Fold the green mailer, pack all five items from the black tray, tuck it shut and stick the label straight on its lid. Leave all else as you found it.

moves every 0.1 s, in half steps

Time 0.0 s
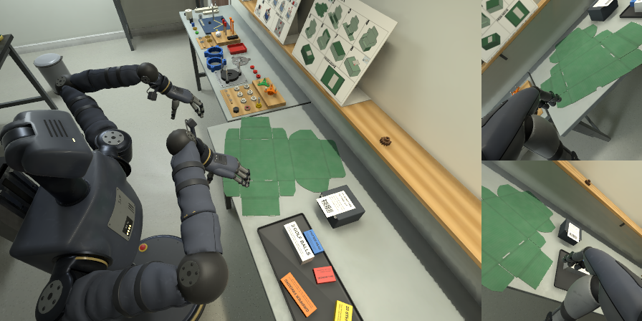C551 R486661364500600500599500512096t515488623i521606624m504606625r487607622l472604602e480620282 L441670450500600500401500488096t515512623i521394624m504394625r487393622l472396602e338635450

hold
R500496500 L500498500
R500490500e500490500 L500490500e500490500
R500480500e500480500 L500480500e500478500
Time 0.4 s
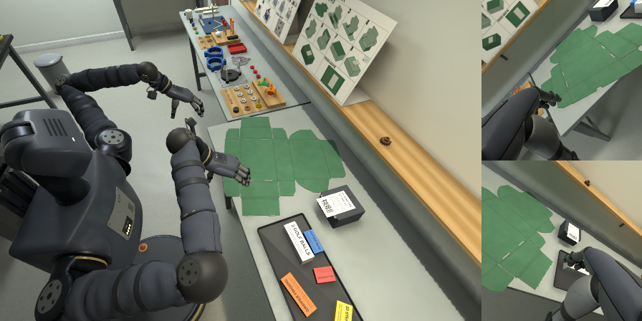C551 R486659364500600500599500512096t515488623i521606624m504606625r487607622l472604602e480619282 L441668450500600500401500488096t515512623i521394624m504394625r487393622l472396602e338634450

R500470500e500470500 L498470499e500468500
R498462499e500462500 L498462499e500462500
R498454499e500456500 L500452500e502458501
R500446500e498452499 L500446500e502456501
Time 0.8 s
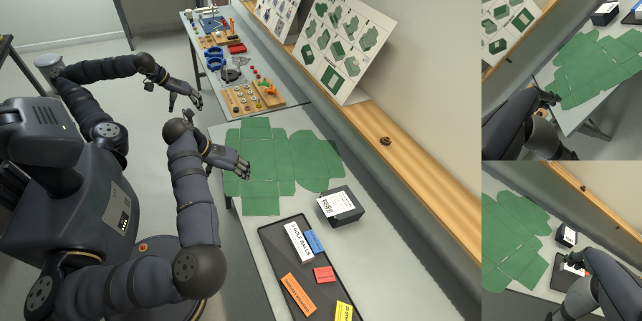C551 R486650364500600500599500512096t515488623i521606624m504606625r487607622l472604602e480611283 L441659450500600500401500488096t515512623i521394624m504394625r487393622l472396602e338626450

R501448498e498454499 L501448498e502456501
R500456500e500456500 L500454500e500458500
R500460500e500458500 L500458500e500458500
R500458500e500458500 L500458500e500458500
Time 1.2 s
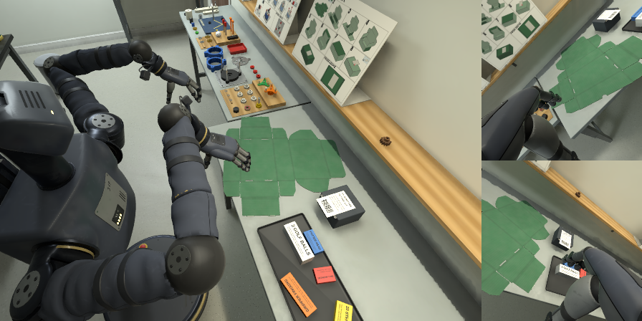C551 R486640364500600500599500512096t515488623i521606624m504606625r487607622l472604602e480601283 L441649450500600500401500488096t515512623i521394624m504394625r487393622l472396602e338617451

R498460499e501460498 L500462500e500458500
R498460499e501458498 L500460500e500458500
R501458498e500456500 L500456500e500456500
R501454498e500456500 L500454500e500456500
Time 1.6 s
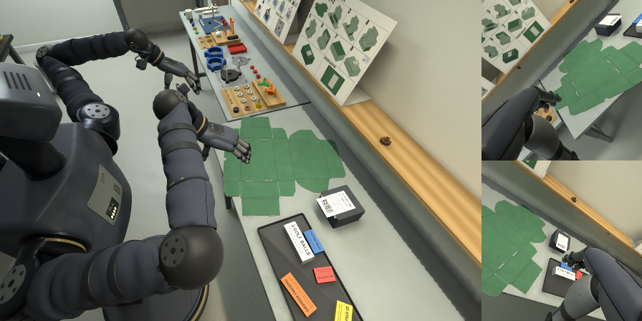C551 R486631364500600500599500512096t515488623i521606624m504606625r487607622l472604602e480592282 L441640450500600500401500488096t515512623i521394624m504394625r487393622l472396602e338607451

R500454500e500456500 L498456499e500456500
R500456500e500456500 L498456499e500456500
R500458500e500456500 L500456500e500454500
R500456500e500456500 L500454500e500454500
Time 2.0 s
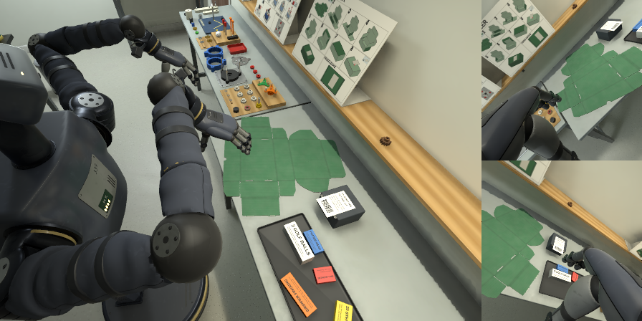C551 R486621364500600500599500512096t515488623i521606624m504606625r487607622l472604602e480582282 L441630450500600500401500488096t515512623i521394624m504394625r487393622l472396602e338598451

R500456500e500456500 L500456500e500456500
R498456499e500456500 L500456500e500456500
R498456499e500456500 L501456498e500456500
R500458500e500458500 L501458498e500456500
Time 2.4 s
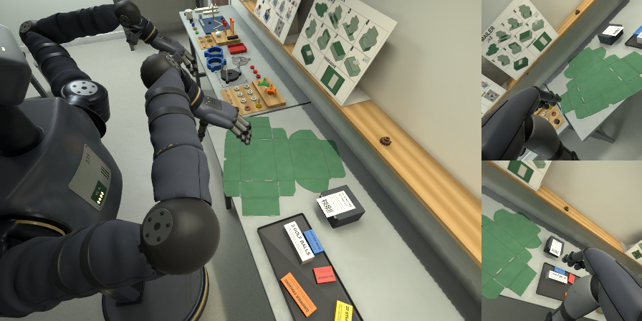C551 R486612364500600500599500512096t515488623i521606624m504606625r487607622l472604602e480573282 L441620450500600500401500488096t515512623i521394624m504394625r487393622l472396602e338588451

R500458500e500458500 L500458500e500458500
R500458500e500458500 L500460500e498458499
R500464500e500460500 L500464500e498460499
R500474500e503466500 L498472499e497462497
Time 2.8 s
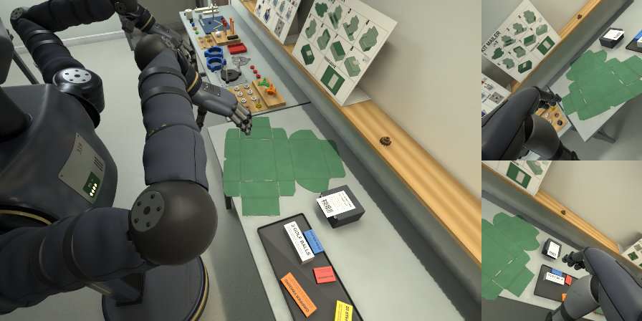C551 R486604364500600500599500512096t515488623i521606624m504606625r487607622l472604602e480564282 L441612450500600500401500488096t515512623i521394624m504394625r487393622l472396602e338579451

R500482500e503478500 L498482499e498474499
hold
hold
hold
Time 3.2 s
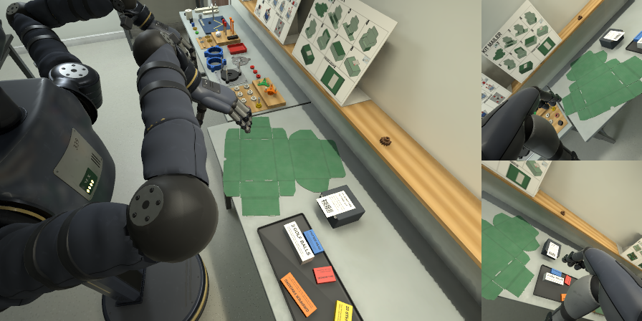C551 R486603364500600500599500512096t515488623i521606624m504606625r487607622l472604602e480561283 L441611450500600500401500488096t515512623i521394624m504394625r487393622l472396602e338576450

hold
hold
hold
B497500506
B492500517
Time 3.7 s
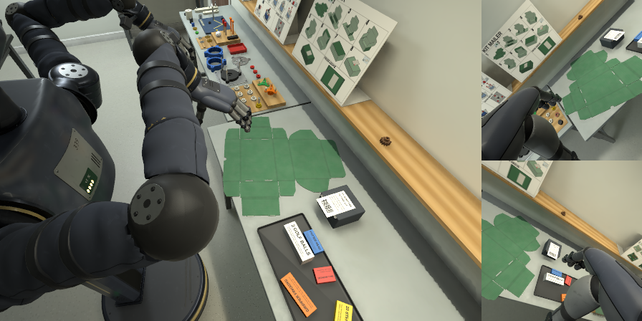C551 R485603365500600500599500513096t515488623i521606624m504606625r487607622l472604602e480561283 L439611451500600500401500487096t515512623i521394624m504394625r487393622l472396602e337576450

L497498500 B486500531
L490498502 B481499542
B476499553
R493498501 B472498561
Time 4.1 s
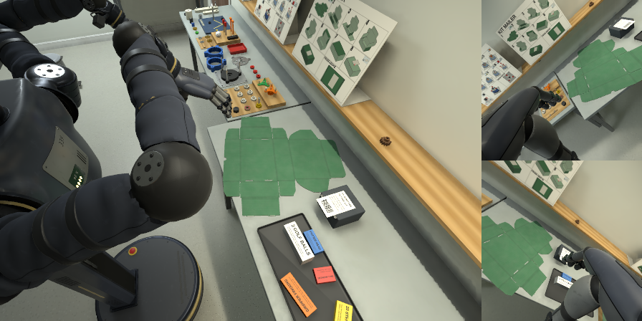C551 R471602378500600500597500526096t515488623i521606624m504606625r487607622l472604602e477561294 L413611456500600500403500474096t515512623i521394624m504394625r487393622l472396602e315576443

B469498567
L499498498 B466498572
B464498575
B464497578
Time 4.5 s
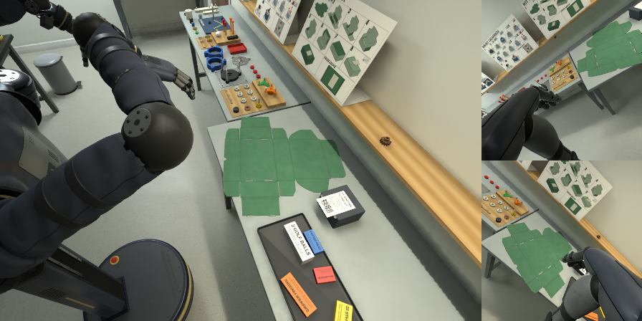C551 R444603393500600500589500546096t515488623i521606624m504606625r487607622l472604602e469561312 L371611457500600500411500454096t515512623i521394624m504394625r487393622l472396602e279576423

R496498498 B465497578
L499498498 B466497573
B468498567
R506500498 B471498560
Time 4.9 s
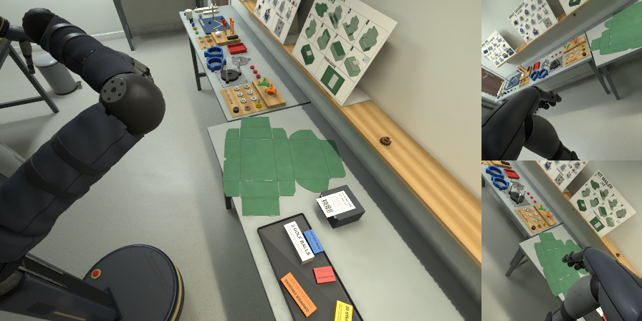C551 R414602402500600500576500565096t515488623i521606624m504606625r487607622l472604602e457561329 L329611449500600500424500435096t515512623i521394624m504394625r487393622l472396602e247576395

B475498553
B480499543
R504500501 L504500501 B485499531
B490499520
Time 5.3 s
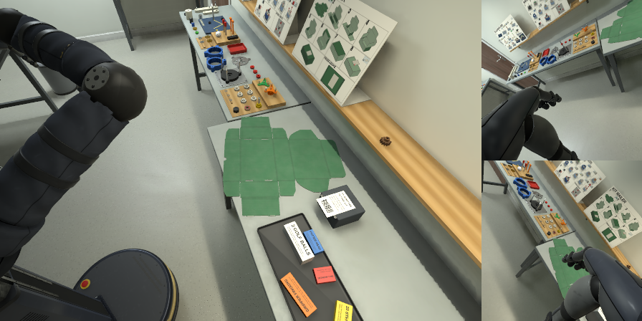C551 R398602404500600500568500573096t515488623i521606624m504606625r487607622l472604602e448561338 L308611440500600500432500427096t515512623i521394624m504394625r487393622l472396602e231576375

R506502501 L509500503 B497499510
R506502499 B506500509
B518500520
R505502505 B530500535
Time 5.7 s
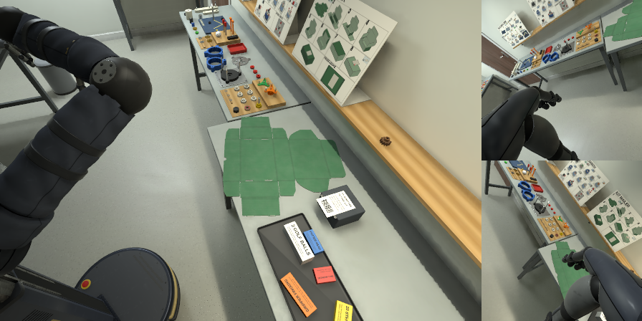C551 R398602408500600500565500576096t515488623i521606624m504606625r487607622l472604602e448561343 L306610441500600500435500424096t515512623i521394624m504394625r487393622l472396602e230576373

L501504508 B541501548
R501502510 B550503561
R499502508 B557504568
L498500502 B562504571
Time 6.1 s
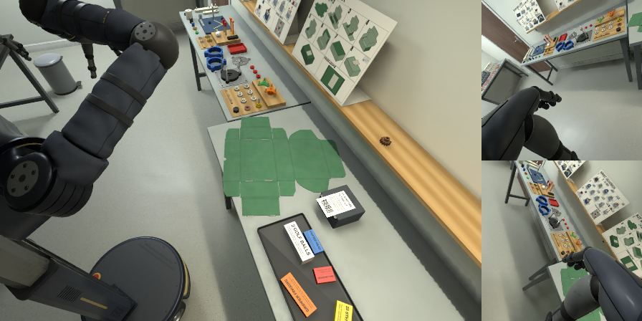C551 R394602432500600500553500585096t515488623i521606624m504606625r487607622l472604602e454561377 L299611450500600500447500415096t515512623i521394624m504394625r487393622l472396602e234576370

B565504572
B566505574
B563504571
B557504564
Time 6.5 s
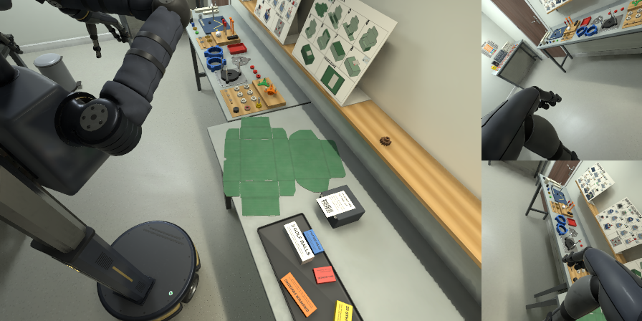C551 R382603467500600500532500595096t515488623i521606624m504606625r487607622l472604602e454561422 L285611463500600500468500405096t515512623i521394624m504394625r487393622l472396602e241576368

B550503555
B540502545
L500498494 B529502531
B517501519
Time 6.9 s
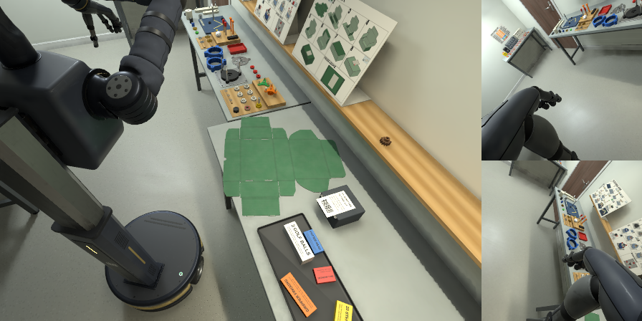C551 R372603484500600499519500598096t515488623i521606624m504606625r487607622l472604602e448561451 L276611467500600500481500402096t515512623i521394624m504394625r487393622l472396602e245576368

R503496493 L502498494 B507501504
B501501492
R503498493 B500501482
L503498499 B500501473
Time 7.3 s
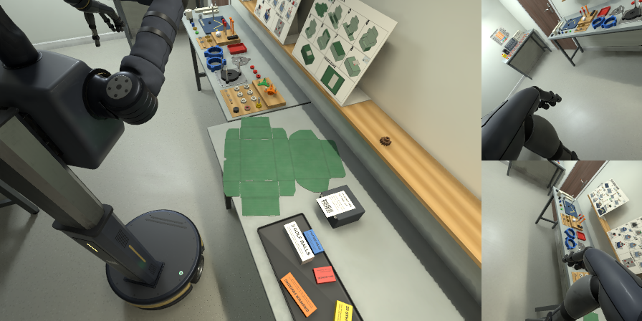C551 R376602483500600500522500598096t515488623i521606624m504606625r487607622l472604602e450561452 L279611469500600500478500402096t515512623i521394624m504394625r487393622l472396602e245576372

B501501464
R504502506 L504500506 B502501456
R504500501 B503501448
B503501440
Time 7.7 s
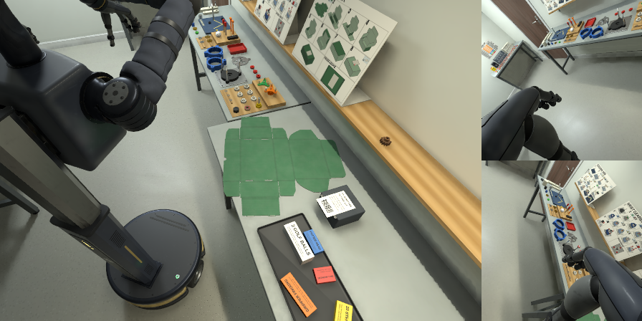C551 R391602483500600500535500594096t515488623i521606624m504606625r487607622l472604602e460561442 L294611483500600500465500406096t515512623i521394624m504394625r487393622l472396602e246576389

B503501434
B503501429
R502500500 L502500500 B504501424
R502500500 B504501420
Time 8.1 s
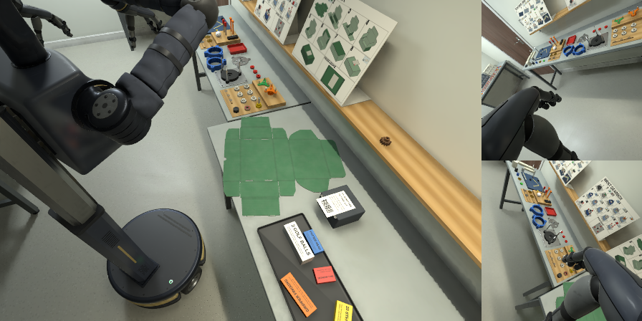C551 R415602477500600500555500584096t515488623i521606624m504606625r487607622l472604602e472561423 L320611498500600500445500416096t515512623i521394624m504394625r487393622l472396602e252576416

B504501418
B504501417
B504501417
B504501418
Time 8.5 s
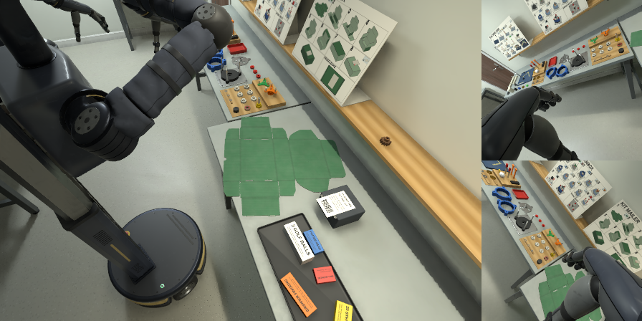C551 R439602465500600500573500568096t515488623i521606624m504606625r487607622l472604602e482561398 L352611508500600500427500432096t515512623i521394624m504394625r487393622l472396602e266576445

B505501421
B505501424
B504501428
B503501434
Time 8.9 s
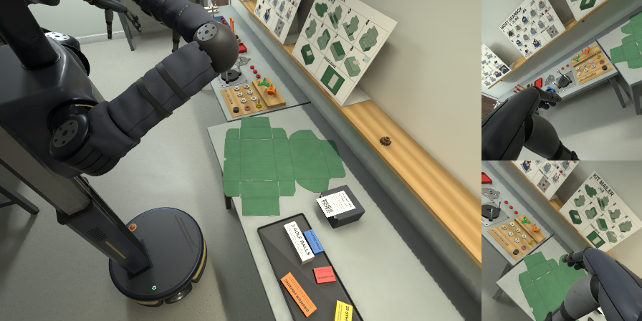C551 R458602449500600500586500550096t515488623i521606624m504606625r487607622l472604602e485561374 L383611510500600500414500450096t515512623i521394624m504394625r487393622l472396602e286576468

B503501442
B503501450
L497500499 B503501458
B503501466
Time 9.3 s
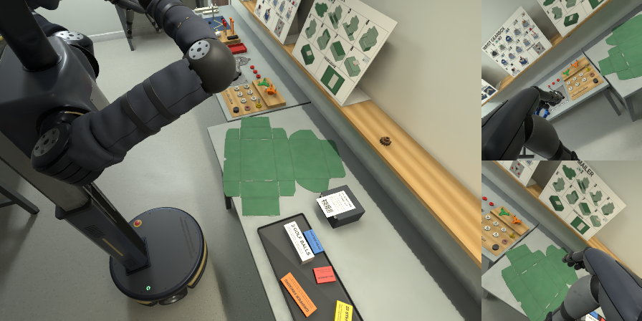C551 R468602436500600500593500537096t515488623i521606624m504606625r487607622l472604602e484561357 L402611508500600500407500463096t515512623i521394624m504394625r487393622l472396602e301576480

R499500503 L498500501 B502501476
B501501486
L494498499
R496498501
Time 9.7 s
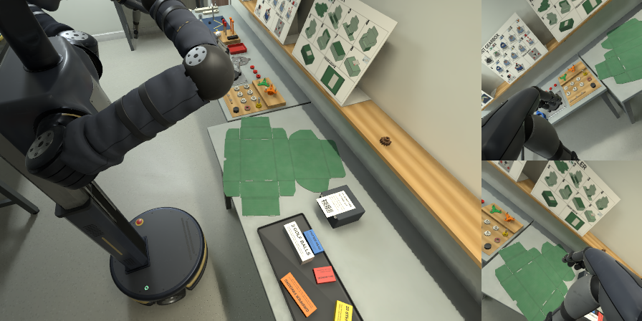C551 R471602433500600500594500534096t515488623i521606624m504606625r487607622l472604602e483561352 L407611507500600500406500466096t515512623i521394624m504394625r487393622l472396602e307576484

hold
hold
hold
hold
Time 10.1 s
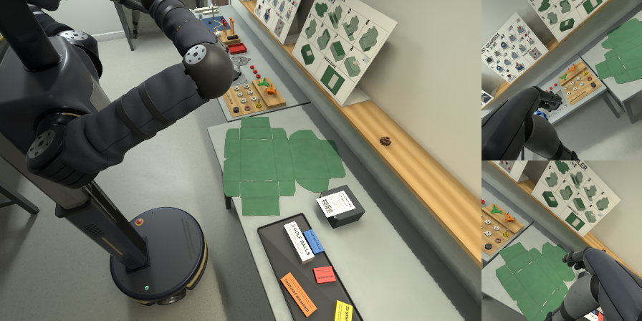C551 R470602434500600500594500534096t515488623i521606624m504606625r487607622l472604602e483561353 L407611507500600500406500466096t515512623i521394624m504394625r487393622l472396602e306576483

hold
R499500498 L500500500
hold
hold
B500500500 E496501
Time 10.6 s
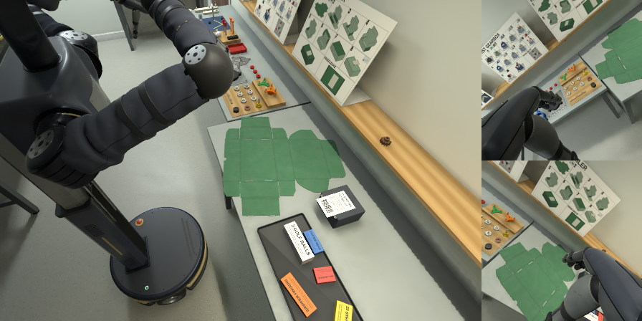C551 R470602434500600500594500534096t515488623i521606624m504606625r487607622l472604602e483561353 L407611507500600500406500466096t515512623i521394624m504394625r487393622l472396602e306576484

E476506
E446514
E415521
E398525
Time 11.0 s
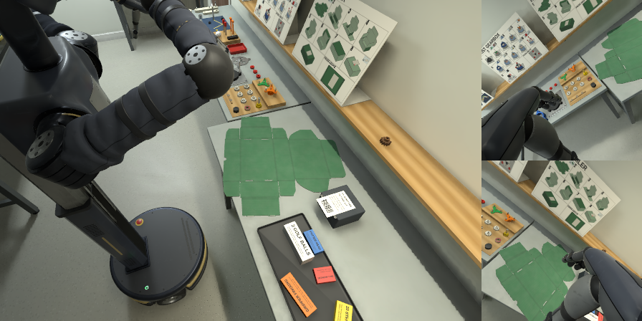C551 R470602434500600500594500534096t515488623i521606624m504606625r487607622l472604602e483561353 L407611507500600500406500466096t515512623i521394624m504394625r487393622l472396602e306576484

E400525
E423519
hold
hold
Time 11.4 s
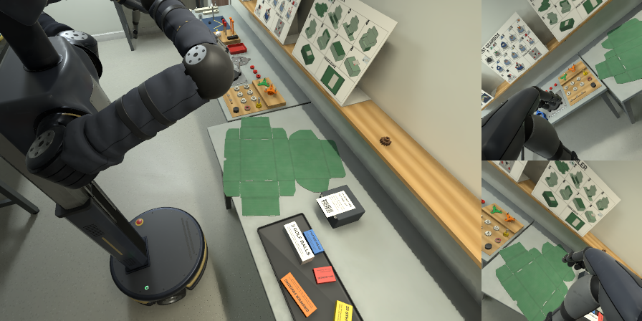C551 R470602433500600500594500534096t515488623i521606624m504606625r487607622l472604602e483561353 L407611507500600500406500466096t515512623i521394624m504394625r487393622l472396602e306576484

hold
hold
hold
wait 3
R495504502502500505500
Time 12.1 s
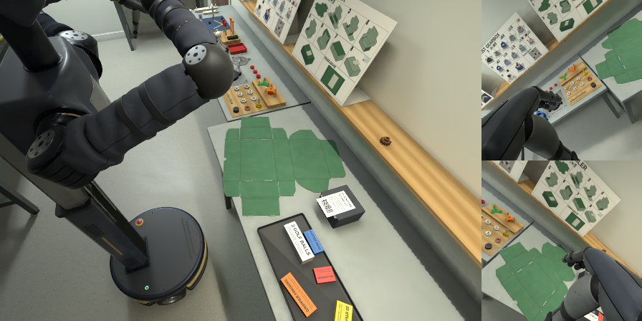C551 R470602433500600500594500534096t515488623i521606624m504606625r487607622l472604602e483561353 L407611507500600500406500466096t515512623i521394624m504394625r487393622l472396602e306576484

R489510506505500510500
R480516512507502520500e506514500
R470520516512504530500e509520499
R462524522517506539500e512528496
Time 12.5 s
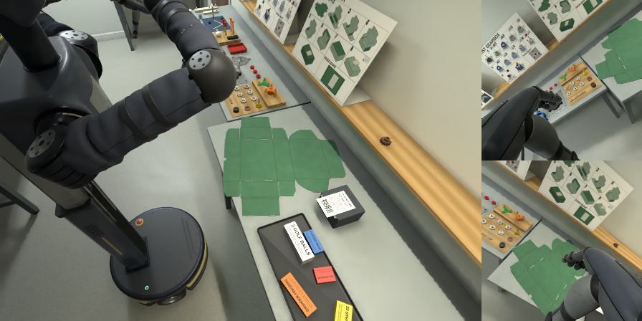C551 R465605436486599506594511533096t515488623i521606624m504606625r487607622l472604602e485564353 L407611507500600500406500466096t515512623i521394624m504394625r487393622l472396602e306576484

R451524526520508548500e516542498
R442520529521510557500e516548498
R435514531522516566500e517554496
R431502534522520577500e517562494
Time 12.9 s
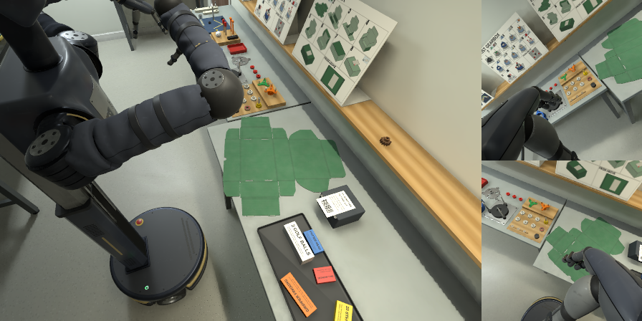C551 R452609444449583524585544530096t515488623i521606624m504606625r487607622l472604602e488574352 L407611507500600500406500466096t515512623i521394624m504394625r487393622l472396602e306576484

R431488536520526587500e516566491
R437472536518530597500e514578491
R448456536515534606500e512582485
R467438536509540615500e508586486
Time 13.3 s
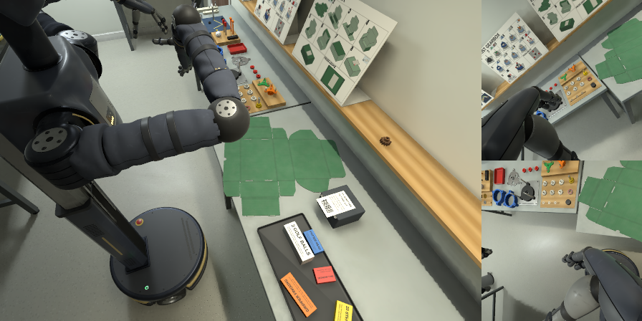C551 R437602453417528548543587525096t515488623i521606624m504606625r487607622l472604602e491589350 L407611507500600500406500466096t515512623i521394624m504394625r487393622l472396602e306576484

R495426535504542624500e503594482
R528422532498542632500e498600478
R564428529494544639500e490602475
R603444522489542646500e484606470
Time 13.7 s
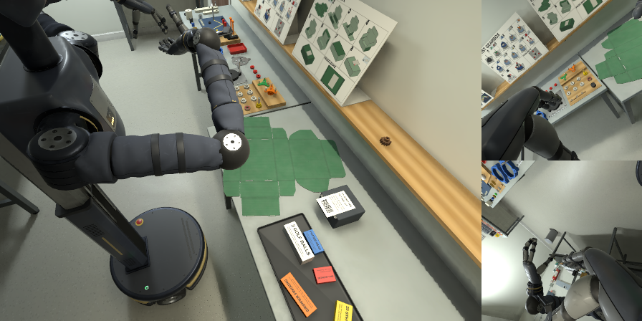C551 R440585460438463570471593524096t515488623i521606624m504606625r487607622l472604602e490609346 L407611507500600500406500466096t515512623i521394624m504394625r487393622l472396602e306576484

R637466516486540653500e476606467
R664502507485538657500e470604467
R682544495483536661500
R690590481486534664500
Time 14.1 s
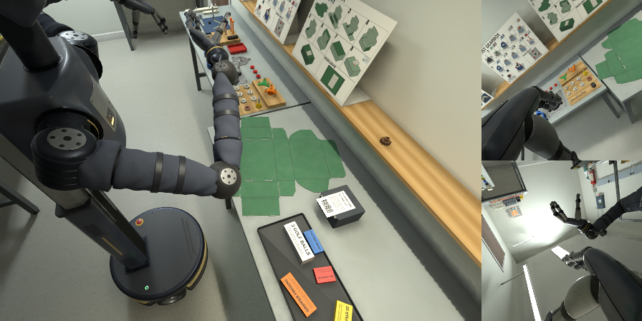C551 R479582463532452581408506540096t515488623i521606624m504606625r487607622l472604602e485630339 L407611507500600500406500466096t515512623i521394624m504394625r487393622l472396602e306576484

R683636465489534663500
R662676451492536660500
R637700435495538652500
R605710421495542642500e442566456
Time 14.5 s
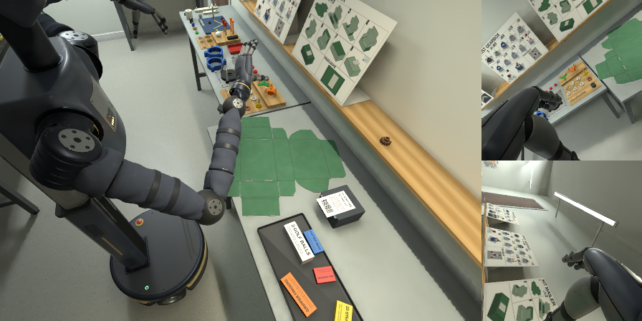C551 R516620452570524568469425559096t515488623i521606624m504606625r487607622l472604602e473649330 L407611507500600500406500466096t515512623i521394624m504394625r487393622l472396602e306576484

R576706409494546628500e448548457
R551690400492550610500e454538459
R532670394489552594500e462530464
R520642392485550578500e472520468
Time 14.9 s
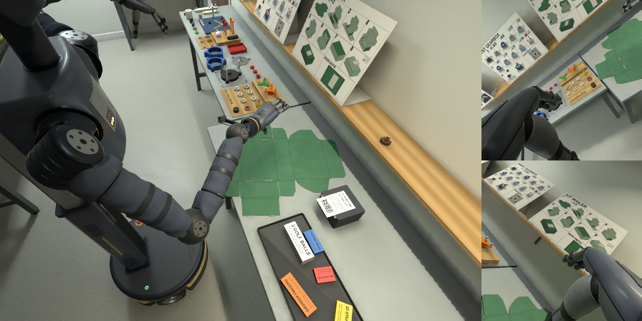C551 R527663430544578545554437557096t515488623i521606624m504606625r487607622l472604602e463657321 L407611507500600500406500466096t515512623i521394624m504394625r487393622l472396602e306576484

R513614394482548564500e479512471
R508592396482546553500e487504473
R505572399481542544500e492500476
R501554402479538537500e498498478
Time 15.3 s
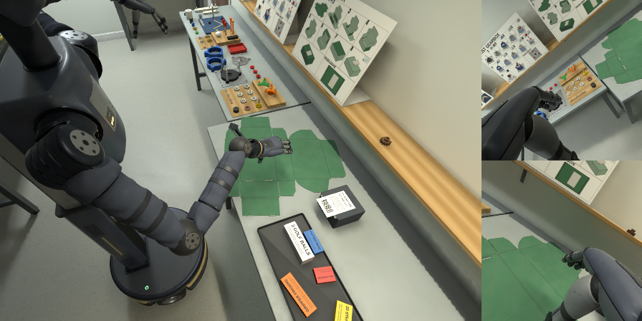C551 R527684407519595524589473537096t515488623i521606624m504606625r487607622l472604602e459659315 L407611507500600500406500466096t515512623i521394624m504394625r487393622l472396602e306576484

R500540410480536531500e499496480
R497530419480532524500e499496485
R496522428482528519500e501494485
R494516438485524518500
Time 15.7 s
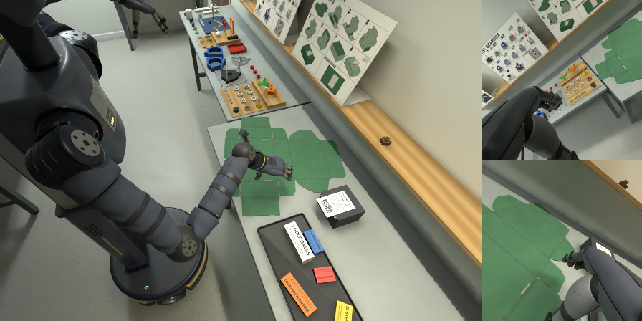C551 R526692388503600508599496516096t515488623i521606624m504606625r487607622l472604602e459658311 L407611507500600500406500466096t515512623i521394624m504394625r487393622l472396602e306576484

R495510447488520515500
R496508455489516511500
R498506467491512507500
R497504480493508506500
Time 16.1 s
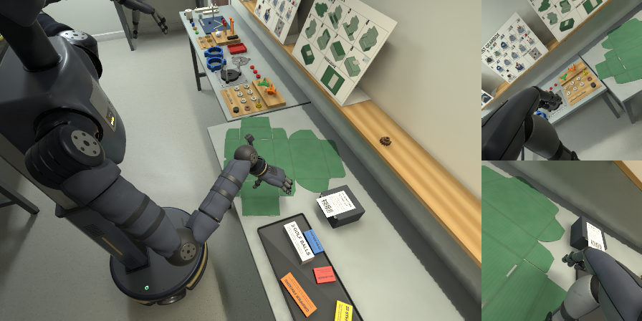C551 R524694378495600501600505503096t515488623i521606624m504606625r487607622l472604602e459658309 L407611507500600500406500466096t515512623i521394624m504394625r487393622l472396602e306576484

R498500489497506503500
hold
hold
L507504498t500499500i500501500m500501500r500501500
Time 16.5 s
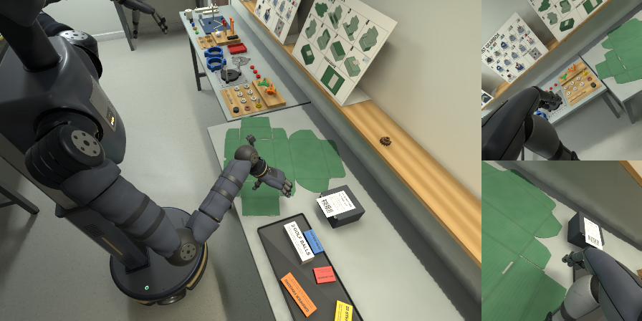C551 R524694376493600500600507500096t515488623i521606624m504606625r487607622l472604602e459658309 L407611507500600500406500466096t515512623i521394624m504394625r487393622l472396602e306576484

L548532493500504500500t500497501i500502501r500505500l500503502
L591562486499508502500t500482504i500510503m500507501
L612578483499510502500t500494501i500504501m500501500
L615578484499508502500t500488502i500507501m500502500
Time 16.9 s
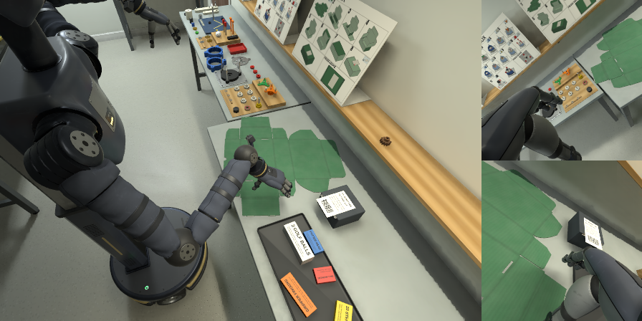C551 R524694376494600500600506500096t515488623i521606624m504606625r487607622l472604602e459658309 L422622504499600499404499470086t515500626i521402627m504398626r487398622l472399604e319576498

R500502500 L610574482500508500500t500484501i500508501m500503500
L607572479502510501500t500507499i500494499m500502500
L606576481502510501500
L610578482500508500500
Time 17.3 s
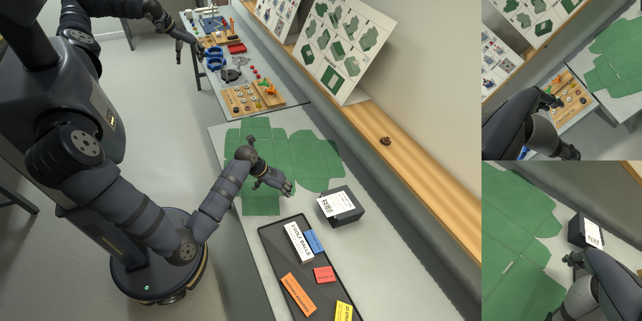C551 R524694376494600500600506501096t515488623i521606624m504606625r487607622l472604602e459658309 L445638500497600499403497477086t515502626i521404627m504400626r487398622l472399604e345591515

L612580483500508500500
L612580481502508501500e616590515
L611580478502508501500
L610578476502510501500
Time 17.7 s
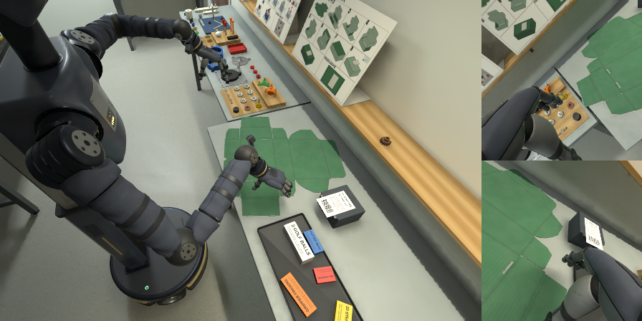C551 R524694377493600500600507501096t515488623i521606624m504606625r487607622l472604602e459658309 L469655495496600499402496483092t515507625i521401626m504399626r487398622l472399604e371610518

L606578476502510501500
L604578480502508501500
L607576483500508500500
L609576484500510500500
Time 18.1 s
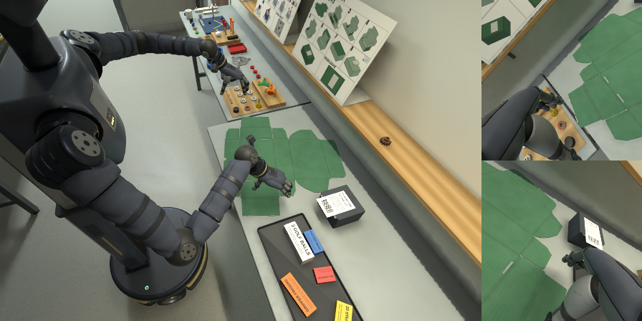C551 R524694377494600500600506500096t515488623i521606624m504606625r487607622l472604602e459658309 L491672490494600499401494490092t515507625i521401626m504399626r487398622l472399604e393624511

L609574484502510501500
L610574482502508501500
L605570483501508498500
L597566486501508498500
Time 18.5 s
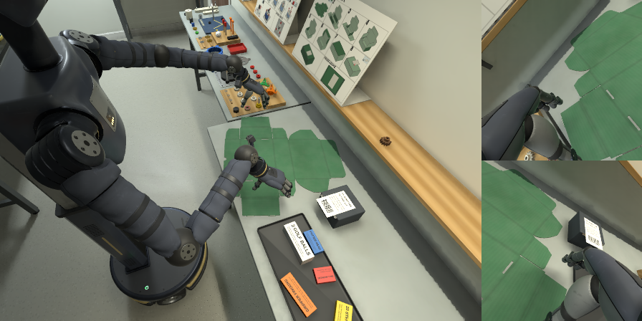C551 R524694376494600500600506500096t515488623i521606624m504606625r487607622l472604602e459658309 L514688486492600499400492497092t515507625i521401626m504399626r487398622l472399604e415631497

L569548492
L531520497503502499500
hold
hold
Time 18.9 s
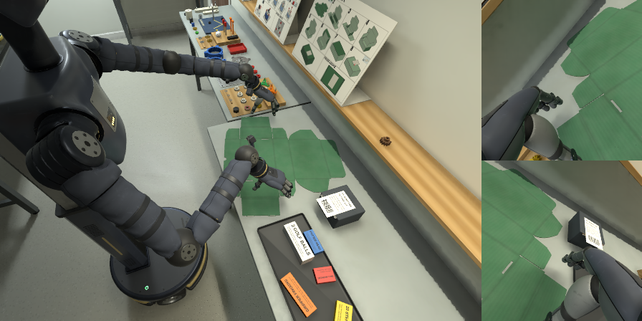C551 R524694376493600500600507500096t515488623i521606624m504606625r487607622l472604602e459658309 L523694484492600500400492500092t515507625i521401626m504399626r487398622l472399604e424632489

hold
L502500501
R503506499t500504501i500496501m500495500r500495500l500497502 L504506500
R504524500499498502500t500506502i500497501m500498500 L506524500
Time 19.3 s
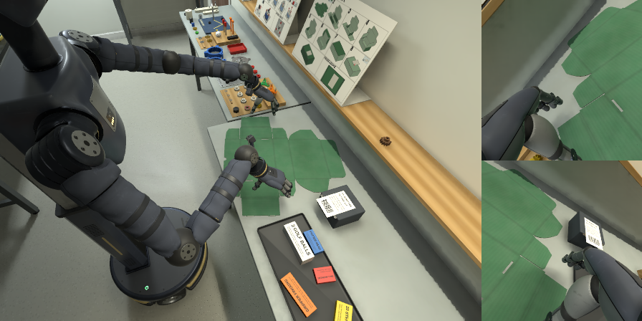C551 R524695376493600500600507500096t515489623i521604625m504605625r488605622l472604603e459658309 L524695485493600500400493499092t515507625i521401626m504399626r487398622l472399604e424632489

R504546501t500521504i500489503m500492501 L506548500
R506564502t500501500i500498500m500498500 L504566500
R506572500 L504570500
R504560500i500504499e492508505 L503558499
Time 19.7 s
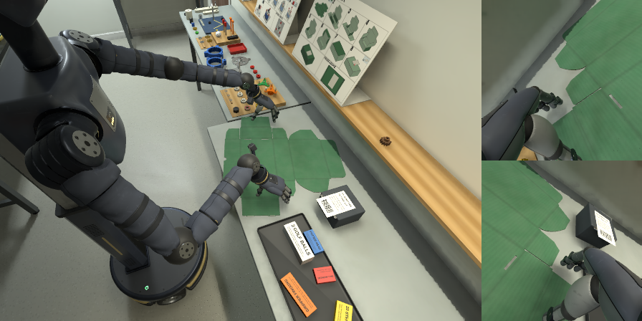C551 R525707377492600499600508501089t515496625i521599626m504601625r488602622l472601604e456660311 L525707485493600500400493499092t515507625i521401626m504399626r487398622l472399604e428636482

R498542499e494504500 L494542498
R488520498500496500500 L475522497500496500500e476510519
R480506497500494500500 L456508496500492500500e450512545
R476504495500492500500 L446508494499492502500e441514548
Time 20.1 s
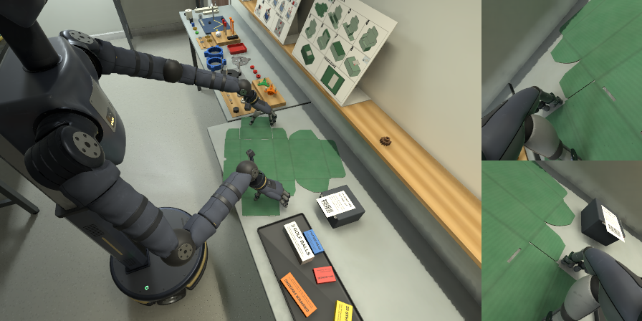C551 R524712376493600499600507504095t515493624i521601626m504604625r488602622l472601604e455661310 L521712484494600500400494497094t515507625i521400626m504397625r487398622l472399604e424638484

R479504494501492503500m500497501 L445508492499492502500e444512541
R479504492501490503500m500497501 L440508490499490502500
R478506491499490502500m500496501 L434508488499488504500i500498499m500504501
R475506488499488502500m500495501 L426506487499488504500
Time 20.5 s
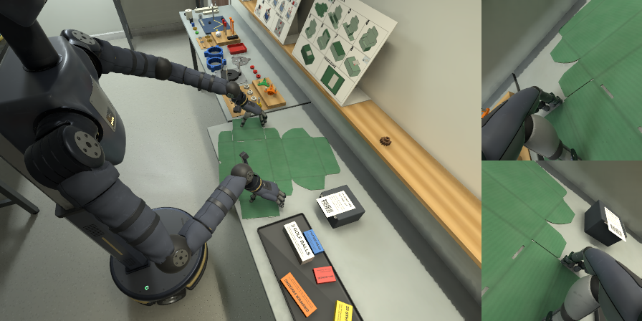C551 R520712375494600500599506510095t515493624i521601626m504604625r488602622l472601604e453660305 L511712482495600500401495491094t515507625i521400626m504396625r487398622l472399604e411641493

R475504488499486504500 L421506487500486504500i500498498m500505501
R472504489499486504500m500495501 L420508484500486504500i500496498
R472506489500486504500m500495501 L422508479498486506500i501495497m500505500
R470506489500488504500 L422508479498486506500i501493497
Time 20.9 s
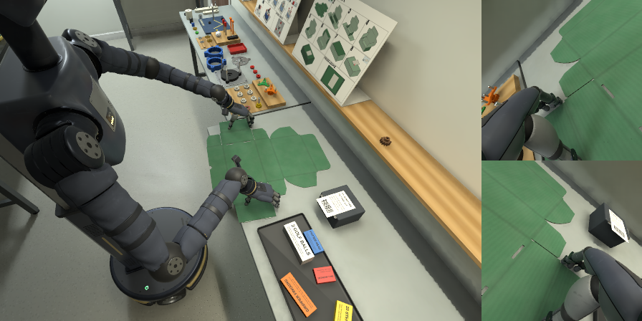C551 R514712373494600499598506521094t515492624i521601626m504602625r488602622l472601604e450659300 L493712479495600499402495480093t515507625i521400626m504398625r487398622l472399604e397643498

R470506489499488504500 L422508479498488506500i501492496
R469506490499488504500 L427508478499490504500i500493496m500503501e451498516
R469506490499490504500 L433508481500490504500i500497498
R473506492499490504500 L438508483500490506500i500501500
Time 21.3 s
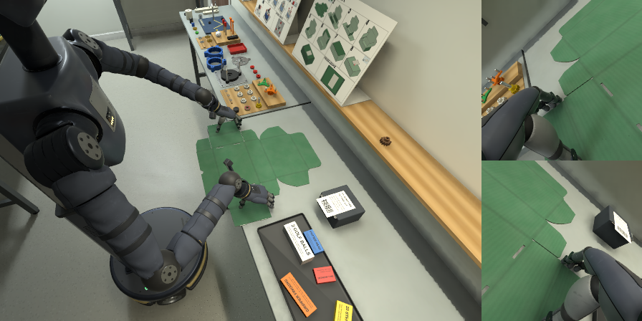C551 R509712371494600498596506528094t515492624i521602626m504602625r488602622l472601604e448658294 L480712475496600498404495473095t515507625i521396625m504398625r487398622l472399604e386644502

R479500494499492504500m501495500 L450502485498492506500
R493478497 L475480493
R504450501 L498452499499498504500m500504501
R503422499m500502500 L502424501i500497499m500499500
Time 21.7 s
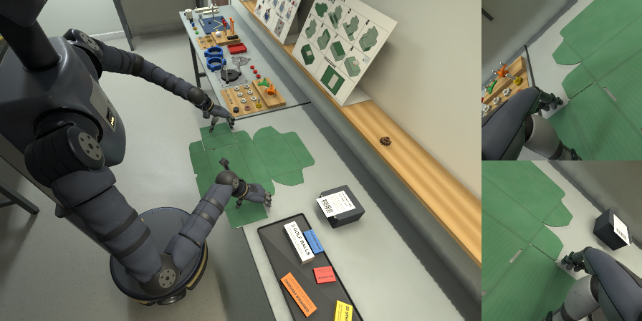C551 R507707371493600497595507532092t515492624i521601626m505597625r488602622l472601604e449656292 L473708473494600498405494469091t515507625i521402626m504402626r487398622l472399604e382642504

R491420496m499504500 L493420497i500497499m500497500
R491448496 L490448498
L494484498
R500500500m500501500
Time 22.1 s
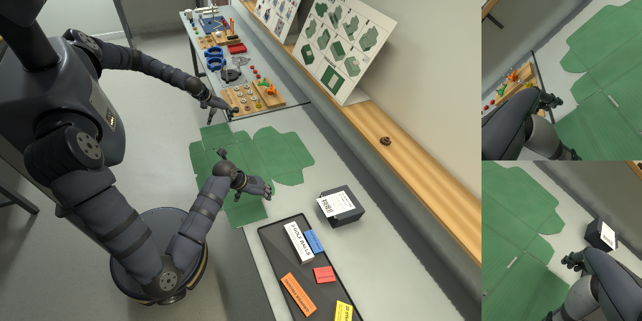C551 R505696370493600497595507532094t515492624i521601626m504601625r488602622l472601604e451654290 L471697473494600498405493469092t515507625i521402627m504399626r487398622l472399604e381638506

hold
hold
Li500496499
Lt507497501i500495498m500499500
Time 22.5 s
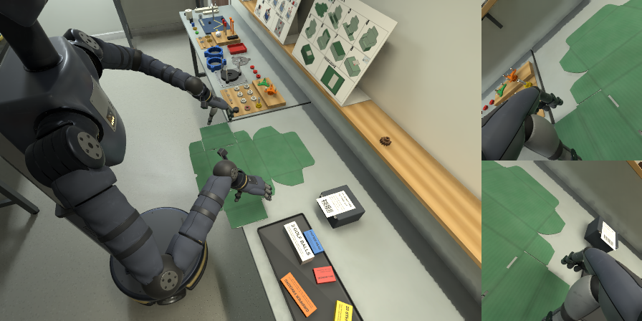C551 R506696370493600497594508532094t515492624i521601626m504601625r488602622l472601604e451654290 L472697473493600498405493469092t515507625i521401626m504399626r487398622l472399604e381638506

Lt536475500i501486495m500490499r500496499
Lt556446486i503472486m500479497r499485496l497495497
Lt548423466i505461474m500457483r497475490l494490494
Lt509418453i505471477m500461479r496467481l491483487
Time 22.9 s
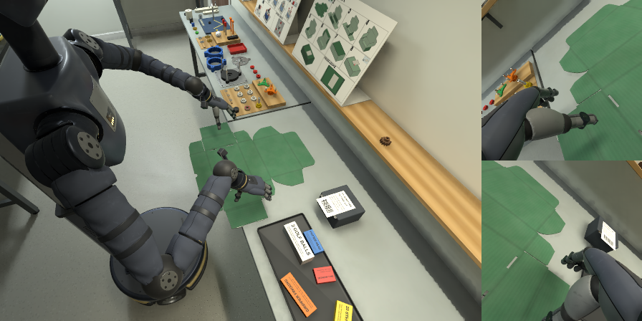C551 R506696370493600497594508532094t515492624i521601626m504601625r488602622l472601604e451654290 L472697473493600498405493469068t574456611i524373613m504372621r486382617l469395602e381638506

Lt482441464i503486486r497479486l491483485
Li501495494m501491491r498489491l495490490
Lt489491495i500496495m501496496r499493493
Rt500501500m500499500r500499500 Lt495497499m500498498l499498497
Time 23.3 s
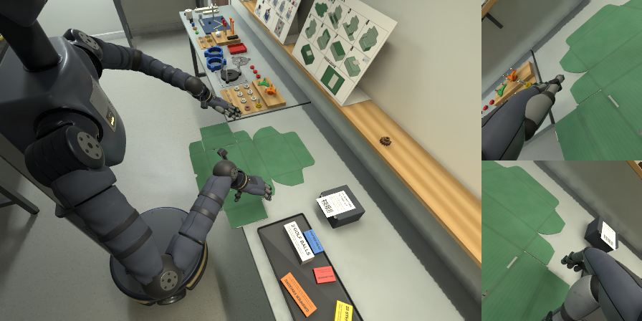C551 R505696370493600497594508532094t515492624i521601626m504601625r488602622l472601604e451654290 L472697473493600498405493469028t559398575i526361603m504348603r483360602l461380589e381638506

R525492503510508506500t500510500i500492500m500491500r500491500l501493503 L496504473497514492500
R561480508524520516500t500513500i500489500m500488500r500488500l501491504e524492516 L490512432488534480500l499498497
R587472514532528523500t500512500i500491499m500488500r500488500l500492503 L487520401484548475500t499499499
R593470514535532526500t500512500i500491499m500488500r500488500l500492502 L487522390485552471500t501500499
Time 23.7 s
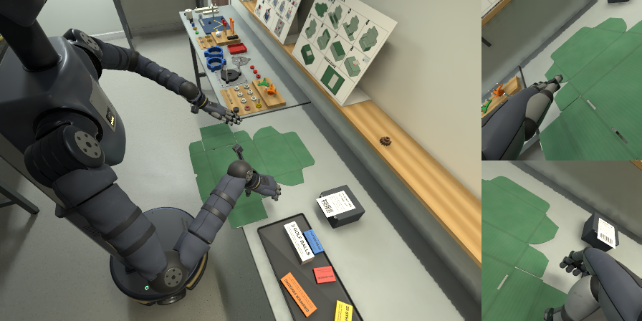C551 R514693372485598510596512524073t515503624i521591626m504591625r488591622l473594607e455653294 L471699463501600493401500485028t556396575i526360602m504347602r483356598l461380589e377639506

R589472513539534528500t500506500i500490500m500495500r500495500l500491501 L486528385490550466500
R579474511542536529500t500505500i500495500m500495500r500495500l500493501 L482540384493544463500t501500500
R564478507544540530500t500501500i500499500m500499500 L481552383500536461500t499500500
R550482504544540530500t500508500i500497500m500497500 L481560383504526461500
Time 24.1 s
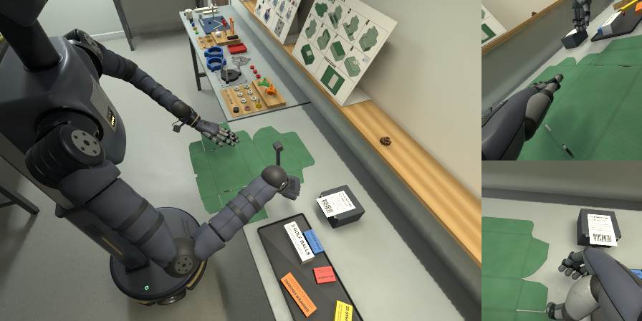C551 R533687376471583548595532502055t515512624i521583625m504582625r488582622l472584609e460653302 L467707435525595482406528522028t557396574i526360602m504347602r483356598l461380589e371650498

R542492508544540530500t500499500i500499500m500499500 L482564397507518464500
R540508513544540532500t500507500i500495500m500497500 L486564420507512471500t500500501
R536526518544540532500t500498500i500499500m500499500 L491562450505508481500
R536540524542538531500 L496560477t499500500
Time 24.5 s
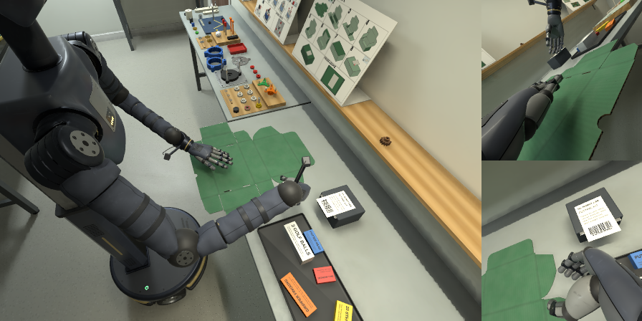C551 R542687379474554580583554490048t515517624i521579625m504580625r488581622l472583609e460656309 L465721417542589483417546533028t556396575i526360602m504347602r483356598l461380589e361665477

R529548526540538530500 L502552494501500492500t500500499
R521542523539536528500i500501500 L506542500504500484500t499500500
R510534512534532524500 L508530501509500478500
R501520503529528520500 L510518502511500470500
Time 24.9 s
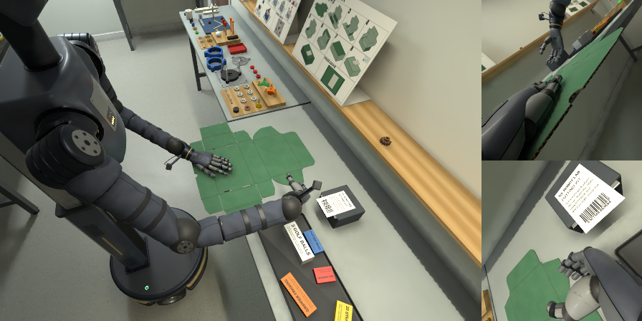C551 R547695385489524596567573489051t515514624i521580625m504580625r488581622l472583609e458661318 L466730417552584485423554535028t555396575i526360602m504347602r483356598l461380588e356671461

R497516497527524519500 L511514504512498468500t501500500e476522368
R498514499525524518500 L510514506512498468500
R490512522518518513500 L509512504509498476500t499499499
R480504559 L506506502505498487500t499499499
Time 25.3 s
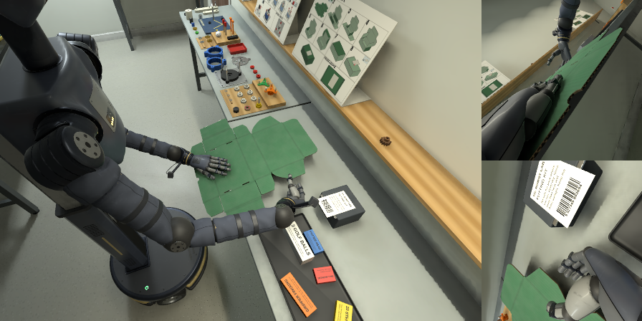C551 R547697385503507600557582492051t515514624i521580625m504580625r488581622l472583609e452665321 L469732418568573491435565538028t556396575i526360601m504347602r483356598l461380588e353675438

R470500583 L501502503501500496500i501497496
R471498587500500500500 L501500503
R480500563 Li502496495
R491500529 Lt501500501i501496495
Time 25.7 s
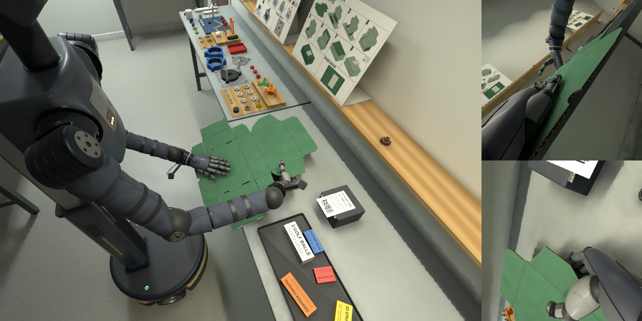C551 R541697403504505600556583493051t515514624i521580625m504580625r488581622l472583609e449667329 L469732418570571492437567539028t555396574i527359600m504347602r483356598l461379588e353675437

hold
Li500497496
Rt500501500i500499500m500499500r500499500 Li500498498
R494494498500498496500t500509500i500491500m500495500r500491500l500491500 L498500499497500507500t499500501
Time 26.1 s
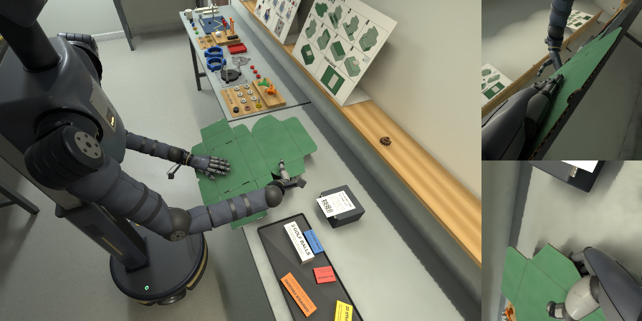C551 R541697403504505600556583493051t515514624i521580625m504580625r488581622l472583609e449667329 L469732418570571492437567539030t557397574i527357598m504347602r483356598l461379588e353675437

R488484493501494487500t500511500i500489500m500494500r500489500l500488500 L494498498495500519500i500498497
R483480494501492481500t500511500i500495500m500488500r500488500l500489500 L491498496494500526500t498499500
R481480495501490481500t500501499m500500499r500497500l500498500 L491498495494500528500t499500500i500501500
R481486495501490481500t501510497i500495499m500500499 L491500495494500528500i500501501
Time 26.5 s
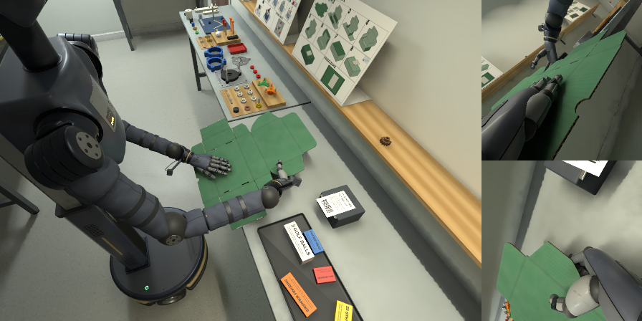C551 R538693402499505600565576497032t515525624i521574626m504570625r488569622l472571609e446669326 L467731417558581489427557537030t555396575i527356596m504346601r482355597l460378587e353673451

R482496495502488484500t502522493i500487497m500498498 L491502496495498530500l500499498
R484504496503486486500t503528490i499482495m500494498 L491504496496498533500l500499498
R482508495503486486500t502519492i499486496 L490508498495500535500m501502503l500499498
R472496496500482478500t500507498i500488497m500492499r500493500l500493500 L491512501497502529500m501503504l500499498
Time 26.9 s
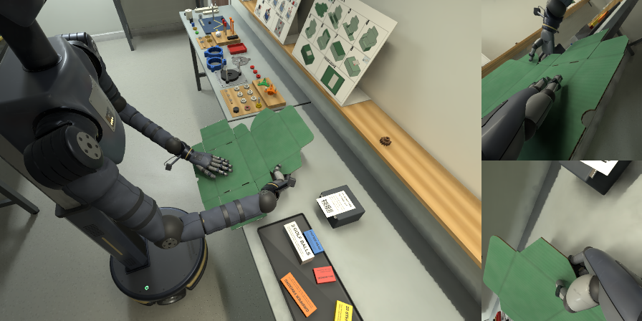C551 R534693401492504600573569503003t518548616i521563623m504568623r488571622l472573609e444669324 L465730416545588487418547534032t555396575i527356596m504344598r483352594l460377585e361669471

R455476494494476466500t500507498i500485496m500492499l500492500e479504464 L493516502i500501501m500505506
R442466495493472457500 L496516500501500513500m500504505r499503505
R437468497495474453500t500509496i499483495m500494499r500495500l500495500 L498514499500500511500i499503503m500505506r499504505l499501499
R435474496499476452500t500507497i499486496r500495500l500495500 Lm501506507r500505506l499500498
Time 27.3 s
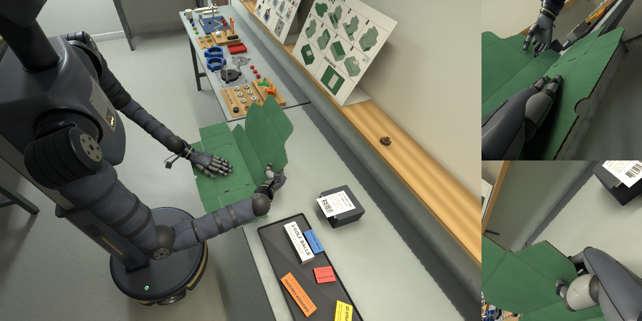C551 R523687399477514596589544515000t517549617i521561624m504563624r487564622l472564609e438670317 L464730416538591486415541534033t555396575i527354594m504343598r482352594l460377585e364667475

R436480493502478449500t500505499i499488497m501494499r500495498 L500514500m501507508r500504505l499499496
R436488488502480449500t501501500i499492498m501495499r501494498 Lt499499500m502507508r500505506l499498495
R434494488502482449500t501498502i500495499m500497500 Li501503504m502507508l500499497
R432502487504482450500t501496502i500499500m500499500r500497499 Lt500500499m502508509r501506507l501501502
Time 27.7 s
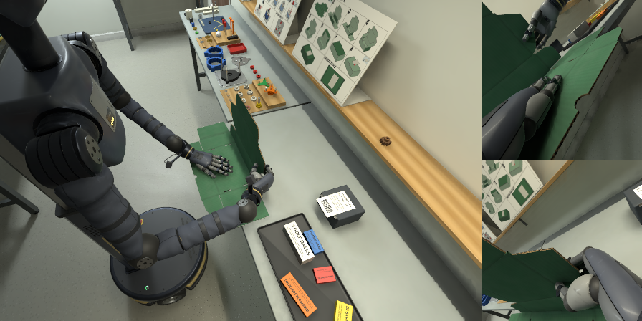C551 R510685395471524593596508528000t516545620i521558624m504561624r488563622l472561609e427673312 L464730416538591486415541533031t555396575i526355594m503344599r481353595l459375581e364667475

R430510486505480448500t501494502i500501500m500501500 Lt501500500l501500502
R431518484502480449500t501497502i500500501m500499500l500497500 Lt501500500i501504505m502509509r501506507l501502503
R433526480502482449500t499496502l501499500 Li500504505m502509509r501506506
R435536479504480450500t498491503i500504501m500501501r500501499l502503499 Li500504505
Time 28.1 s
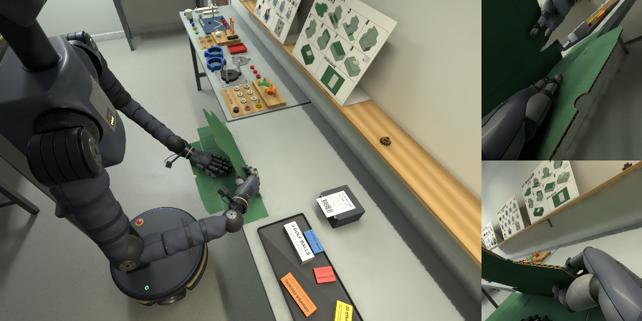C551 R495688392470535589587472540006t516539623i521559625m504561625r487563622l470560610e416674311 L464730416539591485415541533030t556396574i527356596m504346601r482355597l460377585e364667475

R441544481504480450500t498491502l503505499 Li500504505m502508509r501505505
R457534488504484463500t499492501m500502500r501500499l503505499 L498516499t501500500m502509509r501505505
R480518497m500501500l503504500 Lt501500500m502508509
R493506502499496497500r501497500
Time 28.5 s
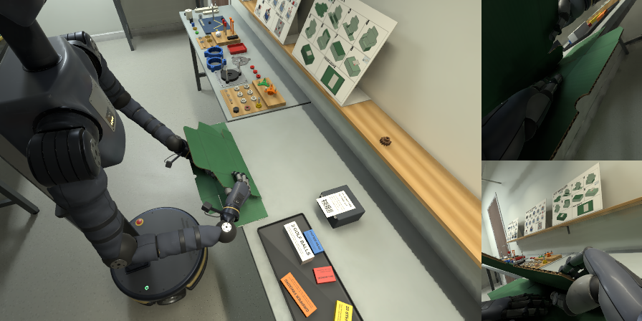C551 R487695389472541587573450547019t514529624i521563625m504564625r488566622l473567609e411675313 L464730416539591485415542534030t557396574i527356597m504346601r482355597l460377585e364667475

Rt501498500i500501500m500501500r500497500 Lt498500500i500504504m502508509r501505506
R509492505498504516500t501489500i500510500m500510500r500505499l499508500 Lt499500500
R527476513498512540500t501488500i500509500r501503499l499506500
R543466516497518552500i500507500r501507499l499506500 Lm502508508r500505505
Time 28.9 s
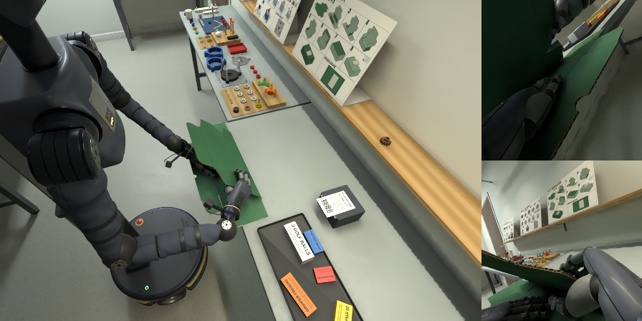C551 R488693389471539587577456546032t515523625i521568625m504570626r488569621l473572609e412674312 L464730416539591485415542533030t555396574i527356597m504346602r483355598l460377585e364667475

R549466517496520556500t500496500i500507500m500506500r500509500l500504500
R551470517495520558500t500496500i500508500m500506500r500511500l500508500
R555474519497518559500t500488500i500515500m500513500r500519499l498517499
R558482522497518557500t500484500i500516500m500516500r500517500l498518497
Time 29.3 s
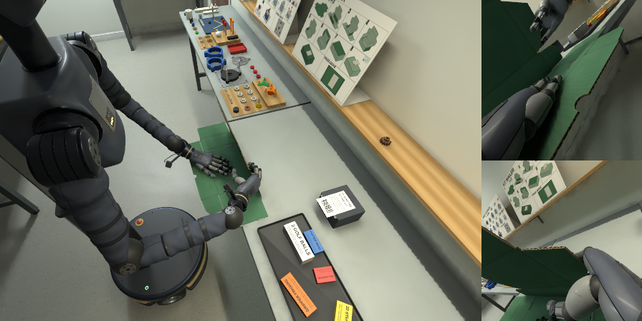C551 R498686393469528591594493534049t515515625i521579625m504579626r488581621l472581609e420673308 L464730416539591485415542533030t555396574i527357597m504346602r482355598l460377585e364667475

R560492523496520556500i500512500m500513500r499510500l501511497 Lm502508508
R562498524496520556500i500506500
R564500523497520557500m500502500l501500500
R549502517497516542500r500499500 Lr500504505
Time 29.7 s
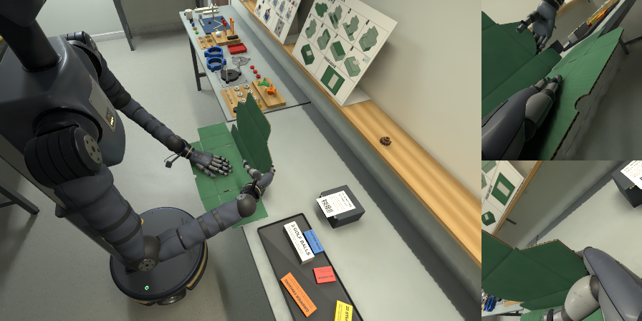C551 R513683398473516595590538520079t515500624i521594626m504594626r487594621l473596606e433671310 L464730416539591485415542533030t555396574i527357597m504347602r482356598l460377585e364667475

R525502507497508518500m500499500l500498501
Rl500499501 Li499504504
hold
Rr500498500l500501500
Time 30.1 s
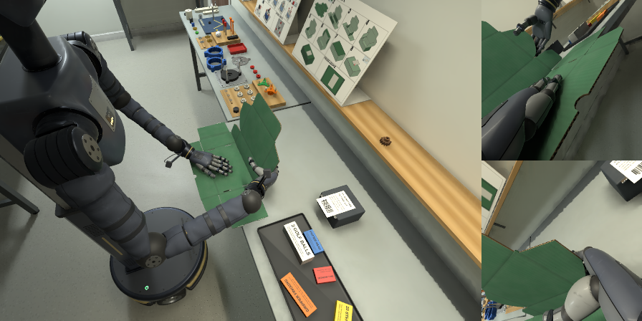C551 R516683399475515596588545516079t515500624i521594626m504593626r487594621l473595607e435670312 L464730416539591485415542533030t555396574i527357597m504346602r482355598l460377585e364667475

R506512485486498492500t500509500i500501500m500491500r500494500l500495502
R515528461462496481500t500505500i500499500m500499499r500496500l500497501e513488473 Lm502508509
R522538444448496474500t500517500i500491500m500497499r500496500l500496501
R523542440445496470500t501529497i500481500m500493499r500496500l500496501 Lm502509509r501505504
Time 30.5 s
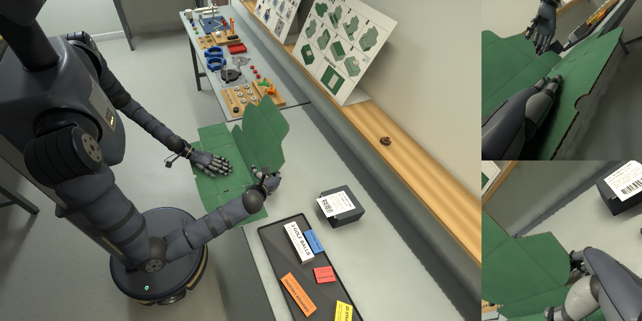C551 R518689392476539589592538508067t515509625i521591626m504590625r487589621l473589609e437668307 L464730416539591485415541534030t555396574i527357596m504346602r482355598l460377585e364667475

R520548448445494470500t500503500i500496500m500495501r500494500l499497500 Lm502508508
R512554457448494474500t500494500i500497500m500495501r500495500l499500499 Li500504505r500504503
R493558478462496481500i500500499m500497500r500496500l499498499 Lm502508508r500505504
R470564506t500498500i500501500m500499500r500499500l500499499 Lm502509509r501505505
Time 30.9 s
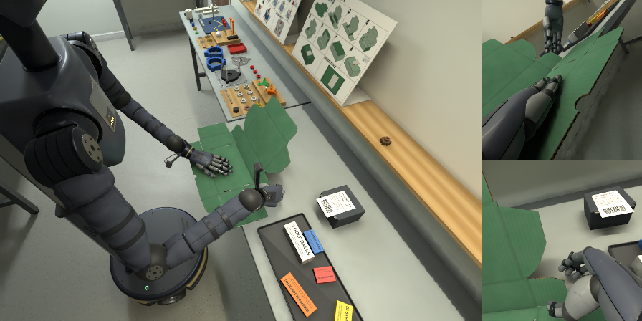C551 R521700382483570570597523501053t515515624i521583626m504583626r487583621l473583611e438666302 L464730416539591485415541533030t555396574i527356597m504346602r482356597l460377585e364667475

R449544510492498493500t500509500i500494500m500492500r500492500l499499498
R435506496489496485500t500502500i500495500m500495500r500494500l499497499 Lr500504504
R429480494483492476500t500508499i500494499m500498499l499496499
R427476511480490473500t501518496i500490499m500498499l500497500 Li499504504
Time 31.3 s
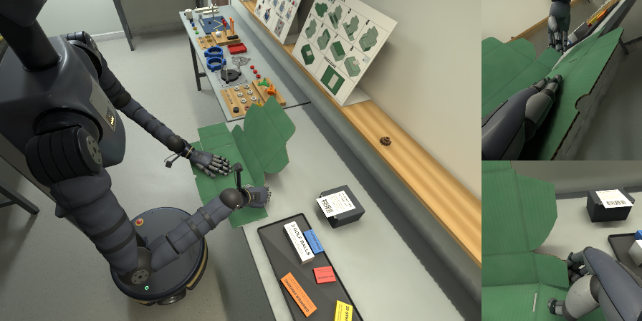C551 R509706382488578562599514502044t515519624i521578626m504577625r487576621l472579609e427669300 L464730416539591485416542534030t555396574i527357597m504347602r483356597l460377585e364667475

R433482534483490472500t503531490i500484497m500494498 Lr500503504
R442490555483490472500t502526491i500484497
R463500569487488473500t502519493i500484496m500489498r500496500l500497500
R483510577491484473500t500504500i500491498m500492499r500494500l500495500 Lr501504505
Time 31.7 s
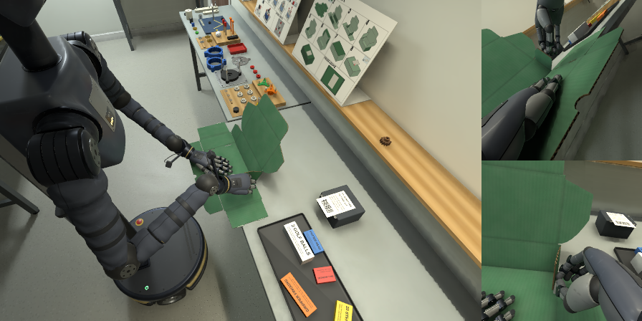C551 R496703392503587550599491510000t518550615i521561622m504569623r488575621l473577609e416673306 L464730416539591485415541534030t555396574i527357597m504347602r482356597l460377585e364667475

R507520576495484474500t497473509i500510503m500501502
R527528568497486480500 Lr501503504
R530522546499490487500
R516510519i500505501
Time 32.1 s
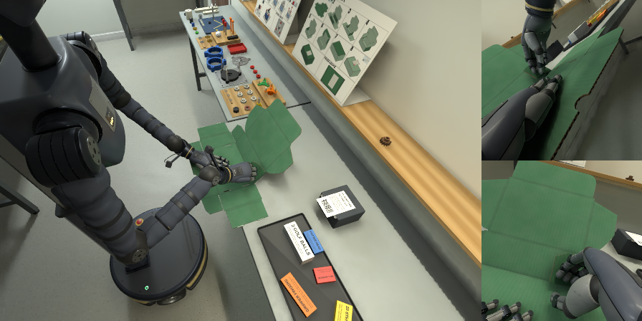C551 R499707405511587547595477520026t515528623i521568625m504569625r488570621l473573609e419675316 L464730416539591485415541533030t555396574i527357597m504347602r483355598l460377585e364667475

R495496485500504504500i500503501 L498494499505500515500
R477484453501510513500 L496456500507498522500
R479476432503512520500e485488445 L495426513514496531500
R495468423506514524500t500499500i501502500m500501500r500502500l500501500e503482437 L495410530521494540500i500498498m500501501r499498498
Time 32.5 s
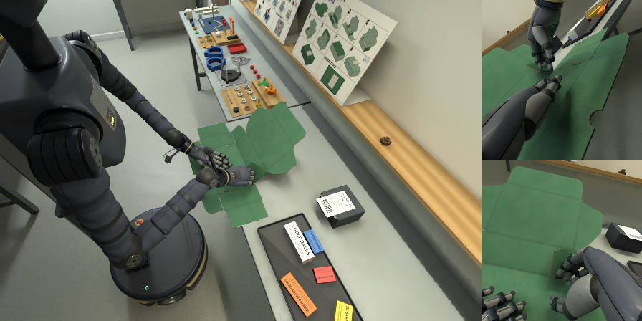C551 R496704398507588548598484515032t515524624i521572626m504570625r488570621l473573609e416674310 L463721418528596491410530533024t555396574i526360601m506355610r483358601l461377585e372661485

R506462423497514520500t500497500m500503500r500503500l500502500 L495410547527494547500i501497496m499494494r499497497
R506458427478510513500i500500499 L493414557531496553500i501497497m498492492r499498497
R494456442456502502500 L503418553526514544500i500498498r500499498
R479454453440496490500 L524420539511538528500r500498497
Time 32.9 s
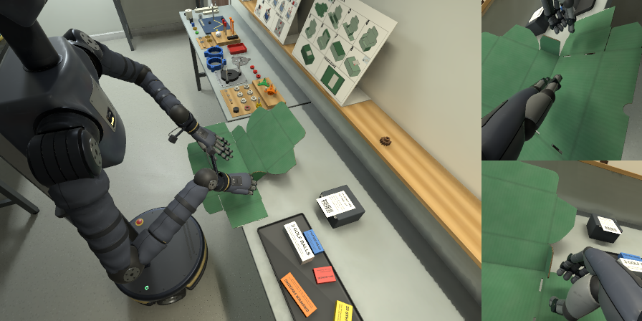C551 R496696382502594534599495509036t515521624i521572625m504573625r488573621l473575609e421671302 L460703430495599512407492536029t555396574i527357597m504347603r482357600l461377585e390649496

R445470464447490475500 L540430524498552512500r500497497
R408500473468484462500e436484443 L549444512487558499500
R384524479487476454500e396466415 L549454502481558493500
R379532486503474454500e379450413 L544458498479554492500r500499498
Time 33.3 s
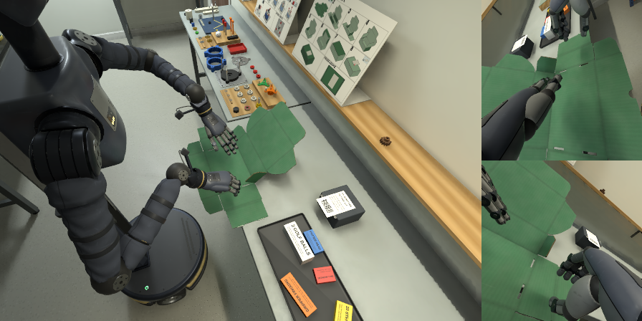C551 R480694375524597510594474523037t515521624i521572625m504573625r488573621l473575609e410667293 L469691433496600508429492570030t555396574i526356597m504347602r482355597l461377585e399636503

R383534492512474457500e372442432 L537466497483542494500
R397534495512474464500e380444456 L524484499489522496500r500501500
R409534493508476469500e415448465 Lr500501501
R419530493508480473500e466460466 L501500503
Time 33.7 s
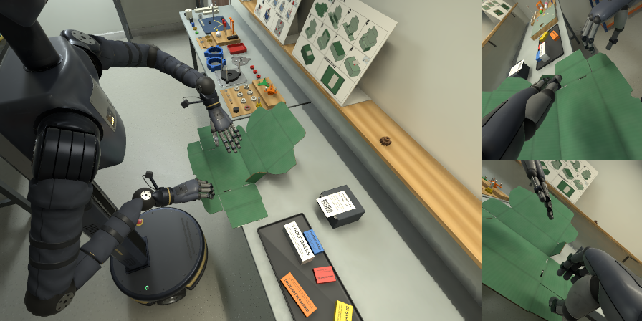C551 R459700374547585522578448535037t515521624i521572625m504573625r488573621l473575609e386656282 L474687432500600500445500583030t555396574i526356597m504347602r482355597l461377585e402633503

R450518496506488485500e496478477
R484508498
hold
hold
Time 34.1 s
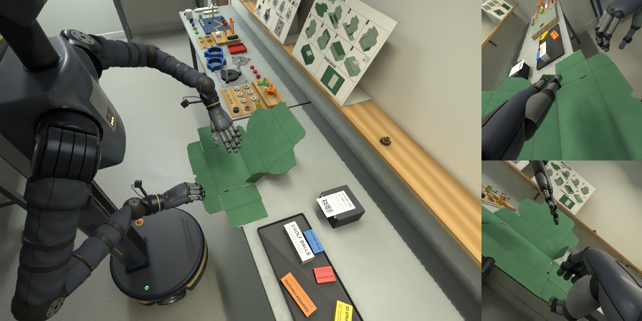C551 R453703374551581527572442538037t515521624i521572625m504573625r488573621l473575609e386653279 L474687432500600500444500583030t555396574i526356597m504347602r482355597l461377585e402633504

Li500501501
Lt513510506i500506507m500503503r500502503
Lt523536523i499516516m501514512r501525518l500507507
R500500500 L501500498t511565539i498524520m502531519r504576517l506543520
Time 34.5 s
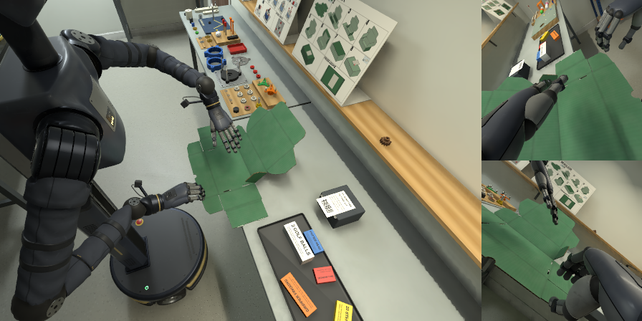C551 R453703374551581527572442538037t515521624i521572625m504573625r488573621l473575609e386653279 L474687432500600500444500583036t569408582i526363605m504352607r483363605l461379587e402633504

Lt474585544i498530520m502535518r507597479l515576500
Lt445579527m501530510r506569450l516570467
Lt449551509r503525457l505538460
Lt474525498r501503483l506507475
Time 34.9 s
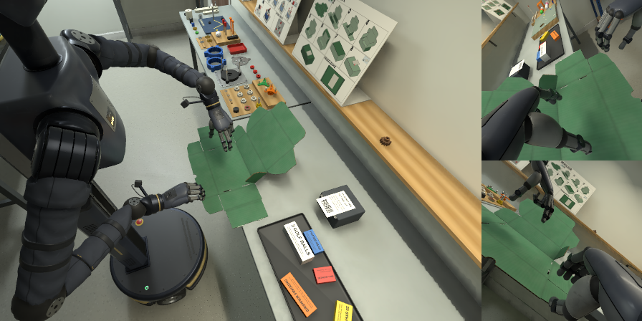C551 R453703374551581527572442538037t515521624i521572625m504573625r488573621l473575609e386653279 L474687432500600500444500583091t536496626i524392623m506390625r490459577l473461575e402633503

Lt488510497r500500494l504500494
Lr500500496l502499496
L502504501t496492501i500508502m500505500
L508524497500506500500t498483501i500517502m500512500
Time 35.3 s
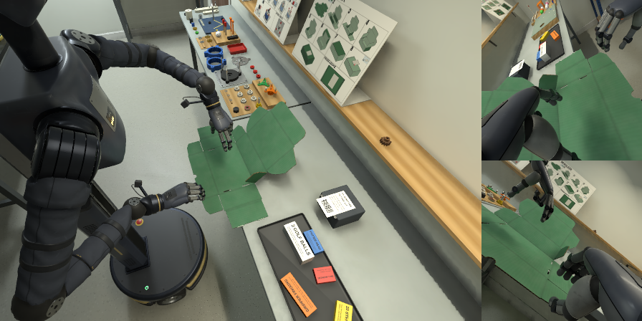C551 R453703374551581527572442538037t515521624i521572625m504573625r488573621l473575609e386653279 L474687432500600500444500583096t516512623i524394624m506393625r490460566l479462561e402633503

R499504502 L514548491500512500500i500515501m500512500
R497526518 L521558484500512500500t500489500i500511500m500512500
R495548535 L523560485500512500500t500495500i500504500m500511500
R494560543 L522558487500512500500i500503500m500505500
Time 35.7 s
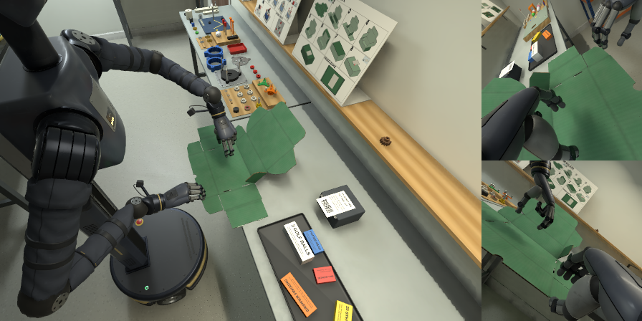C551 R452708378551581527572442538037t515521624i521572625m504573625r488573621l473575609e385656283 L479699429499600500452500588066t515493624i524413626m506411625r490460566l479461559e406638498

R496558544 L521556489501512498500t500498500i499500500m500499500
R508534540 L516552491501510498500t500494500i499502500m500500499r500500499l500500499
R521508534 L510548497t499500500i500501500m500502500r500500501l500499500e513512482
R529496530 L504542500500502500500t500497500i500502500m500503500r500499500
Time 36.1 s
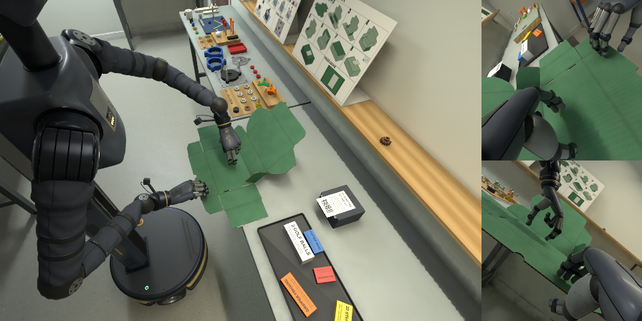C551 R454716386552581527572442538037t515521624i521572625m504573625r488573621l473575609e386663292 L482710428500600500458500591061t515489624i523414626m506413625r490460566l478461559e410642492

R528490528 L501536503t500503500i501500500r500500501l500500501
R520464527 L497524501
R512440524499500502500 Li500499500
R523430528495500509500t501502500e500510517 Li500498500
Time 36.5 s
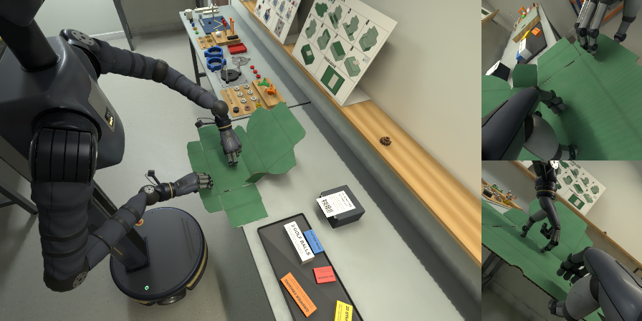C551 R458711391551582527572442538040t514518624i521572625m504573625r488573621l473575609e386665297 L483712428501600500458500591061t515491624i524416625m506415625r490460566l478461560e411643491

R539432532492500514500t502506500e527522525
R552442537492500516500t503509500e555530534 Lt500501500i500497500
R565458538491500518500t503511500
R573478539491498518500t503513499 Li500497500m500499501
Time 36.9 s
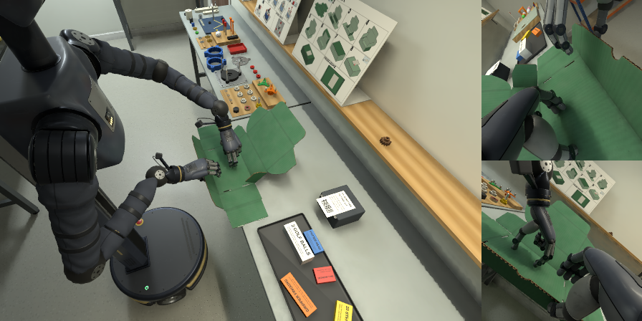C551 R466698397543588522578452541044t513513625i521572625m504573625r488573621l473575609e396670303 L483712428501600500458500591061t515491624i524416625m506415625r490460567l478461560e411643491

R577496538492498514500t504514499
R577514534493500512500t504514498 Li500496500m501498501
R570526529493500512500
R545520517t503512498 Lt500502501
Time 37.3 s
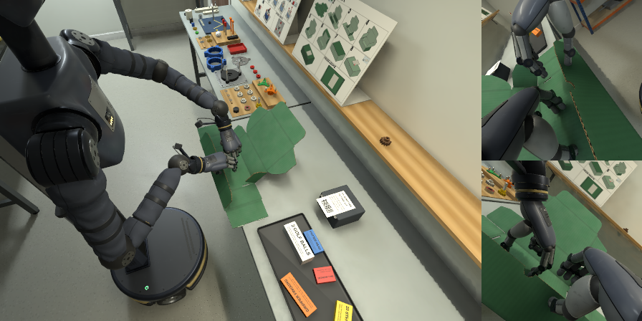C551 R482700404532593517582464544036t516521624i521572625m504573625r488573621l473575609e412675313 L483712428501600500458501591062t515491624i524414625m506415625r490460567l478461560e411643491

R521510506 Lt499502501
R508506501500502500500
R503502499t501509499 Li500501500
R480490490504500495500 L494524504
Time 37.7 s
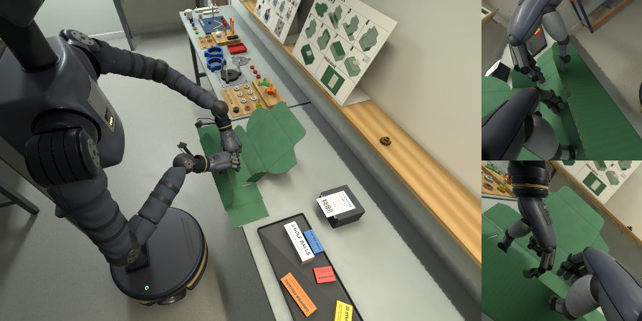C551 R483700404531594516583465544035t517523624i521572625m504573625r488573621l473575609e413675314 L483712427501600500458500591063t515492625i524412625m506415625r490460567l478461560e411643491

R453480478506500490500t500506499e451492460 Li500502500m501497501
R438488461507502488500e433482444
R439502447507502488500t499499500
R458518424507500488500t499497500 Li500502501m500496502
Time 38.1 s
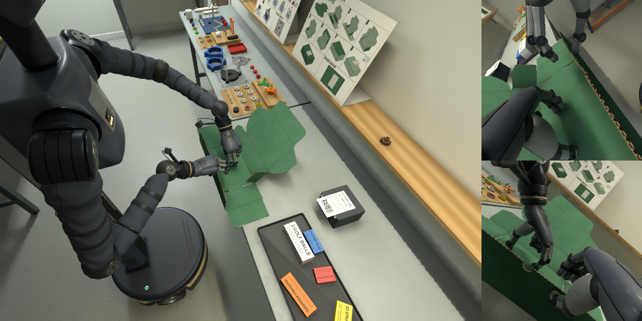C551 R471697397538590520580457542029t517529623i521572625m504573625r488573621l473575609e400671304 L483712427501600500458500591063t515492625i524413625m507416625r490460567l478461560e411643491

R479526410504500489500t498496500
R494520438t499494501
Rt499495501 Lt500498500i500501500m500499500r500500499l501500499
R504502500500500500500 Lt500493500i500503500m500502500r500500497l501500498
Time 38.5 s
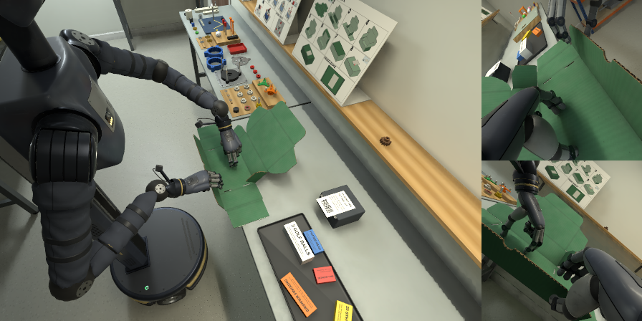C551 R468700384543587523577451541035t515523624i521572625m504573625r488573621l473575609e393664292 L483712427501600500458501591062t515493625i524414626m506416625r490460566l478461560e411643491

Lt500488499i500505499m500504499l501500497
Rt500499500 Lt500490499r500500497
Lm500503500r500500497l501500497
Lt500493500i500504500m500499500r500500497
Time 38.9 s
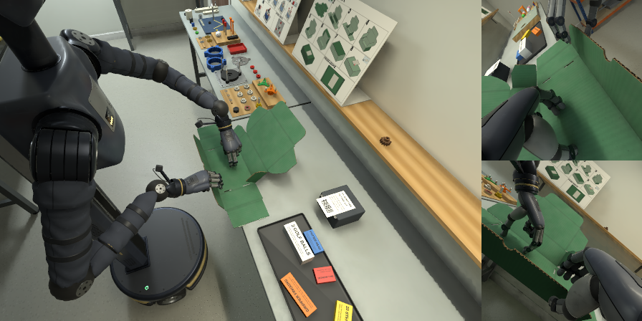C551 R468700384543587523577451541036t515521624i521572625m504573625r488573621l473575609e393664292 L483712428500600500458500591060t515491624i524414625m506419624r490460562l479461556e411643491

R504502501 Lt500495500i500503500m500498500r500500497l500500498
R506502502 Lt500496501m500497501r500499498l500499499
Lt500497501i500502501r500498499
Lt500498501m500497501r500499501l500499501
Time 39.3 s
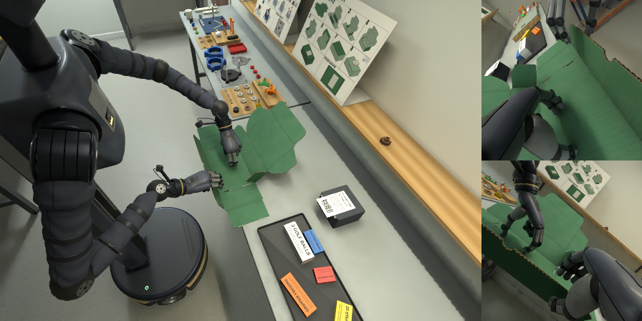C551 R469700385543587523577451541036t515521624i521572625m504573625r488573621l473575609e393664292 L483712428500600500458500591060t515491624i524414625m506419625r490460560l479460554e411643491

R504502501 Lt500498500r500500502l500500502
Lt500499500i500501500r500500503
R511502489500494500500t500491500i500509500m500508500r500509500l500509500 Ll500501502
R521504467501484498500t500487500i500513500m500513500r500513500l500511500 Lr500500502
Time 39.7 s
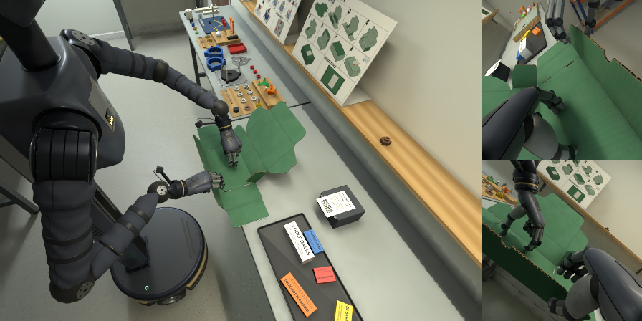C551 R470701383543587524576451543046t515517624i521577625m504578625r487578621l473580610e394664290 L483712428500600500458500591061t515491624i524415625m506417625r490459563l478461557e411643491

R530506449503478497500e555458423 Lm500498500
R533506442503476497500m500505500e557448419 Ll501500501
R544500459501480498500l500502500e558460445 Lr500500501
R556490494500490500500l500502500e565484480 Lt500499500
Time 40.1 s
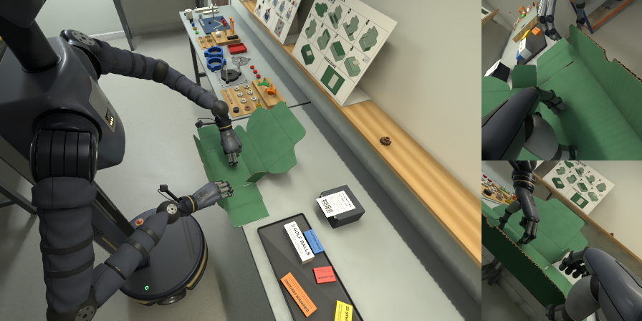C551 R477701373540586532567449554062t515508624i521585625m504585625r487586621l473587609e405655275 L483712427500600500458500591061t515492624i524415625m506417625r490459564l479461558e411643491

R563482524l500502500e575504505
R560480538
R550480547
R533482558
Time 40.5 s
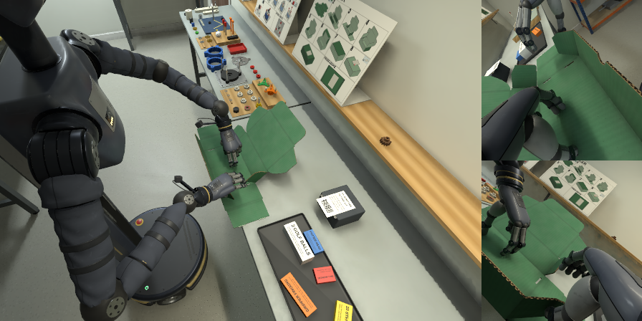C551 R489696381540586532567449554064t515506624i521585625m504585625r487586621l473588609e421657278 L483712427500600500458500591062t515492624i524415625m506417625r490459564l479461558e411643491

R515488566499500502500t500503500 Ll500500501
R498494572496498505500
R489500567489496511500
R487506551484494520500t502503500
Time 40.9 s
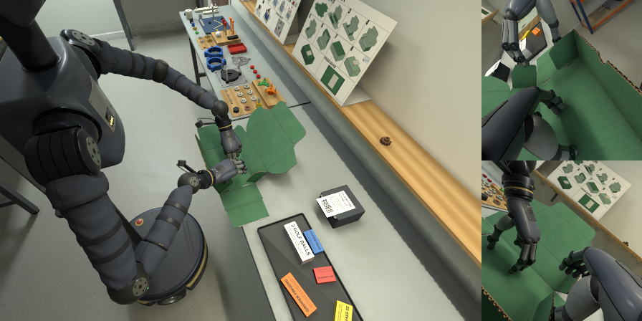C551 R488695395534590528569456558063t514508624i521585625m504585625r487586621l473588609e429663289 L483712427500600500458500591062t515492624i524415625m506416625r490459565l479461559e411643491

R484512537480492524500
R474518533478490524500
R462522532478490524500e541504539
R450526530478490524500t502501501
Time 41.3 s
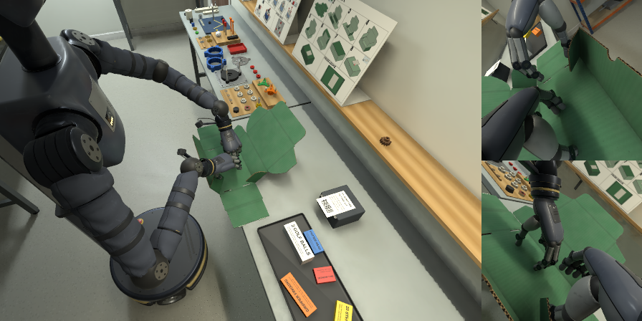C551 R480700401516598515570478568061t515509624i521585625m504585625r487586621l473588609e439664297 L483712427500600500458500591062t515492624i524415625m506416625r490459565l479461559e411643491

R457522522482490519500t502500501
R479510511
R510498497503502497500t501499500
R537486482516508487500t501498500
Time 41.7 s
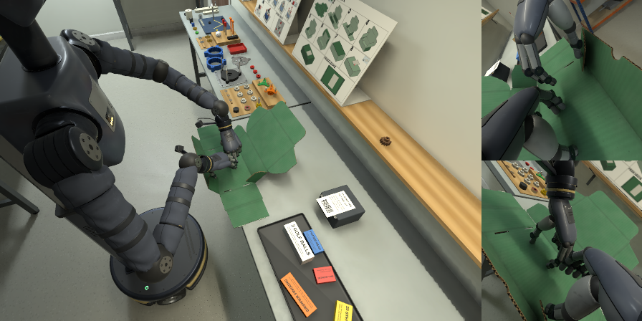C551 R478701403513598512570482570060t516510625i521585625m504585625r487586621l473588609e441665301 L483712427500600500458500591062t515492624i524415625m506416625r490459565l479461559e411643491

R551480468523512479500
R552480460525512475500t500498500
R546484447523510474500
R537488431525510475500t499499499
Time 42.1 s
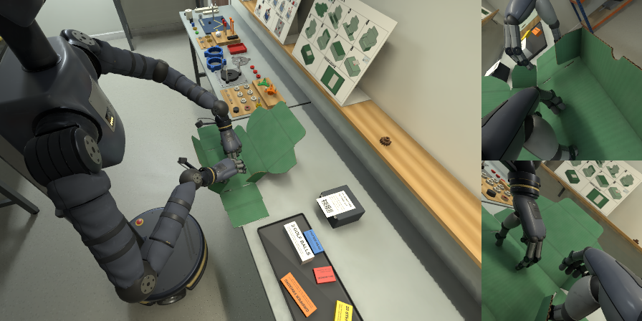C551 R488696393532591527569458559062t516508625i521585625m504585625r487586621l473588609e434662290 L483712427500600500458500591062t515492624i524415625m506416625r490459565l479461559e411643491

R524498409529512492500t499507499i500491500m500492500r500491500l500492500e432464420
R512508385537516521500t499511500i500488500m500488500r500488500l500488500e442440405
R509514371546518543500t500502500i500499500m500499500r500494500l500494500
R505520371548518553500t501510499i500496500m500499500r500496500l500496500
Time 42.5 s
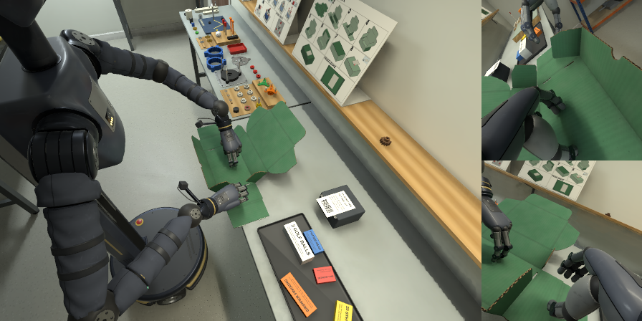C551 R490697368521584550583458537049t515515624i521578625m504579625r487576621l473578610e421650271 L483712427500600500458500591062t515492624i524415625m506416625r490459565l479461559e411643491

R501532376549518555500t500502500m500496500r500497500
R497546385551518558500t500504500m500495500
R494560393551516558500t500502500m500499500r500499500
R492568398549516555500t501516497i500492499m500497499
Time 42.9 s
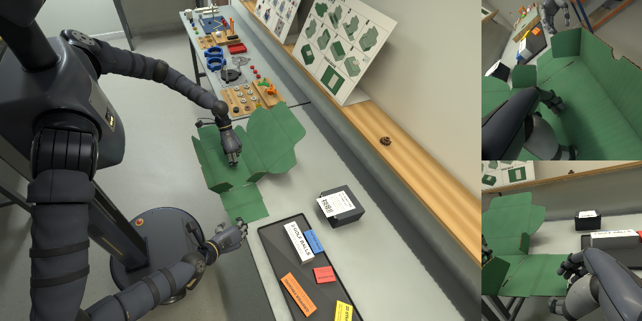C551 R487707344497563578598487514038t515521624i521573625m504575625r488574621l473576610e415637261 L483712427500600500458500591062t515492624i524415625m506416625r490459565l479461559e411643491

R491556424539514545500t500501500i500499500m500498500
R497526464t500505500i500497500m500496500
R500506496504502506500t499493502i500504501m500500501
Rm500501500
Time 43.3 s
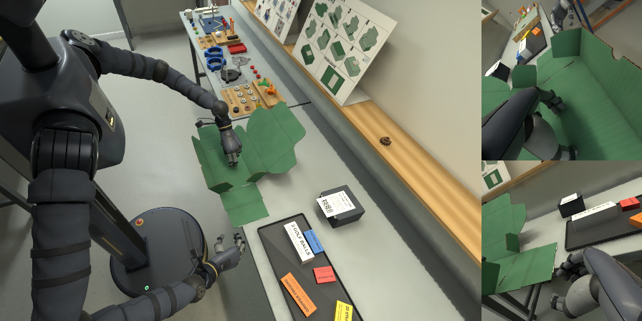C551 R485712337493551586600500508033t515524624i521572625m504572625r488574621l473576610e417636260 L483712427500600500458500591062t515492624i524415625m506416625r490459565l479461559e411643491

hold
Rt500498500
hold
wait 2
R504534512521506502500
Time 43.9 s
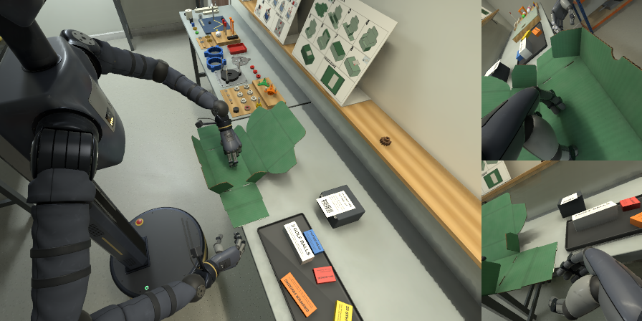C551 R485712337493551586600500508037t515521625i521573626m504573625r488574621l473576610e417636260 L483712427500600500458500591062t515492624i524415625m506416625r490459565l479461559e411643491

R504566527540512502500
R497560546535510503500e478594573
R494528555519506501500e480560552
R491490550508502497500e482522519
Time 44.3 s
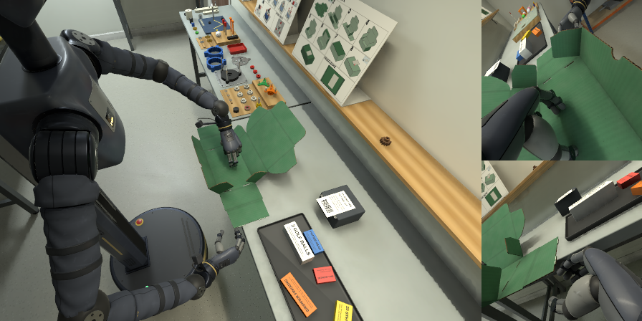C551 R485721346498530595600500502037t515521625i521573626m504573625r488574621l473576610e414653273 L483712427500600500458500591062t515492624i524415625m506416625r490459565l479461559e411643491

R492458538503500493500
R496432526497494486500
R498418521492488476500
R502416529485480460500
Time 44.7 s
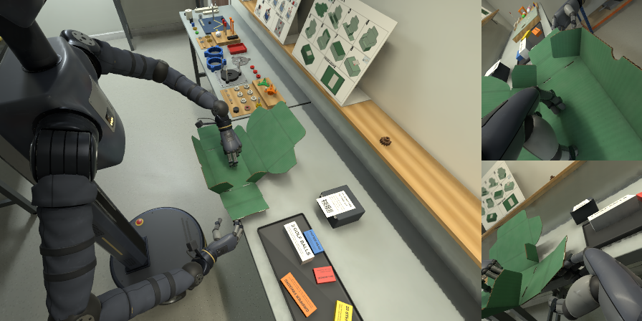C551 R483708352498532595599488506037t515521625i521573626m504573625r488574621l473576610e411649269 L483712427500600500458500591062t515492624i524415625m506416625r490459565l479461559e411643491

R505424538479472449500
R511438543478462446500
R520452544477456448500
R524460543476452450500
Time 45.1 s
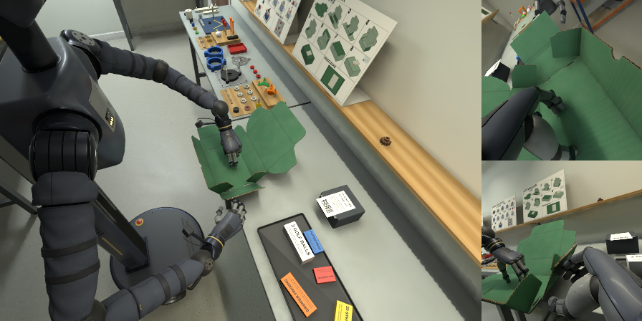C551 R484696359491547588586459531037t515521625i521572625m504573625r488574621l473576610e421643266 L483712427501600500458500591062t515492624i524415625m506416625r490459565l479461559e411643491

R524464543477452453500i501501500
R522470549482452452500
R519476557489450451500
R517480562495448451500i500502500
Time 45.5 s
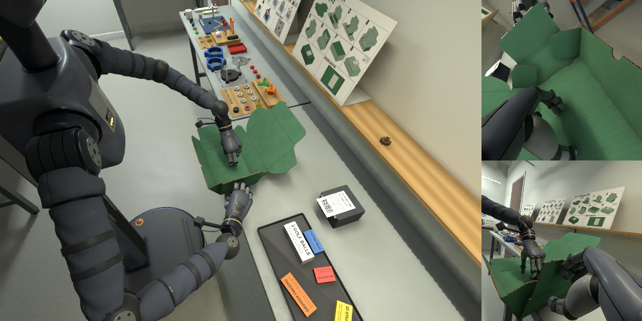C551 R489689370482567573544439566037t515521625i522572625m504573625r488574621l473576610e439640269 L483712427500600500458500591062t515492624i524415625m506416625r490459565l479461559e411643491

R516484564498446454500e564526561
R512486569493446457500i500503500
R504490572484448458500
R498492577475454460500
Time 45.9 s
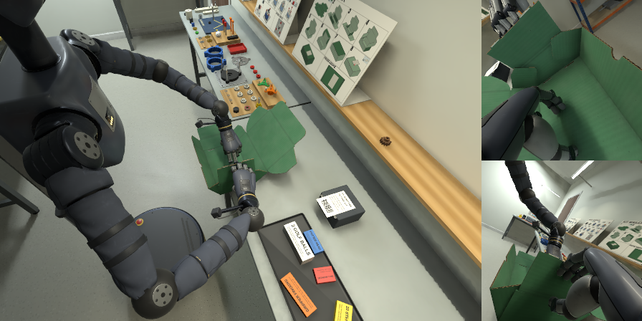C551 R491686384480577560492438578037t515521625i521573625m504573625r488574621l473576610e455643282 L483712427500600500458500591062t515492624i524415625m506416625r490459565l479461559e411643491

R496496578466462466500
R492502576463478475500i499502500
R491508567466494483500
R492506542480500490500i499503501
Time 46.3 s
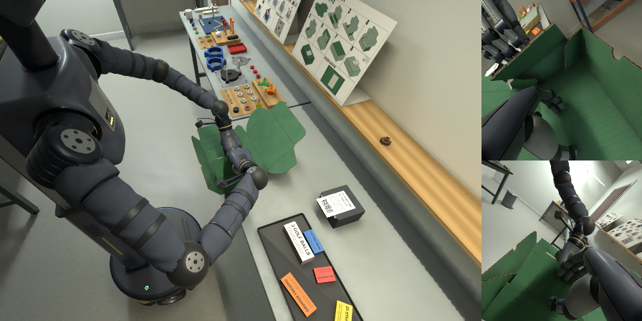C551 R489687399487593534467463587037t515521625i521572625m504573625r488574621l473576610e470638294 L483712427500600500458500591062t515492624i524415625m506416625r490459565l479461559e411643491

R500500511493500495500t500503500i500499501m500497500r500497500l500497500
R513482471491500496500t500507499m500499500
R525466441483500494500t501515497i500494499m500497499r500495500l500495500
R531464424481500493500t502524493i500489497m500494498
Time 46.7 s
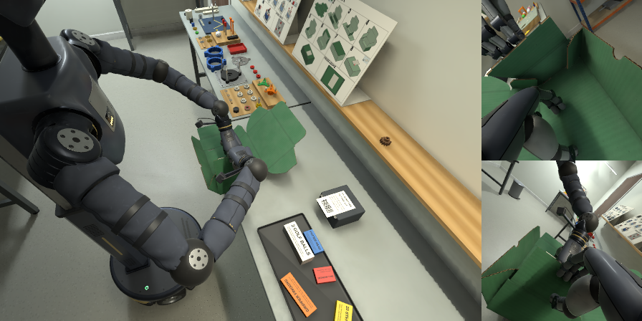C551 R491684396490596527466471590030t515526624i521571625m504571625r488571621l473573610e472633292 L483712427500600500458500591062t515492624i524415625m506416625r490459565l479461559e411643491

R532470418482500495500t503525491i500486496m500492498 L494516504
R534464423482500495500t501515495i500491498m500494499 L494486504
R528458444481502493500t500503499i500497500m500497500 L495448507500498500500t500495500i500503500m500505500
R503480510478506491500t499493503i500502501m500501501r500501500l500501500 L498408510500494500500t501484499i500508500m500511499r500500499l500500499
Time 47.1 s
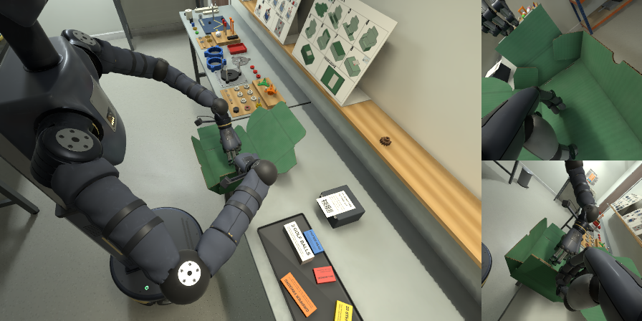C551 R498675377496599513466487593000t517549618i521559623m504563623r488568621l473570610e471623283 L482708428500600500458500591059t515490624i524416625m506417625r490459565l479461559e410641493

R476512574477510493500t499482506i500508502m500506502r500504500l500503500 L490398520500490500500t502472495i499514498m500516497r500500497l500500497
R465536607482510495500t498475506i500512502m500509502r500505500l500504500 L481416549500476500500t500497500i500505500m500504501r500500502l500500501
R467546607491508496500t499480504i500510502 L474440578497460501500t499505501
R471554598 L470462585494446504500t499511502m500495502r499500502l500500502
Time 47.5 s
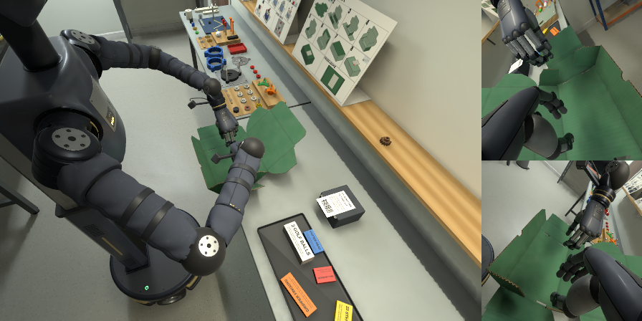C551 R493680392499600500471499596026t515528624i521569625m504570625r488572621l473574610e478628298 L480691435500600500446500584033t516475623i523425625m506427624r491460565l479461558e402633503

R473562588501502498500 L468476573489440506500r500500501
R476572568501504498500m500501500 L470488561484436507500
R483574549500506500500 L473498558482436508500e431482523
R490550526 L476502557481436510500
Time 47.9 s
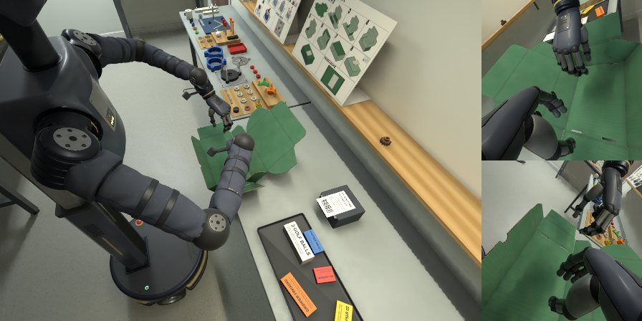C551 R488695411500600499475501597036t515521625i521572626m504573625r488573621l473574610e479637312 L473686452497599489412503547043t515482624i523424625m506424625r491460566l479461559e386629511

R496518509 L478504556481436510500
L482506553479436509500
L487506551476438508500
L495510552471440508500
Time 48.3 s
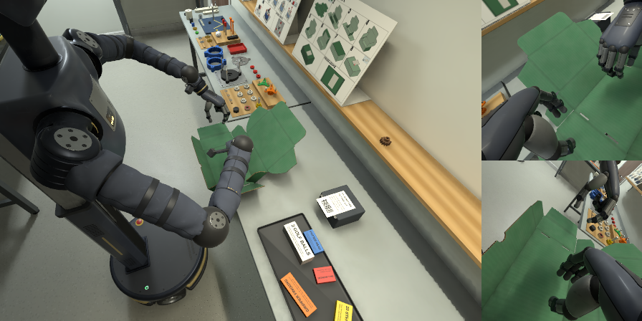C551 R488697412500600499475501597036t515521625i521572626m504573625r488573621l473574610e478638314 L469687464500596472400500501043t515482624i523424625m506424625r491459566l479461559e374627513

L506514552467442509500
L510518551462444509500
L511516543463450507500
L507510526477468504500
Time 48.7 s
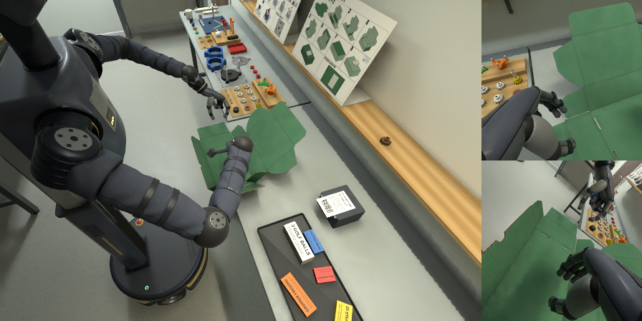C551 R488698412500600499475501597036t515521625i521572626m504573625r488573621l473574610e478638313 L471690472508587451407490466043t515482624i523424625m506424625r491459566l479461559e369628512

hold
hold
hold
hold
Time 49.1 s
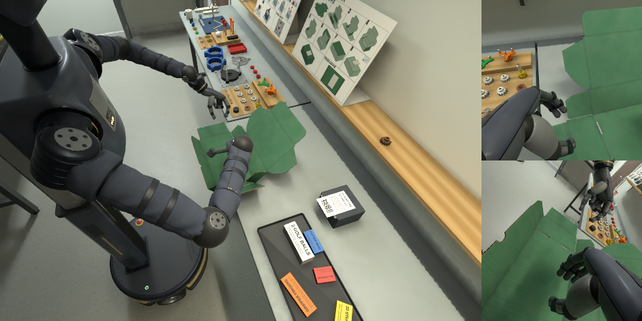C551 R488698412500600499475501597036t515521625i521572626m504573625r488573621l473574610e478638313 L472690474512584447410486458043t515482624i523424625m506424625r491459566l479461559e369628512

hold
R498498499
hold
R499500497
hold
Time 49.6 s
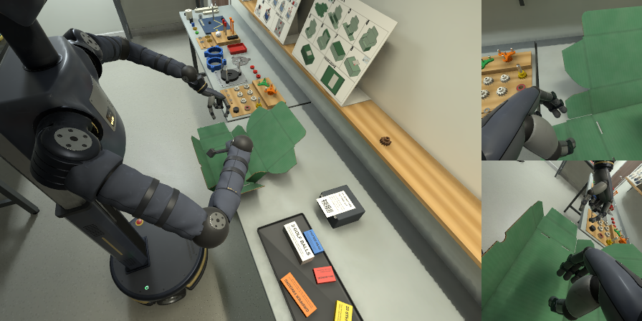C551 R488697412500600499475501597036t515521625i521572626m504573625r488573621l473574610e478638313 L472690474512584447410486458043t515482624i523424625m506424625r491459566l479461559e369628512

hold
R499522502500498500500t500497500i500504500m500503500r500503500l499504500
R499544504t500488500i500512500m500512500r500512500l500512500 L504506501497496501500t500504500i500496500m500496500
R497554503500498500500t500487500i500512500m500512500r500512500l500513500 L531532508481482499500t500507500i500493500m500493500
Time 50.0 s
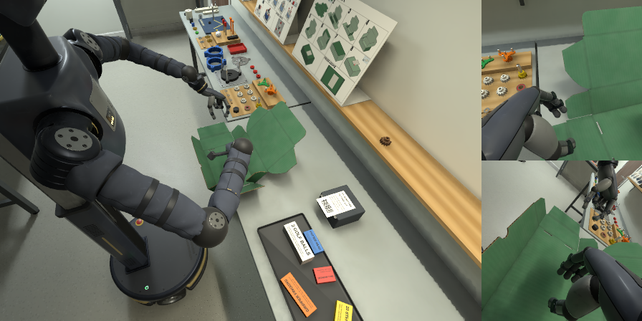C551 R487701412500600499474501597040t515519625i521575626m504575625r488575621l472577610e477640314 L472690474512584447410486458044t515482624i524424625m506424625r491459566l479461559e369629512

R499552504501498498500t500491500 L561558513464468495500
R501544503r500503500 L575574518455460494500i500497500
R502538501500498500500l500501500 L570574514457460494500t500499500i500502500m500502500e547560462
R500534500l500499500 L539560481469470497500
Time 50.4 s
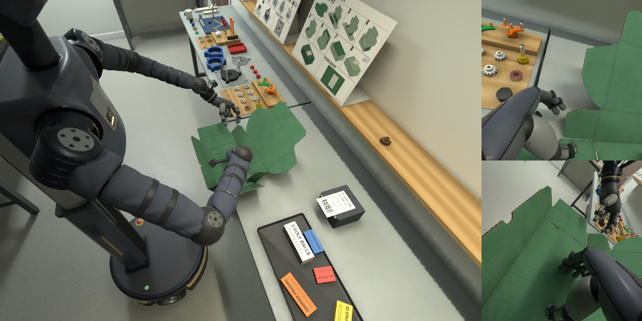C551 R487712412500600499473501596062t515508625i521585626m504585625r487586621l473589609e475644317 L487704476531564430423473442056t515488624i524418625m506418626r491459566l479461559e378641505

R497530501 L505540448t500495500i500504500m500504500
R500530496i500503500 L477512448511498500500t500489500i500511500m500511500
Ri500504500m500502500l500500499 L465490467529504503500t500495500i500502500m500503499r499500499
Ri500505500l500500499 L465484480536508501500t501486498i499505499m500505498r499500497l500500498
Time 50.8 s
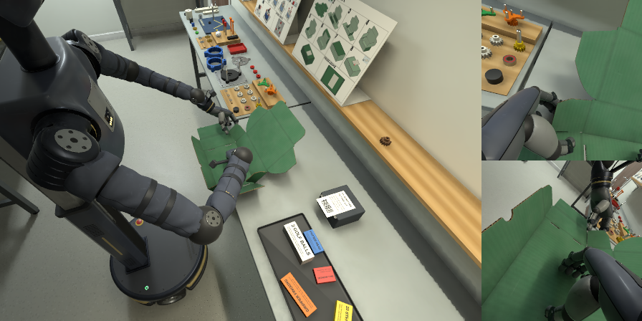C551 R487712413500600501473500596061t515507624i521582625m504584625r487586621l474583611e475644318 L483707467534567434426476437039t515480624i524425625m506426625r490459566l479461559e374648500

Rt500502500i500506500l500500499 L466486476539510500500t502477494i499509498m500508497r500500497l501500497
Ri499507500m500502501l498506498 L465482459537510497500t503470490i499515497m499513496r500500497
Rt500503500 L465478441536510495500t502481493m499509497r500500497l501499497
Ri499508500 L480484428535510492500t501490497i499513497m500510498r500500497
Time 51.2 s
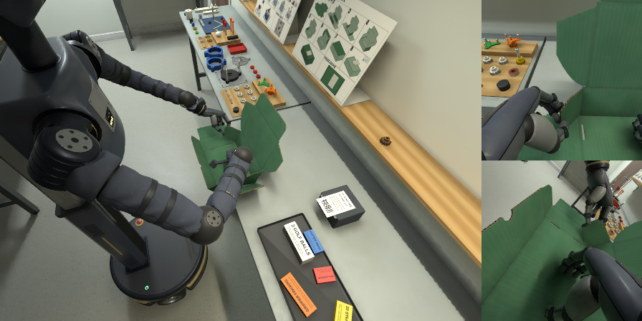C551 R487712413500600500472500596062t515507624i521582625m504585625r487586621l474583611e475644318 L475704459532582453421495438006t518455617i523431624m505437621r490460562l479460556e366652496

Ri499508500m500502501 L505492420532512489500t496525507i501499501m501493504r500500502l500500504
Ri499508500l500500499 L530502422527516487500t494529507r500501503
Rt499504500i499509500m499502501 L551516434525516486500t496523505i502496502r500501503e542540452
L565526454520516486500t499505501i502498501r500500502
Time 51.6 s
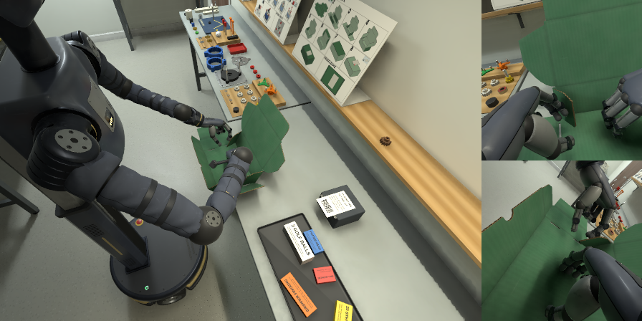C551 R487712413501600501472500596063t515507624i521585625m504586625r487586621l474582611e475644318 L477703446536587467417513446032t515478625i523431625m506432625r490460564l479461559e370661485

Rl498507498 L566528472515514489500t501496500
Rt500503501m499502502 L543520489507508492500t501495499r500499501
L513508501501502498500i500499500
Ri501504501 L480492512494496504500
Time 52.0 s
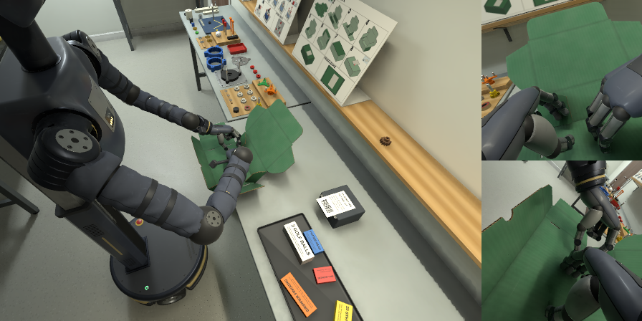C551 R487712413501600500472500596066t515507624i520591625m504585625r487586621l473584611e475644318 L487707440540587472415524454031t515476624i525430626m507430625r490460566l479460560e376664480

Ri501500500m500502501 L458482520490490509500i499499500
Rt500508500i501495501m500500501 L451478533485488511500
Rt500515499i500491500m500498500 L454474547482488512500t500505500i499495500m500495500
Rt501522498i500487500m500496500 L461470562482490512500t500513500i500488499m500487500
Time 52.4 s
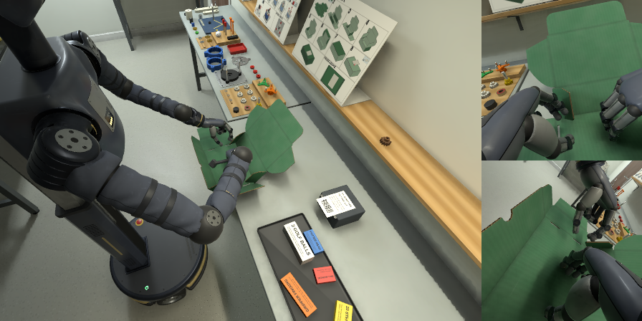C551 R487712413501600500473500596067t515506624i521592625m504584625r487586621l473585610e475644318 L477702447536587466417513445034t515477624i524428626m507429625r490460566l479460560e368660487

L466466573489496511500t500515500i500487499m500485500e471434570
Rt501519498 L456460560510514502500i500491500
Rt500511499i500491500m500499500 L442456540532532495500
Rt500505500i499492500m500501500 L434456526542540490500
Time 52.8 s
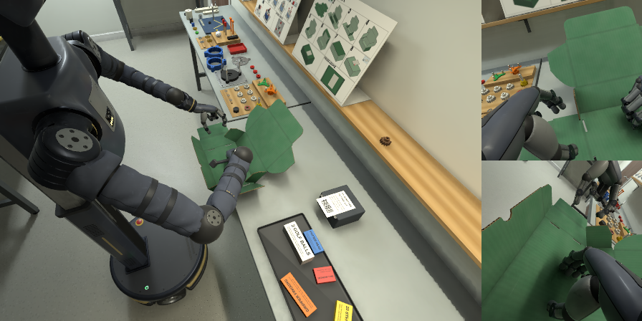C551 R488712414500600500473500596055t515515624i521588625m504581625r487586621l473585610e475644318 L466693459532590469413515454062t515492624i524415625m507415625r490460566l479460560e359644501

Rt500501500i500494500m500502500 L438460521542538490500
Rt500499501m500503501 L465476514526524493500
Rt500498501i500496501
Rt500498501 L504502501
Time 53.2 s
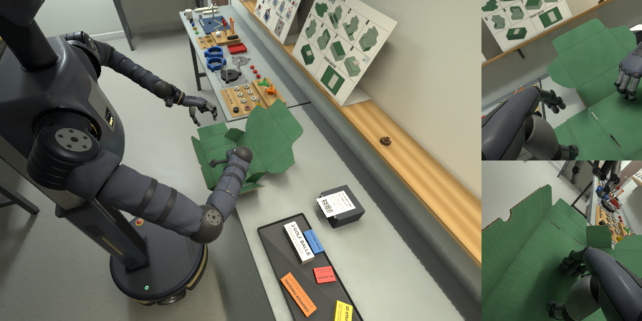C551 R487712414500600500473500596056t515514624i521587625m504582625r487586621l473585610e475644318 L457688463533593482407528475063t515492624i524415626m507414625r490460566l479460560e352633507

Rt500497500i500497500
Ri500498500m500503500 L499504497503500499500
Rt500496500 L472516478517506489500
Rt500496501 L443528454530514477500
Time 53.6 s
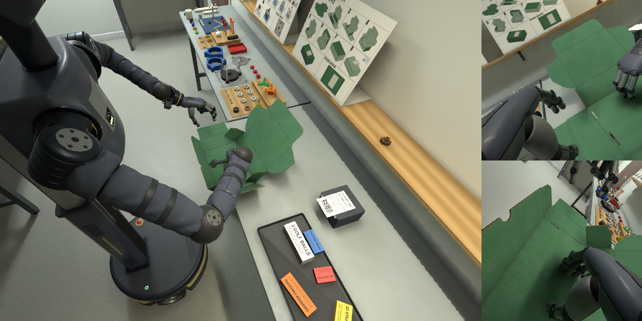C551 R487712414500600501473499596057t515513624i521586625m504583625r487586621l473585610e475644318 L455689461535592486408532478063t515492624i524415626m507414625r490460566l479460560e350634506

L433536444536516473500e423534445
L443544448533514474500e430538437
L475556460522510483500
R500530489 L509562476
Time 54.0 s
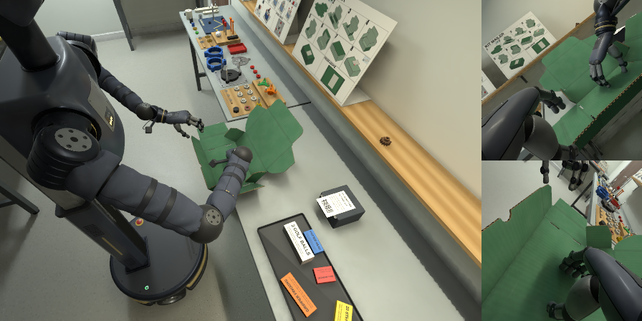C551 R487712414501600500473500596057t515513624i521587625m504584625r487586621l473585610e475644319 L444698452551586502414551496063t515492624i524415626m507414625r490460566l479460560e336642493

L539532498
L556494515
L564474516
L564470505
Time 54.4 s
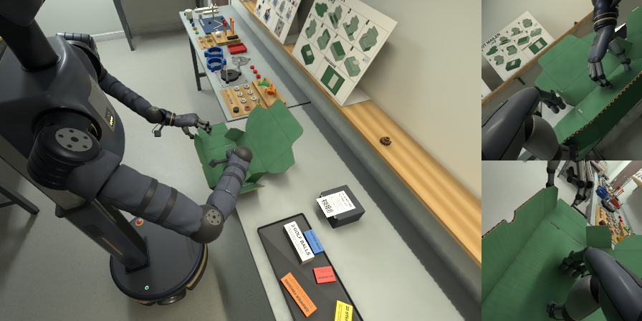C551 R487712414500600500473500596057t515513624i521586625m504585625r487586621l473585610e475644318 L452700452552586502414552497064t515493624i524415626m507414625r490460566l479460560e343648492

Ri500499500 L564472484t500498500
L562478466
L552486454500502504500t501496501e562532489
L540494447500502511500e563528492
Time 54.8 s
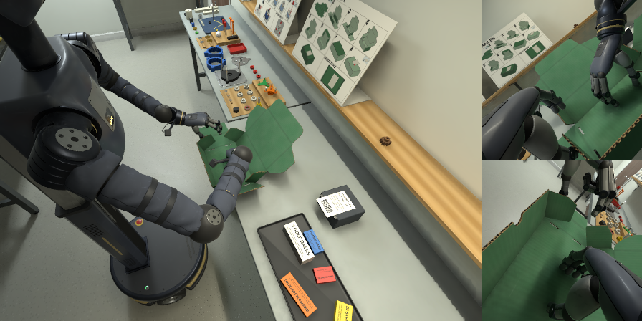C551 R487712414501600500473500596057t515513624i521586625m504585625r487586621l473585610e475644319 L465694446550586502414550497065t514494624i524415626m507414625r490460566l479460560e355654491

L529502451498504521500
L522510459497506529500t502497500
L511518461500510532500
L500524455500510534500
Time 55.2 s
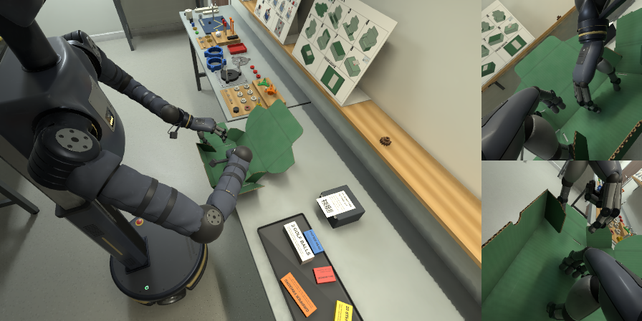C551 R487712414501600500473500596057t515513624i521586625m504585625r487586621l473585610e475644318 L469696438537593500407537500061t514491625i524415626m507414625r490460566l479460560e369657491

L490528449500510532500
L485528449501512530500
L491520467499508519500t502501500
L501506492499502504500
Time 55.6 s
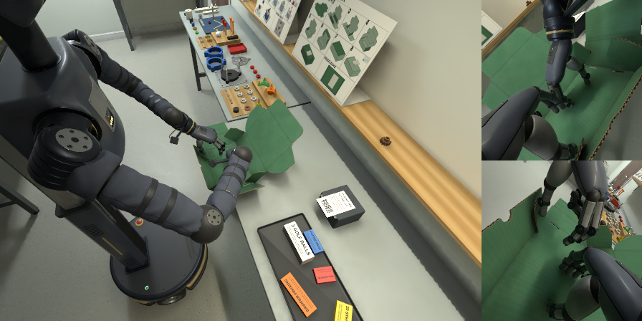C551 R487712414501600500473500596057t515513624i521586625m504585625r487586621l473585610e475644319 L465701427514599499401514509060t515490625i524415626m507414625r490460566l479460560e378659488

L508488523499494487500t501502500
L516474547499490474500
L515474561500488468500t500503500
L506478567498488465500t500507500i500496500m500496501e435478520
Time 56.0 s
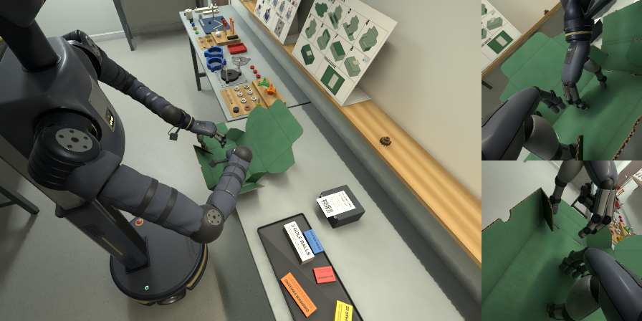C551 R487712414501600500473500596058t515513624i521586625m504585625r487586621l473585610e475644319 L468697435530595500405530503062t516491625i524415626m507414625r490460566l479460560e370657491

L489484573498488465500t499514500i500488500m500488501e420472519
L477488577494490470500t499515500i500485500m500486500
L482486564475496497500
L494480549455500523500
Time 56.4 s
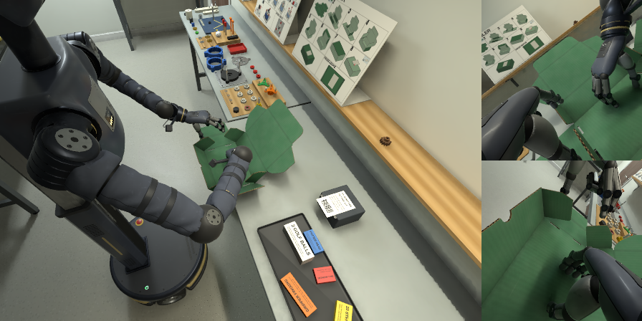C551 R487712414501600500473500596057t515513624i521586625m504585625r487586621l473585610e475644319 L464693450545589494411545493093t515507624i524399626m507400626r490460566l479460560e356649497

L504474540446502535500e533402581
L503476536448502536500e537398572
L503482527465500525500
L502492511485500511500
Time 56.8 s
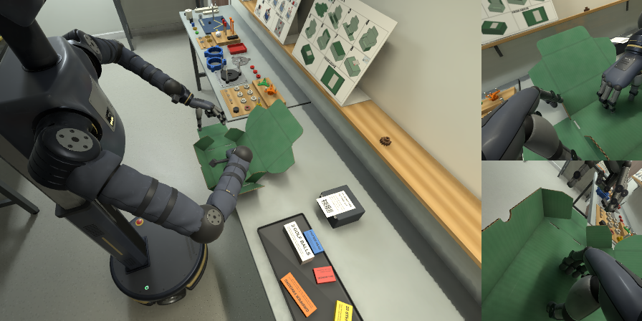C551 R487712414500600500473500596058t515513624i521586625m505585625r487586621l473585610e475644318 L464688456524590463403519483094t515508624i524399626m507399625r490460566l479460560e362630511

hold
hold
hold
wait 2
L508504501
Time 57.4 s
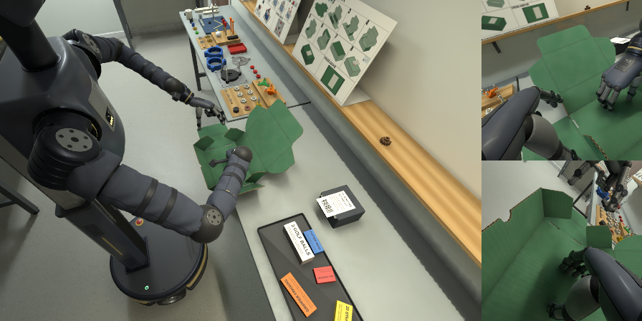C551 R487712414501600500473500596058t515513624i521586625m504585625r487586621l473585610e475644319 L463688456523589461403518483094t515508624i524399626m507399625r490460566l479460560e363629511

hold
hold
hold
R500520489 L497502492476502491500t500504499i500496499m500494500
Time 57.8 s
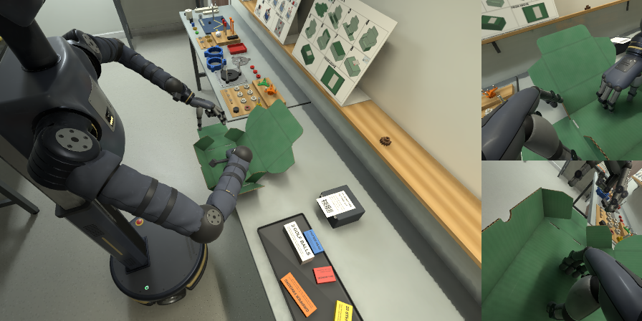C551 R487712414501600500473500596058t515513624i521586625m504585625r487586621l473585610e475644319 L464688456523589461403518483094t515508624i524399626m507399625r490460566l479460560e363630511

R497514490 L492504482450504481500
R499512491 L486508480440504477500i500497499
R498512493 L484506479441504475500
L483506476441506475500
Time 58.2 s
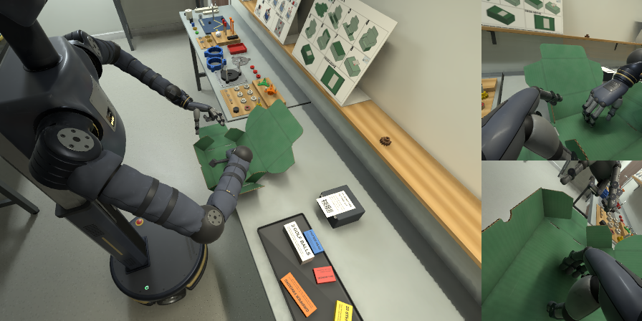C551 R487712414500600500473500596057t515514624i521587625m504585625r487586621l473585610e475644318 L462688451532567433405523478096t515512623i524395625m507394625r490460566l479460560e357633508

L486506475441506475500
L487508473440506477500
L490512475443504476500
L506524485458504475500
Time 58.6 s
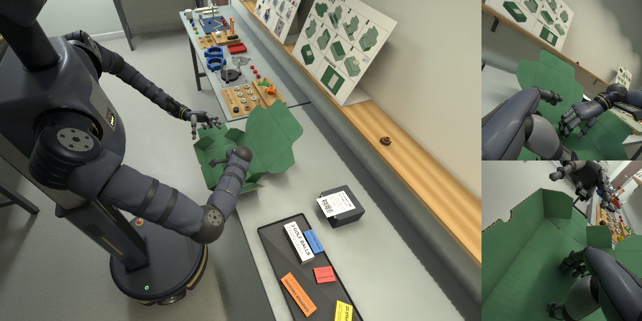C551 R487712414500600500473500596058t515513624i521586625m504585625r487586621l473585610e475644318 L459688445537521410409529469096t515512623i524395625m507394625r490460566l479460560e359643502

L521532495477504476500
L537522504490502488500
L542512508
L544506515t498500500
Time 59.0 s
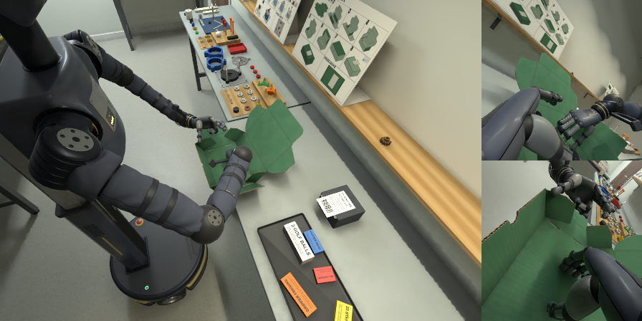C551 R487712414500600500473500596058t515513624i521586625m504585625r487586621l473585610e475644318 L465692445537506407412534467096t518512623i524395625m507394625r490460566l479460560e367651496

L541504516500500500500t496500500
L526492510496500509500t495500500
L517480506493500523500t494500500
L529484513490500531500t497500500
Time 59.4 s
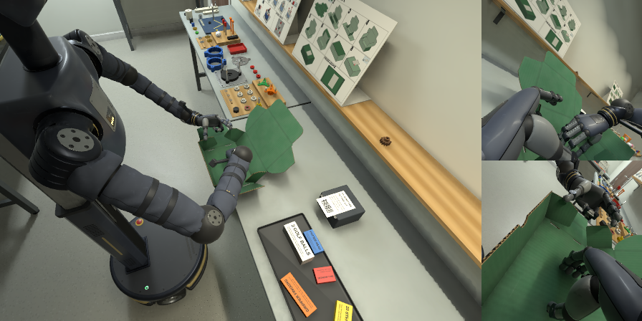C551 R487712414500600500473500596058t515513624i521586625m504585625r487586621l473585610e475644318 L471690447536507407409526467096t514512623i524395625m507394625r490460566l479460560e371650498

L552496522488500532500t501500500
L565504527487500534500
L563506524487500534500
L537512514489498530500
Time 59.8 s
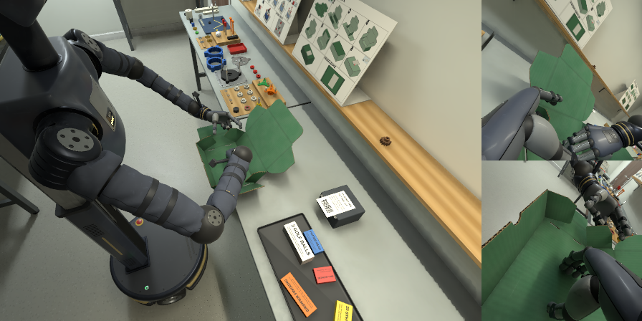C551 R487712414500600500473500596058t515513624i521586625m504585625r487586621l473585610e475644318 L483690452534506406406500466096t515512623i524395625m507394625r490460566l479460560e380645501

L506516502490498526500
L476510489495500518500
R498504493 L460502480
R500472494 L451502477
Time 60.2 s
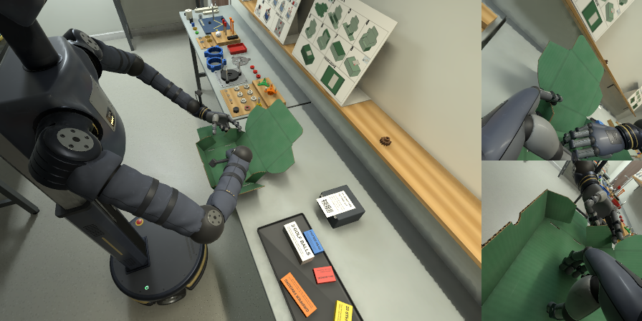C551 R487712413500600499472501596059t515512624i521586625m504585625r487586621l473585610e475644318 L480692450534507406407486466096t515512623i524395625m507393625r490460566l479460560e378643504

R502430494t500504499i500497500m500495500r500492500l500494499 L452502479500500500500m499501500
R505396487t501517498i500492500m500491500 L469502486
R507392471502498501500t501524496i500489499m500491499
R513404443506496502500t500502500i500495500m500496500r500496500l499502499 Lm498501500
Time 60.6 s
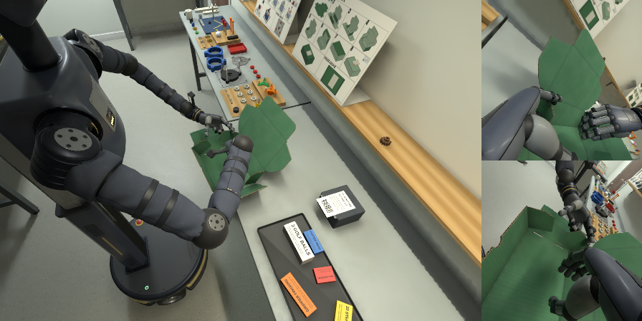C551 R488694410501600500472500596037t516526623i521578625m504577625r487578621l473579609e479637311 L473692448534507406407486465096t515512623i524395625m507393625r490460566l479460560e373643504

R521424416511496504500t499495502i500496501m500496501r500495500l499497500e494454410
R529448391518494509500t500498501i500498500m500500501
R534464378524494511500t501514497i500492499m500497499l500496500 Lm497501501
R540474374526494510500t500501500i500498500m500499500
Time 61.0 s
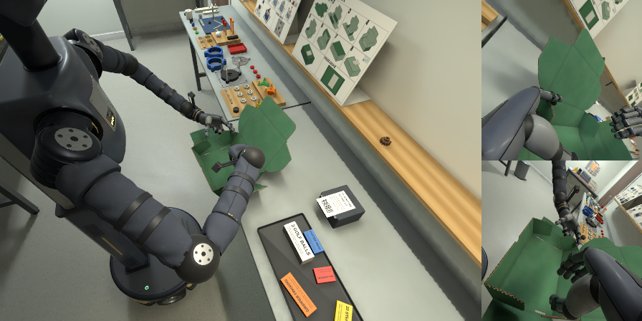C551 R493681389496599512469487594031t516527623i521573625m505575625r487574622l472576609e473629290 L473692448534507406407486466096t515512623i524395625m507393625r490460566l479460560e373643504

R543482377528494511500t499493501m499498500
R542498379535494514500t499490502
R540516385544496519500 Lm498502500
R537540405552498522500
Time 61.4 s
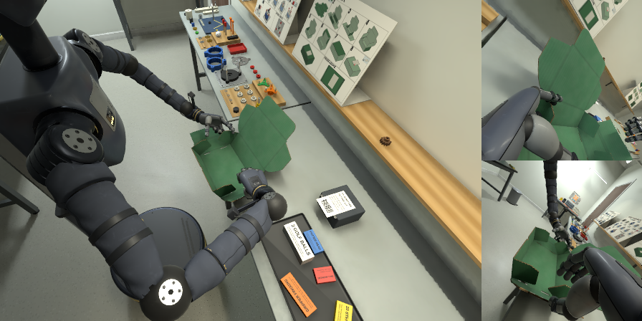C551 R500679364486592538468460586037t515521624i521573625m504573625r487573622l472576609e462627276 L473692448534507406407487466096t515512623i524395625m507393625r490460566l479460560e373643504

R528562434556500522500
R511580476552500520500
R496582511545500517500 Lm497501500
R492556521526500510500
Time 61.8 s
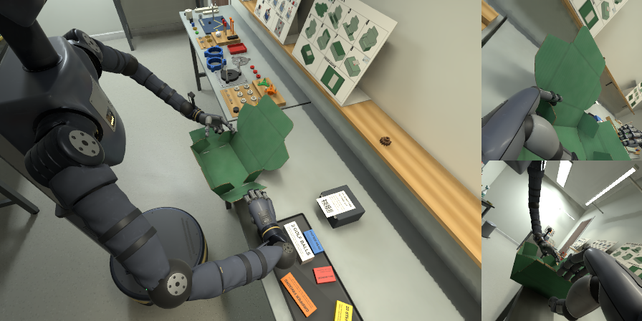C551 R503692358475568569475426563037t515521624i521572625m504573625r487573622l472576609e461642286 L473692448534507406407486465096t515512623i524395625m505394625r490460566l479460560e373643504

R493526512509500505500
Lm501500500
Lm502500500
hold
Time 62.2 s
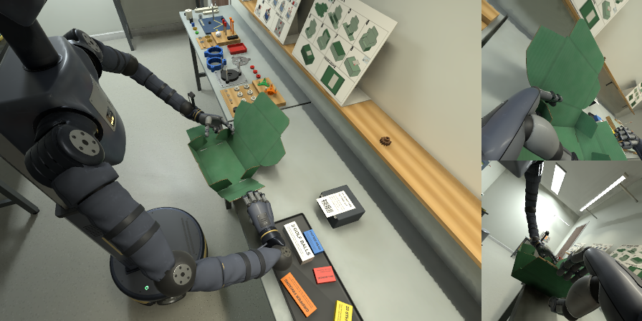C551 R502695359473564572477423560037t515521624i521573625m504573625r487573622l472576609e461645290 L473692448534507406407486466096t515512623i524395625m505394625r490460566l479460560e373643504

Lm501499500
L498498499
R500500500 L496498500
hold
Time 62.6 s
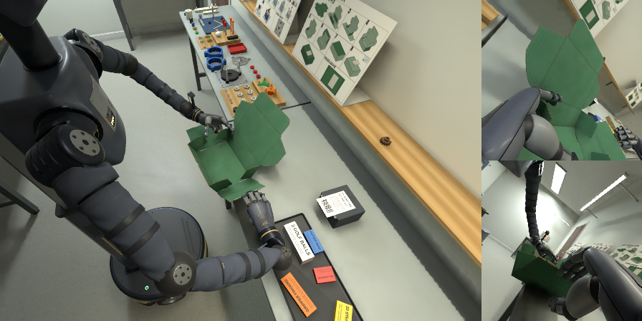C551 R502695360473564572477424560037t515521624i521573625m504573625r487573622l472576609e461645290 L473692448534507406407486466096t515512623i524395625m506394625r490460566l479460560e372642504

hold
hold
hold
hold
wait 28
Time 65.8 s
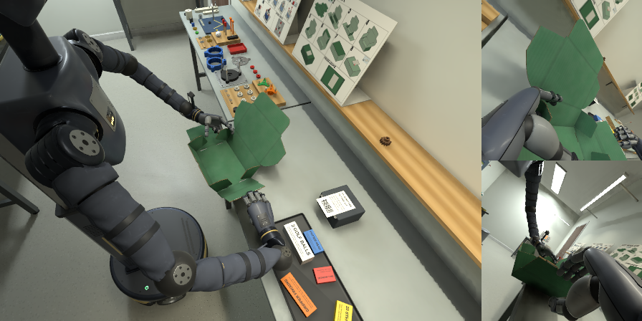C551 R502695360473564572477424560037t515521624i521573625m504573625r487573622l472576609e461645290 L473692448534507406407486466096t515512623i524395625m506394625r490460566l479460560e372642504

R501464503490498494500 L495484509
R502430507475494488500 L489470517
R494426521460492480500 L486462520
R482440540449490476500 L487466518
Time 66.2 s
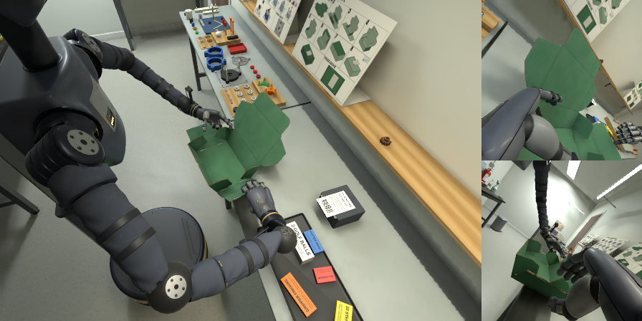C551 R502684362477581554467442574037t515521624i521573625m504573625r487573622l472576609e462636281 L471686451534507406407486466096t515512623i524395625m506394625r490460566l479460560e370638507

R478450558445490475500 L493480512
R475462570449490476500
R466484590460494480500
R455504607469500486500
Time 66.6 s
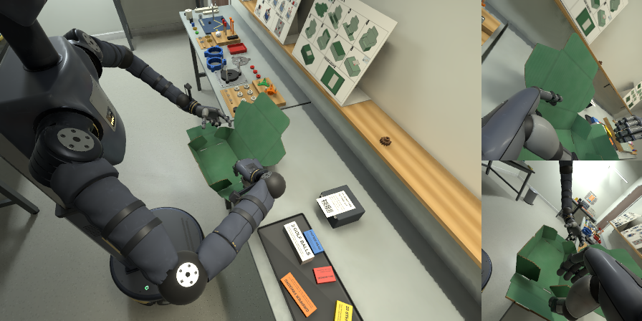C551 R496679378489597521456476586037t515521624i521573625m504573625r487573622l472576609e469627283 L470685452534507406407486466096t515512623i524395625m506394625r490460566l479460560e369636508

R448514617475504488500
R450516620479504488500
R450518620479502488500 L499500502
R451524616480500490500t500496500i500504500m500504500r500504500l500504500
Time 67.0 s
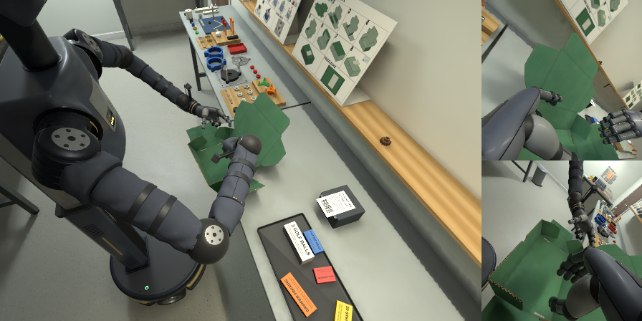C551 R486683403498600504456495590037t515521624i521573625m504573625r487574622l472576609e479629302 L470685452534507406407486466096t515512623i524395625m506394625r490460566l479460560e369636508

R459536602488498493500t500488500i500512500m500513500r500512500l500512500
R468552588495492496500t500480500i500520500m501519500r500516501l500518498
R473564575499488497500t501477500i500521500m501522500r500518500l500519495
R479570567501488498500t500483500i500513500m500516500r500515499l500512495
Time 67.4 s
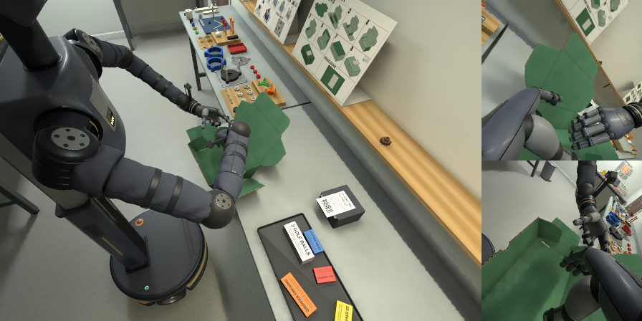C551 R479694422500600499450501587084t515497625i521596626m504596625r487593622l472597606e482635324 L470685452534507406407486466096t515512623i524395625m506394625r490460566l479460560e369636508

R490568554501492498500i500508500r500511499
R501566543500496500500
R512558535502498501500
R520550525
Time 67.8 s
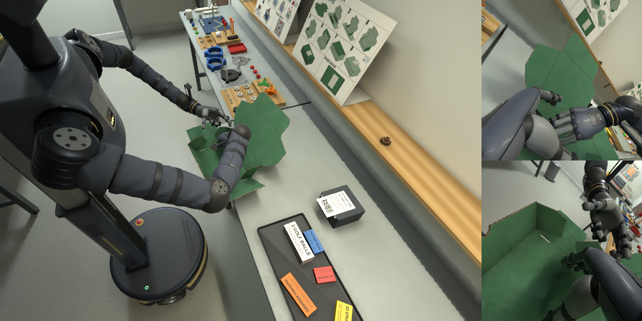C551 R480708431500600499447500585094t515492624i521601626m504601625r487601621l473598606e478641337 L470685452534507406407486466096t515512623i524395625m506394625r490460566l479460560e369636508

R527528513
R531510503501500498500
R532502500
R530500499
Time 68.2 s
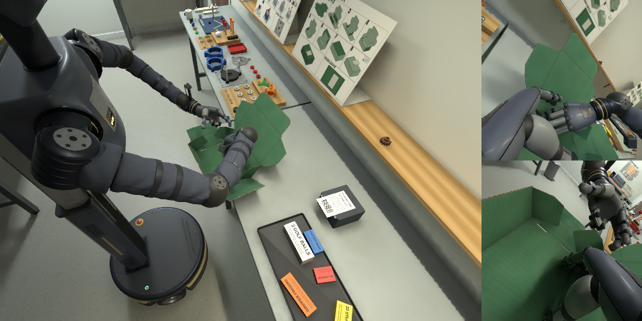C551 R487711432500600499447501585094t515492624i521601626m504601625r487601621l473598606e477642342 L470685452534507406407486466096t515512623i524395625m506394625r490460566l479460560e369636508

R532500500l499502499
R532500500l499503499 L504500501
R532500500 L522502509503502493500
R527500496500502500500t500504500i500499500m500496500r500495500l500495502 L542504514506502485500
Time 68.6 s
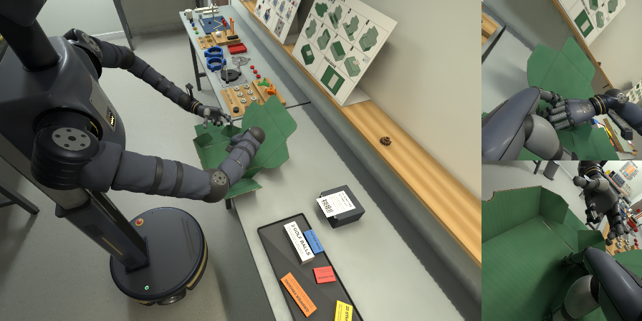C551 R494711432500600500447500585094t515492624i521601626m504601625r487601621l472600605e477641345 L473685453533507406406490466096t515512623i524395625m506394625r490460566l479460560e370637508

R507498471500514500500t500512500i500491500m500488500r500487500l500492504 L551508517507502481500
R484494442500528500500t500512500i500490499m500488500r500487500 L552508520508502479500
R470490428500532500500t500510500i500491499m500490500r500494500l500493502 L552506520508504479500
R468490432500532500500t500504500i500497500r500496500 L549502519507502481500
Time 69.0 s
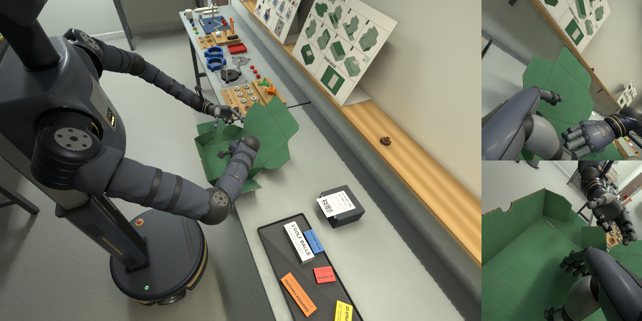C551 R490709420501600499465501594067t515506625i521589625m504587625r488589621l473589609e478641329 L485686457532507405405506468096t515512623i524395625m506394625r490460566l479460560e381642504

R475504448500526500500t500501500i500499500m500499500 L532502512504500489500
R483520466500518500500t501513499i500493500m500497499
R491528484499510502500t500502500i500497500m500499500
R496532494t500506500i500496500m500497500
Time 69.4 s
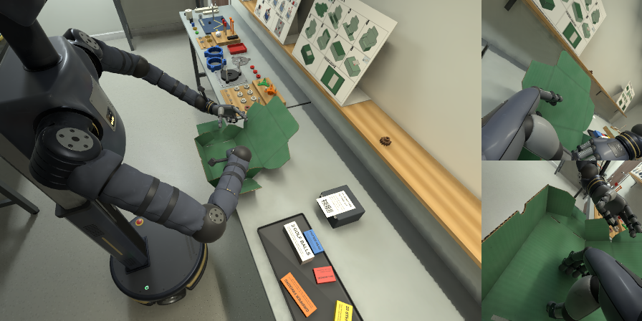C551 R487712414500600500476500597057t515513624i521584625m504585625r488586621l473588609e476642318 L487687459532507406406509468096t515512623i524395625m506394625r490460566l479460560e385644502

R498524499500500500500t500495500i500501500m500501500
Rt500495500i500503500
Rt500495500i500504500
Rt500495500i500505500m500501501
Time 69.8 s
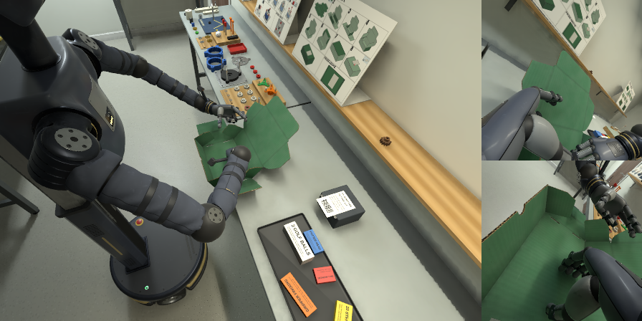C551 R487712415500600500476500597058t515510624i521582625m504585625r488586621l473588609e476643319 L487687458532507406406509468096t515512623i524395625m506394625r490460566l479460560e384644502

Rt500495500i500506500
Rt499495500i500507500m500501501
Rt499494500i500506500
Rm500502501 L504500501
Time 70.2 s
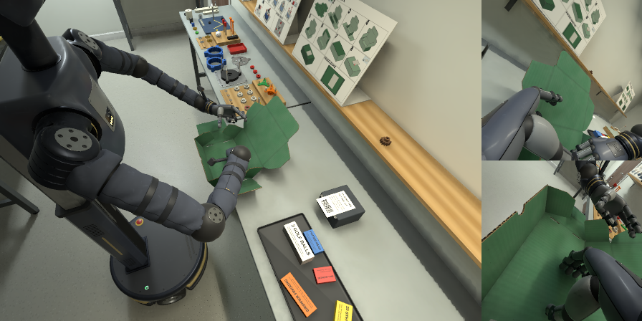C551 R487712415501600501476500597062t515509624i521588625m504584625r488586621l473588609e476643319 L487686459533507406406509468096t515512623i524395625m506394625r490460566l479460560e384644502

hold
Ri500500501m500503501
Rt499494501
Ri500499501m500504502 L504502501
Ri500499500
R502524490t499493500i500498500
R502524490
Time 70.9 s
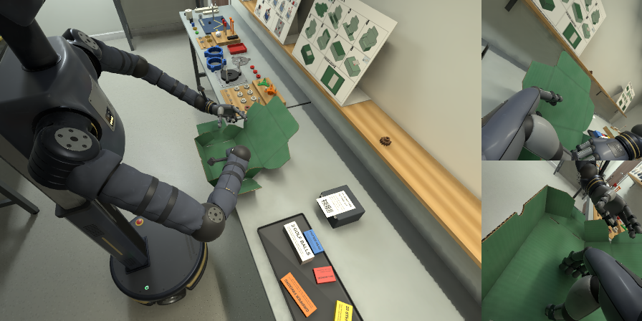C551 R487712415501600500477500597062t515509625i521587626m504584625r488586621l473588609e476643319 L487686459532507406406509468096t515512623i524395625m506394625r490460566l479460560e385644502

Rm500505501
Ri500498499
Rt499493499 L503502499499500502500
L489514502495500513500
Rt499492499 L473528504490498526500
Rm500505501 L463528496489496528500
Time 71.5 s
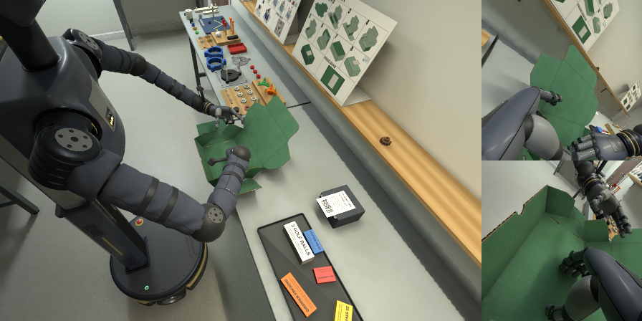C551 R487712415501600501476499597061t515509624i521585625m504585625r488586621l473588609e476643319 L484689459532506406405499467096t515512623i524395625m506394625r490460566l479460560e382642503

L460520487493498525500
Rm500506501 L458510480496500516500
L457506477497500507500
L457506477497502507500
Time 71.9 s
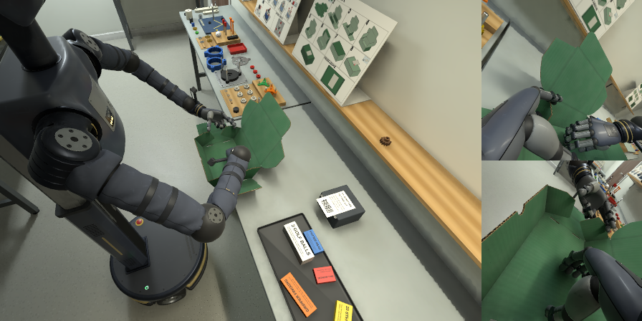C551 R487712415501600501477499597063t515507624i521585625m504585625r488586621l473588609e476643319 L473691455533507406407486467096t515512623i524395625m508392625r490460566l479460560e375640506

L461508479496502511500
Rt499494500 L475510486496500509500m497502501
L491508495
Rt499495500 Lm496500500
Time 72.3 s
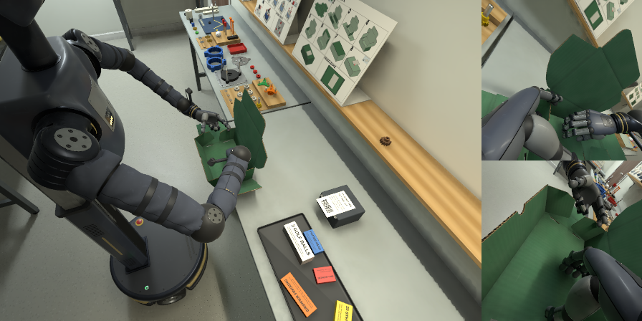C551 R487712415501600501477499597064t515506624i521585625m504586625r488586621l473588609e476643319 L468692452532507406407482467096t515512623i524395625m509395626r490460566l479460560e371639507

Ri500500501 Lm495499500
Rt499496500
hold
Rt499497500 Lm495498499
Rt499498500
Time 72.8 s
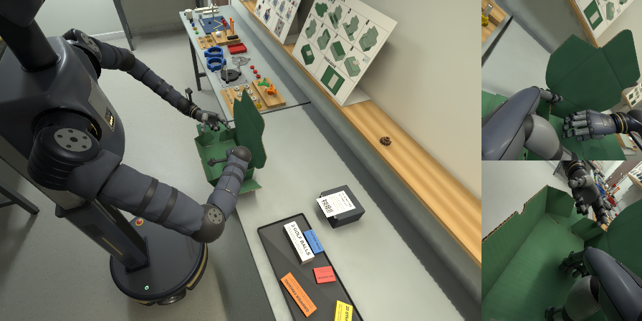C551 R487712415501600501477499597065t515506624i521585626m504586625r488586621l473588609e476643318 L469692452532507406407482467096t515512623i524395625m507395626r490460566l479460560e371639506

Lm495497499
Lm495497499
R499512497t500499501 Lm495497499
R490476509m500503501 Lm495497499
R485436518497496501500t500501500
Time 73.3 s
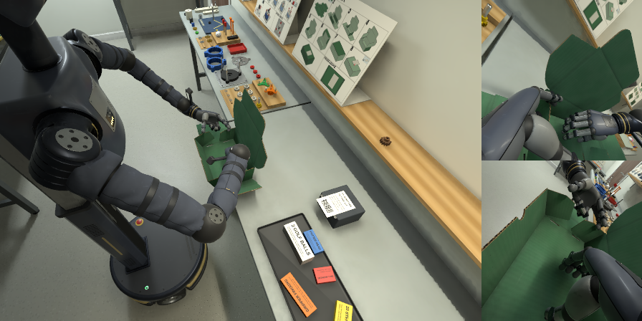C551 R485709416500600500476500597068t514505625i521585626m504589626r488586621l473588609e476642318 L469692452532506406407483467096t515512623i524395625m507395625r490460566l479460560e371639507

R489404511t501503500m500498500 Lm494496500
R494398489500496500500t501502499i500496499m500495499r500494500l500493500 Lm494495500
R504400461502496501500t500509499i500490499m500488499r500488500l500488500
R517416434507496505500t500511500i500489500m500488500r500489500l500494500
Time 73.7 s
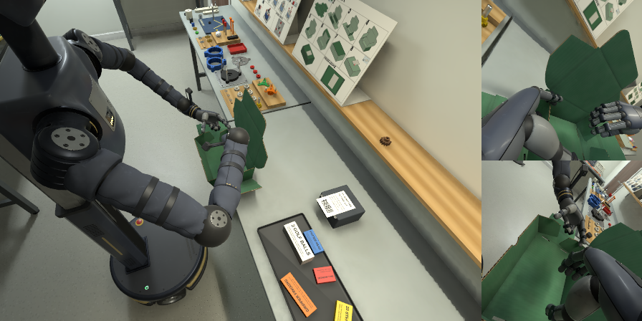C551 R485687411501600501473499596053t515512624i521578625m504581625r488578621l473579609e480634313 L469691453532506406407483467096t515512623i524395625m506393626r490460566l479460560e370639507

R531450403514494508500t500511500i500495500m500490500r500495500l500495500 Lm494497499
R539478382521494508500t500504500i500497500r500498500
R541492372522494509500t500503500i500498500
R541496372524494509500t500502500i500497500m500499500r500499500 Lm494497498
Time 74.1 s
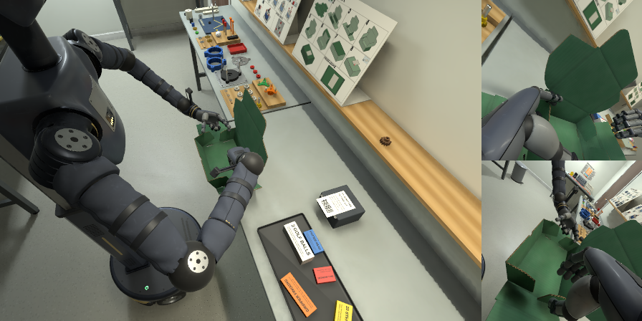C551 R491682390496599514470485594040t515519624i521574625m504574625r488574621l473576609e473629289 L469691452532506406407483467096t515512623i524395625m506394626r490460566l479460560e371639507

R544500375528494511500t500499500i500499500
R543506382534494513500t500501500
R538524397543496516500
R532542416552498520500
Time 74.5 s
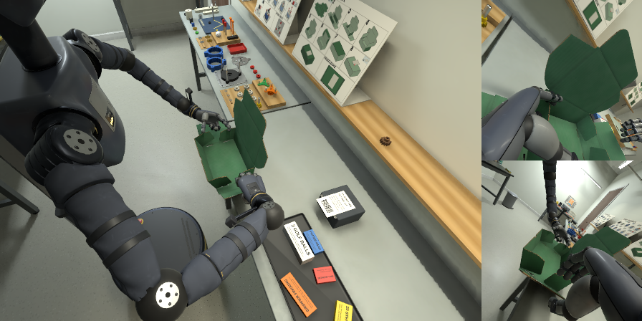C551 R499683364485589543470454584038t515520624i521573625m504573625r488574621l473576609e461628276 L469691452532506406407483467096t515512623i524395625m506394625r490460566l479460560e371639507

R528556438558500522500 Lm495496500
R518566464558502522500 L501510503
R504578501550502519500
R492574527537500514500
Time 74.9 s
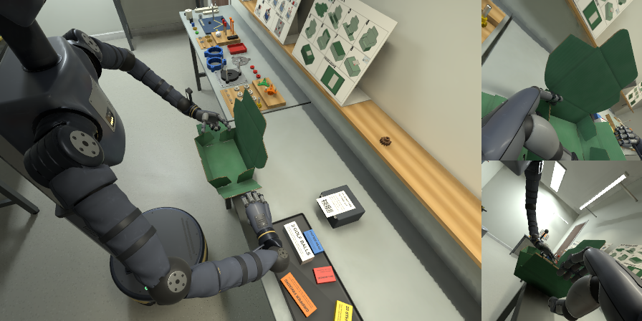C551 R501694358475565572478424561038t515520624i521573625m504573625r488574621l473576609e459644286 L469691452532507406407483467096t515512623i524395625m506393625r490460566l479460560e370639507

R491544524521500508500 Lm495497499
R496516509
hold
hold
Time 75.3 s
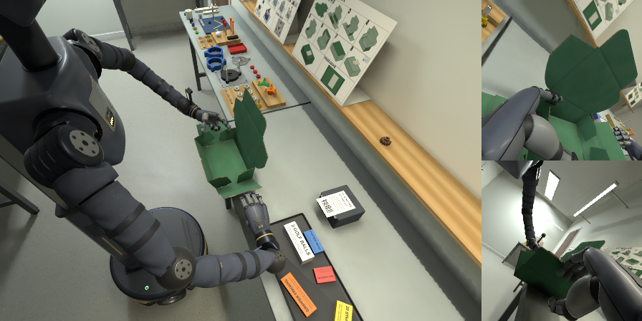C551 R500699361473557577480418554038t515520624i521573625m504573625r488574621l473576609e460649294 L469691452532507406407483467096t515512623i524395625m506393625r490460566l479460560e370639506

hold
Lm495498499
R503502503
R503502503
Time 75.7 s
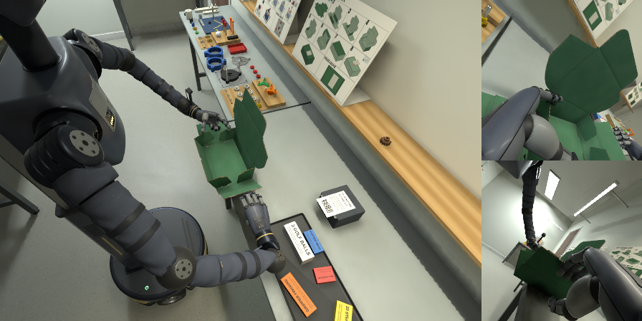C551 R500699362473558577480418554038t515520624i521573625m504573625r488574621l473576609e460649294 L469691452532506406407483467096t515512623i524395625m506394625r490460566l479460560e371639507

hold
hold
Lm494497500
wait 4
R493488519498500499500
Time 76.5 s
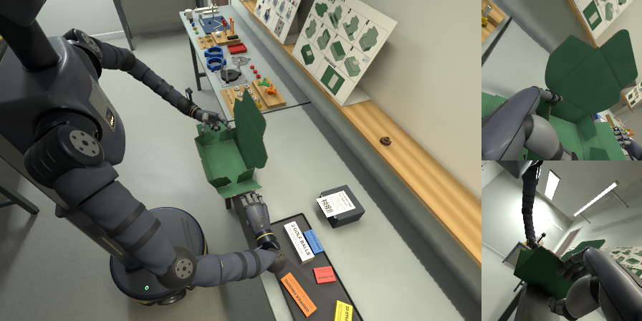C551 R500699362473558577480418554038t515520624i521573625m504573625r488574621l473576609e460649294 L469691452532506406407483467096t515512623i524395625m506394626r490460566l479460560e370639506

R486472537496500499500
R481458550491500496500
R477454555486500497500 Lm494497499
R473458560487500495500
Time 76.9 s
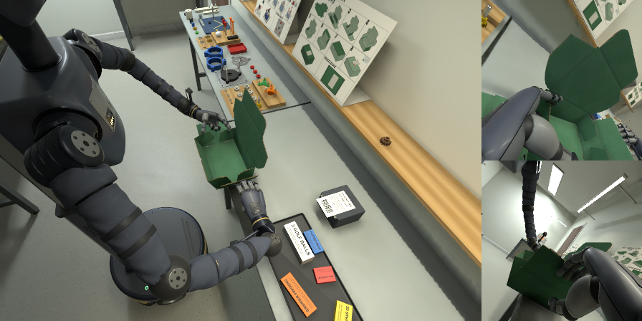C551 R496692372474563573479422560038t515520624i521573625m504573625r488574621l473576609e458646288 L469691452532506406407483467096t515512623i524395625m506394626r490460566l479460560e371639506

R474464563487500495500 L499510502498500506500
R474472567485500494500 L491516496496500509500
R475480565487500495500 L483520494496502511500m494497499
R484490543493500497500 L484524496502500501500
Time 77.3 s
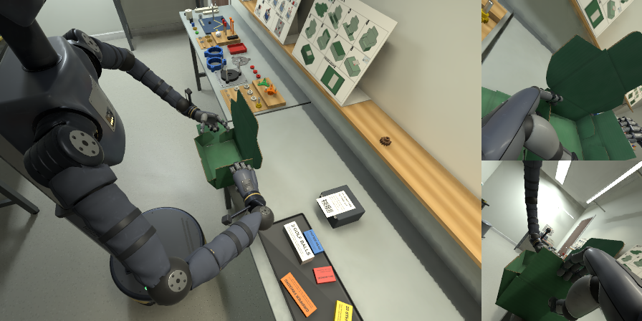C551 R490686385477571566476430567037t515520624i521573625m504573625r488574621l473576609e459643286 L467692451531506405407480468096t515512623i524395625m507395626r490460566l479460560e370638507

L491526501507500488500
L495526502509500482500
L499526504507500481500t500491501i500504500m496501499
L505524504506500483500i500512501m498510500
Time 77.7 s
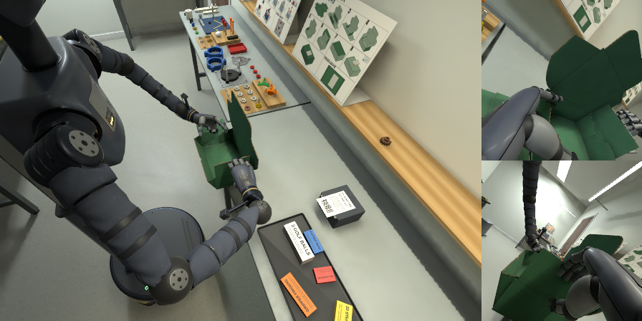C551 R490686387477572565475431568037t515520624i521573625m504573625r488574621l473576609e460643286 L465695451532506406406497467096t515510624i524397625m507396625r490460566l479460560e369643503

L510520506508500486500t500489501m499511500
L512518507508498486500t497488500i500507499m499512500
L513518505506498485500t494494500i500507499m498505500
Lt493495500i500503500m498505500
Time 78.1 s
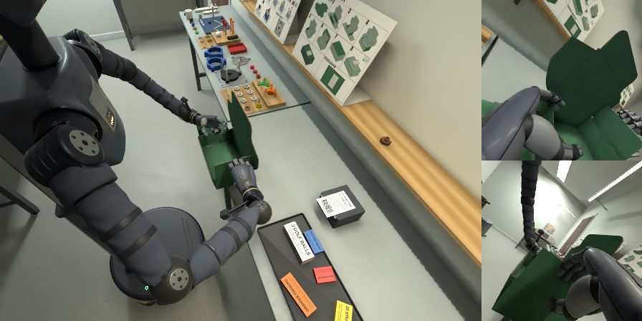C551 R490686387477572565476431568037t515520624i521573625m504573625r488574621l473576609e460643286 L468697452534506406406510467068t523494625i524410626m508411625r490460566l479460560e371648500

L502514501503500499500i500503500
Lt493497500i500499500l500500499
Lt493493499i500502500m498503499r500500498l500500498
Lt494491499i500505500m498505499r500500497l500500497
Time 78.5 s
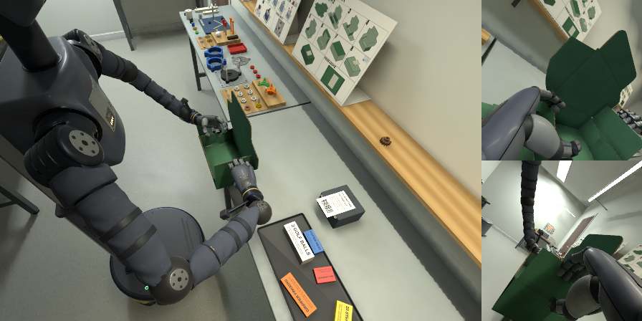C551 R490686387477572565476431568037t515520624i521573625m504573625r488574621l473576609e460643286 L468697452534507406406511467059t521487625i524412626m508414625r490460565l479460559e371648499

Lt494496500r500500497
Lt495502500m498502500r500500497l501500498
Lt496506500i500500499m498501501r500500497l501499498
Rm500501499 L498510499t496506500i500499500l500500498
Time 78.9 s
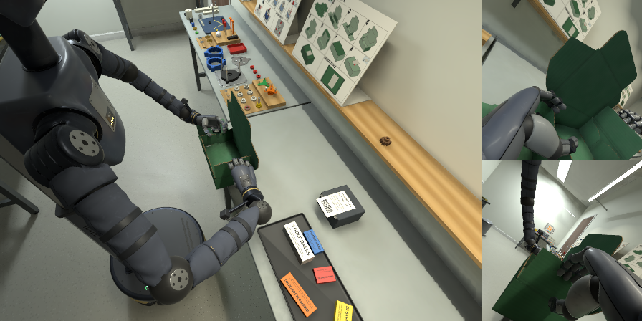C551 R490686387477572565476431568037t515520624i521573625m504573625r488574621l473576609e460643286 L468697453534507406406512467052t520483625i524417625m508415625r490460561l479460556e371648499

R496508511502502501500 Lt496507500i500498500m498500500r500499499l500500499
R485526533503504503500 Lt495507500r500499501
R476542546504504506500 Li500499500m498499500l500500501
R479548539502502501500m500500501 Lr500500502l500500502
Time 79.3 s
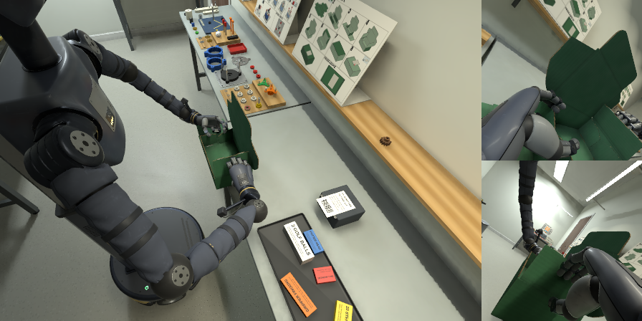C551 R487690393477570568479429567038t515520624i521572625m504574624r488574621l473576609e459647290 L468697452534507406406511467056t520486625i524415625m508415625r490459561l479460555e371648499

R484542524493498495500 Lt495506500i500499500r500500502
R490528515480498490500
R495516513470498489500m500499500 Lr500500502l500501501
R496510511466500487500
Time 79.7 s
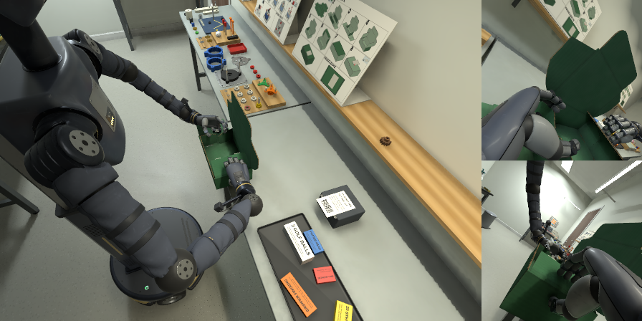C551 R485696396480579559474438574038t515520624i521573625m504574625r488574621l473576609e461647292 L468697452534507406406511467058t521487625i524415625m508414625r490459563l478460557e371648500

R496510511466500487500m500499500
R496514511466500489500m500499501 Ll501500501
R496516511468500490500
R496520509468500490500
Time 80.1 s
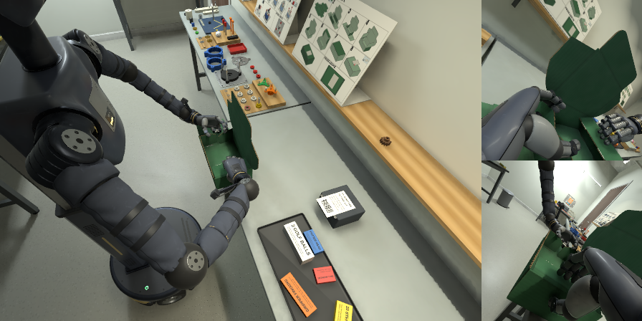C551 R484699398487592538470460587038t515520624i521573625m504573625r488574621l473576609e468639293 L468697452534507406406511467058t521487625i524415625m508414625r491459564l479461558e371648500

R497522507466500489500
R497524507466500487500
R499526508468500488500t500501500
R500530506469500490500
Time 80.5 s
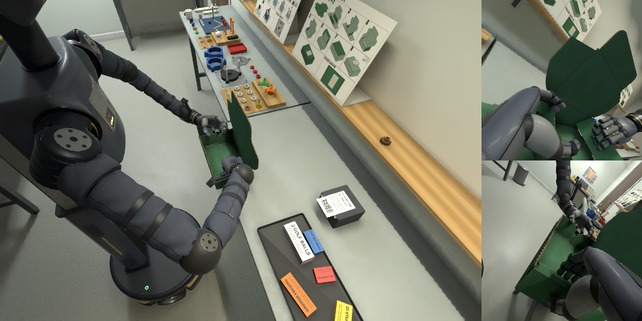C551 R484704398495599514468485593038t515520624i521573625m504573625r488574621l473576609e476633299 L468697452534507406406511467058t521487625i524415625m508414625r491459564l479461558e371648500

R500528504475500493500t500508499i500496500m500497500r500494500l500494500
R503516499487500495500
R504504495t501508498i500496499m500497499r500495500l500495500
R504502491502500501500t501509498i500496499m500497499r500496500l500497500
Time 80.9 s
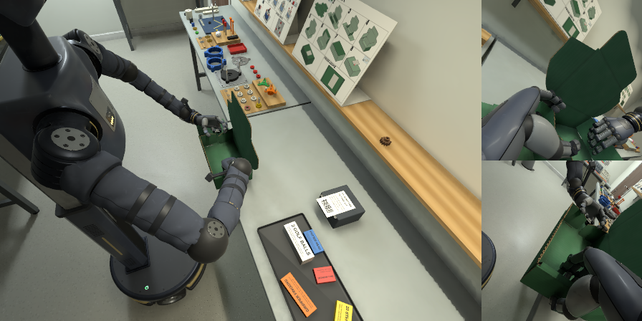C551 R484708398499600503468497595032t515524624i521570625m504571625r488569622l473570609e479631303 L468697452534507406406511467058t521487625i524415625m508414625r491459564l479461558e371648500

R503502493t500509498i500495499m500497499r500499500
R505500493502500501500i500495499m500497499r500498499
R505500493502500501500t500507499i500494499m500496499r500496499l500499500
R505500493502500501500t501507499m500496499r500497499l500498500
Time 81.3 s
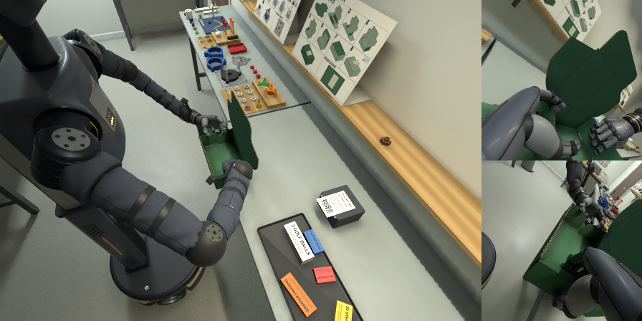C551 R484708396498600504467495594022t515531623i521567625m504568624r487567621l473568609e478631301 L468697453534507406406511467058t521488625i524415625m508414625r491459564l479461558e371648500

R505500493502500501500t501507499i500494499m500496500r500497499
R505500491502500501500t500507499i499493499m500496500r500497499l500498500
R505502493t500507498i499492498m500495499l500497500
Rt500507498i500491498m500494499r500500501l500497500
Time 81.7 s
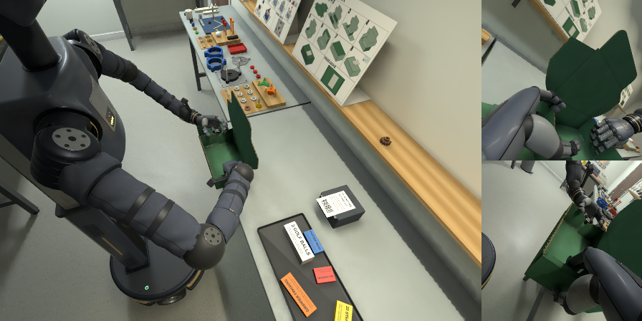C551 R485708395498600506468494594012t516537622i521563624m504564624r487564620l473566609e477632300 L468697453534507406406511467058t521488625i524415625m508414625r491459564l479461558e371648500

R503500499t500508498i500491498l500497500
Rt500508498r500500501l500497500
Rt500509497i499491497m501496499r500498500l500497500
Rt501511496i499490496m501495498l500497500
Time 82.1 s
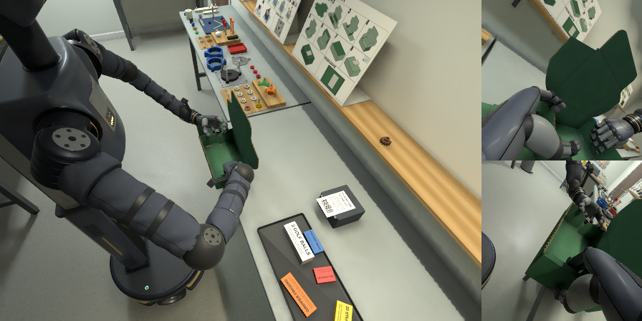C551 R485708394498600506468494594005t515540622i520559624m504560624r487563621l473561609e477632300 L468697453534507406406511467058t521488625i524415625m508414625r491459564l479461558e371648500

Rt501512496i500489496m500494498r500497499
Rt501513495i500488496
Rt501514495m500494498
Rt501516494i499487496m501493498r500498500l500498499
Rt502517493i499486495m501493497
Rt502519492i499485494m500492496
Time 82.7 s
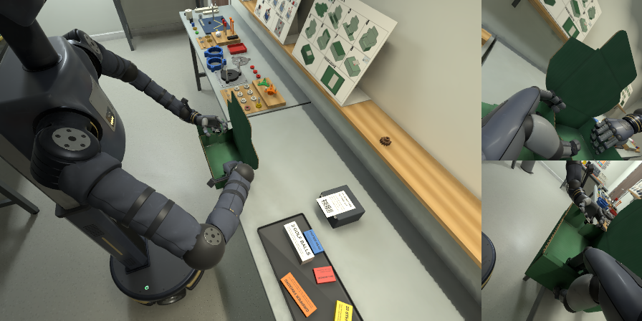C551 R485708394498600506467494594004t515540622i521558625m504559624r487560621l473560609e477632300 L468697453534507406406511467058t521488625i524415625m508414625r491459564l479461558e371648500

Rt502520491i499484494m500491496r501498499
Rt502521490r501497499l501499500
Rt502523490i500483493m501491496
R502502501496500499500
R499506502485500494500t503525488i500482492m500489495
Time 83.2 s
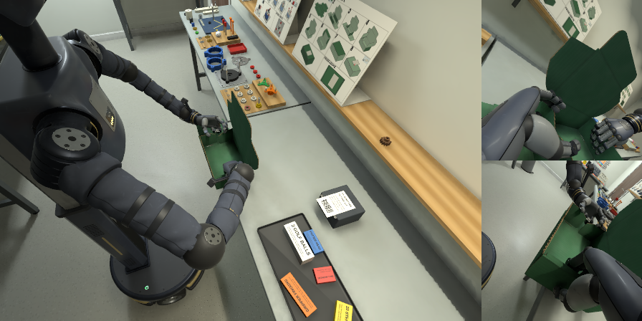C551 R485708394498600505467494594004t515540622i521558625m504559624r488560621l473560609e477631300 L468697453534507406406511467058t521488625i524415625m508414625r491459564l479461558e371648500

R499508502479502492500t501516494i499489496m500493498r500499500
R499508502485502494500t500503499i499498500m500499500r499500500l500501500
Rt500499500i499502500m501502500r500502500l500502500
Rt500499499i499503500m500503500r500503500l500504500
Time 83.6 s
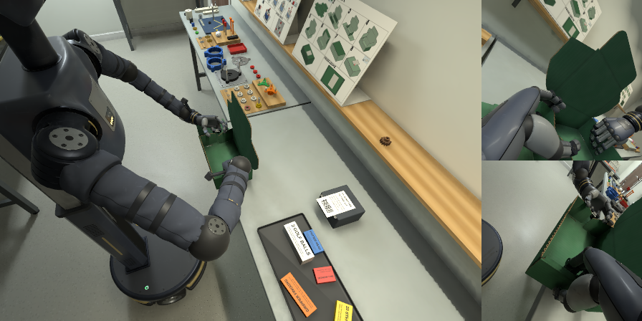C551 R485708395502600495468506595006t515538623i521559625m504559625r488560621l473560609e480629304 L468697453534507406406511467058t521488625i524415625m508414625r491459564l479461558e371648500

Rt500497500i500504500m500504500r501504500l500504500
Rt500493500i500506500m500506500r500507500l499508500
Rt500489501i500510500m500510500r500507501l499509500
Rt500490501i500509500m500510500r499506501
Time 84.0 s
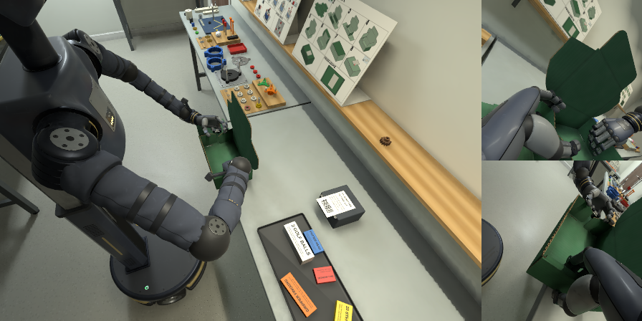C551 R485709395502600495468506595018t515533623i521565625m504566625r488566621l473567609e480630304 L468697452534507406406511467059t521488625i524415625m508414625r491459564l479461558e371648500

Ri500507500m500507500
R503502499t500497501i500502500m500501501
R503488499504500501500i500498500m500497500
R505452498513500505500t500499500i500497500m500496500
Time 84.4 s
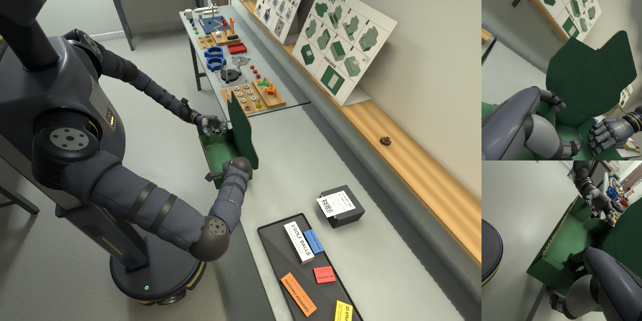C551 R485708394502600496468505595033t515524624i521573625m504573625r487571622l473572609e480630303 L468697453534507406406511467059t521488625i524415625m508414625r491459564l479461558e371648500

R510422491521500508500i500497500
R516414474524500509500
R518432464521500508500i500497500m500497500
R511464476
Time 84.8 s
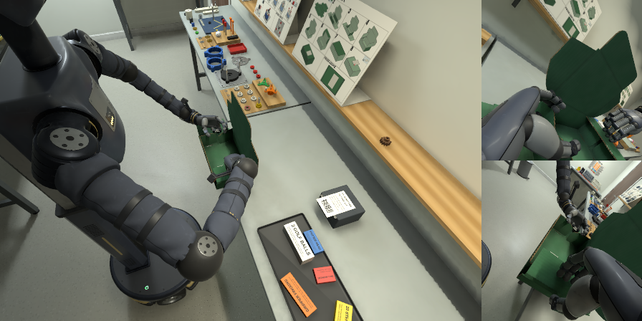C551 R488692390497599511468488594031t515524624i521570625m504570625r487571622l473572609e476625291 L468697452534507406406511467059t521488625i524415625m508414625r491459564l479461558e371648500

Ri501500500m499500500
Ri500501500m500501500
Rm500501500
hold
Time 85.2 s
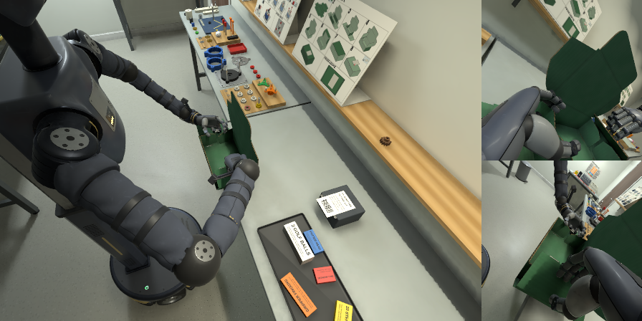C551 R488691390496599512468487594031t515524624i521569625m504570625r487571622l473572609e476624290 L468697452534507406406511467059t521488625i524415625m508414625r491459564l479461558e371648500

R500502500502500501500
R502500501t500496500i500504500m500504500r500504500l500504500
R505490493507500503500t500488500i500514500m500512500r500512500l501510500
R510482485517500506500t500484500i500517500m500516500r500516500l501513501
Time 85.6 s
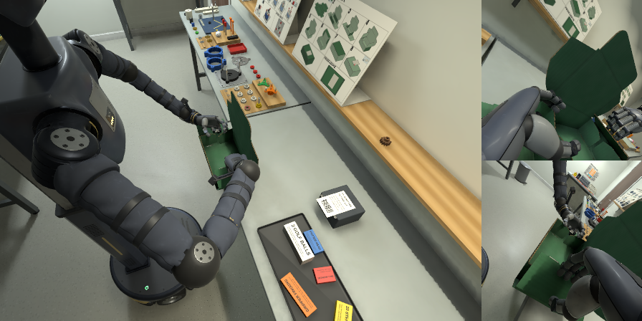C551 R488690390496599514468486594036t515522624i521572625m504573625r487573622l473575609e475624289 L468697452534507406406511467059t521488625i524415625m508414625r491459564l479461558e371648500

R512494481529498513500i500512500
R512512485543498516500i500504500
R513522488550498519500l499503499
R512526492552498520500
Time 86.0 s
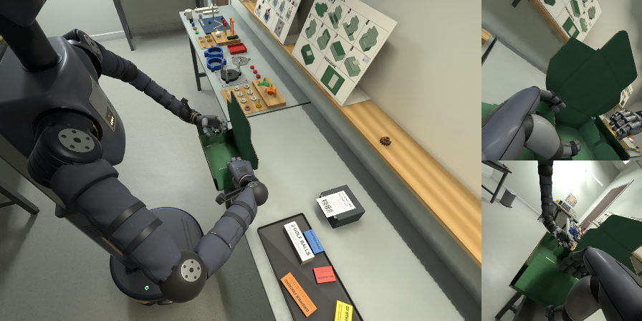C551 R490690387487592538470460586064t515507624i521587625m504587625r487587622l473586610e467633285 L468697452534507406406511467059t521488625i524415625m508414625r491459564l479461558e371648500

R508530497552500520500
R501534503550502519500
R495538513532502510500
R487540527510500502500
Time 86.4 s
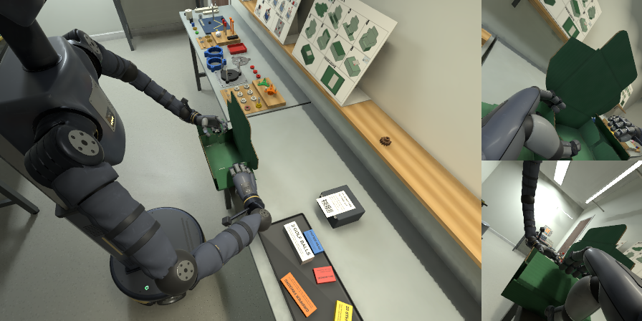C551 R491695387476569568477428565065t515507624i521586626m504587625r487587622l472589609e461647292 L468697452534507406406511467059t521488625i524415625m508414625r491459564l479461558e371648500

R481532544494500498500
R477524555488500498500
R482512540491500496500
R494506515
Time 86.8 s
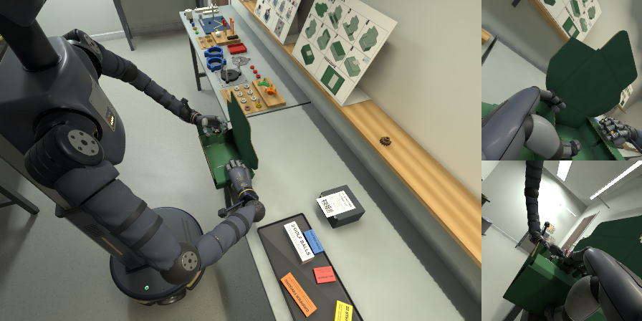C551 R486701397477572566476430568066t515506624i521586626m504587625r487587622l472589609e461649297 L468697452534507406406511467059t521488625i524415625m508414625r491459564l479461558e371648500

hold
Rt500502501
hold
R499500502497500501500i500497500m500497500r500497500l500496500
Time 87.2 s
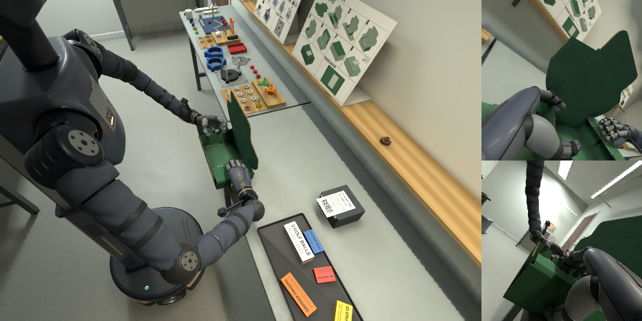C551 R486701397478572566476431568066t515506625i521587625m504587625r487587622l472589609e461649297 L468697452534507406406511467059t521488625i524415625m508414625r491459564l479461558e371648500

R499498504486500497500t501500500i500489500m500488500r500489500l500487500
R496496505476500491500t501499500i500488500m500488500r500488500
R494492504470500489500t501504500i500499500m500500499r500496500l500498500
R492496503468500488500t500509500
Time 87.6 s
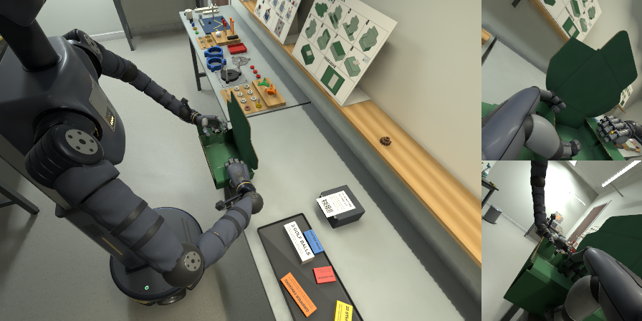C551 R486700397482582554473443577059t515505625i521579626m504580625r487577622l472578609e465644294 L468697452534507406406511467059t521488625i524415625m508414625r491459564l479461558e371648500

R492498505468498490500t500511500i500500499m500501500r500501500l500501500
R493496508468500490500t500508500i500497500m500497501r500498500
R493504508468500488500i500496500m500496500r500499500
R493512508468500488500r500499500
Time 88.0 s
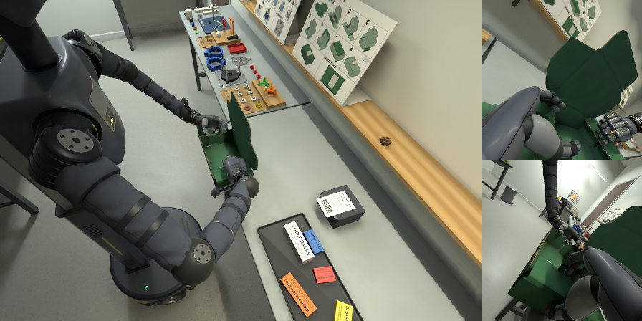C551 R485700398489593534469464588057t515509625i521580625m504582625r487577622l473579609e473634294 L468697452534507406406511467059t521488625i524415625m508414625r491459564l479461558e371648500

R495524509466498489500r500498500
R495536509465498491500
R495550507463500490500
R497562503463500490500
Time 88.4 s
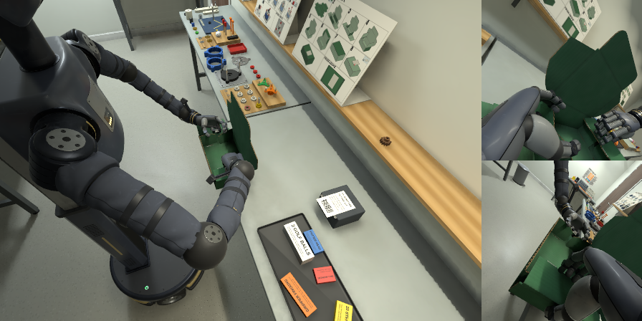C551 R484699399497599516467484593058t515506625i521578625m504578621r487574620l473579609e480626300 L468697452534507406406511467059t521488625i524415625m507413625r491459564l479461558e372648499

R500566496t500512500r500501501
R503566486t500515500i500499501
R509506505499500502500t500517499i500499501m500502505 L509506505
L509506505
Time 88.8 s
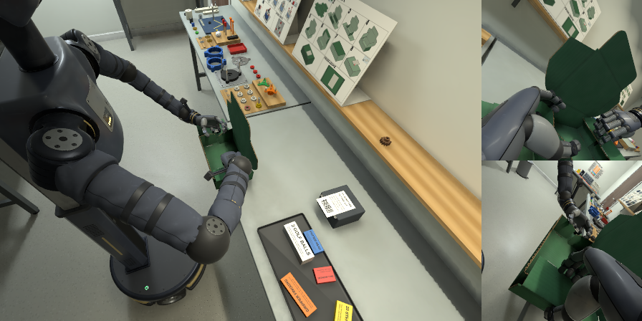C551 R484699400500599513467488593058t515505625i521578624m504578621r488574620l473579609e481624300 L467697452534507406406511467059t521488625i524415625m507413625r491459564l479461558e371648500

Rt500517499i500496500m500499502
Rt501515498i500491499m500493500r500499500l500495500
Rt500513498i500490499m500493499l500494500 L497506501
R501498503t500515498i500491499m500493500r500498500l500494500
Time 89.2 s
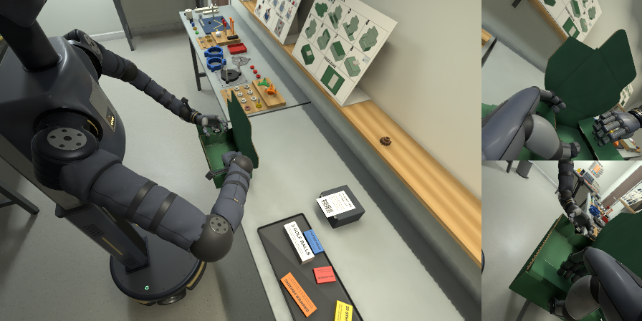C551 R485700400499599512467488594038t516519624i521572625m504574624r487575621l473574609e482624302 L468697453534507406406511467061t519490625i524415625m508414625r491459564l479461558e371648500

Rt500516498i500492499m500494500l500495500
Rt501517497i500492499m500495500r500498500l500495500
Rt501517496i500491498m500494499r500498500l500495500
Rt501518495i500491498m500494499r500498500l500495500
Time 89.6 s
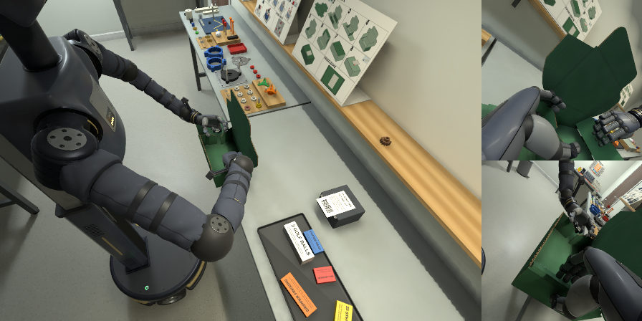C551 R485700400499599511467489594024t516527623i521565624m504566624r488572621l473568609e482624302 L469697453534507406406511467062t519491625i524415625m508413625r491459564l479461558e371648500

Rt501518495i500490498m500494499r500498500l500496500
Rt501517495i500491498r500498500l500497500
Rt501518494i499491497m500496499r500498500l500497500
Rt501519494i499491497m500496499r500497500l500497500
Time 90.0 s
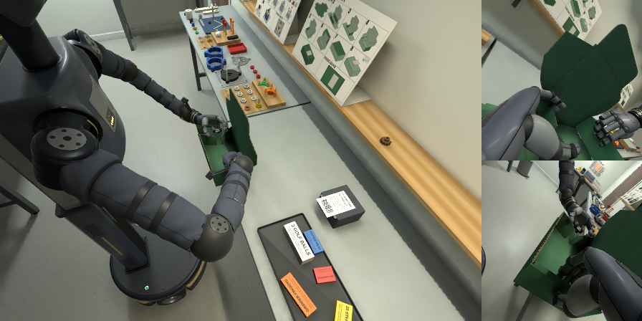C551 R485700400500599511467489594014t516532622i521560624m504561623r488570621l473564609e482624302 L469697453534507406406511467063t519491625i524415625m508413625r491459564l479461558e371648500

Rt502519494i499490497m500495499l500497500
Rt502517494i500490497m500495499r500497500
Rt502518494i500489497m500494499r500497499l500497500
Rt502519493i500488496m500494498r500497499l500497500
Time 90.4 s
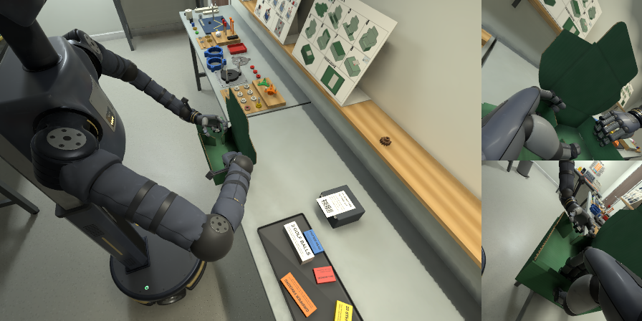C551 R485700400500599511467489594006t515537622i521557623m504558623r488567621l473560609e482624302 L469697453534507406406511467063t519492625i524415625m508413625r491459564l479461558e371648500

Rt502521492i499487496m501493498r500497500l500497500
Rt502523490i499486495m501492497l500497500
Rt503525489i499485494m500492497r500498500l500497500
Rt503524490i500486494r500498500l501498499
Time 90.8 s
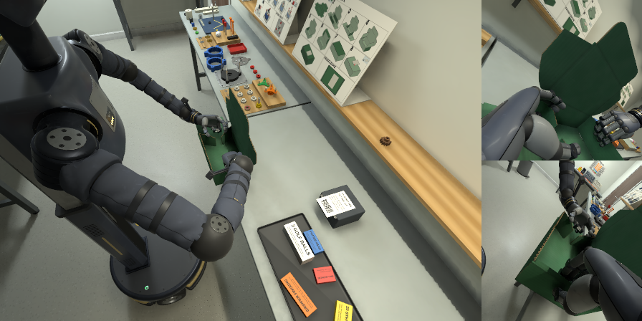C551 R485700400500599511467489594004t515536622i520555624m504556624r488563621l472557610e482624302 L469697453534507406406511467063t519492625i524415625m508413625r491459564l479461558e371648500

R499496504509500504500t501511497i500494498m500497499r500499500l501500500
R498492506522500510500t500500499i500501500m501501500r500502500l500501500
R499492504528498515500t500499500i499502500m501502500r500504500l500503500
R497492501530498516500t500499499i500504500m501504500r500505500l500504500
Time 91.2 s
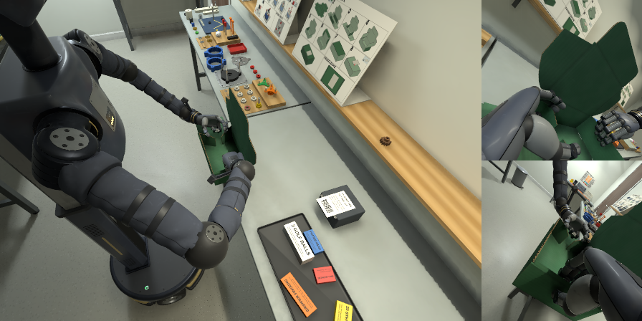C551 R484699401493597523467476591012t515531624i520558625m504558625r488564621l473558609e478629299 L469697453534507406406511467063t519492625i524415625m508413625r491459564l479461558e371648500

R499494502529500513500t500500499i500503499m500504499r500505500l500505500
R498498506525500512500t500495500i500510500m500509500r500509500l500514500
R498500506517500506500t500492500i500514500m499512500r500508501l499513500
Rt500493500i501513500m499512500r500503501l500509500
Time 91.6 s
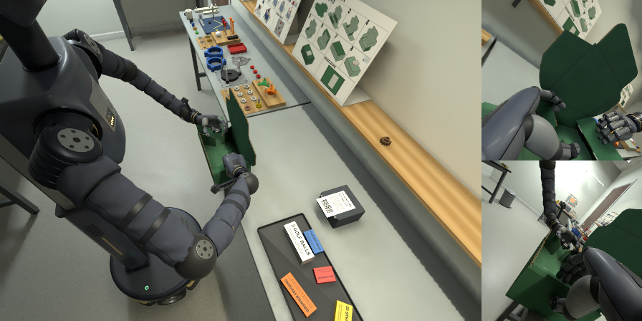C551 R483698402486591540469458585033t515521624i520569625m504569625r488574621l472572610e472637296 L469697453534507406406511467063t519491625i524415625m508413625r491459564l479461558e371648500

Rt501496500i501505501m500505501l500504500
Ri500499501r500499500
Rt500504500i500500501m500501500r500497500l500498500
R500502500t500511499i500498499m500499499
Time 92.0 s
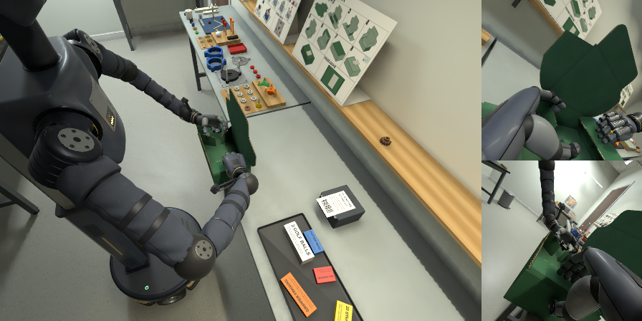C551 R483698402486591540469457585042t515517624i521574626m504574625r488573622l473575610e472637296 L469697453534507406406511467062t519491625i524415625m508413625r491459564l479461558e371648500

hold
R498502499
hold
Rt501507499i500499500m500498500l500499500
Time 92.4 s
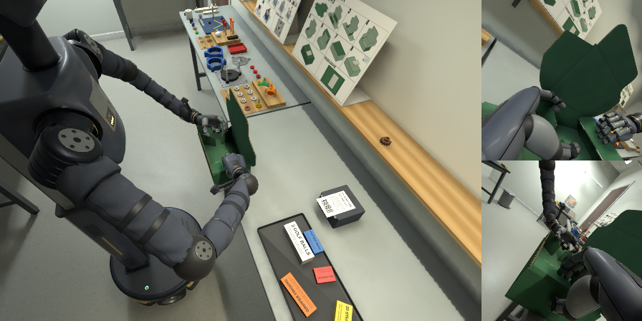C551 R483699402486591540469458585037t515522624i521573625m504574625r488571622l473573610e472637296 L469697453534507406406511467062t519491625i524415625m508413625r491459564l479461558e371648500

Ri500498500m500499500r500499500
hold
Rm500499500
R497500503496500500500t501506499i500499500
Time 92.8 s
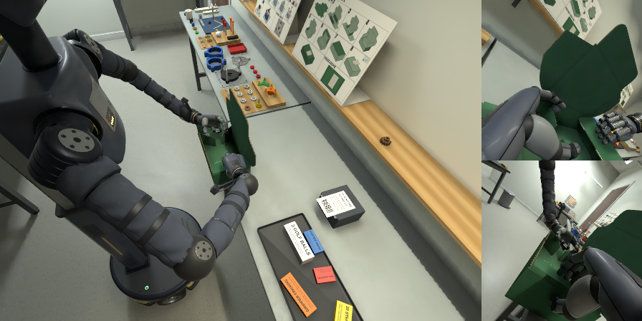C551 R483699402486591540469458585036t515522624i521573625m504573625r488570622l473572610e472637296 L469697453534507406406511467062t519491625i524415625m508413625r491459564l479461558e371648500

R494504504486500497500t501505499i500500501
R493510506478502491500t501503500i500501500m500501500
R495514509474502490500t501502500
R495518509473500492500t501501500
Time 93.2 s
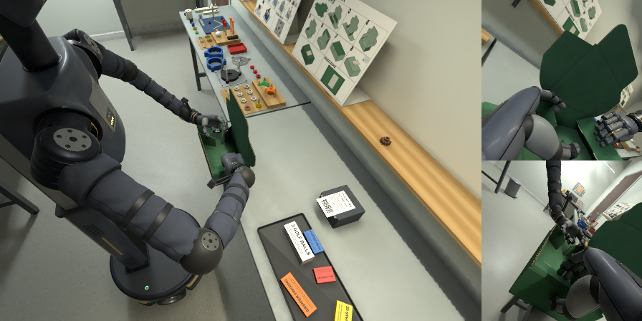C551 R483700402491596527469471591036t515522624i521573625m504574625r488570622l473572610e477631299 L469697453534507406406511467063t519491625i524415625m508413625r491459564l479461558e371648500

R497520507473500492500
R497518507478500491500t500503500
R499512504487500495500t500505499m500499500r500499500
Rt500506499i500499500
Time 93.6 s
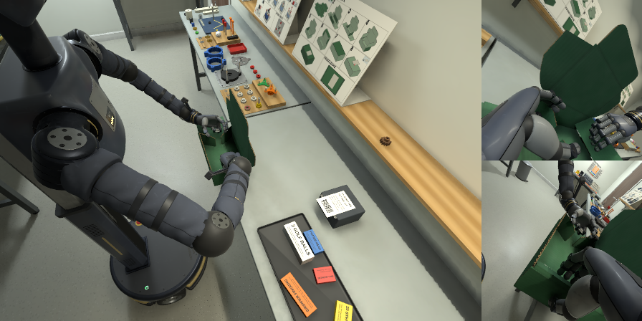C551 R482704403496599512468487594038t515521624i521574625m504574625r488570622l473572610e482626305 L469697453534507406406511467062t519491625i524415625m508413625r491459564l479461558e371648500

hold
hold
Rt500504500
R499506502496500499500t500503500i500501500
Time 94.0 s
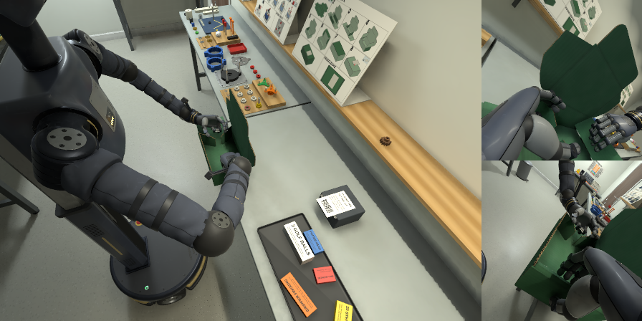C551 R482704402496599512468488594036t515522624i521573625m504573625r488570622l473572610e482626305 L469697453534507406406511467062t519491625i524415625m508413625r491459564l479461558e371648500

R499516504487500495500
R499524504481500493500t501508499i500498500m500499500
R502516501t502518496i500492499m500496499r500498499
R502508494t502519495
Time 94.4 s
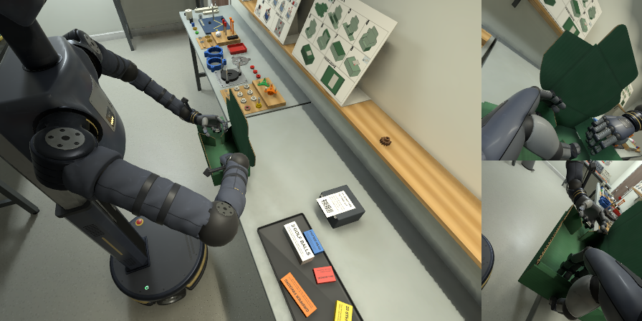C551 R482707402499600503467497594034t515523624i521572625m504572625r488570622l473572610e484624309 L469697453534507406406511467062t519491625i524415625m508413625r491459564l479461558e371648500

R504504491t502521494i500492498m500495499r500497499l500498500
R503502493502500501500i500491498m500496499l500497500
R502500494t501514496i500491498m500496500r500499500l500496500
R502498494504500501500t501513497i499491498m500496500r500499500
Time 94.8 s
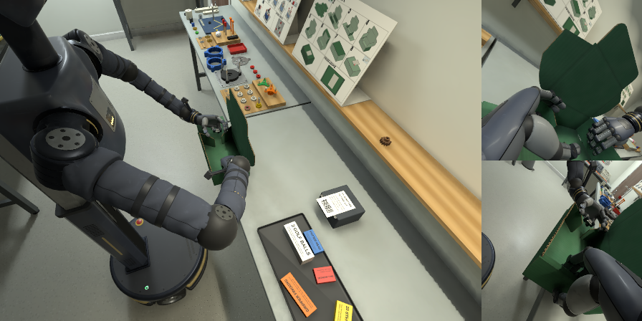C551 R483708400499600503467497594014t516536621i521564624m504566623r488566621l473569610e484624307 L469697453534507406406511467063t519492625i524415625m508413625r491459564l479461558e371648500

R502498494t501513496i499492498m500496500l500497500
R503500493t501514495i500492498m500496499r500499500l500497500
R503500493502500501500t501514495i500490497m500496499r500499500l500496500
R502500494t501513495i500488496m500495499r500499500
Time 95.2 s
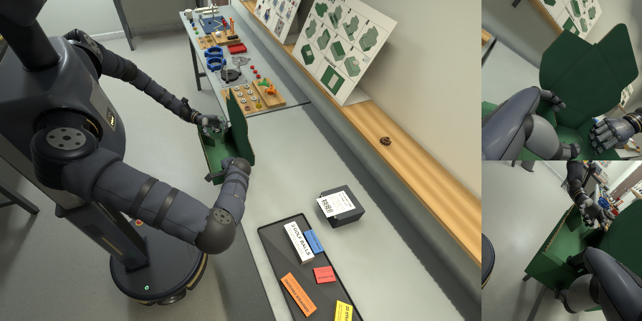C551 R483708399499600505467495594005t516542621i521562624m504563624r488565621l473565610e483625305 L469697453534507406406511467063t519491625i524415625m508413625r491459564l479461558e371648500

R503500497t501513495i499486496m500494499r500498500l500498500
R503500497t502514494i499486495m500493498l500498500
Rt502516493i499485494m500493497r500498500
Rt502518492i500484494m500492497r500498500l500498500
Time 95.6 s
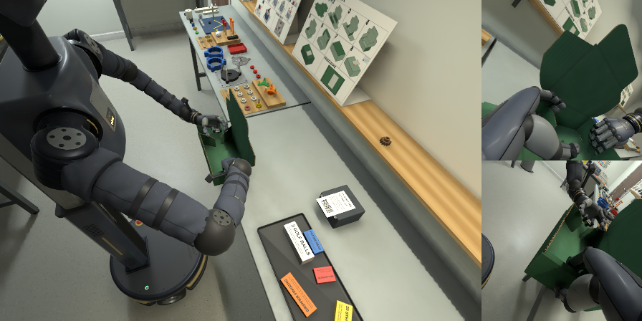C551 R484708398499600505467495594004t515542621i520561624m504561624r488563621l473562610e483625305 L469697453534507406406511467062t519491625i524415625m508414625r491459564l479461558e371648500

Rt502519492r500498500
Rt503520491i499483494m501491497r500498500l500498500
Rt503522490i498482493m501490496r500497499l500497499
Rt503523489i499481492
hold
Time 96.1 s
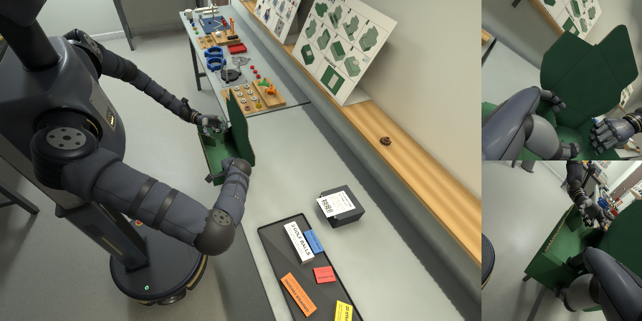C551 R484708398499600505467495594003t515542622i521560624m504560624r487561620l473561609e483625305 L469697453534507406406511467061t519490625i524415625m508414625r491459564l479461558e371648500

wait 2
Rt501516493i498487495m500493497r500499500l500499500
Rt500504498i499497499m500498499
Rt500499500i500501500m500501500r500501500l500501500
Rt500498500i501502500m500502500r500502500l500502500
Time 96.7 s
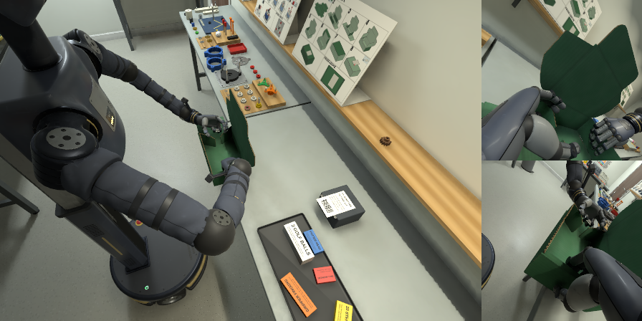C551 R484708398499600505467495594005t516541622i521561625m504561624r487561621l473561609e483625305 L469697453534507406406511467061t519490625i524415625m508414625r491459564l479461558e371648500

R504500500504500495500t500499500
R514502503517500479500
R525504507527500463500
R528504511529500458500i500499500
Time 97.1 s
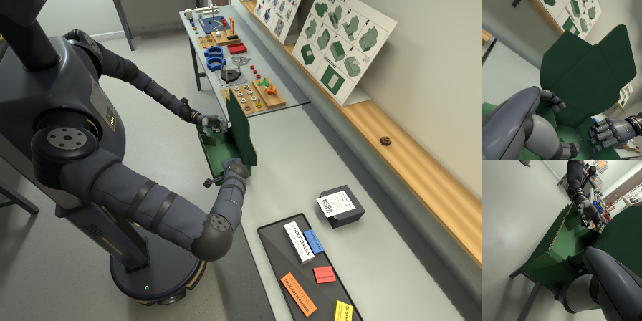C551 R486708399509599512466491594009t516539622i522563625m504563625r487564621l473563609e481625301 L469697453534507406406511467061t519490625i524415625m508414625r491459564l479461558e371648500

R525502512527498457500
R517502511524498455500t500502499m500499499
R516500508522500455500t500503499l500498499
R518498505518500453500t500505499r500499499e414590463
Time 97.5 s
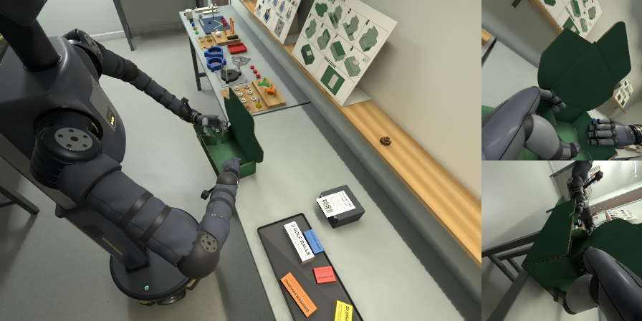C551 R492708402543585531461486591012t516536623i522563625m504563624r487564621l473564609e472635295 L469697453534507406406511467061t519490625i524415625m508413625r491459564l479461558e371648500

R520498503516500453500m500498500e408588473
R515500501510500468500t499506498
R508500501506502485500t499506498
Rt499506497l501497500
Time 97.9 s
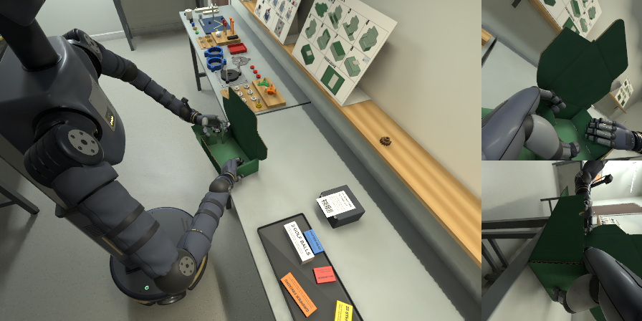C551 R496707402561570537458489590011t516537623i522563625m504563625r487564620l472564609e459647292 L469697453534507406406511467061t519490625i524415625m507413625r491459564l479461558e371648500

Rt499507498
R500500500t498497501i499498500m501500500r500502501l500499500
Rt499495502i499497501m500501501
Ri499501500
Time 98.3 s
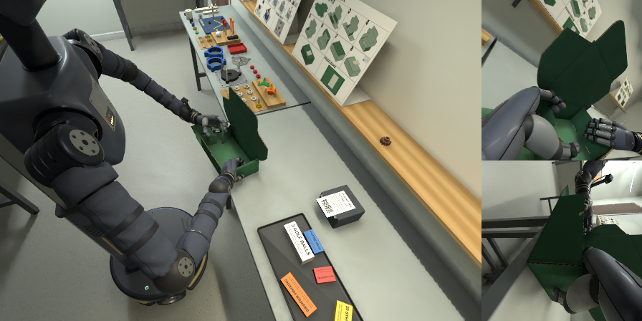C551 R496707403562570537458489590014t515535624i522563626m505564625r487566621l473564609e459648292 L469697453534507406406511467061t519490625i524415625m507414625r491459564l479461558e371648500

Rt500502499i499499499m499499499
Rt501507498i499497498m500497499r500499500
R503506499t501510497i500494498l500499500
R503510499t501508498m500497499
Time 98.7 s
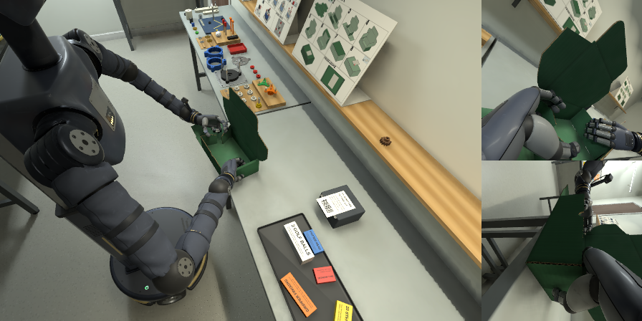C551 R496707403562569537458489590010t515537623i521562624m504563625r487565621l472564609e459648292 L469697453534507406406511467061t519490625i524415625m507414625r491459564l479461558e371648500

R501514498t501506498r500499500
R500518500m500498499l500498499e494508504
R500520500i500498500e493510506
R500524500i500499500r500499500e493510506
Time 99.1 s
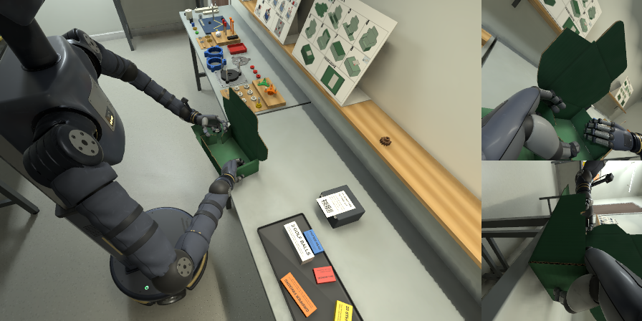C551 R496708403562569537459488590008t514538623i521559624m504562624r487565621l472564609e458649292 L468697453534507406406511467060t519489625i524415625m507414625r491459564l479461558e372647500

R500528500m500499500l501499500e493512508
R501532498t502507498i500498499l501500500e491514507
Rr500499500e490514505
hold
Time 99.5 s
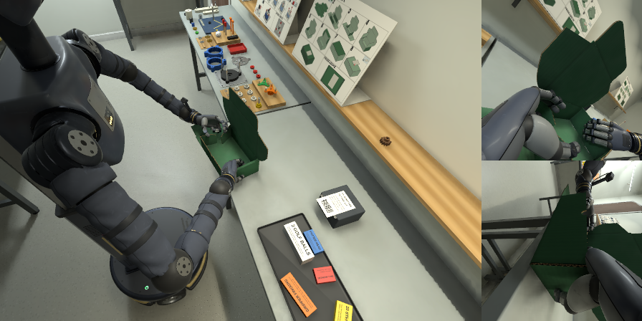C551 R496709403561570537459488590008t512537623i521559624m504561624r487564621l472564609e458649293 L468697453534507406406511467061t519490625i524415625m507413625r491459564l479461558e372648500

R503528499
Rr500499500
hold
hold
R501520496
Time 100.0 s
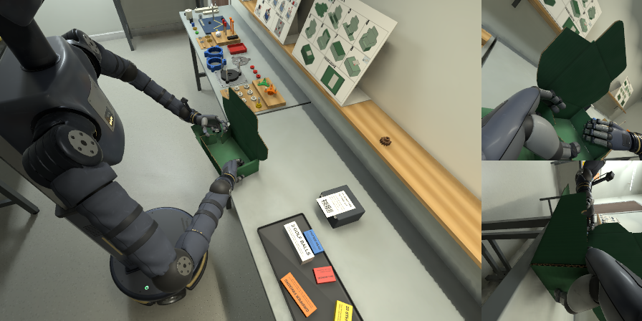C551 R496709403560571536459488591008t512537623i521559624m504561624r487563621l473564609e458649293 L468697453534507406406511467061t519490625i524415625m507413625r491459564l479461558e371648500

R500514496
R498508495
R493502495r500499500
R486502492
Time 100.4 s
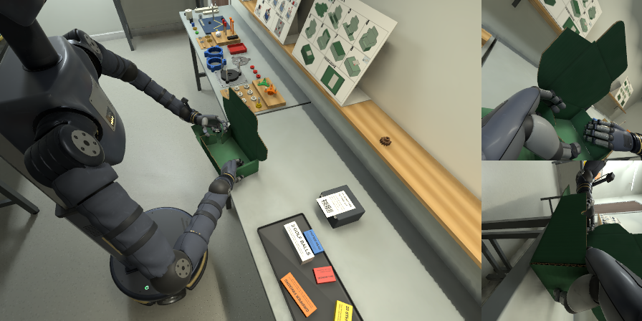C551 R495709402561571536459489591008t513537623i521559624m504561625r487563622l473564609e457650292 L468697453534507406406511467062t520491625i524415625m507414625r491459564l479461558e371648500

R476502489
R470504489r500498500
R469504490m500499500
R469504490t501510497i499498500l500501500e469510486
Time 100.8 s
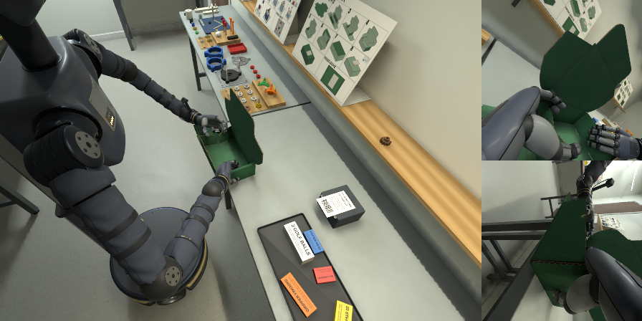C551 R491709400562570535460489591011t514534624i521559624m504561624r487561622l473564609e451653289 L468697453534507406406511467062t520492625i524415625m507415625r491459564l479461558e371648500

R471504493t501508498i500499500e470510489
R478506496t500503499i500499500l499500500e482506491
Rt500501500i500500499m500501500r500501500l500501500e495500496
Rt500500499i500502499m500503500r500503500l500502500
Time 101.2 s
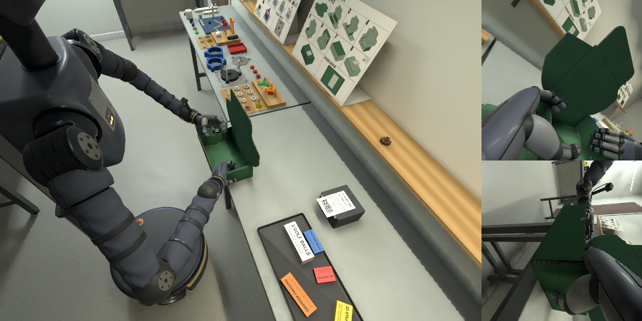C551 R487708399562570536460489591016t513531625i521561624m504561625r487561622l473565609e447654288 L468697453534507406406511467063t520493625i524415625m508415625r491459564l479461558e371647500

Rt501499499i500503500m500505500r500505500l500503500
Rt501499499i500504500m500505500r500505500l500504500
Rt501495500i500507501m500506501r500507500l500505500
R498506499t502494500i500508501l500505500
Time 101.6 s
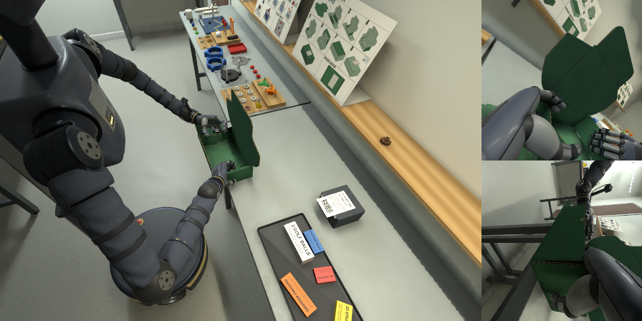C551 R487708399561570537459488590027t514526624i521569625m504568625r487569622l473570609e447654288 L468697453534507406406511467063t520493625i524415625m508415625r491459564l479461558e371647500

Ri500508501
Rt501498500m500501500
Ri500503500
Ri500501500
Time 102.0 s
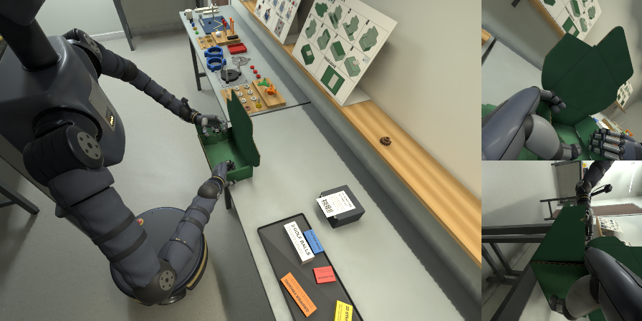C551 R487708399561570537459488590035t515523624i521575625m504570625r487571622l473572609e447654288 L468697453534507406406511467063t520493625i524415625m508415625r491459564l479461558e371647500

R500502500497498501500
R506476502490498522500i500497500
R511446504480500542500
R514436503476500551500i500496500
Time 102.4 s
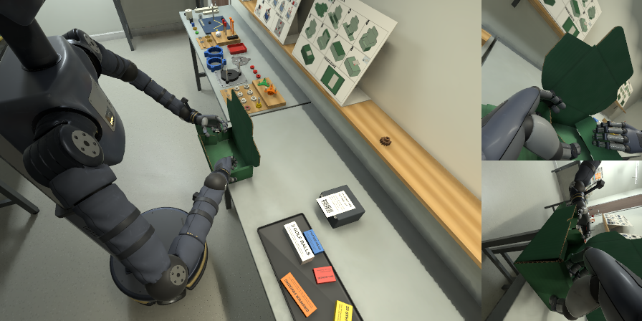C551 R487702400545584530461489591034t515523624i521574626m504570625r487571622l473572609e455648289 L468697453534507406406511467062t519492625i524415625m508415625r491459564l479461558e371647500

R508446501475500555500
R503458499475500555500i500497500
R499466497475500553500r500497500l500497500
R503468482482500547500t500505499i500497499m500498499r500495500l500495500
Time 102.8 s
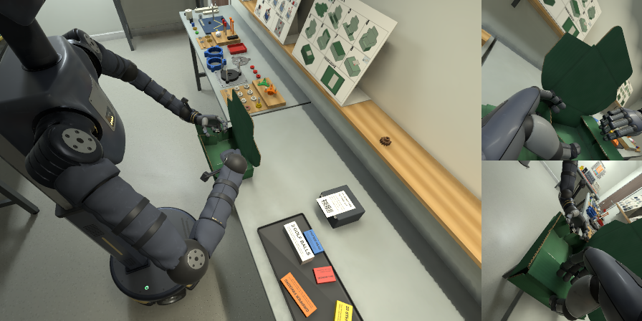C551 R486695398513598515465490593033t515523624i521571626m504570625r487570622l473572609e467641295 L469697453534507406406511467062t519491625i524415625m508415625r491459564l479461558e372647500

R508468467490500537500t500509498i500496499m500497499
R508478473497500520500t500500501i500499500m500501500r500502500l500503500
R504492489i500501501r500504500
R501500498499500502500
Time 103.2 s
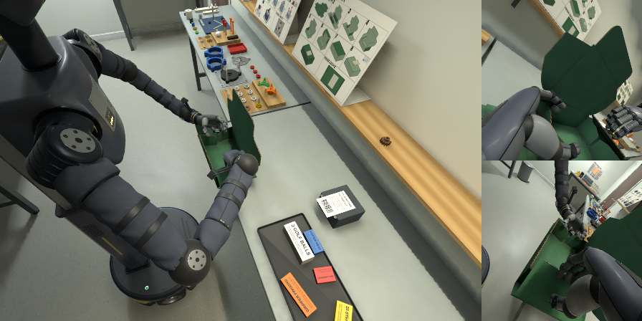C551 R487690393496599512467488593030t515524625i521570626m504570625r487570622l473572609e469638294 L469697453534507406406511467062t519491625i524415625m508414625r491459564l479461558e372647500

hold
R501502503
hold
R503500499502500501500t500496499i500504499m500504500r500504500l500504500
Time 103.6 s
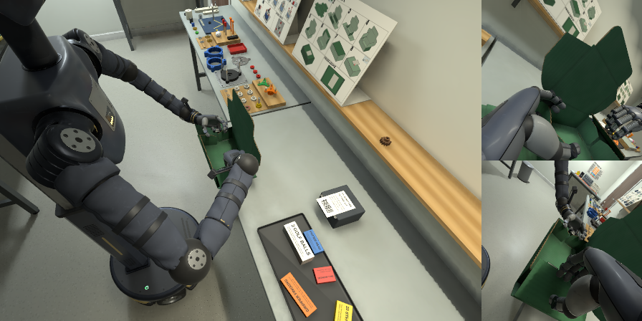C551 R487690393496599511467488593032t515524625i521570626m504570625r487571622l473573609e469638294 L469697453534507406406511467062t519491625i524415625m508414625r491459564l479461558e372647500

R514490492509500504500t500488499i500512499m500512500r500512500l500509500
R523486485519500507500t500484500i500516500m500515500r500516500l500512501
R528500483532498512500
R528518483544496519500
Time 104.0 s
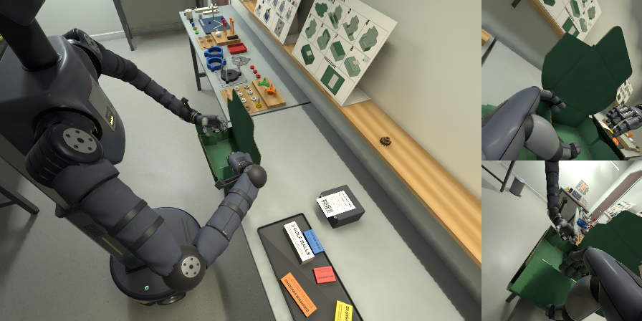C551 R490688391491596525467473591061t515509625i521585625m504585625r487586622l473585610e466640291 L468697453534507406406511467062t519491625i524415625m508414625r491459564l479461558e372647500

R528526487552498522500m500502500l500503500
R525528490552498520500l500503499
R515532495552500520500
R504534506547500518500
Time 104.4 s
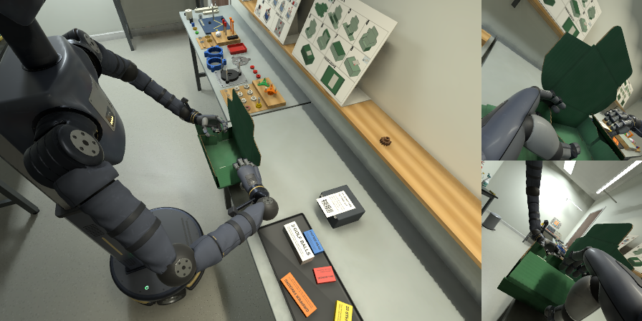C551 R495693390477577559472437572065t515507625i521586625m504586625r487587622l473588609e459651296 L469697453534507406406511467062t519491625i524415625m508414625r491459564l479461558e371647500

R493538523524500509500
R483536538502500501500t500505500i500495500m500495500r500495500l500494500
R477528549489500496500t500511500i500488500m500488500r500488500l500487500
R474516550481500493500t500511500i500488500m500488500r500488500
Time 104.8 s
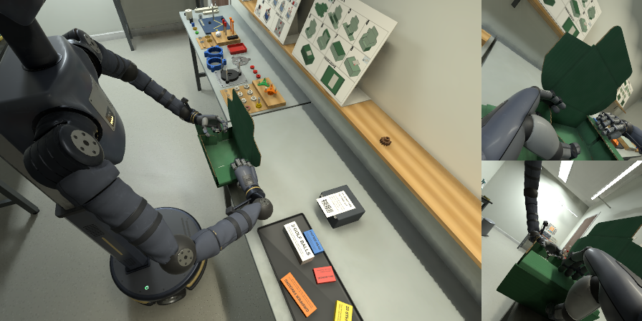C551 R491700399475573564474432568052t515512625i521579626m504579625r487579622l473579609e457656304 L469697453534507406406511467062t519491625i524415625m508414625r491459564l479461558e372647500

R486500531474500490500t500505500i500499500m500501500r500497500l499500500
R498490512470500489500l500504500
R502486505473500487500t501508499i500497500m500499500r500498500l500498500
R502488507478500490500r500494500l500494500
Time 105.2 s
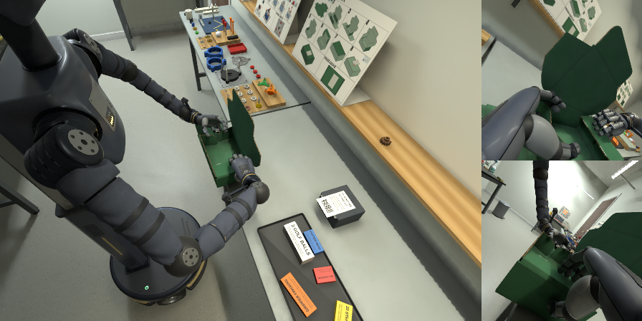C551 R490699401482586547469449580046t515517624i521577626m504578625r487576622l473578609e462651301 L469697453534507406406511467062t519491625i524415625m508414625r491459564l479461558e372647500

R498492510481500493500i500495499r500495500
R496496509485500494500t500507499i500496499m500496499r500495500l500496500
R498498506491500496500t500507499l500497500
Ri500497500m500497500l500497500
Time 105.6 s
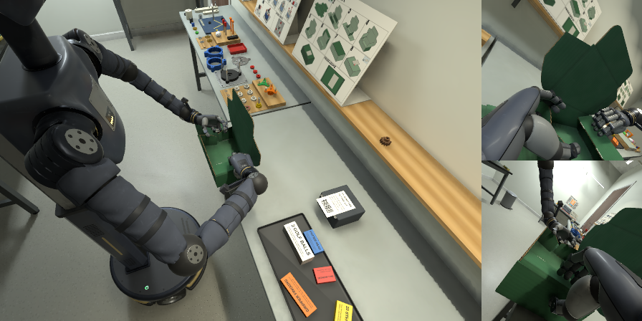C551 R490698402485591539467458585037t515521624i521573625m504573624r487570622l472572609e465648301 L469697453534507406406511467062t519491625i524415625m508414625r491459564l479461558e372647500

Ri500497500r500498500
Ri500497500m500498500l500498500
Rt501506500i500497500r500498500l500498500
Rm500498500
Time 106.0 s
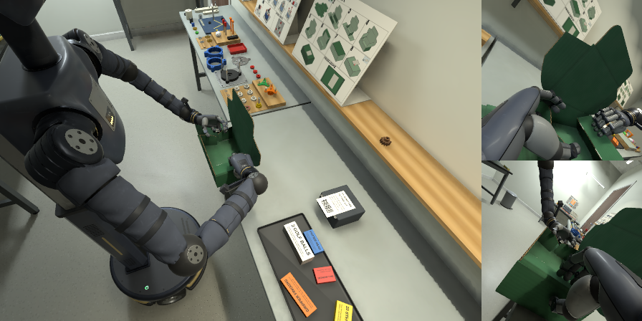C551 R490698402485591539467458585035t515522624i521571625m504571625r487568622l472570609e465648301 L469697453534507406406511467062t519491625i524415625m508414625r491459564l479461558e372647500

Rt501507499i500497499m500498500r500498500l500498500
Rr500498500l500498500
R499504504494500498500t500505499i500499500
R496508509483502494500t500503500i500501501
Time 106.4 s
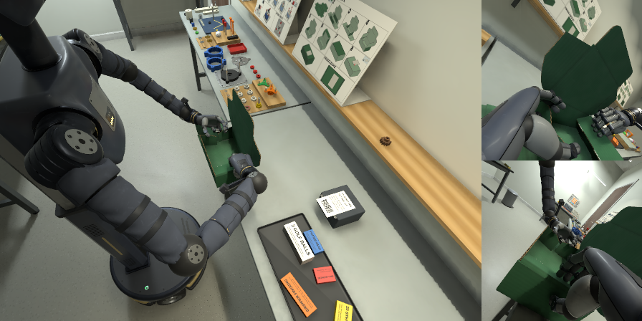C551 R490699402486592536467461586032t515522624i521569625m504570625r487566622l473568609e465647301 L469697453534507406406511467062t519491625i524415625m508414625r491459564l479461558e372647500

R496512511476502491500t500502500
R496516509474502490500t500502500m500501500r500499500
R496520509474500490500t500502500
R496520509474500490500
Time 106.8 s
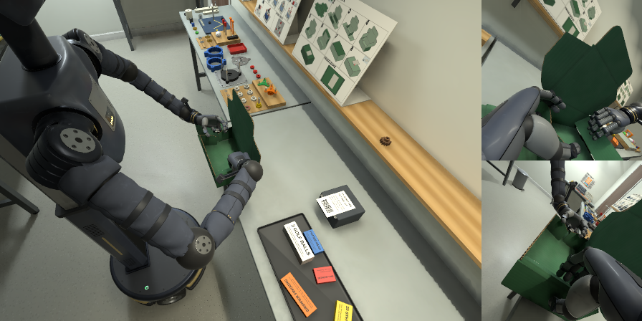C551 R489702403493598518466481592035t515521625i521570626m504570625r487566622l473568609e470644303 L469697453534507406406511467062t519491625i524415625m508414625r491459564l479461558e372647500

R500516506479500492500t500502500
R501510503
hold
hold
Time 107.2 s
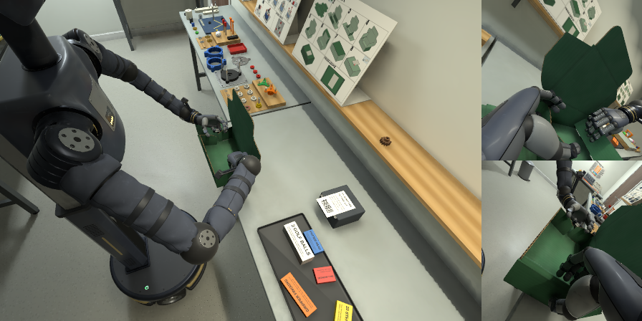C551 R490704403496599512465488593035t515520625i521570626m504571625r487566622l473568609e472642306 L469697453534507406406511467062t519491625i524415625m508414625r491459564l479461558e372647500

R499504502498500499500
R499516504489500496500
R499526504481500493500t500505499i500499499m500499500
R500520500487500495500t501516496i500493498m500496499r500498499
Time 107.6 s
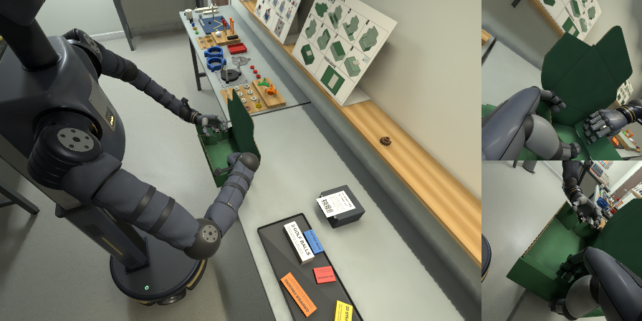C551 R489707403499600503465497594033t515521625i521569625m504570625r487566622l473568609e474642308 L469697453534507406406511467062t519491625i524415625m508414625r491459564l479461558e372647500

R504508495t502520495i500492498m500495499
R503502493t502520495i499492498m500496499r500497499l500499500
R505500493502500501500t501516496i499492498m500496499l500498500
R504500495t501514496i500492498m500496499l500497500
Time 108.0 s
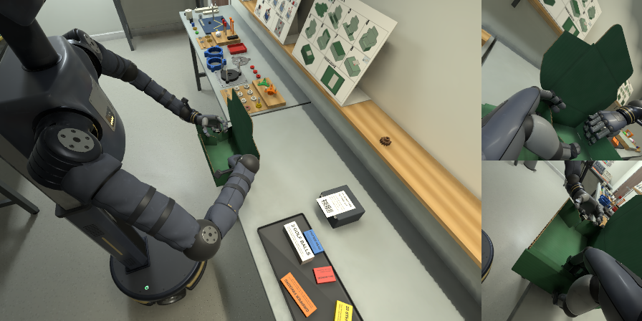C551 R490708401499600503465497594016t516533622i520562623m504565623r487563621l473567609e474642308 L469697453534507406406511467062t519491625i524415625m508414625r491459564l479461558e372647500

R502500494502500501500t501513496i500492498l500497500
R502500494503500503500t501513496i500492498m500497500r501499500l500497500
R502500494t501512496i500492498m500497500l500497500
R503500493502500501500t501512496i500491498m500496500r500499500
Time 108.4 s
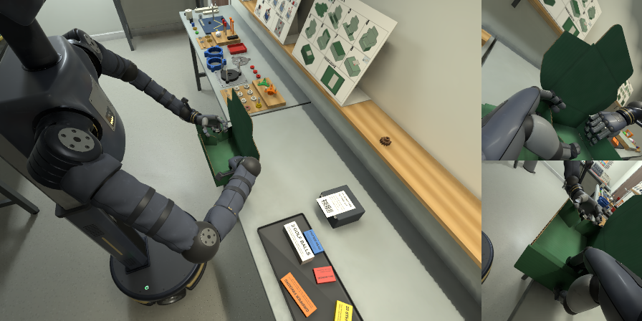C551 R491708400498600504465495594005t516540621i521559624m504561623r488562621l473562609e473642306 L469697453534507406406511467062t519491625i524415625m508414625r491459564l479461558e372647500

R505498493t501513495i499488496m500495499r500499500l500498500
R505498493t501514495i499486495m501494499r500499500l500497500
Rt501516494i499484494m501493498r500498500l500497500
Rt502517493
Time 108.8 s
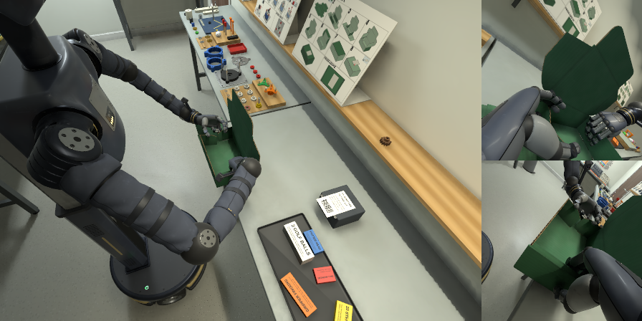C551 R491708399498600505465495594004t515540622i521558624m504559624r488561621l472560609e473642305 L469697453534507406406511467061t519490625i524415625m508414625r491459564l479461558e371647500

Rt502520492i499483493m500492497r500498500
Rt502521491i499482493m500491497r500498499l500498499
Rt502522490i499481492m500491496r500497499
Rt502524489i499480492m500490496l501498500
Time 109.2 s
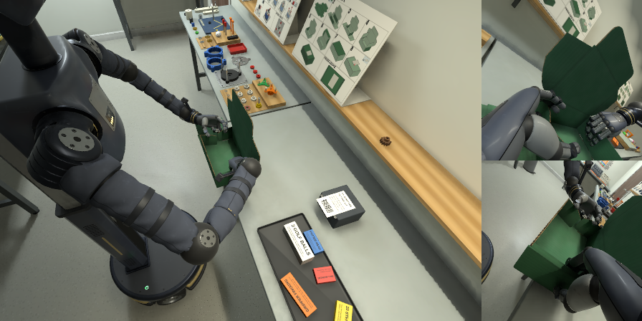C551 R491708399498600504465495594003t515540622i521558625m504558624r488560621l472559609e473642305 L469697453534507406406511467061t519490625i524415625m508414625r491459564l479461558e372647500

Rt503525488i499480491l501499500
hold
Rt502527487m501490495l500498500
hold
hold
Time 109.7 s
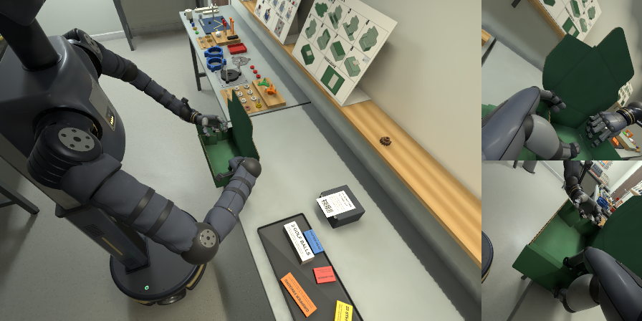C551 R491708399498600505465495594003t517539623i526557625m504557624r488559620l473558609e473642305 L469697453534507406406511467061t519490625i524415625m508414625r491459564l479461558e372648500

R503500497513496483500t500514495i496490496m500495498r500499500l500500499
R503502497524494466500t500500499i499500500m499500500r500500501l500501500
R501502496527492459500t500499500i501501500m500501500r500502500l500502500
R502504494527492459500t500498500i502502500m500503500r500503500l500503500
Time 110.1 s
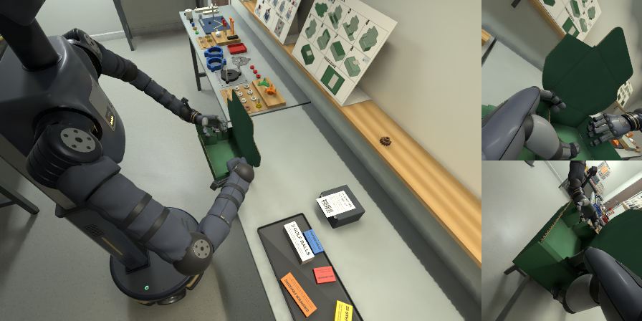C551 R492708399518597518460491591007t518537623i526559625m503559625r488559621l473560609e469642299 L469697453534507406406511467061t519490625i524415625m508414625r491459564l479461558e372647500

R501506496527494457500
R499506497525496456500r500500499
R495504496524498455500i499499499r500499500
R495502496522498459500t497499502i496500500m501497501r500498501l500496500
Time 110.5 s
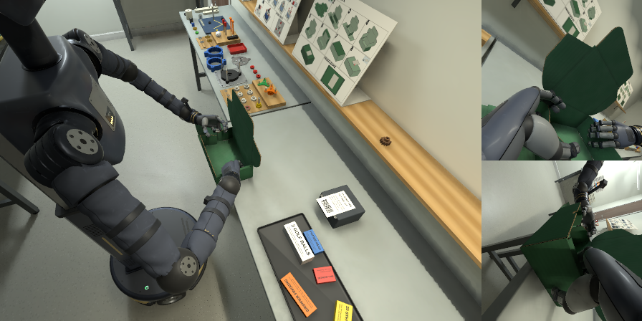C551 R493708399543584533454488588010t518536623i527561625m503561625r488561620l473562609e461645290 L469697453534507406406511467061t519490625i524415625m508414625r491459564l479461558e372648500

R496502499514498475500t497500501i494500500m501496500r500497501
R500500500505500491500t498501501i495501500m500499500r500496500l500497500
Rt500504500m500501499r500495500l500501500
Rt500504500r500500499
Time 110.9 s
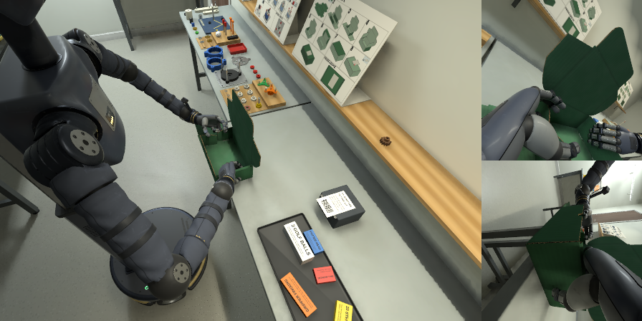C551 R492708399555573540452488587010t515536624i521562625m504560626r487559622l473559609e458646289 L469697453534507406406511467061t519490625i524415625m508414625r491459564l479461558e372647500

Rt500503499i500498500m500497499r500498499l500499500
R503504499t500506497i500496499m500495499l500499500
R502508501t501509496i500494498m500494498
R502512501m500496499l500498500
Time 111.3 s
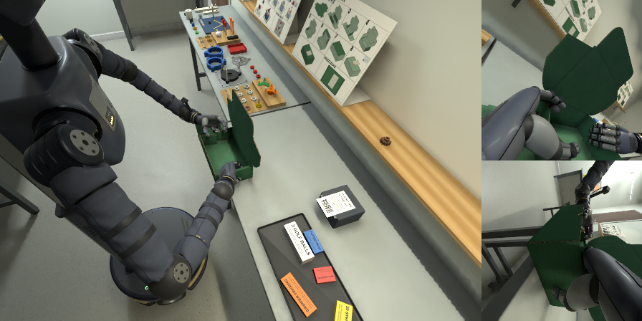C551 R493708399555573540452488587006t515538624i521559624m504558625r487559622l473560610e458646289 L468697453534507406406511467061t519490625i524415625m508414625r491459564l479461558e372647500

R500516500
R500520500r501498499l500498499
R500526500i500498500l500498499
R501530498
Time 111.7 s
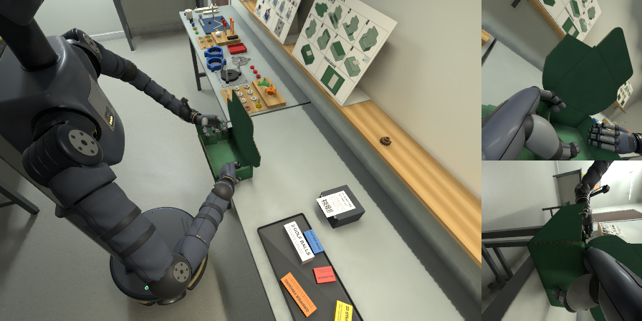C551 R493708399555573540452488587006t514538623i521559624m504558625r488558621l472559609e458647289 L468697453534507406406511467061t519490625i524415625m508414625r491459564l479461558e372647500

R501534498t502509497r500499500l500499500 L502508501
R501536498
hold
R501534498
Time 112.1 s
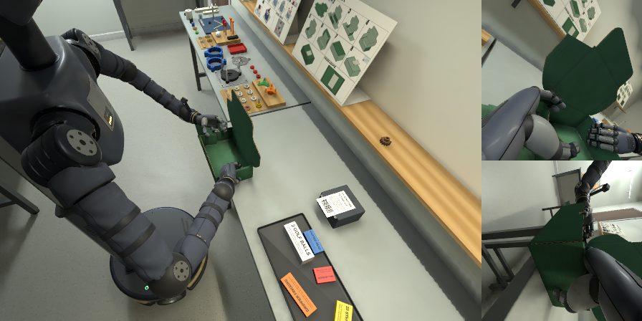C551 R492709399554574540453487587006t513537623i521558624m504558625r488558622l472559609e458647290 L468697453534507406406511467061t519490625i524415625m507413625r491459564l479461558e372647500

R501534498
hold
hold
hold
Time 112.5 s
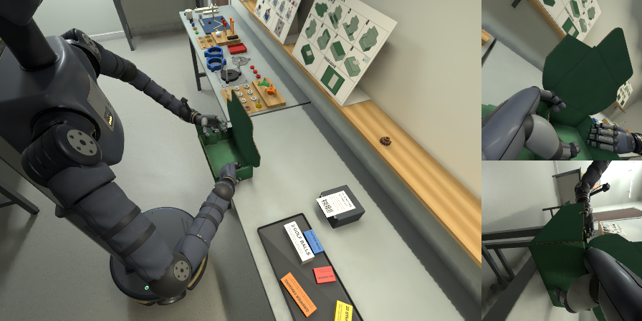C551 R492709399554575540453487587006t513537623i521558624m504558625r488558622l472560609e458647290 L468697453534507406406511467061t519490625i524415625m507413625r491459564l479461558e372648500

hold
hold
hold
Rt504513496i499496498m500497498r500498499
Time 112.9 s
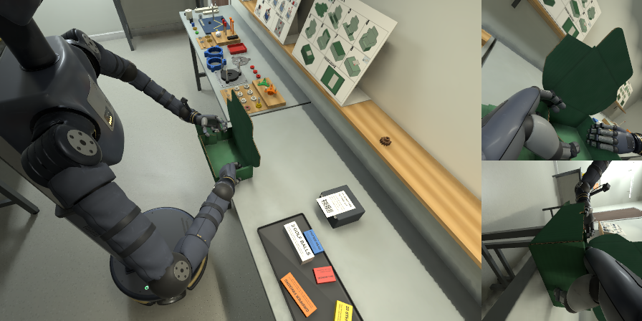C551 R492709399554575540453487587006t513537623i521558624m504558625r488558622l472560609e458647290 L468697453534507406406511467061t519490625i524415625m507413625r491459564l479461558e372648500

Rt505524490i499491496m500494497r500497499l501498499
Rt507532484i499486494m501491496r500496498l501497499
Rt507532484
Rl501498500
hold
hold
Rl501497499
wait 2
R501520498t503517493i500493497m500496498r500498499l500499500
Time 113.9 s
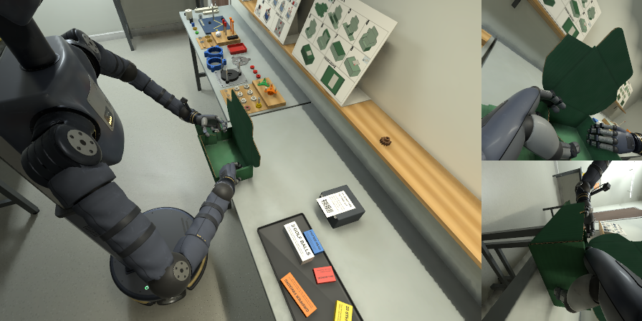C551 R493709399554575539453487588004t513539623i520557624m504557625r487558621l472559609e458647290 L468697453534507406406511467061t519490625i524415625m507413625r491459564l479461558e372648500

R501510498502500494500t500501500i500500501m500499500r500500501l500500501
R499500497502502494500t500498500i500501500m500501500r500501500l500502500
R499488497500504500500t500497500i500502500m500502500r500503500l500502500
R499462497490504520500t500497499i500503499m500503499r500504499l499504500
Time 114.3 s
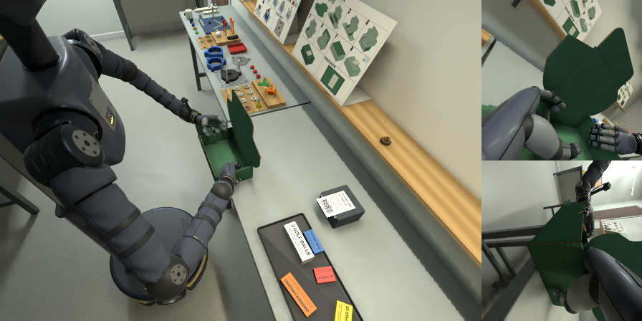C551 R492708398554576537455488589009t513536623i521560625m504560625r487560622l472562610e455649289 L468697453534507406406511467062t519491625i524415625m508414625r491459564l479461558e371648500

R496440499480504540500t501491500i500508500m500508499r500508500l500510500e536472507
R496438499472504551500t501489501i500512500m500511499r500509500l500510499
R494448498468502554500t502491501i500509501m500508500l501507499 L502504501
R495454502468502554500t501495501i500502501m500503501 L500484500
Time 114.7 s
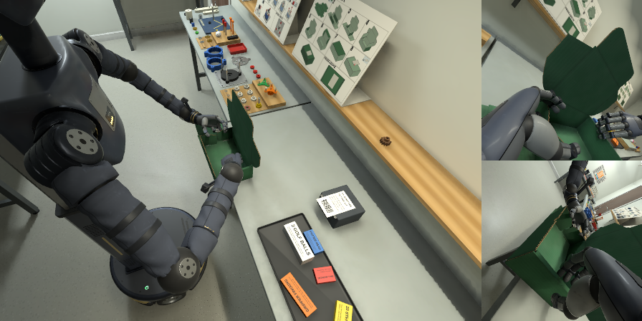C551 R490697397526594521461490592030t514526624i521572625m504571624r487570622l472572609e464643292 L468697453534507406406511467062t519491625i524415625m508414625r491459564l479461558e371647500

R496460509469504552500t501495501i500501501m500502501r500503500l500503500 L494462504
R493464540472508534500 L477456527506494507500
R490472571475510514500t501496500i500503500m500504500r501504500l500504500 L454466553513486511500t499501500i500499500r500501501l500500501
R482506585486510503500t500489500i500511500m500511500r501511500l500511500 L437480568518484515500
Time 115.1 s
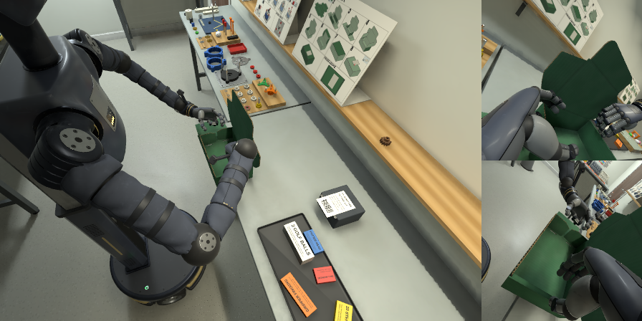C551 R488690404500600500468500595037t515521624i521573626m504573625r487573622l472575609e474641308 L464689458538514409408508463062t515491625i524414625m506414625r491459565l479461559e363638506

R478546579496508499500t500487500i500513500m500513500r500513500l501511500 L433486575519484518500
R480576563500506500500m500509500l501507500 L434488577519482518500
R486586548 L440488571520482516500
R492574527501502498500l500502500 L465492542513490511500
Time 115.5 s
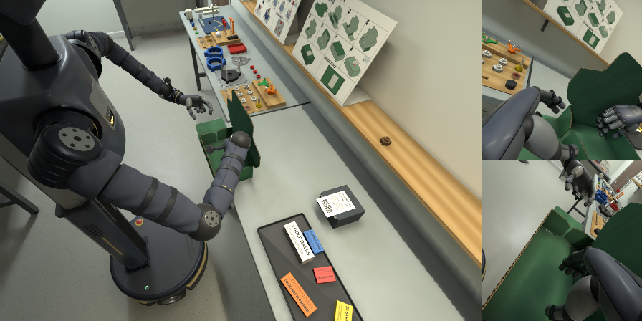C551 R485703419499600498472502596062t515509624i521585626m504585625r487586622l473586609e472648322 L450687475547532418413503451063t515492625i524414625m506414625r491460565l479461559e350621512

R496556509 L488498515
R500546500
R500542500e494508504 L503500499
R500526500
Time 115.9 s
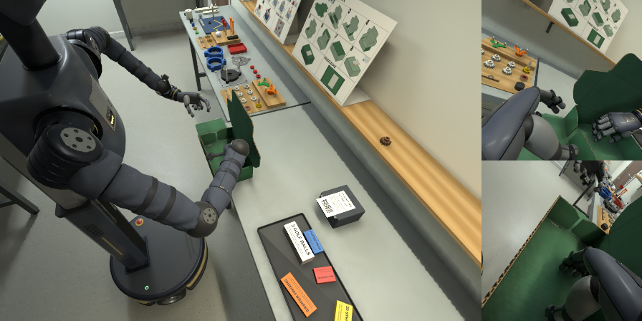C551 R484712421500600499472501596061t515508624i521584625m504584625r487586622l473588609e470651325 L449687477547534419413502450063t515492625i524414625m506414625r491460565l479461559e349618512

R500520496
hold
Ri500502500m500502501
Ri500503500m500503501
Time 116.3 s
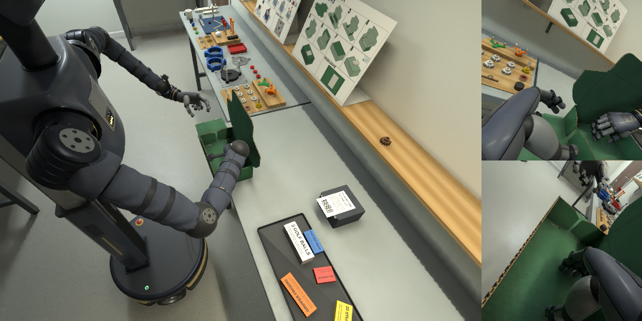C551 R484712421500600500472500596061t515508624i521584625m504584625r487586622l473588609e470651324 L449687477547534419413502451063t515492625i524414625m506414625r491460565l479461559e349619512

hold
Rm499504501 Lt500501500i500499500m500499500
Rt500501500i500504500 Lt500505500i499495501m500496500r499500503l500500501
Rm499504501 Lt500512500i498491501m499490501r499500524l501502514
Rm499505501 Lt500516499i498485499m498485500r496473551l499491538
Lt501510499i498486497m498485499r496447550l493459546
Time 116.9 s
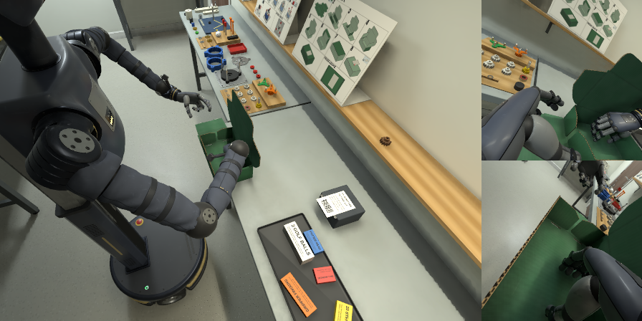C551 R484712421500600500472500596061t515508624i521584625m504584625r487586622l473588609e470651324 L449687477547534419413502451086t515504625i522403626m505404626r489458595l480463579e349619512

Ri500504500 Lt500508498i499492498m499490499r498437527l491439527
Rm499505501 Ll495451504
Ri500505500
Rt501500500i500505500m499506501 Lr501494498l501491496
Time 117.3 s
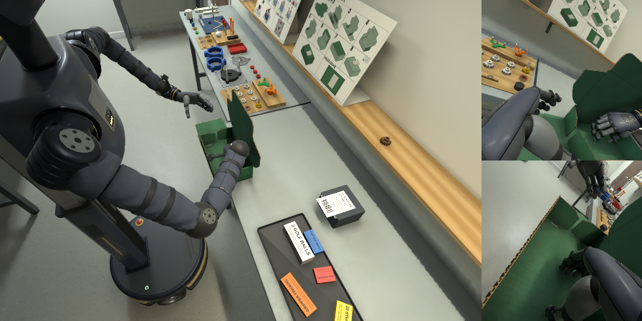C551 R484712420500600500472500596061t515508624i521585625m504584625r487586622l473588609e470651324 L449687477547534419413502451096t515511623i521394624m504394625r487397623l472403606e349619512

Ri500505501
Rm499506502 L487518512503496503500t500487501i500512501m500508500r500506499l500505503
L453548533510492508500t500483501i500516501m500512500r500512500l500508504
L430576548515488512500t500485501i500513500m500512500r500512500l500508504
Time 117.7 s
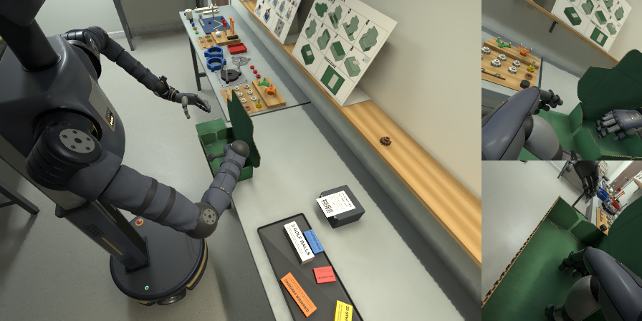C551 R484712420500600501472499596062t515508624i521585626m504586625r487586622l473588609e470651324 L444691480548539421415502448082t515500624i521406625m504401625r488401621l472403606e347618512

Ri500505500m500504501 L427590551514486514500t500487500i500512500m500512500r500512500l500509503
R501520498493500502500i500506500 L441596542507486509500t500486500i500513500m500512500r500512500l500511502
R501520498491500507500t499500500 L467596526494486498500t500487500i500513500m500512500r500512500l500512501
R501520498489500511500 L493588506483488487500t500496500i500505500m500512500r500512500l500511500
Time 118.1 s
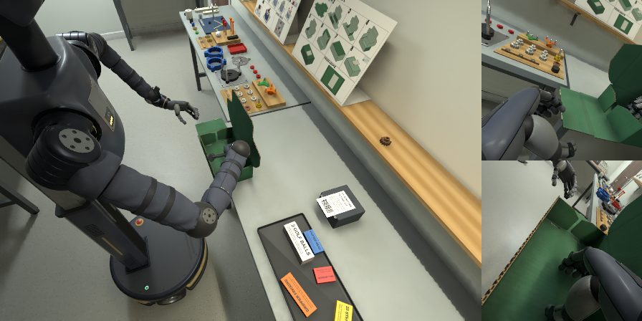C551 R484712420499600500472500596062t516508624i521585626m504586625r487586622l473588609e470650325 L432708489553546429419500441053t515486624i521420625m504415625r488415622l472415609e345626508

R501518498489500513500 L516572487479490483500t500498500i500505500m500507500r500506500l500504500
R501518498489500511500t500503500m500501501 L527546470480492486500t500498500m500505500r500505500l500504500
R500518496t501508500i500497500m500499501 L532514456490496492500m500503500r500504500
Rt501513499i500493500m500499501 L527478459500500496500t500499500m500501500
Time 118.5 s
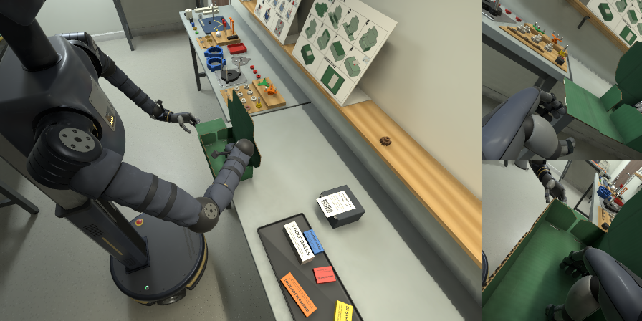C551 R484712421491600497472500596062t515510624i521590626m504584624r487586622l473588609e471650328 L436720483562529427424500435040t515481624i521427625m504425625r488425622l472424609e349642500

Rm500498502 L518442475507502494500t501495499i500503499m500502499
Rt500505500i500496500 L513420488517506489500t501490498i500506499m500503499
Rt500497501i500497500m500499502 L517412485530516484500t501490498m500503499
Rt499488501i500501499m500502502 L524418481543526478500t499503501i500497501m499500501
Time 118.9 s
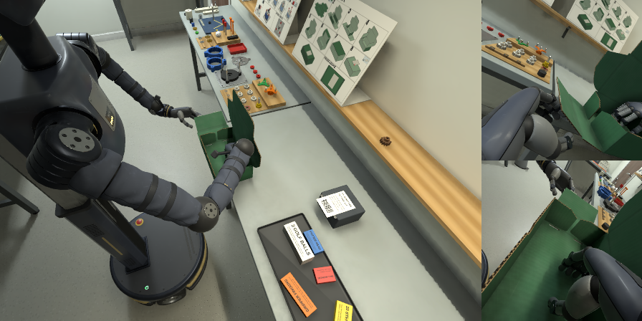C551 R484712421491600497472500596049t516519624i521584626m504583624r487586622l473588609e471650328 L439705479560533427421514441027t516472623i521432624m505428624r488426622l472425609e345633504

R500518489t499488500m500503502 L530432477550532476500i500494501
Rt499487500m501504503 L534444479552538477500i501493501
Rt500491500i500501500 L538454480548542480500i501495501
Rt500499500 L537462482548546482500t500501500
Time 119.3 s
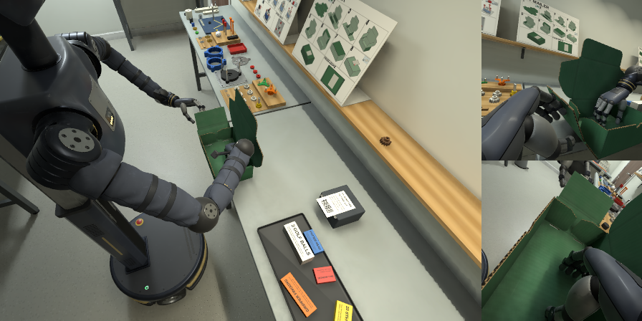C551 R485712421492600497472500596064t515506624i521585625m504585624r487586622l473588609e471650328 L445694475550549428415542470037t515479624i521427625m504427625r488427622l472425609e348626509

R498518493t500502500m500503503 L533466481550546483500
Rt500503500 L527474487540536485500
Rm500504503 L516486493520518493500
Li500499500
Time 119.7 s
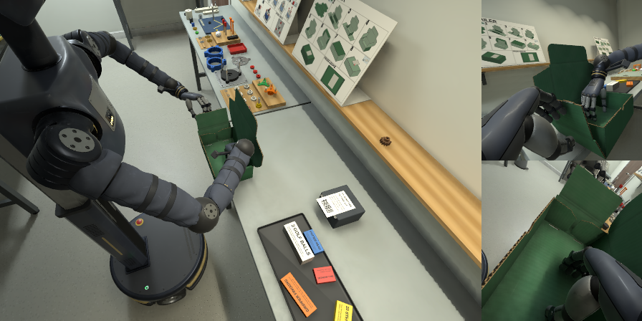C551 R485712421491600497472500596063t515507624i521586625m504585625r487586622l473588609e471650328 L450688471536566434418556511038t515479624i521426626m504427626r488427622l472425609e354623512

hold
Rm500505503
L513498494505510493500
L536492479516530480500i500500499
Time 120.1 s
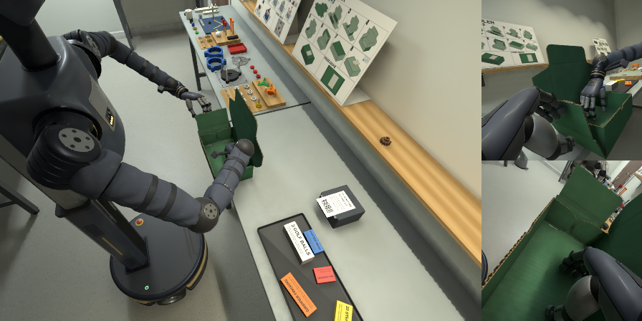C551 R485712421492600498473500596063t515507624i521586625m504584625r487586622l473588609e471650327 L451688471535566434419557514038t515479624i521426626m504427626r488427622l472425609e355623512

L555488468524546471500
Rm500506502 L562488466527550468500i500499500
L562498466526550465500
L558514460521552463500
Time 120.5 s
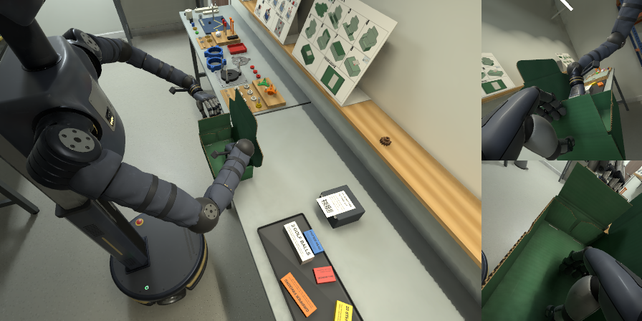C551 R485712421492600498473500596063t515507624i521586625m504585625r487586622l473588609e471650327 L462686463529570435446568550037t515479624i521427625m504427626r488427622l472425609e370632510

Rm500506502 L551532457513546466500
R498520495m500506502 L541546466505532476500
L526546476509518488500
Rm500507502 L515532484521506502500i500501501
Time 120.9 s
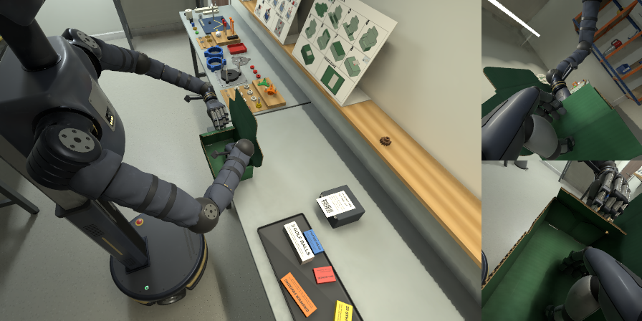C551 R485712421492600498473500596063t515507624i521586625m504585625r487586622l473588609e471650327 L470694456525570433475571565038t515479624i521426625m504427625r488427622l472425609e388641503

L508516490530500511500i500501500
L506512490533500515500m501501500
L506514490533500515500
Rm500508502 L506514490533498515500
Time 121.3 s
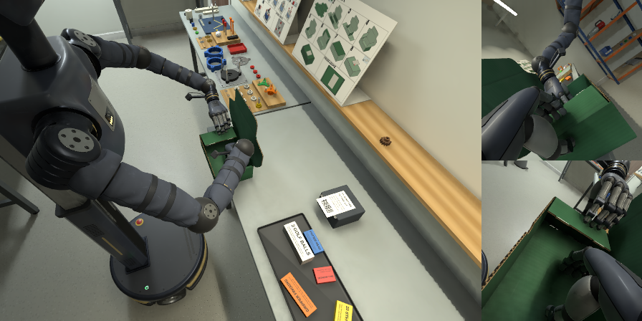C551 R485712421492600497473500596063t515507624i521586625m504585625r487586622l473588609e471650327 L471696454519584449472555579039t515480624i521427625m504427625r488427622l472425609e389635507

L504516491533498515500t500498500
L504520491534498513500
R498520495 L505524491534498513500m499500500
L505524491531500514500e539466504
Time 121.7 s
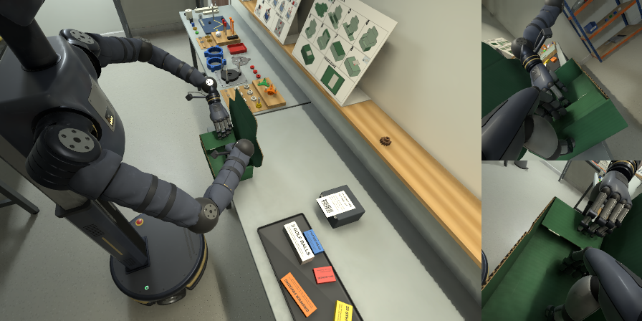C551 R485712421492600497473500596063t515507624i521586625m504585625r487586622l473588609e471650327 L472700453510596475466527590039t515481624i521427625m504427625r488427622l472425609e394628509

Rm500508502 L503528493531500514500t501497500e540470501
L502534494530500511500t501496500e543478495
L501530496522500509500t501491499i500504500m500502500r500505500l500505500e533486493
L501516503e514494497
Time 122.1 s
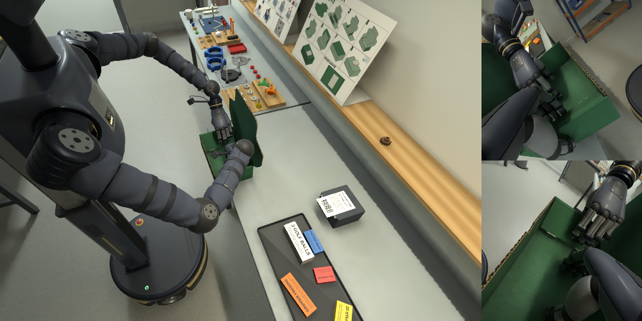C551 R485712421492600498473500596063t515507624i521586625m504586625r487586622l473588609e471650327 L472706453502600495465505594039t515481625i521427625m504427625r488428622l472426609e402623508

Rm500508503 L502506507t500489498i500505499m500502499r500504500
L498504510t500488498i500505499m500503500r500503500l501502500
L498504510t500489498i500506499m500504500l500502500
L498504510t500490498i499507499m501504499r500503499l500502500
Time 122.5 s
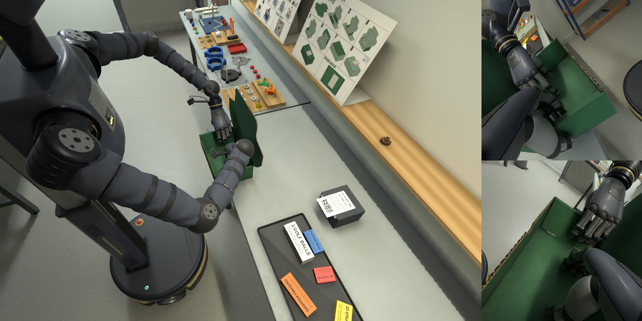C551 R485712421492600498473500596063t515507624i521586625m504585625r487586622l473588609e471650327 L471707454502600496465504594029t515474624i521430625m504429625r488431622l472430609e402623508

L498504510496498499500t501490498i499508499m501505499r500504499l500502500
L500502511t501490498i500508498m500505499l500502500
L500502511498500499500t501490498i500508498m500504499r500503499l500503500
Rm500509502 L500502511t501490498i500509498m500505499r500503499
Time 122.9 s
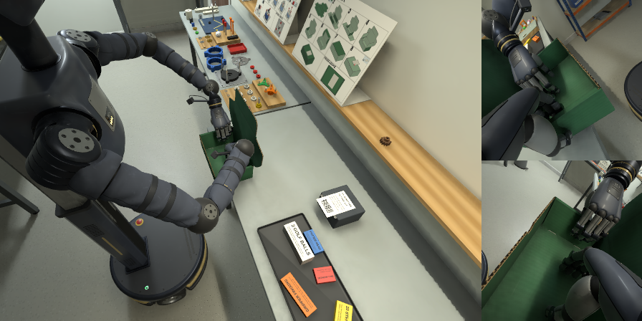C551 R485712421492600498473500596063t515507624i521586625m504585625r487586622l473588609e471650327 L471707456502600494465506593020t515468623i521434625m504433624r488434621l472433609e400623509

L500502511498500499500t501490498i500510498m500506499r500504499l500502500
Lt501489497i500511498l500502500
Lt501486496i499512497m500507498l500503500
Lt501485495i499513496m500508497
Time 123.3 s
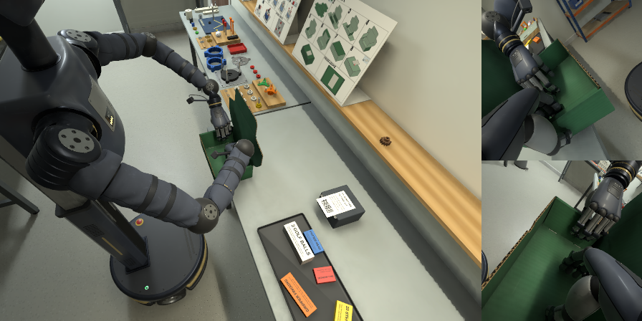C551 R485712421492600498473500596064t515507624i521586625m504588625r487586622l473588609e471650327 L470707456503600494465507593018t515468623i521435625m504434625r487435621l472436609e399624509

Rm500506503 Lt501483495i499513496r501504499
Rm500505503 Lt501482494i500514496l501501500
Rm500504503 Lt502481493m500508497
Lt502479492i499515495
Rm500504502
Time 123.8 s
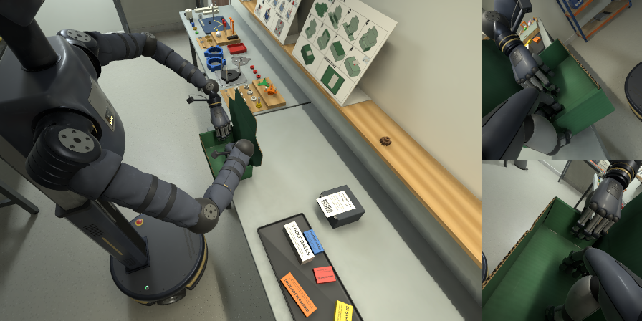C551 R485712421491600498473500596064t515508624i521586625m504588626r487586622l473588609e471650327 L470707457503600494465507593018t515468623i521436625m504435625r488436621l473438609e399624509

Rm500503502 Lt502477492i499516495m501509497r500504499l500501500
hold
Lt502475491i499517494m500510497
Rm500502501 Lt502474489i499518493r500505499
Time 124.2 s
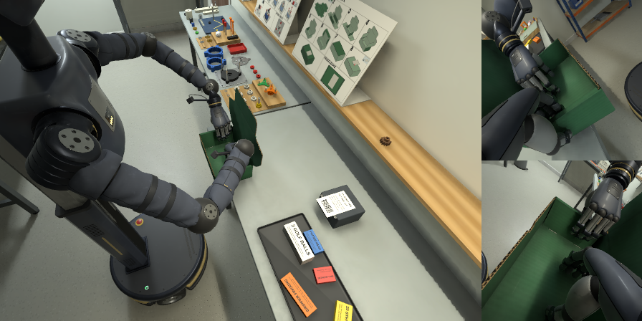C551 R484712421491600498473500596064t515508624i521586625m504588626r487586622l473588609e471650327 L470707457503600494465507593017t515468624i521436625m504435625r488436621l473438610e399624509

hold
Lt503472488i500519493m501510496
Rm501501502
L501502503t503470487m501511495r501506498
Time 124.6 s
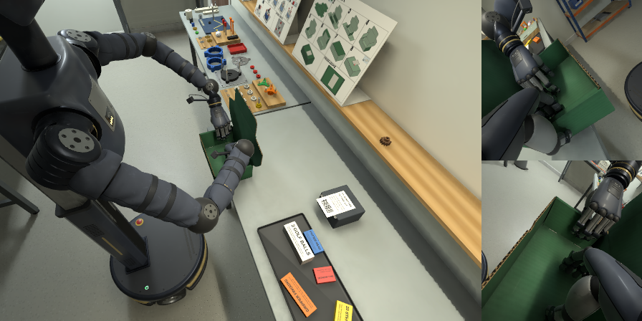C551 R484712421491600498473500596064t515508624i521586625m504588625r487586622l473588609e471650327 L470707457503600494465507594017t515467624i522436625m504436625r488436621l473438610e399624509

L501500503
Rm500500502 L501498503
hold
Lt503472487i498518493m500509497l500502500
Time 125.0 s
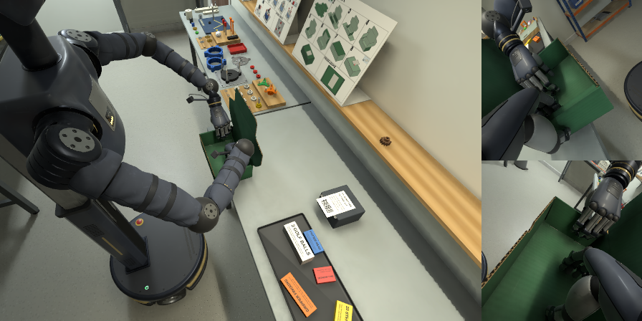C551 R485712421491600498473500596063t515508624i521586625m504585625r487586622l473588609e471650327 L470707458503600494465507593004t515461622i522442624m505441622r488441620l473439610e399623509

Lt503475488i498516493r499501500l500503500
L504496495t503474488
R499520491 Li499516493m500507498r500501500l500502500
Lt503472487l500503499
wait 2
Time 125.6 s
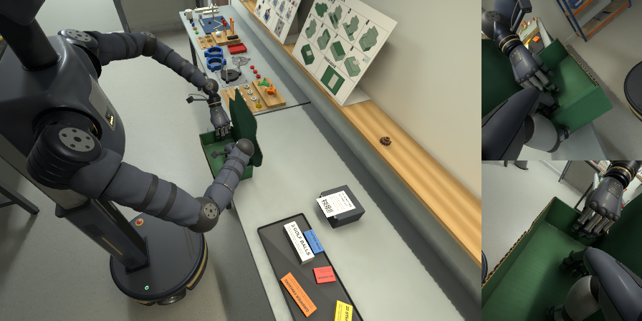C551 R484712421491600498472500596063t515508624i521586625m504585625r487586622l473588609e471650328 L470707457503600494465507593004t515462623i521443624m504443624r488441620l472442609e399623509

L501500498503500480500t502477490i499513495m500506498r500501500
L497502497507502460500t501491497i499505498m500502499l500501500
L494504498508502452500t500501500i500499500m500499500r500499500l500499500
L494506498508502452500t500502500i500498500m500498500r500497500l500498500
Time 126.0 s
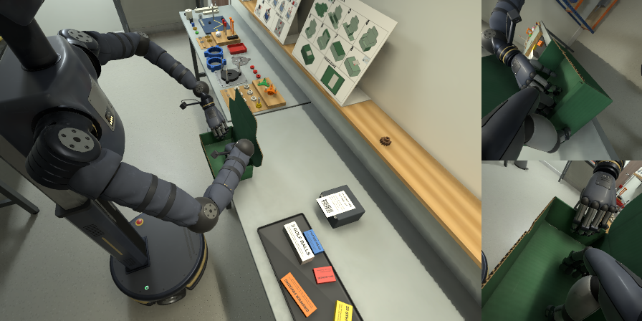C551 R485712421492600498473500596063t515508624i521586625m504586625r487586622l473588609e471650328 L470707457525597497468511594006t515464623i521443624m504442624r488441620l472441609e391624511

R498520493 L496506500510502450500r500498500
Rm500502503 L496504500512502451500r500501500
L496504499514502452500
L496504499513502456500t500503501i500500501m500502501r499501501l500505500
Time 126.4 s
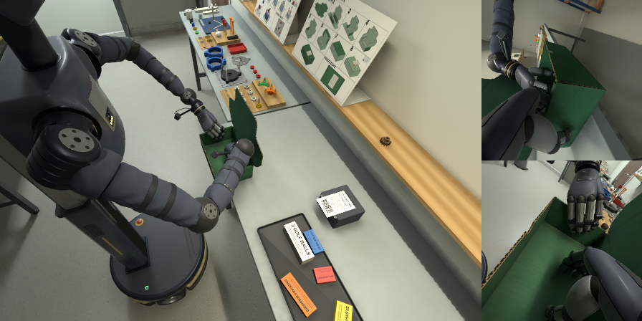C551 R485712421491600498473500596063t515508624i521586625m504585626r487586622l473588609e471650328 L470707457562579505475513596010t515466623i521441624m504441624r488441620l472440609e379629511

L497504501508500473500r499502501
Li500502501m500503501r500503501
Rm500503502 Li500503500m500505500r500504500l502501499
L503502503500500500500i500504500m500505500r500505500
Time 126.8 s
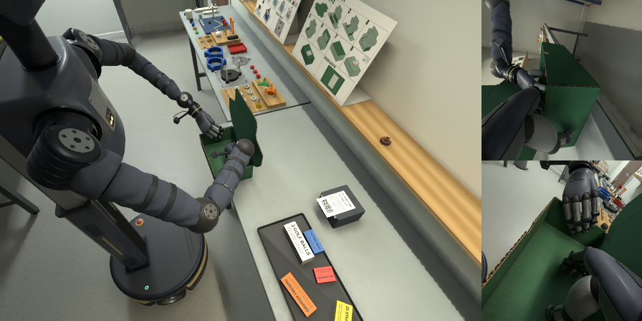C551 R485712421491600498473500596063t515508624i521586625m504586626r487586622l473588609e471650328 L470707457568573507476513596010t515468624i522442625m504443626r487443622l472442610e373634509

L501506503i499504500m500500499r500499500
L500512504t500499500i499501500m500502499r500501500
Rm500502501 L502516505t500495499i500501499m500503499
L502518505t501491498i500503498m500504499
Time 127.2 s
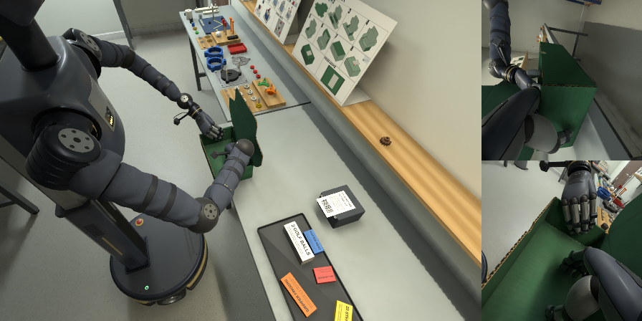C551 R484712421491600498473500596063t515508624i521586625m504586626r487586622l473588609e471650328 L470708457568573507476513596008t515467624i521444625m504444626r487443622l472442609e372636508

L500518504t501489497i500505498m501505498r501503499
L500520504
L500526504
L500528504
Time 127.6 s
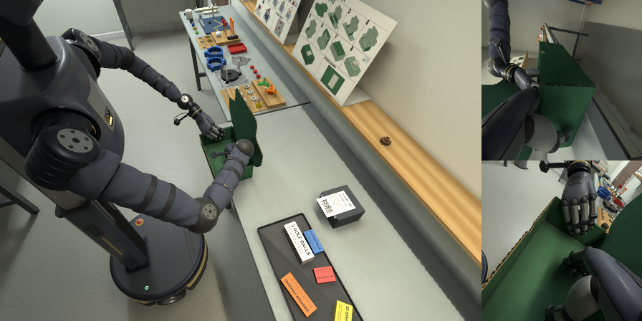C551 R484712421492600498473500596064t515508624i521586625m503587625r487586622l473588609e471650328 L470709457568573507476514596005t514465624i521445625m504444626r488444622l472441609e372637507

L500528504
hold
Rm501500502
hold
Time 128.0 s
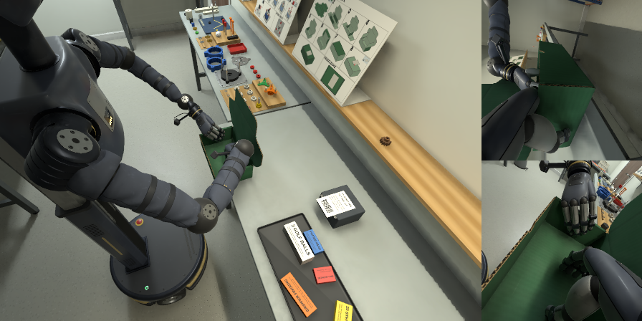C551 R484712421492600498473500596064t515508624i521586625m503587625r487586622l473588609e471650328 L470709457567574507475514596005t513465624i521445625m504444626r488444622l472441609e372637507

Lt503487496i499506498m500506498
Rm501499502 Lt505477490i499512495m500509496r500504498
Lt506468484i499517492m500511494r500506498l500502499
Lt506468484
Li499517492m501512494
hold
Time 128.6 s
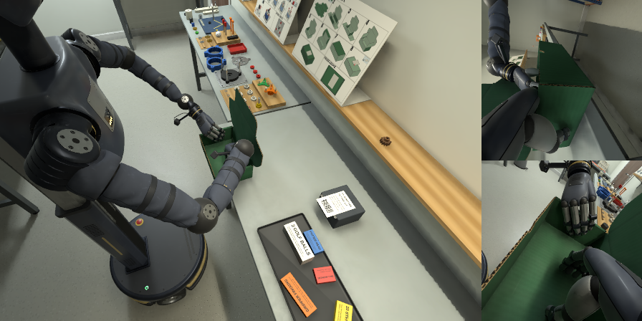C551 R484712421492600498473500596064t515508624i521586625m504587625r487586622l473588609e471650328 L470710457567574507475514596003t513463623i524446625m503445625r487444622l472441609e372637507

Rm501498502
Li492515493m502511495
hold
hold
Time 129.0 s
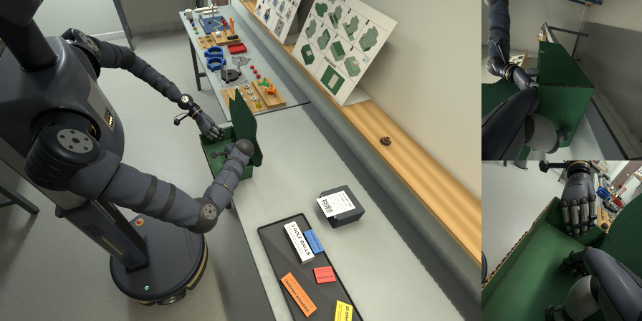C551 R484712421492600498473500596064t515508624i521586625m504586625r487586622l473588609e471650328 L470710457567574506475514596004t512463623i522445625m503445626r487444622l472441609e372637507

Rm502498502 L502524505i500517492r501506497
R498514493493498502500t500504500i500495500m501495501r500496500l500496500 L502522505t505476490i501513495m501509496r501505498l501501500
R499480487495496496500t500512500i500487500m500488500r500488500l500488500 L502514505t501491498i499505499m500503499r500502500
R497442480497494490500t500512500r500488500l499489500 L502502505t499501500i496499500m500499500r500499500l500499500
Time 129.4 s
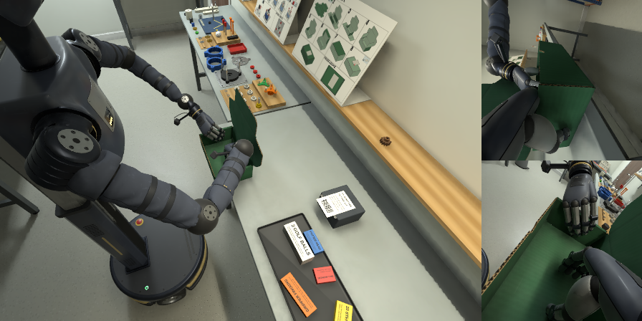C551 R484711419493600497472501596054t515512625i521580625m504582626r487581622l473582609e471650326 L470710457566574507475513596004t513464623i521444625m504444626r487444622l472441609e372636508

R499414476504494489500t500509500i500495500m500494499r500495500l499497500 L505492504t500502500i498498500m500498500r500498500l499498500
R497414463507494492500t500503500i500498500m500496500r500497500l500498500 L506482500501502498500t500503499i499497499m500497499r500496500l499496500
R501430441513494499500t500500499m500499500 L500474494492502514500t500503499i499496499m500496499r500495500l499495500e525464518
R504450422518496505500t501508498i500494499m500496499 L495470492485500533500t501512500i500488500m500487499r500489499l501490500e540450524
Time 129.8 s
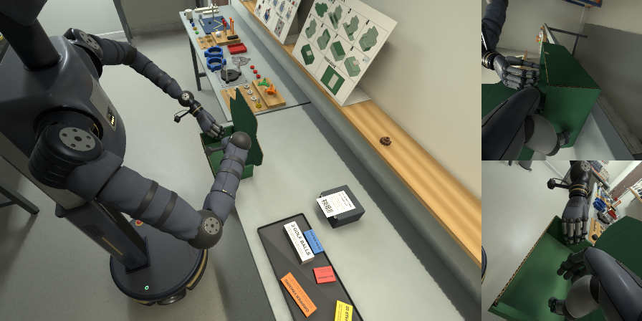C551 R484693411499600503468497595038t515520624i521573625m504574625r487574622l473576609e474644312 L470706458563577505476514596012t512468623i519441624m504441625r487440622l471438609e375632510

R506474417519496507500t500503500i500499500m500499500l500499500 L494472493483500545500t502512501i501487501m500486500r501491499l501489500e541454520
R507490426518496509500t501508499i500497499m500497499 L491476496484500547500t502508501i502490501r501490500l501491500
R504498456t500496501i500502501m500500501 L490480498484500547500l500495500
L490482498482500547500
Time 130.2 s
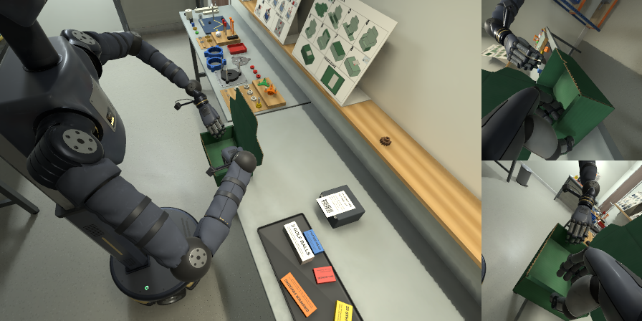C551 R485689397495599515466484593030t516526623i521570625m504571625r487573622l473575609e468641296 L467701456534594495470516594036t514479624i520428625m504427625r487428622l472426609e383624513

R499502502500500500500 L489484496480500546500
L491484496484500543500
L495490496490500526500
L497496497496500509500
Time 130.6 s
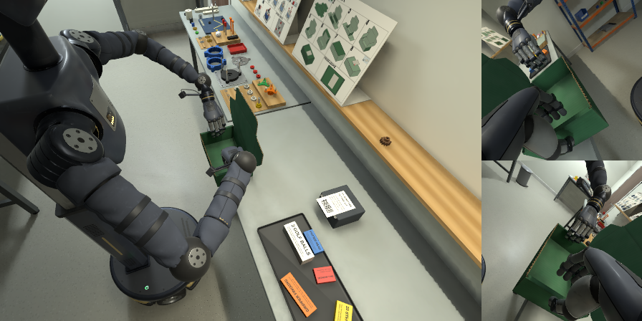C551 R485689397495599515466484593036t515521624i521572626m504572626r487573622l473575609e468641296 L464698455508599485466517592037t514479624i521428625m504427625r488427622l472425609e389623513

L498500499
hold
hold
R500502500
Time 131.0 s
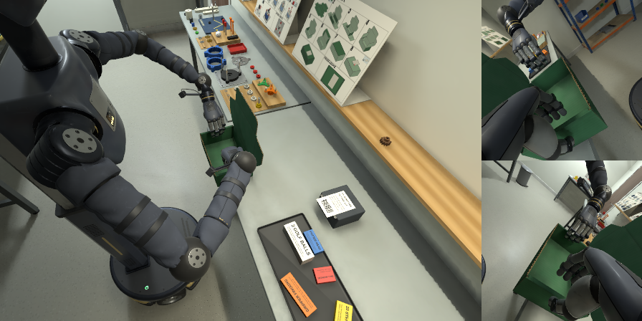C551 R485689397495599515466484593036t515521624i521572626m504572626r487573622l473575609e468641296 L464698455506598484465517592037t514479624i521428625m504427625r488427622l472425609e389623513

hold
L499502497
hold
hold
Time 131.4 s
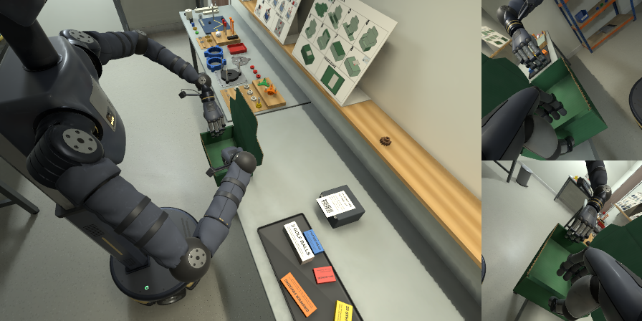C551 R485689397495599515466484593036t515521624i521572626m504572626r487573622l473575609e468642296 L464699455506598484465517592037t514479624i521428625m504427625r488427622l472425609e389623513

hold
R500520500 L501504503
R500540500 L503506503
R499550502 L502506505
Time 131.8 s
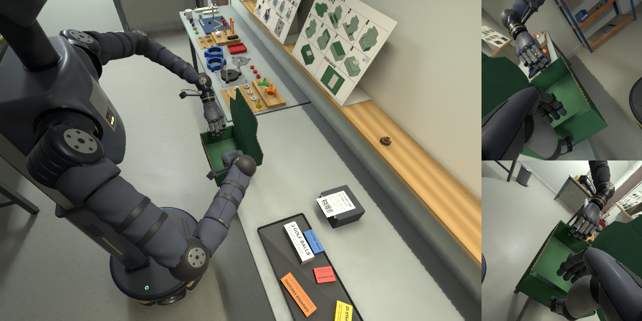C551 R485695397495599515466484593036t515521624i521572626m504572626r487573622l473575609e468643297 L464699455506598484465517592037t514479624i521428625m504427625r488427622l472425609e390623512

R501546503t500504500i500495500m500495500r500496500l500496500 L502504505500502500500t501496501i500505500m500504500r500505500l500505500
R501528503t500505500i500494500m500494500r500495500 L501504503m500505500r500506500
R502510501t500505500i500494499m500494499r500495500l500495500 Lt500495500i500506500m500505500r500506500l500505500
R500504500t500504500i500494499m500494499r500495500l500495500 L500502500t500495500i500506500m500505500r500506500l500505500
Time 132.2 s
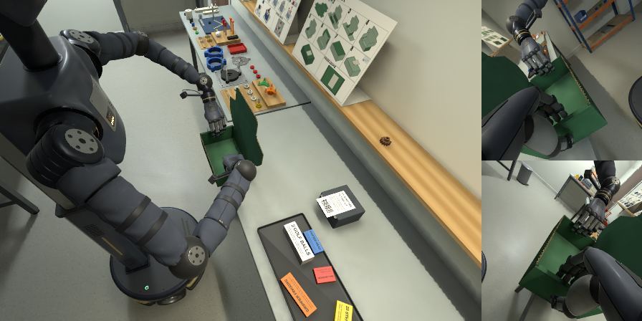C551 R485700398495599515466484593025t515526624i521566625m504566625r487568622l473570609e466645298 L465700456506598484466517593026t515474625i521434626m504432625r488433622l472431609e390624512

R498504499t500504500i500495500m500494500r500495500l500495500 L500504500t500495500i500506500m500505500r500506500l500505500
R498504499t500504500m500495500r500495500l500495500 Lt500495500i500506500m500505500r500506500l500505500
R500504500t499504500i500496500m500495500r500495500l500495500 L500502500t500495500i500506500m500505500r500506500l500505500
Rt499504500i500495500m500495500r500495500l500495500 Lt500495500i500506500m500505500r500506500l500505500
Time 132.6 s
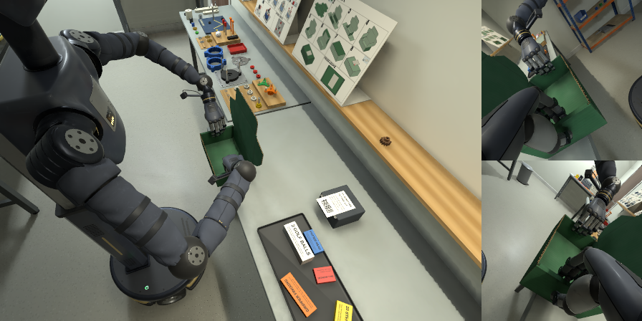C551 R485701398495599515466484593015t515530624i521561625m504560625r487562622l473564609e466646299 L465701456506598484466517593014t515469625i521441626m504438625r488440622l472437609e390624512

Rt500504500i500495500m500495500r500495500l500495500 Lt500495500i500506500m500505500r500506499l500505500
Rt500505500i500495500m500495500r500495500l500495500 L500500500t500495500i500506500m500505500r500506499l500505500
Rt500505500i500495500m500500499r500495500l500494500 Lt500499500i500501500m500505500r500501499l500505500
R501500498t500501499i500499499m500498499r500493500l500493500 Li500501499m500506500l500505500
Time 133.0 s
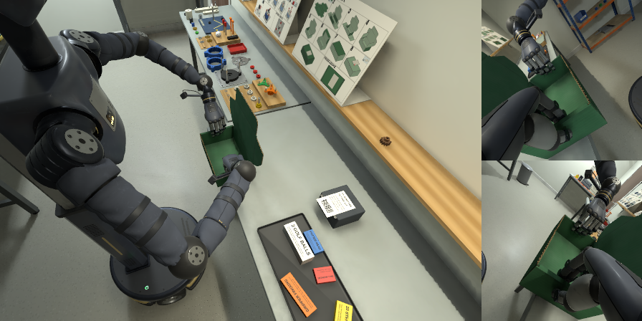C551 R485701398495599515466484593008t515534625i521556626m504557626r487556622l472558610e466646299 L465700456506598484466517593008t515467625i521444626m504444626r487444622l472443609e390624512

Rt501509497i500495498m500496498r501497499l500498500 Lt500493498i500506498m500501499r500502499l501501500
R501482496t502517494i499492497m500494498r501495498l501497499 L499482502t501484495i500511497m500502498r500502499l501501500
R500448496t503522492i499490496m501494498r501495498l501497499 L501448503t502477492i499514496m501504497l501502499
R500422496t502521492i499490496l501497499 L501422503t502475491i498515494m501506497r501503499
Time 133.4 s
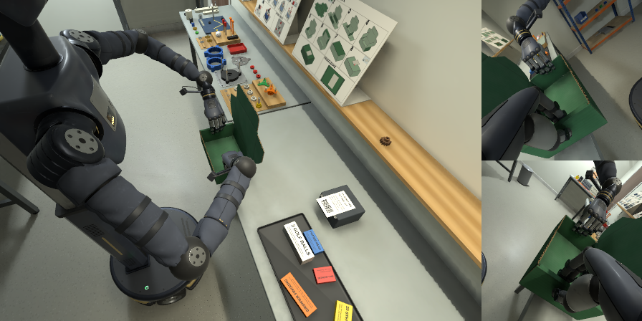C551 R485694398495599515465484593005t515535624i521555625m504555626r487555623l472556610e467644298 L465693456506598484467517593005t515465625i521446627m504444626r487444622l472443610e390622513

R501414498t502521492i499489496m500493497 L501416503t502476491
R501416498r501495498 L499416502i499515494
R503418499 L499414502t503477491m500506497
R504438500m501494497 L499432502
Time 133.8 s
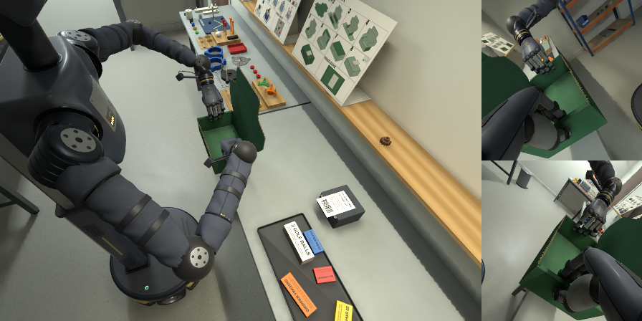C551 R485677398495599515465484592005t515535624i520554625m503555625r487555623l472556610e471638296 L465676456506599484467517593005t515464625i521446627m504444625r488444622l472443610e387614516

R503470499 L500466500
hold
R503498499 L499498502
hold
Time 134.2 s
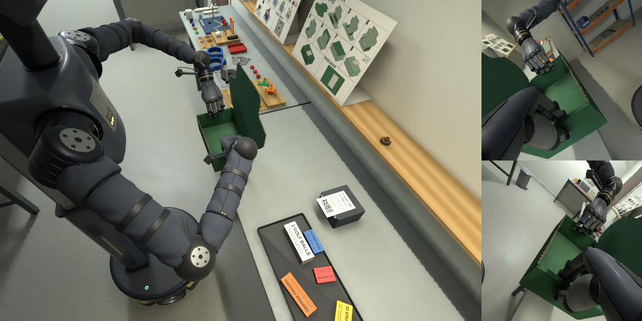C551 R485675398495599515465484593005t515535624i520554625m504555625r488555623l472556610e472637296 L465674456506599484467517593005t515464625i521445627m504444625r488444622l472443610e387612516

B504500499
B515500499
B530500498
B544500497
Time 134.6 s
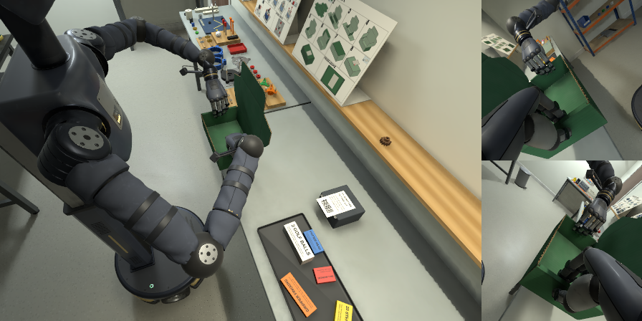C551 R492674400495599515466484593005t515535624i520554625m504555625r488555623l472556610e477637297 L472673458506599484467517593005t515464625i521445627m504444625r488444622l472443610e393612518

B553500496
B555500496
B551500496
B541500497
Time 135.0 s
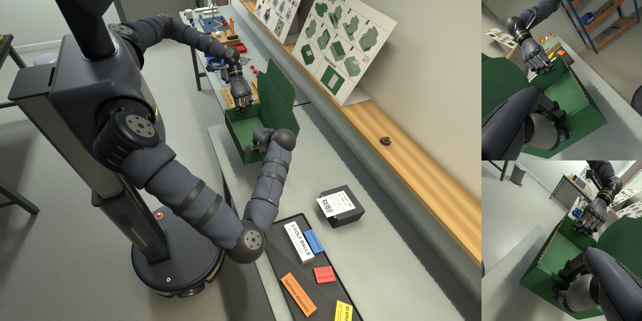C551 R515675407494599515467484593005t515535624i520554625m504555625r488555623l472556610e498637304 L496674465505599484468517593005t515464625i521445627m504444625r488444622l472443610e416612526

B528500498
B512500499
hold
hold
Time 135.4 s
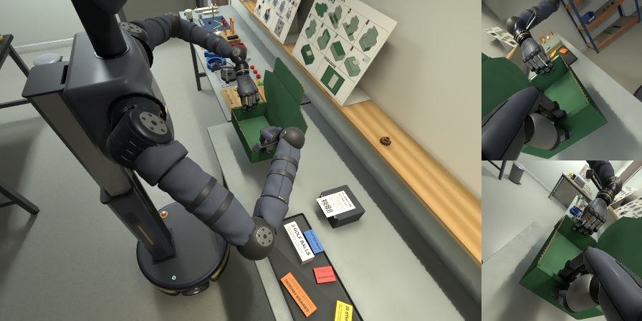C551 R519675408495599515467484593005t515535624i520554625m504555625r488555623l472556610e504637306 L501674466505599484468517593005t515464625i521445627m504444625r488444622l472443610e423612528

Ri500490496m500495498r500494497l502497499
hold
hold
R502504501500500500500 L502504501500500500500
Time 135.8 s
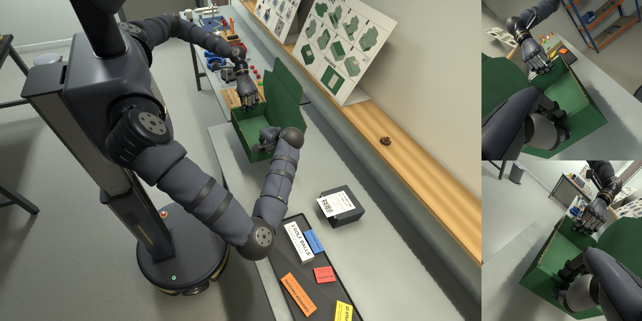C551 R519675408495599515467484593005t515535624i521554625m504555626r487555622l473556610e504637306 L501674466505599484468517593005t515464625i521445627m504444625r488444622l472443610e423612528

R498514499e500516500 L498514499l502503499e500516500
R496530499e501534498 L496530499e498534499
R500546500e499546497 L498546499e497546501
R502554501e498548499 L502554501e500548500
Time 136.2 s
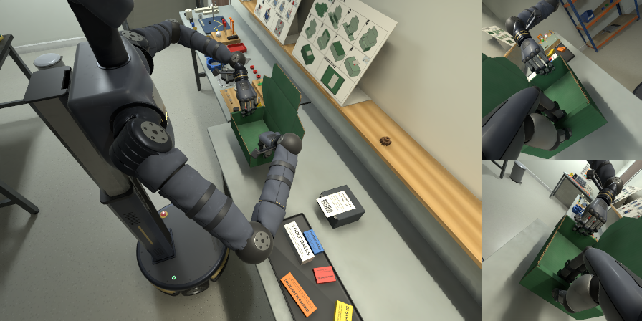C551 R519683408495599515466485593005t515535624i521554625m504555625r487554622l473556610e504643306 L500682466505599484469517593005t515465625i521446627m504445625r488444622l473443609e423618528

R502554501e496548499 L502554501e501548498
R500544500e498544499 L500544500e498544499
R498538499e499540497 L498538499e497540501
R498534499t501521492i499491496l501499499e501538498 L498534499e497538501
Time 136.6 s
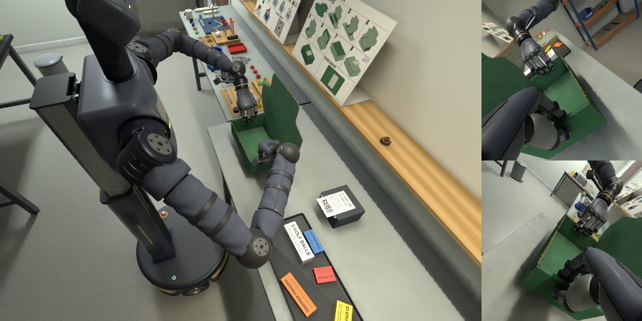C551 R519692408495599514466485593005t515535624i521554625m504555625r487554622l473556610e504652306 L500691466505599484469517593005t515465625i521446627m504445625r488444622l473443609e423628528

R500524500e503532499 L500522500e497532501
hold
L500500500
hold
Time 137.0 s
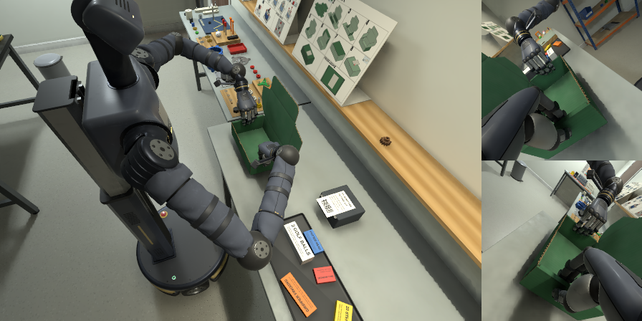C551 R519694408495599515466485593005t515535624i520554625m504555625r486554622l473556609e504656306 L500693466505599484469517593005t515465625i521446627m504445625r488444622l473443609e423632528

Rr502494497l500499500
hold
R513502498 L511502500
R542504496502502501500 L539506497
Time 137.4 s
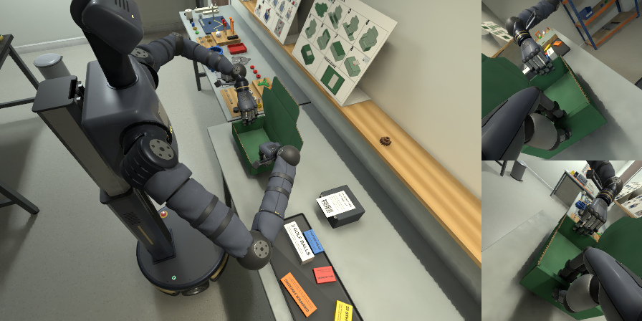C551 R521695408495599515466484593005t515535624i520554625m504555626r488555622l473557609e505656306 L502694466505599484469517593005t515465625i521446627m504445625r488444622l473443609e424633528

R568506495502504501500 L565508496
R579508493 L574510495500498500500
R579508493 L574510495
R577508494503502499500 L573510497
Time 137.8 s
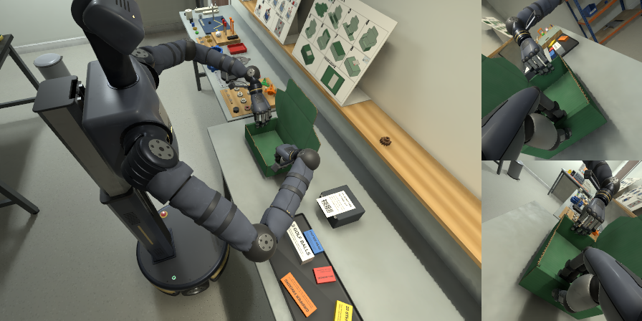C551 R535696406494599515468484593005t515535624i520554625m504555626r488555622l473557610e507656311 L516696464505599484468517593005t515464625i521445627m504445625r488444622l473443609e437636523

R568510495503504499500 L569512497
R557512495 L555518496t503478491l500502499
R542518496 L537522497
R520522497 L517524500
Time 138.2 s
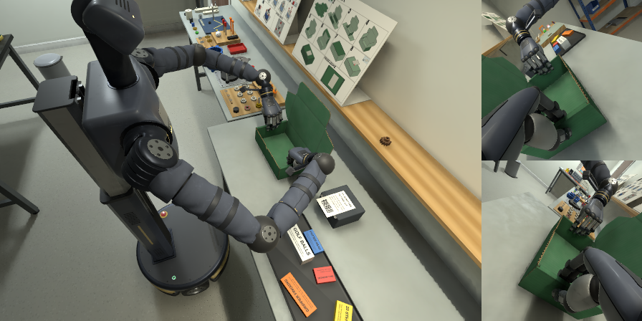C551 R548699405494598516468483593005t514535624i520554625m504555626r488555622l472558610e510656317 L528699463505599484468517593005t515464625i521445627m504445625r488444622l472443609e447639516

R505520498t501513496i500495498m500497499r500496498 L502520501t502486496i499510497m500504499r500502499l500501500
R498512499t500502500i500499500m500499500r500499500l500499500 L497512503t500498500i500502500m500501500r500501500l500500501
Rt500499500i500501500m500501500r500501500l500501500 L497512503t500501500i500499500m500499500r500499500l500499500
R500508500499500502500t500498500i500503500m500503500r500502500l500503500 Lt500502500i500498500m500497500r500497500l500498500
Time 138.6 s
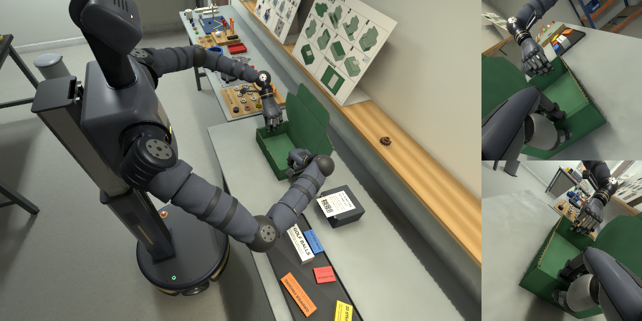C551 R548702405495598517468483593008t514533625i520556625m503556626r487557622l473559610e510656317 L529701463506599484468517593008t515467625i521444627m504444626r487444622l472442609e448640516

Rt500497500i500504500m500504500r500504500 Lt500503500i500494501m500496500r500496500l500498500
R498502499t501494500i500507500m500509500r500504499l500507500 Lt500505500i500492499m500494500r500493500l500494500
Rt501489500i500514500m500513499r501515499l499512500 Lt500513499i500482497m500487500r500488500l499488500
Rt501492500r500512499l500511500 Lt500509499i500485497r500488500l500491500
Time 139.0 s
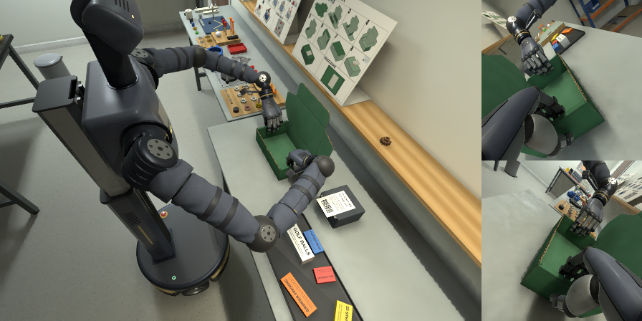C551 R548702405495598516468483593028t515525625i520567625m503568625r488568622l472569610e510657317 L528702464505599484468517593028t515476625i521432625m504433626r487433622l472433610e448641516

Rm501506500l500508499 Li500491499l500491500
Rr500502500l500503499 Li500499501r500497500
hold
hold
Ri501500500
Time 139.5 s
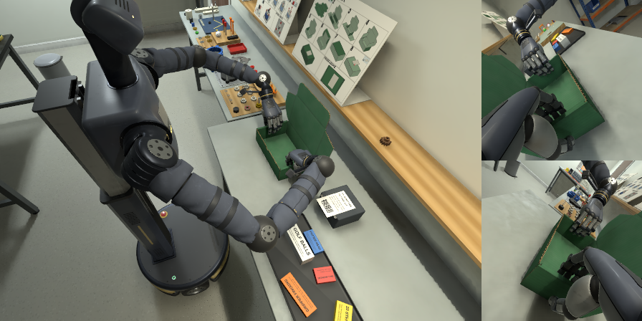C551 R548702405495598516469483593034t515522625i521572625m504571626r488572621l472574609e510657317 L529702463505599484468517593035t515478624i521428626m504429626r487428622l472427609e448641516

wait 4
R499498502 L500498500
hold
R500498500
hold
hold
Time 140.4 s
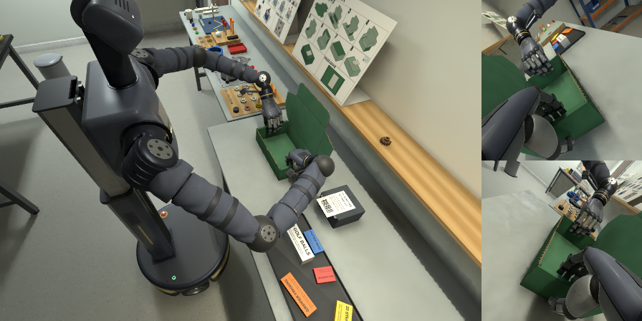C551 R548702405494598516469483593034t515522625i521572625m504571626r488572621l472574609e510656317 L529702463505599484468517593035t515478624i521428626m504429626r487428622l472426609e448641516

R499452497 L495452502
R498410495504504499500 L488410504494496500500
R489416483523518500500 L472408507475484493500
R476450472544534501500 L454436511455472488500
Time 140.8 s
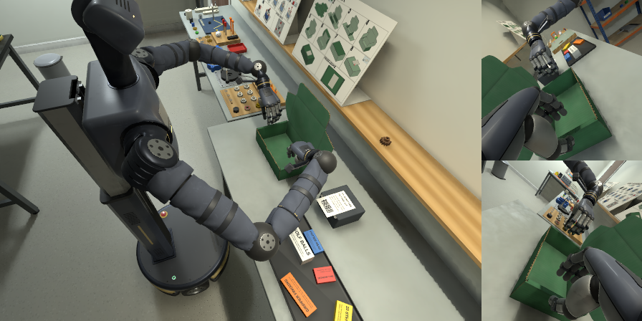C551 R547687403497596528477472593034t515522625i521572625m504571626r488572621l472574609e509653311 L525686464510596472461529587035t515478624i521428626m504429626r487428622l472426609e442636521

R471470464557542502500 L448456515443466486500
R469478463559544500500 L446466514438464484500
R472486466559544502500 L448474515439460486500
R476486466555546501500 L449476518443456488500e384522503
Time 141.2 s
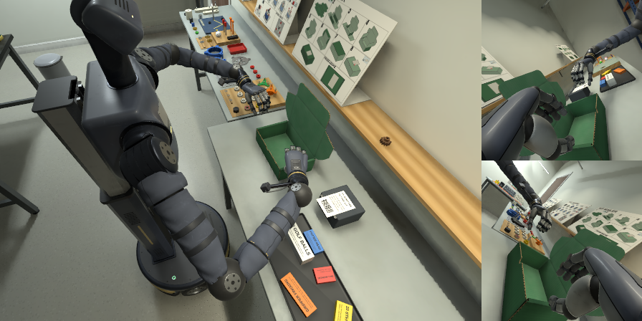C551 R541681398512576564505435576034t515522625i521572625m504571626r488572621l472574609e488660291 L514678466531574441446565553035t515478624i521428626m504429626r487428622l472426609e416643526

R488486457544554501500e387536453 L453480525453450496500
R501486449533562503500e395524462 L456486533464444506500
R523486442515566505500e442478454 L469494538479440518500
R540484442501566509500e509416441 L482502543492440529500
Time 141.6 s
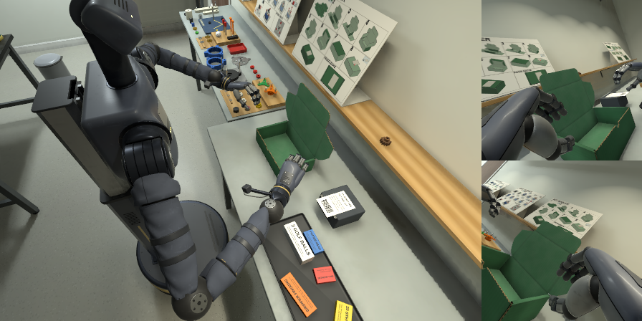C551 R544677387541564565535423553034t515522625i521572625m504571626r488572621l472574609e469663281 L507674474552564444428568511035t515478624i521428626m504429626r487428622l472426609e395642526

R551482442487560512500e558372445 L494506547497446537500
R553488436474556518500e566374464 L502506548498450542500
R549494430466550524500 L508500550498454542500t500503500i500497499m500496499r500497500l500496500e504460512
R537494433462536529500 L509492550491462542500e517462512
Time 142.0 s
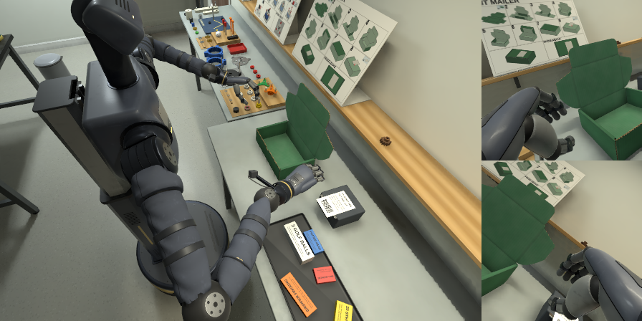C551 R555675372550580534565440546034t515522625i521572625m504571626r488572621l472574609e480639273 L508675485547579460412543481038t515480624i521427625m504427625r487426622l472424610e390633527

R531492437463524531500 L512488549485470541500m500497500e524472511
R522492440464514536500 L516484549481476542500i500499500
R513494441465506538500 L522482544473482539500
R504496442466498541500t500499500i500501500m500501500r500501500l500501500 L527478544467484537500
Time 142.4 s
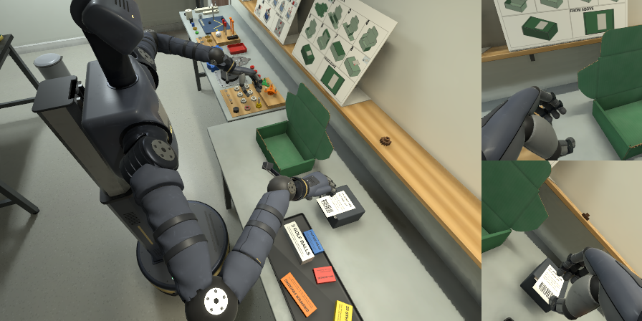C551 R558674359532594509580468551034t515522625i521572625m504571626r488572621l472574609e484627272 L511672494532584456408515463041t515481624i521425625m504425625r487425622l472423609e396629529

R486516427472502543500t500490500i500509500m500510500r500510500l500509500 L520482528475490527500
R466544407481512542500t500483500i500516500m500516500r500514501l500516500
R453568396495524532500m500514500r500514500 L500496500
R447582400508532518500 L498496499500500500500
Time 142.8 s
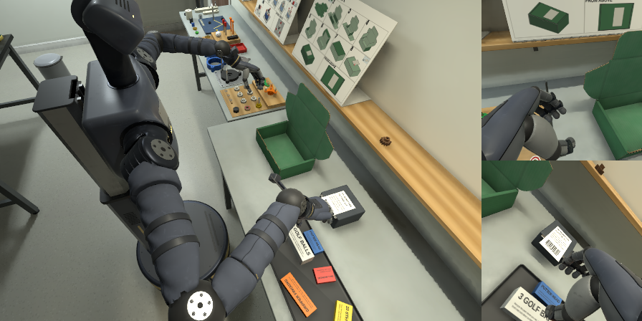C551 R549685337502600496590500543065t515507625i521587625m504587626r488587622l472590609e479620268 L513670497524582448409500458041t515481624i521425625m504425625r487425622l472423609e400631530

R459562432510526508500l500501500 L498498499
R482526472
R499504497502502501500
hold
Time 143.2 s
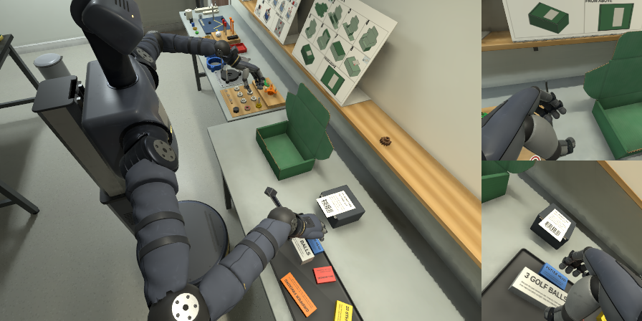C551 R545691331500600500593500536068t515505625i521588625m504588626r488589622l472590609e473613265 L513670497524582448409499458041t515481624i521425625m504425625r487425622l472423609e400631530

hold
hold
hold
Ri500501500
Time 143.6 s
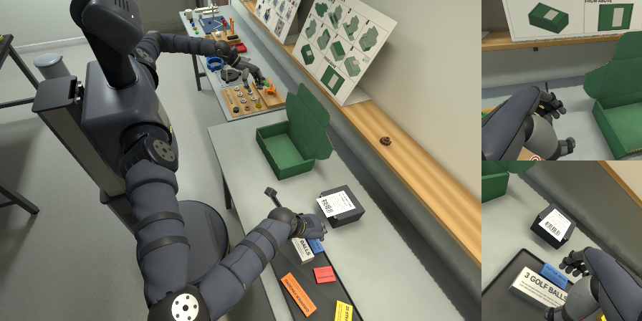C551 R545691331500600500593500536068t515505625i521588625m504588626r488589622l472590609e473613265 L513670497524582448409500458041t515481624i521425625m504425625r487425622l472423609e400631530

Rt500497500i500504501m500502500r500497500l500501500
Rt500492500i501508501m500507500r500481494l502489502
Rt500487499i502514499m501513500r501458475l505465495 L500500500
Rt500486498i502513498m502515499r502459457l507449471
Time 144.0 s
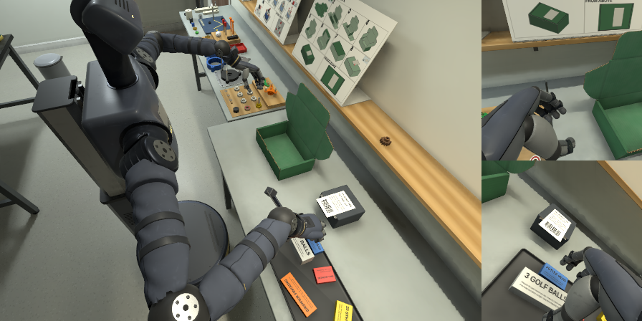C551 R545691331500600500593500536090t515494624i523601625m505599626r486554605l475561608e473614265 L513670497524582448409500458041t515481624i521425625m504425625r487425622l472423609e400631530

Rr504476458l505465453
Rr502494474l503489460
Rr500498491l500501483
Rr500500498l500502495
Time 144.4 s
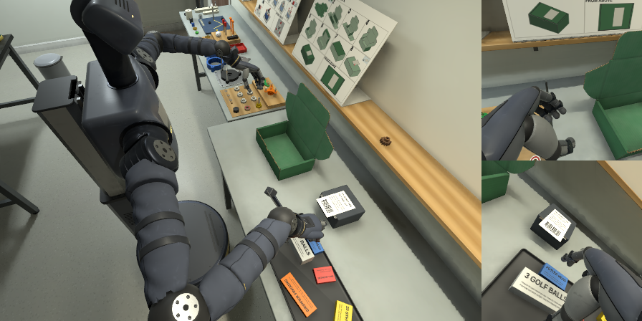C551 R545691332500600500593500536096t515488623i524606624m506606625r490540570l479539562e473614265 L513670497524582448409499458041t515481624i521425625m504425625r487425622l472423609e400631530

Rr500500498l500501497
Rr500501497
Rr500500498
Rr500500498
hold
Rr500499499
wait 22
R499526502t500510501i500493501m500495500
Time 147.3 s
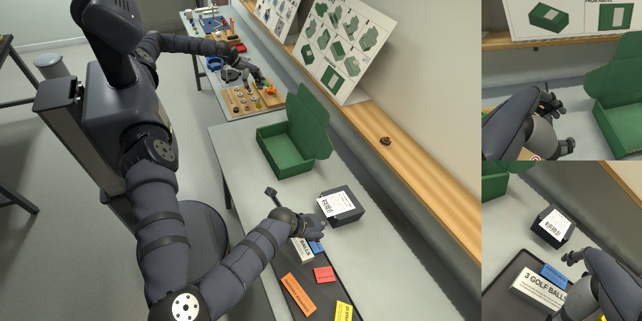C551 R545691332500600500593500536096t515488623i524606624m506606625r490540566l479539560e473614265 L513670497524582448409499458041t515481624i521425625m504425625r487425622l472423609e400631530

R497552501t500518501i500485501m500487500
R497556501501500498500t500517501i500486500m500487500
R497546501t500513501i500489500m500487501
R497538501t500506500m500489500
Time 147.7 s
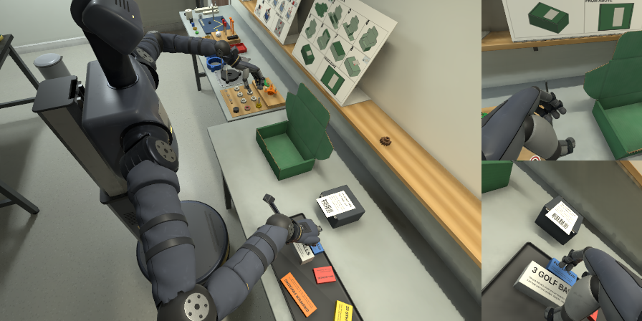C551 R545701332500600500593500536068t515507624i524589625m506591625r490540566l479539560e476618267 L513670497524582448409499458041t515481624i521425625m504425625r487425622l472423609e400631530

R499530502t500504500i500494500m500495500
R500518500t500499500i500499500m501500500
Rt500506500i500496500m500497500r500500499l500500499
Rt500501500i500499500m500497500l501500500
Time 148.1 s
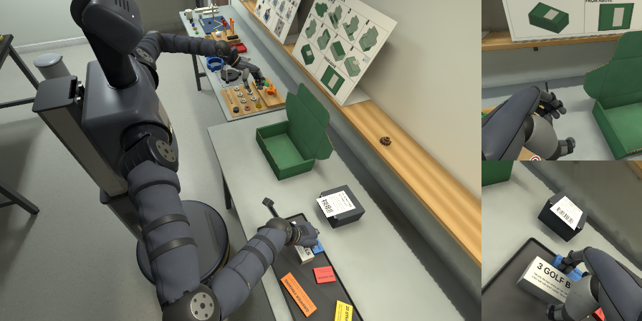C551 R545706332500600500593499536060t515510624i524585625m507586625r490540566l479539559e477620267 L513670497524582448409499458041t515481624i521425625m504425625r487425622l472423609e400631530

Rt500505500i500497500
Rt500502500i500497500m500497500l500500501
Rt500510500i500489500m500489500
Rt500507500i500496500m500496500l500500499
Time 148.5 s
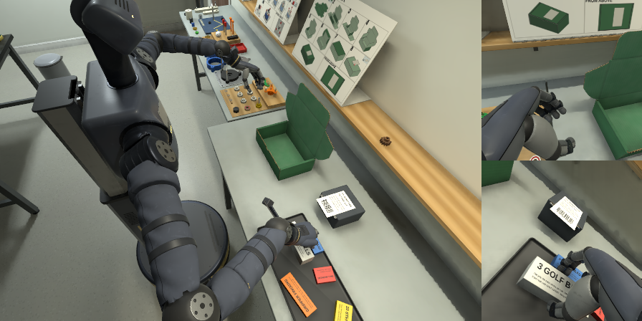C551 R545705332501600500593499536052t515514624i524581625m506581625r490540566l479539560e477620267 L513670497524582448409500458041t515481624i521425625m504425625r487425622l472423609e400631530

Rt501518497i499491499m500492498r500501498l500500497
Rt502527492i499488497m500489496r500500497l501500497
Rt502525493i499486497m500487496r500500497l501500497
Rt502525493i499484497m499485496r500500497
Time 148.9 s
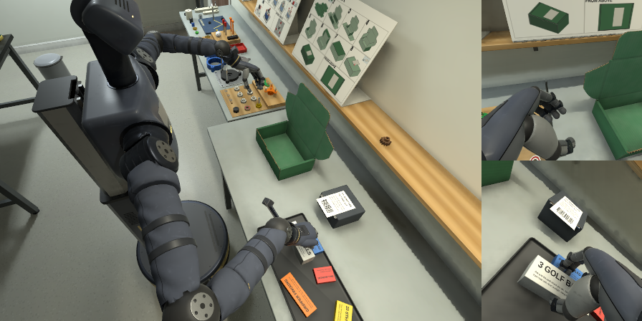C551 R545706332501600500593499536038t515523624i524576625m507576625r490540563l479539556e477620267 L513670497524582448409499458041t515481624i521425625m504425625r487425622l472423609e400631530

Rr500500497l500500498
Ri499485497m499487496r500500497l500500498
Rt502523494i499487498m500488497r500500497l500501498
R499492502t502520495i499489498m500490498r500501497l500501498
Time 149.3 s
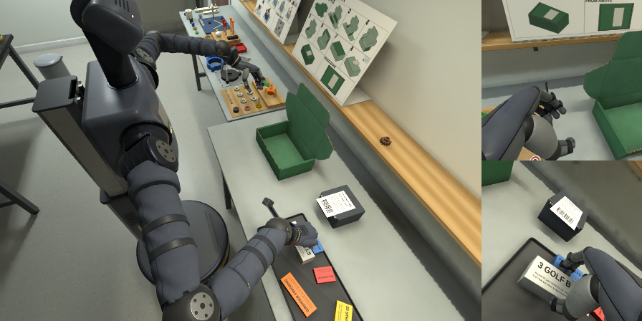C551 R545705332501600500593499536038t515522624i524575625m506575625r490540559l479540554e477620267 L513670497524582448409499458041t515481624i521425625m504425625r487425622l472423609e400631530

R500458500t501518495l500501498
R500420500t501517496i499490498m500491498
R499400504498496499500t501516496r499501499l500501499
R498400512500490500500i499491499m499492498l500501499
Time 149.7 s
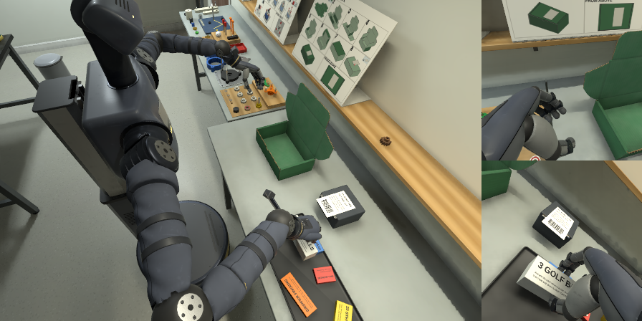C551 R545694332501600500593499536038t515521624i524575625m507575625r490541557l478541552e473614266 L513670497524582448409499458041t515481624i521425625m504425625r487425622l472423609e400631530

R499418532500474500500r500501499
R501440551499458502500
R502468565499448502500
R503490567500444500500r499501499
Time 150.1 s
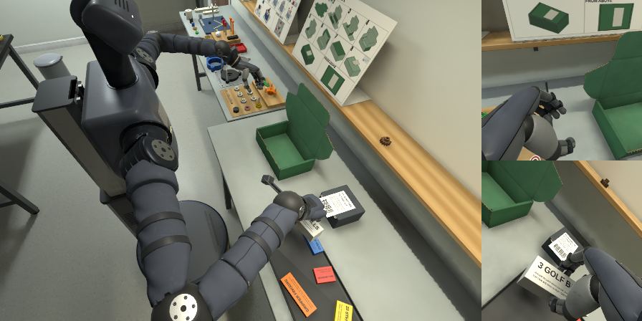C551 R545678342500600500580500560039t515521624i523575626m506575625r490542556l478542551e475615266 L513670497524582448409500458041t515481624i521425625m504425625r487425622l472423609e400631530

R502500571500442500500
R501500573500442500500
R502502577500442500500e559554543
R502502584503442499500
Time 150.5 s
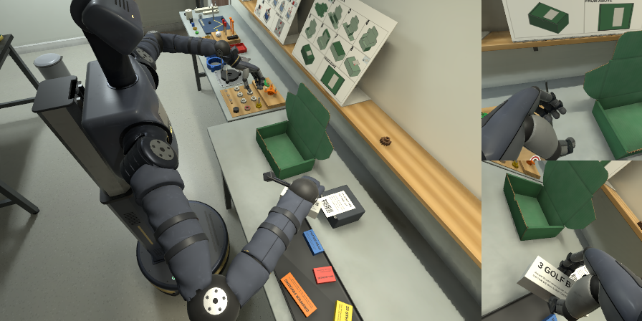C551 R545678358500600500547500588039t515521624i523575626m506575625r489542556l478542551e487627273 L513670497524582448409500458041t515481624i521425625m504425625r487425622l472423609e400631530

R501502592503442499500
R498502599500442500500
R500504613500446500500
R502504624500450500500
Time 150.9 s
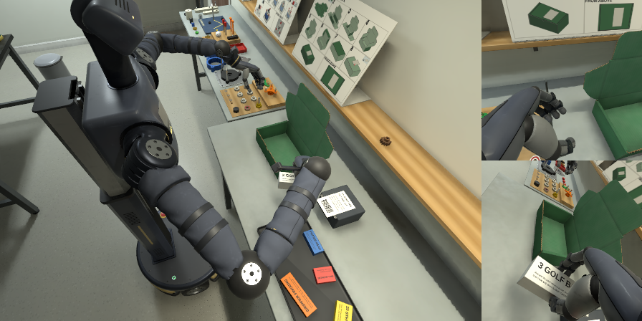C551 R546679379500600501506499600039t515521624i523575626m506575625r489542556l478542551e503639291 L513670497524582448409500458041t515481624i521425625m504425625r487425622l472423609e400631530

R503500627501458498500
R503494627501466498500e561512620
R504494625500470500500
R505498621501472498500
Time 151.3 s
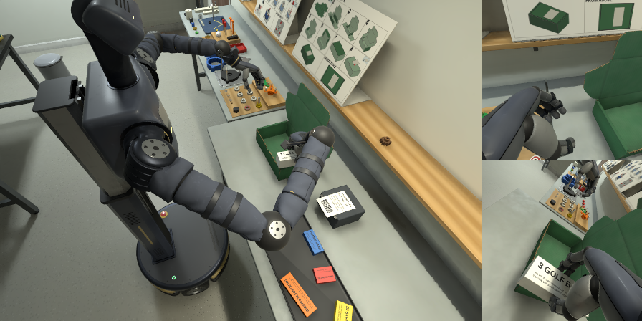C551 R547679407499600501478499598039t515521624i523575626m506575625r489542556l478542551e517643317 L513670497524582448409499458041t515481624i521425625m504425625r487425622l472423609e400631530

R502518601501478498500
R496534575501486498500
R496526539
hold
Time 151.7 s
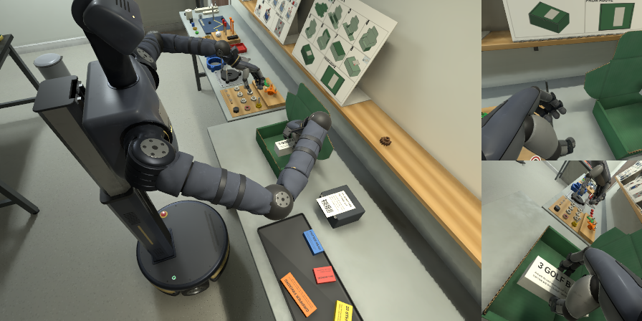C551 R547684424500600500467500594039t515521624i523575626m506575625r489542556l478542551e520645334 L513670498524582448409499458041t515481624i521425625m504425625r487425622l472423609e400631530

hold
hold
R500500500500500500500
hold
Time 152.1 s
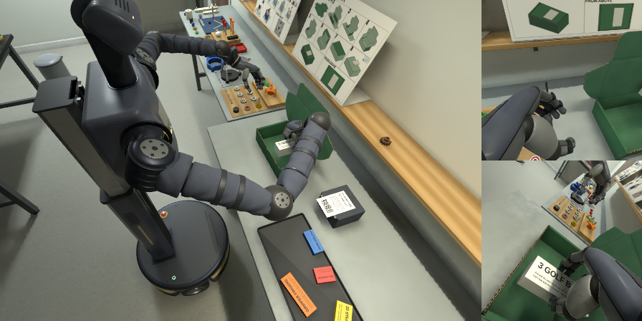C551 R548684424500600501467499594039t515521624i523575626m506575625r489542556l478542551e520646334 L513670497524582448409500458041t515481624i521425625m504425625r487425622l472423609e400631530

R498514499
R499538496
R499558496
R501562496500498500500
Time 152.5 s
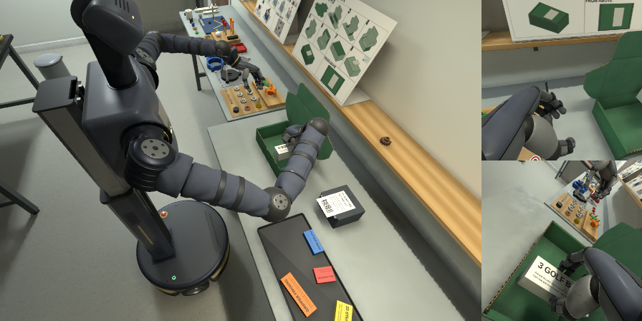C551 R547690423500600501467500594039t515521624i523575626m506575625r489542556l478542551e518649334 L513670497524582448409500458041t515481624i521425625m504425625r487425622l472423609e400631530

R501556498
R500548500
R497538501
R501530498e497506503
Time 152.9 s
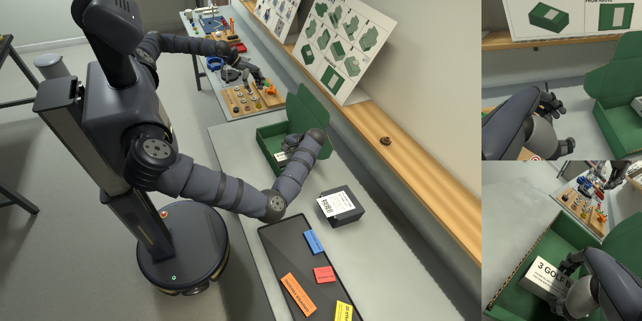C551 R548702423500600501466500594039t515521624i523575626m506575625r489542556l478542551e516653335 L513670497524582448409499458041t515481624i521425625m504425625r487425622l472423609e400631530

R501520498t500508499i500495499m500496499
Rt499500500i500499500m500499500
Rt500499500i500502500m500502500
R500498500t500498500i500503500m500503500
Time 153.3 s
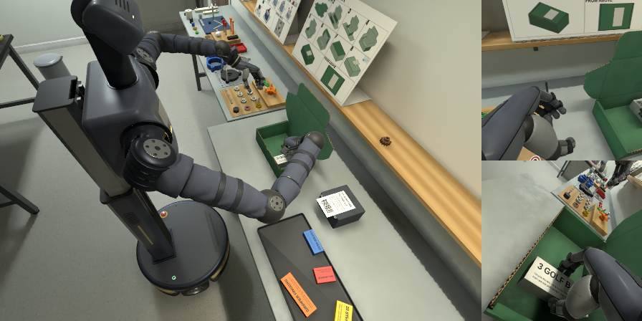C551 R548705423500600501466500594041t515519624i524575626m506575625r489542556l478542551e516654336 L513670497524582448409499458041t515481624i521425625m504425625r487425622l472423609e400631530

Rt500497500i500504500m500504500
Rt500494500i500505500m500505500r500499502l500499501
Rm500503500r500498506l501497503
Rr500499505l500499504
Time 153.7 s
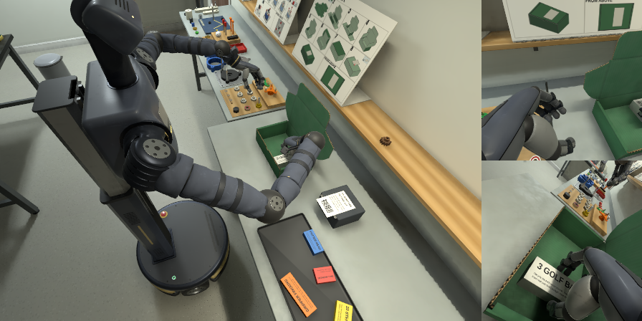C551 R548705423500600501466500594052t515514624i524581626m506581625r490541558l478540552e516654336 L513670497524582448409499458041t515481624i521425625m504425625r487425622l472423609e400631530

Rl500499503
Rr500500502l500500502
R498478499r500500502l500501503
R498438499l501501503
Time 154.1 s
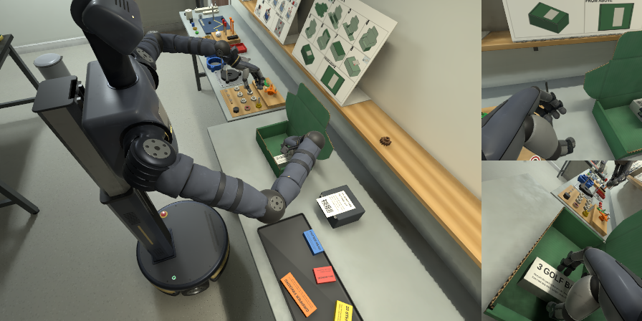C551 R548704423500600501466500594054t515513624i524582626m506581625r490541562l478540556e516653335 L513670497524582448409499458041t515481624i521425625m504425625r487425622l472423609e400631530

R498412487500506500500t500492500i500507500m500508500r500500502l501500502
R498412465500516500500r500500502
R501434428500528500500r500500502l500499501
R505464391499542502500e476480379
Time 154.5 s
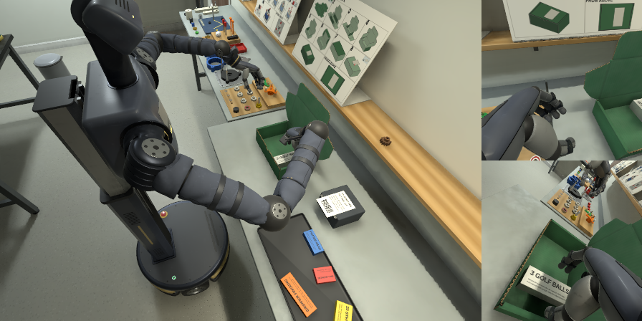C551 R547686415501600500477500597068t515506624i524588626m506589625r490541565l478540559e517647324 L513670498524582447409499458041t515481624i521425625m504425625r487425622l472423609e400631530

R505488368501552503500r500499501e458480359
R505496363501554503500l501500501
R506498366500554500500
R509498369498554499500
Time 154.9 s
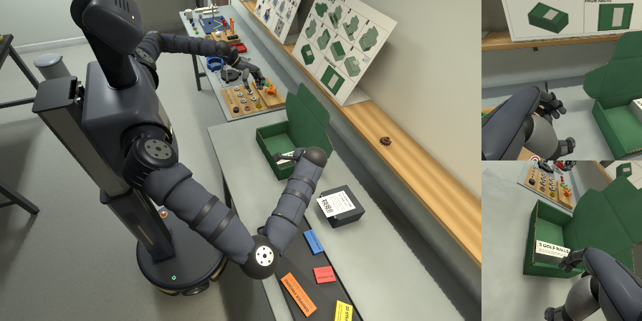C551 R548684386501600501517499599069t515505624i524588626m506589625r490540566l479539560e505642295 L513670497524582448409499458041t515481624i521425625m504425625r487425622l472423609e400631530

R515500371499556502500
R521500371499558502500
R525500373500558500500
R524504377500556500500
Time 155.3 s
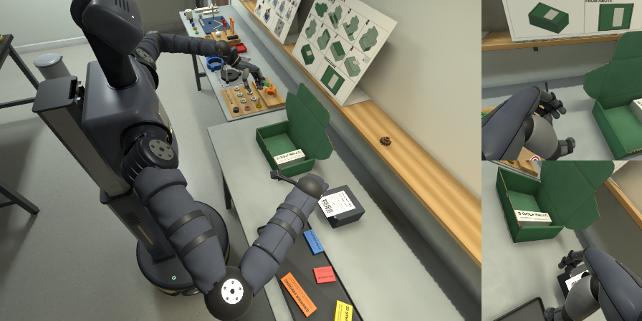C551 R552684359501600501556499583069t515505624i524588626m506589625r490540566l479539560e489631276 L513670497524582448409500458041t515481624i521425625m504425625r487425622l472423609e400631530

R525504377500556500500
R528502376497558501500
R530500377497558501500
R532500377500558500500
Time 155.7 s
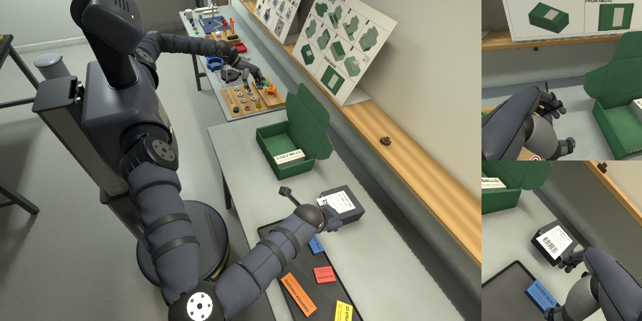C551 R557685332500600500586500552069t515505624i524588626m506589625r490540566l479539560e478619267 L513670497524582448409500458041t515481624i521425625m504425625r487425622l472423609e400631530

R532502377500558500500
R530502381500558500500
R528502381498558499500
R530502377498558499500
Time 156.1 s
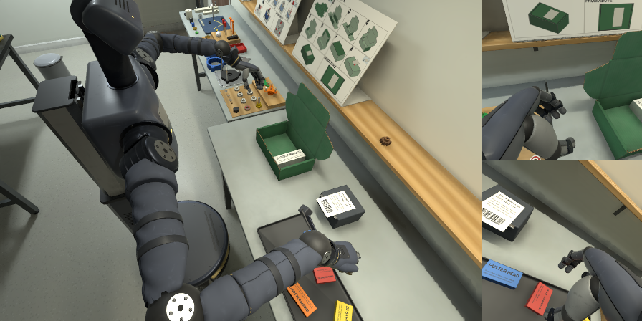C551 R563685309500600501599500516069t515505624i524588626m506589625r490540566l479539560e472612265 L513670497524582448409500458041t515481624i521425625m504425625r487425622l472423609e400631530

R531504373500558500500
R532508376500558500500
R527526397498550499500
R518554434498532499500
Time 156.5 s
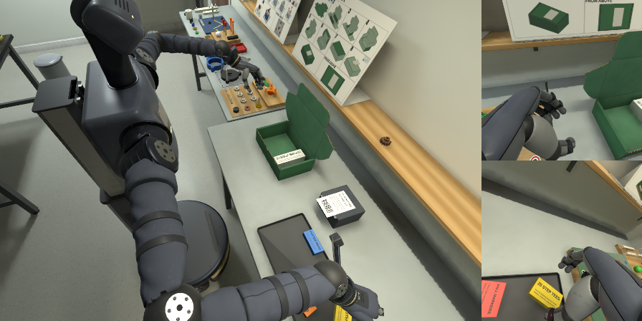C551 R569688280501600500595500470069t515505624i524588626m506589625r490540566l479539560e473612265 L513670497524582448409500458041t515481624i521425625m504425625r487425622l472423609e400631530

R508556467497516501500
R504532489
R500506500500502500500
hold
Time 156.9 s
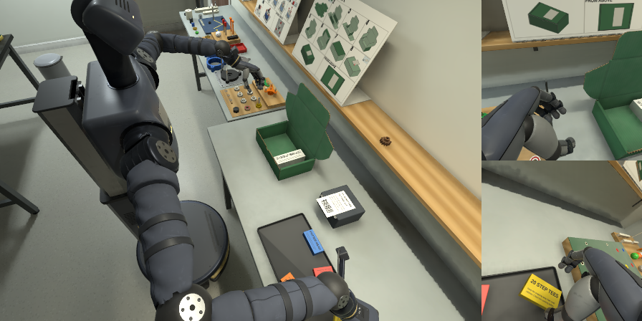C551 R571695275500600500593500463069t515505624i524588626m506589625r490540566l479539560e475616266 L513670497524582448409499458041t515481624i521425625m504425625r487425622l472423609e400631530

hold
hold
R501528503498498499500t500505500i500497500m500496500
R501554504500496500500i500496500m500495500
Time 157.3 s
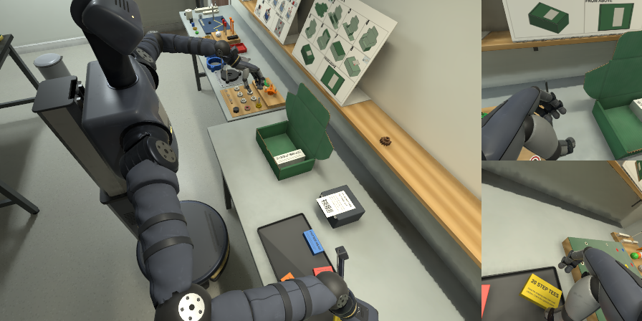C551 R570697275500600499593500463067t515506624i524588626m506588625r490540566l479539560e475617266 L513670497524582448409500458041t515481624i521425625m504425625r487425622l472423609e400631530

R501560504500496500500
R499550502t500503500i500499500
R500540500t501509500i500497500m500496500r500501498l500500498
R500530500t500502500i500499500m500499500r500501500l500500499
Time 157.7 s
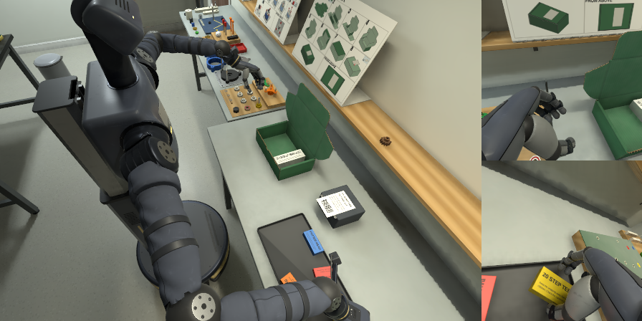C551 R571708276500600499594500465057t515512624i524584626m506583625r490540565l479539559e478623268 L513670497524582448409499458041t515481624i521425625m504425625r487425622l472423609e400631530

R498518499t500498500m500501500r500500501l500500501
Rl500500501
hold
Rt500504500i500496500m500495500
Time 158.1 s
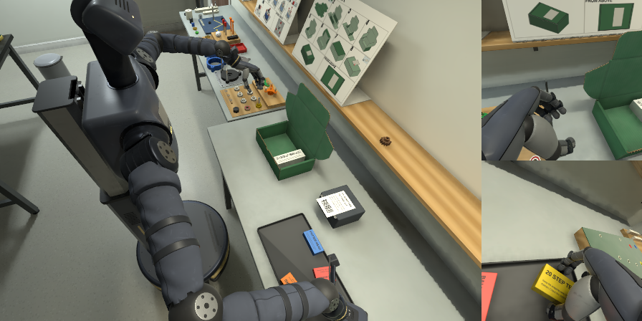C551 R570711276500600499593500464058t515511624i524583626m506584625r490540566l478539560e478624268 L513670497524582448409500458041t515481624i521425625m504425625r487425622l472423609e400631530

Rt500511500i500489500m500488500
Rt500502500i500499500m500499500
Rt501509499i500497499m500497499r500500499l501500499
Rt501519496i499492498m500492497r500500497l501500497
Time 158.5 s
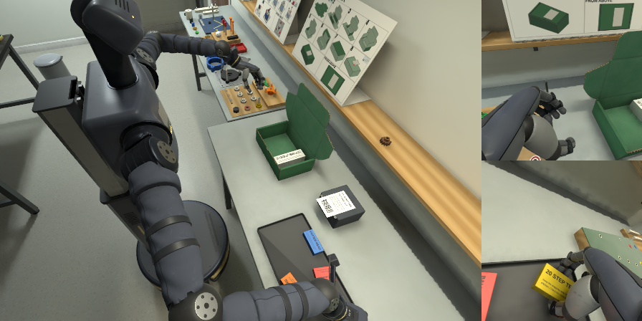C551 R570711276500600499593500464043t515520624i524577625m506577625r490540566l479539559e478624268 L513670497524582448409499458041t515481624i521425625m504425625r487425622l472423609e400631530

Rt502529493i499485497m500485496
Rt502526493i499486498r500500497l501500497
Rt502526493i499485498m500486497r500500497
Rt502527492l501500498
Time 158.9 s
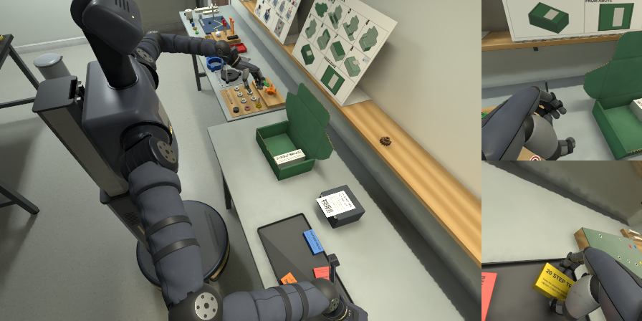C551 R570711276500600499593500464039t515521624i524575625m506575625r490540562l479539556e478624268 L513670497524582448409499458041t515481624i521425625m504425625r487425622l472423609e400631530

Rt502526492i499486497r500500497l500500498
Rt502524494i499488498m499488497l500500498
R500492500t502520495i499490498m499489497r500501497l500500498
R499456502t502519495m499490497l500501498
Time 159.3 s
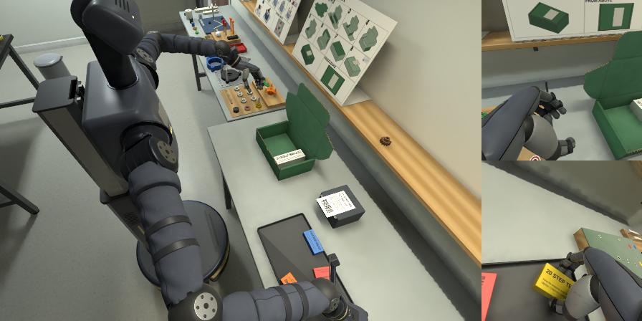C551 R570709276500600499593500464040t515521624i524575625m506575625r490540558l479539553e478624268 L513670497524582448409499458041t515481624i521425625m504425625r487425622l472423609e400631530

R499418504t502517496i499492498m500491497r500501498
R497400508500496500500t502516497i499492499m500492498r500501498l500501499
R495402519500490500500l500501499
R486418550502474501500t501519496i499491499m500491498r500501499l500501499
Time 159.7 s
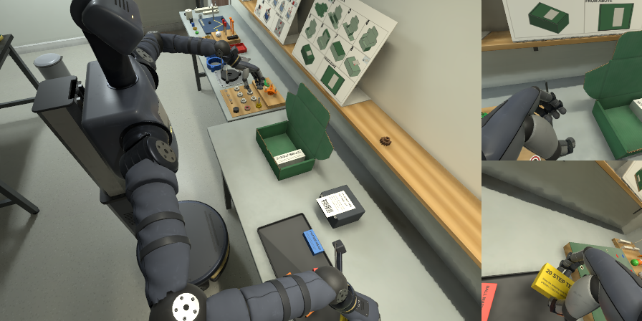C551 R570689279501600499595499470040t516520624i524576625m506575625r490541556l478541551e474614266 L513670497524582448409500458041t515481624i521425625m504425625r487425622l472423609e400631530

R476440583502458501500r499502499
R474468607500448500500
R474490618500442500500t501518496
R473502620501440503500
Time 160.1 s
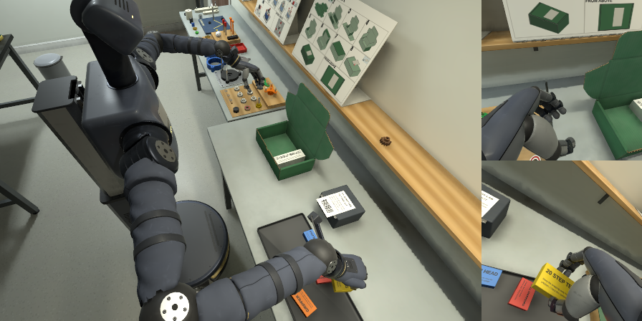C551 R565683299501600499600499503040t516521624i524576625m506575625r490543556l478541551e471610265 L513670497524582448409500458041t515481624i521425625m504425625r487425622l472423609e400631530

R471506615502440501500
R471506615502440501500
R473506616500440500500
R474504618500440500500
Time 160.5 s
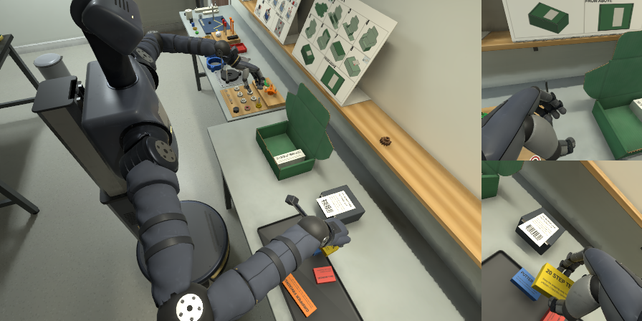C551 R559684328501600499586500551040t516521624i524576625m506575625r490543556l478541551e476616266 L513670497524582448409500458041t515481624i521425625m504425625r487425622l472423609e400631530

R474502618502440501500e542548524
R472502618502440501500
R470502617500440500500
R469504621500442500500t501517497m499492498
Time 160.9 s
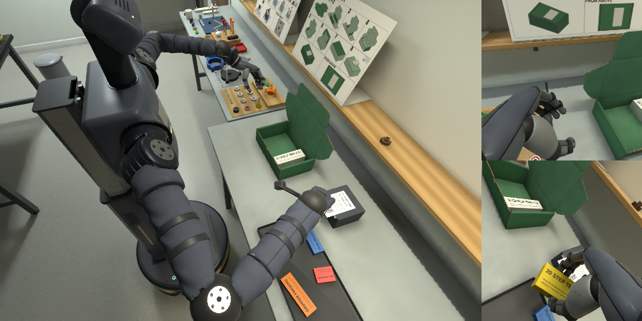C551 R554685350500600500559500580040t516521624i524576625m506575625r490543556l478541551e486628273 L513670497524582448409500458041t515481624i521425625m504425625r487425622l472423609e400631530

R472502624502442501500
R475502627502446501500i499492499
R477502628500450500500t501517496m500492498e569548587
R479500629500456500500e568538595
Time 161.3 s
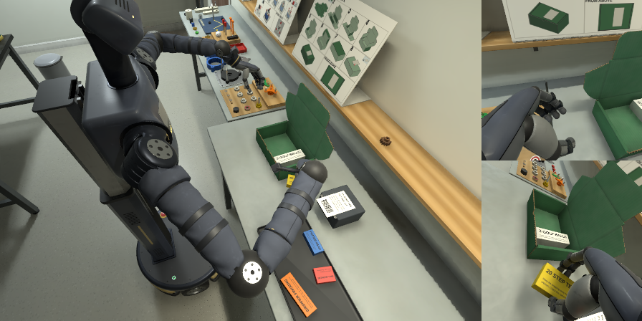C551 R548685381500600500518500598040t516521624i523576626m506575625r490543556l478541551e500640289 L513670497524582448409500458041t515481624i521425625m504425625r487425622l472423609e400631530

R476498630500462500500
R478500630500466500500
R483500630501468498500
R485498631503468499500
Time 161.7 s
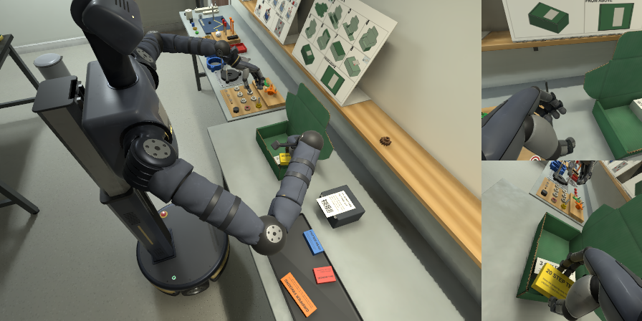C551 R544685409500600500492500600040t516521624i523576626m506575625r490543556l478541551e513647312 L513670497524582448409499458041t515481624i521425625m504425625r487425622l472423609e400631530

R483496630502470501500
R481496629500470500500
R480500627501470498500e517490628
R484518609501478498500
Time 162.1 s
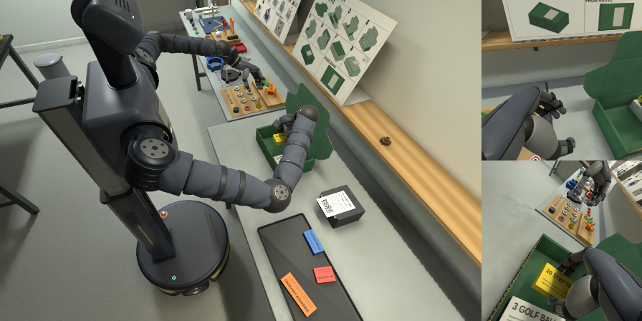C551 R541685437500600500470500595040t516521624i523576626m506575625r490543556l478541551e519647340 L513670497524582448409499458041t515481624i521425625m504425625r487425622l472423609e400631530

R490534581501486498500
R493526542
R498510512
hold
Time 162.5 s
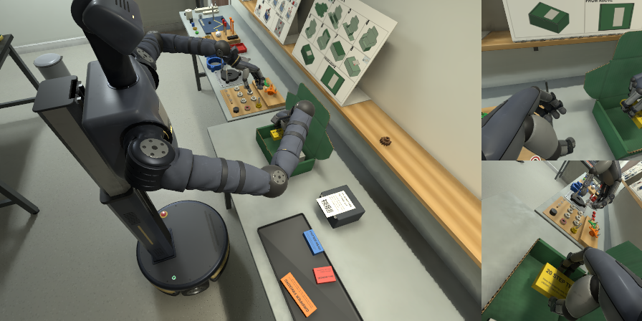C551 R540690445500600500466500594040t516521624i523576626m506575625r490543556l478541551e519648352 L513670497524582448409500458041t515481624i521425625m504425625r487425622l472423609e400631530

R501500498502500501500
Rt500517496i500491498m500491498
R500500500
R500506500
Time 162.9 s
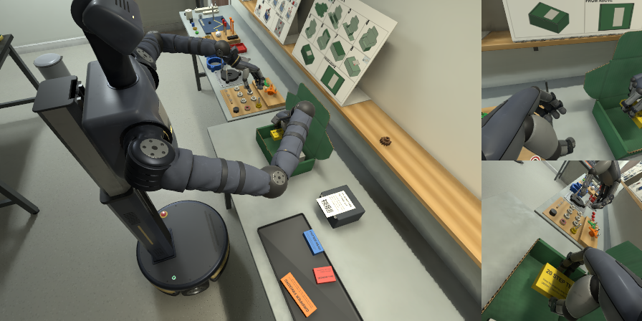C551 R540690445500600501466499594040t515521624i524575625m506575625r490543556l478541551e518648352 L513670497524582448409499458041t515481624i521425625m504425625r487425622l472423609e400631530

R501534498
R500564500
R499576502t501519496
R499570502
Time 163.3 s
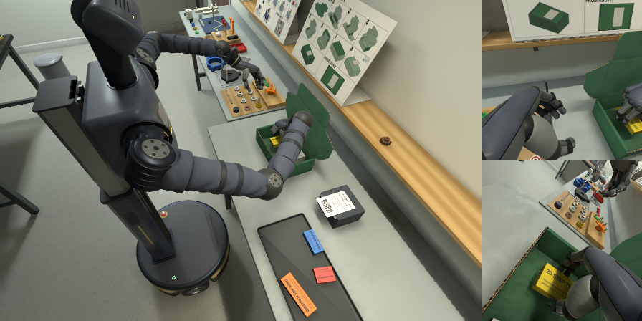C551 R540703445500600501466499594040t515521624i524575625m506576625r490543556l478541551e516653353 L513670497524582448409499458041t515481624i521425625m504425625r487425622l472423609e400631530

R498554499
R499538497t501514497i499493499m500493498
R501518498t500505500i500498500m500498500
Rt500499500i500501500m500501500
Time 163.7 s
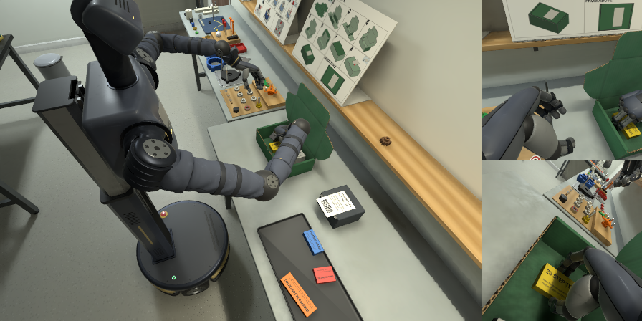C551 R540710445500600501466499594041t515520624i524576625m506576625r490543556l478541551e514656355 L513670497524582448409500458041t515481624i521425625m504425625r487425622l472423609e400631530

Rt500498500i500502500m500502500
Rt500497500i500503500m500503500
Rt500496500i500504500m500504500
Rt500494500i500504500m500504500r500498504l500499504
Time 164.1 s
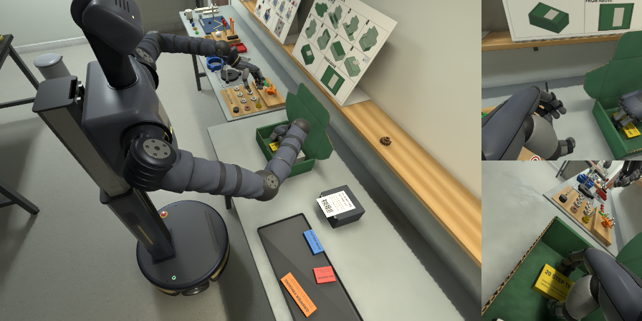C551 R540710445500600501466499594050t515516625i524580625m506580626r490543556l478541551e514656354 L513670497524582448409500458041t515481624i521425625m504425625r487425622l472423609e400631530

Rr500499504l500499503
Rr500498507l501498506
R500500500l501500503
R500494500r500501503l500500503
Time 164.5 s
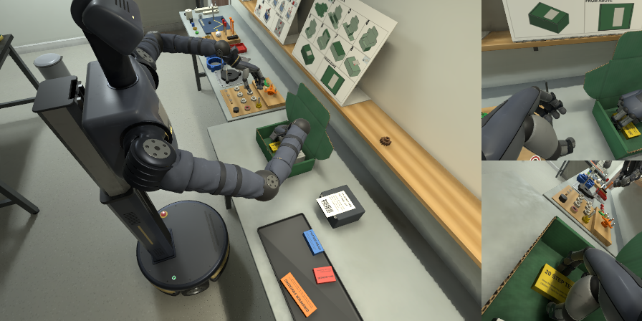C551 R540710445500600501466499594055t515512625i524582625m506582626r490540563l478540557e514656354 L513670497524582448409499458041t515481624i521425625m504425625r487425622l472423609e400631530

R499456502r500500502l500500502e513478494
R499416502r500500502e523462489
R500400494
R500406477500502500500t500496500i500504500m500504500l501500501
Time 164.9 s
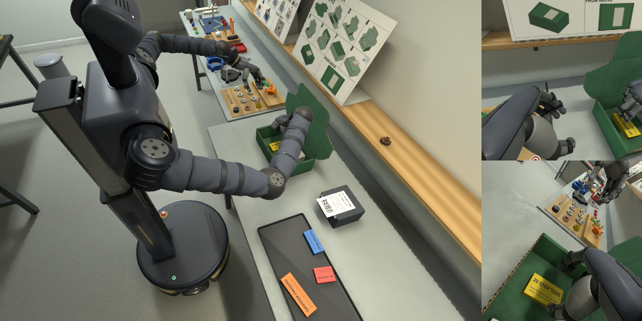C551 R540693445500600501466499594055t515512625i524582625m506582626r490541565l478540559e517650352 L513670497524582448409499458041t515481624i521425625m504425625r487425622l472423609e400631530

R501434432500510500500t500495500i500505500m500505500
R497464390499516502500r500499501
R496486365499520502500
R496494360499520502500e477496358
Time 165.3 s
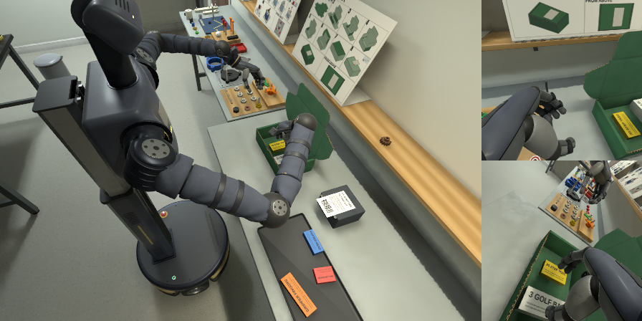C551 R539685421501600501478499598064t515507625i524586625m507587626r490540566l479540559e518649330 L513670497524582448409499458041t515481624i521425625m504425625r487425622l472423609e400631530

R493498361499520502500e466488360
R494498364499522502500e455482365
R495500362499522502500
R495502362499522502500
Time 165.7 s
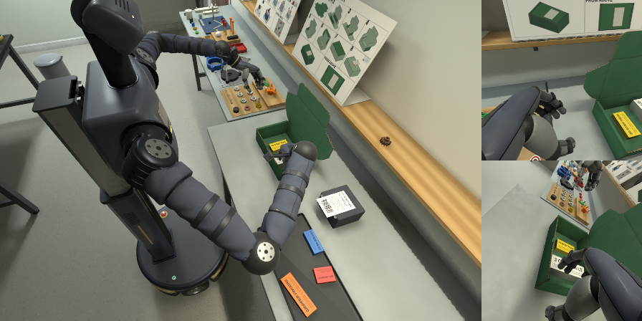C551 R538685395500600501492499600064t515507625i524586625m507587626r490540566l479540559e508645301 L513670497524582447409499458041t515481624i521425625m504425625r487425622l472423609e400631530

R499502363499524502500
R502500367499528502500
R504500367498532499500
R504502367498536499500
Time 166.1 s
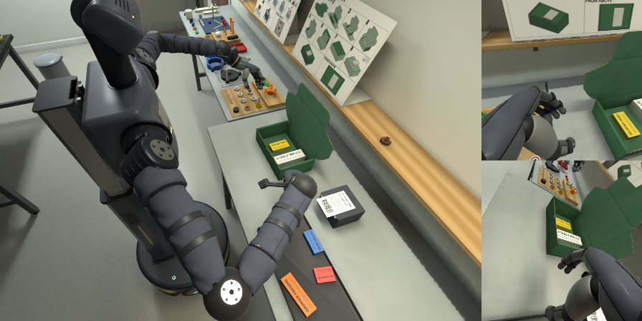C551 R537685363501600501516499599064t514507625i524586625m507587626r490540566l479540559e490634277 L513670497524582447409499458041t515481624i521425625m504425625r487425622l472423609e400631530

R502502365499540502500
R503502363499544502500
R506502362500546500500
R509502363500546500500
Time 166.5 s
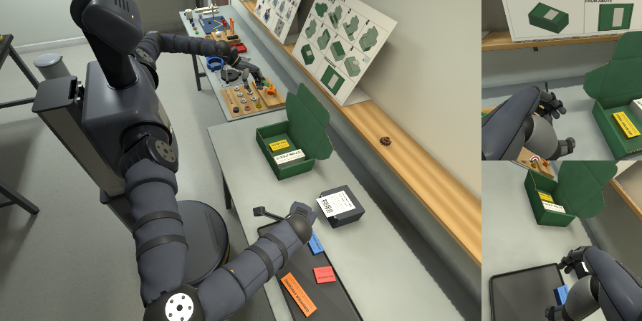C551 R537685337500600501544499590064t514507625i524586625m507587626r490540566l479540559e472611265 L513670497524582448409500458041t515481624i521425625m504425625r487425622l472423609e400631530

R512502362500546500500e437424486
R512502362498546499500e445442493
R510502361498546499500
R508508367499544502500
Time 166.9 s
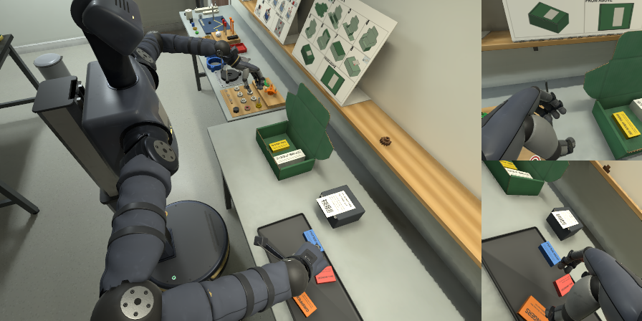C551 R539686303501600500575499566064t514507625i524586625m507587626r490540566l479540559e460597263 L513670497524582448409499458041t515481624i521425625m504425625r487425622l472423609e400631530

R506532400500534500500
R504556437500522500500
R502546471
R501518492497502501500
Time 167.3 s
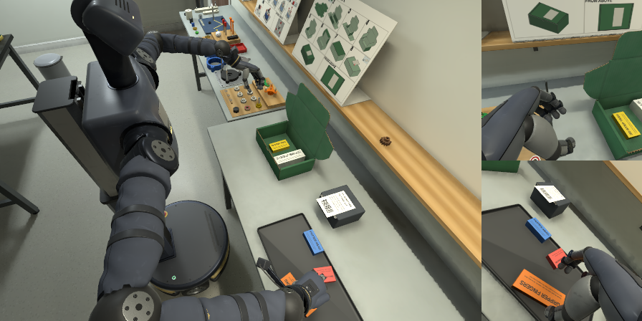C551 R540694291501600501583499555065t514507625i524586625m506587626r490540566l479540559e459599263 L513670497524582448409500458041t515481624i521425625m504425625r487425622l472423609e400631530

hold
hold
hold
hold
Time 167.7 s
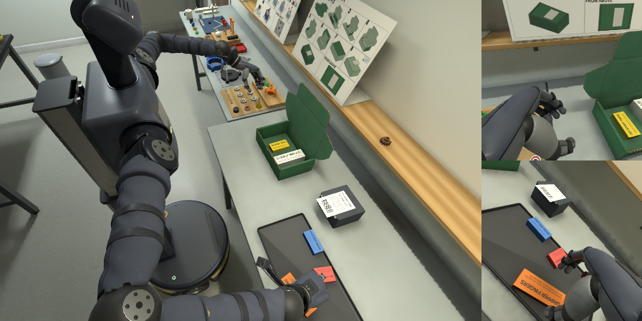C551 R540694291500600500583500555065t514507625i524586625m506587626r490540566l479540559e459599263 L513670497524582448409500458041t515481624i521425625m504425625r487425622l472423609e400631530

R501528504t501505500i500495500m500495500
R497554508
R497560509t501500500i500499500m500499500
R500548506t500507499i499497500m500497499r500500499
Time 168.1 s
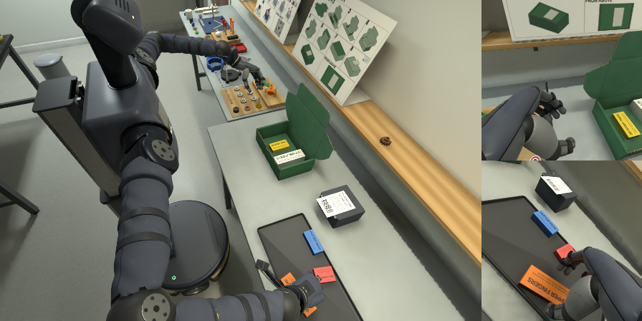C551 R540703292500600500583500555057t515511625i524582625m506583626r490540566l479540559e462603263 L513670497524582448409499458041t515481624i521425625m504425625r487425622l472423609e400631530

R501540504t500502500i500499500m500499500r500501500
R500532500t500506500i500496500m500496500r500500499
R498520499t500498500i501500500m500500501r501500500
Ri500501500m500501500r501500500
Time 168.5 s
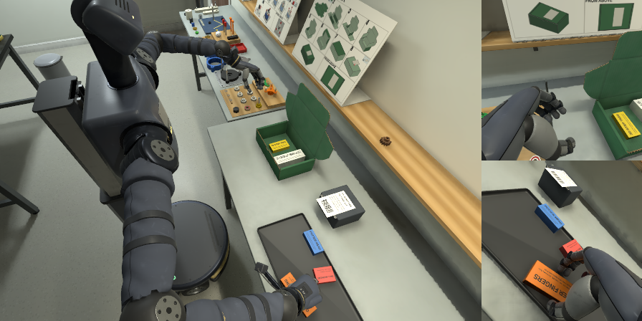C551 R540710293500600500583500555051t515514624i524580625m506581626r490540566l479540559e465608263 L513670497524582448409499458041t515481624i521425625m504425625r487425622l472423609e400631530

Rm500501500r500500501
Rt500504500i499495500m500495499r499500500
Rt500507500i500491500m500491500
Rt500508500i500497500m500497500r500500499
Rt501517497i499493499m500493498r500500497l500500498
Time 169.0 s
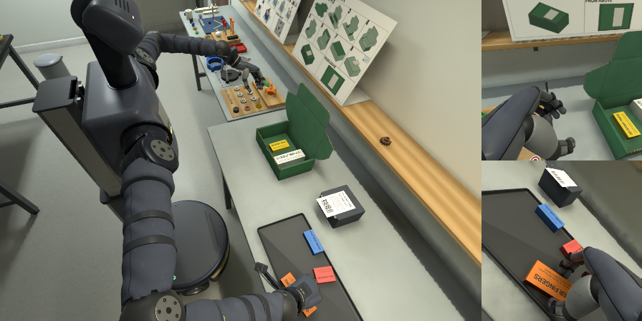C551 R540710293500600500583500555040t515519624i524575625m506575625r490540566l479540559e465608263 L513670497524582448409500458041t515481624i521425625m504425625r487425622l472423609e400631530

Rt500501500i500496500m500496500r500500501l500499500
Rt500499500i500498500m500499500r500500501
Rt500511498i500494499m500494499r500501499l500500499
Rt502524494i499491498m499491497r500500497l501500497
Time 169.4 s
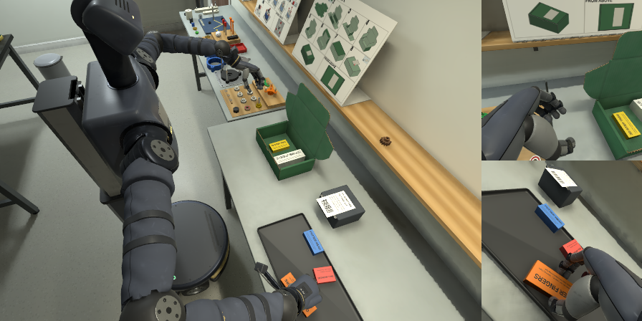C551 R540710293500600500583500555037t515521624i524573625m507573625r490540565l479539559e465608263 L513670497524582448409499458041t515481624i521425625m504425625r487425622l472423609e400631530

Rt502528492i499488497m499488496r500500497
Rr500500497l501501497
Rt502527492i499485497m500486496r500500497l501501498
Rt502526492i499486497r500500497l500500498
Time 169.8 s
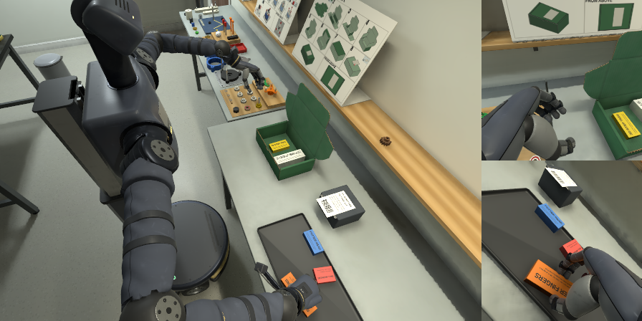C551 R540710293500600500583500555034t515524624i524573625m506573625r490540561l479540555e465608263 L513670497524582448409499458041t515481624i521425625m504425625r487425622l472423609e400631530

Rt502525493i498487497m500487496r500500497l500500498
R500492500t502522494i498489498m499489497l500500498
R500458500t502520495i499490498m499490497r500501498l500501498
R500422500t502519495m500491497r500501498
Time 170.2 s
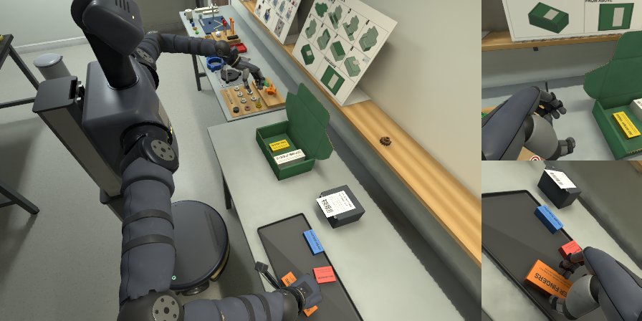C551 R540707293500600500583500555034t515523624i523573625m506573625r490540558l479540552e464605263 L513670497524582448409499458041t515481624i521425625m504425625r487425622l472423609e400631530

R499406504500498500500t502518495i499491498l500501499
R499406515500494500500r500501499l500501499
R499420544500484500500t502517496
R500440577502472501500t501518495r499501499
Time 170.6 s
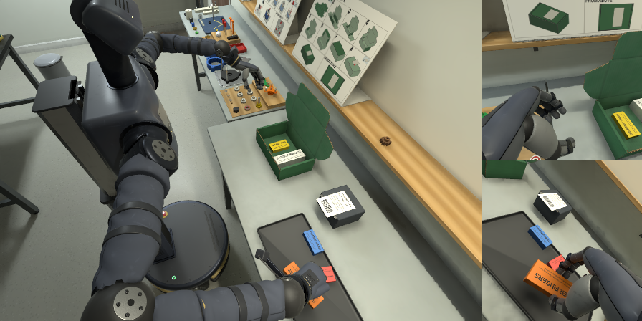C551 R539687297501600499580500560034t516523624i524573625m507573625r490541557l478541551e458596263 L513670497524582448409500458041t515481624i521425625m504425625r487425622l472423609e400631530

R498468606502462501500t501519495i499490498r499501499
R494492621500456500500
R490506626500454500500t502520495m499490497r500501499
R490506626502454501500
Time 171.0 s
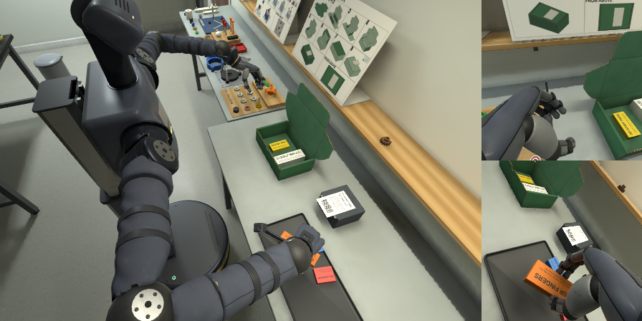C551 R539684318501600500561500579034t515523624i524573625m507573625r490542556l478541551e465603264 L513670497524582448409500458041t515481624i521425625m504425625r487425622l472423609e400631530

R490504626502454501500
R491502624500454500500
R493502625500454500500
R495502624502456501500
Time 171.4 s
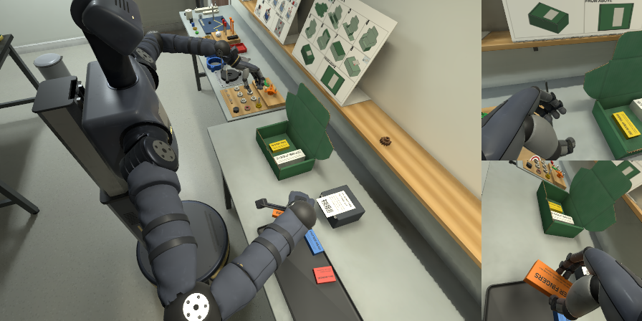C551 R537685349500600500526500596034t516523624i523573625m506572625r490543556l478541551e480622269 L513670497524582448409500458041t515481624i521425625m504425625r487425622l472423609e400631530

R498500623502460501500
R498498623501464498500
R499498625501470498500
R500496628500474500500
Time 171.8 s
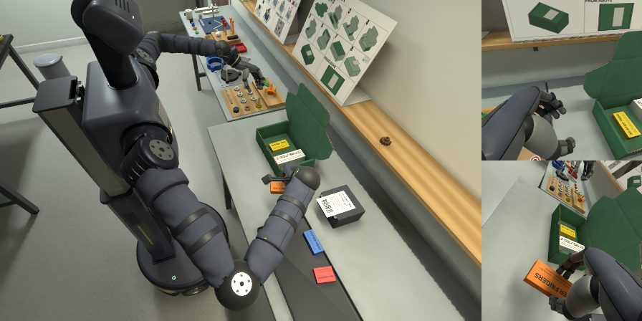C551 R537685375500600501500499600034t516523624i523573625m506572625r490543556l478541551e497640285 L513670497524582448409500458041t515481624i521425625m504425625r487425622l472423609e400631530

R503498627500476500500
R506502625500480500500
R506502624501484498500e553520613
R504500623503484499500e546510614
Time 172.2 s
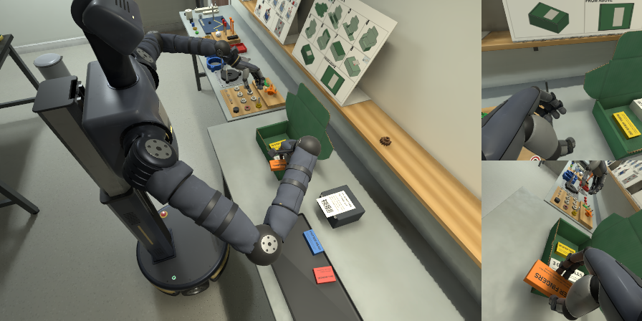C551 R539685403500600500484500599034t516523624i523573625m506572625r490543556l478541551e511648310 L513670497524582448409499458041t515481624i521425625m504425625r487425622l472423609e400631530

R504500623503484499500
R502502624500484500500
R504502625501484498500
R504504618501484498500
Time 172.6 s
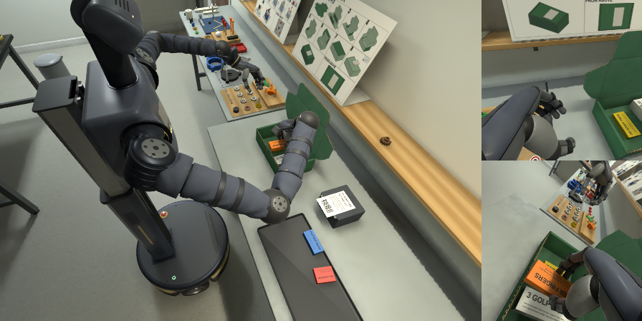C551 R540685430500600500472500596034t516523624i523573625m506572625r490543556l478541551e518649336 L513670497524582448409499458041t515481624i521425625m504425625r487425622l472423609e400631530

R499520597501488498500
R493534572503494499500
R493526536503498499500t500520495m500491497
R497510508
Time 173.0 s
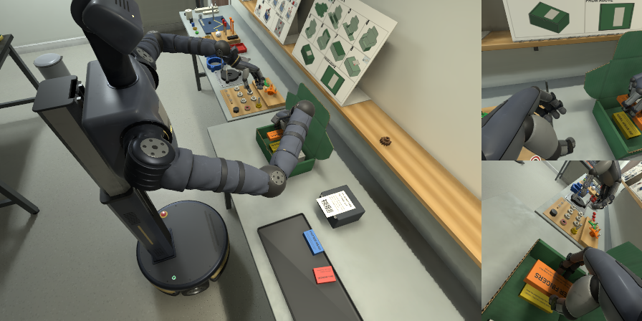C551 R540690446500600500466500594034t516523624i523573625m506572625r490543556l478541551e518649353 L513670497524582448409499458041t515481624i521425625m504425625r487425622l472423609e400631530

hold
R501500498
R500504500
R498526499
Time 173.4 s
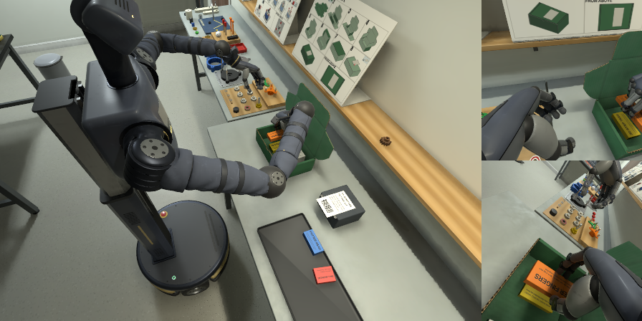C551 R540690446500600501466499594034t514523624i523573625m506573625r490543556l478541551e518649353 L513670497524582448409500458041t515481624i521425625m504425625r487425622l472423609e400631530

R495550496
R494556494
R495550496e492516497
R497538497
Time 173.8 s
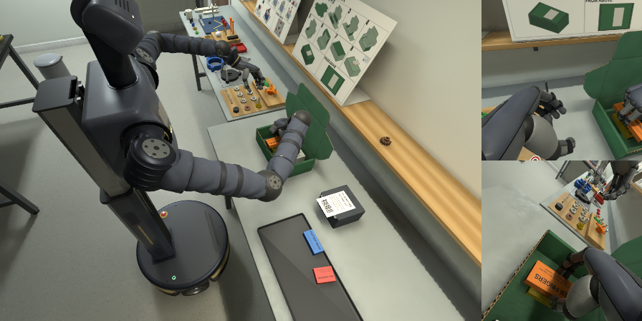C551 R539701445500600501466499594034t514523624i523573625m506573625r490543556l478541551e515654353 L513670497524582448409499458041t515481624i521425625m504425625r487425622l472423609e400631530

R501526498t502515497i499493499m500493498
R500514500t501505499i500497499m500497499
Rt500499500i500501500m500501500
R500500500t499498500i500502500m500502500
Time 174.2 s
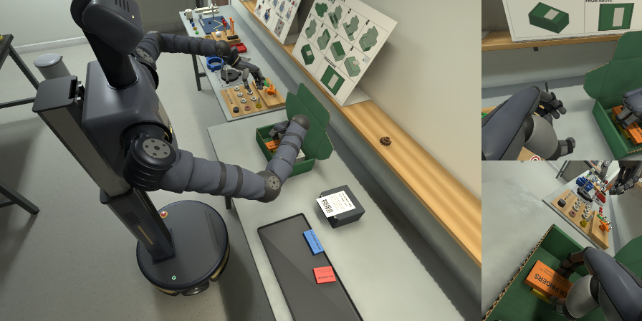C551 R539705445500600501466499594038t515521624i524574625m507574625r490543556l478541551e515655353 L513670497524582448409499458041t515481624i521425625m504425625r487425622l472423609e400631530

Rt500497500i500503500m500503500
Rt500497500i500504500m500504500
Rt500494500i500505500m500505500r500500503l500500503
Ri500503500m500503500r500499503l500499503
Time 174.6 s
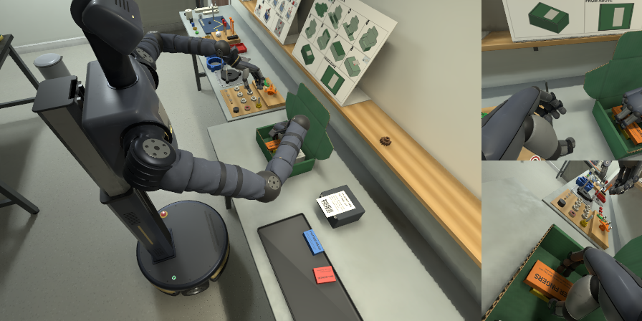C551 R539705445500600501466499594048t515516624i524579625m507579625r490542557l478541552e515655353 L513670497524582448409499458041t515481624i521425625m504425625r487425622l472423609e400631530

Rr500498507l501498506
Rr500499503l500499504
R500492500r500500502
R502458501r500500502l500500502
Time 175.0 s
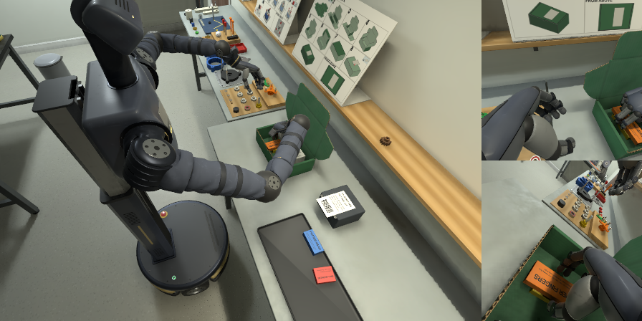C551 R539704445500600501466499594050t514514624i524579625m507579625r490541562l478540557e515655353 L513670497524582448409499458041t515481624i521425625m504425625r487425622l472423609e400631530

R503422497t501496500i500504500m500504500
R506412472t500490500i500510500m500510500r500500502
R510424442t500491500r500500502l501500501
R518452409499502502500i500505500
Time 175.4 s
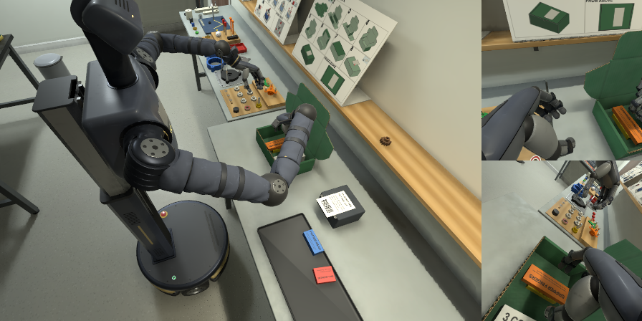C551 R540687437501600501466499594068t515506624i524588625m507589625r490541565l479540559e518649346 L513670497524582447409499458041t515481624i521425625m504425625r487425622l472423609e400631530

R523482383499504502500e501492396
R523498368499504502500r500499501l500499501
R521500367499504502500
R520498369500504500500
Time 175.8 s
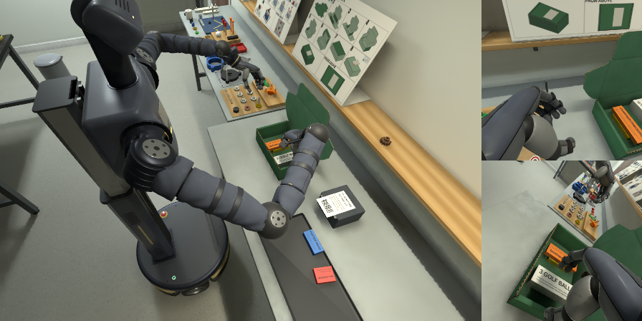C551 R545685409500600501469499595070t515505624i524589625m507589625r490540566l478539560e516648323 L513670497524582448409499458041t515481624i521425625m504425625r487425622l472423609e400631530

R520496369
R520496369497504501500
R520498369497506501500
R520500369499506502500e460472415
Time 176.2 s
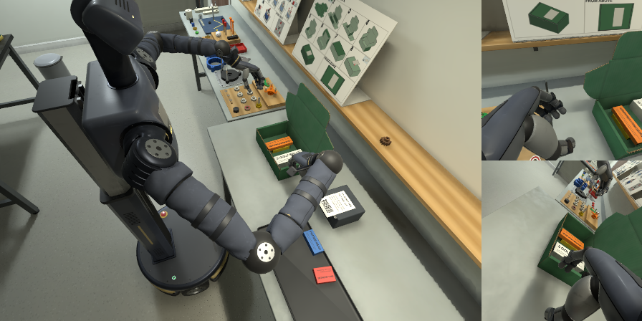C551 R548685384501600501472500596070t515504624i524589625m507589625r490540566l478539560e508645302 L513670497524582447409499458041t515481624i521425625m504425625r487425622l472423609e400631530

R521498371499506502500e462468424
R525500373500506500500e459470432
R530502370500506500500
R531504369499508502500
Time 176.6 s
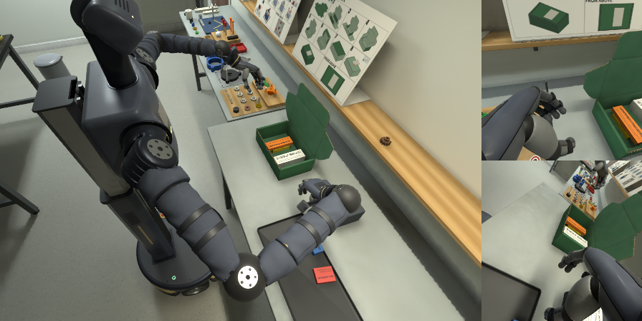C551 R553685356501600501476499597070t515504624i524589625m507589625r490540566l478539560e499639286 L513670497524582448409499458041t515481624i521425625m504425625r487425622l472423609e400631530

R529504368499508502500
R527504367498508499500
R529502368498510499500
R531506369498510499500
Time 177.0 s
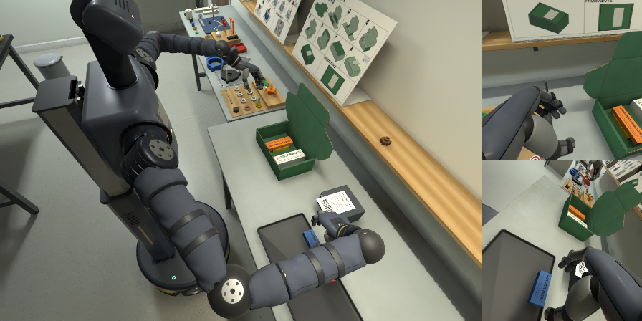C551 R560685324500600501484499599070t515504624i524589625m507589625r490540566l478539560e492634279 L513670497524582448409500458041t515481624i521425625m504425625r487425622l472423609e400631530

R530516377499508502500
R525540409499506502500e509506510
R517560449e512514515
R508546477
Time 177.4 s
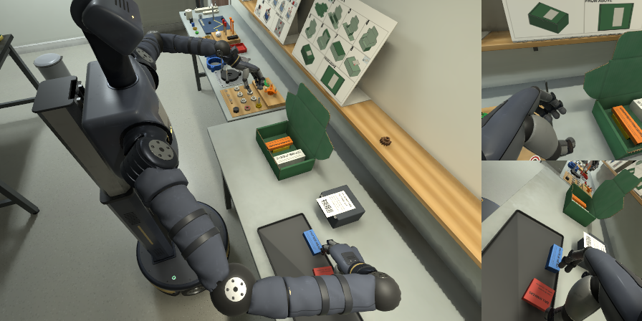C551 R564695306500600501488499599070t515504624i524589625m507589625r490540566l478539560e493635280 L513670497524582448409499458041t515481624i521425625m504425625r487425622l472423609e400631530

R502518494
hold
hold
R498526499t500505500i500496500m500496500
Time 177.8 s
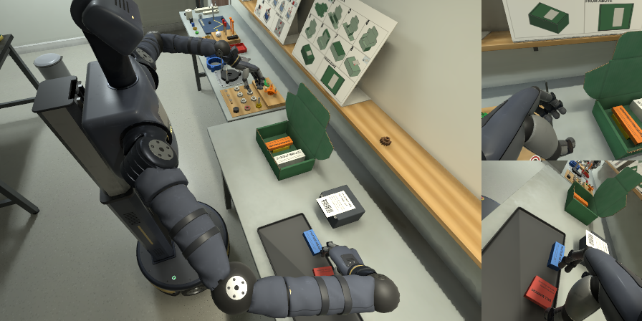C551 R564696306500600501488499599069t515505624i524589625m507589625r490540566l478539560e494636281 L513670497524582448409500458041t515481624i521425625m504425625r487425622l472423609e400631530

R498552499i500495500m500495500
R497558501t500501500i500499500m500499500
R498548499t501508500i500497500m500497500r500500499l500501499
R498540499t500501500i500499500m500499500r500501500
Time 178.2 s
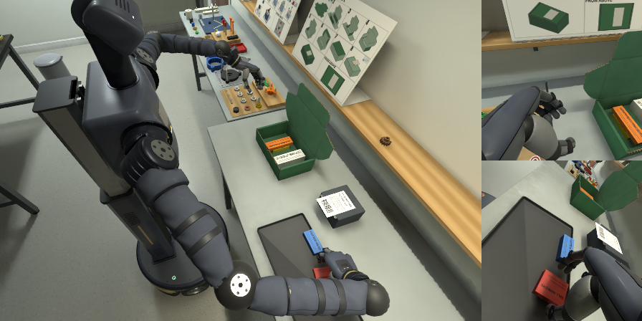C551 R563706306500600501488499599061t515509624i524585625m507586625r490540566l478539560e495640283 L513670497524582448409499458041t515481624i521425625m504425625r487425622l472423609e400631530

R499532502t500507500i500496500m500496500r500500499
R500518500t500498500i500499500m500499500r500500501l501500500
R500506500i500501500
Ri500501500m500501500
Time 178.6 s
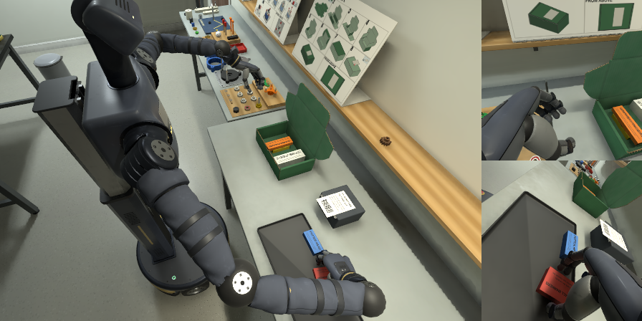C551 R563711306500600501488499599058t515511624i524584625m507583625r490540566l479539559e495642285 L513670497524582448409499458041t515481624i521425625m504425625r487425622l472423609e400631530

Rt500504500i500496500m500496500
Rt500511500i500488500m500489500
Rt500508500i500497500m500497500r500500499
Rt500501500i500498500m500498500r500500499
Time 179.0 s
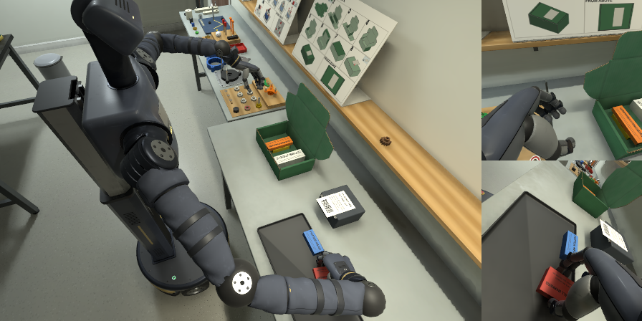C551 R563711306500600501488499599043t515518624i524576626m507576625r490540566l479539559e495642285 L513670497524582448409499458041t515481624i521425625m504425625r487425622l472423609e400631530

Rt500501500i500497500m500498500
Rt501512498i499491499m500491498r500500498l500500499
Rt502524495i499487498m499488497r500500497l500500497
Rt502528492i499486497m499487496r500500497
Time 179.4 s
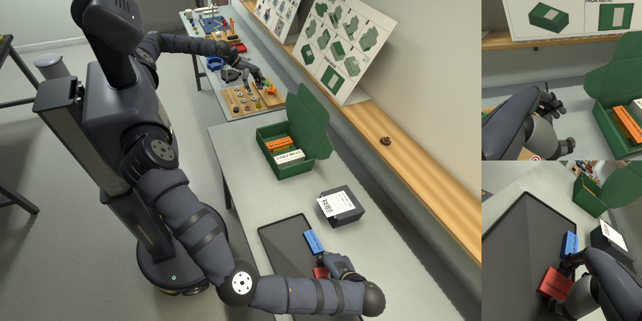C551 R563711306500600501488499599039t515520624i524574625m506574625r490540563l479539557e495642285 L513670497524582448409499458041t515481624i521425625m504425625r487425622l472423609e400631530

Rt502526493i499487497r500500497l501500498
Ri499486497m500487497r500500497l501501498
Rt501523494r500500497l501501498
Rt501520495i499488497m500489497r500500497l500500498
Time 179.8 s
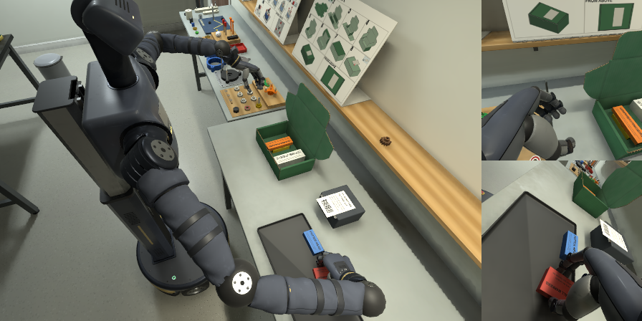C551 R563711306500600501488499599039t515520624i524574625m507574625r490540560l479540554e495642285 L513670497524582448409499458041t515481624i521425625m504425625r487425622l472423609e400631530

Rt501517496i499490498m499491497r500501497l500500498
R500492500t501514497i499492499m499492498l500500498
R500458500t501514498i499493499m500493499l500501498
R499420502r499501499
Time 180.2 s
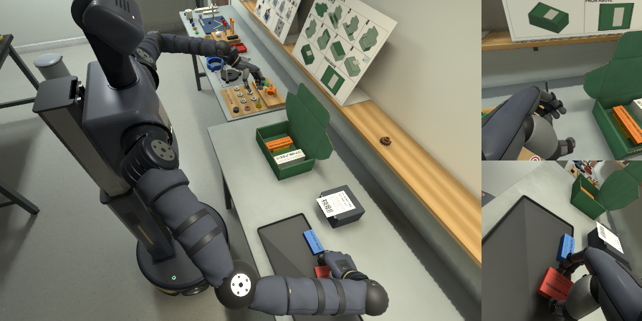C551 R563707306500600501488499599040t515519624i524574625m506574625r490541557l479540552e495641283 L513670497524582448409499458041t515481624i521425625m504425625r487425622l472423609e400631530

R498400506m500493498
R495400515
R487420546500496500500r500501499l500501499e492466482
R483444583500494500500t501514498
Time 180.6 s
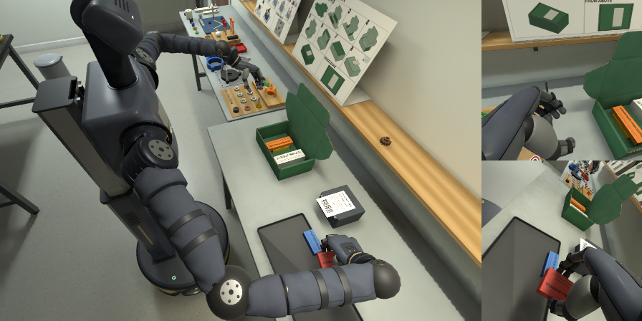C551 R562686313500600500486500599040t515519624i524573625m507574625r490542556l478542551e492633278 L513670497524582448409500458041t515481624i521425625m504425625r487425622l472423609e400631530

R477474611500492500500m500494498r500501499
R474496625502490501500
R472506630502490501500r500501500
R473508628500492500500
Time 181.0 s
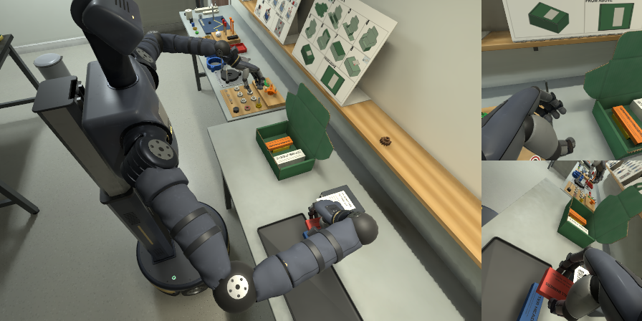C551 R556685340500600500479500598040t515519625i524573625m507574625r490543556l478542551e495635281 L513670497524582448409499458041t515481624i521425625m504425625r487425622l472423609e400631530

R473504628500492500500e531524539
R473500628502492501500e538522548
R477498628502492501500e540524555
R479500629502492501500
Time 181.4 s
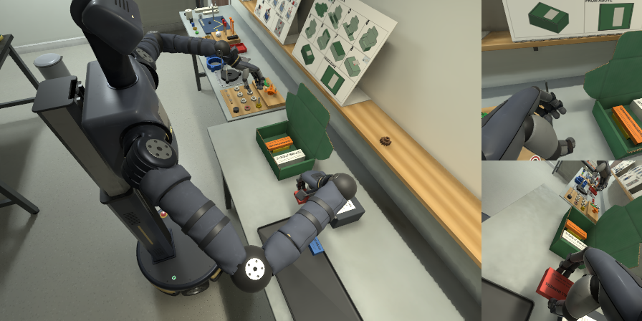C551 R551685368500600500473500596040t515519625i524573625m507574625r490543556l478542551e502641291 L513670497524582448409499458041t515481624i521425625m504425625r487425622l472423609e400631530

R481500629501492498500
R483498628501494498500
R487498629500494500500
R491498631
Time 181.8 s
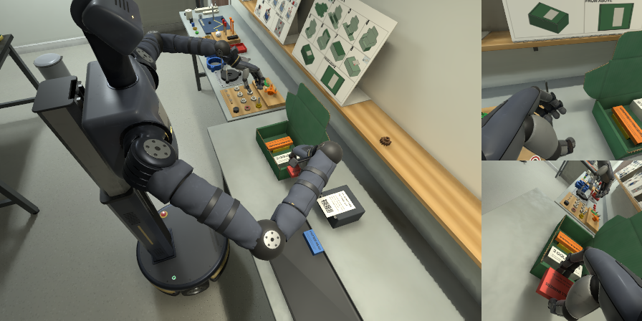C551 R549685396500600500468500595040t515518625i524573625m507574625r490543556l478542551e512646309 L513670497524582448409500458041t515481624i521425625m504425625r487425622l472423609e400631530

R495498632503496499500e536504605
R496500628503496499500
R493516606501496498500
R490532579
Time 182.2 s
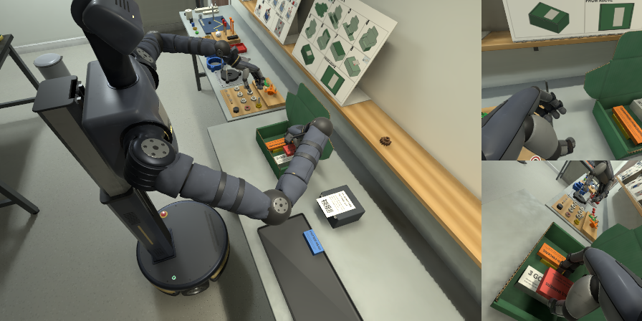C551 R548686419500600500466500594040t515518625i524573625m507574625r490543556l478542551e518647331 L513670497524582448409499458041t515481624i521425625m504425625r487425622l472423609e400631530

R493528542
hold
hold
hold
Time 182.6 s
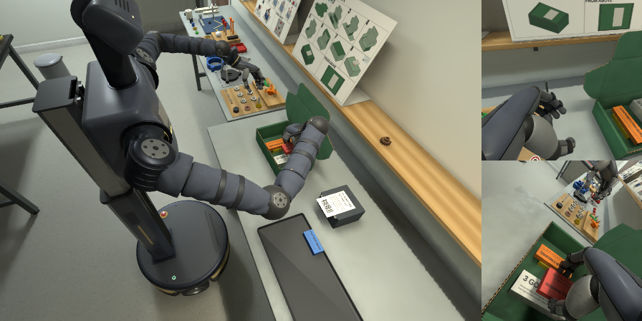C551 R548690425500600500466500594040t515518625i524573625m507574625r490543556l478542551e518649336 L513670497524582448409500458041t515481624i521425625m504425625r487425622l472423609e400631530

hold
hold
R501526498504500501500t502514498
R501550496508500501500
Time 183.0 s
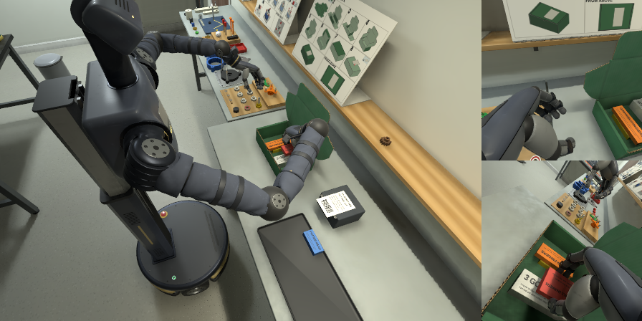C551 R548693424500600502466498594040t515518625i524573625m507574625r490543556l478542551e518650336 L513670497524582448409500458041t515481624i521425625m504425625r487425622l472423609e400631530

R501550496
R503534499502500501500t501511498i500495499m499495499
R500518500t500504500i500498500m500498500
Rt500499500i500501500m500501500
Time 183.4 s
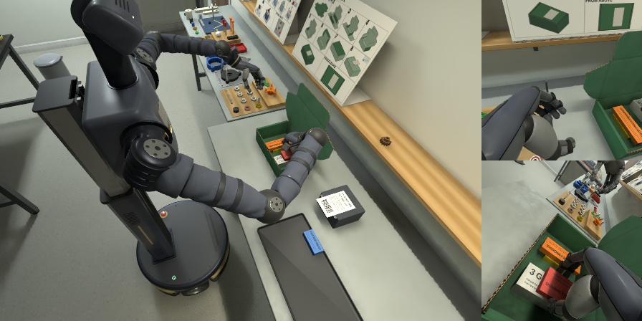C551 R548700424499600504466496594042t515518625i524574626m507574626r490543556l478542551e516654336 L513670497524582448409499458041t515481624i521425625m504425625r487425622l472423609e400631530

Rt500498500i500502500m500502500
Rt500497500i500503500m500503500
Rt500496500i500504500m500504500
Rt500495500i500506500m500506500r500498503l500498504
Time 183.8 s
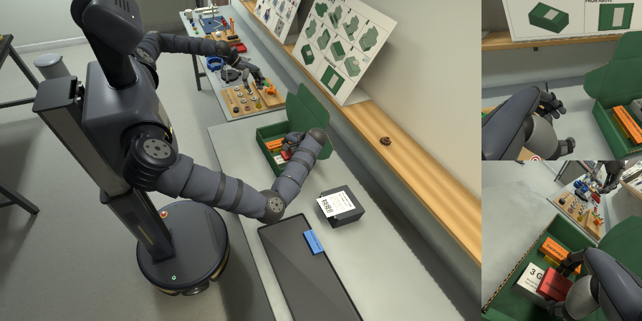C551 R548700424500600504466496594048t515514625i524577626m507577626r490543556l478542551e516654336 L513670497524582448409499458041t515481624i521425625m504425625r487425622l472423609e400631530

Rr500497504l500499503
Rt500499500r500500505l501498505
Rr500499504l500500503
R500494500r500500502l500500503
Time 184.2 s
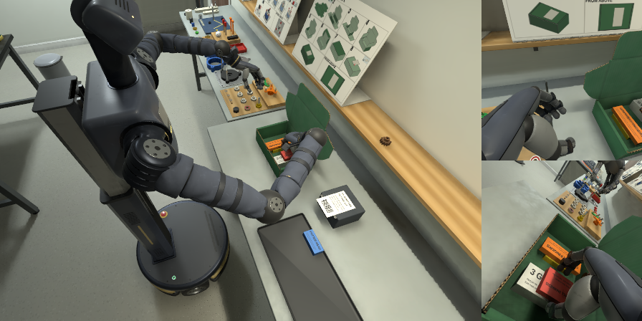C551 R548700424500600504466496594055t515512625i524582626m507582626r490541562l478540556e516654336 L513670497524582448409499458041t515481624i521425625m504425625r487425622l472423609e400631530

R501460498498502499500r500500502l500500502
R502426488494504498500t500497500i500503500m500503500r500500502
R506430449494514500500r500500502l501500501e509466446
R506454407497524501500r500500502l501500501e494476404
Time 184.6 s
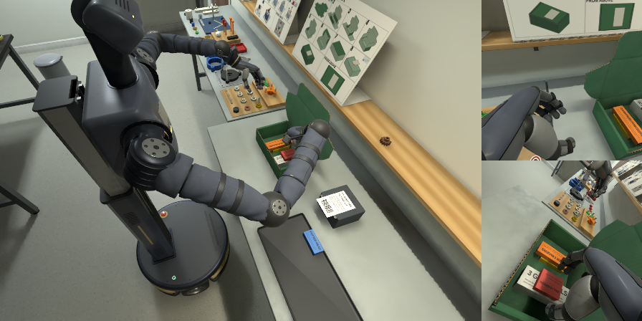C551 R548688420501600501470499596059t515510625i524584626m507584626r490541564l478540558e518649330 L513670498524582447409499458041t515481624i521425625m504425625r487425622l472423609e400631530

R510476378499532502500
R513490371500536500500l500499501
R515498371500540500500
R514500373499544502500
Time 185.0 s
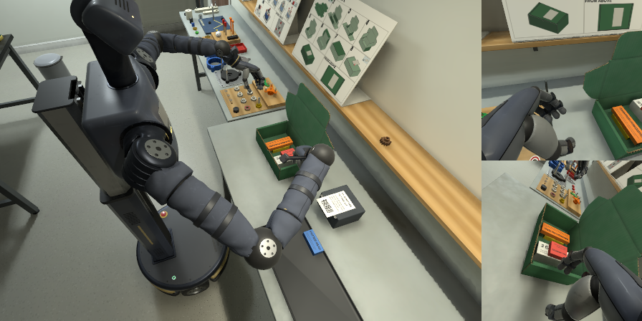C551 R551685393501600501497499600061t515509625i524585626m507585625r490541565l479539559e509646304 L513670497524582448409500458041t515481624i521425625m504425625r487425622l472423609e400631530

R512502379499548502500
R514502386499552502500
R515502395500556500500
R518502404500556500500
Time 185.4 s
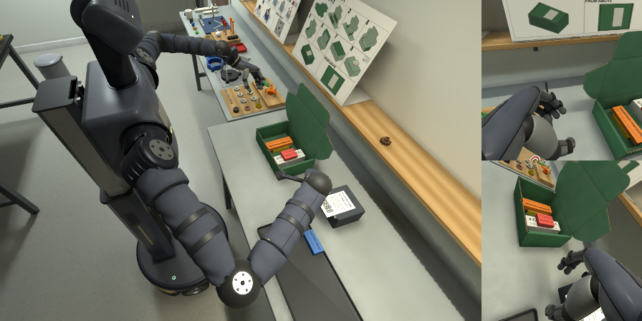C551 R553685368500600501535499594061t515509625i524585626m507585625r490541565l478539559e496639284 L513670497524582448409499458041t515481624i521425625m504425625r487425622l472423609e400631530

R518502415500556500500
R516502421498556499500
R515500424498556499500
R513500424500556500500
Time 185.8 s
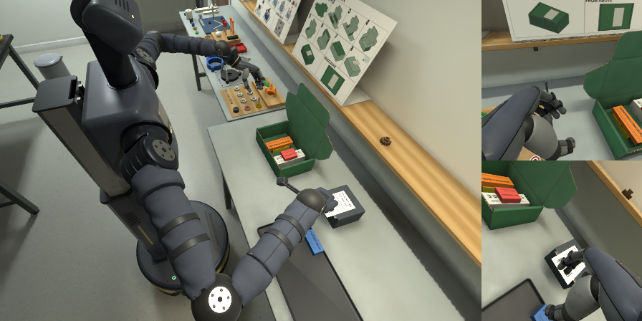C551 R556686350501600500570499571061t515509625i524585626m507585625r490541565l478539559e486630274 L513670497524582448409499458041t515481624i521425625m504425625r487425622l472423609e400631530

R513504424500558500500
R511514428500554500500
R508538448500540500500
R503556469499524502500
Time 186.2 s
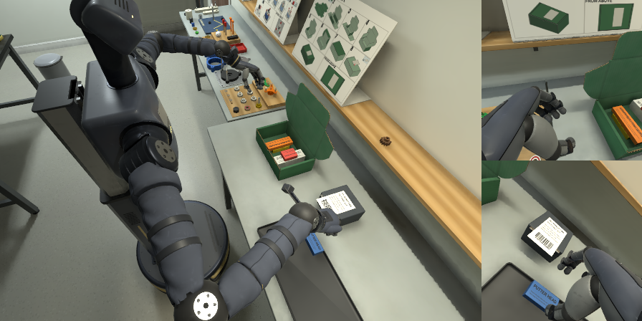C551 R558691335501600500592499539061t515509625i524585626m507585625r490541565l478539559e480624269 L513670497524582448409500458041t515481624i521425625m504425625r487425622l472423609e400631530

R503542486499512502500
R502516494500504500500
hold
hold
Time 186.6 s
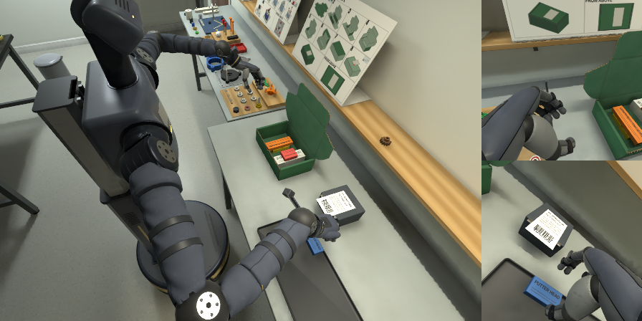C551 R559695333500600500593500536061t515509625i524585626m507585625r490541565l478539559e480626270 L513670497524582448409499458041t515481624i521425625m504425625r487425622l472423609e400631530

R497526501500504500500t500502500i500496500m500496500
R497552501500506500500t500503500m500495500
R497556501500504500500t500504500i500496500e509522510
R500544500500504500500e506516506
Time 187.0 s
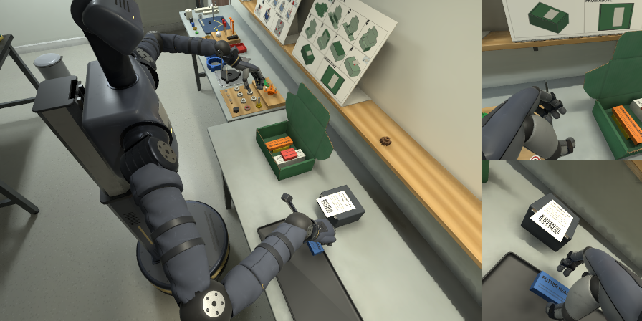C551 R558704333500600500595500533053t515512625i524580626m507580626r490541565l478539559e481629271 L513670497524582448409499458041t515481624i521425625m504425625r487425622l472423609e400631530

R499536502t500500499m500499500e504516506
R497532501t500505499i499497499m500496499
R500518500t500502500i500499500m500499500
R500506500m500501500
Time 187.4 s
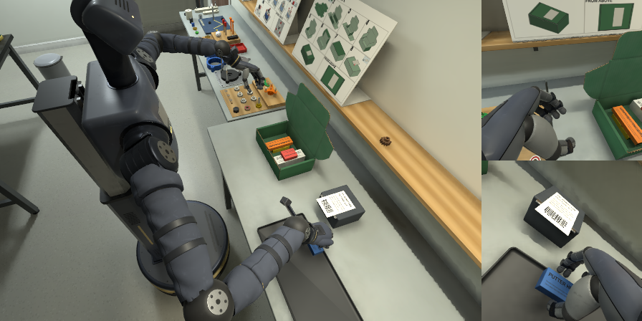C551 R558709334500600500595500532048t515515624i523578625m507578625r490541565l478539559e482632272 L513670497524582448409500458041t515481624i521425625m504425625r487425622l472423609e400631530

hold
Rt500504500i500496500m500495500
Rt500512500i500488500m500488500
Rt500507499i500496499m500497499
Rt500501500i500498500m500498500
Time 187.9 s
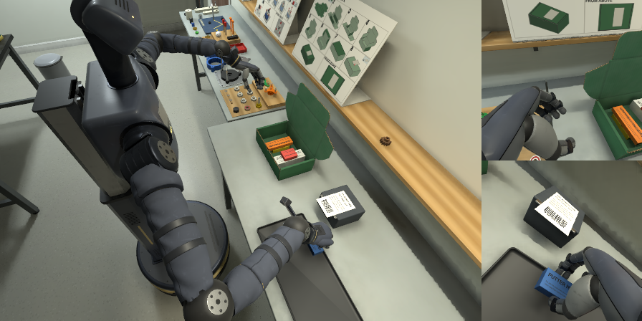C551 R558709334500600500595500532035t515522625i524571625m507572625r490541565l478539559e482632272 L513670497524582448409500458041t515481624i521425625m504425625r487425622l472423609e400631530

Rt500503499i499497499m500497499
Rt501514497i499490499m499491498r500500498l500500498
Rt502525493i499486497m499488496r500500497l501500497
Rt502527492i499486497m499487496
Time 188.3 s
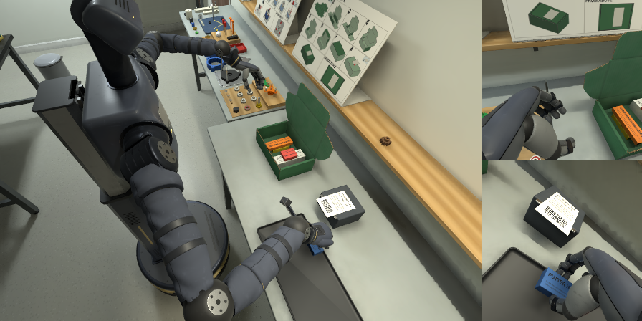C551 R558709334500600500595500532031t515524624i524570625m506570625r490541564l479539558e482632272 L513670497524582448409499458041t515481624i521425625m504425625r487425622l472423609e400631530

Rt502527492i498485496r500500497l501501497
Rm500487496r500500497
Rt502525492i498486496l500500498
Rt502524493i499487497m500489496r500500497l500500498
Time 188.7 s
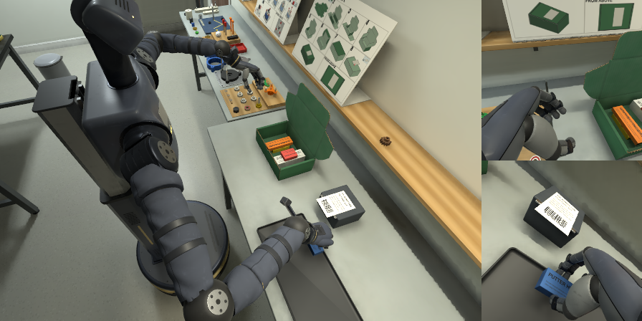C551 R558709334500600500595499532030t515524624i523569625m507570625r490541560l479540554e482632272 L513670497524582448409499458041t515481624i521425625m504425625r487425622l472423609e400631530

Rt502522494i499488497l500501498
R498494499t502519495i499489498m499491497r500501497l500501498
R500458500t502518495i499490497l500501498
R502416501t502517496i499490498
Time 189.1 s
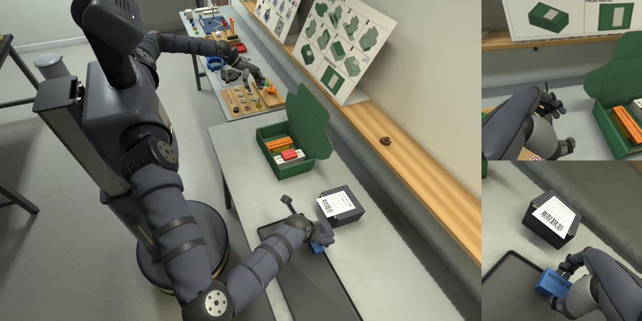C551 R558704334500600500595499532031t515524624i524569625m506570625r490541557l478541552e482631271 L513670497524582448409499458041t515481624i521425625m504425625r487425622l472423609e400631530

R498396506500494500500t501516496i499491498m500492498r499501499l500501499
R494398517500486500500
R493420538500470500500t501517496r499501499
R494446557500454500500r500501499
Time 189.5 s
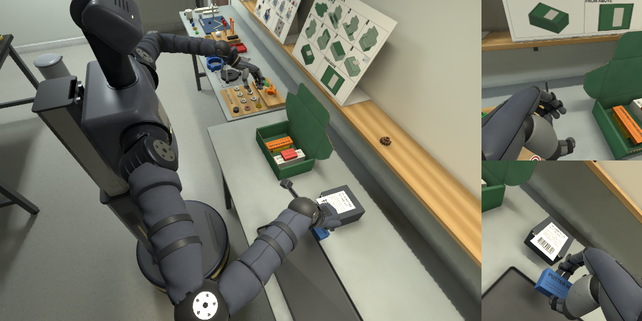C551 R557685339501600500588499547031t515523624i524569626m506570625r490542556l478542551e481624269 L513670497524582448409500458041t515481624i521425625m504425625r487425622l472423609e400631530

R492474569500444500500
R491492571500440500500t501516496m500493497
R489500572500440500500
R486500574500440500500
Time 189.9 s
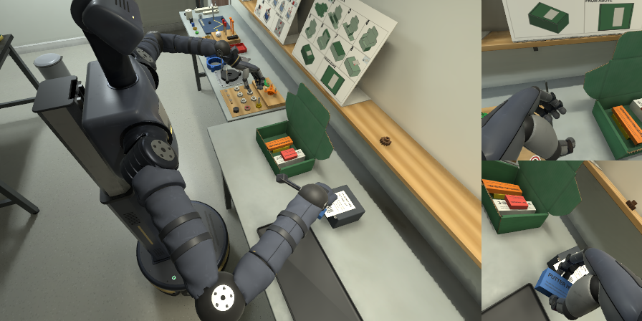C551 R555683355501600500560500580031t515523624i524569626m507570625r490543556l478542551e487631275 L513670497524582448409499458041t515481624i521425625m504425625r487425622l472423609e400631530

R485500577500440500500
R486500586500440500500t502517496m499492498
R483502600500440500500e561540573
R482502615500442500500e564538587
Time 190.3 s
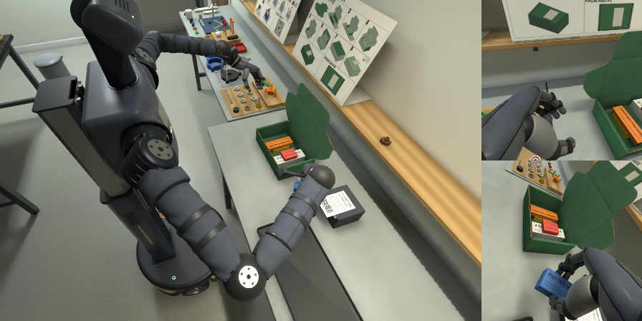C551 R552683375500600500519500598031t515523624i524569626m506570625r490543556l478542551e499640287 L513670497524582448409500458041t515481624i521425625m504425625r487425622l472423609e400631530

R478502624500448500500e563534597
R474500629502456501500
R474498629501466498500
R474498629501474498500
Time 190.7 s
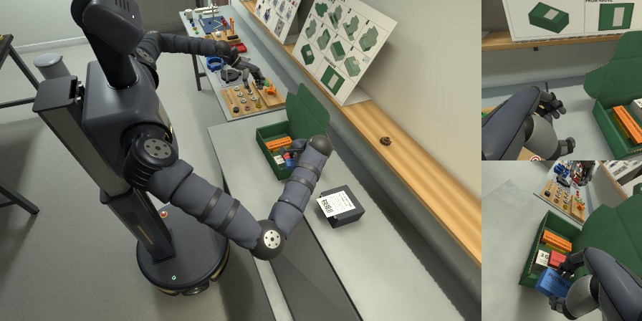C551 R547683403500600500489500599031t515523624i524569626m506570625r490543556l478542551e512647309 L513670497524582448409499458041t515481624i521425625m504425625r487425622l472423609e400631530

R476496630500478500500
R476498630500480500500
R476502630501478498500
R475506627503480499500e512492619
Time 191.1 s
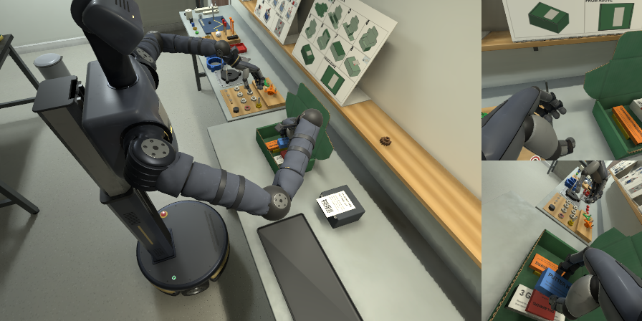C551 R543684431500600500472500596031t515523624i524569626m506570625r490543556l478542551e519648335 L513670497524582448409499458041t515481624i521425625m504425625r487425622l472423609e400631530

R476522608503484499500
R481534580501490498500t501516496
R489528543
hold
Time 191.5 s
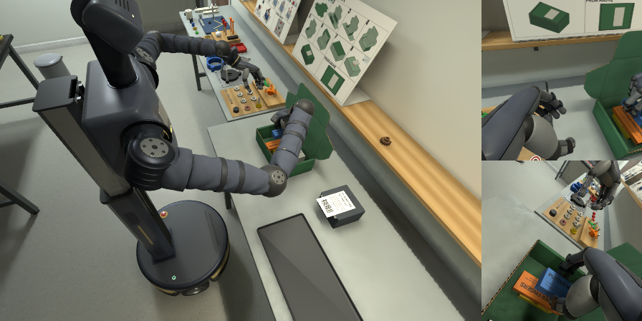C551 R540689446500600500466500594031t515523624i524569626m506570625r490543556l478542551e518648353 L513670498524582448409499458041t515481624i521425625m504425625r487425622l472423609e400631530

R501500498502500501500
hold
hold
R494528500
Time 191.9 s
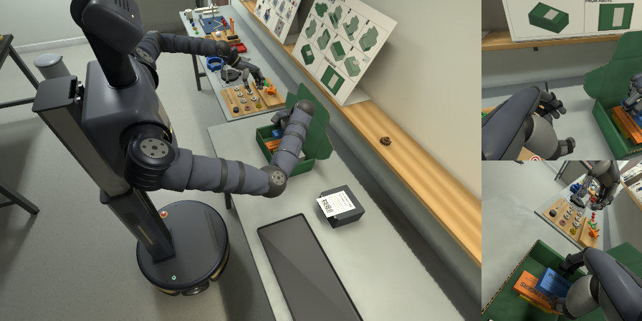C551 R540689446500600501466499594031t515523624i524569626m506569625r490543556l478542551e518648353 L513670497524582448409499458041t515481624i521425625m504425625r487425622l472423609e400631530

R489554500498500499500
R492554499
R498534499t501512497i499493498m500494498 L505496498496500499500
R499518497t500504499i500498499m500498499 L538478490481502493500
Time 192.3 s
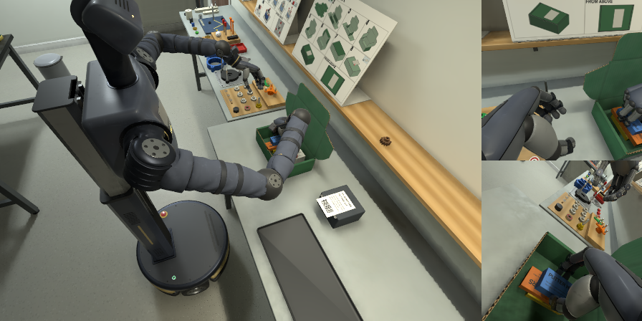C551 R538700446500600500466500594032t515523624i524569625m506570625r490543556l478542551e516653353 L514669497524580445409499458041t515481624i521425625m504425625r487425622l472423609e401631530

R499500497t500499500i500501500m500501500 L573458480465502490500
R502468501t500498500i500502500m500502500 L591450473458502487500
R502440501503500499500t500497500i500503500m500503500 L594450470454502485500
R490432498505504493500t500496500i500504500m500504500 L592452470454502485500
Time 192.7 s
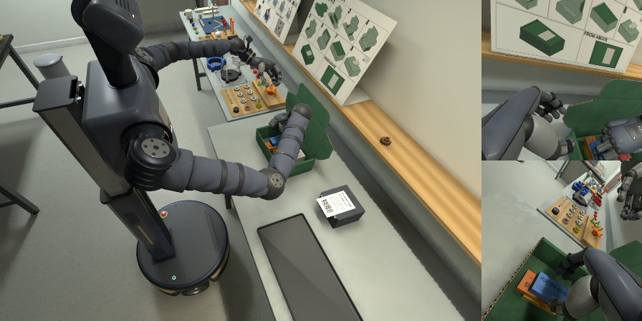C551 R538691446501600501466499594037t515520624i524572625m506572625r490543556l478542551e517651352 L534658490529556422408494461041t515481624i521425625m504425625r487425622l472423609e415641527

R474442495507508486500t500496500i500506500m500506500r500498504l500498504 L589452471456502486500
R466464494508512479500t500497500r500499503l500499503e507496456 L588452468456502486500
R464484493508512477500r500499506l501498505e502502458 L583454471458502487500
R476494496507508488500r500499504l501500503e499504474 L552472481473502492500
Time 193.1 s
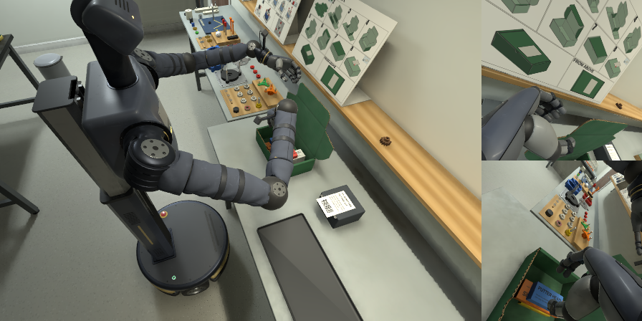C551 R532685445516599506474498596046t515517624i524577625m506578625r490541561l478540555e518650344 L552647483530527409406491466041t515481624i521425625m504425625r487425622l472423609e434650518

R492498499503502497500l500500503 L517490493
R497500501r500500502l500500502
Rr500500502 L497500503
Rr500500502l500500501
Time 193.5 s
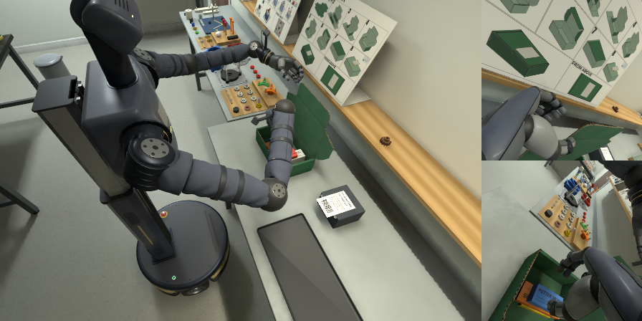C551 R531685445516598506474498597046t515516624i524578625m506578625r490540564l478540558e518650343 L552646483531525408406491466041t515481624i521425625m504425625r487425622l472423609e436651517

Rr500500502l500500501
Rr500500502
L500500500
R500500500l501499501 L500500500
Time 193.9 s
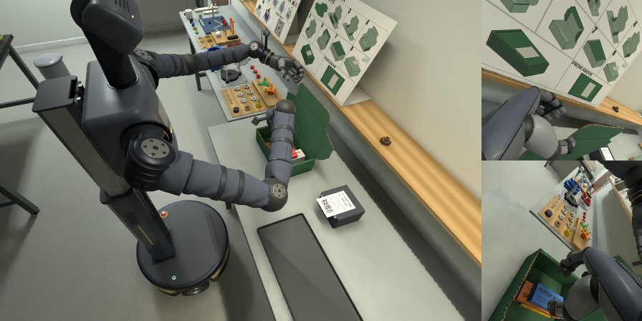C551 R532685445516598506474498597046t515516624i524578625m506578625r490540566l478540559e518650343 L553647483531525408406491466041t515481624i521425625m504425625r487425622l472423609e436651517

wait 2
Rt500499500i500501500
Rt500493502i499508502m500504501r500499505l500500501
Rt500483501i498517501m499514501r499501525l501498514
Rt500477499i498523499m498523500r496527550l499510538
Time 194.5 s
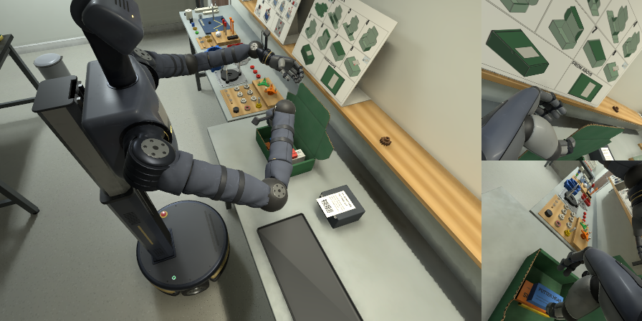C551 R532685445516598506474498597062t515508626i523587627m506583626r490538576l479537564e518650343 L553647483531525408406491466041t515481624i521425625m504425625r487425622l472423609e437651517

Rt500480497i498516498m498523499r497558547l493542546
Ri499510498r499557526l491562526
Rr501539504l495549503
Rr501517498l499525493
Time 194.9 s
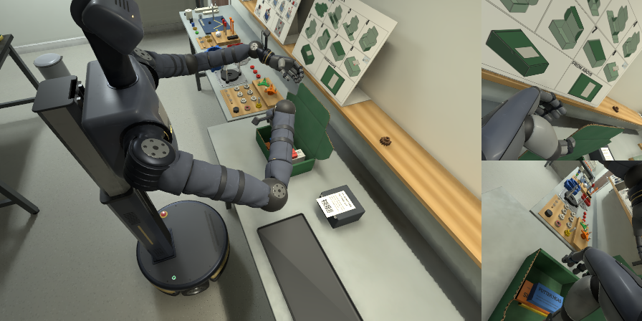C551 R532685445516598506474498597096t515489623i521605625m504606626r487596623l472588609e518650343 L553647483531526408406491466041t515481624i521425625m504425625r487425622l472423609e437651517

Rl501510496
hold
Rl500502499
hold
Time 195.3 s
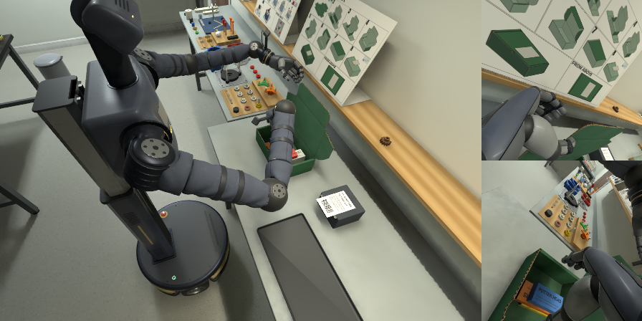C551 R532685445516598506474498597096t515488623i521604625m504606625r488607622l472603603e518650343 L553647483531526408406491466041t515481624i521425625m504425625r487425622l472423609e437651517

hold
R488506498t500511502i500495501m500494500r500494500l500495503 L506504472501500498500t500495500i500504500m500505500r500505500l500504500
R476512496t500517502i500488501m500488500r500488500l500491505 L513508445501500496500
R472520494t500515501m500488500r500488500l500491504 L519508430501500496500i500504500l500504500
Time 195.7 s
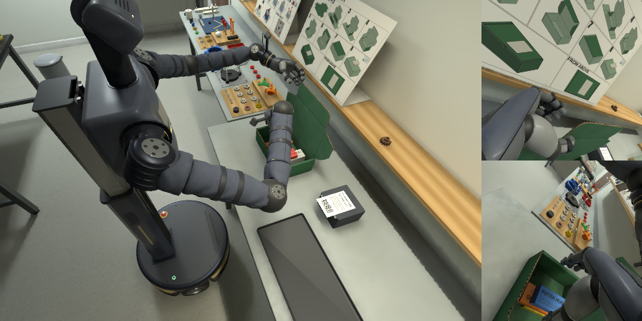C551 R530686445516598506474498596092t515494624i521599626m504602625r488603622l472601604e517651342 L553647479531525408406492466037t515479624i521427625m504428625r487428622l472425609e438652516

R476528496500502500500t500511500i500494499m500488500r500488500l501490504 L519506435501500496500t501494499r500504500l500505500e519502490
R480542497t500510500i500493499m500488500r500488500l501492503 L514502456t500499500i500502500m500503500r500504500l500503500
R484548496t500506500i500491500m500488500r500489500l500490502 L506500483501500498500t500498500i500504500m500505500r500506500l500505500
R485544495t500504500i500491500m500495500r500495500l500494501 L501498496t500498501m500505500r500506500l500505500
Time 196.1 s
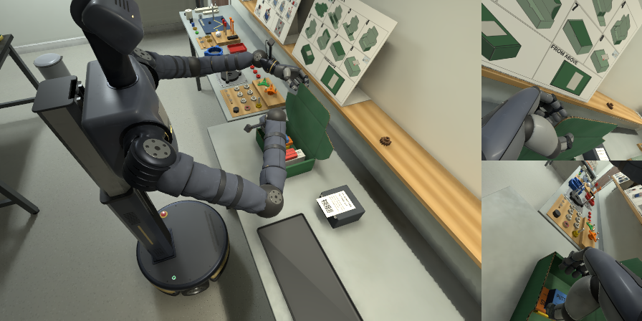C551 R525694444516598506475498597058t515511625i521585626m504584625r488584622l473587610e515656340 L557648467531526409406494466028t515474624i521431625m504432625r487434622l472430610e441652514

R488530493i500497500m500497500r500497500l500497500 L501498496i500504500m500505500r500506500l500505500
R493514495t500499500i500501500l500499499 L502498494t500496500i500504500m500505500r500506500l500506500
Rt500506499i500499499m500497499 L500500494501500496500t500495500i500504500m500505500r500506500l500506500
Rt501512498i500494499m500495499 L490502492509500476500t500495500i500504500m500505500r500506500l500506500
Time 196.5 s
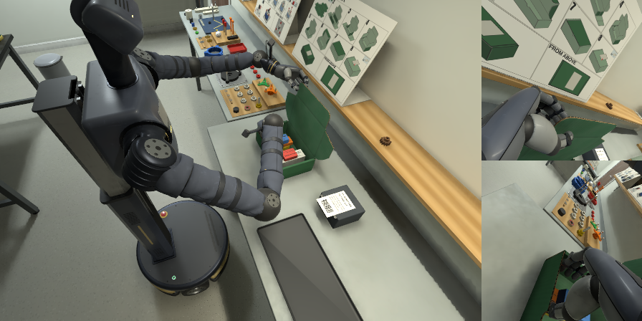C551 R523698443516598506475498597055t515512625i521583626m504581625r488582622l473583609e514658339 L557648467531526409406495466019t515471624i521436625m504438625r487441622l472437610e441653514

Rt501517498i500491499m500495499 L480504491517500453500t500496500i500504500m500505500r500506500l500506500
Rt500495500i500501500m500502500 L476502489521500442500t500495500i500504500m500505500r500506500l500506500
L476502491523500438500t499495500i500504500m500505500l500505500
Rm500503501 L476504491524500439500t499495500i500499500m500506500
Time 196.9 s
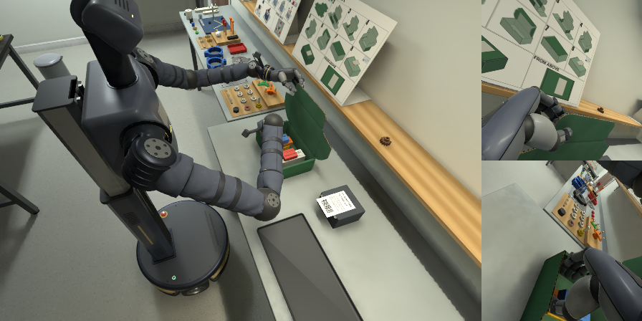C551 R523698443516598506475498597047t515517624i521579625m504580625r488581622l473583609e514658339 L553648465541524412412537469006t515464625i521441625m504445626r487449622l472445610e435667505

Rt500496501 L474508490522500440500t500495500i500499500
L472510490522500440500t500495500
R498500499 L472512490523500438500t501493498i500505499m500502499l500501500
L474514490523500438500t502481492i499513496m501506497
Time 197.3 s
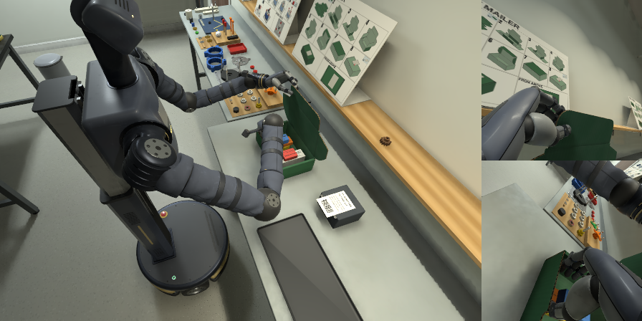C551 R523698443516598506475498597052t515513625i521581625m504580625r488581622l473583609e514658339 L548650463550518415434571476002t516460625i521438626m504449626r487449622l472447610e435683485

L474518489522498440500t503471484i499521492m501509495
L476522489524496441500t502470483i499524490m501509495e521514448
L476524489524496441500t499472484i499526489r500502500l500501500e524506464
L482528491526494439500t496475486e529496474
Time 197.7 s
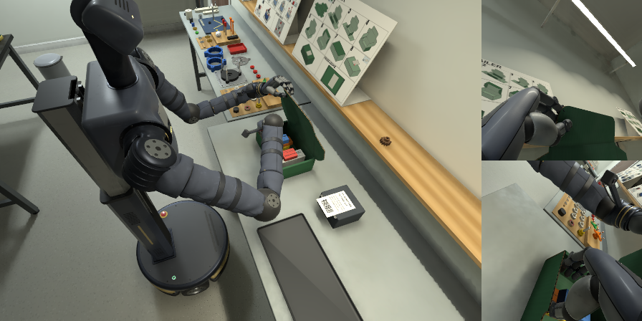C551 R523698443516598506475498597052t515513625i521581625m504580625r488581622l473583609e514658339 L543653461558507419473596489000t522454622i522437626m505453624r487449622l472448610e439686472

Rt501500499 L489534494529492443500t494476487i499526489
L494536498531490443500t491480488i502525489
L497542501534488447500t489482490i503522492m500506497
L505548504537488450500t487484491i502523491m500507496
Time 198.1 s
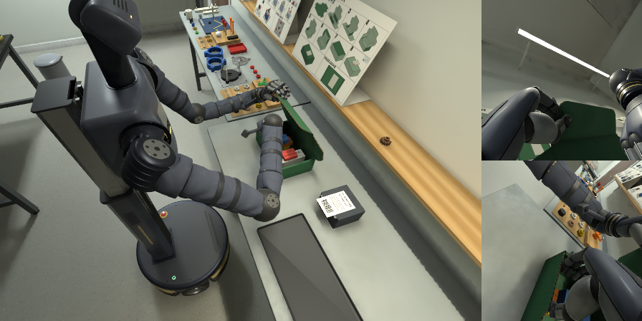C551 R523698443516598506475498597052t514514624i521581625m504580625r488581622l473583609e514658339 L539658460564496423521597512000t526447619i519439625m505451625r487451622l472448610e446683471

L513552505540488453500t486485491i501526489m500510494
Rt502499501i500499501 L521556508542492454500t495483489i504522492m500511494e544450548
L526556510540496459500e551440553
Ri500499500 L523546506527498478500
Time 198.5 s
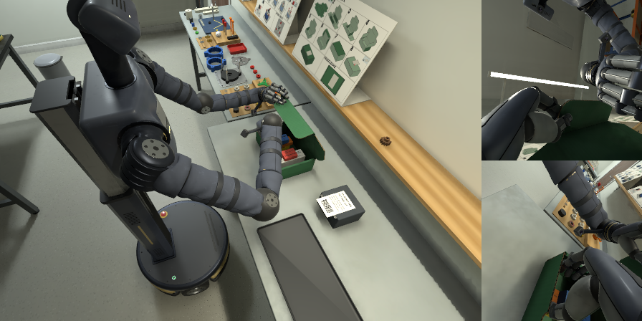C551 R522698443517598506475498597053t514512624i521580626m504580625r488581622l473583609e514658339 L541664462567489426554575538000t528447619i520437626m508443628r487450622l472448610e456674478

L515532501513500498500r501502498
hold
Rt501501500i500501500 Lt493479487r501506497
hold
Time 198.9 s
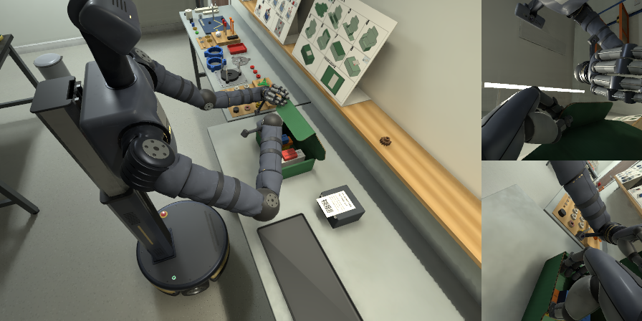C551 R522698443517598506475498597052t515513625i521580625m504580625r488581622l473583609e514658339 L542665462567489426557571541000t527448620i520438626m507442628r487448622l472448610e458672479

hold
R508504503
R509506503 Lr502507497
hold
hold
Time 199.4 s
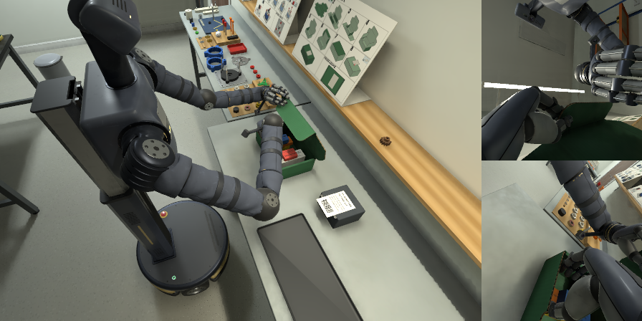C551 R523698443516598506475498597052t516513625i521580626m504580625r488581622l473583609e514658340 L542665462567489426558571541000t527448620i520438626m507442628r487449622l472448610e458672479

Rt499500500 L507524498502500513500t495480488r501506497
L506516496483502534500t496490495i500511497m498509497r501503499
L504506495464502557500t499500500i500499500m500501500r500499500
L501498496456502569500t500501500i500498500m501498500r500499500l500498500
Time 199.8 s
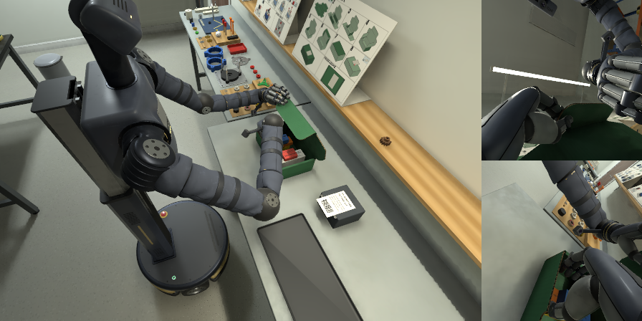C551 R523698443516598506475498597052t515513625i521580626m504580625r488581622l473583609e514658339 L542664462568492427543585531000t527449620i520437627m506440629r486445624l472448610e453677476

R504494499 L499488497454504568500t500502500i500498500m502498499r500499499l500496500e429554472
R505458498 L498480506453506566500t500504500i500498499m501499498r501499499l500495500e433540484
R510426491502502501500t500504500i500496500m500496500r500496500l500495500 L498476518455508566500t496513502i500494499m500493498r500493498l499488500e439528499
R521432459504514508500t500505500i500495500m500495500r500495500 L491474548456508567500t492524504i500486499m499488498r501484499l499483500e438516524
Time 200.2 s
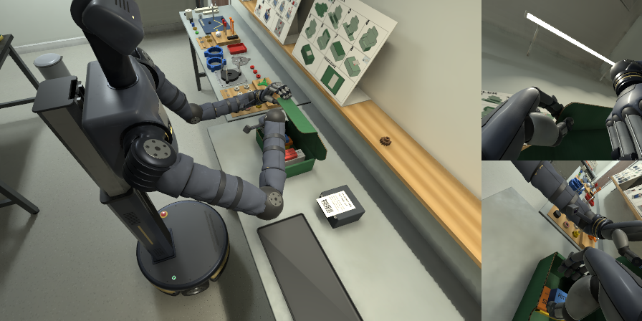C551 R525690442516598507475497597050t515514625i521579626m504579625r488580622l472582609e516654339 L542661463566501425497600499007t527455621i521432626m508435628r486440623l472441610e439686473

R533460421505526515500t500503500i500498500m500499500r500495500 L483476570463508567500t491524503i500490499m498490498r502481498l500481500e435504557
R541482393508534520500t501513498i500493499m500497499 L476480559492506563500t493517502m499494499r501489499l500490500e431480596
R543492386510536520500t500504500i500497500m500498500 L472486537526508556500t495509500i500502500m498498499l501494499
R545494387511538521500t500510498i500494499m500495499 L470490519549510547500t497504500
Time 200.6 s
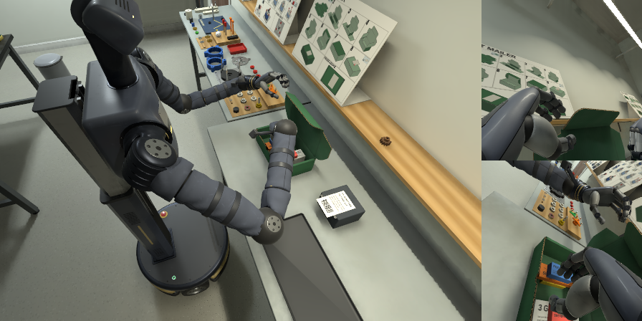C551 R532684422506599510499490599035t516524624i521573625m504575625r488576622l472578609e512653318 L537658475557527422452588495041t517479624i521423625m506425626r487424621l472424610e426682492

R548492392511540523500t499494500i500503500m500500501 L471494509557510542500t498502500
R549484405510544525500i500503500m500501500 L473496505560512541500m499500500
R548478422511548528500t500493501 L473498503560512541500
R546476438513550528500 L476498502558512540500
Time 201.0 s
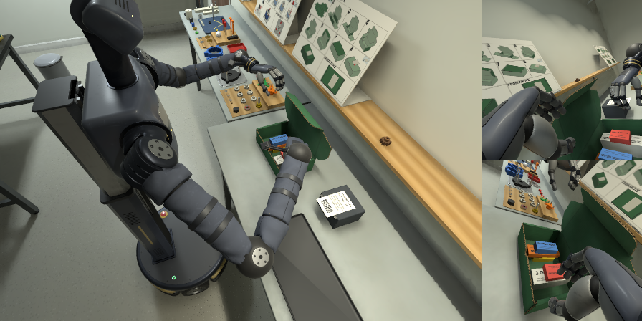C551 R541681402492598520534484593041t515519624i521575625m504575625r488576622l472578609e504650299 L530659477535572440430563535042t515481624i521425625m504425625r487424621l473422609e422662514

R543476445513550528500 L476498502557512542500
R543474445513550528500e480474456 L480498503556508544500
R545470446513550528500 L487498508552500544500
R558464457511550528500 L505498521528478540500
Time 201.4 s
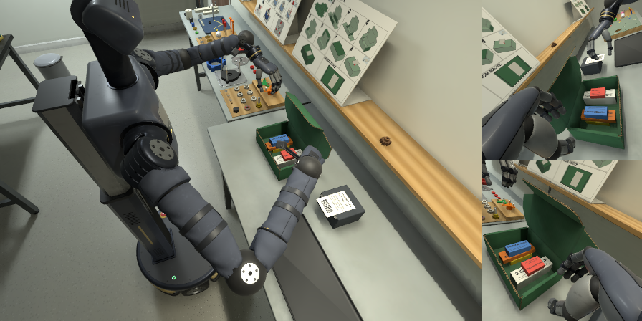C551 R550674390483592535568486572042t515518624i521575625m504575625r488576622l472578609e499645289 L525660479505597475419519556042t515481624i521425625m504425625r487424621l473422609e431645521

R570460472512548526500 L526496533501454532500
R583454494511540521500 L539498540480442520500
R591452514508534518500 L545498540469438510500
R595450526507532517500 L546500538466436505500
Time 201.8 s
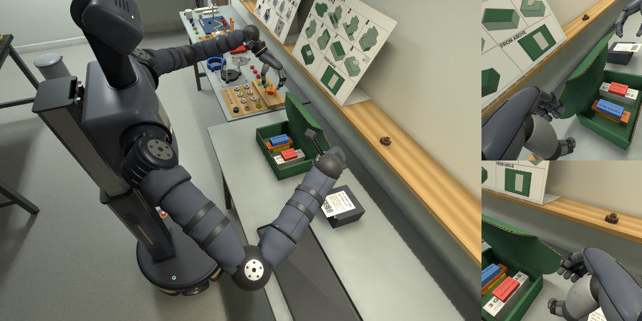C551 R565666387480586548587493549042t515518624i521575625m504575625r488576622l472578609e504643294 L530659485498595469404506526042t515481624i521425625m504425625r487424621l473422609e435643521

R589454526507528515500 L546498538466434505500
R556470516504518508500 L544498537466434505500e496506499
L539502533469440504500e496504499
L521502518480462501500
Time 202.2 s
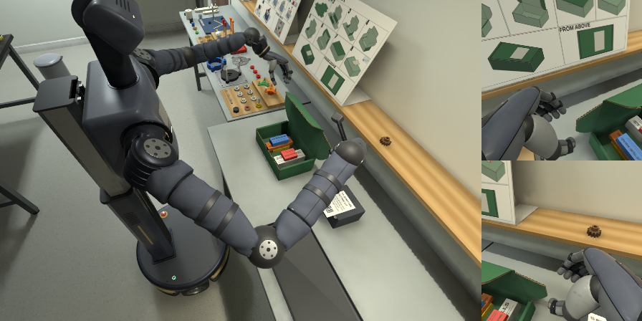C551 R580658392481582554594500533042t515518624i521575625m504575625r488576622l472578609e511642303 L542658494516583447404501472042t515481624i521425625m504425625r487424621l473422609e435645521

R499500497500500500500 L506500506
hold
hold
R499500502
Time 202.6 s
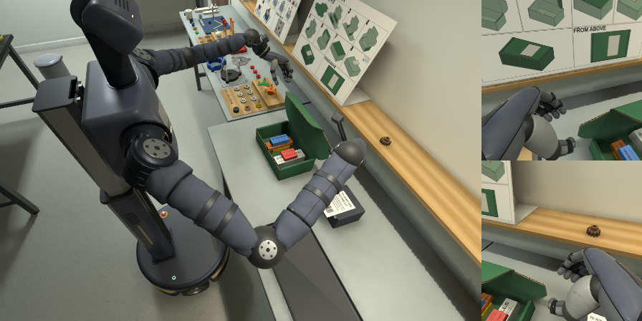C551 R580658391481582554594500533042t515518624i521575625m504575625r488576622l472578609e511642303 L543658494520582446406500466042t515481624i521425625m504425625r487424621l473422609e434645520

hold
L498498499
L498498499
hold
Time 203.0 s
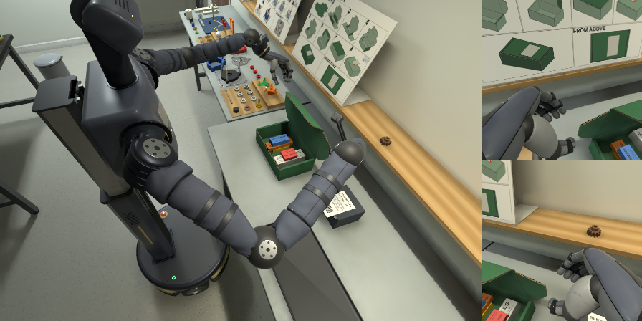C551 R580658392481582554594500533042t515518624i521575625m504575625r488576622l472578609e511642303 L543658494520582446406500466042t515481624i521425625m504425625r487424621l473422609e434645521

hold
R499514515t500505500i500497500m500496500r499496500l500495500 L507512488500498500500t500496500i500504500m500504500r500504500l500505500
R495526530i500496500r499495500l500494500 L514526473500496500500t500495500i500505500m500505500r500505500
R495532537i500496500m500496500r500496500 L517534466500496500500t500499500i500501500m500501500r500505500
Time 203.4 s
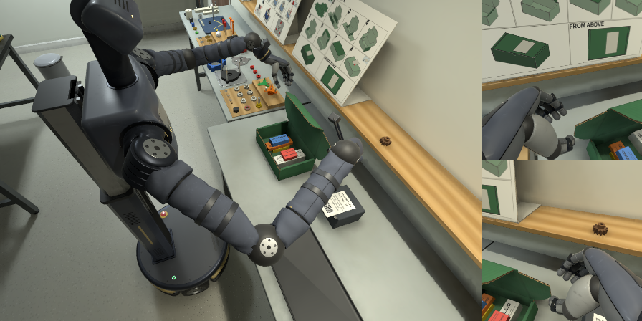C551 R579662396481582554594500533034t515522624i521572625m504571625r487571622l472573609e511643305 L545662491521582446407500464034t515477624i521429625m504429625r487428621l473427609e435646520

R495530537t500503499i500499500m499500500 L518534468500494500500t500492498i500504499m500502499
R495530537t501510498i500496499m500498499 L518532468500494500500t500499500i500502500m500502500
R493528536t500501500i500499500m500499500r500496500l500496500 L516530468500496500500t500496500i500503500m500502500r500505500l500505500
R496520524t500508499i500496500m500497500r500495500 L509520480t500501501m500502500r500503500l500503500
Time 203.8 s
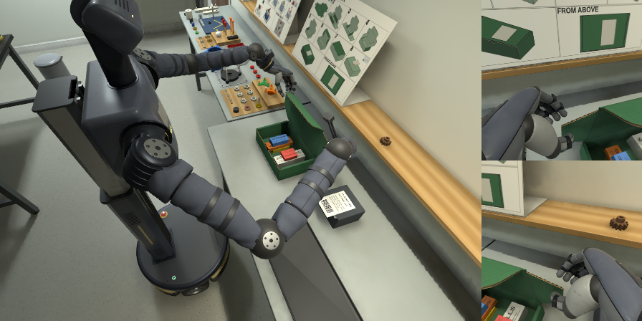C551 R578668403481582554594500533027t516528623i521569625m504570625r488568622l472570609e512647310 L548668484522582447408500461029t515474624i521431625m504430625r487432621l473430609e438650516

R498510512t499500501i500498501m500497501r500495500l500495500 L503508491t500497500i500504500m500505500r500505500l500505500
R499502504t499501501i500497501m500496501r500495500l500495500 L499502496t500497500i500504500r500505500l500505500
R497502503t500500501i500496500m500496500r500495500l500495500 L499502496t500496500i500504500m500504500
R499502504t500503501i500494500m500495500r500495500l500495500 L499502496t500497500i500505500m500505500r500505500l500504500
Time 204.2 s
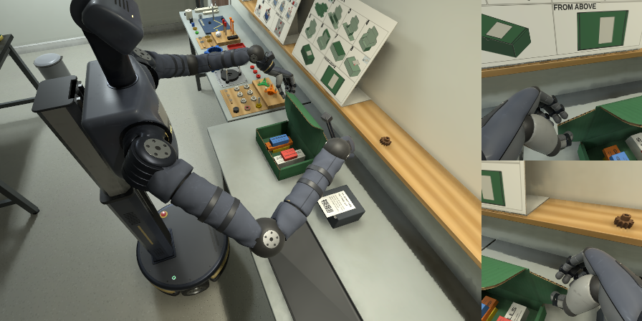C551 R578669404481582554594500533020t515530624i521564625m504565625r488562622l472564609e512648311 L549669483522582447408500461020t515471624i521436625m504435625r487438621l473435609e439651516

R499502504500502500500t500504500i500494500m500495500r500495500l500495500 L499502496500496500500t500497500r500505500l500504500
R490502498500522500500t500505500i500495500m500495500r500495500l500495500 L492502493500478500500t500497500i500505500m500505500r500505500l500504500
R479502492500544500500t500505500i500494500m500495500r500495500l500495500 L483502489500458500500t500496500i500505500m500505500r500505500l500504500
R471500492500552500500t500505500i500494500m500495500r500495500l501495500 L475498487500450500500t500496500i500505500m500505500r500505500l500504500
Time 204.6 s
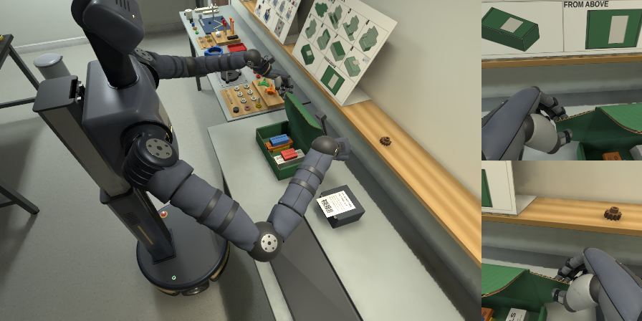C551 R576669404493582556599500513007t515536625i521557626m504558626r488556622l472557609e510649309 L547670482533582453418500443010t515467624i521442625m504441625r487444622l473440609e437653515

R470498495500554500500t500505500i500494500m500495500r500494500l501495500 L476496483500448500500t500496500i500505500m499500500r500505500l500504500
R468500501500556500500t500505500i500494500m500494500e497520514 L478498477500448500500t500496500i500505500m500499500r500504500l500504500
R466502507500556500500t501507498i500496499m500498499r500497499l500496500 L481500472500450500500t500496500i500505500l500504500
R463502514500554500500t503517493i499492496m500496497r501494497 L481500463497450501500t500496500i500504500l500504500e539524463
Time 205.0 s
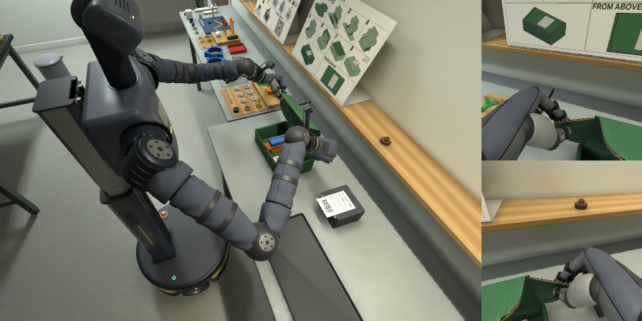C551 R570669403517582554596499472000t514539625i521552626m504556626r487555623l472552609e509653311 L542669479548582469446501416004t515462624i521446626m504440626r486444623l473445609e439659511

R460502524502554501500t504526488i499488494m501493495r502492496 L487500455497450501500t500496500i500501499e551522453
R458502534502552501500t504525488i499486493m501491495 L494502447498450499500t500496500i500502499e562524440
R460504541502546501500i499482492m501491496r501495498l500499500 L499504444498456499500t500495498i499509497m500503498r501505499l500502500
R464508536503532499500i499480491m500493497r500499500 L497508450499470497500t501486494i499516495m500506498
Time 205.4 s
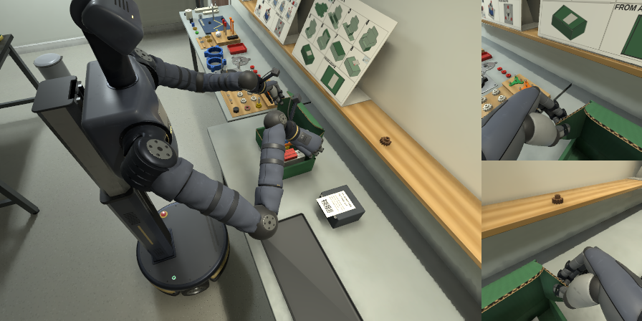C551 R564669408534581547581499442000t516542623i520555626m505553624r488548620l472551609e511659327 L540669471556581485475500403001t516458624i521442627m504441625r487450621l473448609e450663500

R464512528505516498500i499479490r500502501 L492512459498484493500t503478489i498522492m500507497
R462520512508504495500m500497499r500500501 L480520467498496489500t503476488i498523491m500506498r500498501
R462526499511496493500t500523489i501481492r500499500 L471528475497504486500t502477488m500503498r500499500
R463530495513492492500 L466534481497508486500i498525490
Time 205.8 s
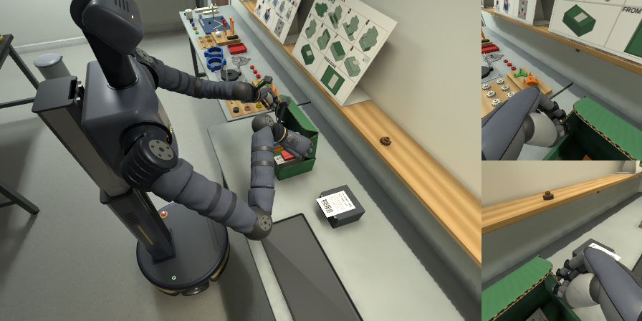C551 R556672409543575550576499435000t520541624i523556626m504551623r488548621l472550609e507664328 L535672465566575488482500402000t517457623i520442628m504446623r488451621l473449609e448668496

R465532496513490492500 L469536485496510488500i499524490
R467534497511488493500e474514454 L471538485496512488500i498524490m500502499e447516517
R469538497511486493500t496524489m500499500r500499500 L476538485496512488500t498476488e446512519
R472542496513484494500 L478542484496514488500e444510518
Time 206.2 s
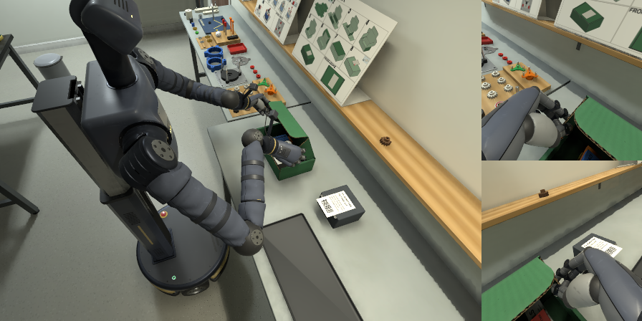C551 R550678407546567558579498439000t519541624i524557627m504552625r488548620l472550609e501668319 L529678463573567484478500403000t519459624i525442628m504447622r487451621l473449609e436672500

R474546497512482496500 L480544484496516488500
R477548500512480496500 L481546487494520487500
R478548503511480498500 L485548488495520490500
R485536505 L491536490497514497500
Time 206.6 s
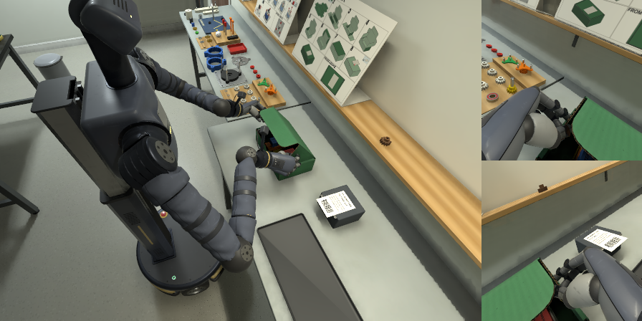C551 R546684405545558568584498446002t518539624i524559627m504554625r488547620l472550609e494670309 L525685461578558476469501405002t519461624i525441628m504448622r487451621l473449609e424674503

R493522508501490504500 L498522493497510501500
hold
hold
Rt496523489r500499500 Lt498479491i495519493
Rt495519492i496480493m500498499 Lt499493498i498506498
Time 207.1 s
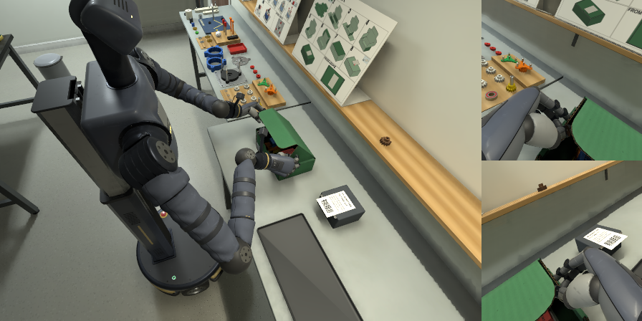C551 R546685405545557568584498446003t518539624i524559627m504554625r488547620l472550609e493670308 L525685461579557475469501405002t519462624i525441628m504448622r487451621l473449609e422674503

Rt495516493i496482493m500499499r500500501 Lt500501500i501499500m500499500r500499500l500499500
Rt495514495i496483494m500501500 L503510497t500502500i501498500m500498500r500497500l500497500
R498510510t496513495i497484494 Lt500503500i501497500m500496500r500496500l500496500
Rt497512496i498485495 Lt500503499i500497499m500495500r500495500l500495500
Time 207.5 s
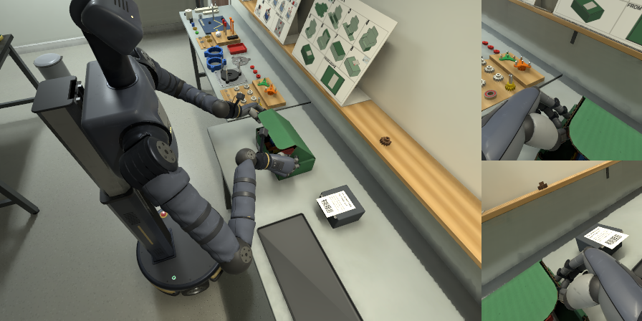C551 R546685405544558569585499447004t515537625i522559627m504554625r488547621l472550609e493670307 L525686461577558473467500406010t519465625i525437628m504444622r487447621l473445609e422674504

Rt499511497i498486496m500498499 Lt498511499i500489498m500487502r500484500l500486500
Rt500510497 Lt497509499i497490497m500490502
Ri498487496 Lt497506500i496493497m500494502l500492500
Li496501499m500498501l500495500
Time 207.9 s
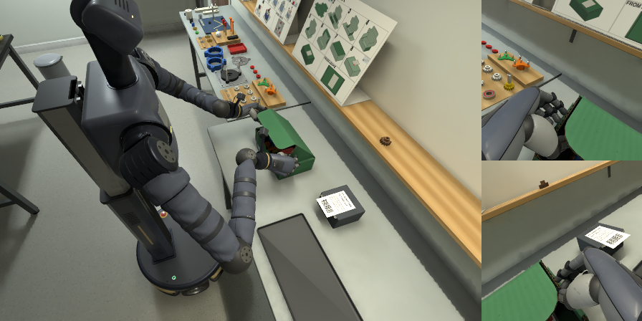C551 R546685406543558569585499448004t515536625i521558627m504553624r488547621l472550609e493670307 L525686460576558472466500406029t516474624i522427624m504434625r487432621l473433609e422674504

Rt499511496r500501500 Lt499500501i499504501
R500508500499498502500 L495500502500498500500i500505501
R501508496500502500500 L486500503499496502500
R501508496498502499500t499510497i500489496 L471498498499494502500
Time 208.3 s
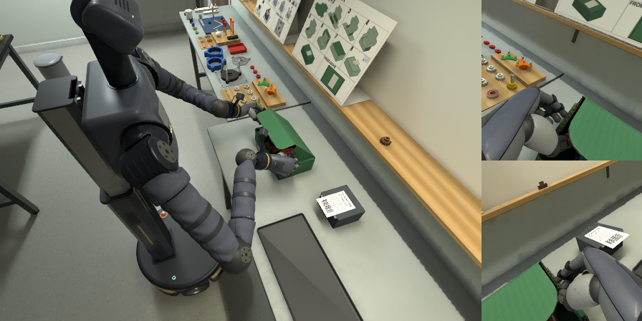C551 R546685406545557569584499446004t515536625i520557627m504553624r488548621l472550609e493670307 L523686461576559473468499405027t516474625i521432625m504433625r487432621l473430609e421674504

L458492493501496503500
L453486506504508508500e471476532
L452478525506522513500e458440563
L456470546509538516500e443400588
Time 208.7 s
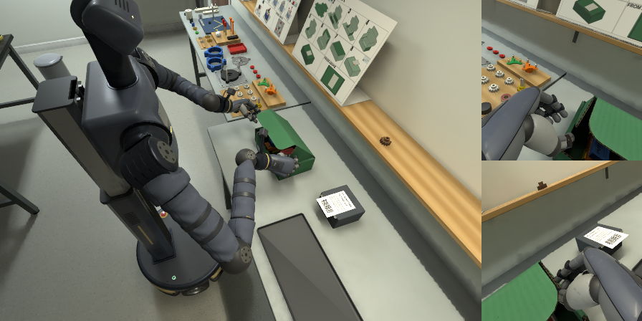C551 R546686405545557569584499446004t516536625i521557627m504552624r488548621l472550609e492671308 L514684463572563471462500408026t516474625i521433625m504433625r487432621l473430609e415669511

L464462553511548521500t499503499i500496500m500496500r500496500l499496500e439372591
L487448542515550529500t499512499i500488500m500487500r500488500l499488500
L513434522519548537500t500520500i500480500m500480500r500483501l500481500
L533426502521546542500t500518500i500482500m500482500r500485501l500484499
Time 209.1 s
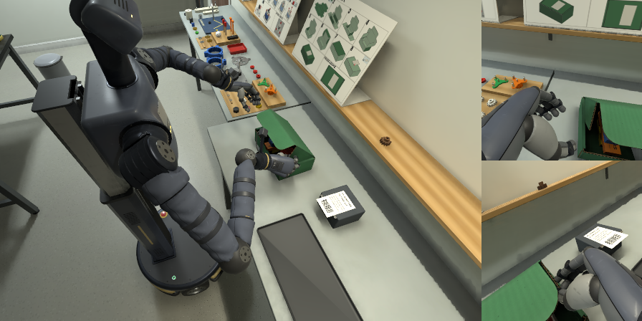C551 R546686405545558568584499446004t516536625i521557627m504552624r488548621l472550609e492670308 L510672471539582458430497429058t515489625i521416626m504417625r487417622l472412610e411645525

L544424484522544544500r500489500
L553430464524544545500l500498499
L558442446526544546500
L565464421525540543500
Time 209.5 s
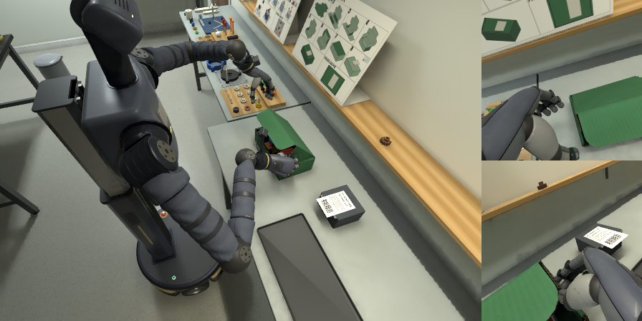C551 R546686405545558568584499446004t516536625i521557627m504552624r488548621l472550609e492671308 L520659463498595468414482453071t515496624i521410625m504410625r487410622l473411609e440638521

L572488403524534540500t500503500i500497500m500497500r500497500l499494498
L570506396523530536500e641464398
L563518402519524528500e611466400
L549538430512514513500
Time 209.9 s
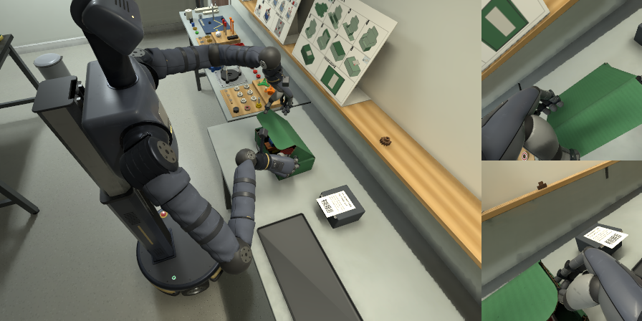C551 R546686405545558569584499446004t516536625i521557627m504552624r488548621l472550609e492671308 L531660444471595485412468466077t515499624i521407626m504407625r487407622l472406607e471630499

L531552460506506502500
L516540485
hold
hold
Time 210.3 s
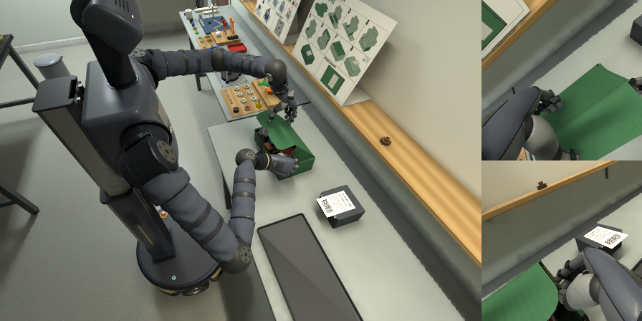C551 R546686405545558568584499446004t516536625i521557627m504552624r488548621l472550609e492671307 L536667439469595489411467468077t515499624i521407625m504407625r487407622l472405607e474633493

L500500500501500498500
Rt499507498i499492497 L498502499t500496500i500504500m500504500r500503500l501504501
Rt499502499i500497499 L492508499500496500500t500494500i500502500m500502500r500504500
Rt500499500i500501500m500501500r500501500l500501500 L485516499499492502500t501485500i500506500m500504500
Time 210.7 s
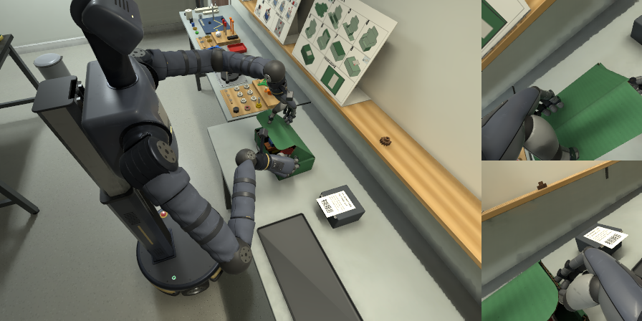C551 R546686405545558569584499446005t516535625i521557627m504552624r488548621l472550609e492671307 L535668438470595488412468466070t515494624i521410625m504410625r487410622l473409608e474633494

R496506501499492504500t500498500i500502500m500503500r500503500l500503500 L488512498499494502500t500497500i500501500m500501500
R489504502499488504500t500497500i500503500m500504500r500504500l500504500 Lt500503500i500501500m500502500
R477498494497494503500t500496500i500503500m500505500r500505500l500505500
R466494481t499491500i500512499m500511501r500516501l500514500e496492482
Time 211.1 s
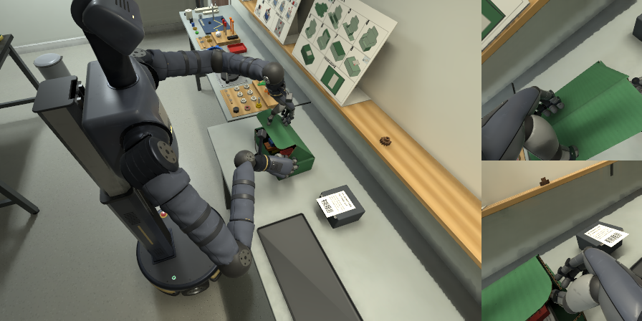C551 R542686404540560570587500450014t516531625i522563627m504558624r488553621l472556609e492670305 L534669438470594488413467464068t515494624i521411626m504411625r487411622l473409608e474634494

R471486464493492502500t499494500m500510501r500514500
R485478448488478504500i499505499m500507501r500511500l500508500 L498502499501500498500t500496500i500504500m500504500r500504500l500505501
R501474432481464506500i499498499l500506500 L496506499505500485500m500505500
R512472426476456502500i500496499m500501500l500504500 L495512496513500471500i500505500r500504500
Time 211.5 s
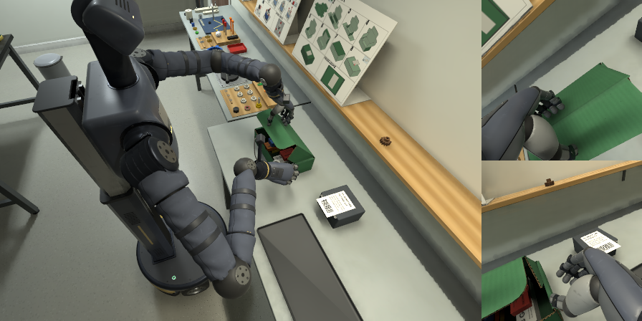C551 R539683394528567569593499463027t515526625i521570626m504567625r488567622l472567609e491658291 L534670438474596489411472464063t515491624i521414625m504413625r487414622l473413609e473635495

R516476427470462483500 L493514495515500465500t500494500i500503500m500502500r500505500l500503500
R518486434466474464500 L491516497515500465500t501493500
R516500444465486451500 L492518497515500465500t501492500i500503500m500502500r500504500l499504500
R518508451467494445500e478486479 L494520498515500465500i500504500m500503500r500504500
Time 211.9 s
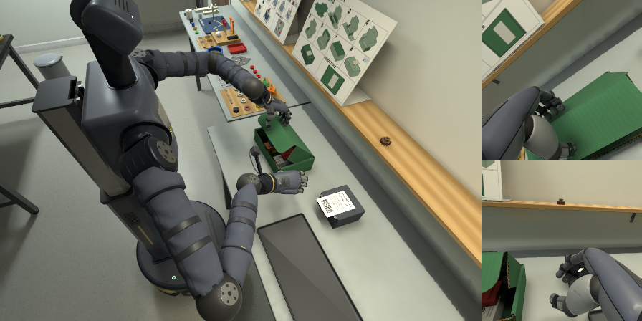C551 R543680378535576554593466488026t515526625i521568625m504567625r488568622l472570609e486642277 L533673438503600501407504462054t515486624i521417625m504416625r487419622l473418609e469638498

R519510454467498443500 L494522498516500463500t501494500i500504500m500503500l500503500
R520510452468498442500t500498499i500502500m500503500r500503500l500503500 L494526498516500463500t501494500i500504500m500503500r500503500l500503500
R519516447468500442500 L492528497515500465500t501494499i500504500m500503500r500503500l500503500e492518499
R524522441471500440500t500498500l500502500 L491530497515498465500t501494499
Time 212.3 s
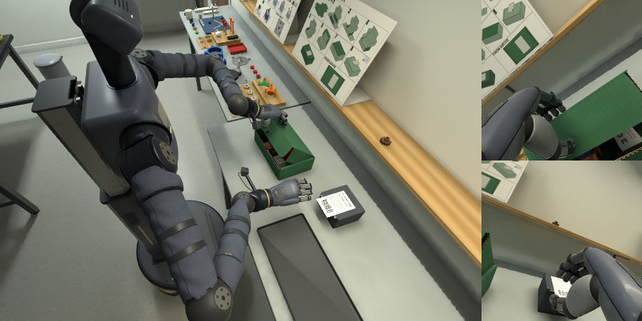C551 R548683366565566536570429502030t515524624i521569625m504570625r488570622l472572609e481642275 L532677437530595512412532464047t515483624i521421625m504420625r487423622l472422609e467642499

R532530431472502441500 L491532497515498465500
R535532428476502444500 L489536496515500465500
R521522454485500465500 L488536493513500471500r500502500
R507508486495500485500 L488536493509500480500t501495500i500504500m500503500l500503500
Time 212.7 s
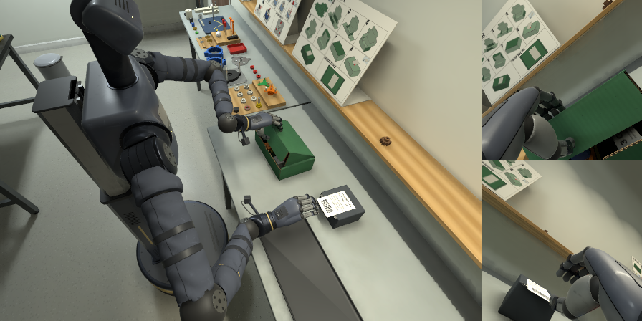C551 R554687354584547528545412514031t515524625i521570625m504570625r488570622l472573609e478644274 L530683436551584520422554468045t514481624i521422626m504421625r487423622l472422609e465648497

L487534495
L487532495500500500500t501496500i500503500m500502500l500502500e498512495
L491522495492500516500t500498500i500501500m500500499r500501500l500499500
L493510495487500529500t500500499i500499500m500498500r500499500l500497500
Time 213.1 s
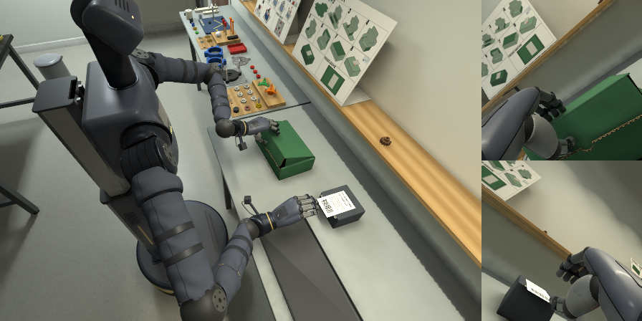C551 R554687354584546527544411514031t515524625i521570625m504570625r488570622l472573609e478644274 L527688435546587518420549467044t515480624i521422626m504421625r487424622l472424609e464651496

L491504495485500535500t499503500i500498500m500497500r500497500l500496500
L489504494484500537500t499501500i500501500m500501500r500499500l500499500
L489508494486500533500t500502500i500501500m500501500r500499500l500499500e502490505
L489514496488500528500t500501500i500501500m500502500l500499500
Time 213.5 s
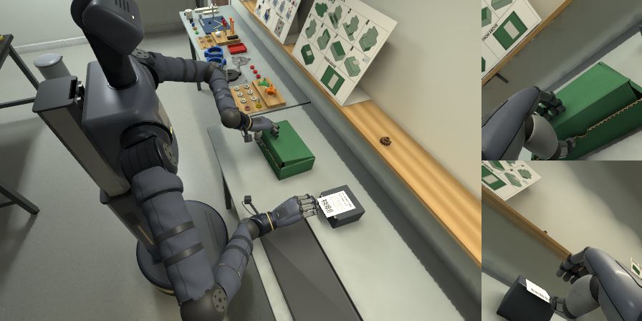C551 R554687354584546527544411514031t515524625i521570625m504570625r488570622l472573609e478644274 L524690434523597509410525463050t514483624i521419626m504417625r487421622l472421609e464650497

L489520496491500524500
L490524498491500524500m500503500
L496524501490500522500
L497522501491500518500m500503500
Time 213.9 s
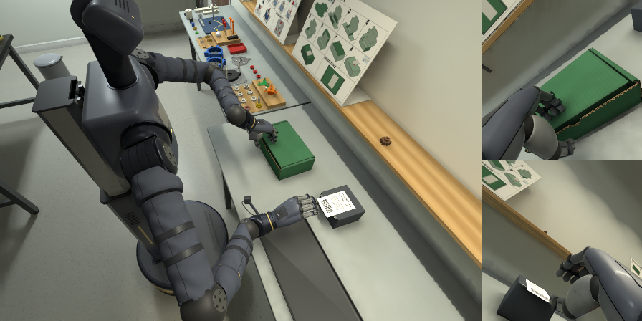C551 R554687354584546527544411514031t515524625i521570625m504570625r488570622l472573609e478644274 L522695433507600502408507462050t514483624i521419626m504418625r487421622l473420609e464650497

L500514500496500511500i500501499m500503499
L498504499t501497501i500504500m501505500r500505500l500504500
L498482506499504502500t501496500i500511500m500512500r500506500l500505500
L501458520499512502500r500506499l500505500e494468530
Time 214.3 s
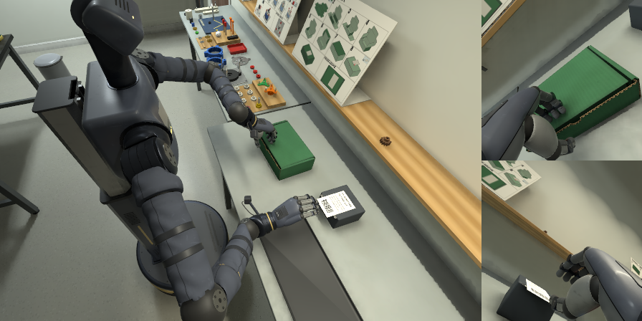C551 R554687354584546527544411514031t515524625i521570625m504570625r488570622l472573609e478644274 L522693434503600501407503464039t515480624i521426626m504427625r487426622l473425609e463650498

L507454556498536499500t500496500i500506500m500505500r500504499l500504500e458450570
L509468593499560497500i500502500m500501500r500503500e414442603
L511478610499572496500t500501500l500501500e395440602
L512480607499574496500t500496499i500504499m500502500e400440581
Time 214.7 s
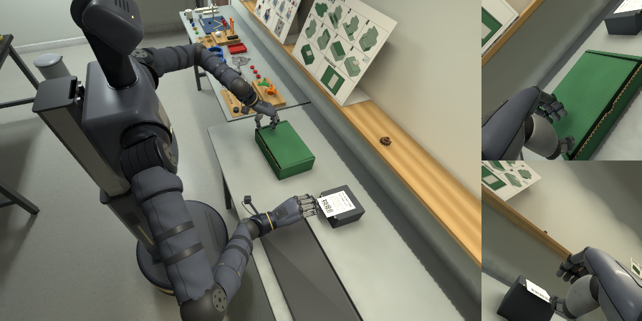C551 R554687354584546527544411514031t515524625i521570625m504570625r488570622l472573609e478644274 L524686453504600499400504507034t515478624i521430625m504430625r487430622l473427609e449638516

L513482592498566495500t500498500i500501500m500501500e422440557
L514486579497558497500t500496500i500502500e446444538
L513488575499552497500t500501500i500499500m500499500
L511488576499550496500t500501500i500499500
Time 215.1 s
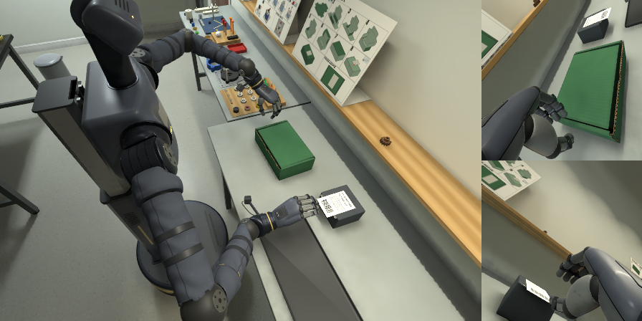C551 R554687354584546527544411514031t515524625i521570625m504570625r488570622l472573609e478644274 L527684467505600496410506544029t515475624i521432625m504431625r487430622l473427609e437627525

L508490577499548496500
L508492567499542497500
L504494536499526497500
hold
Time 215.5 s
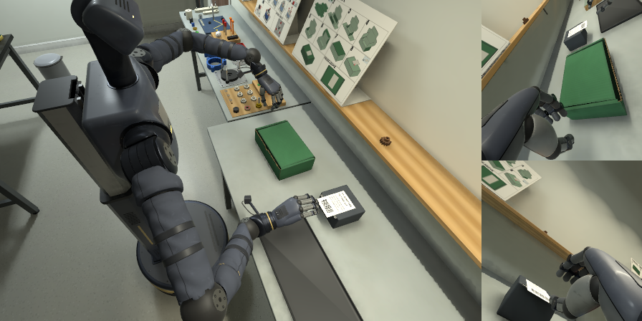C551 R554687354584546527544411514031t515524625i521570625m504570625r488570622l472573609e478644274 L529682480506600494427509568031t515476624i521431625m504430625r487430622l473427609e435627526

hold
hold
hold
hold
R498498499
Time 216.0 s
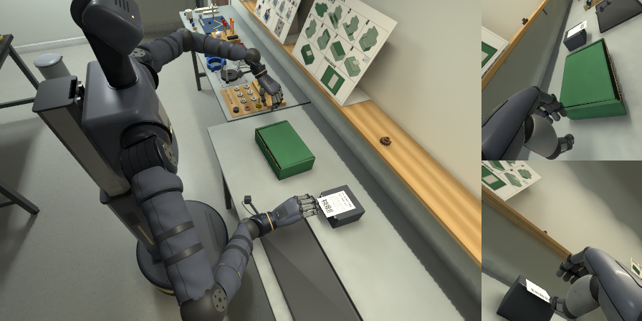C551 R554687354584546527544411514031t515524625i521570625m504570625r488570622l472573609e478644274 L529682480507600494427509568031t515476624i521430625m504430625r487430622l473427609e435627526

R494498500
hold
L500500500
hold
hold
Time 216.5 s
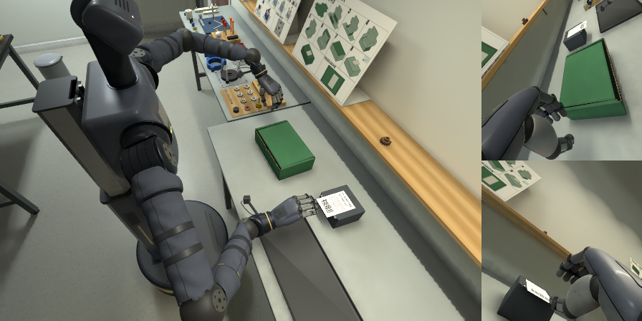C551 R553687354584546527544411514031t515524625i521570625m504570625r488570622l472573609e478644274 L529682480507600494427509568031t515476624i521430625m504430625r487430622l473427609e435627526

R514526507500502500500
R530550517t500503500i500498500m500497500r500497500l500497500e514544531
R544548520t501506499m500499500
R551530518t500502500m500498500
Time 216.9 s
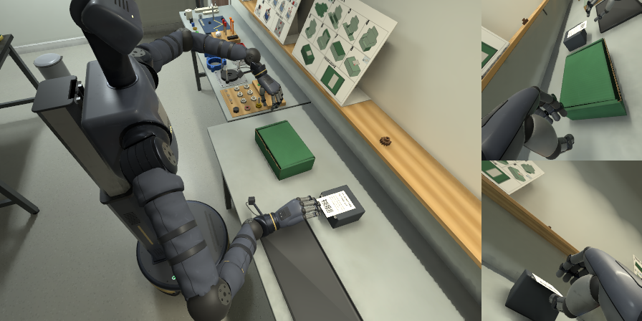C551 R559694357585546527544411514027t515526624i521568625m504568625r488568622l472570609e480651279 L529682480507600494427509568031t515476624i521430625m504430625r487430622l473427609e435627526

R551512517
R545502516t500503500i500497500m500496500r500496500l500496500
R528498510t500505500i500496500m500495500r500495500l500495500
R513500505i500496500m500495500r500495500l500495500
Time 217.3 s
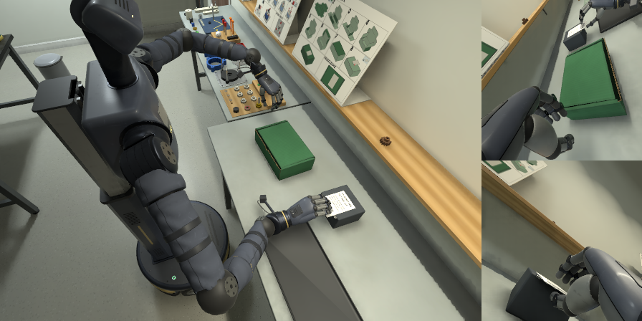C551 R568696360585546527544411514020t515530624i521565625m504565625r488564622l472567609e484655283 L529682480506600494427509568031t515476624i521430625m504430625r487430622l473427609e435627526

R506498500t500504500i500496500m500495500r500495500l501495500
R504498499t500504500i500496500m500495500r500495500l501495500
R504500501t500504500i500496500m500495500r500494500l500495500
R504500501t500504500i500495500m500495500r500494500l500495500
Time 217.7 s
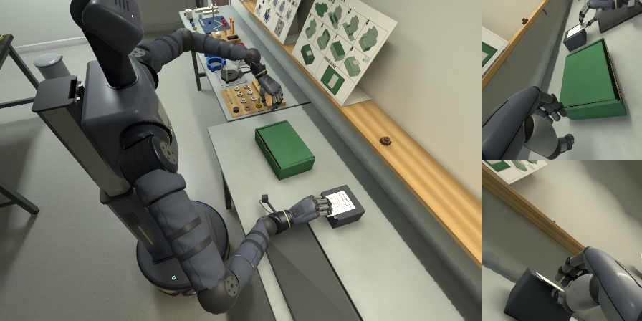C551 R569696360585546527544411514010t515535624i521560625m504558625r488558622l473560609e484655284 L529682480507600494427509568031t515476624i521430625m504430625r487430622l473427609e435627526

Rt500504500i500495500m500495500r500494500l500495500
Rt500505500i500495500m500495500r500495500l500495500
Rt500505500i500495500m500495500l500496500
Rt500505500i500495500m500499500
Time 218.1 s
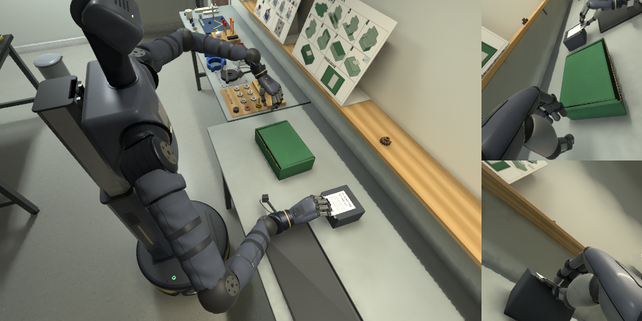C551 R570696360585546527544411514000t515539625i521554626m504553626r488552622l472554609e484655284 L529682480506600494427509568031t515476624i521430625m504430625r487430622l473427609e435627526

Rt500505498i500498499m500498499r500498499l500496500
R496492499t501513494i499495497m500496497r500497499
R494482498t502520491i499492495m501493496r500496498
R491474497501500498500t502520491i499491496
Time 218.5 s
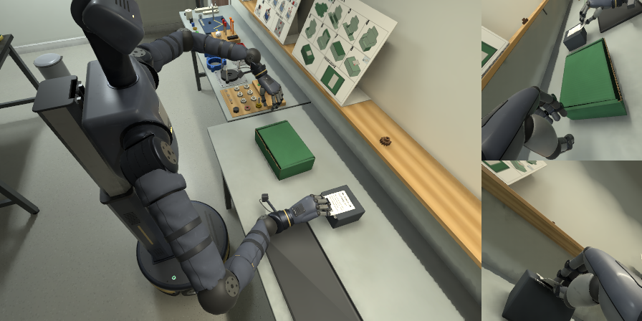C551 R569695360585546527544411514000t515542624i521553625m504552625r487551622l472550609e484654283 L529682480506600494427509568031t515476624i521430625m504430625r487430622l473427609e435627526

R491468497502500494500t502517493i499489496r501497499
R491462497503500491500t501513495i499490496m500495498r500499500
R491454497504500489500t501510496i499492496m500496498
R492448497504500489500i499492497
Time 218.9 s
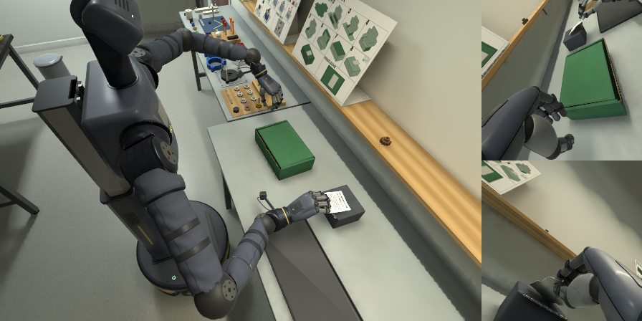C551 R567687359587542527540409512000t515542623i521554625m504552625r488548621l472550609e483651280 L529682480506600494427509568031t515476624i521430625m504430625r487430622l473427609e435627526

R496444499503500491500r500499500
R498436499501500498500i500492497e505466485
R497436501e505460481
R497458501499500502500
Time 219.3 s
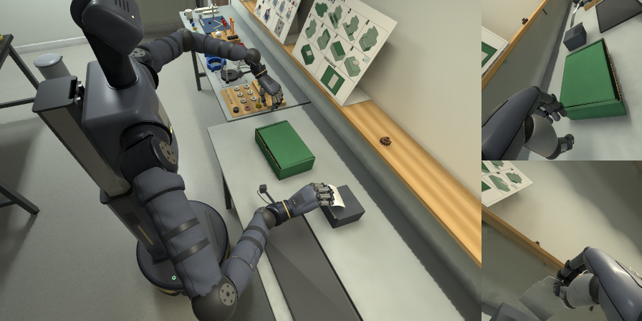C551 R566672359588538528536407511000t516542623i521553625m504551625r488547621l472550609e483645277 L529682480506600494427509568031t515476624i521430625m504430625r487430622l473427609e435627526

hold
hold
hold
hold
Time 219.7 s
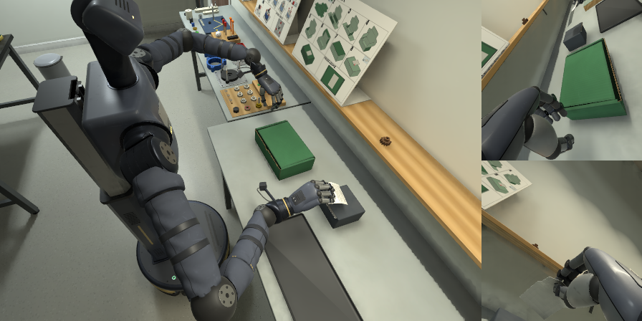C551 R566671359588538528537408511000t516542623i521553625m504551625r488547621l472550609e483644276 L529682480506600494427509568031t515476624i521430625m504430625r487430622l473427609e435627526

R487502536499500502500
R472504573499498502500
R466500588499496502500
R469500586
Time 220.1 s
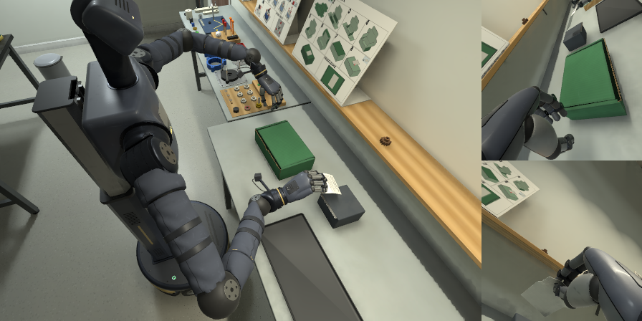C551 R562671371587540529538408512000t516542623i521553625m504551625r488547621l472550609e485651282 L529682480506600494427509568031t515476624i521430625m504430625r487430622l473427609e435627526

R466498588499498502500e520550552
R463500589499498502500e519550558
R463500589499496502500e518550562
R465502590e514552567
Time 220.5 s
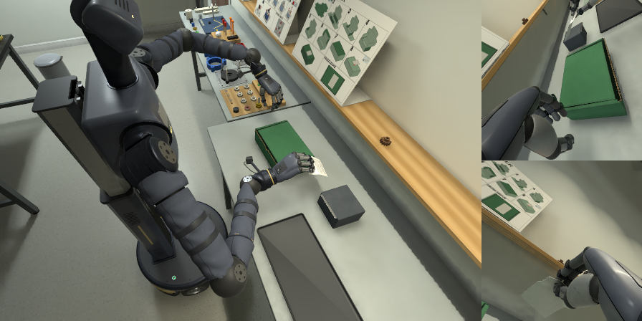C551 R555671391586541530539409513000t516542623i521553625m504551625r488547621l472550609e489663294 L529682480507600494427509568031t515476624i521430625m504430625r487430622l473427609e435627526

R466498588499496502500e513548571
R466496588e509544574
R466498588e508542577
R466500588499498502500e507538581
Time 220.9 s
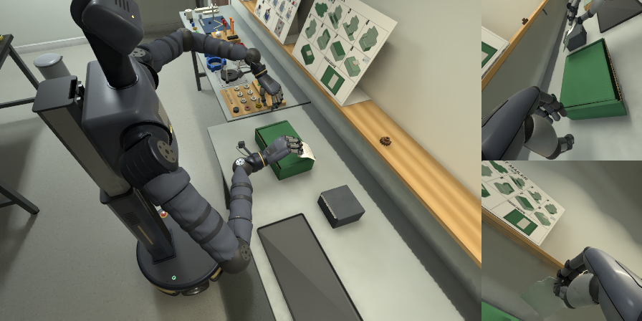C551 R548671410586542531539409514000t516542623i521553625m504551625r488547621l472550609e492673310 L529682480507600494427509568031t515476624i521430625m504430625r487430622l473427609e435627526

R468498588499496502500e505532580
R470496587499496502500e502528582
R466500588e497524584
R466500583499498502500e494520581
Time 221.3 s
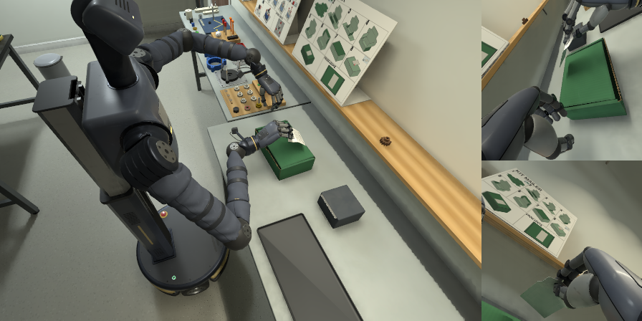C551 R541671429584543532540410515000t516542623i521553625m504551625r488547621l472550609e493679329 L529682480506600494427509568031t515476624i521430625m504430625r487430622l473427609e435627526

R477498551
R491500518500498500500
hold
hold
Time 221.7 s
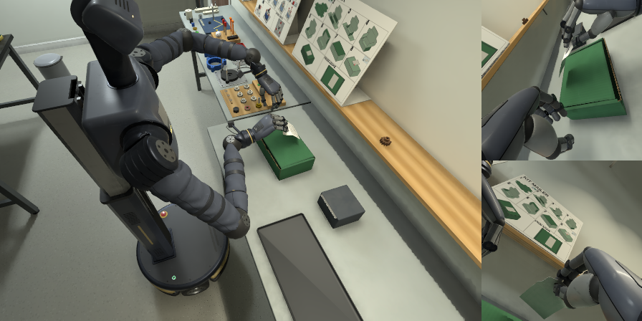C551 R538671436584543533540410516000t516542623i521553625m504551625r488547621l472550609e492680335 L529682480506600494427509568031t515476624i521430625m504430625r487430622l473427609e435627526

hold
hold
R500508500492496497500 L512502485501514503500
R501516498485494495500 L525502466505528504500
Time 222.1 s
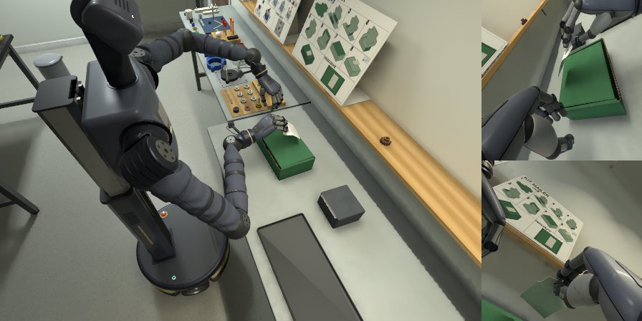C551 R538671436584543533539410518000t516542623i521553625m504551625r488547621l472550609e492680334 L529682479506600494429508570031t515476624i521430625m504430625r487430622l473427609e437627525

R503520497484494492500 L533502455507534505500
R503518497484494492500 L535502455507534505500
R501512498 L533502457507532505500
R499504502496498499500 L527500461507530505500e560496462
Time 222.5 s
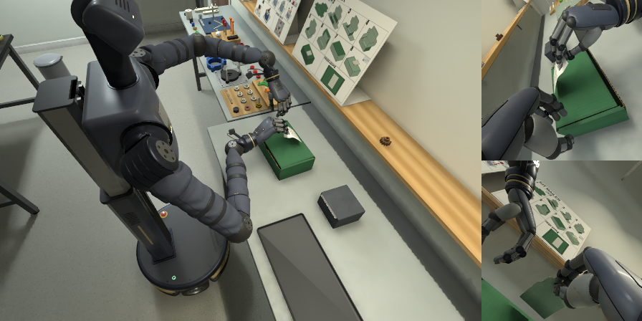C551 R539675436585543532534411529000t516542623i521553625m504551625r488547621l472550609e494679332 L536683471502600498446503584031t515476624i521430625m504430625r487430622l473427609e451629517

L515498476503520503500e539492476
L505500491
hold
R498498499
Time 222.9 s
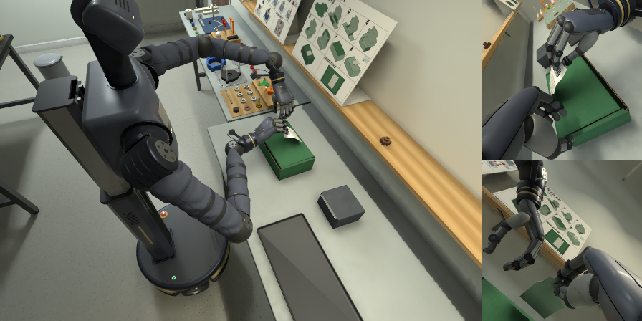C551 R539675436585543532534411530000t516542623i521553625m504551625r488547621l472550609e494679332 L538683467499600500457500590031t515476624i521430625m504430625r487430622l473427609e456628514

hold
hold
R501500498
R501500498
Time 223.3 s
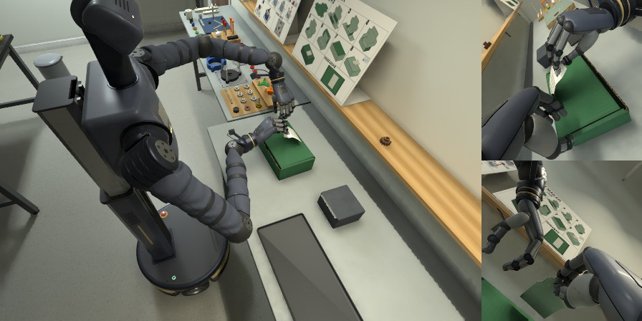C551 R539675436585543532534411530000t516542623i521553625m504551625r488547621l472550609e494679331 L538683467500600500457500590031t515476624i521430625m504430625r487430622l473427609e456628514

hold
hold
R500512500499500504500
R497524501498502506500
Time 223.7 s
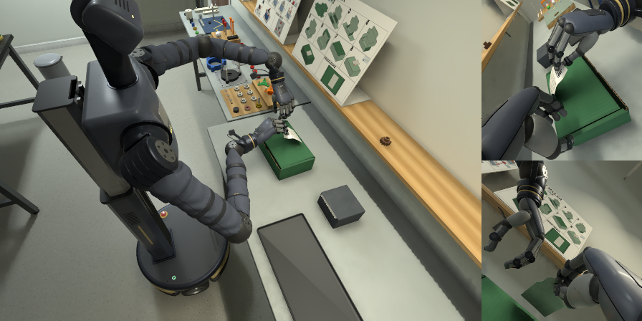C551 R539676436584544532535411530000t516542623i521553625m504551625r488547621l472550609e493679331 L538683467500600500457500590031t515476624i521430625m504430625r487430622l473427609e456628514

R494528500497502508500
R490528498495502509500
R487526495495502509500e496504499
R485524495496502511500 L502500494
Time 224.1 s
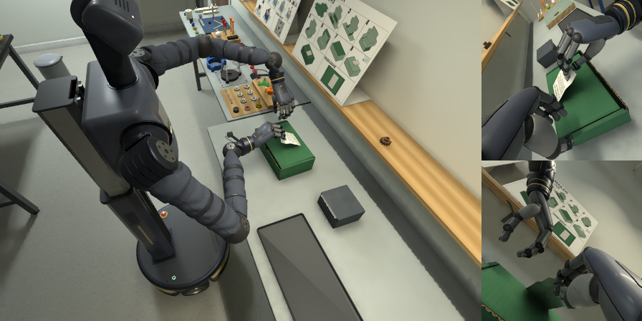C551 R536683435581551529542415532000t516542623i521553625m504551625r488547621l472550609e492680332 L538683467500600500456500590031t515476624i521430625m504430625r487430622l473427609e456628514

R485524495496502511500 L514504467
R487526495493502512500 L528510436
R489526494493500512500 L536514417
R491524495496500511500 L538514420
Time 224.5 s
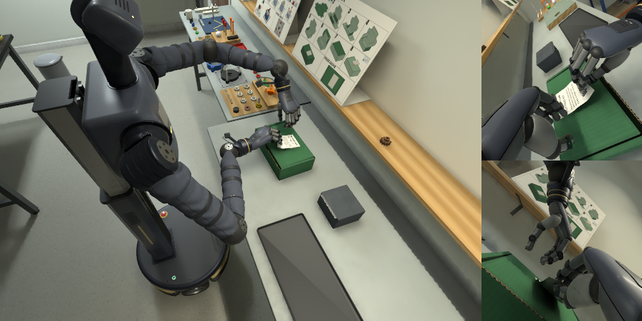C551 R534689434577559526549420535000t516542623i521553625m504551625r488547621l472550609e490682331 L544685453499600500457500590031t515476624i521430625m504430625r487430622l473427609e463630508

R492516497 L530518436e540504459
L519524458
Rt501510497i499492497 L509528480
L501530492
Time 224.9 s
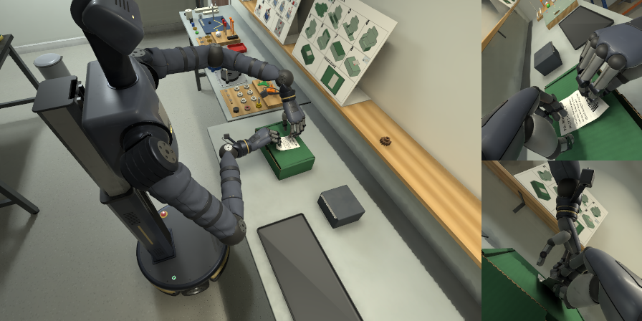C551 R533690434576560525551421535000t515542623i521553625m504551625r488547621l472550609e489682331 L548689445499600500457500590031t515476624i521430625m504430625r487430622l473427609e469632501

L500528500
R500500500 L500526500
L501516498
hold
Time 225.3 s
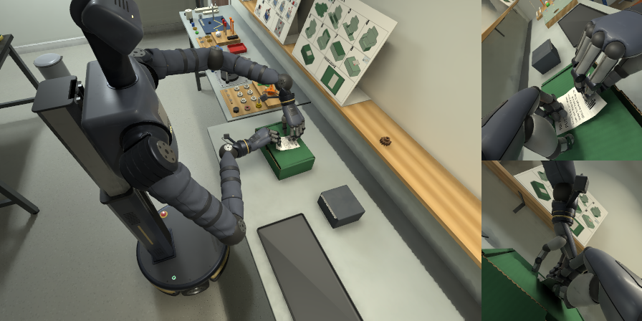C551 R533690434576560525551421535000t515542624i521553625m504551625r488547621l472550609e489682331 L548694445500600499456501590030t515476624i521432625m504431625r487430622l473427609e469634500

hold
Li500498501m500499501
Li500497501
hold
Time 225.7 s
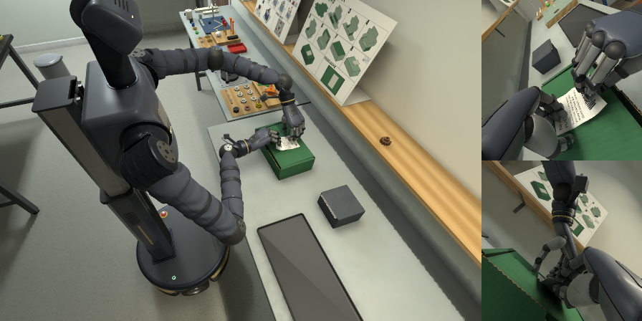C551 R533690434576560525551421535000t515542624i521553625m504551625r488547621l472550609e489682331 L548694445500600499456501590030t515476624i521432625m504431625r487430622l473427609e469635500

Rt501505498i500496498m500498499 Li500496501
Rt501500500i500499500m500499500
Rt500498500i500502500m500502500r500502500l500502500
Rt500497500i500503500m500503500r500503500l500503500 Li500495501
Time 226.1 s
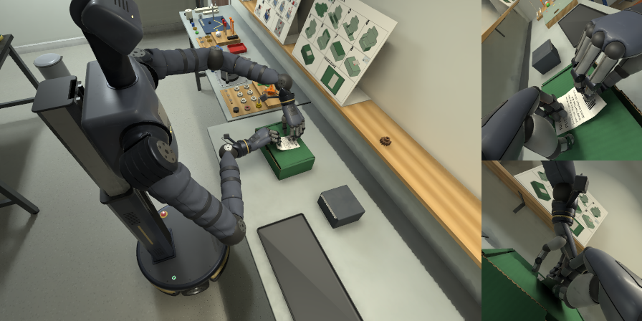C551 R533690434576560525551421535000t516540624i521555625m504553625r488548621l472551609e489682331 L548694445500600499456501590030t515476624i521432625m504430625r487430622l473427609e469635500

Rt500496500i500504500m500504500r500505500l500505500 Lm501498501
Rt500492500i500508500m500509500r500508500l499510500
Rt499489500i500508500m500510500r500511500l500512500 Li500494501
Rt499489500
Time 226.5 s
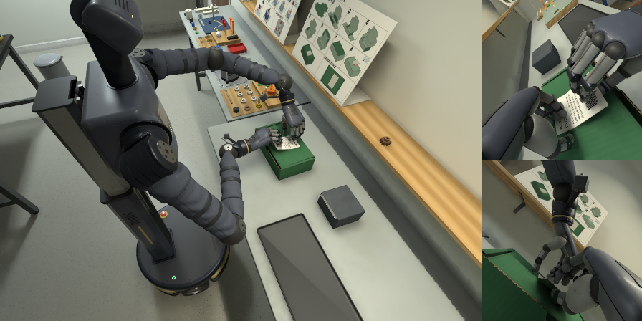C551 R533690434576560525551421535017t516531624i521563625m504563625r488559621l472563609e489682331 L548694445500600499456501590031t515476624i521431625m505430625r487430622l473427609e469635500

Rt498491500r500509501l501506500
Rt498494500
R497494497504504506500l500502500 Li499496500m499499501
R491486495516510514500r500501500
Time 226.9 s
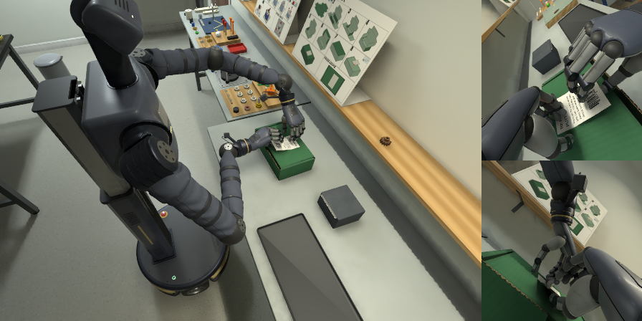C551 R533690434575561525552422534024t516525624i521565625m504564625r488565622l472567609e489682332 L548694445500600499457501590032t515476624i521428626m505430625r487430622l473427609e469635500

R481484493520510516500t498499500 Li500499500
R467490490513506511500t499500500 Li500501500
R460494481t499501500e486506486 Li500502500m500497501
R460492470502498501500t500502500e491500471 Li500502500
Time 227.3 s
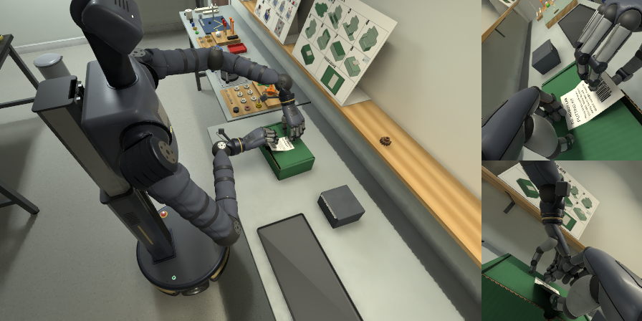C551 R526687431572564528559423523024t514525624i521565625m504564625r488565622l472567609e485685331 L548694445500600499457501590032t515476624i521428626m504430625r487430622l473427609e469635500

R464488447500492500500t501503500e495490438
R471486417500484500500t501503500e500472396 Li500502500
R487484395500482500500t501492500i500511500m500511500r500510500l500510500e505446363 L492500499
R510486384500482500500t500486500i500516500m500515500r500515500l500513500e506420353 L482488496i500503500
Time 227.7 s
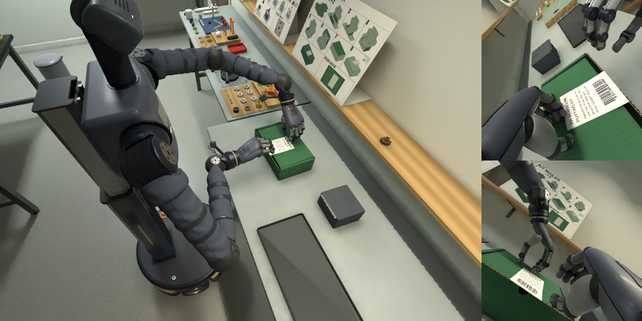C551 R521684412568564536556423530033t515523624i521571625m504571625r488571622l472573609e484679311 L547693444500600499457500590032t515476624i521430626m504429626r487430622l473427609e469635500

R536486383501486498500t500487500m500513500r500511500l501511500e505400357 L471484492
R556486386503490497500i500506500r500506500l500507500e501388373 L460492488i501500500m500501500
R569484391503492497500e495380392 L461506486i500499500m500501499
R574484391501494496500r500502500e487380408 L477520492
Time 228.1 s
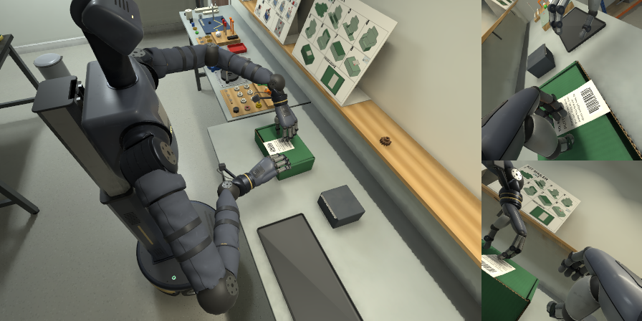C551 R533681388566562542552421533052t515513624i521580625m504580625r488580622l472583609e484655283 L539693442500600500457500590032t515476624i521430626m504430625r487430622l473427609e465633505

R557488412501496498500 L487512495
R526496456 L483490494
L471484492
R499500502 L461494486e485488518
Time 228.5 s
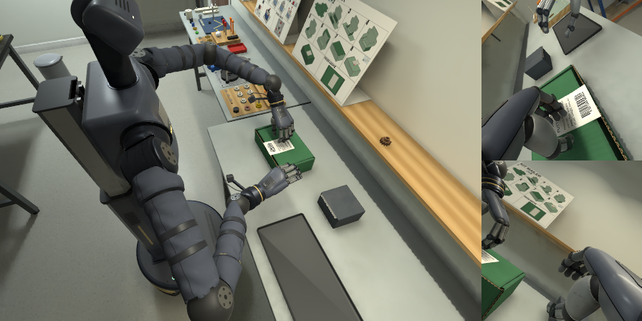C551 R538680379566561543551421533052t515513624i521580625m504580625r487581622l472583609e481643275 L535692440500600500456500590032t515476624i521430626m504430625r487430622l473427609e463633507

L463510484
L479522488
L491524495
hold
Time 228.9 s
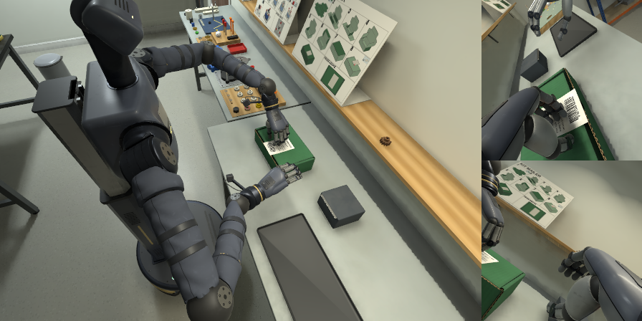C551 R538680379566561543551421533052t515513624i521580625m504580625r487581622l472583609e481643275 L531694438500600499456501590030t515476624i520432625m504430625r487430622l473427609e461633509

L496492505t500509500i501488500m500490500r500491500l500491500
L492456510502498501500t500518500i501479500m500481500r500487500l500484500
L490434528499492497500t500515500m500485500r500487500l500487500
L482442562495482496500t500507500i500494500m500494500r500492500
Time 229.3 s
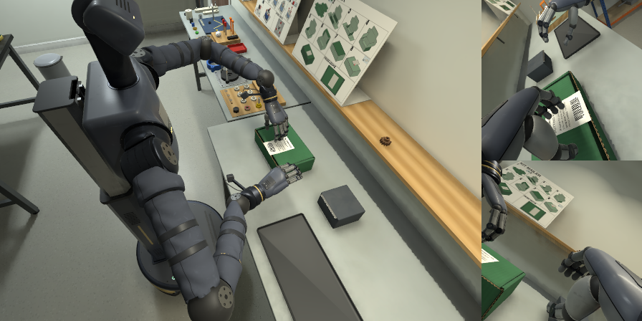C551 R538680379566561543551421533052t515513624i521580625m504580625r487581622l472583609e481643275 L529685443501600499453502588064t515492624i521412625m504413625r487416622l472412609e458630512

R497498501 L475460587491474495500e422476557
L475470597490470492500i500502500
L476474596490470492500
L476474589491472495500
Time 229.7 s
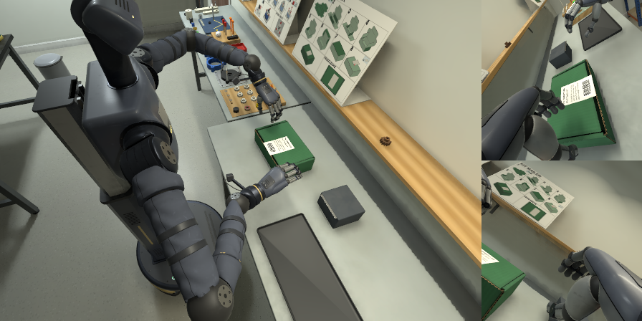C551 R538680380566561543551421533052t515513624i521580625m504580625r487581622l472583609e481643275 L524679463508599492435511575063t515492624i521414625m504414625r487414622l473412609e440626524

L475474587491472495500
L476476589492470493500
L481482570494478494500
L490494535496490499500
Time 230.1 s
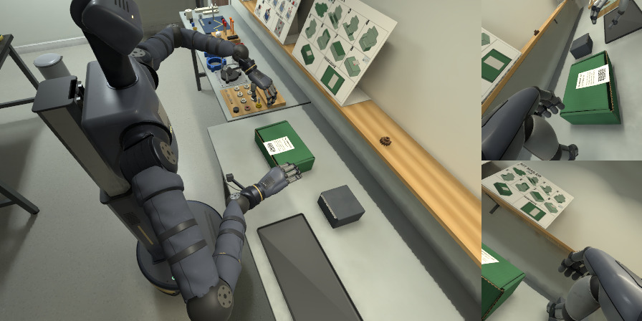C551 R538680380566561543551421533052t515513624i521580625m504580625r487581622l472583609e481643275 L520674479514598489423518562063t515492624i521414625m504414625r487414622l473412609e424624529

hold
hold
L503500499
R482504519501502498500t500509500i500492500m500492500r500492500l500492500 L509508480504510501500t500491500i500509500m500508500r500508500l500508500e530496494
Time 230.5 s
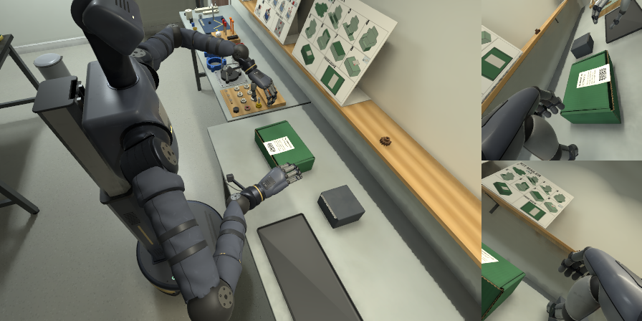C551 R538680379566561543551421533052t515513624i521580625m504580625r487581622l472583609e481643275 L521674479513598489423517561063t515492624i521414625m504414625r487414622l473412609e423624529

R451512552501508498500t500505500i500498500m500499500r500494500l500494500 L527526442510530508500t500487500i500513500m500512500r500512500l500511500
R435520579501512496500t501516498i500492499m500496499r500494500l500495500 L546538415515546512500t500488500i500512500m500512500r500512500l500510499
R436524589503514497500t500504500i500495500m500495500r500495500l500496500e498620589 L554542405515552512500t500498500i500501500m500501500r500505500
R448526590503512497500t500502500i500496500m500496500e494610598 L547542417513544511500t501487498i499506499m500503499r500504500l500505500
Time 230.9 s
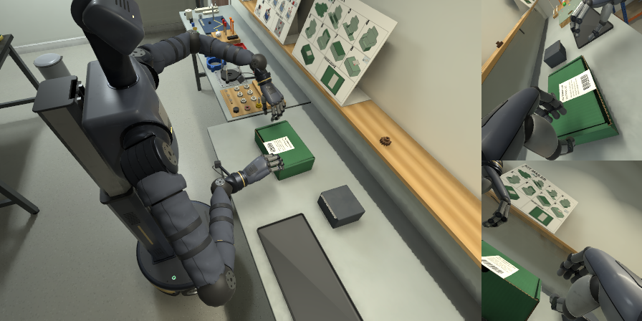C551 R525684397571559538552419527032t515525624i521571625m504573625r488572622l472574609e482663288 L529683461502600496447505585040t515480624i521426625m504425625r487427622l473425609e444627522

R462524588501512498500t500498501i500498501m500496501e491594601 L529542443510530508500t500497500i500504500m500504500l500503500
R474524589501510498500t501508499i500496500m500499500e488578602 L515542469506518502500t500498500m500504500
R484522590501508498500t502521495i500490498m500495499e490564603 L505540487t500499500m500500501
R493522589501508498500t500498500i500501500m500499500e491552601 L502538494t501485496i499507498m500503499
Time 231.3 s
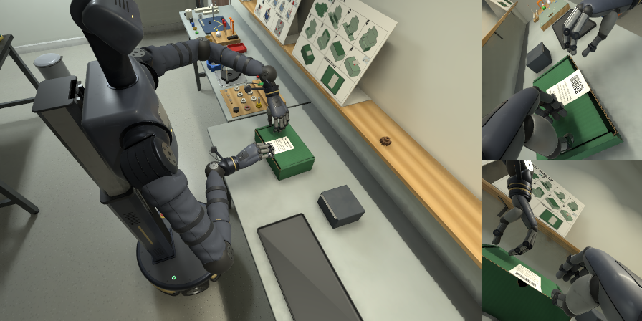C551 R521689416575557533553418523015t516536622i521564624m504569625r488570622l472573609e480681310 L532692455500600500457500590029t515474624i521431625m504428625r487429622l473427609e455631514

R496522588501510498500i500504501e488544602 L501536496t500498500i500502500m500501500
R497516567i500505501e490528579 L501528496t499506501i500498500m500501500
R497508531500502500500 Li500496501
R500502506 L497512501t499510502i500494501
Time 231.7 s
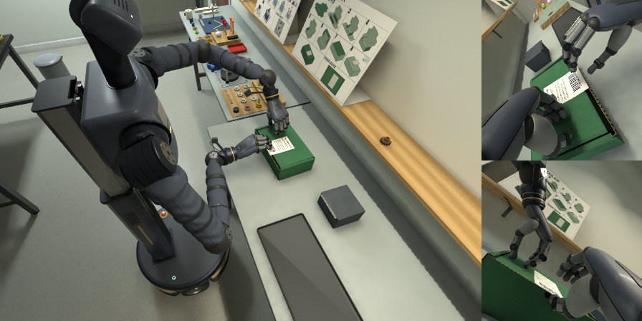C551 R520692427577557530553418520031t515524624i521570625m504570625r488570622l472573609e478687326 L533695454501600499457501590022t516469623i521434624m504432624r487429622l473427609e456634513

L499512502501500503500t499510503m500498502
Lt499511503i500494502m500497502
Lt499512502
L496514505t499513502m500496502
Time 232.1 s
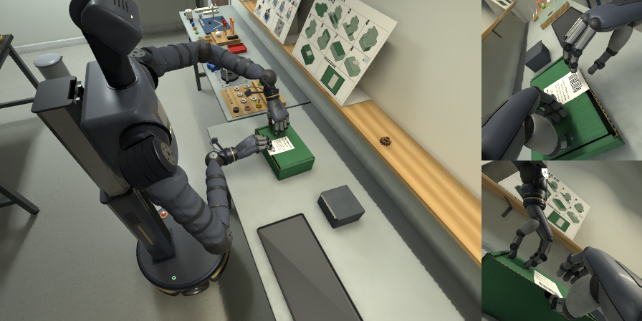C551 R520692427577557530553418520031t515524624i521570625m504570625r488570622l472573609e478687326 L533694454500600499457501590027t515472624i521430626m504432625r487429622l473427609e456633513

Lt499512501
R504502501 Lm500496501
Lt499510501
R503502503
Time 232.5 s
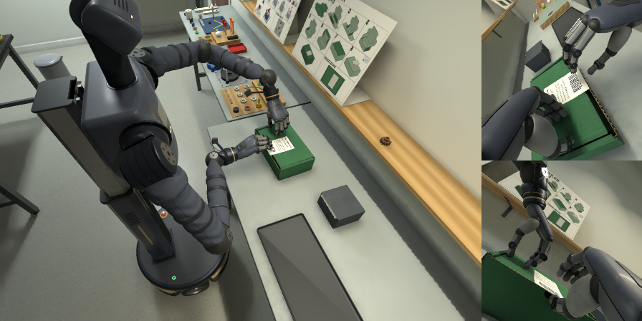C551 R521692427577557530553418520031t515524624i521570625m504570625r488570622l472573609e478687326 L533694454500600500457501590032t515477625i521430626m504431625r487429622l473427609e456633513

Li501498500m500496501
hold
R504502501 Lt500507500
R510506508
R518508515 Lt500506501
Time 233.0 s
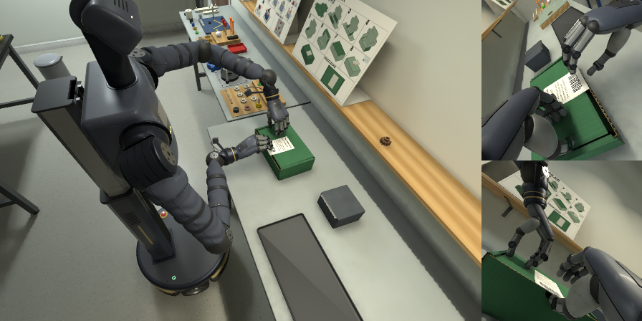C551 R522693427577557530553418520031t515524624i521570625m504570625r488570622l472573609e479687327 L533694454500600500457500590036t515480624i521429626m504430625r487429622l473427609e456633513

R516506514 Lt500502500i500501500m500498501
R511502510 Lt500493499i499504499m500501500
R508498507 Lt501487497i499507498m500503499
R507496505 Lt501484497i499509498m500504499
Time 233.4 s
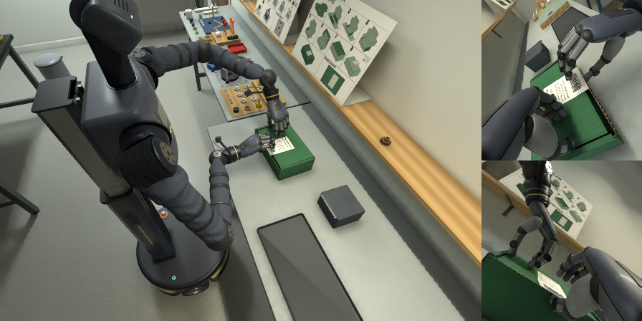C551 R524693430577557530553418521032t515523624i521570625m504570625r488570622l472573609e479687329 L533694454500600500457500590031t515477624i521432625m504430625r487429622l473427609e456633513

R507496505 Li500505499
R509494503t501502500 Lt500495499
R511494504t501504500 Lt499511503i501493502m500498502
R511494504 L498512506i501491502
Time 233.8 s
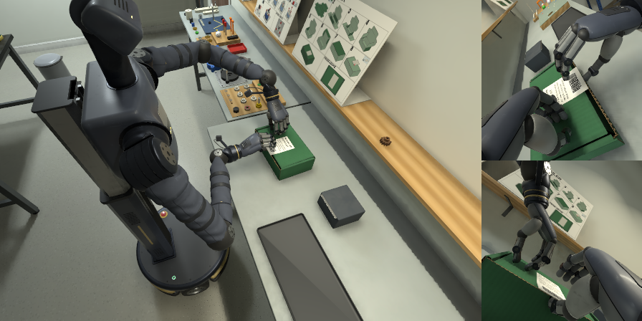C551 R525692430576557530553418521036t514519625i521570625m504570625r488570622l472573609e480687329 L533695454501600499457501590017t516467622i521436624m504432624r487429622l473427609e456634513

R509492503t501507500 Li501491502m500497502
R511492504t501509499 Lt499510502i500492502m500497502
Rt502512499 Lt499511502m500497502
Rt502513499 Lt499510501i500494501m500496502
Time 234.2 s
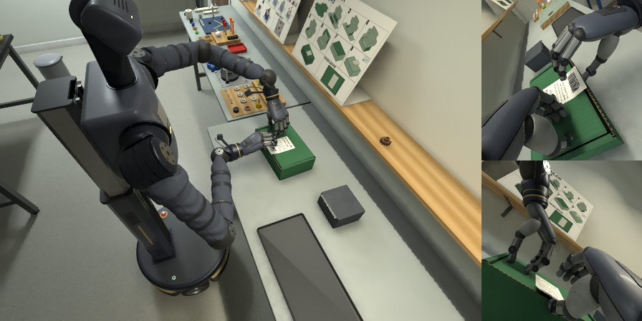C551 R526691430576557530553418521038t514517625i521570625m504570625r488570622l472573609e481687330 L533694454500600499457501590026t515472624i521431625m504431625r487429622l473427609e456633513

Rt502514498 Lt499510501
Rt502514498
Rt502515497
Rt503515497 Lm500496501
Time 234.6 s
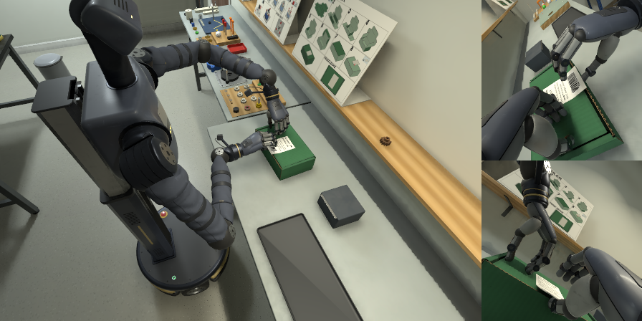C551 R526691430576557530554418521036t514519625i521570625m504570625r488570622l472573609e481687329 L533694454500600499457501590033t515477624i521428626m504431625r487429622l473427609e456633513

Rt503516497
Rt500502500 Li500498500m501495501
R502500501t499493501
R501496498t499491501 Li500499500
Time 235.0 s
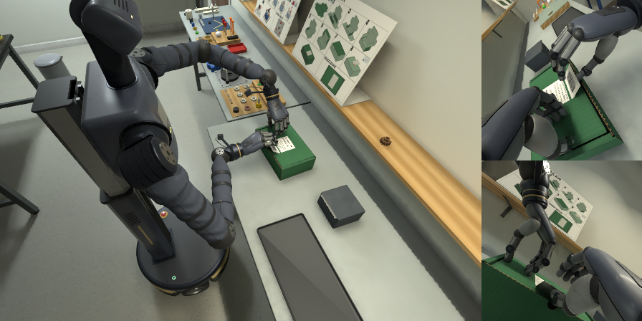C551 R526690431577557530553418521025t516530623i521570625m504570625r488570622l472573609e481687330 L533694454500600500457501590034t515477624i521428626m504430625r487429622l473427609e456633513

R503494499500498500500t499494501 Lt499505501
R506496500
R508498501 Lt499504501i499500500m500497502
R510500502 Li500501500m499497502
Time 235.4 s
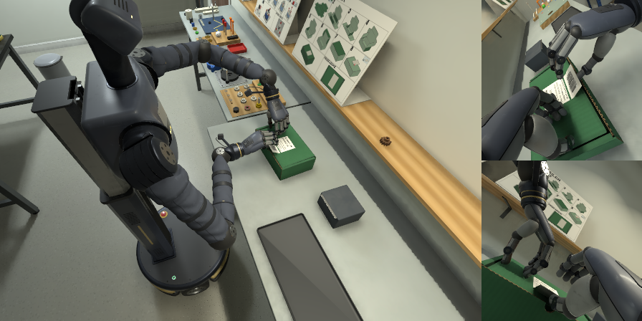C551 R527689430576557531553418521031t515524624i521570625m504570625r488570622l472573609e481686329 L533694454500600500457500590034t515478625i521428626m505430625r487429622l473427609e456633513

R509502503 Li500501500
R511502504 Li500502500
Lt500503500
R506502502 Li500501500
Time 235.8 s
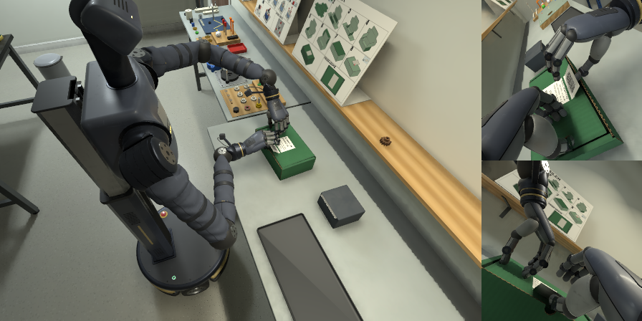C551 R528689431576557531553418521031t515524624i521570625m504570625r488570622l472573609e482686329 L533694454500600500457500590033t515478625i521430626m504430625r487429622l473427609e456633513

Lt500502500
hold
hold
R508502503494500511500e510494502 Lt500501501
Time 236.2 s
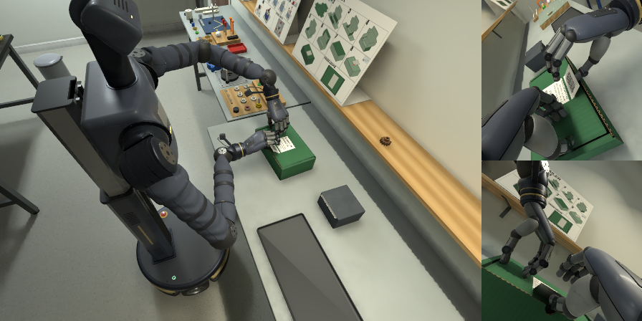C551 R529690431576558531553418521031t515524624i521570625m504570625r488570622l472573609e482686329 L533694454501600500457501590033t515478624i521430626m504430625r487429622l473427609e456633513

R513504505489498524500e517492506
R515502505487498529500e517492511 Lt501501501
R512502507487498531500t500502500i500498500m500498500r500498500l500499500e516494514 Lt501501500m500497501
R507504505489500524500t500505500i500495500m500495500r500495500l500495500e510496512 Lt501501500
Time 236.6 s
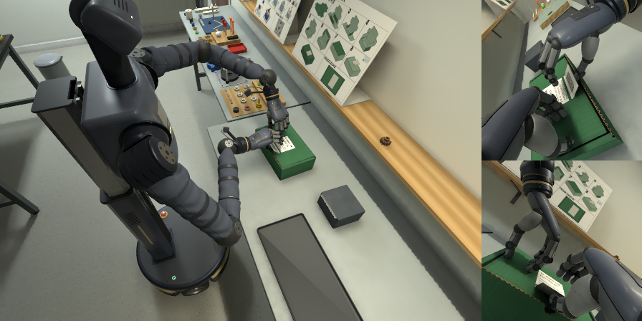C551 R531691431561575526569433528029t515525624i521569625m504569625r488569622l472572609e486684331 L533694454500600500457500590033t515477625i521430626m504430625r487429622l473427609e456633513

R500508500t500502500i500498500m500498500l500494500 Lt501500500
R496506499t501510498i500495499m500498499
Rt500501500i500499500m500499500r500497500l501497500
R500504500t500510498i500495499m500497500r500495500l501496500
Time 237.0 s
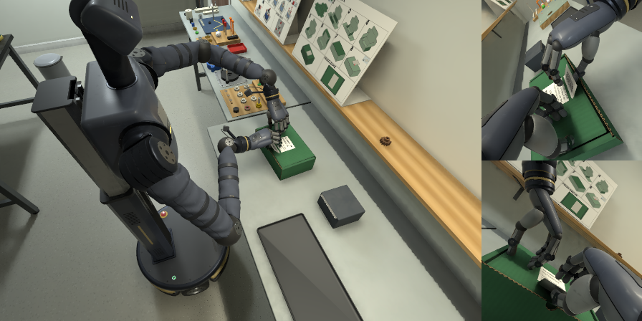C551 R530691431560576524570435529019t516531624i521565625m504566625r488564622l472566610e486684332 L533694454500600500457500590033t515477625i521430626m504429625r487429622l473427609e456633513

R498506499t499501501i500497501m500496501r500495500l500495500
R498506499t499502500i500497500m500495500 Lt501500500
Rt500498501i500501500m500499500r500497500l500497500 Lm499498501
R498504499t501510497i500494498m500497499r500496500l500496500 Lt501499500
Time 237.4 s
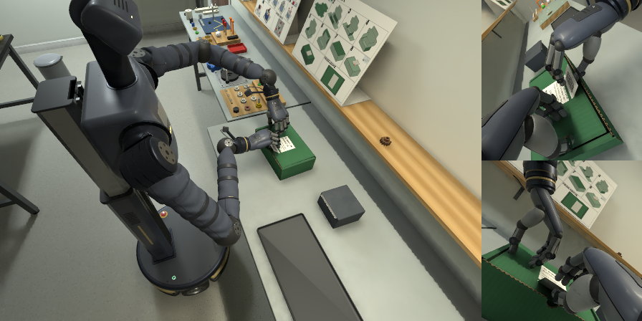C551 R529692431560576524570435529013t515534624i521562625m504561625r488560622l472562610e485684331 L533694454500600500457500590033t515477624i521430626m504429625r487429622l473427609e456633513

R494508498t500503500i500496500m500495500r500495500l500494500
Rt500502501i500497501r500495500l500494500 Lm500499501
R500504500t499499502i500498501m500496500r500495500l500495500
Rt500503501i500496500m500495500r500496500
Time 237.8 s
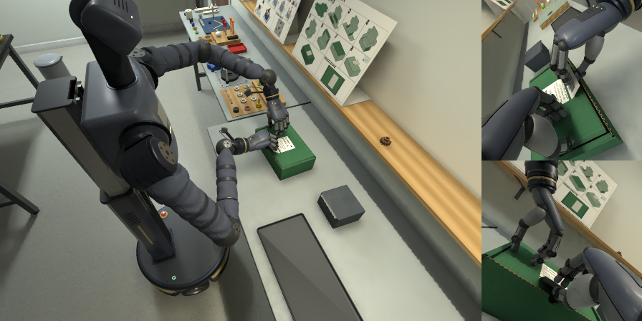C551 R528693430560576524570435529005t515537624i521558626m504557625r487554622l472555610e484685331 L533694454500600500457500590033t515477624i521430626m504429625r487429622l473427609e456633513

Rt500505500i500495500m500495500
Rt500505500i500495500m500495500 Lt501498500
Rt501508497i500497499m500499499r500498499l501498500
Rt502522491i499491496m500495497r501496498
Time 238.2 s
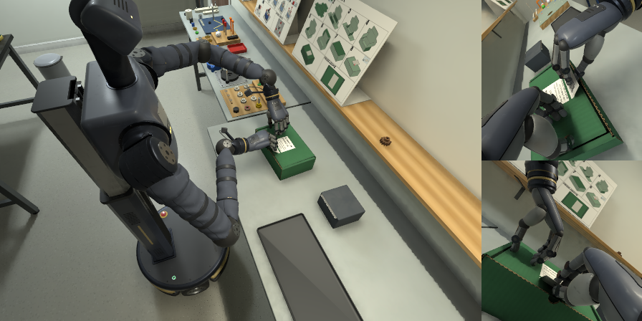C551 R528693430560576524570435529000t515540625i521553626m504553626r487552622l472552610e484685331 L533694454500600500457500590033t515477624i521430626m504429625r487429622l473427609e456633513

Rt504534482i499485492m500492495r501495498
Rt505535480i499483491m500490494r501494497 Lm500500501
R501498503t505535481i498482491l500498500
R499496502t504533482m501490495
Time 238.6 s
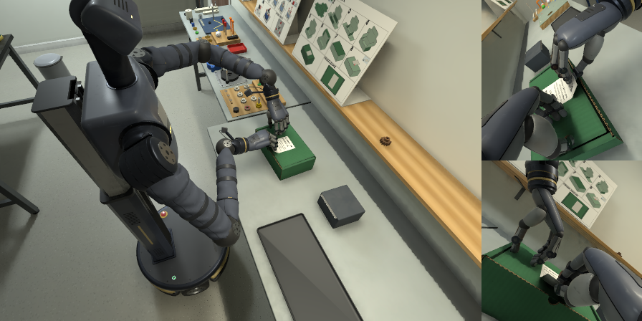C551 R528693431560576524570435529000t514543624i518553625m503553625r487551621l473550610e484685331 L533694454500600500457500590033t515477624i521430626m504429625r487429622l473427609e456633513

R500496500m502489495 Lt502497500
R500496500r501496498
R500494500
R498494499
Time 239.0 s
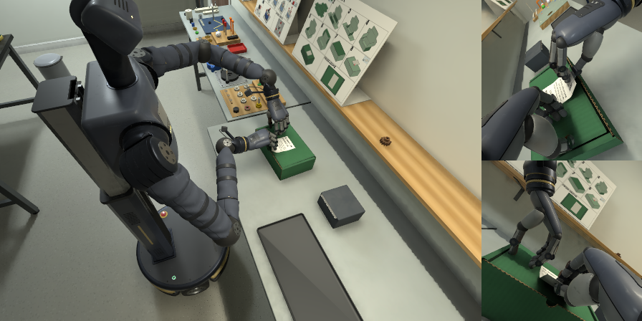C551 R528691430560576525570435529000t514544624i518553625m504553625r488549620l473550610e485685331 L533694454500600500457500590033t515477625i521430626m504429625r487429622l473427609e456633513

R498496499i501481491m501488494r500498499
Lt501496499
Rr500500501
Lm499501501
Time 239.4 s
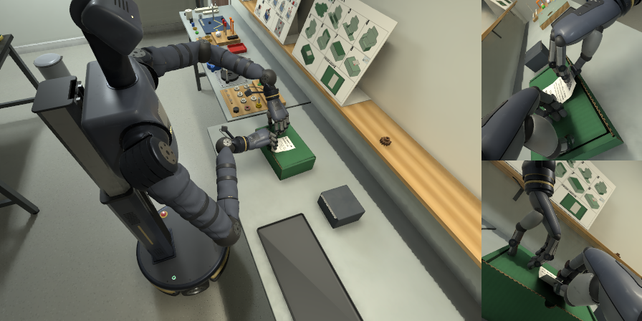C551 R528691430560576524570435529000t515544624i521553625m505553625r488548621l473550610e485685331 L533694454500600500457501590031t515476624i521430625m504430625r487429622l473427609e456633513

R497500501r500498499
R499494502 Lt501498500
R505488504
R507484505
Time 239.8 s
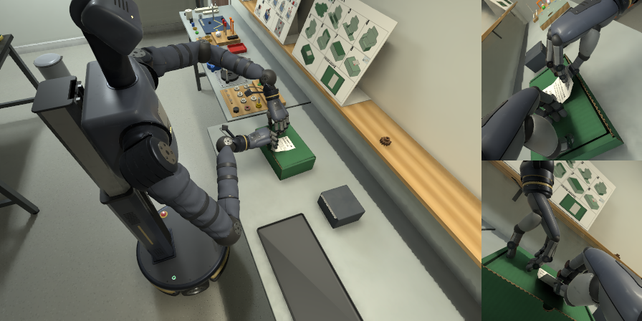C551 R529689431560576524570435529000t515544624i521553625m505553625r488547619l473550610e485684332 L533694454501600499457501590030t515475624i521431625m504430625r487429622l473427609e456633513

R509484505
R511484506 Lt501499500m500499501
R512484507
R512484507
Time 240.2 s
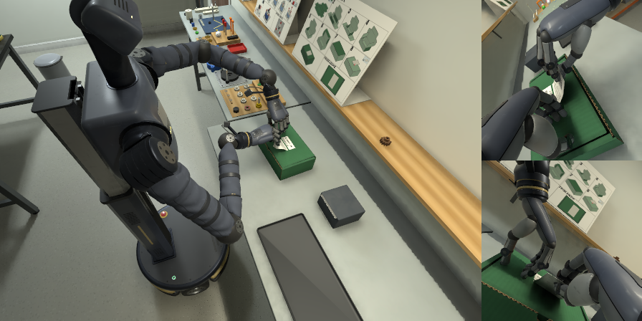C551 R531686431560576524570435529000t515544624i521553625m505553625r488546619l473550610e487684333 L533694454501600499457501590030t515475624i521430625m504430625r487429622l473427609e456633513

R511486506t503531483m500488493
R507488505e511492504 Li500499500
R503488503 Lt500500501
R499486502
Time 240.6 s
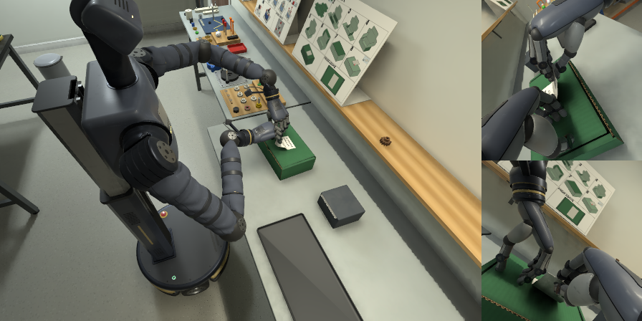C551 R532683432560576525570435529000t515544624i521553625m503553625r488546619l473550610e489682334 L533694454500600499457501590030t515475624i521430625m504430625r487429622l473427609e456633513

R500488500
hold
R504500501 Lt500502500
hold
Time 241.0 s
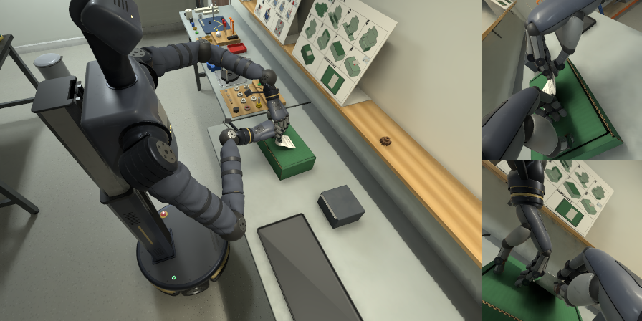C551 R532682432560576524570435529000t515544624i521553625m503553625r488546619l473550610e489682334 L533694454500600500457500590030t515475624i521430625m504430625r487429622l473427609e456633513

hold
R502496501501500496500 Lt500502500
R499490502505500493500
R499488502505500491500
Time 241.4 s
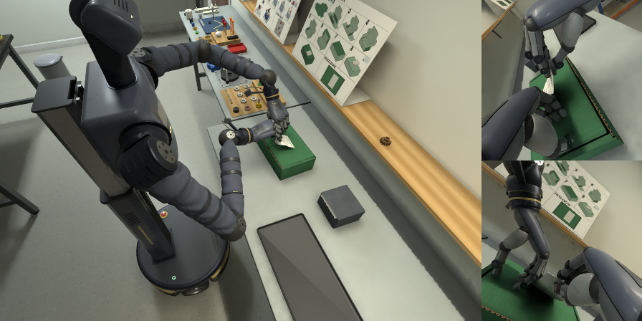C551 R532680432563574526568432528000t515544624i521553625m503553625r488546619l473550610e489682334 L533694454500600500457501590031t515475624i521430625m504430625r487429622l473427609e456633513

R502486501503500491500 L498514506t500502501
R502486501503500491500 L497504508i500501500
R502484501505500487500 L498492512501498503500t500503501
R504482501509498480500 L501482515
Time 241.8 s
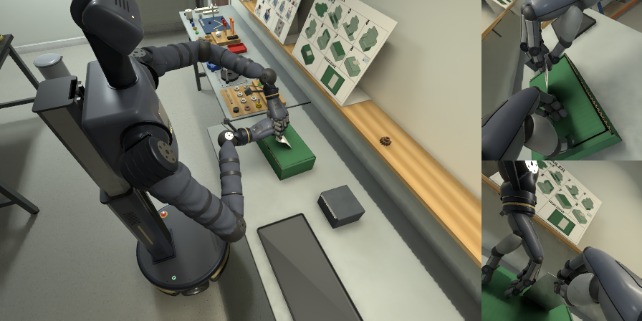C551 R533676432569567528562425525000t515544624i521553625m503553625r488546619l473550610e489682333 L533693455499600500456500590033t515477625i521431625m504429626r487429622l473427609e455633513

R503480503511498474500 L507472517500496500500t500500499
R509480505511498474500e507494492 L519470528t500499499m500501499
R516484508511496476500 L536470543i500499500
R526488511510496478500t503530484m502488493 L544474548
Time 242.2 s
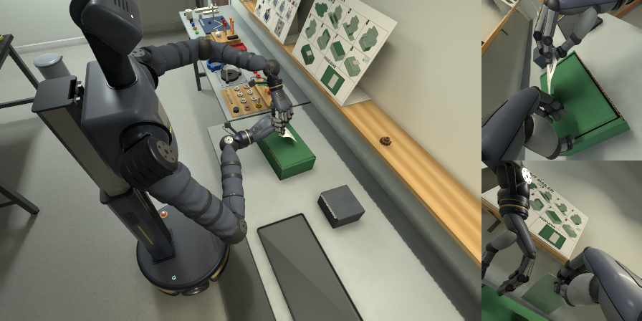C551 R536672434579550535546414520000t515544624i521553625m503553625r488546619l473550610e490681332 L538687463500600500455500589032t515477624i521430625m504430625r487429622l473427609e456631513

R528494512509498482500 L544478548
R518496509506498489500 L526488529e516488491
L507494509
L500498500
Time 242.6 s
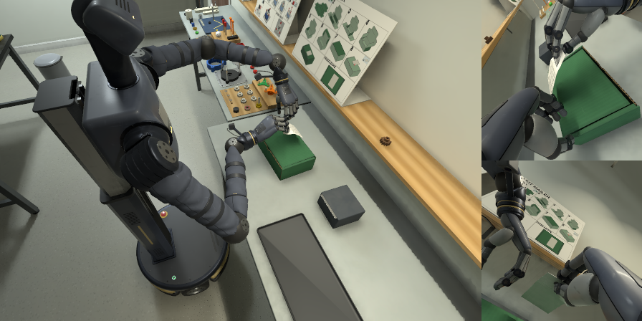C551 R539671436582544537540410518000t515544624i521553625m504553625r488546619l473550610e491681332 L543685468499600500455500589032t515477624i521430625m504430625r487429622l473427609e460629511

hold
R500500500
hold
L500502500
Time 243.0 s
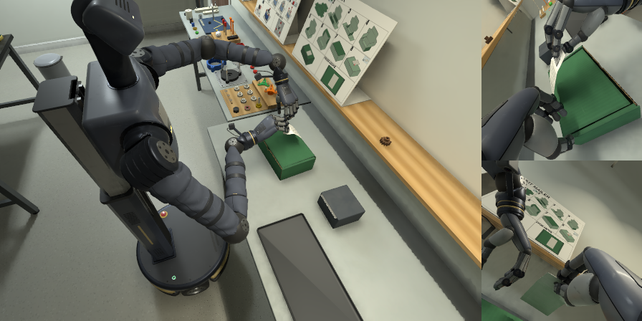C551 R539671435582544537540410518000t515544624i521553625m505553625r488546619l473550610e491681332 L543685468500600500455500589032t515477624i521430625m504430625r487429622l473427609e460629511

R498498499 L500502500
L500502500
hold
hold
hold
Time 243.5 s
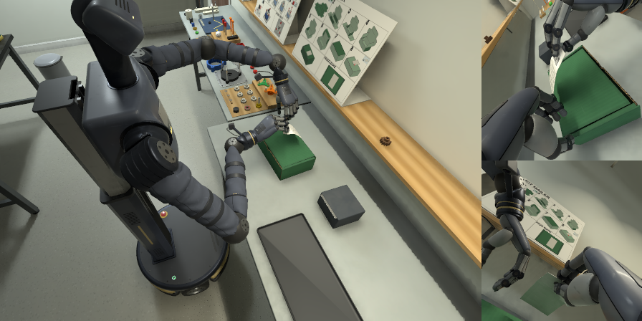C551 R539671435582544537540410518000t515544624i521553625m505553625r488546619l473550610e491681332 L543685468500600500455500589032t515477624i521430625m504430625r487429622l473427609e460629511

R502518490 L500500500
R502534482
R504538484499502502500
R503534491497502503500e497498490
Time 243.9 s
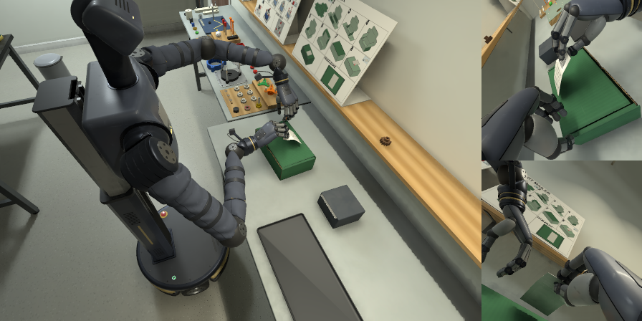C551 R539677433582545537541410518000t515544624i521553625m505553625r488546619l473550610e489682329 L543685468500600500455500589032t515477624i521430625m504430625r487429622l473427609e460629511

R500532494496500505500
R496528494497500508500 L501500496
R491528497496500511500t502530484i499480490 L508498473
R489524496494500511500 L515496448
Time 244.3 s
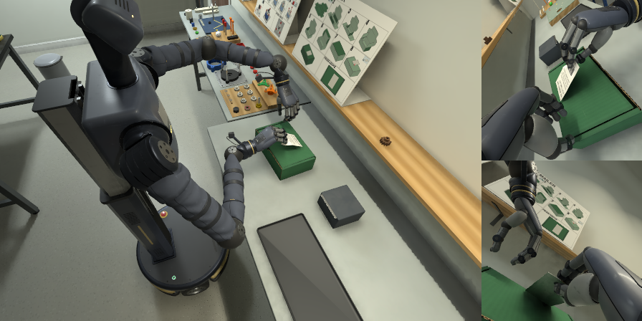C551 R538683432579551535546414521000t515544624i520553625m505553625r488546619l473550610e488682328 L544685464500600500455500589032t515477624i521430625m504430625r487429622l473427609e461629510

R487524495493500512500 L519496437
R486524493495500513500 L519498437
R487522495495500513500 L517500440
R491522497493500512500 L515506446
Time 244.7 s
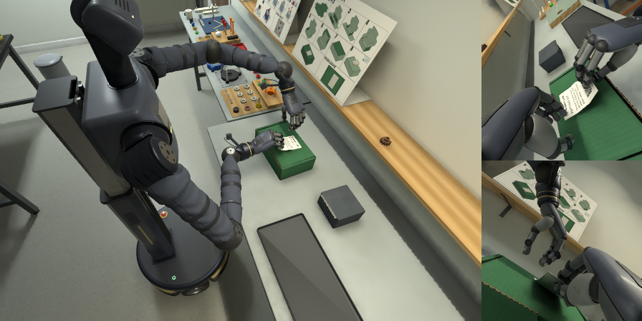C551 R535689430574559533554419524000t515544624i520553625m505553625r488546619l473550610e486683327 L548685451500600500455500589032t515477624i521430625m504430625r487429622l473427609e467629504

R494514500 L513514452
L513518458e522506474
L515518459e520500475
L514514461
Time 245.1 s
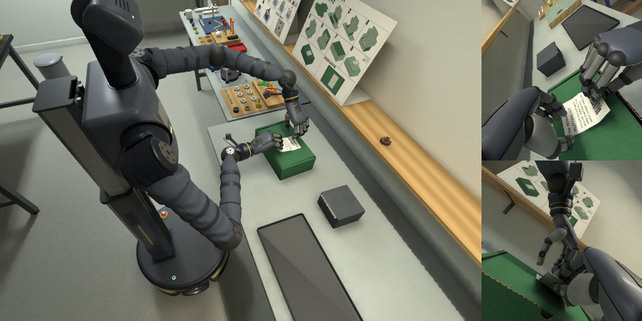C551 R535690430572561532556421525000t515544624i520553625m505553625r488546619l473550610e486684327 L551688441499600500455500589032t515477624i521430625m504430625r487429622l473427609e472630498

L507510475
hold
Rt501529485
hold
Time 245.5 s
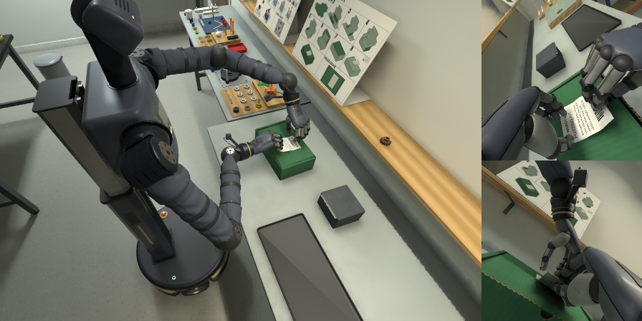C551 R535690431572561532556421525000t515544624i520553625m505553625r488546619l473550610e486684327 L551689439500600500455500589032t515477624i521430625m504430625r487429622l473427609e473631496

hold
hold
L500498500
hold
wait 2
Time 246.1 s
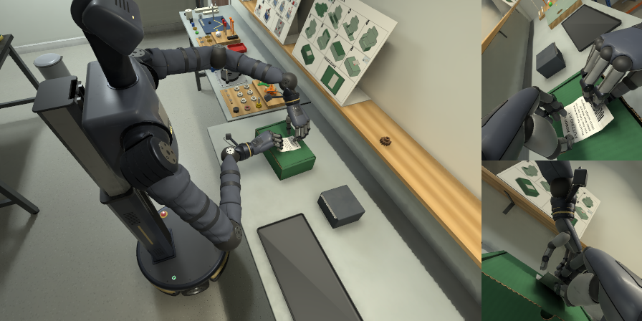C551 R535690430572561532556421525000t515544624i520553625m505553625r488546619l473550610e486684327 L551689439500600500455500589032t515477624i521430625m504430625r487429622l473427609e473631496

R504500501500498500500 L503506499
R506502502500496500500 L504512495
R508502503500496500500 L506516496
R508502503500496500500 L505516498
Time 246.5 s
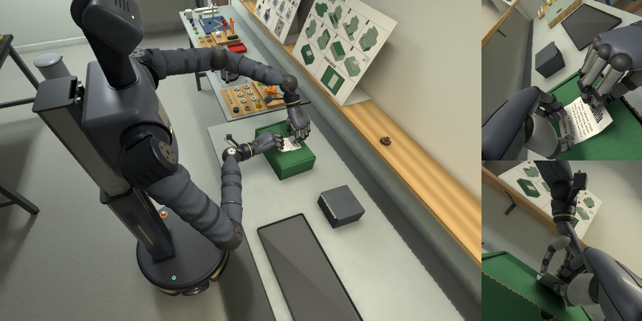C551 R535690431572561534555421526000t515544624i520553625m505553625r488546619l473550610e486683327 L552691438499600500455500589032t515477624i521430625m504430625r487429622l473427609e474632495

L503516499
R502500501 L500518500
L499518502
L499518502
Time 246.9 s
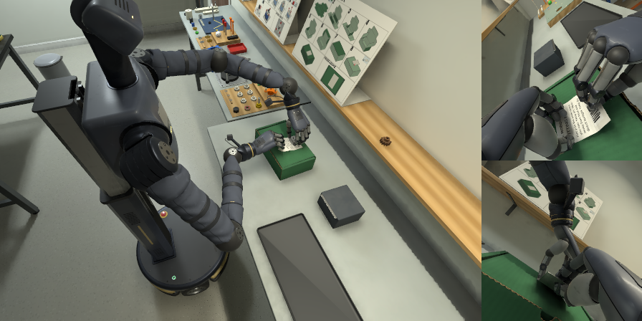C551 R536690431571561534555421527000t514544624i520553625m505553625r488547619l473550610e487683326 L552694438500600500455500589032t515477624i521430625m504431625r487429622l473427609e474634494

L499520502
hold
Lt500495499i500502499m500501500
Lt500491499i500504499
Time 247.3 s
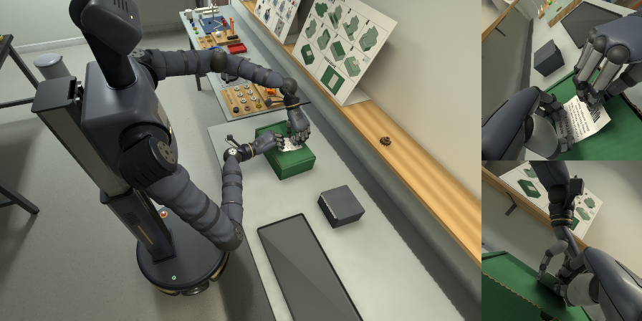C551 R536690431571561534555421527000t514544624i520553625m505553625r488547619l473550610e487683326 L552694438500600500455500589032t515477624i521430625m504431625r487429622l473427609e474634494

Rt501522490i500484493m500491496 Lt500489498i500505499m500502500
Rt500508497i500494498m500497499 Lt500488498i500504500
Rt500499500i500501500m500501500r500501500l500501500 Lt500491498
Rt500498500i501502500m501502500r500502500l500503500 Lt500497500i500499501m500500501
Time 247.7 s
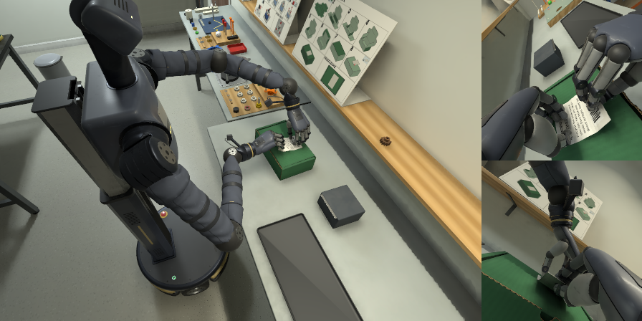C551 R536690431571561535555421527000t514543624i519554625m504553625r488547619l473550610e487683326 L553694438500600500455501589017t516467622i521437624m504433624r487429622l473427609e474634494

Rt500497500i500503500m500503500r500504500l500504500 Lt500503501i500497501
Rt500496500i500504500m500504500r500505500l500505500 Lt500505501i500496501m500498501
Rt500487500i500509500m500509500r500510501l500515500 Lt500506501i500495501m500498501
Rt501486500i501507500m500508500r500509501l500514500 Lt499506502
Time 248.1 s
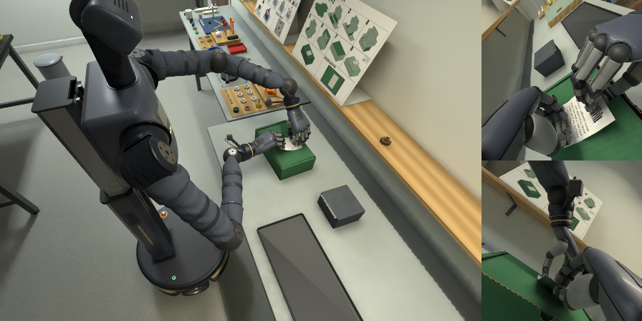C551 R536690431571561535555421527008t515536624i519560625m504559625r488553620l473558610e487683326 L553694438501600499455501589018t516468622i521436624m504433624r487429622l473427609e474634494

Rt501487499r500511502l500509500 Lt499506502m500497501
Rt500491499i501502500r500508501 Lt499507502i500495501
R497498501499500502500t500494500
R488490498499506504500t499497500e499500508
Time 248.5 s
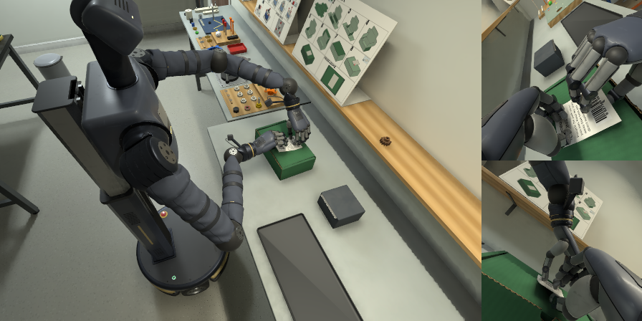C551 R536690431571561534555421527025t516525623i521565625m504564625r488565621l473567610e487683327 L553694438500600499455501589018t516467622i521435624m504433624r487429622l473427609e474634494

R479482494498512506500t499499501 Lt499508502
R471486492498510506500t499500501 Li500496501
R468492488t499502500
R472498488t500505500
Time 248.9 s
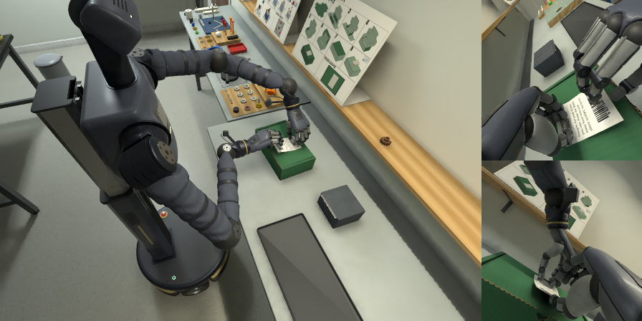C551 R532688430572563530559423524026t515524624i521565625m504564625r488565621l473567610e485684328 L552694438500600499455501589021t518468623i521434624m504432624r487429622l473427609e474634494

R474500484499500502500
R472498473499496502500
R471496456500492500500e497488444
R475490434500486500500e505468410
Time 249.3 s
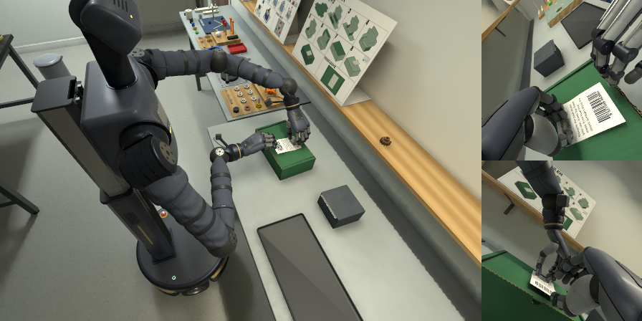C551 R524687423570564531558423526021t515529624i521565625m504564625r488565621l473567610e482684321 L552694438500600499455501589021t518468623i521434624m504432624r487429622l473427609e474634494

R485488414500482500500t500495500i500505500m500505500r500505500l500505500e504446382
R512486402500482500500t500487500i500513500m500514500r500512500l500512500e507424370
R543488399501486498500t500486500i500514500m500515500r500512501l500513500e509406376
R563490402501490498500r500510500l500510499e506398389
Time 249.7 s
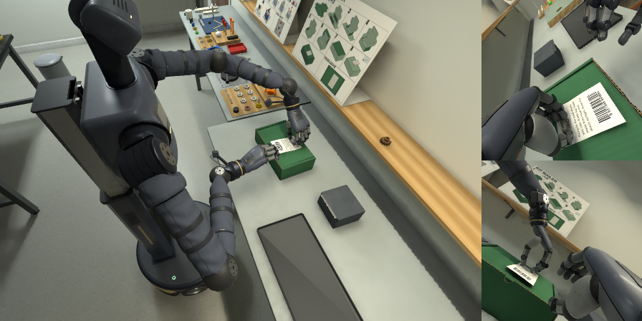C551 R525684403567563540554422533044t515518624i521576625m504576625r488576622l473578610e483668295 L552694438500600499455501589021t518469623i521434624m504432624r487429622l473427609e474634494

R571490404503492499500e500396406
R570490406503494499500
R562490410501496496500l500501500
R538494443501496498500
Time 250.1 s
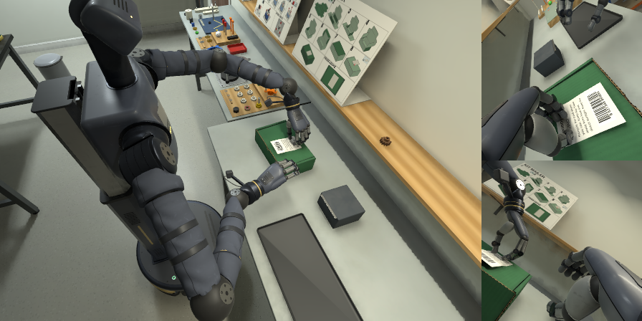C551 R538681382566561544551421534052t515514624i521580625m504580625r488581621l472583609e481647277 L552694438500600499455501589021t518469623i521434624m504432624r487429622l473427609e474634494

R515500482
hold
R503502503
L499516504
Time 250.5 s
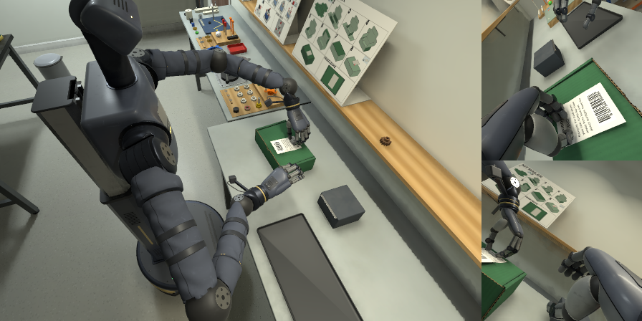C551 R540681380565561545550421534052t515513624i521580625m504580625r488581621l472583609e481644275 L552694438500600499455501589021t518469623i521434624m504432624r487429622l473427609e474634494

L495500502
L488484498
L468480488m500499501
L452484480t500502500i500499500
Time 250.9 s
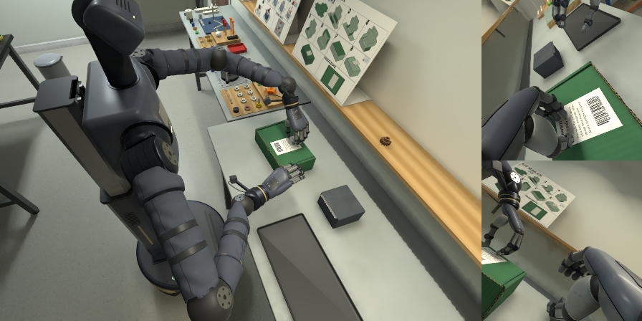C551 R541681380565561545551421534052t515513624i521580625m504580625r488581621l472583609e481644275 L549692437500600500455500589029t515475624i521431625m504430625r487429622l473427609e472632497

L456502482
L475516487t500501500e492500510
L491526495
L501524498
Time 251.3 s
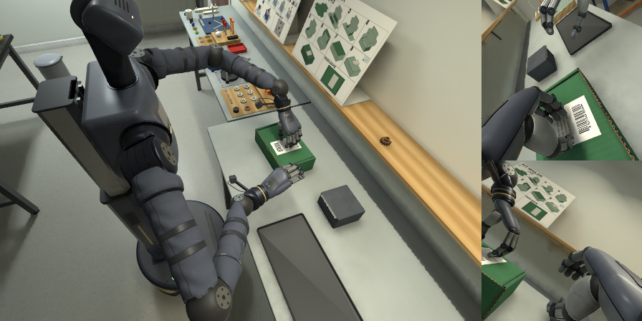C551 R540681380565561545551421534052t515513624i521580625m504580625r488581621l472583609e481645275 L543694434500600500455500589031t515476624i521430625m504430625r487429622l473427609e470633500

L501516498
L497512501
L496498501
L491482497t500499500
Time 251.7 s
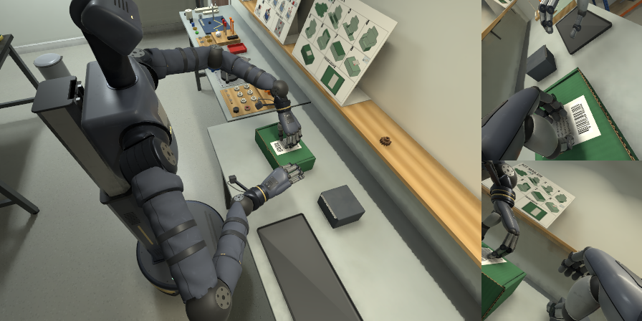C551 R540681380565561545551421534052t515513624i521580625m504580625r488581621l472583609e481645275 L543694434500600500455500589031t515476624i521430625m504431625r487429622l473427609e470633500

L470478489m500499500
L449486482
L455504484
L474518489e494500506
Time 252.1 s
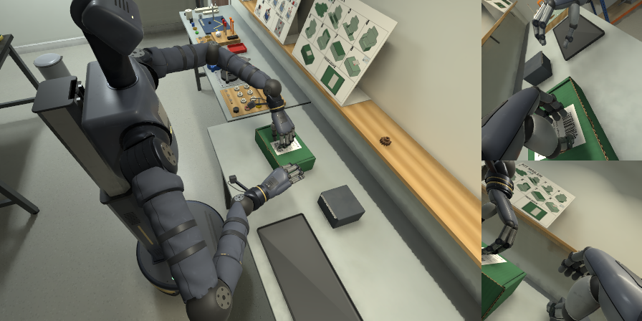C551 R540681380565561545551421534052t515513624i521580625m504580625r488581621l472583609e481644275 L535691431500600500455500589031t515476624i521430625m504430625r487429622l473427609e466631504

L489528494
L497526497
L498516499
hold
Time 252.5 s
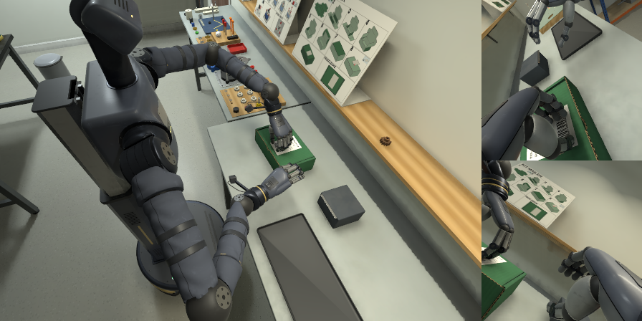C551 R540681380565561545550421534052t515513624i521580625m504580625r488581621l472583609e481644275 L533694430500600500455500589032t514477624i521430625m504430625r487429622l473427609e466632504

hold
L499512502m500500501
L499486502
L499456508t501505500i500494500m500494501r500495500l500495500
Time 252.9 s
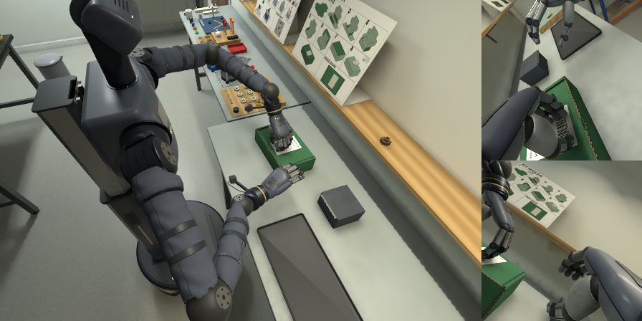C551 R540681380565561545551421534052t515513624i521580625m504580625r488581621l472583609e481644275 L533694430499600500455499589031t515476624i521431625m504430625r487429622l473427609e466631504

L492436533497492497500t501514500i500486500m500486500r500488500l500486500
L479440565493482495500t500515500i500486500m500486499r500488500l500487500e445468557
L467456597492474493500r500490500l500492500e416474572
L460470615490470492500m500497500l500497500e394482574
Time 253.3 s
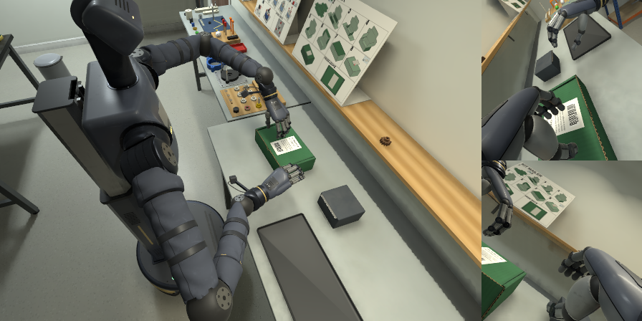C551 R540681380565561545551421534052t515513624i521580625m504580625r488581621l472583609e481644275 L531683440502600497447503585058t515490624i521417625m504416625r487417622l473414609e456625515

L459474624490468492500
L459474624490468492500
L458476621490466492500
L457480612491468495500
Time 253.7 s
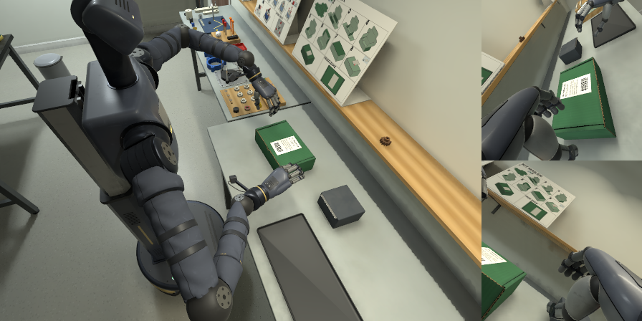C551 R540681380565561545551421534052t515513624i521580625m504580625r488581621l472583609e481644275 L522676470511599491427515567062t515492624i521415625m504415625r487414622l473412609e430623528

L472488571494482498500
L491496524498494499500
hold
hold
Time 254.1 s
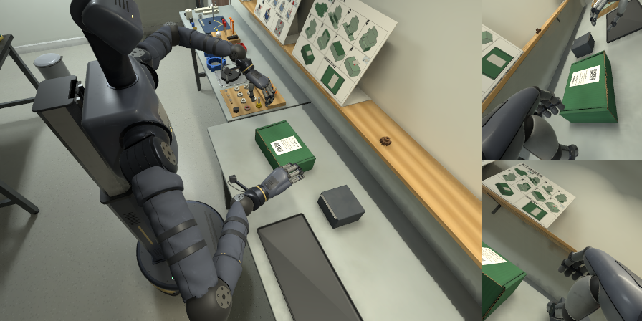C551 R540681380565561545551421535052t515513624i521580625m504580625r488581621l472583609e481644275 L518674479514598489422518560062t515492624i521415625m504415625r487414622l473412609e421622530

hold
hold
L497500501
hold
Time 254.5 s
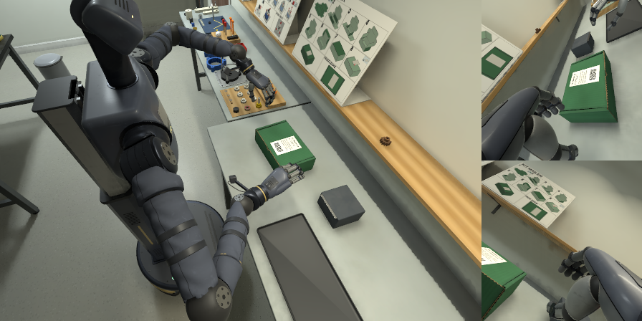C551 R540681380565561545551421535052t515513624i521580625m504580625r488581621l472583609e481644275 L518674479513599489422517560062t515492624i521415625m504415625r487414622l473412609e422622530

hold
hold
hold
hold
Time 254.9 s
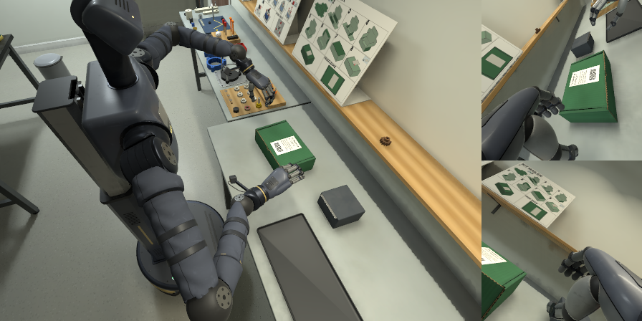C551 R540681380565561545551421534052t515513624i521580625m504580625r488581621l472583609e481644275 L518674479513599489422517560062t515492624i521415625m504415625r487414622l473412609e421622530

hold
hold
hold
hold
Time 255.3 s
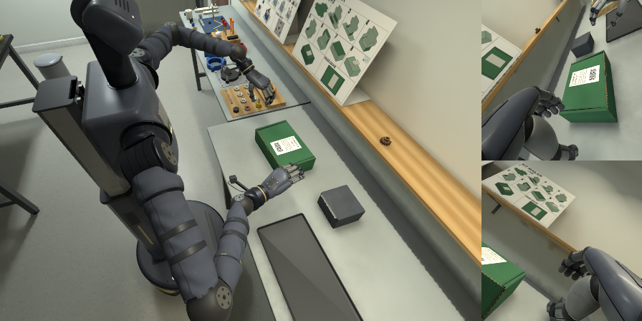C551 R540681380565561545551421534052t515513624i521580625m504580625r488581621l472583609e481644275 L518674479513599489422517560062t515492624i521415625m504415625r487414622l473412609e421622530

done
